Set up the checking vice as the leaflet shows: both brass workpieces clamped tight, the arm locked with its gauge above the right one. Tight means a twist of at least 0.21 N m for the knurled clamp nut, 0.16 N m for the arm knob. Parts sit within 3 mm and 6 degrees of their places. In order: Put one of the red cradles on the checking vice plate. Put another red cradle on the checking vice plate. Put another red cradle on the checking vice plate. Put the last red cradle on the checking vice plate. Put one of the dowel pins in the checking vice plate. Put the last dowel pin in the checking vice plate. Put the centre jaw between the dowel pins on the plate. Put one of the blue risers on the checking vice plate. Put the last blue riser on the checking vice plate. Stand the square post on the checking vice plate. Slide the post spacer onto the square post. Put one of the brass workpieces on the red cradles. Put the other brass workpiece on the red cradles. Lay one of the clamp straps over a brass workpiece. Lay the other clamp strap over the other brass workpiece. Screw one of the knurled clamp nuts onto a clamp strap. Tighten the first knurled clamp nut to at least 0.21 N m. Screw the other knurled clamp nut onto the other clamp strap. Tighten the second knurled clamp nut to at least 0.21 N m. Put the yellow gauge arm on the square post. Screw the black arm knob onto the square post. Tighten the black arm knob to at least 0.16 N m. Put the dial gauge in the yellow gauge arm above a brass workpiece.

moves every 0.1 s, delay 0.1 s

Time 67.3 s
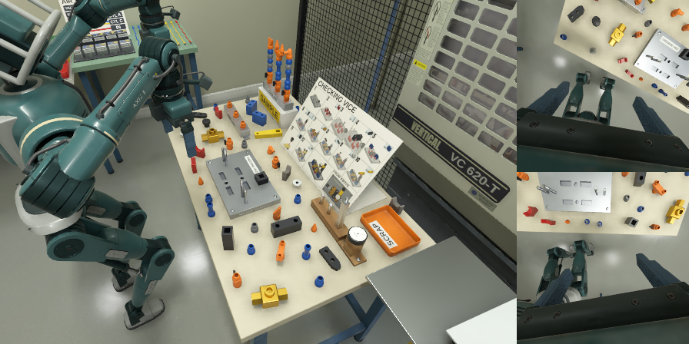C545 R452622391499600500561501421110e420594328 L422618485500600499561499421110e359586521

hold
B501499499
B504495496
B507489493
B511483489
B514478485
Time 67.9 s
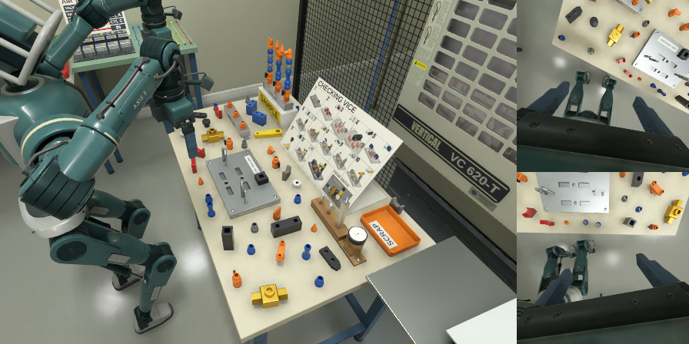C545 R454622389499600500560500420110e421594327 L425618484500600499560499420110e363586520

B518474482
B520471480
B522467478
B523465476
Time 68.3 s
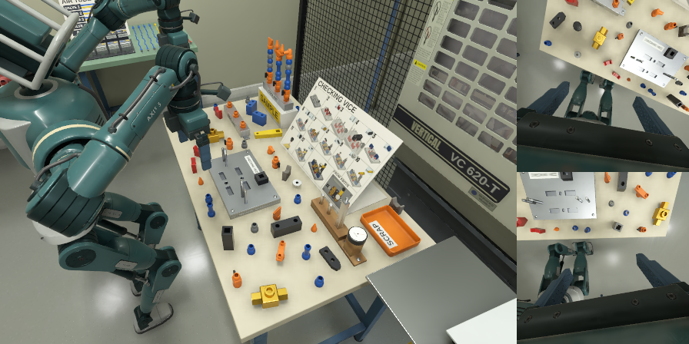C545 R466622377499600500556501417110e431594315 L443618474500600499555499417110e386586512

B524464475
B524463475
B524463475
B524463475
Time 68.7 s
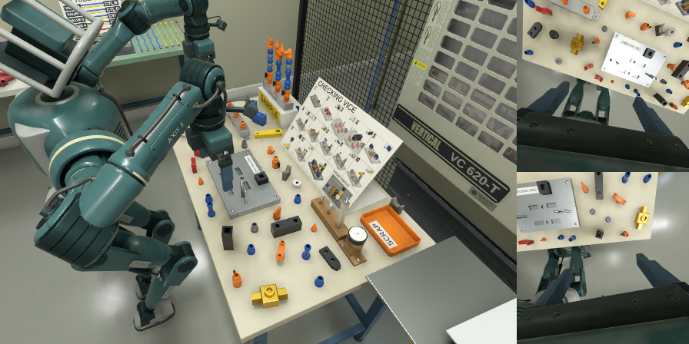C545 R480622361499600500549501413110e440594302 L464618459500600499549499413110e410586502

B523465476
B521468478
B519472481
B516476484
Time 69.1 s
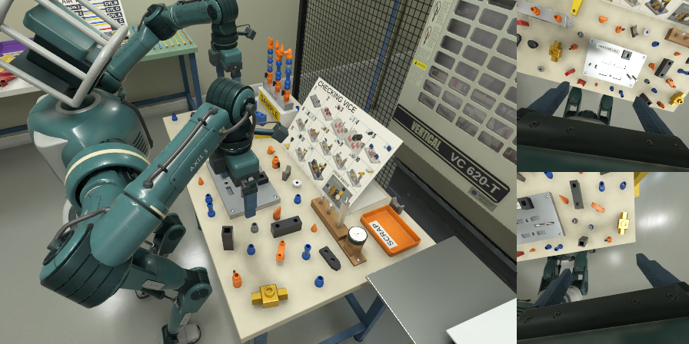C545 R491622347499600500544501410110e446594293 L481618446500600499543500410110e427586494

B513481487
B510486490
B507491493
B503495497
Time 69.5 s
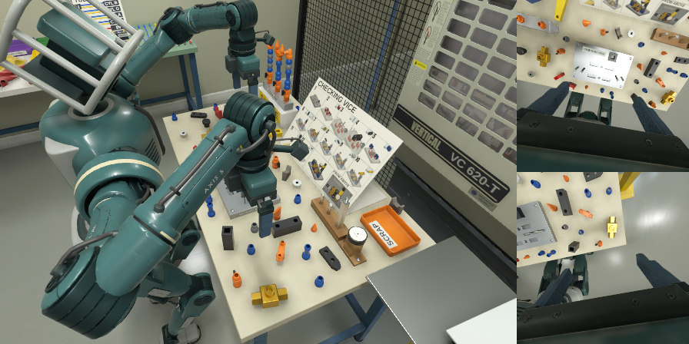C545 R497622337499600501540501408110e451594285 L492618436500600499540500408110e439586487

hold
hold
hold
hold
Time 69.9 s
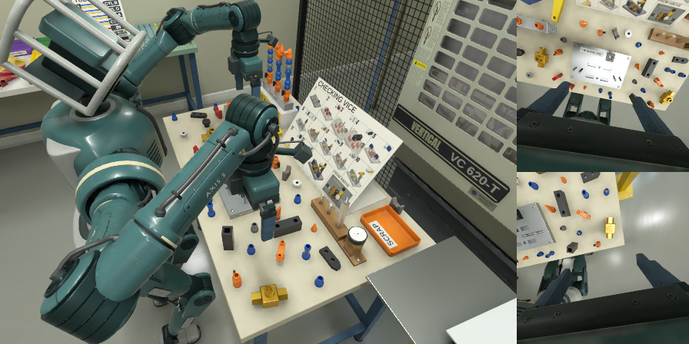C545 R498622336499600500540501408110e451594284 L493618435500600499539499408110e441586486

hold
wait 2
R500498500 L500498500
R500493500e500493500 L500493500e500493500
R500485500e500484500 L500485500e500484500
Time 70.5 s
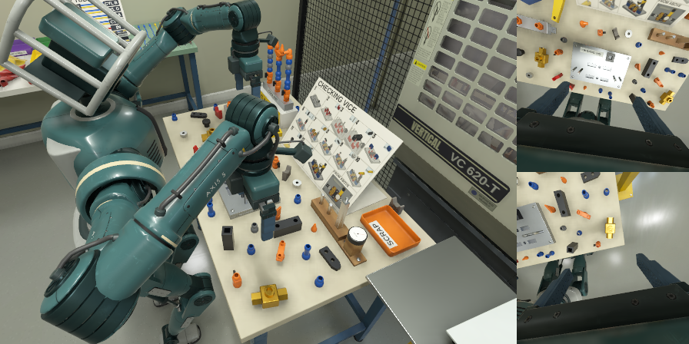C545 R498622336499600500539501408110e451594284 L493618435500600499539499408110e441586486

R500477500e500478500 L500477500e500478500
R500473500e499475501 L500473500e500476498
R500474500e499475501 L500474500e500477498
R500478500e500478500 L500478500e500479500
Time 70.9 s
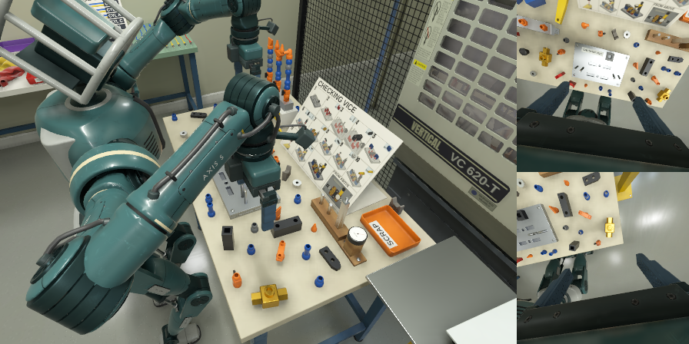C545 R498611336499600500539501408110e451582284 L493607435500600499539499408110e441575485

R500480500e500480500 L500480500e500479500
R500482500e500481499 L500482500e500480501
R500486500e501484498 L500486500e501482503
hold
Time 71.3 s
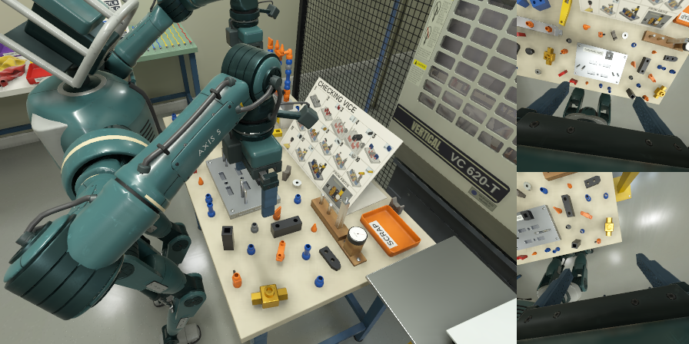C545 R498604336499600500539501408110e451576284 L493599435500600499539499408110e441568485

hold
hold
R500499500
hold
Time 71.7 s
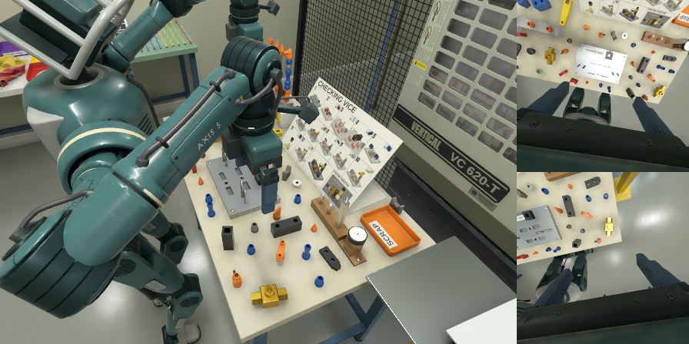C545 R498602336499600500540501408110e451574284 L493598435500600499539499408110e441566486

L499500500
L498502500500502500500
L496505501500504500496
L493508502500507500500
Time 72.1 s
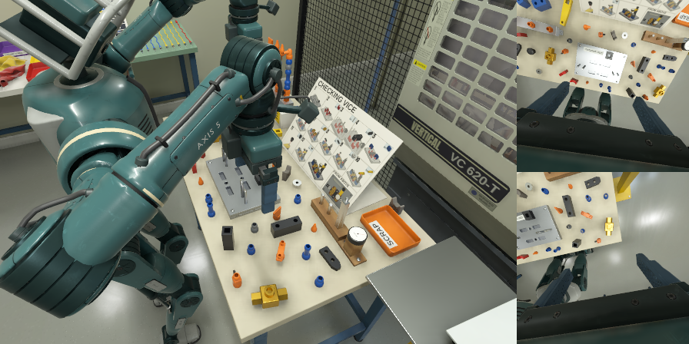C545 R498602336499600500539501408110e451574284 L492599435500600499537499407109e441567487

L490512503500510500495
L486517504500513500500
L484521505500515500494
L482522506500517500500
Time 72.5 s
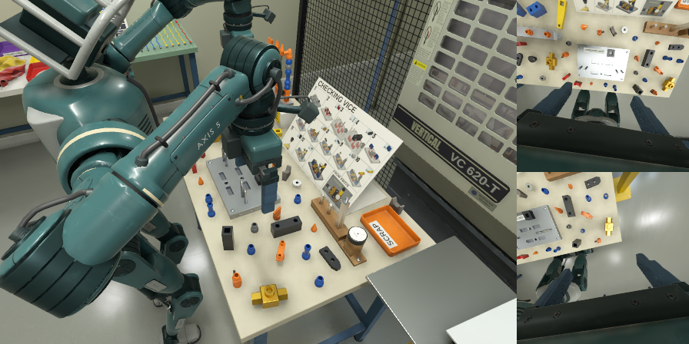C545 R498602336499600500539501408110e451574284 L488603436500600499525499403101e440569491

L481522506500518501494
L480522506500518501500e493511518
L480523506500518500495
L480523505500518500500
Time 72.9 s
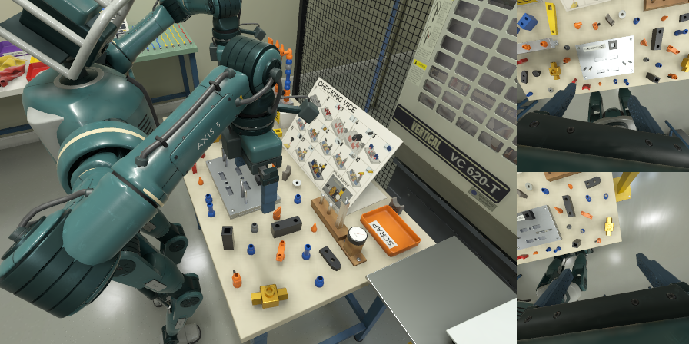C545 R498602336499600500539501408110e451574284 L480613438500600500499500400089e438575499

L481522505500518500494
L482522506500518501500
L482523507500518501495
L482524506500518500500
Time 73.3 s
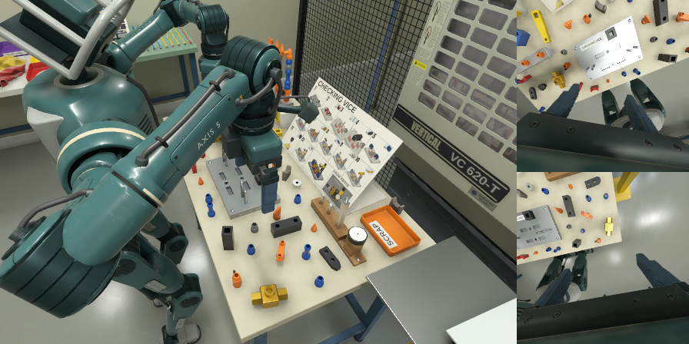C545 R498602336499600500539501408110e451574284 L471624441500600500469499405074e435583508

L482524505500518500494
L481523505500518500500
L481523506500518500494
L482523507500518501500e491512511
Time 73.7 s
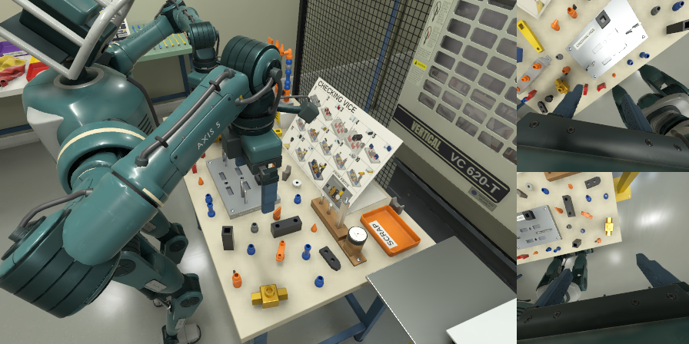C545 R498602336499600500539501408110e451574284 L464633443500600500447500415067e432588512

L482523507500518501495
L481523506500518500500
L481523504500517500494
L481523505500517500500
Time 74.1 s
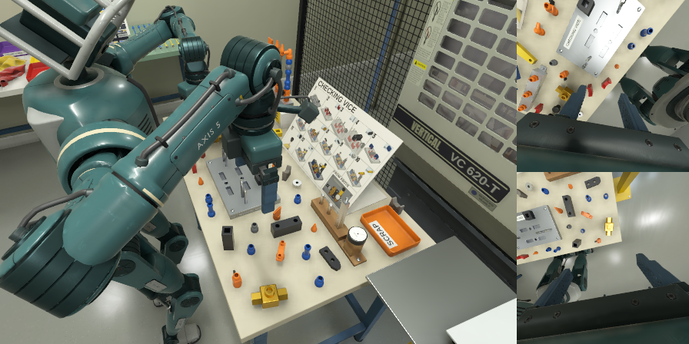C545 R498602336499600500539501408110e451574284 L455643445499600499426499433056e428594517

L482523505500518500494
L481523505500518500500
L481524504500518500495
L481528505500518500500
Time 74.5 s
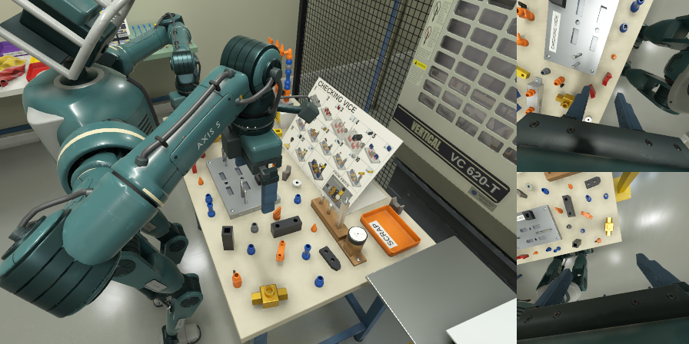C545 R498602336499600500539501408110e451574284 L447653447500600500411500454044e425601520

L482534506500517501497
L488536505500512501500
L495523502500506500500
L499508500
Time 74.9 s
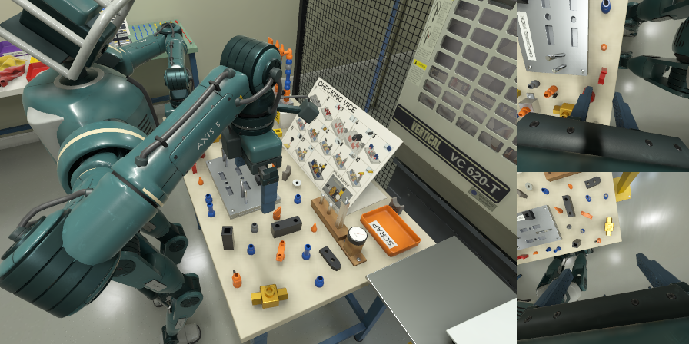C545 R498602336499600500539501408110e451574284 L440667449499600500403499477036e421610523

hold
hold
hold
L500503501
L500507501
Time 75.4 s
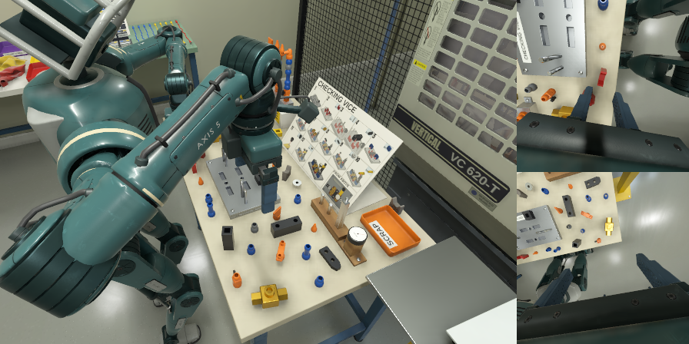C545 R498602336499600500539501408110e451574284 L439669449499600500402499478036e420611523

L500513501500501500500
L500519502e499507500
L500524502500501500500
L500527503
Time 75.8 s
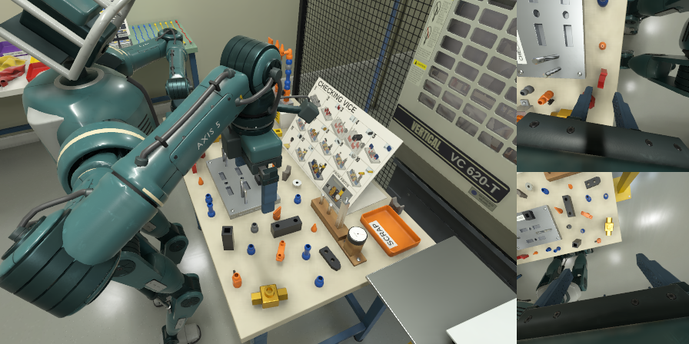C545 R498602336499600500539501408110e451574284 L439675450499600500402499479036e420613523

L499526502500501500500
L498523502
L499516501500501500500
L500511500
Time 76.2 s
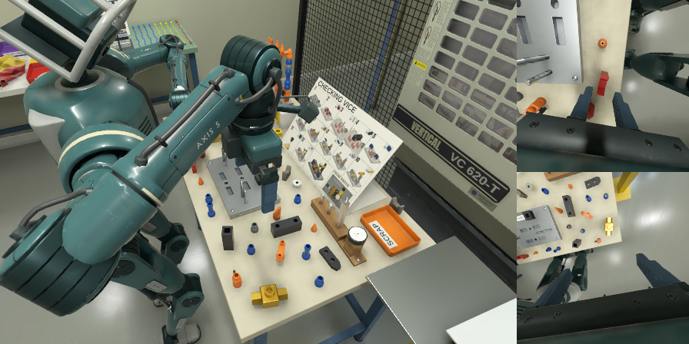C545 R498602336499600500539501408110e451574284 L439686451499600500402499480036e419620523

hold
L500501500
hold
hold
L500503500
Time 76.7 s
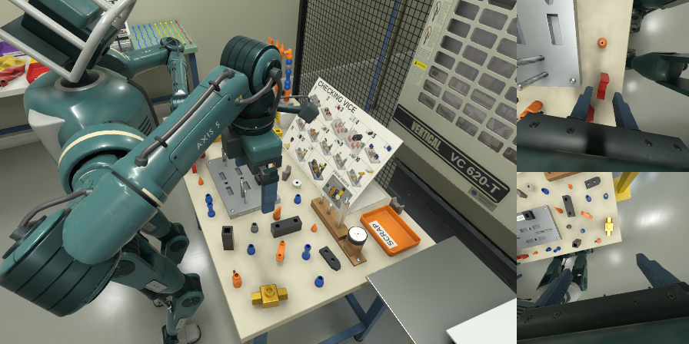C545 R498602336499600500539501408110e451574284 L439688451499600500402499481036e418621523

L501507501
L501513501
L500517500
L500519500500501499500
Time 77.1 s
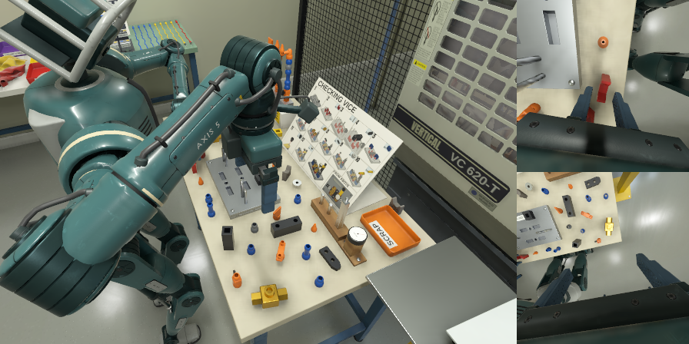C545 R498602336499600500539501408110e451574284 L439692451499600500402499481036e418623523

L501518500
L501513500
L500508500
hold
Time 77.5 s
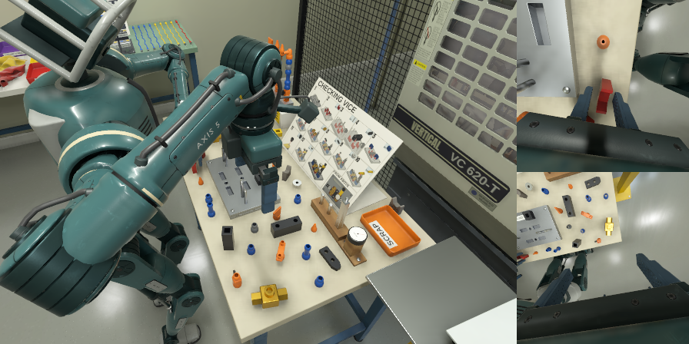C545 R498602336499600500539501408110e451574284 L440699451500600500402500482036e418627522

hold
L500500500501500500464
hold
hold
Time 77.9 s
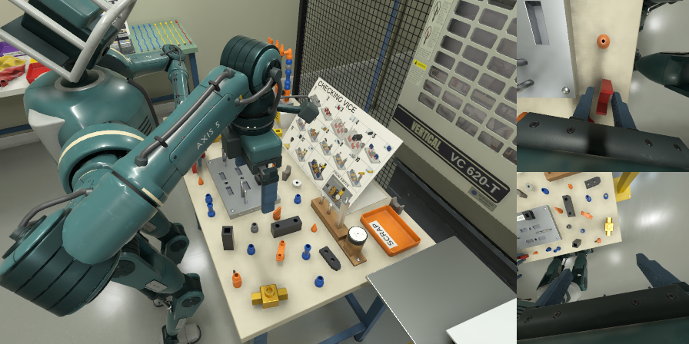C545 R498602336499600500539501408110e451574284 L440700451500600501402500482022e418627522

hold
hold
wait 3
L500495499
L500489499
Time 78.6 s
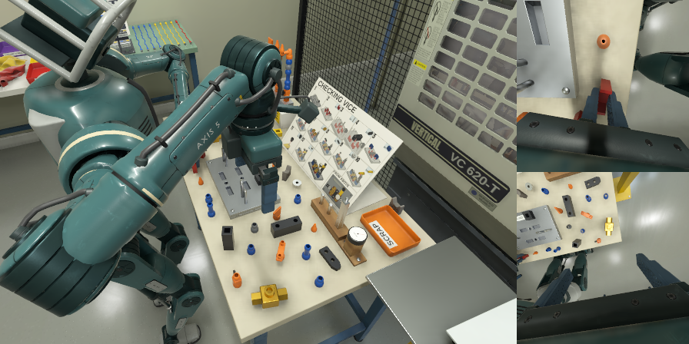C545 R498602336499600500539501408110e451574284 L440699451500600501402500482015e418627522

L499481500
L501475499
L506475493500498500500
L513479486500497500500
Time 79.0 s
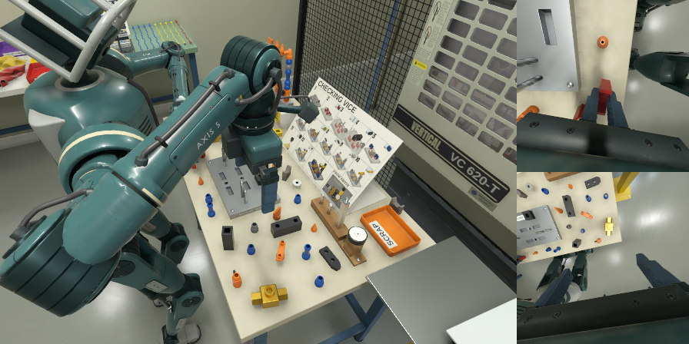C545 R498602336499600500539501408110e451574284 L440691451500600501402500481015e420623522

L521487479500497500500e529494483
L526495474500496500500e534499477
L530498468499494500500e536503471
L534498465499494500500
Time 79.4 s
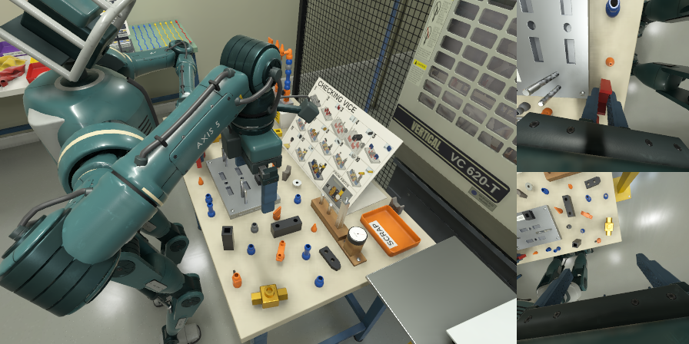C545 R498602336499600500539501408110e451575284 L449686441499600501403500475015e434622513

L540498468500494500500
L543499473500494500500
L545500480500495499500
L547501487499496499500
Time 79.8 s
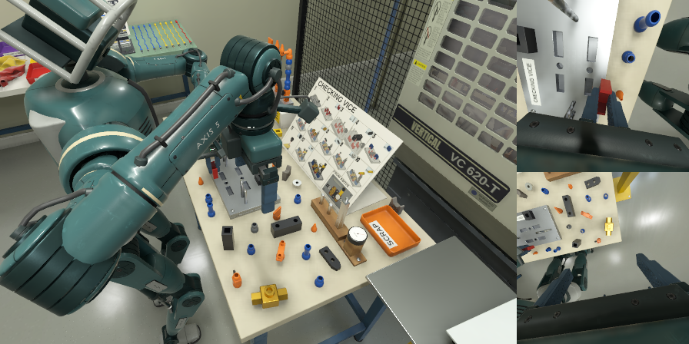C545 R498602336499600500539501408110e451574284 L467686428499600501406499467015e446623499

L545502493499497499500
L541503498500497499500
L531507499
L521512500500499499500
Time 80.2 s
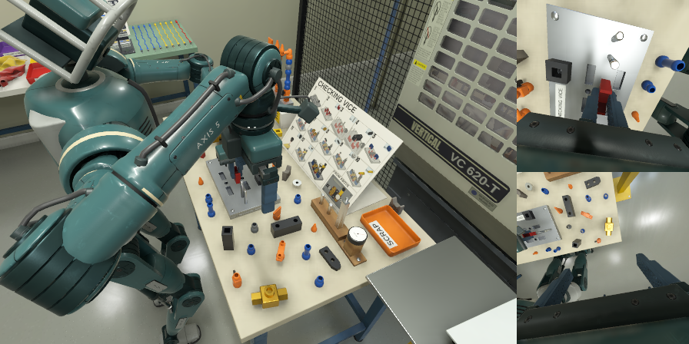C545 R498602336499600500539501408110e451575284 L483686425499600500407499463015e450624493

L512514500500499500500
L505512501
L501506501
L500502501500500499500
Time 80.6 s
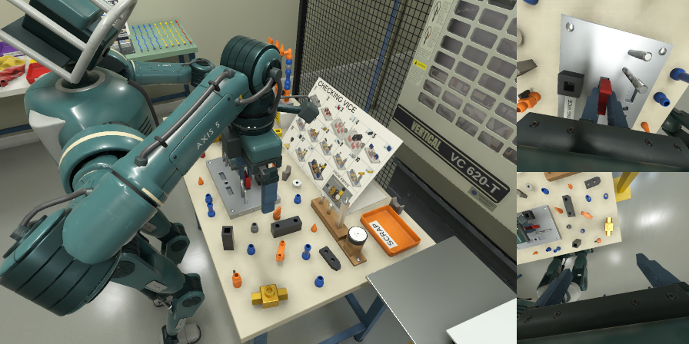C545 R498602336499600500539501408110e451575284 L489691425499600500408499461015e451626490

L500500500
hold
hold
L500502500
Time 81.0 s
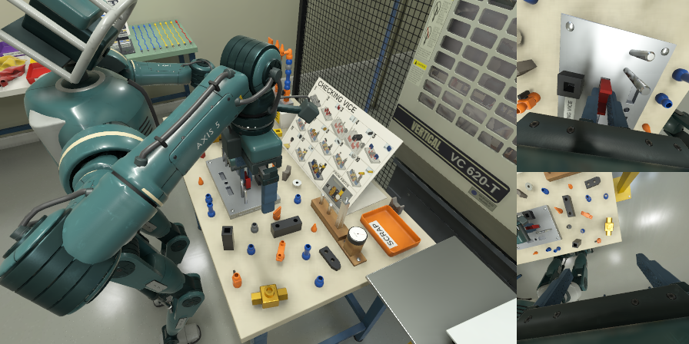C545 R498602336499600500539501408110e451575284 L489692425500600500408500461015e451626490

L500505501
L500507501
L500507501
L500507500e500500498
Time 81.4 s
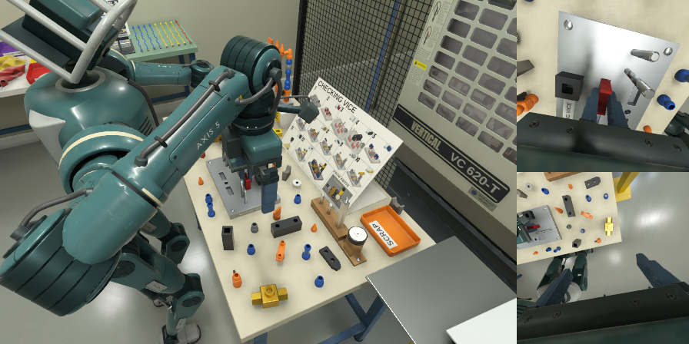C545 R498602336499600500539501408110e451575284 L489694425499600500408500461015e451627490

L500507500
L501506500
L501505500
L500503500
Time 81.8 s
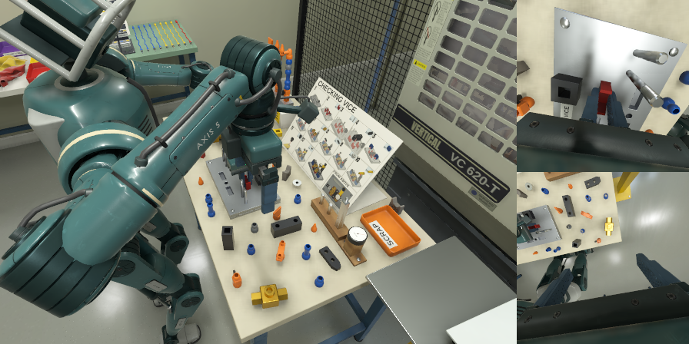C545 R498602336499600500539501408110e451574284 L489697425499600500408500461015e450628489

hold
hold
L500503501
L500504500
L500506501
hold
L500507501
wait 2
L500505501
L500503501
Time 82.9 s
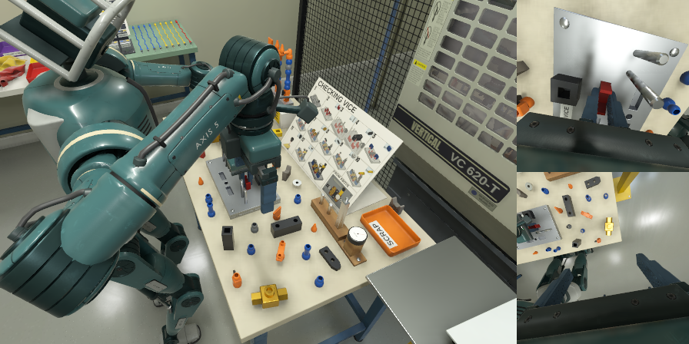C545 R498602336499600500539501408110e451574284 L489697425500600501408500461015e450628489

L501501501
L501500500
L501499500
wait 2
L500500500
L500501501500500500519
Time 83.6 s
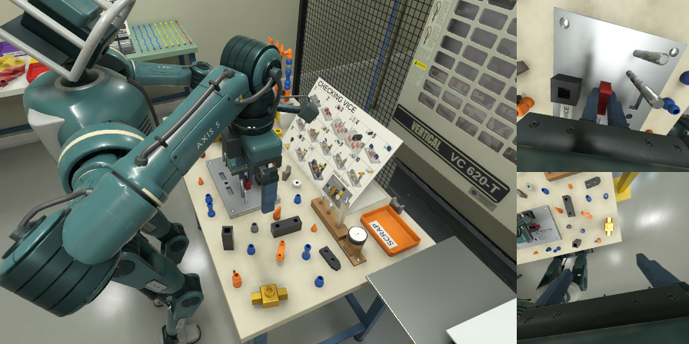C545 R498602336499600500539501408110e451574284 L489697425499600501408499461015e450628489

hold
L500501500
hold
hold
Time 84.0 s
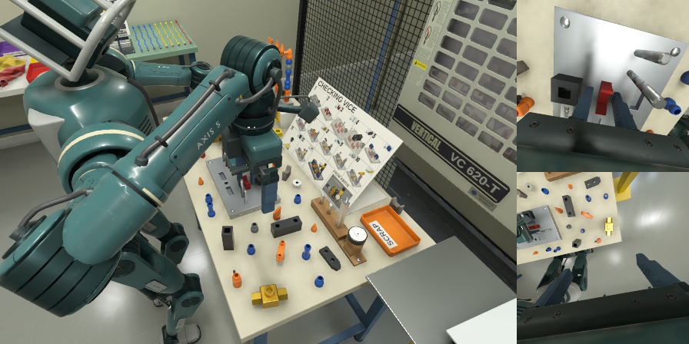C545 R498602336499600500539501408110e451574284 L489697425499600501408499461034e450629489

hold
L500496500
L500490500
L500481500
L500473500
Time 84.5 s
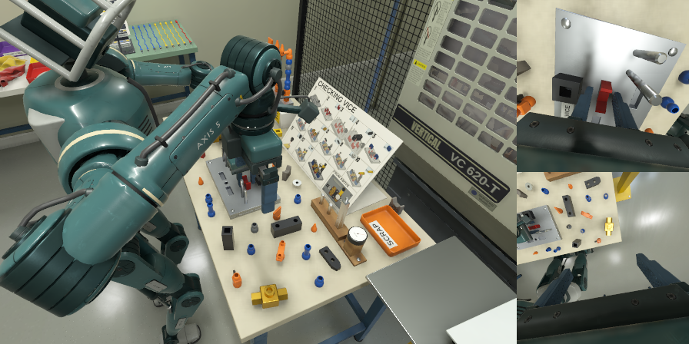C545 R498602336499600500539501408110e451574284 L489694425499600500408499461034e451627490

L499464500500499500500
L496458501500498500500
L488460511500495500500e495477516
L479468522500491500500
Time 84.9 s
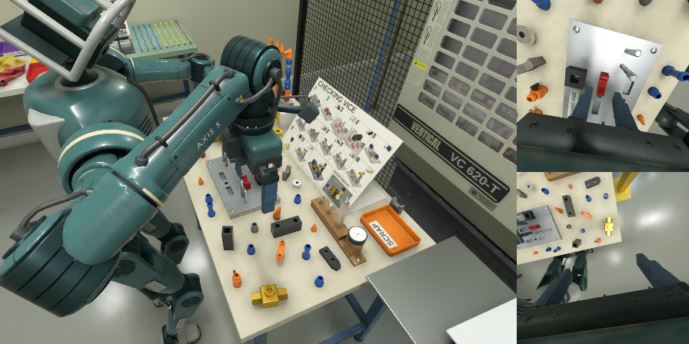C545 R498602336499600500539501408110e451574284 L489681425499600500408500460034e451621491

L471482530500488500500
L466495533500485501500
L463500535500484501500
L463501535500484501500
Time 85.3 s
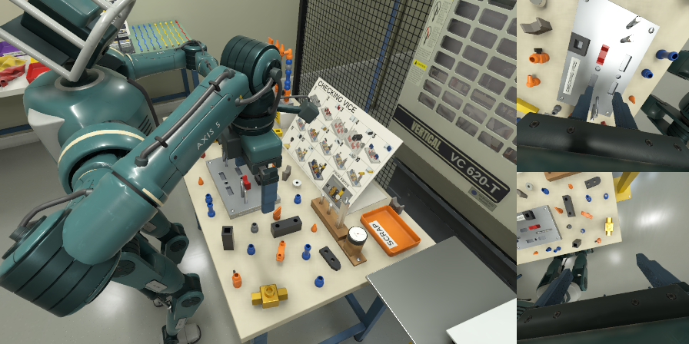C545 R498602336499600500539501408110e451574284 L477672437500600500416500445034e443616505

L463502536500484500500
L463503536500484500500e458498532
L464503535500484501500e455497530
L465502535500484501500e452498526
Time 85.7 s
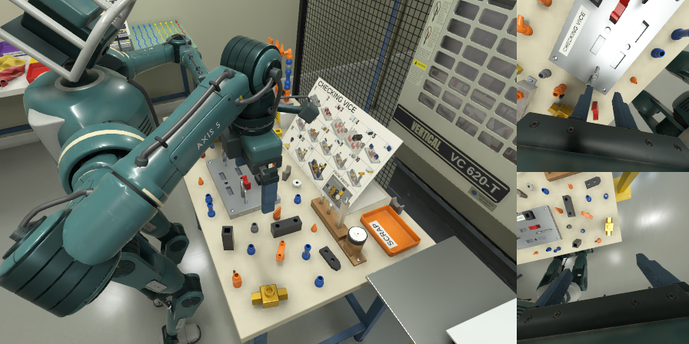C545 R498602336499600500539501408110e451575284 L462672452500600500432500427034e426616520

L465506535500484501500e447500523
L467513533500485501500e447503518
L475525524501489501500e461507511
L483535514501493501500
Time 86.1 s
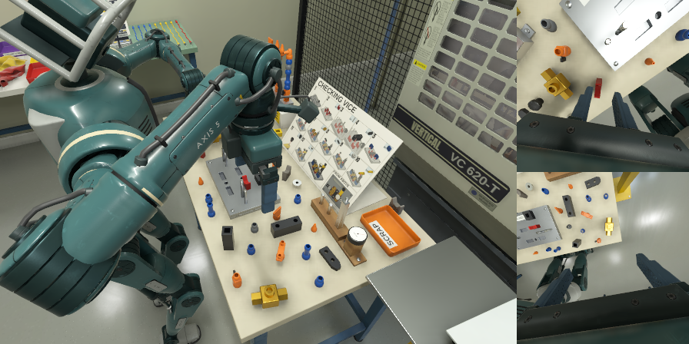C545 R498602336499600500539501408110e451574284 L447675467500600499451499413034e404616530

L492537506500497500500
L497535503
L499532501
L500528500
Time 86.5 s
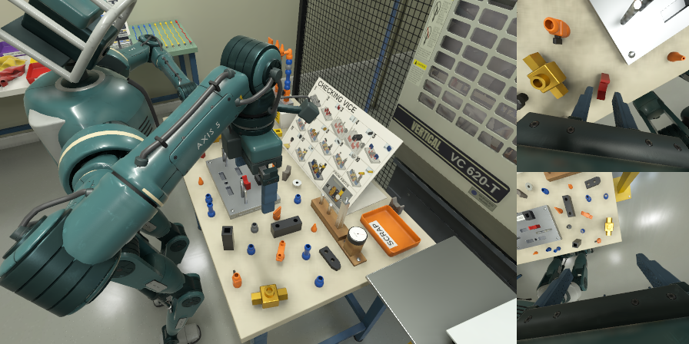C545 R498602336499600500539501408110e451574284 L442690471499600500456499410034e397622530

L500521500
L500513500
L500506500
hold
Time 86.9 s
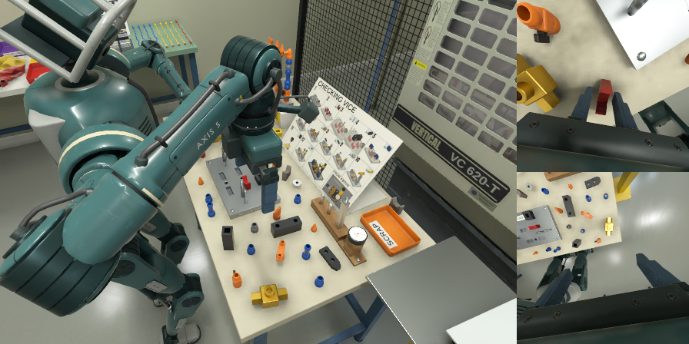C545 R498602336499600500539501408110e451574284 L442700471499600500456499410034e397626529

hold
L500500500500500500466
hold
hold
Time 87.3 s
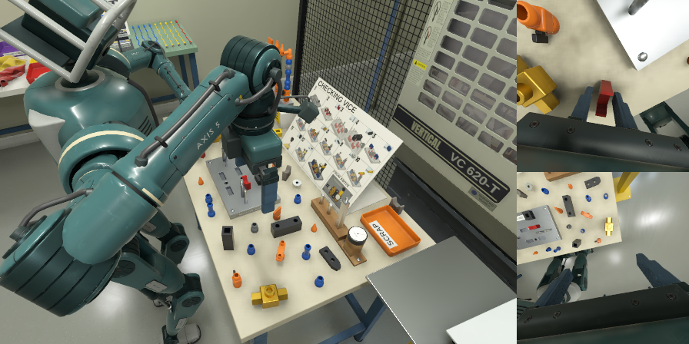C545 R498602336499600500539501408110e451574284 L442700471499600500456499410032e397627529

hold
hold
hold
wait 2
L500496500
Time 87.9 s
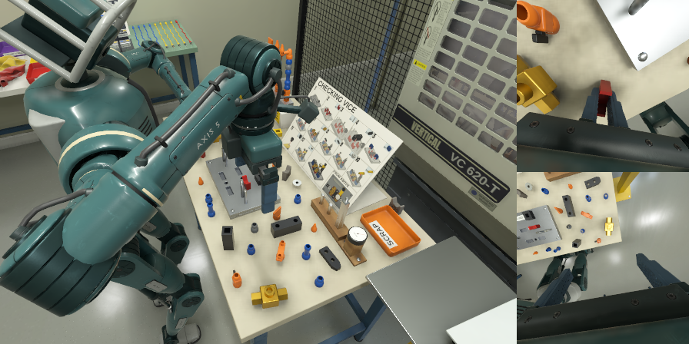C545 R498602336499600500539501408110e451574284 L442700471499600500456500410015e397627529

L500490500
L500482499
L500474499
L499466499
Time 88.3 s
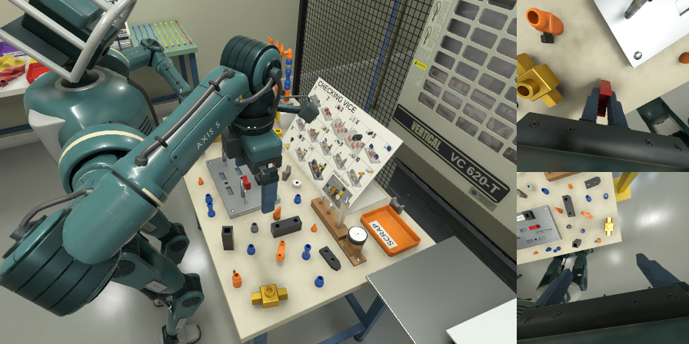C545 R498602336499600500539501408110e451574284 L442695471500600500456500410015e397625530

L499460498e501480503
L502456497500501500500
L508455496500503500500
L516464490500508501500
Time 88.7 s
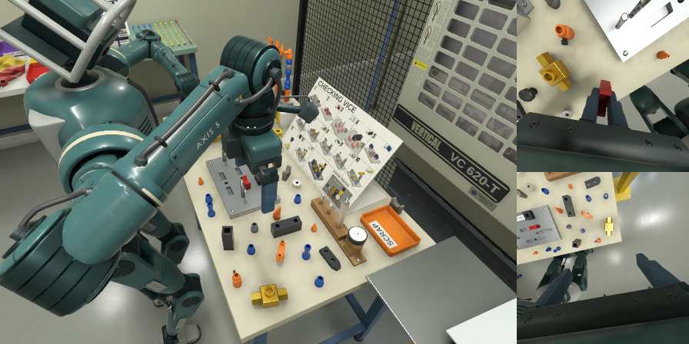C545 R498602336499600500539501408110e451574284 L443677470500600500455500411015e397617531

L525476483500513501500
L530489479500516500500
L533496477500517500500
L534499476500517500500
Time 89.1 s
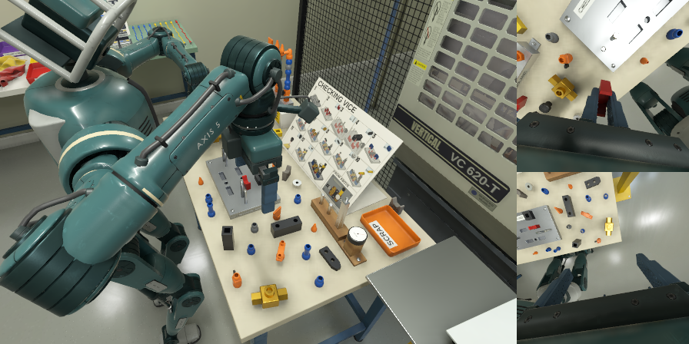C545 R498602336499600500539501408110e451574284 L455668461499600500436499423015e415614526

L535499476500517499500
L534500478500517499500
L533501479500517499500e531497478
L533502479500517500500
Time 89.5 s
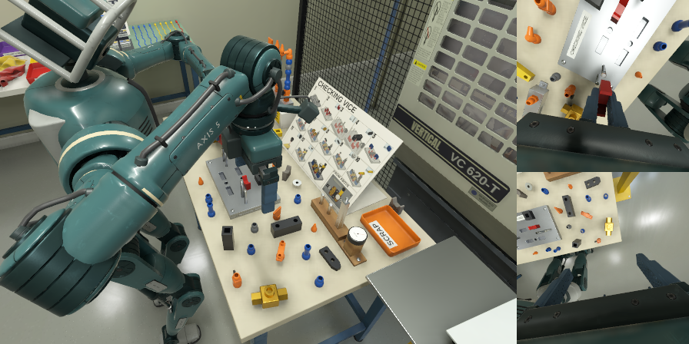C545 R498602336499600500539501408110e451574284 L468668453499600500421499439015e427614519

L531505480500516500500
L525517483499513499500
L519530487499510499500
L509537493
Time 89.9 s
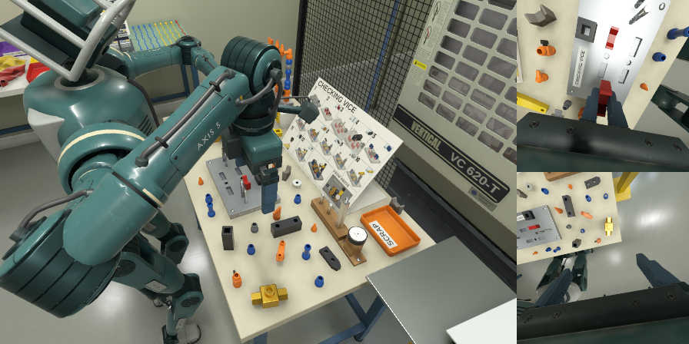C545 R498602336499600500539501408110e451574284 L480673445499600500409499458015e438615509

L502537498500502499500
L499533501
L499527501
L499520500
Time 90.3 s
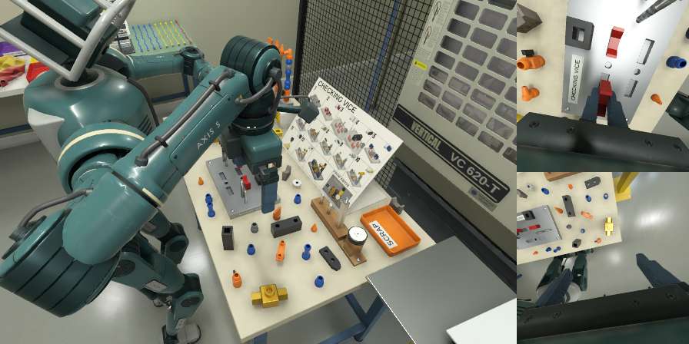C545 R498602336499600500539501408110e451574284 L481688444500600500408500461015e440623507

L500512500
L500506500
hold
hold
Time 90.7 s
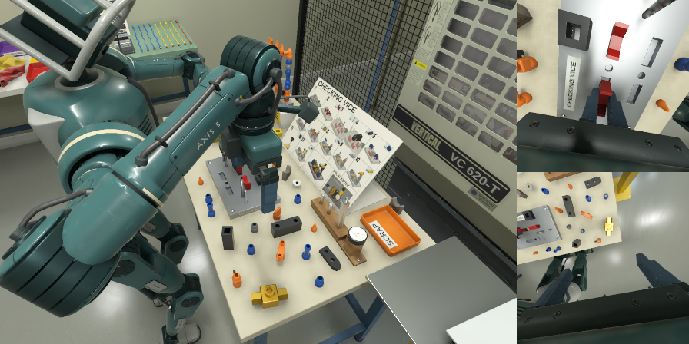C545 R498602336499600500539501408110e451574284 L481693444500600500408500461015e439626506

hold
L501502498
L502504498
L501503498e503498498
hold
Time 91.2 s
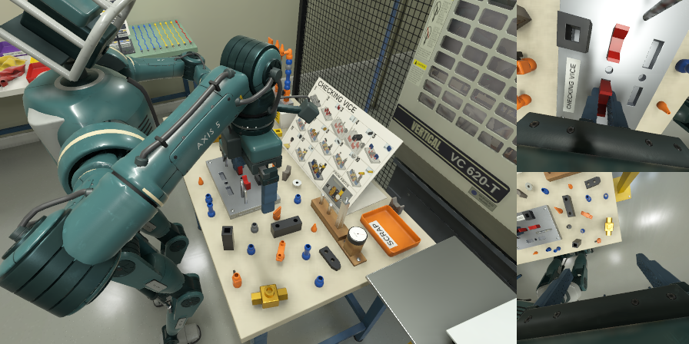C545 R498602336499600500539501408110e451574284 L482694443500600500408500461015e440626505

hold
hold
L499501500
L499502500
L499504500
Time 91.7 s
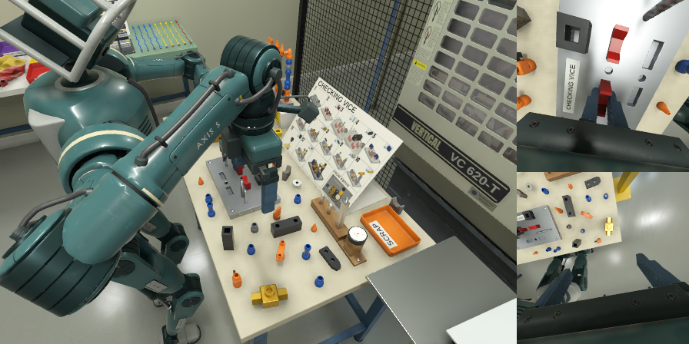C545 R498602336499600500539501408110e451574284 L482694443500600500408500461015e440626505

L500504500
hold
L500502499
hold
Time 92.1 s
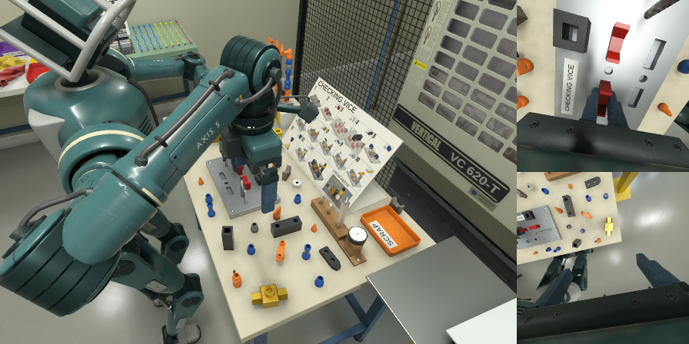C545 R498602336499600500539501408110e451574284 L481695443500600500408500461015e440627505

hold
L500502499
L499504499
L499506499
L499506499
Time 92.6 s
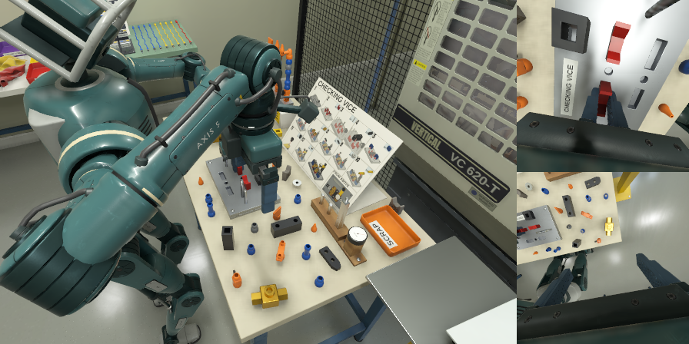C545 R498602336499600500539501408110e451574284 L481696443500600501408500461015e440627505

L500506499
L499506499
hold
hold
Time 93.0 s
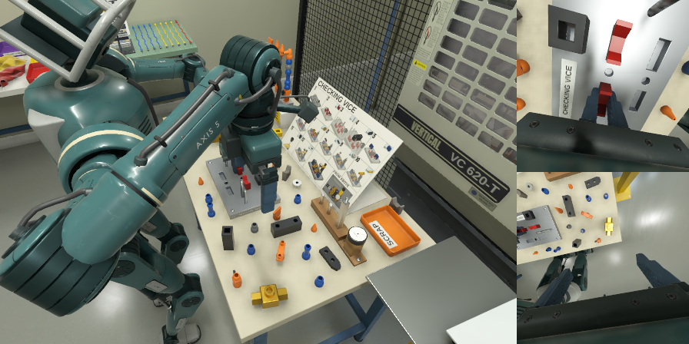C545 R498602336499600500539501408110e451574284 L481698443500600501408500461015e440628505

L499503499
L500501499
L500499499
L500497499
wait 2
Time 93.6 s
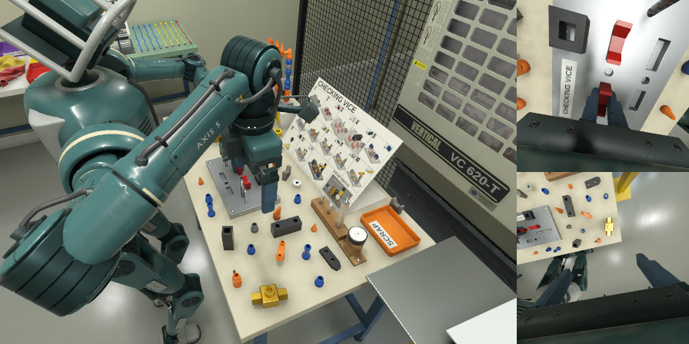C545 R498602336499600500539501408110e451574284 L481697443500600501408500461015e440628505

hold
L500498499
L500497499
L500497499
hold
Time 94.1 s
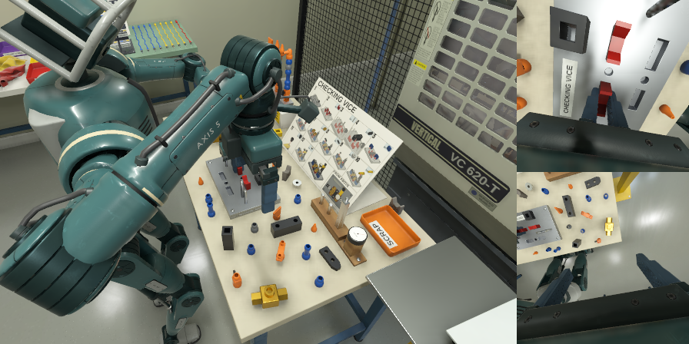C545 R498602336499600500539501408110e451574284 L481697443500600501408500461015e440628505

hold
L500495499
L500492499
hold
hold
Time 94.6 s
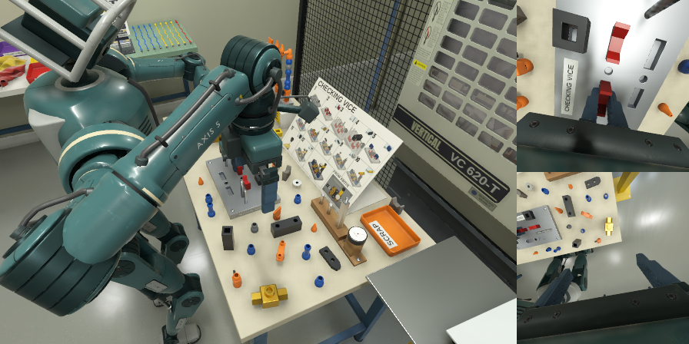C545 R498602336499600500539501408110e451574284 L481695443500600501408500461015e440627505

L500502499
L500504499
L500507499
L500508500
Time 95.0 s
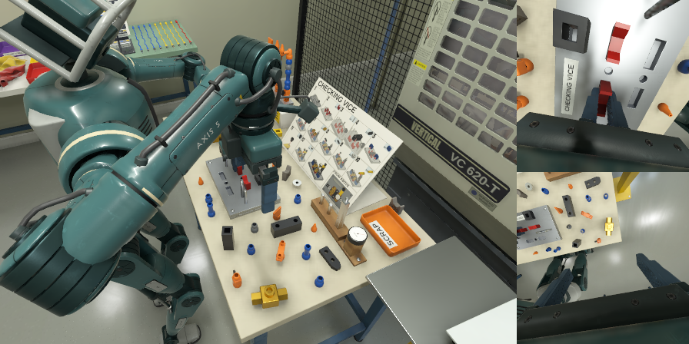C545 R498602336499600500539501408110e451574284 L481696443500600501408500461015e440627505

L500508499
L500507499
L500509499
L500511499
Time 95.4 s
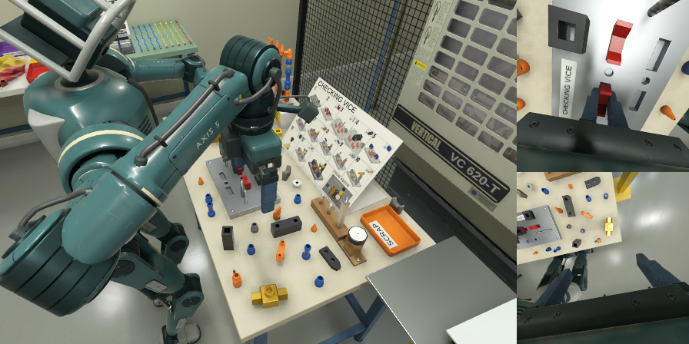C545 R498602336499600500539501408110e451574284 L481698443500600500408500461015e440628505

L500512499
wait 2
L500509499
L500507499
L500504499
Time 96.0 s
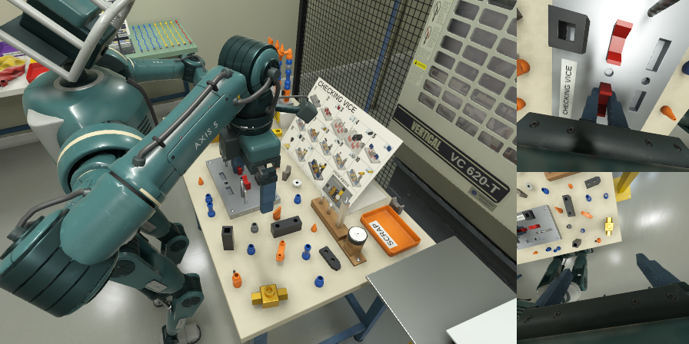C545 R498602336499600500539501408110e451575284 L481698443500600501408500461015e440628505

L500500499
L500497499
L500495499
L500495499
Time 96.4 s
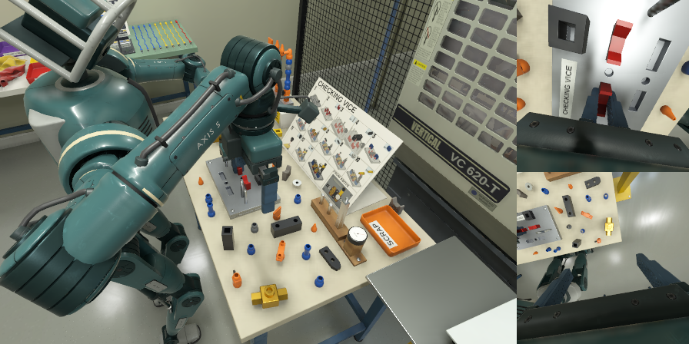C545 R498602336499600500539501408110e451574284 L481698443500600501408500461015e440628505

hold
hold
hold
L500501499
L500503499
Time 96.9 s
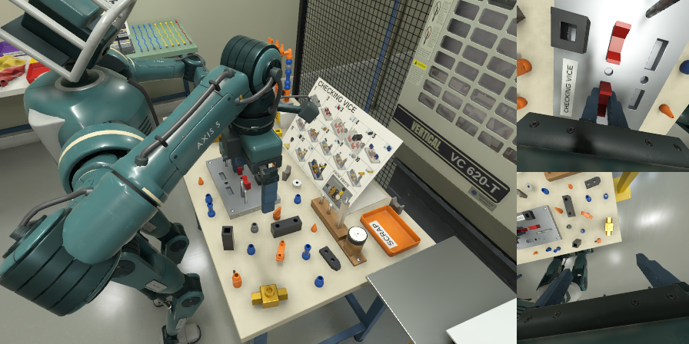C545 R498602336499600500539501408110e451574284 L481697443500600501408500461015e440628505

L500504499
L500504499
hold
hold
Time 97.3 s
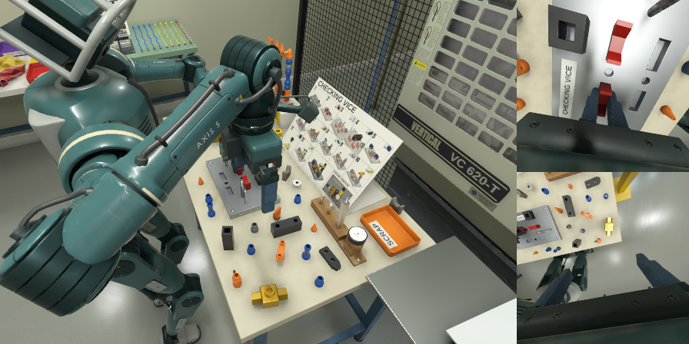C545 R498602336499600500539501408110e451574284 L481698443500600500408500461015e440629505

L500501499500500500517
hold
hold
L500501501
hold
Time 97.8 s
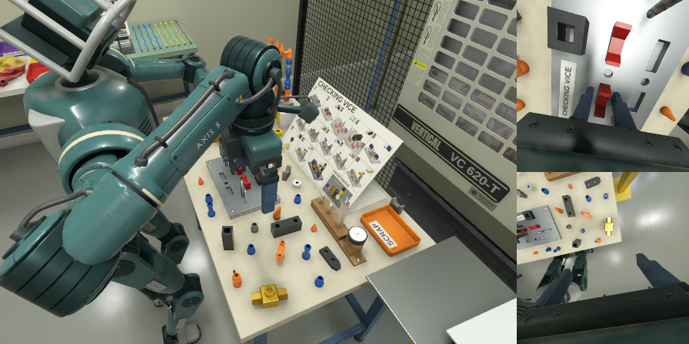C545 R498602336499600500539501408110e451574284 L481698442500600500408500461032e440629505

hold
L500497501
L500491501
L500483500
L500476500e502485503
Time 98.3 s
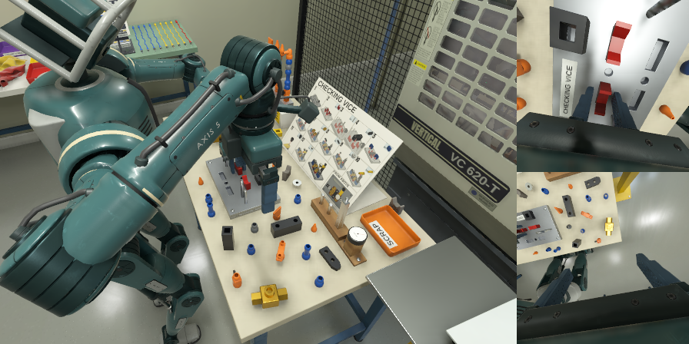C545 R498602336499600500539501408110e451574284 L481696443500600500408500461032e440628505

L499468500
L499461501
L499458506500499501500
L498459514
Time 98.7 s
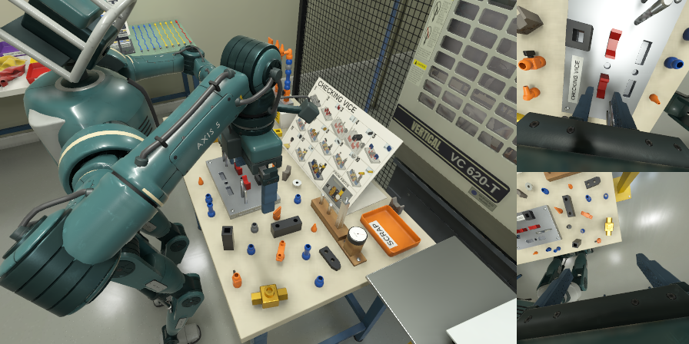C545 R498602336499600500539501408110e451574284 L481681443500600500408500461032e440619508

L495470526500498500500
L493481537500497500500
L492489543500496500500e471490525
L493493542500496500500
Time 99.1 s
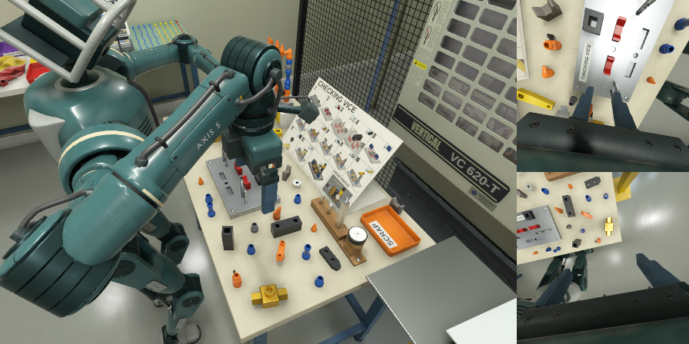C545 R498602336499600500539501408110e451574284 L479670453500600500409500458032e433614514

L493496536500497501500
L495497529500498501500
L497497520
L498498512500499500500
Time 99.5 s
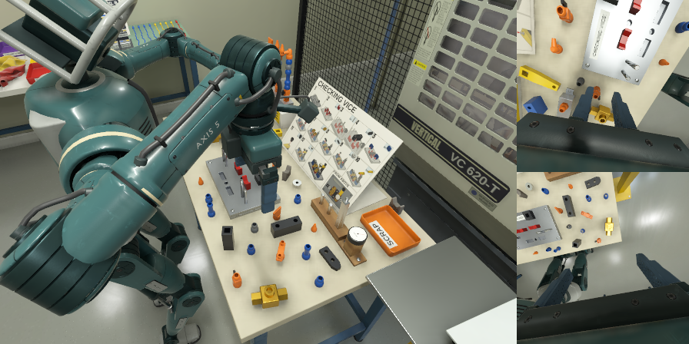C545 R498602336499600500540501408110e451575284 L477667469499600500411499454032e422612522

L499499505
hold
L500500500
hold
L500500501
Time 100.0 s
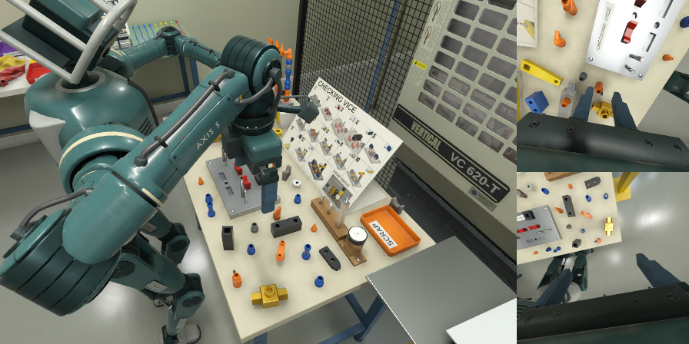C545 R498602336499600500539501408110e451575284 L476667472499600500412499453032e420612523

L499501505
L498501510500499500500
L495502518
L492503525500499500503
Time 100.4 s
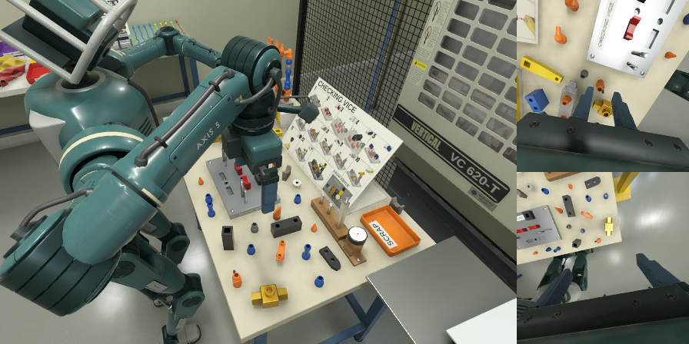C545 R498602336499600500539501408110e451575284 L475667475499600500412499452032e418612524

L489503535500498500500
L487502543500498500497e467497512
L485503547500498500500
L485503548501498500500
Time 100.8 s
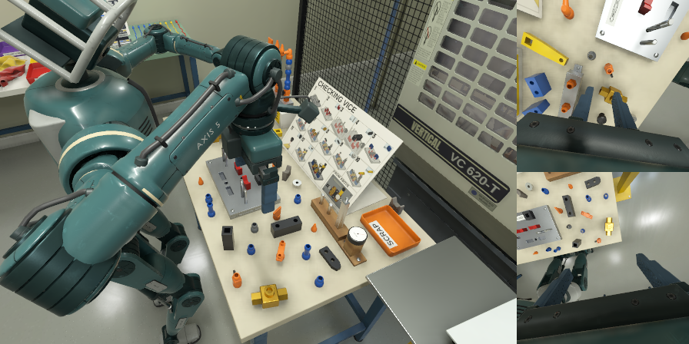C545 R498602336499600500539501408110e451574284 L470668494499600500413499450032e403612530

L484504549501497500500
L484503550500497500500
L484503550500498500500
L484503550500498500500
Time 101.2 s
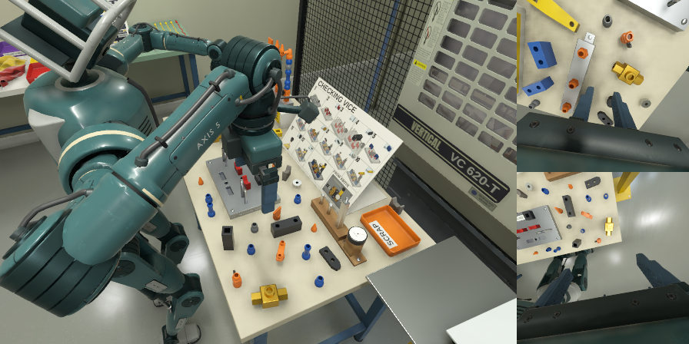C545 R498602336499600500539501408110e451574284 L464669512499600500415499447032e392612532

L483505549501497500503
L483509547501497500500
L487519539
L490529531500499500495e494502500
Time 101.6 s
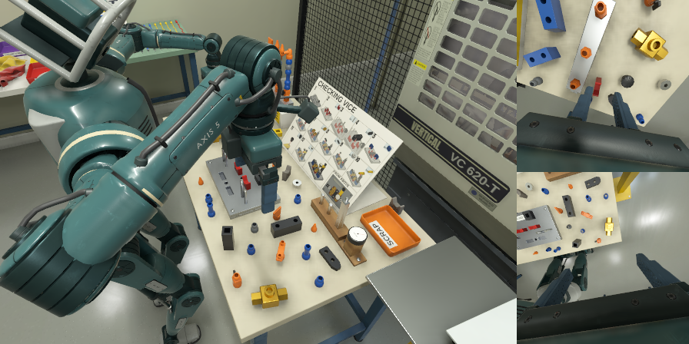C545 R498602336499600500539501408110e451574284 L456674535499600500417500444035e381613532

L495532517500499500500
L499529506
L501522500
L500514500
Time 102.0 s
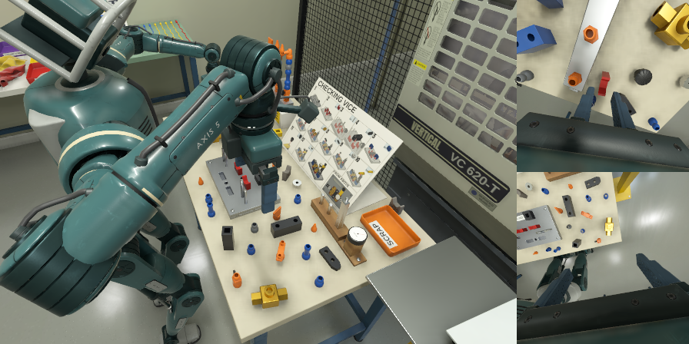C545 R498602336499600500539501408110e451574284 L455686539499600500418499443030e382615532

L500507500
hold
hold
L499503500
L498507500
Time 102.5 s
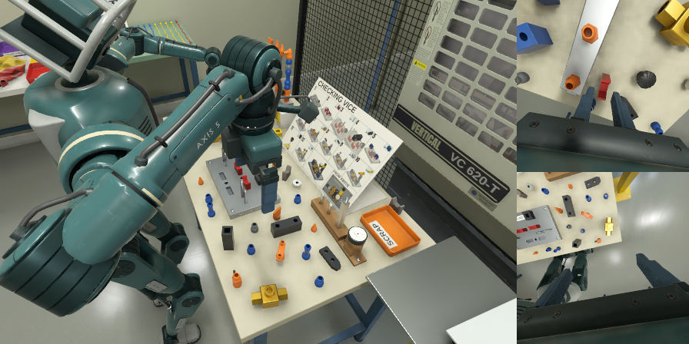C545 R498602336499600500539501408110e451574284 L455688539499600500418500443030e382616532

L498512500
L498516501
L499518500
L500519500
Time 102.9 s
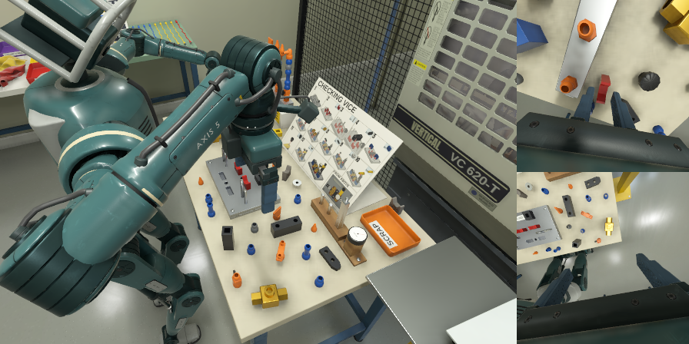C545 R498602336499600500539501408110e451574284 L454694539499600500418500443030e382617532

L500515500
L500511500
hold
hold
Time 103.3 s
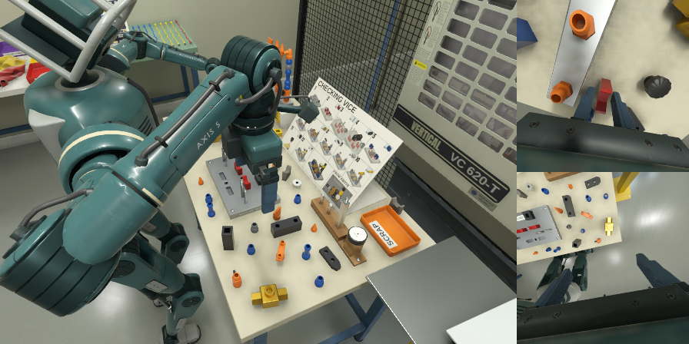C545 R498602336499600500539501408110e451574284 L454699539499600500418499443030e383619532

hold
L500500500500500500470
hold
hold
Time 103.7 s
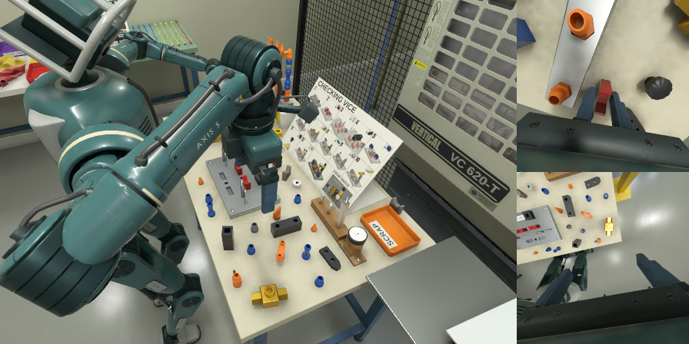C545 R498602336499600500539501408110e451574284 L454700539499600500418499443021e383619532

hold
hold
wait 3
L500495500
L500489500
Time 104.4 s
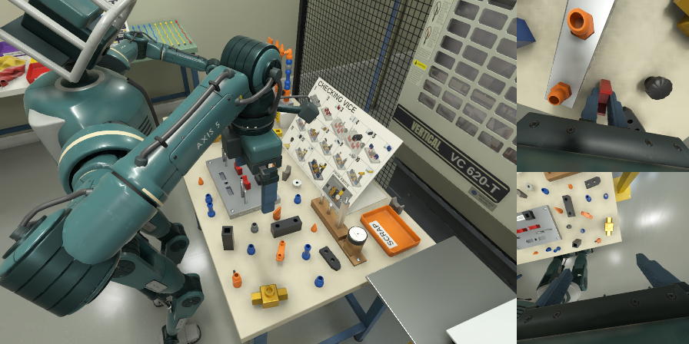C545 R498602336499600500539501408110e451574284 L454700539499600500418499443015e383619532

L500481500
L500474500
L500466500
L501458499
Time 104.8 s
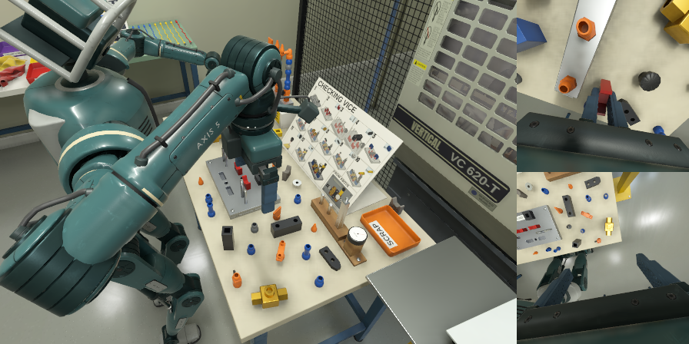C545 R498602336499600500539501408110e451574284 L454691539500600500418500443015e382617532

L501454494
L502455486e497487501
L503465473500502500500
L504478461500503500500
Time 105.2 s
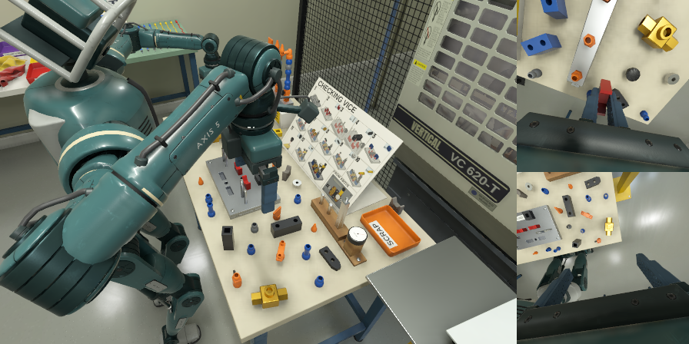C545 R498602336499600500539501408110e451574284 L455672535500600500417500444015e379612532

L505490454500503501500
L506496451500502501500
L507500450499503500500
L508501450499503500500
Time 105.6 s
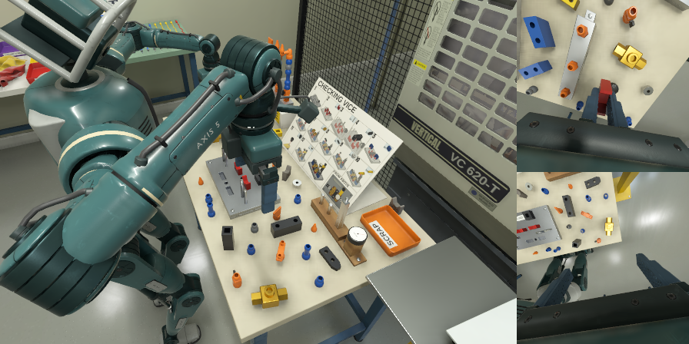C545 R498602336499600500539501408110e451574284 L457668515499600501415500447015e382611533

L508501449499503500500e525499499
L507500448500503500500
L506498449500503500500
L506498451500503500500
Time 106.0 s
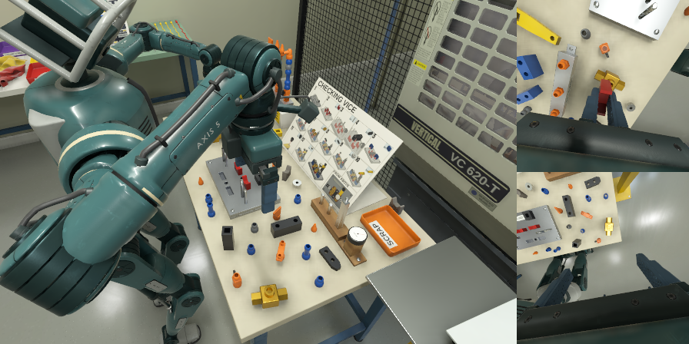C545 R498602336499600500539501408110e451574284 L460668491499600501413500451015e396612531

L507498451499503500500
L508498451499503500500e540499488
L507499450
L507500450500502500500
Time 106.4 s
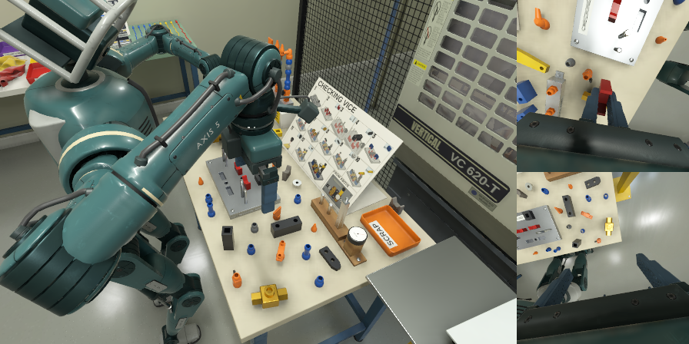C545 R498602336499600500540501408110e451575284 L463667469499600501411500455015e413612527

L506500449500503500500
L506500449499503500500
L506502452499503500500
L506506455500503500500
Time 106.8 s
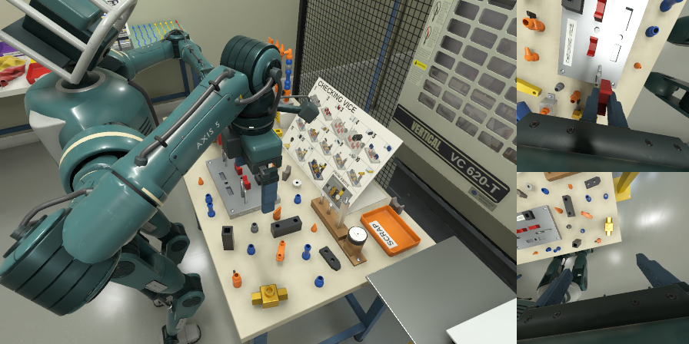C545 R498602336499600500539501408110e451575284 L466667450499600501409499458015e428613519

L505518465500502500500
L503530476
L501535489499501499500e506516491
L500535497
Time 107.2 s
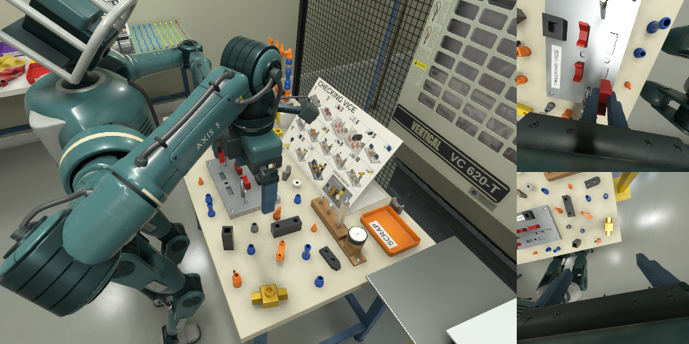C545 R498602336499600500539501408110e451575284 L467677437499600501408499460015e440618508

L500531501
L499527501
L500520500
L500513500
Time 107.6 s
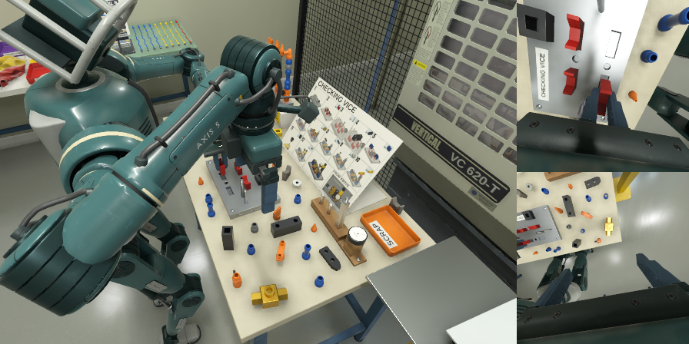C545 R498602336499600500539501408110e451575284 L467690437500600500408500461015e439625507

L500506500
hold
L500500500
hold
L500500500
L500503500
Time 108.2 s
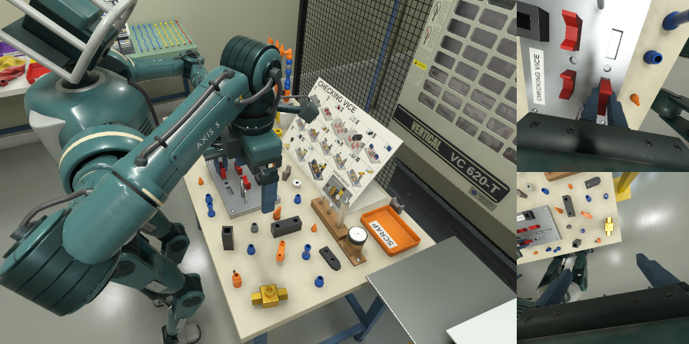C545 R498602336499600500539501408110e451575284 L467692437500600500408500461015e439626507

L500505501
L500504501
hold
hold
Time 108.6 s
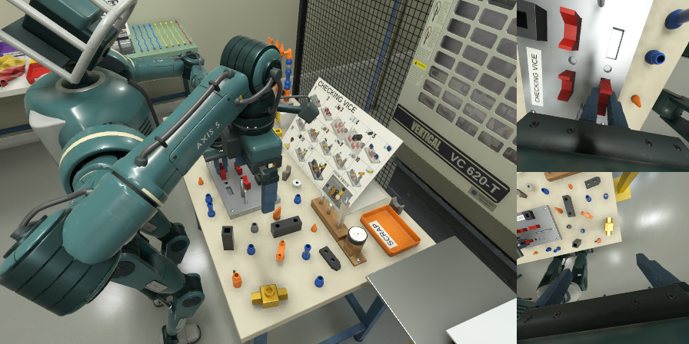C545 R498602336499600500539501408110e451575284 L467693437500600500408500461015e439627507

hold
L500501500
L500503500
L500505500
L500505500
L500505500
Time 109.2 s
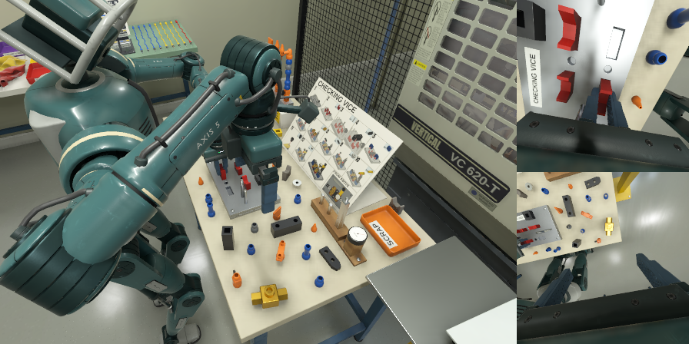C545 R498602336499600500539501408110e451575284 L467695437500600500408500461015e439628507

L500506500
L500506500
L500505500
hold
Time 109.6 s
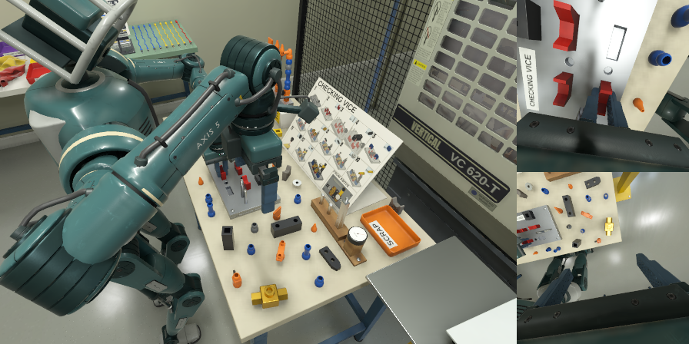C545 R498602336499600500539501408110e451575284 L467697437500600500408500461015e438629506

hold
L500501500500500500515
L500499499
L500495499
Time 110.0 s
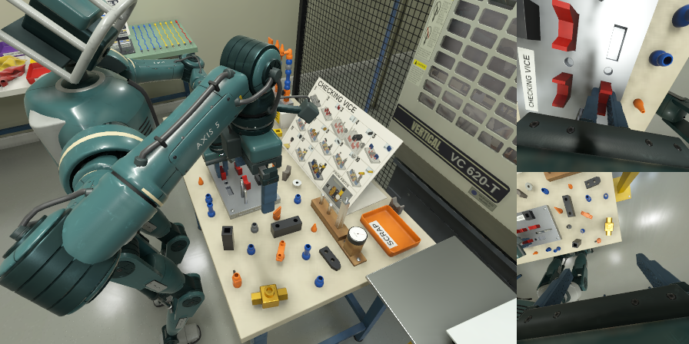C545 R498602336499600500539501408110e451575284 L467697437500600500408500461020e438629506

L500489500
L500481501
L501473501
L501464500
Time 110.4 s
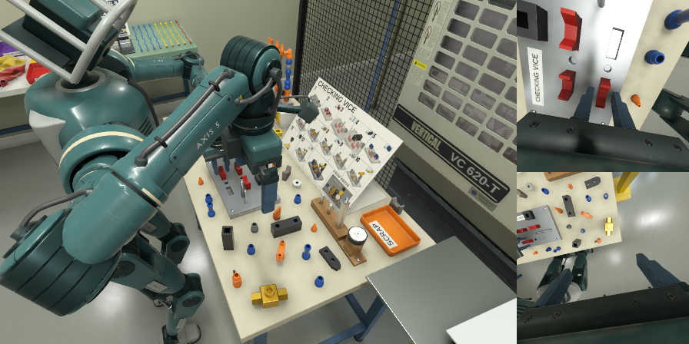C545 R498602336499600500539501408110e451575284 L467690437500600500408500461030e439625507

L500458501e502475503
L499453505499499500500
L499453510498498500500
L499456518497497499500
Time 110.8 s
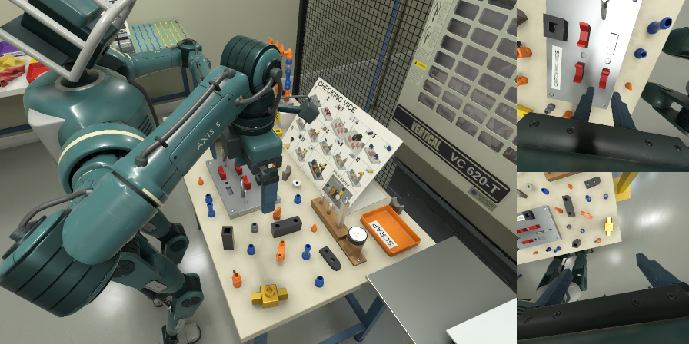C545 R498602336499600500539501408110e451574284 L467670439500600499409500460030e437615510

L500458525496495498500
L500461531495494498500
L500465535495494498500
L498466537495494497500
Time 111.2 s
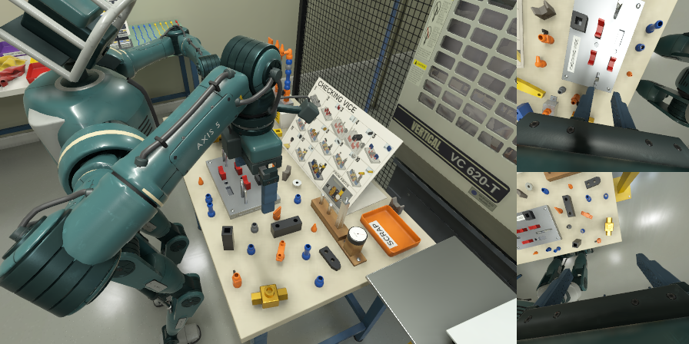C545 R498602336499600500539501408110e451574284 L467655450503600493412500453030e429609518

L497466538495494497500
L498467537494494497500
L500468538494493497500
L500469538495493496500e465491511
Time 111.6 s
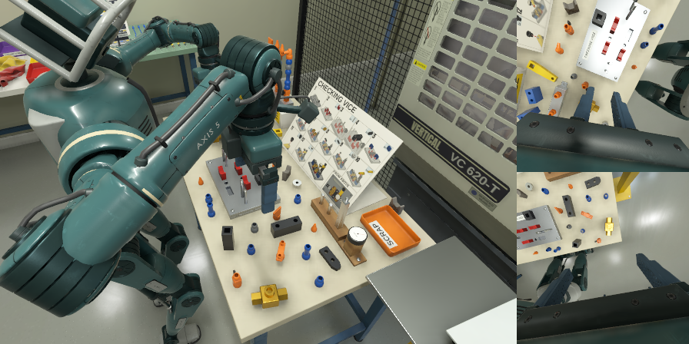C545 R498602336499600500539501408110e451574284 L466640466509598485416500445030e412606527

L500468538495493496500
L499467538495494496500
L498467537495494496500
L498466537495493496500
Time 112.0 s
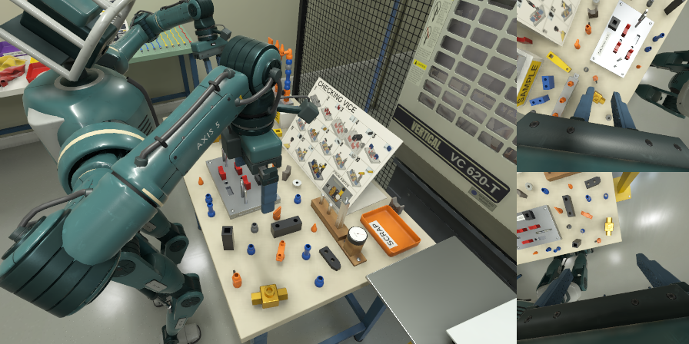C545 R498602336499600500539501408110e451574284 L466626483517596478422500438030e398603531

L498465538496493496500
L499468537496494496500
L499471535496494496500
L499475530497495496500
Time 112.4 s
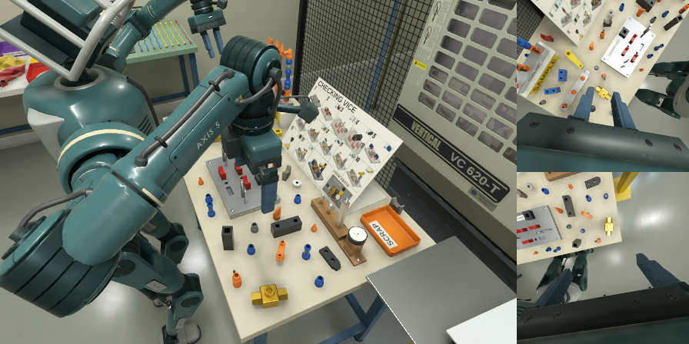C545 R498602336499600500539501408110e451574284 L465612499525593474428500430030e390601532

L498480524498496497500
L499486516498497498500
L500491510
L500496505500499500500
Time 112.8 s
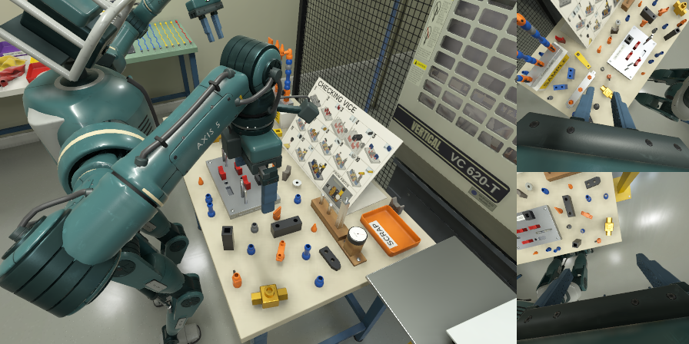C545 R498602336499600500539501408110e451574284 L465604508530591472432500427030e388600532

hold
hold
hold
B500501500
B500505500
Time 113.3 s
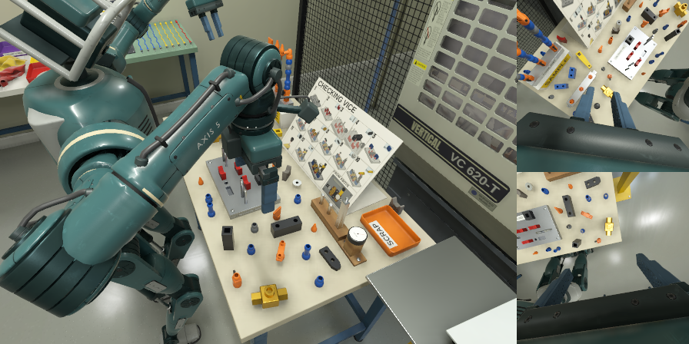C545 R498602336499600500539501408110e451574284 L465603509530591472433500426030e388599532

L500500500 B499510500
B499516500
B499520500
B499524500
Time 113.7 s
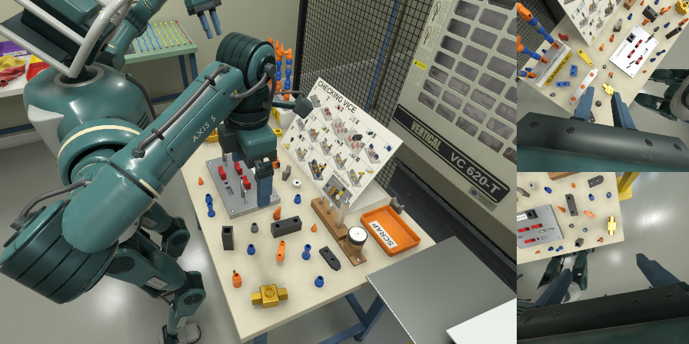C545 R495602342499600500539501408110e448574289 L462603514530591472433500426030e385599537

B498528499
B498532499
B498535500
B498536500
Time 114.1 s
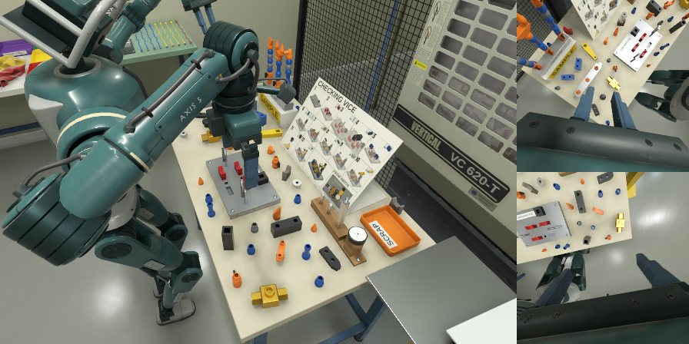C545 R489602353499600500539501408110e442574301 L456603526530591472432500426030e379599549

B498536500
B498537499
B498537499
B498535499
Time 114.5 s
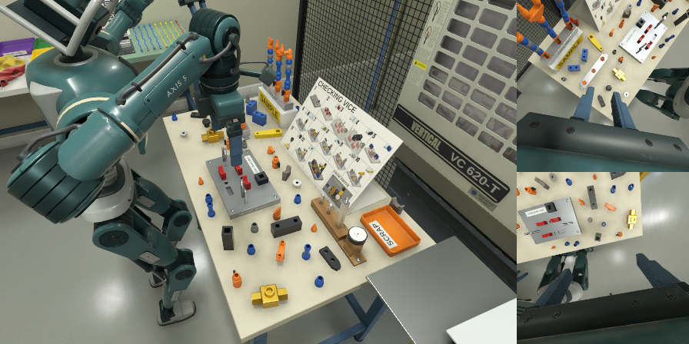C545 R483602366499600500539501408110e437574312 L450603538530591472432500426030e374599560

B498533500
B498530500
B498527500
B499523500
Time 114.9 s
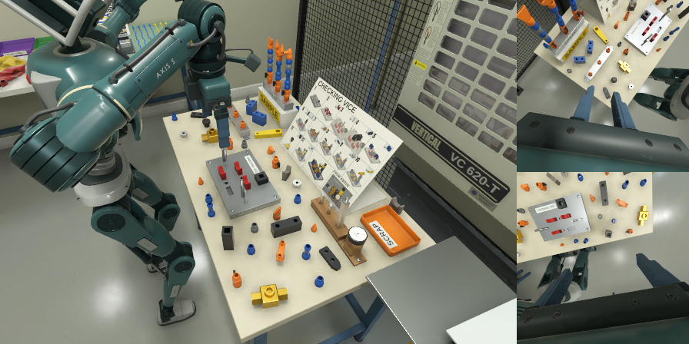C545 R476602378499600500539501408110e430574325 L444603551530591472432500426030e368599573

B499519500
B499514500
B500508500
B500504500
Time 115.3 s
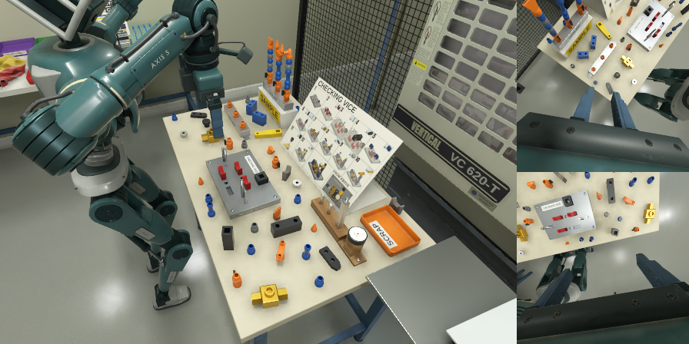C545 R473602385499600500539501408110e426574332 L440603558530591472432500426030e364599581

hold
B500501500
B500502500
B500503500
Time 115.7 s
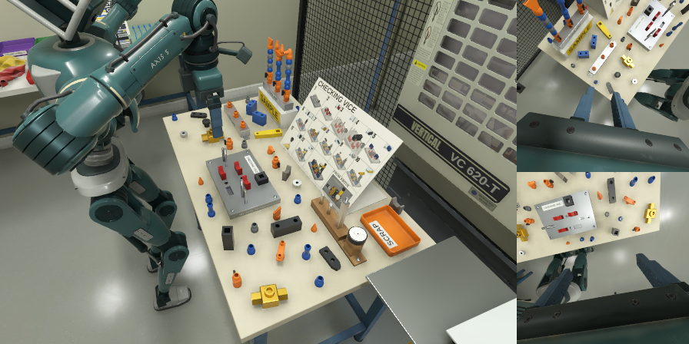C545 R473602385499600500539501408110e426574333 L440603558530591472432500426030e364599581

B500504500
B500505500
B499506500
B499507500
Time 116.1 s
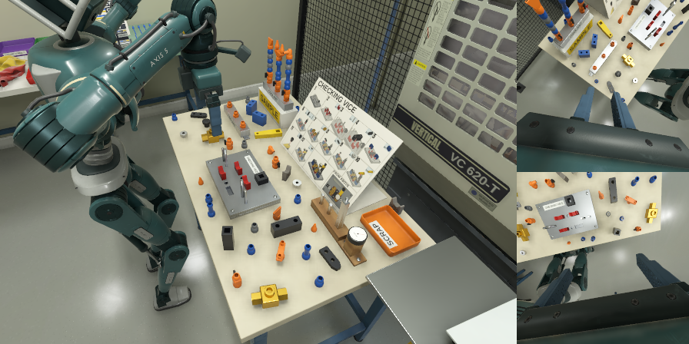C545 R472602387499600500539501408110e425574335 L439603560530591472432500426030e363599583

B500508499
B500508499
B499509500
B499509500
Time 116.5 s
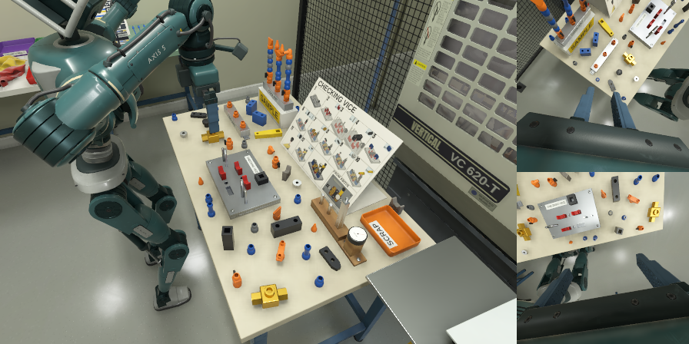C545 R471602390499600500539501408110e424574338 L438603563530591472432500427030e362599586

B500510500
B500510500
B499511500
B499511500
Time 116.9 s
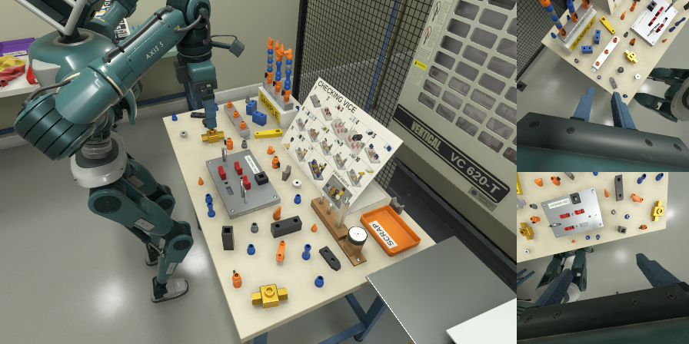C545 R468602394499600500539501408110e421574342 L436603567530591472432500427030e359599591

B499511500
B500510500
B500511500
B499511500
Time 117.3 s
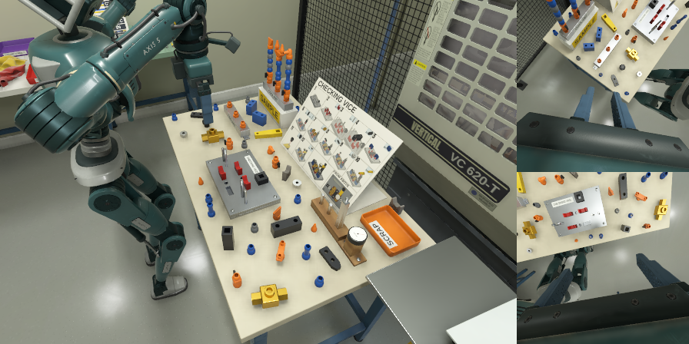C545 R467602398499600500539501408110e420574345 L434603571530591472432500427030e358599594

B499511500
B499510500
B500510500
B500509500
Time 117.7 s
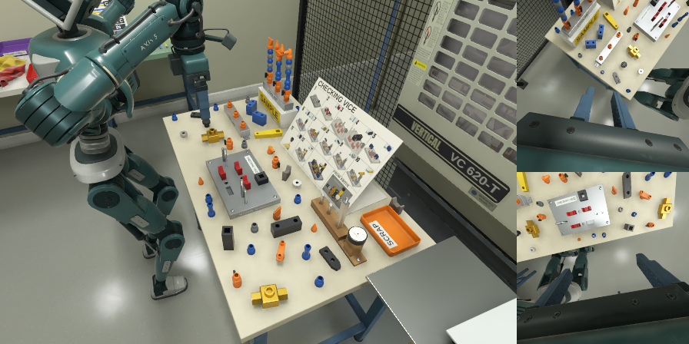C545 R464602402499600500539501408110e417574350 L432603575530591472432500427030e355599599

B500509500
B499509500
B499508499
B499507499
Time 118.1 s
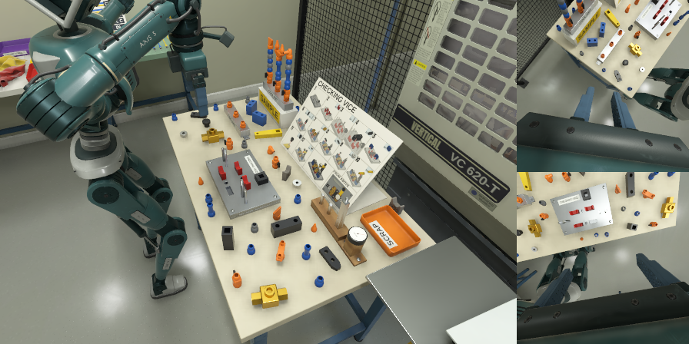C545 R462602406499600500539501408110e415574354 L430603579530591472432500427030e354599602

B500506500
B500506500
B500505500
B500504500
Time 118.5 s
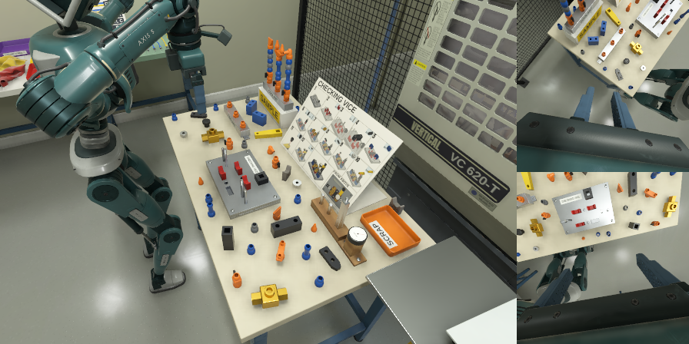C545 R461602408499600500539501408110e414574356 L429603581530591472432500427030e353599604

B500503500
hold
B500501500
hold
hold
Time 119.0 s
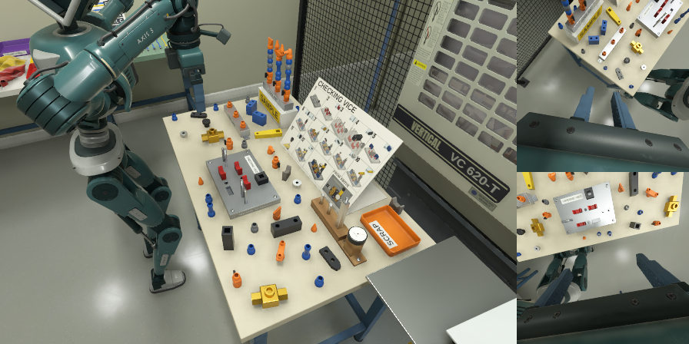C545 R461602409499600500539501408110e414574357 L429603582530591472432500427030e352599605

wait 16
B499501500
B497505500
B493512500
B488518500
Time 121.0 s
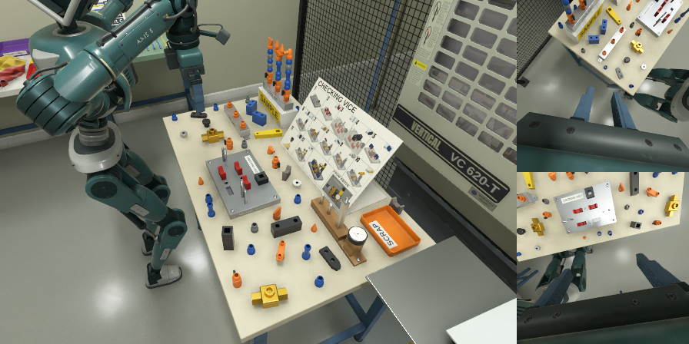C545 R460602409499600501539501408110e413574357 L428603582530591472432500427030e351599606

B484524500
B481529501
B480532501
B478534500
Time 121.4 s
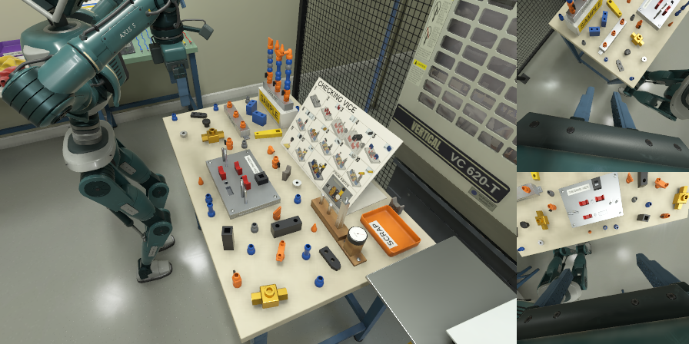C545 R447602418499600500539501408110e400574366 L415603591530591472432500427030e338599615

B477535500
B478534500
B479533501
B480530501
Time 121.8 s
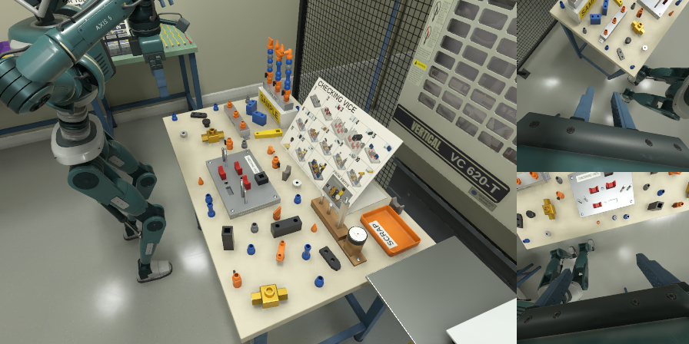C545 R432602428499600500539501408110e386574376 L400603601530591472432500427030e323599625

B483526500
B486522500
B490515500
B494509500
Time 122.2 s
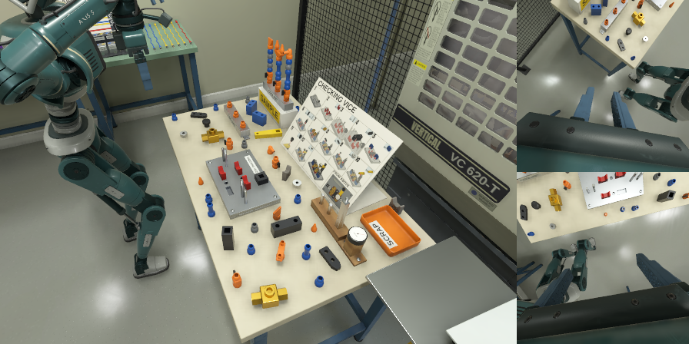C545 R423602435499600500539501408110e378574382 L391603607530591472432500426030e315599630

hold
B500502498
B500503494
B500506490
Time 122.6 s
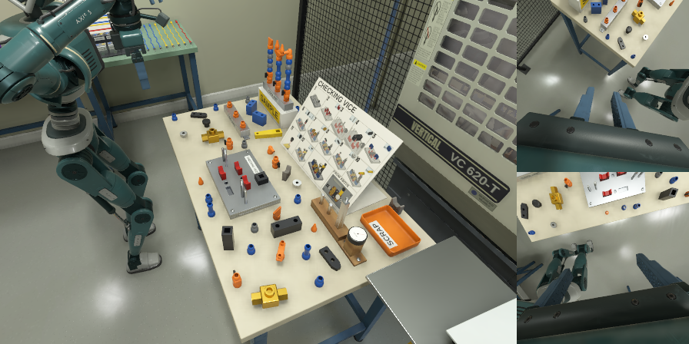C545 R422602435499600500538501408110e374574383 L390603608530591472432500427030e314599632

B500509487
B500512483
B500514479
B500516476
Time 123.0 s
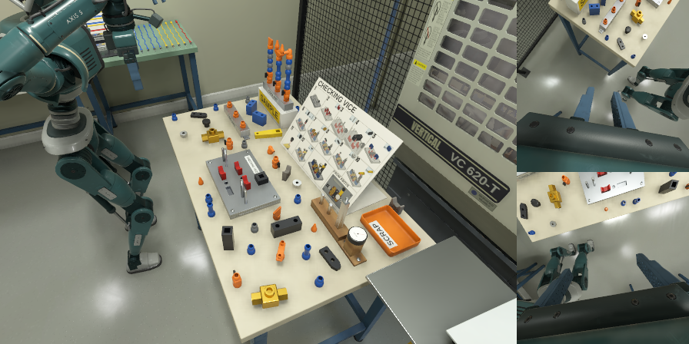C545 R418602434499600500535501406110e369574384 L393603608529591471429500430030e317599635

B501518472
B501520469
B501523465
B500525462
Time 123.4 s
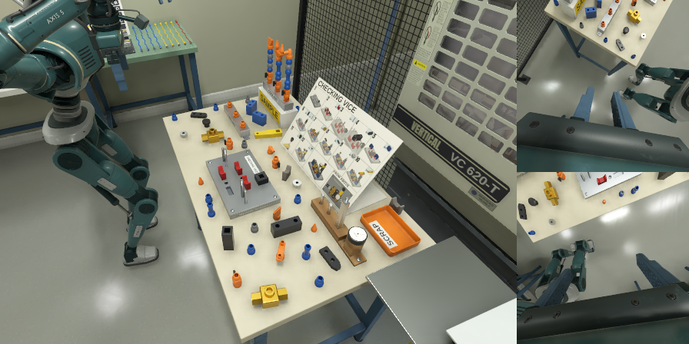C545 R409602434499600501526501404110e357574388 L400603609526591468423500436030e326599642

B501526459
B501528457
B501530454
B501531452
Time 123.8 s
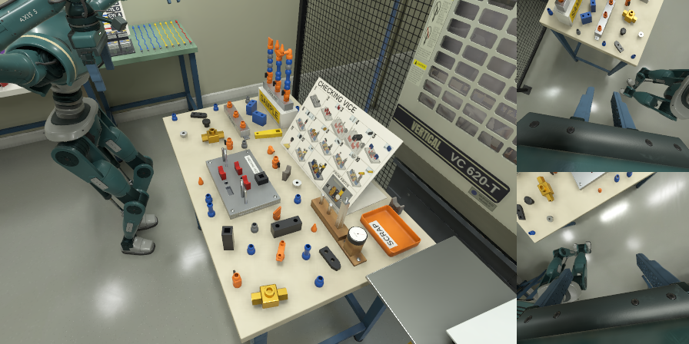C545 R396602434499600501514501401110e340574395 L409603609522591465416500446030e339599651

B502533450
B502535447
B502536445
B502536444
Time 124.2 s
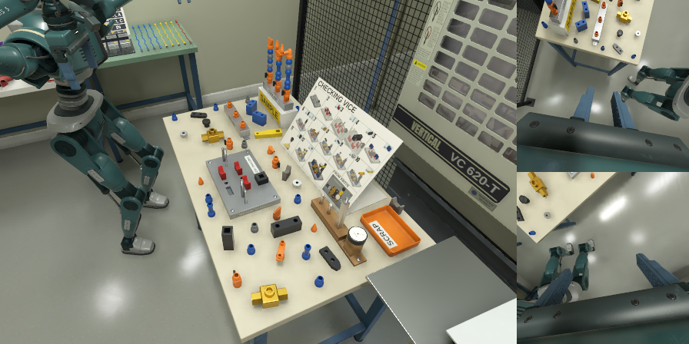C545 R379602437499600501497501400110e315574410 L422603608516591462408500462030e363599661

B502538441
B502539440
B502539440
B502540438
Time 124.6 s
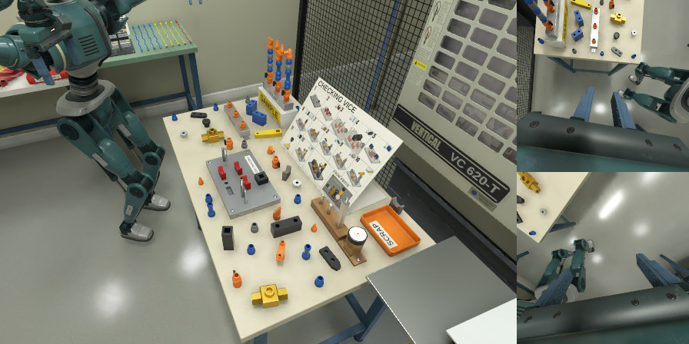C545 R365602442500600501481501402110e299574423 L433603604510591460403500477030e380599665

B502540437
B502540438
B503541438
B503541438
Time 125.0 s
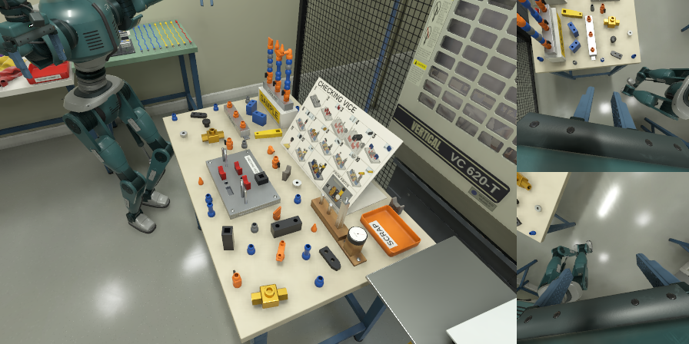C545 R346602453500600501461501408110e276574450 L447603596501591459400500498030e411599668

B502540438
B502540437
B502540438
B502539440
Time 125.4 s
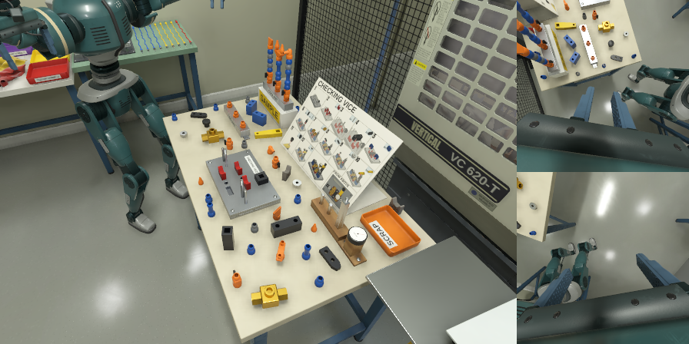C545 R334602463500600501447501416110e266574469 L457603588494591459401500514030e430599665

B502539441
B502538442
B502536444
B502535446
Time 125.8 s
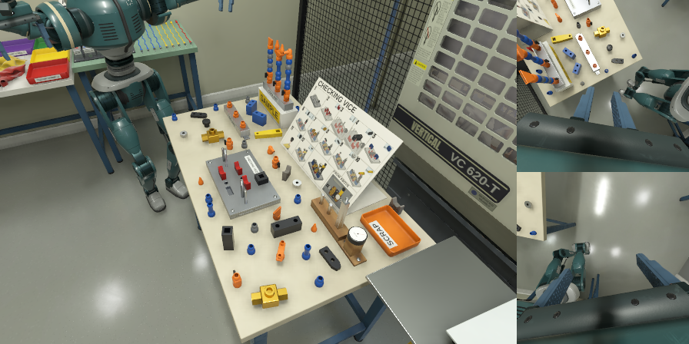C545 R321602479500600501431501428110e255574501 L467603577486591461406500533030e458599657

B502534447
B501533449
B501531452
B501530454
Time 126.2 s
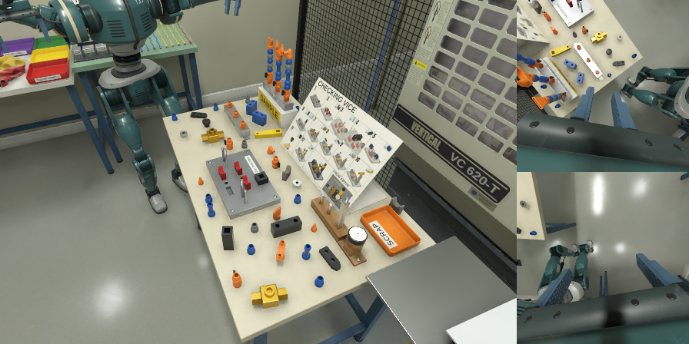C545 R315602491500600501422501438110e252574519 L472603568481591463411500546030e472599650

B501528457
B501526460
B501524464
B501522466
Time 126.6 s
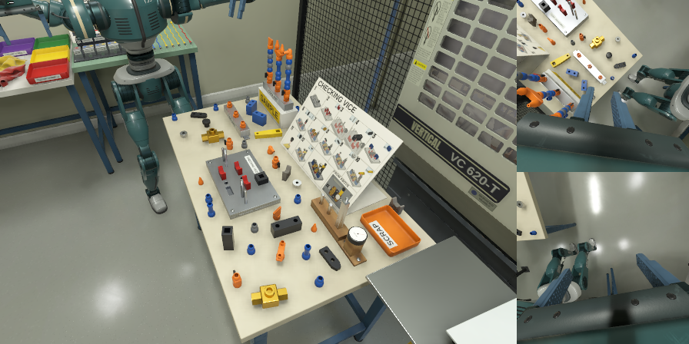C545 R310602504500600501414501449110e252574543 L476603559476591466418500558030e490599638

B501520469
B500517473
B500515477
B500513480
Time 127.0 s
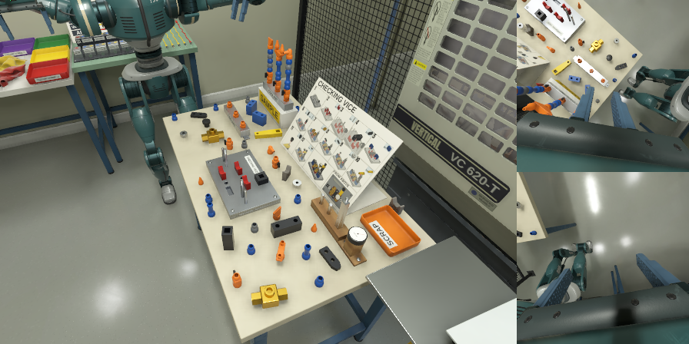C545 R308602511500600501410501456110e253574553 L478603553474591468423500563030e496599632

B500511483
B500508487
B500506491
B500504495
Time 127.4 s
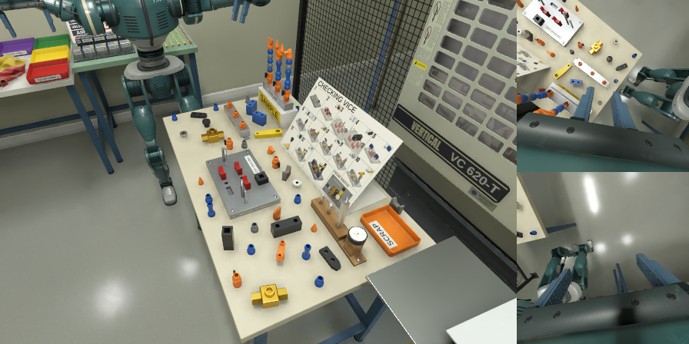C545 R306602516500600501408501460110e254574562 L479603550472591470426500567030e502599626

hold
B501503500
B501506500
B502510500
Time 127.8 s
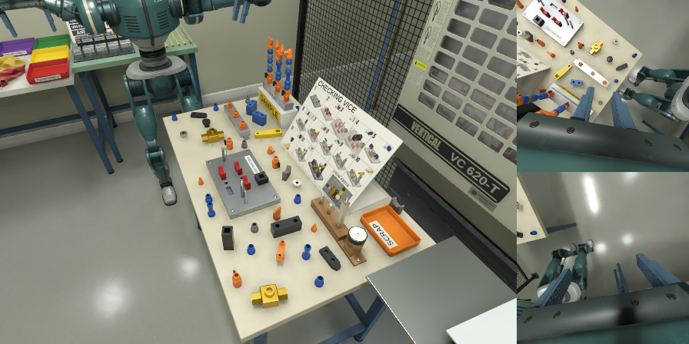C545 R307602516500600501408501460110e255574563 L480603549472591470426500567030e503599626

B502515500
B502519500
B503522500
B504525500
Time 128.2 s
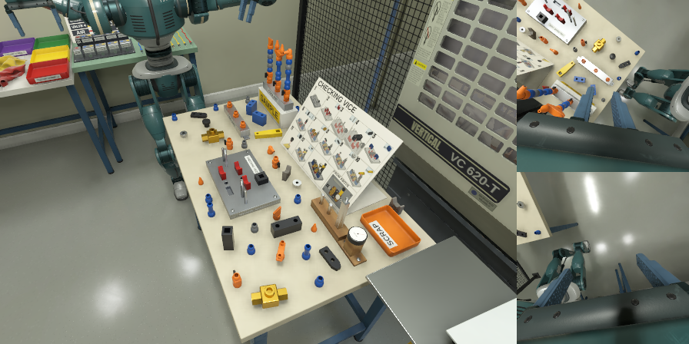C545 R314602518500600501408501460110e260574564 L486603551472591470426500567030e508599628

B504528500
B504530500
B504533501
B505535501
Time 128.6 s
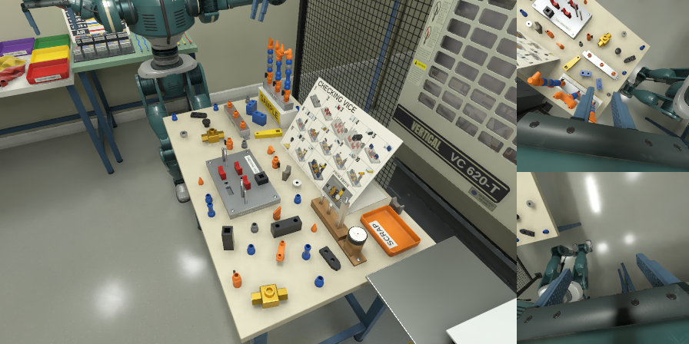C545 R326602521500600501408501460110e272574567 L498603555472591470426500567030e520599631

B505537500
B505538500
B505538501
B506538501
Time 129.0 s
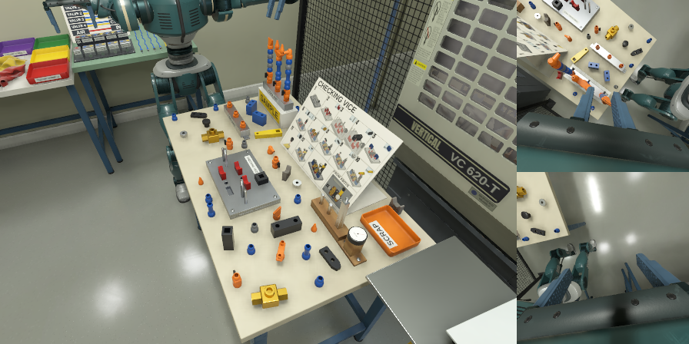C545 R342602526500600501408501460110e287574572 L514603559472591470426500567030e535599636

B506539500
B506539500
B505537500
B505536501
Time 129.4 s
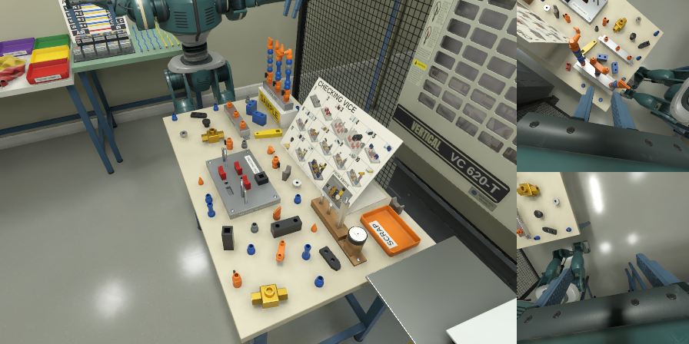C545 R360602530500600501408501460110e307574577 L532603564472591469426500567030e555599641

B504534501
B504532500
B504530500
B504527500
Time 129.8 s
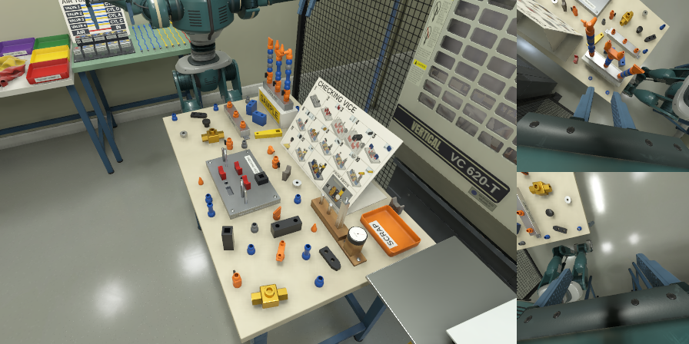C545 R372602534500600501408501460110e318574580 L544603568472591469426500567030e566599645

B504523500
B503520500
B502517501
B502513501
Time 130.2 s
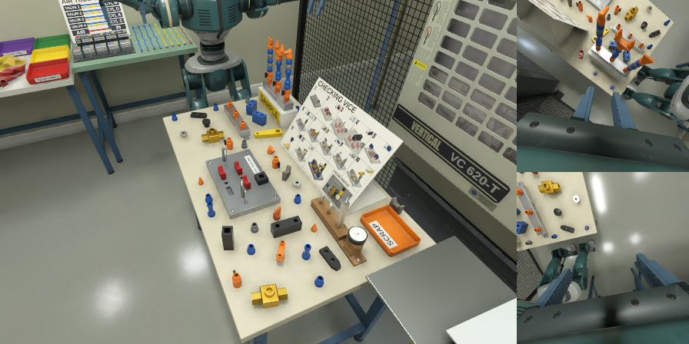C545 R382602537500600501408501460110e330574583 L555603571472591469426500567030e577599648

B501509500
hold
hold
hold
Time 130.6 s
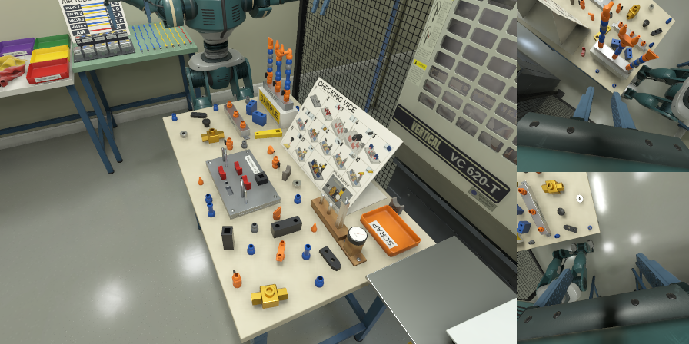C545 R385602538500600501408501460110e332574584 L557603572472591469426500567030e580599649

hold
hold
hold
hold
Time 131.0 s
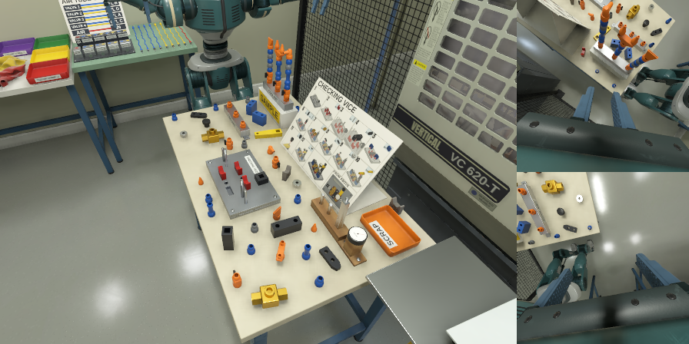C545 R385602537500600501408501460110e332574584 L557603572472591469426500567030e580599649

hold
L500503498
L501508495
L501515490
L502521486
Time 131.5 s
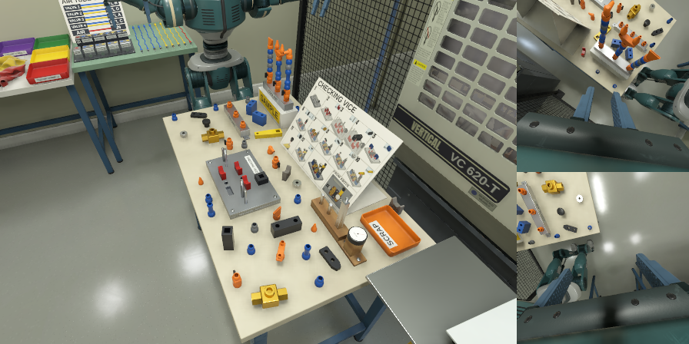C545 R385602537500600501408501460110e332574584 L557605570472591469426500567030e580600649

L502528481
L503534478
L502538475
L501541474500500500503
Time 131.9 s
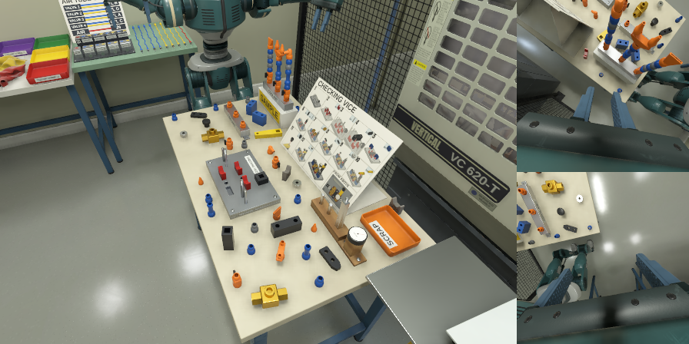C545 R385602537500600501408501460110e332574584 L558620561472591470426500567030e580605645

L501541473
L502541472499500500496e498510486
L503541473
L502542473
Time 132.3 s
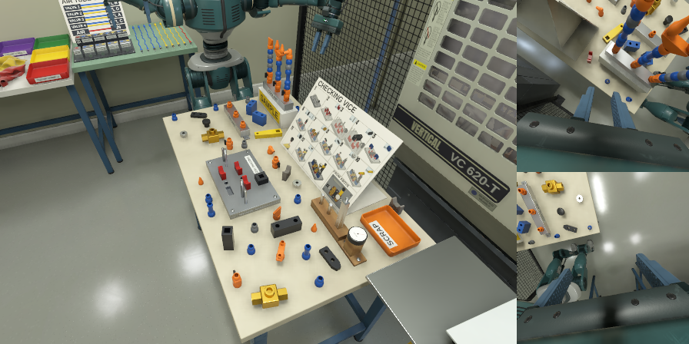C545 R385602537500600501408501460110e332574584 L559636550472591470426500567029e579609640

L501542473
L500540473
L499540474
L496540475
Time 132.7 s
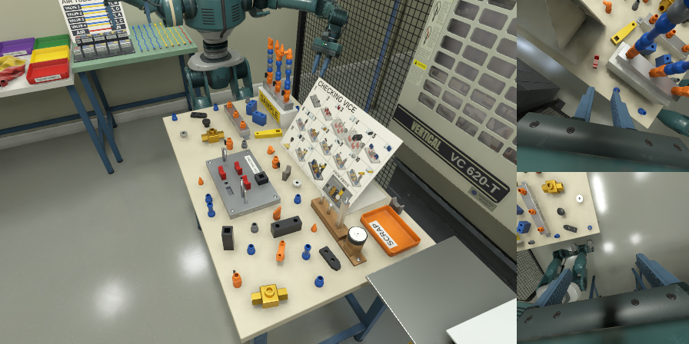C545 R385602537500600501408501460110e332574584 L559656537472591470426499567029e576617629

L494540477e491513480
L492539479e491512481
L491534482
L491529484
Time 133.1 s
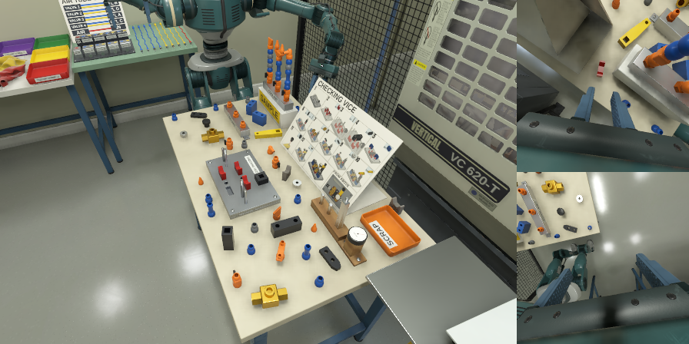C545 R385602537500600501408501460110e332574584 L556673528472591470426500567029e572623621

L492525486
L492522488
L494516491
L496510495
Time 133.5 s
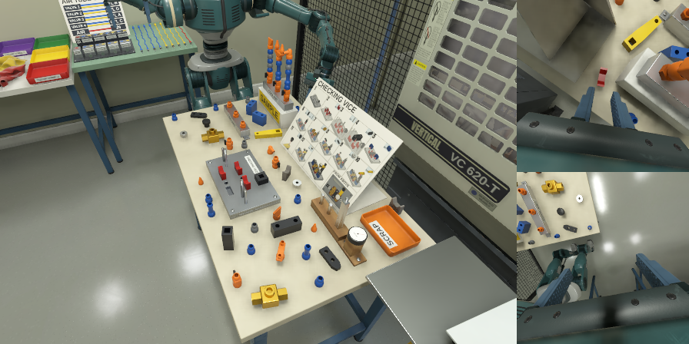C545 R385602537500600501408501460110e332574584 L553681523472591469426500567029e569626616

hold
L500501499
hold
hold
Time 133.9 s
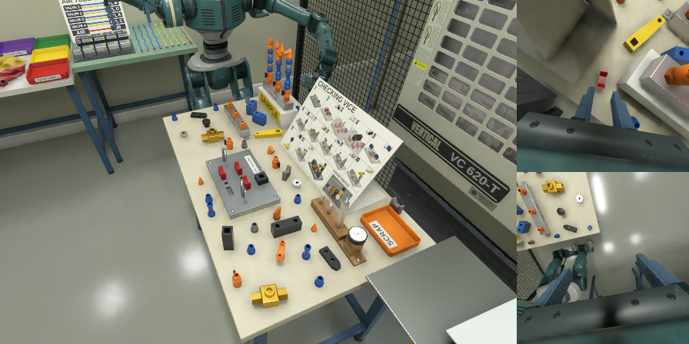C545 R385602537500600501408501460110e332574584 L552683522472591469426500567029e568628615

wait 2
L499503499
L498507497
L497511495
L496513495
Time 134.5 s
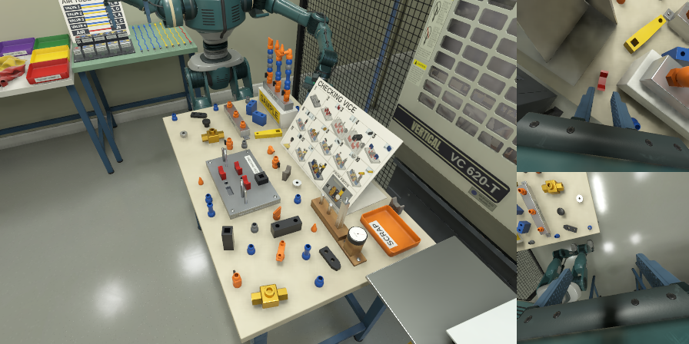C545 R385602537500600501408501460110e332574584 L552685522472591469426500567029e567628614

L496515495
L496515496
L495514495
L496514495
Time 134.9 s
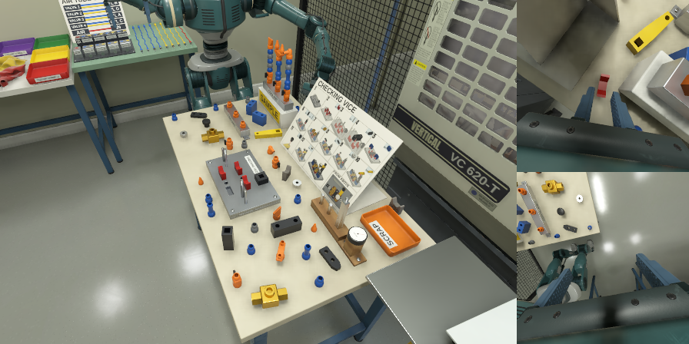C545 R385602537500600501408501460110e332574584 L550691520472591469426500567029e565631612

L496513495
L496513495
L496510495
L497508496
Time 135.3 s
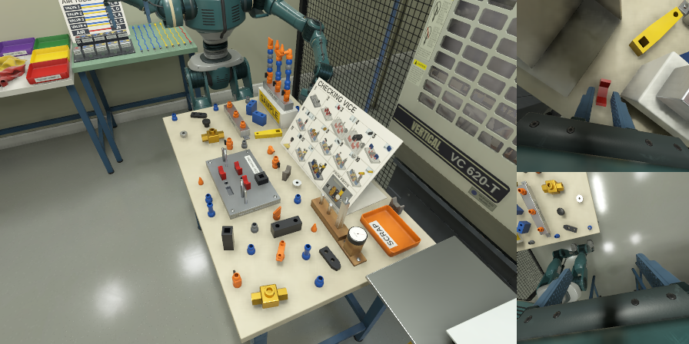C545 R385602537500600501408501460110e332574584 L548696517472591469426500567029e562634609

L498505498
hold
hold
L501500500500500500471
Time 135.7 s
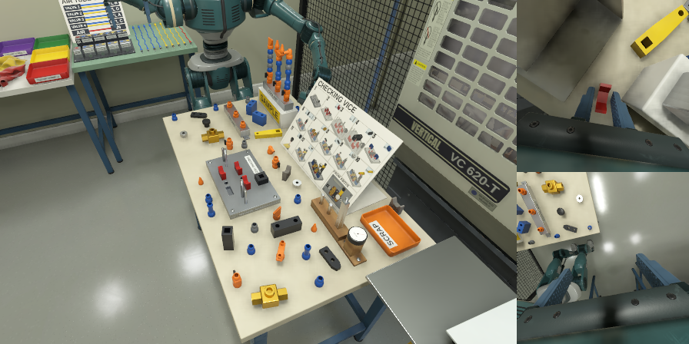C545 R385602537500600501408501460110e332574584 L547699516472591469426500567029e560635608

hold
hold
hold
hold
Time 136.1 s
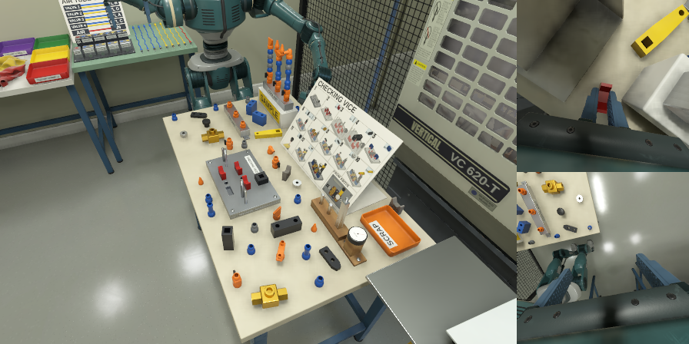C545 R385602537500600501408501460110e332574584 L547699516472591469426500567016e560635608

hold
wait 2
L500495501
L501490503
L504485506e509489507
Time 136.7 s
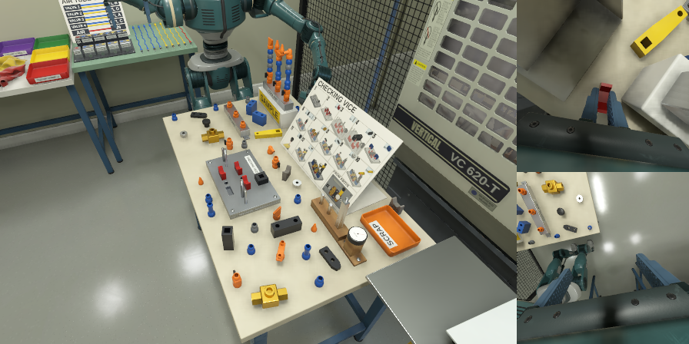C545 R385602537500600501408501460110e332574584 L548697517472591469426500567015e561634609

L506481510e512488510
L508475513
L510470515
L512467515
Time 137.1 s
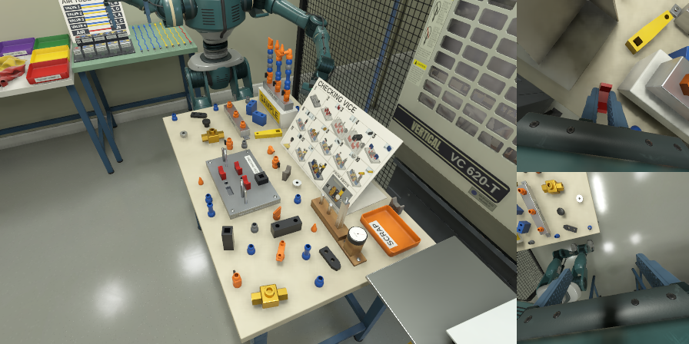C545 R385602537500600501408501460110e332574584 L551687522472591469426500567015e567629614

L512467515
L511468515
L511466517
L510464519501500500500
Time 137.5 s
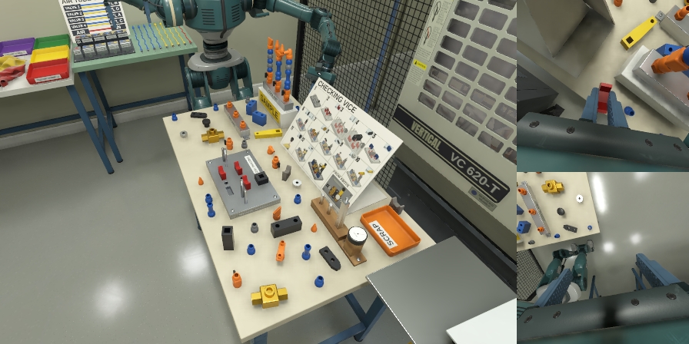C545 R385602537500600501408501460110e332574584 L555674528472591469426500567015e571625620

L510459522e512480520
L507458524
L504458525
L501457526
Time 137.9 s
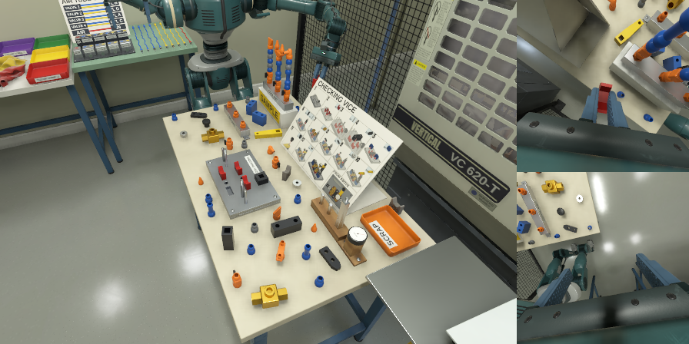C545 R385602537500600501408501460110e332575584 L559657537472591469426500567015e576617629

L498457527
L497458527
L497459526
L497458525e503484516
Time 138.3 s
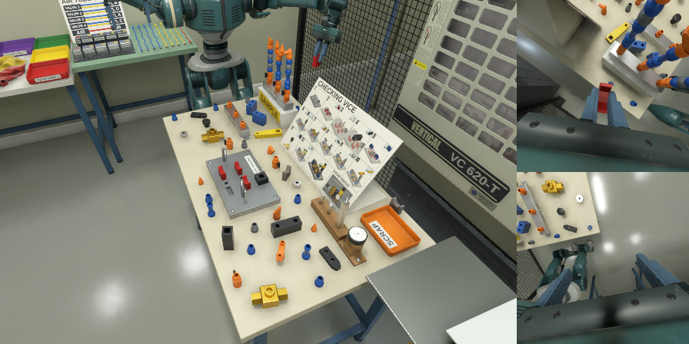C545 R385602537500600501408501460110e332574584 L558639549472591469426500567015e579611637

L497457525
L498457526
L499459527
L498459525
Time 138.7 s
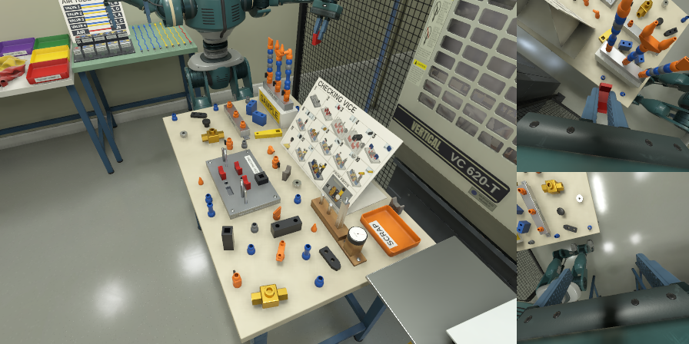C545 R385602537500600501408501460110e332574584 L557621560472591469426500567015e580605644

L497462523
L497469520
L498476516
L499484511
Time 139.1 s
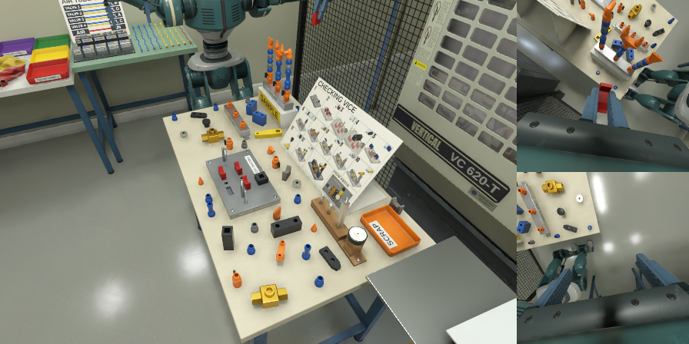C545 R385602537500600501408501460110e332574584 L556605570472591470426500567015e580600648

L499489506
L499495503
hold
hold
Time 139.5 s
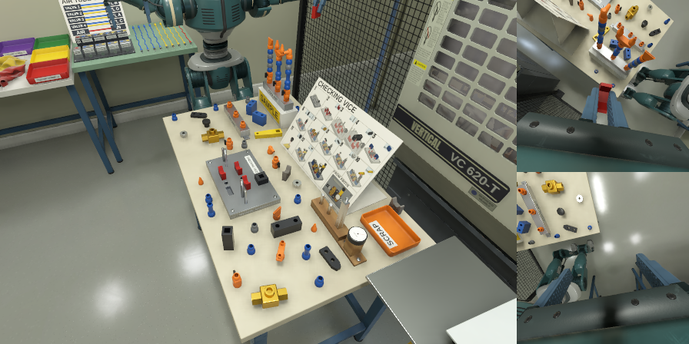C545 R385602537500600501408501460110e332574584 L556602572472591470426500567015e580599648

hold
B500499500
B500496500
B499493500
B498489500
B497484500
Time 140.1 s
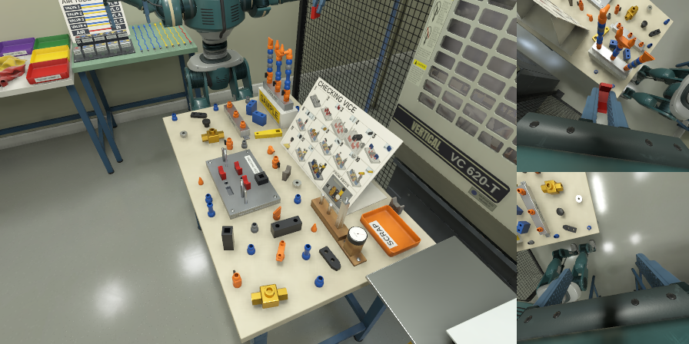C545 R383602537500600501408501460110e330574583 L555602572472591470426500567015e578599647

B497480500
L499499499 B497477500
B497475500
B496472500
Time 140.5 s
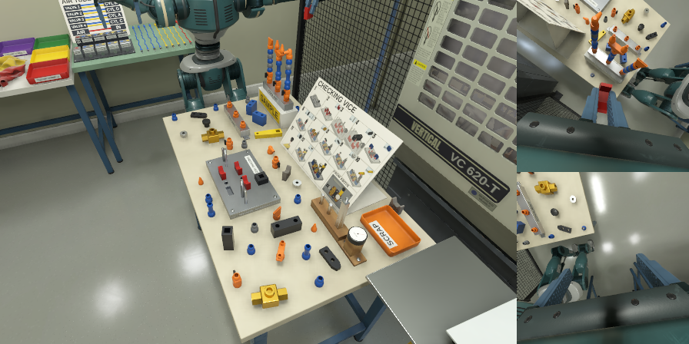C545 R374602534500600501408501460110e320574580 L545602569472591470426500567015e568599644

B496469500
B495466500
B495465500
B495464499
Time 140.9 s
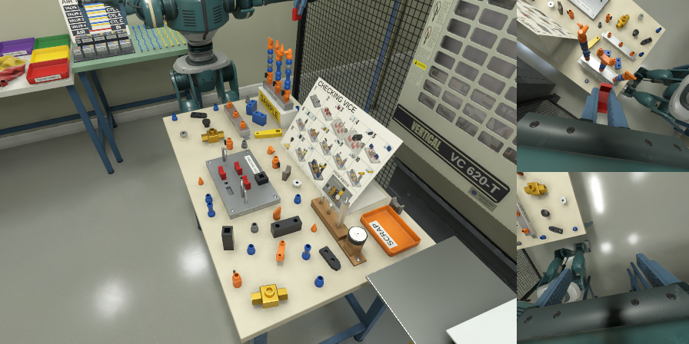C545 R361602531500600501408501460110e306574577 L532602565472591470426500567015e554599640

B495462499
B495461500
B494461500
B494462500
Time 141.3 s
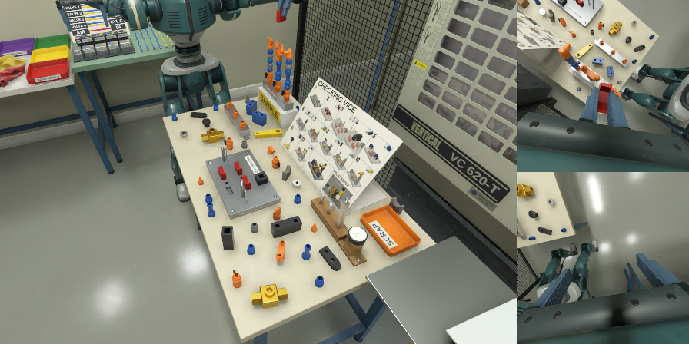C545 R345602526500600501408501460110e290574572 L516602561472591470426500567015e538599636

B495462500
B495462500
B495463500
B495466500
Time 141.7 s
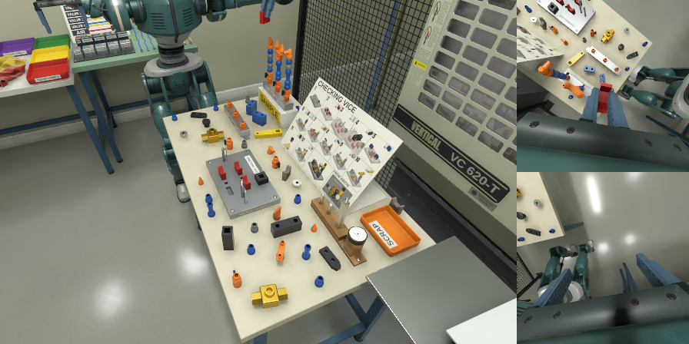C545 R331602522500600501408501460110e278574569 L502602557472591470426500567015e526599632

B495468500
B496470500
B496473500
B497476500
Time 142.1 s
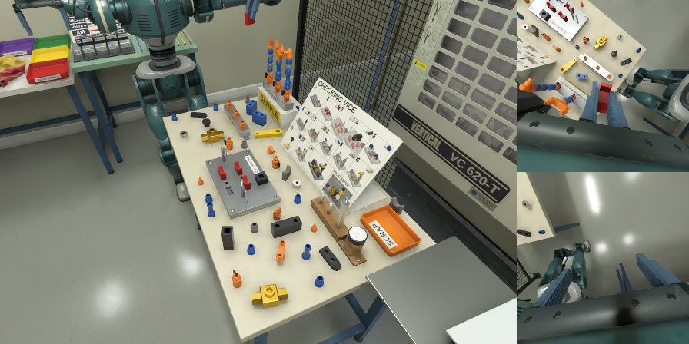C545 R316602518500600501408501460110e262574564 L487602552472591470426500567015e509599628

B497479499
B498483500
B498487500
B499491500
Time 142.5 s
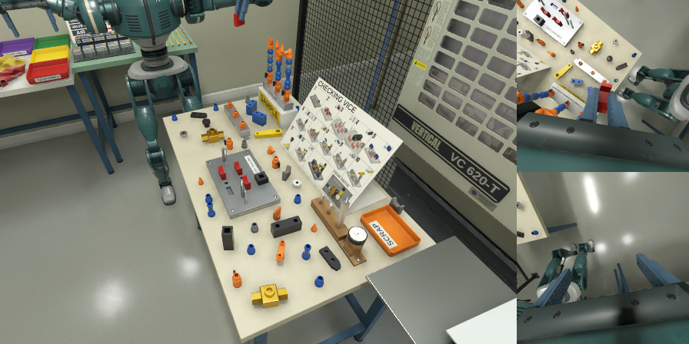C545 R307602516500600501408501460110e254574562 L478602550472591470426500567015e502599625

B499494500
hold
B500498502
B500497505
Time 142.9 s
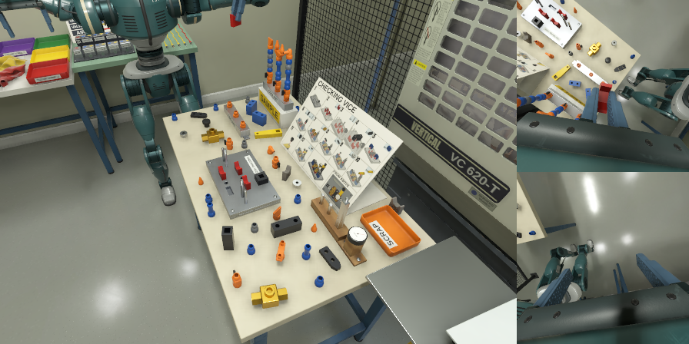C545 R305602515500600501408501460110e253574561 L476602549472591470426500567015e500599625

B500494510
B500491513
B500488517
B500486520
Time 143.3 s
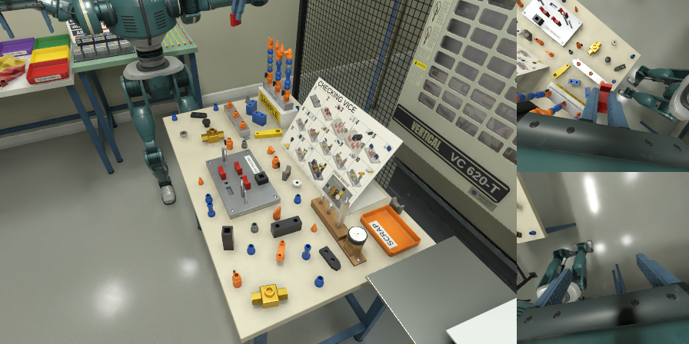C545 R306602513500600501409501458110e252574558 L476602551473591469424500565015e498599627

B500484524
B501482527
B501480531
B501478534
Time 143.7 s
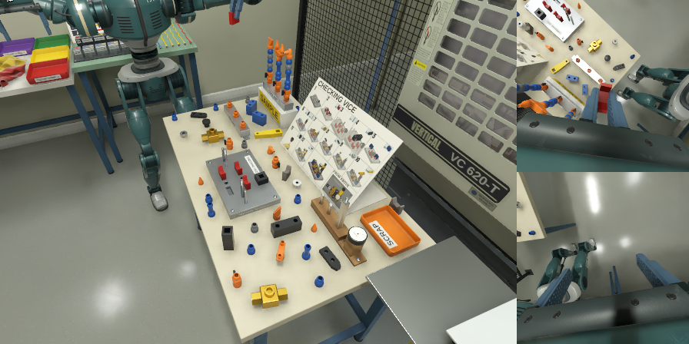C545 R307602506500600501413501452110e250574547 L475602556475591467420500560015e491599634

B501476536
B501474539
B501472542
B501471545
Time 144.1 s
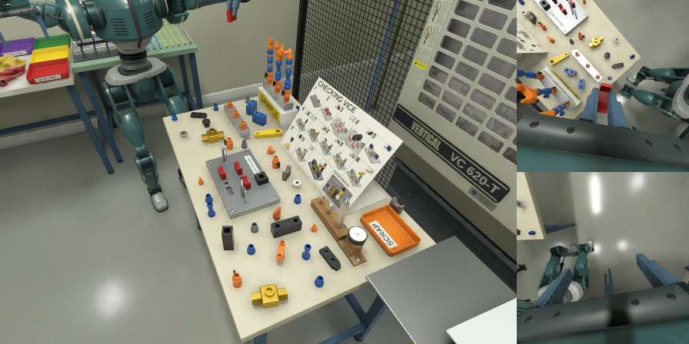C545 R311602494500600501419501441110e250574525 L471602565479591464413500550015e476599645

B501469547
B501467550
B502466552
B502465554
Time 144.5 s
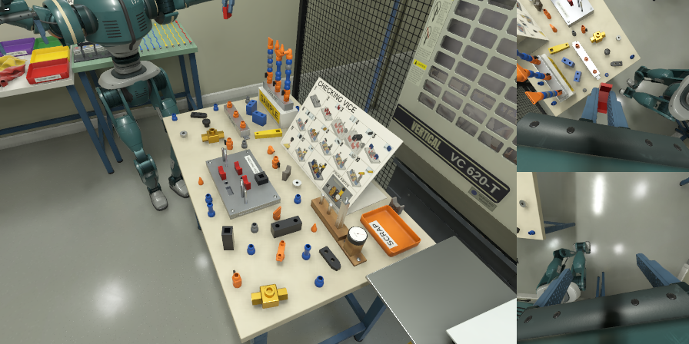C545 R317602483500600501427501431110e252574509 L467602573484591462408500538015e463599652

B502464555
B502462557
B502461559
B502461560
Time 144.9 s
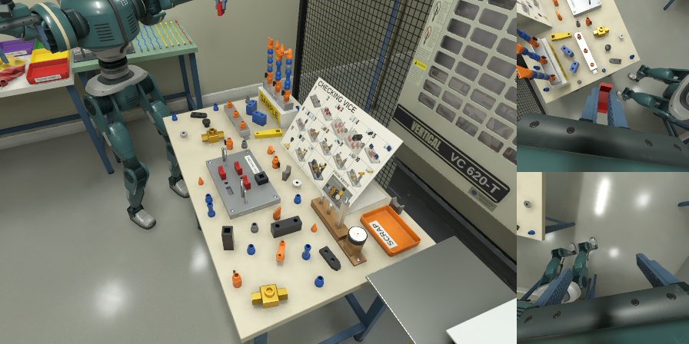C545 R328602467500600501441501419110e260574478 L458602584491591460402500521015e437599662

B502460561
B502460561
B502459562
B502459562
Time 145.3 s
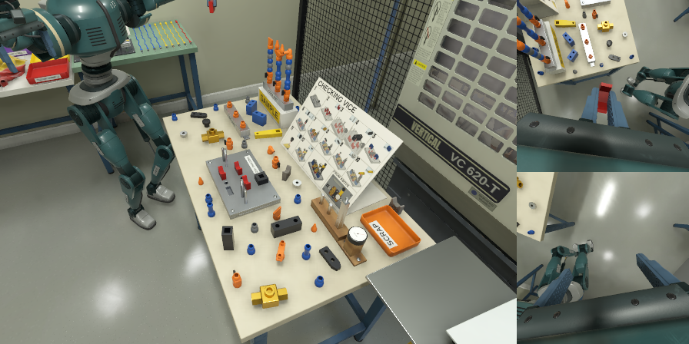C545 R339602456500600501455501411110e269574458 L449602592498591459400500505015e419599665

B503459562
B503460561
B502460561
B502460561
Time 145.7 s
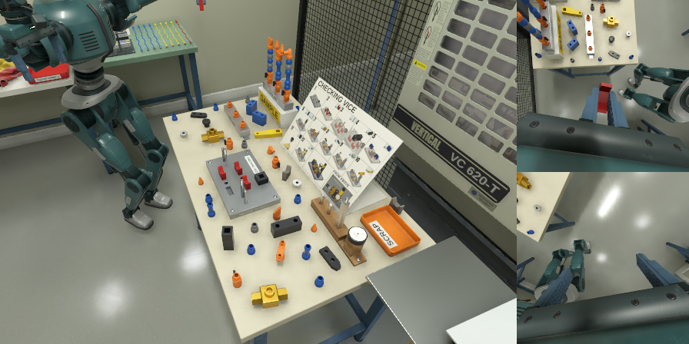C545 R354602445499600501472501404110e285574434 L437602599506591459401500486015e394599666

B502460561
B502461559
B502462558
B502463556
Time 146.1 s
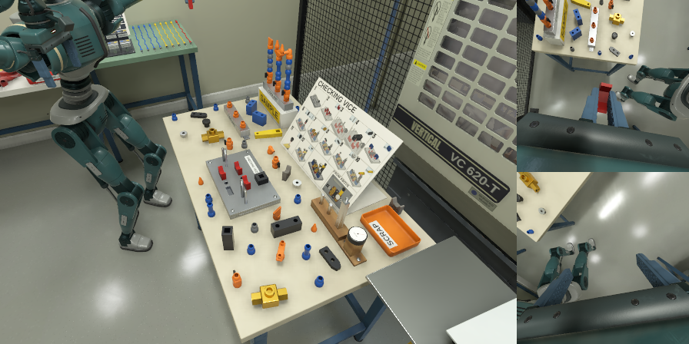C545 R373602437499600501492501400110e309574410 L423602604514591461406500466015e365599660

B502464555
B502465553
B502466551
B501468548
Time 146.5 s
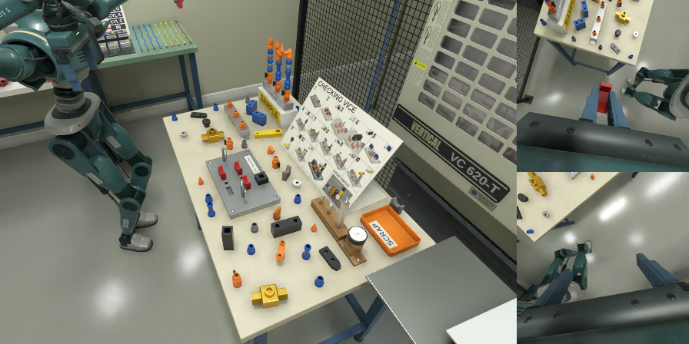C545 R389602433499600501508501400110e330574397 L411602606520591464413500451015e345599652

B501470546
B501472544
B501473542
B501475538
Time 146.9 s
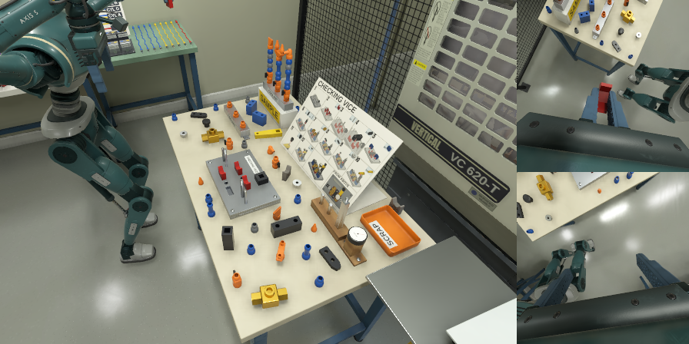C545 R401602432499600500520501402110e344574390 L402602607524591466419500441015e333599646

B501477535
B500479532
B500481529
B500483525
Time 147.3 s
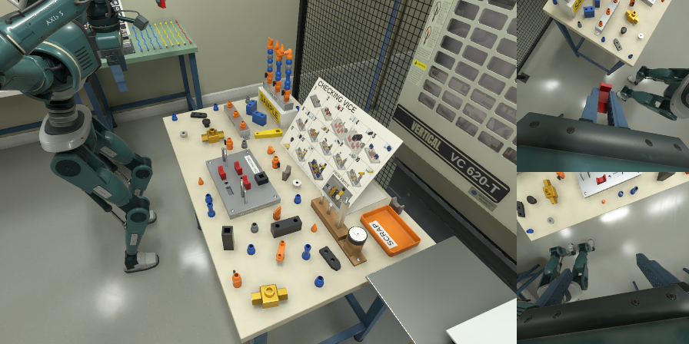C545 R412602432499600500532501405110e363574383 L393602606528591469427500432015e319599635

B501485522
B500488519
B500490515
B500492511
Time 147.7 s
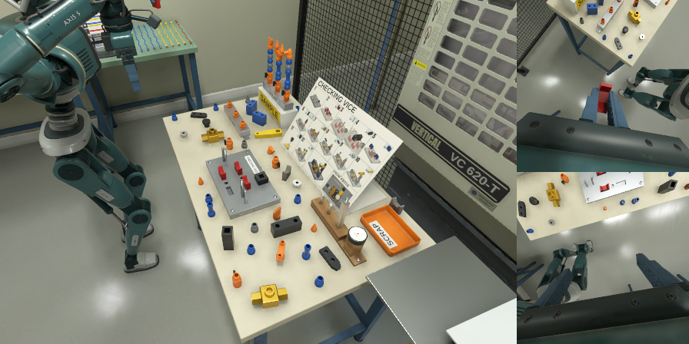C545 R419602433499600500538501407110e372574381 L389602605530591471431500428015e313599630

B500495508
B500497504
hold
B501498500
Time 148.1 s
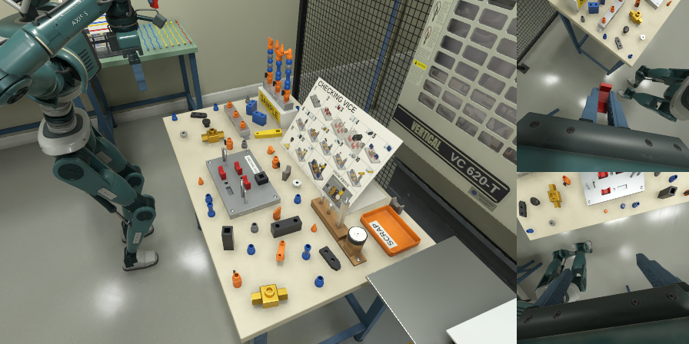C545 R421602433499600500540501408110e374574381 L387602605530591472432500426015e312599629

B501495500
B502491500
B503489500
B504486500
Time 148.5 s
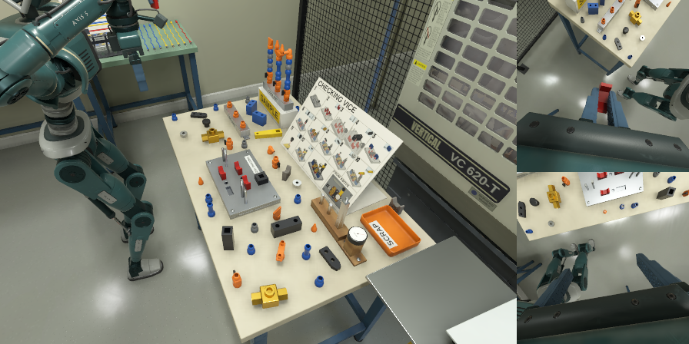C545 R422602432499600500539501408110e375574379 L388602603530591472432500426015e313599627

B504483500
B505481501
B505479501
B506476500
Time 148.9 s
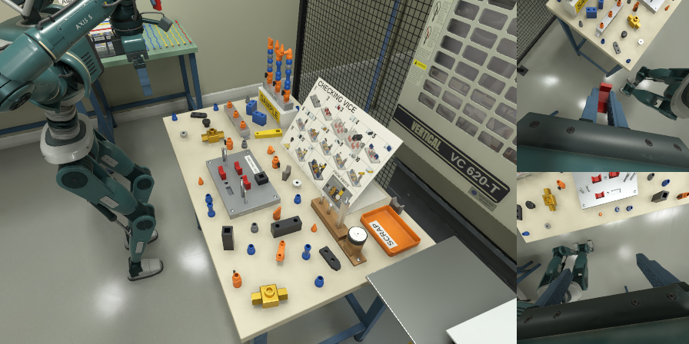C545 R427602425499600500540501408110e381574372 L393602597530591472432500426015e319599620

B506473500
B507472500
B508470500
B508468500
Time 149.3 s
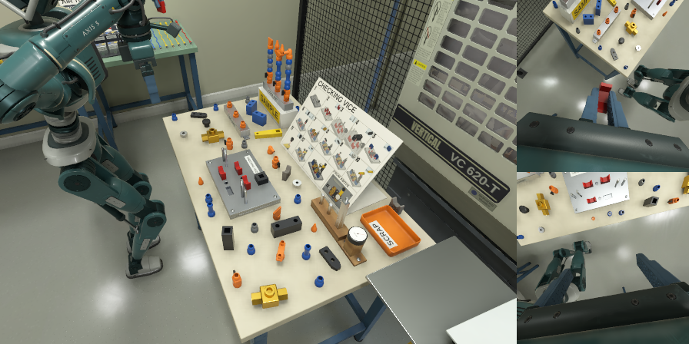C545 R434602416499600500540501408110e389574362 L401602587530591472432500426015e326599610

B508466501
B509465500
B509464500
B509463500
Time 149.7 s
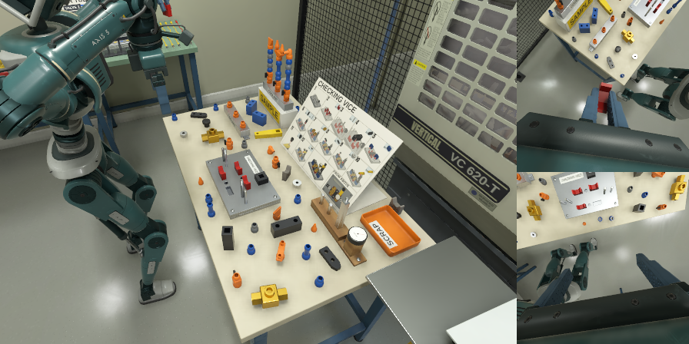C545 R442602405499600500540501408110e396574353 L408602577530591472433500426015e333599601

B510461501
B510460500
B510460500
B510460500
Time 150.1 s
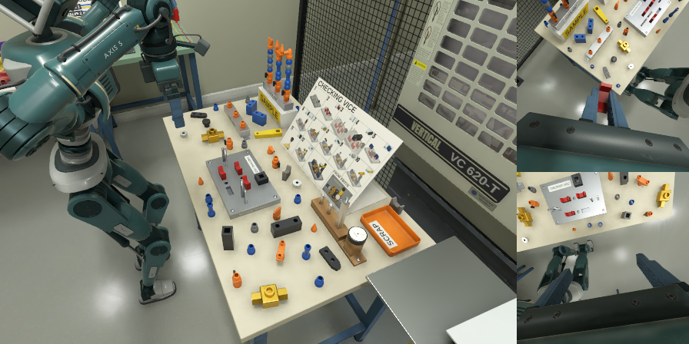C545 R453602392499600500540501408110e406574339 L419602563530591472433500426015e343599587

B510460501
B510460501
B510460500
B510460500
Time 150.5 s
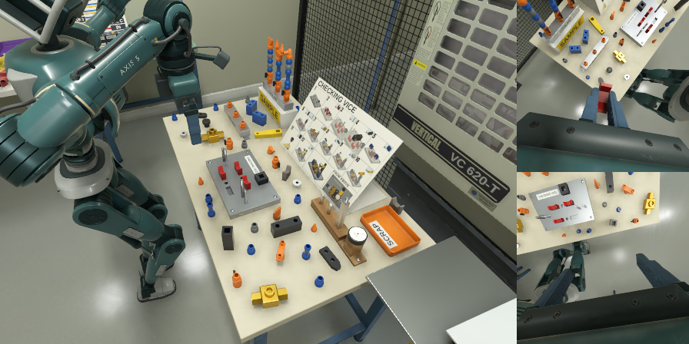C545 R464602378499600500540501408110e417574325 L429602549530591472433500426015e354599573

B510461500
B510462500
B509463500
B509465501
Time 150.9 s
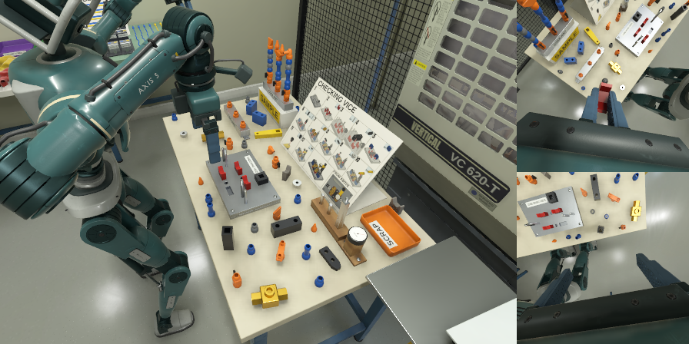C545 R476602363499600500540501408110e431574308 L442602534530591472433500426015e367599556

B508467501
B508468500
B508469500
B507470500
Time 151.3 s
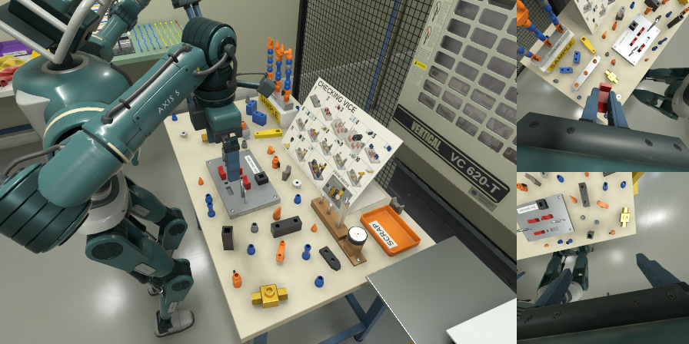C545 R484602353499600500540501408110e438574300 L449602524530591472433500426015e374599548

B507473500
B506476500
B506478500
B505480500
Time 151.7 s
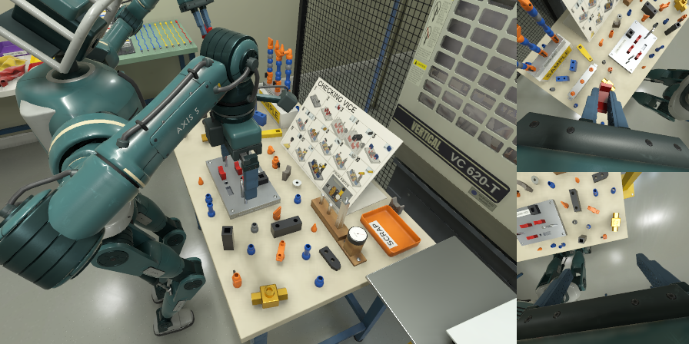C545 R492602343499600500540501408110e445574290 L457602514530591472433500426015e381599538

B504483500
B503485501
B503488501
B502491500
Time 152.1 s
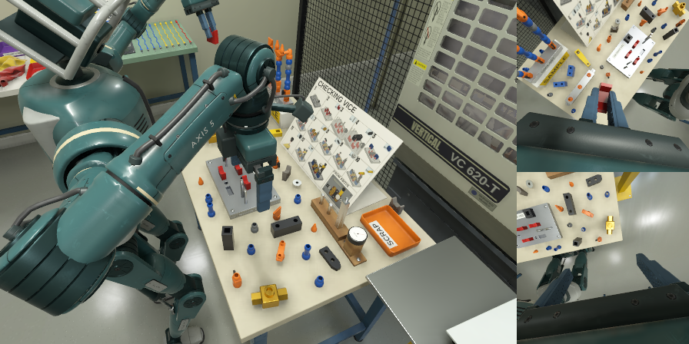C545 R497602336499600500540501408110e451574283 L462602507530591472433500426015e387599531

B502494499
B501496500
hold
hold
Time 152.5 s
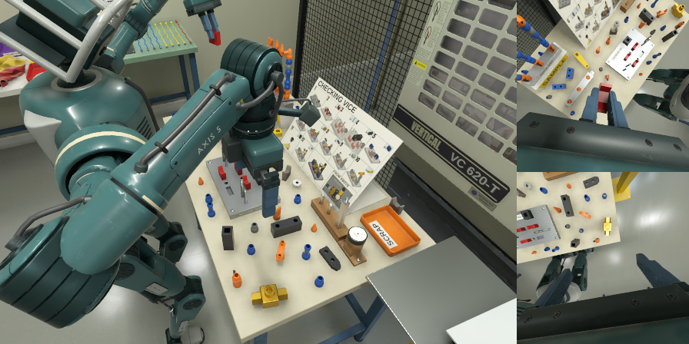C545 R498602334499600500540501408110e452574281 L464602505530591472433500426015e388599529

hold
L500503497
L501506491500501500500
L502511484500502500500
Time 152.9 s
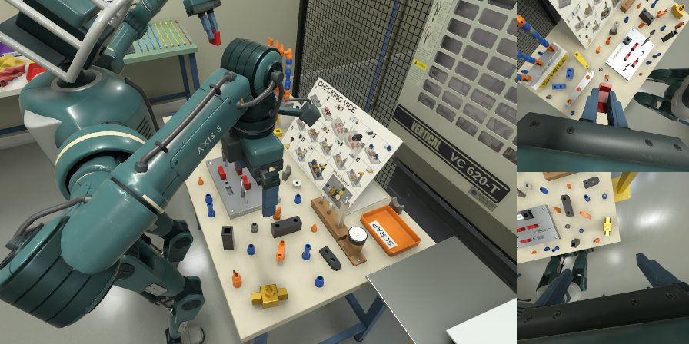C545 R498602334499600500540501408110e452574281 L463602505530591472433500426015e388600529

L502515478500503500500
L503520471500504500500
L504523466500505500500
L505526463500506500500
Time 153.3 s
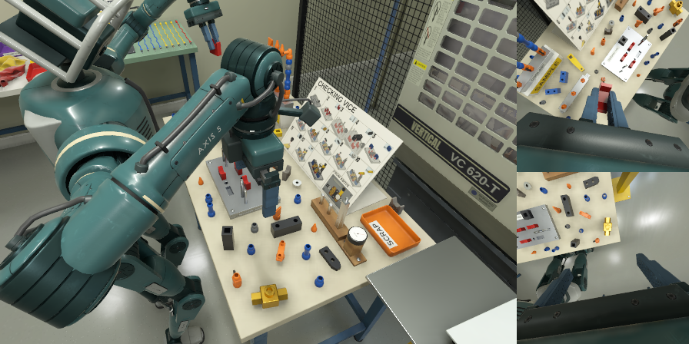C545 R498602334499600500540501408110e452574281 L465610494529591471429500429015e389602529

L506528461500506500500
L506529460499506500500
L506529459499506500500e515505498
L506529460500506500500
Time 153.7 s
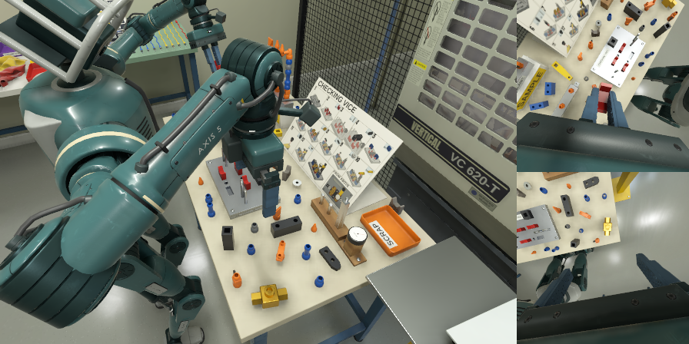C545 R498602334499600500540501408110e452574281 L467621479526591469424500435015e393605529

L507529461500506500500
L506530461500506500500
L505529461500505500500
L504529461500505500500
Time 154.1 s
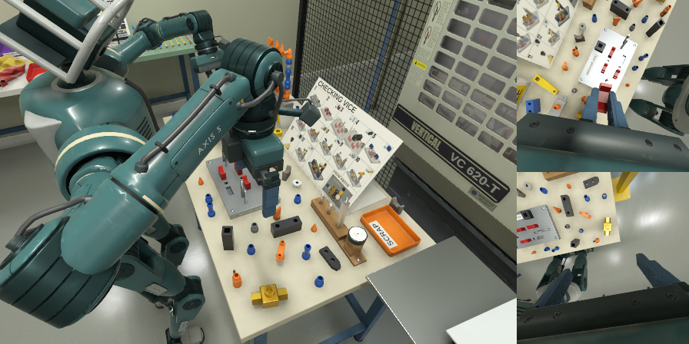C545 R498602334499600500540501408110e452574281 L470635460523591467418500443015e405610526

L504529462499506500500
L505529460499506500500
L506529459500506500500
L506530459500506499500
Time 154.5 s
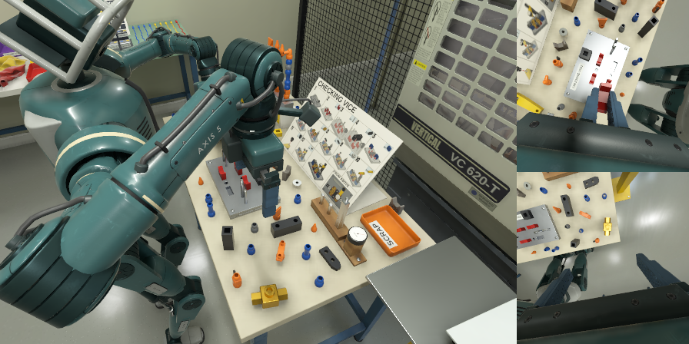C545 R498602334499600500540501408110e452574281 L472648443520591464413499450015e418616521

L506531458500505499500e532514479
L506532461500505500500e529514478
L505534466500505500500
L504539474500504500500
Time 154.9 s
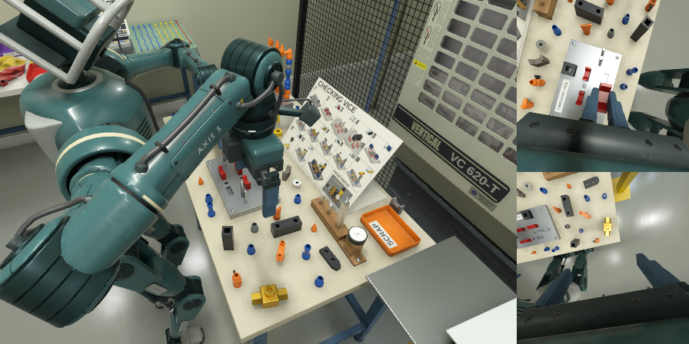C545 R498602334499600500540501408110e452574281 L474660427517591463410500456015e429621514

L503543482
L502541491500501500500
L500537498
L499533501
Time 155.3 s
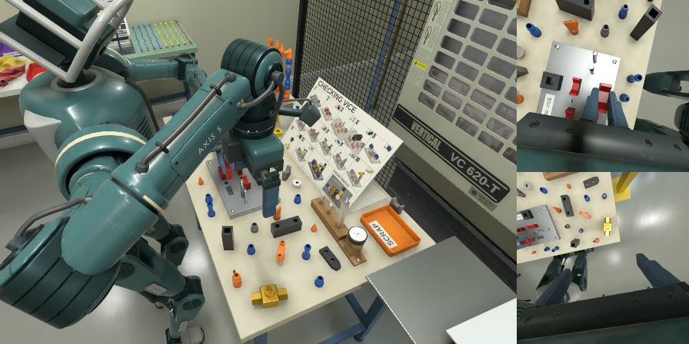C545 R498602334499600500540501408110e452574281 L476677419516591463408499460015e433630507

L499527502
L499520501
L500513501
L500507500
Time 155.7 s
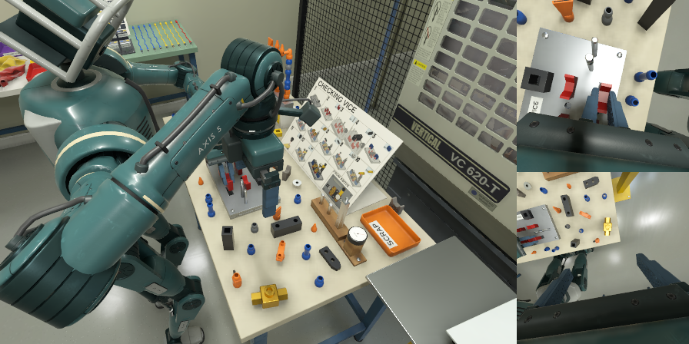C545 R498602334499600500540501408110e452574281 L475690419516592463408499460015e430637506

hold
hold
hold
L500501500
L500503499
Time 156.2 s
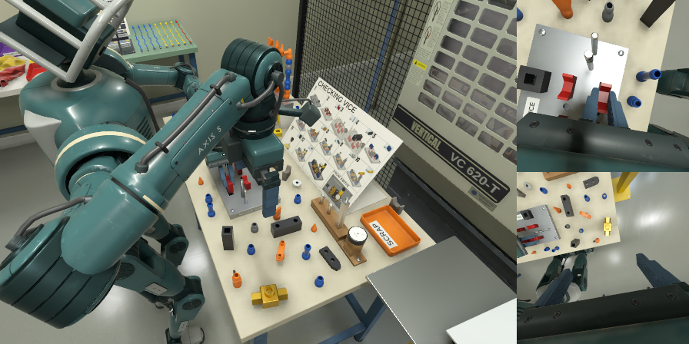C545 R498602334499600500540501408110e452574281 L475691419516592463408499460015e430637506

L500503499
hold
hold
L500502500
L500503499
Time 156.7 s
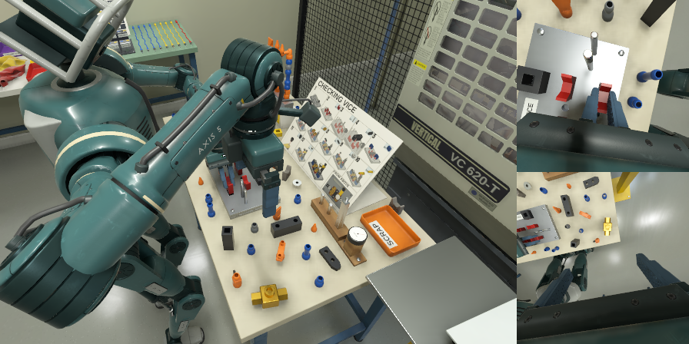C545 R498602334499600500540501408110e452574281 L475692419516592463408499460015e430638506

hold
hold
hold
L499502500
L500504500
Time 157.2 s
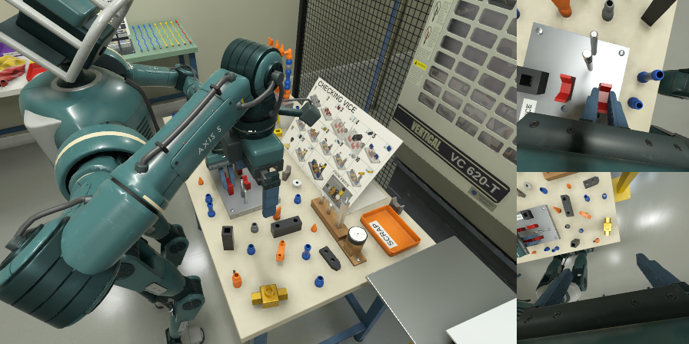C545 R498602334499600500540501408110e452574281 L475693418516592463408499460015e430638506

L500506500500501500500
L500507500
L500507500
L500506500
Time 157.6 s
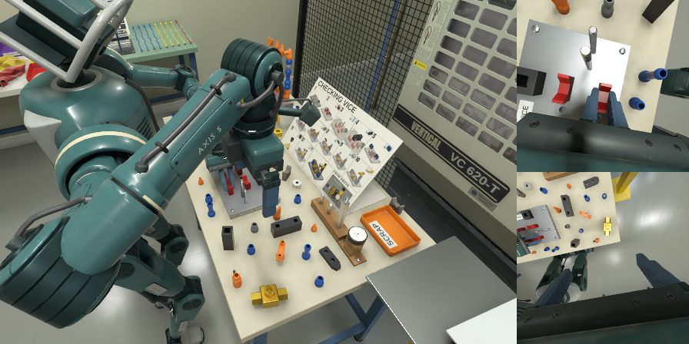C545 R498602334499600500540501408110e452574281 L475695418515592463408499461015e430639505

hold
L500502501
hold
hold
L500501501500500500514
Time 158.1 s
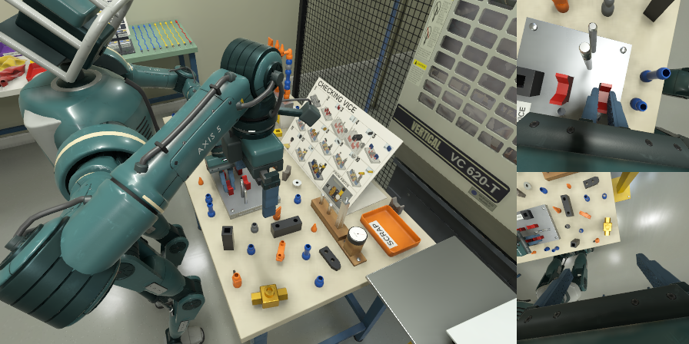C545 R498602334499600500540501408110e452574281 L475696418516591462408500461015e429640505

L499500500
L499496500
L500489500e504491501
L501481501
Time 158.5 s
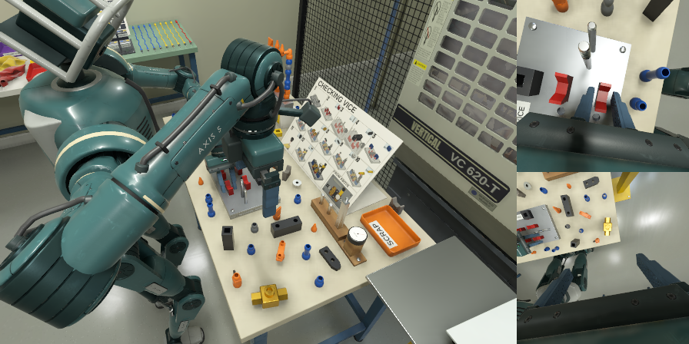C545 R498602334499600500540501408110e452574281 L475695418516591462408499461029e430639506

L501473501
L500464501501499500500
L500457505
L502457516502498501504
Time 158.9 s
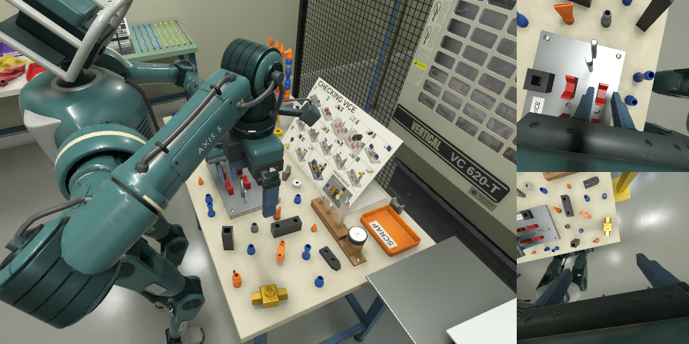C545 R498602334499600500540501408110e452574281 L475682419516592463408500460029e432631508

L505462529503496502503
L505475541504494503500
L506487549505493503500
L507495552506492503500
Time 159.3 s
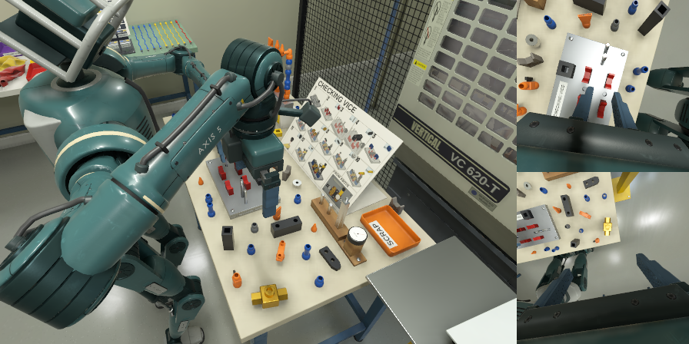C545 R498602334499600500540501408110e452574281 L477668433516594468411499454032e426623515

L507499553507492504503
L507500554506492504500e481488513
L508500554506492504500
L507500553506492504500
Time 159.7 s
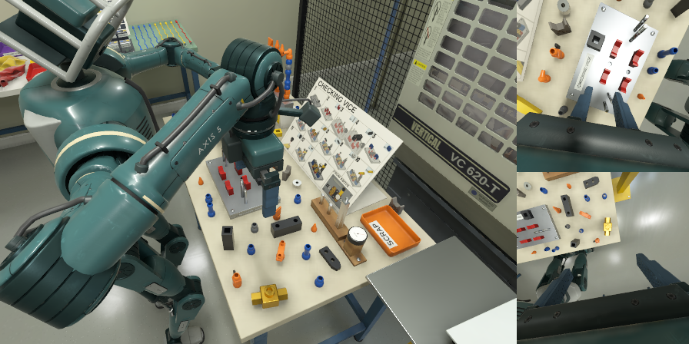C545 R498602334499600500540501408110e452574281 L480668453514596477416499445035e419619520

L507500551506492504503
L507499551506492504500
L508498552506492505500
L507499553505492505500
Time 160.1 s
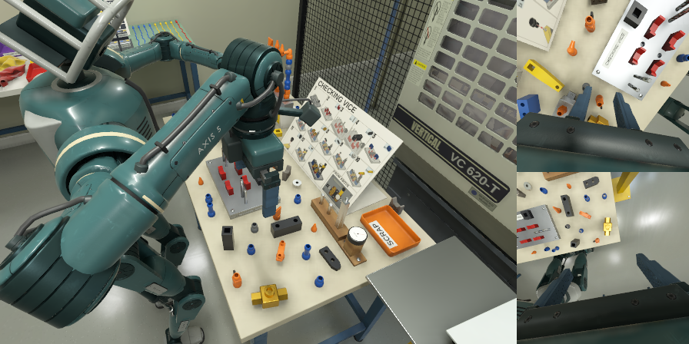C545 R498602334499600500540501408110e452574281 L483668475510599487423499436038e413617523

L507501552505492504500
L507501552505492504500e499493501
L506499549505493505503
L505498542504494504500
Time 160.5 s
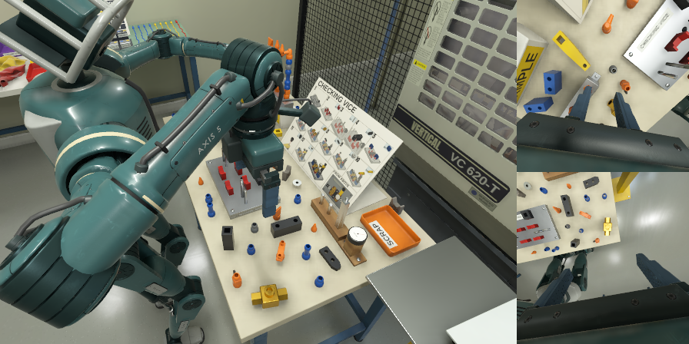C545 R498602334499600500540501408110e452574281 L486668498504600495432499427038e411614524

L504499532503495503500
L503498522503497502500
L503498514502498501500
L502499507
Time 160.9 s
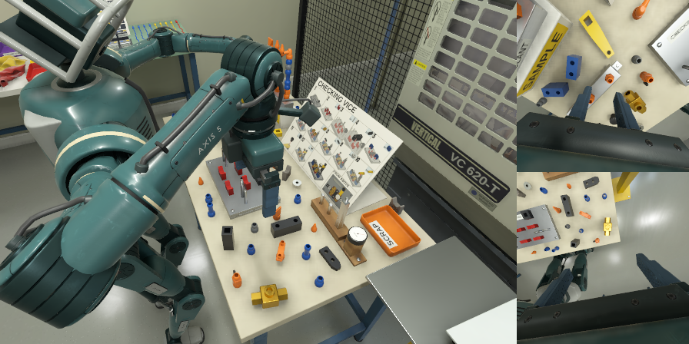C545 R498602334499600500540501408110e452574281 L488667513499600499437499422038e413613524

hold
hold
hold
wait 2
R502502503500498500500
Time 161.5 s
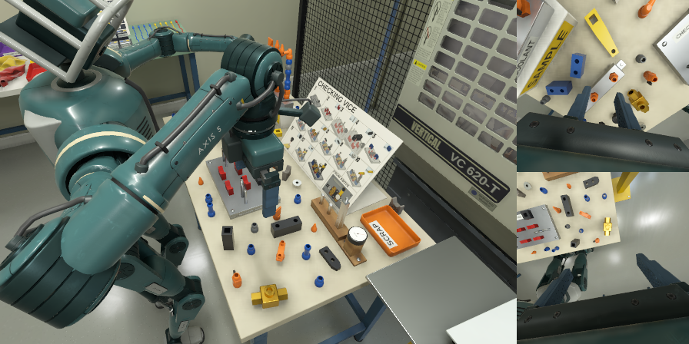C545 R498602334499600500540501408110e452574281 L488667514499600500438499422041e413613523

R504505506500496500495e500493504
R508509510500494500500
R511512514500491500489
R515515519500488500500 L500500500
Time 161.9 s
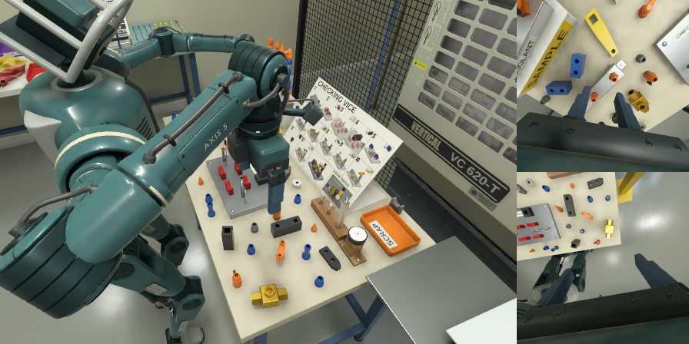C545 R501606338499600500548501412099e454571284 L488667514499600500438499422041e413613523

R518518523500485500493
R520521526500484500500
R521523527501483500492
R521523529501482499500
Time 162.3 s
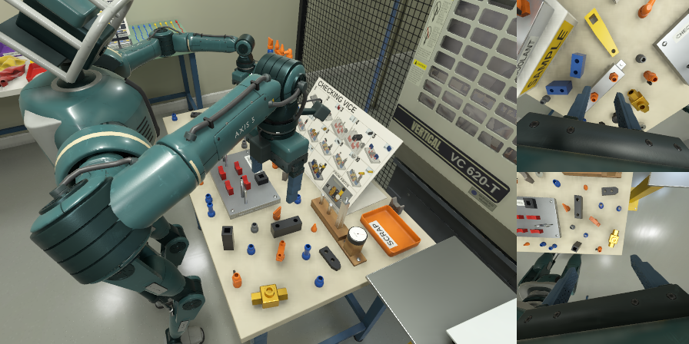C545 R508613347498600499565501424087e460567289 L488667514499600500438499422041e413613523

R521523530501482499493
R521522530500482500500
R521522530501482500493
R522522530501482499500
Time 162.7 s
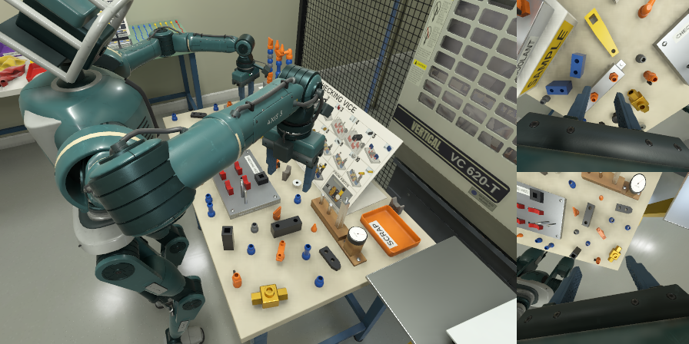C545 R518624362498600499584501446069e473563302 L488667514499600500438499422041e413613523

R522522529501482499493
R521522528500482499500
R521521527500482499493
R521521526501482500500e525514523
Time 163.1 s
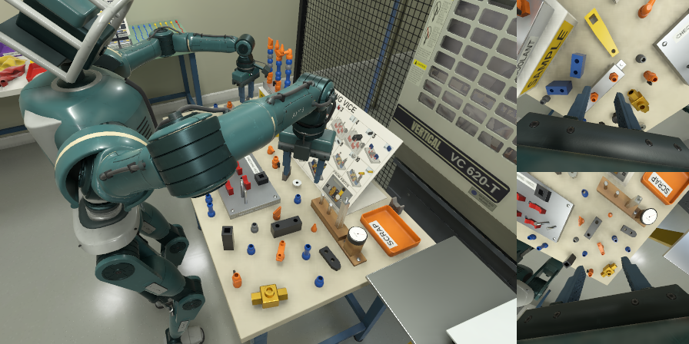C545 R526632372499600499595501468058e481563312 L488667514499600500438499422041e413613523

R521522527501482500493e525518523
R521523527501483500500e523516526
R520522528500483499493
R520522527500482499500
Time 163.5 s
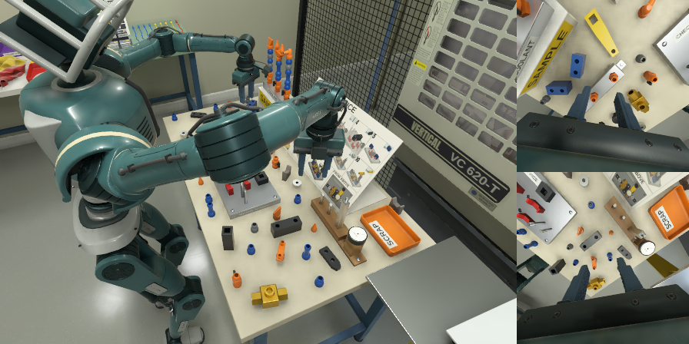C545 R535642384498600499600502493044e492569323 L488667514499600500438499422041e413613523

R520522527501482499493
R521522528501482499500e519531524
R517518523500485499500e518537516
R510511511500493500500e510524506
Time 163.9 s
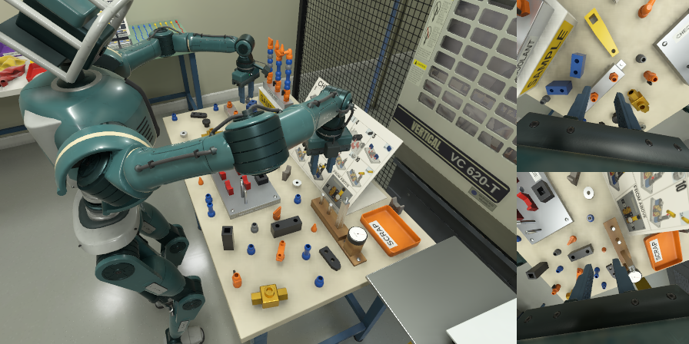C545 R543652396499600499598501520034e500578335 L488667514499600500438499422041e413613523

R503502503
hold
hold
hold
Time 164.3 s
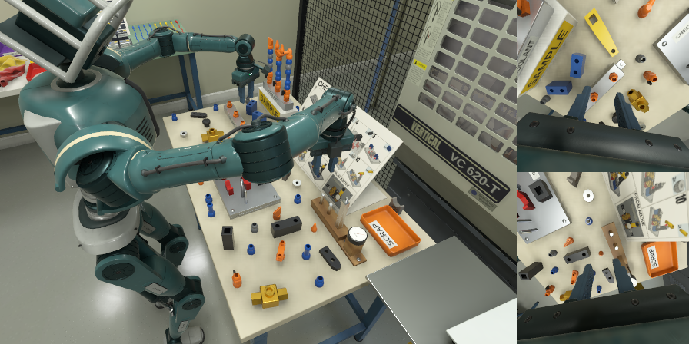C545 R545653397499600499597501523034e502584337 L488667514499600500438499422041e413613523

R501499498
R501497496500500499500
R503495492499500498500
R504492488498501498500
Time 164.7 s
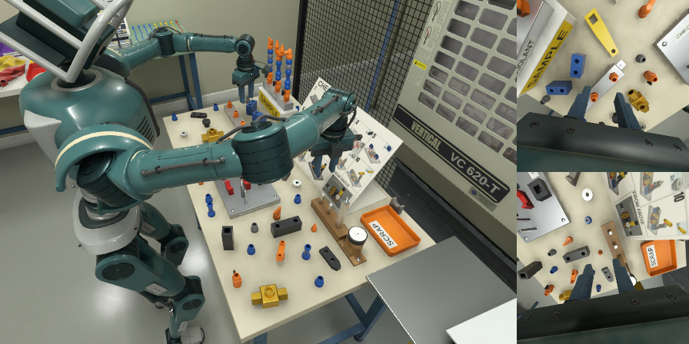C545 R545652396500600499597500523034e502583337 L488667514499600500438499422041e413613523

R506488484497502498500
R507485480497503497500e493487492
R508483475496503496500e491483489
R507480471496504495500e490483486
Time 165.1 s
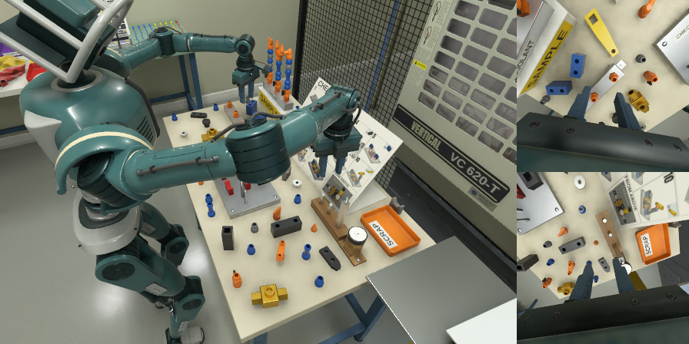C545 R548647389505600495598497520034e500580333 L488667514499600500438499422041e413613523

R507478467496505495500e488484484
R506477463495505496500e486484483
R505475459495506496500e485483481
R503474456495507495500e482483479
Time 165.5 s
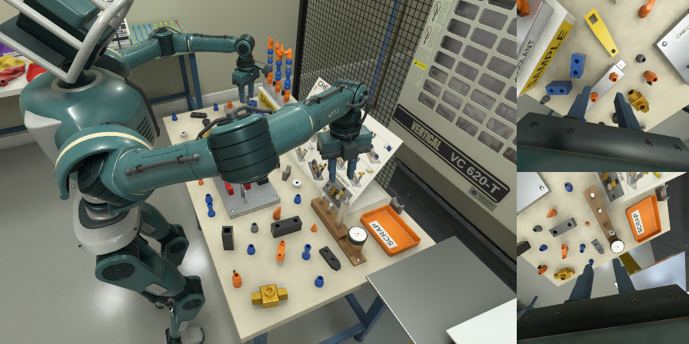C545 R551636372511598487599490513034e493571324 L488667514499600500438499422041e413613523

R500474454495507495500e480484477
R497474452496508496500e478486476
R494475450497509497500e477487474
R490478449497509498500e475490473
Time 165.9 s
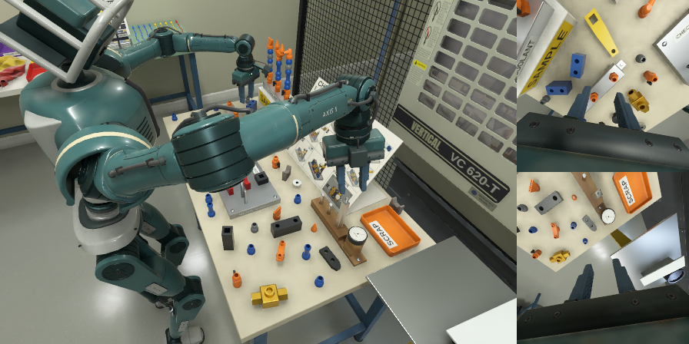C545 R551626354516597481599485503034e487566316 L488667514499600500438499422041e413613523

R487481450497508498500e474492473
R484485451498509499500e473496472
R481488453500509499500e473500472
R478493456501508500500e472503472
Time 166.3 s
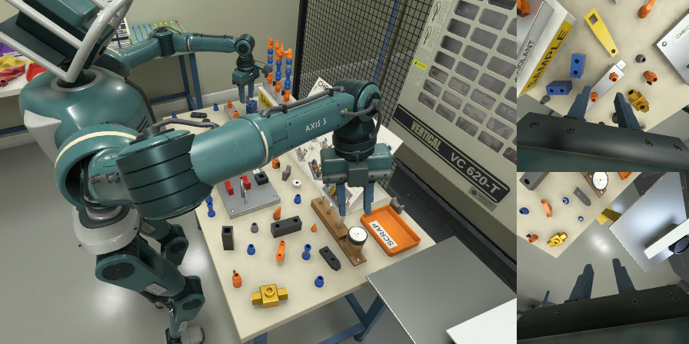C545 R544618330515596476598482489034e472563301 L488667514499600500438499422041e413613523

R476498460501507501500e473507473
R476502464502507502500e476510475
R475506469503506503500e477514476
R475510475504505503500e479517477
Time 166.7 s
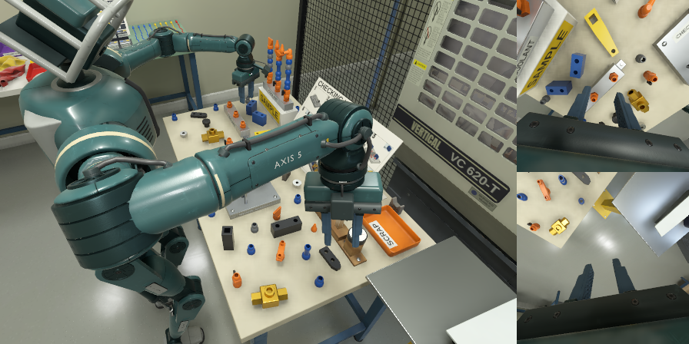C545 R535618316512597478597484480034e464566292 L488667514499600500438499422041e413613523

R476513481505503504500e481520479
R477516487505501504500e484521481
R479518493505500504500e487523483
R480518499505499504500e491525485
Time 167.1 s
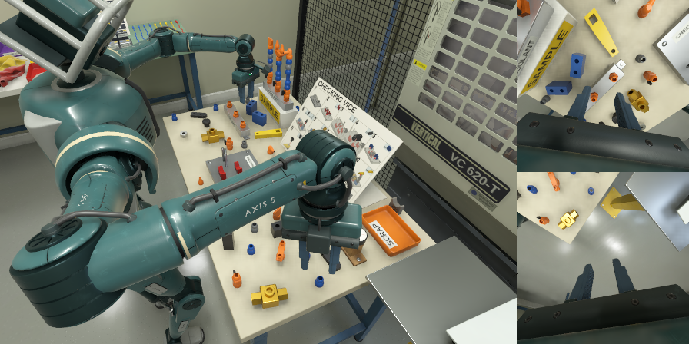C545 R523625308506599487596491475034e454577280 L488667514499600500438499422041e413613523

R483518504505498504500e494526488
R485517507505496504500e497526490
R486516511505495504500e499525492
R488515514504494503500e502524494
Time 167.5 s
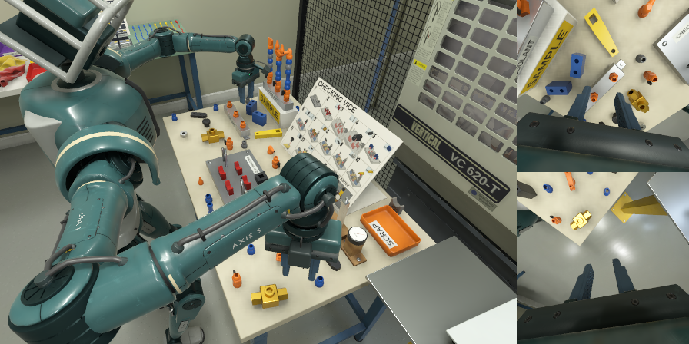C545 R517632310502600494598497479034e452586277 L488667514499600500438499422041e413613523

R490513516504494502500e504523496
R491511518503493502500e506521498
R492509519503492502500e508519499
R494507518502492501500e509517500
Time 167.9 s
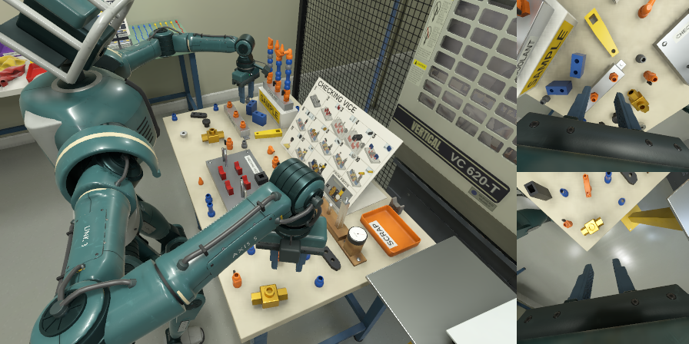C545 R513637317499600499599501489034e453595275 L488667514499600500438499422041e413613523

R495505518501492500500e510514502
R495505517501492501500e510513502
R496503516501493501500e510511503
R496501515500494500500e509508503
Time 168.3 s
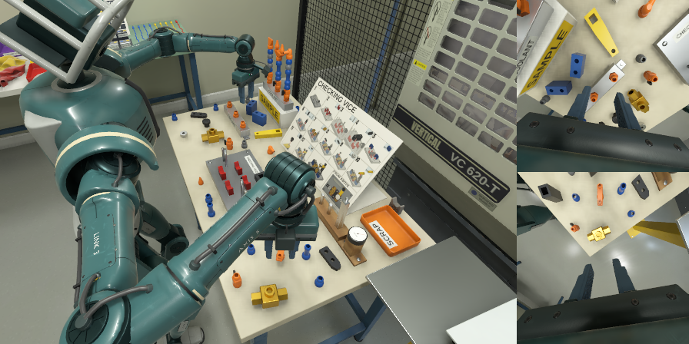C545 R511639326498600501600502502034e458603275 L488667514499600500438499422041e413613523

R496501513500494499500e508507502
R497500511500494499500
R498499510500495499500
R498500508499496500500
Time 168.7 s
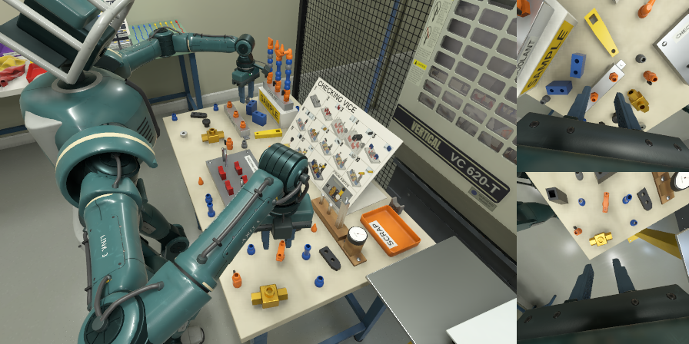C545 R509639331499600500599501510034e461605277 L488667514499600500438499422041e413613523

R499500507499497500500
R499500505500498500500
R499499503500498500500
hold
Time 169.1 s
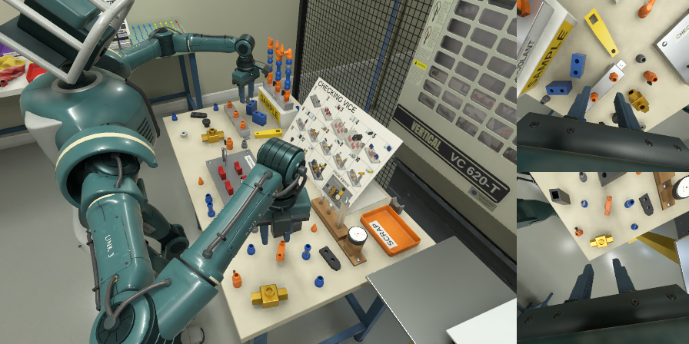C545 R509639333499600499599501514034e463606277 L488667514499600500438499422041e413613523

hold
hold
R502502504500500500492
R505503509500499500500
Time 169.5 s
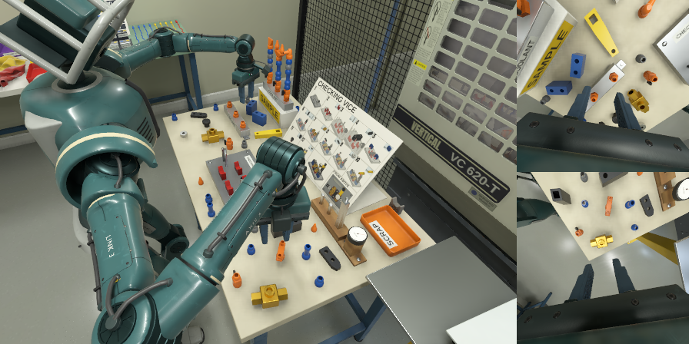C545 R509639333499600499599501515034e463606278 L488667514499600500438499422041e413613523

R510504516500498500500
R514506523500498500500
R518508531500497500500
R522509537500496499500
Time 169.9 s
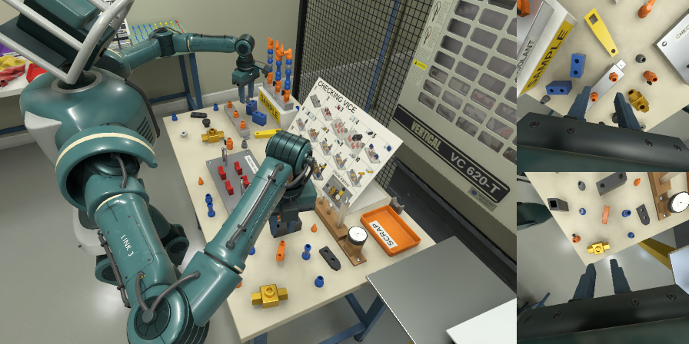C545 R514642343499600499598501518026e475612285 L488667514499600500438499422041e413613523

R526509541500496499500e538515534
R527509543500496500500e535505535
R527510544500495500500e531496535
R526511545500495499500e528495536
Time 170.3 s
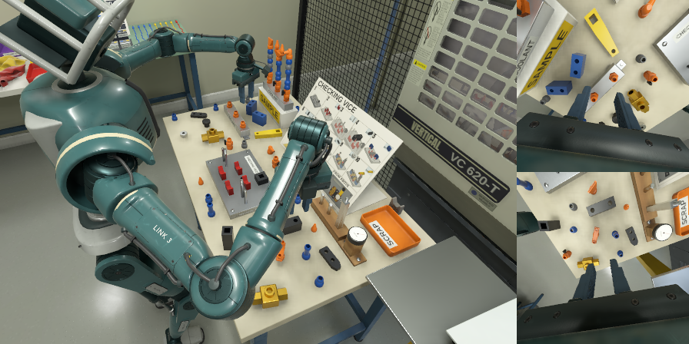C545 R524645359499600499597501523026e487616296 L488667514499600500438499422041e413613523

R525511544500495499500e525498537
R525510543501495500500e523496539
R526510543501496500500e520496540
R526511543501496499500e518499543
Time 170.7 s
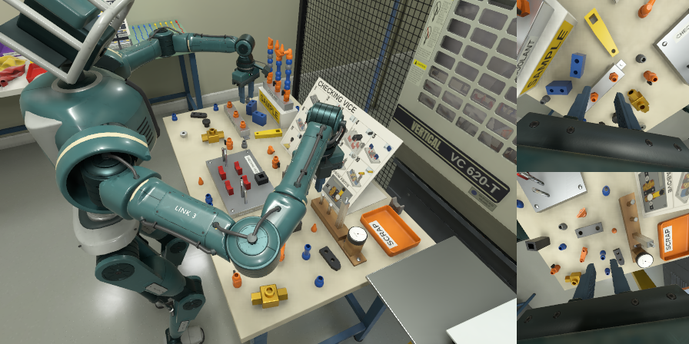C545 R536650380499600499595502531026e501614317 L488667514499600500438499422041e413613523

R526514544500495499500e515502545
R526516543500495499500
R524522539501496499500
R520530533501497499500
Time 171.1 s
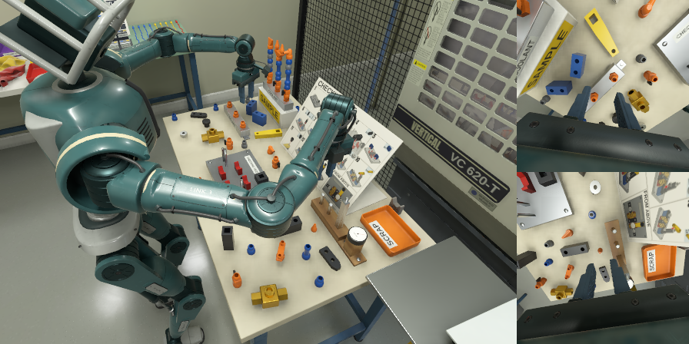C545 R546656396499600499593501537026e505615332 L488667514499600500438499422041e413613523

R514537523
R508540513500499499500
R504538504
R502532501501499500500
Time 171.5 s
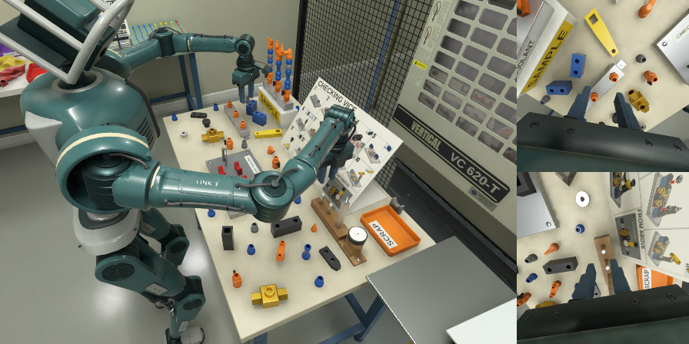C545 R551671405500600498592501539026e506620345 L488667514499600500438499422041e413613523

R501523500
R500515499
hold
R500502499
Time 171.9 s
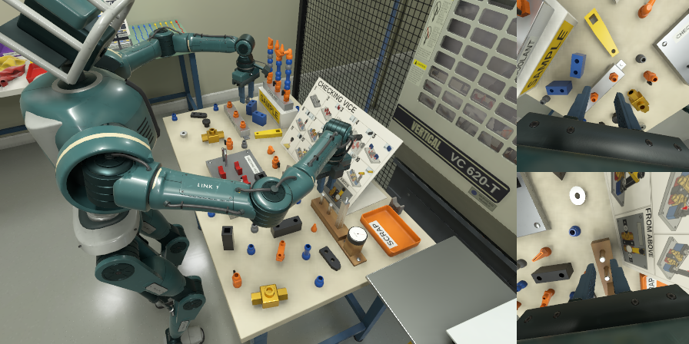C545 R551680405499600499592501540026e505625346 L488667514499600500438499422041e413613523

R500500500
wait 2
R499503500
R499507501
R499512501
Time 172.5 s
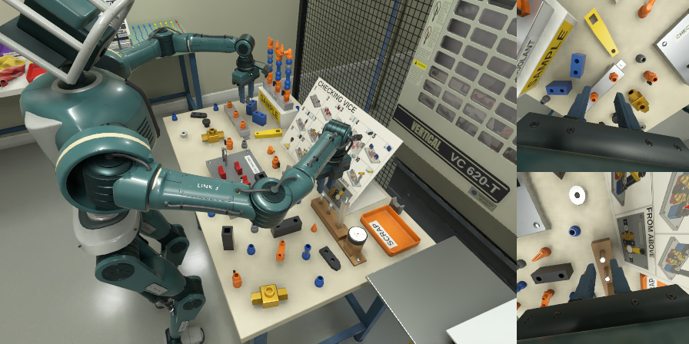C545 R551681405499600499592501540026e505625345 L488667514499600500438499422041e413613523

R500515501
R500517500
R500517500
R500514500e499503501
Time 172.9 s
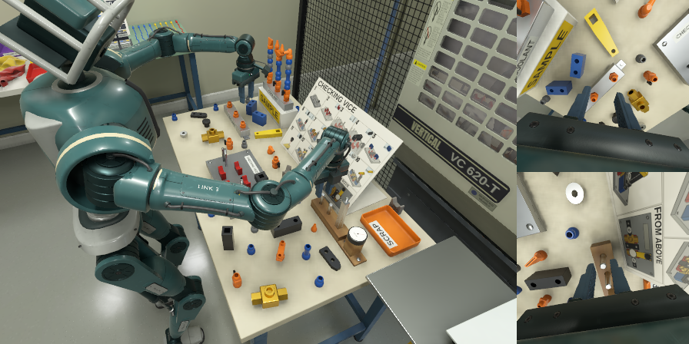C545 R551687405499600499592501540026e505628346 L488667514499600500438499422041e413613523

R499510500
hold
R500502500
hold
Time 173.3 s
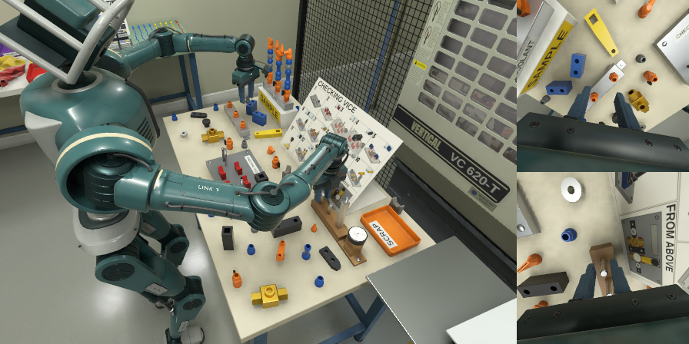C545 R551691405499600499592501540026e504629347 L488667514499600500438499422041e413613523

R500500500500500500474
hold
hold
hold
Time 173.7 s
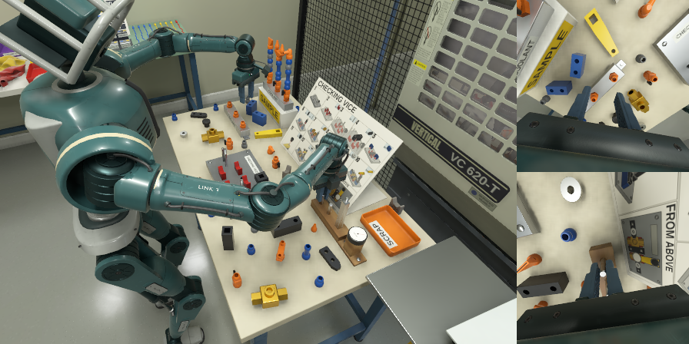C545 R551691405500600499592501540011e504629347 L488667514499600500438499422041e413613523

hold
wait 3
R500496500
R500491500
R500486501
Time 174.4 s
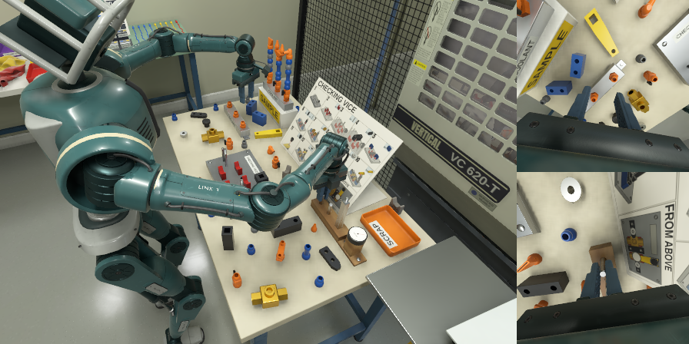C545 R551690405500600499592501540011e504629347 L488667514499600500438499422041e413613523

R500484500
R501484500
R501484500
R501484501
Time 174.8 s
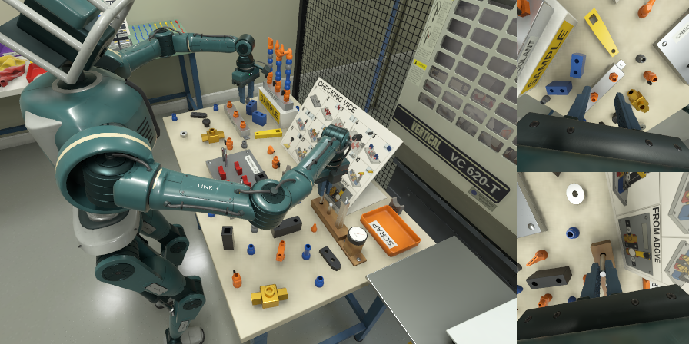C545 R551684405500600499592501540011e505627346 L488667514499600500438499422041e413613523

R500483500
R499480500
R498479500
R489480505
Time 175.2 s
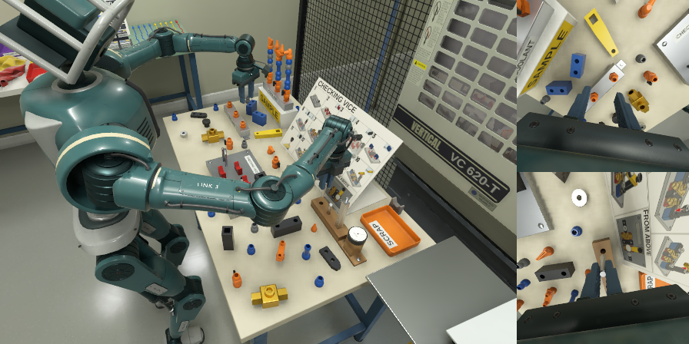C545 R551676405500600499592501540011e505624345 L488667514499600500438499422041e413613523

R479485510
R470492513e500498496
R465498515e500500497
R461501517
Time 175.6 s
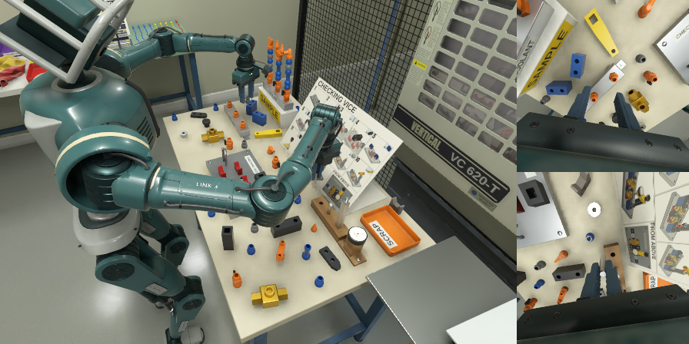C545 R539671411500600499592500540011e506622343 L488667514499600500438499422041e413613523

R458500519
R456499520
R453500521
R454501521
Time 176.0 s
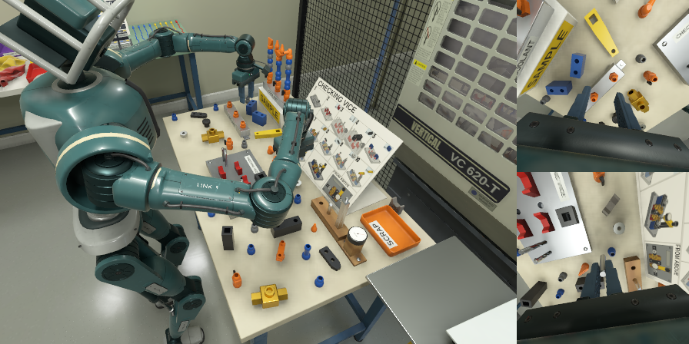C545 R520671419500600499592500540011e505624346 L488667514499600500438499422041e413613523

R455502521
R456502520
R456501520
R458500519
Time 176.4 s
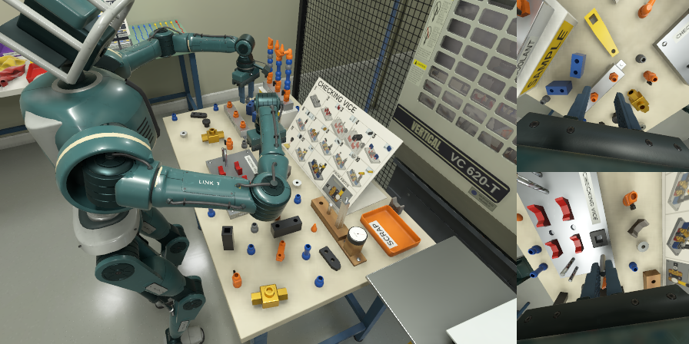C545 R503671427500600499592501540011e505627351 L488667514499600500438499422041e413613523

R461502518e497502522
R467509515
R475516513
R485523508
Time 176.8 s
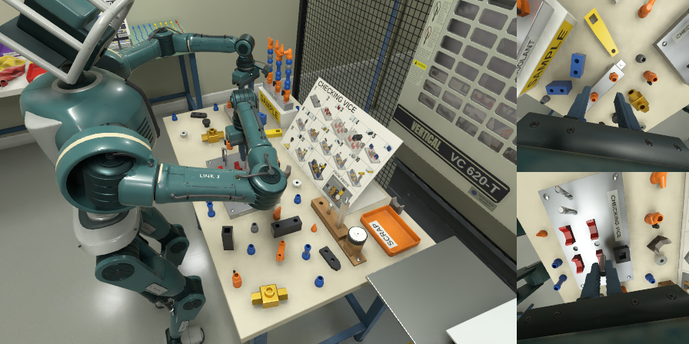C545 R488674434500600499592501540011e503628360 L488667514499600500438499422041e413613523

R495525502
R499521500
R500514499
R500507500
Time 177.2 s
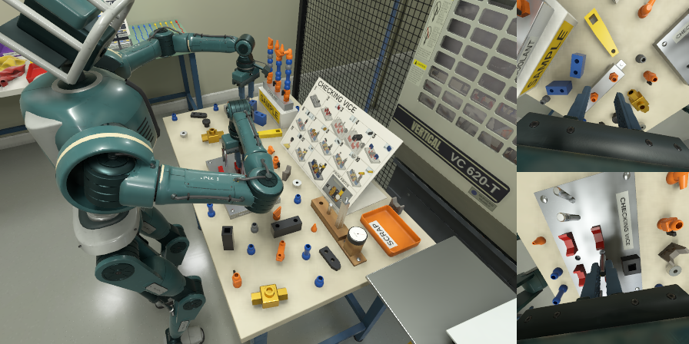C545 R485683435499600499592501540011e501634362 L488667514499600500438499422041e413613523

hold
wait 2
R500501500
R499503501
R499504501
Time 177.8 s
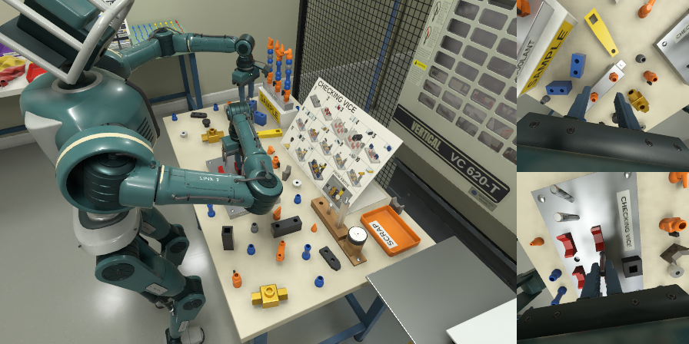C545 R485685435499600499592501540011e501635362 L488667514499600500438499422041e413613523

R499504501
hold
hold
hold
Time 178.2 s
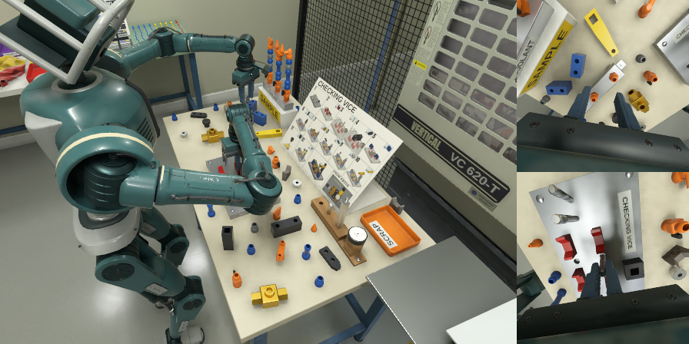C545 R485686435500600499592501540011e501635362 L488667514499600500438499422041e413613523

R500502500
R500503500
R500504499
R500504499
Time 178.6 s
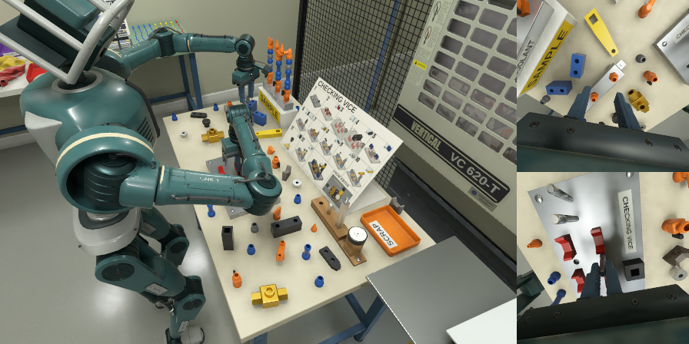C545 R485687435500600499592501540011e501636362 L488667514499600500438499422041e413613523

R500504500
R500503500
R500502500
hold
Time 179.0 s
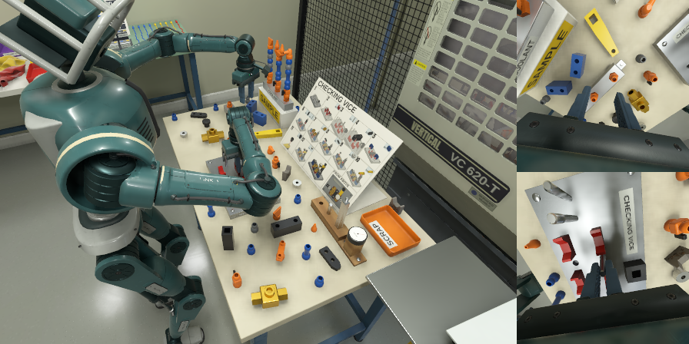C545 R485689435499600499592501540011e500636362 L488667514499600500438499422041e413613523

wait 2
R500502500
R500504500
R500506500
R501506500
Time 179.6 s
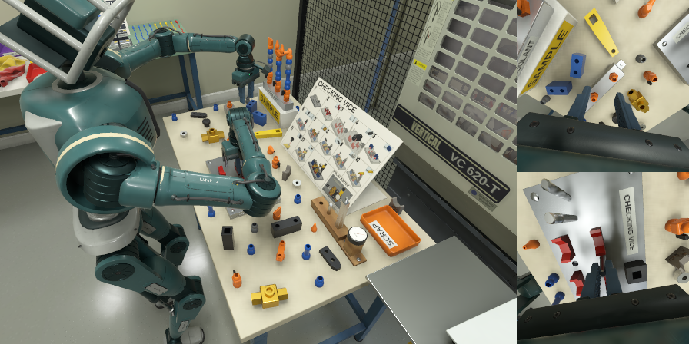C545 R485690435499600499592501540011e500637362 L488667514499600500438499422041e413613523

R500506500
R500505500
R500506500
hold
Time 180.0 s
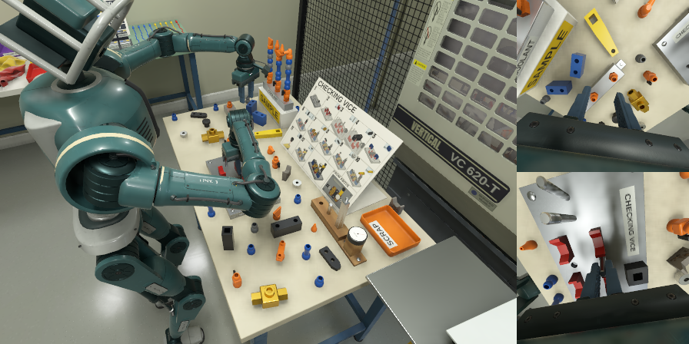C545 R485691435500600499592501540011e500637362 L488667514499600500438499422041e413613523

hold
R499503500
R499500500
R499498500
R500495500
hold
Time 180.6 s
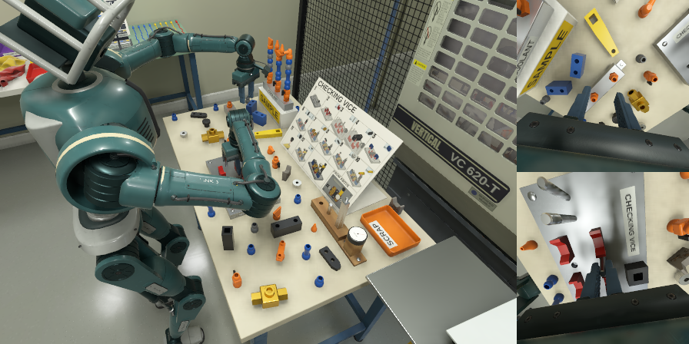C545 R485691435500600499592501540011e500638362 L488667514499600500438499422041e413613523

hold
hold
R500501500
R500503500
R500504500
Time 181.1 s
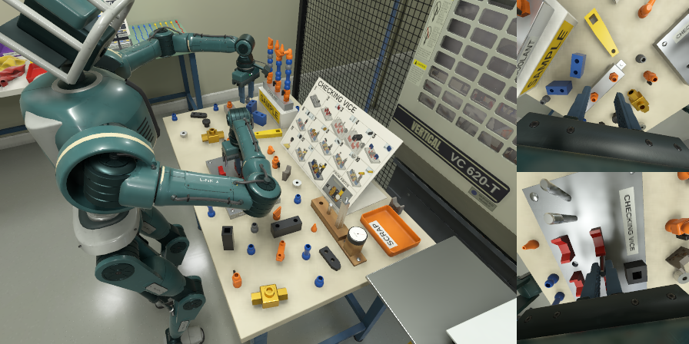C545 R485690435499600499592501540011e500637362 L488667514499600500438499422041e413613523

R500504500
hold
hold
R500501500500500500515
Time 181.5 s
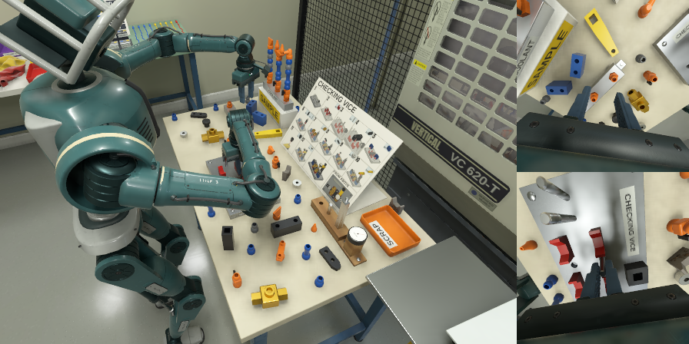C545 R485691435500600499592501540011e500638362 L488667514499600500438499422041e413613523

R500500500500500500513
hold
hold
hold
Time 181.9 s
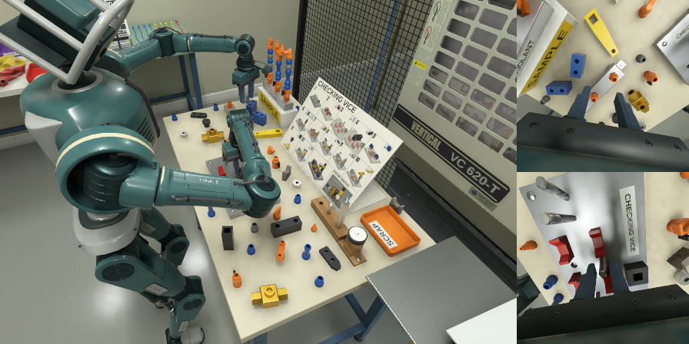C545 R485691435500600499592501540024e500638362 L488667514499600500438499422041e413613523

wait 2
R500496500
R500491499
R500483500
R501476500
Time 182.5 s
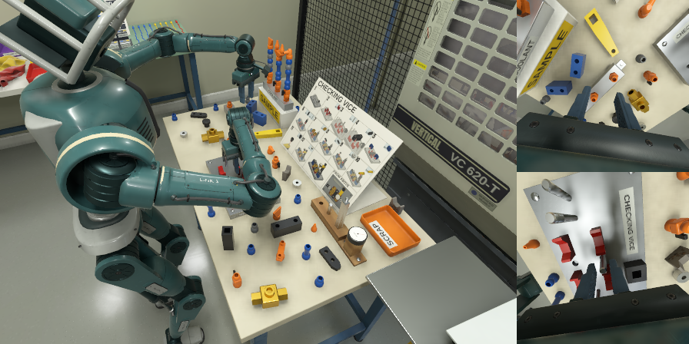C545 R485687435500600499592501540024e501636362 L488667514499600500438499422041e413613523

R503469498
R508467494
R519473489
R529482485
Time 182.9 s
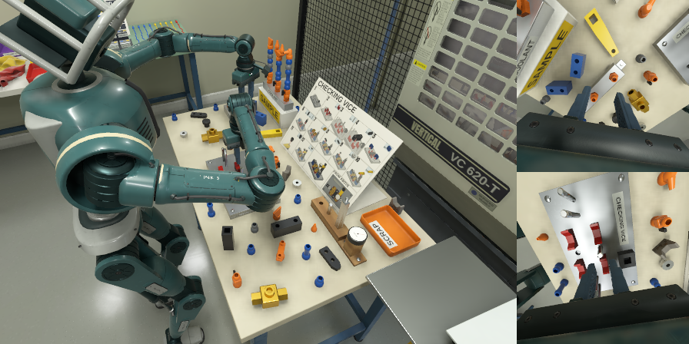C545 R487675434500600500592500540024e502631361 L488667514499600500438499422041e413613523

R537492480
R541498478e505491474
R543500477
R544499476
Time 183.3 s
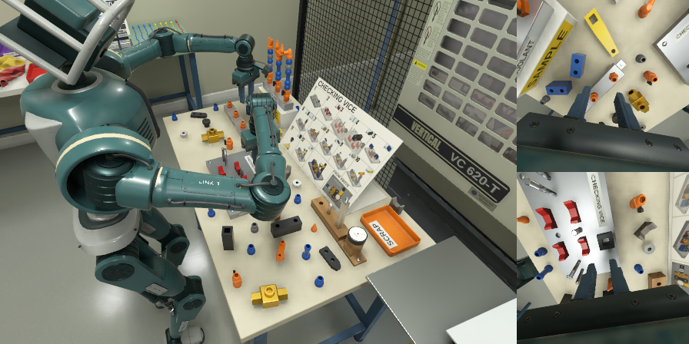C545 R506672424499600499592501540024e505626349 L488667514499600500438499422041e413614523

R544499476
R543500476
R543500476
R543500476
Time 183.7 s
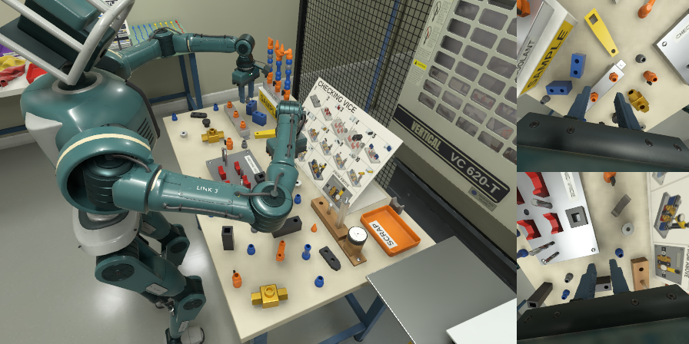C545 R525672413499600499592501540024e505624341 L488667514499600500438499422041e413614523

R542500476
R541501476
R538503477
R535506479500500499505
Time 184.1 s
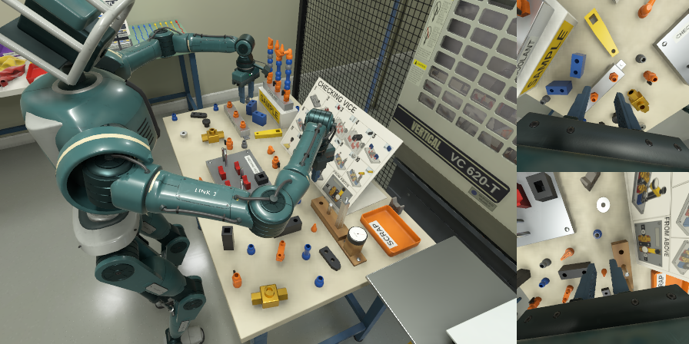C545 R540672404499600499592501540024e505623338 L488667514499600500438499422041e413614523

R531512481e500498500
R526517484
R519519487500500500497
R513519491
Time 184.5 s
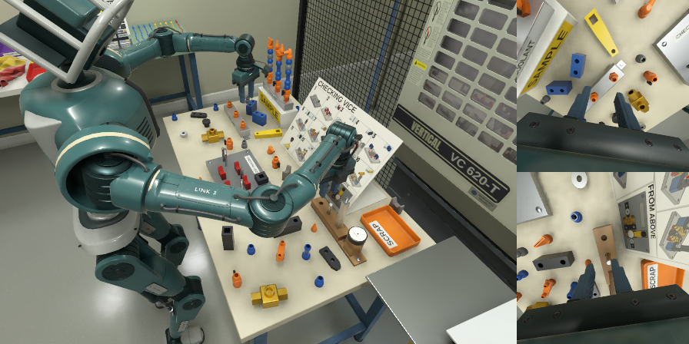C545 R553678397499600499592501540029e505623338 L488667514499600500438499422041e413613523

R507516495
R503511498
R500505500
R500502500
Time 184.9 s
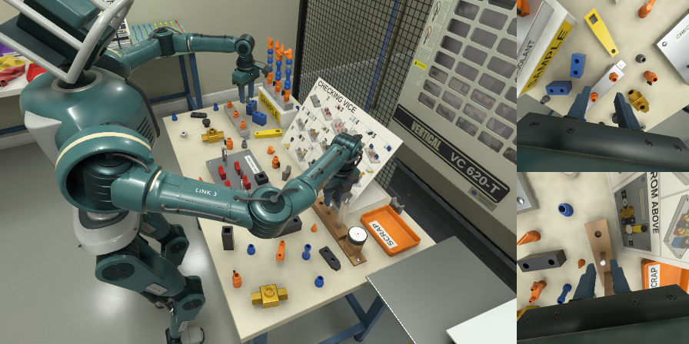C545 R555684395499600499592501540026e505626339 L488667514499600500438499422041e413613523

hold
hold
R500504500
R500509500
R500513500
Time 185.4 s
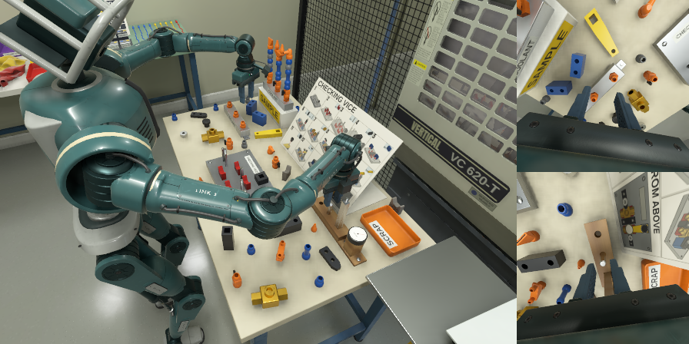C545 R555685395499600499592501540026e504626340 L488667514499600500438499422041e413613523

R501515499
R501513499
R500510500
hold
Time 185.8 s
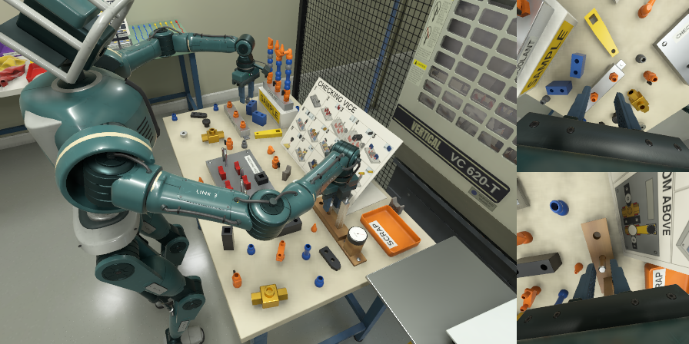C545 R556690394499600499592501540026e504628340 L488667514499600500438499422041e413613523

R500502500
R500500500500500500474
hold
hold
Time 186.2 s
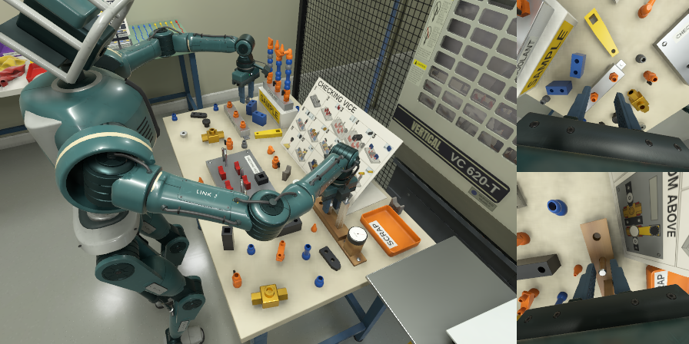C545 R556691395499600499592501540025e504629341 L488667514499600500438499422041e413613523

hold
hold
hold
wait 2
R500496500
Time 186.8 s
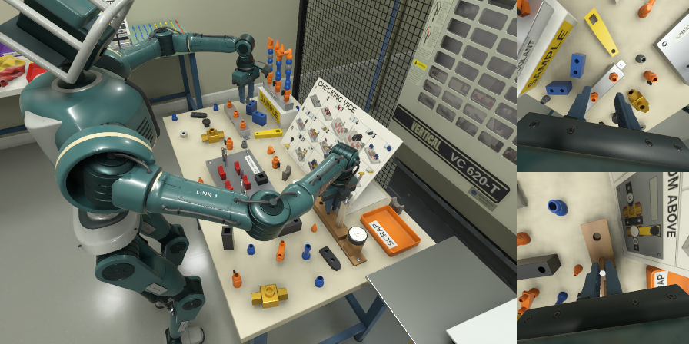C545 R555691395499600499592501540011e504629341 L488667514499600500438499422041e413613523

R500491499
R500486500
R500484500
R500483500
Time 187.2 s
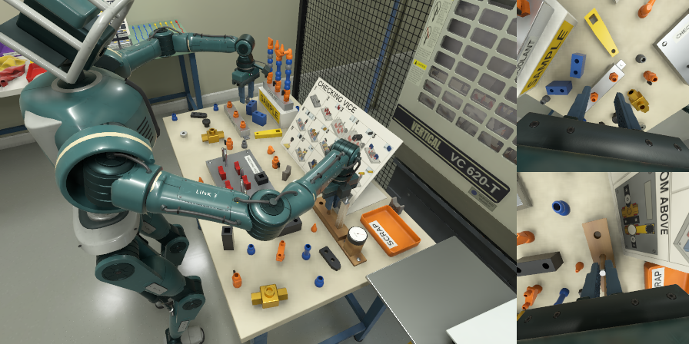C545 R556687394499600499592501540011e504628340 L488667514499600500438499422041e413613523

R499483500
R500483501
R500483501
R500480500
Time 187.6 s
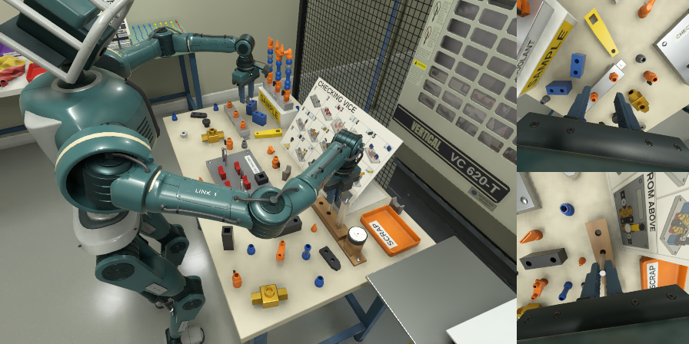C545 R556680394499600499592501540011e505625339 L488667514499600500438499422041e413613523

R498477500e502487497
R491479504
R482483508
R473492512
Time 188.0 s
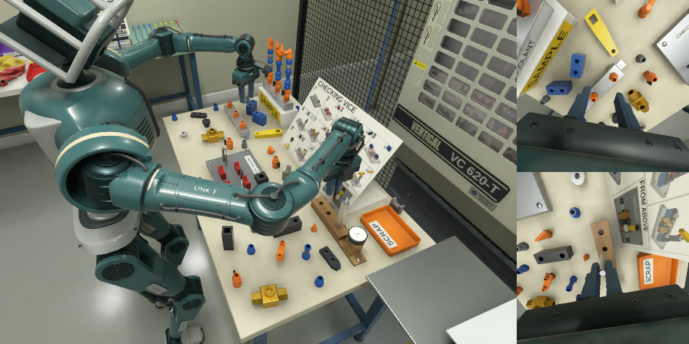C545 R552670396500600499592501540011e505620337 L488667514499600500438499422041e413613523

R467497515
R460501517
R456501518
R453501519
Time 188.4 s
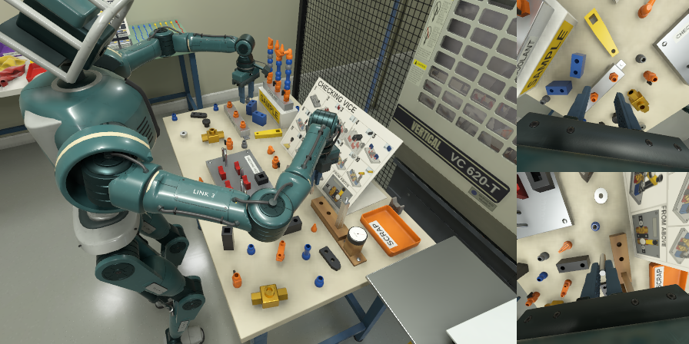C545 R538670402500600499592500540011e505622335 L488667514499600500438499422041e413613523

R453500519
R453500520e501503507
R454500520e502502511
R454500520e501503515
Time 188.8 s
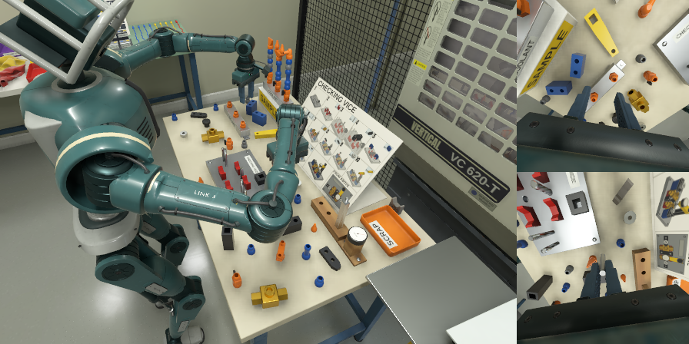C545 R518670410500600499592500540011e505624336 L488667514499600500438499422041e413613523

R455500520
R453500520
R453500519
R454500519
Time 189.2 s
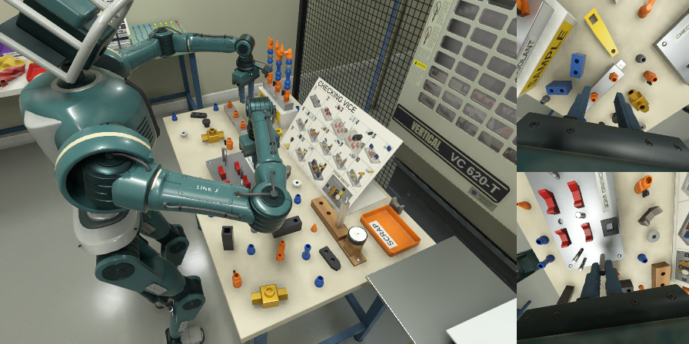C545 R498670419500600499592501540011e505626343 L488667514499600500438499422041e413613523

R455502518
R458503517
R462504515e498498526
R470513511e499494520
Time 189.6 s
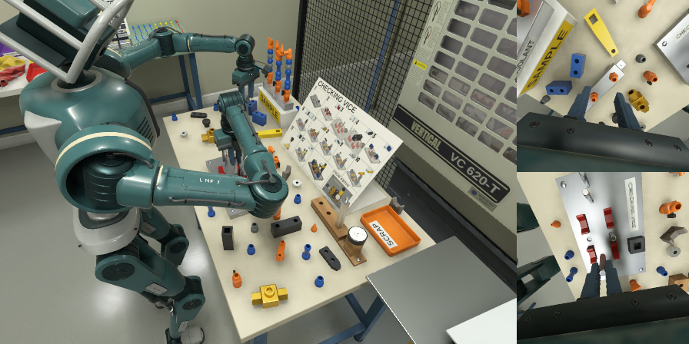C545 R477671427500600499592501540011e504628358 L488667514499600500438499422041e413613523

R479522508500500500500
R490526505
R496525502
R499520501
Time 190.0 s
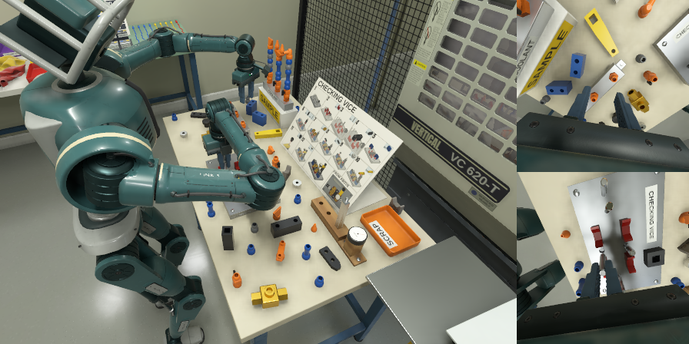C545 R471681429500600499592501540011e502631361 L488667514499600500438499422041e413613523

R499513500
R500506500
R500502500
hold
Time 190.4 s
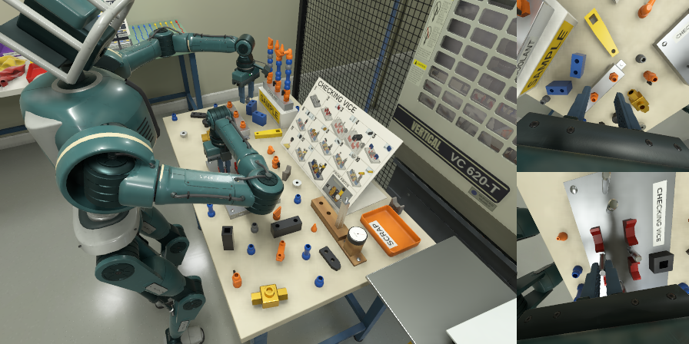C545 R471685429500600499592501540011e502633361 L488667514499600500438499422041e413613523

hold
R500500499
R500501499
R500503499
R499504499
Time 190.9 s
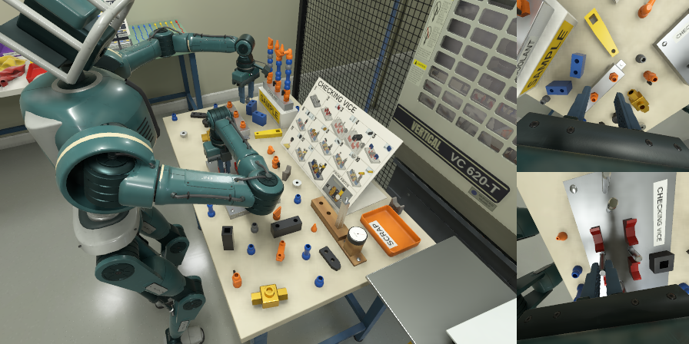C545 R471685429500600499592501540011e502633360 L488667514499600500438499422041e413613523

hold
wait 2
R501501500
R501503500
hold
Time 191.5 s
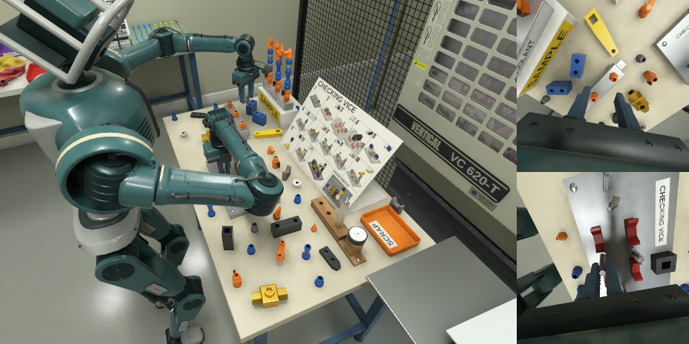C545 R471687429500600499592501540011e502634360 L488667514499600500438499422041e413613523

hold
hold
R500501500
R500502500
R500504501
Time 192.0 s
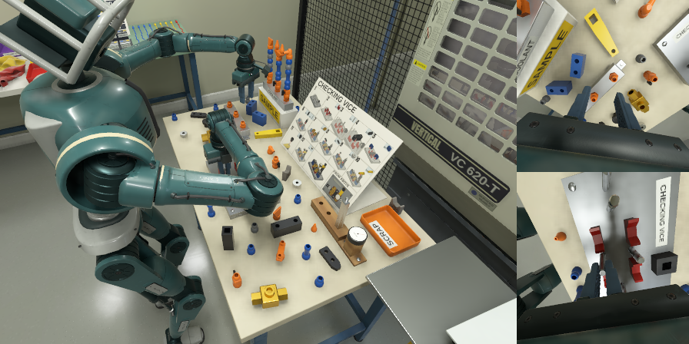C545 R471687429500600499592501540011e501634360 L488667514499600500438499422041e413613523

R499504501
R499504500
R500504500
R500504500
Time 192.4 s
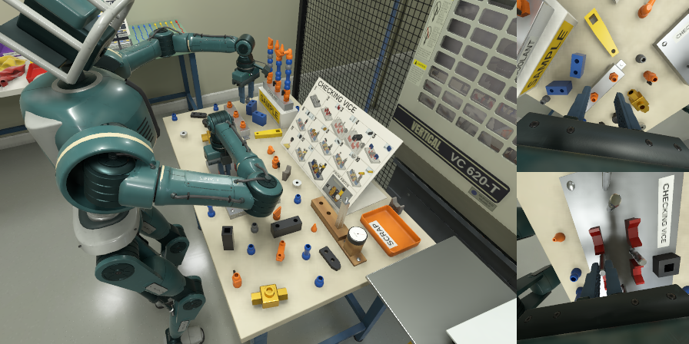C545 R471689429500600499592501540011e501635360 L488667514499600500438499422041e413613523

R500504500
R500504501
R500504501
hold
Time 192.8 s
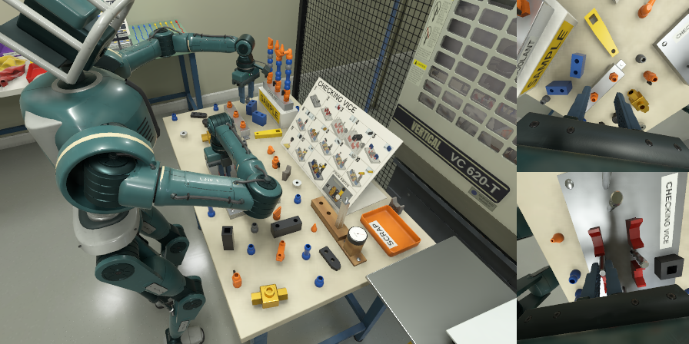C545 R471691429500600499592501540011e501636360 L488667514499600500438499422041e413613523

hold
R500502500500500500515
R500501500500500500513
hold
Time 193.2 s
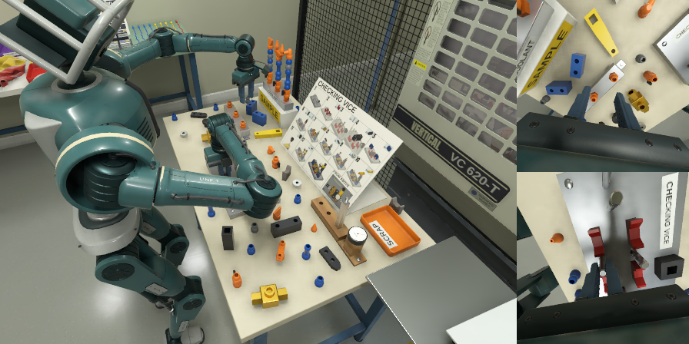C545 R471691429500600499592501540017e501636360 L488667514499600500438499422041e413613523

hold
hold
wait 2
R500495500
R500489500
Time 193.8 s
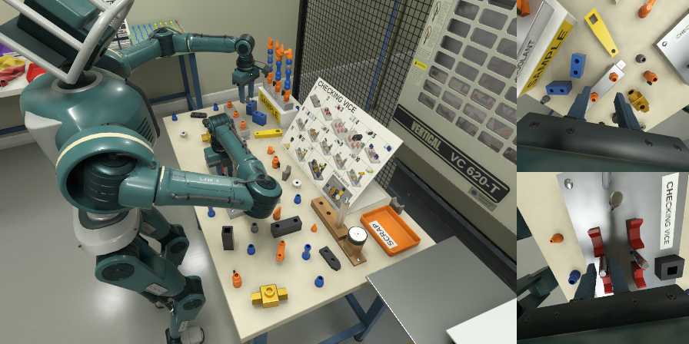C545 R471691429500600499592501540024e501636360 L488667514499600500438499422041e413613523

R500480501
R501473500
R502468499500501500500
R503467497500503500505
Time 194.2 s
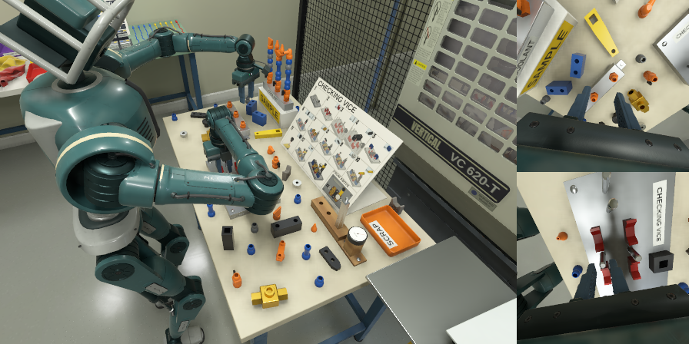C545 R471683429500600499592500540024e502633361 L488667514499600500438499422041e413613523

R507473494500507500500
R512483489500511500503
R516493485500514500500e504493481
R518499483500517500500
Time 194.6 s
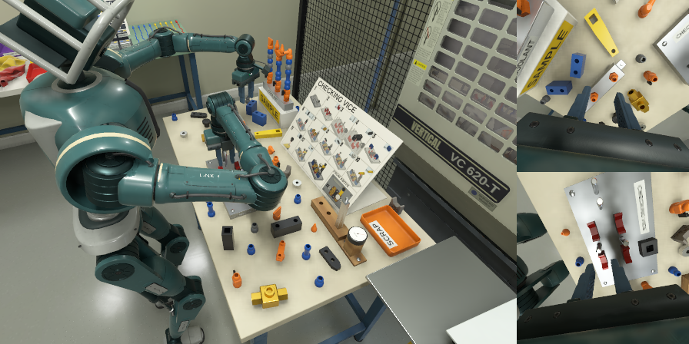C545 R474672427500600499595500530027e504628358 L488667514499600500438499422041e413613523

R519501483500518500500
R519501483500518500504
R519501483500518500500
R520501482500518500500
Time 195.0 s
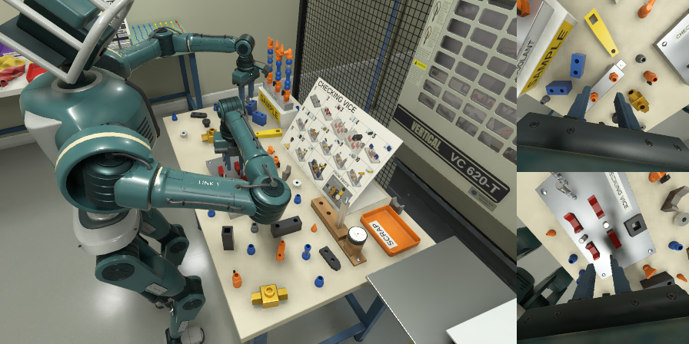C545 R483672418500600500600500502031e505627346 L488667514499600500438499422041e413613523

R520501482499518500500
R519500482499518500503
R519500482500519500500
R519500482500519500500
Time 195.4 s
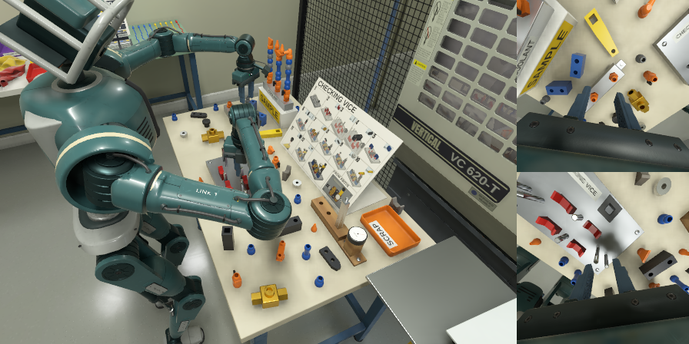C545 R491672412499600499598500478034e504627339 L488667514499600500438499422041e413613523

R519501482500518500500
R519501482500518500503
R519501482500518500500
R518500482500518500500
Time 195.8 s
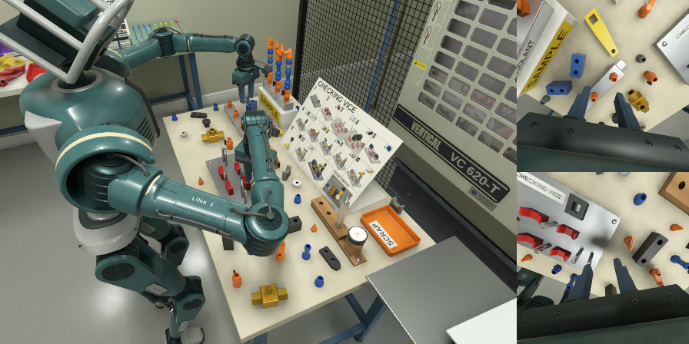C545 R499672404499600500588501452037e503627329 L488667514499600500438499422041e413613523

R519500482500518500500
R520500482500518500504
R520500483500518500500
R520500483500519500500
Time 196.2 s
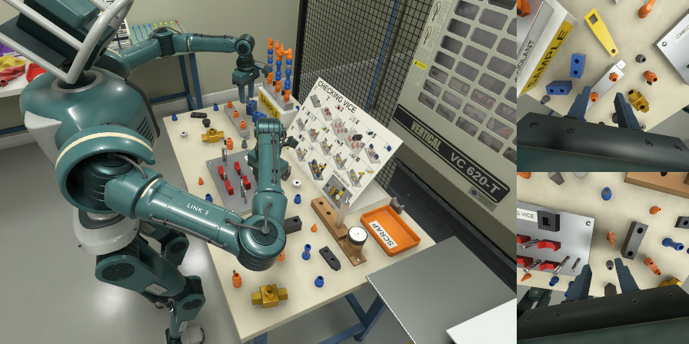C545 R508672395499600500569501428041e500626320 L488667514499600500438499422041e413613523

R519501483500519500500
R518503483500518500503
R519508483500518500500
R518515484500516500500e495500490
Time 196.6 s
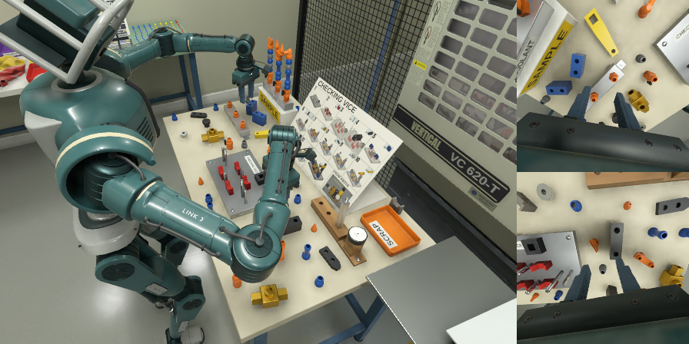C545 R516673388499600501547501412044e498626315 L488667514499600500438499422041e413613523

R513526488499511500500e496504493
R506534493499506499500
R501537498
R500534499
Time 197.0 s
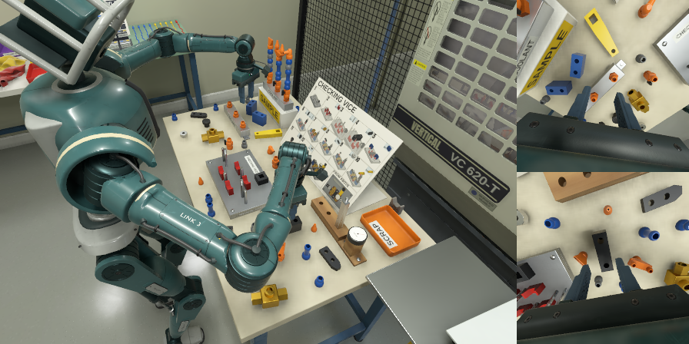C545 R521683384499600500534500406044e496628313 L488667514499600500438499422041e413614523

R501531500
R501529500
R500522500
R500513500
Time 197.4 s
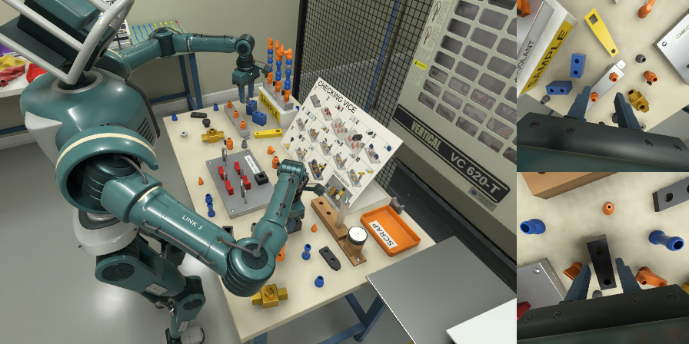C545 R521698384499600500534500406044e495634314 L488667514499600500438499422041e413613523

R500506500
hold
hold
R500500500500500500460
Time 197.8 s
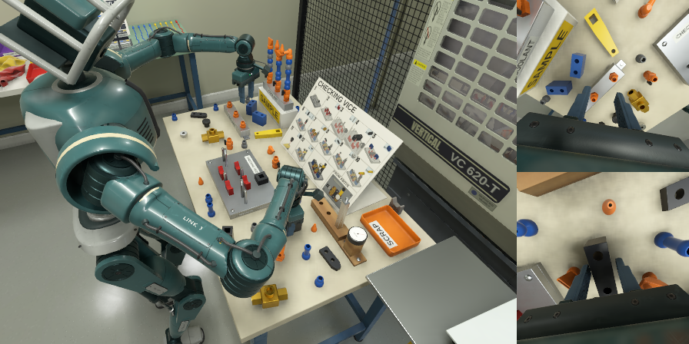C545 R521701384499600500534500406044e495634314 L488667514499600500438499422041e413613523

R500500500500500500460
R500500500500500500460
hold
hold
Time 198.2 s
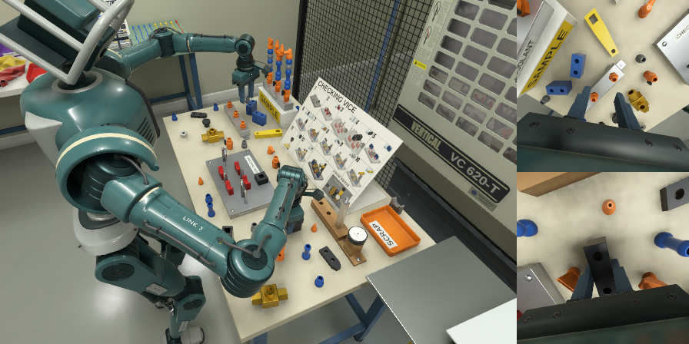C545 R521701383499600500534500406030e495634314 L488667514499600500438499422041e413613523

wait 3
R500496500
R500490500
R500480500
R500471501
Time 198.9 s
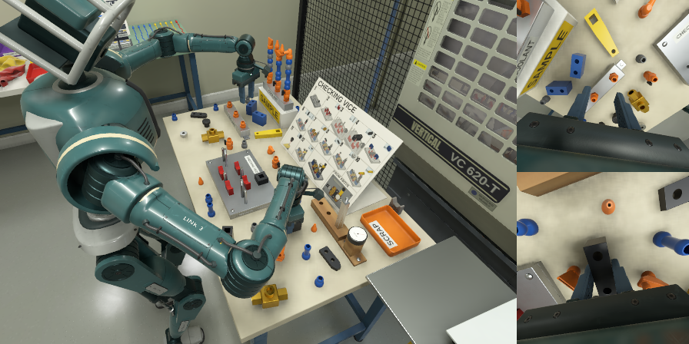C545 R521698383499600500534500406030e495633314 L488667514499600500438499422041e413613523

R500463500
R500460500e503484497
R499459502e504483499
R497460504e505485501
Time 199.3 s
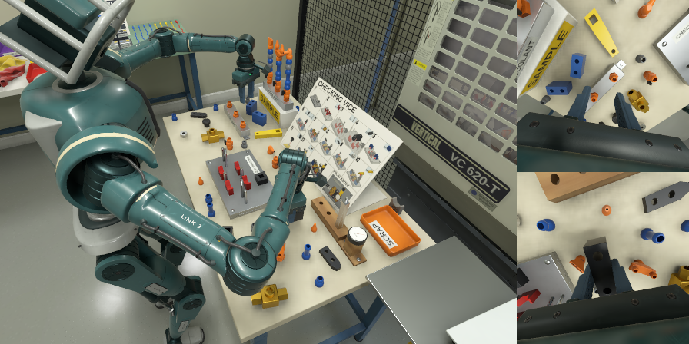C545 R521684383499600500534500406030e496629313 L488667514499600500438499422041e413613523

R491463511e506489506
R483468519e508492513
R475480528500499500500e510498520
R470491533e510503526
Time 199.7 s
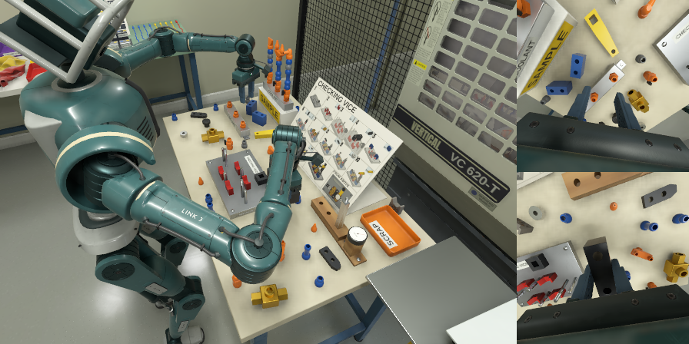C545 R516670389500600500534500406030e498624316 L488667514499600500438499422041e413613523

R468497536500499500500e510505530
R468498536500498500500e509505533
R467498536e508506535
R467497537e507504538
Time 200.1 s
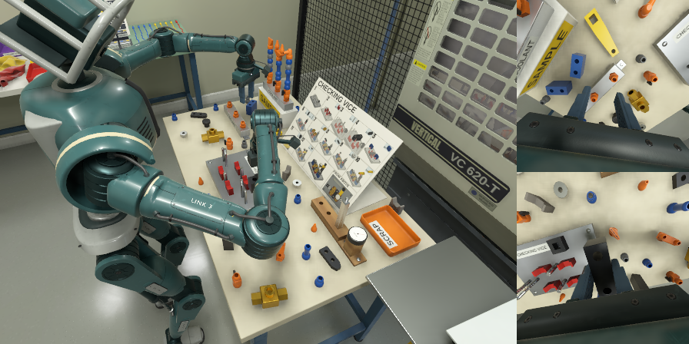C545 R501670406500600500536500407030e503627332 L488667514499600500438499422041e413613523

R467497537500499500500e505504540
R468496536501498500500e503501541
R469496535e502493539
R470498532500499500500e501490537
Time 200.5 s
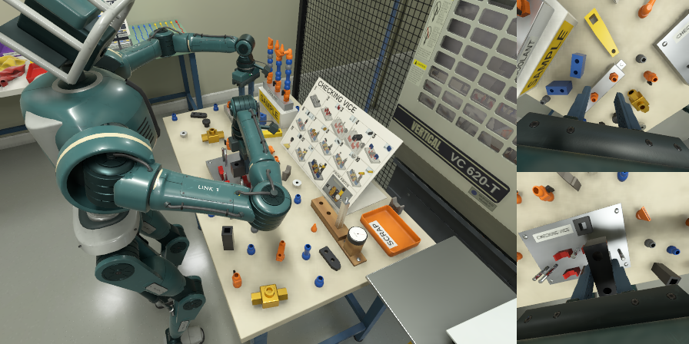C545 R487669422500600500537500407030e505627350 L488667514499600500438499422041e413613523

R473502528500499500500e498496533
R479508522500499501500e496504526
R487514514e496508515
R494519506e497510505
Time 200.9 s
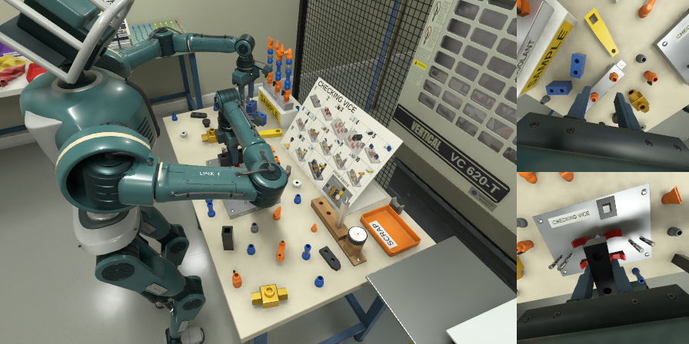C545 R478673432499600500539500408030e503628362 L488667514499600500438499422041e413613523

R498516501e498508500
R500509500e499505499
R500503500e499502499
hold
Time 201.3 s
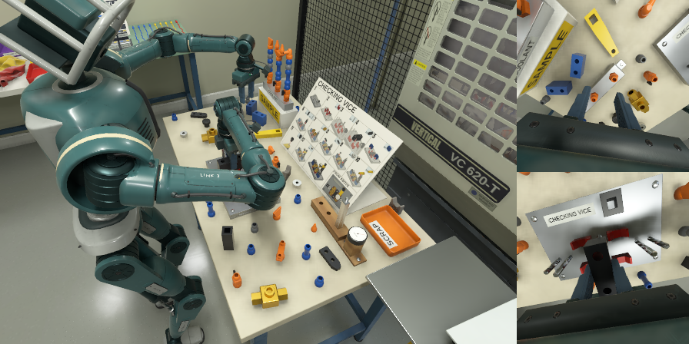C545 R477679432499600500539501408030e503630362 L488667514499600500438499422041e413613523

hold
hold
R501499501500499499500
R502500501501499499500
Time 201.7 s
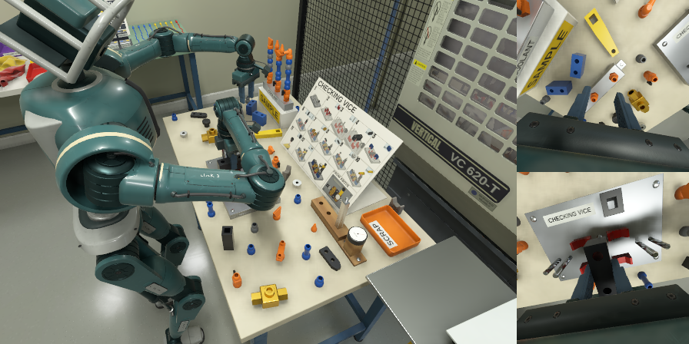C545 R477679432499600500539500408030e502631362 L488667514499600500438499422041e413613523

R502501501501499500500
R501501500501499500500
R501500500
hold
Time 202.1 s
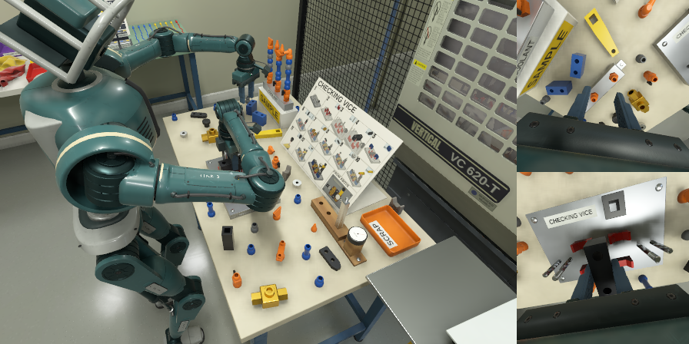C545 R478681432500600502540502408030e502631361 L488667514499600500438499422041e413613523

R500498500
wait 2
R500499500
R500500501
R500501501
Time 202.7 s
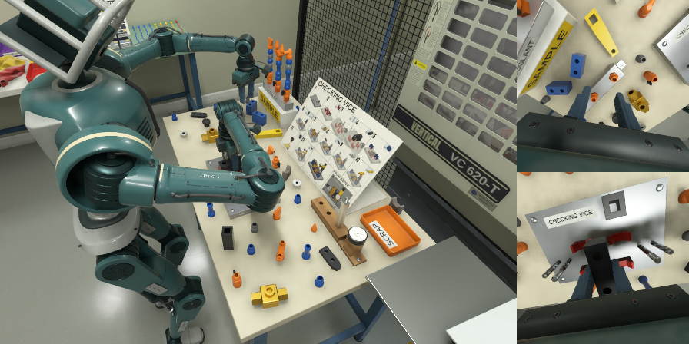C545 R478681433500600501540501408030e502631361 L488667514499600500438499422041e413613523

R499502500
R499502500
R500501500
R500500500
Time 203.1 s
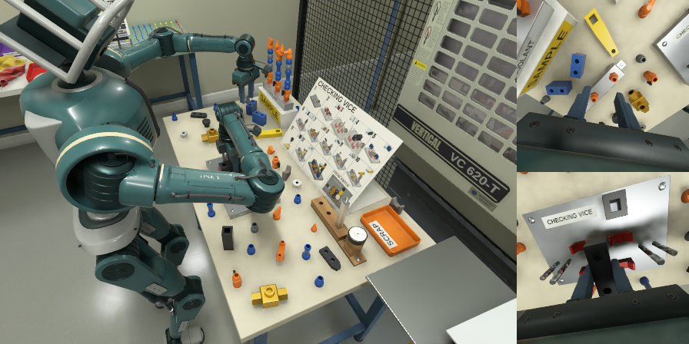C545 R478683433500600501540501408030e502632361 L488667514499600500438499422041e413613523

R500501500
hold
hold
hold
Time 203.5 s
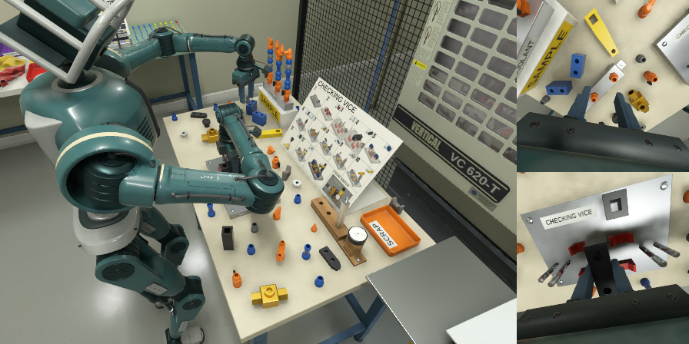C545 R478684433500600501540501408030e502633361 L488667514499600500438499422041e413613523

R499499500
R499501499
R499503499
R500504499
R501505500
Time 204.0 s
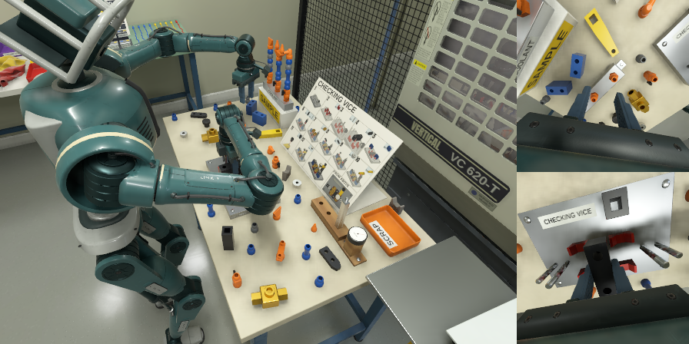C545 R478686433500600502540502408030e502633361 L488667514499600500438499422041e413613523

R501506500
R500505500
R500504500
R500501500
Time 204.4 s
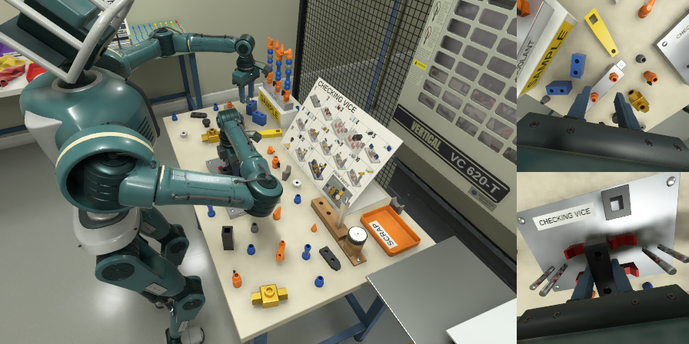C545 R478689433500600501540501408030e501635360 L488667514499600500438499422041e413613523

hold
hold
R499500499
R499502499
R499504499
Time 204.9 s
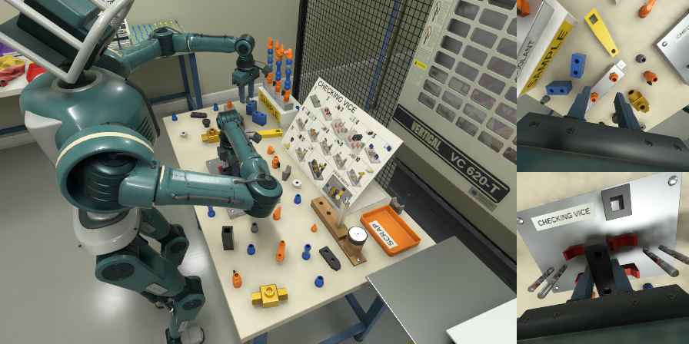C545 R478690432500600501540501408030e501636360 L488667514499600500438499422041e413613523

R499505500
R499506500
R499506501
R500506500
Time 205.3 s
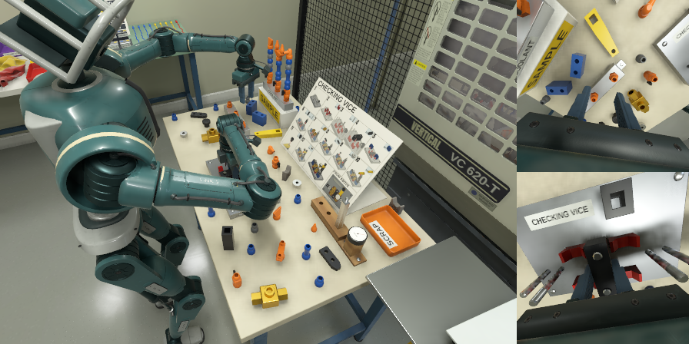C545 R478693432500600501540501408030e500637360 L488667514499600500438499422041e413613523

R500505500
hold
hold
hold
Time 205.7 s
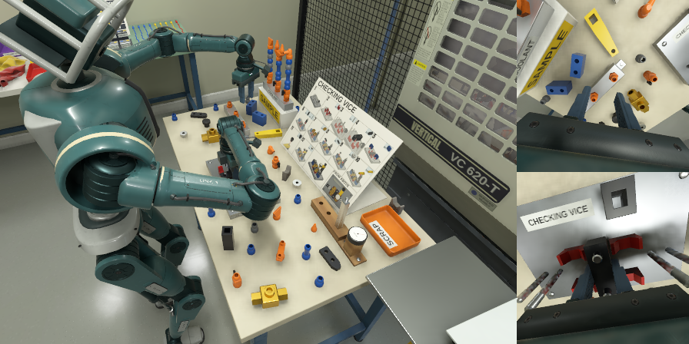C545 R478695432499600501540501408030e500638360 L488667514499600500438499422041e413613523

R500503499501500500515
R500501500501500500512
R500497500
R500491499
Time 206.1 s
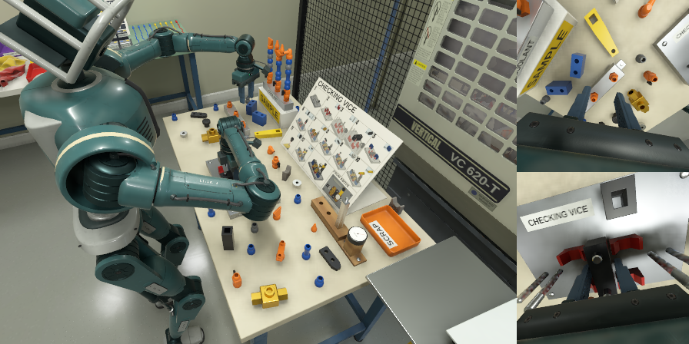C545 R478695432499600502540502408042e500638360 L488667514499600500438499422041e413613523

R500482499e505488501
R500474499499500500500
R500464500
R501458499
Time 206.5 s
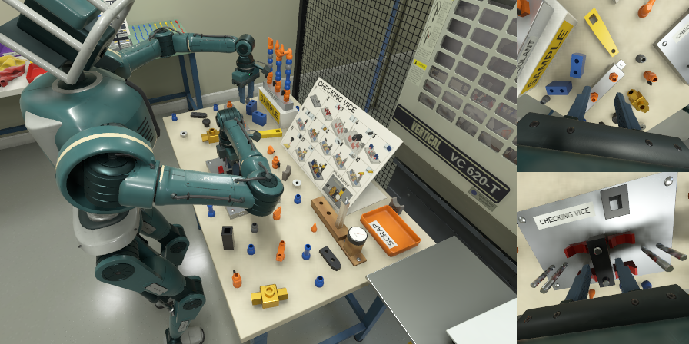C545 R478686432499600501540501408042e502634360 L488667514499600500438499422041e413613523

R508455494
R518457488499501500503
R528467481
R535478475500500501493
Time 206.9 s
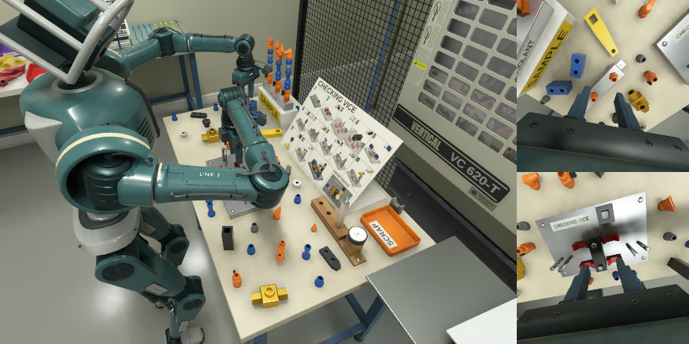C545 R485666427500600500539501408045e505624356 L488667514499600500438499422041e413613523

R539487473
R541490472500500500497
R540491473
R541490472e499489471
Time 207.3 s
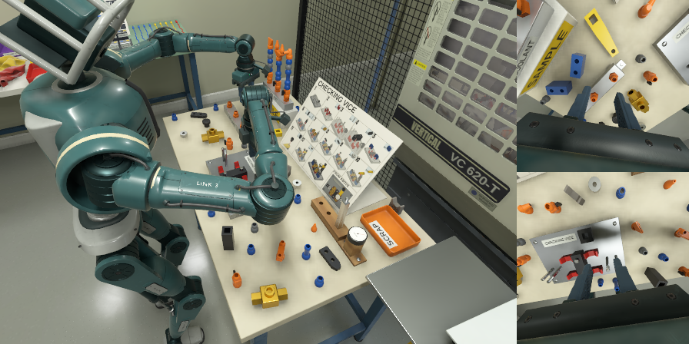C545 R500661417499600501540501408037e506621345 L488667514499600500438499422041e413613523

R541489471
R542489469499500500497
R541490470499500500507
R541490470
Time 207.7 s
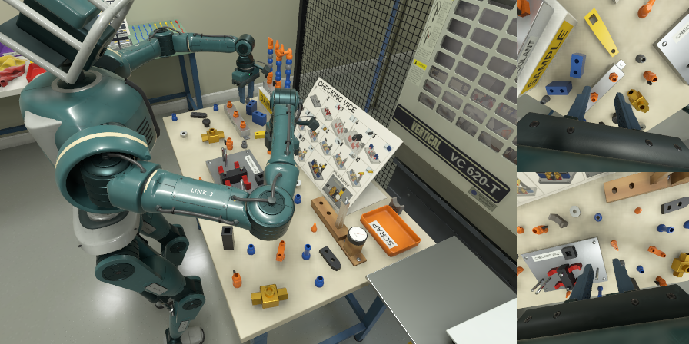C545 R520656403498600500540501408034e505617331 L488667514499600500438499422041e413613523

R540490471
R540490472
R539490473
R536490475500500499497
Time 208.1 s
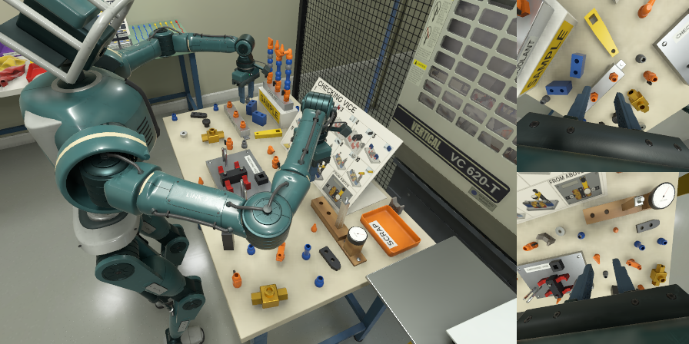C545 R537652391498600500540501408034e504614326 L488667514499600500438499422041e413613523

R530492478
R525494481
R518496487
R511497493
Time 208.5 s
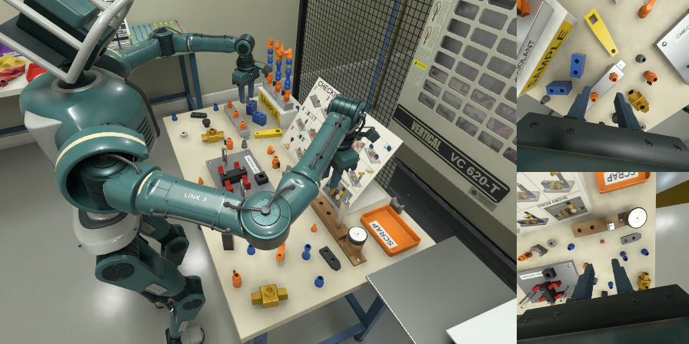C545 R547649383499600501540501408031e503612325 L488667514499600500438499422041e413613523

R505499498
hold
hold
hold
L503503503
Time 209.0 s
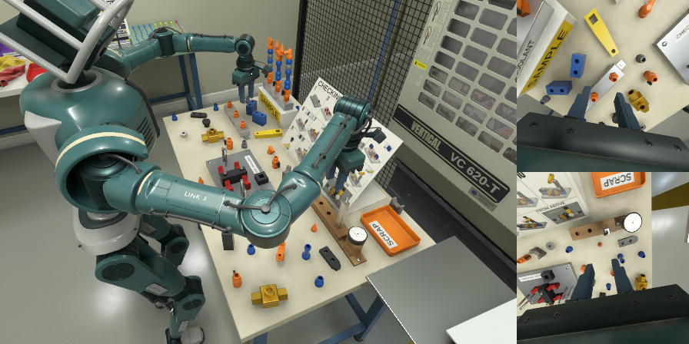C545 R549649382499600500540501408031e504612325 L488667514499600500438499422041e413613523

L507506507
L512510512
L517514517
L521519521
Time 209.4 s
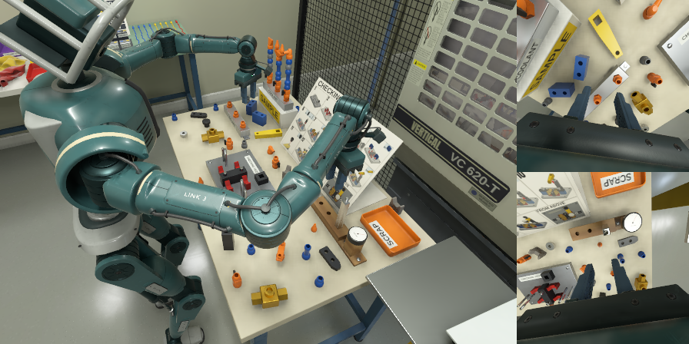C545 R549649382499600500540501408031e504612325 L491669517499600500438499421041e416614522

L522523522
L518528519
L513531514
L507532507
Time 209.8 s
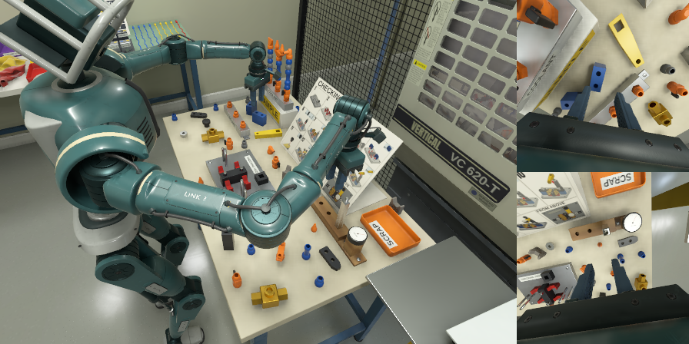C545 R549649382499600500540501408031e504612325 L500681527498600499438499421041e427620515

L502531502
L500530500
L500527500
L500520500
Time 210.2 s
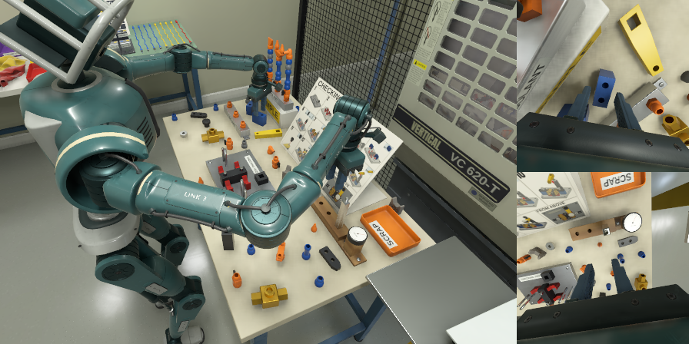C545 R549649382499600500540501408031e504612325 L501692528499600500438499422041e429625513

L500513500
L500506500
L500502500
hold
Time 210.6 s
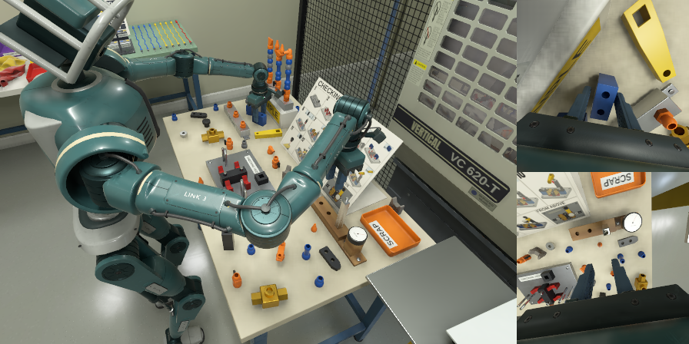C545 R549649382499600500540501408031e504612325 L501699528499600500438499422041e429628511

L500500500500500500460
L500500500500500500460
L500500500500500500463
hold
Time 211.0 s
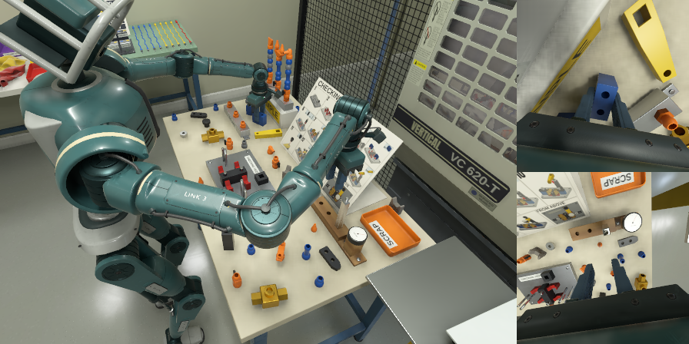C545 R549649382499600500540501408031e504612325 L501699528499600500438499422028e429628511

hold
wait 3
L499495499
L499489499
L500479499e497487506
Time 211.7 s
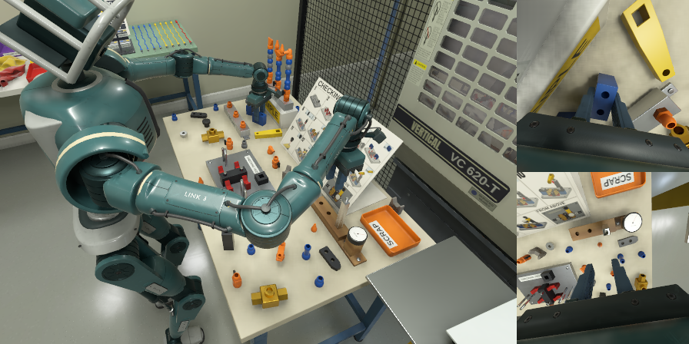C545 R549649382499600500540501408031e504612325 L501698527499600500438499422028e429628512

L499472499
R500500499 L499464499
L498458498
L498454496
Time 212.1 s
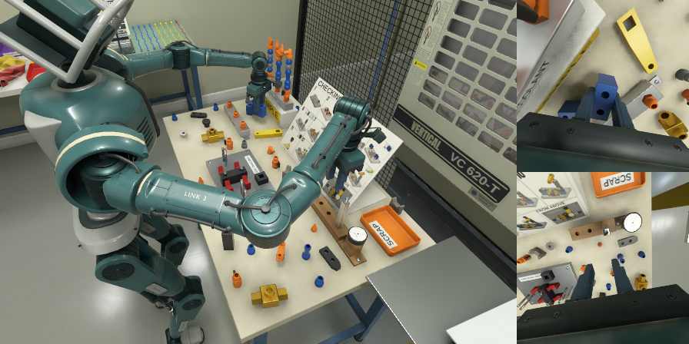C545 R549649382499600500540501408031e504612325 L500682527499600500438500422028e426620516

L497454490500501501500
L497460479500503501500
L495469467500504500500e494485506
Re500497499 L494482458500505500500
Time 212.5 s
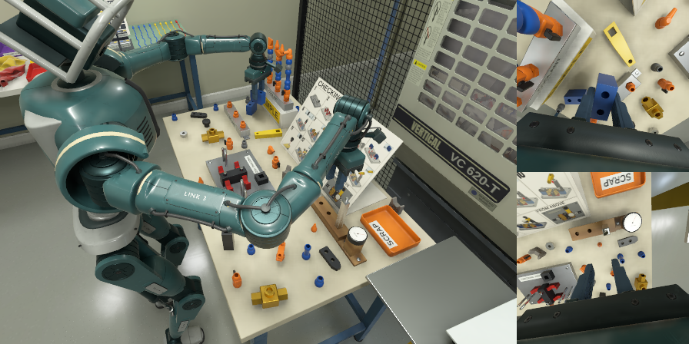C545 R549649382499600500540501408031e504612325 L499667520499600500436499423028e424614517

L494491453500506500500
L495496449499506500500
L494499449499506501500
L494500448499506501500
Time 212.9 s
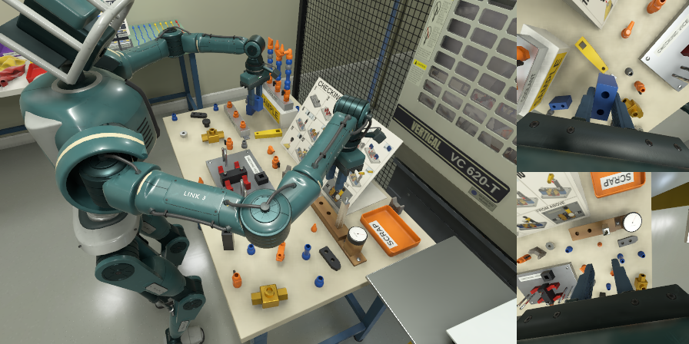C545 R549649382499600500540501408031e504611325 L496663497499600501429500430028e424612518

L494501447500506500500
L495500448500506500500
L496498448500506500500
L497499448499506500500
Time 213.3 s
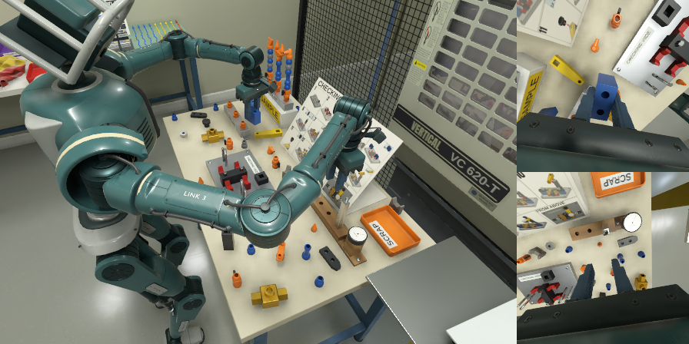C545 R549649382499600500540501408031e504611325 L494663475499600501423500436028e430613514

L496499449499506500500
L496499450500507500500
L496498450500507500500e522497479
L496497450500506500500
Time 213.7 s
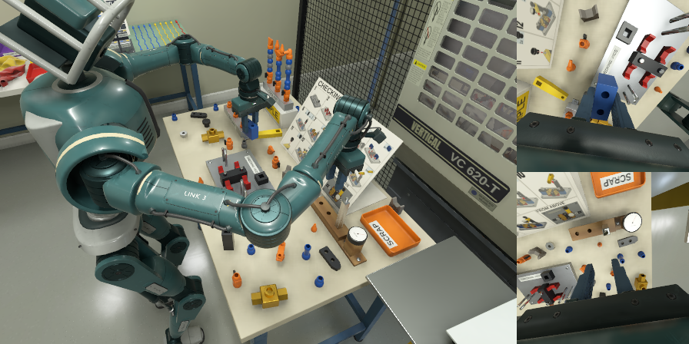C545 R549649382499600500540501408031e504611325 L492663453499600501417500444028e439613506

L495497449500506500500
L495498450500506500500
L495499450499506500500
L495500450499506500500
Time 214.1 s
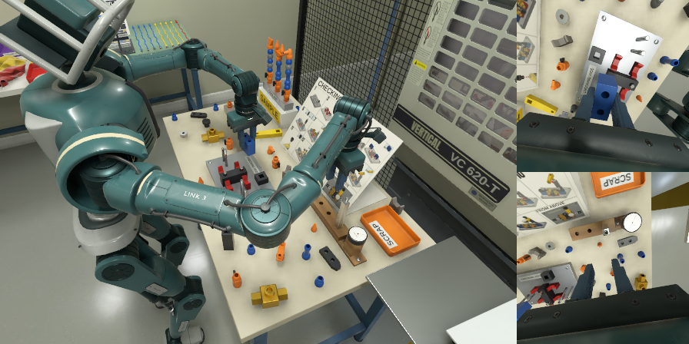C545 R549649382499600500540501408031e504611325 L490662431499600501412500452028e448613494

L494501452500506500500
L495501457500505500500
L497502463500504500500e512497473
L498508474499503500500
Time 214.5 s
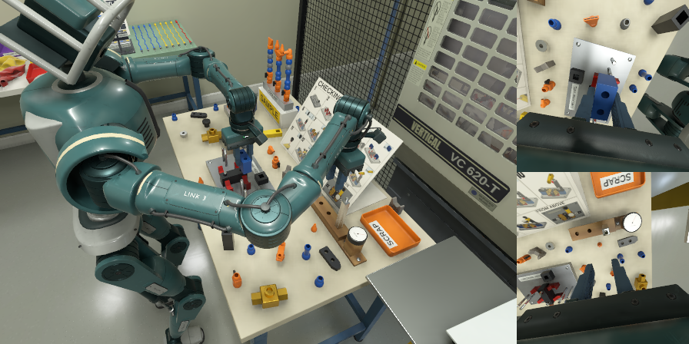C545 R549649382499600500540501408031e504611325 L488663413499600501409499459028e455613480

L498514483499502500500
L499515492
L500511498
L500506500
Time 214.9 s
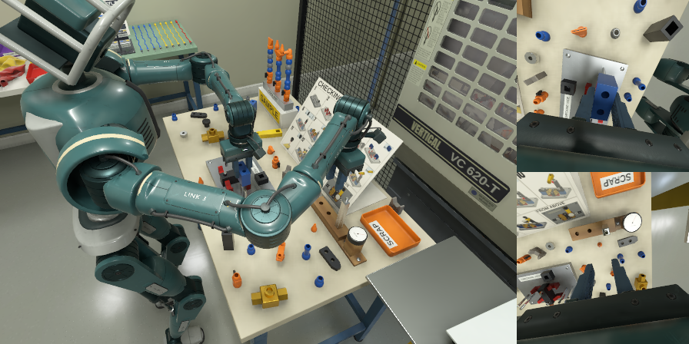C545 R549649382499600500540501408031e504611325 L488668408499600500408499460028e456615477

hold
hold
hold
L500501500500501500500
L500503501
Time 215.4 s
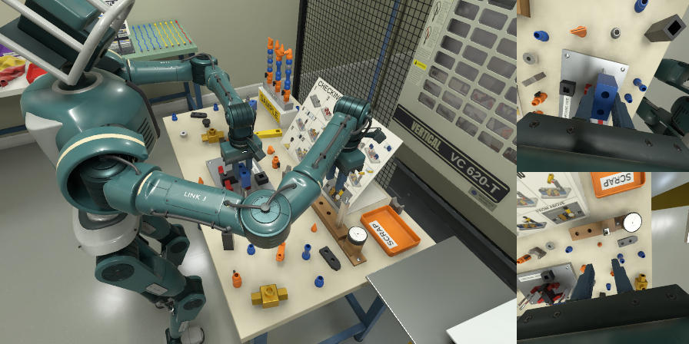C545 R549649382499600500540501408031e504611325 L488669408499600500408499461028e456617477

L500504501500501500500
L500504500
L500503500
hold
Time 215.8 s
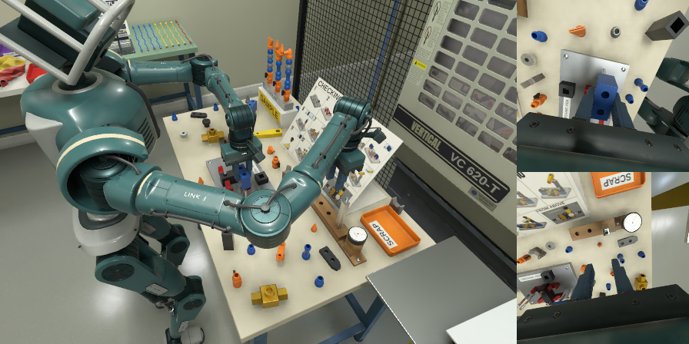C545 R549649382499600500540501408031e504611325 L488671408499600500408499461028e456617477

hold
hold
L501500500
L501501501
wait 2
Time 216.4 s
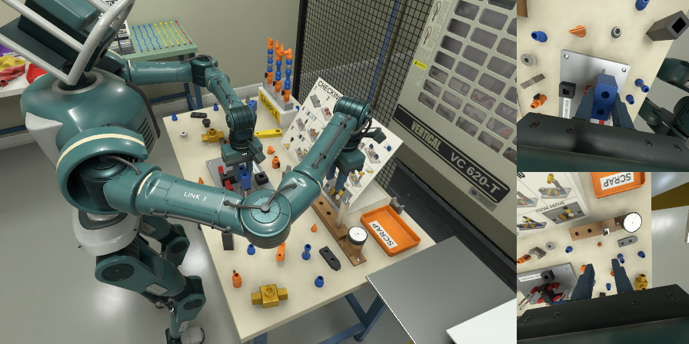C545 R549649382499600500540501408031e504611325 L488672409499600500408499461028e456618477

hold
hold
L500500499
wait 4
L499500500
hold
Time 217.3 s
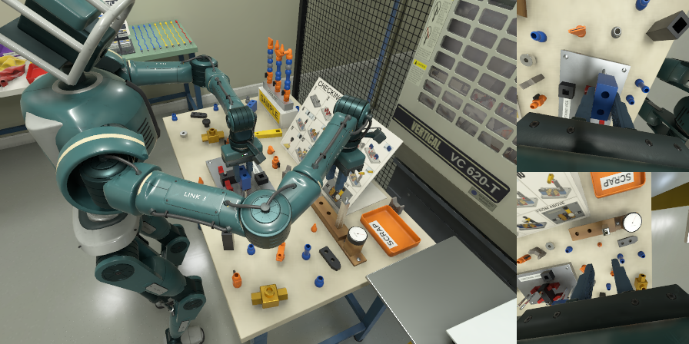C545 R549649382499600500540501408031e504611325 L488672408499600500408499461028e456618477

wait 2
L500500500
L500502500
hold
L500502499
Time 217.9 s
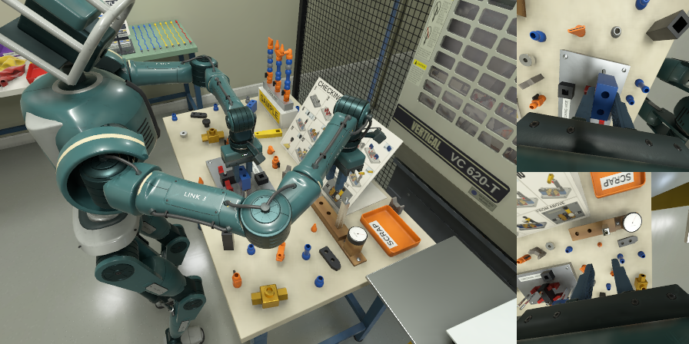C545 R549649382499600500540501408031e504611325 L488673408499600500408499461028e456618477

L500502499
L500503499
hold
hold
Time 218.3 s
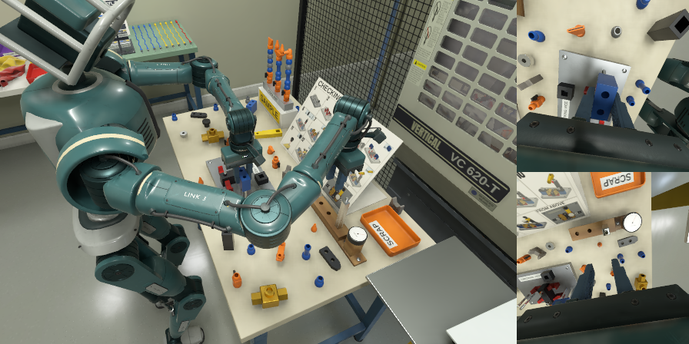C545 R549649382499600500540501408031e504611325 L488674408499600501408499461028e456619477

hold
hold
L500502500
L500504500
L500507501
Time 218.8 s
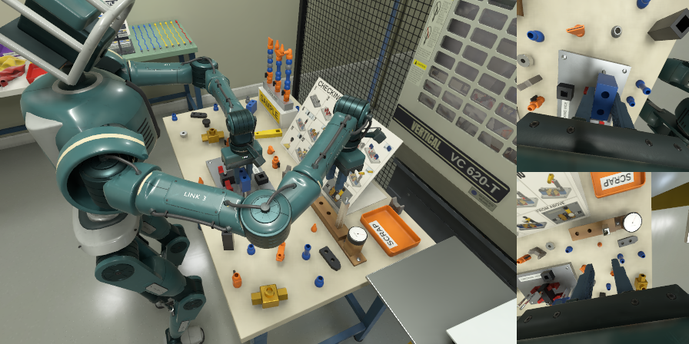C545 R549649382499600500540501408031e504611325 L488675408499600501408499461028e456619477

L500507501
L500507500
L500506500
hold
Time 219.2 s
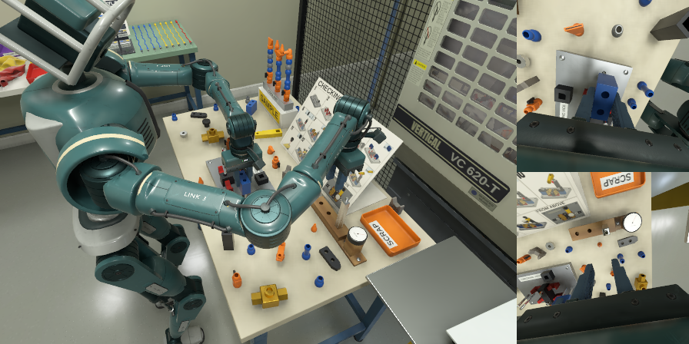C545 R549649382499600500540501408031e504611325 L488678408499600500408499461028e456621477

hold
hold
L500502500
L501504500
L500506500
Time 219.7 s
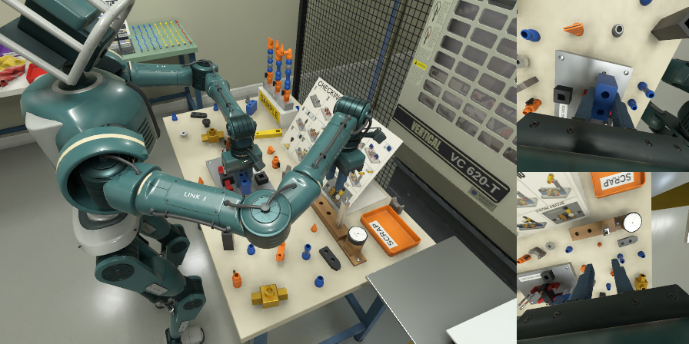C545 R549649382499600500540501408031e504611325 L488679408499600500408499461028e455622477

L500506500
L500507500
L501507500
L500507500
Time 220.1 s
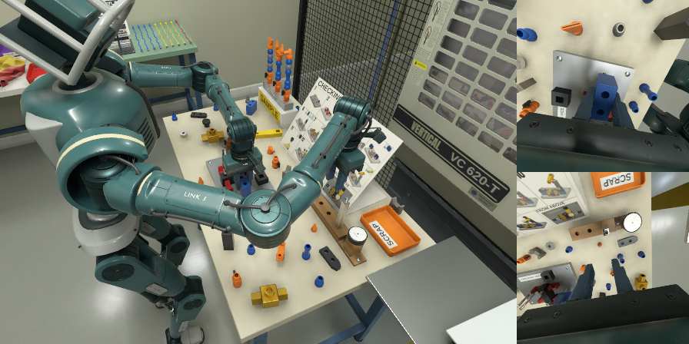C545 R549649382499600500540501408031e504611325 L488682408499600501408499461028e455624477

L500507500
L500507501
L500505501
L500503500
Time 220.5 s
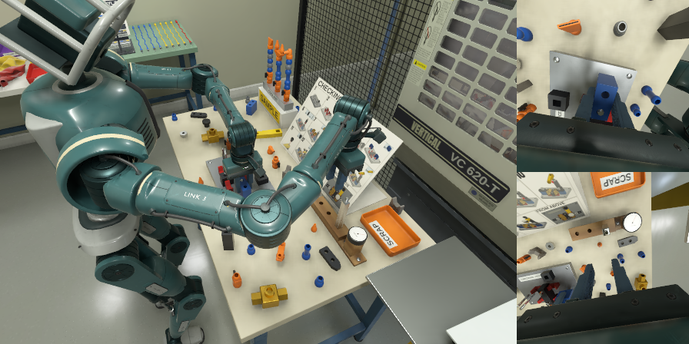C545 R549649382499600500540501408031e504611325 L488685408499600500408499461028e455625476

hold
hold
hold
L500501500
L500503500
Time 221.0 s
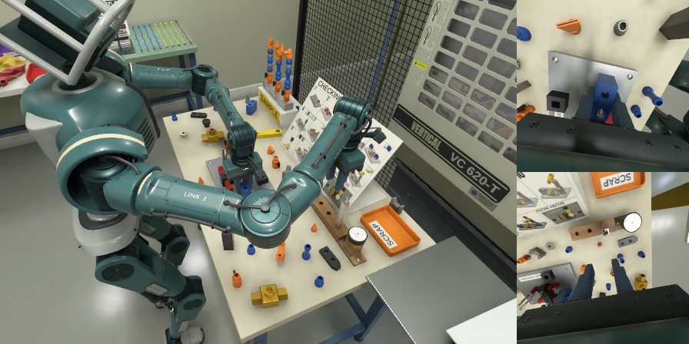C545 R549649382499600500540501408031e504611325 L488686408499600500408499461028e455625476

L500505500
L501507500
L500507500
L500507500
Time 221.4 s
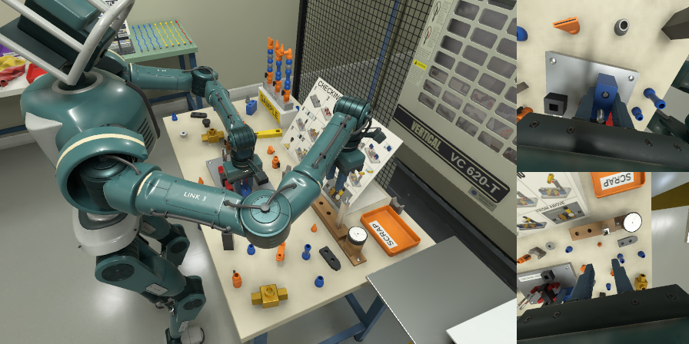C545 R549649382499600500540501408031e504611325 L488689408499600500408499461028e455627476

L500507500
L500508500
L500507500
L500506500
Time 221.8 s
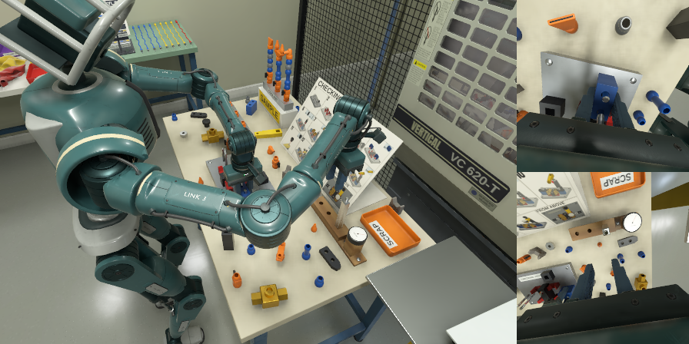C545 R549649382499600500540501408031e504611325 L488692409499600501408499461028e454628476

L500503500
hold
hold
L500502500500500501515
L500501500500500501513
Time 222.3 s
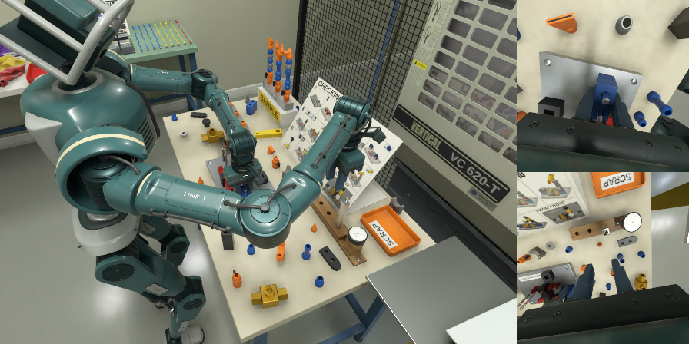C545 R549649382499600500540501408031e504611325 L488693408499600501408499461029e454629476

hold
hold
hold
hold
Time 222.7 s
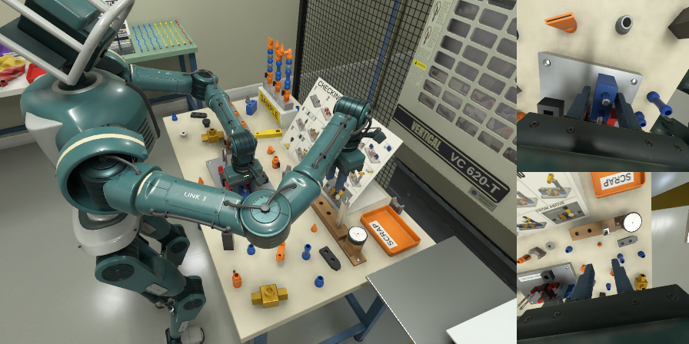C545 R549649382499600500540501408031e504611325 L488693408498600501408499461043e454629475

hold
hold
hold
L500495500
L500488500
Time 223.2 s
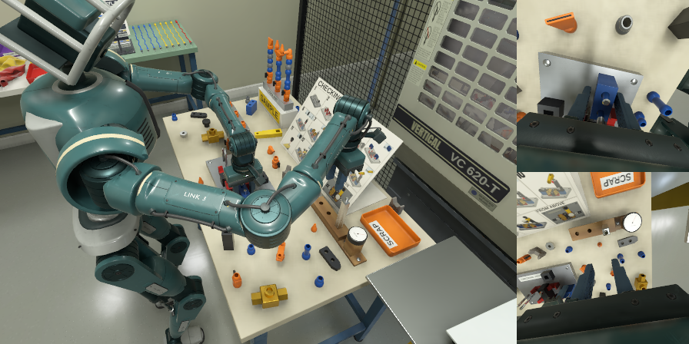C545 R549649382499600500540501408031e504611325 L488693408498600501408499461041e454629475

L500480500e502486502
L499474500
L500469500
L500468501
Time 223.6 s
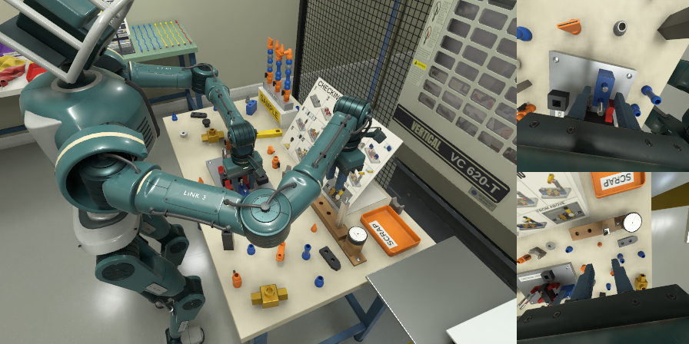C545 R549649382499600500540501408031e504611325 L488683408498600500408499461041e455624476

L500468505500498500500
L499472510500495500500
L498482518500492500500
L498492525500488500500
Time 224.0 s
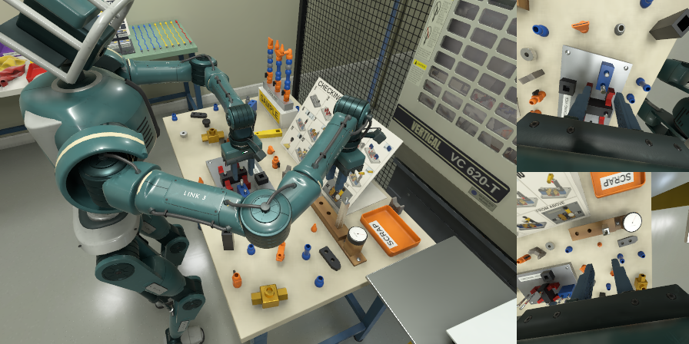C545 R549649382499600500540501408031e504611325 L488670413499600500411499455041e454617481

L497498531500485500500
L496499534500483501500
L496500536500482501500e484498529
L498500537500482500500
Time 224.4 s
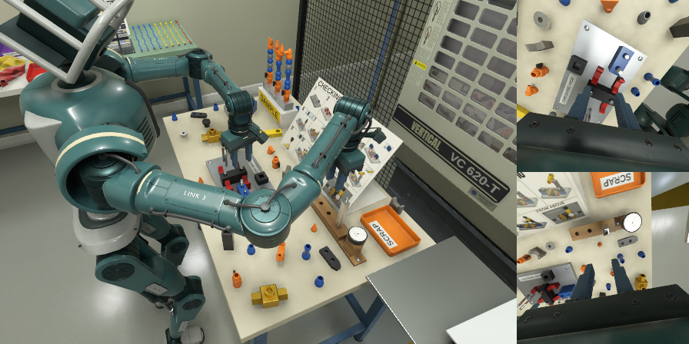C545 R549649382499600500540501408031e504611325 L486670427498600500424498435041e448617493

L498499538501482500500
L496498537500482500500
L496499537500482500500
L497500537500482501500
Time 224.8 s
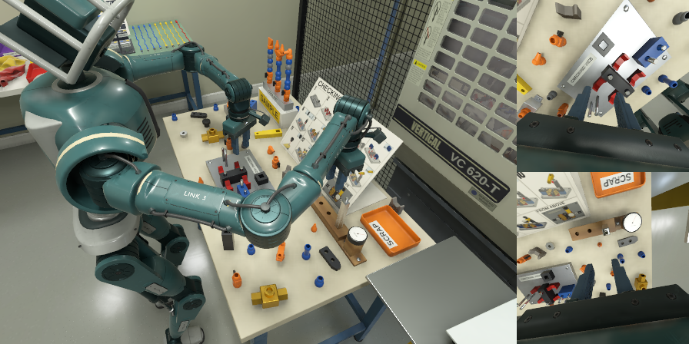C545 R549649382499600500540501408031e504611325 L486669441499600499442499419041e442617502

L497500537500482501500
L498500538500482500500
L498500537501482500500
L497500537501482500500e479496517
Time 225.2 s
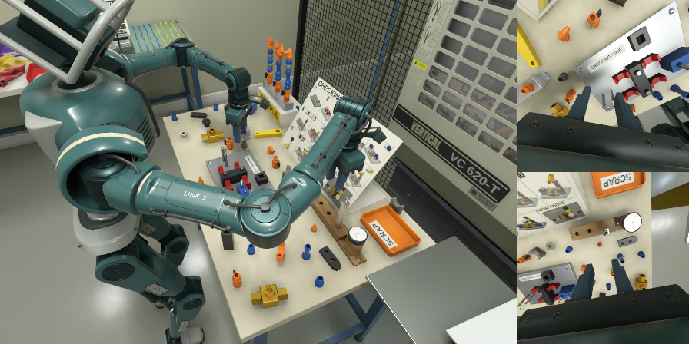C545 R549649382499600500540501408031e504611325 L484669459499600499468499405041e430617513

L497500537500482500500e478495516
L497499536500482500500
L498500536500482500500
L497500536500482500500
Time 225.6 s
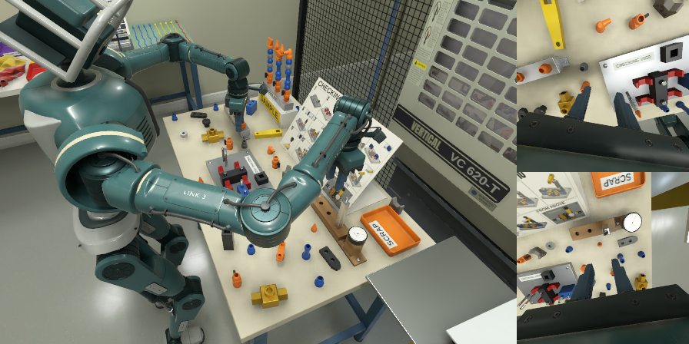C545 R549649382499600500540501408031e504610325 L483669474499600499492499400041e423616518

L497500537500482500500
L496500538500482500500
L496500538500482500500
L497500538501482500500
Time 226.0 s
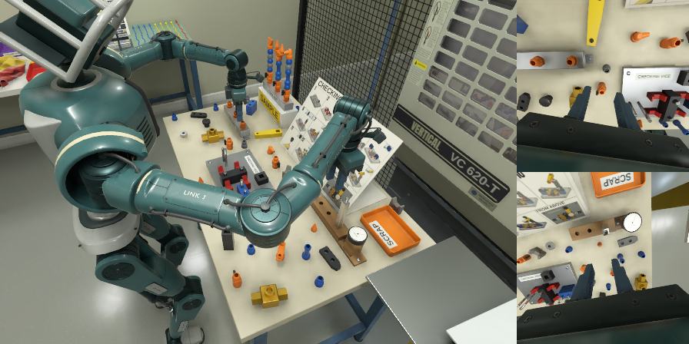C545 R549649382499600500540501408031e503611325 L482669492499600498522498403041e412616523

L499502537501482500500
L501503537500482500500
L504504538500482500500
L505506539500482500500e498498501
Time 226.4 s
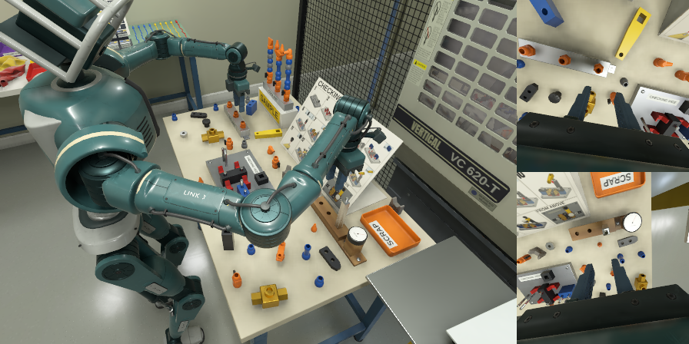C545 R549649382499600500540501408031e503610325 L482670509500600498548498412041e408616525

L506507538500482500500
L507507539500482500500
L509507539501482500500
L510507539501482500500
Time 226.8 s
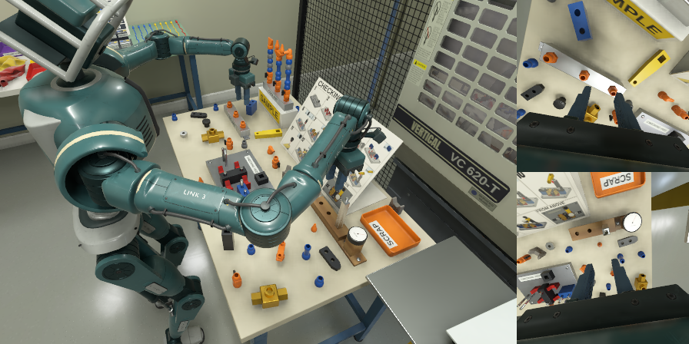C545 R549649382499600500540501408031e503610325 L485673526500600498570499428041e409616525

L509507538501482500500
L508507537500483500500
L508507534500485500500
L508507529501487500500
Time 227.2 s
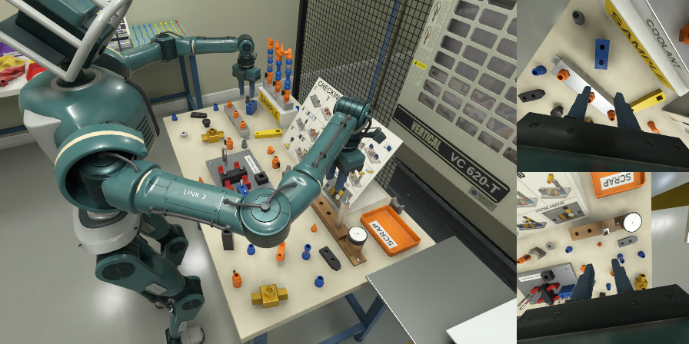C545 R549649382499600500540501408031e503610325 L488676540500600497584499446041e414617523

L509511523501491499500
L509514517501494499500
L507515511
L505511506
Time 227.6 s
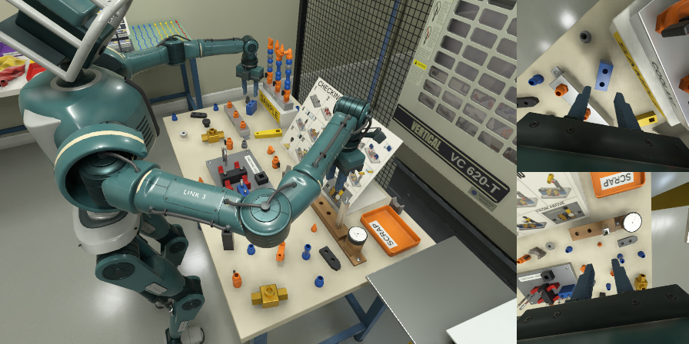C545 R549649382499600500540501408031e503610325 L492681550501600498590499457041e423619517

L502506503
hold
hold
hold
L500505500
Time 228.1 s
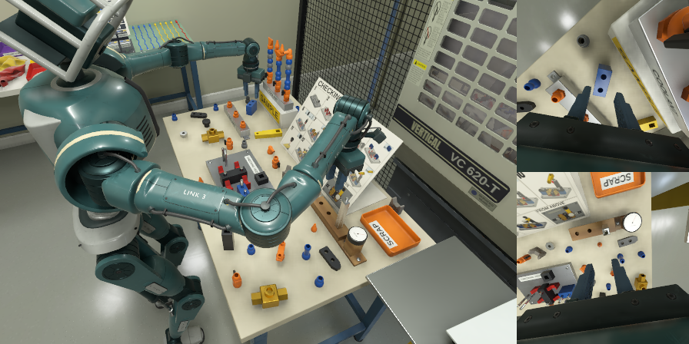C545 R549649382499600500540501408031e503610325 L492683550501600499590499457041e425620516

L500510500
L500517501
L499522501500499500500
L499525501
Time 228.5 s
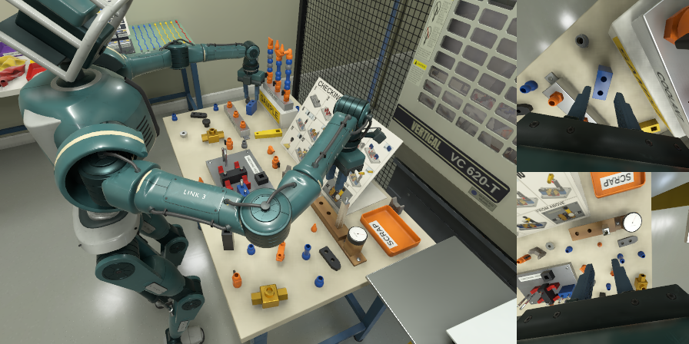C545 R549649382499600500540501408031e503610325 L492687551501600498590499457041e426622515

L500525501
L500519501
L500513500
L500506501
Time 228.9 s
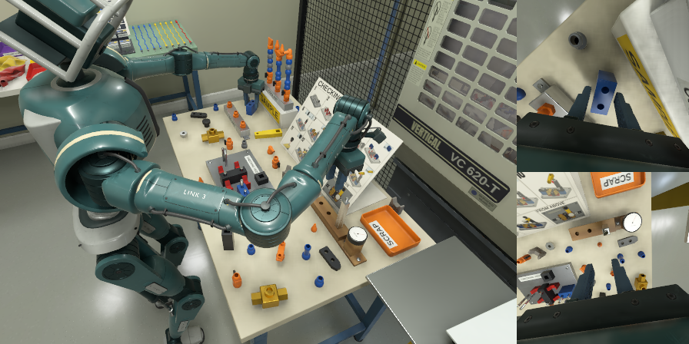C545 R549649382499600500540501408031e503610325 L492698551501600498591499458041e429627511

hold
L500500500
L500500499500500500460
L500500500
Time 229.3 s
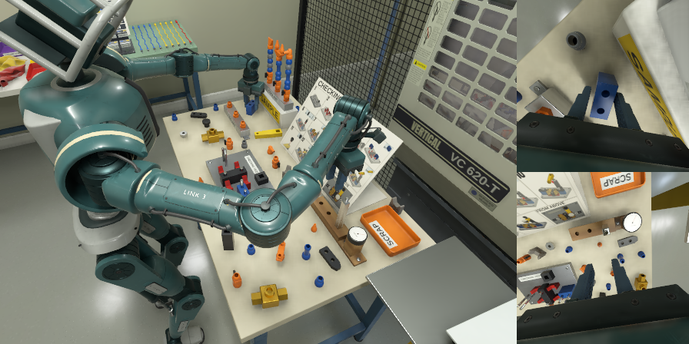C545 R549649382499600500540501408031e503610325 L492699551501600499591499457040e429627511

hold
hold
hold
hold
L500495500
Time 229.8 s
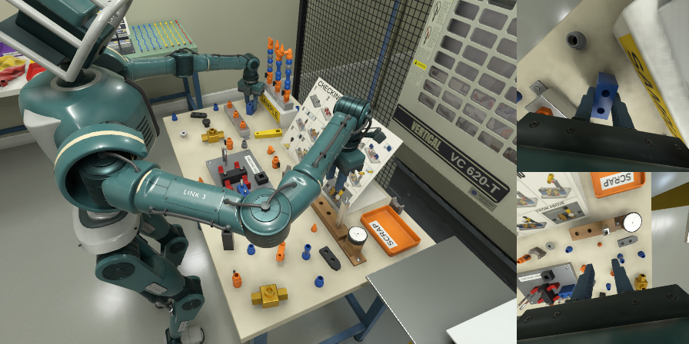C545 R549649382499600500540501408031e503610325 L492699551501600499591499458028e429627511

L500489500
L499480500
L499472498
L499466498
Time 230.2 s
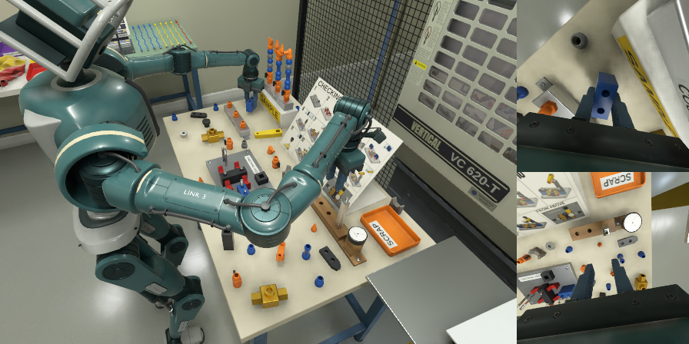C545 R549649382499600500540501408031e503610325 L492691551501600499591499458028e426624515

L498463498500501500500
L496462492500505500500e485482513
L493465485500509500500e482483514
L492476478499512501500
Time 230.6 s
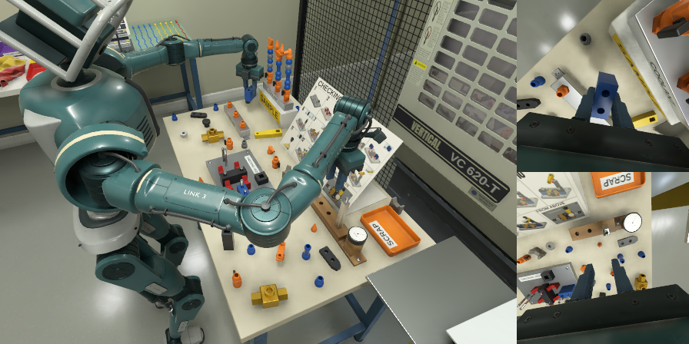C545 R549649382499600500540501408031e503610325 L490675547501600499587499451028e419617520

L492487474499515501500
L492493471499517500500
L492494470500518500500
L491494470500518500500
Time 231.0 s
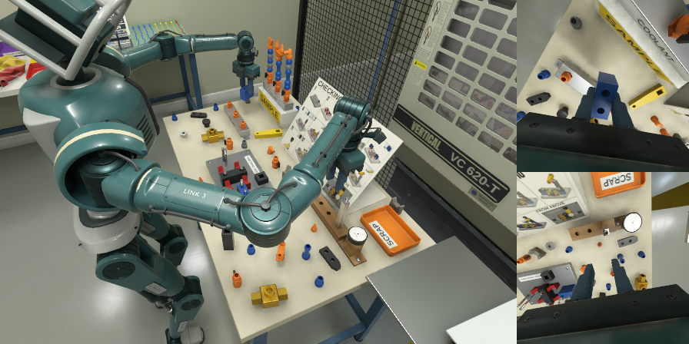C545 R549649382499600500540501408031e503610324 L487671535500600499573499432028e412616524

L491493471500518500500
L492493472499518500500
L493494472499518500500
L492494470500518500500
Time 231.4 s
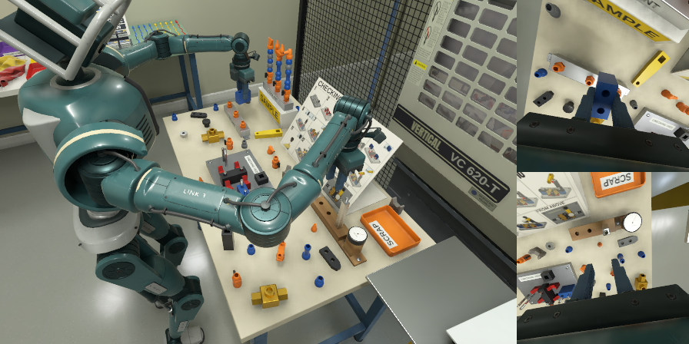C545 R549649382499600500540501408031e503610324 L484669524500600498555499417028e408616525

L491493470500518501500e496495502
L491493470500518501500
L492493471499518500500
L493495471499518500500
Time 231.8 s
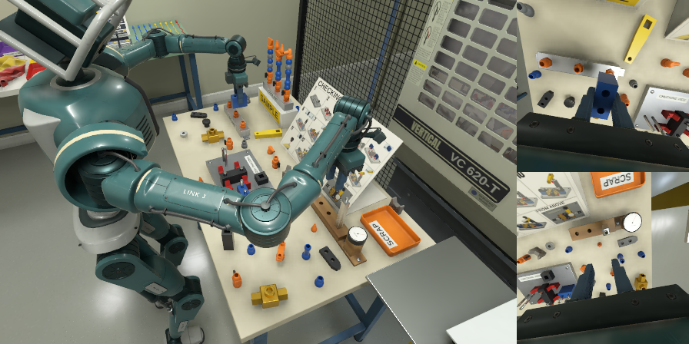C545 R549649382499600500540501408031e503610325 L480666509499600499527499404028e406615526

L494497473500518500500
L494499473500518500500
L494500475500518500500
L495500476500518500500
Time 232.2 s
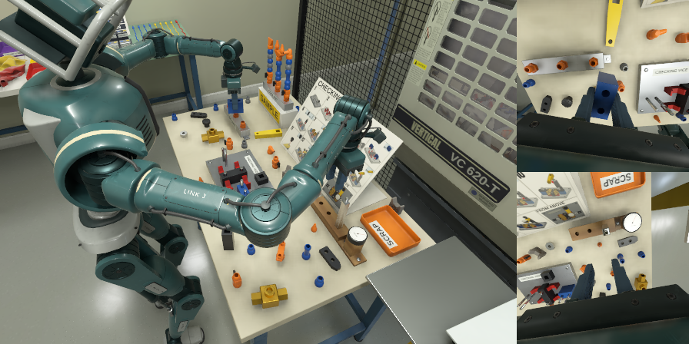C545 R549649382499600500540501408031e503610325 L477665499499600499504499400028e406615526

L496500477500517501500
L496501477500518501500
L495501477500518500500
L495501478500518500500
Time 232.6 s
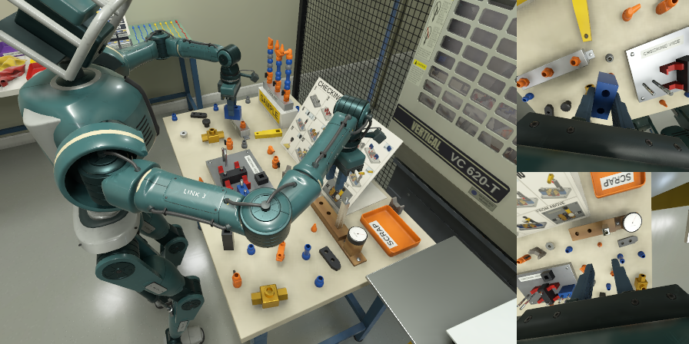C545 R549649382499600500540501408031e503610325 L476666489498600500477499403028e409616525

L496501478500518500500e507498498
L496501478500518500500
L496500478499517500500
L496500477499517500500
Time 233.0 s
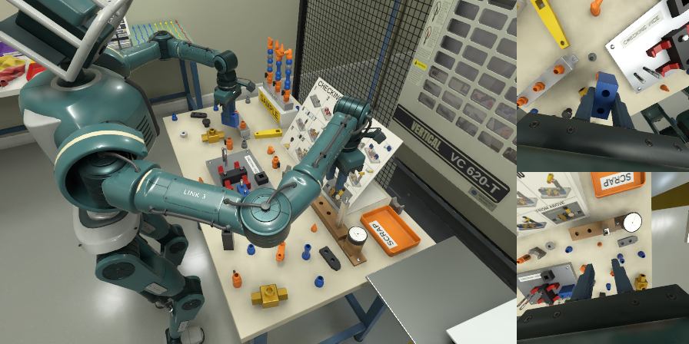C545 R549649382499600500540501408031e503610325 L473666479499600500452499412028e412616524

L496501477500518500500
L496501478500518500500
L496500478500518500500
L496501478500518500500
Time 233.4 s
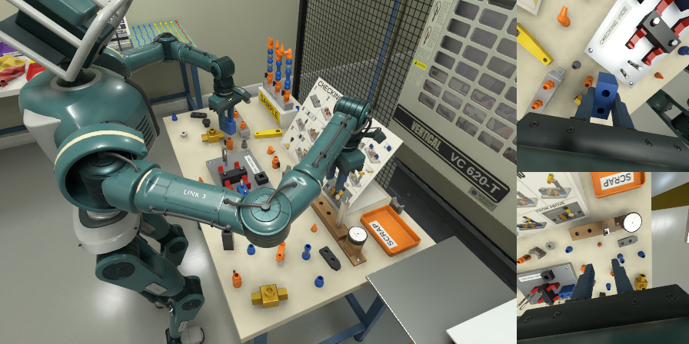C545 R549649382499600500540501408031e503610325 L471667468499600500429499430028e417617521

L496501477500518500500
L496501478500517500500
L496501480500515500500
L496501482500513500500
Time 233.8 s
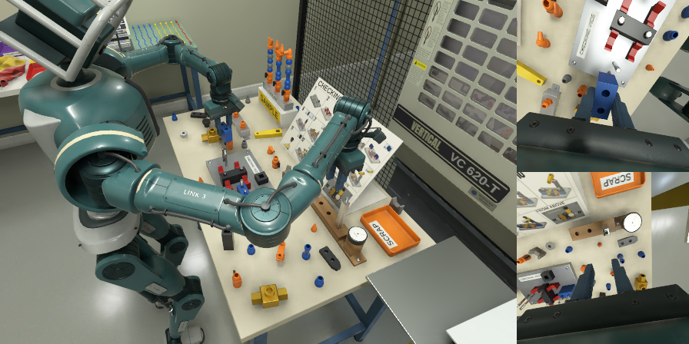C545 R549649382499600500540501408031e503610325 L470668460499600501415499448028e421618519

L497501486500511500500
L498503491500507500500
L499505495500504500500
hold
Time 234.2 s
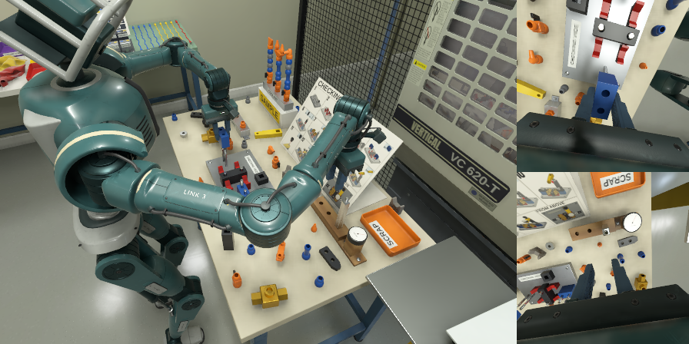C545 R549649382499600500540501408031e503610325 L468669454499600501408499461028e425619516

L500501500
hold
hold
L500501500
L500502499
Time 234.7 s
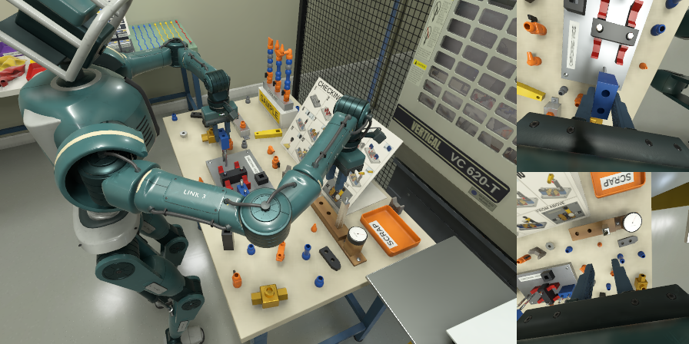C545 R549649382499600500540501408031e503610325 L468670454499600501408499461028e425619516

L500503499
L500503500499500501500e500498500
L500502500
hold
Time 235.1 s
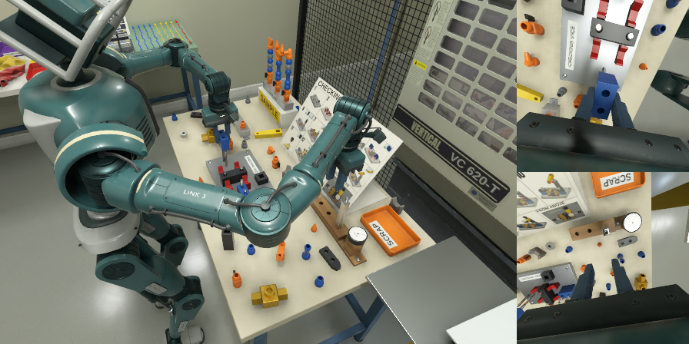C545 R549649382499600500540501408031e503610325 L468671454498600500408498461028e425620516

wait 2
L501500500
L501501500
L500501500
hold
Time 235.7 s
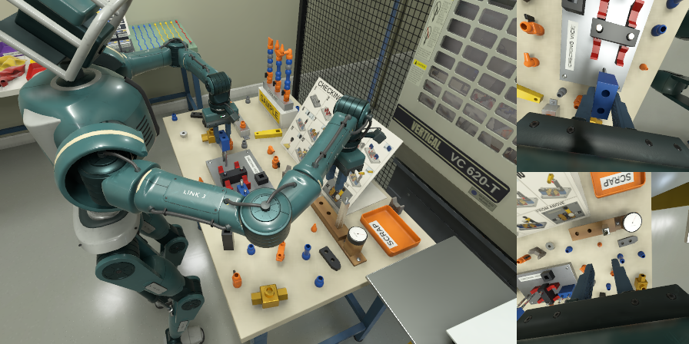C545 R549649382499600500540501408031e503610325 L469672454498600500408498461028e425619516

hold
L500500500
L499501499
hold
hold
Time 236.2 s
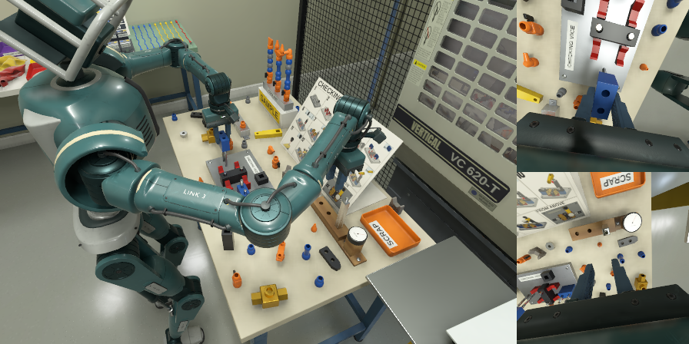C545 R549649382499600500540501408031e503610325 L468672454498600500408498461028e425620516

hold
L500500500
L500502500
L500503500
L500502500
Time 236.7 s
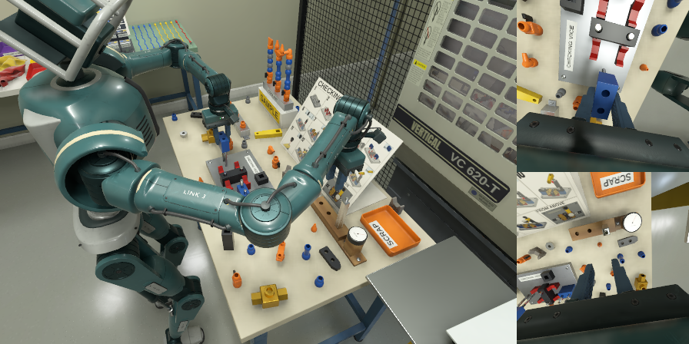C545 R549649382499600500540501408031e503610325 L468673454498600500408498461028e425620516

L500502500
L500502501
hold
hold
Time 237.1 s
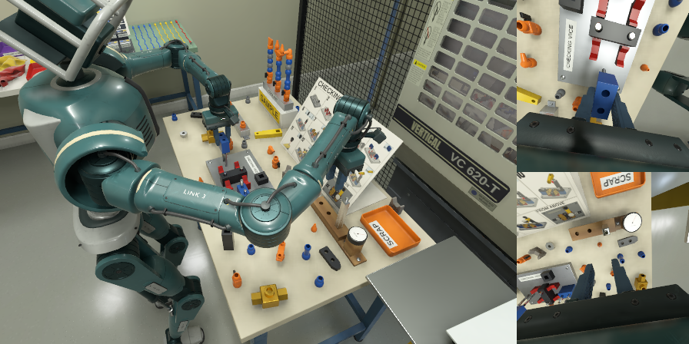C545 R549649382499600500540501408031e503610325 L468674454498600500408498461028e425621516

hold
L500502499
L501505499
L501507499
L500508499
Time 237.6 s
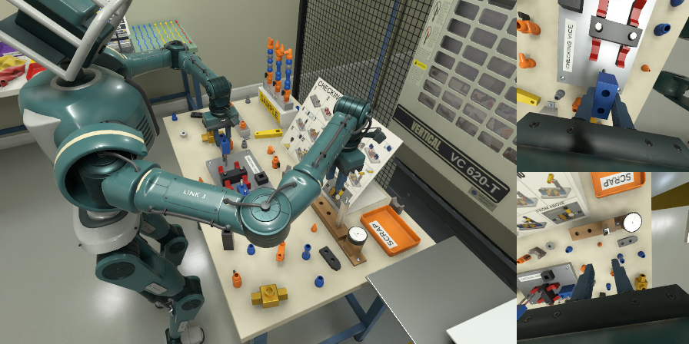C545 R549649382499600500540501408031e503610325 L469675454498600500408498461028e425621516

L499508499
L499507499
L500504500
hold
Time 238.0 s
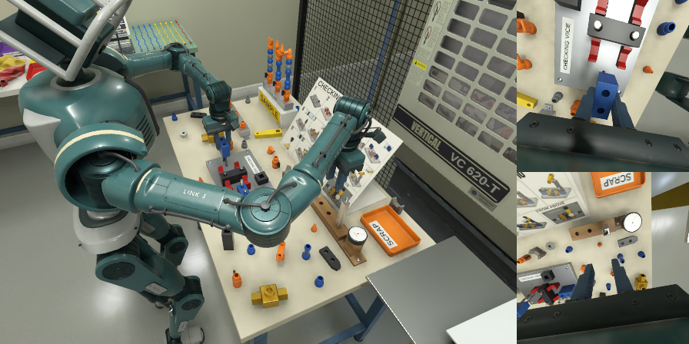C545 R549649382499600500540501408031e503610325 L468679454498600500408498461028e425623515

hold
hold
L500502500
L500505500
L500508500
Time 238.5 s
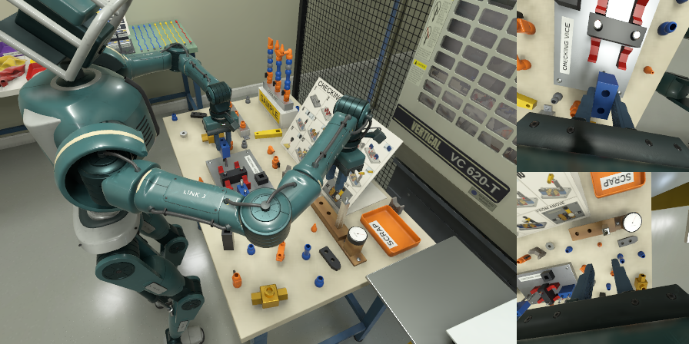C545 R549649382499600500540501408031e503610325 L468680454498600500408498461028e425623515

L500508499
L500508500
L500509500
L500509500
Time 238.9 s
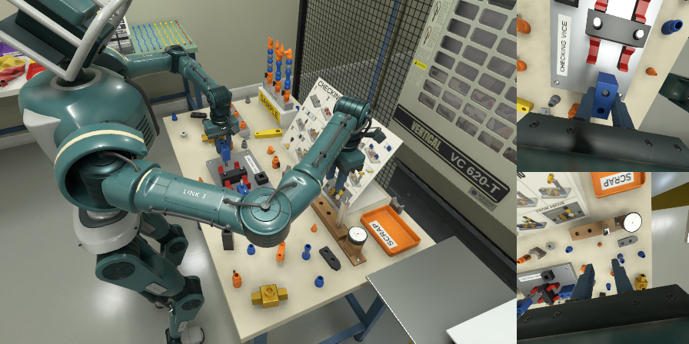C545 R549649382499600500540501408031e503610325 L468684454498600500408498461028e424626515

L500508500
L500508500
L500508500
L500508500
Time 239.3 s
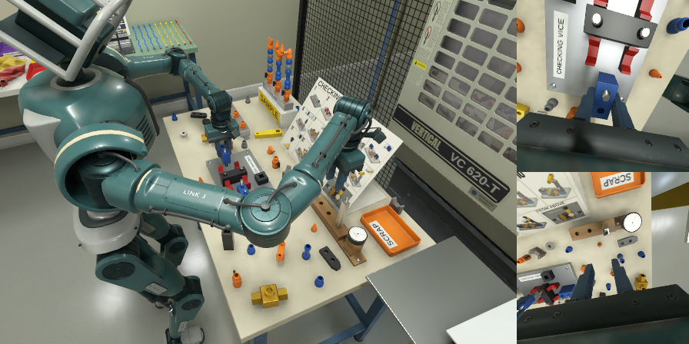C545 R549649382499600500540501408031e503610325 L468688454498600500408498461028e424628515

L501508500
L501509500
L500508500
L500507500
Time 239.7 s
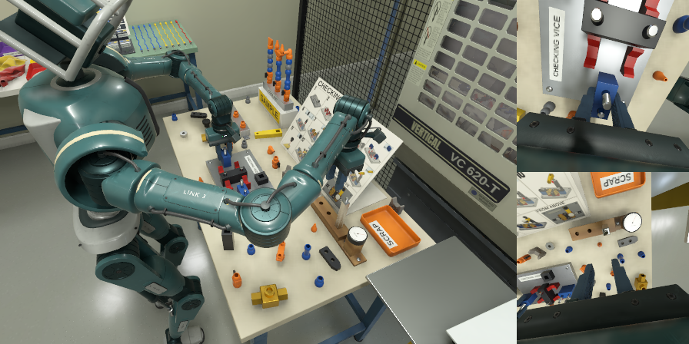C545 R549649382499600500540501408031e503610325 L468692454498600500408498461028e424629514

L500506500
L500504500
L500504500500500500500
hold
hold
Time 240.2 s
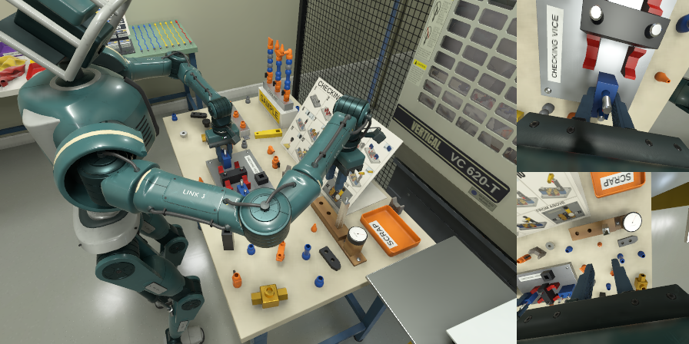C545 R549649382499600500540501408031e503610325 L468693454499600500408499461028e424630514

L500503500500500500515
L500502500500500500513
L500501500
hold
hold
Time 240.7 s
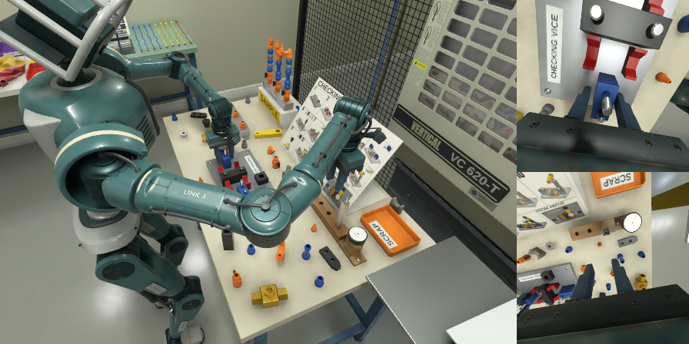C545 R549649382499600500540501408031e503610325 L469693454499600500408499461041e424630514

hold
hold
hold
R503503501 L499495500
R507507501 L500490500
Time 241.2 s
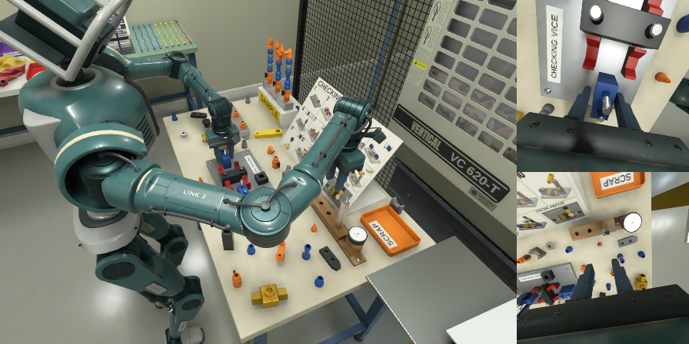C545 R550649382499600500540501408031e504610325 L468692454499600501408499461041e424630514

R512512502500501500500 L501482500
R516515502 L501475500
R518517501 L500470500e504483503
R519519499 L499469500
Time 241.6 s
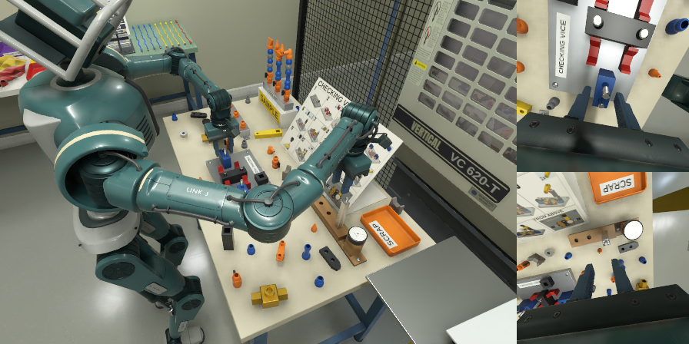C545 R555654383499600500539501408031e504611328 L469684454499600500408499461041e424627515

R516520499 L498471503500497501500
R511521500 L497475506500494501500
R505522501 L496485510500491500500
R501523500 L495495513500488500500
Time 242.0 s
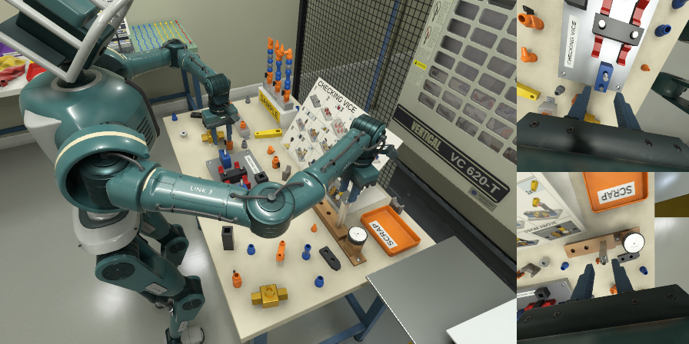C545 R561663383499600500539501408031e505615333 L468672455498600500410499456041e424620517

R500523500 L494500516500485500500
R500524500 L494500517500483500500
R501524500 L494500518500483500500
R501522499 L493500518500483500500
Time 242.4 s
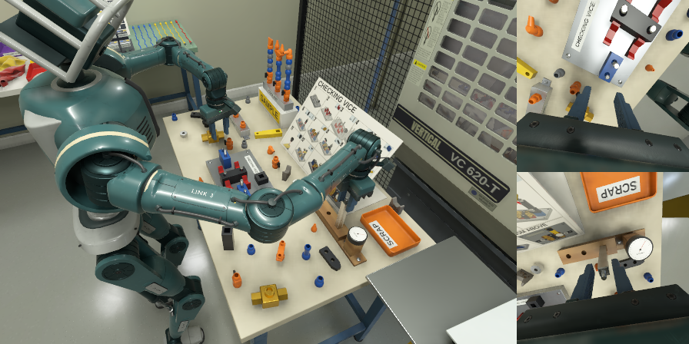C545 R561674383499600500539501408031e505620333 L465672463498600500425499434041e416620521

R501517500e499503501 L492500519500482500500
R500511500 L493500519500482500500
L493501519500483500500
R500502500 L493501519500483500500
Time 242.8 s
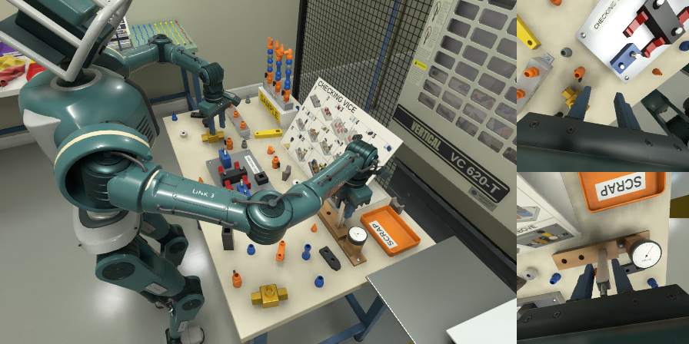C545 R561680383499600500539501408031e504621333 L463672471499600499442499419041e410619524

L493500520501482500500
L494500519500482500500
L493501518500483500500
L493501518500483500500
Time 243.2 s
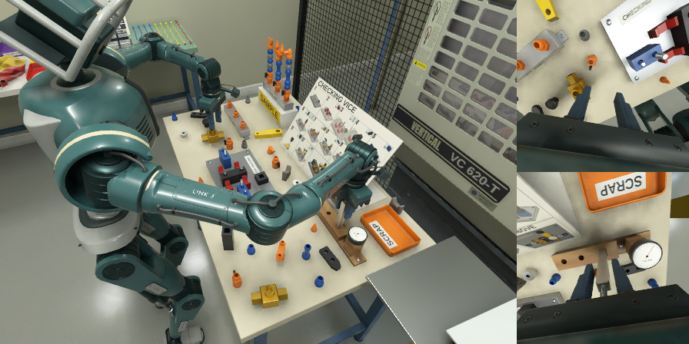C545 R561680383499600500539501408031e504622333 L460672479499600499465499406041e402619527

L493500519500483500500
L493500519500483500500
L494500517501484501500
L494501515501486501500
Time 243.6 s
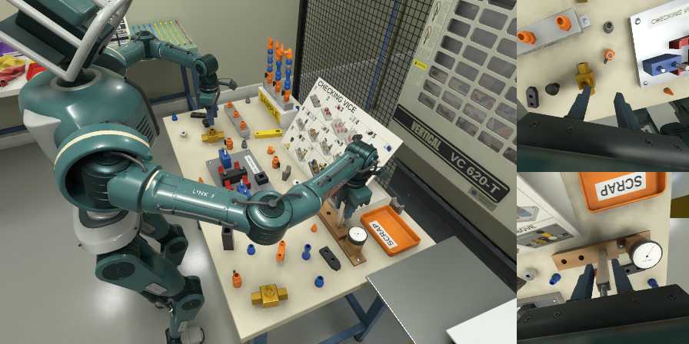C545 R561680383499600500539501408031e504622333 L457672488499600499493499400041e392618528

L495504513500487500500
L495508513500488500503
L495513513500488500500
L496517512500489500493
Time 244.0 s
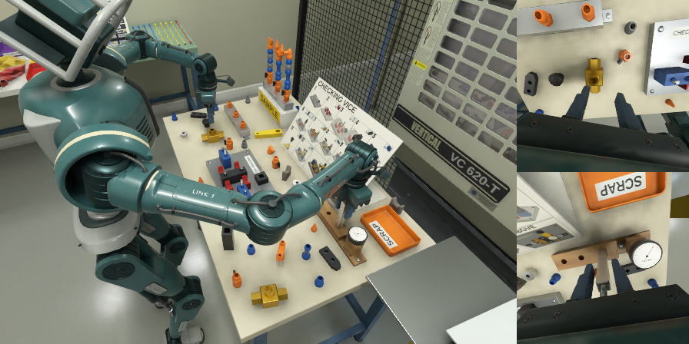C545 R561680383499600500539501408031e504622333 L455675493499600499509499400044e389618529

L496518510500489500500
L497516510500490500496
L497512507500493500500
L498508503500496500500
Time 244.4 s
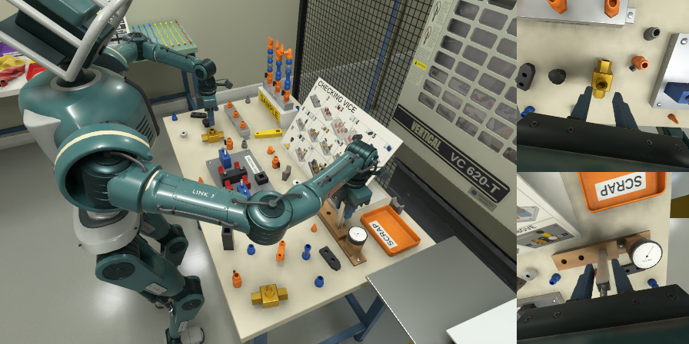C545 R561680383499600500539501408031e504622333 L453682498499600499525499403035e385619529

L499504501
L500501500500499500500
hold
hold
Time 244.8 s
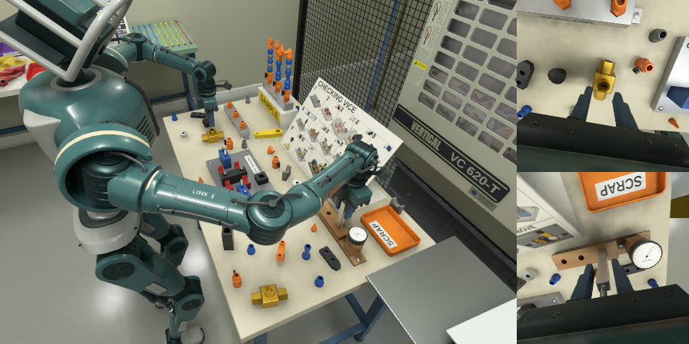C545 R561680383499600500539501408031e504622333 L453683498499600499528499404035e384619529

R500500500500500500469 L500500500
hold
hold
hold
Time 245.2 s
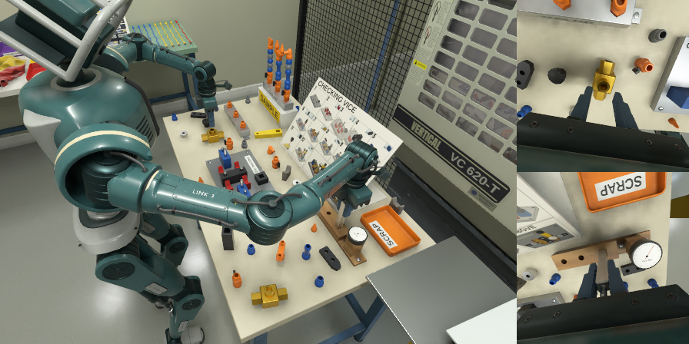C545 R561680383499600500539501408016e504622333 L453683498499600499527499404035e384619529

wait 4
R500496500
R500492500
R500487500
R499486500
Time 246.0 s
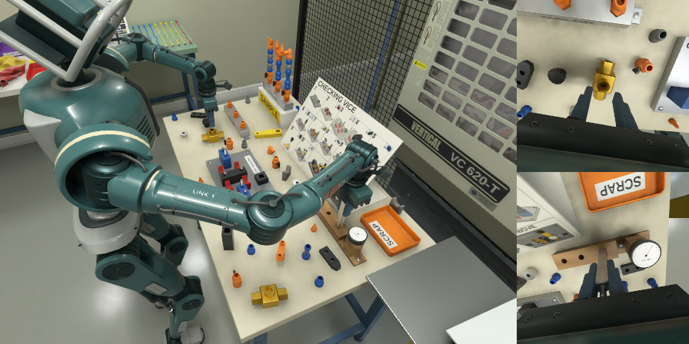C545 R561678383499600500539501408016e504621333 L453683498499600499527499404035e384619529

R500485500
R500486500
R500486500
R499484500
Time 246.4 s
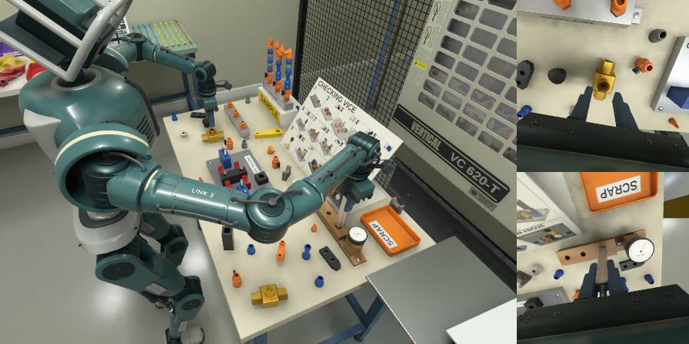C545 R561673382499600500539501408016e505619333 L453683498499600499527499404035e384619529

R500479500
R500476500
R500478500
R500485500
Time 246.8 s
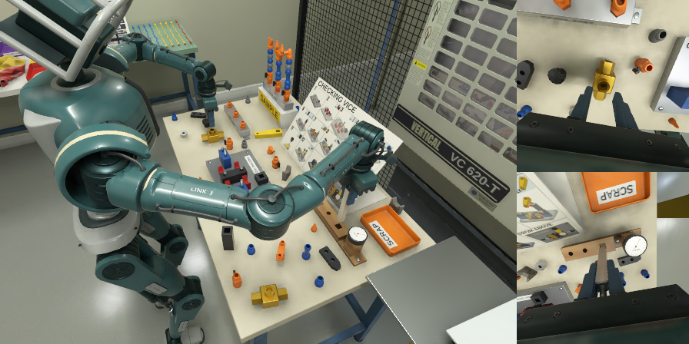C545 R561664382499600500539501408016e505615333 L453683498499600499527499404035e384619529

R500492500
R500497500
hold
hold
R497499503
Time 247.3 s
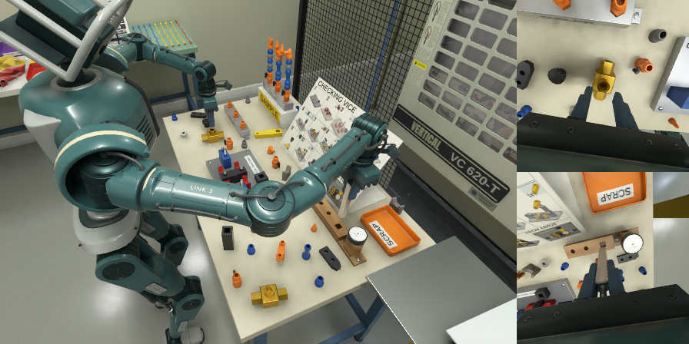C545 R561661382499600500539501408016e505614333 L453683498499600499527499404035e384619529

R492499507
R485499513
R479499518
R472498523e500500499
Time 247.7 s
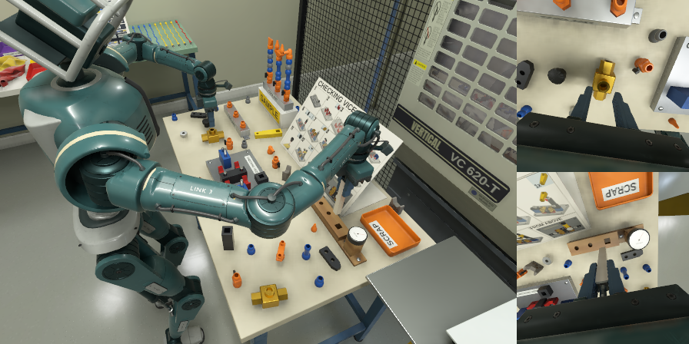C545 R557661386499600500539500408016e505615332 L453683498499600499527499404035e384619529

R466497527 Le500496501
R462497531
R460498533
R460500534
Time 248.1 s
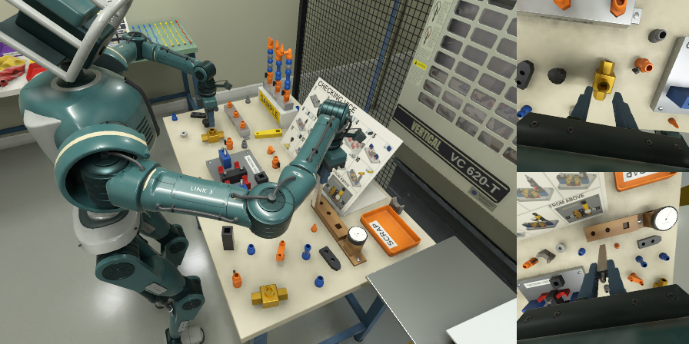C545 R542660398500600500539500408006e505615333 L453683498499600499527499404035e384618529

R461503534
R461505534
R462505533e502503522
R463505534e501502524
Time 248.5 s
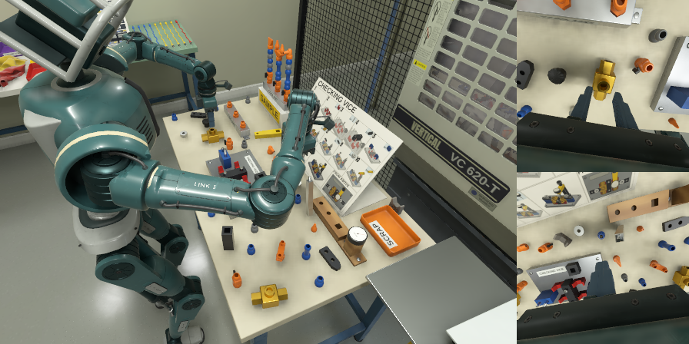C545 R525661413500600500539500408000e506618340 L453683498499600499527499404035e384618529

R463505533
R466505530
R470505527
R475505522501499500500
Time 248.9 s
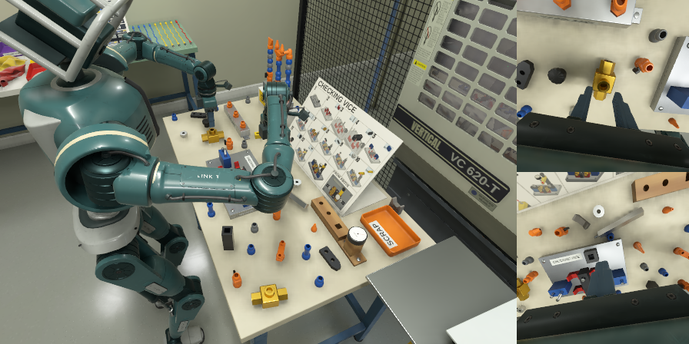C545 R509664428499600500539500408000e506620354 L453683498499600499527499404035e384618529

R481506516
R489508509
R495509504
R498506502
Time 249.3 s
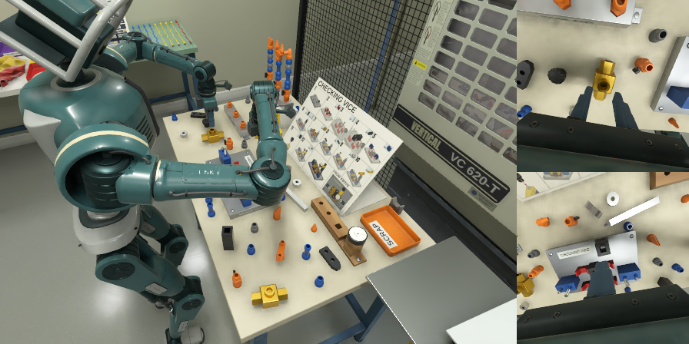C545 R503666432500600501540501408000e505622358 L453683498499600499527499404035e384618529

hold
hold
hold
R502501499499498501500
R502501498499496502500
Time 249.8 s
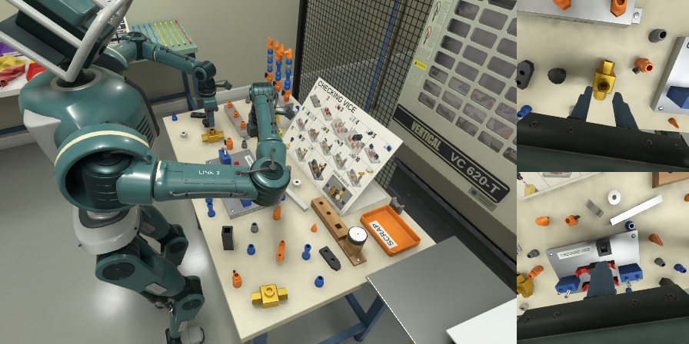C545 R503667433500600501540501408000e505622358 L453683498499600499527499404035e384618529

R503501497499494502500
R504502496499492502514
R505503495498488503507
R506503494497486505508
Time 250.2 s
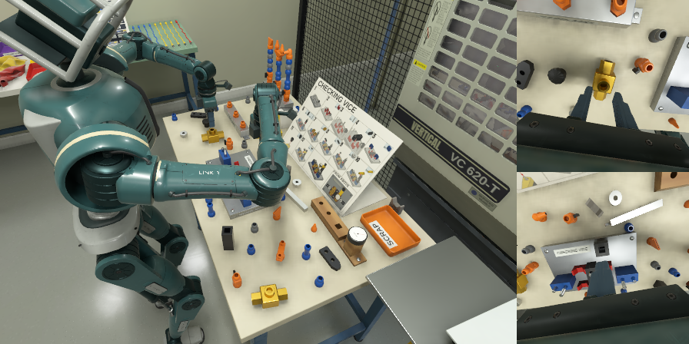C545 R504668431496600499549501413004e505623358 L453683498499600499527499404035e384618529

R507503493497484505500
R508504492496483504503
R509505491496483504500
R508504493496483504500
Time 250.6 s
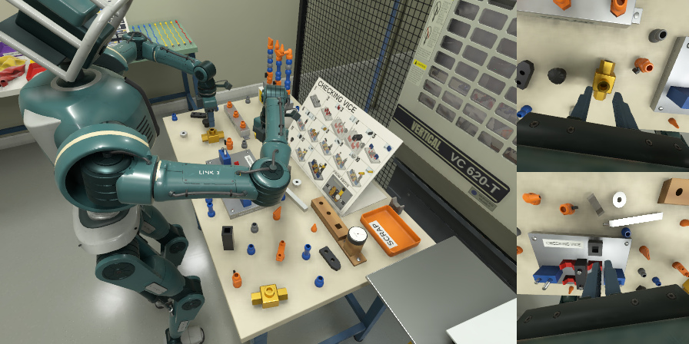C545 R507670428490599492569500427008e505622358 L453683498499600499527499404035e384618529

R509503493495483504500
R509503492495484503504e500493506
R509503492495483503500e501488505
R509503491495483503503e501487506
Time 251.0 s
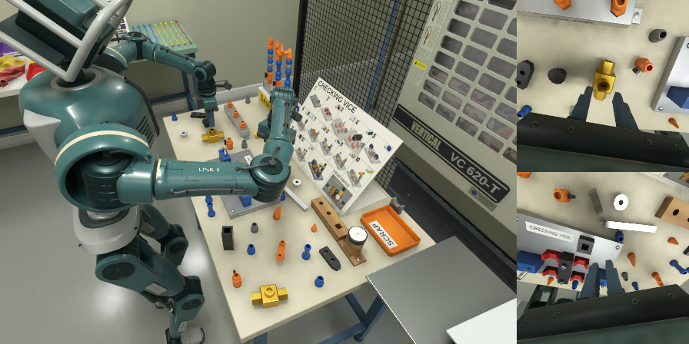C545 R511671425488598482584501446012e505619361 L453683498499600499527499404035e384618529

R510503491494483503500e500490506
R510502492494483502500e500493508
R510503492495483501500e500492507
R510502493495483501504e500489508
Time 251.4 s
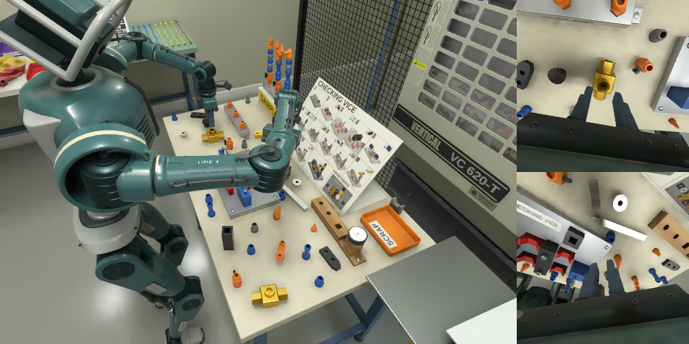C545 R515673421490595471595501470015e505616363 L453683498499600499527499404035e384619529

R511502493494484501500e499490508
R511505493494484501500
R512503493494483500500
R511504492494483500504
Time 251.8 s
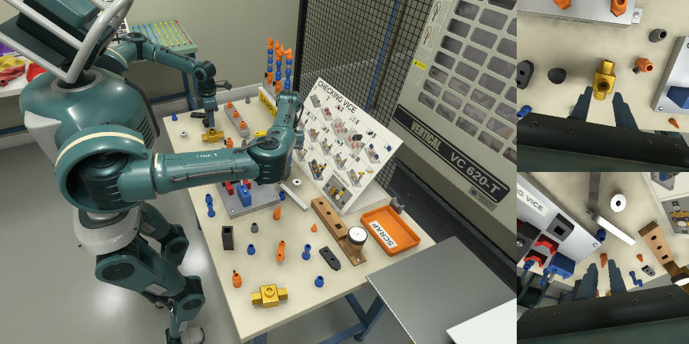C545 R520674418497592462600501494019e504613366 L453683498499600499527499404035e384619529

R511504493494484499500
R511506494494484499500
R510508495494485499500
R509511495495485499500
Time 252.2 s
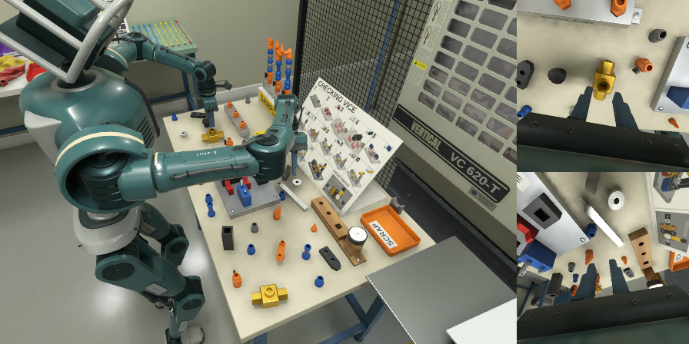C545 R524676415507589455599501516023e504613368 L453683498499600499527499404035e384619529

R509515495495485498500
R509519495494485497500
R509520497493485497500
R508519498494485497500
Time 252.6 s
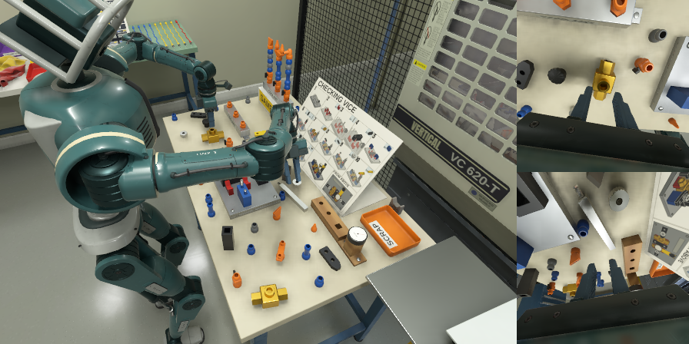C545 R528682413520585450593500537023e504615369 L453683498499600499527499404035e384619529

R507517498495488497500e498503505
R506514497496490497500
R505509498498493498500
R502506499499496499500
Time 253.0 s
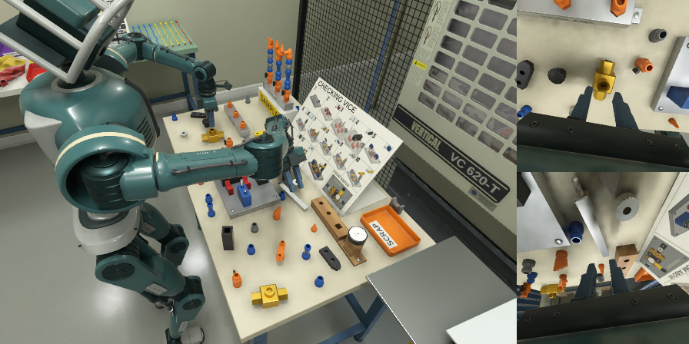C545 R532690412534579449583500555023e503618371 L453683498499600499527499404035e384619529

hold
R500501500500499500500
hold
hold
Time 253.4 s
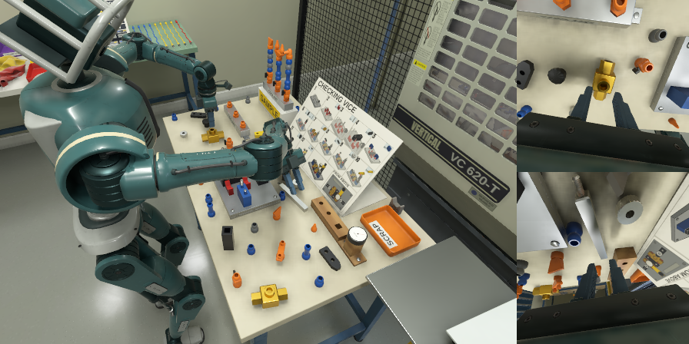C545 R532691412535578449582500557023e503618371 L453683498499600499527499404035e384619529

R500503500
R500507500
R500513500
R500516499
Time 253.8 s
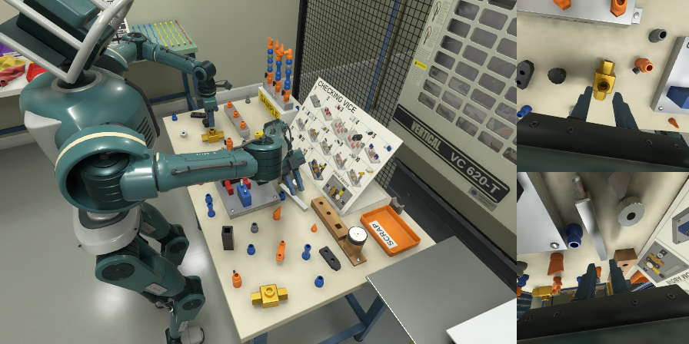C545 R532692412535579449582500557023e502619371 L453683498499600499527499404035e384619529

R500516499
R500513500
R500510501
R500508501
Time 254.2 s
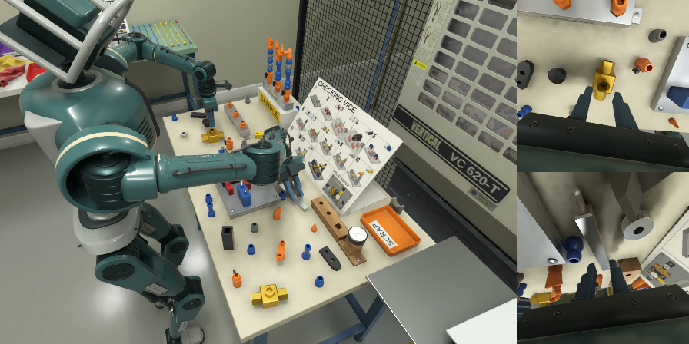C545 R532699412535578449582500557023e501623372 L453683498499600499527499404035e384619529

R500507500
R500506499
R500504500
hold
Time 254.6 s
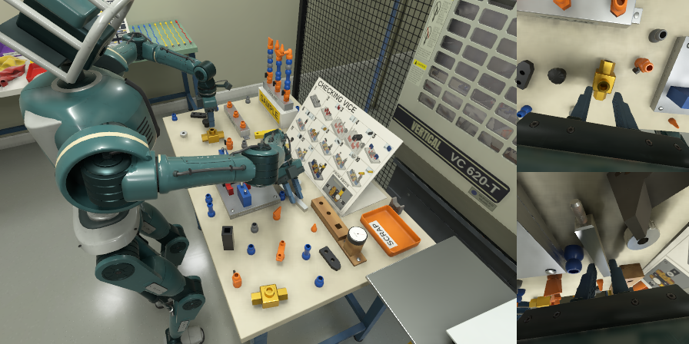C545 R532702412535579449582500557023e501625373 L453683498499600499527499404035e384619529

hold
hold
R500499500500500500477
hold
hold
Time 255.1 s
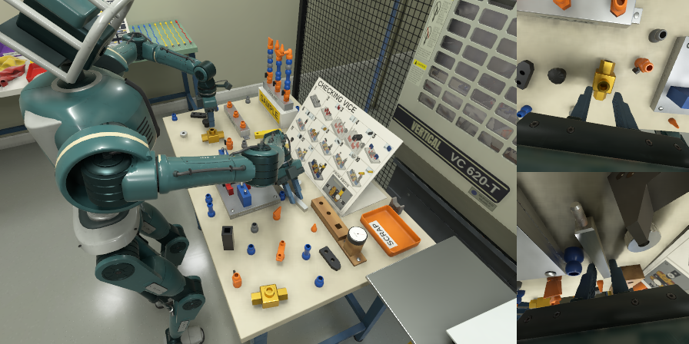C545 R532702412535579449582500557021e501625373 L453683498499600499527499404035e384619529

hold
hold
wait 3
R500496500
R500492500
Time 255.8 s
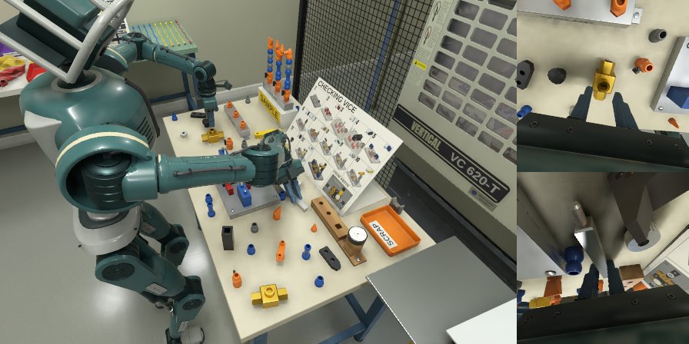C545 R532702412535579449582500557016e501625373 L453683498499600499527499404035e384619529

R500487500
R500485500
R500483500
R500484500
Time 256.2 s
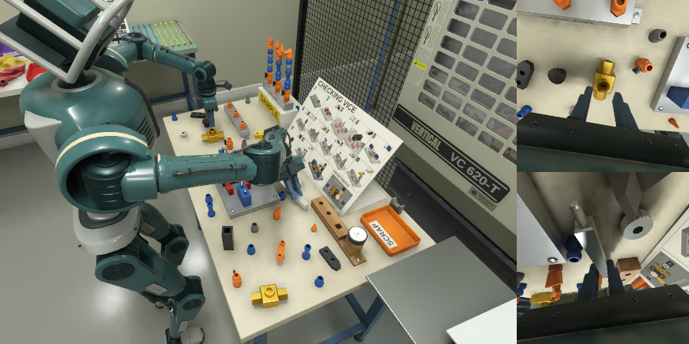C545 R532697412536579449582500557016e502622372 L453683498499600499527499404035e384619529

R499487500
R500489500
hold
R500498501
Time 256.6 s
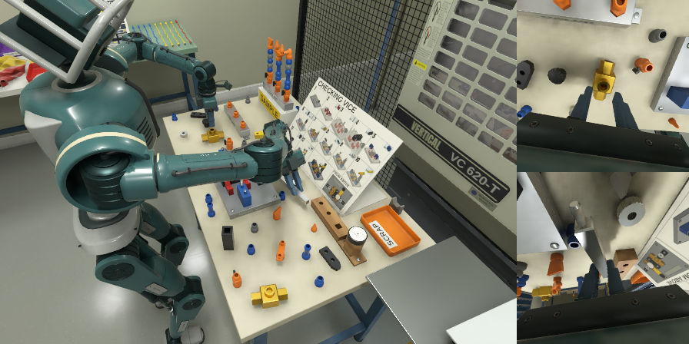C545 R532692412535579449582500557016e503619370 L453683498499600499527499404035e384619529

hold
hold
R500496500501500501500
R500493501503500502500
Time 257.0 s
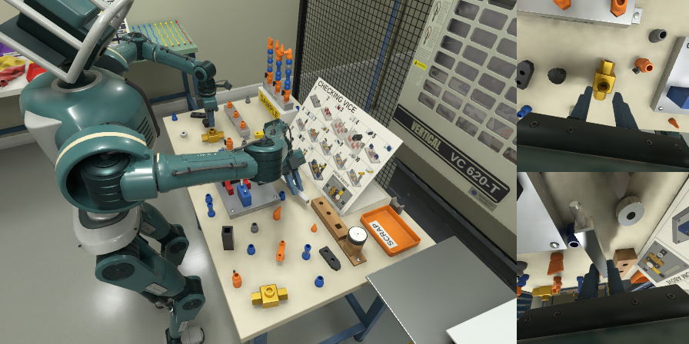C545 R532692412535579449582500557016e503619371 L453683498499600499527499404035e384619529

R499489502505500503500e503489491
R498488502507500505500
R496489503508501506500
R494494503509501506500
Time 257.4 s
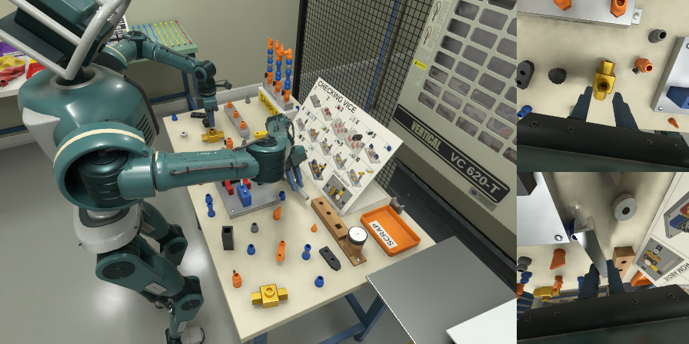C545 R532687412530584456582500557016e504616367 L453683498499600499527499404035e384618529

R493495505509501506500
R492496505510502507500
R490496506511503508500
R490497506512503508500
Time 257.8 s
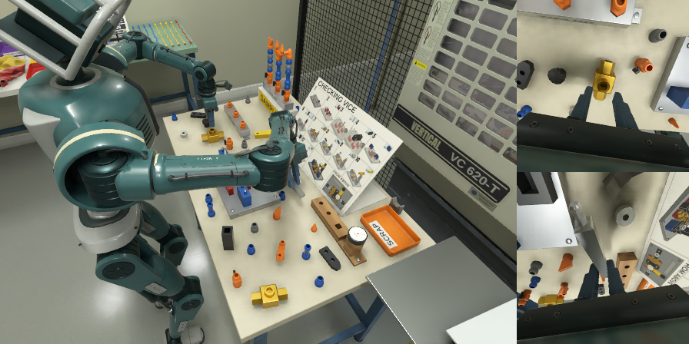C545 R528685415519593470584500555016e506615359 L453683498499600499527499404035e384618529

R490496506512502508500
R489496506512502508500
R489496506512502508500
R490496506512502507500
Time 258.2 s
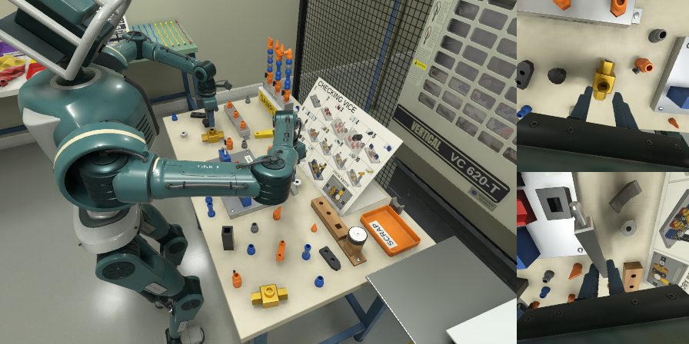C545 R523684417507599487585501552016e506617351 L453683498499600499527499404035e384618529

R490495507512502507500
R490495507512502507500e500502483
R490495506513502508500e500502482
R491494506513503508500
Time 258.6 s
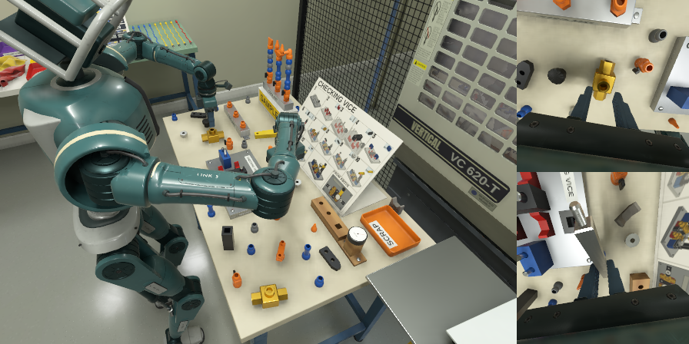C545 R520683420498600502587501550016e506618346 L453683498499600499527499404035e384618529

R490494506512503507500
R489495506512502507500
R490495507513502507500
R491494507513502507500
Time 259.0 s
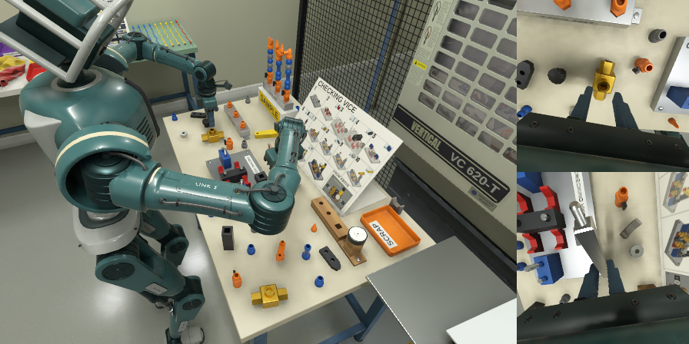C545 R515680423487596523589501546016e505621337 L453683498499600499527499404035e384619529

R491494507513502506500
R490494507513502506500
R491493506512503506500
R491493506512502507500
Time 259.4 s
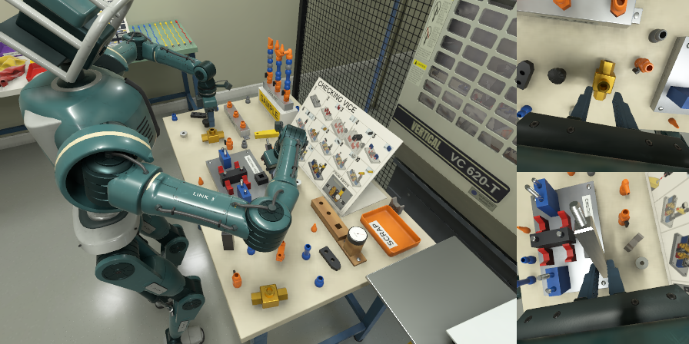C545 R511678426480590539590501544016e504624332 L453683498499600499527499404035e384619529

R491494506513502506500
R491493506513502506500
R491493506513502506500
R492495505512502505500
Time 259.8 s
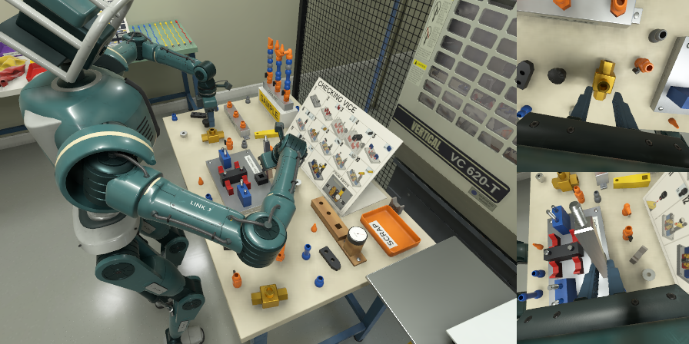C545 R508676428474579556591501541016e501629326 L453683498499600499527499404035e384619529

R492499505510502504500
R493502505509501504500e494508494
R493505505508500504500e495508496
R494507504507500503500
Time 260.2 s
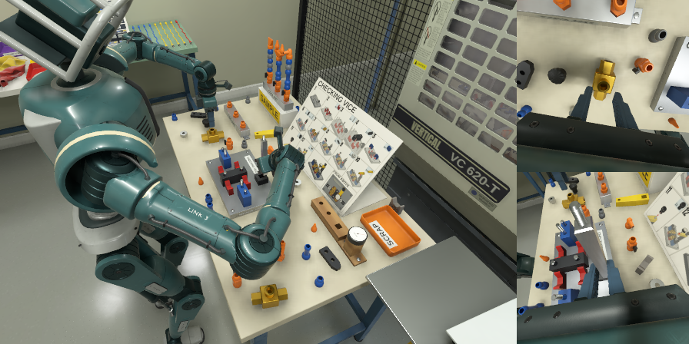C545 R504676431470568567592501540016e498633322 L453683498499600499527499404035e384618529

R495507503505500502500
R496504502503500501500
R497502501502500501500
hold
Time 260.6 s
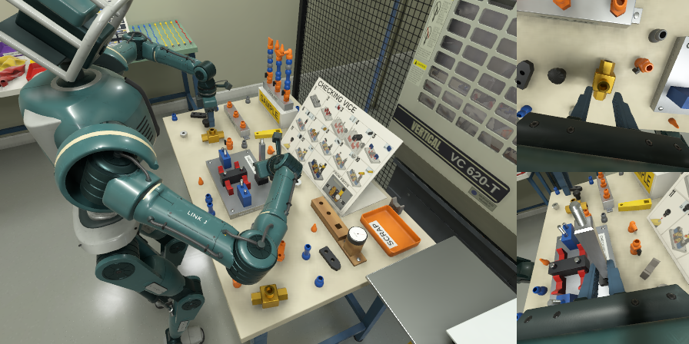C545 R502679432468562572592501540016e496637321 L453683498499600499527499404035e384618529

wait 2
R500500500
R500502500
R500503500
R500503500
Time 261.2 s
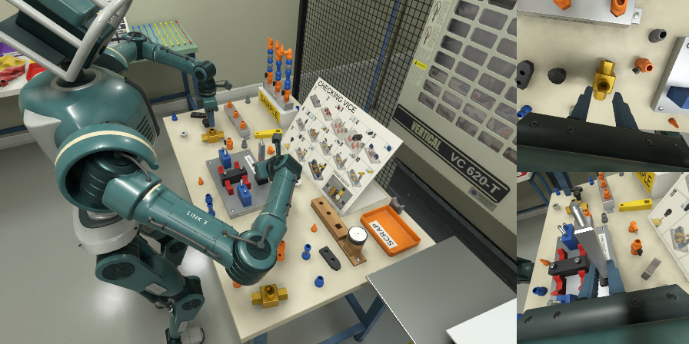C545 R502679432468562572592501540016e496637321 L453683498499600499527499404035e384618529

hold
R500500500
hold
hold
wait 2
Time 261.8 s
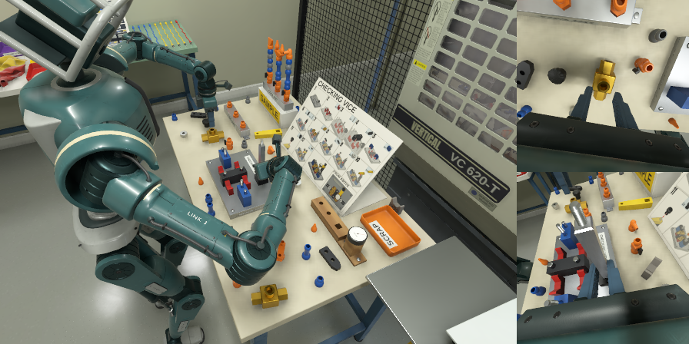C545 R502680432468562572592501540016e496638321 L453683498499600499527499404035e384618529

R499500500
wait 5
R500500499
hold
hold
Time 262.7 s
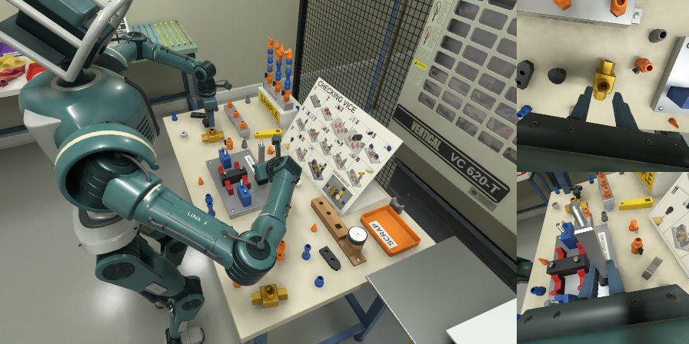C545 R502680432468562572592501540016e496638321 L453683498499600499527499404035e384618529

hold
R499501500
R499502500
R500503500
R500504499
hold
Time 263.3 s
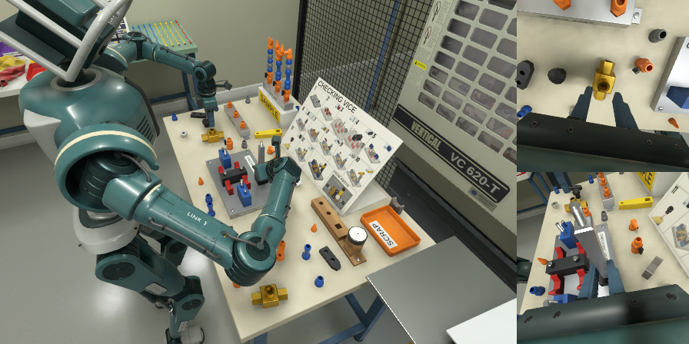C545 R502682432468562572592501540016e496638321 L453683498499600499527499404035e384618529

hold
hold
R499502500
R499504500
R500506500
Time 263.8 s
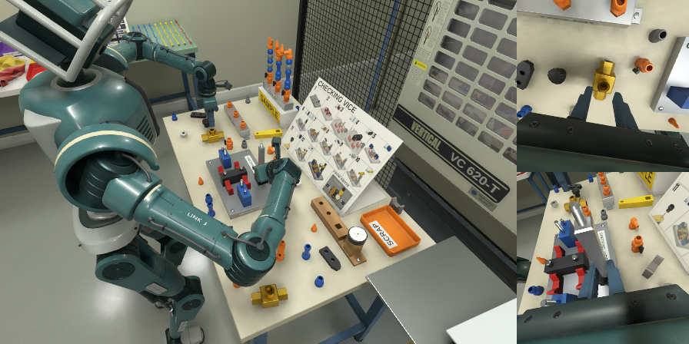C545 R502683432469562572592501540016e495639321 L453683498499600499527499404035e384618529

R500507500
R500507500
R499505500
R499502500
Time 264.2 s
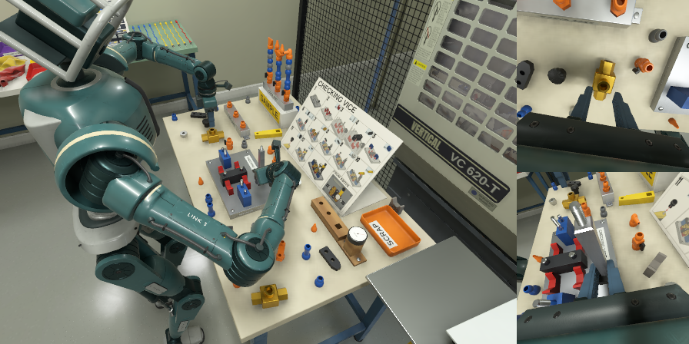C545 R502686432468562572592501540016e495640322 L453683498499600499527499404035e384618529

hold
hold
R499502500
R500504499
R500506499
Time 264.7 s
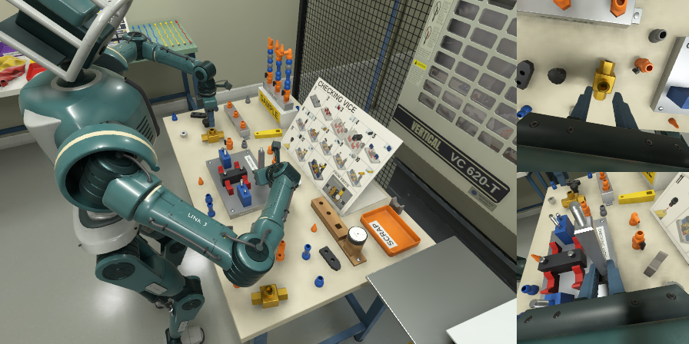C545 R502687432469562572592501540016e495641322 L453683498499600499527499404035e384618529

R499507499
R499508500
R499507500
hold
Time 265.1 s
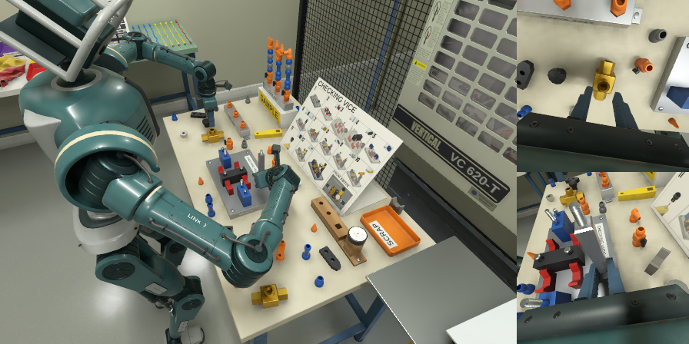C545 R502690432469562572592501540016e494642322 L453683498499600499527499404035e384618529

hold
hold
R500502500499500500515
R500501500499500500511
R500500500
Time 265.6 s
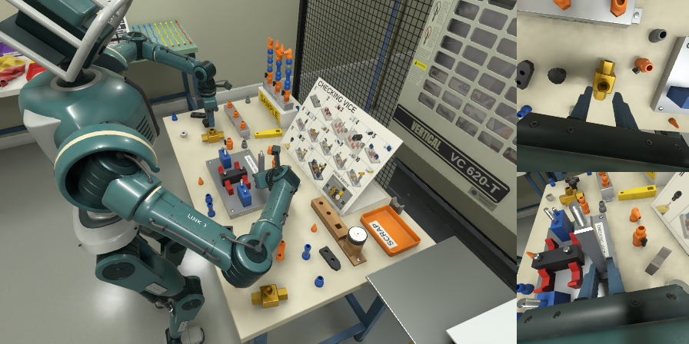C545 R502690432469562572592501540018e494642322 L453683498499600499527499404035e384618529

hold
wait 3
R502497497
R503493493
R505489487
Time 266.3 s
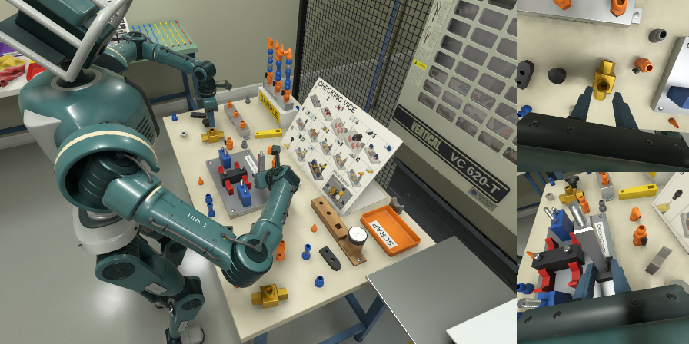C545 R502689431469562571592501540027e494642321 L453683498499600499527499404035e384618529

R507487483
R508487483499503500500
R508490487497506499500e501485487
R508494493495509498500
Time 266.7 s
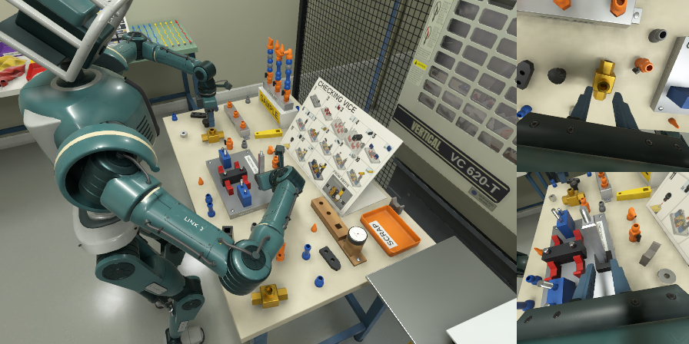C545 R505684424471563572593501537027e494637315 L453683498499600499527499404035e384618529

R508497496493511498500
R508499496491512498500
R508498496490513498500
R509498496490514498500
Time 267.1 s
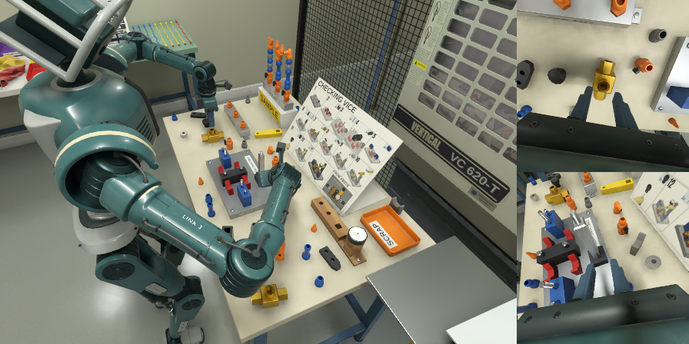C545 R509683422485572568598501521027e495631314 L453683498499600499527499404035e384618529

R509498495490515499500
R509498495490515500500
R508497496490515500500
R509497495490515500500
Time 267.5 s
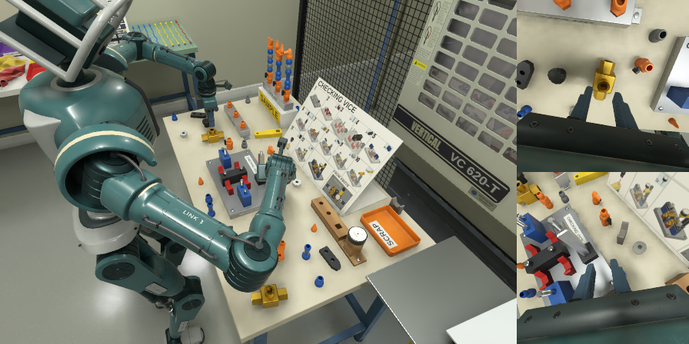C545 R513682420499581558600501499027e497628316 L453683498499600499527499404035e384618529

R509497495490515501500
R509497494491515502500
R507498494491514502500
R506498496491513502500
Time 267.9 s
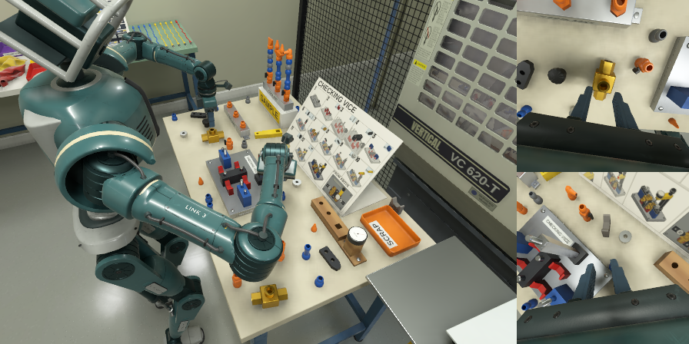C545 R516680418510589545597501477027e499626319 L453683498499600499527499404035e384618529

R505499497492512502500
R504501498493511502500
R503502498494511503500
R502504499494512503500
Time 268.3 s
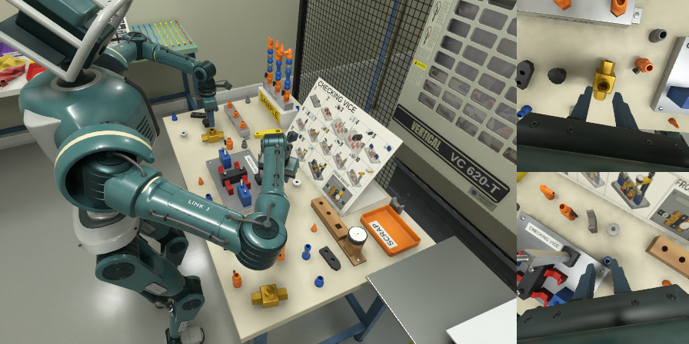C545 R518680417514594532592501460027e502625325 L453683498499600499527499404035e384618529

R502505499494513503500
R502506500494515504500e505498516
R503506500493516504500
R502506501493515505500
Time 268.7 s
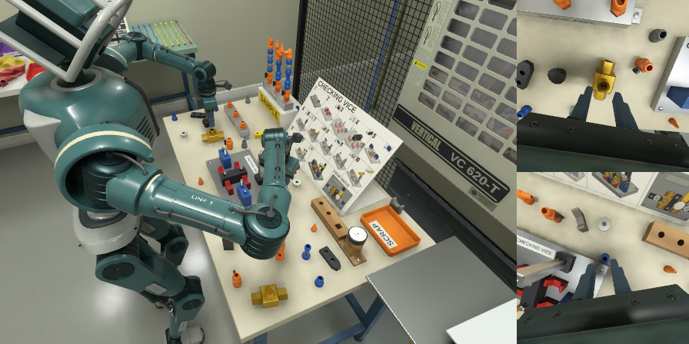C545 R519682416514596523583501444027e503625329 L453683498499600499527499404035e384619529

R501506501494515506500
R501506500494515506500
R501506500494516506500
R501505501495515506500
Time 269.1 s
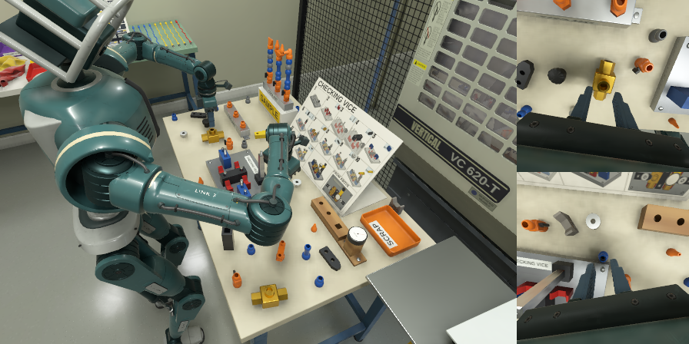C545 R520685416509599509566501425027e504626338 L453683498499600499527499404035e384619529

R500505501496514506500
R500505500497512505500
R499505501497510504500
R499508501498509503500
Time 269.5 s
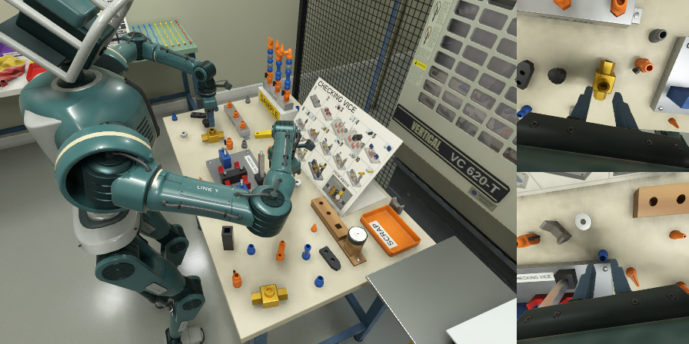C545 R520687417502600502549501413027e504627343 L453683498499600499527499404035e384619529

R500512501499507502500
R500513500500505501500
R500510499500504500500
R500506500
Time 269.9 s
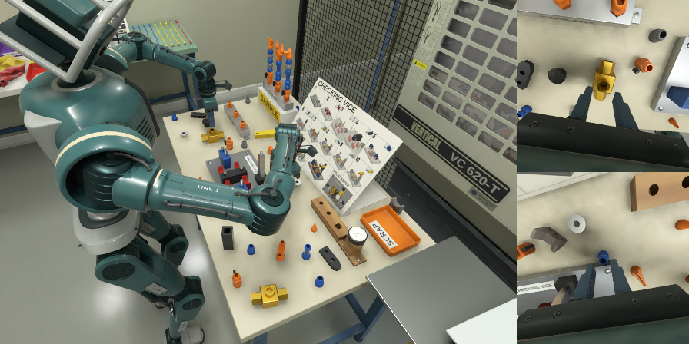C545 R520691417499600500541501409027e504629344 L453683498499600499527499404035e384619529

hold
hold
hold
R500503500
R499508500500500500503
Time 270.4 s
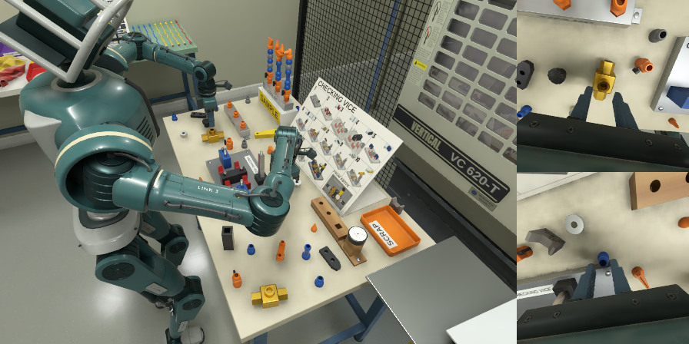C545 R520693417499600500540501408027e504630344 L453683498499600499527499404035e384619529

R499512500
R500513500500500500503
R500512500
R499510500e499501501
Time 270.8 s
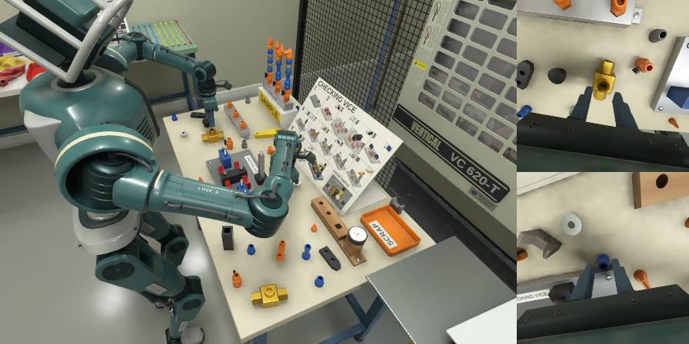C545 R520697417499600500540501408031e503632345 L453683498499600499527499404035e384619529

hold
hold
hold
hold
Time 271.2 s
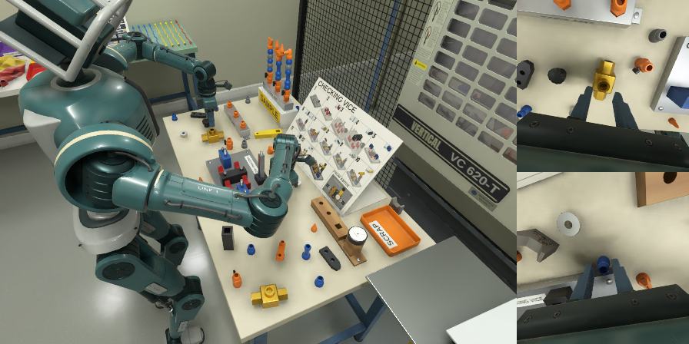C545 R520700417499600500540501408031e503632345 L453683498499600499527499404035e384618529

R501500500500500500496
hold
R500500500500500500496
hold
R500500500500500500496
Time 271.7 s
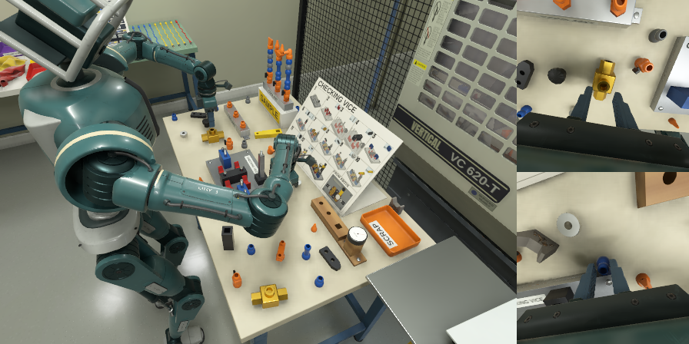C545 R520700417499600500540501408025e503632345 L453683498499600499527499404035e384618529

hold
R500500500500500500496
hold
R500500500500500500496
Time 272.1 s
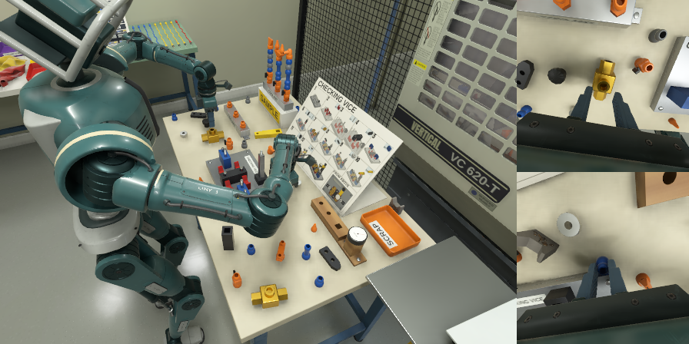C545 R520700417499600500540501408019e503632345 L453683498499600499527499404035e384618529

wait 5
R502498500
R504495500
R510494499
R516496497
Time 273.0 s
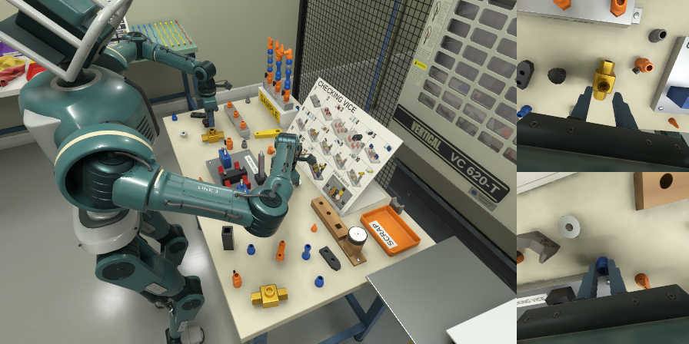C545 R521699417499600501540501408019e503632345 L453683498499600499527499404035e384618529

R520498494
R521499492
R520501492
R516504494
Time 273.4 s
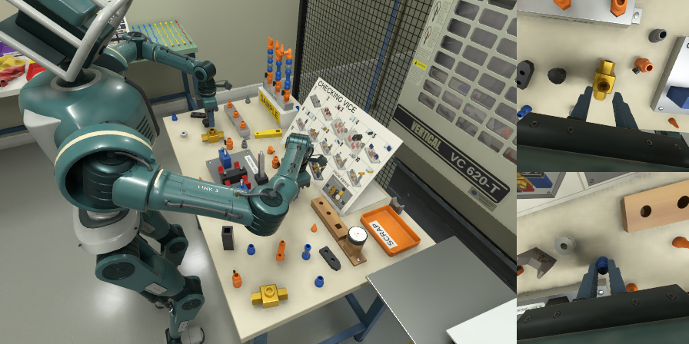C545 R531698414499600500540501408019e503631345 L453683498499600499527499404035e384618529

R509506497
R503506499
hold
R500501500
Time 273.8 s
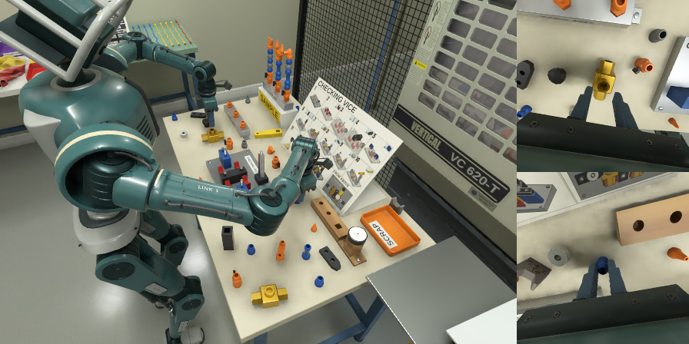C545 R533700413499600500540501408019e503631345 L453683498499600499527499404035e384618529

hold
hold
R500501500500500500514
hold
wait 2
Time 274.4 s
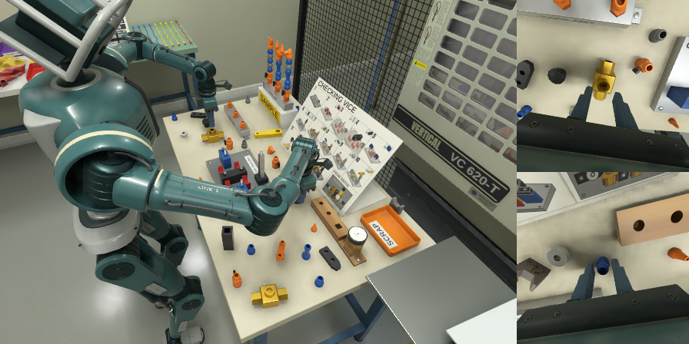C545 R533700413499600500540501408033e503632346 L453683498499600499527499404035e384618529

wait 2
R500495500
R500490499
R501484500
R500480500
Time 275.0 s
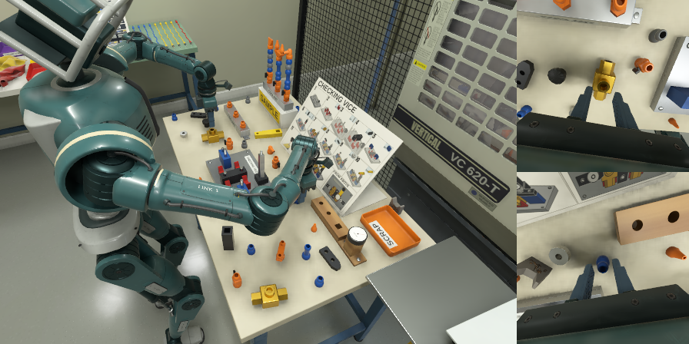C545 R533697413499600500540501408033e504630345 L453683498499600499527499404035e384618529

R498477497500501500500
R494477493500502500505
R489483485500503500500e501490481
R486488479500505500500
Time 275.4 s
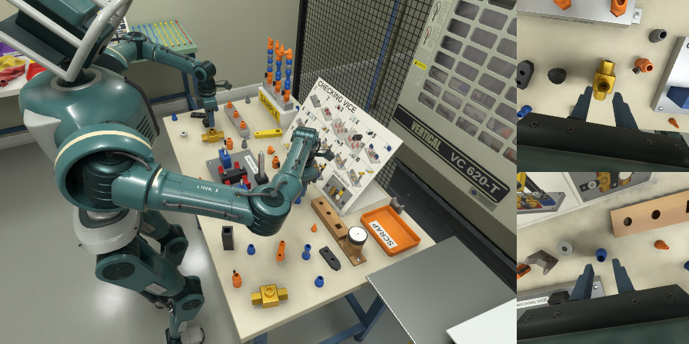C545 R532689412500600500538501408037e504627342 L453683498499600499527499404035e384618529

R482490472500506501500
R478491468500507501500
R474491463500508500500
R472490460500509500503
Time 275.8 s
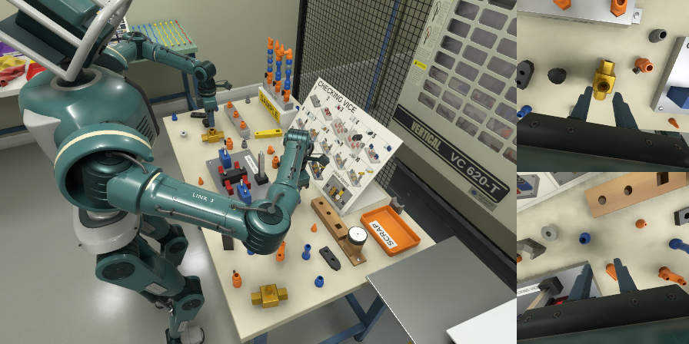C545 R523684399500600501529501404038e501624324 L453683498499600499527499404035e384618529

R470490460499509501500
R469492463499509501500
R466496466500509501500e482491465
R463499470500509501500
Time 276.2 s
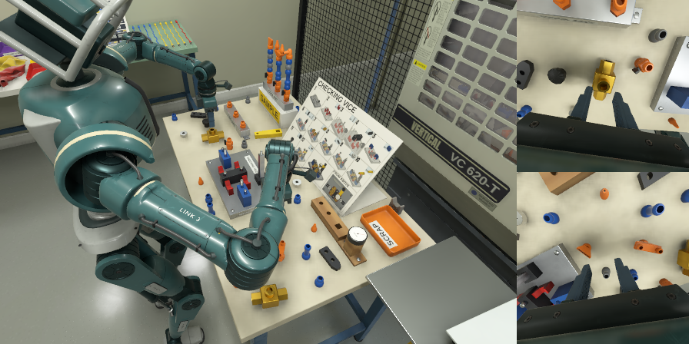C545 R510680382500600501516501401041e494621306 L453683498499600499527499404035e384619529

R460501476500509501500
R461503481500508500505
R466503486500507500500
R472503490500505501500
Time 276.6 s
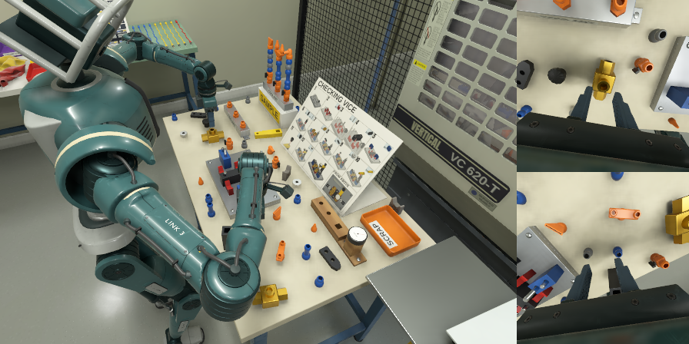C545 R493681372500600501503501400045e487620296 L453683498499600499527499404035e384619529

R480502493499503501497
R488501495499502501500
R494501497
R498501499500501500500
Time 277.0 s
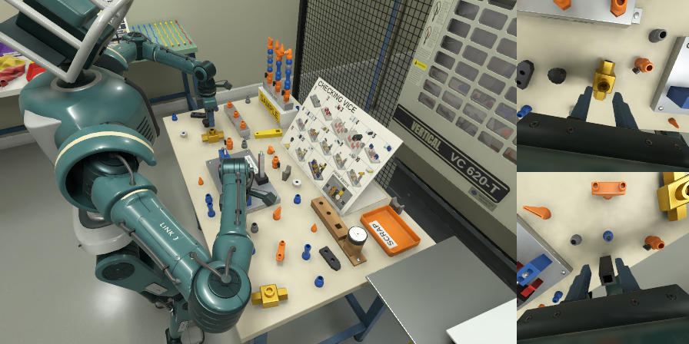C545 R486681370500600500499500400043e485620295 L453683498499600499527499404035e384619529

hold
hold
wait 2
R497503500
R494507500
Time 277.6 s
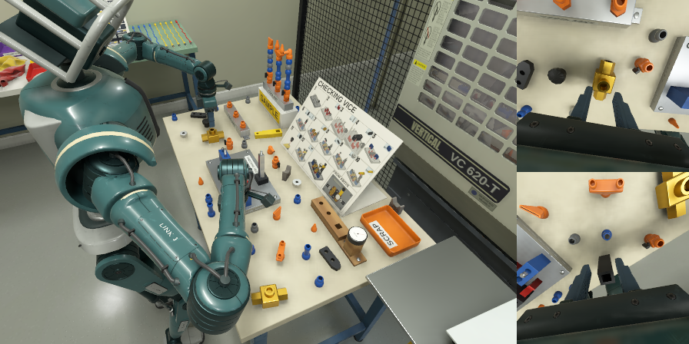C545 R486681369500600500498500400043e485620294 L453683498499600499527499404035e384619529

R491511500
R489512501
R488514501
R489514500
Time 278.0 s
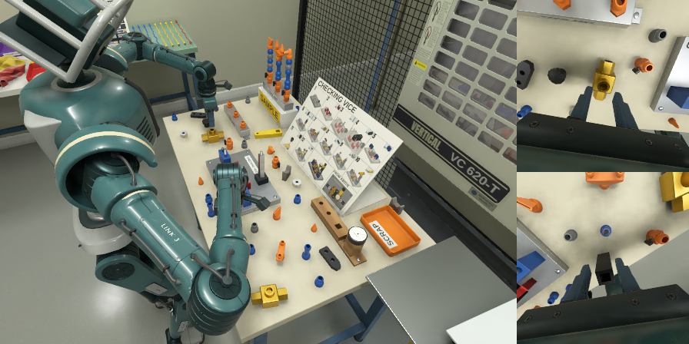C545 R482686369500600500498500400043e485623295 L453683498499600499527499404035e384619529

R490511500
R493508500
R496505500
hold
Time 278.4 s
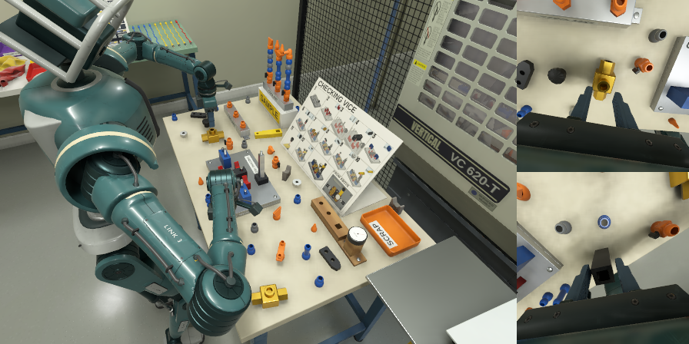C545 R478691369500600500498500400043e485625295 L453683498499600499527499404035e384619529

hold
R500500500500500500460
R500500500500500500460
R500500500500500500464
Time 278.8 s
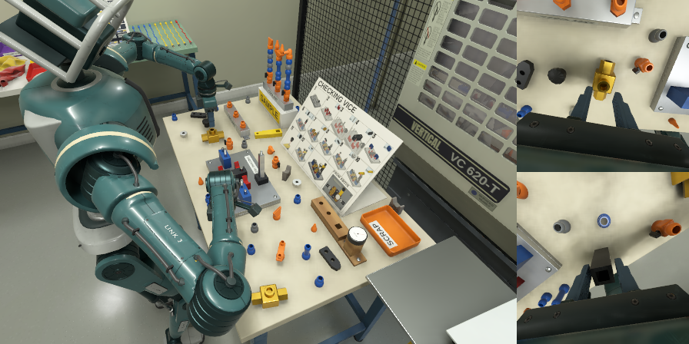C545 R478691369500600500498500400036e485625295 L453683498499600499527499404035e384619529

hold
hold
hold
R502495501
R503491502
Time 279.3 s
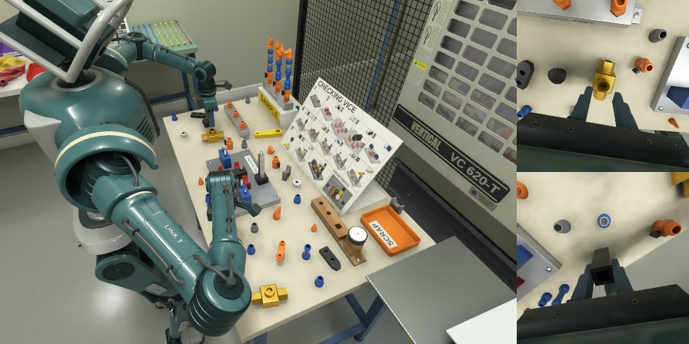C545 R478691369499600500498500400030e485625295 L453683498499600499527499404035e384619529

R506485504
R508481505500499500500
R512479508500498500500e507490505
R514478509500498500500
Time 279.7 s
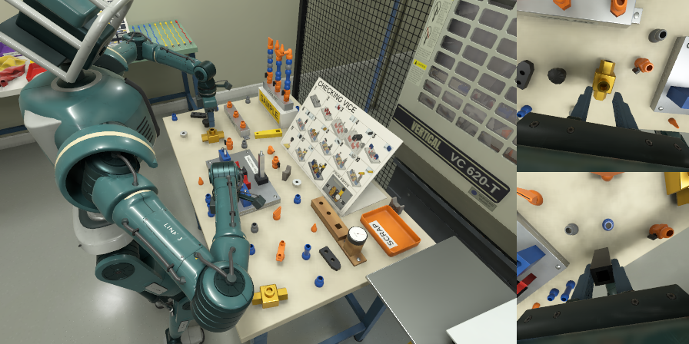C545 R481684371499600501499501400030e486623296 L453683498499600499527499404035e384619529

R518474513500497500500
R520470516500496500500
R521467522500495500500
R521467528500494500500
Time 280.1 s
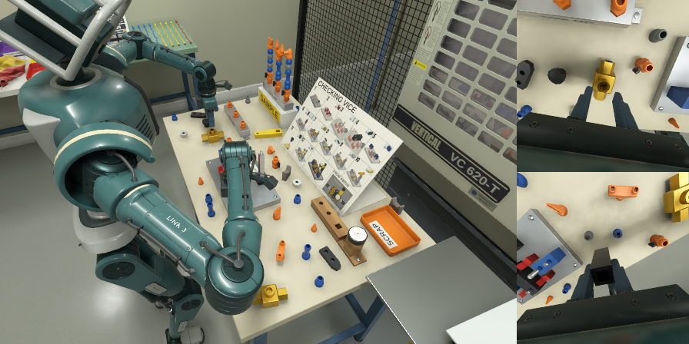C545 R490670379499600501505501400030e492618304 L453683498499600499527499404035e384618529

R517470535500493500500
R513472539500492500500
R511475541500492500500e520491544
R510477543500492499500e518488545
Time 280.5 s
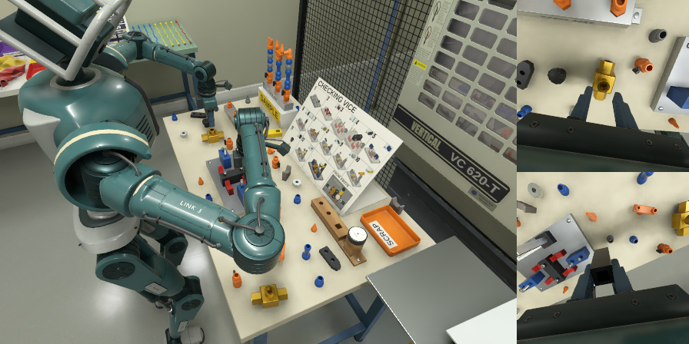C545 R496658395499600500516500401030e502615321 L453683498499600499527499404035e384618529

R508477543500491499500
R508476543501491500500
R508478541501492500500e507479538
R508483537500493500500e503477535 Le500496500
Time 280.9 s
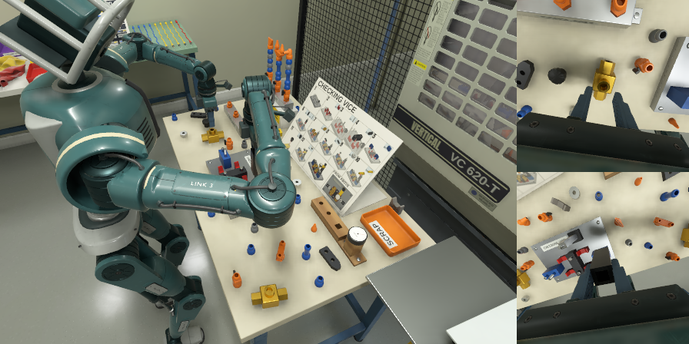C545 R499649413499600500529500404030e507609340 L453683498499600499527499404035e384619529

R507489535500494499500e501485534
R505495534501494500500e500495531
R504499531501495500500 Le499499500
R503503525501496500500
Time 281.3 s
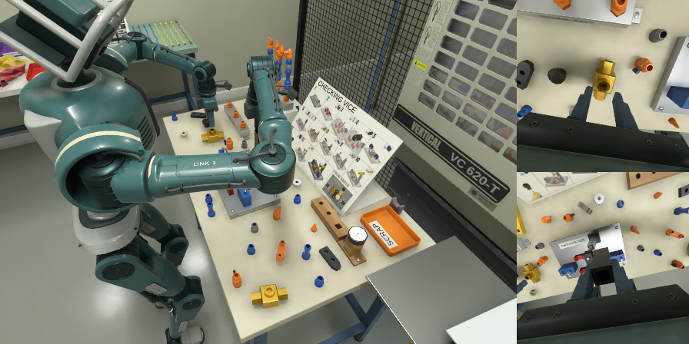C545 R502645426499600500536501407030e507605351 L453683499499600499527499404035e384618529

R501508516
R501506509500499499500
R500504503
hold
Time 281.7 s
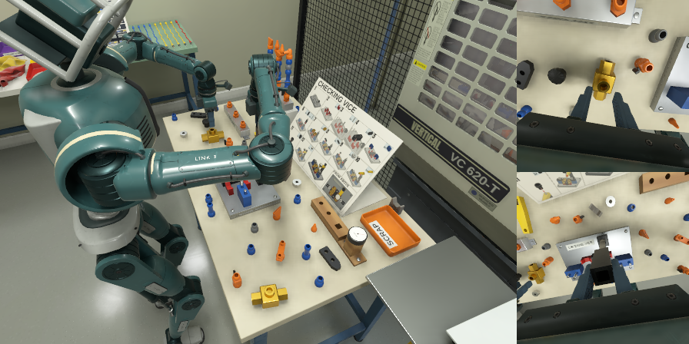C545 R502648433499600500539500408030e506606359 L453683498499600499527499404035e384618529

R500500499
hold
hold
hold
R500503499
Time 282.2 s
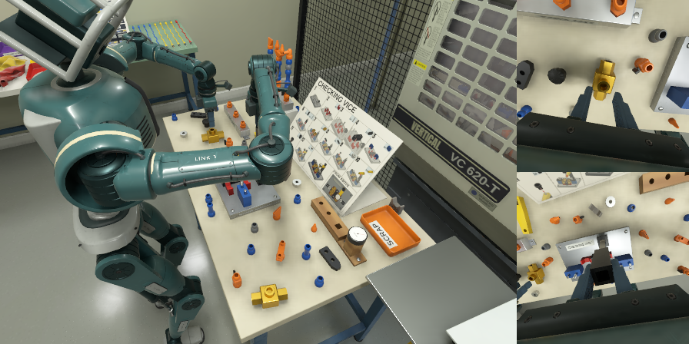C545 R502648432499600500539500408030e506606358 L453683498499600499527499404035e384618529

R500506499
R499508499
R499508499
R500508499501500500500
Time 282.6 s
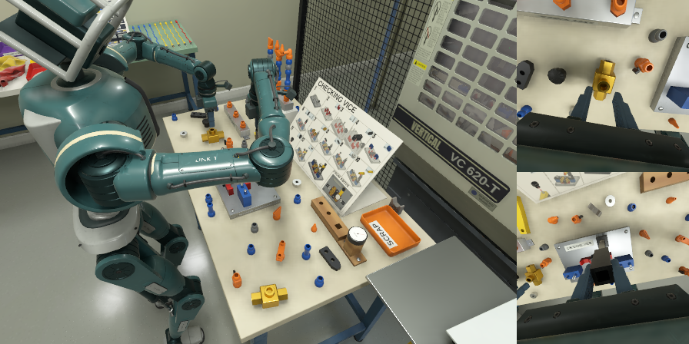C545 R502651432499600500539500408030e506607358 L453683498499600499527499404035e384618529

R501507499
hold
R500501500
hold
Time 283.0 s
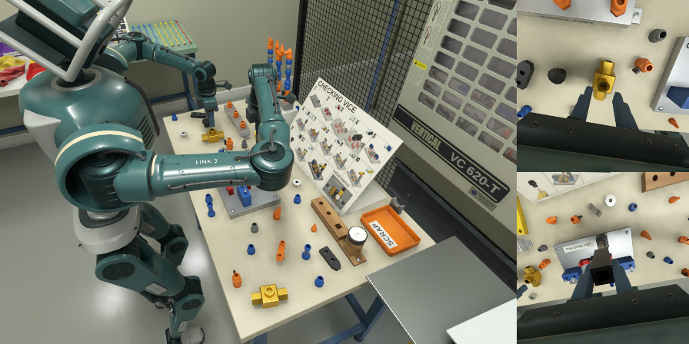C545 R502653432499600501539501408030e506609357 L453683498499600499527499404035e384618529

hold
R499501500
R499501501
R499501501
hold
R500500500
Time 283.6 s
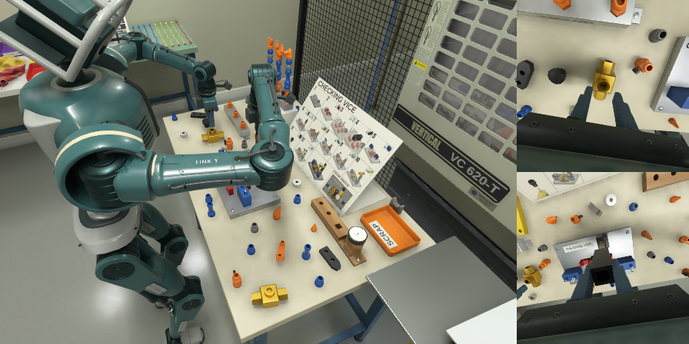C545 R502654432499600501539501408030e506610357 L453683498499600499527499404035e384618529

hold
hold
hold
R501500500
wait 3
R500501499
R500503499
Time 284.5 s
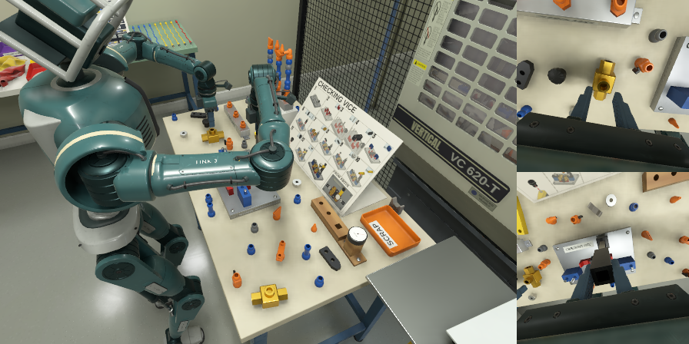C545 R502654432499600501539501408030e506610357 L453683498499600499527499404035e384618529

R500503500
R500503500
R500503500
R500503500
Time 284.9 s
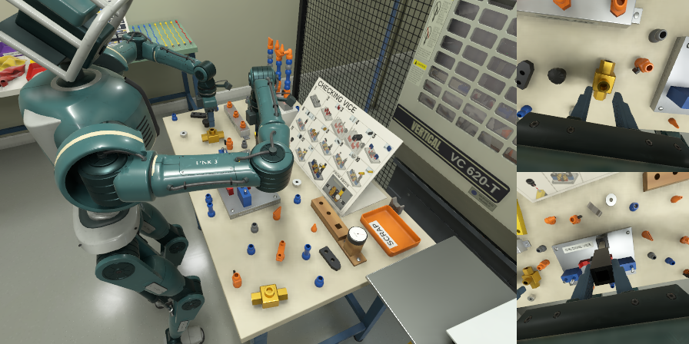C545 R502656432499600501539501408030e506610357 L453683498499600499527499404035e384618529

hold
hold
R500500500
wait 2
R500502500
R500504500
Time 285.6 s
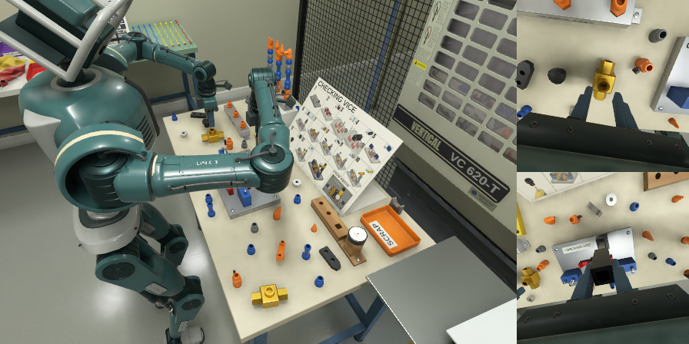C545 R502656432499600501539501408030e506611357 L453683498499600499527499404035e384618529

R500507500e500500500
R500508500
R500508500
R500508500
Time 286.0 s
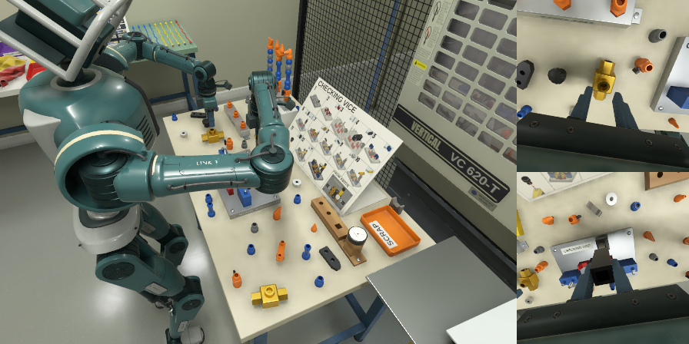C545 R502659432499600501539501408030e506612357 L453683498499600499527499404035e384618529

R500508500
R500508500
R500508499
R500508499
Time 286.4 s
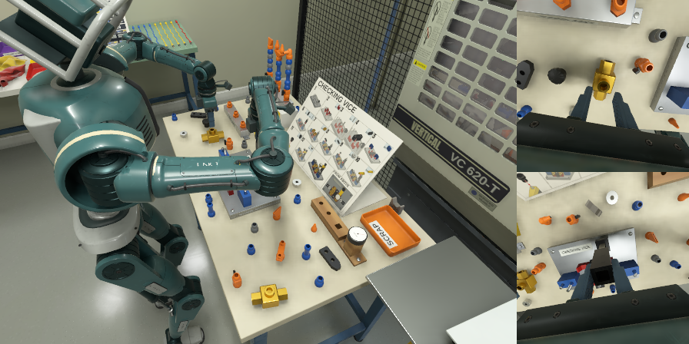C545 R502663432499600501539501408030e506614357 L453683498499600499527499404035e384618529

R500508500
R500508500
R500507500
R500506500
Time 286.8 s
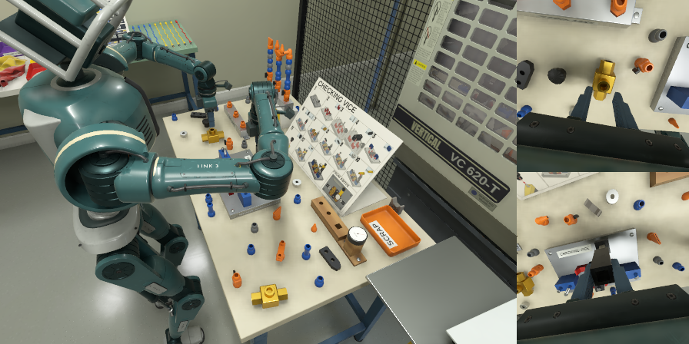C545 R502666432499600501539501408030e506615356 L453683498499600499527499404035e384618529

R500504500
hold
hold
hold
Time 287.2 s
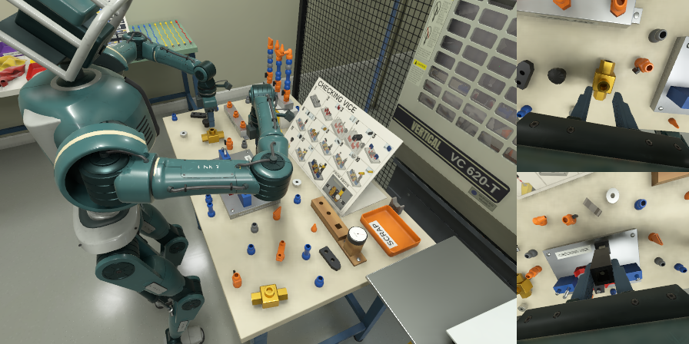C545 R502668432499600501539501408030e506616356 L453683498499600499527499404035e384618529

R500502500
R500504501
R500506501
R500507501
R500508500
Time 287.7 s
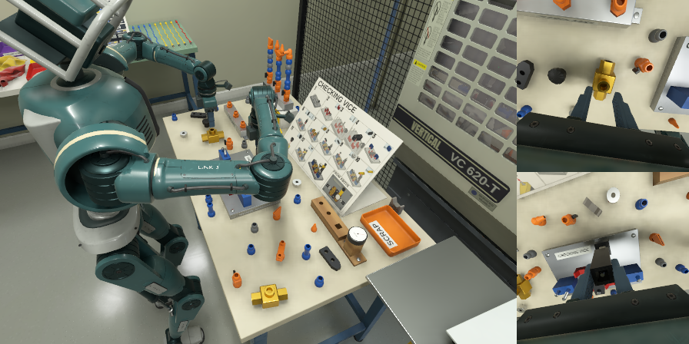C545 R502670432499600501539501408030e506617357 L453683498499600499527499404035e384618529

R500508499
R500508499
R500508500
R500508501
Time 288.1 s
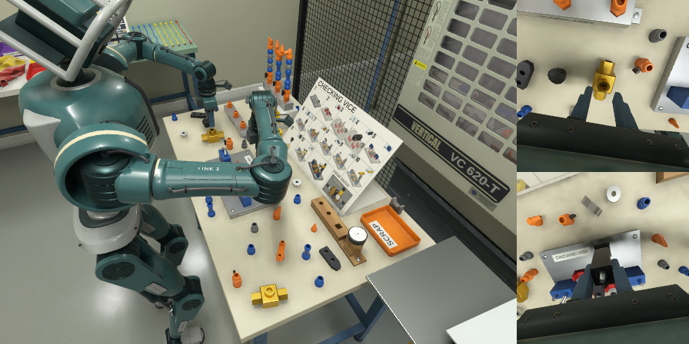C545 R502674432499600501539501408030e506619356 L453683498499600499527499404035e384618529

R500507501
R500508500
R500508499
R500507499
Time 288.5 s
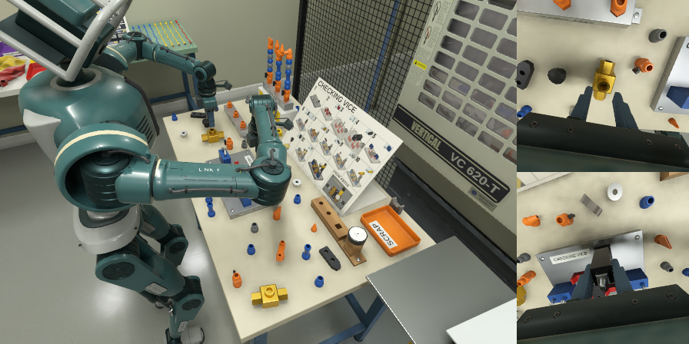C545 R502677432499600501539501408030e505621357 L453683498499600499527499404035e384618529

R500506500
hold
hold
hold
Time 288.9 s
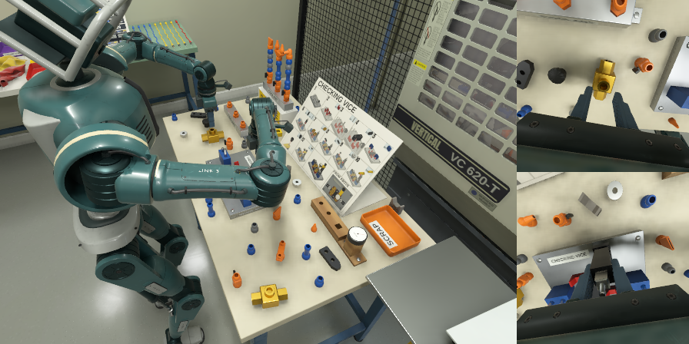C545 R502679432499600501539501408030e505622357 L453683498499600499527499404035e384618529

R500502500500500500514
R500501500500500500512
hold
hold
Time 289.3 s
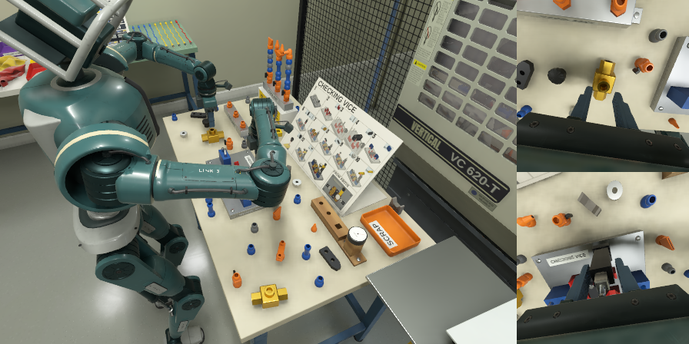C545 R502679432499600500539500408042e505622357 L453683498499600499527499404035e384618529

hold
hold
R500495500
R500490500
R500482500e502488500
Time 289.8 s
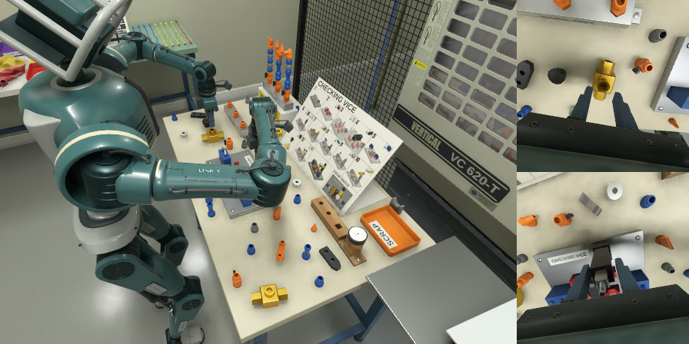C545 R502678432499600501539501408042e505621357 L453683498499600499527499404035e384618529

R501476499e503484499
R500471499
R499470499
R499473495
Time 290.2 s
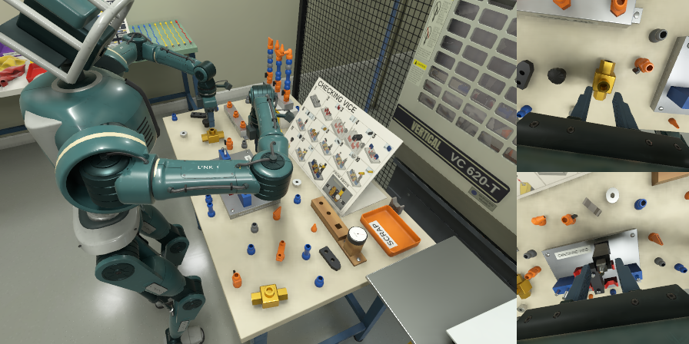C545 R502665432500600501539501408042e506614356 L453683498499600499527499404035e384619529

R500480489
R502489481
R503499473
R504504463
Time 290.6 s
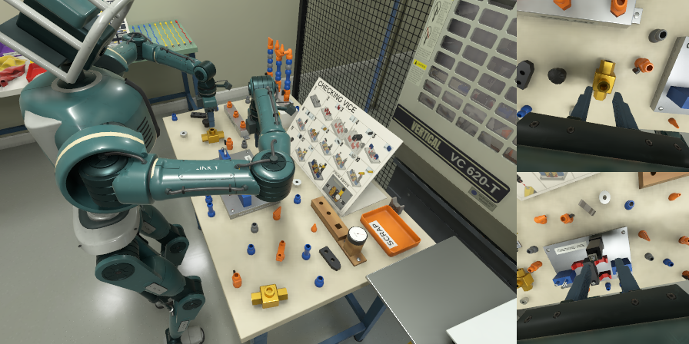C545 R503660424500600501539501408042e507612349 L453683498499600499527499404035e384619529

R503505457
R503506454500501500500
R503507453499502501503e491501454
R503508452499504501500e488499453
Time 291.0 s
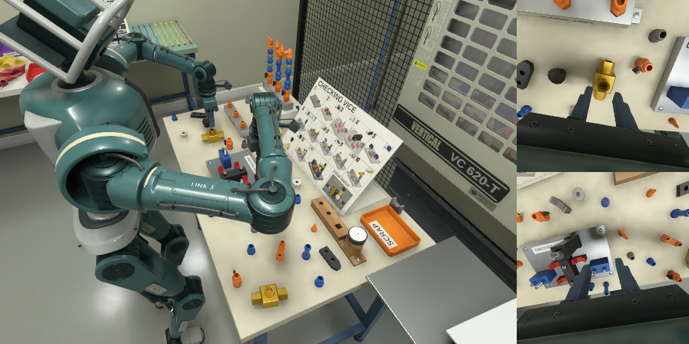C545 R504663405499600501538501407044e505614329 L453683498499600499527499404035e384618529

R503509451500504500496
R501511451500504500500
R501510452499505500500
R501512452499505500500
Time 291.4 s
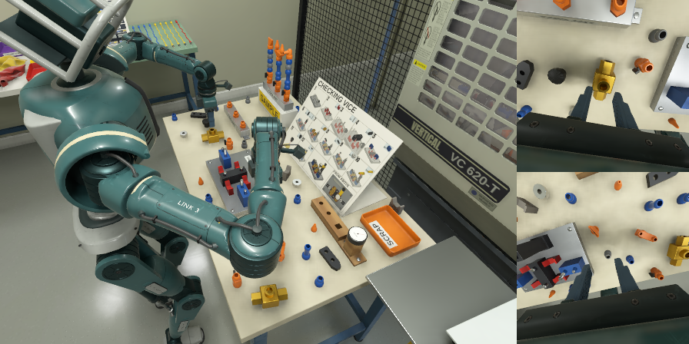C545 R505666386499600501533501405040e499614313 L453683498499600499527499404035e384619529

R502512452500504500500
R502511451500505500500
R502510452499505500497
R501510452499505501507
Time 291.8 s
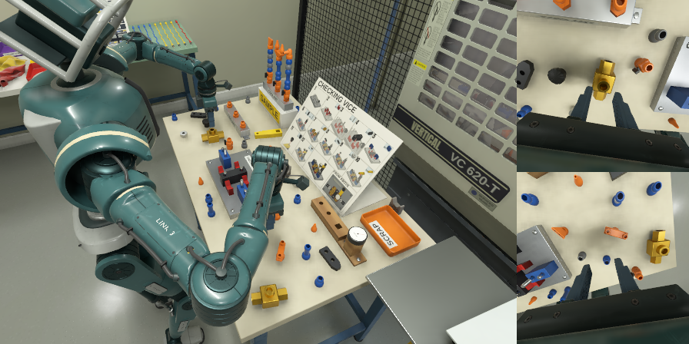C545 R506672363500600501525501403037e483613291 L453683498499600499527499404035e384619529

R500510452500505501500 L500501500
R501510455500504500500 L500504500
R501510459500504499500 L500509500
R501510464500503500500 L500513500500500499500
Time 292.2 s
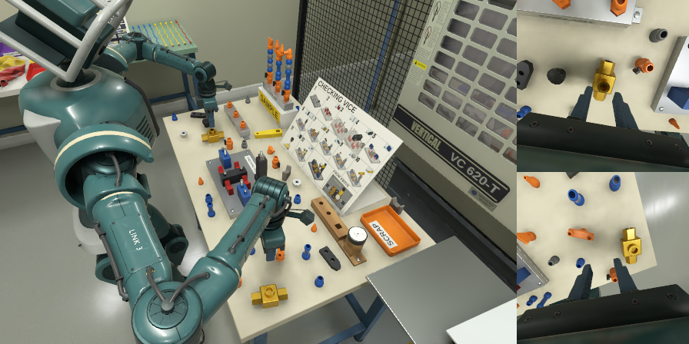C545 R506676343499600501518501402037e467609280 L453685498499600499527499404035e384619529

R501511469499502500503 L500515499
R501514475499502500500 L500516499
R501516480500501500496 L501516499
R501513486 L500514500
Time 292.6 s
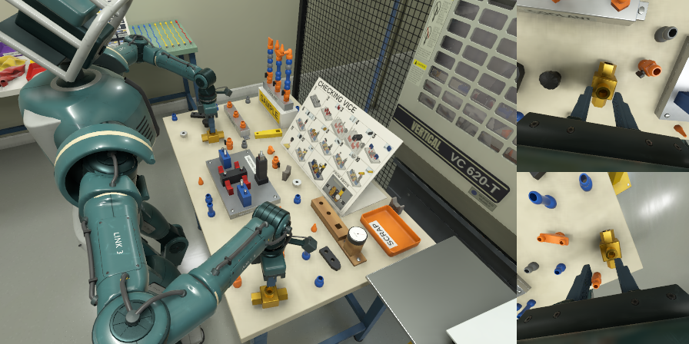C545 R506681333499600501516501401040e461607277 L453691498500600499527499404035e385621529

R501509491 L500511500
L500507500
hold
R500500500 L500500500
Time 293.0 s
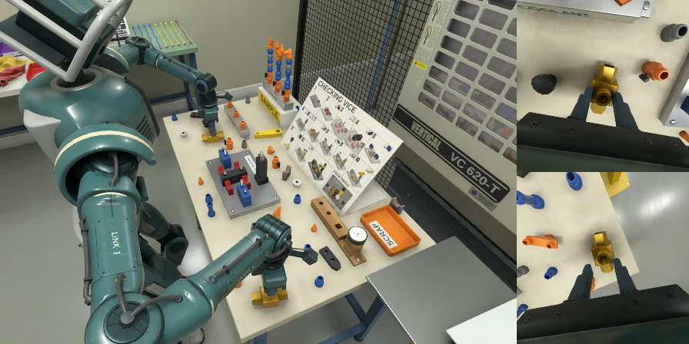C545 R507684330499600501516501401036e459607276 L453695498500600499527499404035e385623528

hold
hold
hold
L500500500500499500464
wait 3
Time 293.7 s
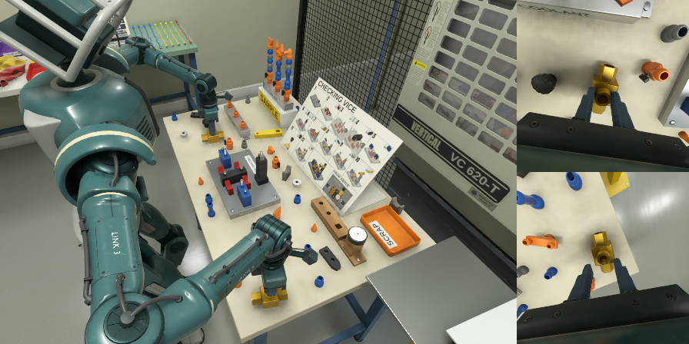C545 R507684330499600501516501401036e459607276 L453695498500600499528499404026e385623528

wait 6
L500495500
L500490500
L501480501
L500472500
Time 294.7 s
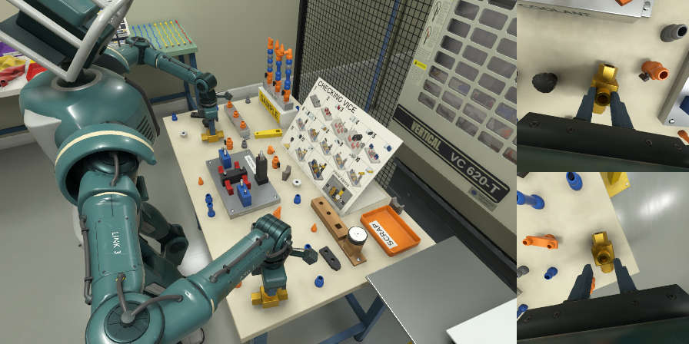C545 R507684330499600501516501401036e459607276 L453694498499600499528499404026e385622528

L501465499
L501464496
L504463489
L507464481500499499500
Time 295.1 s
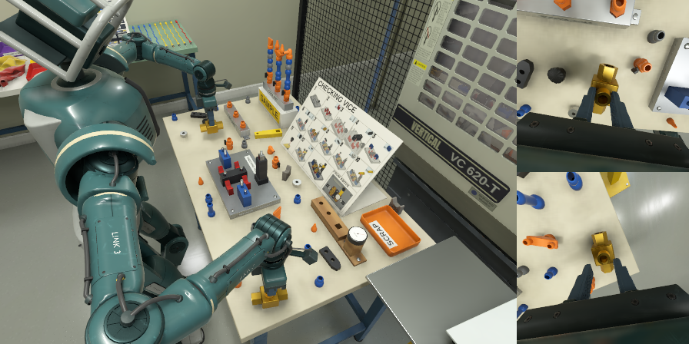C545 R507684330499600501516501401036e459607276 L453681498500600499528499404026e384618529

L511468472500497499500e524493499
L513474467500497500500e532495497
L513479465500497500500e535498495
L513483466500497500500e535499493
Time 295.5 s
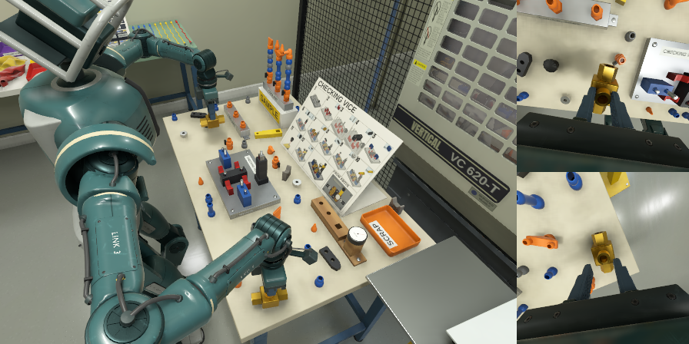C545 R507684330499600501516501401036e459607276 L458667485500600499532499405026e397616528

L513487467500498500500e535499491
L514491468500498500500e534499490
L514495466500498500500e536501487
L514496464500498500500e536502485
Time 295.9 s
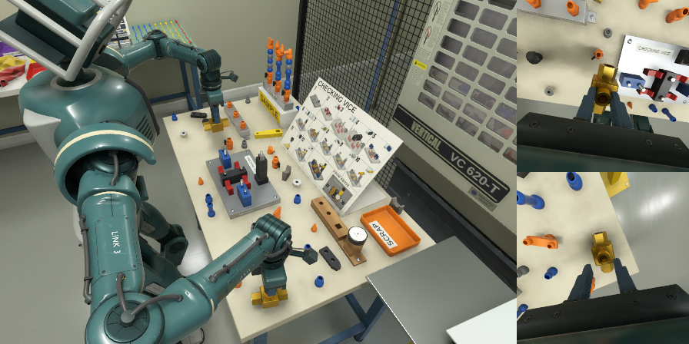C545 R507684330499600501516501401036e459607276 L464663471500600499535499406026e412616523

L514496463499498500500e535502482
L515497463e535501480
L514498464499499500500e533501478
Re500502500 L513499465500498500500e531501477
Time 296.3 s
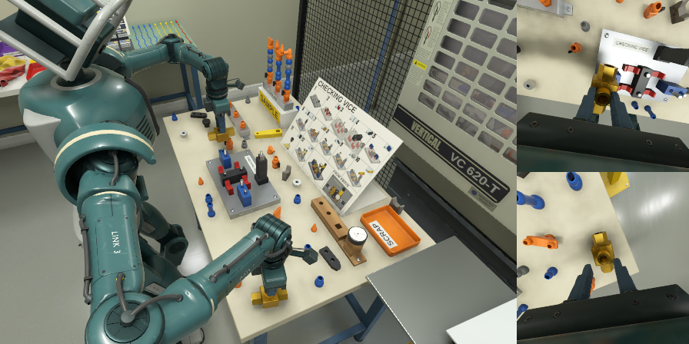C545 R507684330499600501516501401036e459607276 L469662457499600499537499407026e424617517

L512502469500498500500e526502479
L510509474e520505482
L506513484e511507488
L502516493e503509495
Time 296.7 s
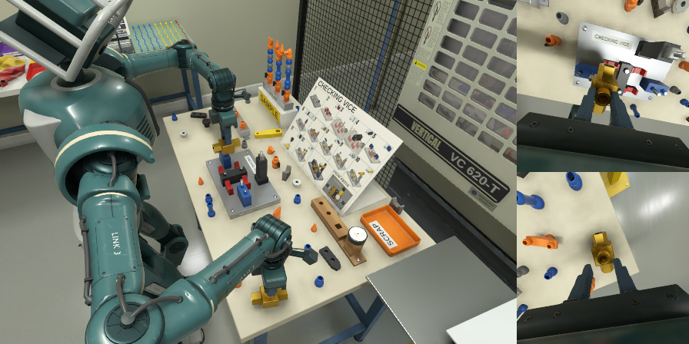C545 R507684330499600501516501401036e459607276 L475665443499600499539499408026e436619507

L500516498e500509498
L500515499e499508499
L500513499e499506499
L500509499e500504499
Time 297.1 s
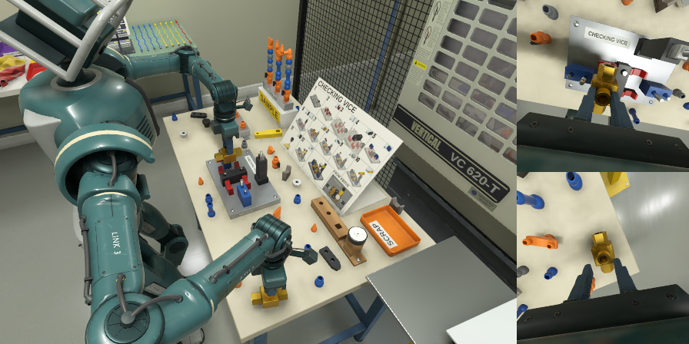C545 R507684330499600501516501401036e459607276 L475672442499600499539499408026e436623507

L500504500e500502500
hold
L500497500
hold
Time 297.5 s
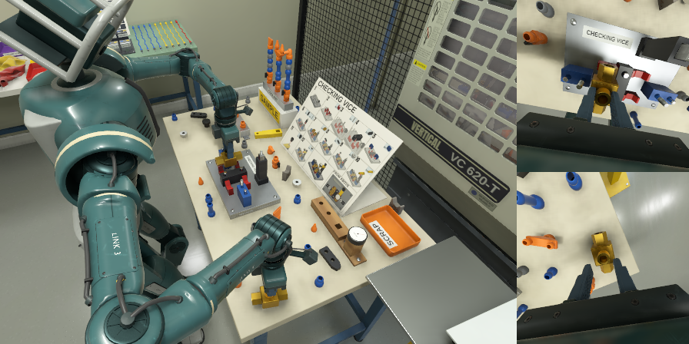C545 R507684330499600501516501401036e459607276 L475675442499600499539499408026e436624506

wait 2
L501501499
L501504498
L501506498500499499500
L500506499
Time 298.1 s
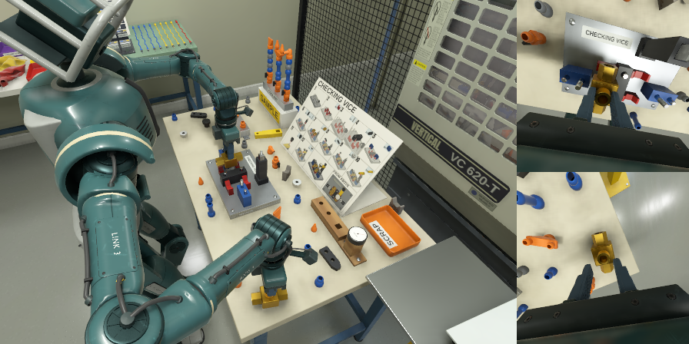C545 R507684330499600501516501401036e459607276 L476677441499600499539499408026e436625506

L500506500
L500505500
hold
hold
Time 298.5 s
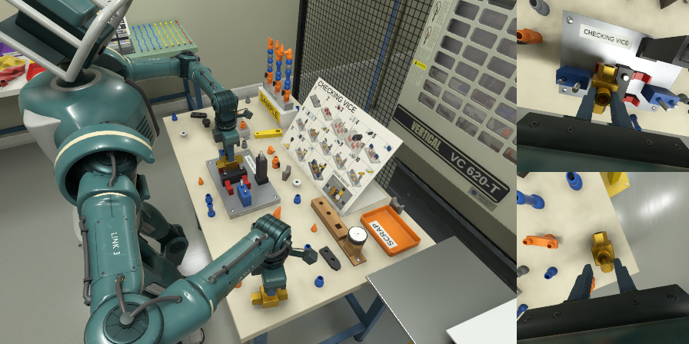C545 R507684330499600501516501401036e459607276 L476679441500600498540498408026e436626506

L500501500
L499498500
L499496501501501500500
L499494502
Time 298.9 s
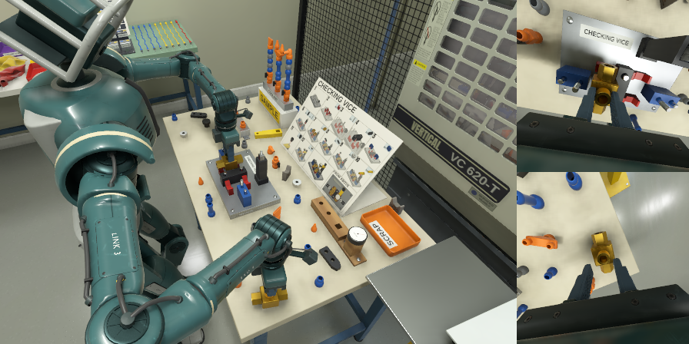C545 R507684330499600501516501401036e459607276 L475679441500600499540499408026e436626506

L500494502
hold
hold
hold
L500500500
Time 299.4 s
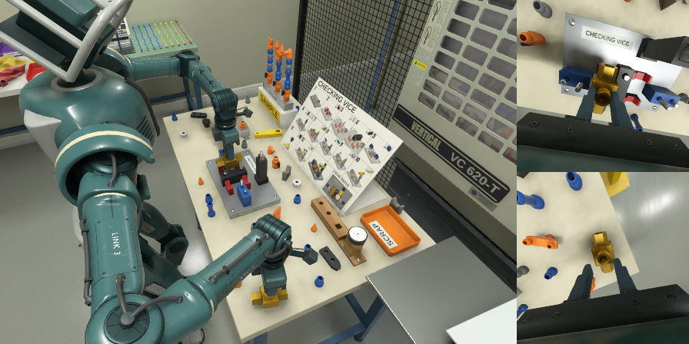C545 R507684330499600501516501401036e459607276 L475678442500600499539499408026e436625506

L500502499
L499503499
L499502499
L499502500
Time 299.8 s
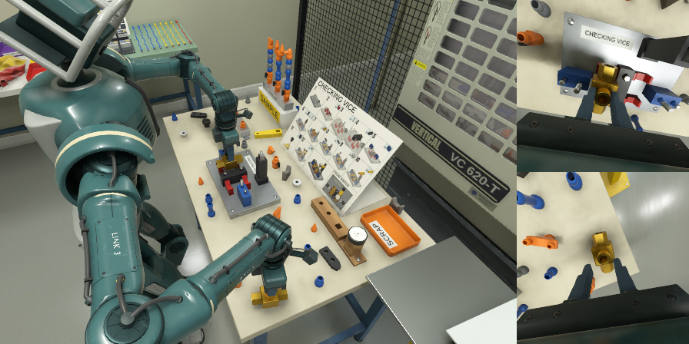C545 R507684330499600501516501401036e459607276 L475679442500600499539499408026e436626506

L500502500
L500501500
hold
hold
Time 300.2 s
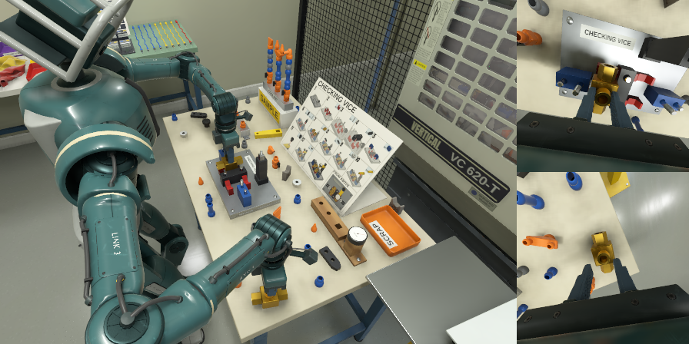C545 R507684330499600501516501401036e459607276 L475681442500600499539499408026e435627506

hold
L500499500
L500501499
L500503499
L500504500
L500504500
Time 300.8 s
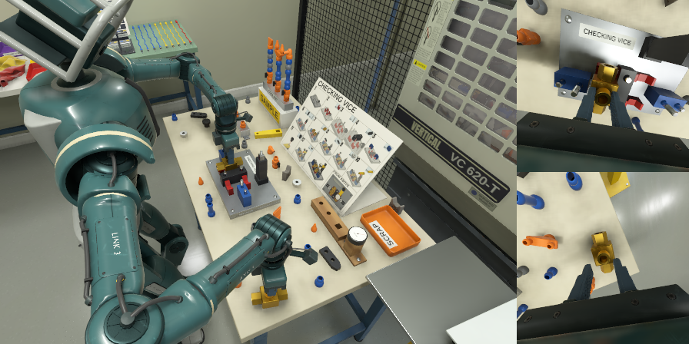C545 R507684330499600501516501401036e459607276 L475683441500600499539499408026e435628506

L500504500
L500503499
L500503500
L500503500
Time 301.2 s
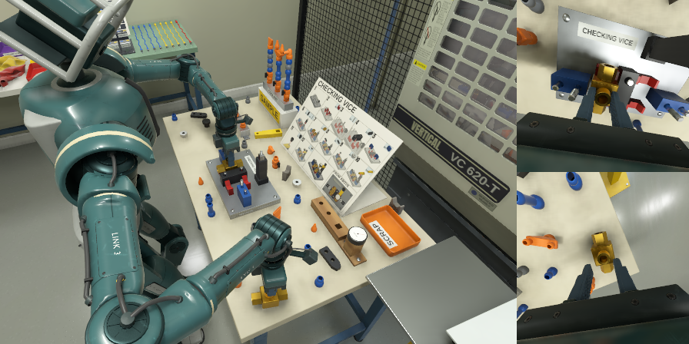C545 R507684330499600501516501401036e459607276 L475685441500600499539499408026e435629506

L499503499
hold
hold
L500502500499500500515
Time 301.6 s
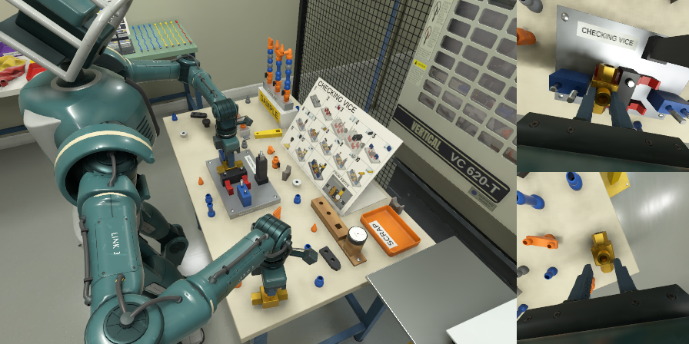C545 R507684330499600501516501401036e459607276 L475686441500600499539499408026e435630505

L500501500499500500507
hold
hold
hold
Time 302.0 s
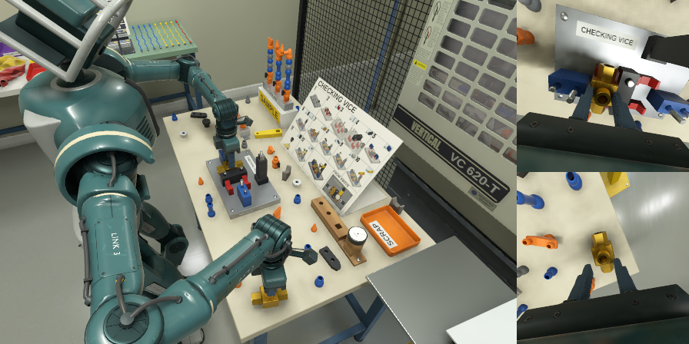C545 R507684330499600501516501401036e459607276 L475686441500600498539498408033e435630505

hold
L500496500
L499490500
L500483500
L500478501e503486502
L499475503
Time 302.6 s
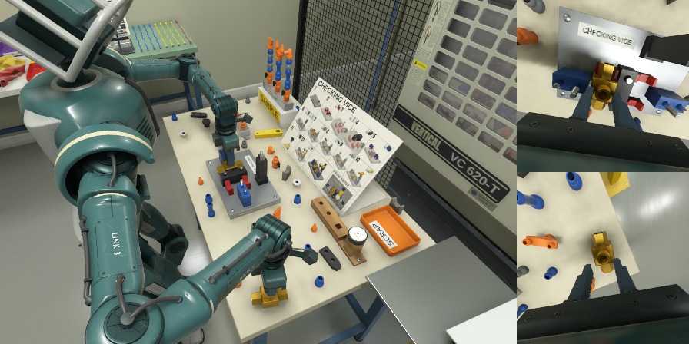C545 R507684330499600501516501401036e459607276 L475681441500600498539498408033e435626506

L497476507
L494484514
L490493523
L486498531
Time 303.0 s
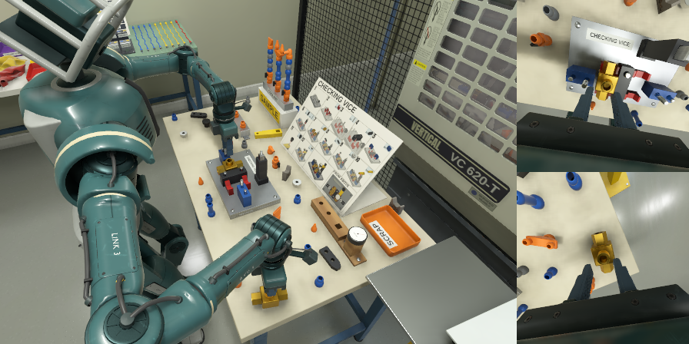C545 R507684330499600501516501401036e459607276 L474673445500600498539498408033e434623509

L484499537
L482499543501500501500
L481498545
L480499545500501501500
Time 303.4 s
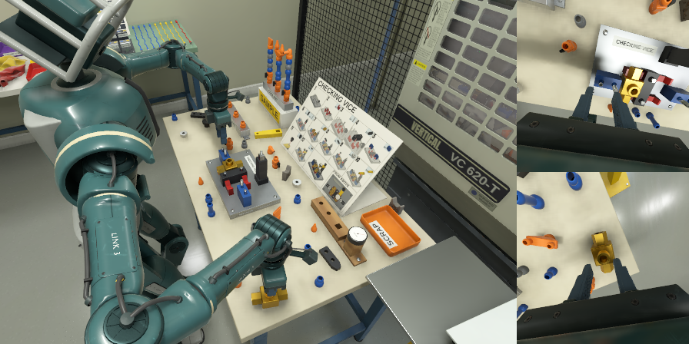C545 R507684330499600501516501401036e459607276 L466672462500600499539499408033e415621522

L480501544500503501504e454490519
L480503545500505500500
L481504545500507500500
L481507546501509501500
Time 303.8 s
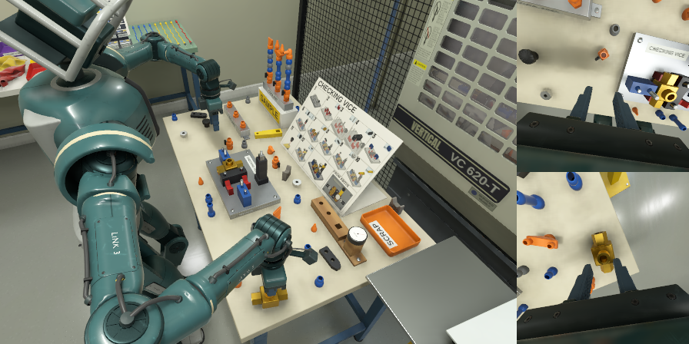C545 R507684330499600501516501401036e459607276 L458672482500600498534499406037e395617528

L481509546501511500500
L480509546500512500500
L480509545500512500504
L479509544501512500500
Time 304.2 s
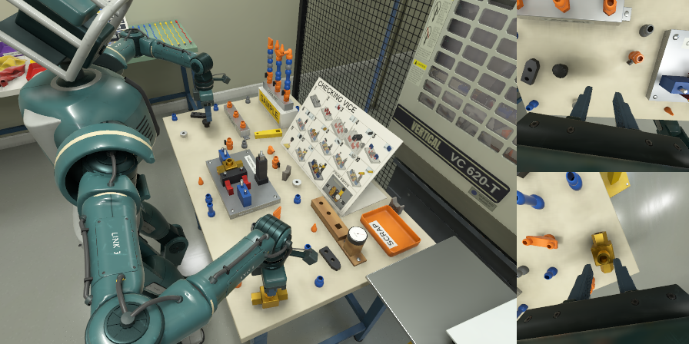C545 R507684330499600501516501401036e459607276 L449676501499600498518499402037e377615529

L479509543501512500500
L479508543500512500500
L480508544500512500500
R500504500 L483507540500511500500
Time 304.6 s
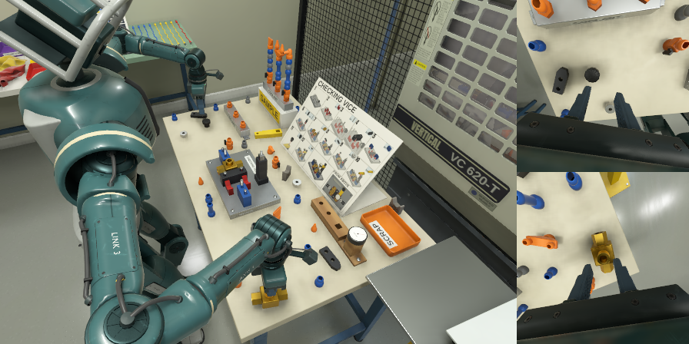C545 R507684330499600501516501401036e459607276 L440680520499600499501499400041e365612527

R500509499 L485506535501509500503
R500512499 L486510529501507500500
R501513500 L487515525500505500496
R501514500 L490519520
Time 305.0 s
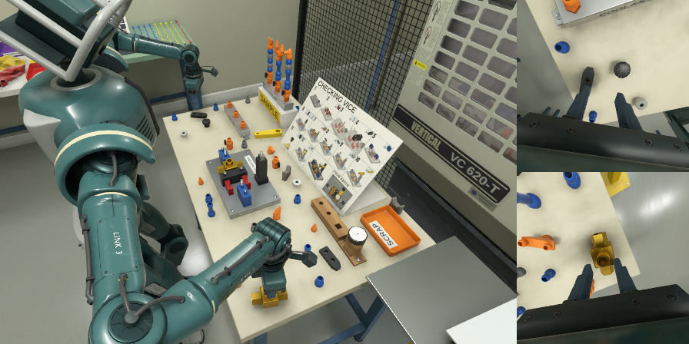C545 R507687330499600501516501401036e460607276 L434683532499600499489499401044e361611526

R500514499 L494521516
R500512499 L496517510
R500510499 L496511507
L498505504501500500500
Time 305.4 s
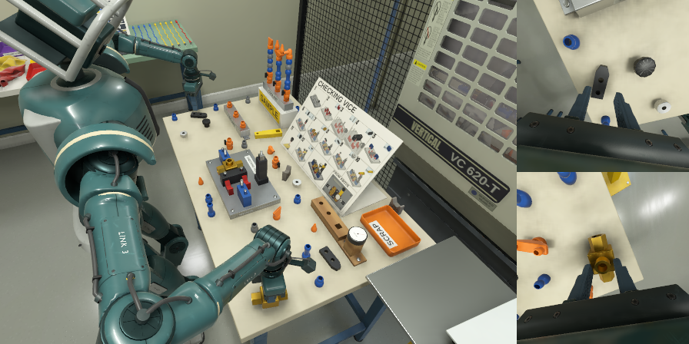C545 R507694329499600501516501401036e462608277 L431692540499600499487499401040e361612526

R500502500
hold
hold
R500501501
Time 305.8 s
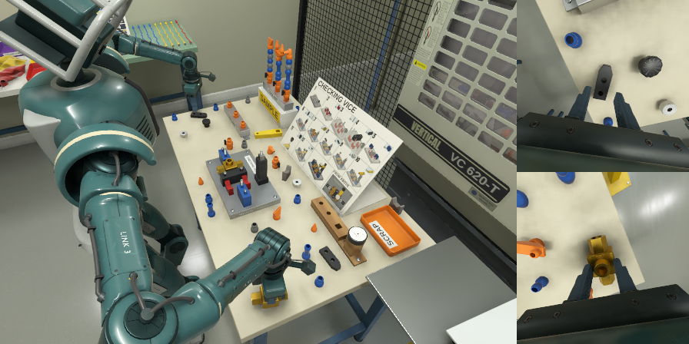C545 R507695329499600501516501401036e462609277 L431692540499600500487499401040e361612526

R500502501500500500464
hold
hold
hold
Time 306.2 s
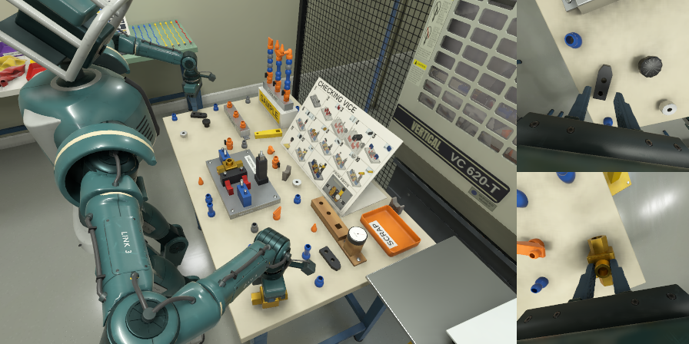C545 R507695329499600501516501401026e463609277 L431692540499600500487499401040e361612526

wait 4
R501495500
R501490500
R501480501
R501472501
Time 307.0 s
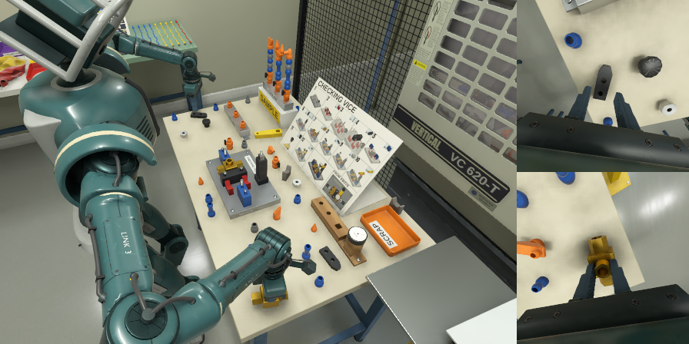C545 R507693329499600501516501401026e462608277 L431692540499600500487500401040e361612526

R500465502
R499462506500499500500
R496464515500498500500
R494466525500497500500
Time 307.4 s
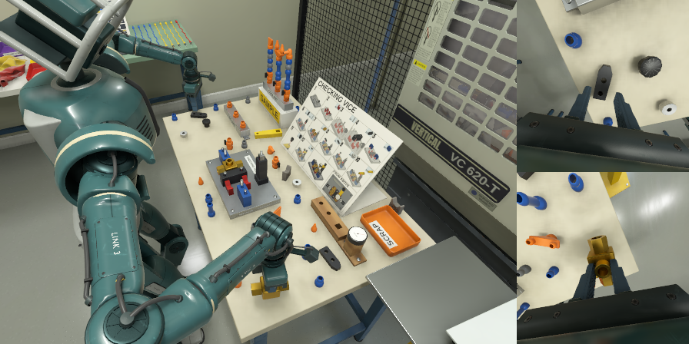C545 R507679331499600501517501401026e459606276 L431692540499600500487500401040e361612526

R493474535500496500500
R492481541500496500500
R492484544500496500500
R491484545500496500500
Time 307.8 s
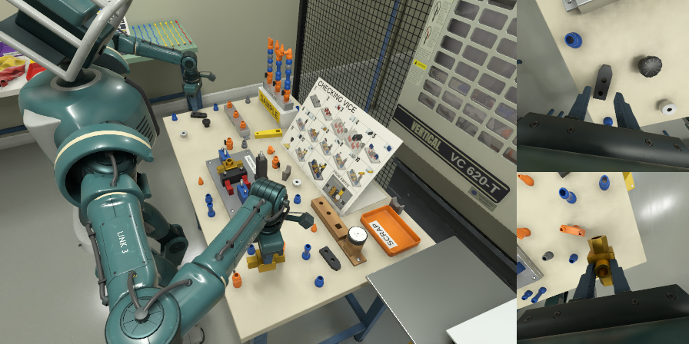C545 R504670344499600500522500402026e467608279 L431692540499600500487500401040e361612526

R490485544500496500500e535504525
R490487542501495500500e533502527
R490490543501496500500e533503531
R490492543500497500500e533505535
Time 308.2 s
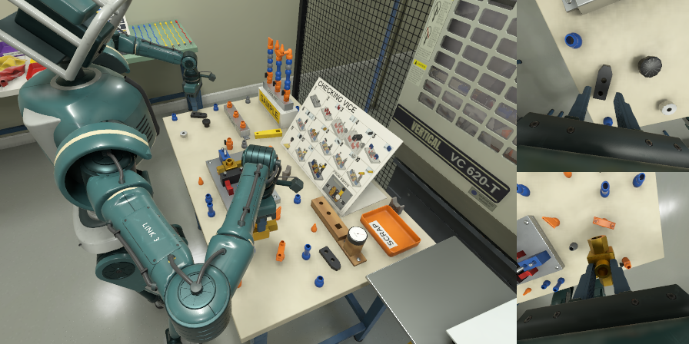C545 R500664363499600500528501404026e482611290 L431692540499600500487500401040e361612526

R489495543500497500500e531504537
R488499540e526504536
R488499540501498500500e524503538
R489497539501498500500 Le500500500
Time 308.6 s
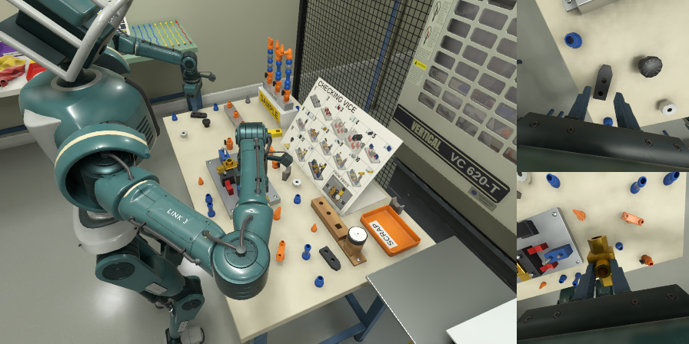C545 R495663381499600500532500405026e495613306 L431692540499600500487499401040e361611526

R489497539500498500500
R488497540500498499500
R487500540500497500500
R488497539
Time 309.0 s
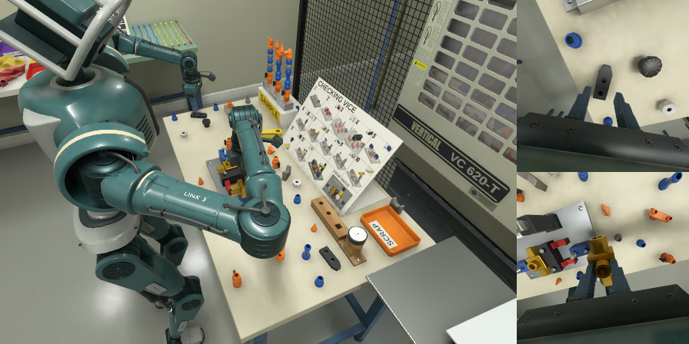C545 R490663398499600500534500406026e503613324 L431692540499600500487500401040e361611526

R487497539501498500500
R487499538
R489503534500498500500
R491507527
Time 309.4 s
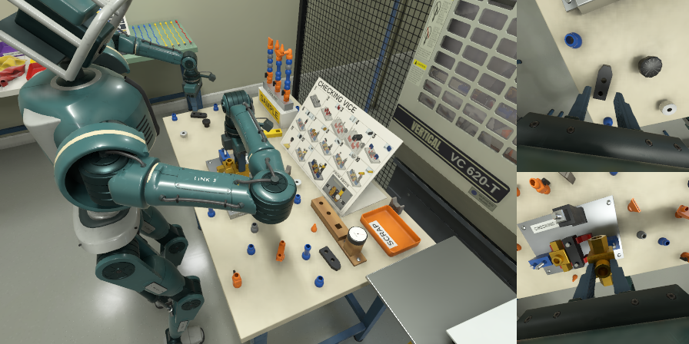C545 R484663417499600500537501407026e507615347 L431692540499600500487500401040e361612526

R495513516
R498517507
R499518502
R499516501
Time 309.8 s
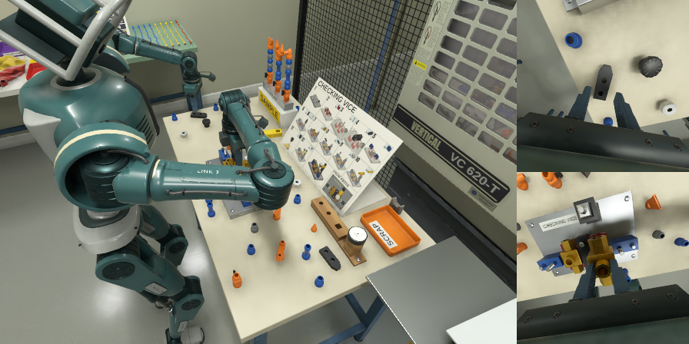C545 R483670423499600500538501408026e506619352 L431692540499600500487500401040e361612526

R500513501
R500509501
R500504500
hold
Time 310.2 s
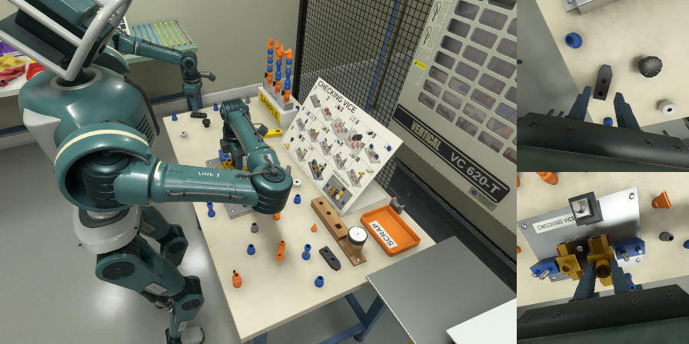C545 R483676423499600500538501408026e506621352 L431692541499600500487499401040e361612526

hold
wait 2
R499501500501499500500
R499504499501499499500
R499505499
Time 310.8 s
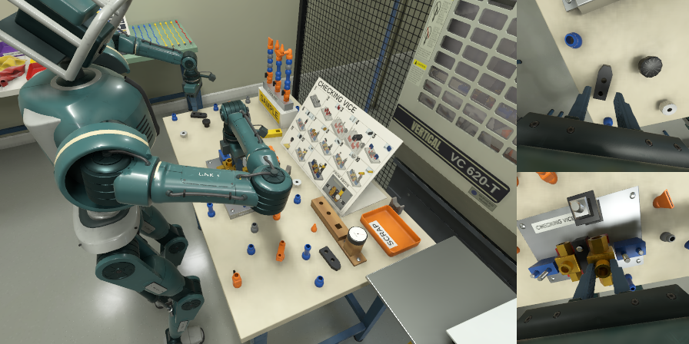C545 R482677423499600501539501408026e505622351 L431692541499600500487499401040e361612526

R499505500
R499505500
R499504500
R500501500
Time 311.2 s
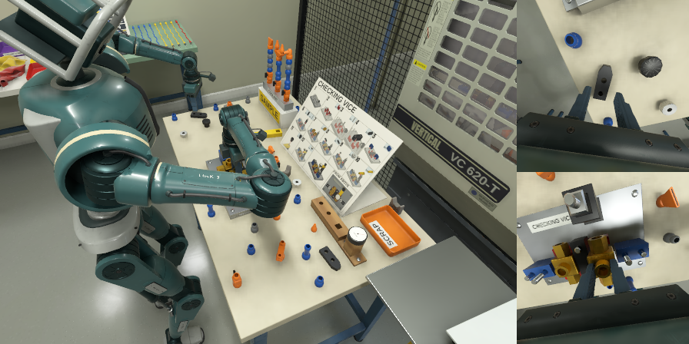C545 R482680423500600501539501408026e505624351 L431692541499600500487499401040e361612526

R500499500500499500500
hold
hold
R499499500
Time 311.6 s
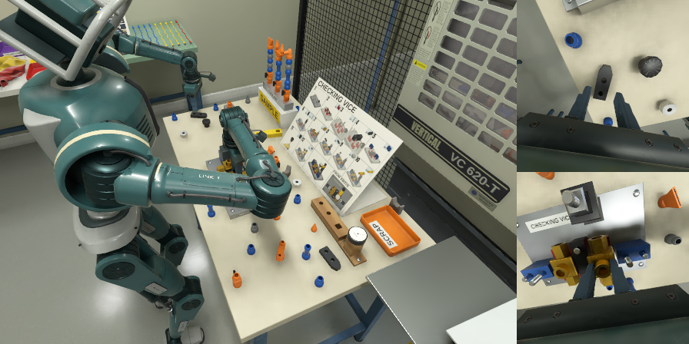C545 R482681423500600501540501408026e505624351 L431692541499600500487499401040e361612526

R499501501
R499503501
R499504500
R499504499
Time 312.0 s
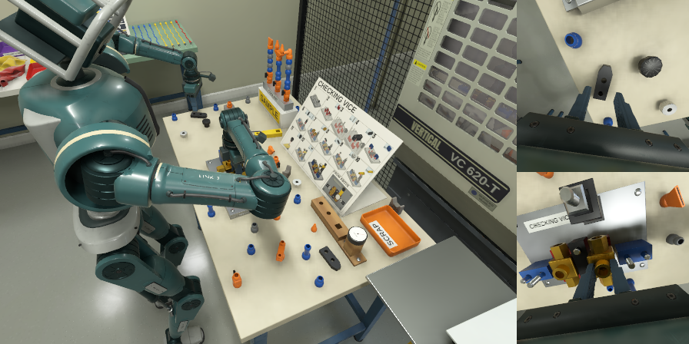C545 R482683423500600501540501408026e505625351 L431692541499600500487499401040e361612526

R500504500
R500504500
R500503500
R500503500
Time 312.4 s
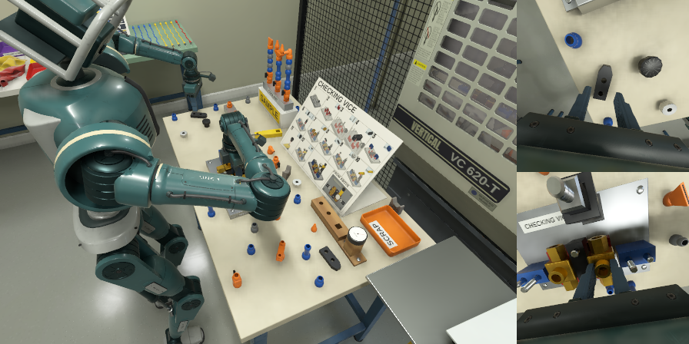C545 R482686423500600501540501408026e504626351 L431692541499600500487499401040e361612526

R500503500
hold
hold
R500502500500500500515
R500501500500500500507
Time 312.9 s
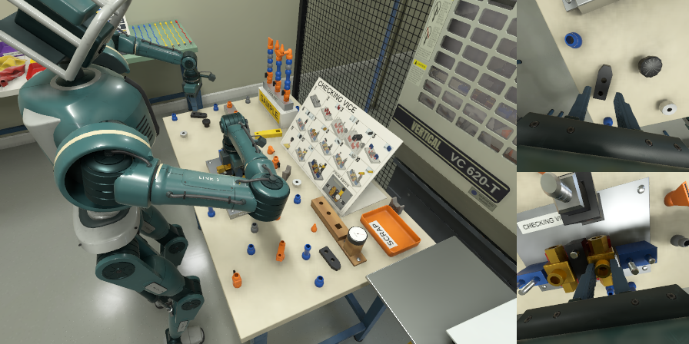C545 R482686423500600501540501408026e504627351 L431692540499600500487500401040e361611526

hold
hold
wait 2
R500496499
R500491499
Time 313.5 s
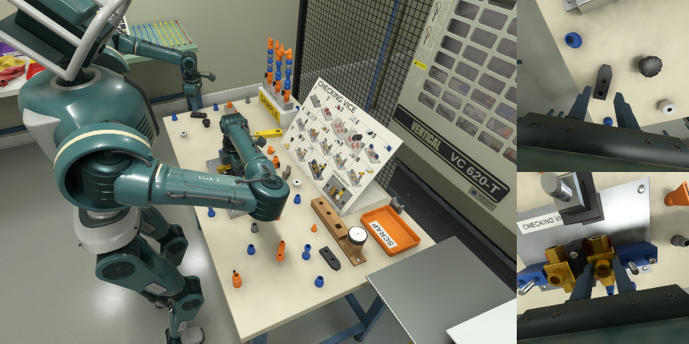C545 R482686423500600501540501408033e504627351 L430692540499600500487499401040e361612526

R500483500
R500477500
R502475497500502500500
R505477493500504500500e504485493
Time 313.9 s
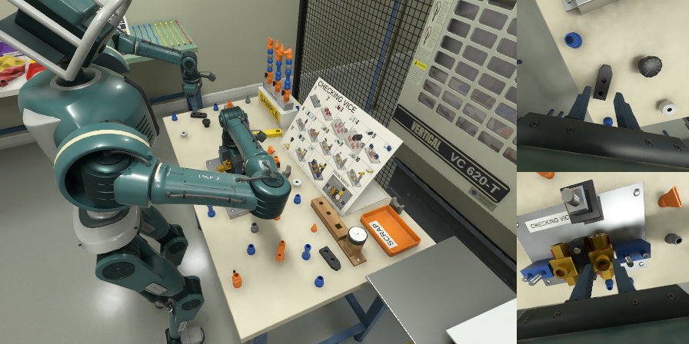C545 R482680423500600501540501408033e505624351 L431692540499600500487499401040e361612526

R510485486500506500500
R515493479500509500500
R520497472500513501500
R523500467500516501500
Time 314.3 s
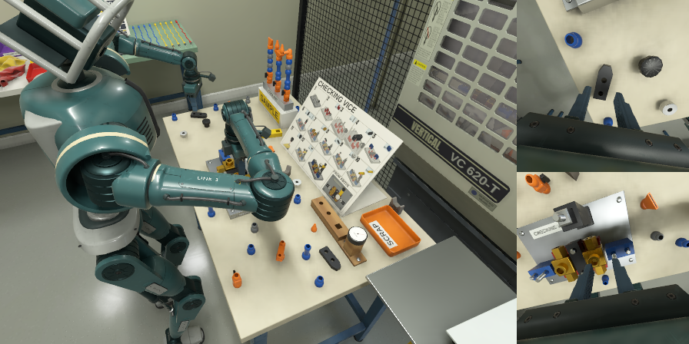C545 R486673417500600501531501405033e506620344 L430692541499600500487499401040e361613526

R525500464499517500500
R526500463499517500500
R527500464500518500500
R527500466501518500500e488494464
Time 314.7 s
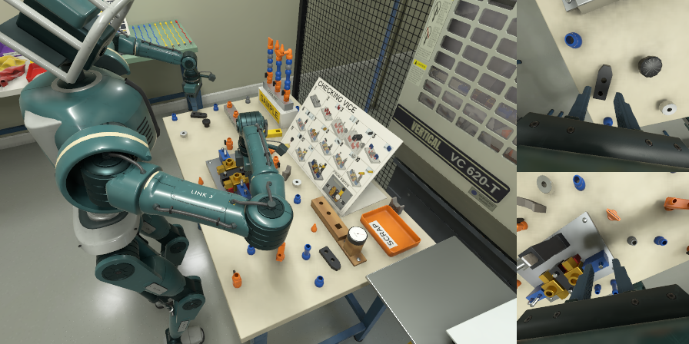C545 R498673401500600501504501400033e502619323 L431692541499600500487499401040e361612526

R528501470501518500500
R528503474501518500504
R528505477501517500500
R529504479502517499500
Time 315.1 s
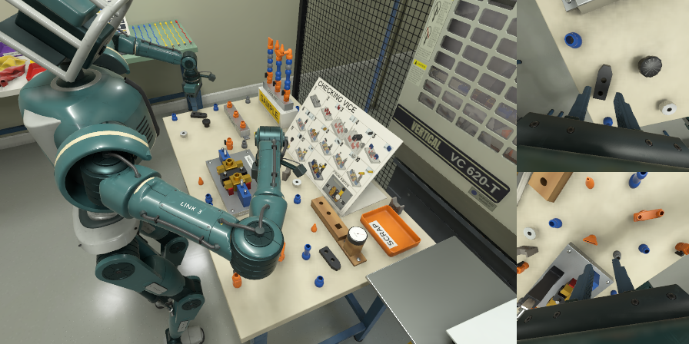C545 R508673389500600503480503402034e499618314 L431692540499600500487499401040e361612526

R530505480502518499497
R531506480502518499500
R530506480502517499500
R529506479502517498500
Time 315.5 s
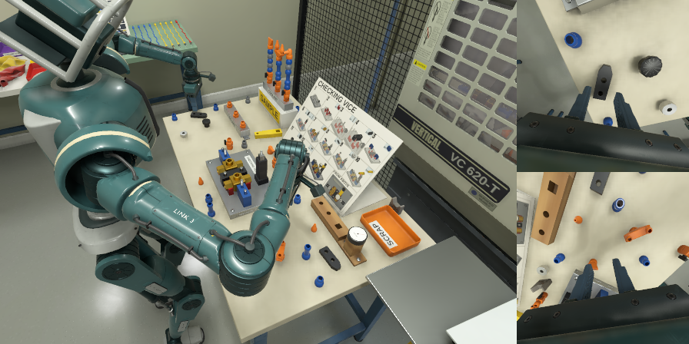C545 R521676380502600506455506411034e495618307 L431692540499600500487499401040e361612526

R529506479502518498500
R530506479501518498500
R530506480501517498505e498497496
R529506480502517498500 L500501500
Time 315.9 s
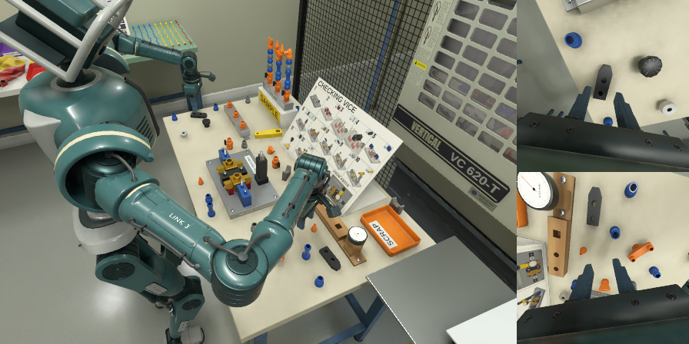C545 R536679370506600507431509428034e492618303 L430692540499600500487500401040e361612526

R526504481502515498500 L500504500
R522506483501513499497 L499508500
R519512486500511499500 L500513500
R517518489500509499500 L500515501e506500502
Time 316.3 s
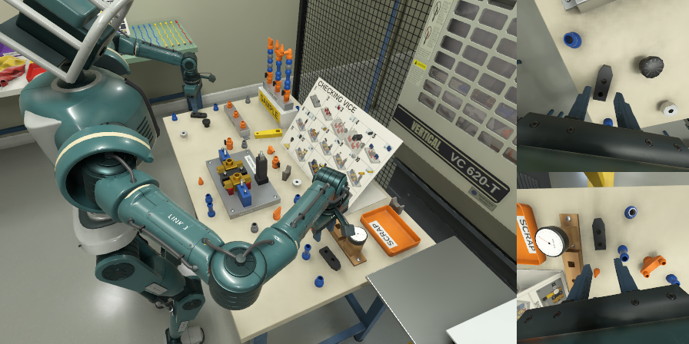C545 R546681362509599508418512445036e492619303 L430695540499600500487500401040e361613526

R513523493500506499500 L500516501
R509525495500504499500 L500515500
R505520497500503500500 L499514499
R503512498500502500500 L500510499
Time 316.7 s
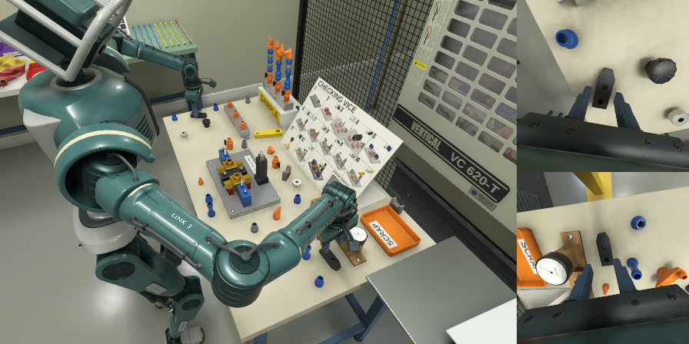C545 R551690360511599507414513451036e493621305 L430701541499600500487499401040e363614527

R501505499 L500506500500500499500
L500502500
R500500500
hold
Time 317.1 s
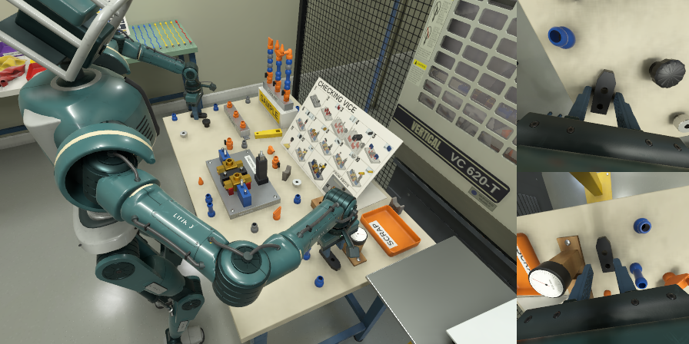C545 R552693359511599507413513453036e493622305 L430704540500600500487499401040e364614527

L500500500500500500460
hold
hold
L500500500
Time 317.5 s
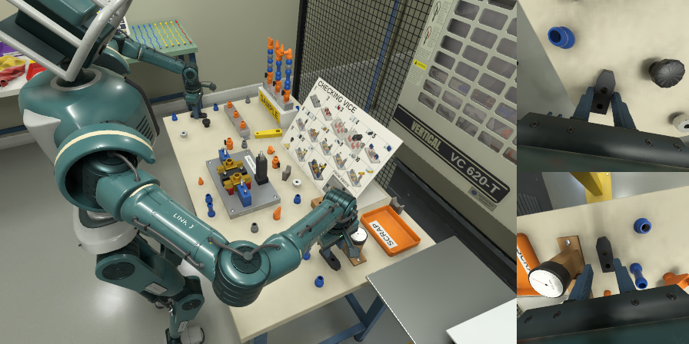C545 R552693359511599507413513453036e493622305 L430704541500600500487500401028e364614527

hold
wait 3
L500495500
L500490501
L500482500
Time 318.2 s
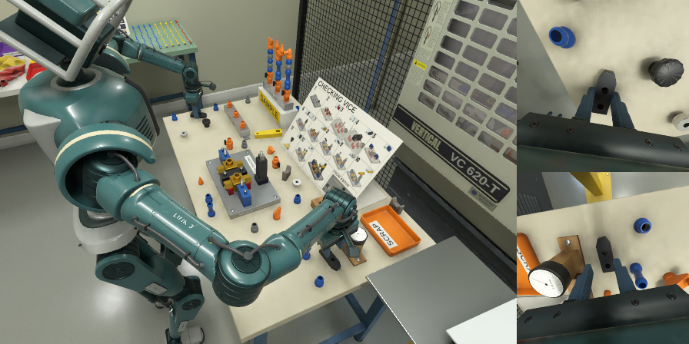C545 R552693359511599507413513453036e493622305 L430702541500600500487500401028e363614527

L500475499
L501467498
L503465494500501500500
L507466486500505500500
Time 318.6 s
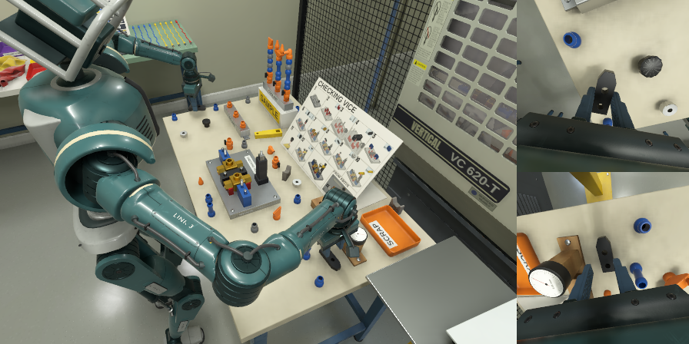C545 R552693359511599507413513453036e493622305 L431689539500600500487500401028e360611526

L512471475500510500500
L516479466500513500500
L518487460500515500500
L518491459499516501500
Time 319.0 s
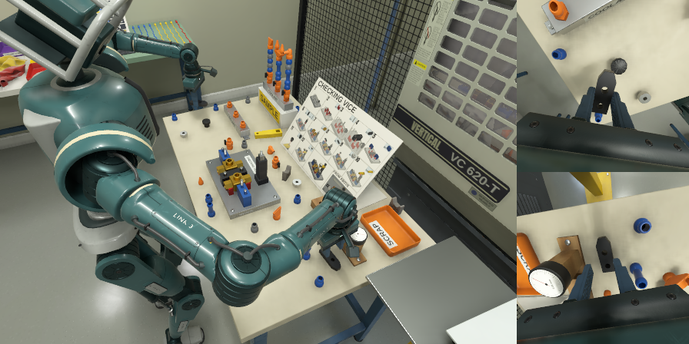C545 R552693359511599507413513453036e493622305 L437680526500600500469500405028e362611527

L518491459499516501500
L518491460500515500500
L519490459500515499500e526503504
L520489459500516500500e531502504
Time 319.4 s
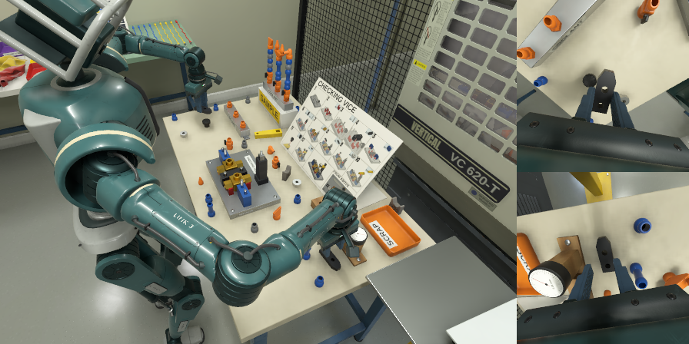C545 R552693359511599507413513453036e493622305 L444676508499600500448500415028e372613529

L521489458500516500500e536504503
L521492456499516500500e539506501
L520494455499516500500
L521496455500515500500
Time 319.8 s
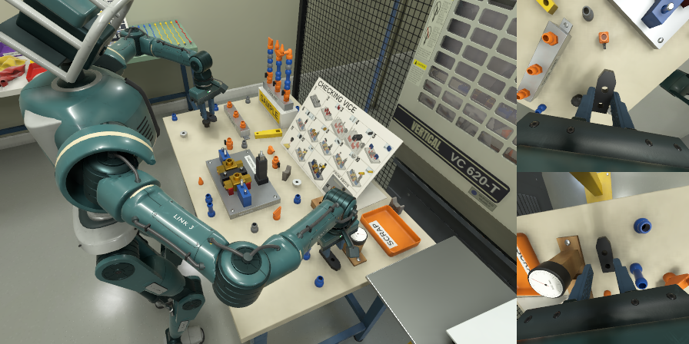C545 R552693359511599507413513453036e493622305 L453672489499600500429499430028e389616529

L520498455500514500500
L520500455500514500500
L519501455500514500500
L518502457500513500500
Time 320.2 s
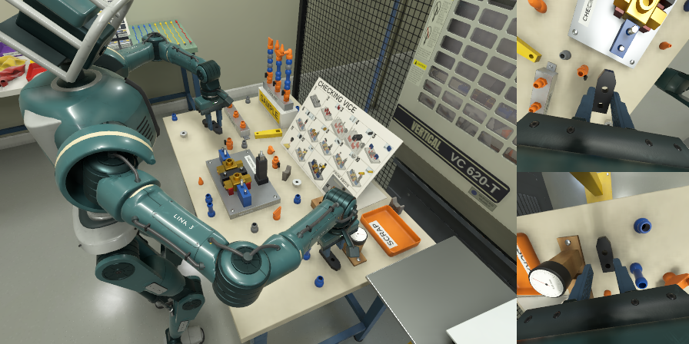C545 R552693359511599507413513453036e493622305 L462672470499600501416499446028e409619524

L517502461500511500500e539503482
L514501468500509500500e532501483
L511501476500507499500e524501486
L507503485500505499500
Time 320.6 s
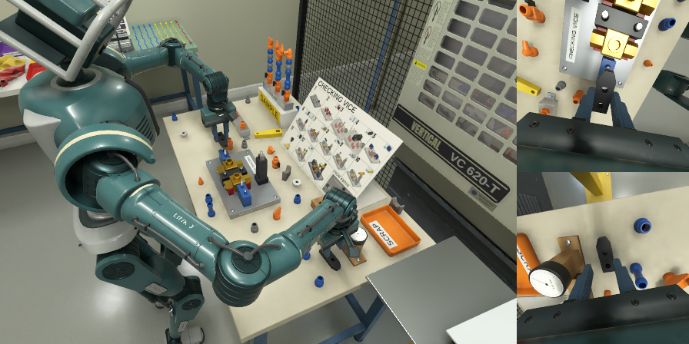C545 R552693359511599507413513453036e493622305 L468673456499600501409500459028e424620517

L503505492
hold
L500502499
L500500500
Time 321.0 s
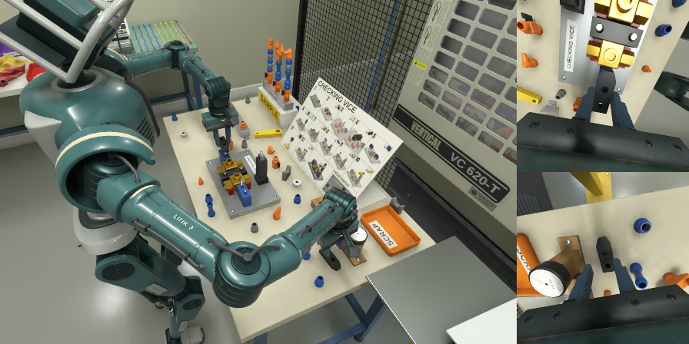C545 R552693359511599507413513453036e493622305 L469675454500600501408500460028e425621516

hold
hold
L500501499499501500500
L500502498
L500502498499500500500
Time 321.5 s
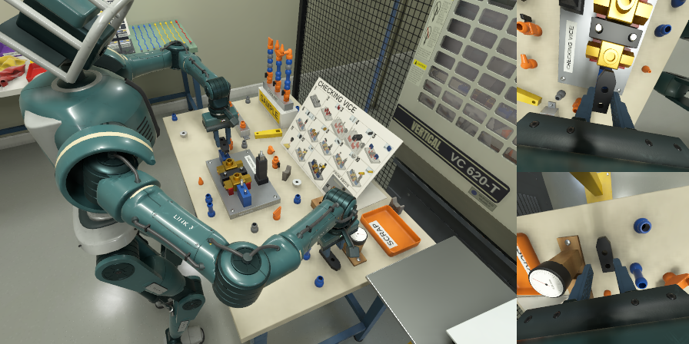C545 R552693359511599507413513453036e493622305 L469675453499600501408500461028e425622516

hold
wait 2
L501500500
hold
hold
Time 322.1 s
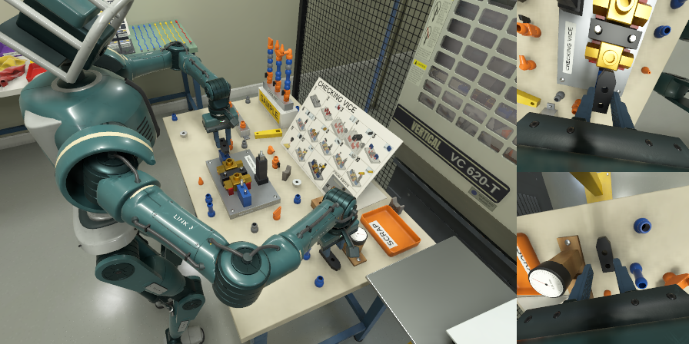C545 R552693359511599507413513453036e493623305 L469676453500600500408500461028e425622516

L500500500
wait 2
L500501501
L500502501
L500503500
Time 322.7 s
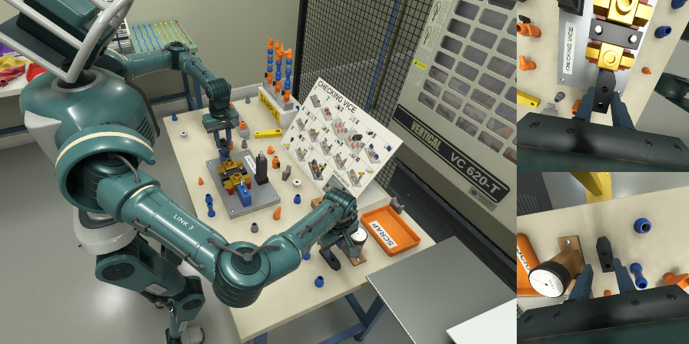C545 R552693359511599507413513453036e493622305 L469676453499600500408500461028e425622516

L500503500
L500503500
L500502500
L500501500
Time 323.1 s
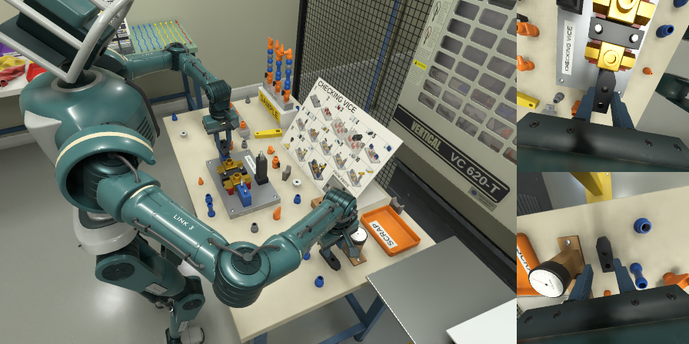C545 R552693359511599507413513453036e493622305 L469678453499600500408499461028e425623516

hold
hold
L500502499
L500504499
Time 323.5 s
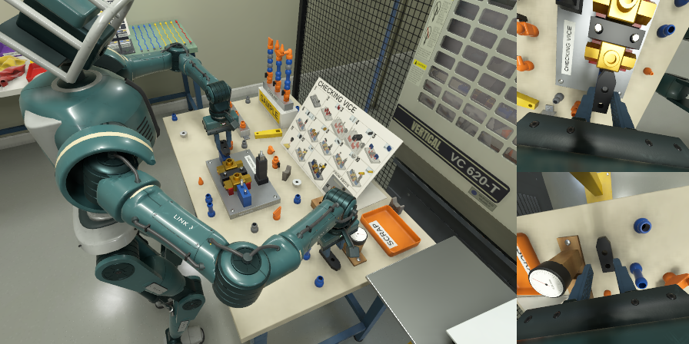C545 R552693359511599507413513453036e493622305 L469679453500600500408500461028e425623515

L500506499
L500507500
L500507500
L500506500
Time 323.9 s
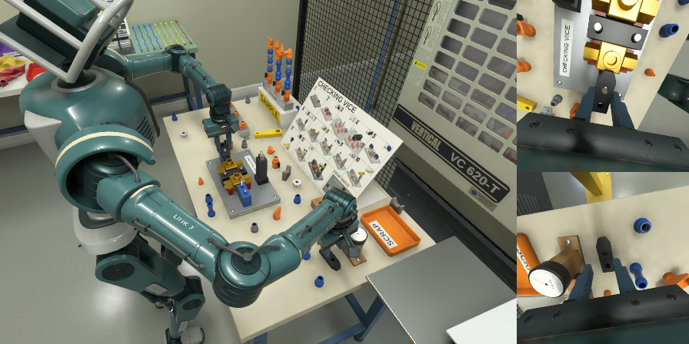C545 R552693359511599507413513453036e493622305 L469682453499600500408499461028e425625515

L500503500
hold
hold
L500502500
L499505500
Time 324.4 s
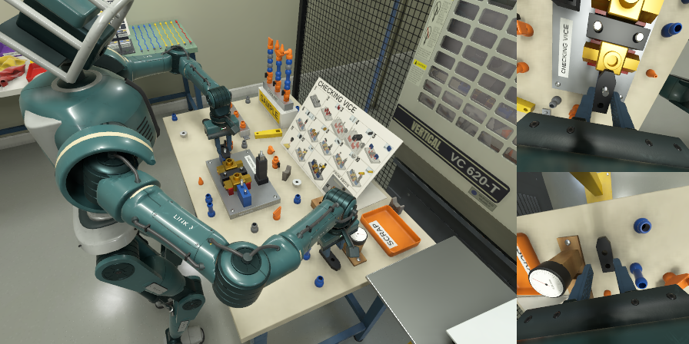C545 R552693359511599507413513453036e493622305 L469683453499600500408500461028e425625515

L499507500
L500506500
L500504500
hold
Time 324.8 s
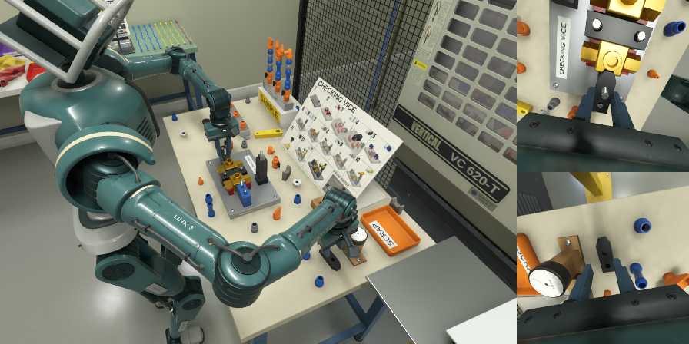C545 R552693359511599507413513453036e493622305 L469685453500600500408500461028e424626515

hold
L500503500500500500515
L500502500500500500512
hold
hold
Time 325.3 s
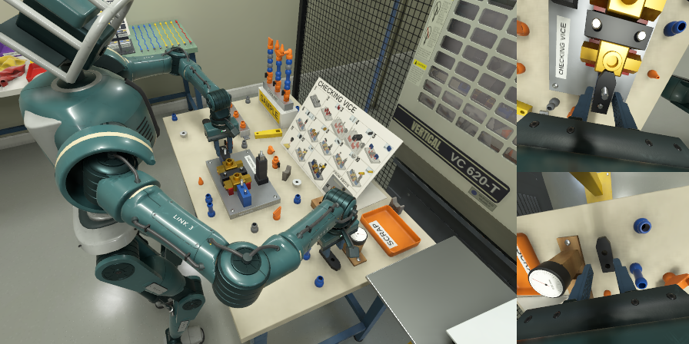C545 R552693359511599507413513453036e493623305 L469685453499600500408499461038e424627515

hold
hold
hold
hold
L500495500
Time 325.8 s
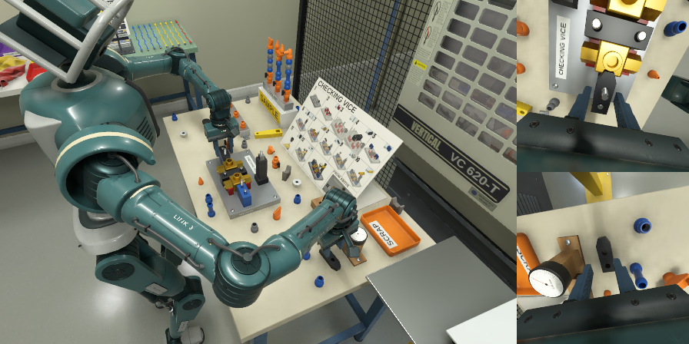C545 R552693359511599507413513453036e493622305 L469685453500600500408500461040e424627515

L500489501
L500482501
L499478501
L499477501500498500500
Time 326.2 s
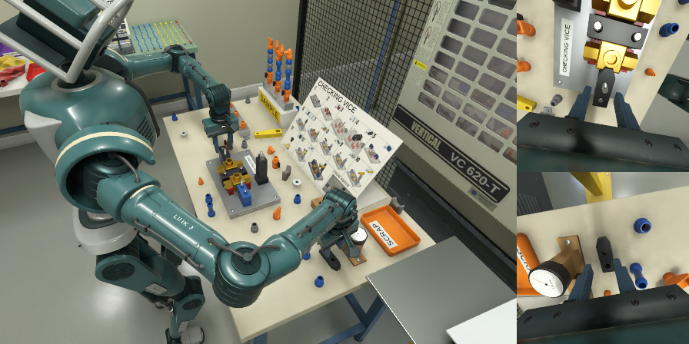C545 R552693359511599507413513453036e493622305 L469678453500600500408500461040e425624516

L498481502500495501500
L496489504500492501500
L495497505500489500500
L493501507501486500500
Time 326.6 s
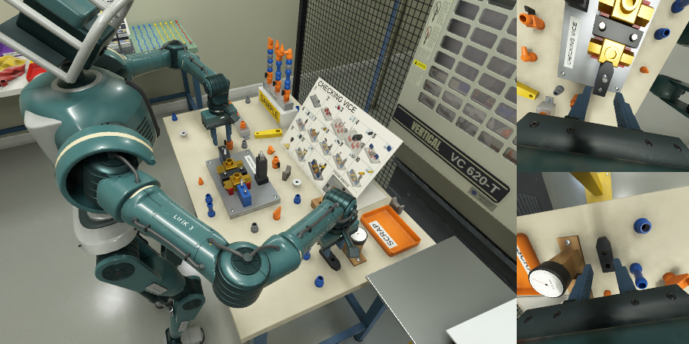C545 R552693359511599507413513453036e493622305 L468673455499600500412499453040e424621517

L491501508501484500500
L491500509500483500500
L491500509500482500500e487497507
L491500510500481500500
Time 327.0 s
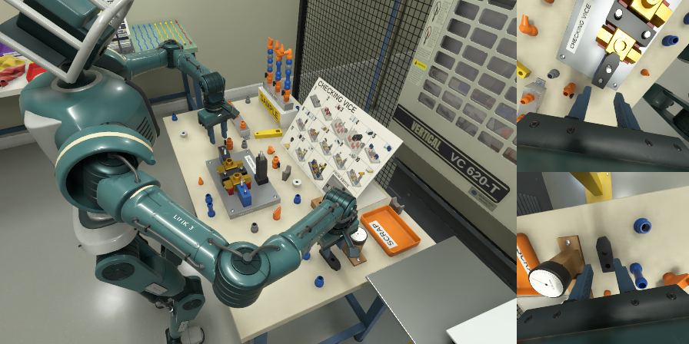C545 R552693359511599507413513453036e493622305 L464673459499600500428500431040e418621520

L490501510500482500500
L490501510500482501500
L490500510500482500500
L490500510500482500500
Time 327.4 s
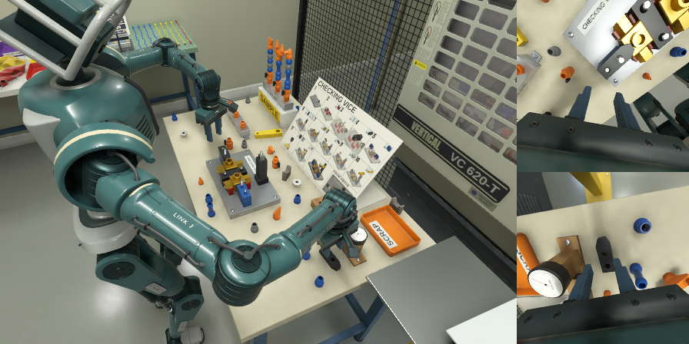C545 R552693359511599507413513453036e493622305 L460673463499600500450500414040e412621522

L490500510500482500500
L491501510500482501500
L491501510500482500500
L490501510500482500500
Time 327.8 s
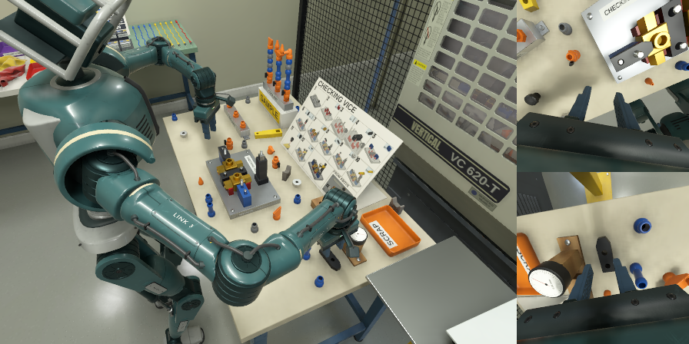C545 R552693359511599507413513453036e493622305 L456674467499600500472499404040e407621524

L491500510500482500500
L491500510500481500500
L491500510500482500500
L491501510500482501500
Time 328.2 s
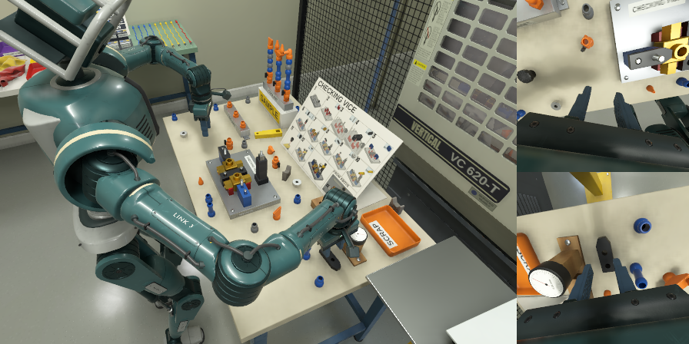C545 R552693359511599507413513453036e493622305 L452674472499600499499499400040e401621526

L491501510500482501500
L490502510500482500500
L489504510500482500504
L489505511500482500500
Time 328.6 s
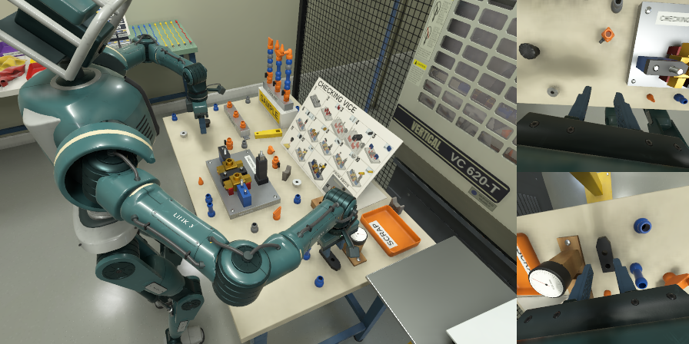C545 R552693359511599507413513453036e493622305 L448675477499600499529499404043e392620528

L489505512500482500500
L488505512500482500497
L488506511500482500500
L488506511500482500500
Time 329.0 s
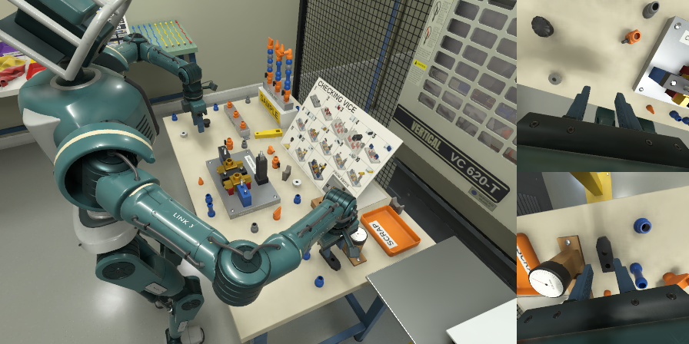C545 R552693359511599507413513453036e493622305 L443677482499600499551499414041e385620529

L488505512500481500500
L489505512500481500500
L490505511500482500500
L490505511500482500500
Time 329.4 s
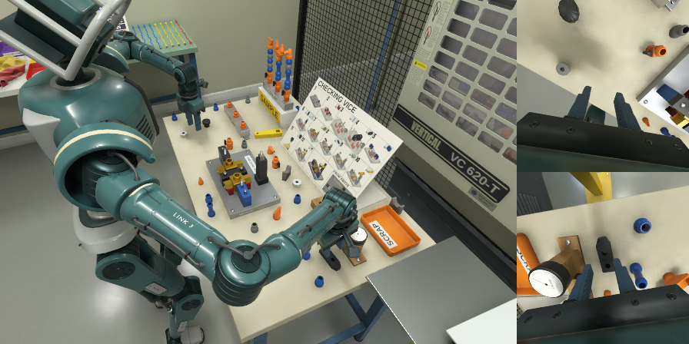C545 R552693359511599507413513453036e493622305 L438679487500600499573499431041e376618529

L489505511500482500504
L488506511500482500500
L488506511500482500500
L489506511500482500500
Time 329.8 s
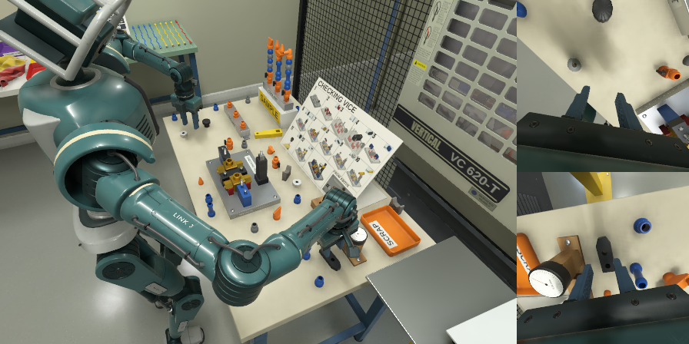C545 R552693359511599507413513453036e493622305 L433682492500600499588499453045e369615528

L489505511500482500500
L489505512500482500500
L489505511500482500503
R500503499 L489505511500482500500
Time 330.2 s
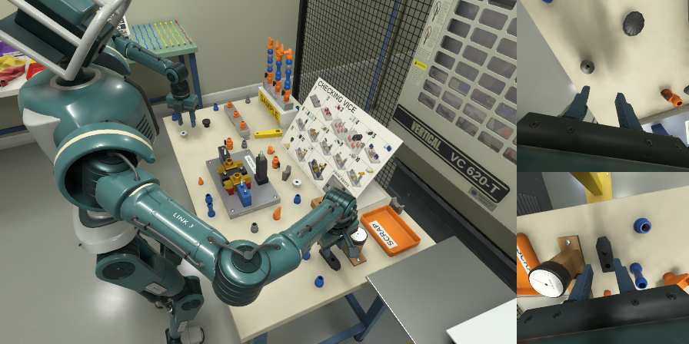C545 R552693359511599507413513453036e493622305 L428684497501600499598499479045e362612527

R500507499 L489505511500483500496
R499511499 L490505510500485500500
R499513499500501499500 L492505508500488500500
R499514499 L493507506500490500500
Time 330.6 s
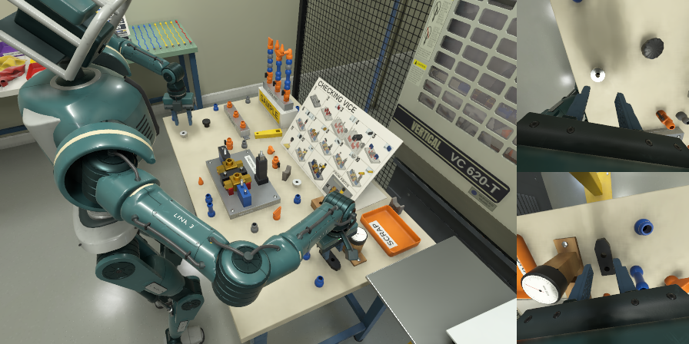C545 R552697359511599507413513453036e493623306 L423686502501600499600499505044e355608524

R500512499 L494509505500491501500
R500509499 L496512506500491500500
R500507500 L497515506500491500500
R500505501 L497513504500493500500
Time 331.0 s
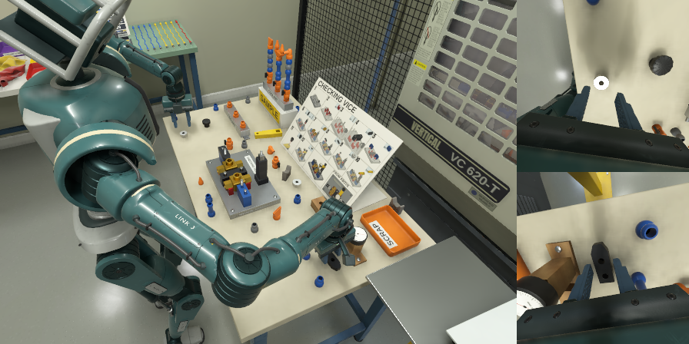C545 R552701358512599507412513454036e493625306 L421690504501600499599499517044e354608524

R500504500 L499508502500495500500
L499504501
R500501500
hold
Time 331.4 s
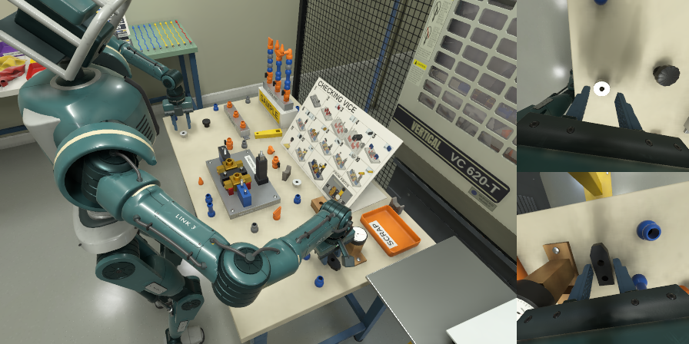C545 R552703358512599507412514454036e493625306 L420694505501600499597500523044e354609524

hold
R500501500500500500464
hold
hold
hold
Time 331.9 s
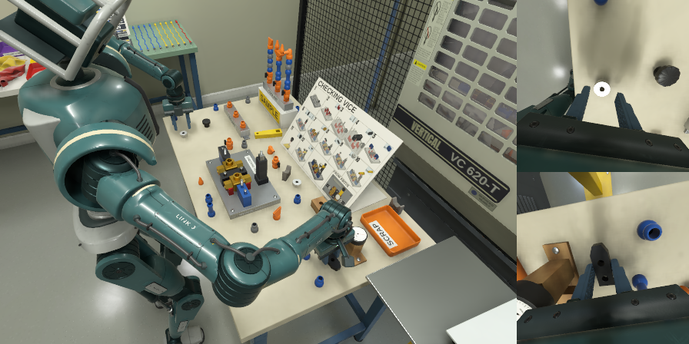C545 R552703359512599507412514454029e493625307 L420694505501600499597499523044e354609524

hold
R499497500
R499494500
R498489500
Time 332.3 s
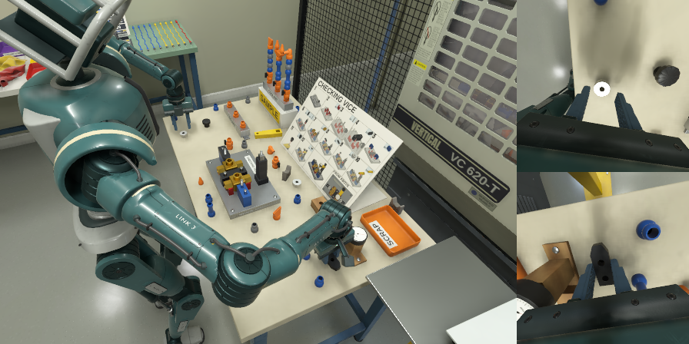C545 R551702359512599507413514454028e493625306 L420694505501600499597499523044e354609524

R498485499
R497483500
R497483501
R497486501
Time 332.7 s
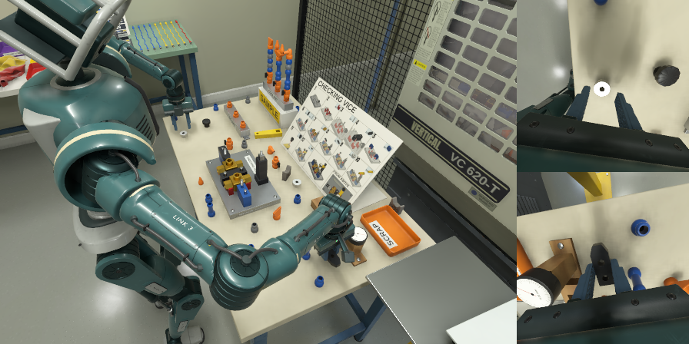C545 R550695359512599507413514454028e492623304 L420694505501600499597499523044e354609524

R497489500
hold
hold
hold
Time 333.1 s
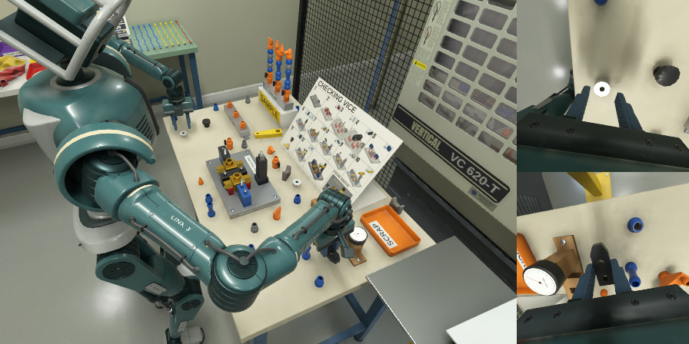C545 R549693359512599507412514454028e491622303 L420694505501600499597499523044e354609524

R498495501500498500500
R496490502500496500500
R494481503501494500500
R493475503500492500500
R492473503500490500500
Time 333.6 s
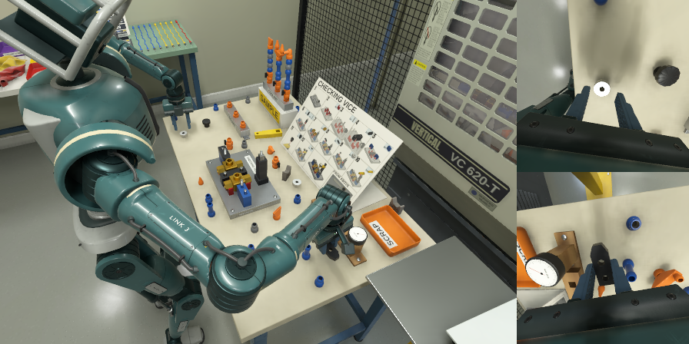C545 R548689359511599508415514449028e491620302 L420694505501600499597499523044e354609524

R491474505500488500500
R491481505500487501500
R490489506499486501500
R489495507499485501500
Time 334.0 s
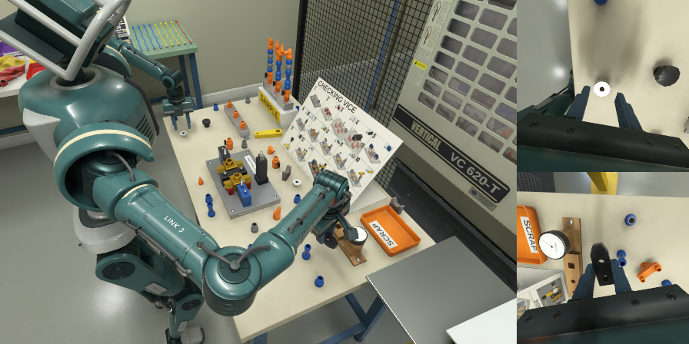C545 R544678361509599509427513433028e490617300 L420694505501600499597499523044e354609524

R488496508500484500500
R487496509500483500500
R487496508499482501500
R488496508499482501500e502496501
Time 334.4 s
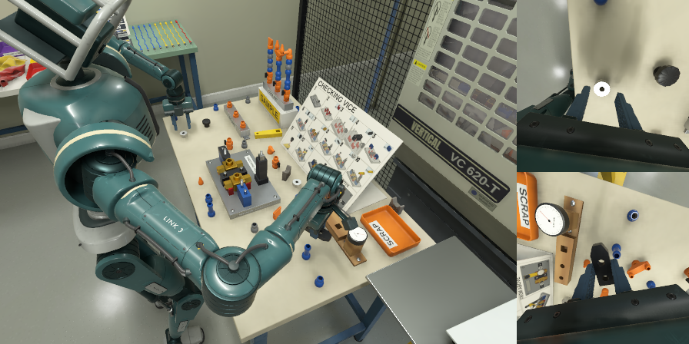C545 R539677364507599510442513419028e490617299 L420694505501600499597499523044e354609524

R488496509499482501500
R488496509499482500500
R488496510500482500500
R488497509500483501500
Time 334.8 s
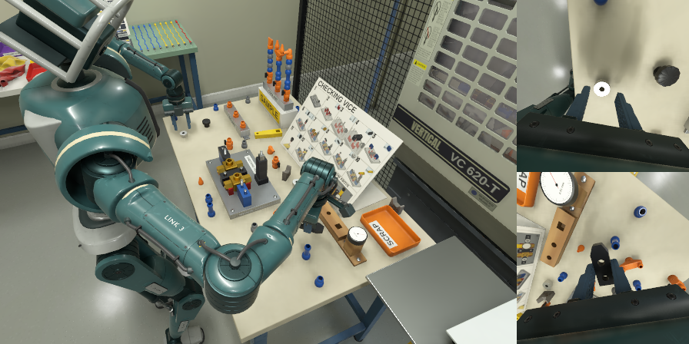C545 R534675368503599510466511406028e490616300 L420694505501600499597499523044e354609524

R487497509499482501500
R487497509499482500500
R488497509499482500500
R488497508499482500500
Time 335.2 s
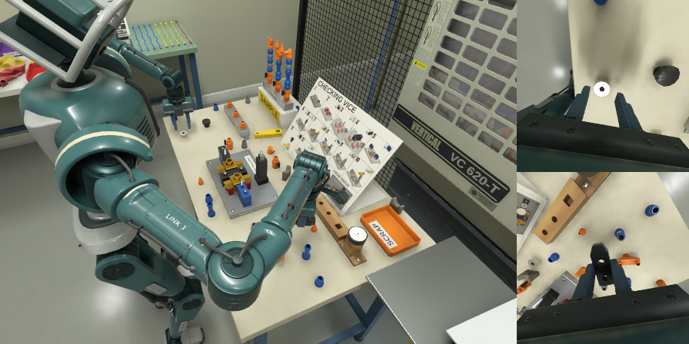C545 R528674372500600510492510401028e491616301 L420694505501600499597499523044e354609524

R488497509499482500500
R488497509499482500500
R488497509499482500500
R488496509499482500500
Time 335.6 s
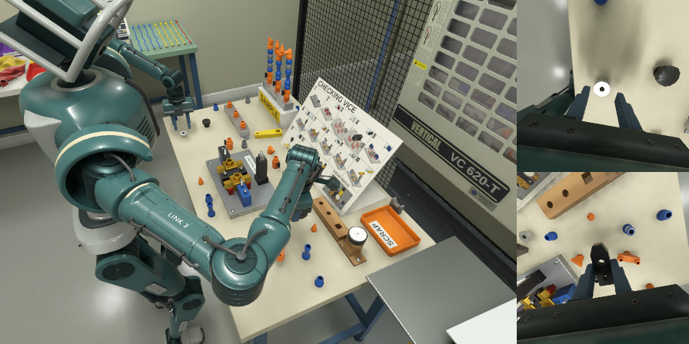C545 R523673376497600508522508403028e493617304 L420694505501600499597499523044e354609524

R488496510499483500500e504496505
R489497510500483499500
R489497509500482499500
R488497509499482500500
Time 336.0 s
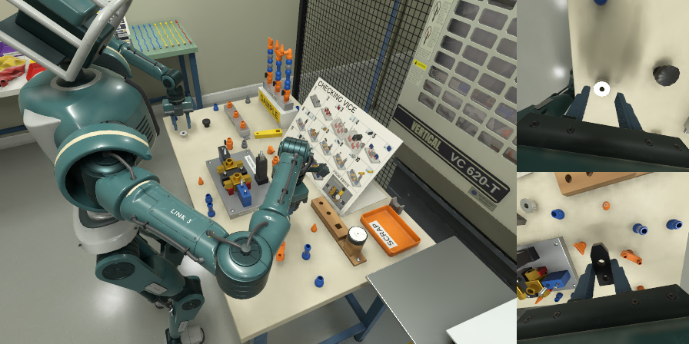C545 R518672380497600506547507412028e495616306 L420694505501600499597499523044e354609524

R488496510499482500500
R488496509499482500500
R488496509499482499500
R488496509500482499500
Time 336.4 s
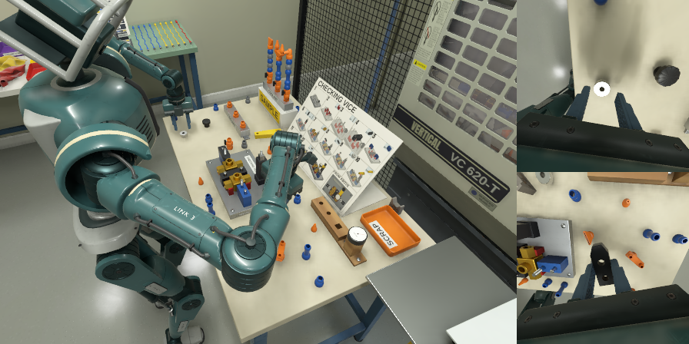C545 R512670384496600503569505428028e497616310 L420694505501600499597499523044e354609524

R487497510500482499500
R487498511500482500500
R488499512499483500500
R488500513499482500500
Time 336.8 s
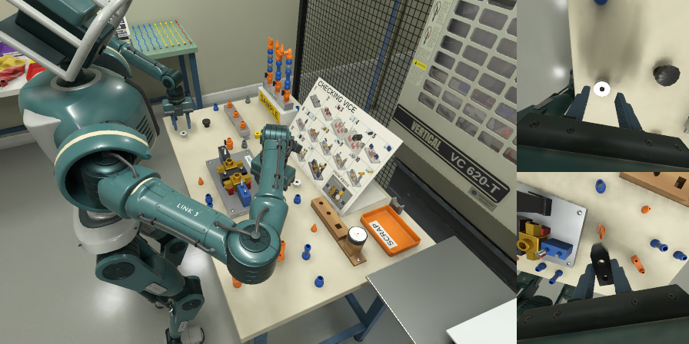C545 R508669388496600502584504446028e498616312 L420694505501600499597499523044e354609524

R487500514500482499500e506498513
R486500514500482499500e506498513
R486501514500483500500e506500514
R486501515500482500500
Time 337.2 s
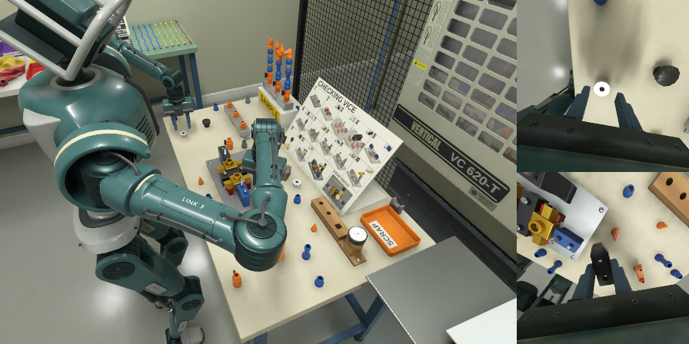C545 R502670394497600500595503470028e501616318 L420694505501600499597499523044e354609524

R487501516500482500500
R487502516500482500500
R486503515500482500500
R486502515501482500500
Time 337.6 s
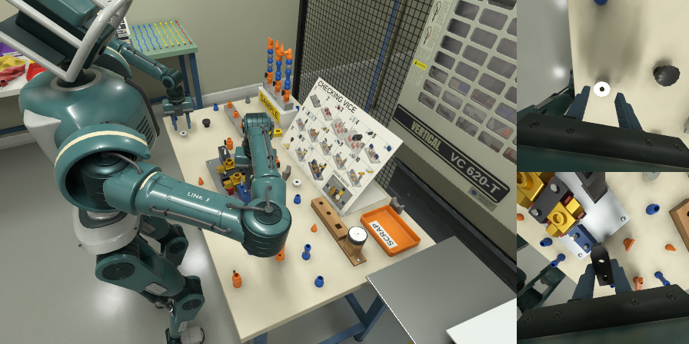C545 R496671401497600499600503500028e504617327 L420694505501600499597499523044e354609524

R486501514501483500500
R487501514500483499500
R488501513500484499500
R491501511500487500500
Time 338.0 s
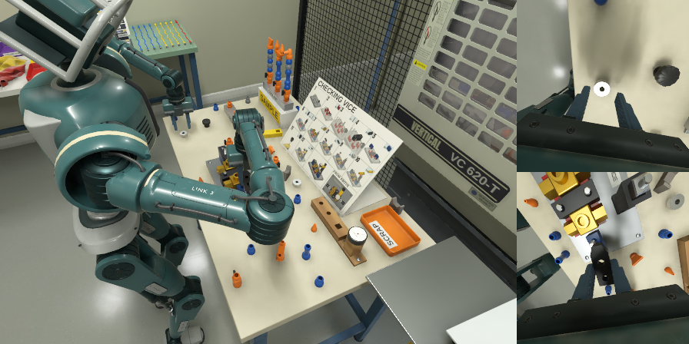C545 R490672407497600499597503523028e505618333 L420694505501600499597499523044e354609524

R493501509500490500500
R496504506500493500500
R498506503
hold
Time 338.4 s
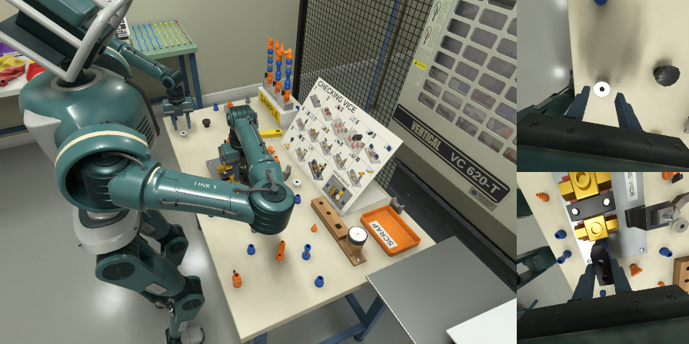C545 R487673410498600498592502538028e506619338 L420694505501600499597499523044e354609524

R500501500
hold
hold
R500501500500499500500
R500503500
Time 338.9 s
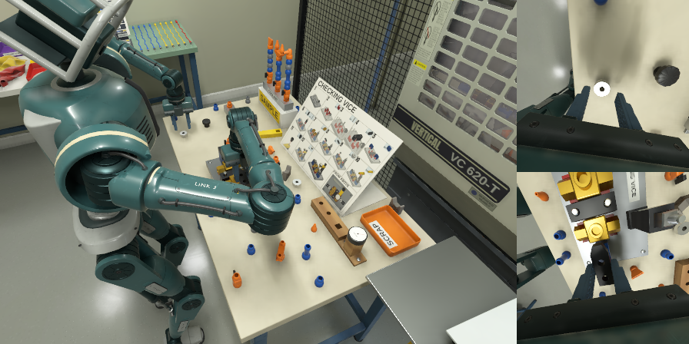C545 R487674411498600498592502539028e505619338 L420694505501600499597499523044e354609524

R500504500
R500504500
hold
hold
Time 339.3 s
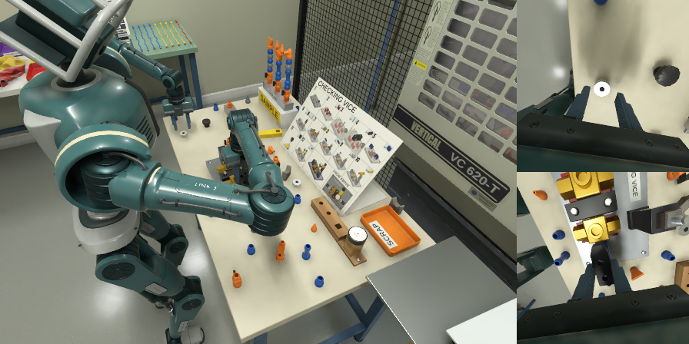C545 R487676411498600498592502539028e505620338 L420694505501600499597499523044e354609524

hold
R500500500
R499502500
R499503500
R500503500
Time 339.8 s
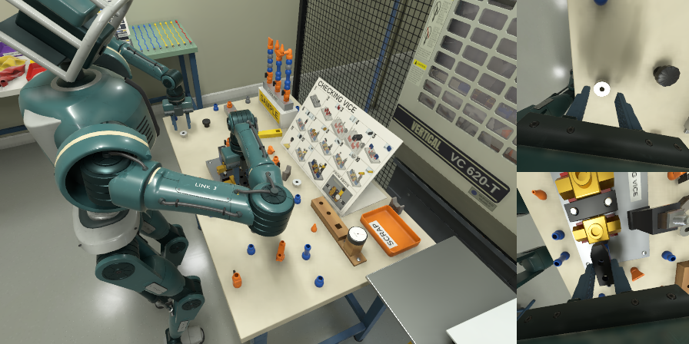C545 R487676411498600498592502539028e505621338 L420694505501600499597499523044e354609524

R500503500
R500503500
hold
hold
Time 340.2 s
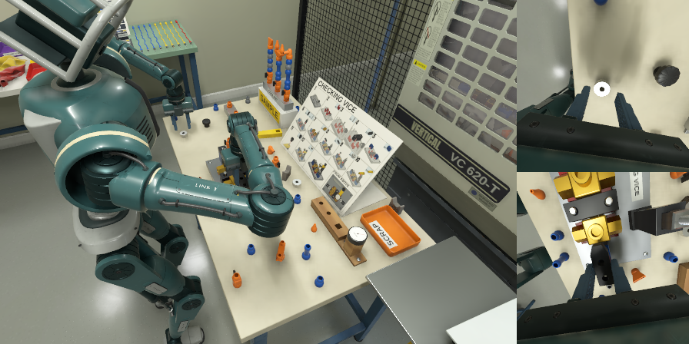C545 R487678411498600498592502539028e505621338 L420694505501600499597499523044e354609524

hold
R500502500
R500505500
R499507500
R499507500
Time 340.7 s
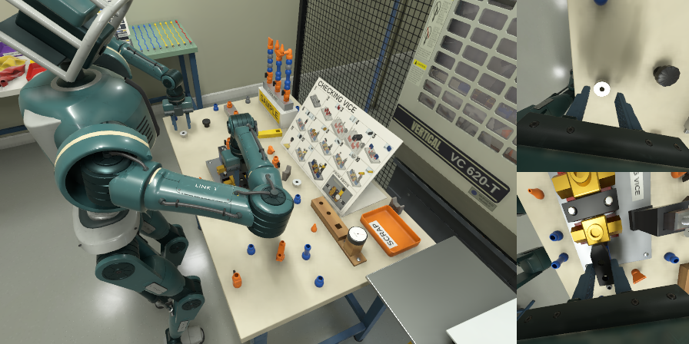C545 R487680411498600498592502539028e505622338 L420694505501600499597499523044e354609524

R500507500e500500499
R500506499
R500503499
hold
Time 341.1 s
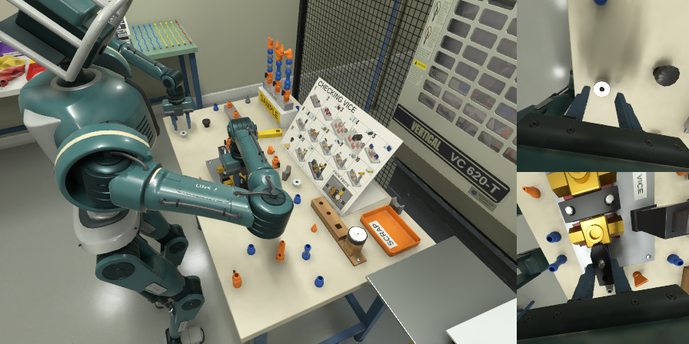C545 R487682411498600499592502539028e505623338 L420694505501600499597499523044e354609524

hold
hold
R500502500
R500504501
R500506501
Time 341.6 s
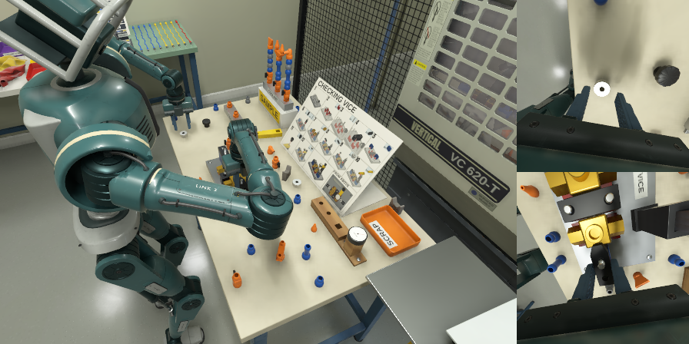C545 R487684411498600498592503539028e505623338 L420694505501600499597499523044e354609524

R500505501
R499503500
R499502500
hold
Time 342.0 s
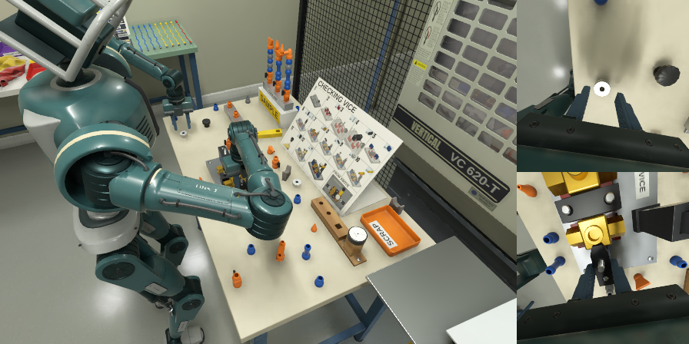C545 R487685411498600498592502539028e505624338 L420694505501600499597499523044e354609524

hold
R500502500501500500514
R500501500501500500512
hold
hold
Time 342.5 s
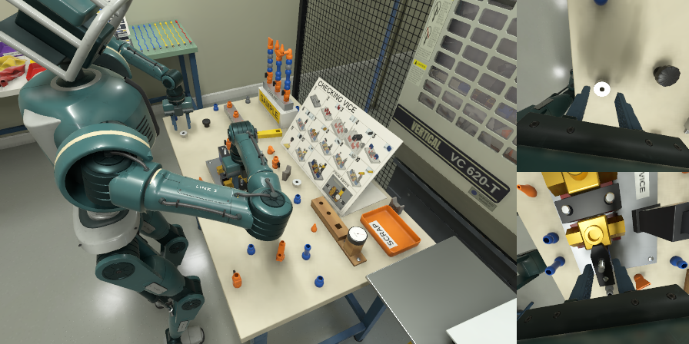C545 R487685411498600499592502540038e505624338 L420694505501600499597499523044e354609524

hold
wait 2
R500495500
R500489500
R501482500
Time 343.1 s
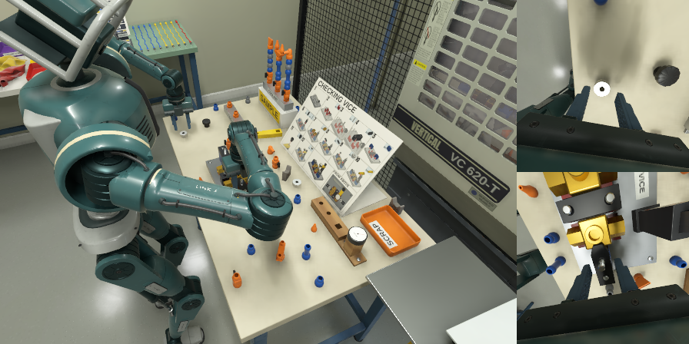C545 R487683411498600499592502539040e505623338 L420694505501600499597499523044e354609524

R501477500
R503475500
R506477499
R514483497
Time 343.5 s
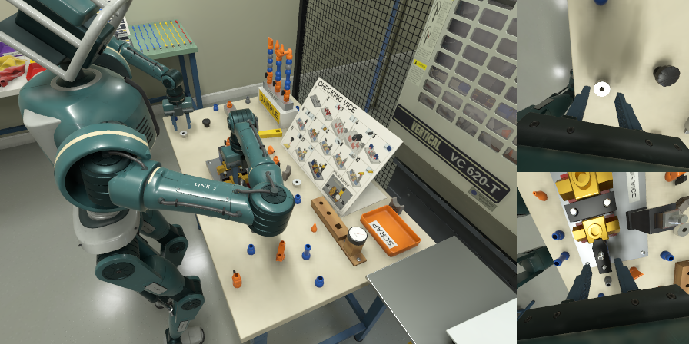C545 R488673411498600499592502540040e505619337 L420694505501600499597499523044e354609524

R523489496
R531492495500500499500
R537492496500500499504
R539496501500500499500
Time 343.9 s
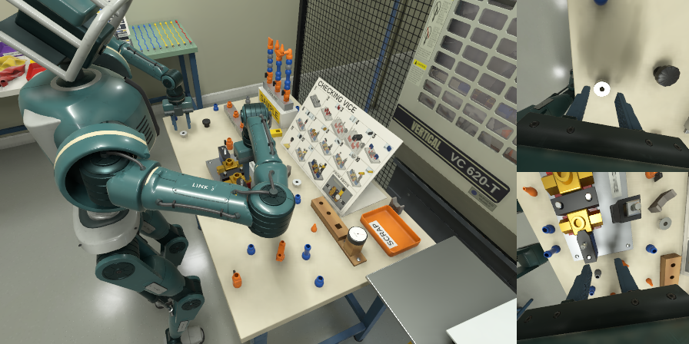C545 R499669409499600499592501540040e505617334 L420694505501600499597499523044e354609524

R540502507e502495508
R537508516
R535511522500500499500
R533514526
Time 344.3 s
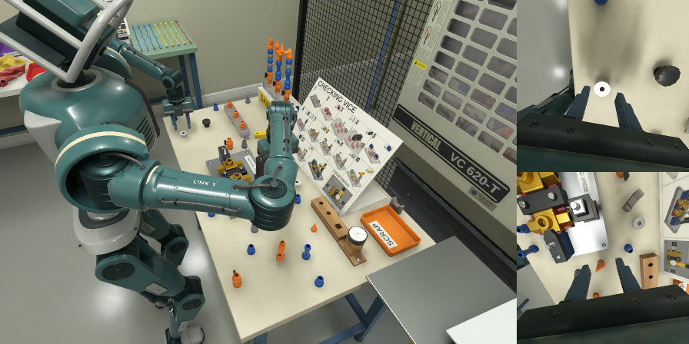C545 R515670413499600499592501540044e506615337 L420694505501600499597499523044e354609524

R533515527
R530516525 L500503499
R525518522 L500507499
R519523518 L499510499501500500500
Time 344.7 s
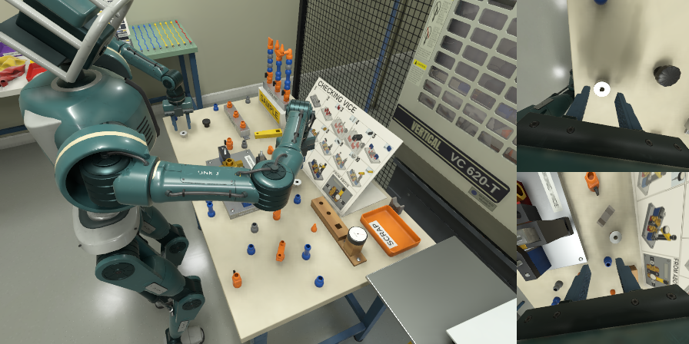C545 R529676424499600499592501540044e506618351 L420694504501600499597499523044e354609524

R512528514 L499511499
R507529511 L499512499
R503527509 L500513500
R501520506 L500511500
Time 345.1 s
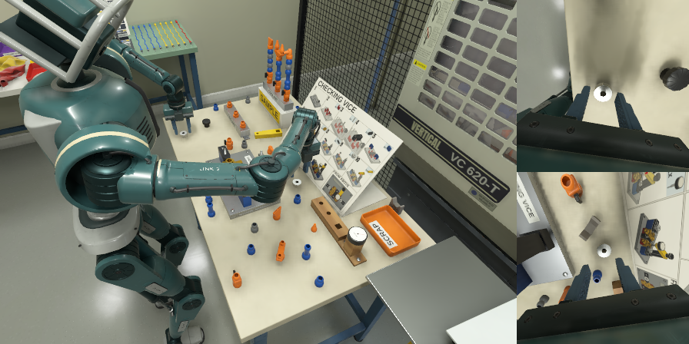C545 R534689430499600499592501540044e504624362 L420700504501600500597499523044e356612525

R501513503e498503505 L501508500501500500500
R500506501 L500505499
R500502500 L500502500
hold
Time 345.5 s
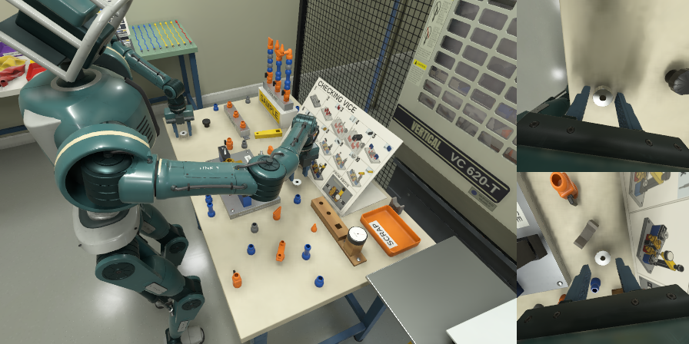C545 R534693431500600499592501540044e503625363 L420703504501600500597499523044e358613525

hold
L500499501
L500498501500500500460
L500498501500500500460
L500499500500500500460
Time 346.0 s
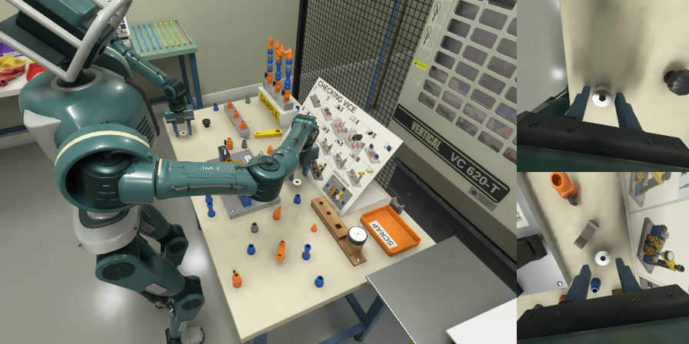C545 R534693431500600499592501540044e503625363 L420702504501600500597499523038e357613525

L500500500500500500466
hold
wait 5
L500495500
L502490501
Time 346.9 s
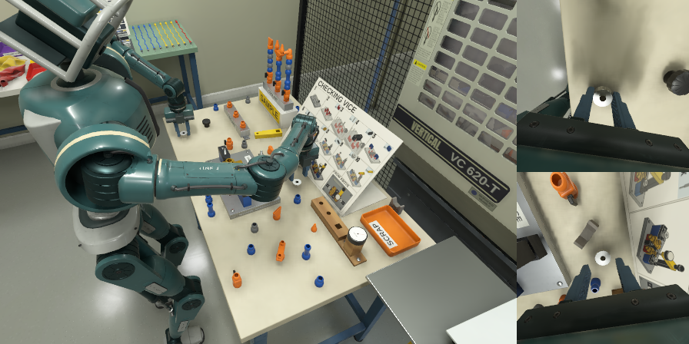C545 R534693431500600499592501540044e503625363 L420702504501600500597499523030e357612525

L505481502
L509474501
L512472495
L516474488
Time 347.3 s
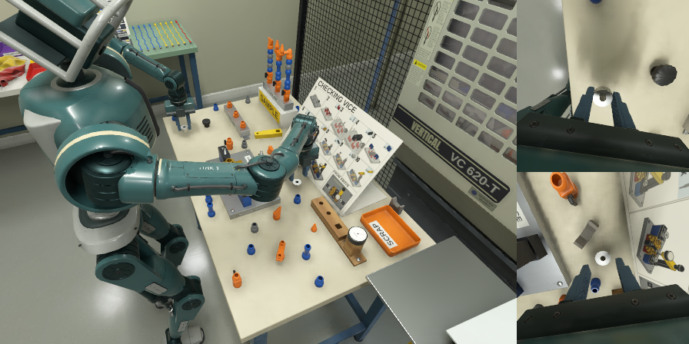C545 R534693431500600499592501540044e503625363 L423693505501600500597499523030e356611525

L520477480
L524478475e529510508
L527477470e537510508
L527476469e541510507
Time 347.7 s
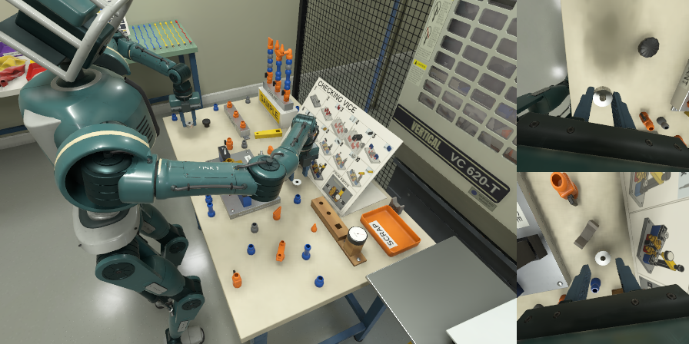C545 R534693431500600499592501540044e503625363 L434681494501600501597499523030e368615528

L527478467
L529479466
L530483463
L531488461
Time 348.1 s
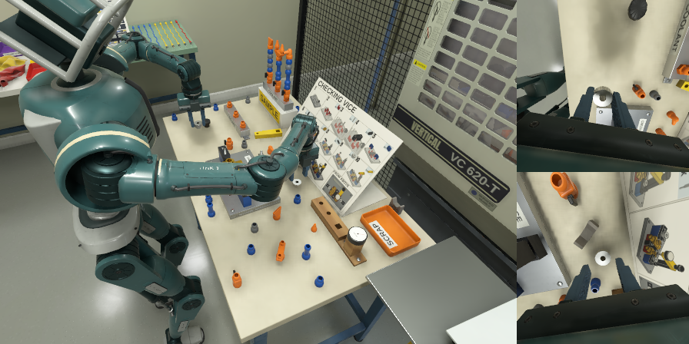C545 R534693431500600499592501540044e503625363 L444673481501600501597499523030e384618529

L534493461
L535498462e557507482
L534501463e552505479
L530501467
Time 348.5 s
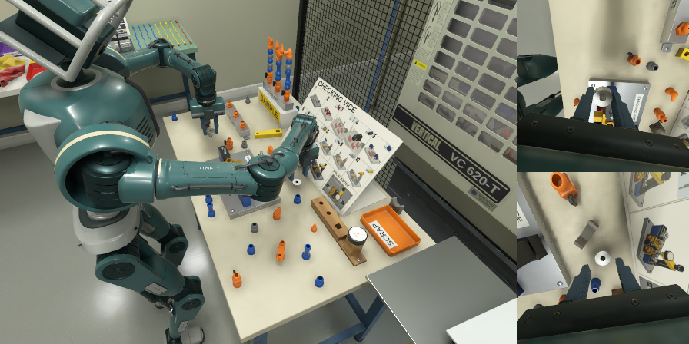C545 R534693431500600499592501540044e503625363 L460671463500600501597500523030e415623521

L525501472
L520501478
L512503486
L506505493
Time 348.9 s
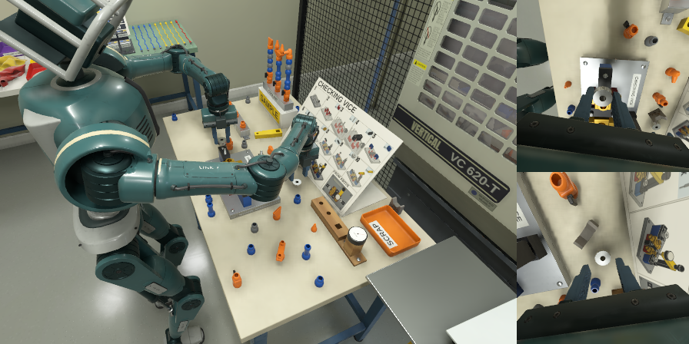C545 R534693431500600499592501540044e503625363 L469672454500600501597499523030e425625515

L502505497
hold
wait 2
L500501500
L501503500
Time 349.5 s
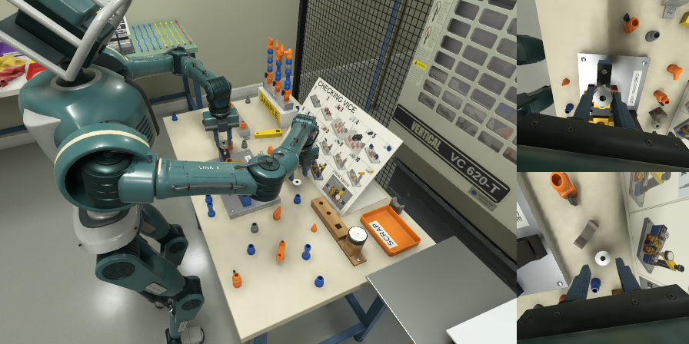C545 R534693431500600499592501540044e503625363 L469673453501600500597499523030e427626513

L501504500
L501504500
hold
hold
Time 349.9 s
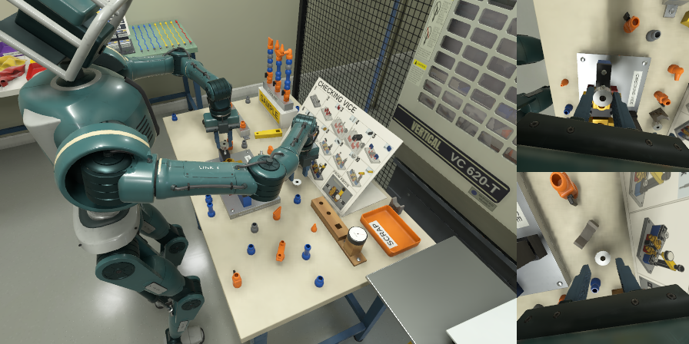C545 R534693431500600499592501540044e503625363 L470675453501600500597499523030e427627513

hold
L500501500
L500502500
L500503500
L500503500
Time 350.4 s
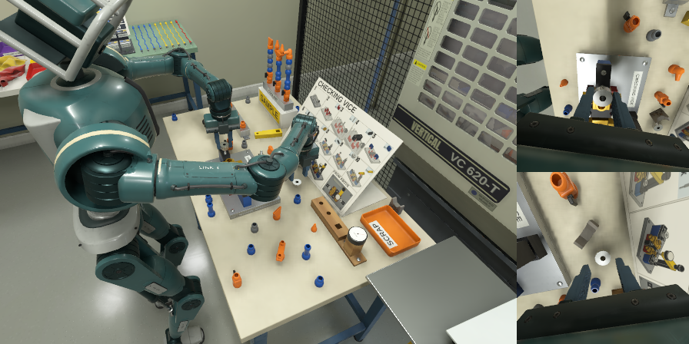C545 R534693431500600499592501540044e503625363 L470675453501600500597499523030e427627513

L500503500
L500503500
hold
hold
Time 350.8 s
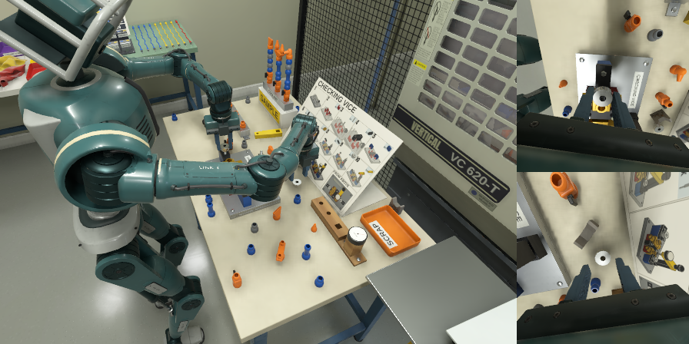C545 R534693431500600499592501540044e503625363 L470677453501600500597499523030e427628513

hold
L500501500
L500502500
hold
L500501500
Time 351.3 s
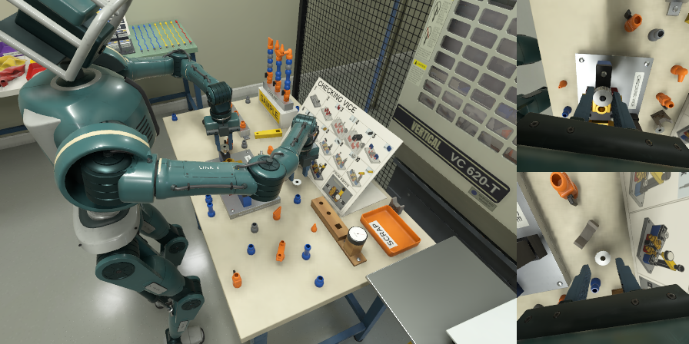C545 R534693431500600499592501540044e503625363 L470678453501600500597499523030e427628513

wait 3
L500500500
L500501500
L500502500
L500502500
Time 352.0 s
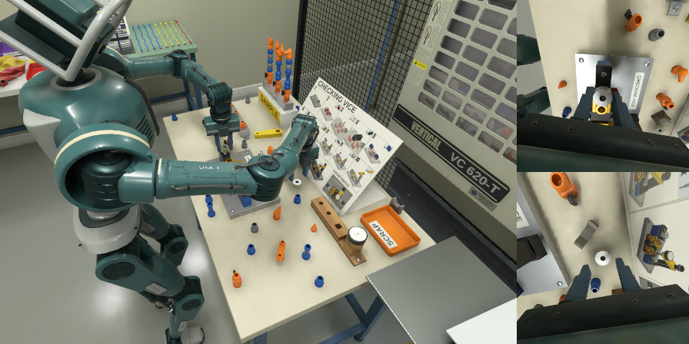C545 R534693431500600499592501540044e503625363 L470678453501600500597499523030e427628513

hold
L500501500
hold
hold
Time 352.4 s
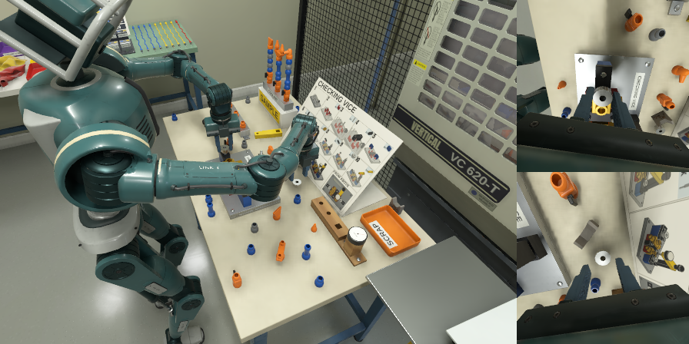C545 R534693431500600499592501540044e503625363 L470679453501600501597499523030e427629513

L500500500
L500501500
L500502500
L500503500
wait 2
L500503500499505500500
L500503500499511500500
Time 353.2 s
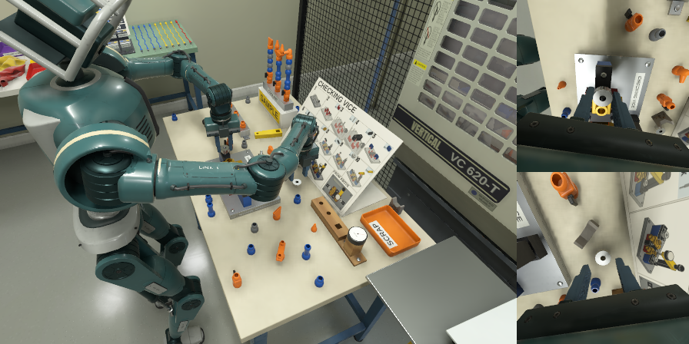C545 R534693431500600499592500540044e503625363 L470679453501600500598499522030e427629513

L500504500500517500500
L500504500500523500500
L500504500500529500500e502494501
L500504500500533500500
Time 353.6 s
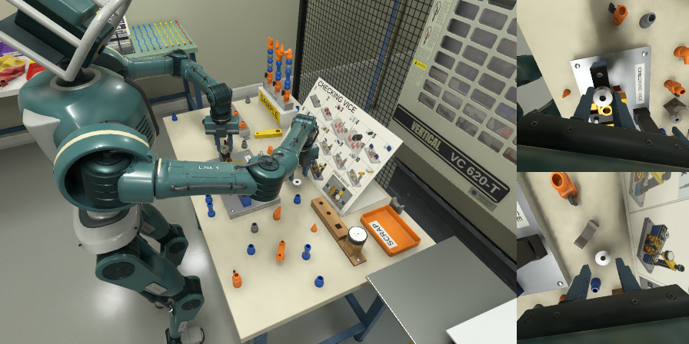C545 R534693431500600499592500540044e503625363 L470679453501600500599499488030e427627513

L500503500500534500500
L500503500500535500500
L500503500500535500500
L499503500500536500500
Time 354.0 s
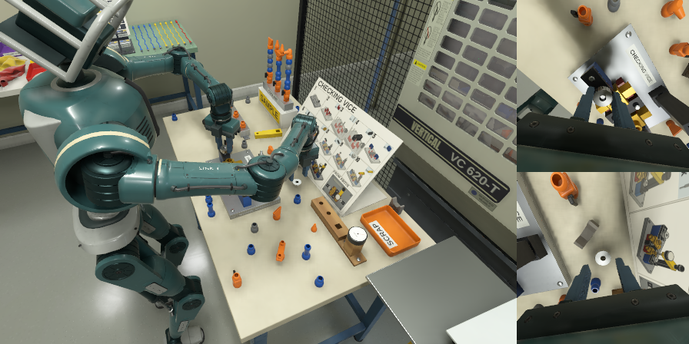C545 R534693431500600499592501540044e503625363 L471679452501600499581499441030e427625513

L499503500500536500500
L499503500500536500500e501494500
L499503500500535500500e502494500
L499503499500535501500e502495500
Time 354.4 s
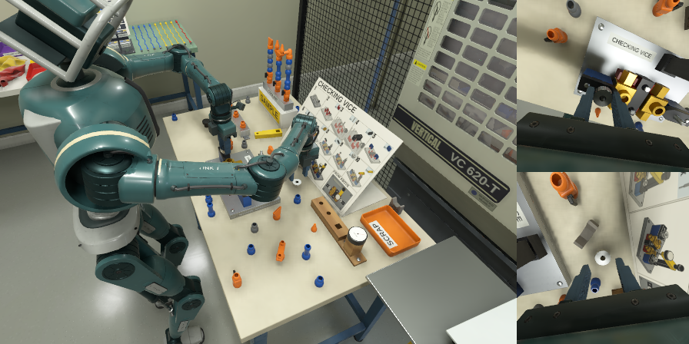C545 R534693431500600499592500540044e503625363 L471679452501600499541499409030e428623514

L499503499500536501500
L500503499500535500500
L500503499500531500500
L500503499500526500500
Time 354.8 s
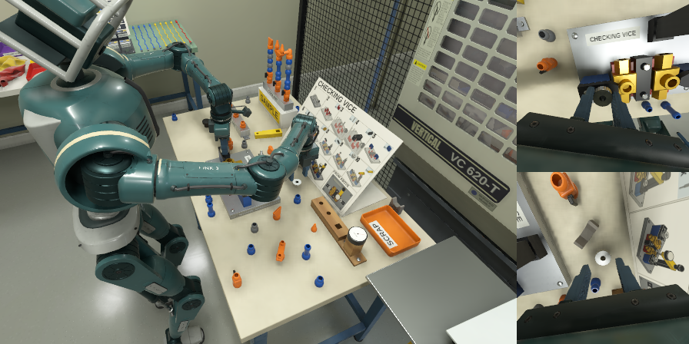C545 R534693431500600499592500540044e503625363 L471679451500600499498499400030e428622514

L500503499500520500500
L500503500500515500500
L500503500500508500500
hold
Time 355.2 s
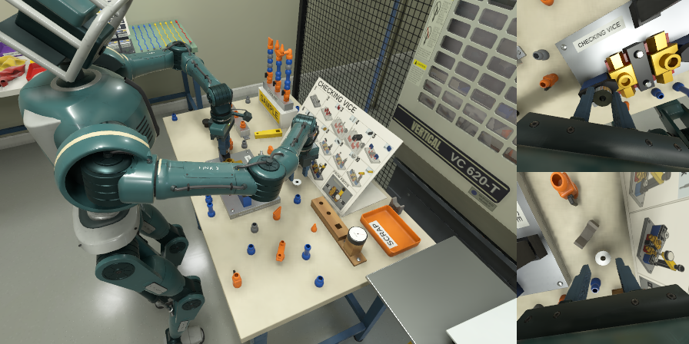C545 R534693431500600499592500540044e503625363 L471679451500600499472499404030e428621514

L500503500500501500500
hold
hold
L500503500500508500500
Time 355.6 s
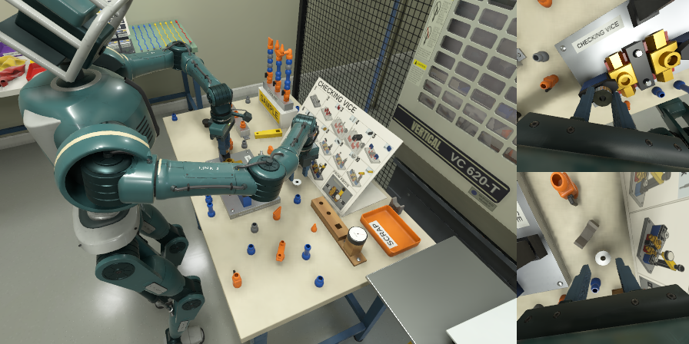C545 R534693431500600499592500540044e503625363 L471679451500600499471499404030e428621514

L500503500500517500500
L499503500500526500500
L499503500500534500500e502494499
L499503500500544500500
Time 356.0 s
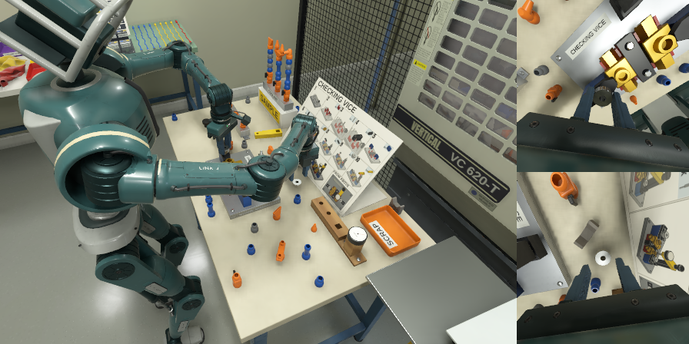C545 R534693431500600499592501540044e503625363 L471679450500600499439499421030e428619514

L499503500500550500500
L499503500501553500500
L499503500501554500500
L499503500500554500500
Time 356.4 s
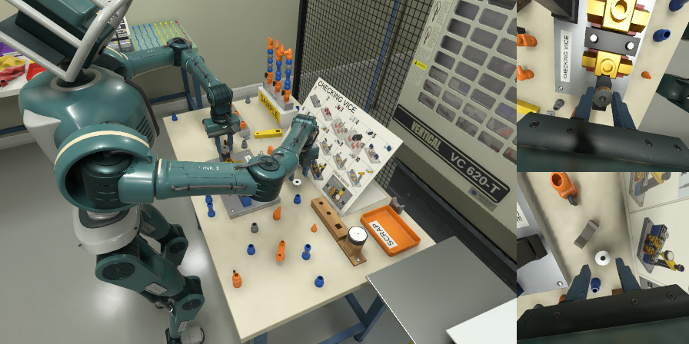C545 R534693431500600499592500540044e503625363 L470679450499600500401499485030e429617514

L499503500500554500500e502494499
L500503500500554500500e502493499
L500503500500554500500e502495499
L500503500500554500500e501496500
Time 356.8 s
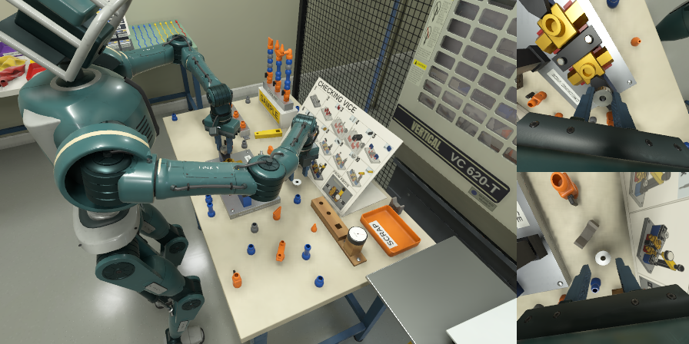C545 R534692431500600499592500540044e503625363 L469679450499600500414499550030e429615514

L500503500500554500500e501496500
L500503500500554500500e501495500
L500503500500554500500
L500503500500554500500
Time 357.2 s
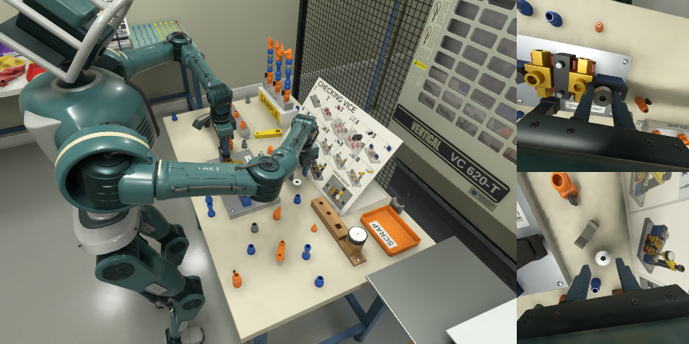C545 R534693431500600499592500540044e503626363 L468679451500600501485499599030e430613514

L500503500500553500500
L500502500500548500500
L500502500500540500500
L500502500500531500500e501496499
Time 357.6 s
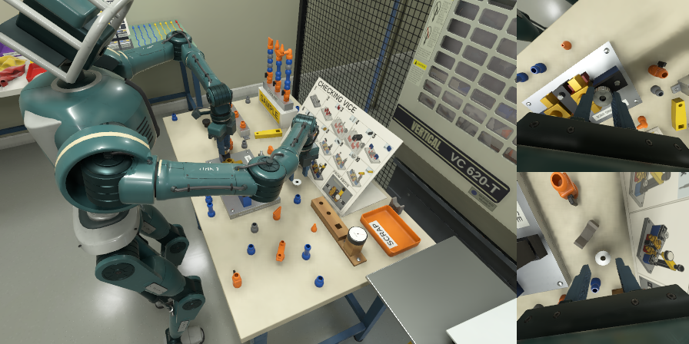C545 R534693431500600499592500540044e503626363 L469679452500600501546499589030e430612514

L500503500500522500500e501497499
L500503500500512500500e501498499
hold
L500502500500501500500
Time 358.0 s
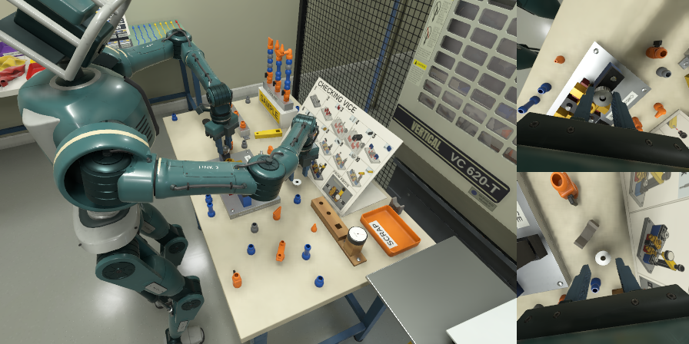C545 R534693431500600499592500540044e503625363 L469679452501600500568499573030e430610514

hold
L500503500500500500514
L500503500500500500509
hold
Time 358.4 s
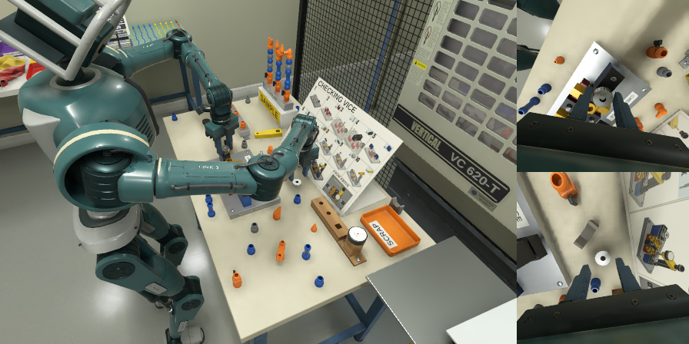C545 R534693431500600499592501540044e503625363 L469680452500600500568499573041e430611514

hold
L500499499500499500500
L501499499500492500500
L501498499500484500500
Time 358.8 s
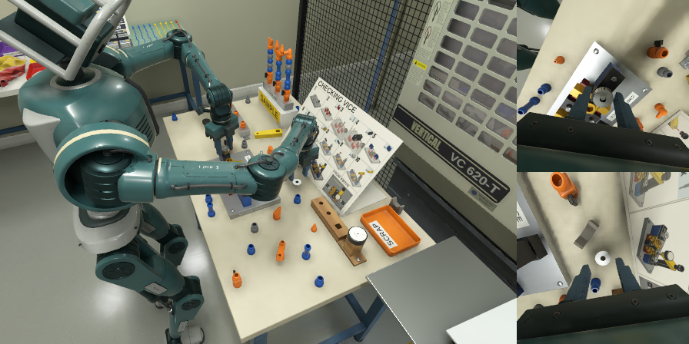C545 R534693431500600499592501540044e503625363 L469680452500600500567499574039e430611514

L500499500500474500500
L500499500500465500500
L500500500500456500500
L500500500500449500500
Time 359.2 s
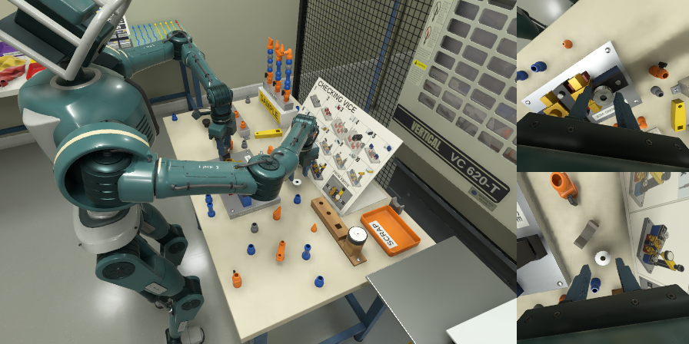C545 R534693431500600499592501540044e503625363 L469679452500600501529499596039e430612513

L500500500500446500500e500502500
L500500500500445500500e500501500
L500500500500446500500e500503499
L500500501500446500500e499504500
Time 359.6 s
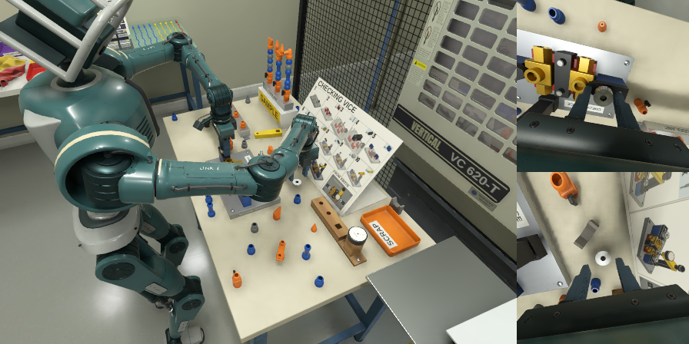C545 R534693431500600499592501540044e503625363 L469679451500600500452500588039e430613514

L500501500500445500500
L500500500500445500500
L500500500500446500500
L500500500500445500500
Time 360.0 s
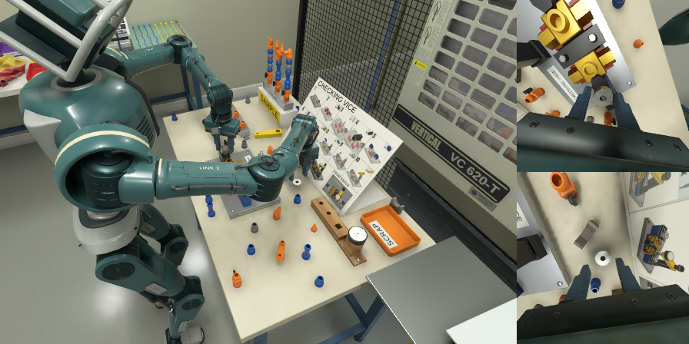C545 R534693431500600499592501540044e503625363 L469679450500600500401500517039e429616514

L499500500500445500500e500503499
L500500500500446500500e500502500
L500500500500446500500e499504500
L500500500500445500500e499506500
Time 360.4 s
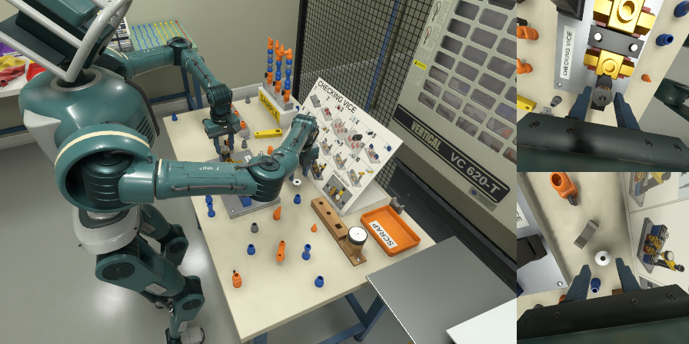C545 R534693431500600499592501540044e503625363 L470679450500600500420500441039e429618514

L500500500500445500500e499505500
L500500500499445500500e499506499
L500500500499446500500e498506500
L500501500500446500500e499506499
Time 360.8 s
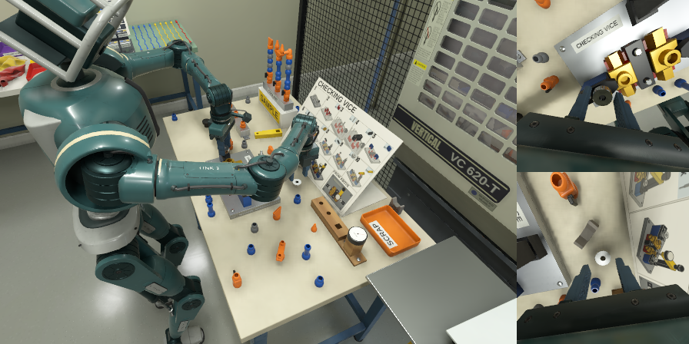C545 R534693431500600499592501540044e503625363 L471679451500600499488499401039e428620514

L500500500500445500500e499506499
L500499499500445500500e499506499
L499501500500446500500e499507499
L500500500500446500500e499507499
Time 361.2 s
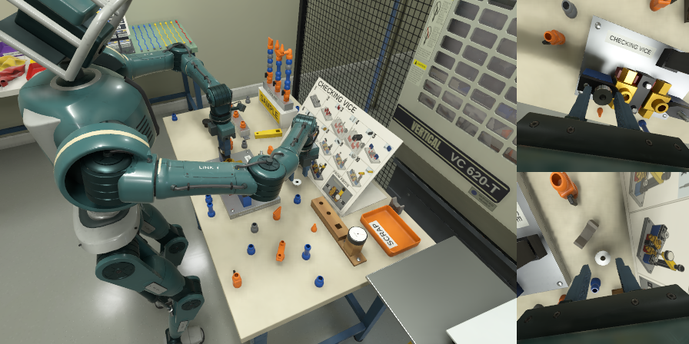C545 R534693431500600499592501540044e503625363 L471679451500600499556499417039e428622514

L500500500500446500500e499507499
L500500500500447500500e499507499
L500500500500453500500e499507499
L499500500500459500500e498506500
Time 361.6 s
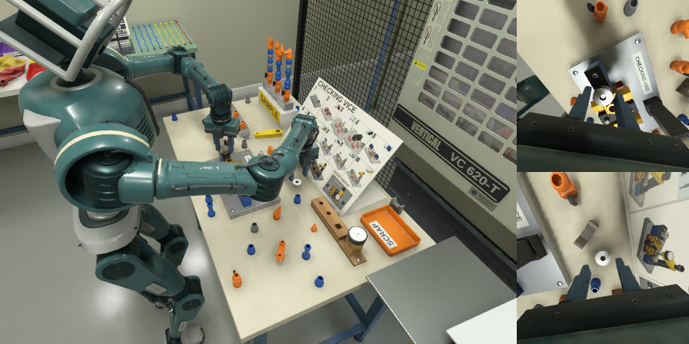C545 R534693431500600499592501540044e503625363 L470679452501600500598499481039e427625513

L500500500500469500500e499504500
L500500500500479500500
L500501500500489500500
L500500500500496500500
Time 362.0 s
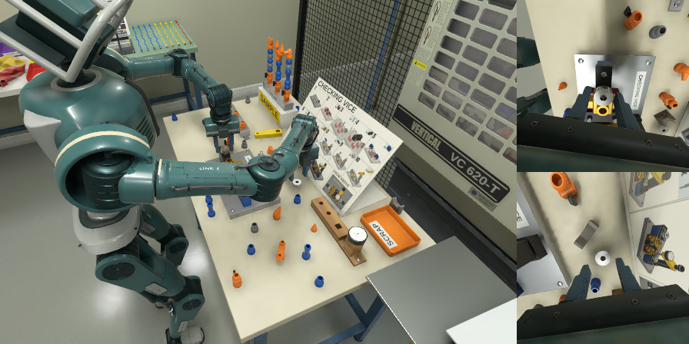C545 R534693431500600499592501540044e503625363 L470679452501600500598499522039e427627513

hold
L500500500500500500496
hold
L500500500500501500496
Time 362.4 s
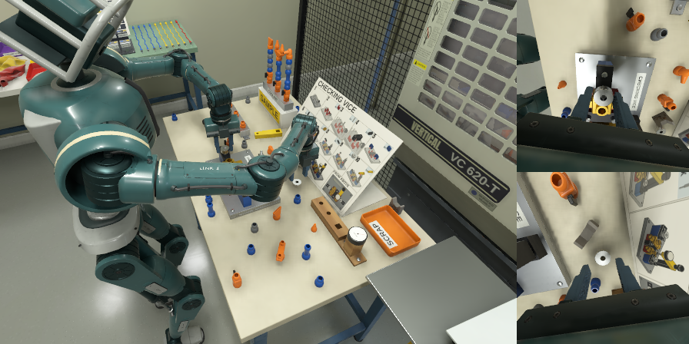C545 R534693431500600499592501540044e503625363 L470679452501600500597499523035e427628513

hold
L500500500500500500496
hold
L499500499500500500496
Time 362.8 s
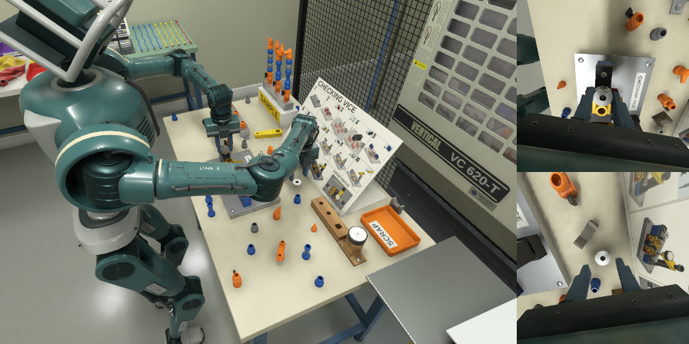C545 R534693431500600499592501540044e503625363 L470679452501600500597499523029e427628513

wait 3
L499500499500508500500
L499500500500517500500
L499500500500527500500
L499500500500535500500
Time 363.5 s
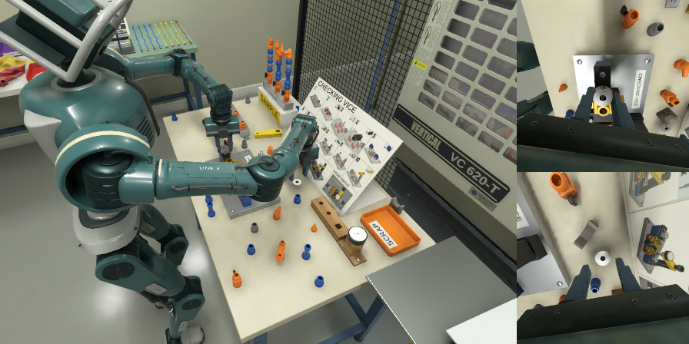C545 R534693431500600499592501540044e503625363 L470679452501600500600499507029e427627513

L499500499500545500500
L499500499500552500500e502490501
L499500499500554500500
L499500499500555500500
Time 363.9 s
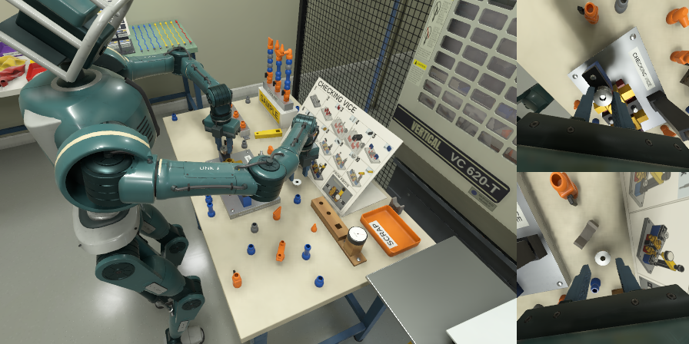C545 R534693431500600499592501540044e503625363 L471679452501600500587499451029e427625513

L500500499500556500500
L500500499500555500500
L500500499500555500500e502492501
L500500499500555501500e502491501
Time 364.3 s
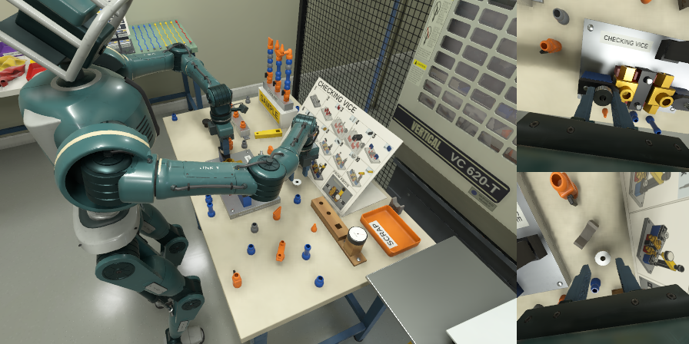C545 R534693431500600499592501540044e503625363 L471679451501600499525499403029e428622514

L500500499500555500500e502492500
L500500499500555500500
L500500500500555500500
L500500500500555500500
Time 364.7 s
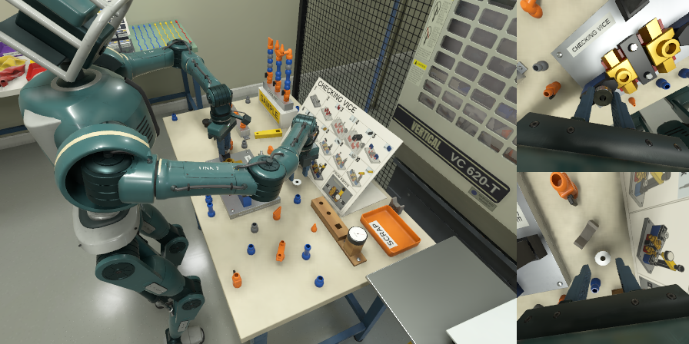C545 R534693431500600499592501540044e503625363 L471679450500600499447499415029e429619514

L500500500500554500500
L499500500500554500500e502493499
L499500500500554500500e502492499
L499500500500555500500e501493500
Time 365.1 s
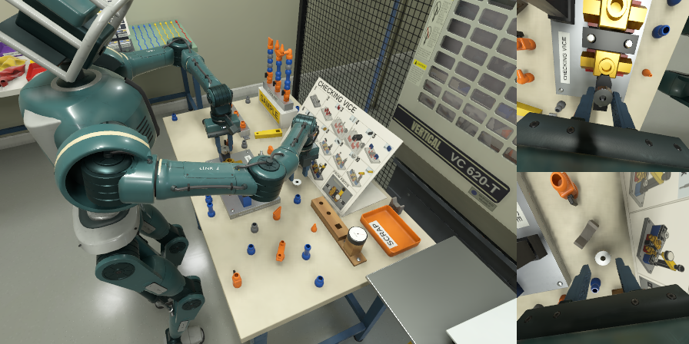C545 R534693431500600499592501540044e503625363 L470680450499600500401499489029e429616514

L499500500500555500500e501495500
L499500500500555500500e501495500
L499500500500554500500
L499500500500554500500
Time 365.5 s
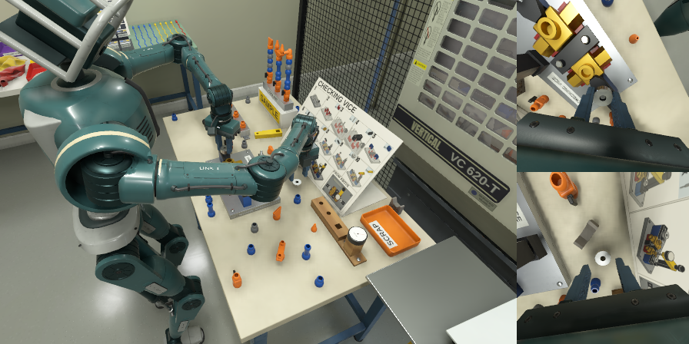C545 R534693431500600499592501540044e503625363 L469680450500600500418499557029e429614514

L499500500500555500500
L500500500500555500500
L500500500500555500500e502493499
L500500500500553500500
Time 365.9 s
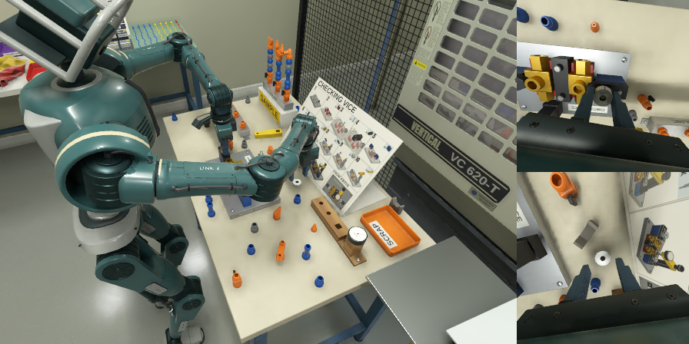C545 R534693431500600499592501540044e503625363 L469680451500600501494499600029e430612514

L500500500500547500500
L500500499500541500500
L500500499500532500500
L500500500500522500500
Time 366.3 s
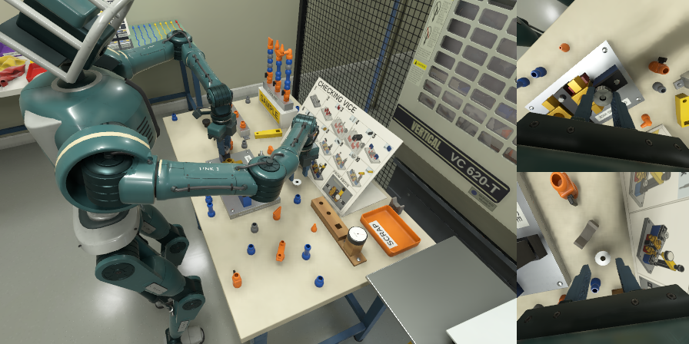C545 R534693431500600499592501540044e503625363 L469680452500600501556499583029e430611513

L500500500500512500500
hold
hold
L500500499500500500515
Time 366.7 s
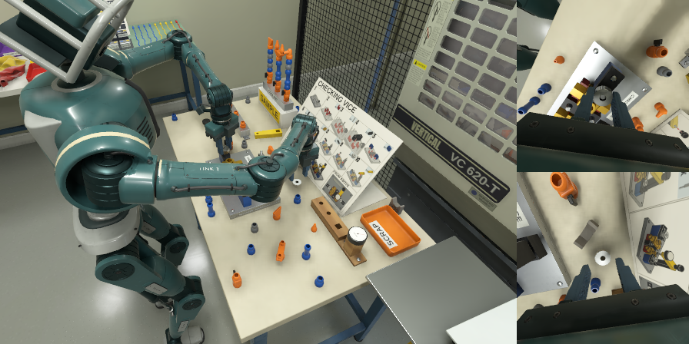C545 R534693431500600499592501540044e503625363 L469680452500600501568499573029e430611513

L500500499500500500510
L500500500
hold
L500500501500498500500
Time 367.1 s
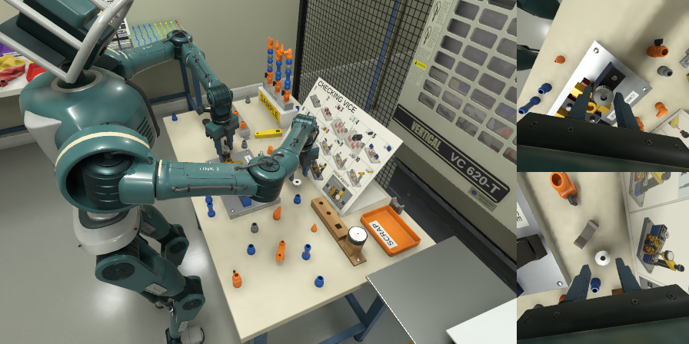C545 R534693431500600499592501540044e503625363 L469680452500600501568499573039e430611513

L500500500500492500500
L500501500500484500500
L500501500500474500500e500499500
L500500500500465500500
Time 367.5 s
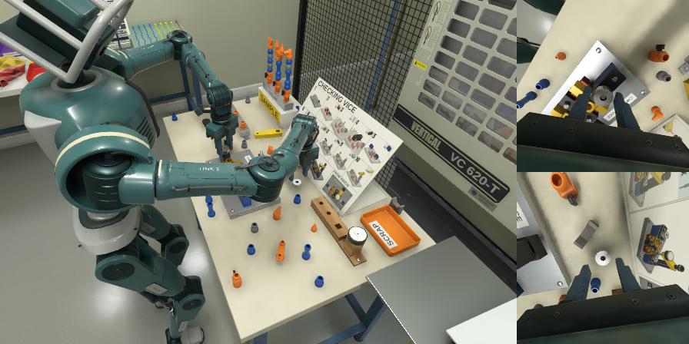C545 R534693431500600499592501540044e503625363 L469680452500600501555499583039e430612513

L500500500500455500500
L500500500500449500500
L500500500500446500500
L500500500500446500500e500501500
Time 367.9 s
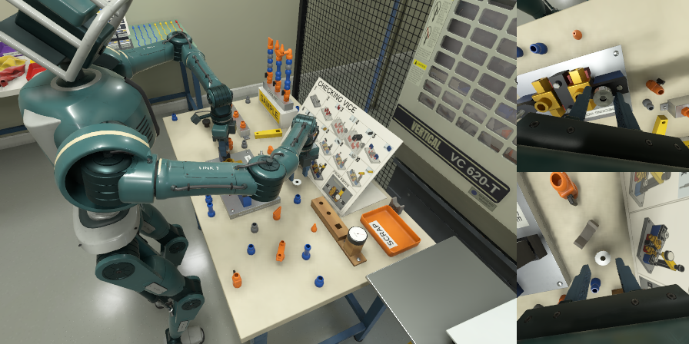C545 R534693431500600499592501540044e503625363 L469680451500600501500499600039e430613514

L500500500500446500500e500501500
L500499499500446500500
L500500500500446500500
L500500500501446500500
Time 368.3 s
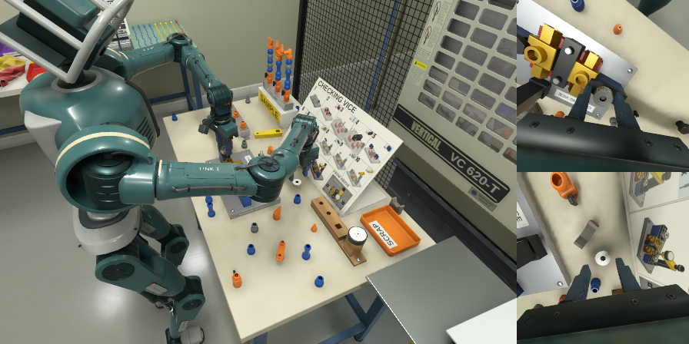C545 R534693431500600499592501540044e503625363 L469680450500600500422500562039e429615514

L500500500500445500500
L500500500500446500500
L500500500500445500500e499503500
L500501500500446500500e500502499
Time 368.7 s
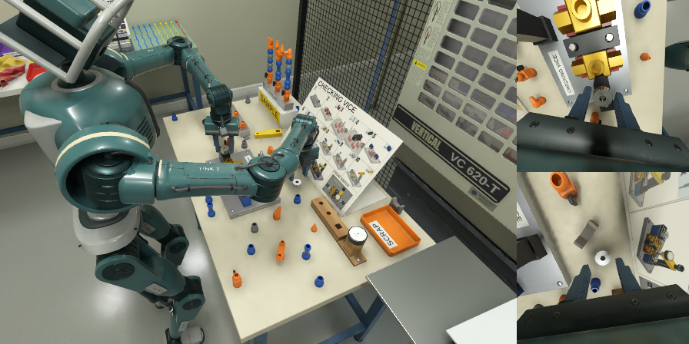C545 R534693431500600499592501540044e503625363 L469680450499600500401499486039e429617514

L501500500500446500500e499504500
L500500500500446500500e499506500
L500500500500445500500e499506500
L500501500500445500500e498506501
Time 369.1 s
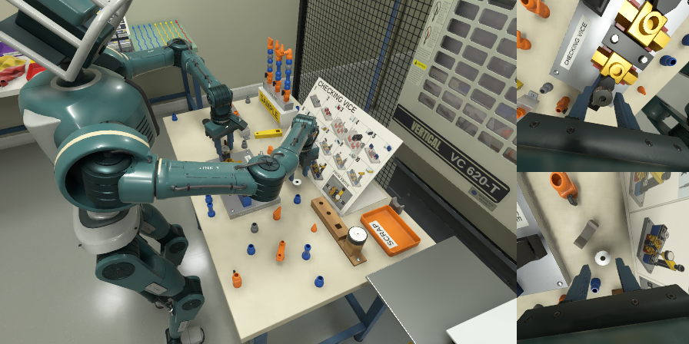C545 R534693431500600499592501540044e503625363 L470680450500600500433500425039e429619514

L500500500500446500500e498506500
L500500500500446500500e498506500
L500500500500445500500e498506500
L500500500500445500500e499507500
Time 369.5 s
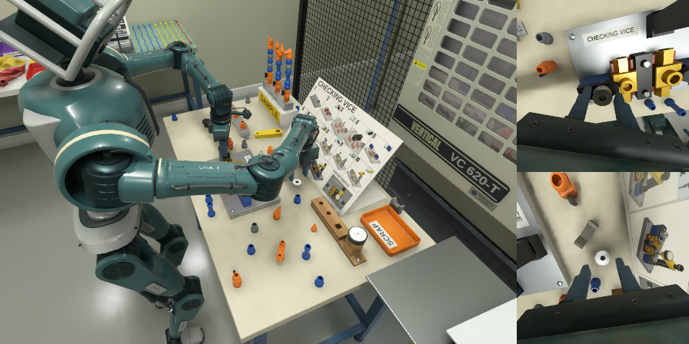C545 R534693431500600499592501540044e503625363 L471680451500600500518500402039e428622513

L500500500500445500500e499507500
L500500500500445500500e498507500
L500499500500446500500e498506499
L500500500500447500500e498507499
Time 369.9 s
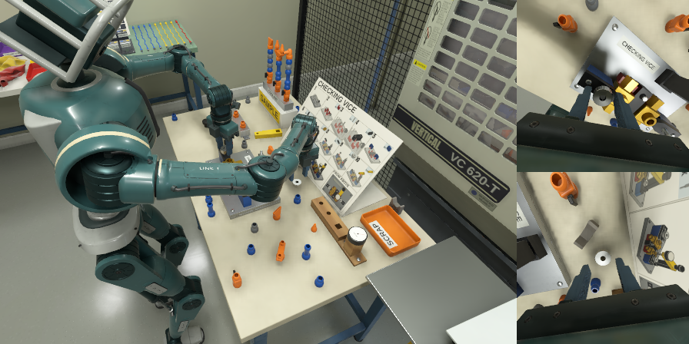C545 R534693431500600499592501540044e503625363 L471680452500600500578500437039e428624513

L501500500500452500500e499507499
L500501500500460500500e499506499
L500500500500469499500
L500500500500478499500
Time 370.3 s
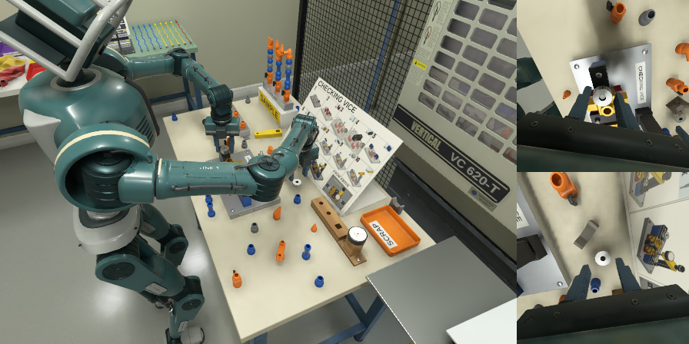C545 R534693431500600499592501540044e503625363 L470680452500600500600500508039e427627513

L500501500500488500500
hold
hold
L500499500500501500496
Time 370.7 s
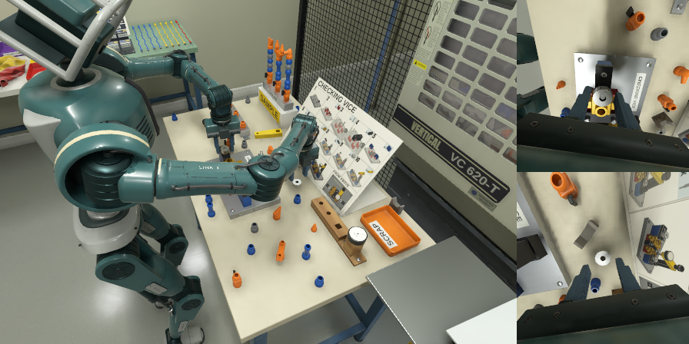C545 R534693431500600499592501540044e503625363 L470680452501600500597499523039e427628513

hold
L500500500500500500496
hold
L500500500500500500496
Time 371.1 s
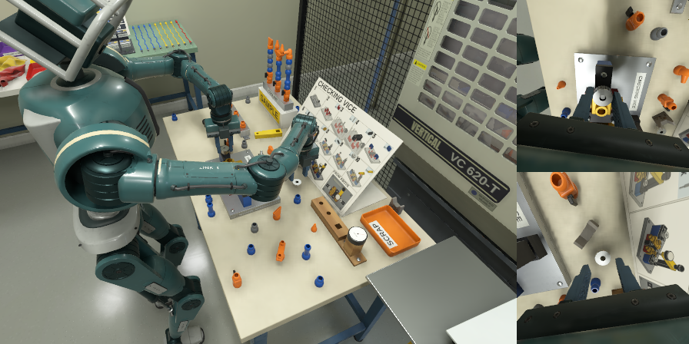C545 R534693431500600499592501540044e503625363 L470680452501600500597499523031e427628513

hold
hold
hold
L500500500500508500500
L500500500500517500500
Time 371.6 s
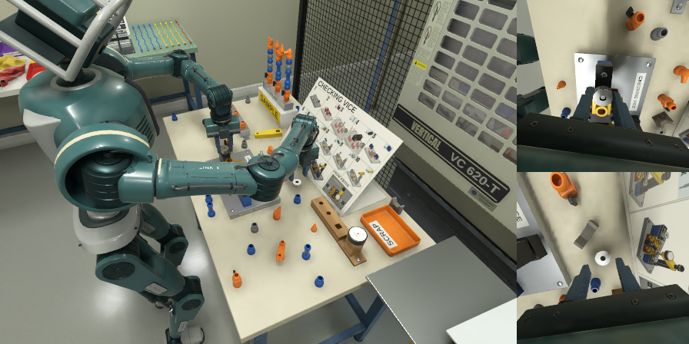C545 R534693431500600499592501540044e503625363 L470680452501600500598499522031e427628513

L500500500500527500500
L500500500500535500500
L500500500500544500500e502492502
L500500500500551500500e502490502
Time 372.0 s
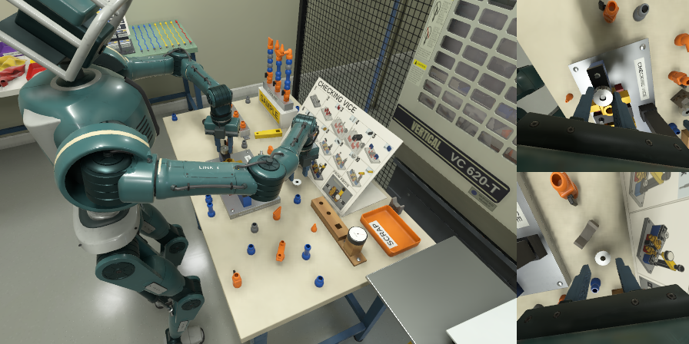C545 R534693431500600499592501540044e503625363 L470680452501600500595499469031e427626513

L500500500500554500500e502492501
L500500500500555500500e501493501
L500500500500555500500e501493501
L500500500500555500500e501493501
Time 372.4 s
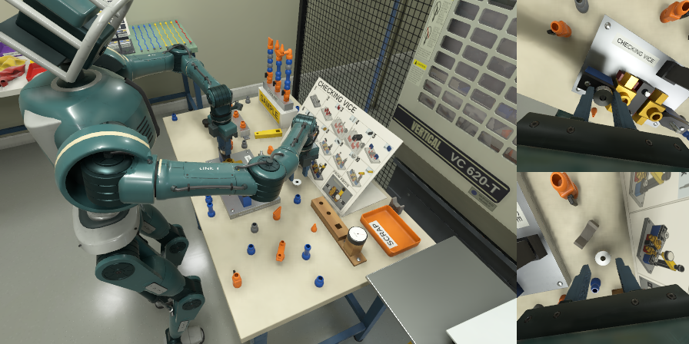C545 R534693431500600499592501540044e503625363 L471680451500600499544499410031e428623514

L500500500500554500500e501494500
L500500499500554500500e501494500
L500500500500555500500e502493500
L500500500500555500500e502494500
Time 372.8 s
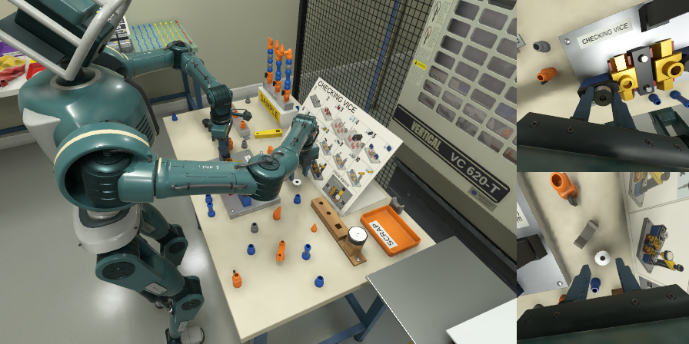C545 R534693431500600499592500540044e503625363 L471680451500600499475499403031e428621514

L499501500500554500500e501495500
L499501499500554500500e501494500
L499501499500555500500
L499500499500555500500
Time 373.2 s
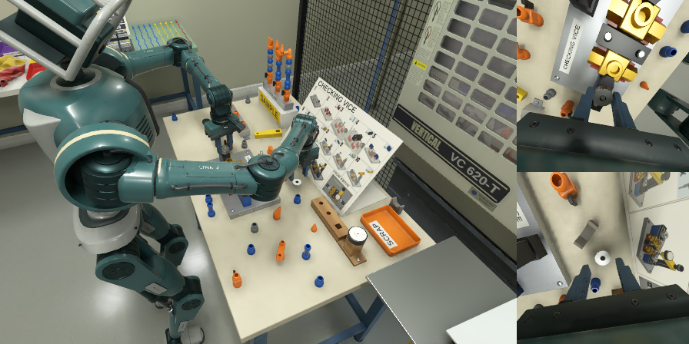C545 R534693431500600499592501540044e503625363 L470680450500600500413500450031e429618514

L500500499500555500500
L500500499500555500500
L500500499500555500500
L500500499500555500500e503493499
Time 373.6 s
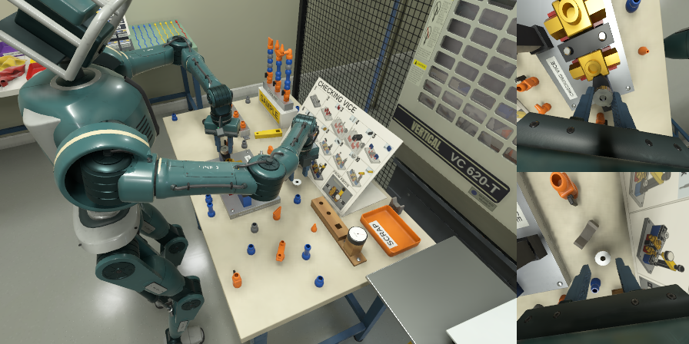C545 R534693431500600499592501540044e503625363 L469680450499600500408499539031e429616514

L500500499500554500500e503492499
L499500499500555500500e502494499
L499500499500555500500e501496499
L499500499500554500500e501497499
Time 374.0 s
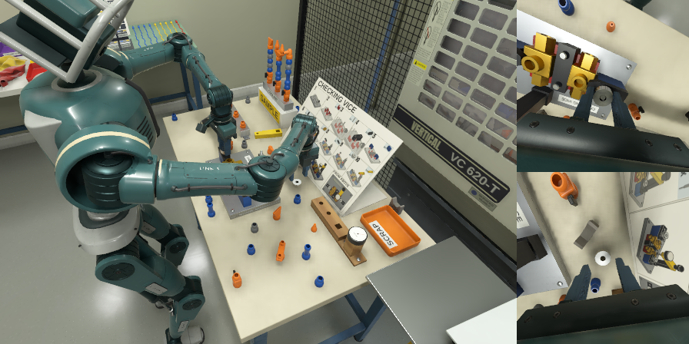C545 R534693431500600499592501540044e503625363 L469680451500600501464499593031e430613514

L500500499500554500500e501495500
L500500499500553500500e501495500
L500500499500549500506e501497499
L500500499500541500500e501498499
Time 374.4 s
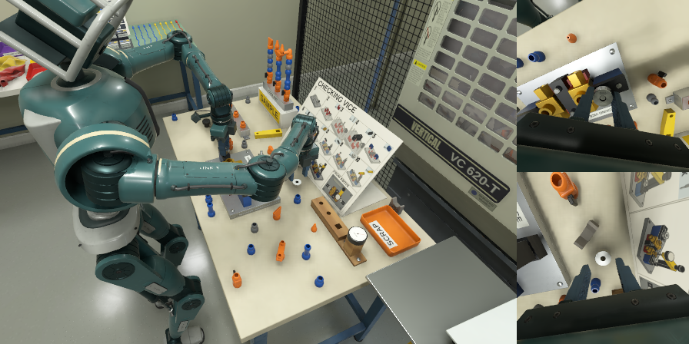C545 R534693431500600499592501540044e503625363 L469680452501600501539499592031e430611513

L500500499500531500500e501496500
L500500499500522500500e501497500
L500500499500512500500
hold
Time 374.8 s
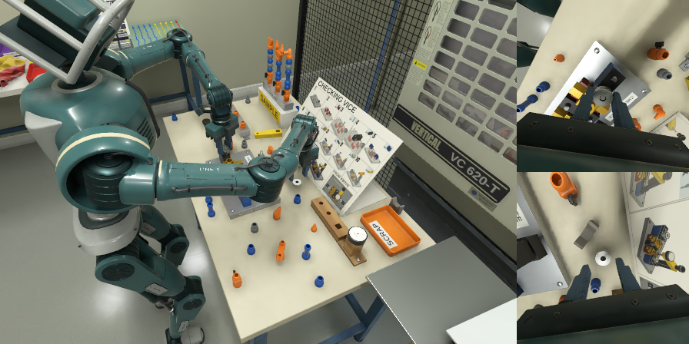C545 R534693431500600499592501540044e503626363 L469680452501600501568499573031e430610513

R500500500
hold
L500500499500500500514
L500500499500500500508
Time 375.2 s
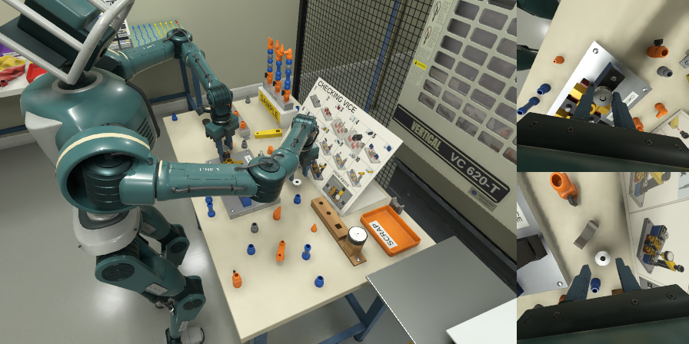C545 R534693431500600499592501540044e503626363 L469680452501600501568499573032e431610513

L500500500500499500500
hold
L500500501500498500500
L500500501500492500500
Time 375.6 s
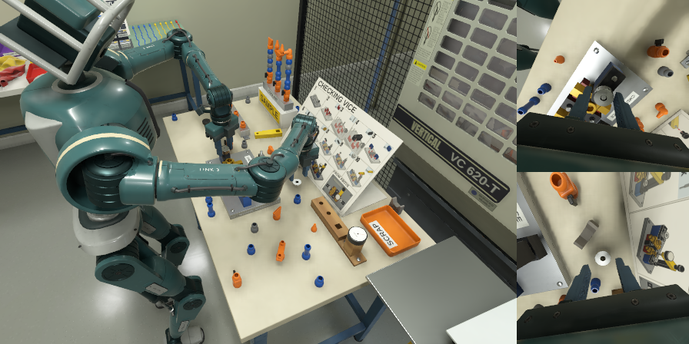C545 R534693431500600499592501540044e503626363 L469680452501600500568499573039e431610513

L500499500500484500500
L500499500500474500500
L501500500500465500500
L501500500500456500500
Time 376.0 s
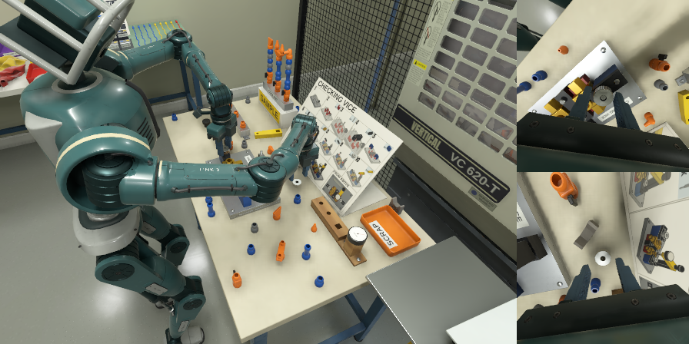C545 R534693431500600499592501540044e503626363 L469680452500600501536499593039e430611513

L500500500500450500500e500501500
L499501500500446500500
L500501500500445500500
L500500501500445500500
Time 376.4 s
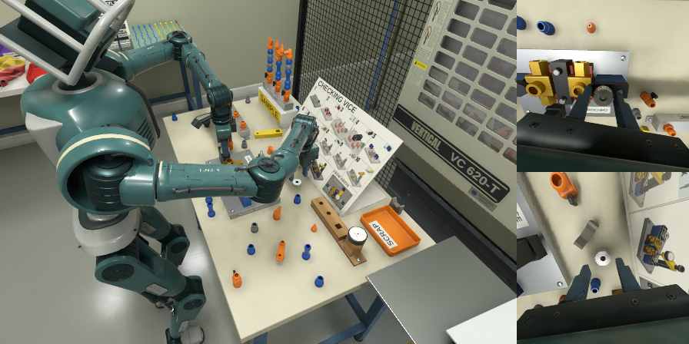C545 R534693431500600499592501540044e503626363 L469680451500600501471499596039e430612514

L500500501500445500500
L500500500500445500500e500501500
L500500499500446500500
L500499499500446500500
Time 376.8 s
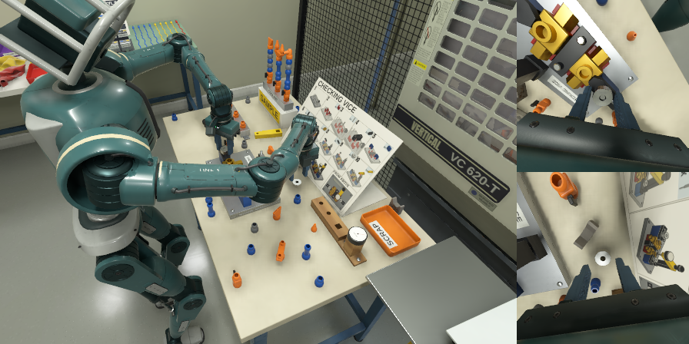C545 R534693431500600499592501540044e503626363 L469680450500600500407500536039e430614514

L500500500500446500500
L500500500500446500500
L500501499500445500500e500503500
L500501499500445500500
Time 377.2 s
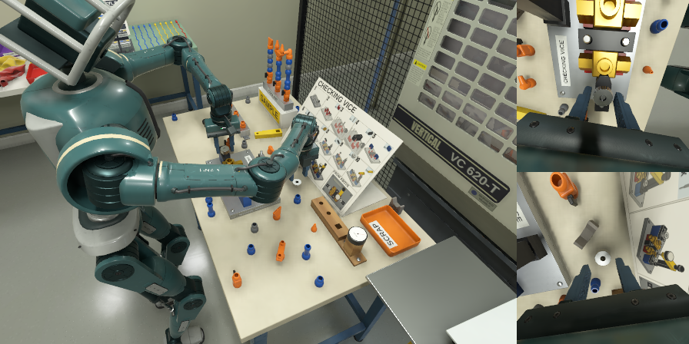C545 R534693431500600499592501540044e503626363 L470680450500600500409500458039e429616514

L500500500500445500500
L500500500500446500500
L500500500500446500500
L500500500499446500500e498503500
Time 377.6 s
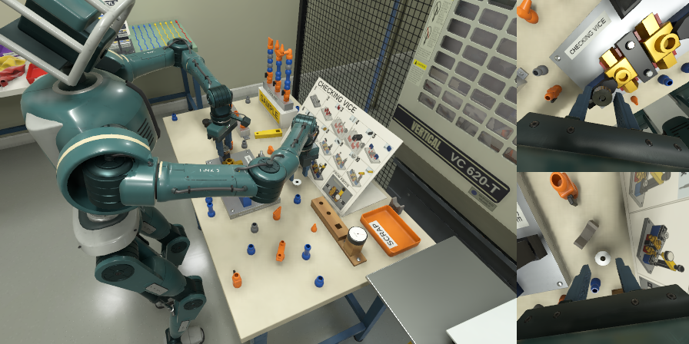C545 R534693431500600499592501540044e504626363 L471680450500600500459500409039e429618514

L500500500499446500500e498502501
L500500500500445500500
L499501500500445500500
L500499500500446500500
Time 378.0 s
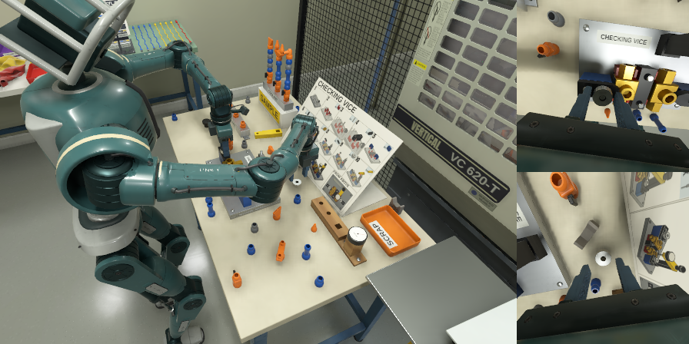C545 R534693431500600499592501540044e503626363 L471680451501600499546499411039e428621514

L499500501500445500500
L500500500500445500500e499504500
L500501500500447500500e499503499
L500500500500452500500e499504499
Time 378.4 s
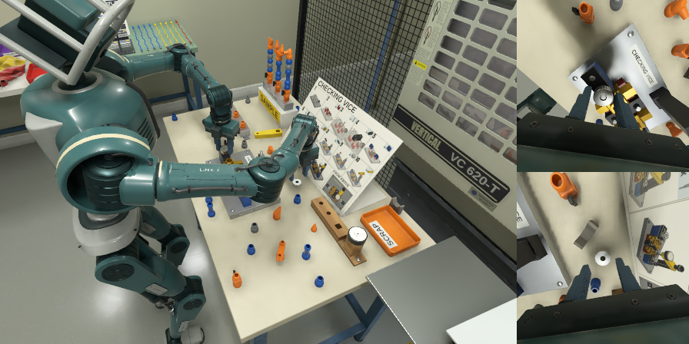C545 R534693431500600499592501540044e503626363 L470680452501600500596499472039e428623514

L500500500500460500500e499505499
L500500500500469500500e500504500
L500500500500478500500
L500500500500489500500
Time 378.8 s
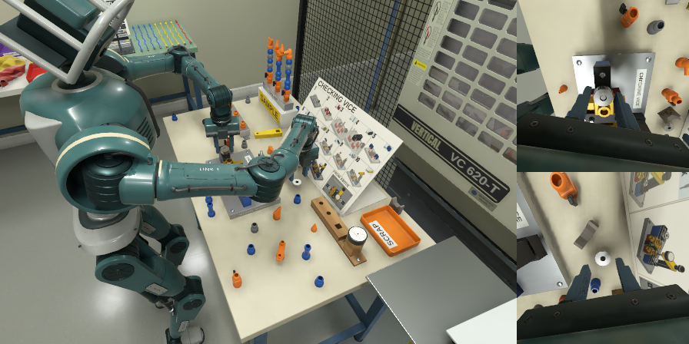C545 R534693431500600499592501540044e503626363 L470680452501600500599499516039e428625513

L500500500500496500500
hold
L500500500500500500496
hold
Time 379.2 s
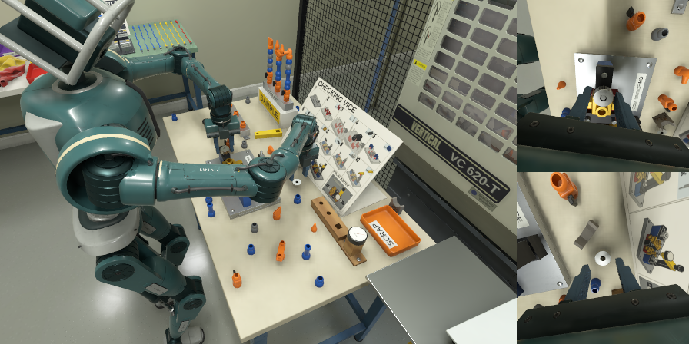C545 R534693431500600499592500540044e503626363 L470680452501600500597499523039e428625513

L500500500500500500496
L500500500500500500496
L500500500500500500496
hold
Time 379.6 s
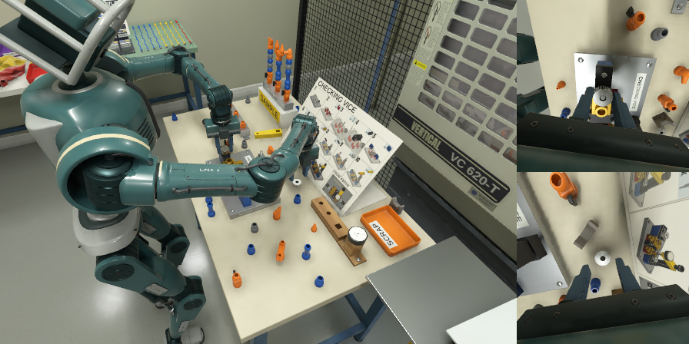C545 R534693431500600499592501540044e503626363 L470680452501600500597499523031e428625513

L499500500500500500496
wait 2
L499500500500508500500
L500500500500517500500
L500500500500527500500
L500500500500535500500
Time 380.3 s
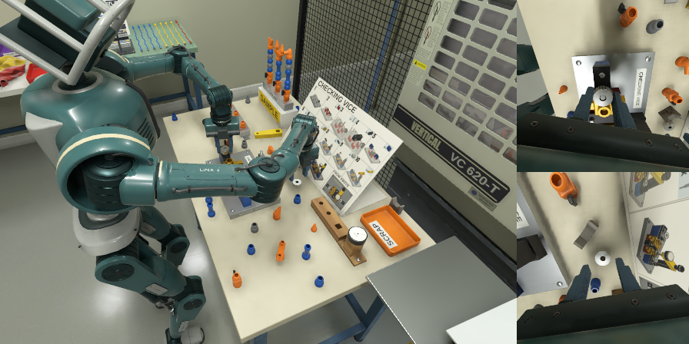C545 R534693431500600499592501540044e503626363 L470680452501600500600499501031e428625513

L500500500500545500500
L500500500500551500500e501491501
L500500500500554500500e502490501
L500500500500555500500e502493500
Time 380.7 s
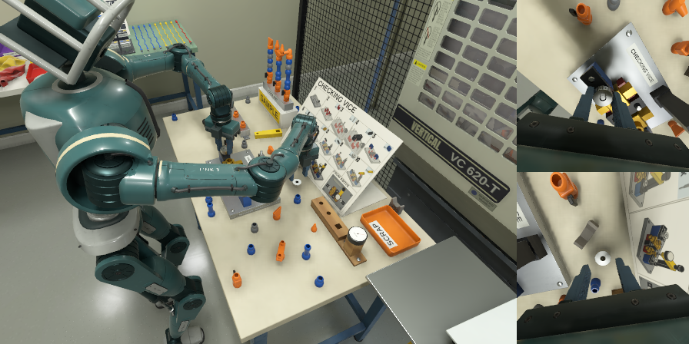C545 R534693431500600499592500540044e503626363 L471680452501600499575499434031e428622514

L500500500500554500500e501495500
L500500500500554500500e501494500
L500500500500555500500e501494500
L500500500500555500500e501495500
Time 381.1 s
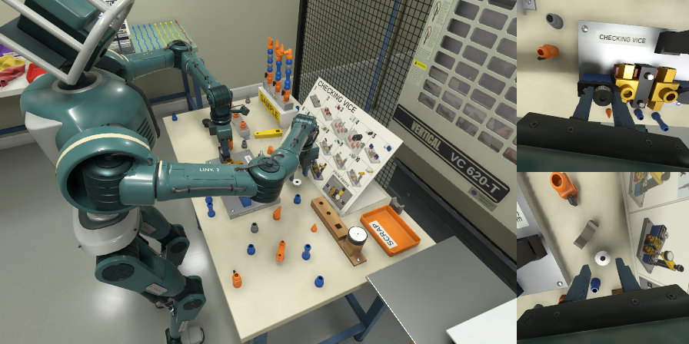C545 R534693431500600499592501540044e503626363 L471680451500600499504499400031e429619514

L500500500500554500500e501495500
L500500500500554500500e501495500
L500500500500554500500e501494500
L500500500500554500500e501495500
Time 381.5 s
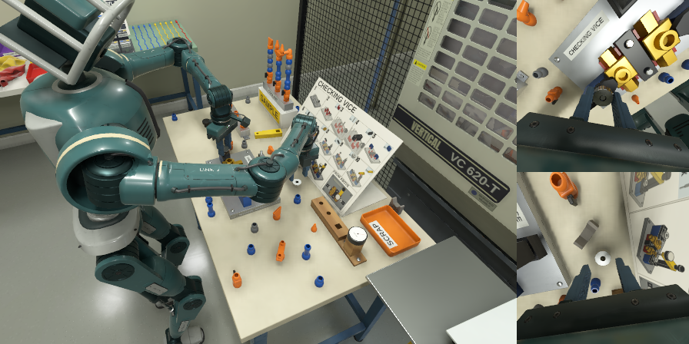C545 R534693431500600499592501540044e503626363 L470680450499600499431499427031e429617514

L500500500500555500500e501495500
L500500500500555500500e502495499
L500500499500555500500e502495499
L500500499500554500500e501496500
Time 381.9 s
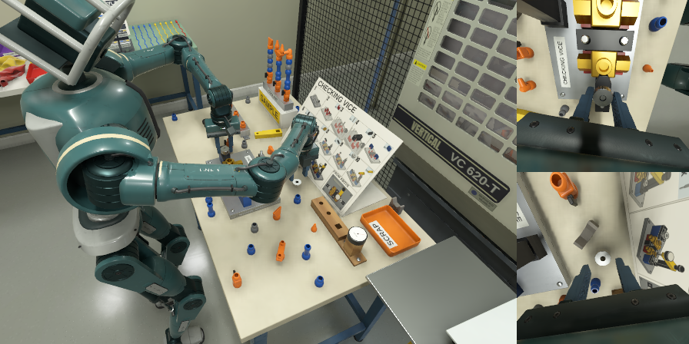C545 R534693431500600499592501540044e503626363 L470680450499600500400499499031e430615514

L500500499500554500500e501497499
L500500499500555500500e501496500
L500500499500555500500e501495500
L500500499500555500500e501495500
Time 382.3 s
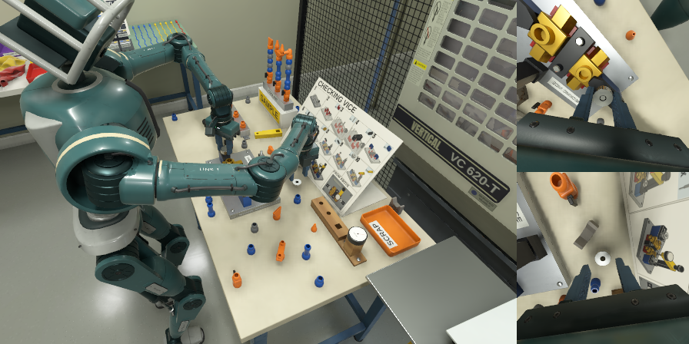C545 R534693431500600499592501540044e503626363 L469680451499600501430499572031e430613514

L499500499500555500500
L499500499500554500500
L499500500500554500500
L499500500500553500500
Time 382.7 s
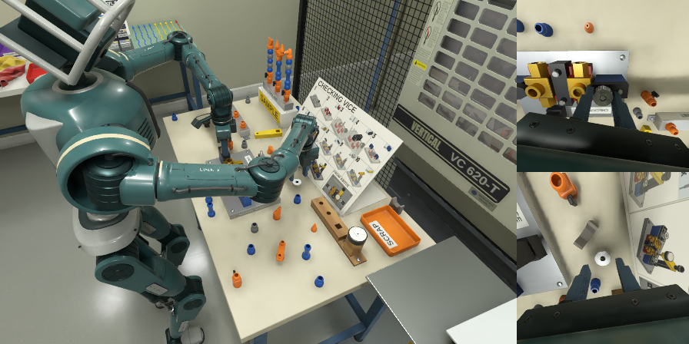C545 R534693431500600499592501540044e503626363 L469680451500600501494499600031e430612513

L499500500500547500500e501495499
L500500500500540500500e501495499
L500500500500531500500e501497499
L500500500500522500500
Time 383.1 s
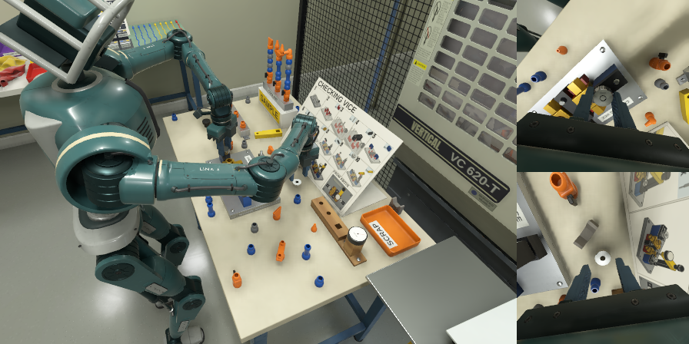C545 R534693431500600499592501540044e503625363 L469681452501600500560499580031e430610513

L500500500500512500500
hold
hold
L500500500500500500514
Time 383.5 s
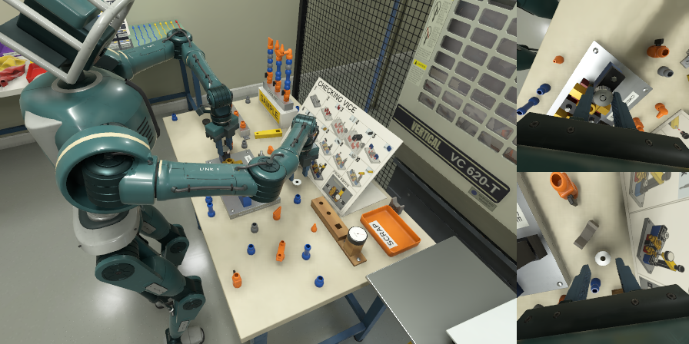C545 R534693431500600499592501540044e503626363 L469681452501600500568499573031e430610513

L500500500500500500509
hold
hold
L500500500500498500500
L500500500500492500500
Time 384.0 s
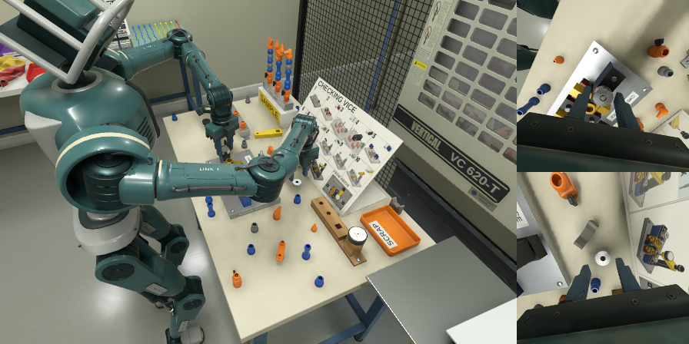C545 R534693431500600499592501540044e503626363 L469681452501600500568499573040e430610513

L500500500500484500500
L500500500500474500500
L500500500500465500500
L500500500500456500500e500501500
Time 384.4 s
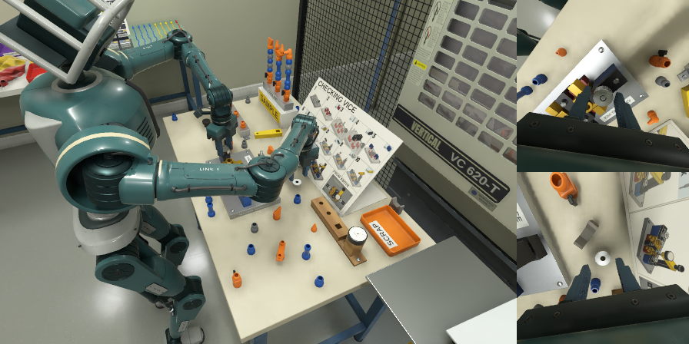C545 R534693431500600499592501540044e503626363 L469681452501600501550499587040e430611513

L500500500500449500500e500501500
L500500500500446500500e500502500
L500500500500446500500
L500499500500446500500
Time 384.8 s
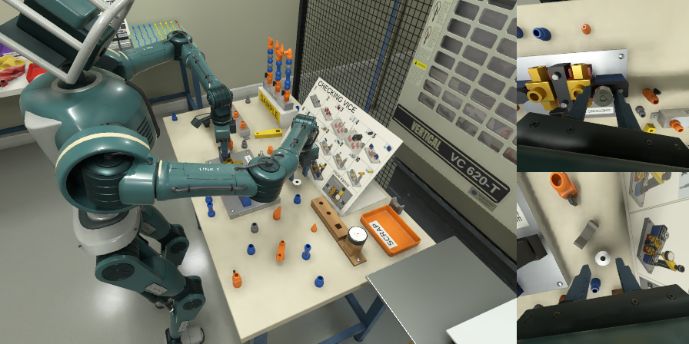C545 R534693431500600499592501540044e503626363 L469681451500600501471499596040e430613514

L500500500500445500500
L500500500500446500500
L500500500500446500500e500501500
L500500500500445500500
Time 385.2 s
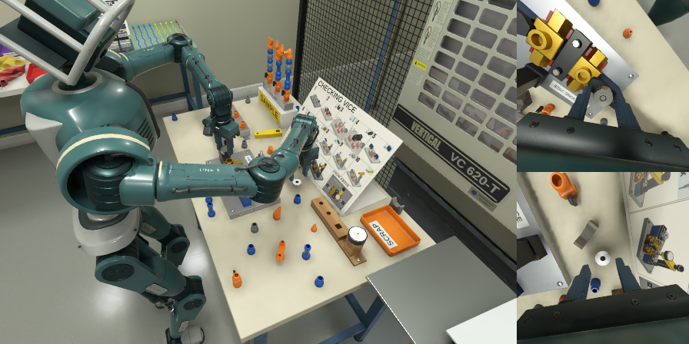C545 R534693431500600499592500540044e503626363 L469680450500600500416499554040e430615514

L500500499500446500500
L500501500500445500500
L500500500500446500500
L500500500500446500500e499503500
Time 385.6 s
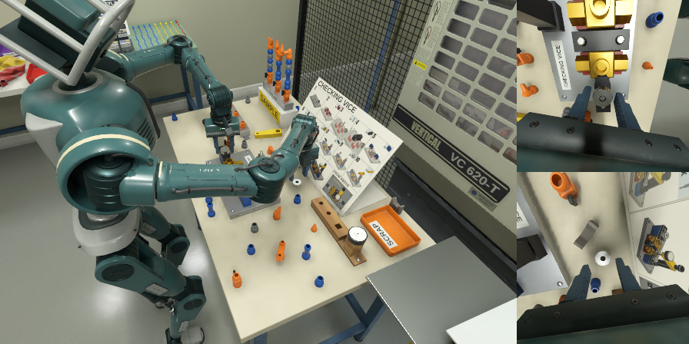C545 R534693431500600499592501540044e503626363 L470680450500600500403500476040e429616514

L500500500500446500500e499502500
L500500500500445500500e499504500
L500500500500445500500e499506500
L500500500500445500500e499505500
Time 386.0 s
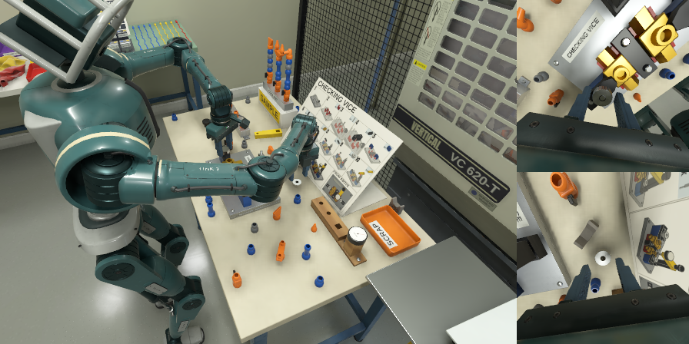C545 R534693431500600499592501540044e503626363 L471680450500600500450500413040e429618514

L500500500500446500500e499505500
L500500500500446500500e499506500
L500500500500445500500e499506500
L500500500500445500500e498506501
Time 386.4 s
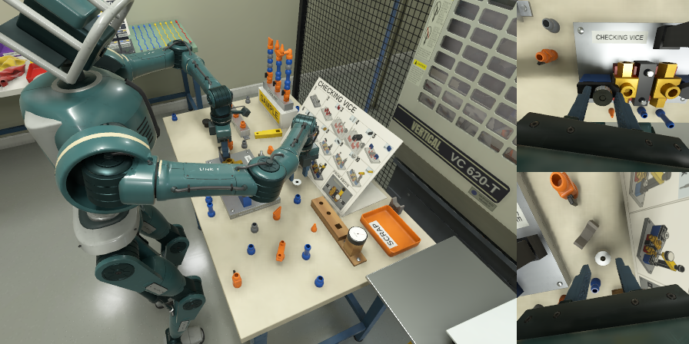C545 R534693431500600499592501540044e503626363 L471680451500600500527500404040e429620514

L500500500500445500500e498506500
L500500500500446500500e498506500
L501500500500447499500e499506500
L500501500500453500500e499506500
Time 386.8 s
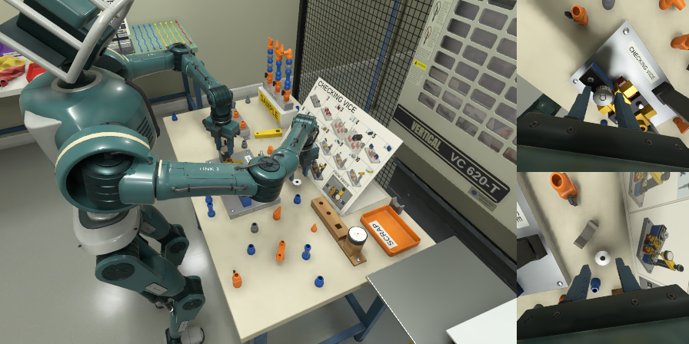C545 R534693431500600499592501540044e503626363 L471680452500600500593499462040e428623513

L499500500500459500500e499505500
L500499499500469500500e499503500
L500500500500478500500
L500500500500488500500
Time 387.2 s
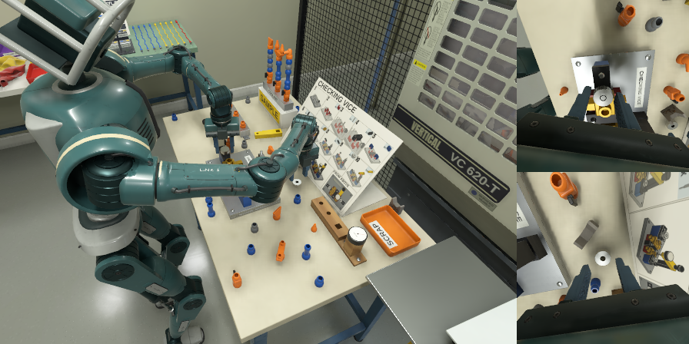C545 R534693431500600499592501540044e503626363 L470680452501600500599499513040e428625513

hold
hold
L500500500500501500496
hold
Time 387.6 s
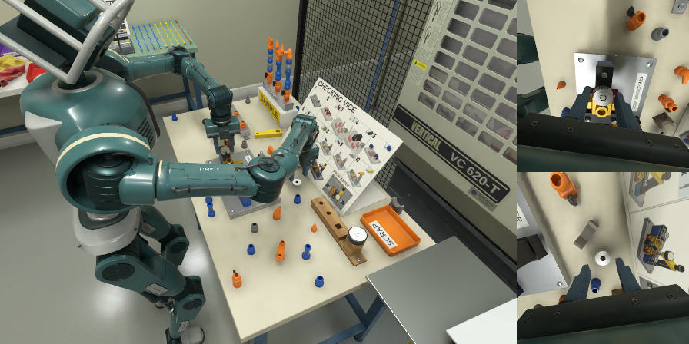C545 R534693431500600499592501540044e503626363 L470680452501600500597499523040e428625513

L500500500500500500496
hold
L500500500500500500496
hold
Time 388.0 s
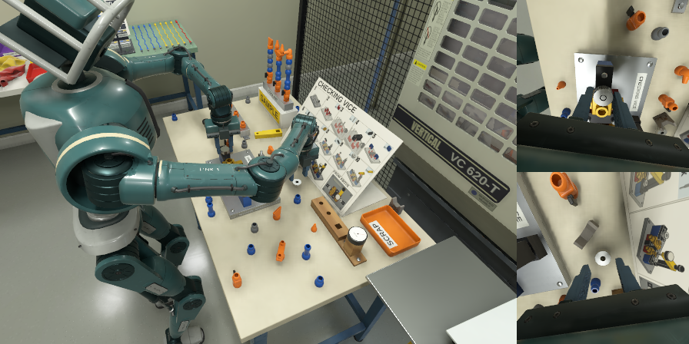C545 R534693431500600499592501540044e503626363 L470680452501600500597499523032e428625513

hold
hold
L500500500500500500496
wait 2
L500500500500508500500
L500500500500517500500
L500500500500526500500
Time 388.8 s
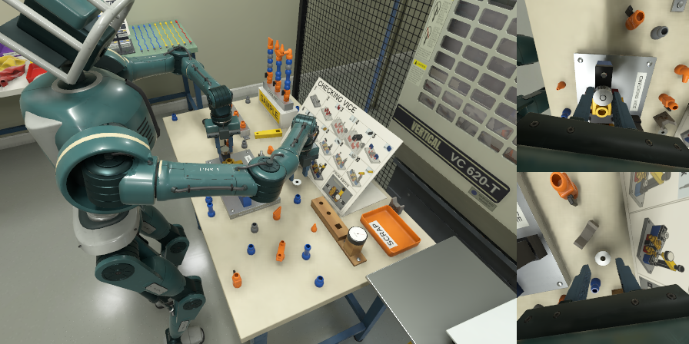C545 R534693431500600499592501540044e503626363 L470680452501600500598499519031e428625513

L500500500500534500500
L500500500500544500500
L500500500500551500500e502491501
L500500500500553500500e502490501
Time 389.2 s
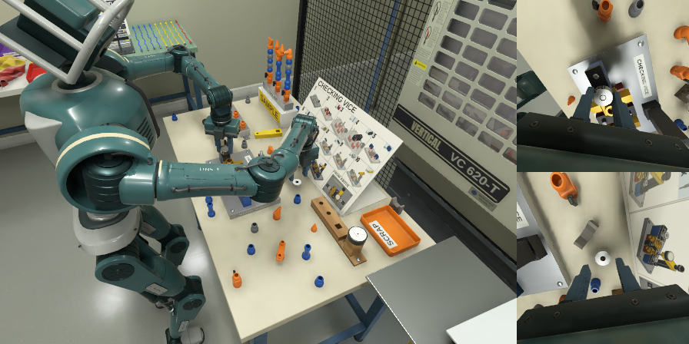C545 R534693431500600499592501540044e503626363 L470680452501600500592499460031e428623514

L500500500500554500500e501493501
L500500500500554500500e501494500
L500500500500555500500e501494500
L500500500500555500500e501494500
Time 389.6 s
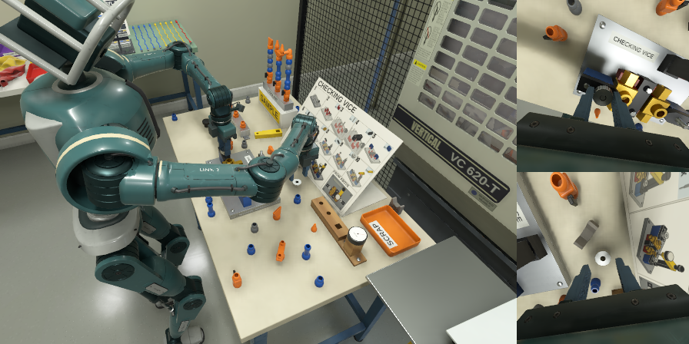C545 R534693431500600499592501540044e503626363 L471680451500600499536499407031e429620514

L500500500500553500500e501495500
L500500500500547500500e501495500
L500500500500540500500
L500500499500530500500
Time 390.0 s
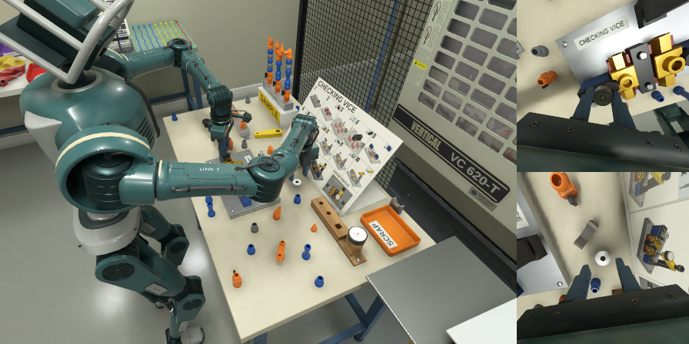C545 R534693431500600499592501540044e503626363 L471681451500600499470499404031e429618514

L500500499500522500500
L500500499500512500500
hold
L500500499500501500500
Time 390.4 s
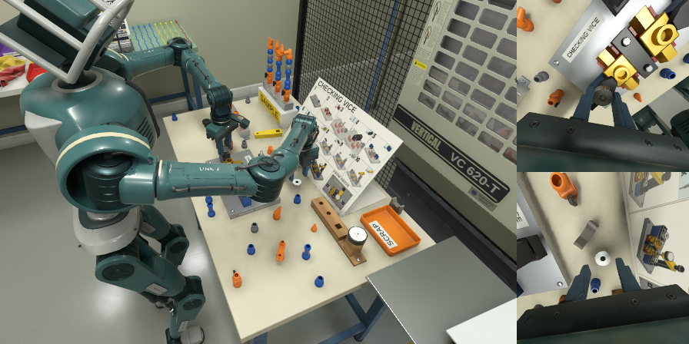C545 R534693431500600499592501540044e503626363 L470681450499600500440499420031e429618514

hold
hold
L500500499500506500490
L500500499500512500500
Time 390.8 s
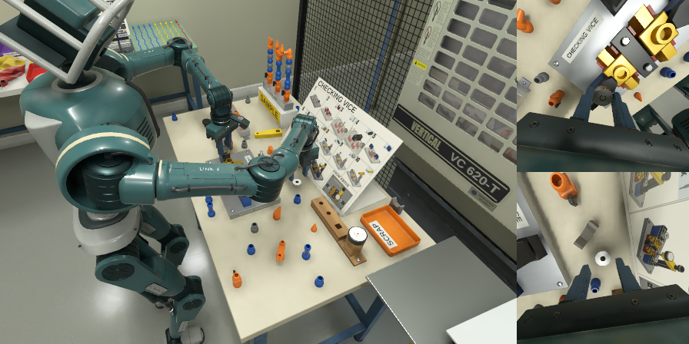C545 R534693431500600499592501540044e503626363 L470681450499600500439499420031e429618514

L500500499500514500500
L500500499500513500500
L500500499500508500500
L500500499500504500500
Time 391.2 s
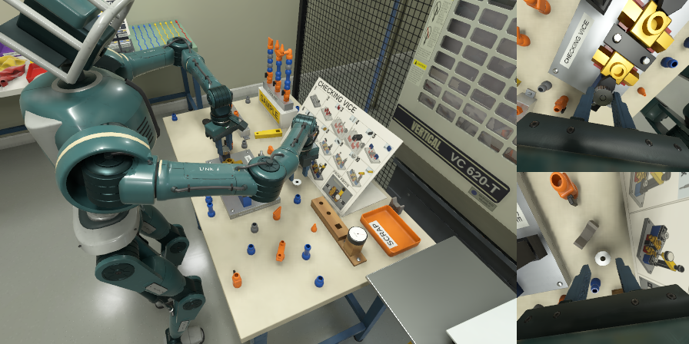C545 R534693431500600499592501540044e503626363 L470681450499600500427499432031e429617514

hold
hold
L500500499500506500500
L500500499500512500500
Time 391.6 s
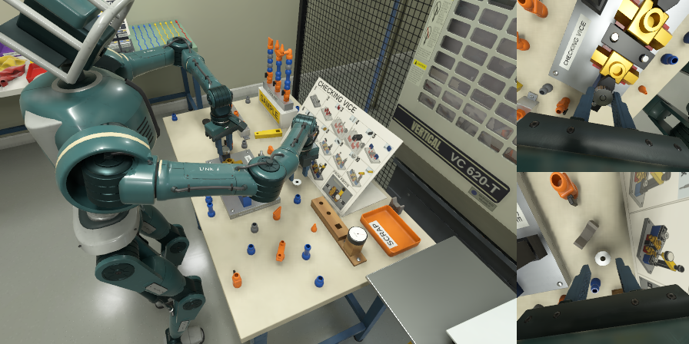C545 R534693431500600499592501540044e503626363 L470681450499600500425499434031e429617514

L500500499500515500500
L500500499500515500500
L500500499500510500500
hold
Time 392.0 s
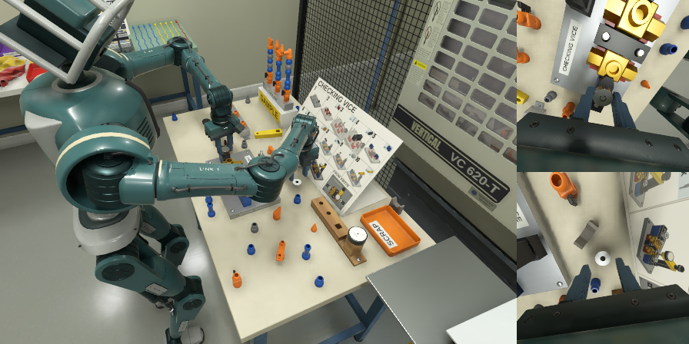C545 R534693431500600499592501540044e503626363 L470681450499600500414499449031e429617514

L499500500
hold
L499500500500501500515
L499500500500501500511
hold
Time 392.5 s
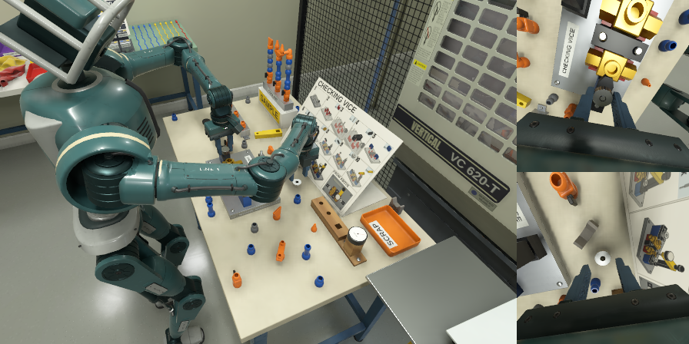C545 R534693431500600499592501540044e503626363 L470681450499600500413499451035e429617514

hold
hold
hold
L500495500
L500490500
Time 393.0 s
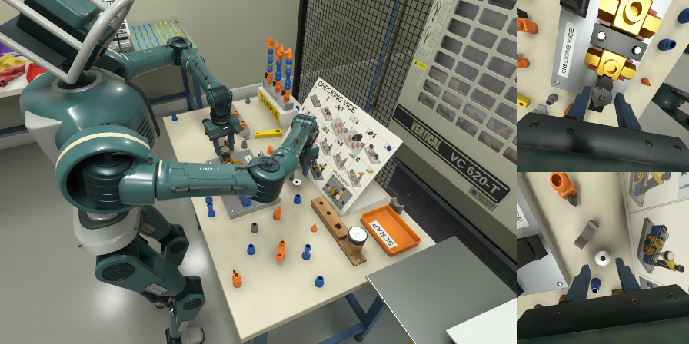C545 R534693431500600499592501540044e503626363 L470680450499600500413499451042e429617514

L500483500
L501479502e499487502
L504481506500497500500e498486503
L507487511500494500500
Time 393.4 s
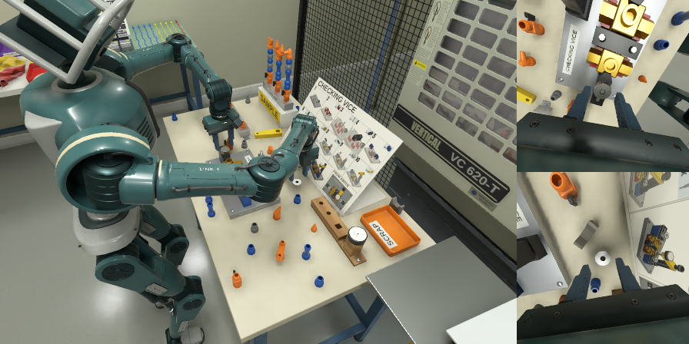C545 R534693431500600499592501540044e503626363 L470673451500600500413500451042e429612515

L510493517500490501500
L513497521500488500500
L516500525500485500500
L519500528500483500500
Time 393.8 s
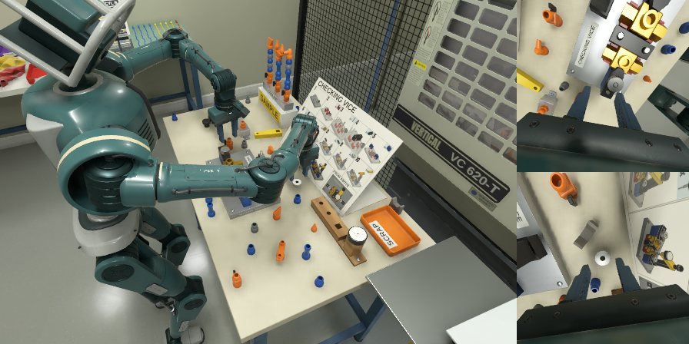C545 R534693431500600499592500540044e504626363 L474670457499600500420499440042e427611516

L521499530500482500500
L521499530500482500500
L520499530500482500500
L520501530500482500500
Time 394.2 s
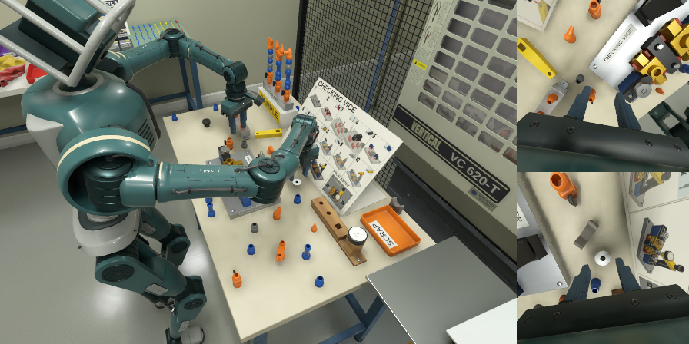C545 R534693431500600499592500540044e504626363 L483670470499600499438499421042e424611518

L521503528501483499500e502497499
L522505526501482499504
L521506524500482500500
L520508524500482500500
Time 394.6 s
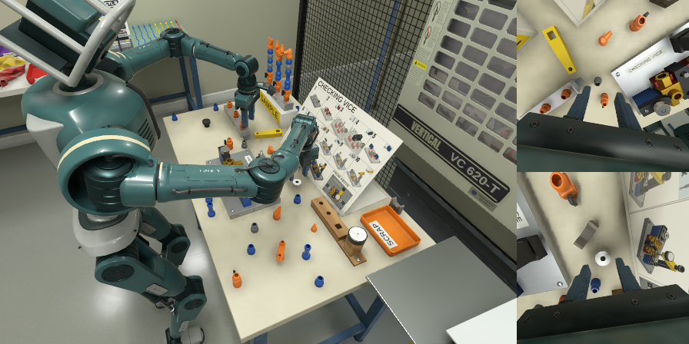C545 R534693431500600499592501540044e504627363 L492671482500600499461499408044e425611517

L520509524500483500500
L521510523501483499500
L521509523501482499500
L520508522500482500500
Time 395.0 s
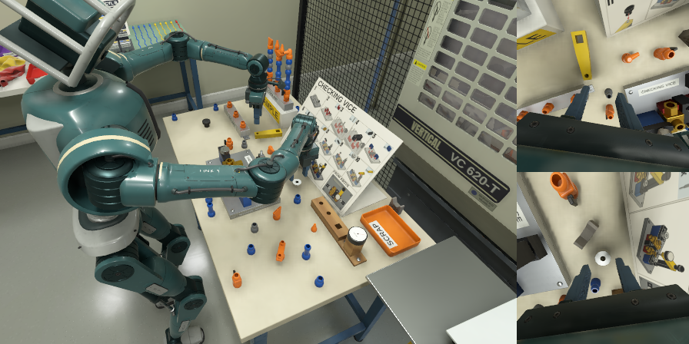C545 R534693431500600499592500540044e504627363 L502675494500600499490499400046e430614514

R500504500 L518509520500484500500
R500508500 L516510518501487499500
R500513500 L514513515501490499500
R500514501 L513518511500492500500
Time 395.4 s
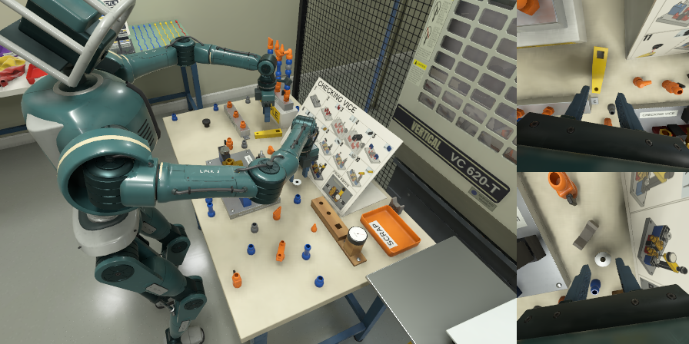C545 R534694431500600499592501540044e503627363 L509679502500600499511499401046e434616510

R499514501 L511523507500495500500e512508486
R499512501 L510523503
R499509500 L506519501
R499508500 L504514500
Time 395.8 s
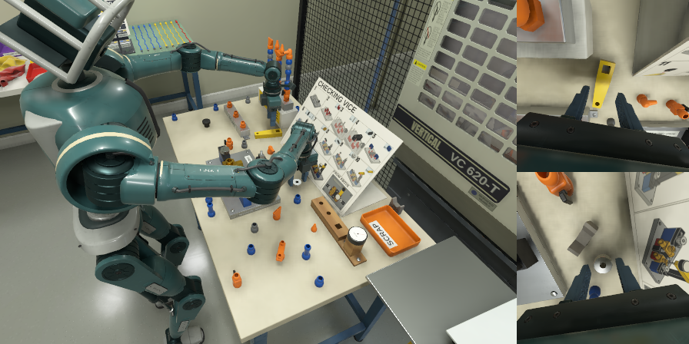C545 R534700431500600499592501540044e502629365 L514687505500600499519499402046e439620504

R501504500 L503506501
hold
hold
hold
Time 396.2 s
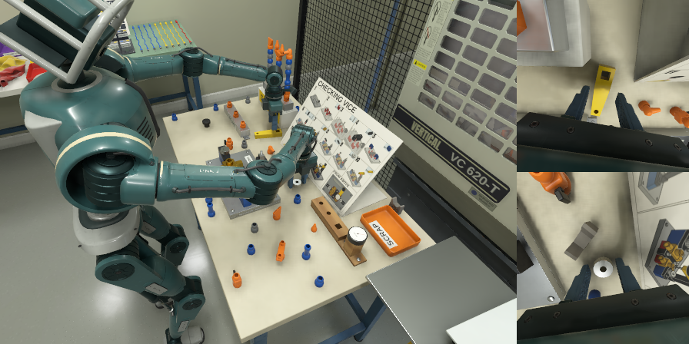C545 R533702431500600499592501540044e502630365 L515691505500600499519499402046e440622502

hold
R500500501500500500460
R500500501500500500460
R500500501500500500461
hold
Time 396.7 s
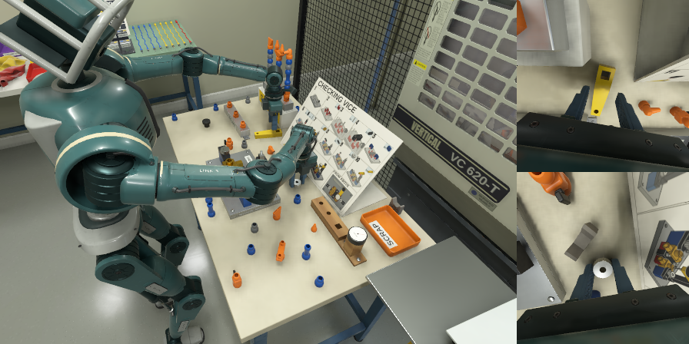C545 R533702431500600499592501540032e502630366 L515691505500600499519499402046e440622503

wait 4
R499495499500499500500
R499490498500498500500
R500481497500496500500
R500475495500494500500
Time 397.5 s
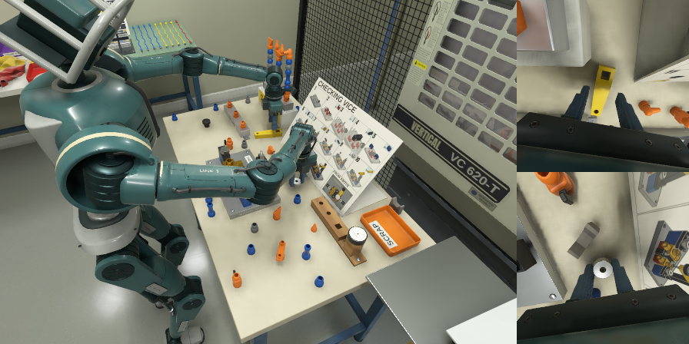C545 R533699431500600499591500542031e503629364 L515691505500600499519499402046e440622503

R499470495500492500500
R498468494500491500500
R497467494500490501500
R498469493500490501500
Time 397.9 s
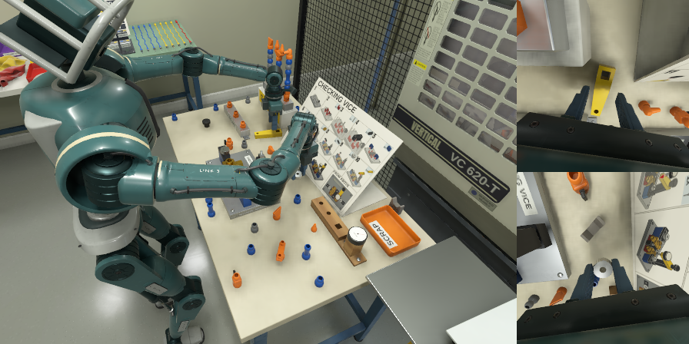C545 R533688429500600499586500551031e504624360 L515691505500600499519499402046e440622503

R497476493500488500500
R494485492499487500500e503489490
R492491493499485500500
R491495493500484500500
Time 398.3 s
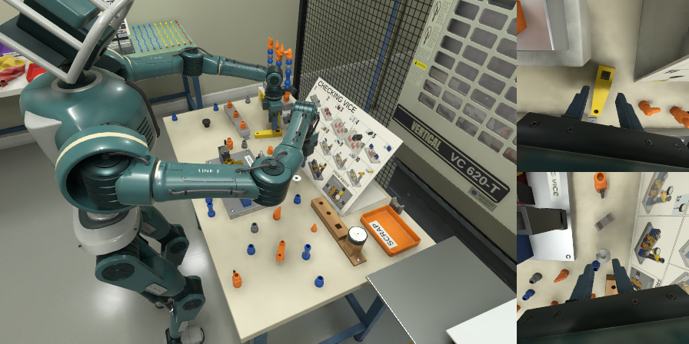C545 R531678426500600499576500565032e506619355 L515691505500600499519499402046e440622503

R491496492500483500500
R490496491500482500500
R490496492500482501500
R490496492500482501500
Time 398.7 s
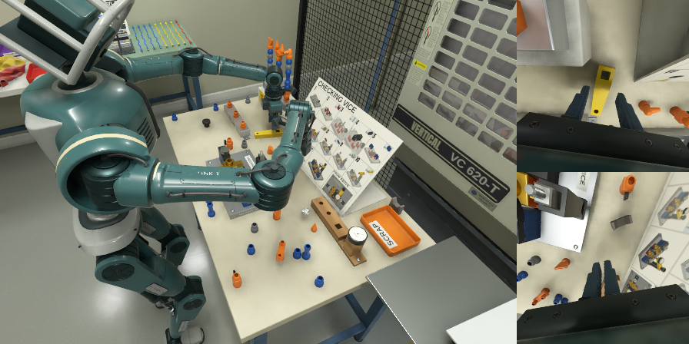C545 R527676423501600499557500582002e506618350 L515691505500600499519499402046e440622503

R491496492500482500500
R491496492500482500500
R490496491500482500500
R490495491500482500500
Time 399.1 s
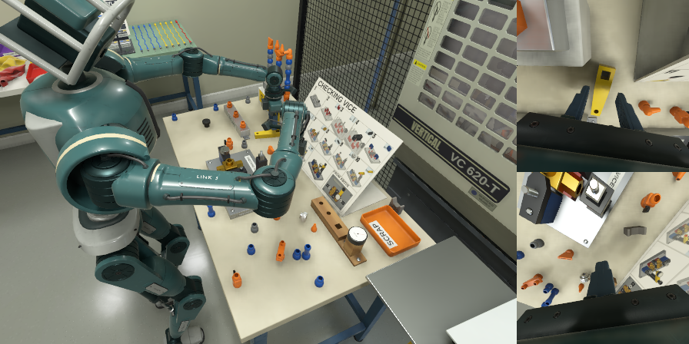C545 R523674419501600499533500594000e507617346 L515691505500600499519499402046e440622503

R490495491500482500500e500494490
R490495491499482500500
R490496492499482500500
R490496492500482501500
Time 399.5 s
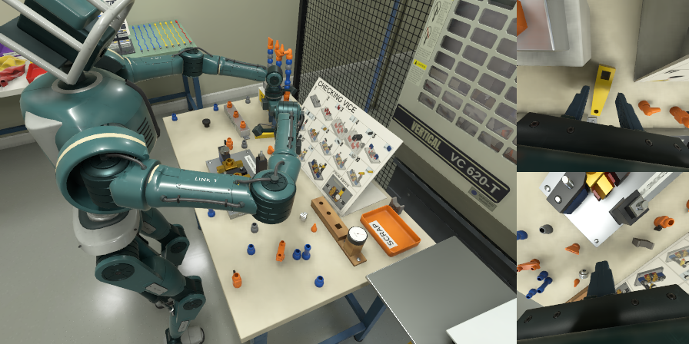C545 R519672415501600499506501600000e506615341 L515691505500600499519499402046e440622503

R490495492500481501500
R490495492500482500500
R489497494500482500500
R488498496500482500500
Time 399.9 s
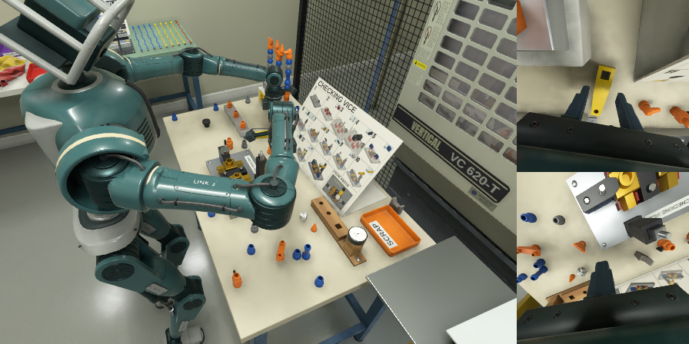C545 R514669411501600500476501597000e506614336 L515691505500600499519499402046e440622503

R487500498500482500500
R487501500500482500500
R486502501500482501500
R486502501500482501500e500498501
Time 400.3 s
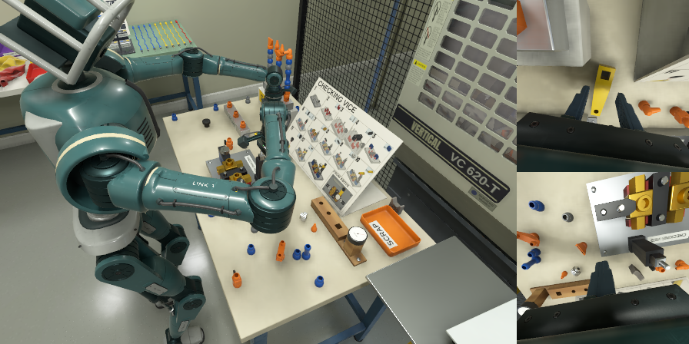C545 R509669411501600500453501588000e506615336 L515691505500600499519499402046e440622503

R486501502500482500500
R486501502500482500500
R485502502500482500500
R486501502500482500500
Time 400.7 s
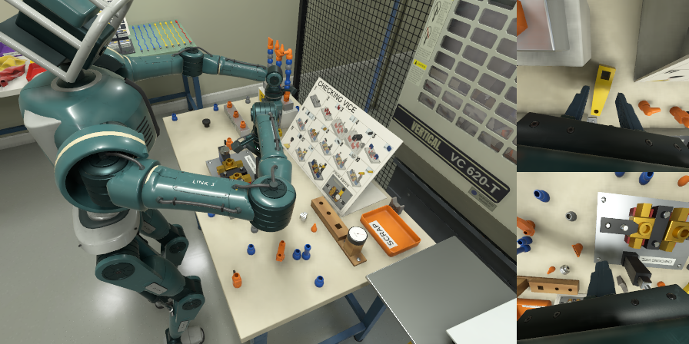C545 R503670411501600500431500572000e506614336 L515691505500600499519499402046e440622502

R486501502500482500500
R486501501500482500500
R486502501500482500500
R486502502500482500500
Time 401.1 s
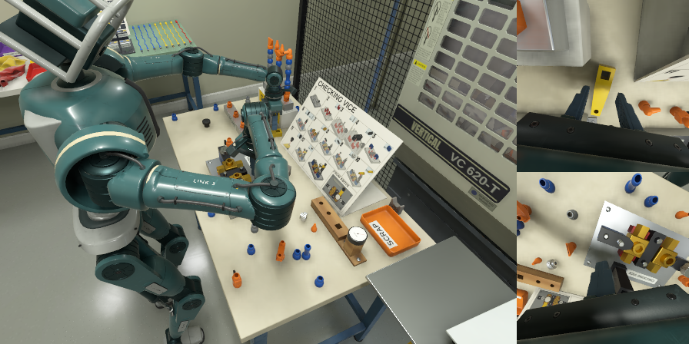C545 R497670412501600500414501551000e506615337 L515691505500600499519499402046e440622502

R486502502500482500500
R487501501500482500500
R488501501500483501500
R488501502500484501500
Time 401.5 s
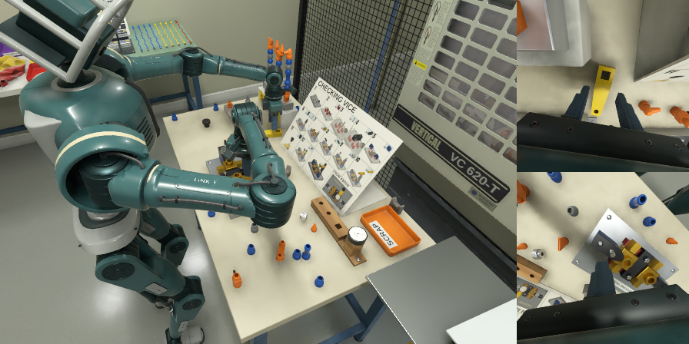C545 R491671413501600501403501526000e506615339 L515691505500600499519499402046e440622502

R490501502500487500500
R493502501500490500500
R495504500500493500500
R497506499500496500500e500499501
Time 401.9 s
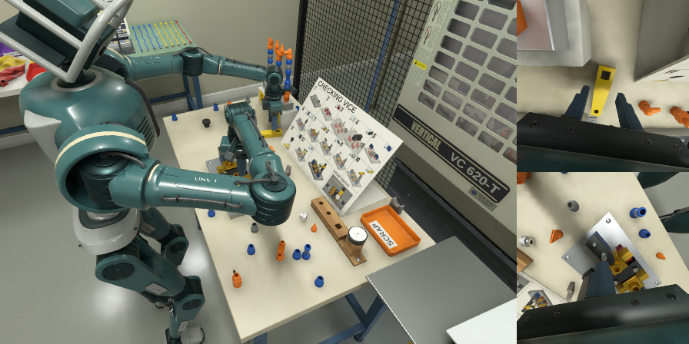C545 R487672413500600501400500506000e506616341 L515691505500600499519499402046e440622502

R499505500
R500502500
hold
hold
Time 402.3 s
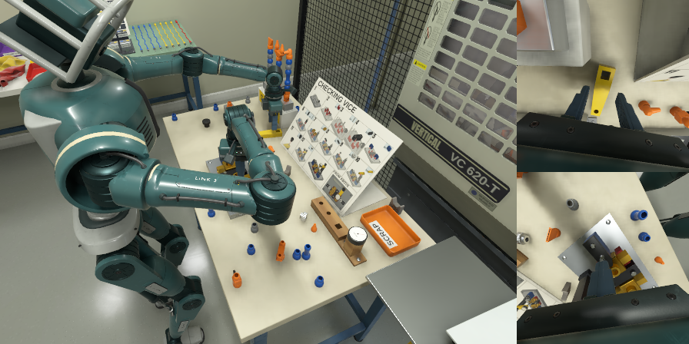C545 R486674413500600501400500503000e506616341 L515691505500600499519499402046e440622502

R501500500500503500500
R502500500500505500500
R502500499500507500500
R502500499500509500500
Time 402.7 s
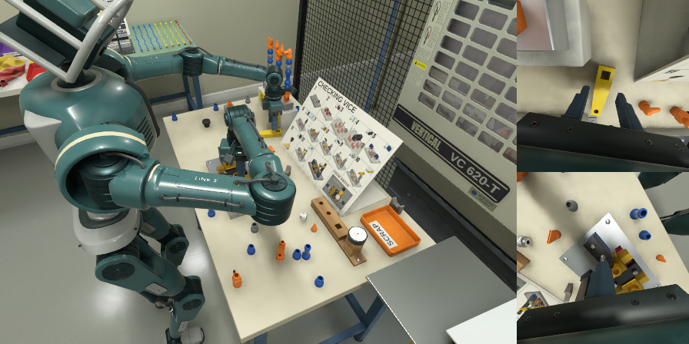C545 R487674413500600501400500509000e506616340 L515691505500600499519499402046e440622502

R503500499500512500500
R504500498500515500514
R504500498500517500507
R505499498500519500500
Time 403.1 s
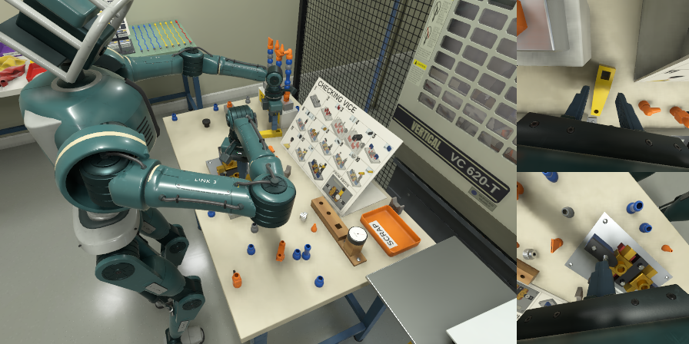C545 R488674412501600501404500527002e506616340 L515691505500600499519499402046e440622502

R505499498500519500500
R505500498500519500504
R505500498500519500500
R506500498500519500500
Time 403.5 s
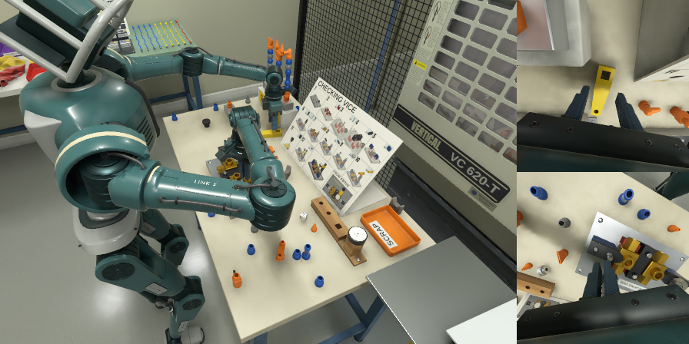C545 R490673411501600500417500556006e506617338 L515691505500600499519499402046e440622502

R506500498500519500500
R505500498500519500503
R505499498500519500500
R505499497500519500500e500497497
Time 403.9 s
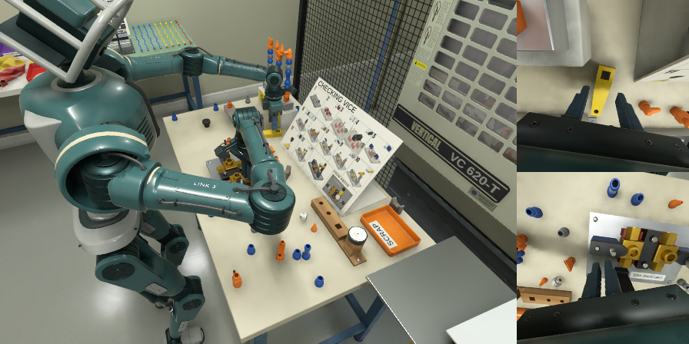C545 R493673411501600500436500577008e506618336 L515691505500600499519499402046e440622502

R505500497500519500500
R504500498500519500503
R504499498500519500500
R505500498499518500500
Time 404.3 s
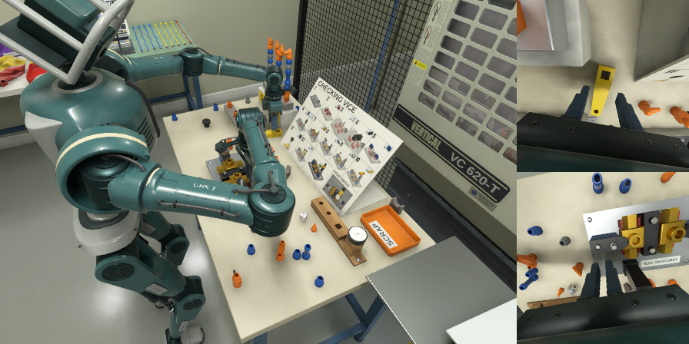C545 R494673410501600500458500591011e506617335 L515691505500600499519499402046e440622503

R505500498499518500500
R505500498500519500500
R505500498500519500500
R505500498500519500504
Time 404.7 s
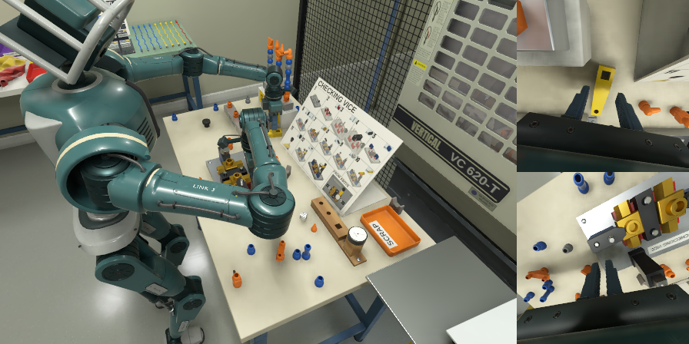C545 R497673409500600499488501599011e505618334 L515691505500600499519499402046e440622503

R504500498500519500500
R504500498500519500504
R505500498500519500500
R505500498500519500500e500497497
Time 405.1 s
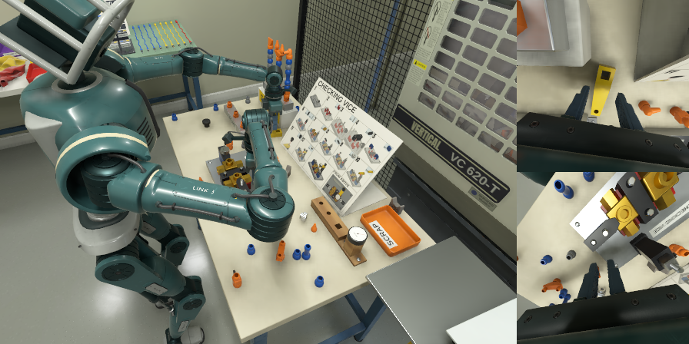C545 R498673408500600499513501599017e505618333 L515691505500600499519499402046e440622503

R505500498500519500500
R505499498500519500500
R505499498500519500500
R505500497500519500503
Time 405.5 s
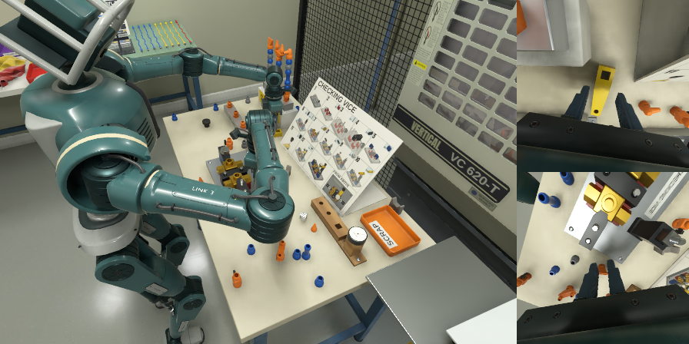C545 R500673407500600499541501591017e505618332 L515691505500600499519499402046e440622503

R505500497500519500500
R505500498500518500500
R504500498500518500500
R504499498500519500503
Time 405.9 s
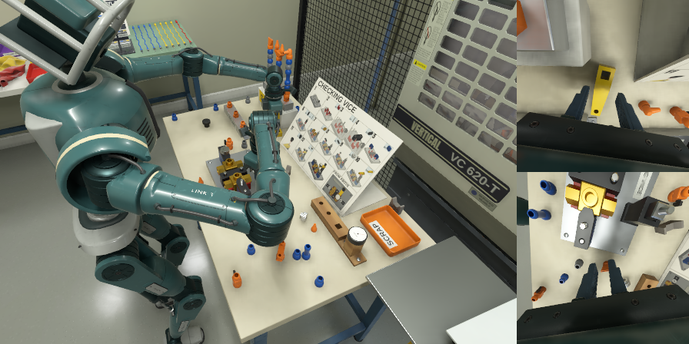C545 R503673406500600499564501577020e505618331 L515691505500600499519499402046e440622503

R505499498500519500500
R505500498500519500500
R505500497500519500500
R505500497500519500503
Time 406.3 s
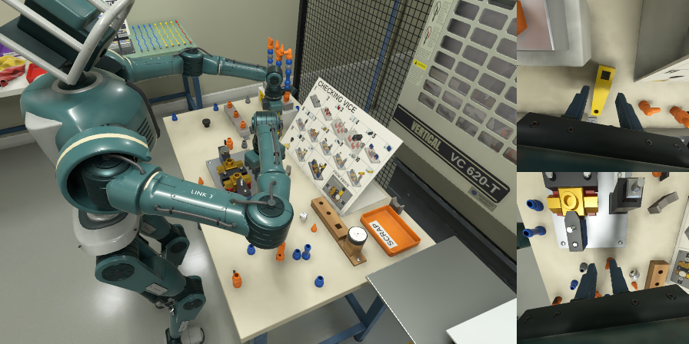C545 R504673405500600500583501555023e504619330 L515691505500600499519499402046e440622503

R505499497500519500500
R504499498500519500500e500497499
R504500498500519500500
R505500498500519500500
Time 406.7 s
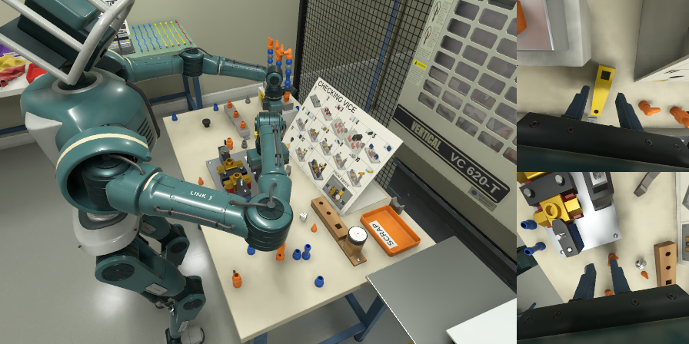C545 R507672404499600500597501526026e504618328 L515691505500600499519499402046e440622503

R506500498500519500500
R506500498499519500503
R505500497499519500500
R505500498500518500505
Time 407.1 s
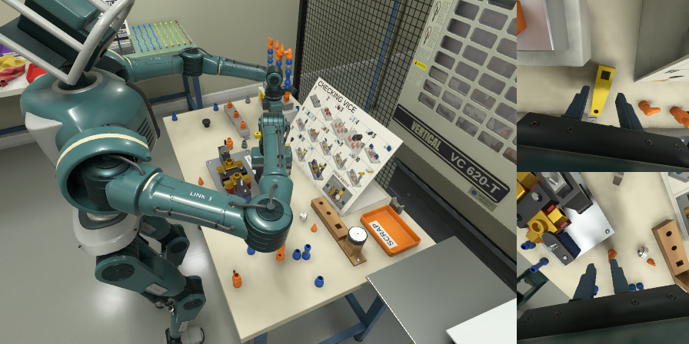C545 R509672403499600499600501497029e504619328 L515691505500600499519499402046e440622503

R505500498501519500500
R505500498500519500500
R505500498500519500500
R505499498500518500500
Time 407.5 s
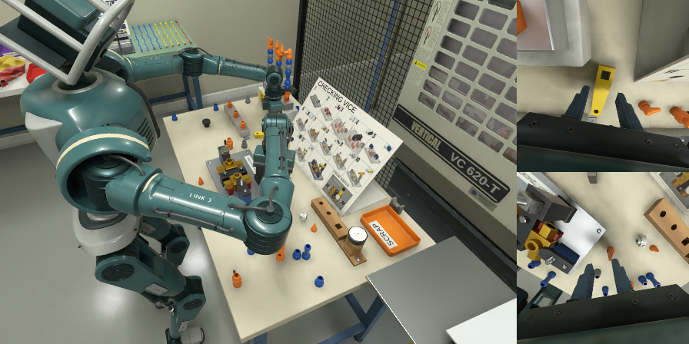C545 R511672402499600500595501469031e504620327 L515691505500600499519499402046e440622503

R505499498500519500500
R505500497500519500504e500497498
R504500497500519500500
R504500498500519500504
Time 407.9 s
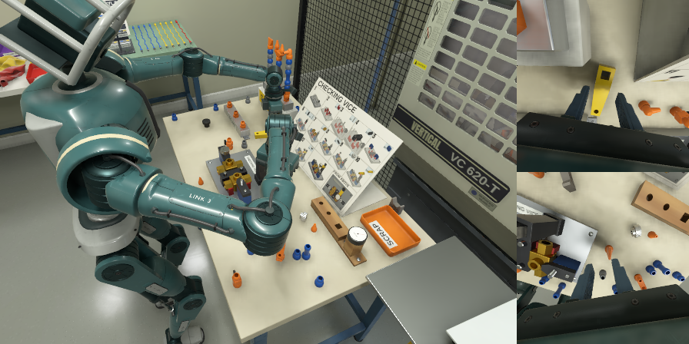C545 R513672401499600500583501444035e503619326 L515691505500600499519499402046e440622503

R505500498500519500500
R506500497500519500500
R505500498500519500500
R504500498500517500500
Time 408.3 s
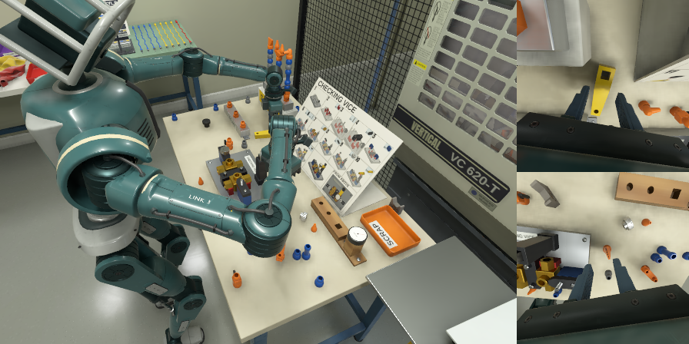C545 R516672400499600500563501423035e503620326 L515691505500600499519499402046e440622503

R502500499500511500505
hold
R500500500500500500497
hold
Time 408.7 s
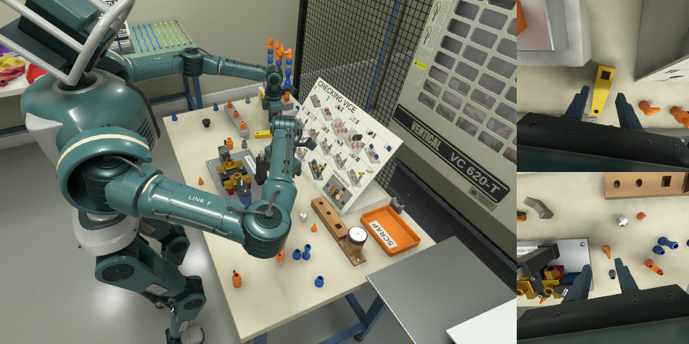C545 R516672400499600500556501417037e503620326 L515691505500600499519499402046e440622503

hold
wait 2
R502500499500507500500
R504500499500515500505
R505500498500517500500
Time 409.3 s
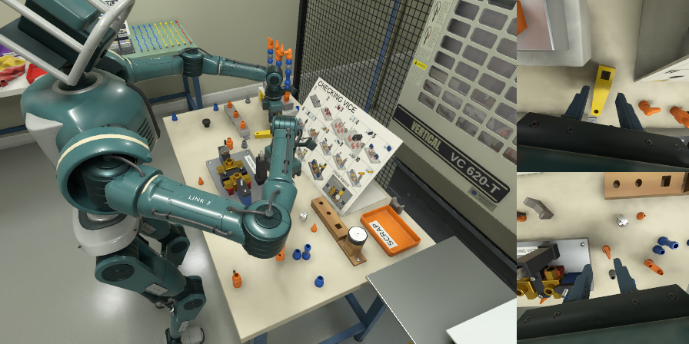C545 R517672400499600500550501413039e503620325 L515691505500600499519499402046e440622503

R504501498499515501497
R505503498499513503500
R506505498499512504500
R507506497498512506500
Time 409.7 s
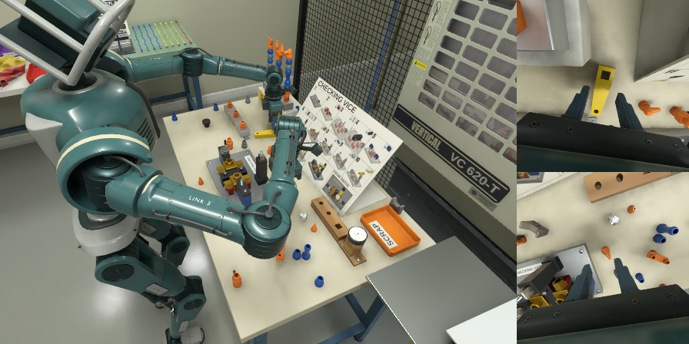C545 R519673399496600500530501404039e503621326 L515691505500600499519499402046e440622503

R508508497498513509500
R509511497498514510500
R510512496499514511500e501503506
R510512496499514511500
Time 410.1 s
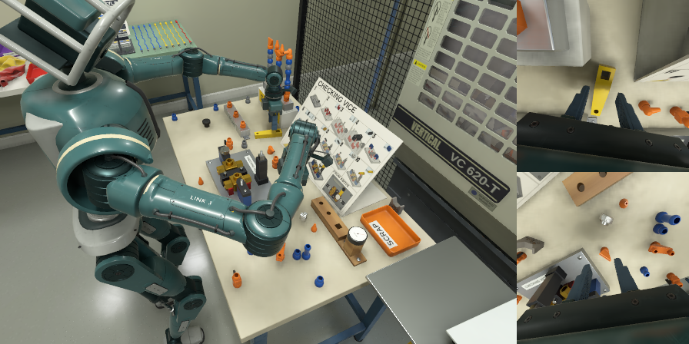C545 R522677397483599499510500400039e503623329 L515691505500600499519499402046e440622503

R510511497500514511500
R510512497500514511500
R511512497501514511500
R511511498502514510500
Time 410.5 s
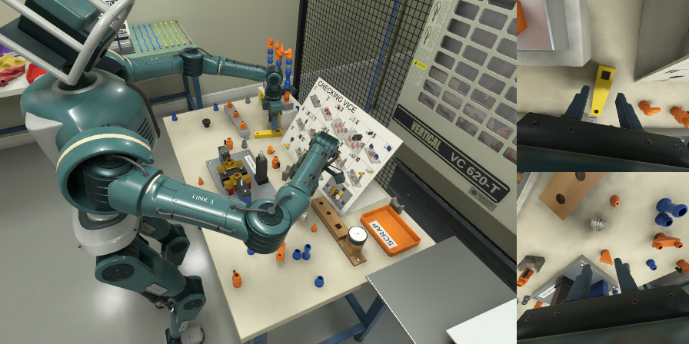C545 R527682396467594504489500401039e504626332 L515691505500600499519499402046e440622503

R510511498502514510500
R510510498502514510500
R509509499503512508500
R507508499503509506500
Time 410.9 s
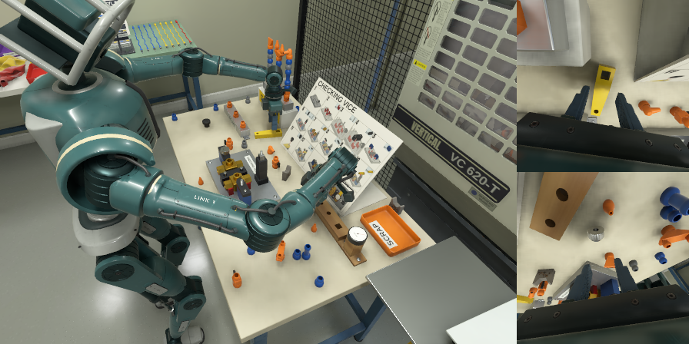C545 R531686395456589513471500404039e503629334 L515691505500600499519499402046e440622503

R506507500502508505500
R506507500502507505500
R505508499502506504500
R504507499502505503500
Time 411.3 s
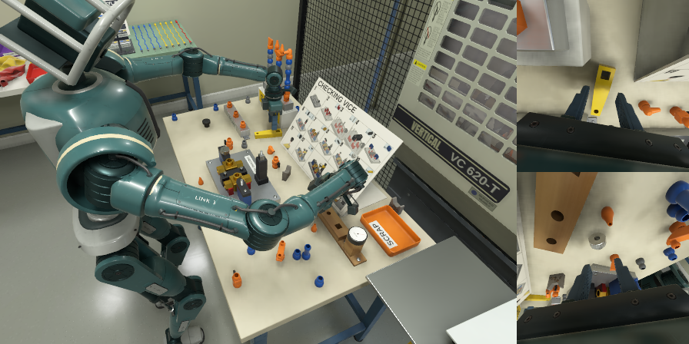C545 R534690395450583524458500409039e503632337 L515691505500600499519499402046e440622503

R503506500501504502500
R502503501
hold
hold
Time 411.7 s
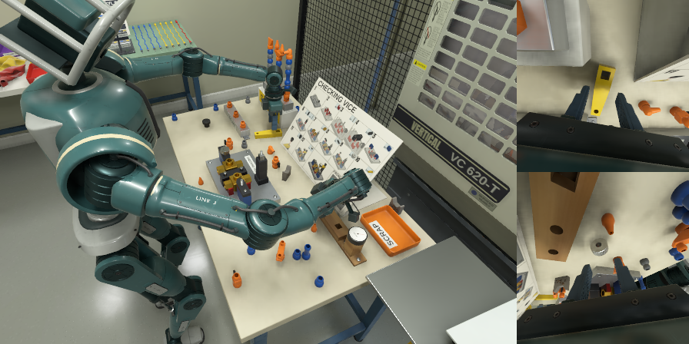C545 R535692395449582527454500411039e503633338 L515691505500600499519499402046e440622503

hold
R501504499
R501508499
R501512499500499500500
R501514500
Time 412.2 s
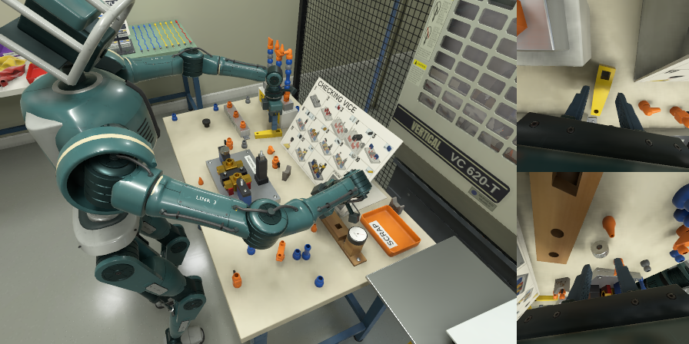C545 R535694395449582527454500411039e502634339 L515691505500600499519499402046e440622503

R501514500
R501512499
R500509499
R500508500
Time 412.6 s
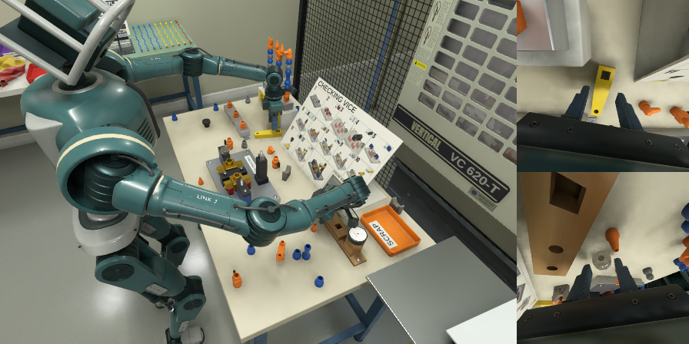C545 R536699394449582526455500411039e502636341 L515691505500600499519499402046e440622503

R500507500
R500506500
hold
hold
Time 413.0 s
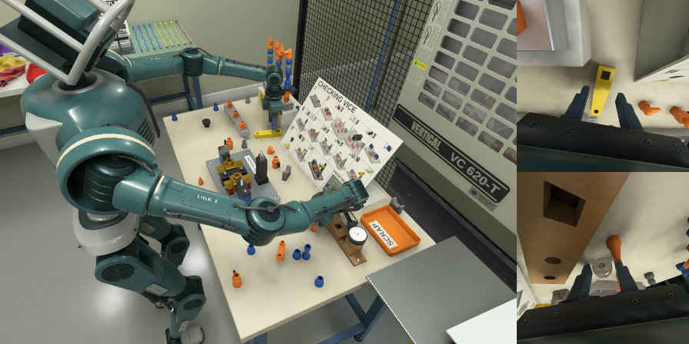C545 R536702394449582526455500411039e502637343 L515691505500600499519499402046e440622503

hold
R500500500500500500461
hold
hold
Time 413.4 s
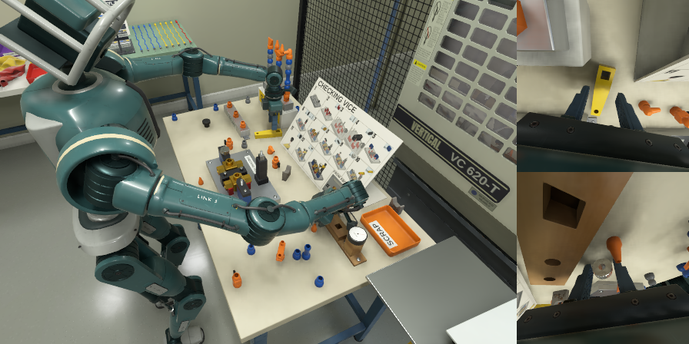C545 R536702394449582526455500411030e502637343 L515691505500600499519499402046e440622503

hold
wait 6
R500495500
R500489500
R500482501
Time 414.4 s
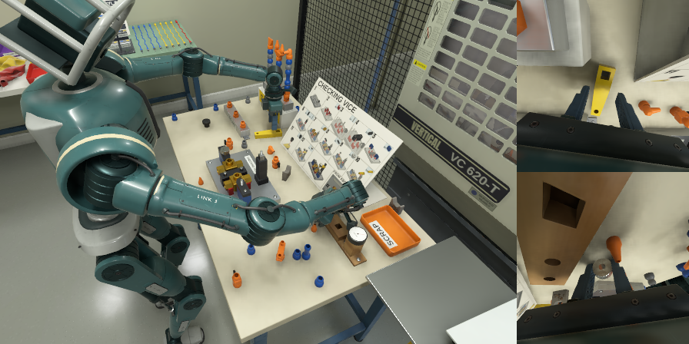C545 R536702394449582526455500411029e502637342 L515691505500600499519499402046e440622503

R500478501500499500500e503488494
R497479501499496499500
R495484500498493497500
R492490500498490495500
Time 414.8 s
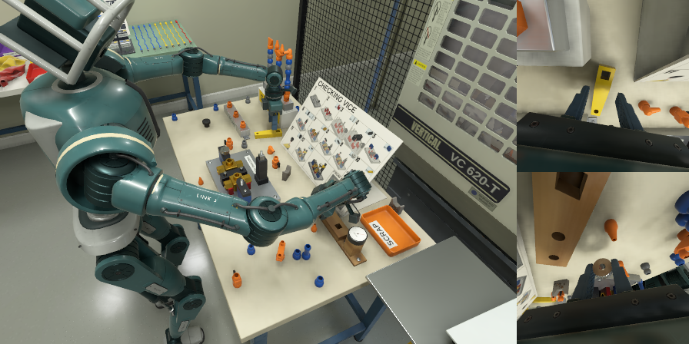C545 R535692395449583524458500409029e503632339 L515691505500600499519499402046e440622503

R491494500498488494500
R490495500498487492500
R490494501498486491500
R490493502498485491500
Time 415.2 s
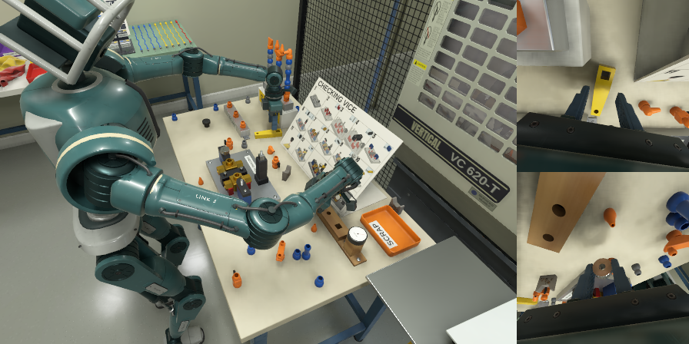C545 R531690395455588512475501403029e503630335 L515691505500600499519499402046e440622503

R491494502498485492500
R491494502499485492500
R491494501500486491500
R490494501500486491500
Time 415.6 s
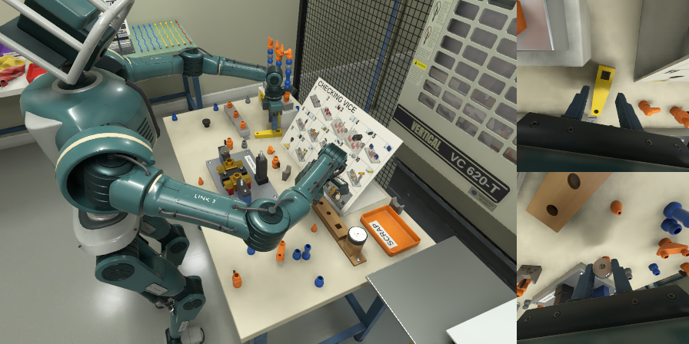C545 R527687396465594502497501400029e503628333 L515691505500600499519499402046e440622503

R490494502500485491500e501492493
R491494503501485491500e501492494
R492493503502485491500e499494493
R491492503502485492500e499495493
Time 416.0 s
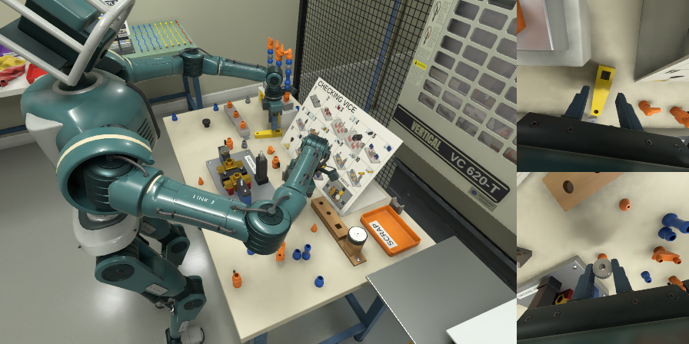C545 R523685397479598496519500402029e503625330 L515691505500600499519499402046e440622503

R490493503503485492500e499495492
R490493504503486492500
R490493504504485491500
R490494504504485492500
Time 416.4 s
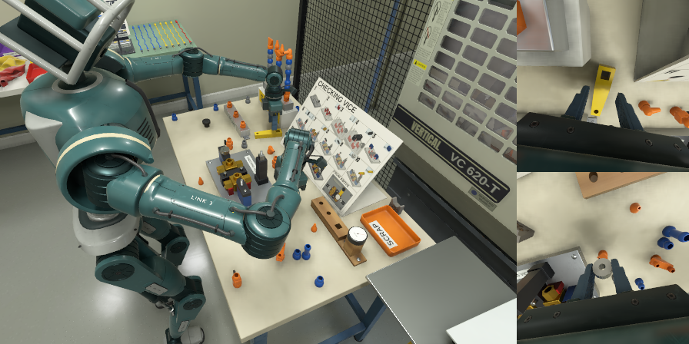C545 R519681398493600498540501409029e503623326 L515691505500600499519499402046e440622503

R491494505504486492500
R491494505505486493500
R491495504506485493500
R491495504506485493500
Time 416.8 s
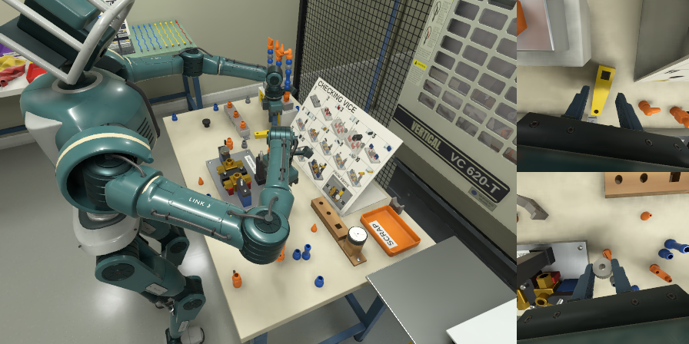C545 R515679400503600503557501418029e502622324 L515691505500600499519499402046e440622503

R491495505506486493500
R492496506507486493500
R492497506507485494500
R491497505507485494500
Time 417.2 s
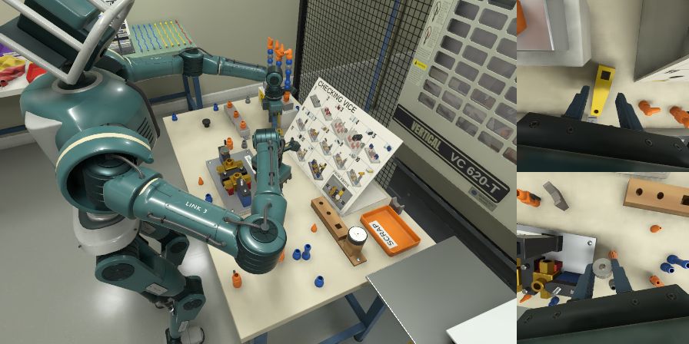C545 R511677402512598514574501432029e500622319 L515691505500600499519499402046e440622503

R491497505508486494500
R491497506508486495500
R490497506508485496500
R490497506509485496500
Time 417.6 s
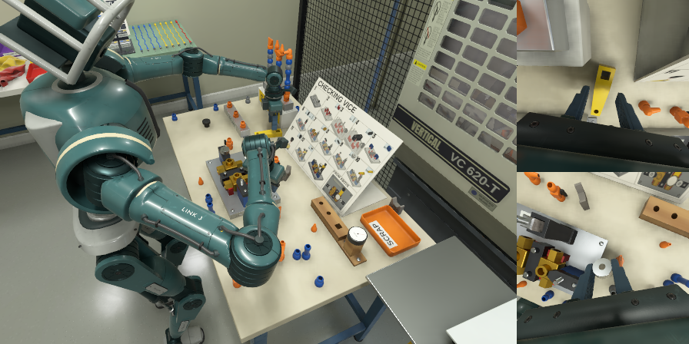C545 R508676404516595528587501450029e498623313 L515691505500600499519499402046e440622503

R490497506509486496500
R491497506509486497500
R491496506509485498500e493497487
R490496506510485498500e492497487
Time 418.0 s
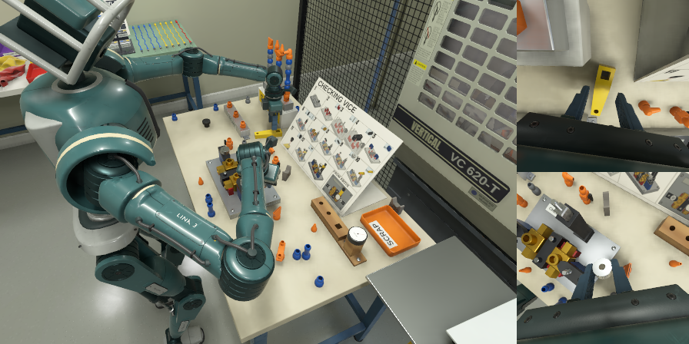C545 R503675407512588545596501473029e494623306 L515691505500600499519499402046e440622503

R489496505510486498500e492498487
R488497505510486499500
R488496505509485500500
R488496505509485500500
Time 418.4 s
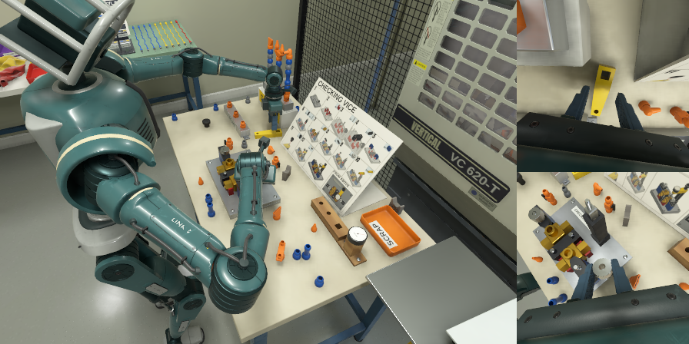C545 R498673410502580559600501495029e491623302 L515691505500600499519499402046e440622503

R488496505510485500500
R488496505510486501500
R489496504509486502500
R489497504509487502500
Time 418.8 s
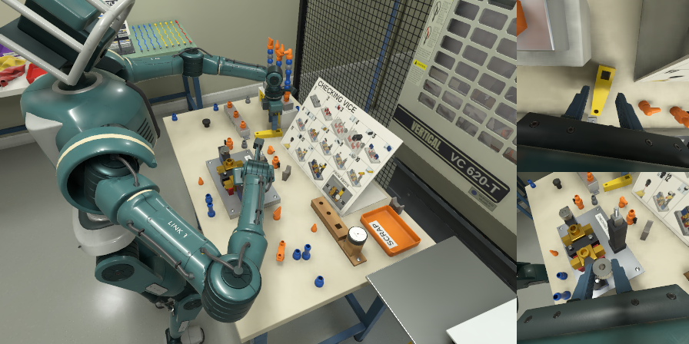C545 R493672411490572568599501514029e489624300 L515691505500600499519499402046e440622503

R490497504508488501500
R491498503507490501500
R492500502505492502500
R492503503504494502500
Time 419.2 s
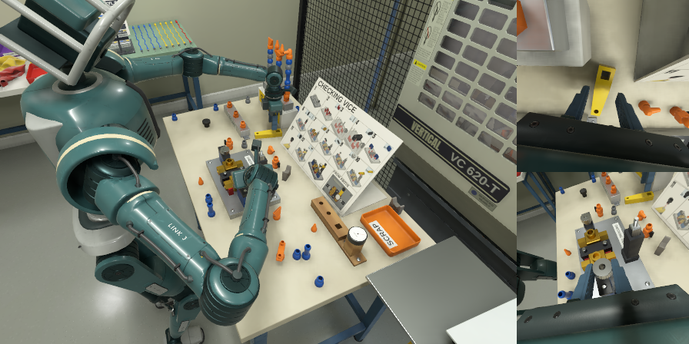C545 R489671413476564573595501531029e488626299 L515691505500600499519499402046e440622503

R493505504504495501500
R494506503504496501500
R496506502503497501500
hold
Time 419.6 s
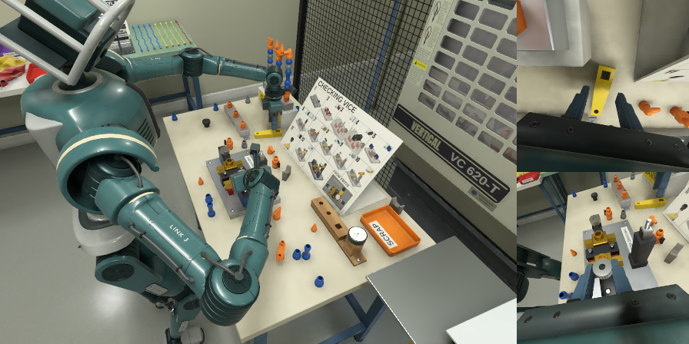C545 R486672414468559575592501539029e488629300 L515691505500600499519499402046e440622503

R499501501
hold
hold
R500501500
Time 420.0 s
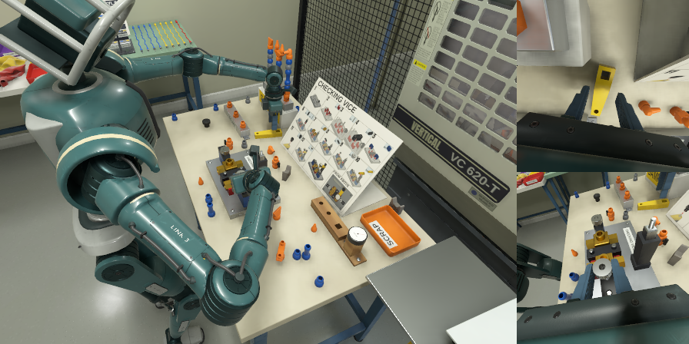C545 R486673415467558575592501540029e488630301 L515691505500600499519499402046e440622503

R500503500
R500504500
R500503500
hold
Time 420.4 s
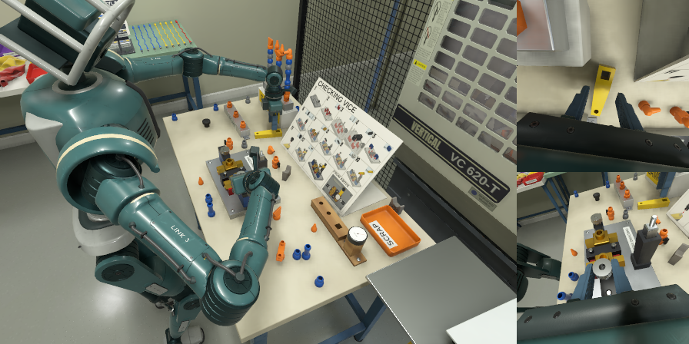C545 R486675415467558575592501540029e488630301 L515691505500600499519499402046e440622503

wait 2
R500501500
R500502500
R500503500
hold
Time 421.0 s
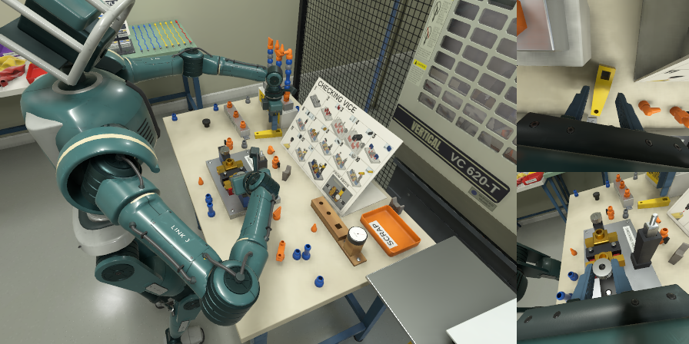C545 R486675415467558575592501540029e488631301 L515691505500600499519499402046e440622503

R500502500
R500503500
R500504500
hold
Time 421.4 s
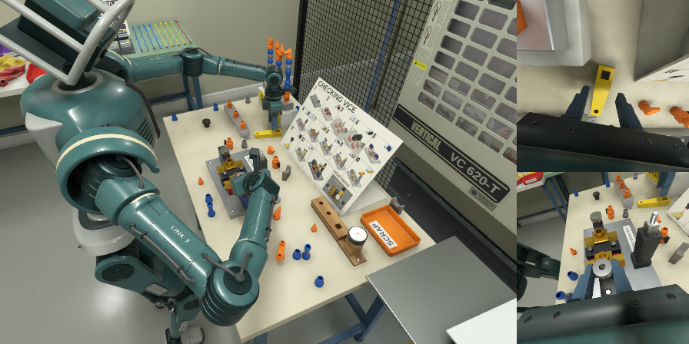C545 R486676415467558575592501540029e488631301 L515691505500600499519499402046e440622503

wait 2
R500500500
R500502500
R500503500
R500503501
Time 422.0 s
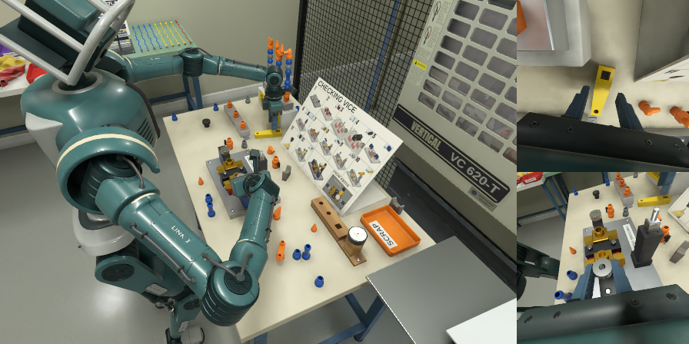C545 R486677415467558575592501540029e488631301 L515691505500600499519499402046e440622503

R500503501
hold
R500502501
hold
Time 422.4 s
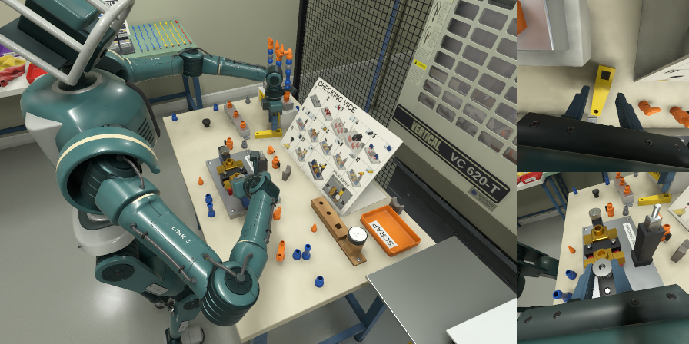C545 R486678415467558575592501540029e488632301 L515691505500600499519499402046e440622503

hold
hold
R500499501500500500515
R500499502500500500512
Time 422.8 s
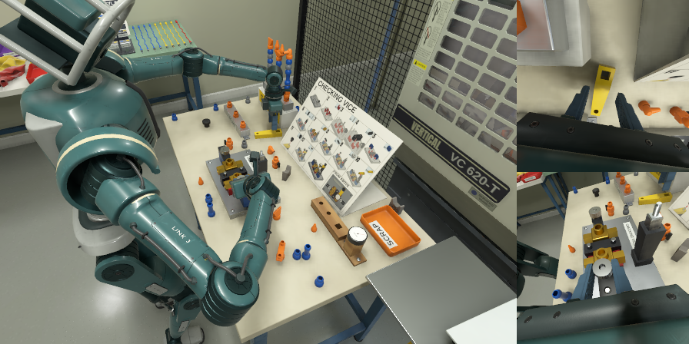C545 R486679414467558575592501540029e488632301 L515691505500600499519499402046e440622503

hold
hold
R500500499499500500500
R500500499498500500500
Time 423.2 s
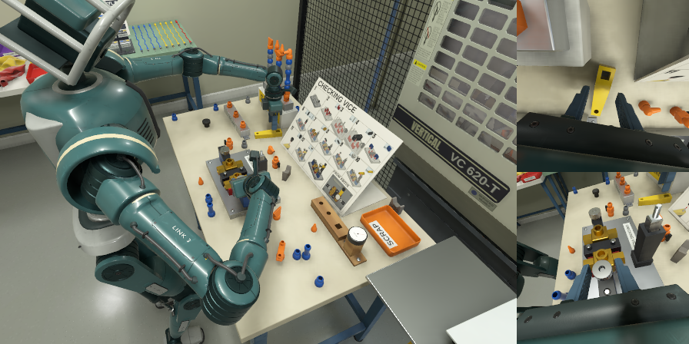C545 R486679415467558575592500540041e488632302 L515691505500600499519499402046e440622503

R500500500496500498500
R500501500493500497500e507491505
R500501500490500496500
R500501500488500495500
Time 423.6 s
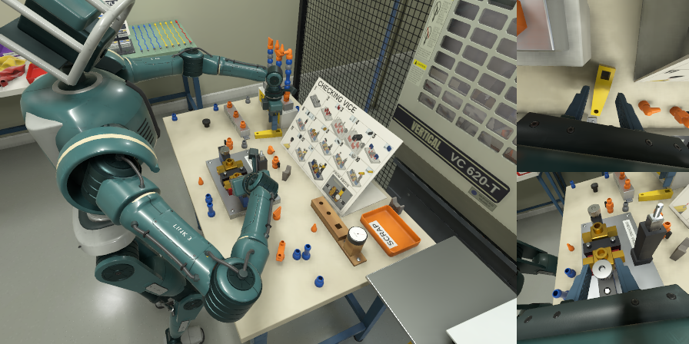C545 R486679415469565570592501540041e491629304 L515691505500600499519499402046e440622503

R500502500486500494500
R500502499484500493500
R500501499484500493500
R500501499484500493500
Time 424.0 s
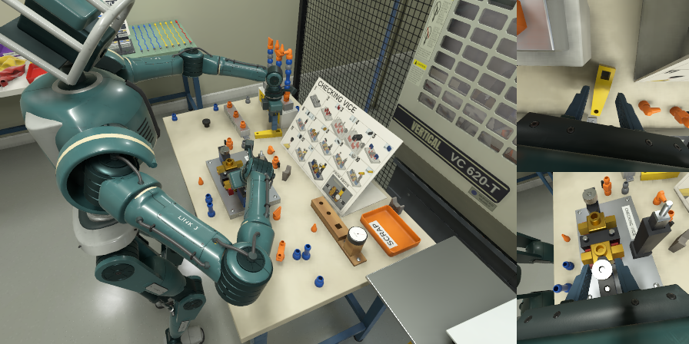C545 R486679415476581554592501540041e496626311 L515691505500600499519499402046e440622503

R500501499483500493500
R500500499483500493500
R501500499484500493500
R501500499484500493500
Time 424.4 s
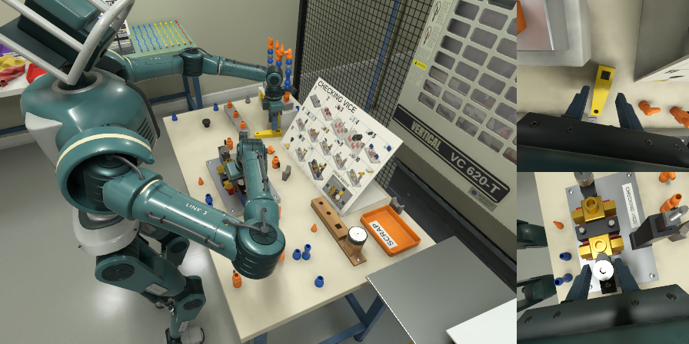C545 R486680414484592536592501540041e500623320 L515691505500600499519499402046e440622503

R501500499484500493500e511487533
R501498499485500493500
R500498498487500494500
R500499499489500496500
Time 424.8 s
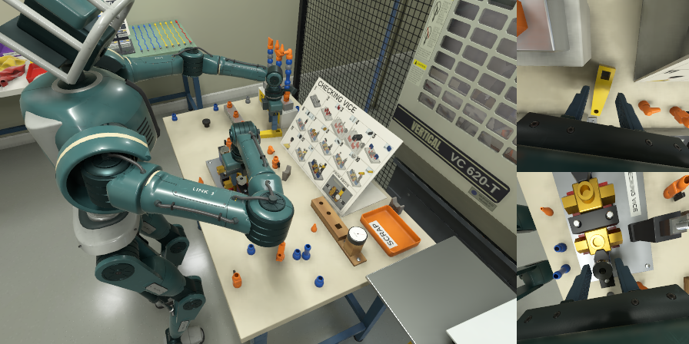C545 R486679414495599511592500539041e506618335 L515691505500600499519499402046e440622503

R500499499491500497500
R500500500494500498500
R500500500497496498500
R500500500499489499500
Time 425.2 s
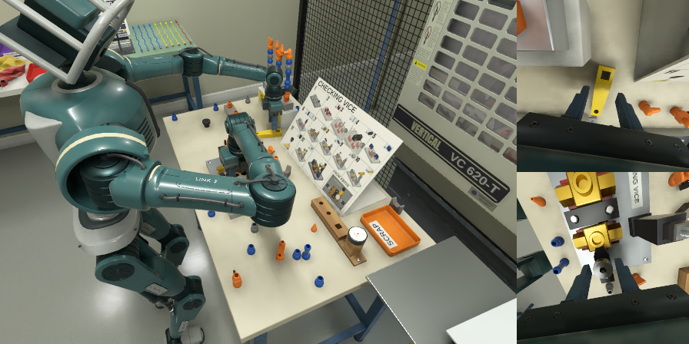C545 R486679413499600500592501539041e506616341 L515691505500600499519499402046e440622503

R500500500500479500500
R500500500500471500500
R500500500500463500500
R500500500500455500500
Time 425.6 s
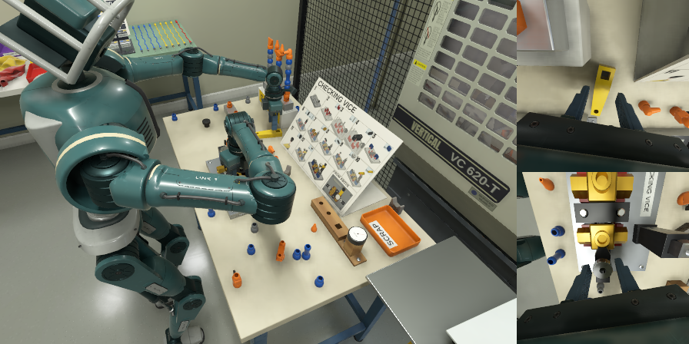C545 R486679413500600499578500563041e506616341 L515691505500600499519499402046e440622503

R500501500500450500500e501494499
R500501500500448500500e501493500
R500500501500448500500e500495502
R500500500500448500500e500496501
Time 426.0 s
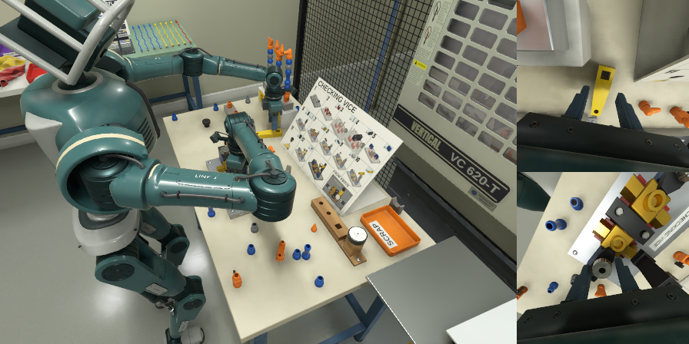C545 R486679413501600499518500598041e507614342 L515691505500600499519499402046e440622503

R500500500500449500500
R500500500500448500500
R500499500500449500500
R500500499500449500500
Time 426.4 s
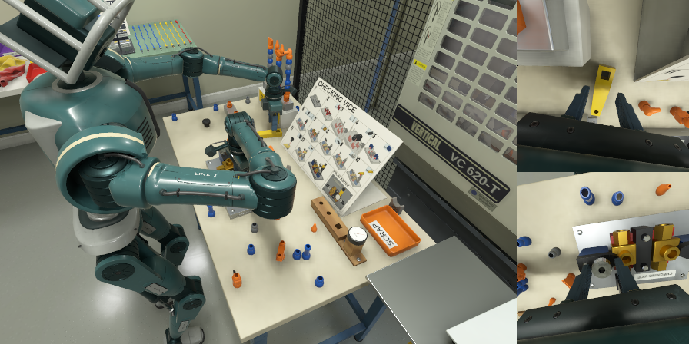C545 R486679414501600500444501583041e507612342 L515691505500600499519499402046e440622503

R501500499500452500500
R501500500500459500500e500495501
R500500500500466500500
R500500500500475500500
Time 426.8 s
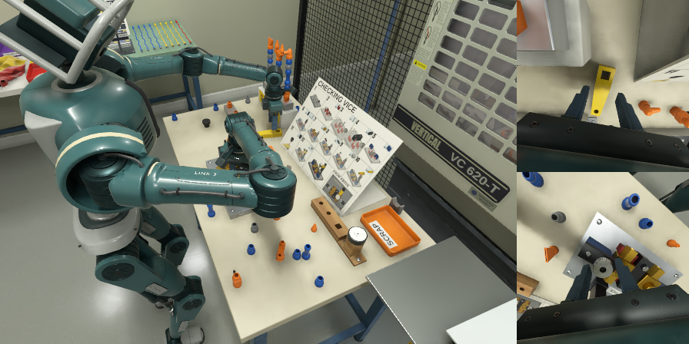C545 R487679413501600500404501528041e507611342 L515691505500600499519499402046e440622502

R500500500500485500500
R500500500500493500500
hold
hold
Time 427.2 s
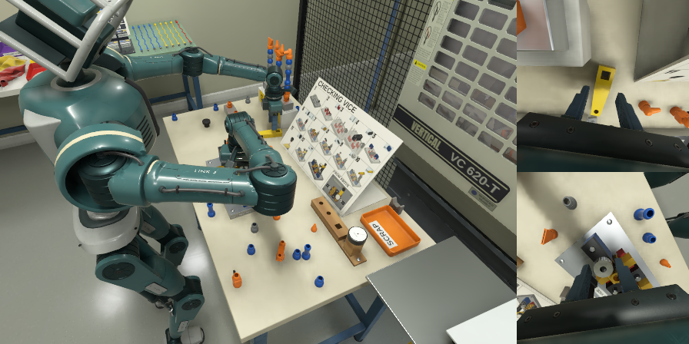C545 R487679413501600501400501502041e507611342 L515691505500600499519499402046e440621502

R500500500
R500500500500501500494
hold
R499500499500500500494
hold
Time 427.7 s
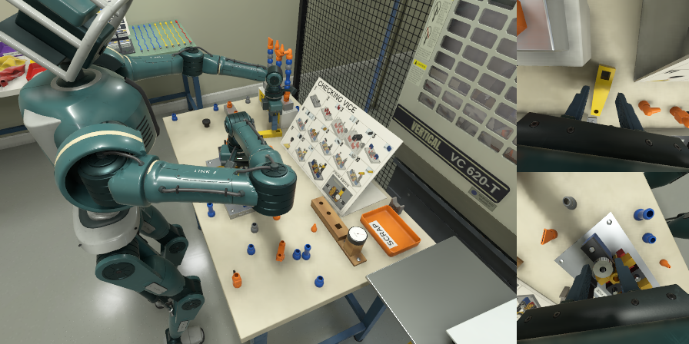C545 R486679413501600501400501503041e507611342 L515691505500600499519499402046e440621502

hold
R500500500500500500494
hold
R500500500500500501494
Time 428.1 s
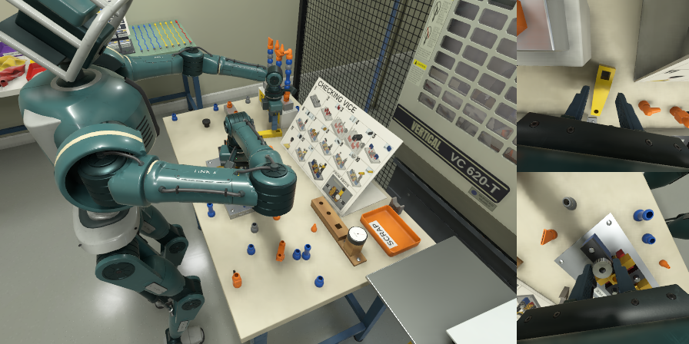C545 R486679413501600501400501503032e507611342 L515691505500600499519499402046e440621502

hold
R500500500500500500494
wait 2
R500501500
R500502500
hold
R500503500
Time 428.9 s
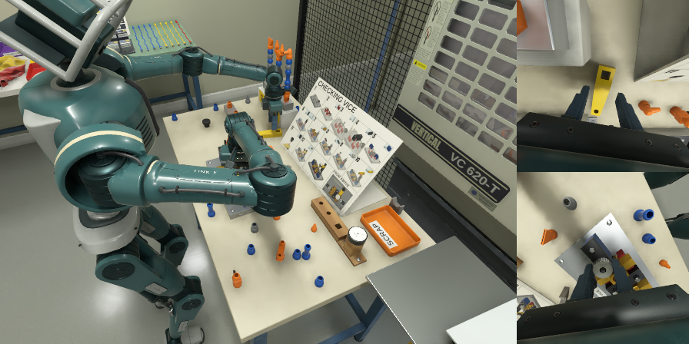C545 R486679413501600501400501503031e507611342 L515691505500600499519499402046e440621502

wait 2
R500503500500508500500
R500503500500517500500
R499503500500527500500
R499503500500535500500
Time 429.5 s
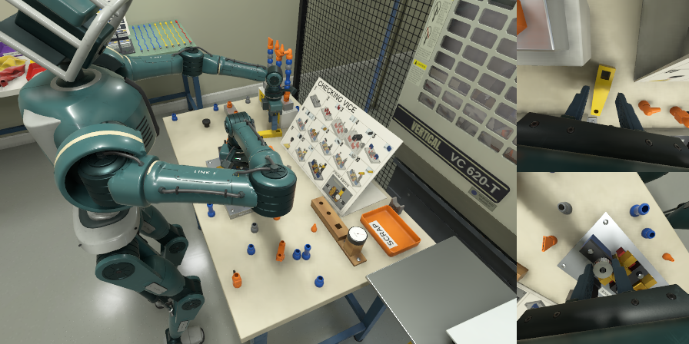C545 R486679413501600500403501525031e507612342 L515691505500600499519499402046e440621502

R499503500500545500500
R500503500500551500500e500504499
R500503500500555500500e500503499
R500503500500555500500e500505498
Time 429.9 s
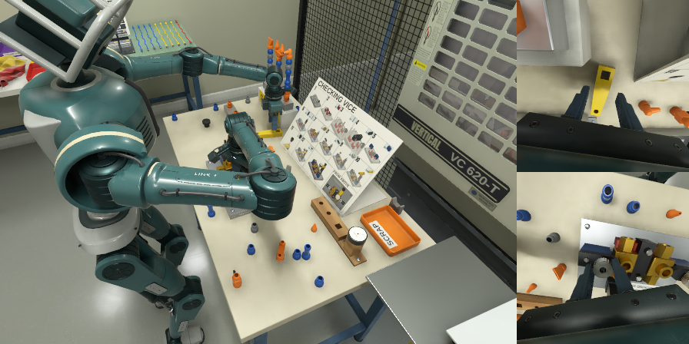C545 R486679413501600500435501576031e507613342 L515691505500600499519499402046e440622502

R500503500500555500500e499507499
R500503500500555500500e499506500
R500503500500556500500e499505500
R500502500500556500500e499507500
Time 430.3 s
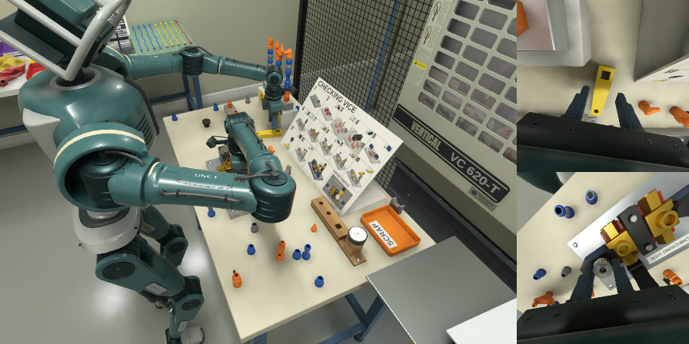C545 R486679413501600499510500600031e506614341 L515691505500600499519499402046e440621502

R500503500500556500500e499507500
R500503500500556500500e499508499
R500502500500556500500e499508499
R500502500500555500500e500506499
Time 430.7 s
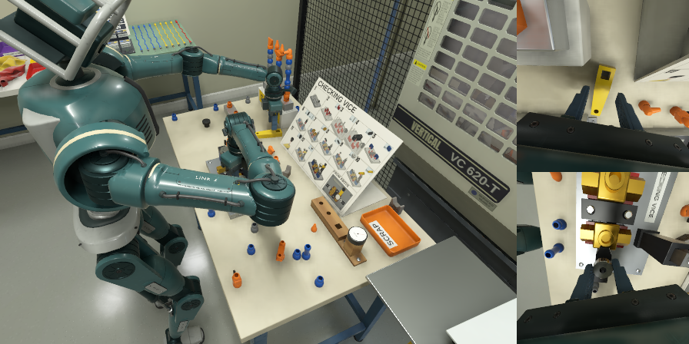C545 R486679413500600499579500561031e506617341 L515691505500600499519499402046e440621502

R500502500500555500500
R500502500500554500500
R500502500500555500500
R500502500500556500500
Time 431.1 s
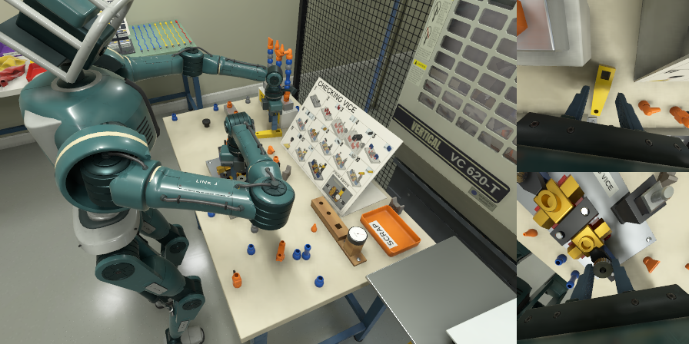C545 R486679413499600499599500485031e506620341 L515691505500600499519499402046e440622502

R500502500500555500500e499505499
R500502499500556500500
R499502499500555500500
R499501499500555500500
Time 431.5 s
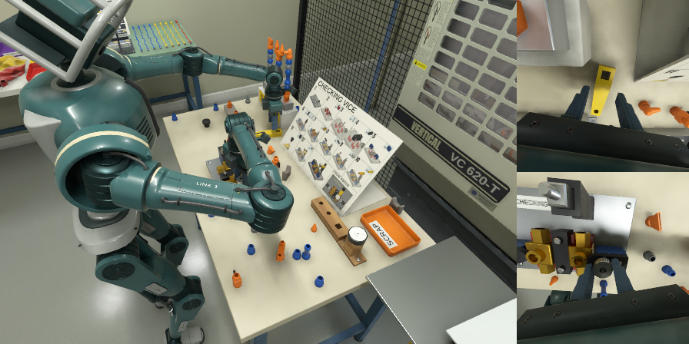C545 R486680413499600500557501418031e505622341 L515691505500600499519499402046e440622502

R499501499500555500500
R499502499500555500500e498506500
R499502499500554500500
R499502499500554500500
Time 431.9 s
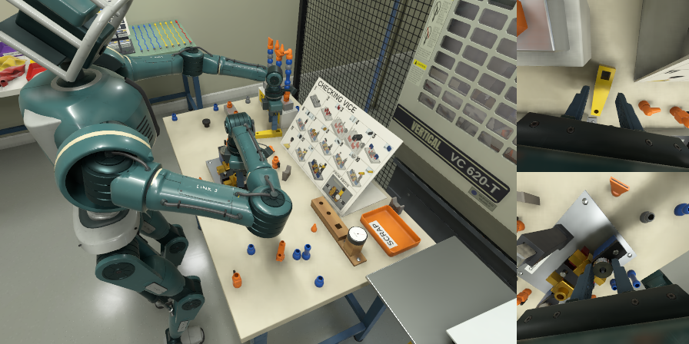C545 R486680413500600501472501404031e504626340 L515691505500600499519499402046e440621502

R499502499500549500500
R500502499500541500500
R500502499500532500500
R500502499500522500500e500502500
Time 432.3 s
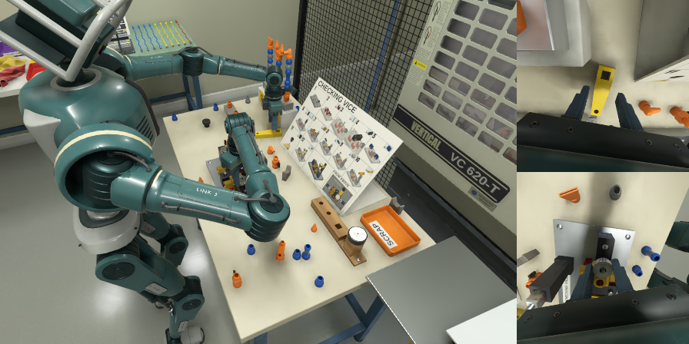C545 R486680413500600501425501434031e504629340 L515691505500600499519499402046e440621502

R500502499500512500500
R500502499500505500500
hold
hold
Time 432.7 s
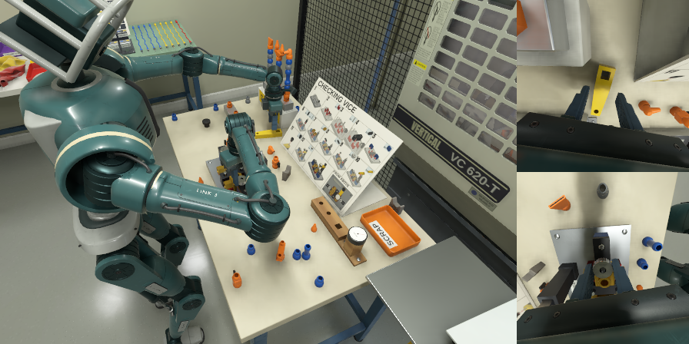C545 R486680413500600501415501447031e504629340 L515691505500600499519499402046e440622502

R500502499500500500514
R500502499500500500509
R500501500
hold
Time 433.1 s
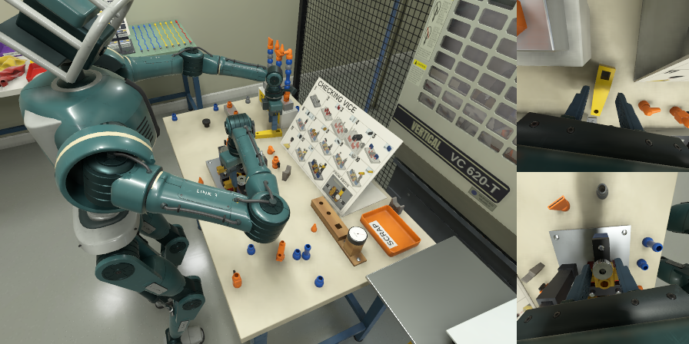C545 R486680413500600501415501447040e504630340 L515691505500600499519499402046e440622502

R500499501500499500500
R500499500500492500500
R500499500500484500500
R500499500500474500500
R500500500500465500500
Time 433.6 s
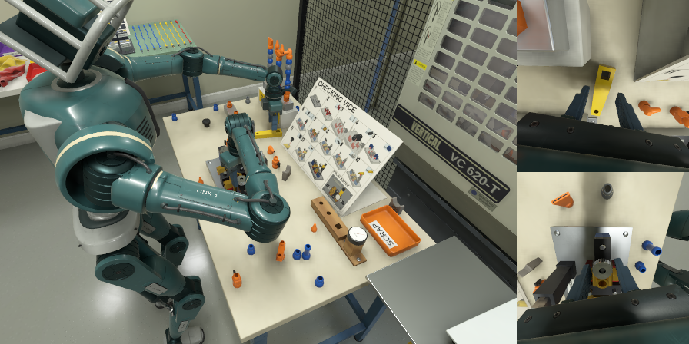C545 R486680413500600501425501433040e504629340 L515691505500600499519499402046e440622502

R500500500500456500500
R501500500500449500500e502490500
R501500500500446500500e502489501
R500500500500446500500e502491501
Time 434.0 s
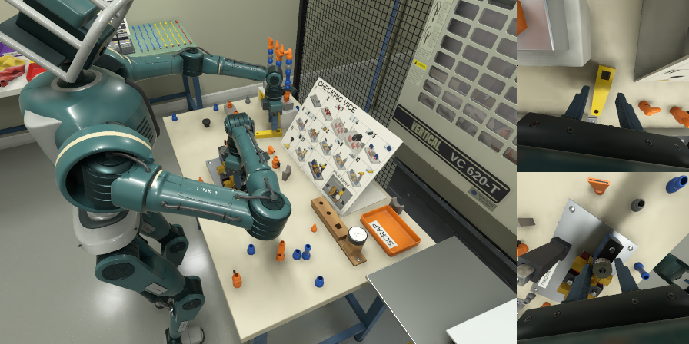C545 R486680413500600501474501403040e504626340 L515691505500600499519499402046e440622502

R500501500500446500500e502493501
R500500500500446500500e501493501
R500500500500446500500e501493501
R500500500500446500500
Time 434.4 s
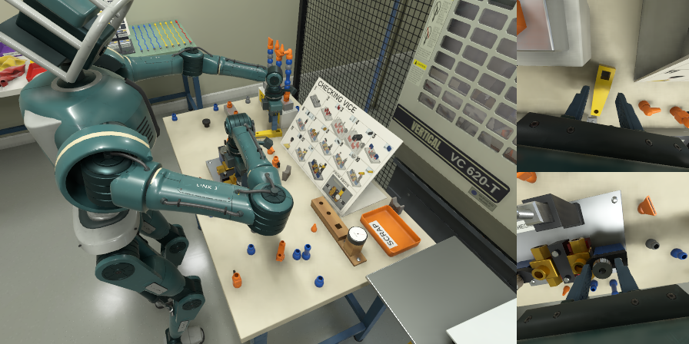C545 R486680413499600500552501414040e505623340 L515691505500600499519499402046e440621502

R500500500500446500500
R500499501500445500500
R500500500500445500500
R500500500500446500500e501492501
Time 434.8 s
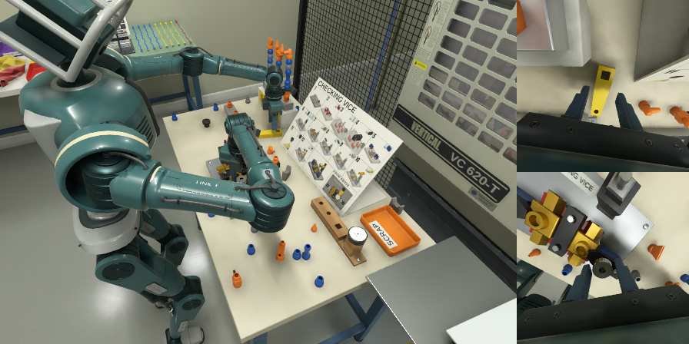C545 R486680413499600500598501478040e506621340 L515691505500600499519499402046e440622502

R500500500500446500500e501491501
R500500500500446500500e501493502
R499501500500445500500e501495501
R499500500500445500500e501495501
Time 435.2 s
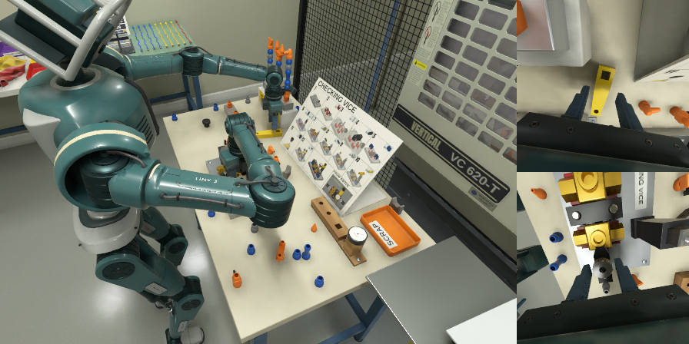C545 R486680413500600499584501555040e506617341 L515691505500600499519499402046e440621502

R500499500500445500500e501494501
R500500500500445500500e501495500
R500500500500445500500e500496501
R500500500500445500500e500495502
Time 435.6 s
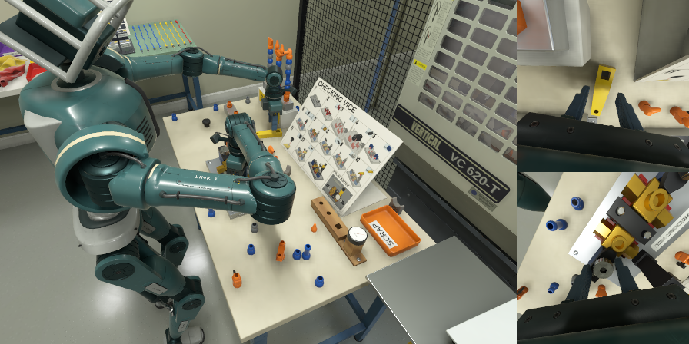C545 R486680413500600499518501598040e506615341 L515691505500600499519499402046e440622502

R500501500500446500500e501494501
R501501500501446500500e501495499
R501499500501446500500
R500499500500447500500
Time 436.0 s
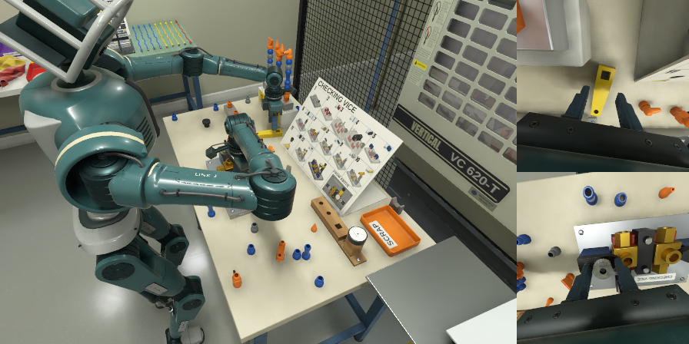C545 R486680413501600500441500581040e507613342 L515691505500600499519499402046e440622503

R499500500500452500500
R500500500500459500500
R501500500500469500500
R501500500500478500500e500495501
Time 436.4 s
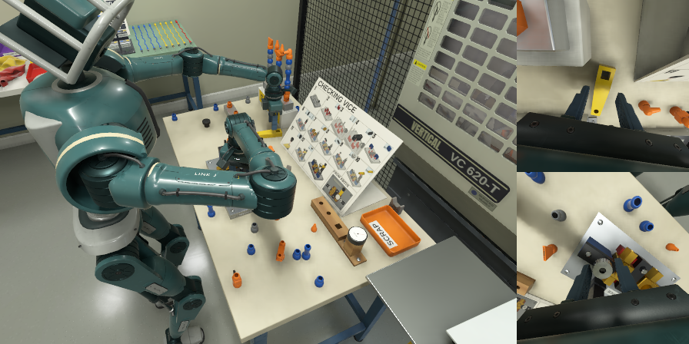C545 R486680413500600500403500524040e507612342 L515691505500600499519499402046e440622503

R500500500500488500500
hold
hold
R500500500500500500496
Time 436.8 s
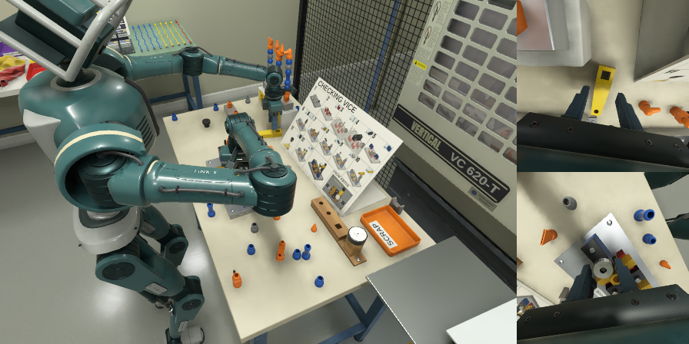C545 R486680413500600500400500503040e507611342 L515691505500600499519499402046e440621502

hold
R500500500500500500496
hold
R500500500500501500496
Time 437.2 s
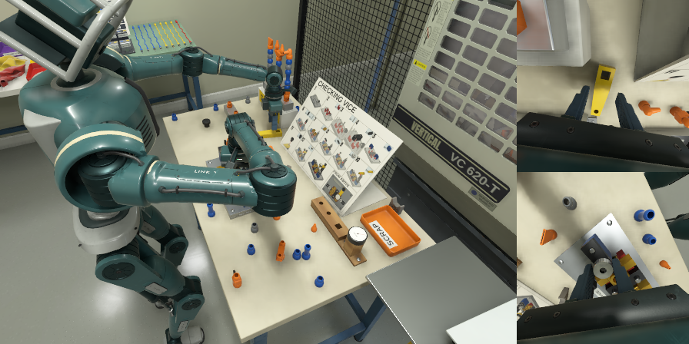C545 R486680413500600500400500503032e507611342 L515691505500600499519499402046e440621502

hold
R501500500500500500496
hold
hold
R500500500500508500500
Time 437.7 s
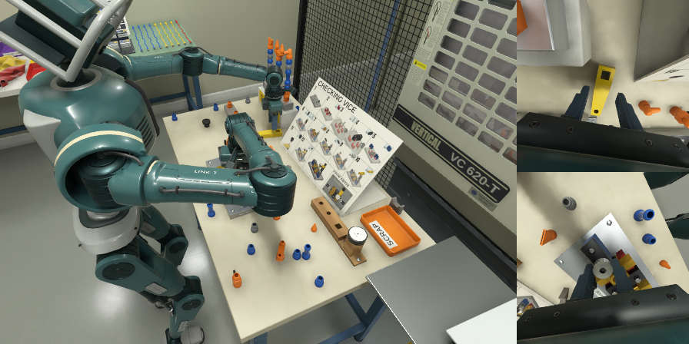C545 R486680413500600500400500503031e507611342 L515691505500600499519499402046e440621502

R500500500500517500500
R500500500500527500500
R500500500500535500500
R500500500500543500500
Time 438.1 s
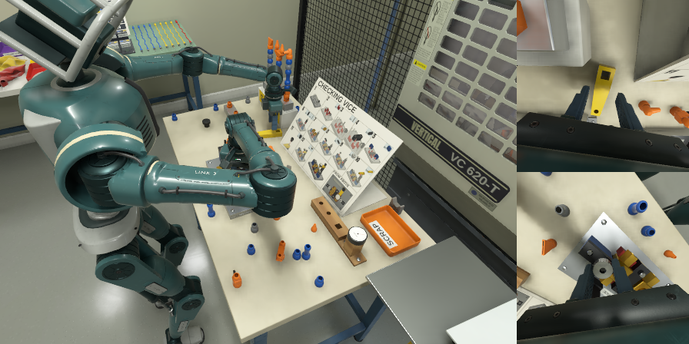C545 R486680413500600500404500526031e507612342 L515691505500600499519499402046e440621502

R500500500500551500500
R500500500500554500500e500502499
R500500500500554500500e500501500
R500500500500555500500
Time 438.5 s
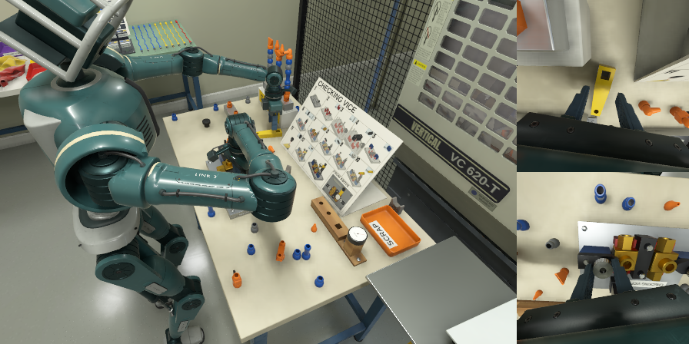C545 R486680413500600500452500588031e507614341 L515691505500600499519499402046e440622502

R500500500500554500500
R500500500500555500500
R500500499500555500500
R500500500500555500500e499503500
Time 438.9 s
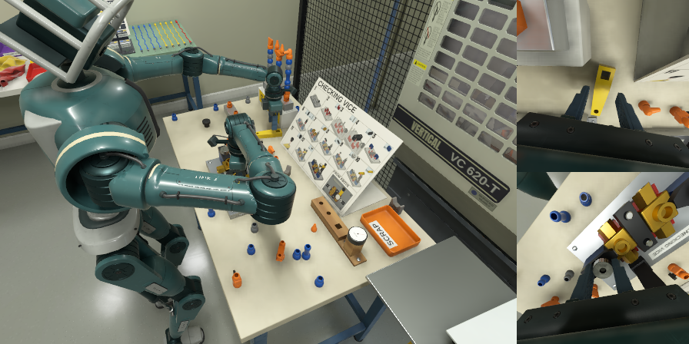C545 R486680413500600500530500595031e506617341 L515691505500600499519499402046e440622503

R500499500500555500500e499502501
R500499500500555500500e500504499
R500499499500554500500e499506500
R500499499500554500500e499505499
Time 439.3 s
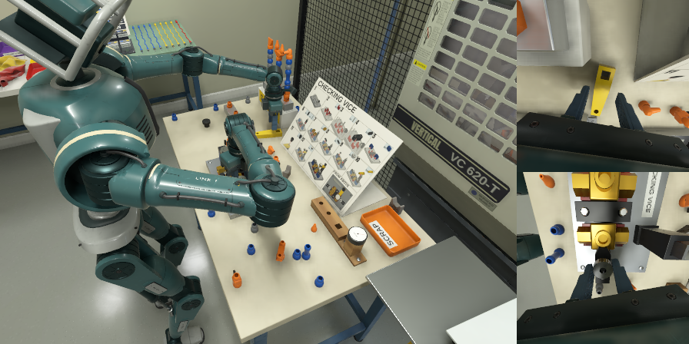C545 R486680413500600500585500552031e506618341 L515691505500600499519499402046e440622502

R500499499500554500500e499505500
R500499500500555500500e499506500
R500499500500554500500e499506500
R500500500500555500500e499506500
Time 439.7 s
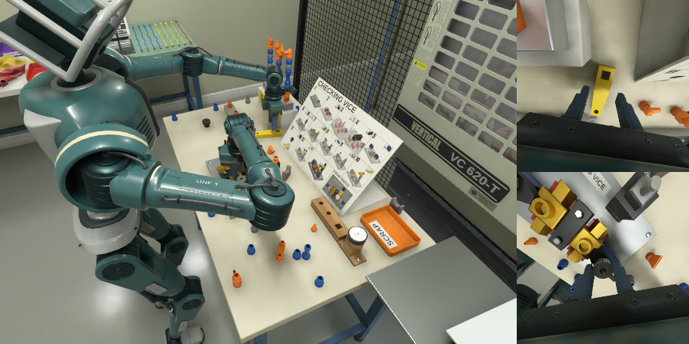C545 R486680413500600500597500475031e506620341 L515691505500600499519499402046e440621502

R500500500500555500500e499506499
R500500500500555500500e499506499
R499500500500555500500
R499500500500554500500
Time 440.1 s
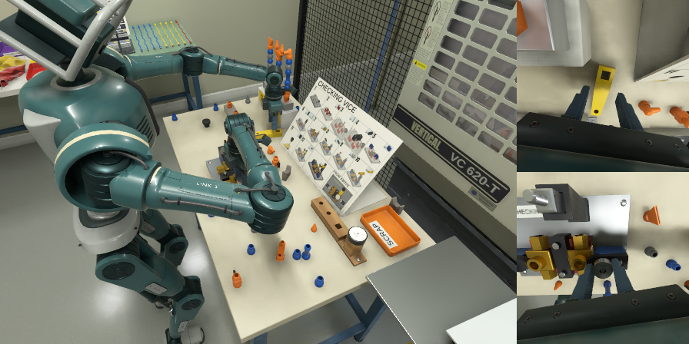C545 R486680413500600500549500413031e505623341 L515691505500600499519499402046e440621502

R500500500500554500500
R500500500500555500500
R500500500500553500500e499505499
R500499500500548500500
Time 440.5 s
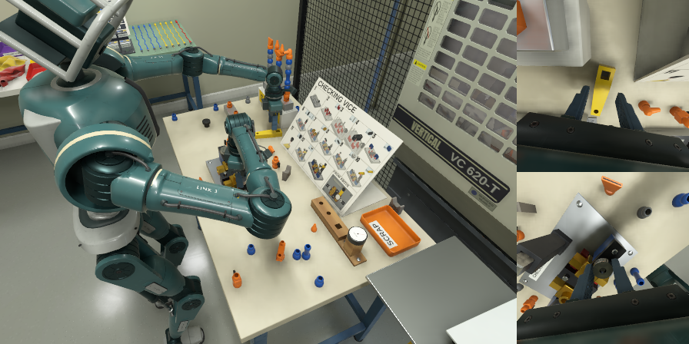C545 R486680413500600500471500404031e504627340 L515691505500600499519499402046e440621502

R500499500500541500500
R500499500500531500500
R500499500500522500500
R500499500500512500500
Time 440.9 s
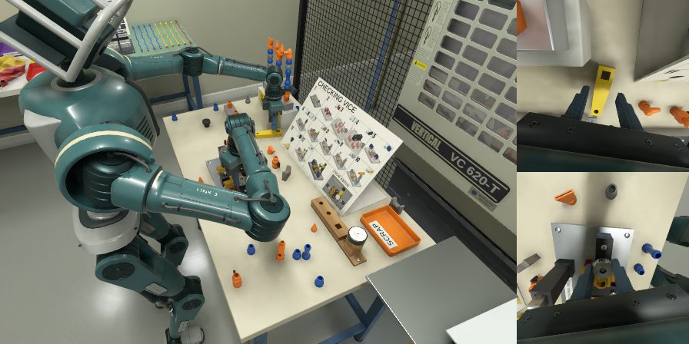C545 R486680413500600500421500438031e504629340 L515691505500600499519499402046e440622502

hold
hold
hold
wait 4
R500498500500500500514
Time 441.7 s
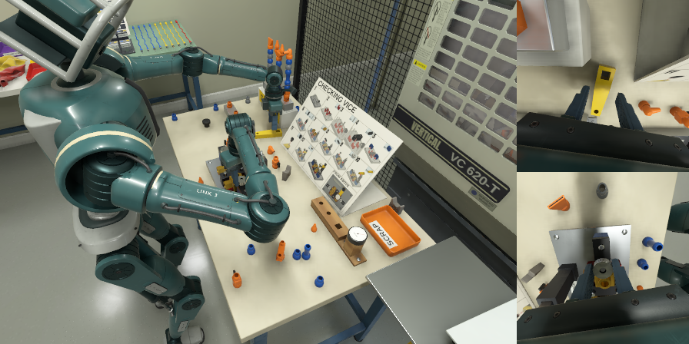C545 R486680413500600500415500447031e503630340 L515691505500600499519499402046e440621502

R500498500500500500509
hold
hold
R500501500500495500500
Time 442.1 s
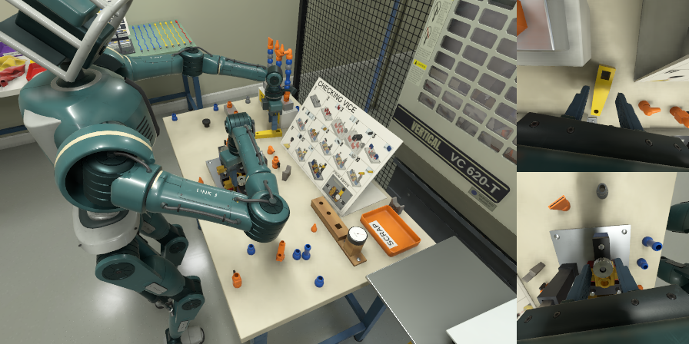C545 R486680413500600500415500447040e503630340 L515691505500600499519499402046e440621502

R500500499500488500500
R500500499500479500500
R500500500500470500500e502493500
R500500500500460500500e502491500
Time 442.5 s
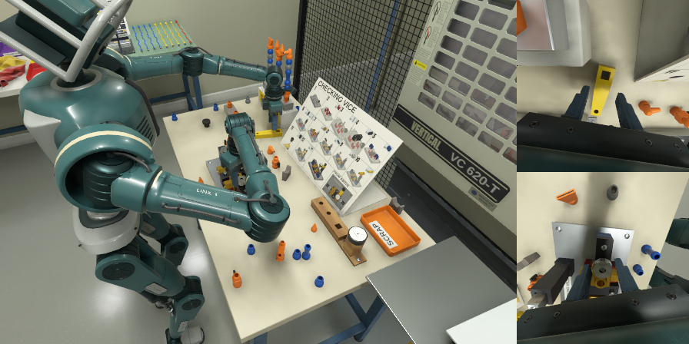C545 R486680413500600500430500429040e504629340 L515691505500600499519499402046e440622502

R500500500500452500500e502491500
R500500500500448500500
R500500500500446500500
R500500500500445500500
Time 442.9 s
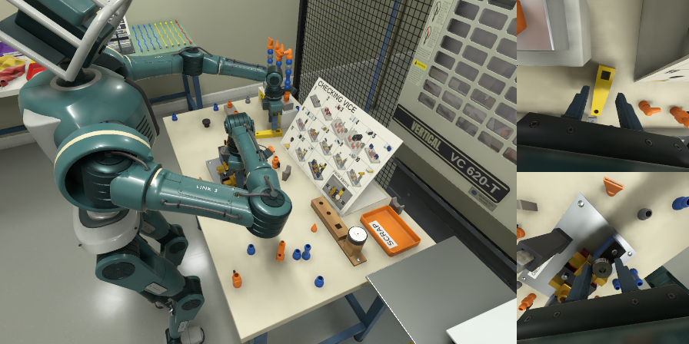C545 R486680413500600500493500400040e504626340 L515691505500600499519499402046e440621502

R500500500500445500500
R500500500500445500500e502491501
R500500500500446500500e502490501
R501499500500446500500
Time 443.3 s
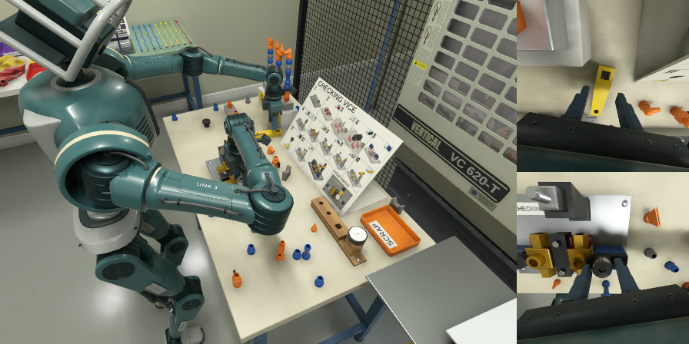C545 R486680413500600500575500434040e505622340 L515691505500600499519499402046e440621502

R500500500500446500500
R500500500500445500500
R500500500499446500500
R500500500499446500500
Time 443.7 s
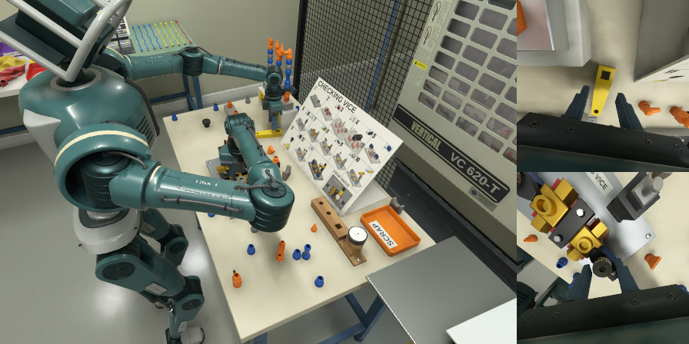C545 R486680413500600500600500498040e506620340 L515691505500600499519499402046e440621502

R500500500500445500500e501492501
R500500500501446500500e501491500
R500500500500445500500
R500500501500445500500
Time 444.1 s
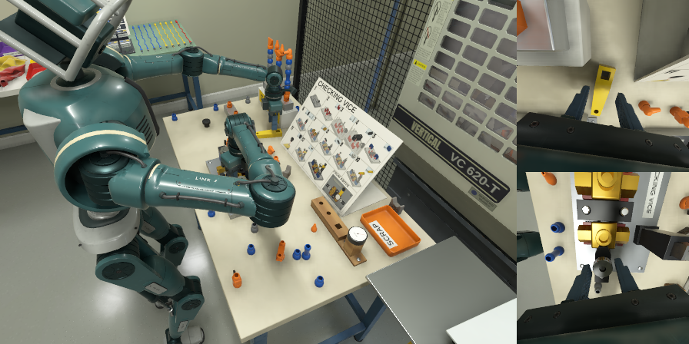C545 R486680413500600500571500571040e506617340 L515691505500600499519499402046e440621502

R500500501500445500500
R500501500500445500500
R500500500500446500500e501493501
R500500500500446500500e501492501
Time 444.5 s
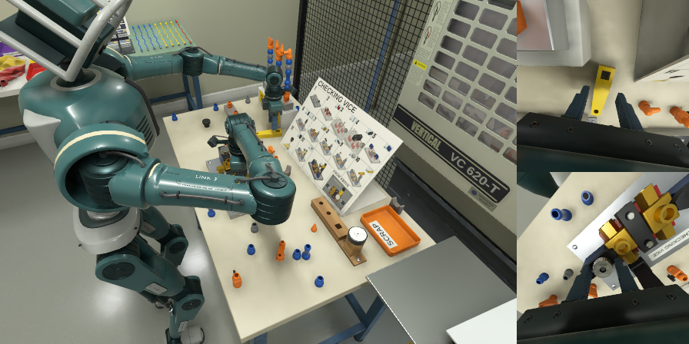C545 R486680413500600499497501600040e506616341 L515691505500600499519499402046e440621502

R500500500500446500500e501494500
R500500500500445500500e500496501
R500500500500446500500e500496502
R500500500500449500500e500495502
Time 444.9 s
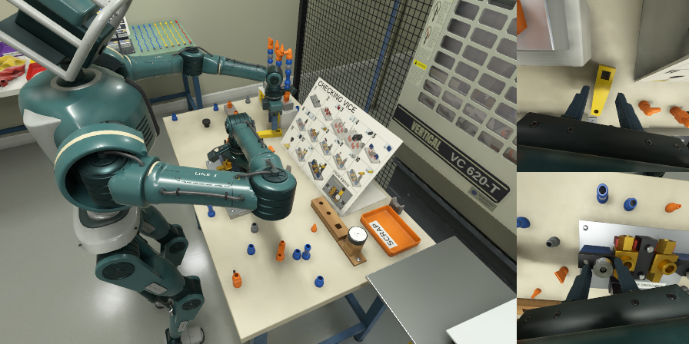C545 R486680413501600500420501560040e507612342 L515691505500600499519499402046e441621502

R500501499500455500500
R501499500501464500500
R500499500500474500500
R500499500500483500500
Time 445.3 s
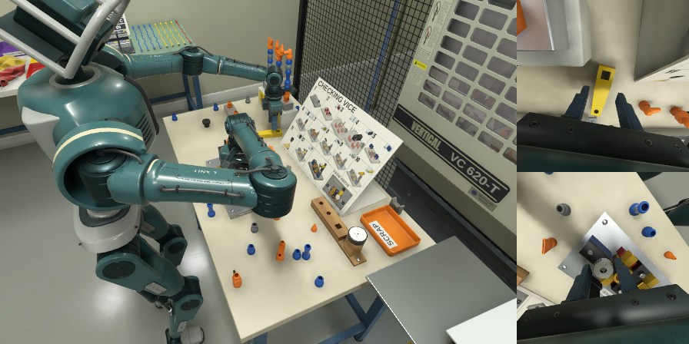C545 R487680413500600500400500510040e507611342 L515691505500600499519499402046e441621502

hold
hold
hold
R500500500500500500496
hold
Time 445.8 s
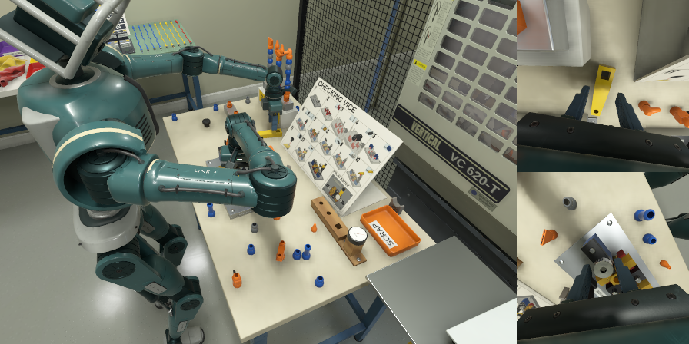C545 R487680413500600501400500503040e507611342 L515691505500600499519499402046e441621502

R500500500500500500496
R500500500500500500496
R500500500500500500496
R500500500500500500496
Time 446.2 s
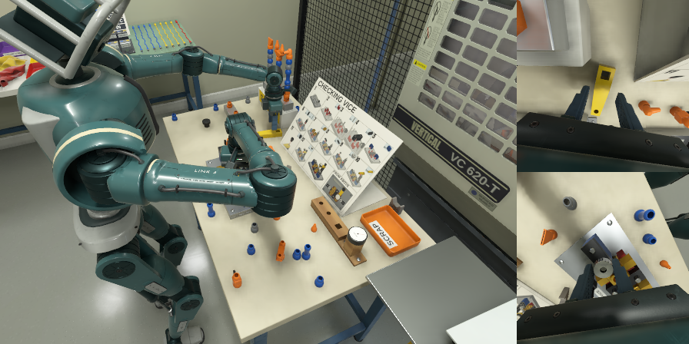C545 R487680413500600501400500503032e507611342 L515691505500600499519499402046e441621502

R500500500500500500496
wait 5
R500501500
hold
hold
R500501500500508500500
R500501500500517500500
R500501500500527500500
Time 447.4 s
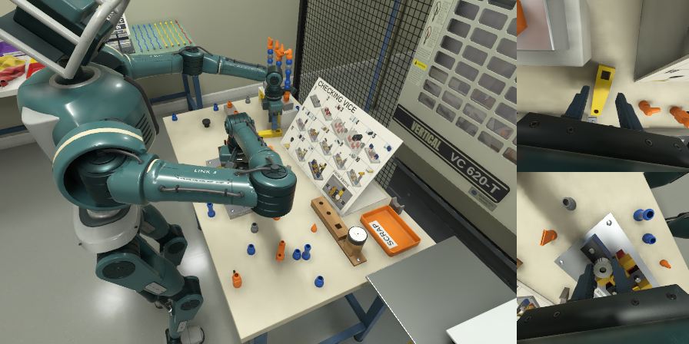C545 R486680413500600501400500507030e507611342 L515691505500600499519499402046e441621502

R500501500500536500500
R500501500500545500500
R500501500500551500500
R500501500500554500500e500503499
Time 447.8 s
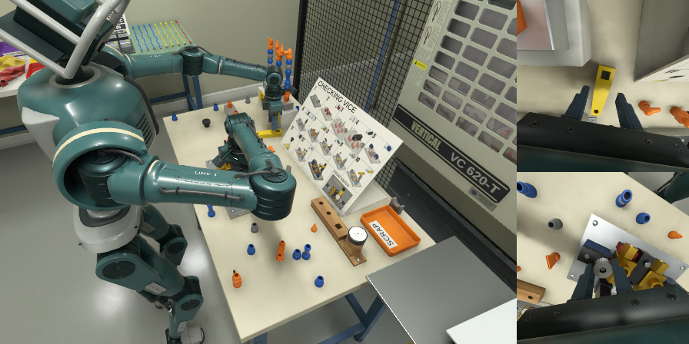C545 R486680413501600500416500555030e506613341 L515691505500600499519499402046e441621502

R500501500500555500500
R500501500500554500500
R501501500500554500500
R501501500500555500500
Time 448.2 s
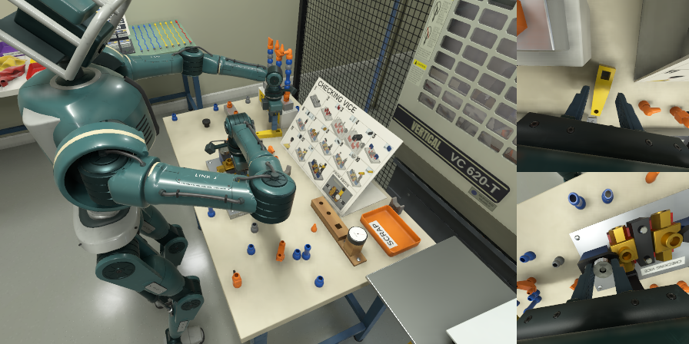C545 R486680413501600500481500598030e506615341 L515691505500600499519499402046e440621502

R501501500500555500500
R500501500500555500500e499504500
R500501500500554500500e499503500
R500501500500555500500e499505500
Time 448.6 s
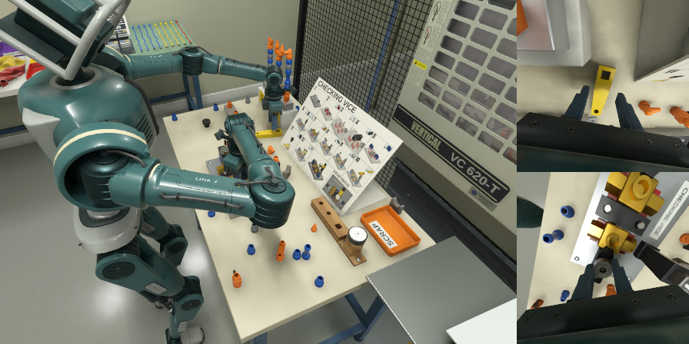C545 R486680413500600500557500582030e506618341 L515691505500600499519499402046e440621502

R501501500500555500500
R501501500500555500500
R500501499500555500500
R500502499500555500500
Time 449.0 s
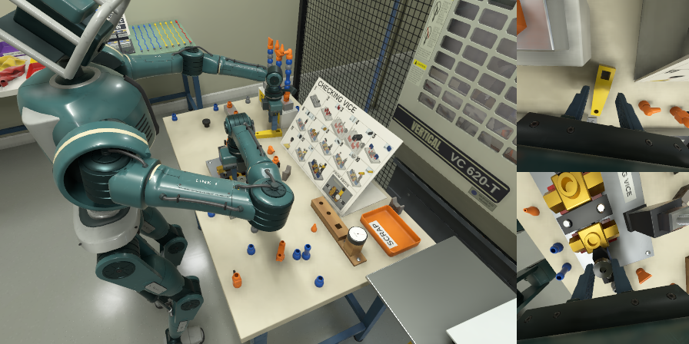C545 R486680413500600500599500515030e505621340 L515691505500600499519499402046e441621502

R500502499500554500506e499506499
R500502499500554501500e499505500
R500502499500555501500
R500502499500555500500
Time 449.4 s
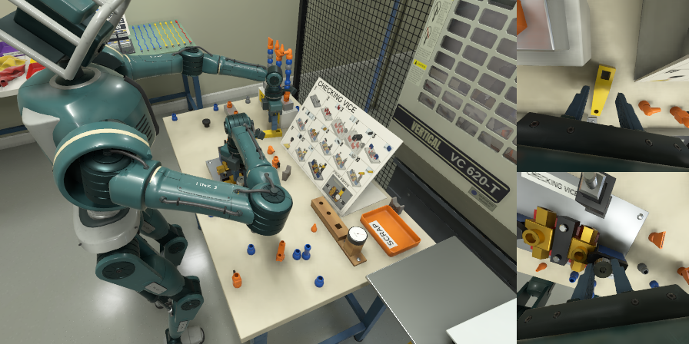C545 R486680413499600500572501431029e505625340 L515691505500600499519499402046e440621502

R500502499500554500500
R500502499500554500500
R500501499500555500500
R500501499500555500500e497507500
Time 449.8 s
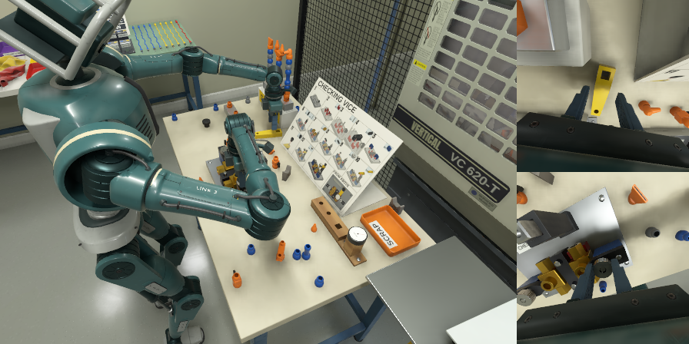C545 R486680413500600501501501400029e503629340 L515691505500600499519499402046e440621502

R500501499500553500500e497506500
R500501499500547500500e497507499
R500501499500540500500e498508499
R500501500500531500500e498506500
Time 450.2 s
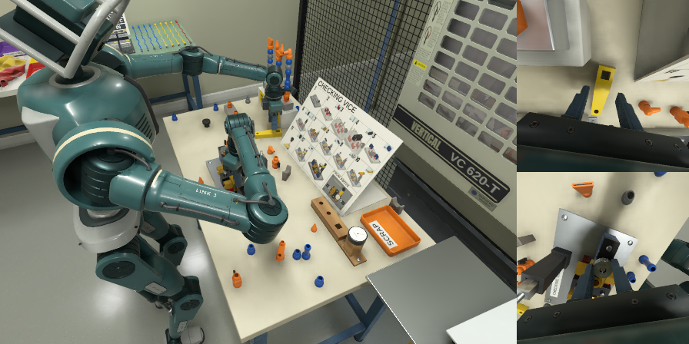C545 R486680413500600501439501421029e502631340 L515691505500600499519499402046e441621502

R500501500500522500500e498504500
R500501500500512500500
hold
hold
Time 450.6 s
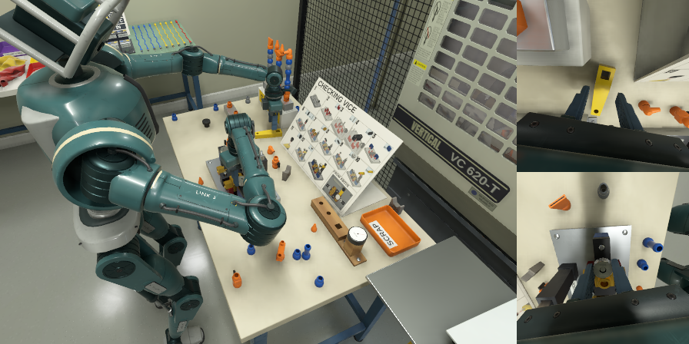C545 R486680413500600501415501447029e502633340 L515691505500600499519499402046e441621502

R500501500500500500514
R500501500500500500511
hold
hold
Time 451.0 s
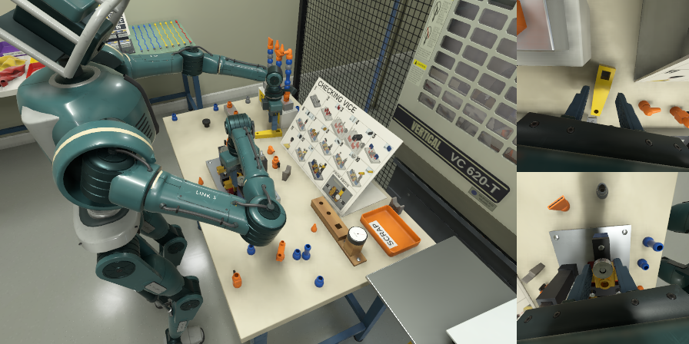C545 R486680413500600500415501447040e502633340 L515691505500600499519499402046e441621502

R500499500500498500500
R500500500500492500500
R500500500500483500500
R500500500500473500500
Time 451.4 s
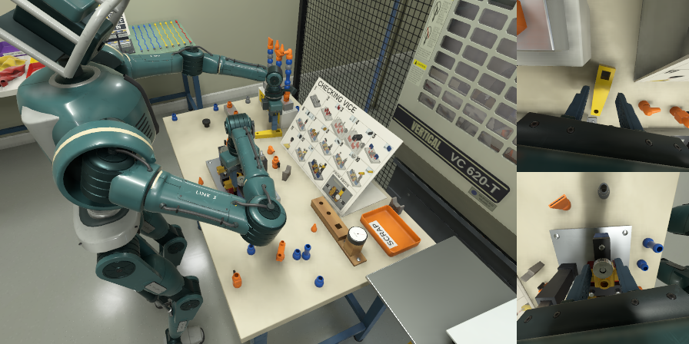C545 R486680413500600500420501440040e502632340 L515691505500600499519499402046e441621502

R500500500500465500500
R500501500500456500500
R500500500500450501500
R500500500500446501500e504488500
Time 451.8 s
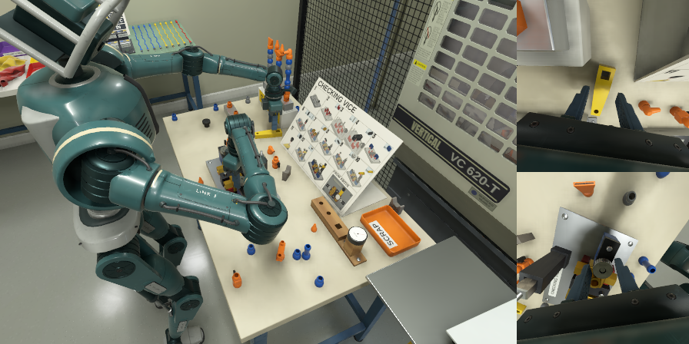C545 R486681413500600501465501406040e503630340 L515691505500600499519499402046e441621502

R500500500500446500500
R500500500500445500500
R500500500500446500500
R500500500500446500500
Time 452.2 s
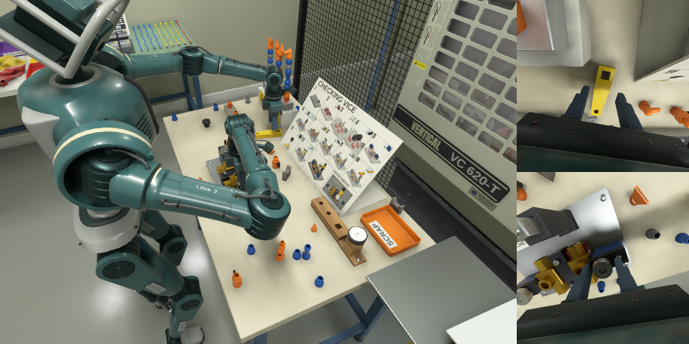C545 R486681413499600500533500406040e504627340 L515691505500600499519499402046e441621502

R500500500500445500500
R500499501500445500500e503489501
R501499501500445500500e503489501
R500500500500445500500e502491501
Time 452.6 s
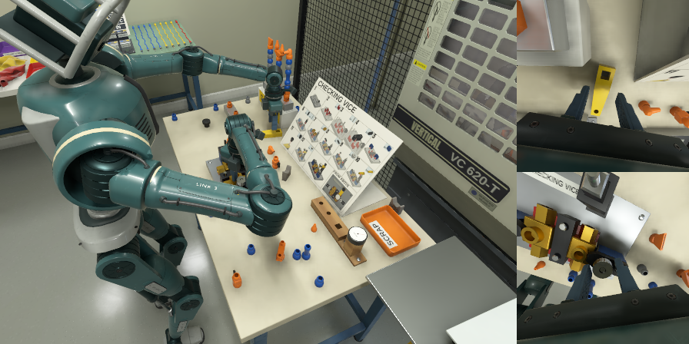C545 R486680413499600500591501459040e505623340 L515691505500600499519499402046e441621502

R500500499500446500500
R500500499500446500500
R499500500500445500500
R500500501500445500500
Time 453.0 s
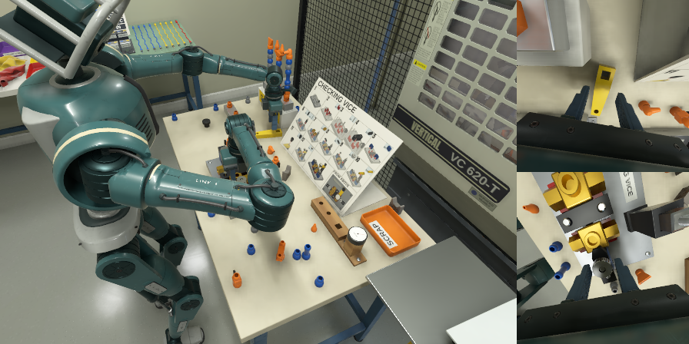C545 R486680413500600499593501537040e505620340 L515691505500600499519499402046e441621502

R500500501500445500500e502491502
R500500500500446500500
R500500500500445500500
R500500500500446500500
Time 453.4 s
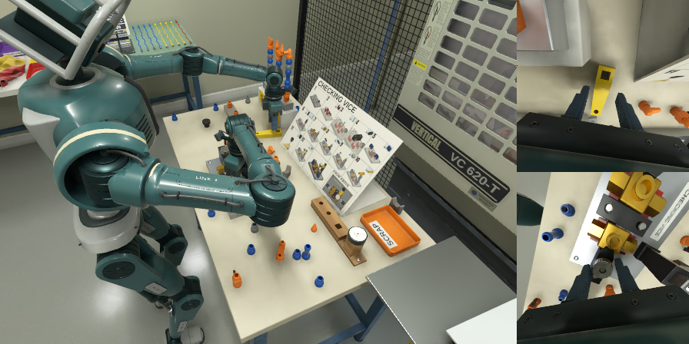C545 R486680413500600499537500593040e506617341 L515691505500600499519499402046e441621502

R500500500500445500500
R500500500500445500500e501492501
R500500500500446500500e501492501
R500500500500446500500e501493501
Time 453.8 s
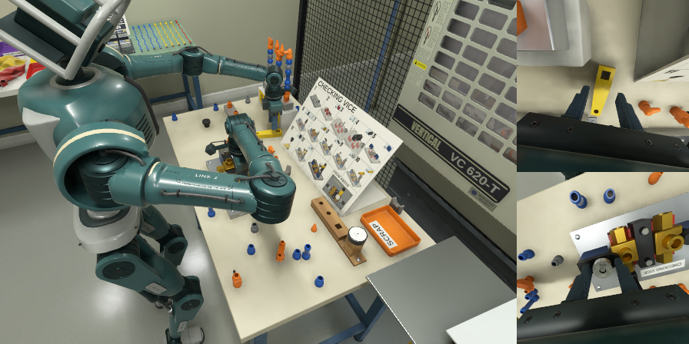C545 R486680413501600500449501586040e506614342 L515691505500600499519499402046e441621502

R500500500500447500500e500496501
R500500500500452500500e500496501
R500500500500460500500e501496500
R500500500500469500500e501497500
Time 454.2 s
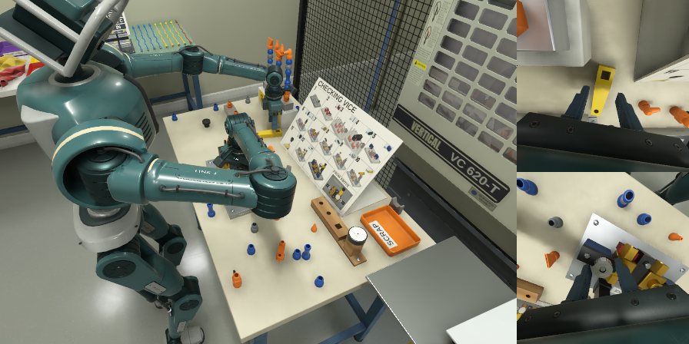C545 R486681413501600500405501530040e507612342 L515691505500600499519499402046e441621502

R500499500500478500500e500498500
R500499499500488500500e500498499
hold
R500501500
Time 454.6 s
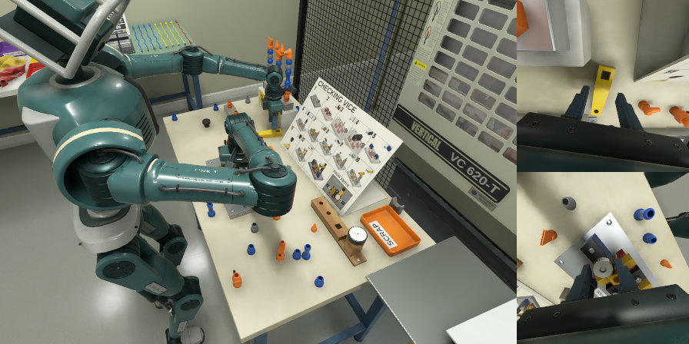C545 R486680413501600500400501503040e507611342 L515691505500600499519499402046e441621502

R500500501500501500496
R500500500
R500500500500500500496
R500500500500500500496
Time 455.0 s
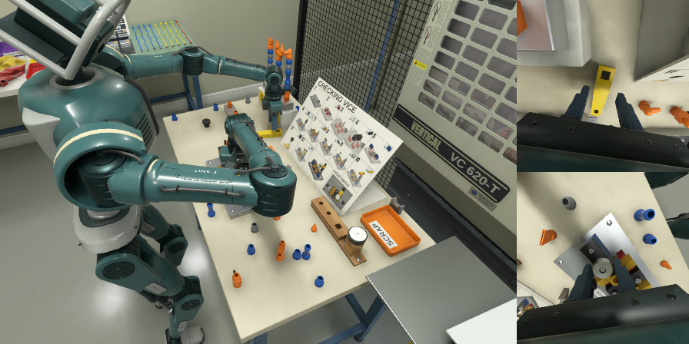C545 R486680413501600500400501503036e507611342 L515691505500600499519499402046e441621502

hold
R500500500500500500496
hold
hold
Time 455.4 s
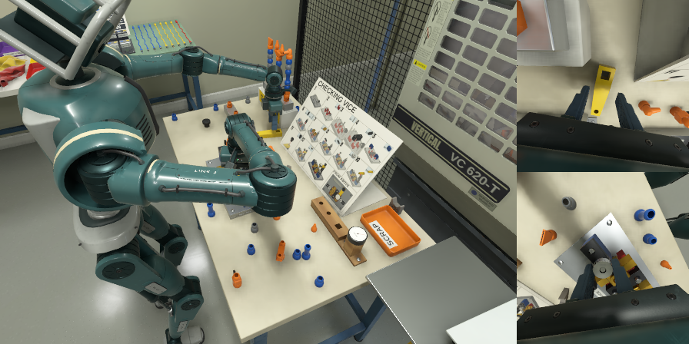C545 R486680413501600500400501503031e507611342 L515691505500600499519499402046e441621502

hold
R500500500500500500496
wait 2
R500500500500508500500
R500500500500517500500
R500500500500527500500
R500500500500535500500
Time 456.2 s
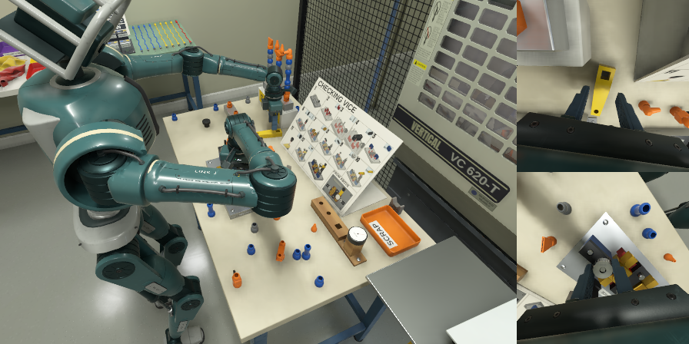C545 R486680413501600500403501526031e507612342 L515691505500600499519499402046e441621502

R500500500500544500500
R500500500500551500500e500503498
R500500500500554500500e500503498
R500500500500554500500e499504499
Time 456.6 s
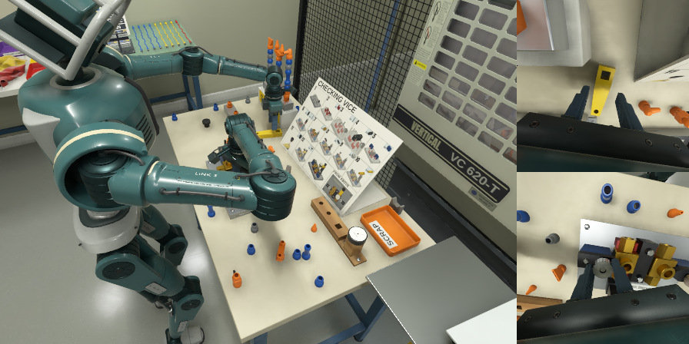C545 R486680413501600500436501577031e506614342 L515691505500600499519499402046e441621502

R500500500500554500500e499505498
R500501500500554500500e499505498
R500500500500555500500
R500500499500555500500
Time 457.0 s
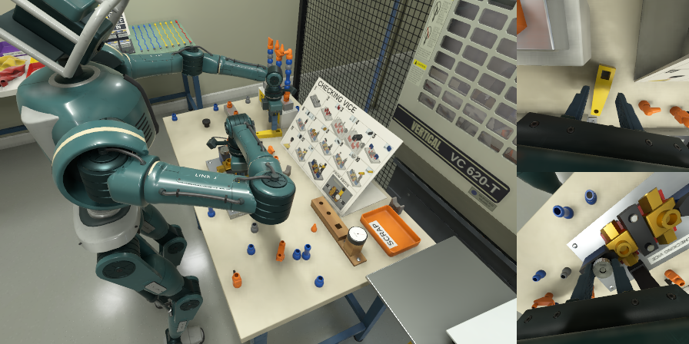C545 R486680413500600499521501598031e506616341 L515691505500600499519499402046e441620502

R500501499500555500500
R500501500500554500500
R500501500500554500500e500505500
R500500500500555500500
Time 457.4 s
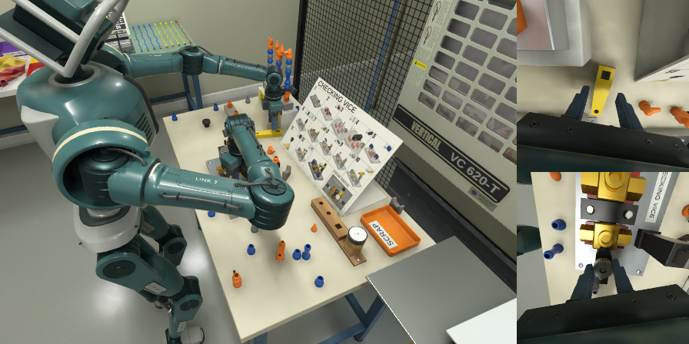C545 R486681413500600499579501561031e505619341 L515691505500600499519499402046e441620502

R500500500500555500500
R500501500500554500500
R500500500500554500500
R500500500500554500500e498505499
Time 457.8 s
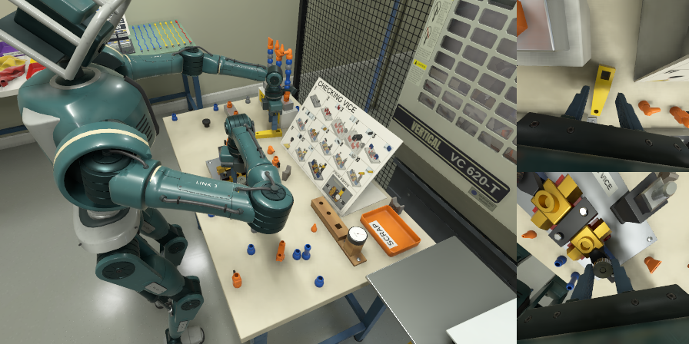C545 R486681413499600500599500484031e505622340 L515691505500600499519499402046e441621502

R500501499500554500500e498505499
R500501499500555500500e498507499
R500501499500555500500e498509499
R500501499500555500500e498508500
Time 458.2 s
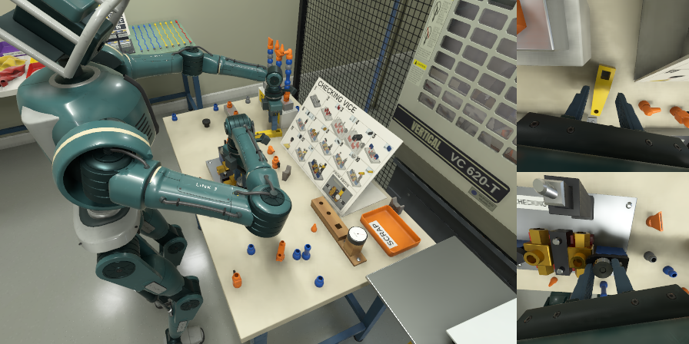C545 R486681413499600500557501418031e504625340 L515691505500600499519499402046e441621502

R500501499500554500500
R500501500500555500500
R500501500500554500500
R500501500500553500500
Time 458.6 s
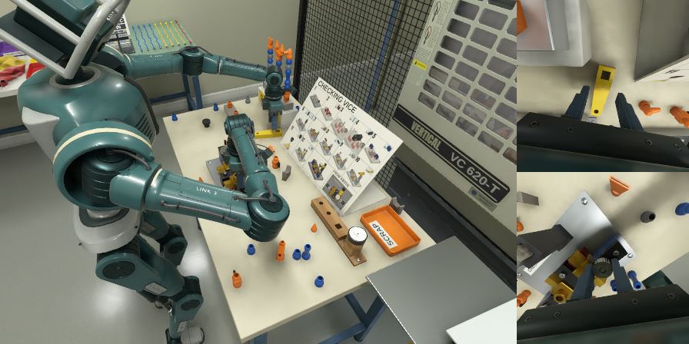C545 R486681413500600501480501402031e503629340 L515691505500600499519499402046e441621502

R500501500500548500500e498506499
R500501500500540500500
R500501500500531500500
R501500500500522500500
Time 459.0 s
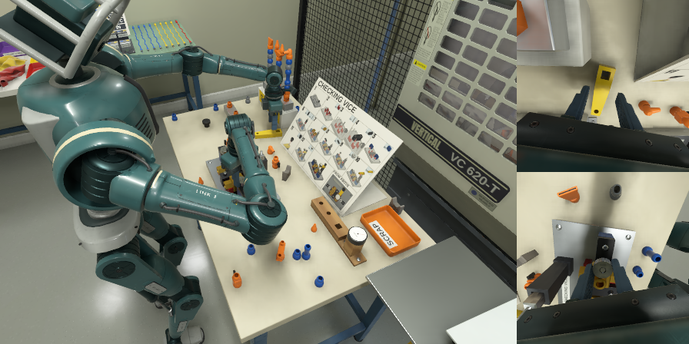C545 R486681413500600500421501438031e502632340 L515691505500600499519499402046e441621502

R501500500500512500500
hold
hold
R501500500500500500515
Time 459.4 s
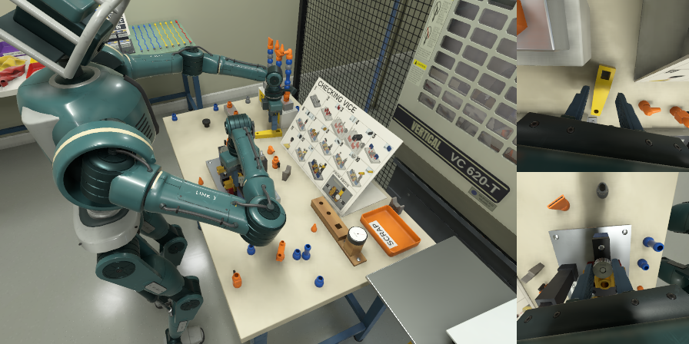C545 R486681413500600500415500447031e502633340 L515691505500600499519499402046e441621502

R501500500500500500509
hold
hold
R499500500500498500500
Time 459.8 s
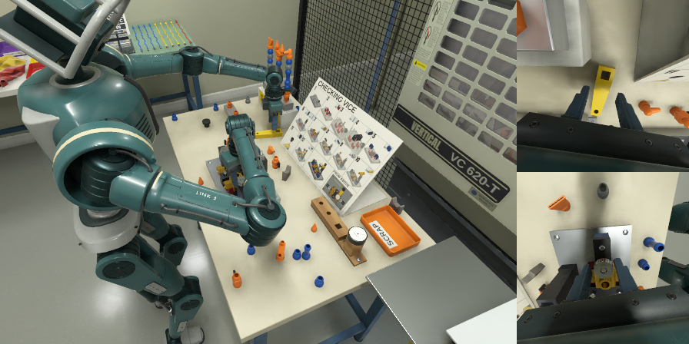C545 R487681413500600500415500447040e502633340 L515691505500600499519499402046e441621502

R499500500500492500500
R500500500500484500500
R500500500500473500500
R500500500500465500500
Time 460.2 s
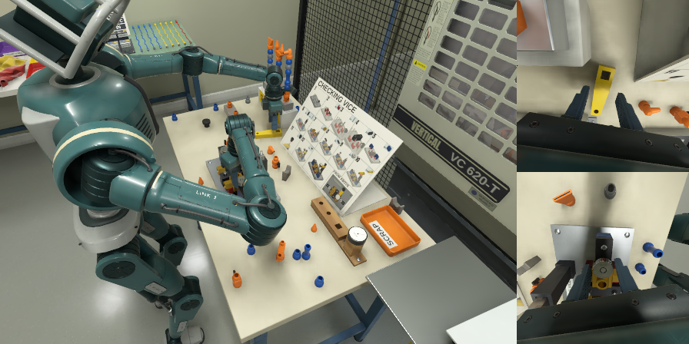C545 R487681413500600500425501433040e502633340 L515691505500600499519499402046e441621502

R500500500500456500500
R500500500500449500500e504489499
R499500500500445501500e504488500
R500500500500445501500e503490500
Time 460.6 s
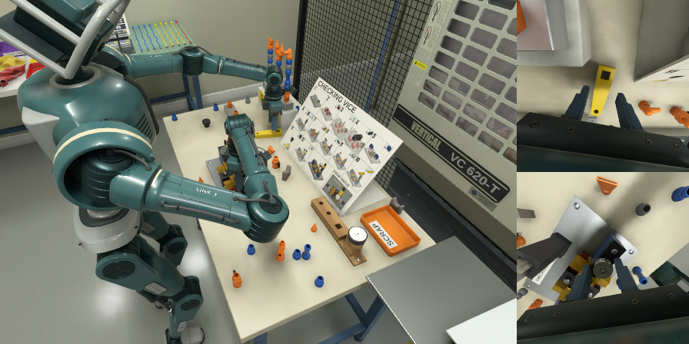C545 R486681413500600501484500401040e503630340 L515691505500600499519499402046e441621502

R500500500500445500500e502491500
R500500500500446500500e502491500
R500500500500446500500e502492500
R500500500500445500500e502492500
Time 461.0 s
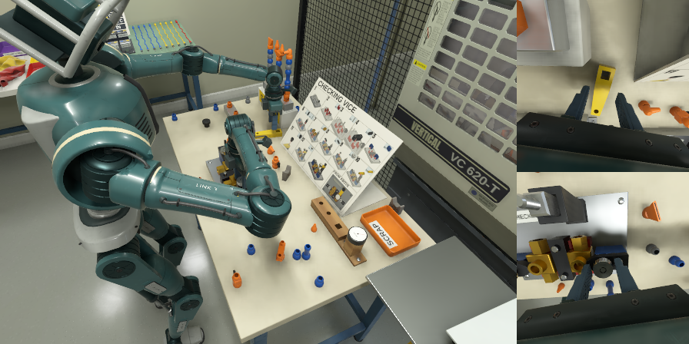C545 R486681413499600500568500426040e504625340 L515691505500600499519499402046e441621502

R500500500500445500500e502492501
R500500500500446500500e502492501
R500500500500446500500
R500500500500445500500
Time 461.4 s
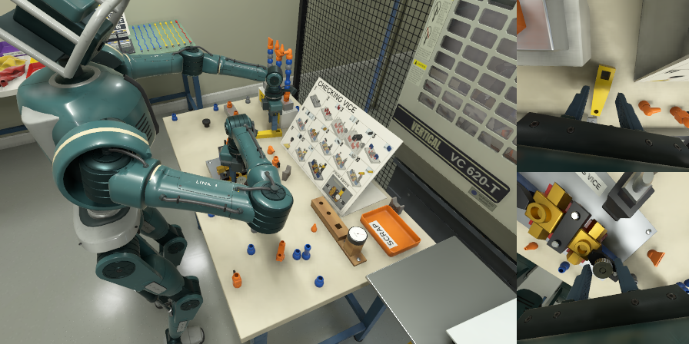C545 R486681413499600500599501489040e505622340 L515691505500600499519499402046e441621502

R500500500500446500500
R500500500500446500500
R500500500500445500500
R500499500500445500500e502491501
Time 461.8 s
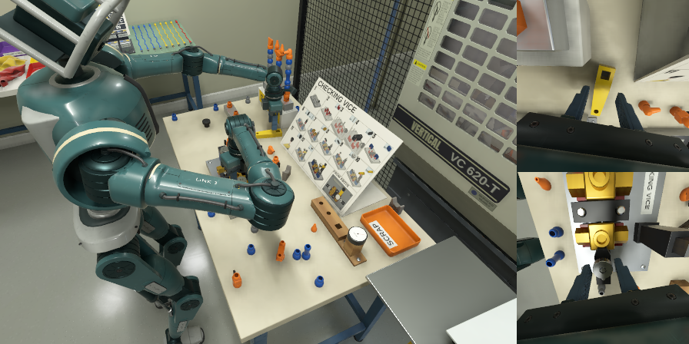C545 R486681413500600499577501564040e505620341 L515691505500600499519499402046e441621502

R500499500500444500500e502490501
R500500500500445500500e501492501
R500500500500445500500e501494501
R500500500500447500500e501494501
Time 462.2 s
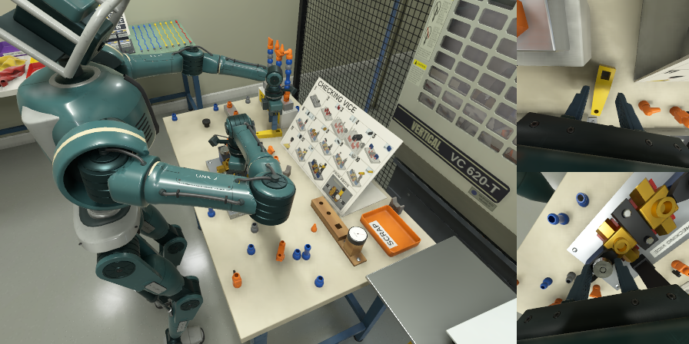C545 R486681413500600499506501600040e506616341 L515691505500600499519499402046e441620502

R500500500500452500500
R500500500500459500500
R500500500500469500500
R501499500500478500500
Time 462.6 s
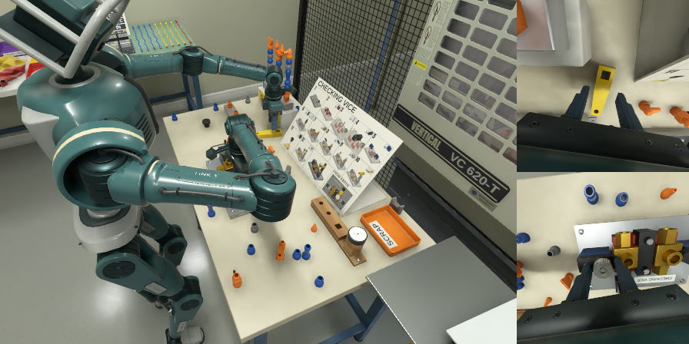C545 R486681413501600500443501582040e506614342 L515691505500600499519499402046e441621502

R501500500500488500500
hold
hold
R500500500500501500496
hold
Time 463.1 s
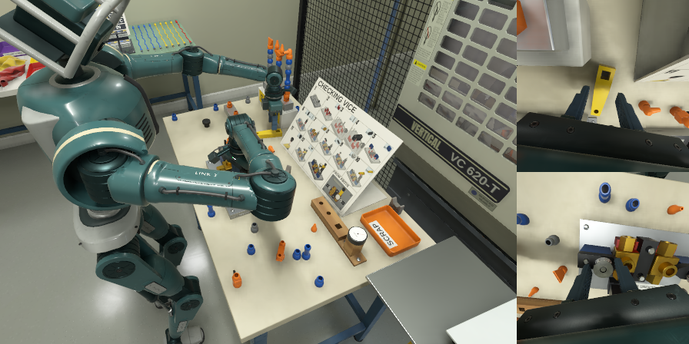C545 R487681413501600500431501573040e506614342 L515691505500600499519499402046e441621502

R499500500500500500496
R499500500500500500496
R500500500
R500500500500500500496
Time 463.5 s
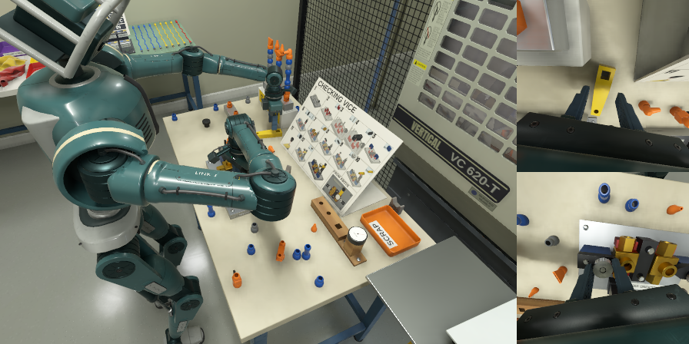C545 R486681413501600500432501573032e506614342 L515691505500600499519499402046e441621502

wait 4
R500500500500507500500
R500500500500516500500
R500500499500525500500
R500500499500533500500
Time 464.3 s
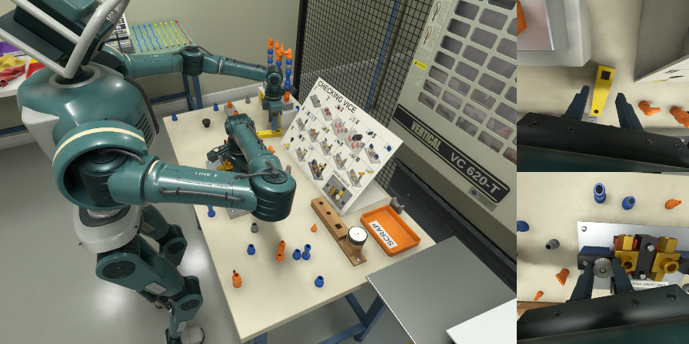C545 R486681413501600500440501580032e506614342 L515691505500600499519499402046e441621502

R500500499500541500500e500502498
R500500500500547500500e500502499
R500500500500550500500e499504499
R500500500500551500500e499505499
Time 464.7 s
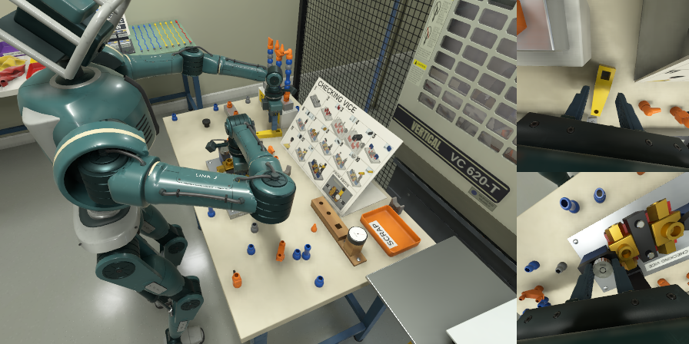C545 R486681413500600499494501600032e506616341 L515691505500600499519499402046e441621502

R500500500500551500500e499505499
R500500500500550500500e499506499
R500500500500544500500e499505499
R500500500500538500500
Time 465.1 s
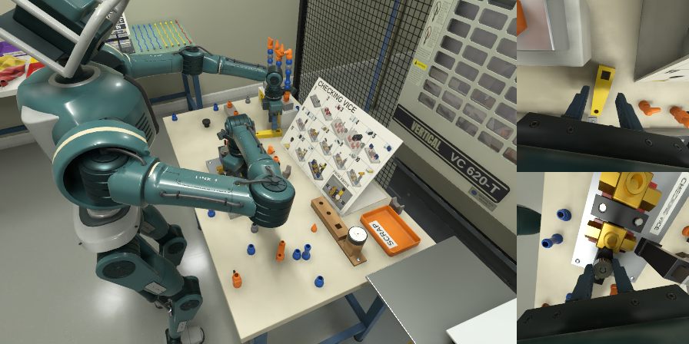C545 R486681413500600499563501577032e506618341 L515691505500600499519499402046e441620502

R500500500500529500500
R500500500500521500500
R500500500500511500500
hold
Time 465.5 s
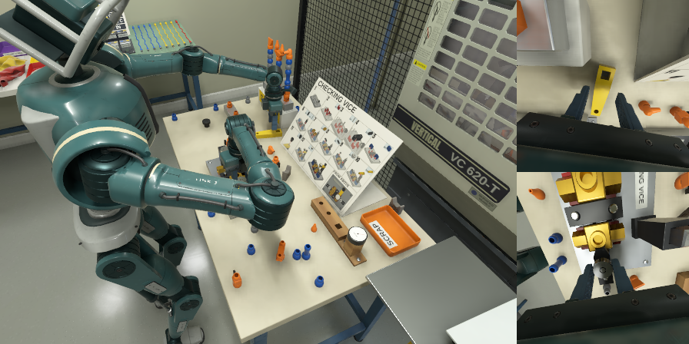C545 R486681413500600499591501542032e505620340 L515691505500600499519499402046e441620502

hold
R500500500500511500500
R500500500500522500500
R500500500500526500500
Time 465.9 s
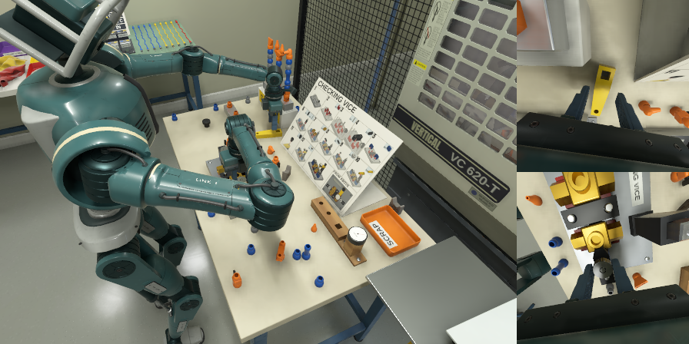C545 R486681413499600499596501529032e505621340 L515691505500600499519499402046e441620502

R500500500500526500500
R500500500500526500500
R500500500500526500500e500501500
R500500500500526500500e501500501
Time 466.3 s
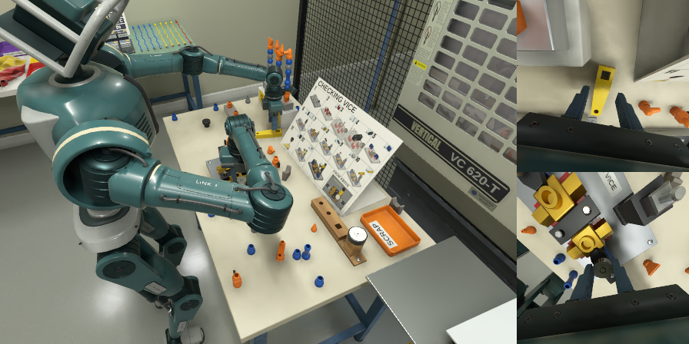C545 R486681413499600500600501496032e505622340 L515691505500600499519499402046e441620502

R500500500500525500500
R500500500500516500500
R500500500500506499496
hold
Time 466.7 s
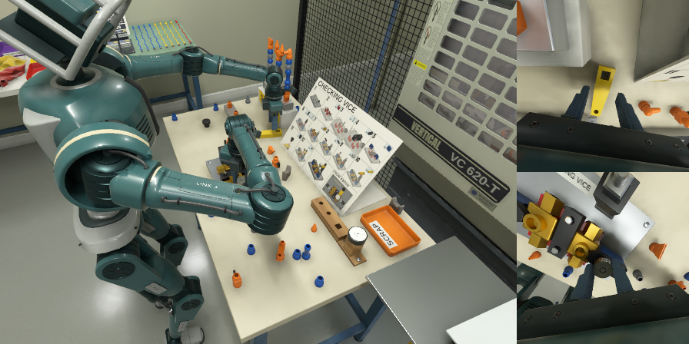C545 R486681413499600500593501463031e505623340 L515691505500600499519499402046e440621502

hold
R501500500500500500506
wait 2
R500500500500510500500
R500500500500521500500
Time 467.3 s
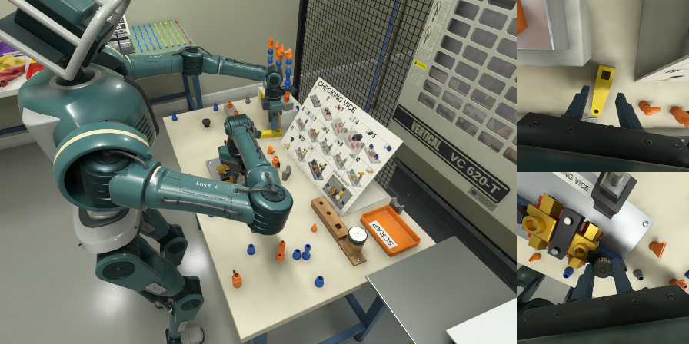C545 R486681413500600500590500457030e505623340 L515691505500600499519499402046e440621502

R501500500500526500500
R501500500500527500506
R501500500500527500500
R501500500500527500500
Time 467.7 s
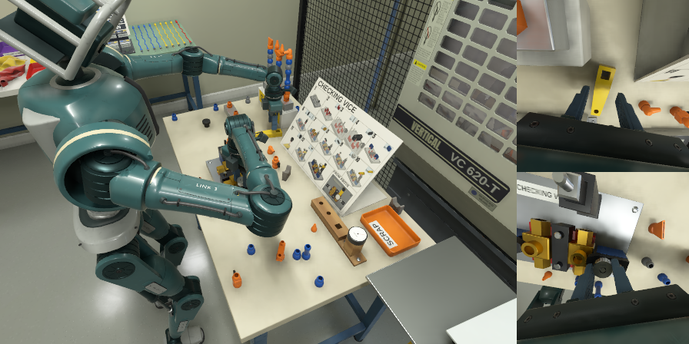C545 R486681413499600500572501430030e505625340 L515691505500600499519499402046e440621502

R500500500500528500506
R500500500500527500500
R500500500500517500506
hold
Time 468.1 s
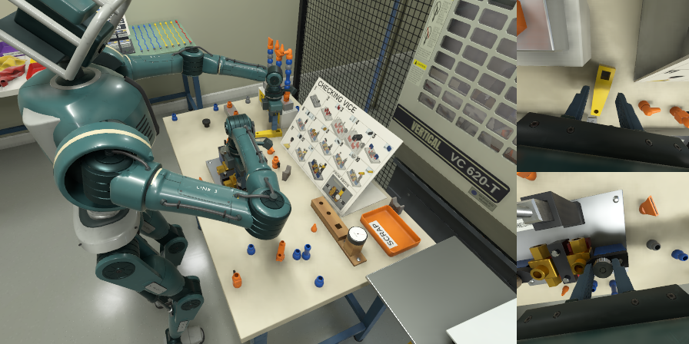C545 R486681413499600500540501408032e504627340 L515691505500600499519499402046e440621502

hold
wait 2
R500501500500510500500e500498500
R500501500500519500500
R500501500500523500500
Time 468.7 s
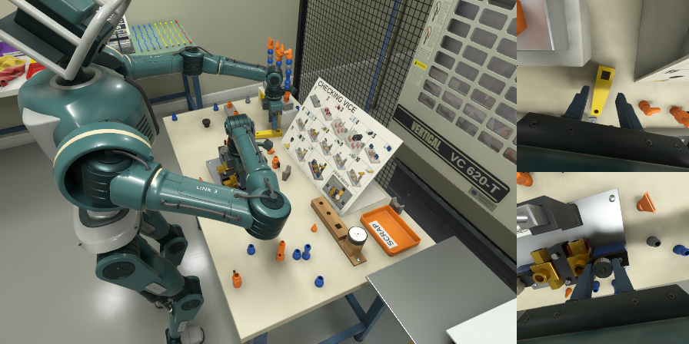C545 R486681413499600500534501406032e504627340 L515691505500600499519499402046e441621502

R500501500500524500506
R500500500500524500506
R500500500500522500506
R500500500500514500500
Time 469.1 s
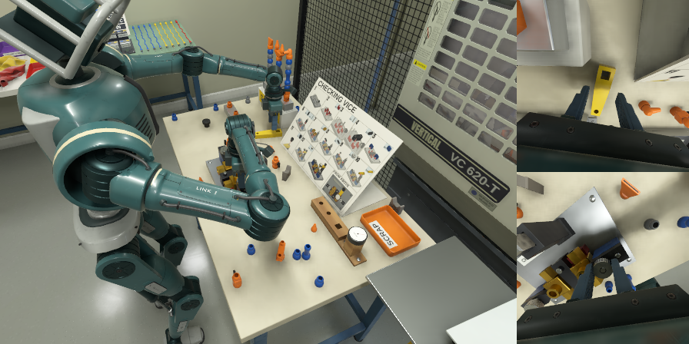C545 R486681413499600501501501400030e503628340 L515691505500600499519499402046e441621502

R501500500500506500506
hold
hold
hold
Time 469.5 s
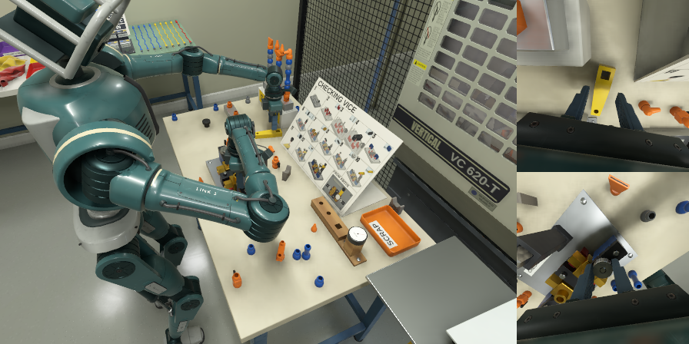C545 R486681413499600501489501401031e503629340 L515691505500600499519499402046e441621502

hold
R501500500500506500490
R500500500500512500500
R500500500500515500500
R500500500500515500500
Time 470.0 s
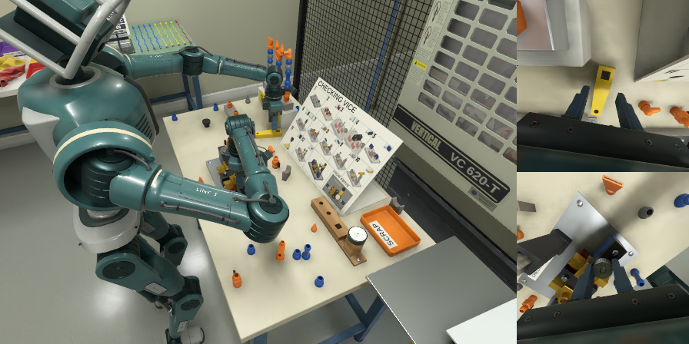C545 R486681413499600501476501403031e503630340 L515691505500600499519499402046e441621502

R500500500500510500500
hold
hold
R500500500500501500515
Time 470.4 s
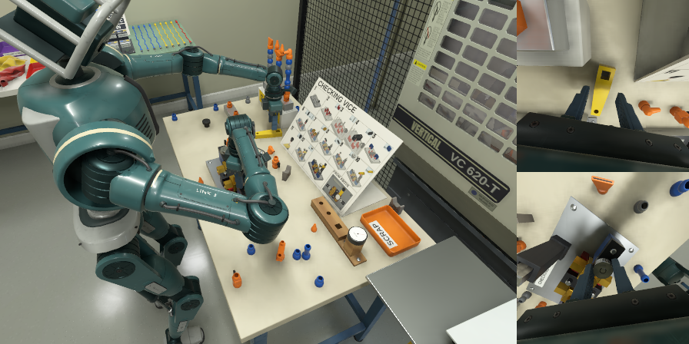C545 R486681413499600501469501405031e503630340 L515691505500600499519499402046e441621502

R500500500500501500511
hold
hold
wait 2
R499496500
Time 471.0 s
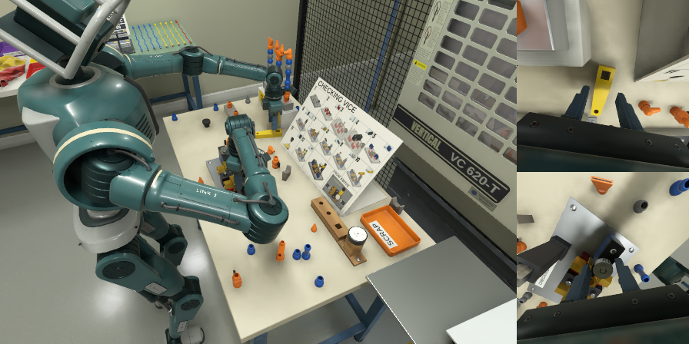C545 R487681413500600501468501405042e503630340 L515691505500600499519499402046e441621502

R499490500
R500483500
R502479498500500500503
R506483492500499500500e503487492
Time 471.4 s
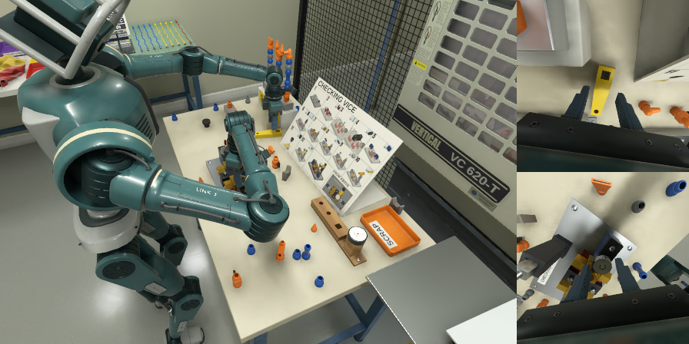C545 R486676413499600501468501405042e504627340 L515691505500600499519499402046e441621502

R511489485500497500493
R517495478500495500500
R522499473500494500494
R527503466500493500500
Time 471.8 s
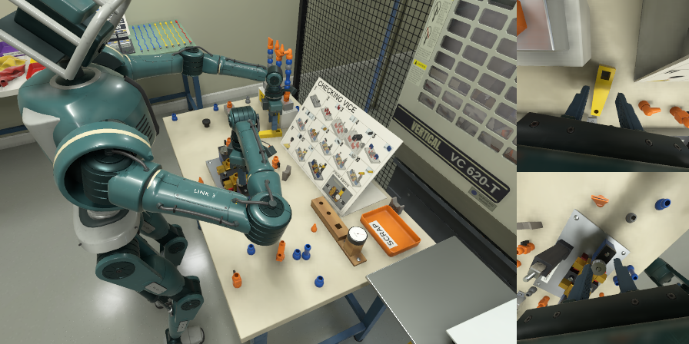C545 R491672407500600501472501404038e504624333 L515691505500600499519499402046e441621502

R530504461500493500497
R531504459500493500500
R532505459499493500500 L500501500
R531508460499493500500 L500504500
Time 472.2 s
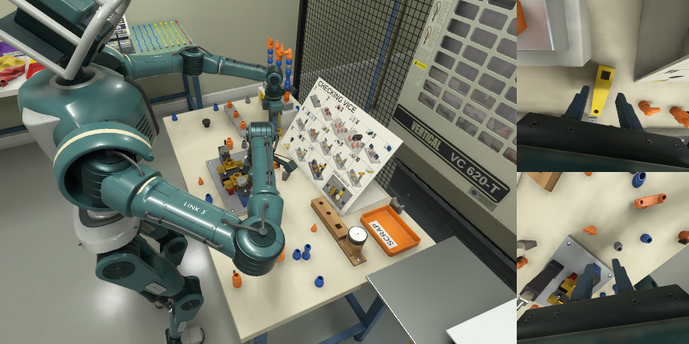C545 R503673392499600501482501402032e499622316 L515691505500600499519499402046e441621502

R529510460500494500500e484492470 L501508500
R529512461500495500500e484492473 L501513500
R528514463500496500503 L502516500
R524514468500497499500 L502516500500501500500
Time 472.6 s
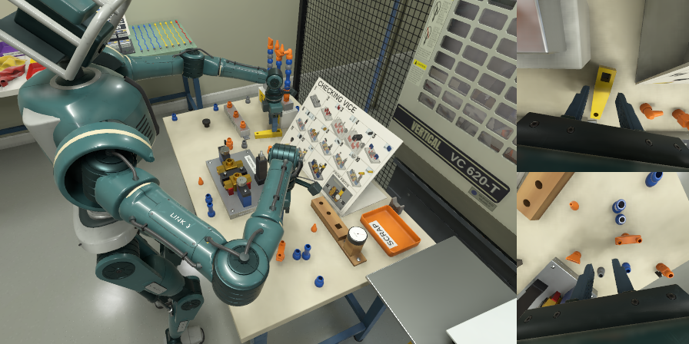C545 R518678372499600501492501400032e490619301 L516695505500600499519499402046e442623500

R519513474500498499495 L501514500
R515514480500498500500 L501511501
R512515486 L500510501
R508514492 L500509500
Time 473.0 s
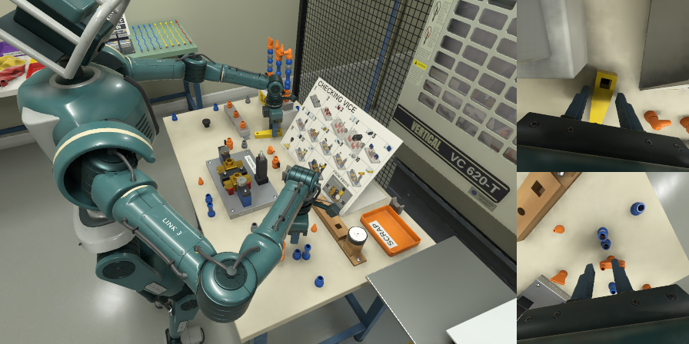C545 R525684362499600501495501400030e487619298 L516701506500600499518499402046e443626497

R505511497 L500508500
R502506500
R501502500
L500500500
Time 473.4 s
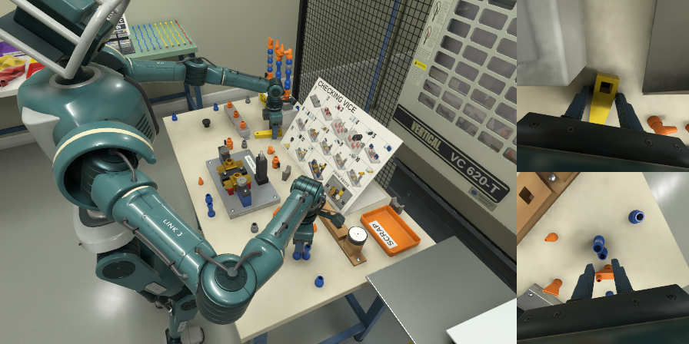C545 R527688361499600501495501400030e488620298 L516703506500600499518499402046e443627496

hold
L500500500500500500460
L500500500500500500460
L500500500500500500460
hold
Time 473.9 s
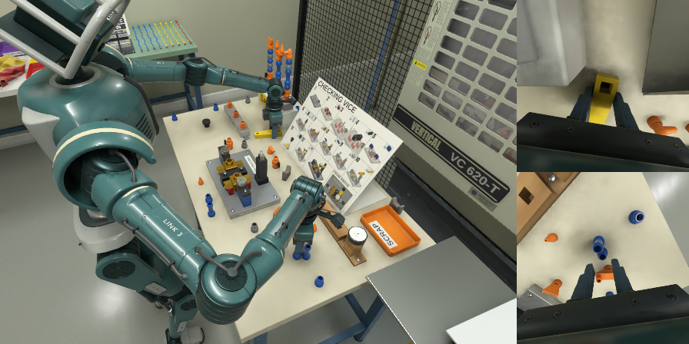C545 R527688361499600501495501400030e488620298 L516703506500600499518499402032e443627496

hold
hold
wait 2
L499495500
L498490499
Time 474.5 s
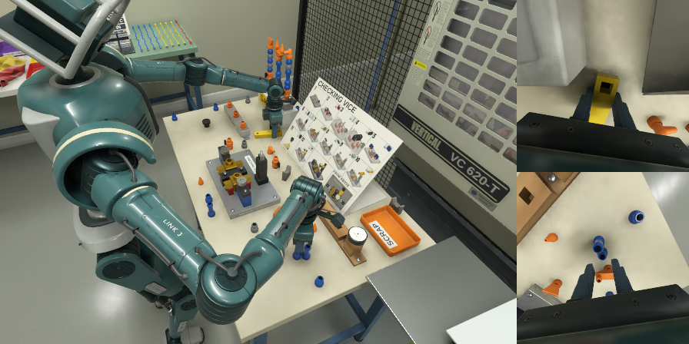C545 R527688361499600501495501400030e488620298 L516703505500600499518499402031e443627496

L497481499
L497475498
L495470497
L493470494
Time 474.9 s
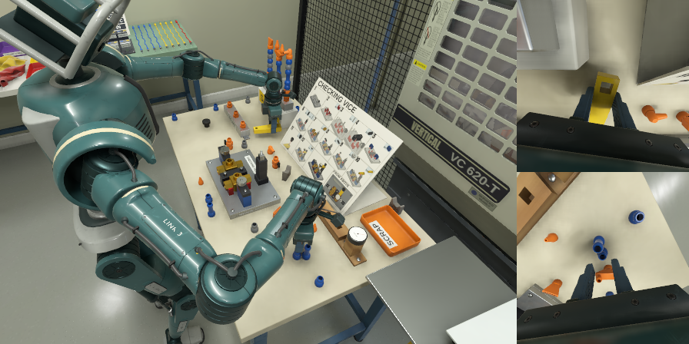C545 R527688361499600501495501400030e488620298 L515695505500600499518499402031e441624501

L491470489500499500500e490482516
L490472484500498500500
L488472480499497501500
L487472476499497501500
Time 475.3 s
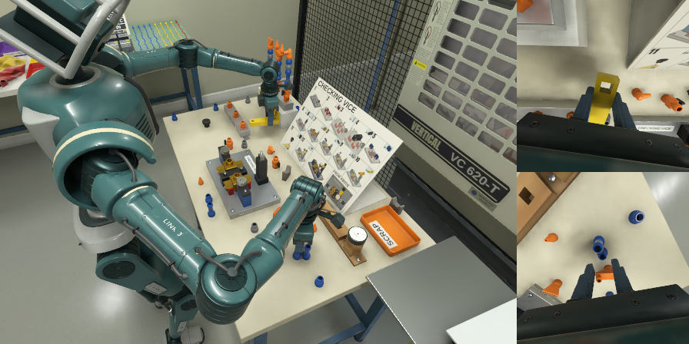C545 R527688361499600501495501400030e488620298 L511682500501600500520500402031e436617508

L485471474500497500500
L484471471500497500500
L485472468499497501500
L487475465499497501500e501487500
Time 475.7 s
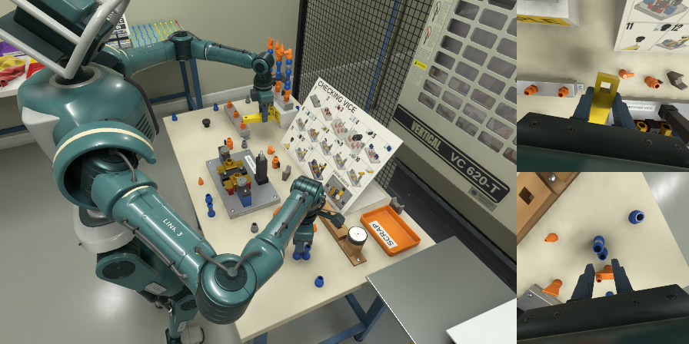C545 R527688361499600501495501400030e488620298 L504670488501600500524499403031e432612512

L490479462500497501500e506486496
L492482458500497500500
L495487455499496501500
L498490454499496501500
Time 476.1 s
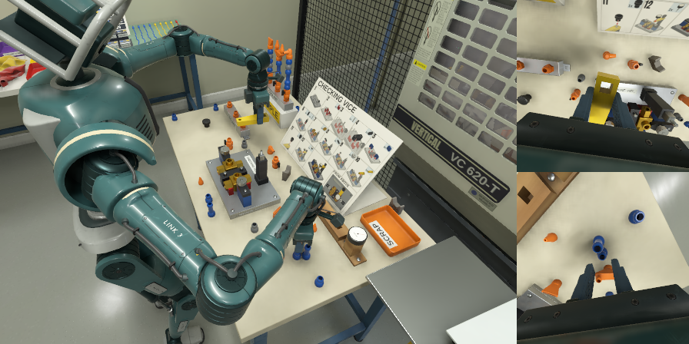C545 R527688361499600501495501400030e487621298 L500662471500600499529499404031e434607511

L498494454500497500500
L498494454500497500500
L498495455499497500500
L498495457499497500500
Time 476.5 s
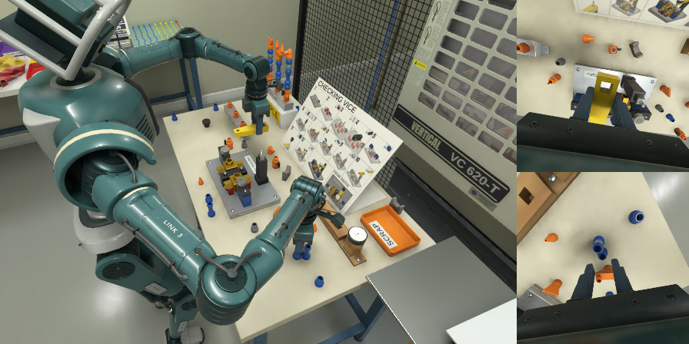C545 R527688361499600501495501400030e487621298 L499659451500600499534499406031e442606503

L497496462500497500500e515496480
L498497468500497500500e512496482
L499501474e510499484
L500504479e508502487
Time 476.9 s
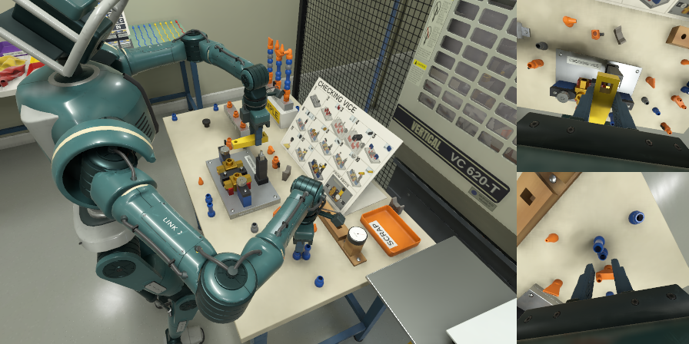C545 R527688361499600501495501400030e488619298 L499658436500600499538499408031e448605494

L500503485e506501490
L500503490
L499504495
hold
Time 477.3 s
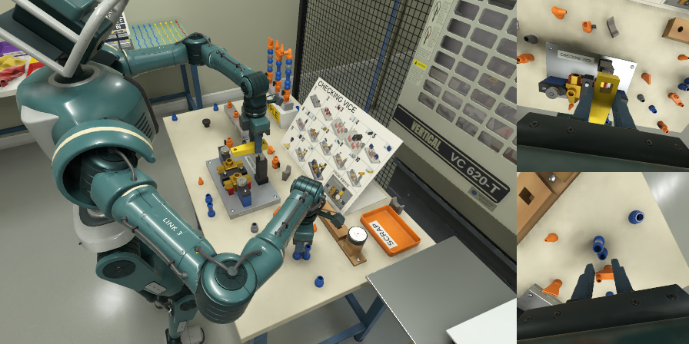C545 R527688361499600501495501400030e488620298 L498660430500600499538499408031e451605490

hold
hold
L500502501
L501505500
L501507500
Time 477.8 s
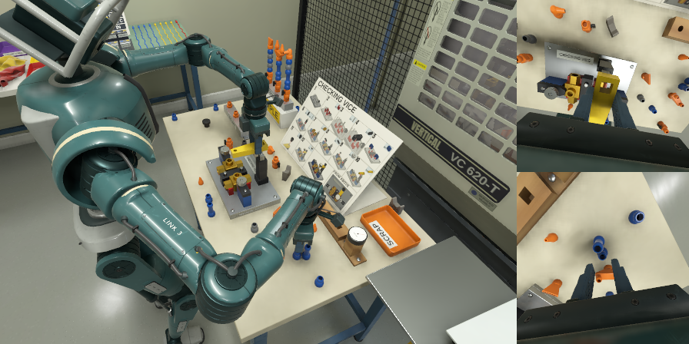C545 R527688361499600501495501400030e488620298 L499661430500600499538499408031e451606489

L500507500500499500500
L500508501
L500509500
L500508500
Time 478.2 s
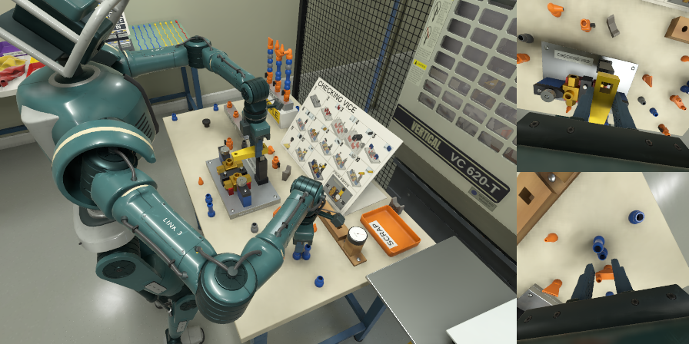C545 R527688361499600501495501400030e488620298 L499664430500600499539499408031e451608489

L500506500
L501503500
hold
hold
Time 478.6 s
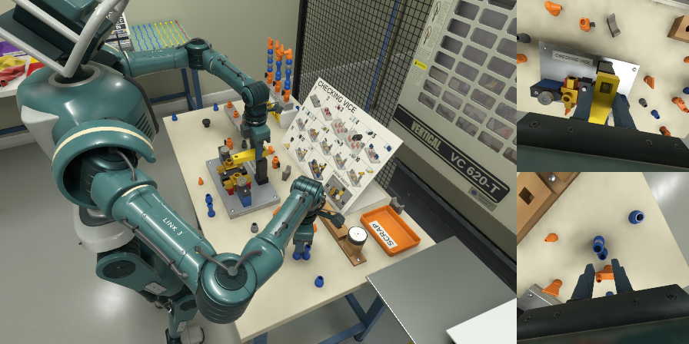C545 R527688361499600501495501400030e488620298 L499666430500600499539499408031e451609489

hold
L499502500
L499504500
L499505500
L500504500
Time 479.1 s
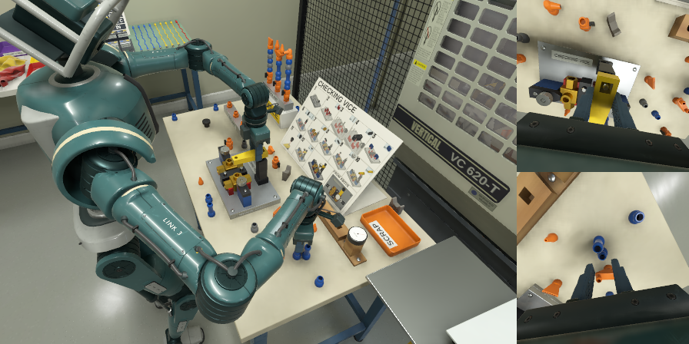C545 R527688361499600501495501400030e488620298 L499668430500600499539499408031e451610489

L500503500
hold
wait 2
L500501500
L500503500
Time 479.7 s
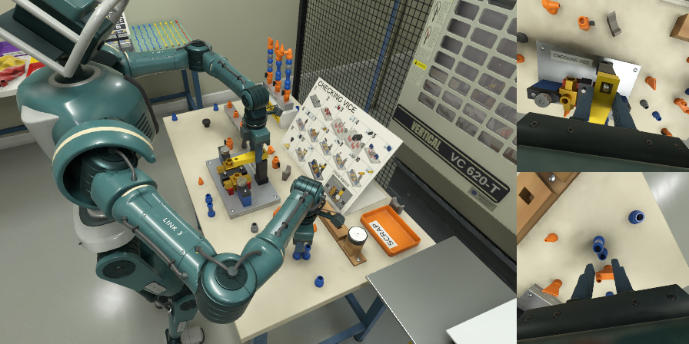C545 R527688361499600501495501400030e488620298 L499669430500600499539499408031e451611489

L500505501
L499505501
L500505501
L500505500
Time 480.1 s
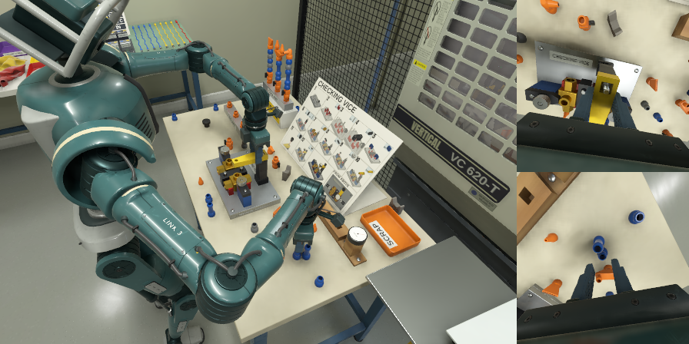C545 R527688361499600501495501400030e488620298 L499671430500600499539499408031e451612489

hold
hold
L500503500499500501517
L500501500
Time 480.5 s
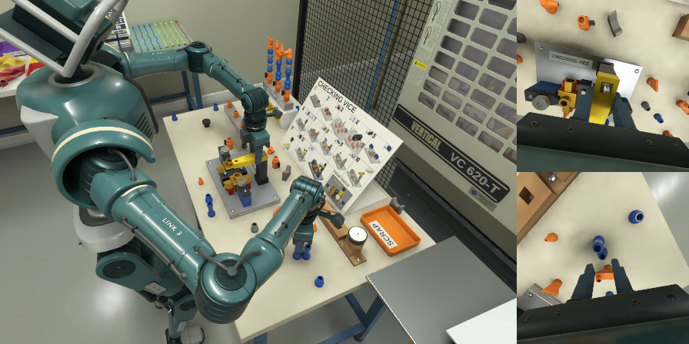C545 R527688361499600501495501400030e488620298 L499671430500600499539499408031e451612489

hold
L500499499500500500500
hold
hold
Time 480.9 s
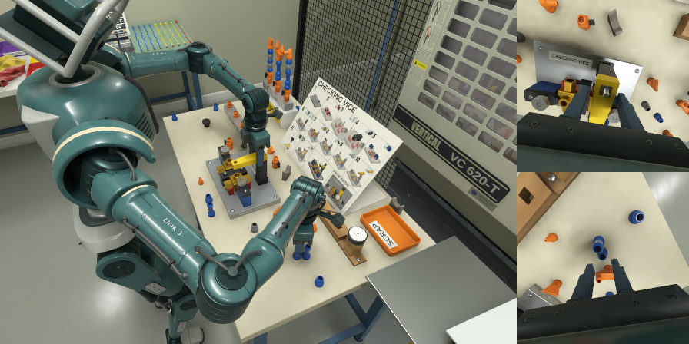C545 R527688361499600501495501400030e488620298 L499671430500600499539499408048e451612489

hold
L500495501
L500489501
L500482500
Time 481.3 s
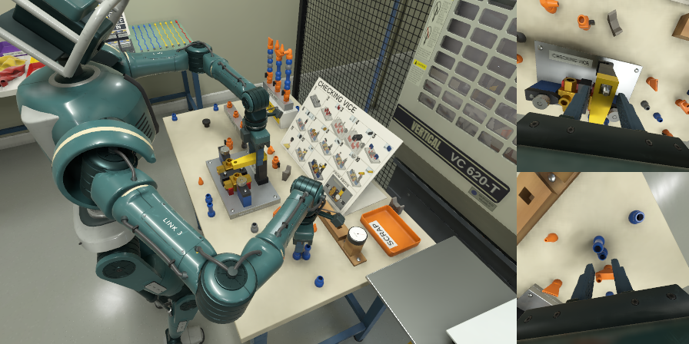C545 R527688361499600501495501400030e488620298 L499670430500600499539499408048e451612489

L500476500
L499470502500498500500e499482504
Re500502500 L495471507500496500500e496482507
L491482513500493500500e492489513
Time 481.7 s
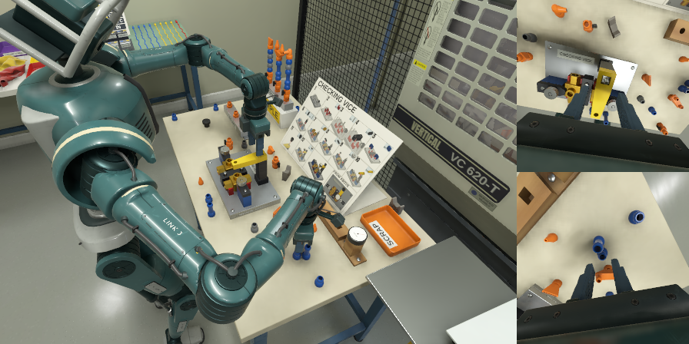C545 R527688361499600501495501400030e488620298 L498659431500600499541499409048e451606490

Re501499500 L487494520500489500500
L483500527500486500500
L481501531500484500500
L478504533500483501500
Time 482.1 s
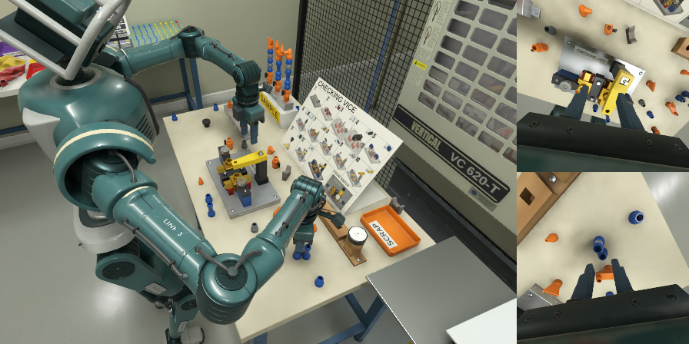C545 R527688361499600501495501400030e488620298 L492656441501600498556498417048e445603498

L477504533500482501504
L478504534500482501500
L479504535500482500500
L479503535500482500497
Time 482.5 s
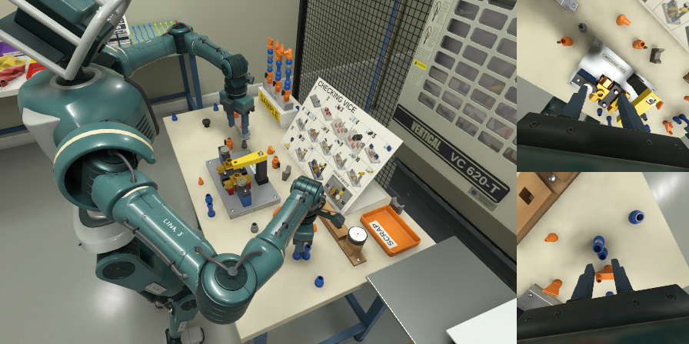C545 R527688361499600501495501400030e488620298 L481658457501600498578498437052e430605514

L478503534501482501500
L478503535501482501500
L479504535500482500500e464499519
L479504534500482500500
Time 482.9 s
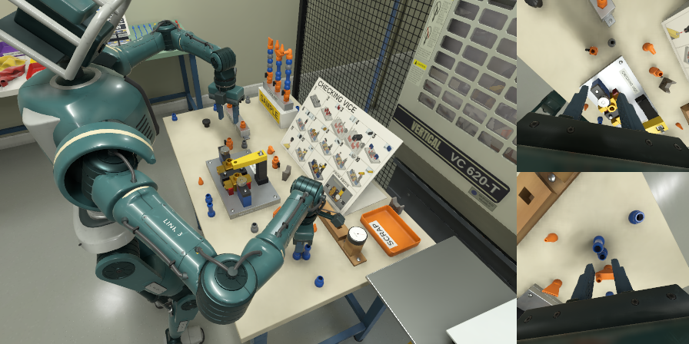C545 R527688361499600501495501400030e488620298 L473659471501600499591499457049e419606521

L479505533500482501500
L479506533500483501500
L480504534500483500505
L479504534501482500500
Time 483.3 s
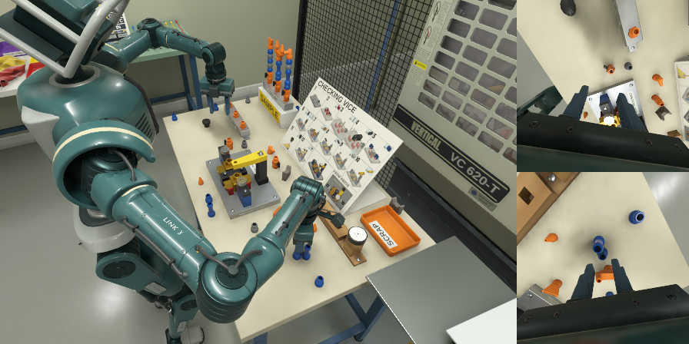C545 R527688361499600501495501400030e488619298 L464661485501600499598499483050e403606527

L478505534501482500500
L477508535500483501500
L477511538500483501500
L477517539500486500500
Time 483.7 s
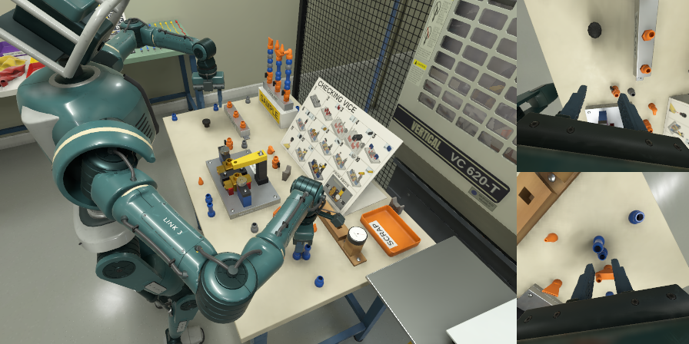C545 R527688361499600501495501400030e488619298 L454664500501600499600499509054e387607530

L479522538500490500503
L482527534500494500500
L486530529501497500497
L489530524
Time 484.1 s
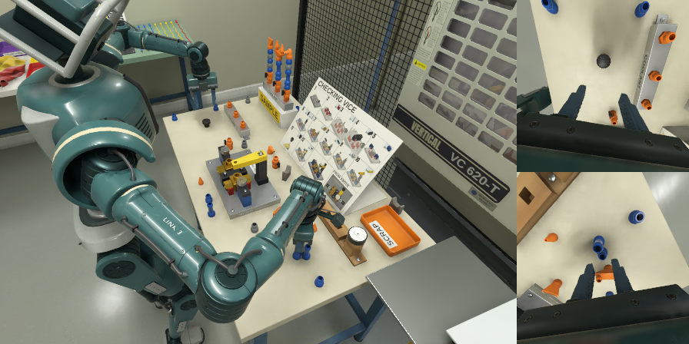C545 R527688361499600501495501400030e488619298 L445674516501600499597499522057e373609529

L492529519
L495528512
L498526505
L500520501
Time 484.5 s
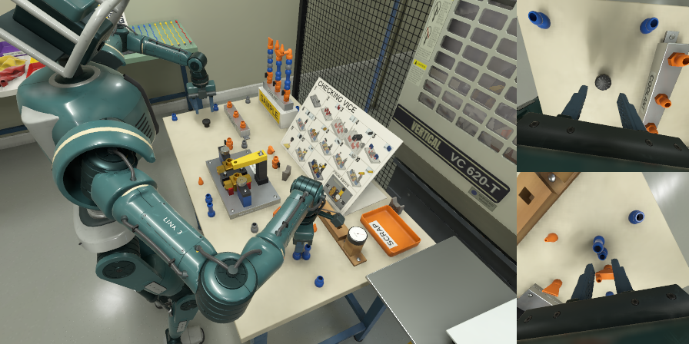C545 R527688361499600501495501400030e488619298 L442688523501600500597499523052e370611528

L500514500
L500507500
L500502500
hold
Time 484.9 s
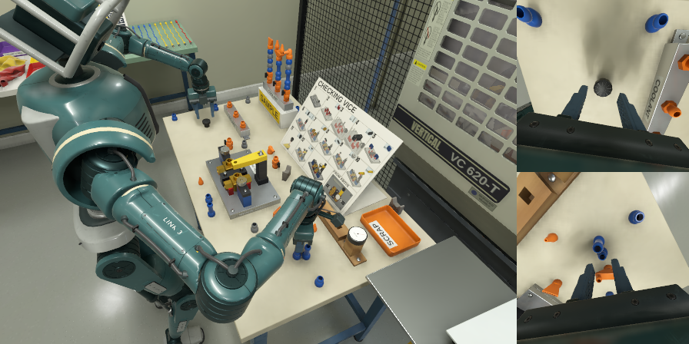C545 R527688361499600501495501400030e488619298 L442692523501600500597499523052e371612528

hold
L500505500500500500503
L500510500500500500496
L500516500e506501501
L500518501500500500493
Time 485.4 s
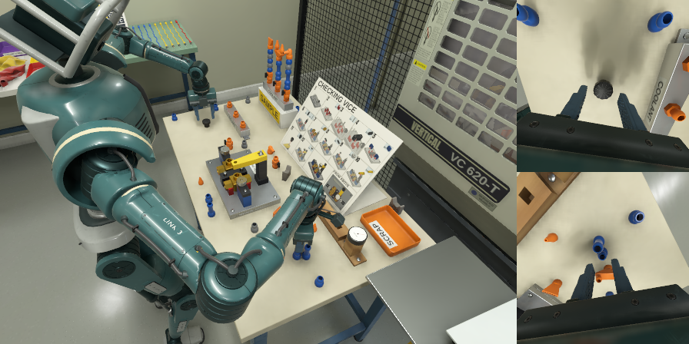C545 R527688361499600501495501400030e488619298 L442696523501600500597499523048e373613529

L500516501
L499513500
L500507500
hold
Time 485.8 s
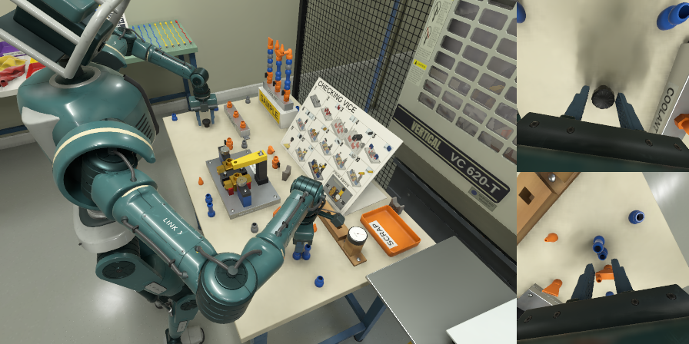C545 R527688361499600501495501400030e488619298 L442701523501600500597499523046e374614529

hold
L500500500500500500460
L500500500500500500460
L500500500500500500460
L500500500500500500490
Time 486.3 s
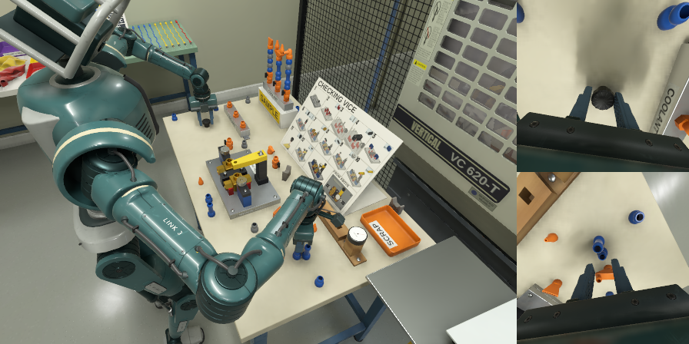C545 R527688361499600501495501400030e488619298 L442701523501600500597499523035e374614529

L500500500500500500490
L500500500500500500490
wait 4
L500495500
L500489500
L501481500
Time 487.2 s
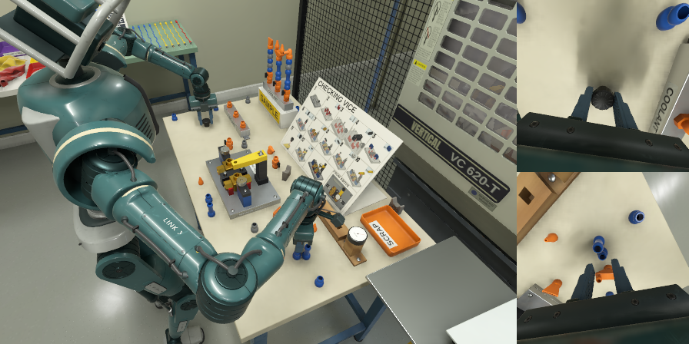C545 R527688361499600501495501400030e488619298 L442699523501600500597499523034e373614529

L502474499
L501470498
L502468496
L507469489
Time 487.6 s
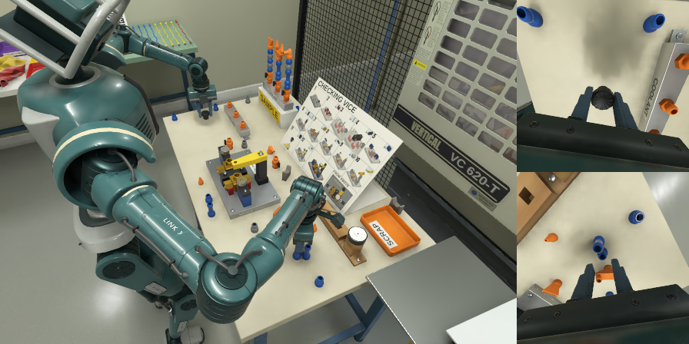C545 R527688361499600501495501400030e488619298 L442689523501600500597499523034e371612529

L512472482
L517475476
L520477474
L521478471e525495503
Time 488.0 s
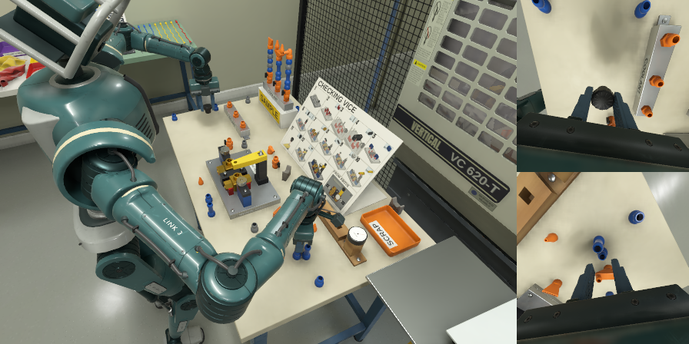C545 R527688361499600501495501400030e488619298 L449675513501600500597499523034e377610529

L520478470
L519478470
L520478469
L520479469
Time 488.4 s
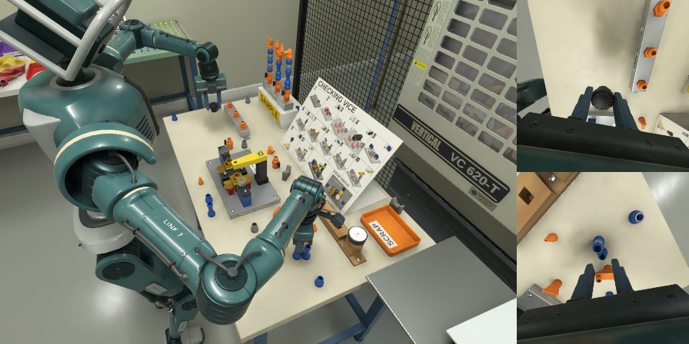C545 R527688361499600501495501400030e488620298 L457667502501600500597499523034e386608530

L520480469
L521482469
L521485469
L521488468
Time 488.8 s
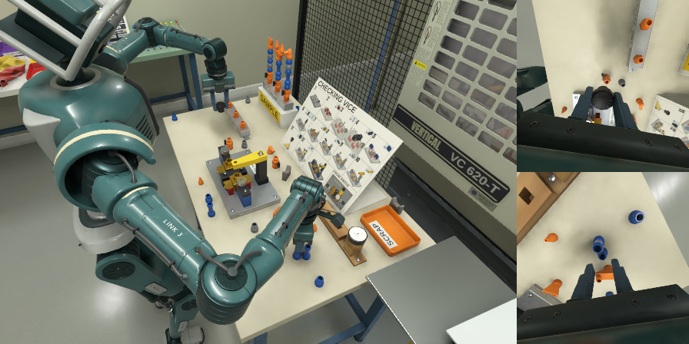C545 R527688361499600501495501400030e488620298 L467658487500600500597500523034e404606527

L521490466500499499500
L522492465e536493485
L523494465500499500500e537493482
L524496465e536495480
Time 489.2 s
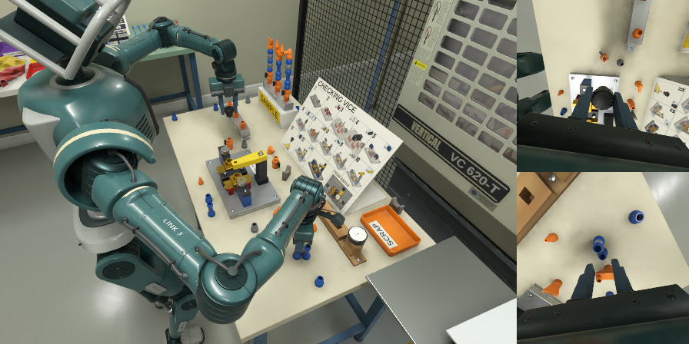C545 R527688361499600501495501400030e488619298 L476654472501600501597499524034e420603520

L523497465499499500500
L523496466
L522496466500499499500
L522496466
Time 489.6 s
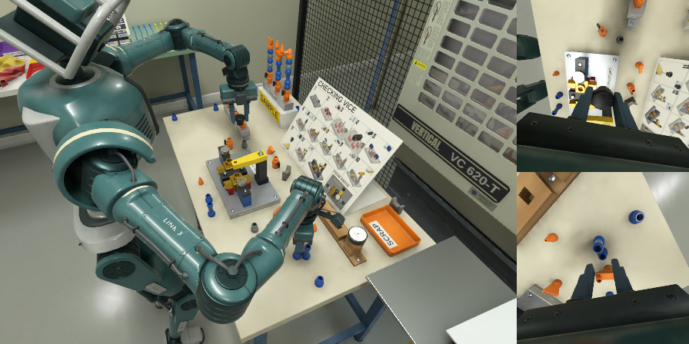C545 R527688361499600501495501400030e488619298 L485653459500600500597500525034e431602513

L523496465500499500500
L524496465
L523496466500499499500e524495469
L520496469e519494472
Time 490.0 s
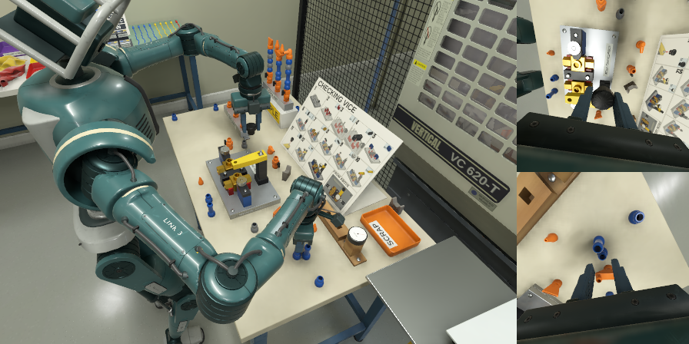C545 R527688361499600501495501400030e488619298 L495652444500600500596500527034e444602500

L516496474500499499500
L512498482
L508499488
L504500494499500500500
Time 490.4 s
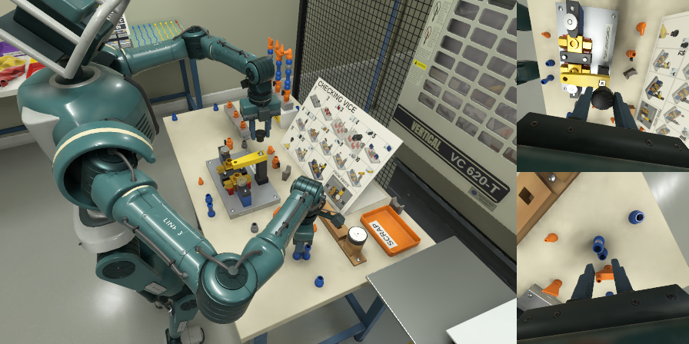C545 R527688361499600501495501400030e488619298 L502650433501600501596499528034e451600488

hold
hold
hold
L500503500
L500507500
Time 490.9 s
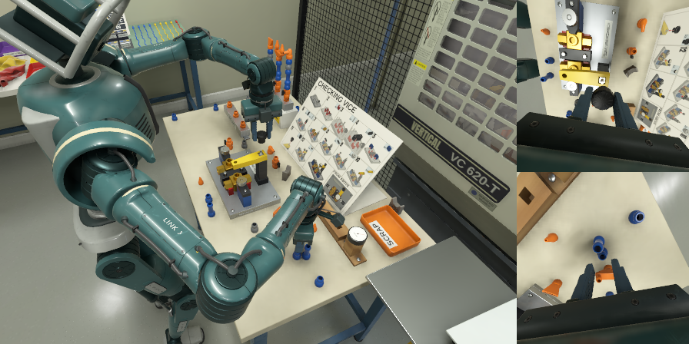C545 R527688361499600501495501400030e488619298 L502650433501600500596499528034e452601488

L499510500
L499512500
L500513501
L500513500
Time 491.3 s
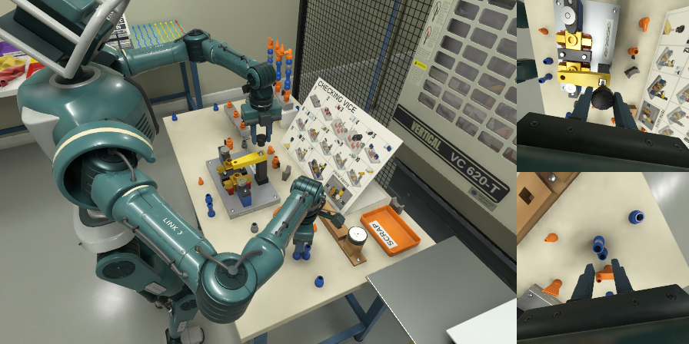C545 R527688361499600501495501400030e488619298 L502654433501600500596499528034e452602488

L499511500
L499509501
hold
L500502500
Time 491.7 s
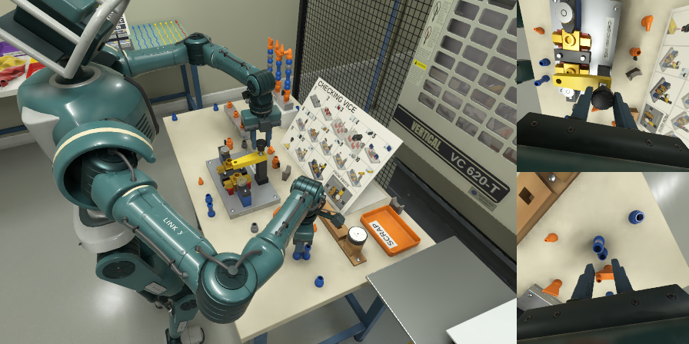C545 R527688361499600501495501400030e488619298 L502659433501600500596499528034e452605488

hold
hold
L500500499501500500500
L499501499
L500502500
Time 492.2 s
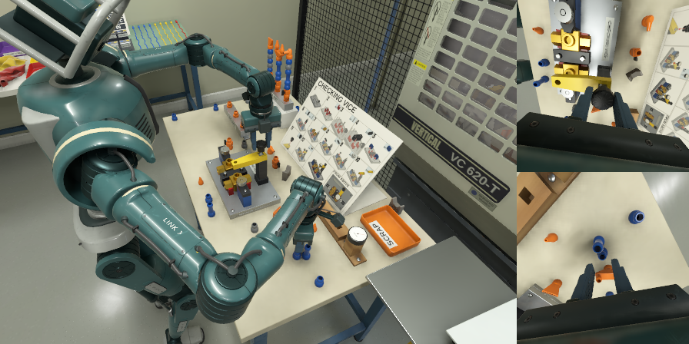C545 R527688361499600501495501400030e488619298 L502660433501600501596499528034e452605488

L500503500500500501500
L500503500
L500503500
hold
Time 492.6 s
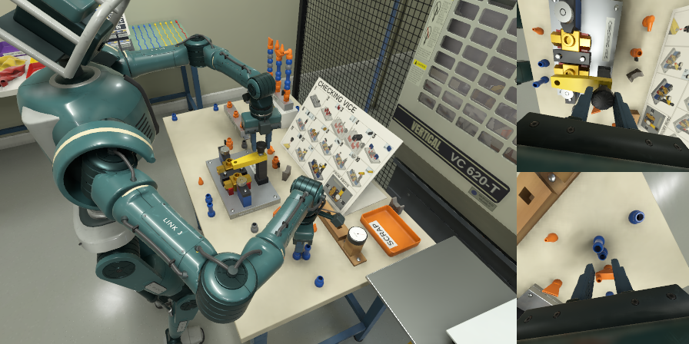C545 R527688361499600501495501400030e488619298 L502661433500600501596500528034e452606488

hold
hold
L500501500
L500502500
L500503500
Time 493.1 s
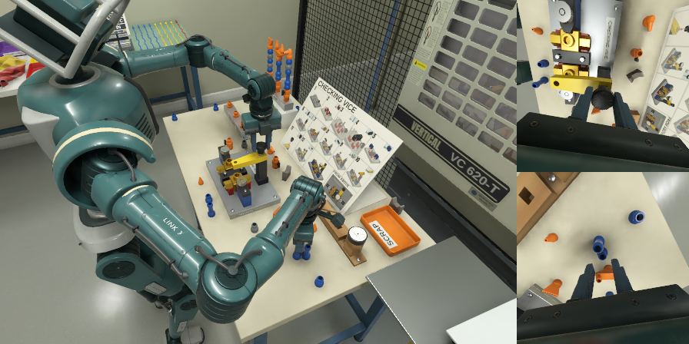C545 R527688361499600501495501400030e488619298 L502662433500600501596500528034e452606488

L500502500
L500502500
L499502499
hold
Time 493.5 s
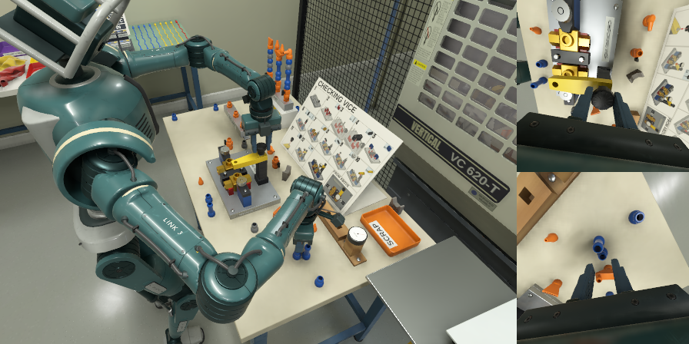C545 R527688361499600501495501400030e488619298 L502662433500600501596499528034e452607488

hold
L499502499500508500500
L499502500500517500500e500498501
L500502500499527500500e500498501
L500502500499535501500
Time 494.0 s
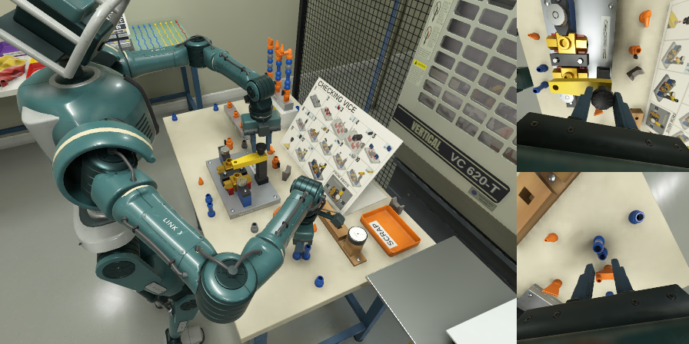C545 R527688361499600501495501400030e488619298 L502662433501600501599499517034e452606488

L500502499499544501500
L499502499499551500500
L499502499500555500500e500500501
L499502499500555500500e500499500
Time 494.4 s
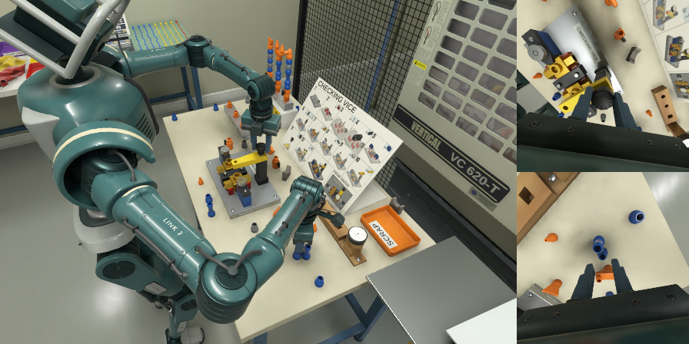C545 R527688361499600501495501400030e488619298 L502662433501600500590499456034e452607488

L500502499500555501500
L500502499499556501500
L499502499499556501500e500501501
L499502499499555501500e500499500
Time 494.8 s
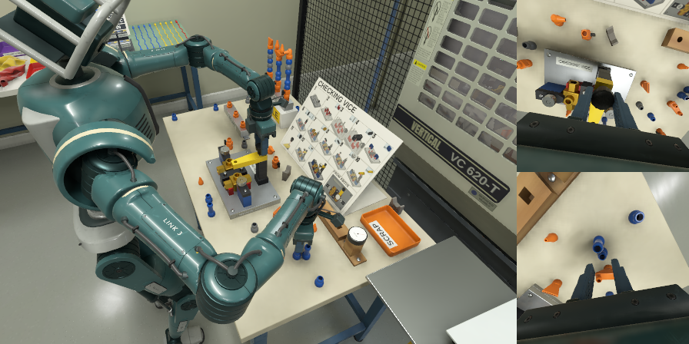C545 R527688361499600501495501400030e488619298 L503662432501600500530500405034e452606488

L499501498499555501500
L499501498499555501500
L498501498499556501500
L498501499499556501500e500500501
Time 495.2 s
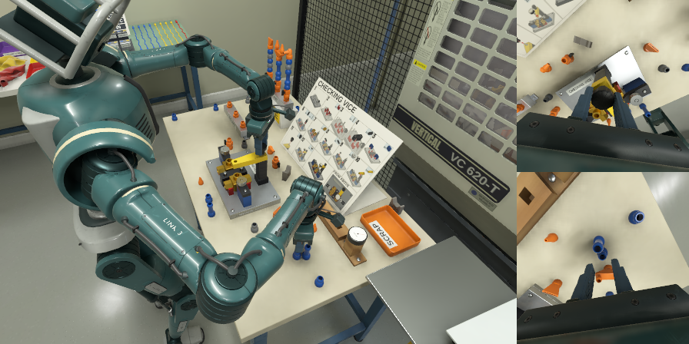C545 R527688361499600501495501400030e488619298 L503662431500600500453500412034e452606488

L498502499500556501500e500499500
L498502499500555501500e501500499
L498502499500554502500e500502499
L498502499500554502500e500502500
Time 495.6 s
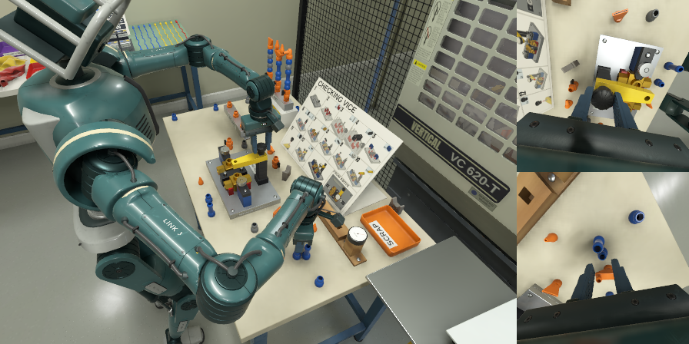C545 R527688361499600501495501400030e488620298 L502662431501600500403501474034e452606488

L498502500500556502500e500501500
L499502500500555502500e500501499
L499501500500555502500e501501499
L498501499500555501500e501501499
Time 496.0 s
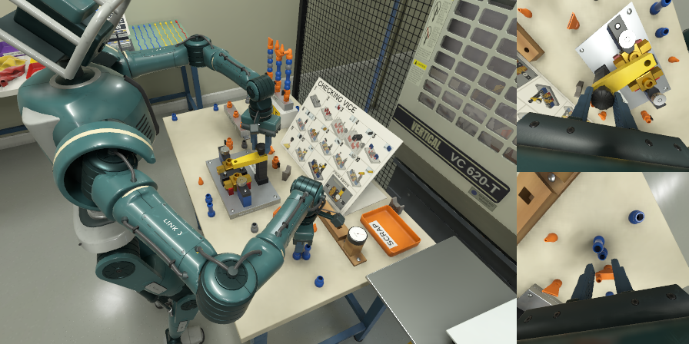C545 R527688361499600501495501400030e488619298 L501663431500600500420500560034e452606488

L498501500500555501500e500501499
L499501500500554501500e501501499
L499501500500554501500e501501499
L499501500501554501500e501501499
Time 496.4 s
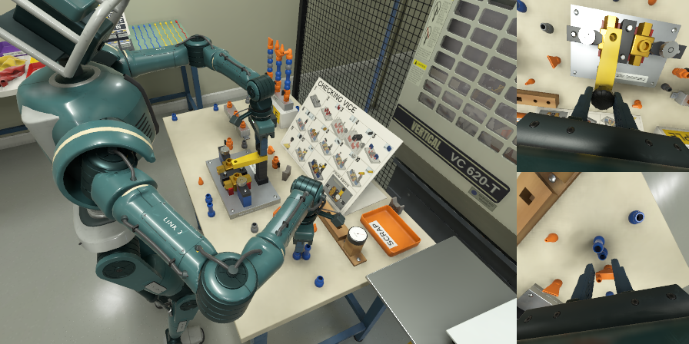C545 R527688361499600501495501400030e488619298 L501663432500600500478500598034e452606488

L499501499500548501500e501500499
L499501499500541500500
L499501499500531500500
L499501499500522501500
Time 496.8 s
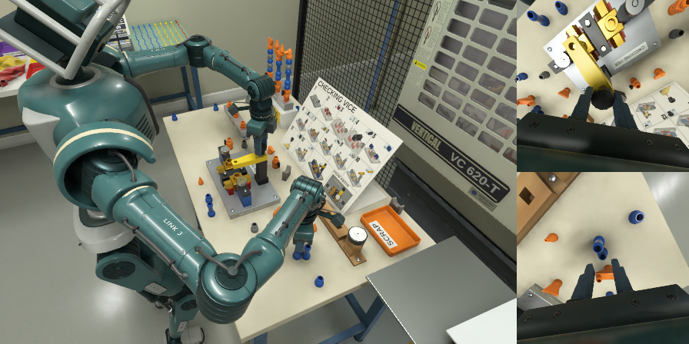C545 R527688361499600501495501400030e488619298 L501663433501600501552499586034e452606488

L500501499500512501500
hold
hold
L499501500499500500514
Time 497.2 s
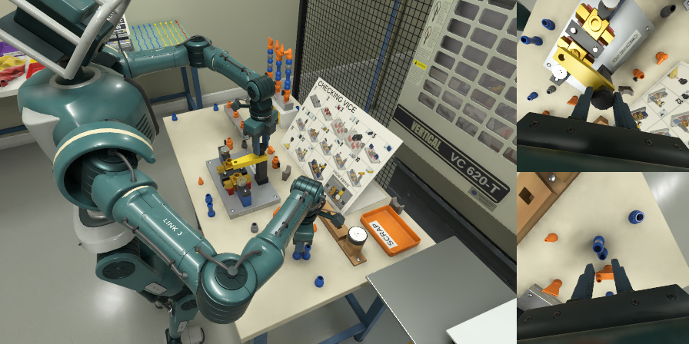C545 R527688361499600501495501400030e488620298 L501663433501600501564499577034e452607488

L499501500499500500512
hold
hold
L501500500500498500500
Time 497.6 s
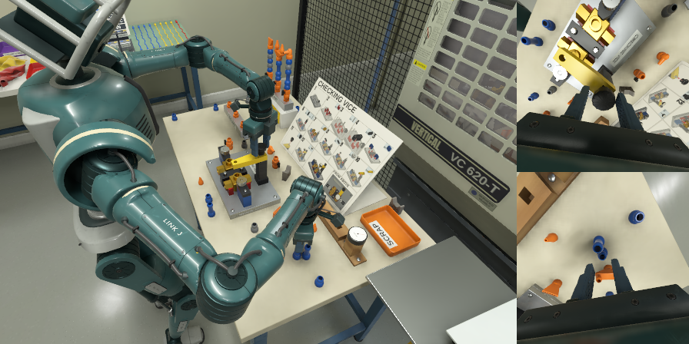C545 R527688361499600501495501400030e488620298 L501663433501600500564499577046e452607488

L500499500500492500500
L500499499500484500500
L500500500500474500500
L500500500500465500500e501497499
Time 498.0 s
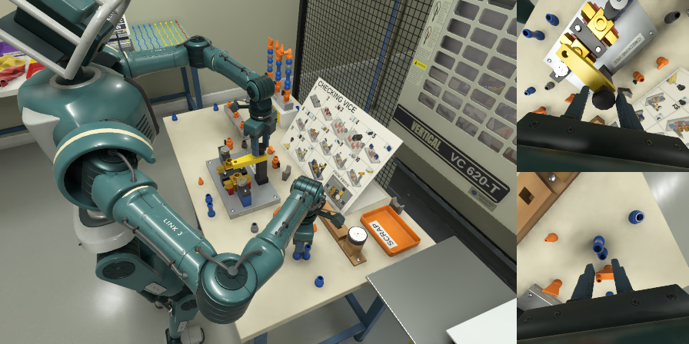C545 R527688361499600501495501400030e488620298 L501663432501600500550500586046e452607488

L500500500500456500500e500497500
L500500500500449500500e501498499
L500501500500446500500
L500500500500445500500
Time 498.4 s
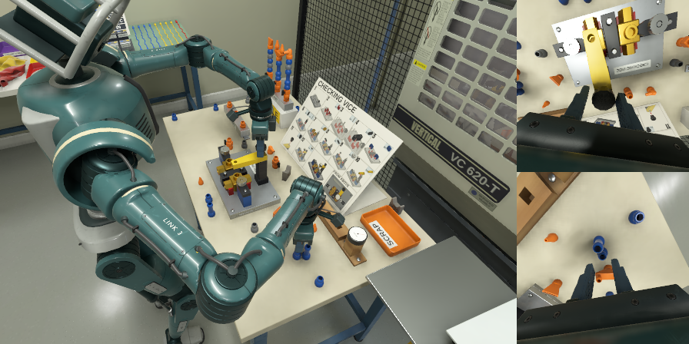C545 R527688361499600501495501400030e488619298 L500663432500600501486500599046e452606488

L500500500500445500500
L500500500500446500500e501498500
L500500500500446500500e500497500
L500500500500446500500e500499500
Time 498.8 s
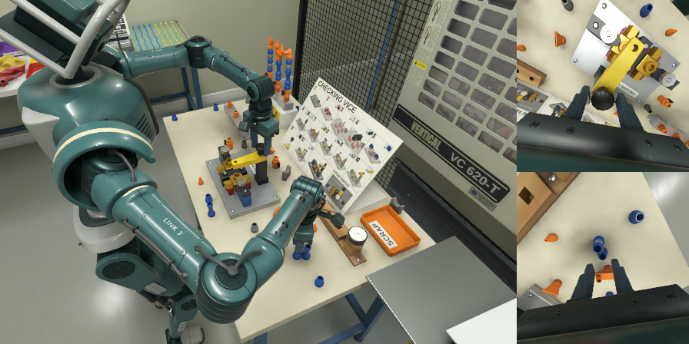C545 R527688361499600501495501400030e488619298 L501663431500600500425500566046e452607488

L500500500500445500500
L500500501500446500500
L500500500500445500500e500499500
L500500500500446500500e500498500
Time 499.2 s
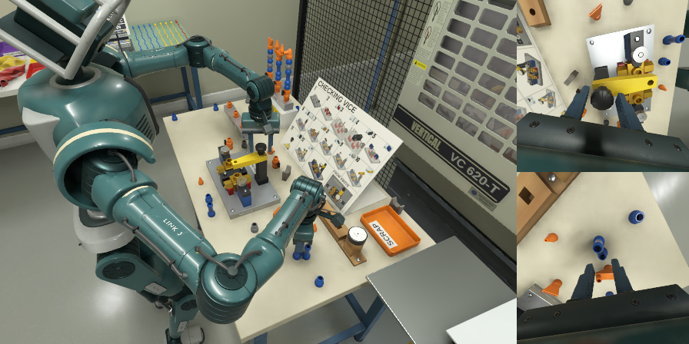C545 R527688361499600501495501400030e488620298 L501663431500600500400500491046e452607488

L500500500499446500500e500499501
L500500500499446500500
L500499500500445500500
L500500499500445500500
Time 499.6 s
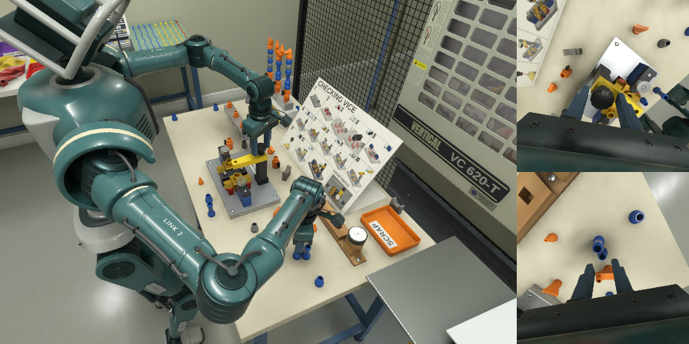C545 R527688361499600501495501400030e488619298 L502663431500600499446499416046e452607488

L500500499500446500500e501498499
L500500500500446500500e500497500
L500500501500446500500e500498500
L500501500500446500500
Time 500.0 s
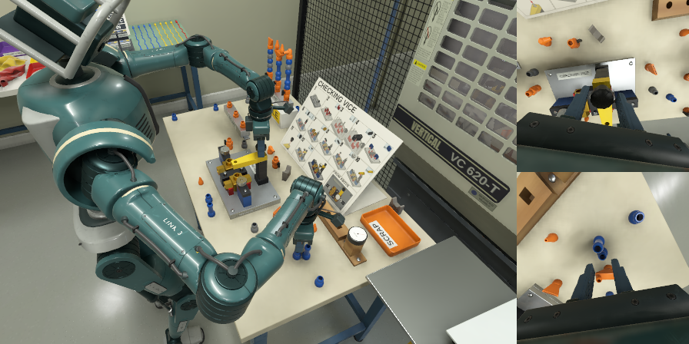C545 R527688361499600501495501400030e488619298 L503663431500600500514500401046e452606488

L500500500500445500500
L500500500499446500500e500500501
L501500501499446500500e500498501
L500500501500447500500
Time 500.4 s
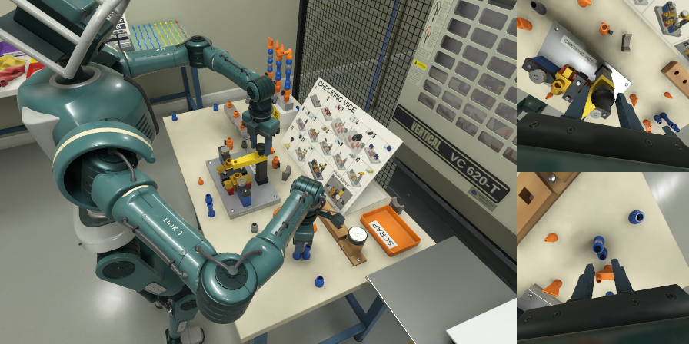C545 R527688361499600501495501400030e488619298 L502663432501600500586499449046e452606488

L500500500500452500500
L500500499500460500500
L500500499500469500500
L500500500500478500500
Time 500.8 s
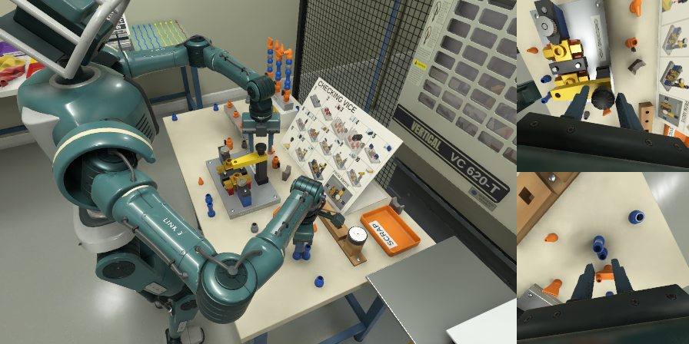C545 R527688361499600501495501400030e488619298 L502663433501600500599499514046e452607488

L500500500500489500500
hold
L500501500500500500500
L500501500500500500496
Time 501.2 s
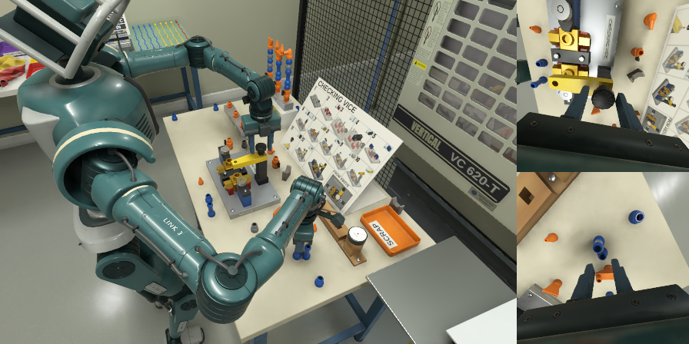C545 R527688361499600501495501400030e488619298 L502663433501600500596499528046e452607488

hold
L500500500500500500496
L500500500500500500496
L500500500500500500496
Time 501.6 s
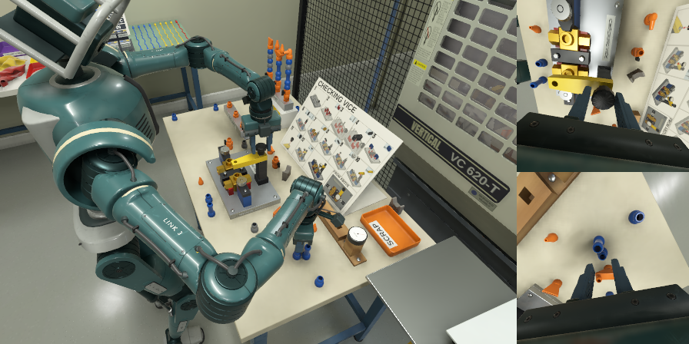C545 R527688361499600501495501400030e488619298 L502663433501600500596500528038e452607488

L500500500500500500496
L500500500500500500496
hold
L500500500500500500496
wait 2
L500499500500508500500e501496500
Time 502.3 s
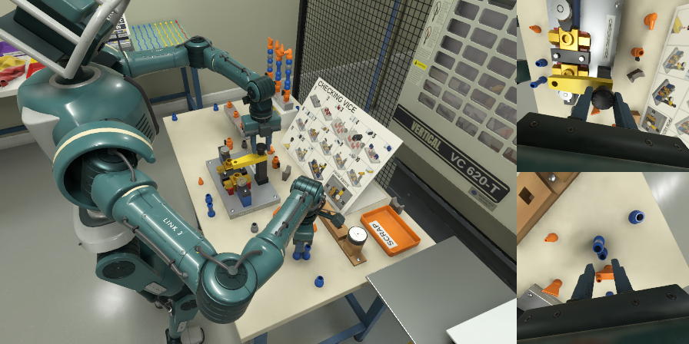C545 R527688361499600501495501400030e488619298 L502663433501600500596500528035e452607488

L499499500500517500500
L499499500500527500500
L499499500500535500500
L500499500500544500500
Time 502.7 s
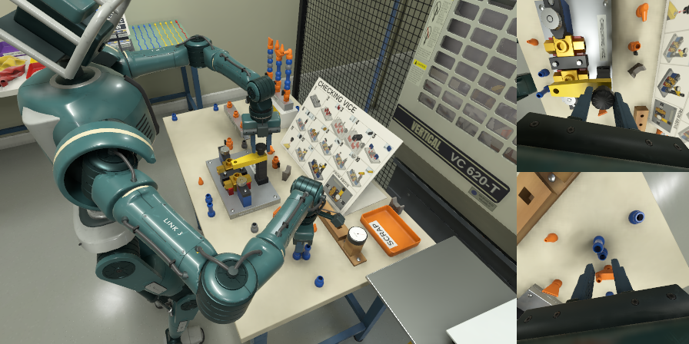C545 R527688361499600501495501400030e488619298 L502663433501600500600499505035e452607488

L500499500500551500500e500498500
L500499499500554500500e500497500
L500499499500555500500e500498500
L500499499499555500500
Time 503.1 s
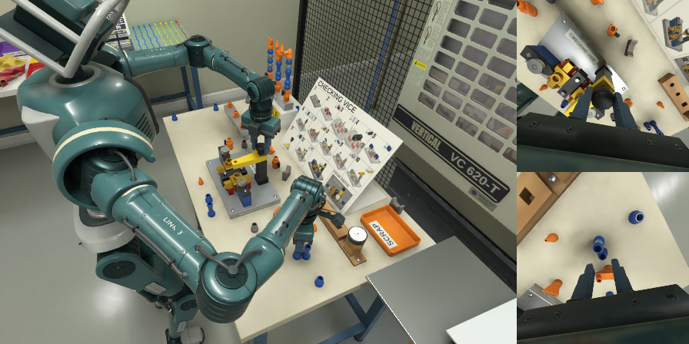C545 R527688361499600501495501400030e488619298 L502663432500600500573500431035e452606488

L500499499499555500500
L500499499499555500500
L500499499499555500500e500498501
L500499499499554500500e500497501
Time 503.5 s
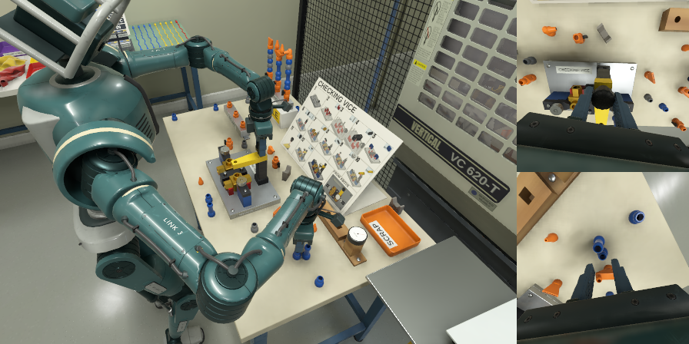C545 R527688361499600501495501400030e488619298 L503663431500600500500500400035e452607488

L500499499499555500500e500499501
L499499499499555500500e500500501
L499499499499555500500e500500501
L499499499499555500500
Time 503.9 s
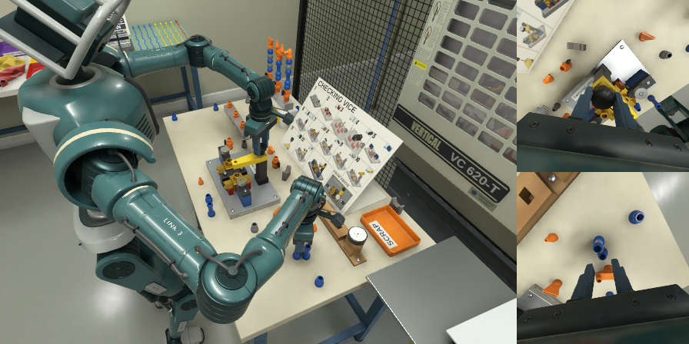C545 R527688361499600501495501400030e488619298 L502663431500600500428500431035e452606488

L500499498500554500500
L499499499500554501500
L499499499500555501500e500499500
L499500499499555500500e500498500
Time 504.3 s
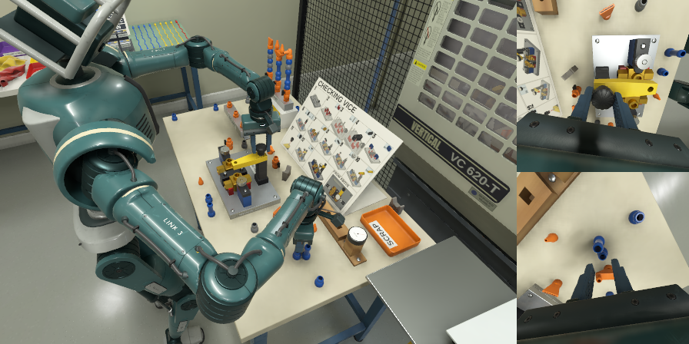C545 R527688361499600501495501400030e488619298 L501663431500600500400500493035e452607488

L499500499500554500500e500499500
L499499500500555500500
L499499500500555500500
L499499500499555500500
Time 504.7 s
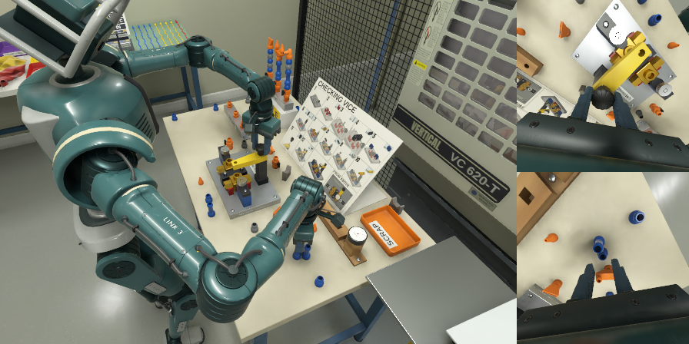C545 R527688361499600501495501400030e488619298 L501663431499600501434499575035e452607488

L499499500499554500500e500498501
L499500500499555500500e500497501
L499500500500553500500
L499500500499549500500
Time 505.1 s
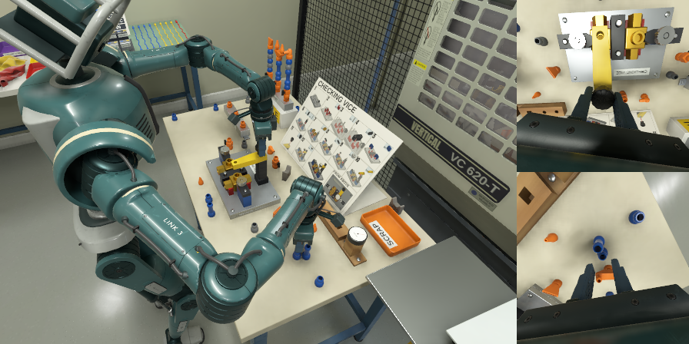C545 R527688361499600501495501400030e488619298 L501663432500600501498499600035e452606488

L499500500499541500500
L499499499499531500500
L500499499500522501500
L500499499499512501500
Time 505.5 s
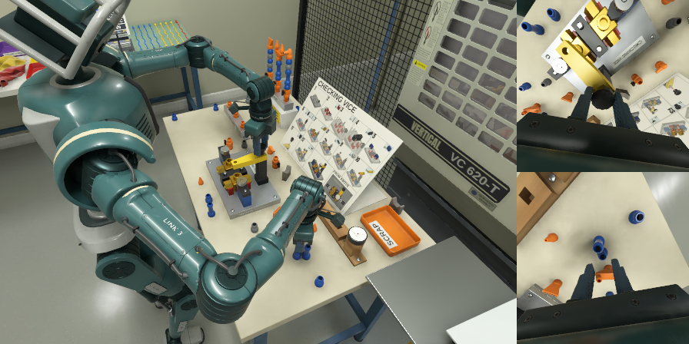C545 R527688361499600501495501400030e488619298 L501663433501600501556499583035e452607488

hold
hold
L499499500500500500514
L499499500500500500511
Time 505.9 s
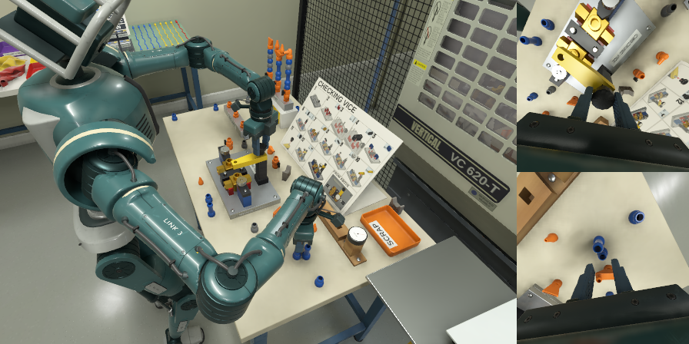C545 R527688361499600501495501400030e488619298 L501663433501600501564499577035e452607488

L500500500
hold
L500501500500498500500
L500500500500492500500
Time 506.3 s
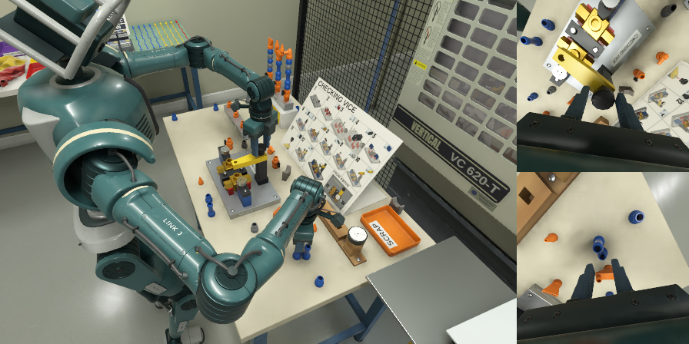C545 R527688361499600501495501400030e488619298 L501663433501600501564499577046e452607488

L500500501500484500500e500497501
L500500500500474500500e500497500
L500500500500465500500e500498500
L500500500499456500500
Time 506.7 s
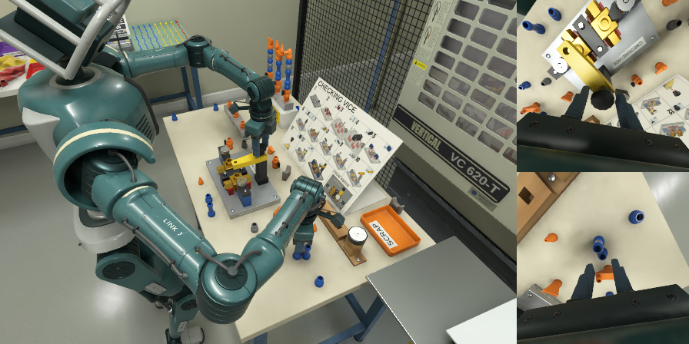C545 R527688361499600501495501400030e488620298 L501663433501600501545499589046e452606488

L500500500500449500500
L500500500500446500500
L500500499500445500500e500498500
L499500500500445500500e500497501
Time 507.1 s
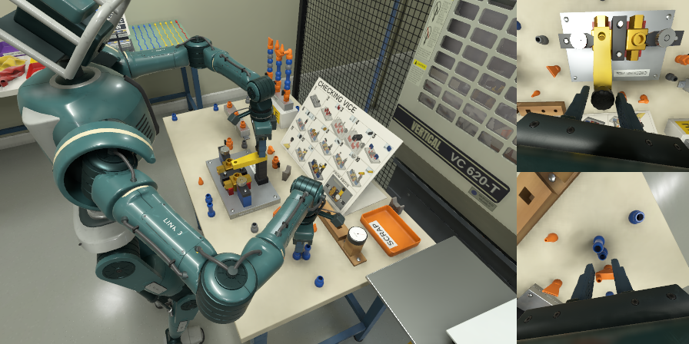C545 R527688361499600501495501400030e488619298 L500663432500600501466499594046e452607488

L499500500500446500500e500498501
L500500501500446500500e500500501
L501500500500445500500
L500500500500445500500
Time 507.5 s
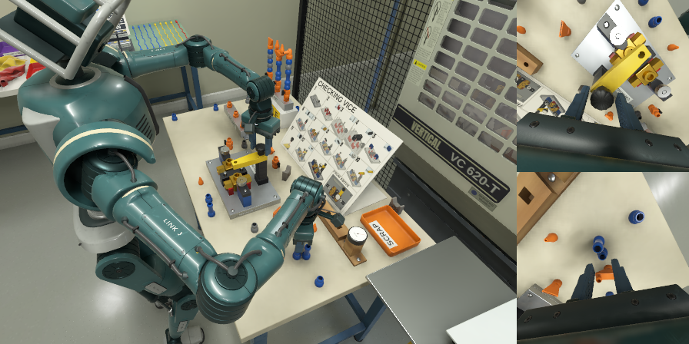C545 R527688361499600501495501400030e488620298 L501663431500600500413499549046e452606488

L500500500500446500500e500499500
L500500500500446500500e500498500
L500500500500445500500e500499500
L500501500500445500500
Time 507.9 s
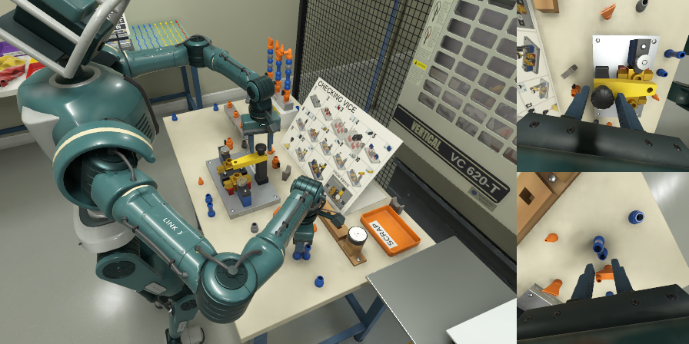C545 R527688361499600501495501400030e488619298 L502663431500600500408500462046e452606488

L500500500500446500500
L500500500500445500500e500499500
L500499500500445500500e500498500
L501499500500446500500e500499500
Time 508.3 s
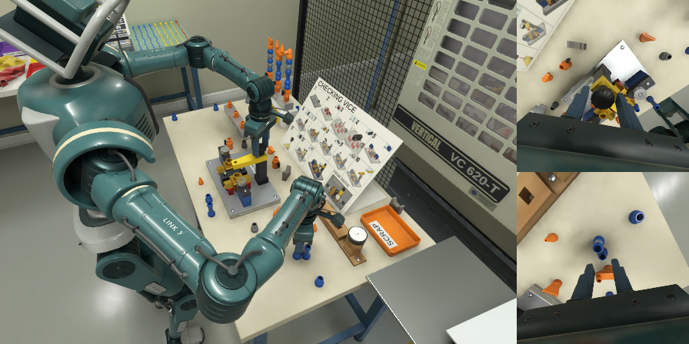C545 R527688361499600501495501400030e488619298 L502663431500600500455500411046e452607488

L500500500500445500500
L500500500500446500500
L500500500500446500500e500499501
L500500500500445500500e500498501
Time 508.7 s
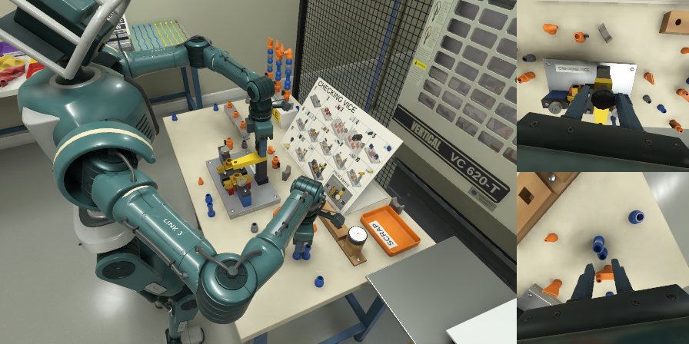C545 R527688361499600501495501400030e488619298 L503663432500600500542500409046e452607488

L500500500500445500500e500499501
L500500500500446500500e500500501
L500500500500446500500
L500500500500452500500
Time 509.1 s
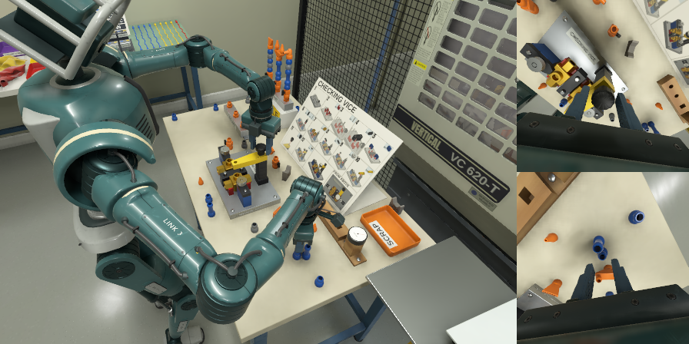C545 R527688361499600501495501400030e488620298 L502663433500600500595500468046e452607488

L500501500500460500500
L500500500500470499500e500498501
L500500500500478499500e500497501
L500499500500488500500
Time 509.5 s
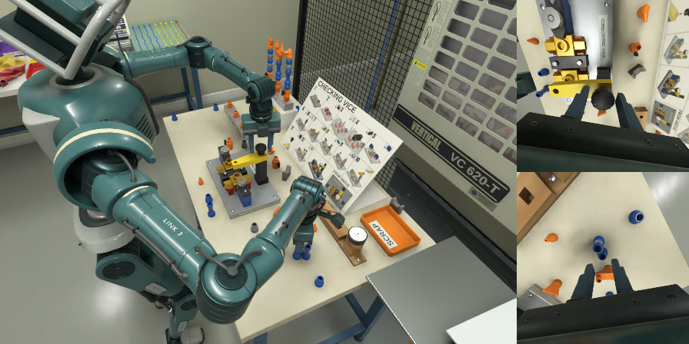C545 R527688361499600501495501400030e488620298 L502663433501600500598499521046e452606488

hold
L500500500
L500500500500501500496
hold
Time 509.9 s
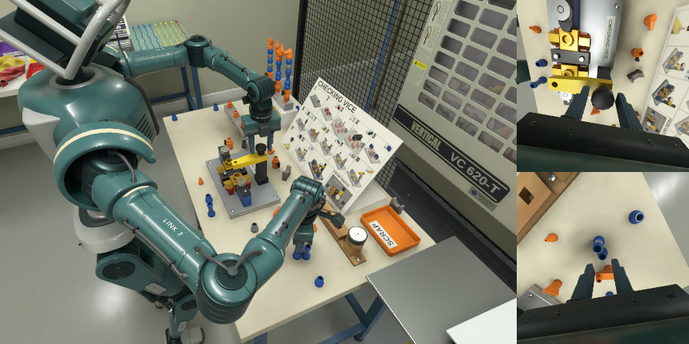C545 R527688361499600501495501400030e488620298 L502663433501600500596499528046e452606488

L500500500500500500496
hold
L500500500500500500496
hold
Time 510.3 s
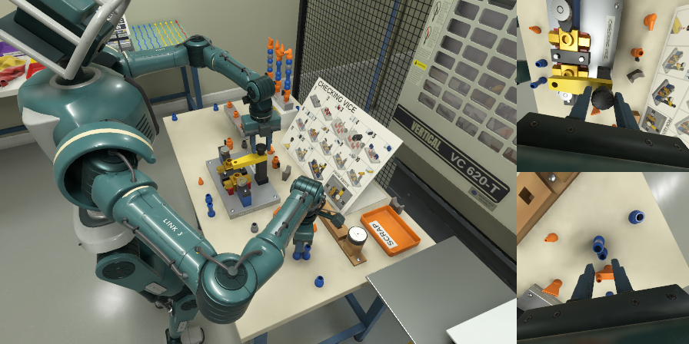C545 R527688361499600501495501400030e488620298 L502663433501600500596499528038e452606488

L500500500500500500496
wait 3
L500500500500508500506
L500500500500517500500
L500500500500527500500
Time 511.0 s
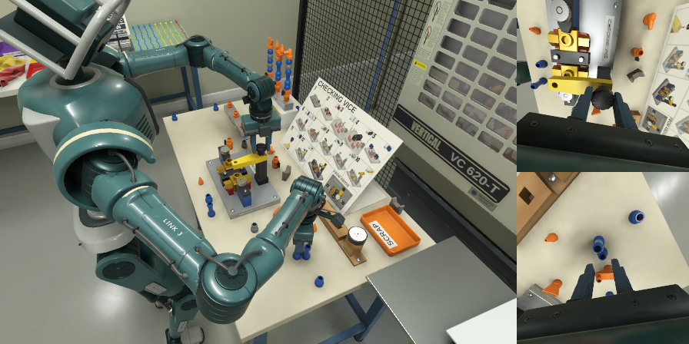C545 R527688361499600501495501400030e488620298 L502663433501600500597499524035e452606488

L500500499500535500500
L499500499500544500500e500498500
L499500499500551500500e500498501
L500500499499554500500e500499501
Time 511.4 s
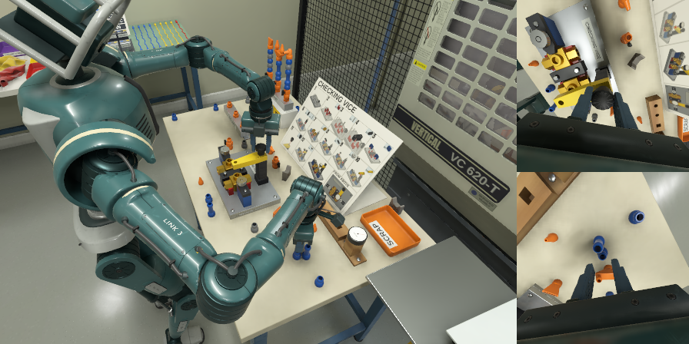C545 R527688361499600501495501400030e488619298 L502663433501600500594499465035e452606488

L500500499499555501500e500501500
L500500499499554500500
L500500499500555500500
L499500499500554500500e500499501
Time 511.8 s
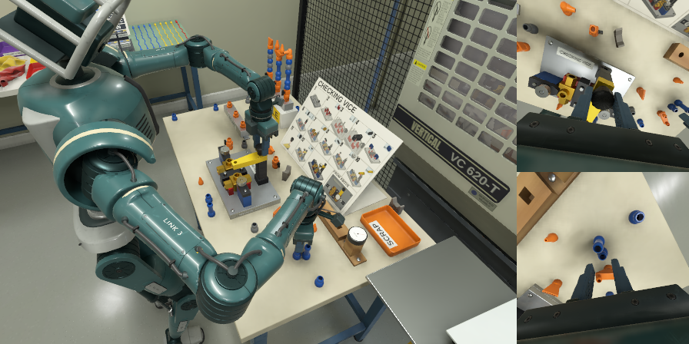C545 R527688361499600501495501400030e488620298 L503663432500600500539500408035e452607488

L499500499499554500500e499499502
L499501499499555500500e499500502
L499501499499555500500e499501501
L500501499499555501500e500501501
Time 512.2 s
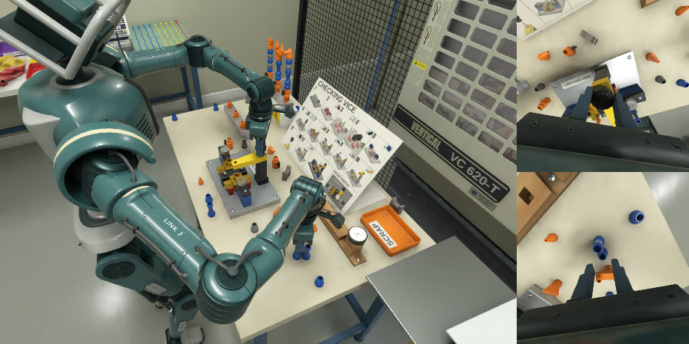C545 R527688361499600501495501400030e488620298 L503663431500600500471500404035e452606488

L500501499499555501500e500501501
L499501500499554501500e500501501
L499501500499554501500e499501501
L499501500500554501500e500501500
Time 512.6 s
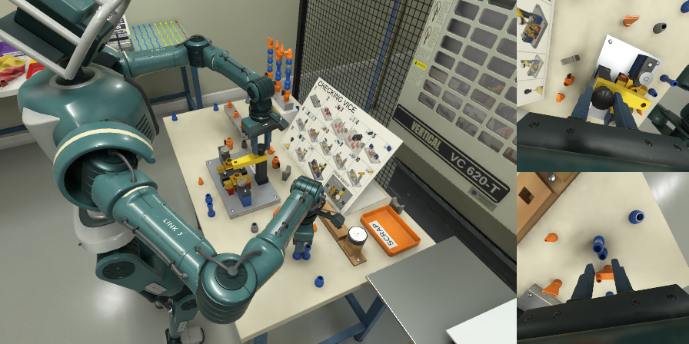C545 R527688361499600501495501400030e488620298 L502663431500600500410500455035e452606488

L499501500500554501500e500501500
L499501500500555501500e500501500
L499501500500555501500e500501500
L499501500500555501500e500501500
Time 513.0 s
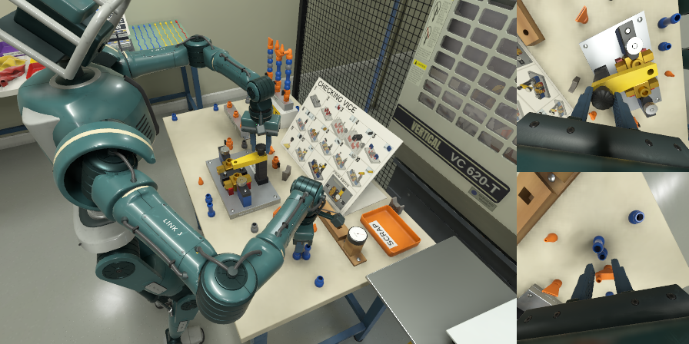C545 R527688361499600501495501400030e488620298 L501663431500600501406500534035e452606488

L499500500500554501500e500501500
L500500500500555500500
L500500500500555500500
L500500500499555500500e500499501
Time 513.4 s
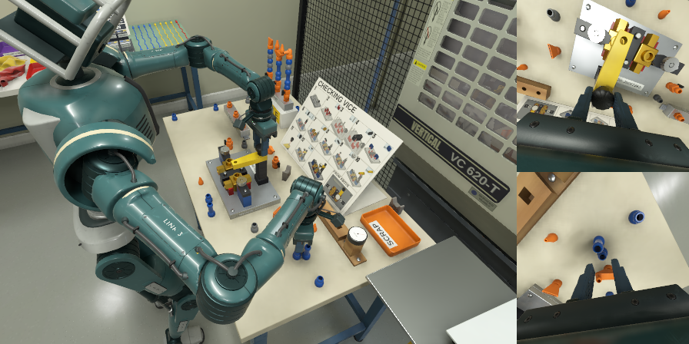C545 R527688361499600501495501400030e488620298 L500663432500600501469499595035e452607488

L500500500499553500500e500498501
L500500500499548500500e500499500
L500500499499541500500
L500500499499531500500
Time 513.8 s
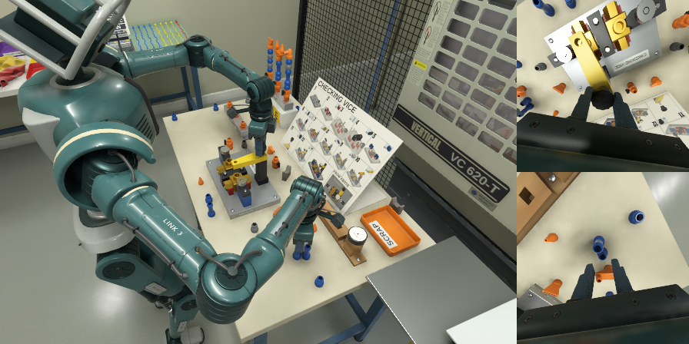C545 R527688361499600501495501400030e488620298 L501663433501600501541499591035e452606488

L500500499499522501500
L500500500499512501500
hold
hold
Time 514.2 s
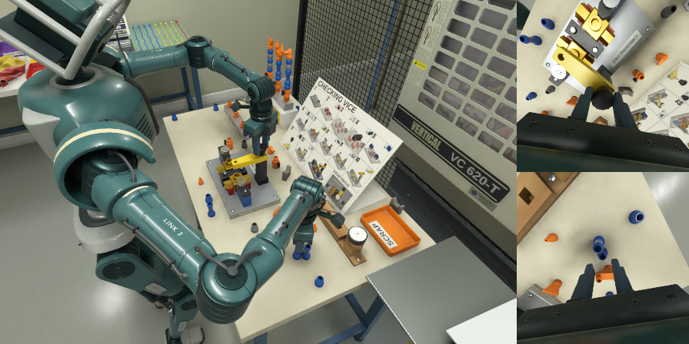C545 R527688361499600501495501400030e488620298 L501663433501600501564499577035e452607488

hold
L500500499500500500514
L500500499500500500511
hold
hold
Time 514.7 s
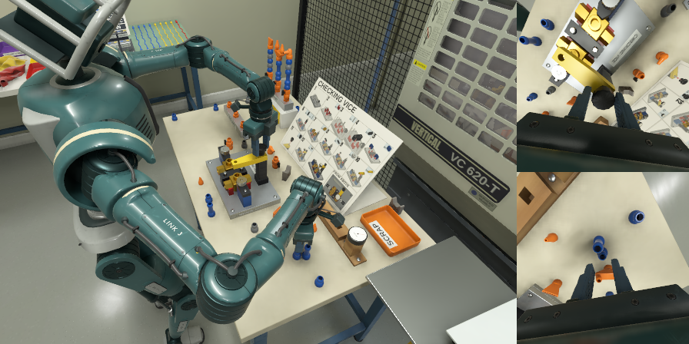C545 R527688361499600501495501400030e488620298 L501663432501600501564499577046e452607488

L500500501499495500500
L500500500499488500500
L499500500500479500500
L500500500500470500500
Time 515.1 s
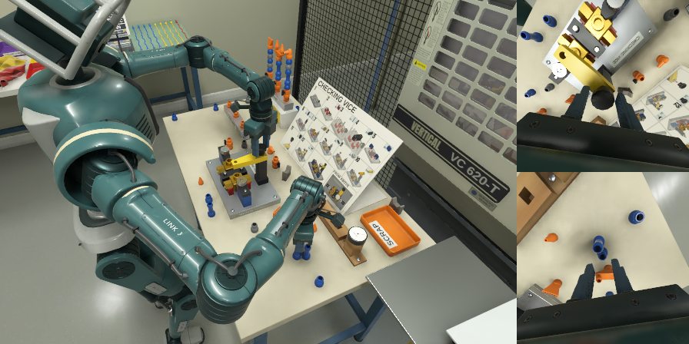C545 R527688361499600501495501400030e488620298 L501663433501600500554499584046e452607488

L500500500500460500500e501497499
L500500500500452500500e500497500
L500500500500448500500e500498500
L500500500500446500500
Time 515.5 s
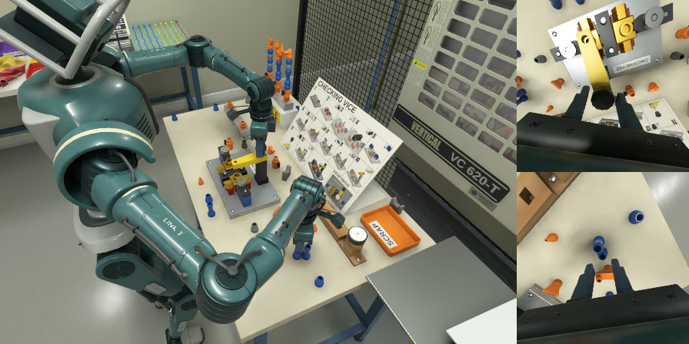C545 R527688361499600501495501400030e488619298 L500663432500600501505499600046e452606488

L500500500500445500500
L500501499500445500500
L500500500500446500500e500499500
L500500501500446500500e500497501
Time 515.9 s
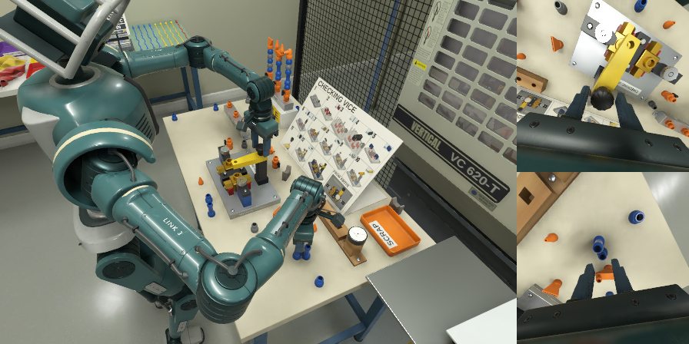C545 R527688361499600501495501400030e488619298 L501663431500600501431499572046e452607488

L500500501500445500500e500498500
L500500500500446500500
L500499499500446500500
L500500499500446500500
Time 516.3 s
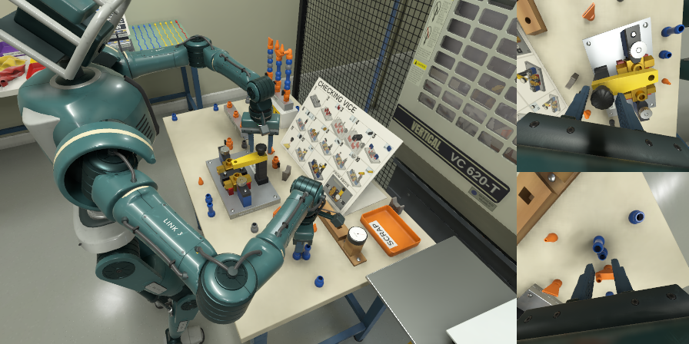C545 R527688361499600501495501400030e488620298 L501663431500600500400500501046e452607488

L500500500500445500500e500498500
L500500500500445500500e500497501
L500500500500446500500e500499501
L500501500499446500500e500500501
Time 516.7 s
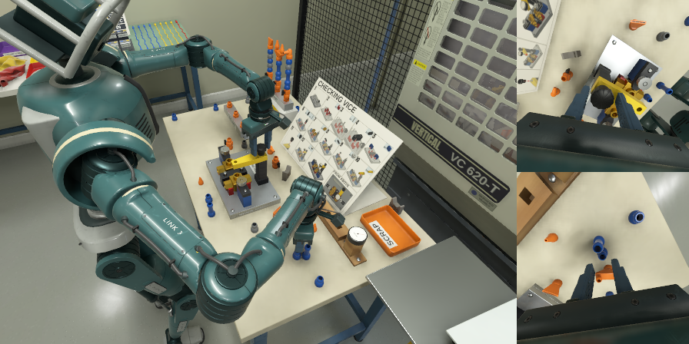C545 R527688361499600501495501400030e488619298 L502663431500600500430500428046e452606488

L500500500499445500500
L499500500500445500500
L499500500500446500500
L500500500500445500500e500499500
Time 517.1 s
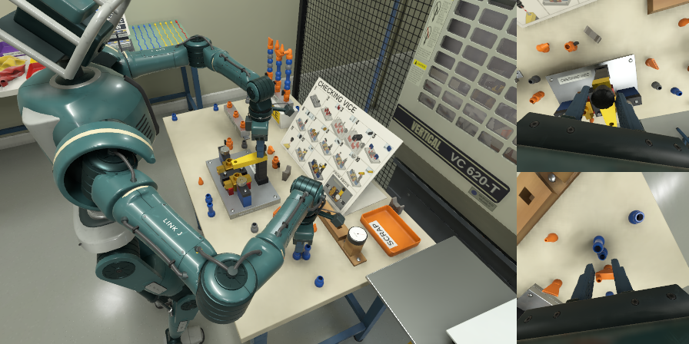C545 R527688361499600501495501400030e488620298 L502663431500600499503499400046e452607488

L500500501500446500500e500498500
L500500500500446500500e500499500
L500501500500446500500e500501500
L501500500500445500500e500500500
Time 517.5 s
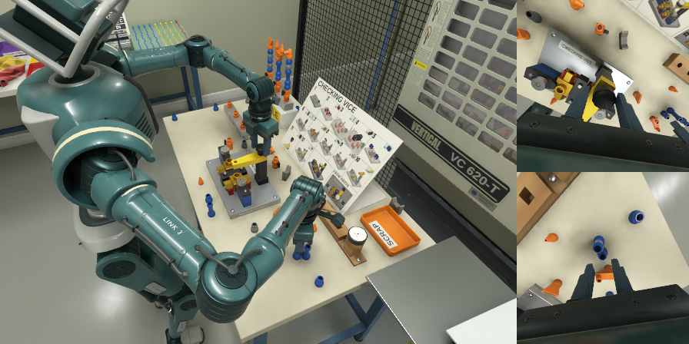C545 R527688361499600501495501400030e488619298 L502663432501600500574499433046e452607488

L500499500500449500500e500499500
L500499499500455500500e500499500
L500500499500464500500
L500500500500474500500
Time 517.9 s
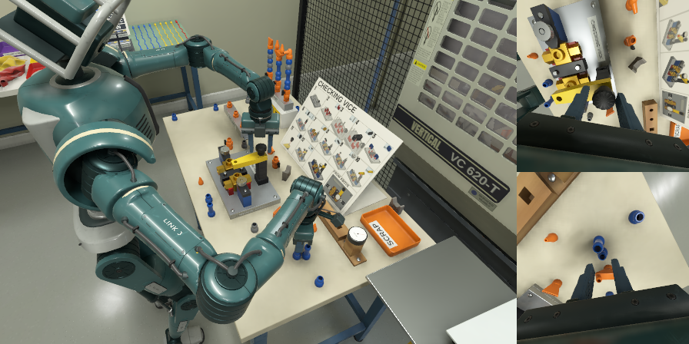C545 R527688361499600501495501400030e488620298 L502663433501600500600499501046e452606488

L500500501500484500500
L500500501500493500500
hold
L500500500500500500500
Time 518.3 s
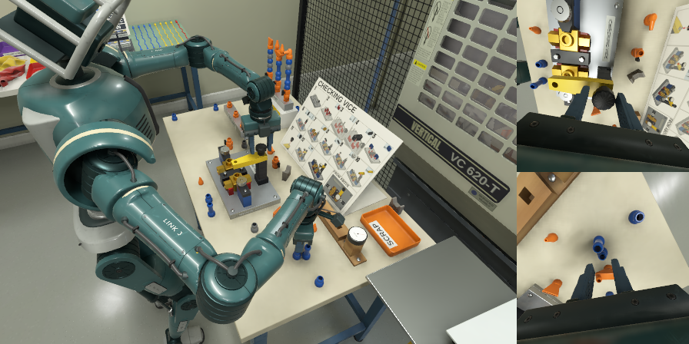C545 R527688361499600501495501400030e488620298 L501663433501600500596499528046e452607488

L500500500500500500496
hold
L500500500500500500496
hold
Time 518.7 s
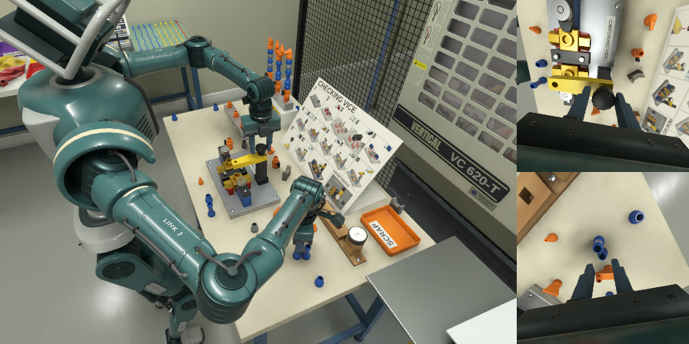C545 R527688361499600501495501400030e488620298 L501663433501600500596499528042e452607488

L500500500500500500496
hold
L499500500500500500496
hold
hold
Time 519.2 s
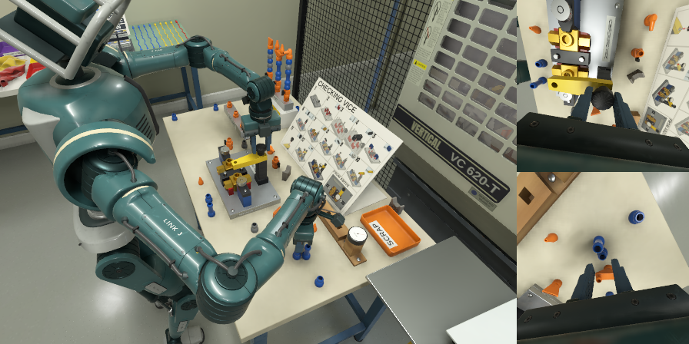C545 R527688361499600501495501400030e488620298 L501663433501600500596499528035e452607488

hold
L500500500500508500500
L500500500500517500500
L500500500500527500500
L500500500500535500500
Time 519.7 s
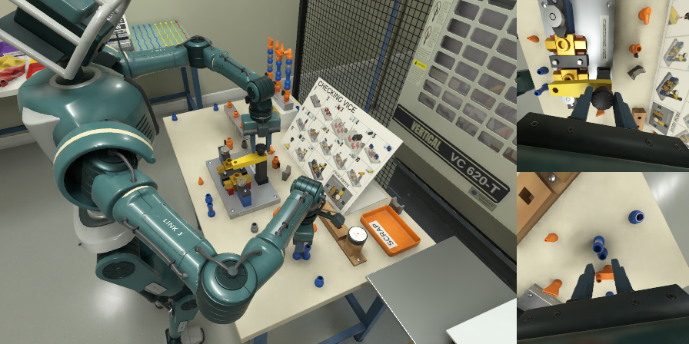C545 R527688361499600501495501400030e488620298 L502663433501600500600499505035e452607488

L500500499500544500500e500498500
L500500499500551500500e500497500
L500500499499554500500e500499501
L500500499499555500500e500500501
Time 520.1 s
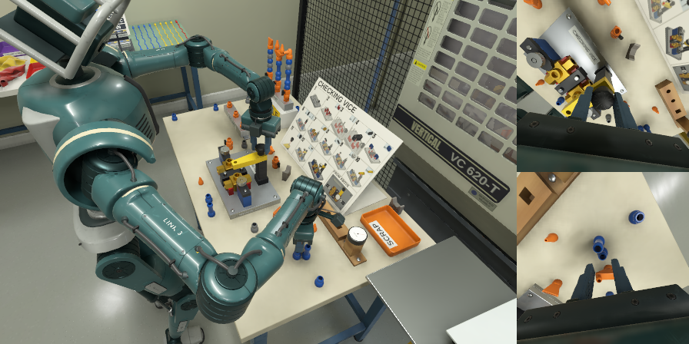C545 R527688361499600501495501400030e488620298 L502663433501600500579500439035e452606488

L499500500499555500500e499500501
L499500500500555500500
L499500499500555500500
L499500499499554500500
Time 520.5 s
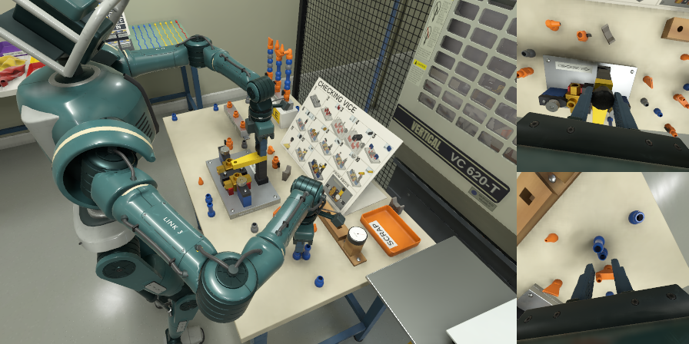C545 R527688361499600501495501400030e488619298 L503663432500600500510500400035e452607488

L499500499499554500500
L499500499499555500500e500498501
L499500499500555501500
L499500499500554501500
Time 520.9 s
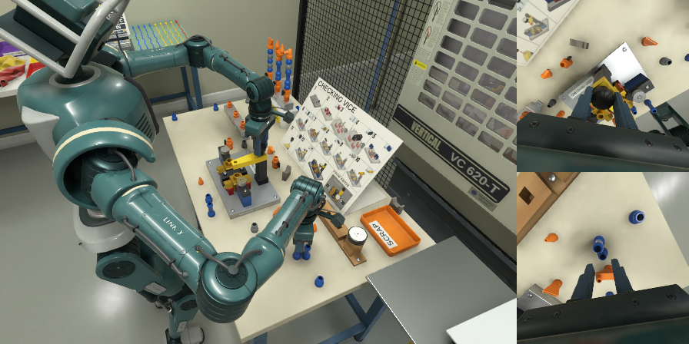C545 R527688361499600501495501400030e488619298 L502663431500600500443500418035e452607488

L499500499499554501500
L499500499499555501500e500500501
L499500500499555501500e500498500
L500500500500554501500e500499500
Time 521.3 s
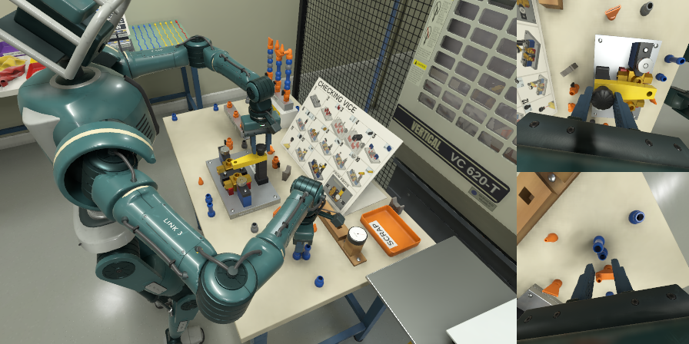C545 R527688361499600501495501400030e488620298 L501663431500600500400500495035e452606488

L500500500500554501500
L499500500500555500500
L499500500500554500500
L499500500500554500500e500498501
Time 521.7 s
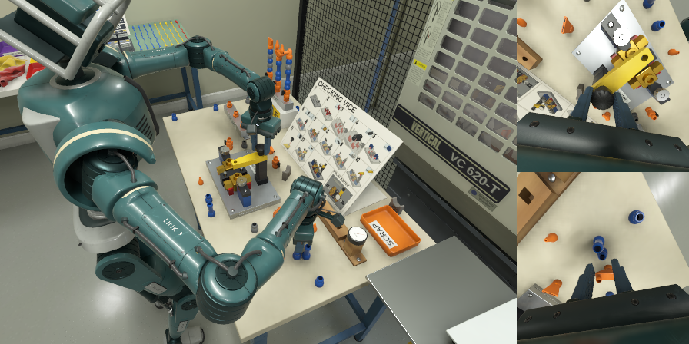C545 R527688361499600501495501400030e488620298 L501663431500600501420499560035e452607488

L499500500500554500500e500497500
L500500500500555501500e500499500
L500500499499555501500e500501500
L500500499499553500500
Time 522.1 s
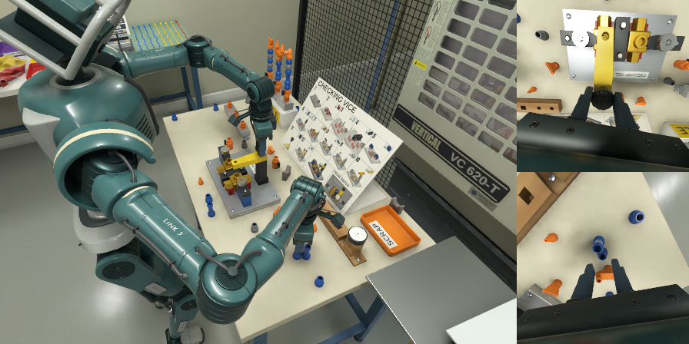C545 R527688361499600501495501400030e488620298 L500663432500600501489499599035e452606488

L500500499499548500500
L500500499499541500500
L500500499499531500500
L499500499499522500500e500498501
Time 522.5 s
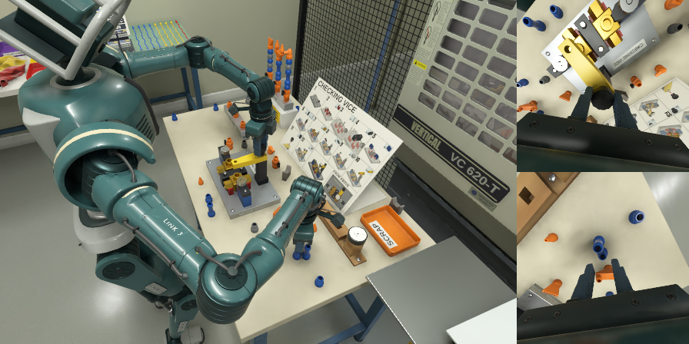C545 R527688361499600501495501400030e488620298 L501663433501600501552499586035e452607488

L499500499499512500500
hold
hold
L500500499499500501514
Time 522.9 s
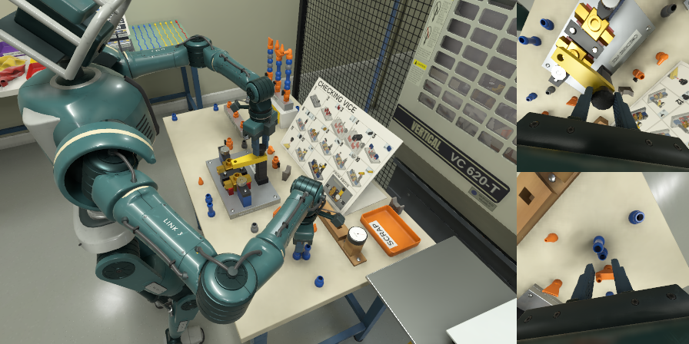C545 R527688361499600501495501400030e488620298 L501663433501600501564498577035e452607488

L500500499499500501511
hold
hold
L500500501500498500500
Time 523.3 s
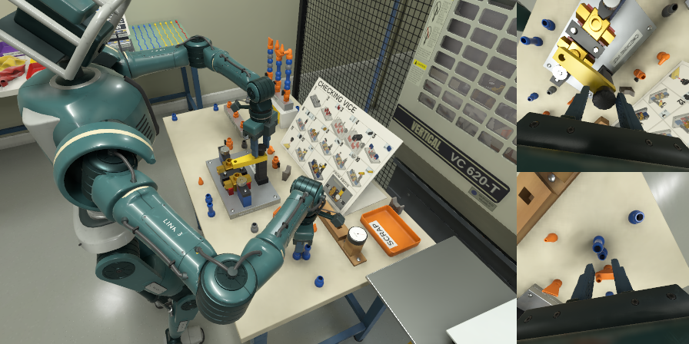C545 R527688361499600501495501400030e488620298 L501663432500600500564499577046e452607488

L500500500500492500500
L500500500500484500500
L500500500500474500500
L501500500500465500500
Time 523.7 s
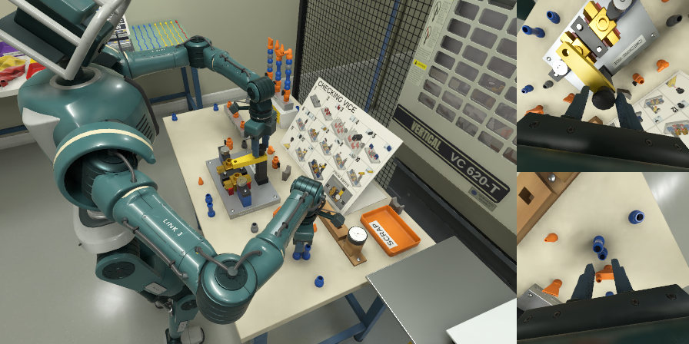C545 R527688361499600501495501400030e488620298 L501663432500600500545500589046e452607488

L501500500500456500500e500498500
L500500500500449500500e500497500
L500500500500446500500e500499500
L500501500500445500500e500501500
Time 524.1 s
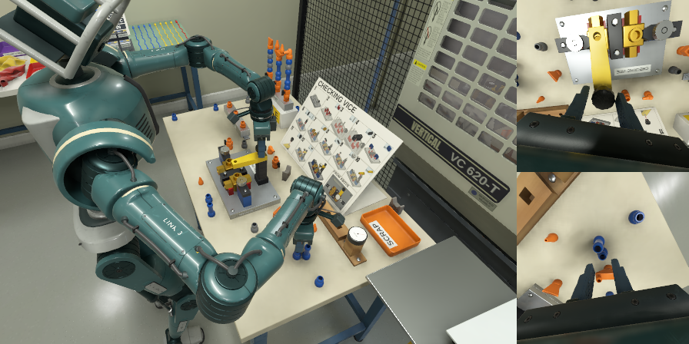C545 R527688361499600501495501400030e488619298 L500664432500600500475500597046e452607488

L500500500500446500500
L500500500500446500500
L500500500500445500500e500499501
L500500500500446500500e500498499
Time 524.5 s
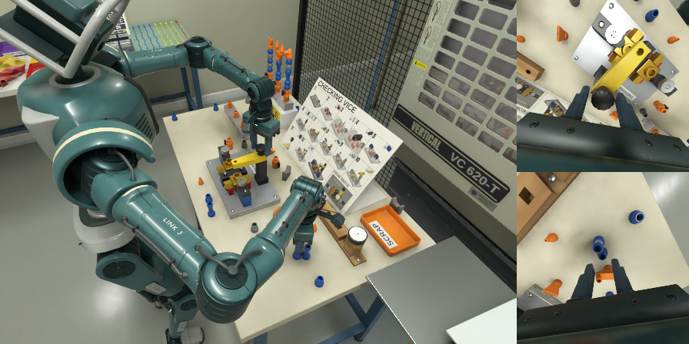C545 R527688361499600501495501400030e488619298 L501664431500600500418500558046e452607488

L500500500500446500500e500499500
L500500500500445500500
L500501500500445501500
L500500500500445500500e500499500
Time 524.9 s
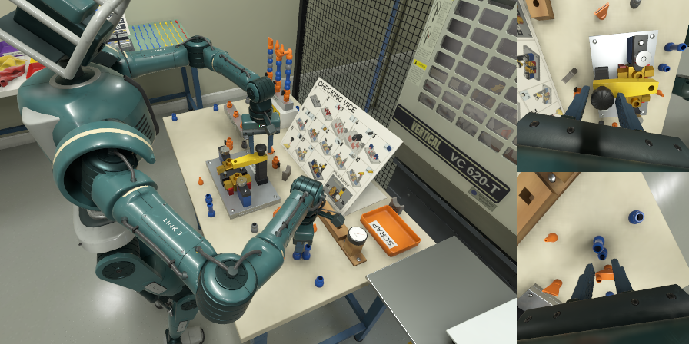C545 R527688361499600501495501400030e488619298 L502664431499600500404499471046e452607488

L500500500500446500500e500498500
L500500500500446500500e500499500
L500500500500446500500
L500499500500445500500
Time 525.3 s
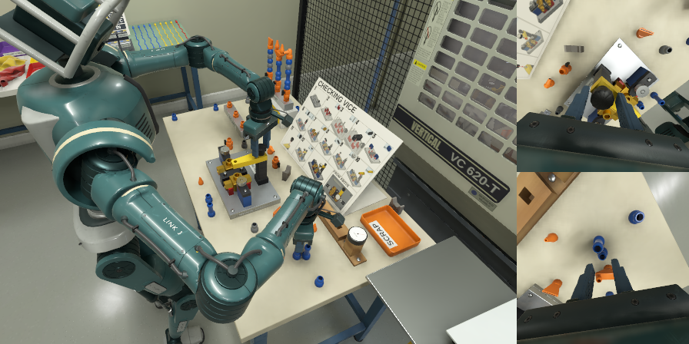C545 R527688361499600501495501400030e488619298 L502664431500600500454500411046e452607488

L500499500500445500500e500499500
L500500500500446500500e500498500
L500500500500446500500e500499500
L500501500500446500500e500500501
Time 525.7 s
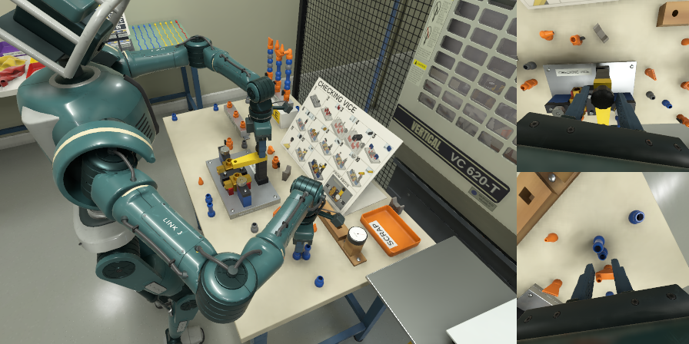C545 R527688361499600501495501400030e488619298 L503664432500600500523500403046e452607488

L500500500500445500500e500500501
L500500500500445500500e500500501
L500500500500446500500e500500501
L499500500500447500500e500500501
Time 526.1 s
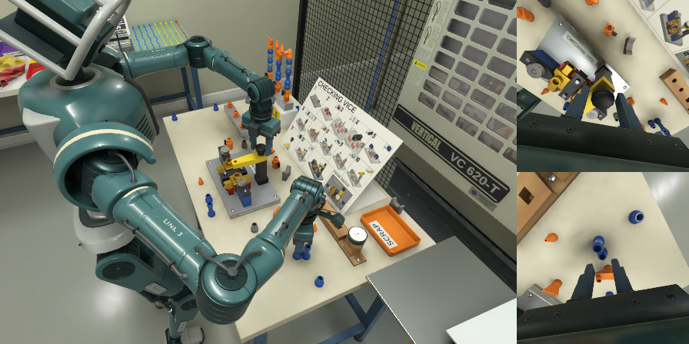C545 R527688361499600501495501400030e488620298 L502664433500600500586500450046e452607488

L499500500500452500500
L500500500500460500500
L501500500500469500500
L501500500500478500500
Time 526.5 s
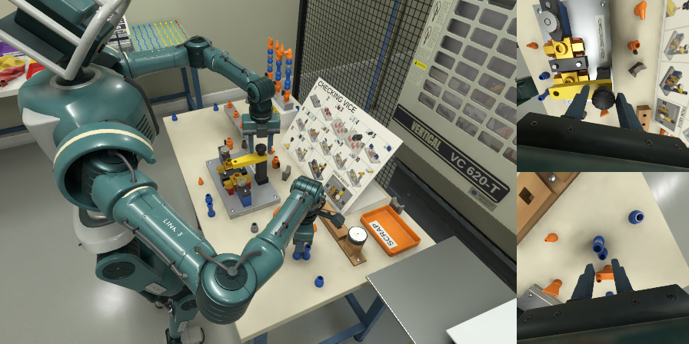C545 R527688361499600501495501400030e488620298 L502664433500600500598500518046e452607488

L500500500500489500500
hold
hold
L500500500500500500496
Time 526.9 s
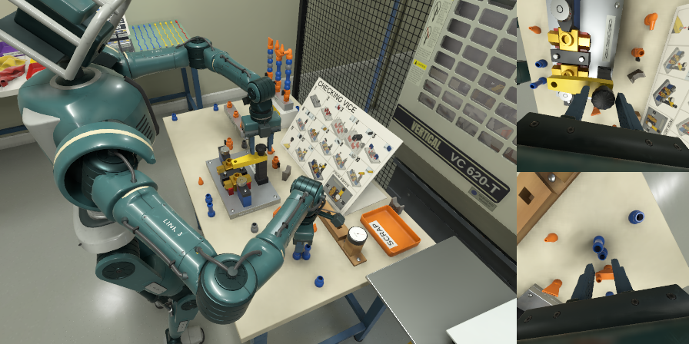C545 R527688361499600501495501400030e488620298 L502664433500600500596500528046e452607488

hold
L500500500500500500496
hold
L500500500500500500496
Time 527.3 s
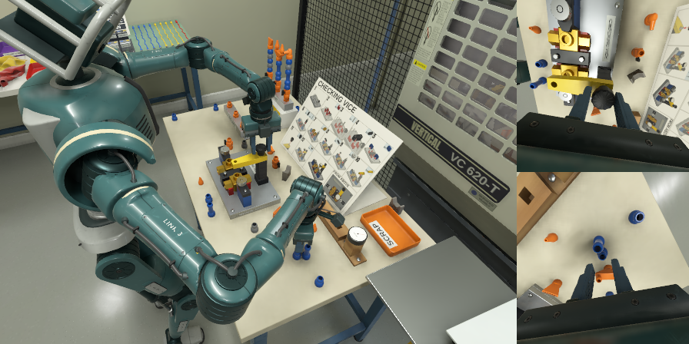C545 R527688361499600501495501400030e488620298 L502664433500600500596500528038e452607488

hold
L500500500500500500496
hold
L500500500500500499496
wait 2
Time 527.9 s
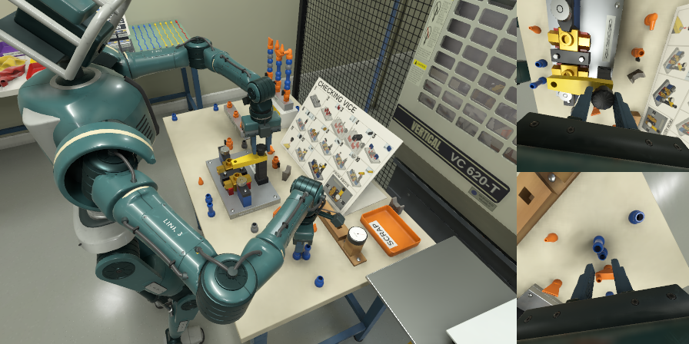C545 R527688361499600501495501400030e488620298 L502664433500600500596500528035e452607488

L500500500500507500500
L501500500500516500500
L500500500500525500500
L500500500500532500500e500497500
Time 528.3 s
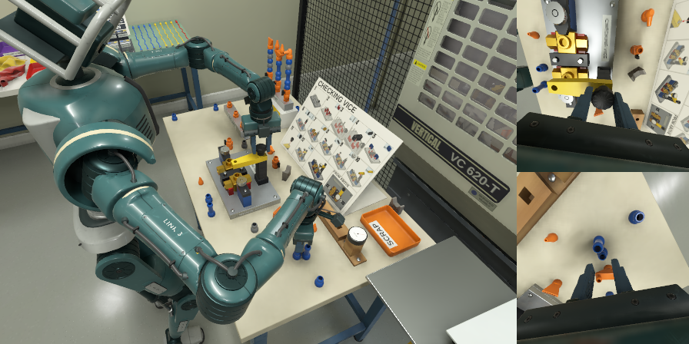C545 R527688361499600501495501400030e488620298 L502664433500600500599500517035e452608488

L500500500500540499500e500496501
L500500500500547500500e499498501
L500500500499550500500e499500502
L500500500499550500500
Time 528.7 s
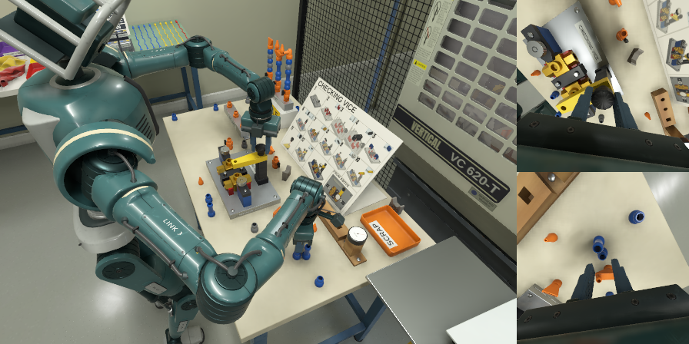C545 R527688361499600501495501400030e488620298 L502664433500600500592500461035e452607488

L500500500500550500500
L500500499500551500500
L500500499500550500500e500499501
L500500499499549500500e499498501
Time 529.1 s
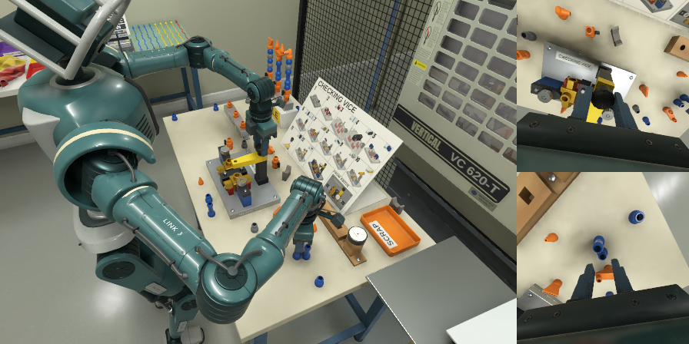C545 R527688361499600501495501400030e488620298 L503664432500600500541500409035e452607488

L500500499499544500500e499499502
L500500499499537500500
L500500499499529500500
L500500499499521500500
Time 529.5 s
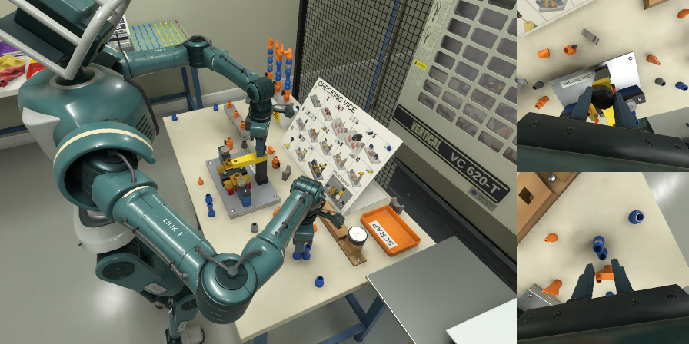C545 R527688361499600501495501400030e488620298 L503664431500600500478500402035e452607488

L499500500499512500500
hold
hold
L499500499500506500504
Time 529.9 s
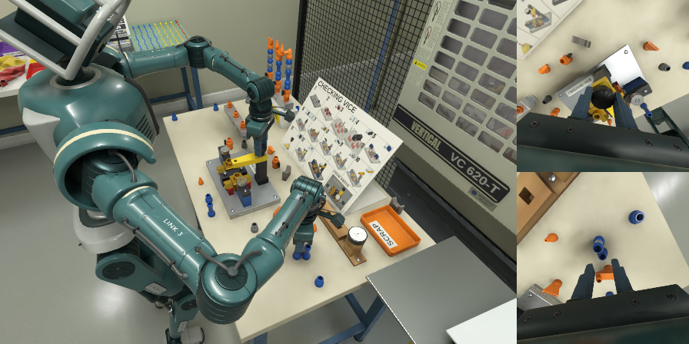C545 R527688361499600501495501400030e488620298 L503664431500600499460499408035e452607488

L499500499500512500500
L499500499500515500500
L499500499500514500500
L499500499500509500500
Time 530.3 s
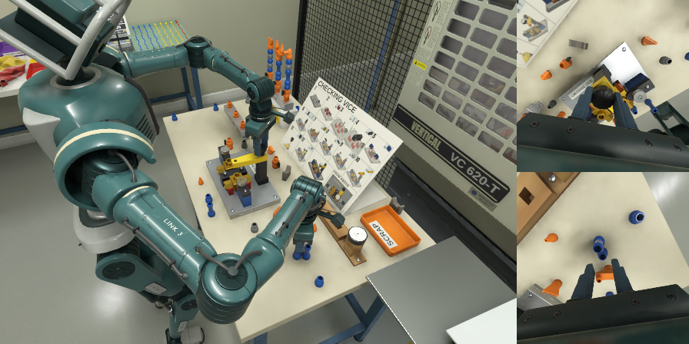C545 R527688361499600501495501400030e488620298 L503664431500600499448500415035e452607488

hold
hold
L499500499500499500500
L499500499500498500500
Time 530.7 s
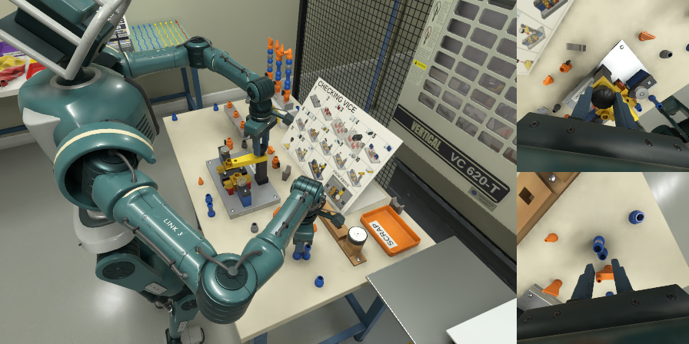C545 R527688361499600501495501400030e488620298 L502664431500600499442500418035e452607488

L499500499500498501500
hold
hold
L499500499500498500500
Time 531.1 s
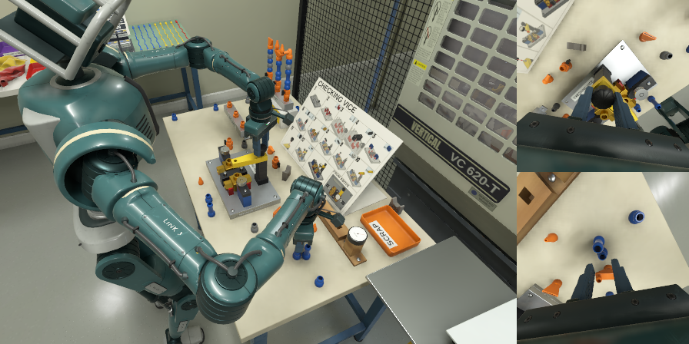C545 R527688361499600501495501400030e488620298 L502664431500600500444500417035e452607488

L500500500500497500500
L500500500
L500500500499499501500
hold
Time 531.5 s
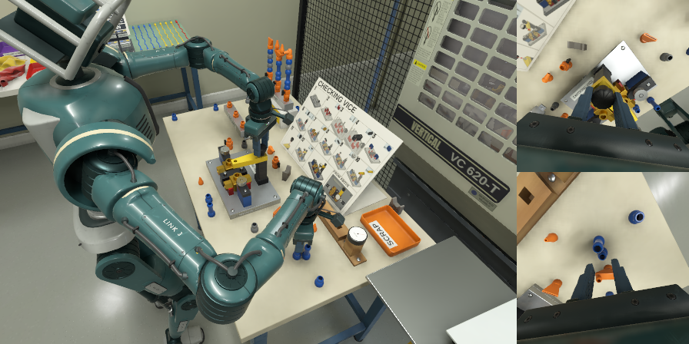C545 R527688361499600501495501400030e488620298 L502664431500600500446500416035e452607488

hold
L500500499500498500500
L500500500500496500500
hold
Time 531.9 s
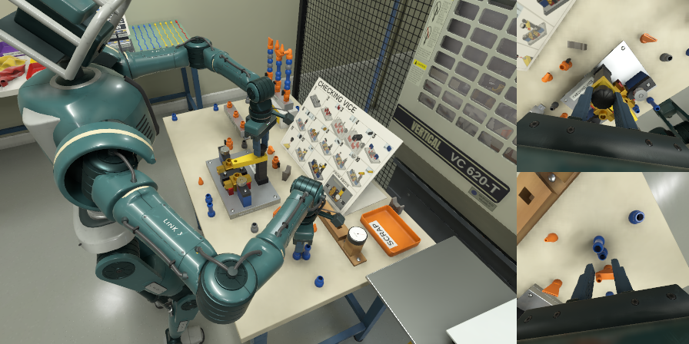C545 R527688361499600501495501400030e488620298 L502664431500600500448500415035e452608488

hold
hold
L499500499500499500515
hold
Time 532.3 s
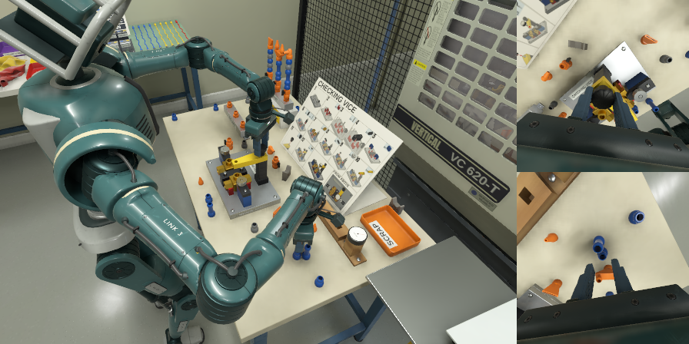C545 R527688361499600501495501400030e488620298 L503664431500600500449500414035e452608488

L500500500
hold
hold
hold
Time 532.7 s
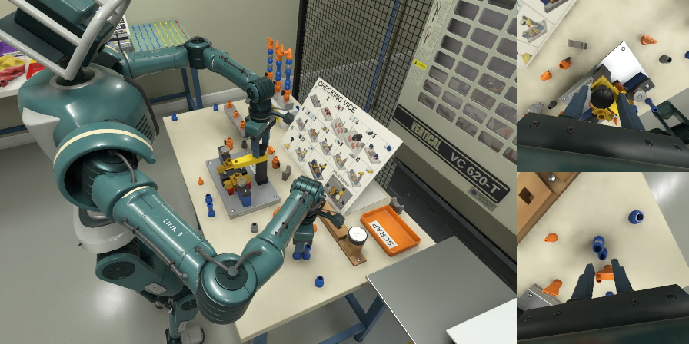C545 R527688361499600501495501400030e488620298 L502664431500600500449500414050e452608488

L500498500
L500494500
L500487500e500490500
L500479500e500486500
Re500502500 L499475501e499485501
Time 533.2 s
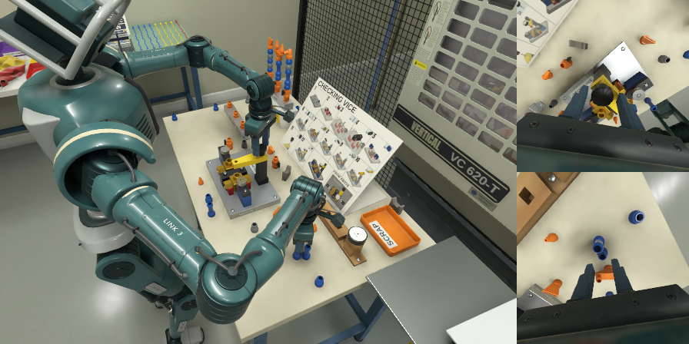C545 R527688361499600501495501400030e488618298 L502660431500600500449500414050e452604488

L496475504500498501500
L492478510500495501505
L488483516500492500500
L484491522500489500500
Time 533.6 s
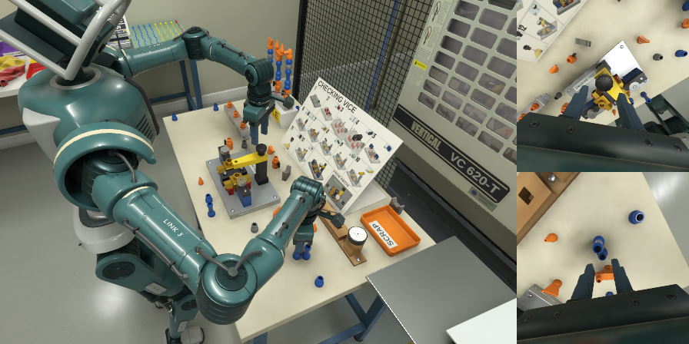C545 R527688361499600501495501400030e488620298 L501650433500600500452499412052e450600490

L481492526500487500500
L478492529500485500500
L475491532500483501500
L475491534500483501500e473494528
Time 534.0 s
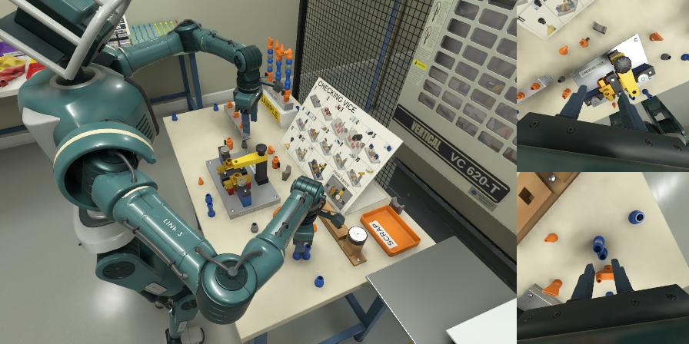C545 R527688361499600501495501400030e488620298 L491646446500600500473500404055e440599504

L477491534500483501500e471493527
L477491534500483501505
L476491534500483501500
L475492535500483500503
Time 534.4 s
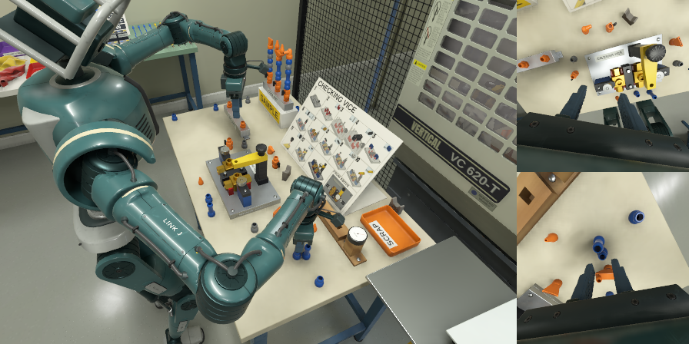C545 R527688361499600501495501400030e488620298 L483643459500600499495499400055e430597513

L476492534500483500500
L477493532500484501500
L478493531500485501500
L480493527500486501500
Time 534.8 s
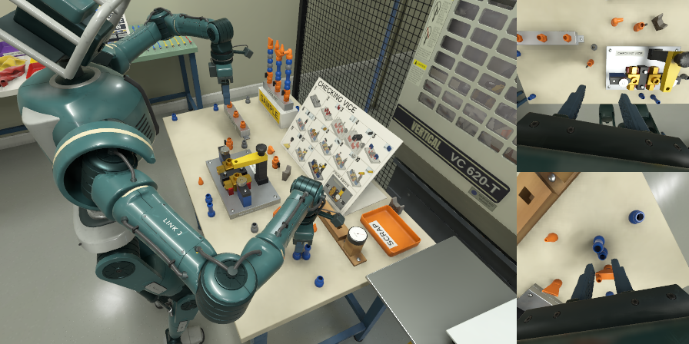C545 R527688361499600501495501400030e488620298 L471639475500600499523499403058e411597524

L483494522500489501500
L487496517501492501505
L492497511501494500500e487496503
L496498506500496500500
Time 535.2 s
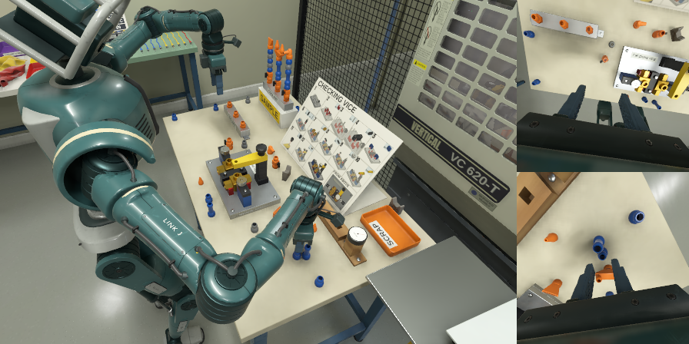C545 R527688361499600501495501400030e488620298 L465637484499600499536499407059e404597526

L499499502500499500497
L500500501
hold
hold
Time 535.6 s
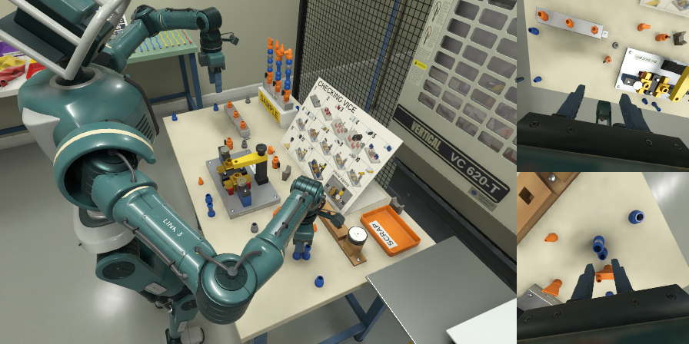C545 R527688361499600501495501400030e488620298 L464636485499600499539500408060e402596527

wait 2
R500505500
R500511501
R499515501
R500516500
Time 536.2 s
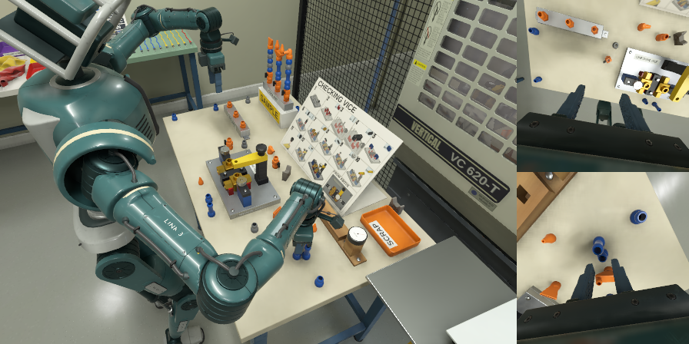C545 R527692361499600501495501400030e488621299 L464636485499600499539500408060e402596527

R500518500
R499518500
R499515500
R500511500
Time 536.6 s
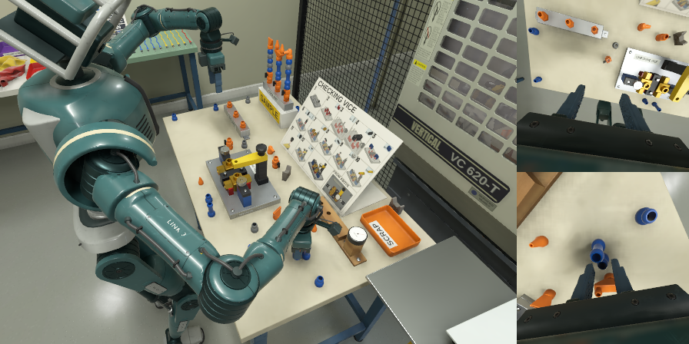C545 R527698361499600501495501400030e488623299 L464636485499600499539500408060e402596527

R500506500
hold
hold
R500500500500500500496
hold
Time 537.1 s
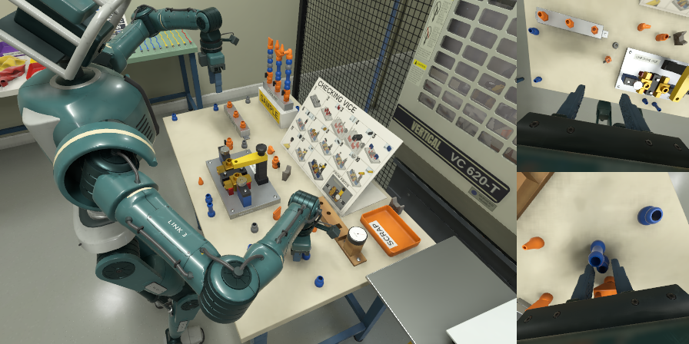C545 R527700361499600501495501400030e488624300 L464636485499600499539500408060e402596527

hold
R500500500500500500496
hold
R500500500500500500496
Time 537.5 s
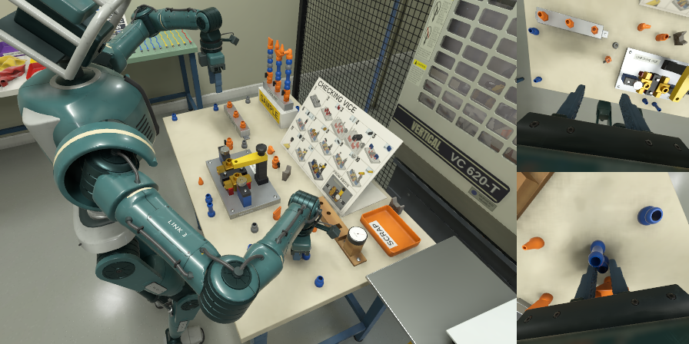C545 R527700361499600501495501400022e488624300 L464636485499600499539500408060e402596527

hold
R500500500500500500496
hold
R500500500500500500496
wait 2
R499496500
R499492501
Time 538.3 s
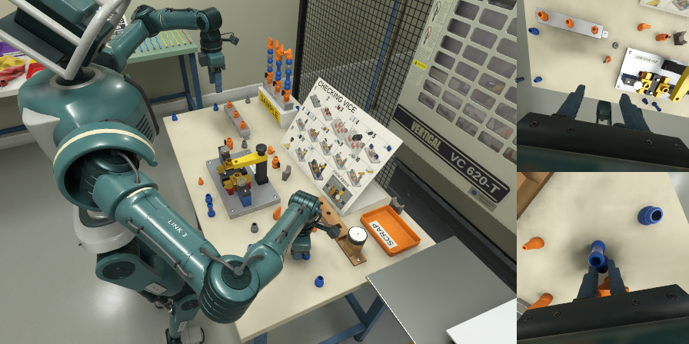C545 R527700361499600501495501400018e488624300 L464636485499600499539500408060e402596527

R498491507
R498493514
R498496521
R498498525
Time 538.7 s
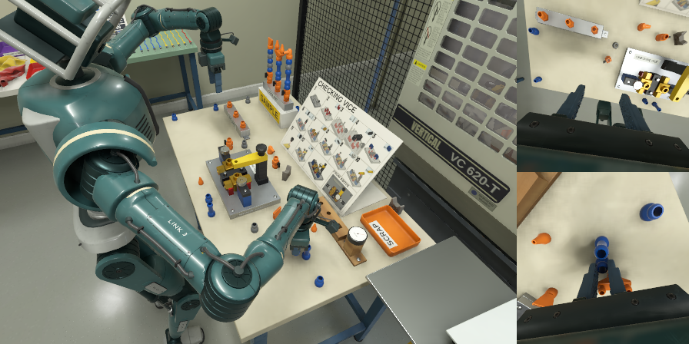C545 R526697365499600501495501400018e490625302 L464636485499600499539500408060e402596527

R499499528499499500500
R500499529500498500500
R502500529500497499500
R503500528500497499500e511502523
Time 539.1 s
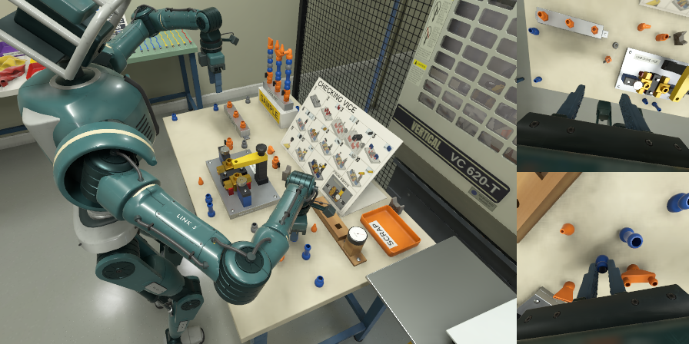C545 R526697375499600501496501400018e494627309 L464636485499600499539500408060e402596527

R504500528500497500500
R504500528500496500500
R504501529500496500500
R505501530501496500500
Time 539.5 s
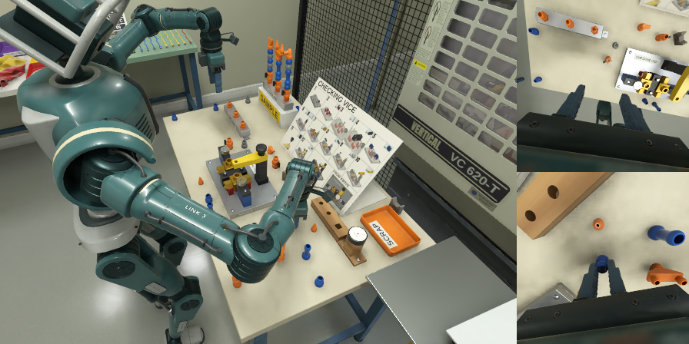C545 R527697389499600500502500400018e499629322 L464636485499600499539500408060e402596527

R506501529501496500500
R507501529500495499500
R507501529500495499500
R506501528500496500500
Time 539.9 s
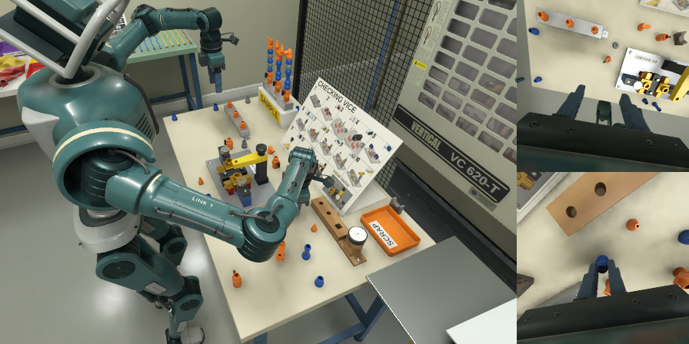C545 R530697400499600501508501400018e501630331 L464636485499600499539500408060e402596527

R505501526500497500500
R504502524500497500500
R503505515
R502506507
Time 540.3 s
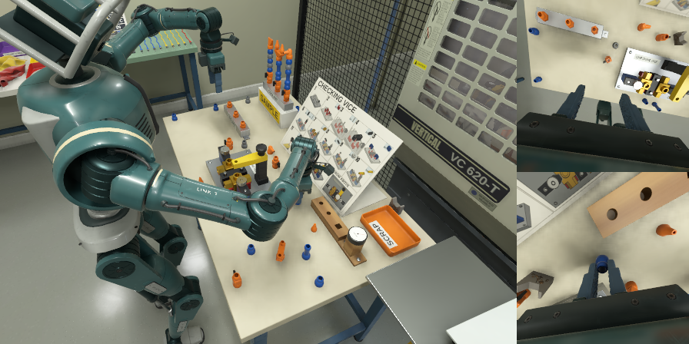C545 R532698411499600500513500401018e503631343 L464636485499600499539500408060e402596527

R500505501501499500500
R500502500
hold
hold
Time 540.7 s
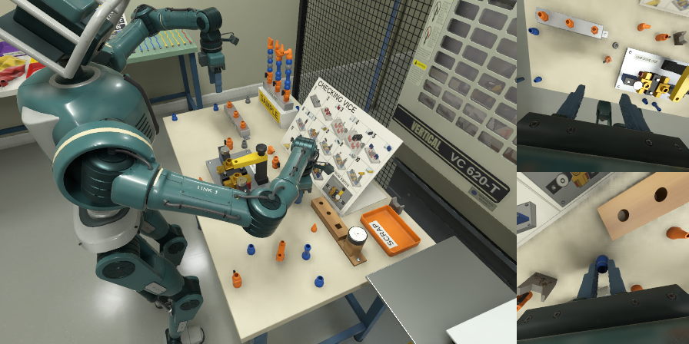C545 R532700413499600501515501401018e502632345 L464636485499600499539500408060e402596527

hold
R499501500
R500502501
R500502501499500500515
hold
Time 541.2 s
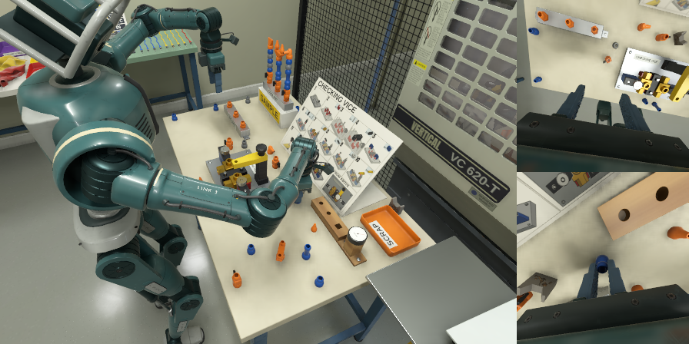C545 R532700413499600501514501401018e502633345 L464636485499600499539500408060e402596527

R500500500
hold
hold
hold
R500496500
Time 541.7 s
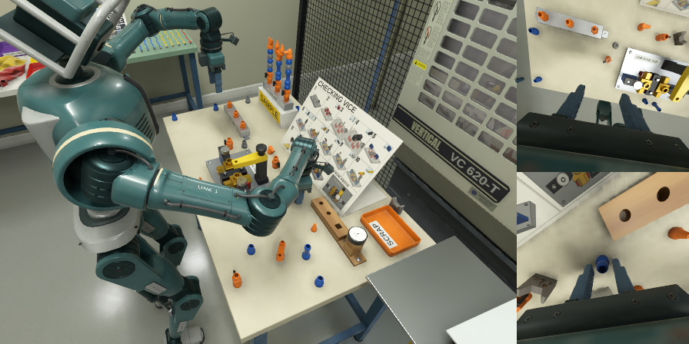C545 R532700413499600500515500401033e502633346 L464636485499600499539500408060e402596527

R500490500
R500482500e504489496
R500476500
R501473499
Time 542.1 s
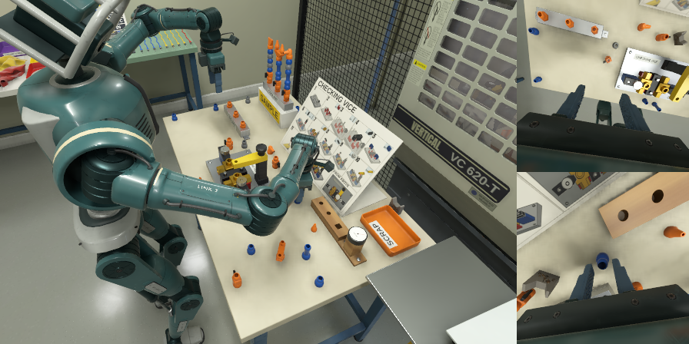C545 R532696413499600500514500401033e503630345 L464636485499600499539500408060e402596527

R502473497500500500503
R507476491500499500500
R512480483500497500505
R519486475500496500500
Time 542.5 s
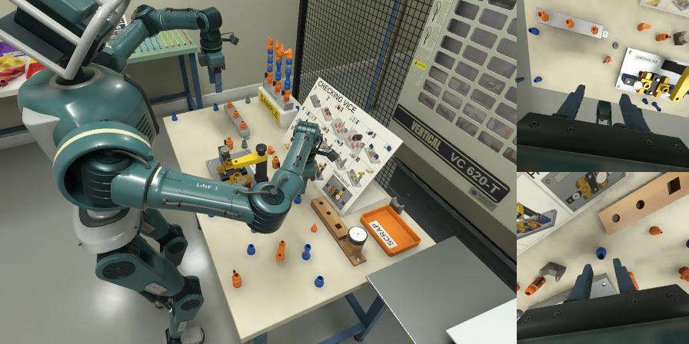C545 R534685412499600500515500401036e504625343 L464636485499600499539499408060e402596527

R524491469500495500506
R527493464500494500500
R529493461500494500506e498491481
R531493459500494500500e498490483
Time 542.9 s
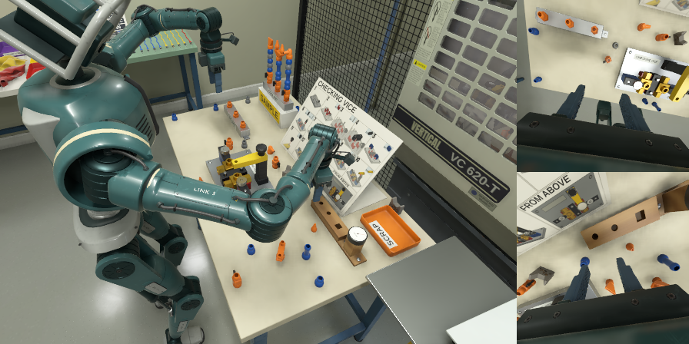C545 R545680397499600500524501403051e504621333 L464636485499600499539499408060e402596527

R530493460500494500506e498492485
R530494460500494500500e499494488
R529494462500494500504
R527494463500495500500
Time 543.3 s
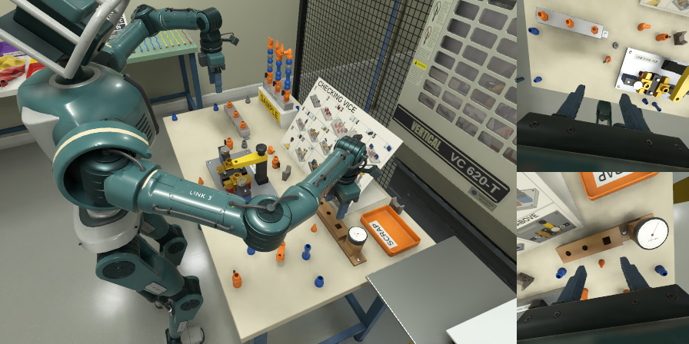C545 R556677382499600501531501405059e503619328 L464636485499600499539500408060e402596527

R522495467499495500503
R518499473499496499500
R514503481500497499500 L500500500
R509507489
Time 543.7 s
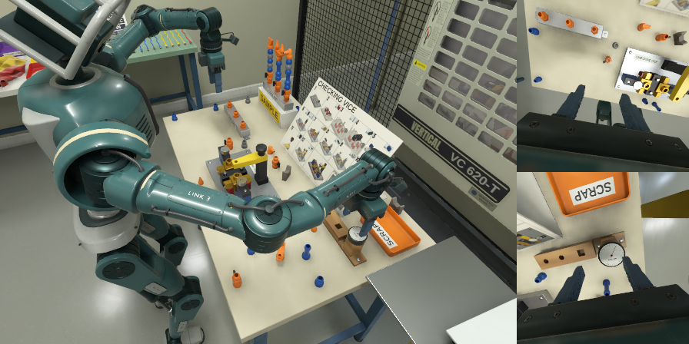C545 R567676367499600500538501408066e503618327 L464636485499600499539500408060e402596527

R504509497
R501507500
hold
hold
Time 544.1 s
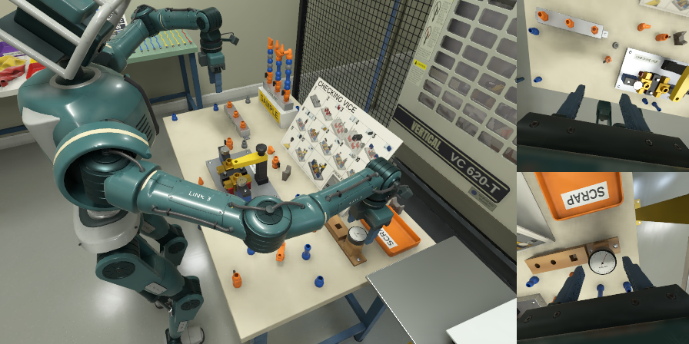C545 R569679365499600501539501408066e503619328 L464636485499600499539500408060e402596527

hold
R499504500
R499508500500500500497
R499512501
R500514501
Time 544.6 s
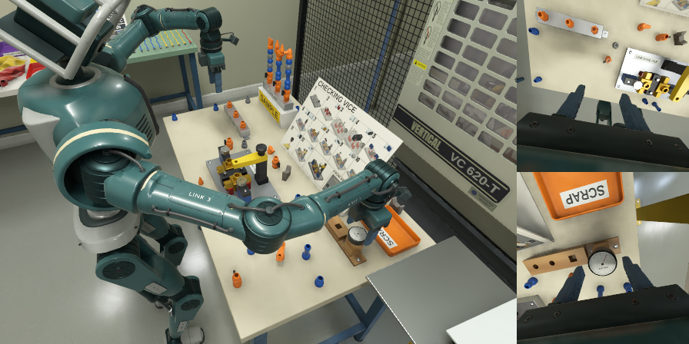C545 R568680365499600500539501408064e503620327 L464636485499600499539500408060e402596527

R499513501
R499510500
R500505500
hold
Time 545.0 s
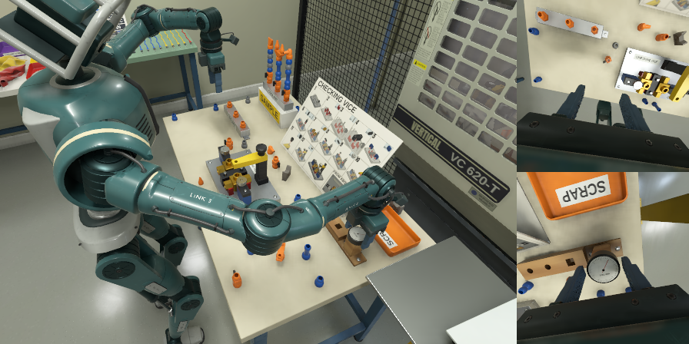C545 R568685365499600501539501408063e503622328 L464636485499600499539500408060e402596527

hold
R500500500500500500460
R500500500500500500460
R500500500500500500460
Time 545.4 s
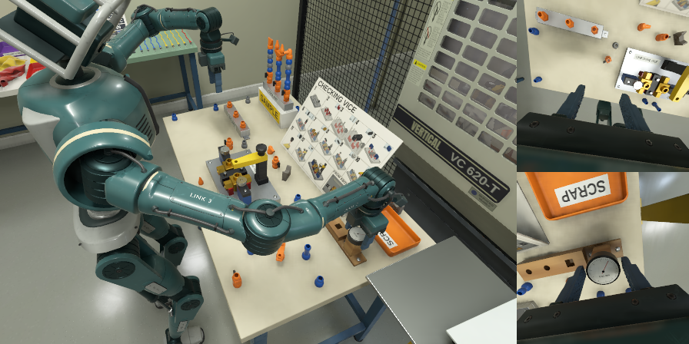C545 R568686365499600501539501408053e503622328 L464636485499600499539500408060e402596527

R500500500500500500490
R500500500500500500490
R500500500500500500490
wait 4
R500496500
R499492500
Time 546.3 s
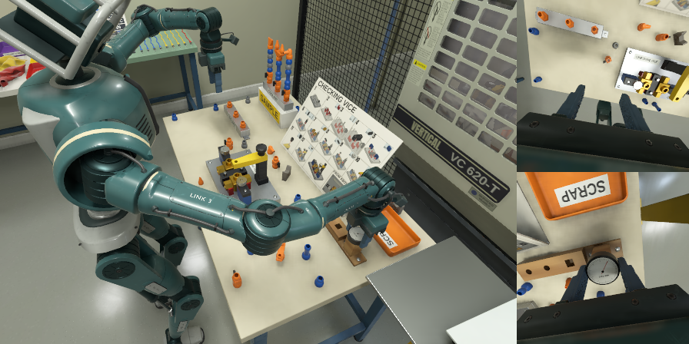C545 R568686365499600500539501408051e503622328 L464636485499600499539500408060e402596527

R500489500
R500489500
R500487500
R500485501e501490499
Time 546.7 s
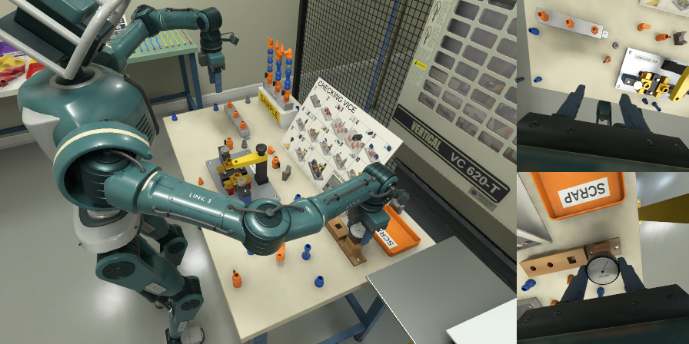C545 R568682365499600500539501408051e503621327 L464636485499600499539500408060e402596527

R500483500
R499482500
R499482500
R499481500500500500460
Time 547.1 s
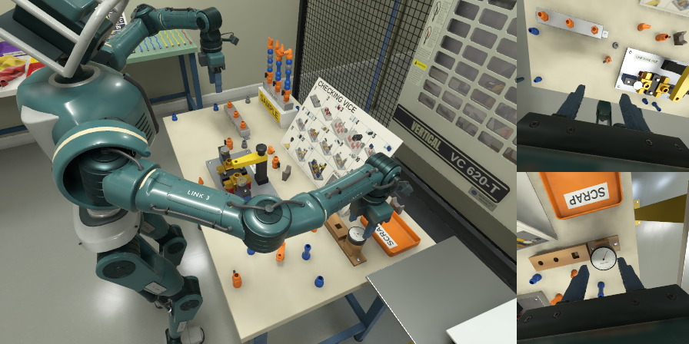C545 R568673365499600500539501408041e503616326 L464636485499600499539500408060e402596527

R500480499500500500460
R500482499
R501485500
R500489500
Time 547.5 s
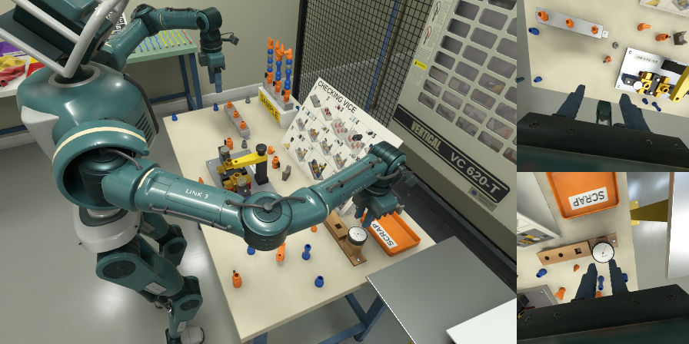C545 R568666365500600501539501408013e503613326 L464636485499600499539500408060e402596527

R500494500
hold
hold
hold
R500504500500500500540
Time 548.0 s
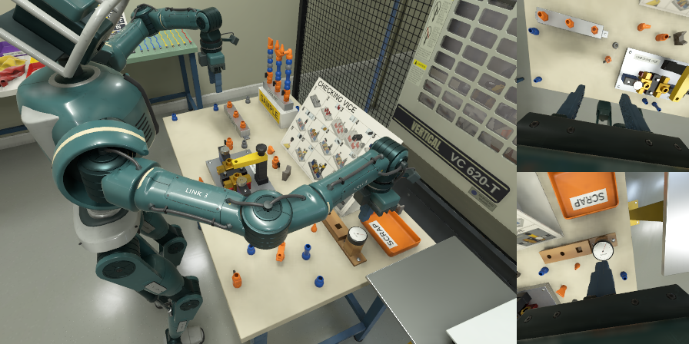C545 R568664365499600501539501408000e504613326 L464636485499600499539500408060e402596527

R500507500500500500540
R501509500500500500540
R501510501500499500540
R501510501500499500540
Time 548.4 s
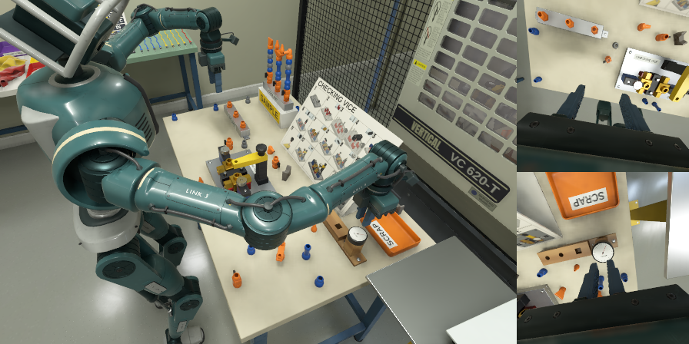C545 R568667365499600501539501408020e503614326 L464636485499600499539500408060e402596527

R501510500500500500537
R500511500
R499511500
R500510500
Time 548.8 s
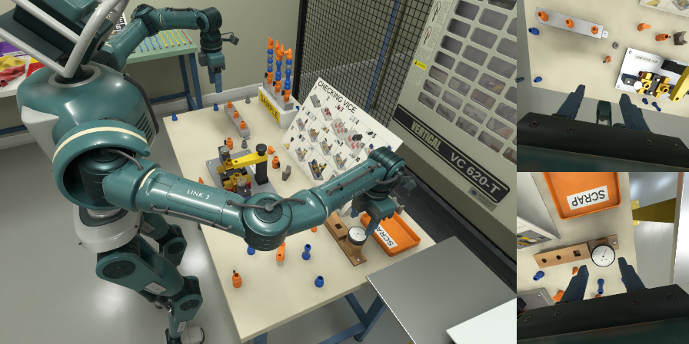C545 R568672365499600501540501408056e503616327 L464636485499600499539500408060e402596527

R500510499
R500509500
R501508500
hold
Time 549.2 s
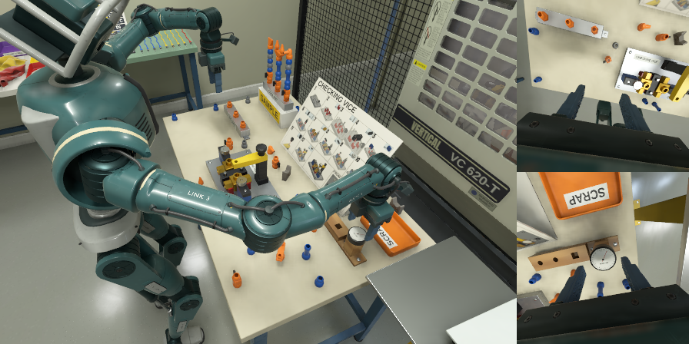C545 R568676365499600501540501408062e503617327 L464636485499600499539500408060e402596527

hold
hold
R500504500
R500510500
R500515500
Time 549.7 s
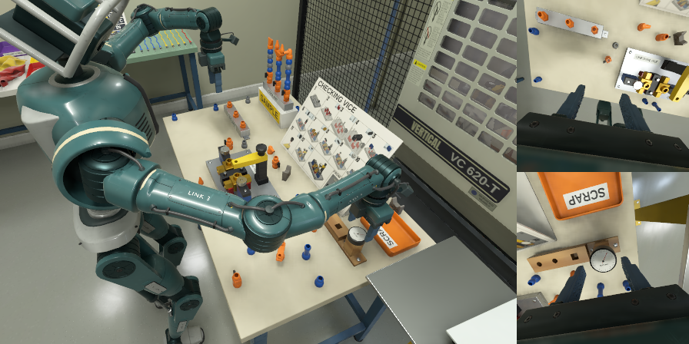C545 R568677365499600501540501408062e503618327 L464636485499600499539500408060e402596527

R500516500
R500517500
R500516500
R500514500
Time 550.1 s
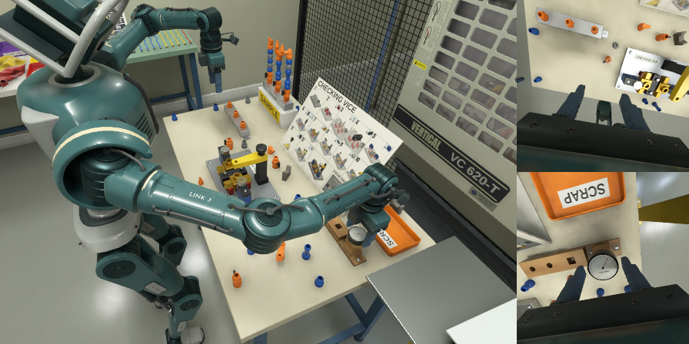C545 R568684365499600501539501408062e503622329 L464636485499600499539500408060e402596527

R500510500
R501505500e501498502
Re501497501
hold
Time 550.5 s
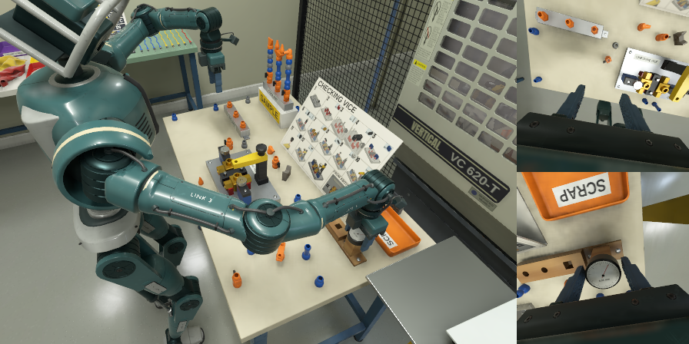C545 R568688365499600500540501408062e503623330 L464636485499600499539500408060e402595527

R499500500
hold
hold
R500500499500500500460
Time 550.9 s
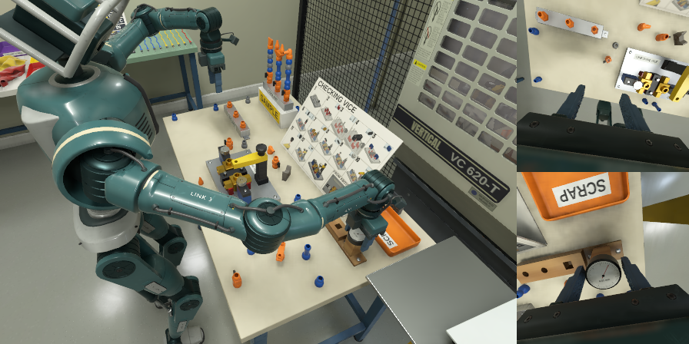C545 R568688365499600501540501408062e503622329 L464636485499600499539500408060e402596527

R500500499500500500460
R500500500500500500460
R500500500500500500490
R500500500500500500490
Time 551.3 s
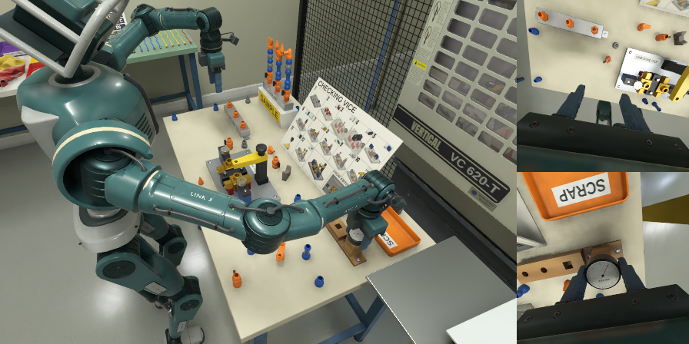C545 R568688365499600500540501408051e503622329 L464636485499600499539500408060e402596527

R500500500500500500490
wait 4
R501499500
R501497500
R501496500
R500495500
R500496500
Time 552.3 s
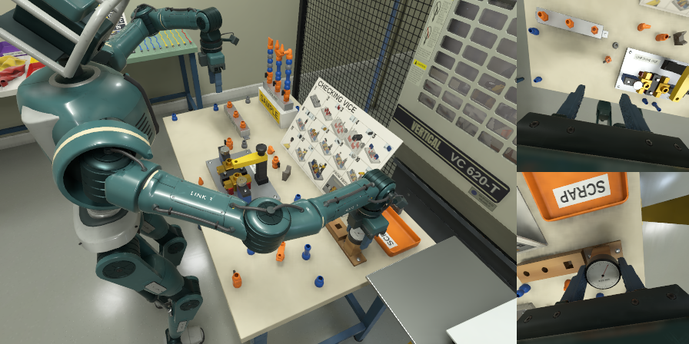C545 R569687365499600501540501408051e503622329 L464636485499600499539500408060e402596527

R500496500
R500496501
R500496501
hold
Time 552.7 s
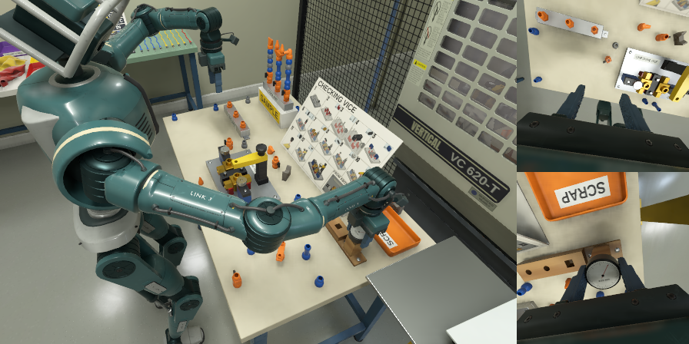C545 R569686365499600500540501408051e503621329 L464636485499600499539500408060e402596527

hold
R500499500
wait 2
R500497500
R500495500
R500494500
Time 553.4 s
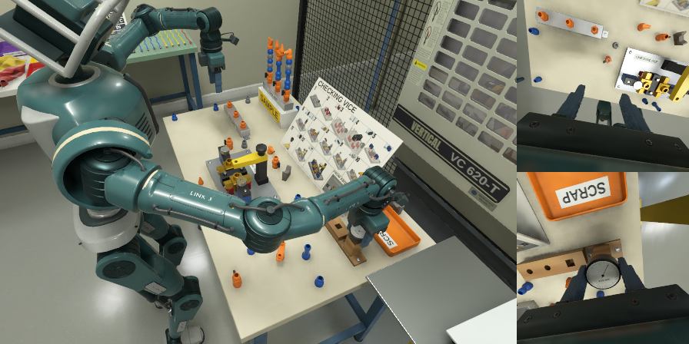C545 R569685365499600500540501408051e503621329 L464636485499600499539500408060e402596527

R499494500
R499493500
R500493501
R500494501
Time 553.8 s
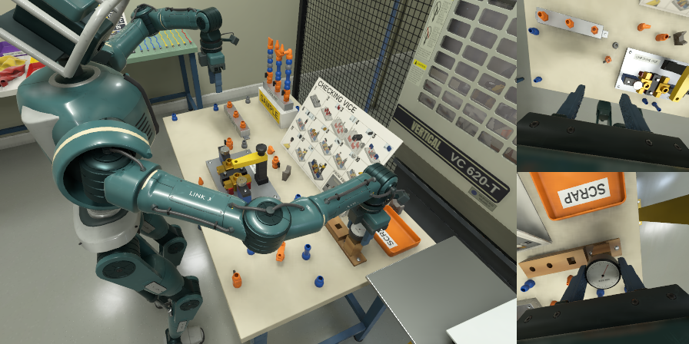C545 R568682365499600500540501408051e503620328 L464636485499600499539500408060e402596527

R499494500
R499493499
R500494499
R500496500
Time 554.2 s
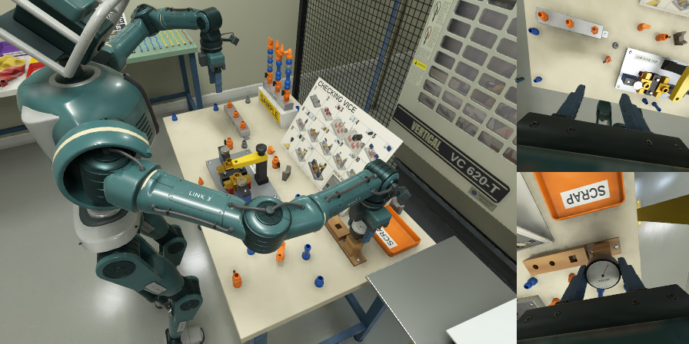C545 R568680365499600501540501408051e503619327 L464636485499600499539500408060e402596527

hold
hold
hold
R500495500
R500491500
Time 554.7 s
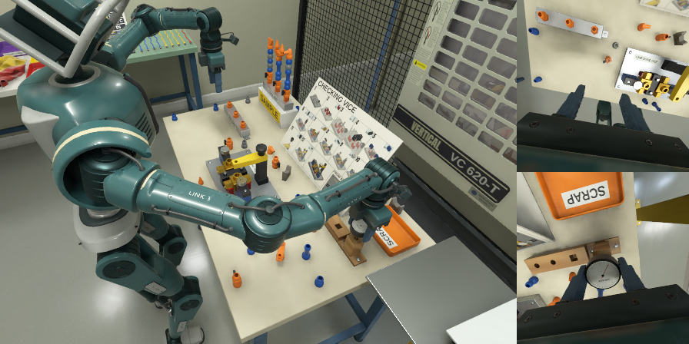C545 R568679365499600501540501408051e503619327 L464636485499600499539500408060e402596527

R500487500
R500486500
R500486500
R500486500
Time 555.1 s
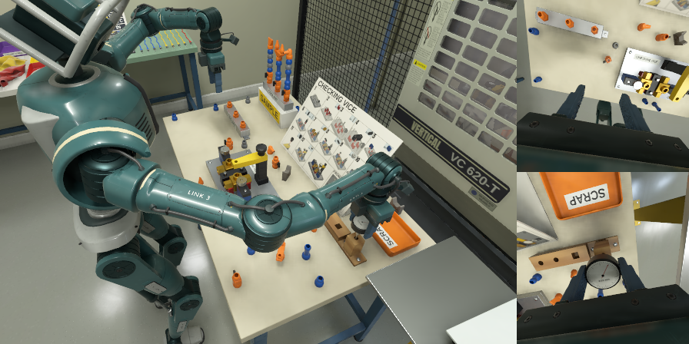C545 R568673365499600501540501408051e503616327 L464636485499600499539500408060e402596527

R500487500
R500489501
R500494501
hold
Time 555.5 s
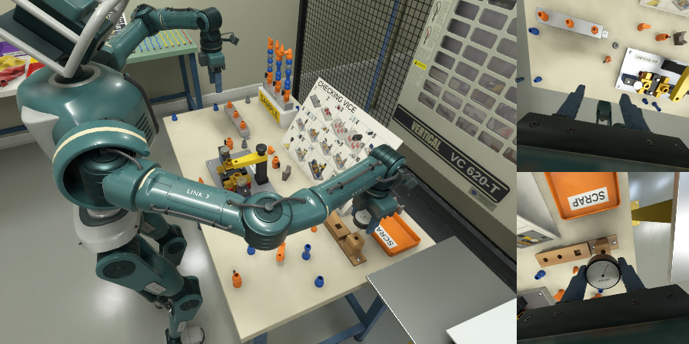C545 R568668365499600501540501408051e504615327 L464636485499600499539500408060e402596527

hold
R497496500
R494491500
R491484501
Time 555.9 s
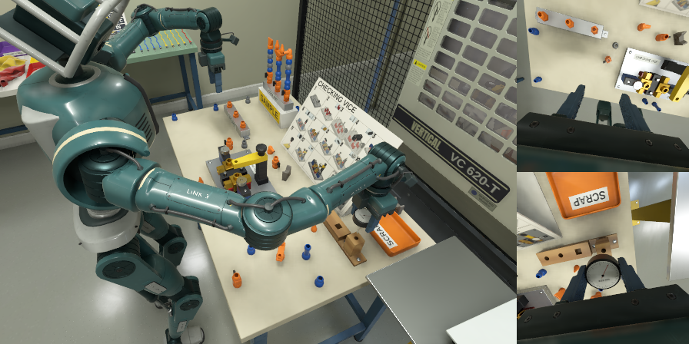C545 R567667365499600500540501408051e503614325 L464636485499600499539500408060e402596527

R487479503500500501500
R482477505e497489488
R477478509
R474482512
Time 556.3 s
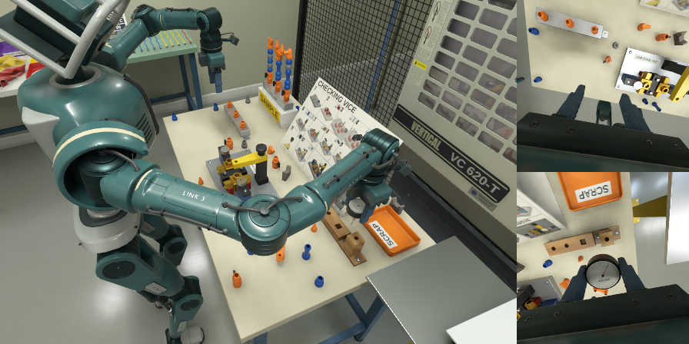C545 R561659367499600500540501408051e502611322 L464636485499600499539500408060e402596527

R473487516
R472492518
R471495518
R471496518
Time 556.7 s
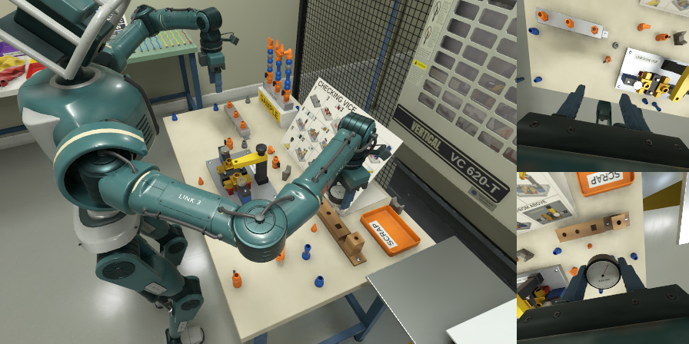C545 R548654375499600500540501408051e501610317 L464636485499600499539500408060e402596527

R472496518
R471495518
R471495518
R471495518
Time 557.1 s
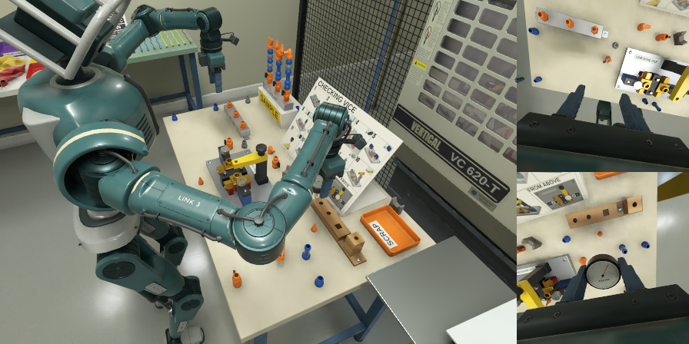C545 R537652382499600500540501408051e501611317 L464636485499600499539500408060e402596527

R472495519e502497505
R472495519e503496507
R471496519
R471497518
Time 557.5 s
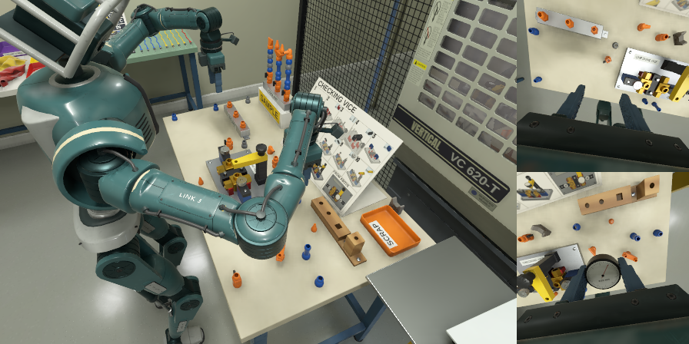C545 R523650390499600500540501408051e502610320 L464636485499600499539500408060e402596527

R472496518
R472497518
R471497519
R472496518
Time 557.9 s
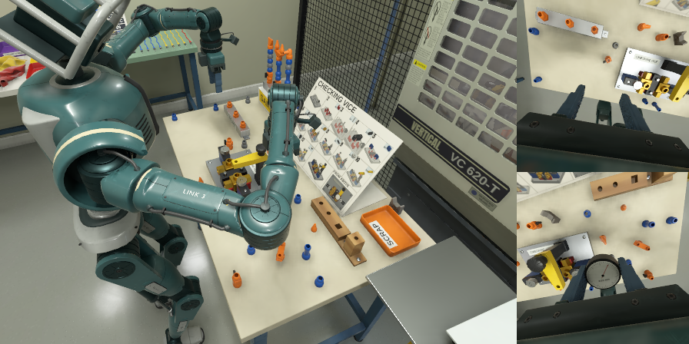C545 R511649398499600500540501408051e504610325 L464636485499600499539500408060e402596527

R473495517
R472496518
R471497518e504490518 Le500500500
R472498520e505484520
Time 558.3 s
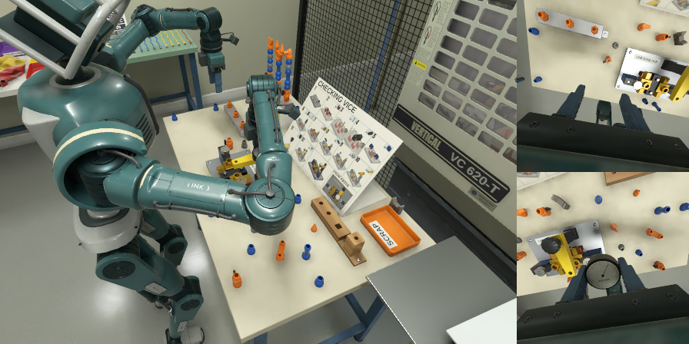C545 R499647406499600500540501408051e506608333 L464636485499600499539500408060e402596527

R474498522e504488523
R474500523500499500500
R476500523
R480501523501499499500
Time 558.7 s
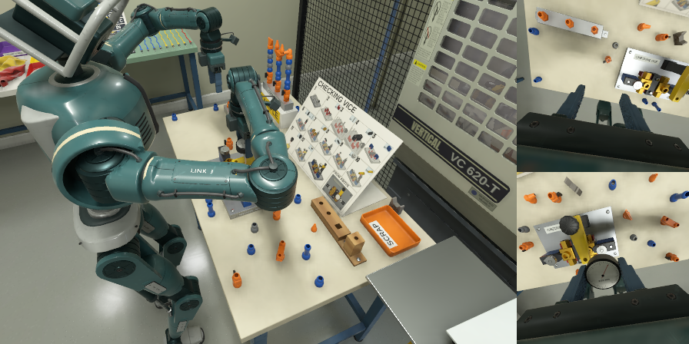C545 R489647414499600500540500408051e507605341 L464636485499600499539500408060e402595527

R483502521
R487503516
R492502511
hold
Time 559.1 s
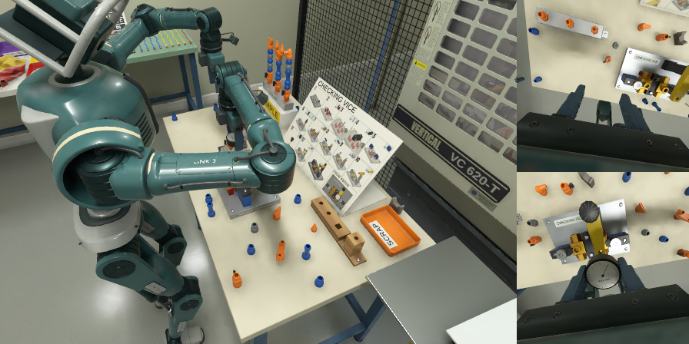C545 R482648422500600501541501409051e507605352 L464636485499600499539500408060e402595527

R499500501
hold
hold
R500503501
R501506501
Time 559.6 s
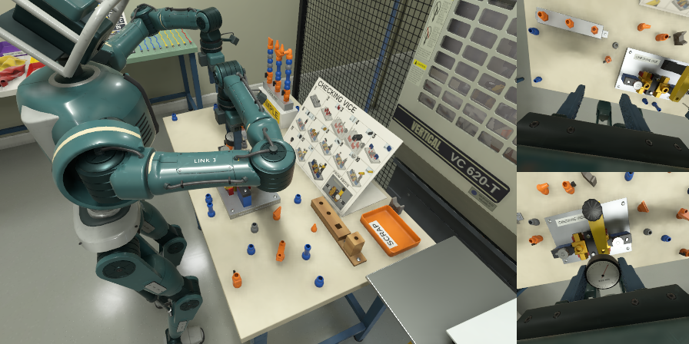C545 R482649423500600501541501409051e507606353 L464636485499600499539500408060e402595527

R500510500
R500512500
R500512499
R500511499
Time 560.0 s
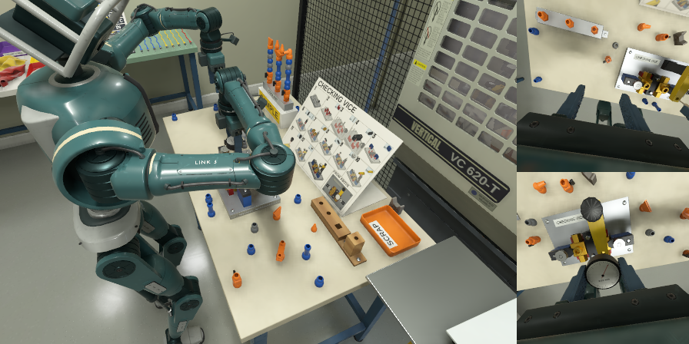C545 R482654423500600501541501409051e507608353 L464636485499600499539500408060e402595527

R500511499
R500511500
R500509500
R500508500500500499500
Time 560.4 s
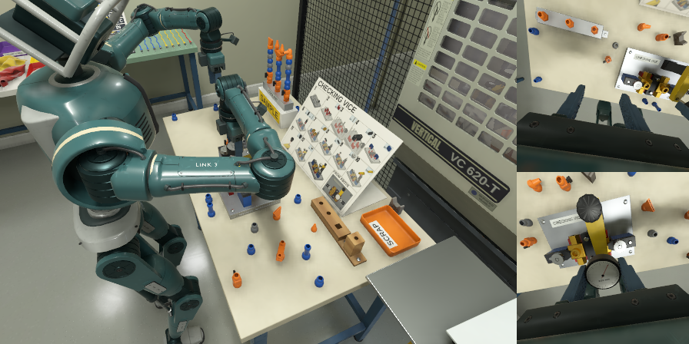C545 R482658423500600501541501409051e507611352 L464636485499600499539500408060e402595527

hold
hold
hold
R499501501
hold
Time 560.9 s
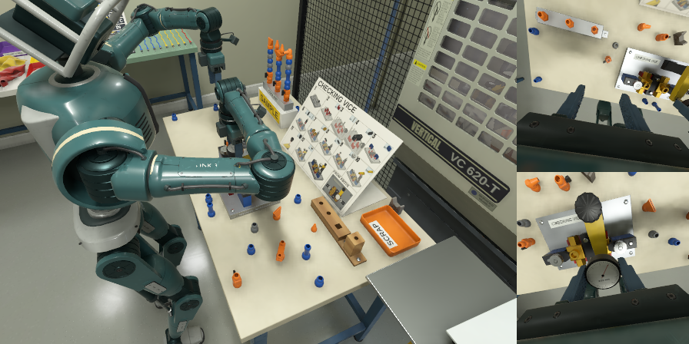C545 R482660423501600501541501409051e507612352 L464636485499600499539500408060e402595527

R499501501
R500500501
hold
hold
hold
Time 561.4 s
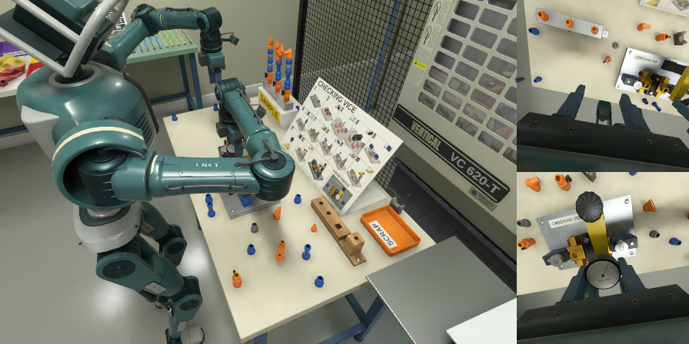C545 R482660423501600501541501409051e506612353 L464636485499600499539500408060e402595527

R499499499
hold
R500500500
R501501500
hold
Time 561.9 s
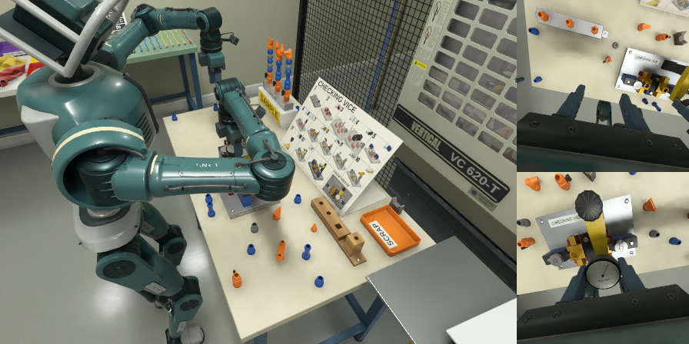C545 R481660423501600501541501409051e506612353 L464636485499600499539500408060e402595527

R500502499
hold
R500501500
hold
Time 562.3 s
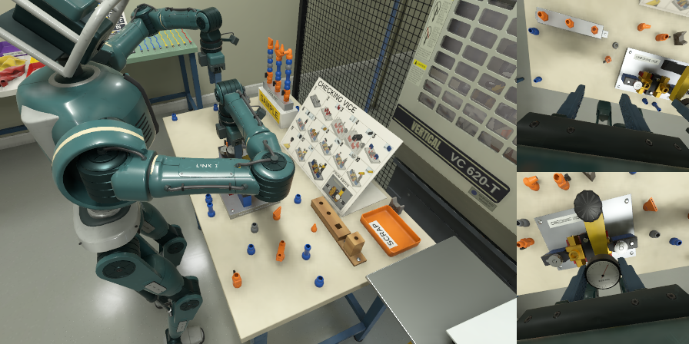C545 R482661423501600501541501409051e506612352 L464636485499600499539500408060e402595527

hold
R499501500
R499503501
R499504501
R500504500
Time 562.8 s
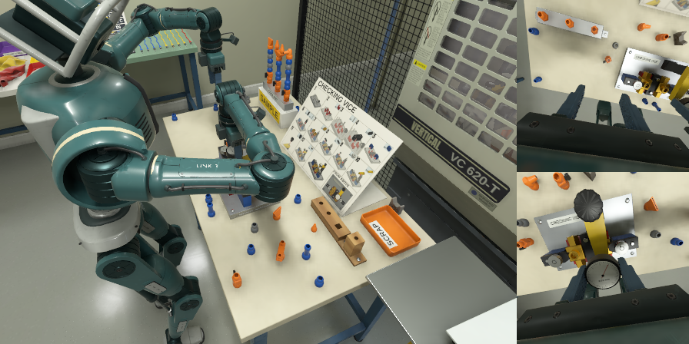C545 R481662423501600501541501409051e506613353 L464636485499600499539500408060e402595527

R500504500
R500504500
R500502500
hold
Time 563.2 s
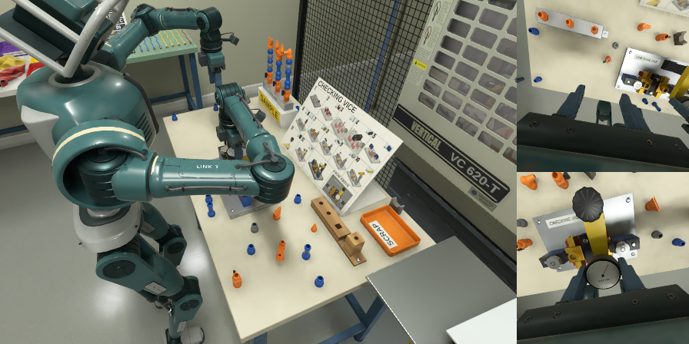C545 R481664423501600501541501409051e506614353 L464636485499600499539500408060e402595527

hold
R500501500
R500503500
R500505500
R501506500
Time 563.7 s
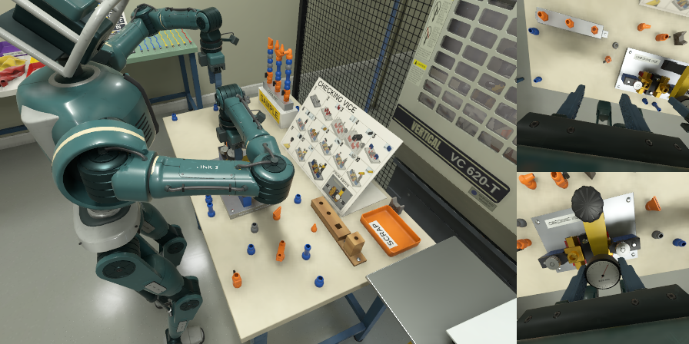C545 R481665423501600501541501409051e506614353 L464636485499600499539500408060e402595527

R501505499e501499497
R501505499
R500504499
R500504500
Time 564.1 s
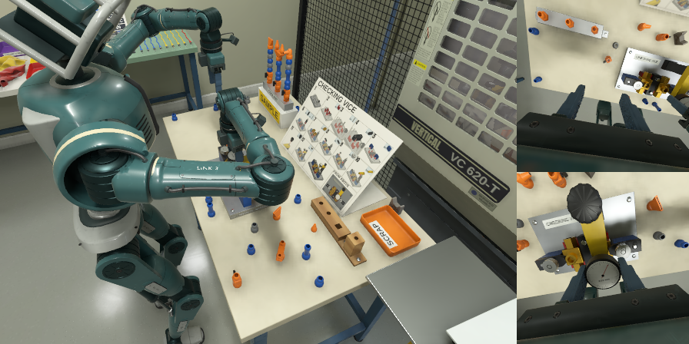C545 R482667423501600501541501409051e506615352 L464636485499600499539500408060e402596527

R500503500
hold
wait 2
R499501500
R499502500
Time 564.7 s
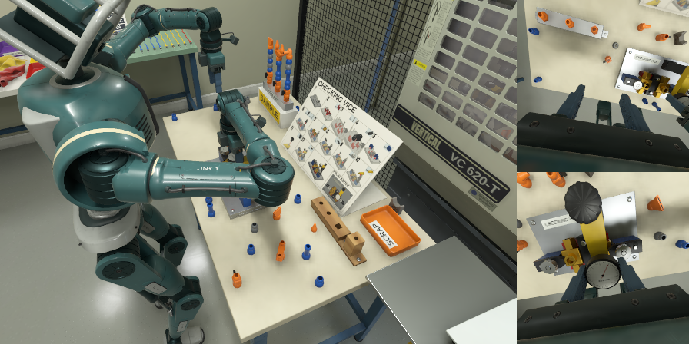C545 R482668423501600501541501409051e506615352 L464636485499600499539500408060e402596527

R499502500
R500502500
hold
hold
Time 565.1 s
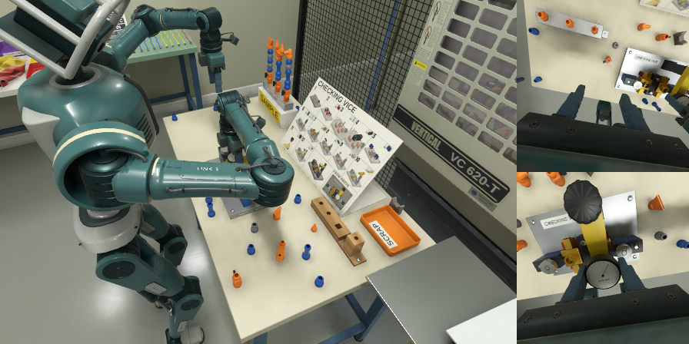C545 R481669423501600501541501409051e506616352 L464636485499600499539500408060e402596527

R500500500500500500517
hold
hold
R500499500
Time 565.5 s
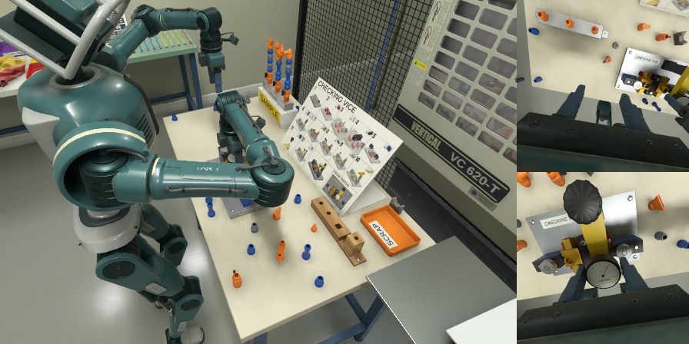C545 R481669423501600501541501409065e506616352 L464636485499600499539500408060e402596527

R500496500
R501492500
R500486500
R500480500
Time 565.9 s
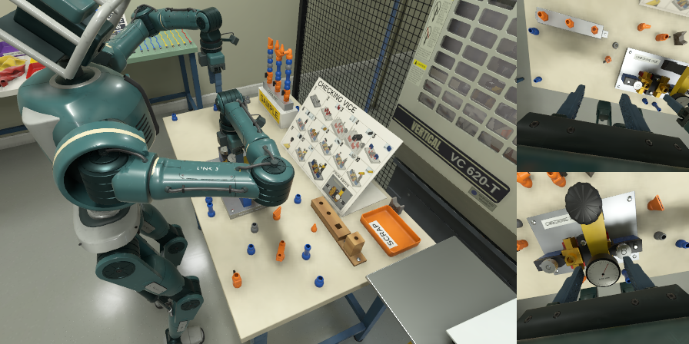C545 R482667423501600501541501409068e506614352 L464636485499600499539500408060e402596527

R500477500
R500476500
R500477499
R500479500
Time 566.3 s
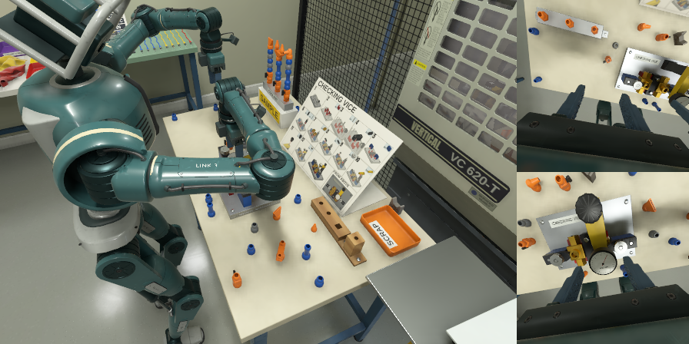C545 R482658423501600501541501409068e507610352 L464636485499600499539500408060e402596527

R499484500
R499490501
R500495500
hold
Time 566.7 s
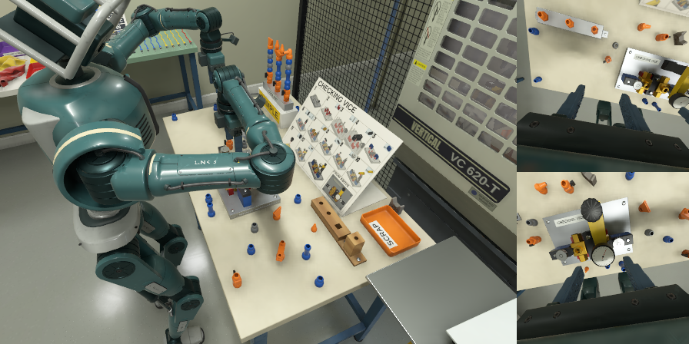C545 R481651423501600501541501409068e507607353 L464636485499600499539500408060e402596527

hold
hold
R505501502500500501460
R509501504500500501460
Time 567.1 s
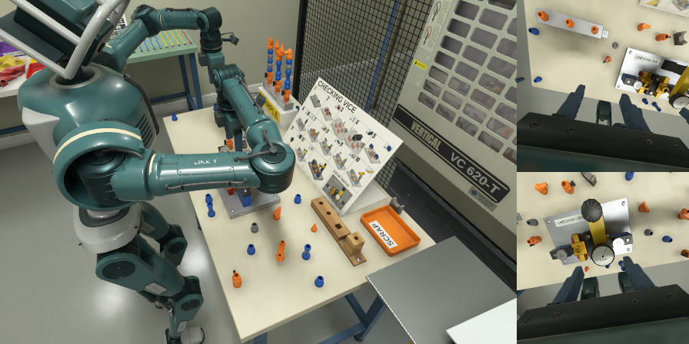C545 R482651423500600501541501409066e507607353 L464636485499600499539500408060e402596527

R514502506500500500460
R517502508500500500460
R518502508500500500460
R518503507500500500461
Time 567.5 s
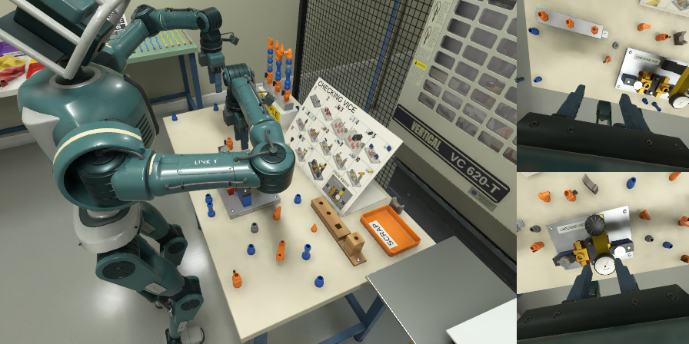C545 R489651426500600501541501409030e507607354 L464636485499600499539500408060e402596527

R519503507
R519503507e500497504
R519502508500500500500
R518502508500500501500
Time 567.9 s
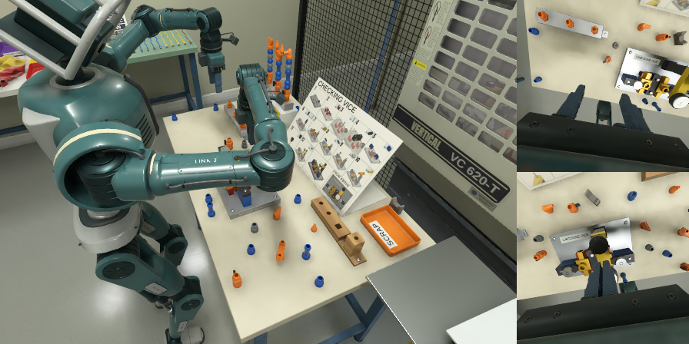C545 R497653429499600501541501409000e507607355 L464636485499600499539500408060e402596527

R515504507
R511507506
R506508503
R503508501
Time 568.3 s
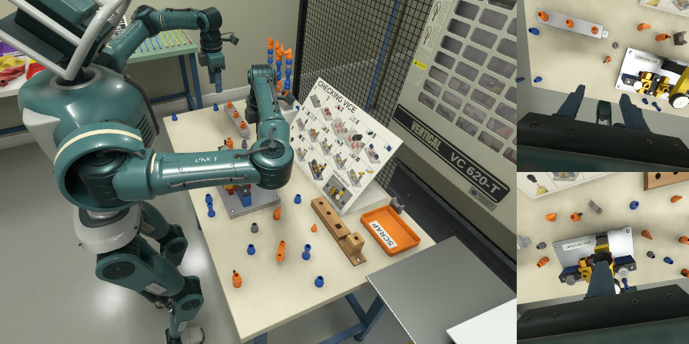C545 R502655432498600501541501409000e506608357 L464636485499600499539500408060e402596527

R501508500
R500507500
R500506500
R500505500
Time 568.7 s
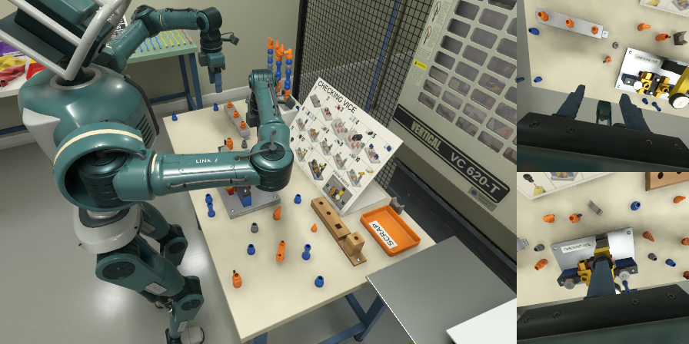C545 R502658432499600501541501409000e506610357 L464636485499600499539500408060e402596527

R500504500
hold
hold
R499502500
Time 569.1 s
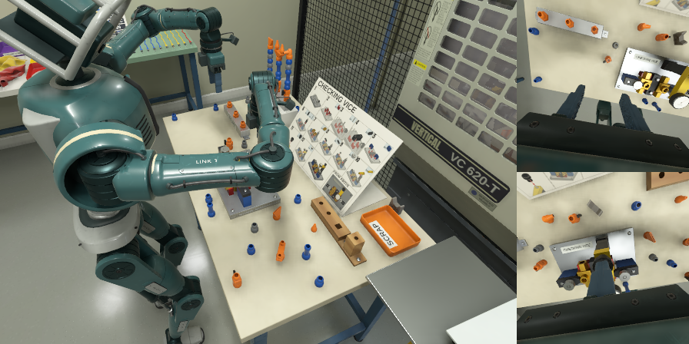C545 R502659432499600501541501409000e506610357 L464636485499600499539500408060e402596527

R499503499
R499504500
R500505500
R500506500
R500507499
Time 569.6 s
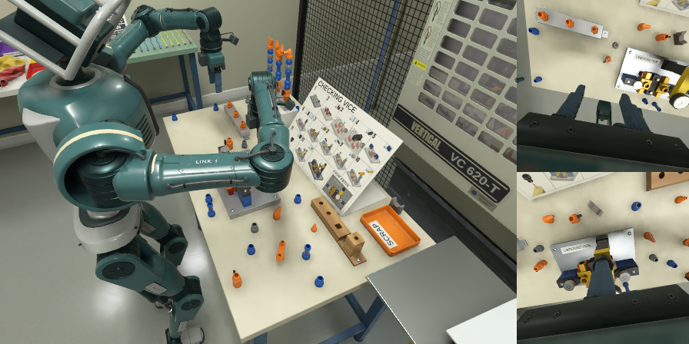C545 R502659432499600501541501409000e506610357 L464636485499600499539500408060e402596527

R499508499
R499509499
hold
R499509499
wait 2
R499508499
R499507500
R499506500
R499505499
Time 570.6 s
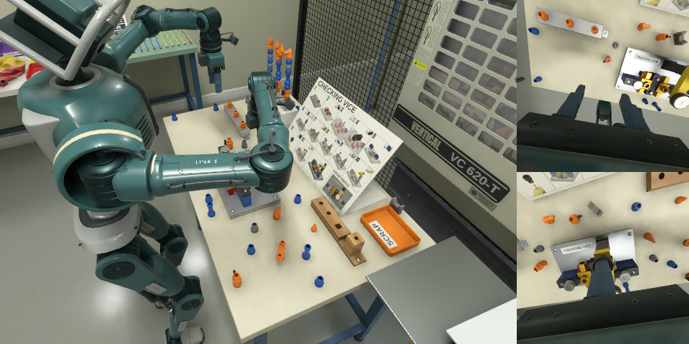C545 R502659432500600501541501409000e506610357 L464636485499600499539500408060e402596527

R499503499
R499502500
R500501500
R500499500
R500498500
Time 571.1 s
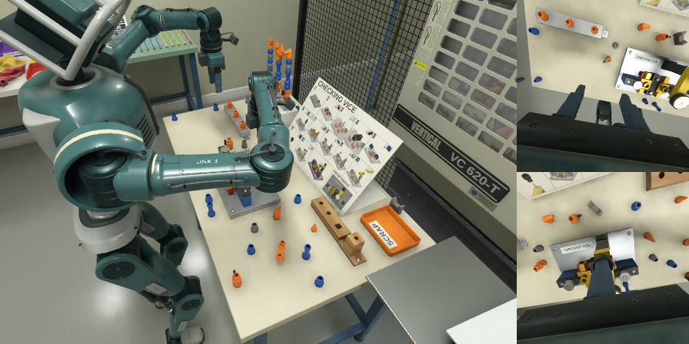C545 R502659432499600501541501409000e506610357 L464636485499600499539500408060e402596527

R500497500
R500495500
R500492500
R500491500
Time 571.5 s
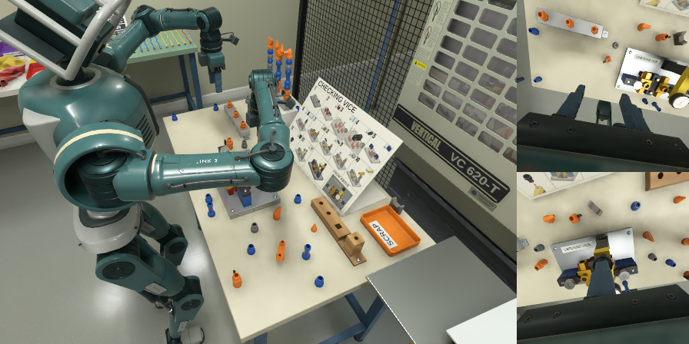C545 R502657432499600501541501409000e506610357 L464636485499600499539500408060e402596527

R500492500
R500495499
hold
hold
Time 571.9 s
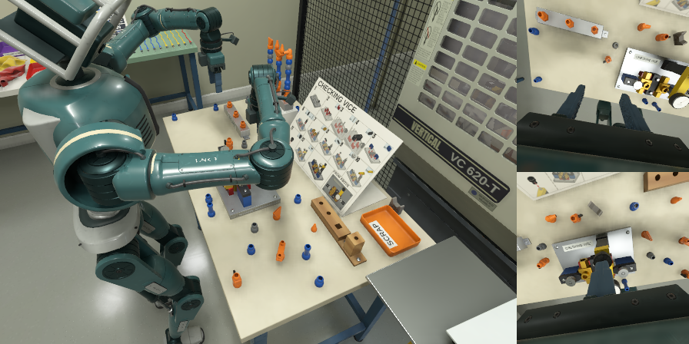C545 R502654432499600501541501409000e506608357 L464636485499600499539500408060e402596527

hold
R501496499
R501491496
R503485491
R505483486500500500514
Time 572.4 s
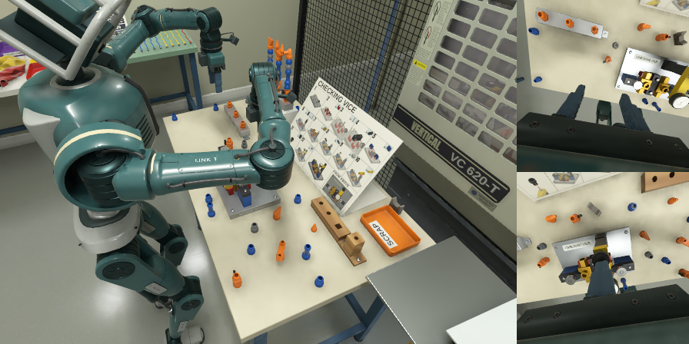C545 R503651430499600501541501409000e507607355 L464636485499600499539499408060e402596527

R506487479500501500508e501490481
R507493473500502500513
R508499467500502500500
R510501462499502500511
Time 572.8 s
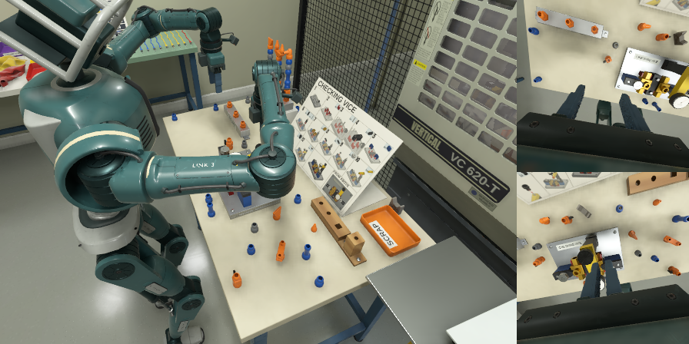C545 R506647419499600501539501408013e507605344 L464636485499600499539499408060e402597527

R512502456499503500500
R512502452500503500509
R512502451500503500500
R512502451500503500509
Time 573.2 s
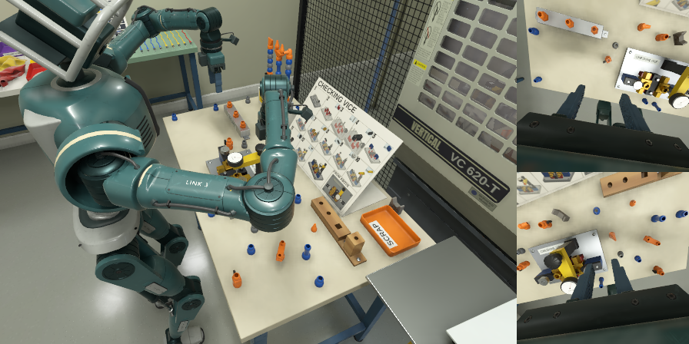C545 R510648402500600501536501407030e505606330 L464636485499600499539499408060e402597526

R511502452499503501500e484499457
R511501453499504501508e481497459
R511501452499504500500
R512502450500503500509
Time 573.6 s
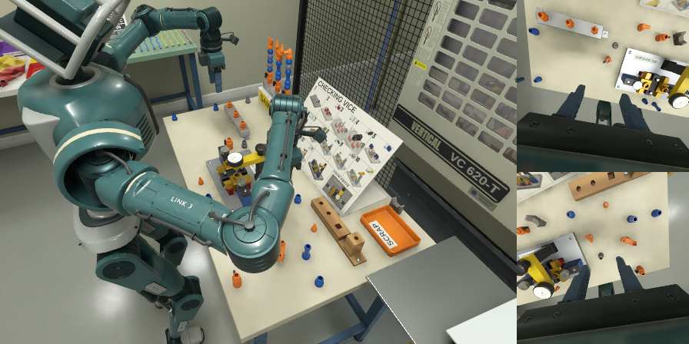C545 R515648381499600501531501405047e498606311 L464636485499600499539499408060e402596527

R513501450500503500500
R513501451499503500508
R512501454499503500500
R511501458500503500504
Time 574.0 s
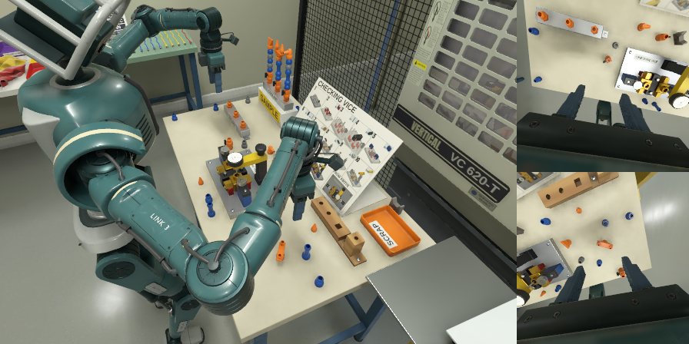C545 R521649360499600501527501404064e487607296 L464636485499600499539499408060e402596527

R510501464
R508501472499502500500
R505500481
R503500488
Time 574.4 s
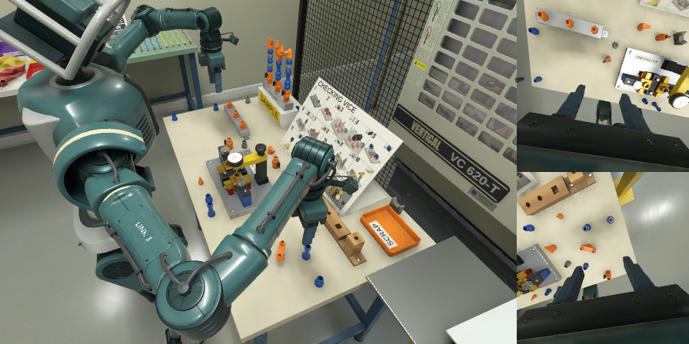C545 R524649346499600500523501403068e479607288 L464636485499600499539499408060e402596527

R502500493
R501500498500501500505
R500500500
hold
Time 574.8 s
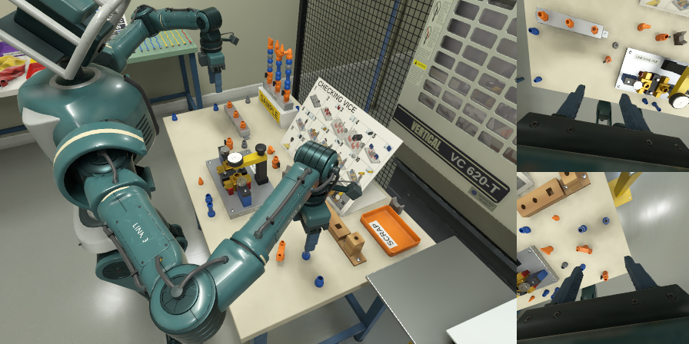C545 R525649343499600500523501403073e478607287 L464636485499600499539500408060e402596527

R500500500500500500497
hold
hold
hold
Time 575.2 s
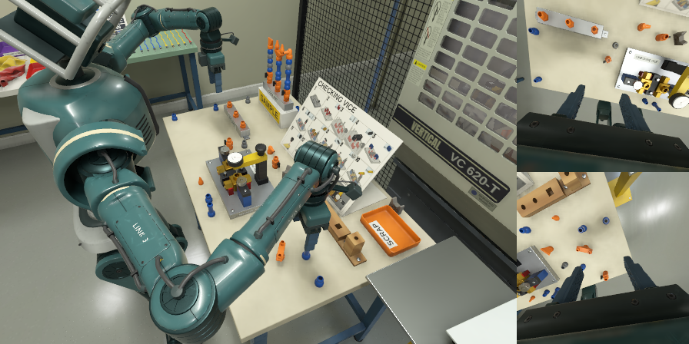C545 R525649343499600500523501403070e478607286 L464636485499600499539500408060e402596527

hold
hold
hold
hold
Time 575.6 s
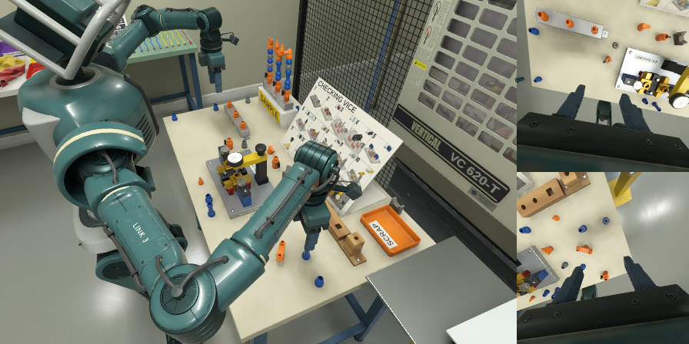C545 R525649343499600500523501403070e478607287 L464636485499600499539500408060e402596527

hold
hold
hold
hold
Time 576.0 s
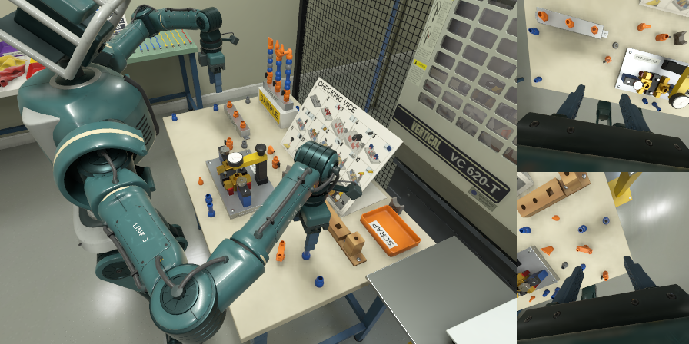C545 R525649343499600500523501403070e478607287 L464636485499600499539500408060e402596527

done
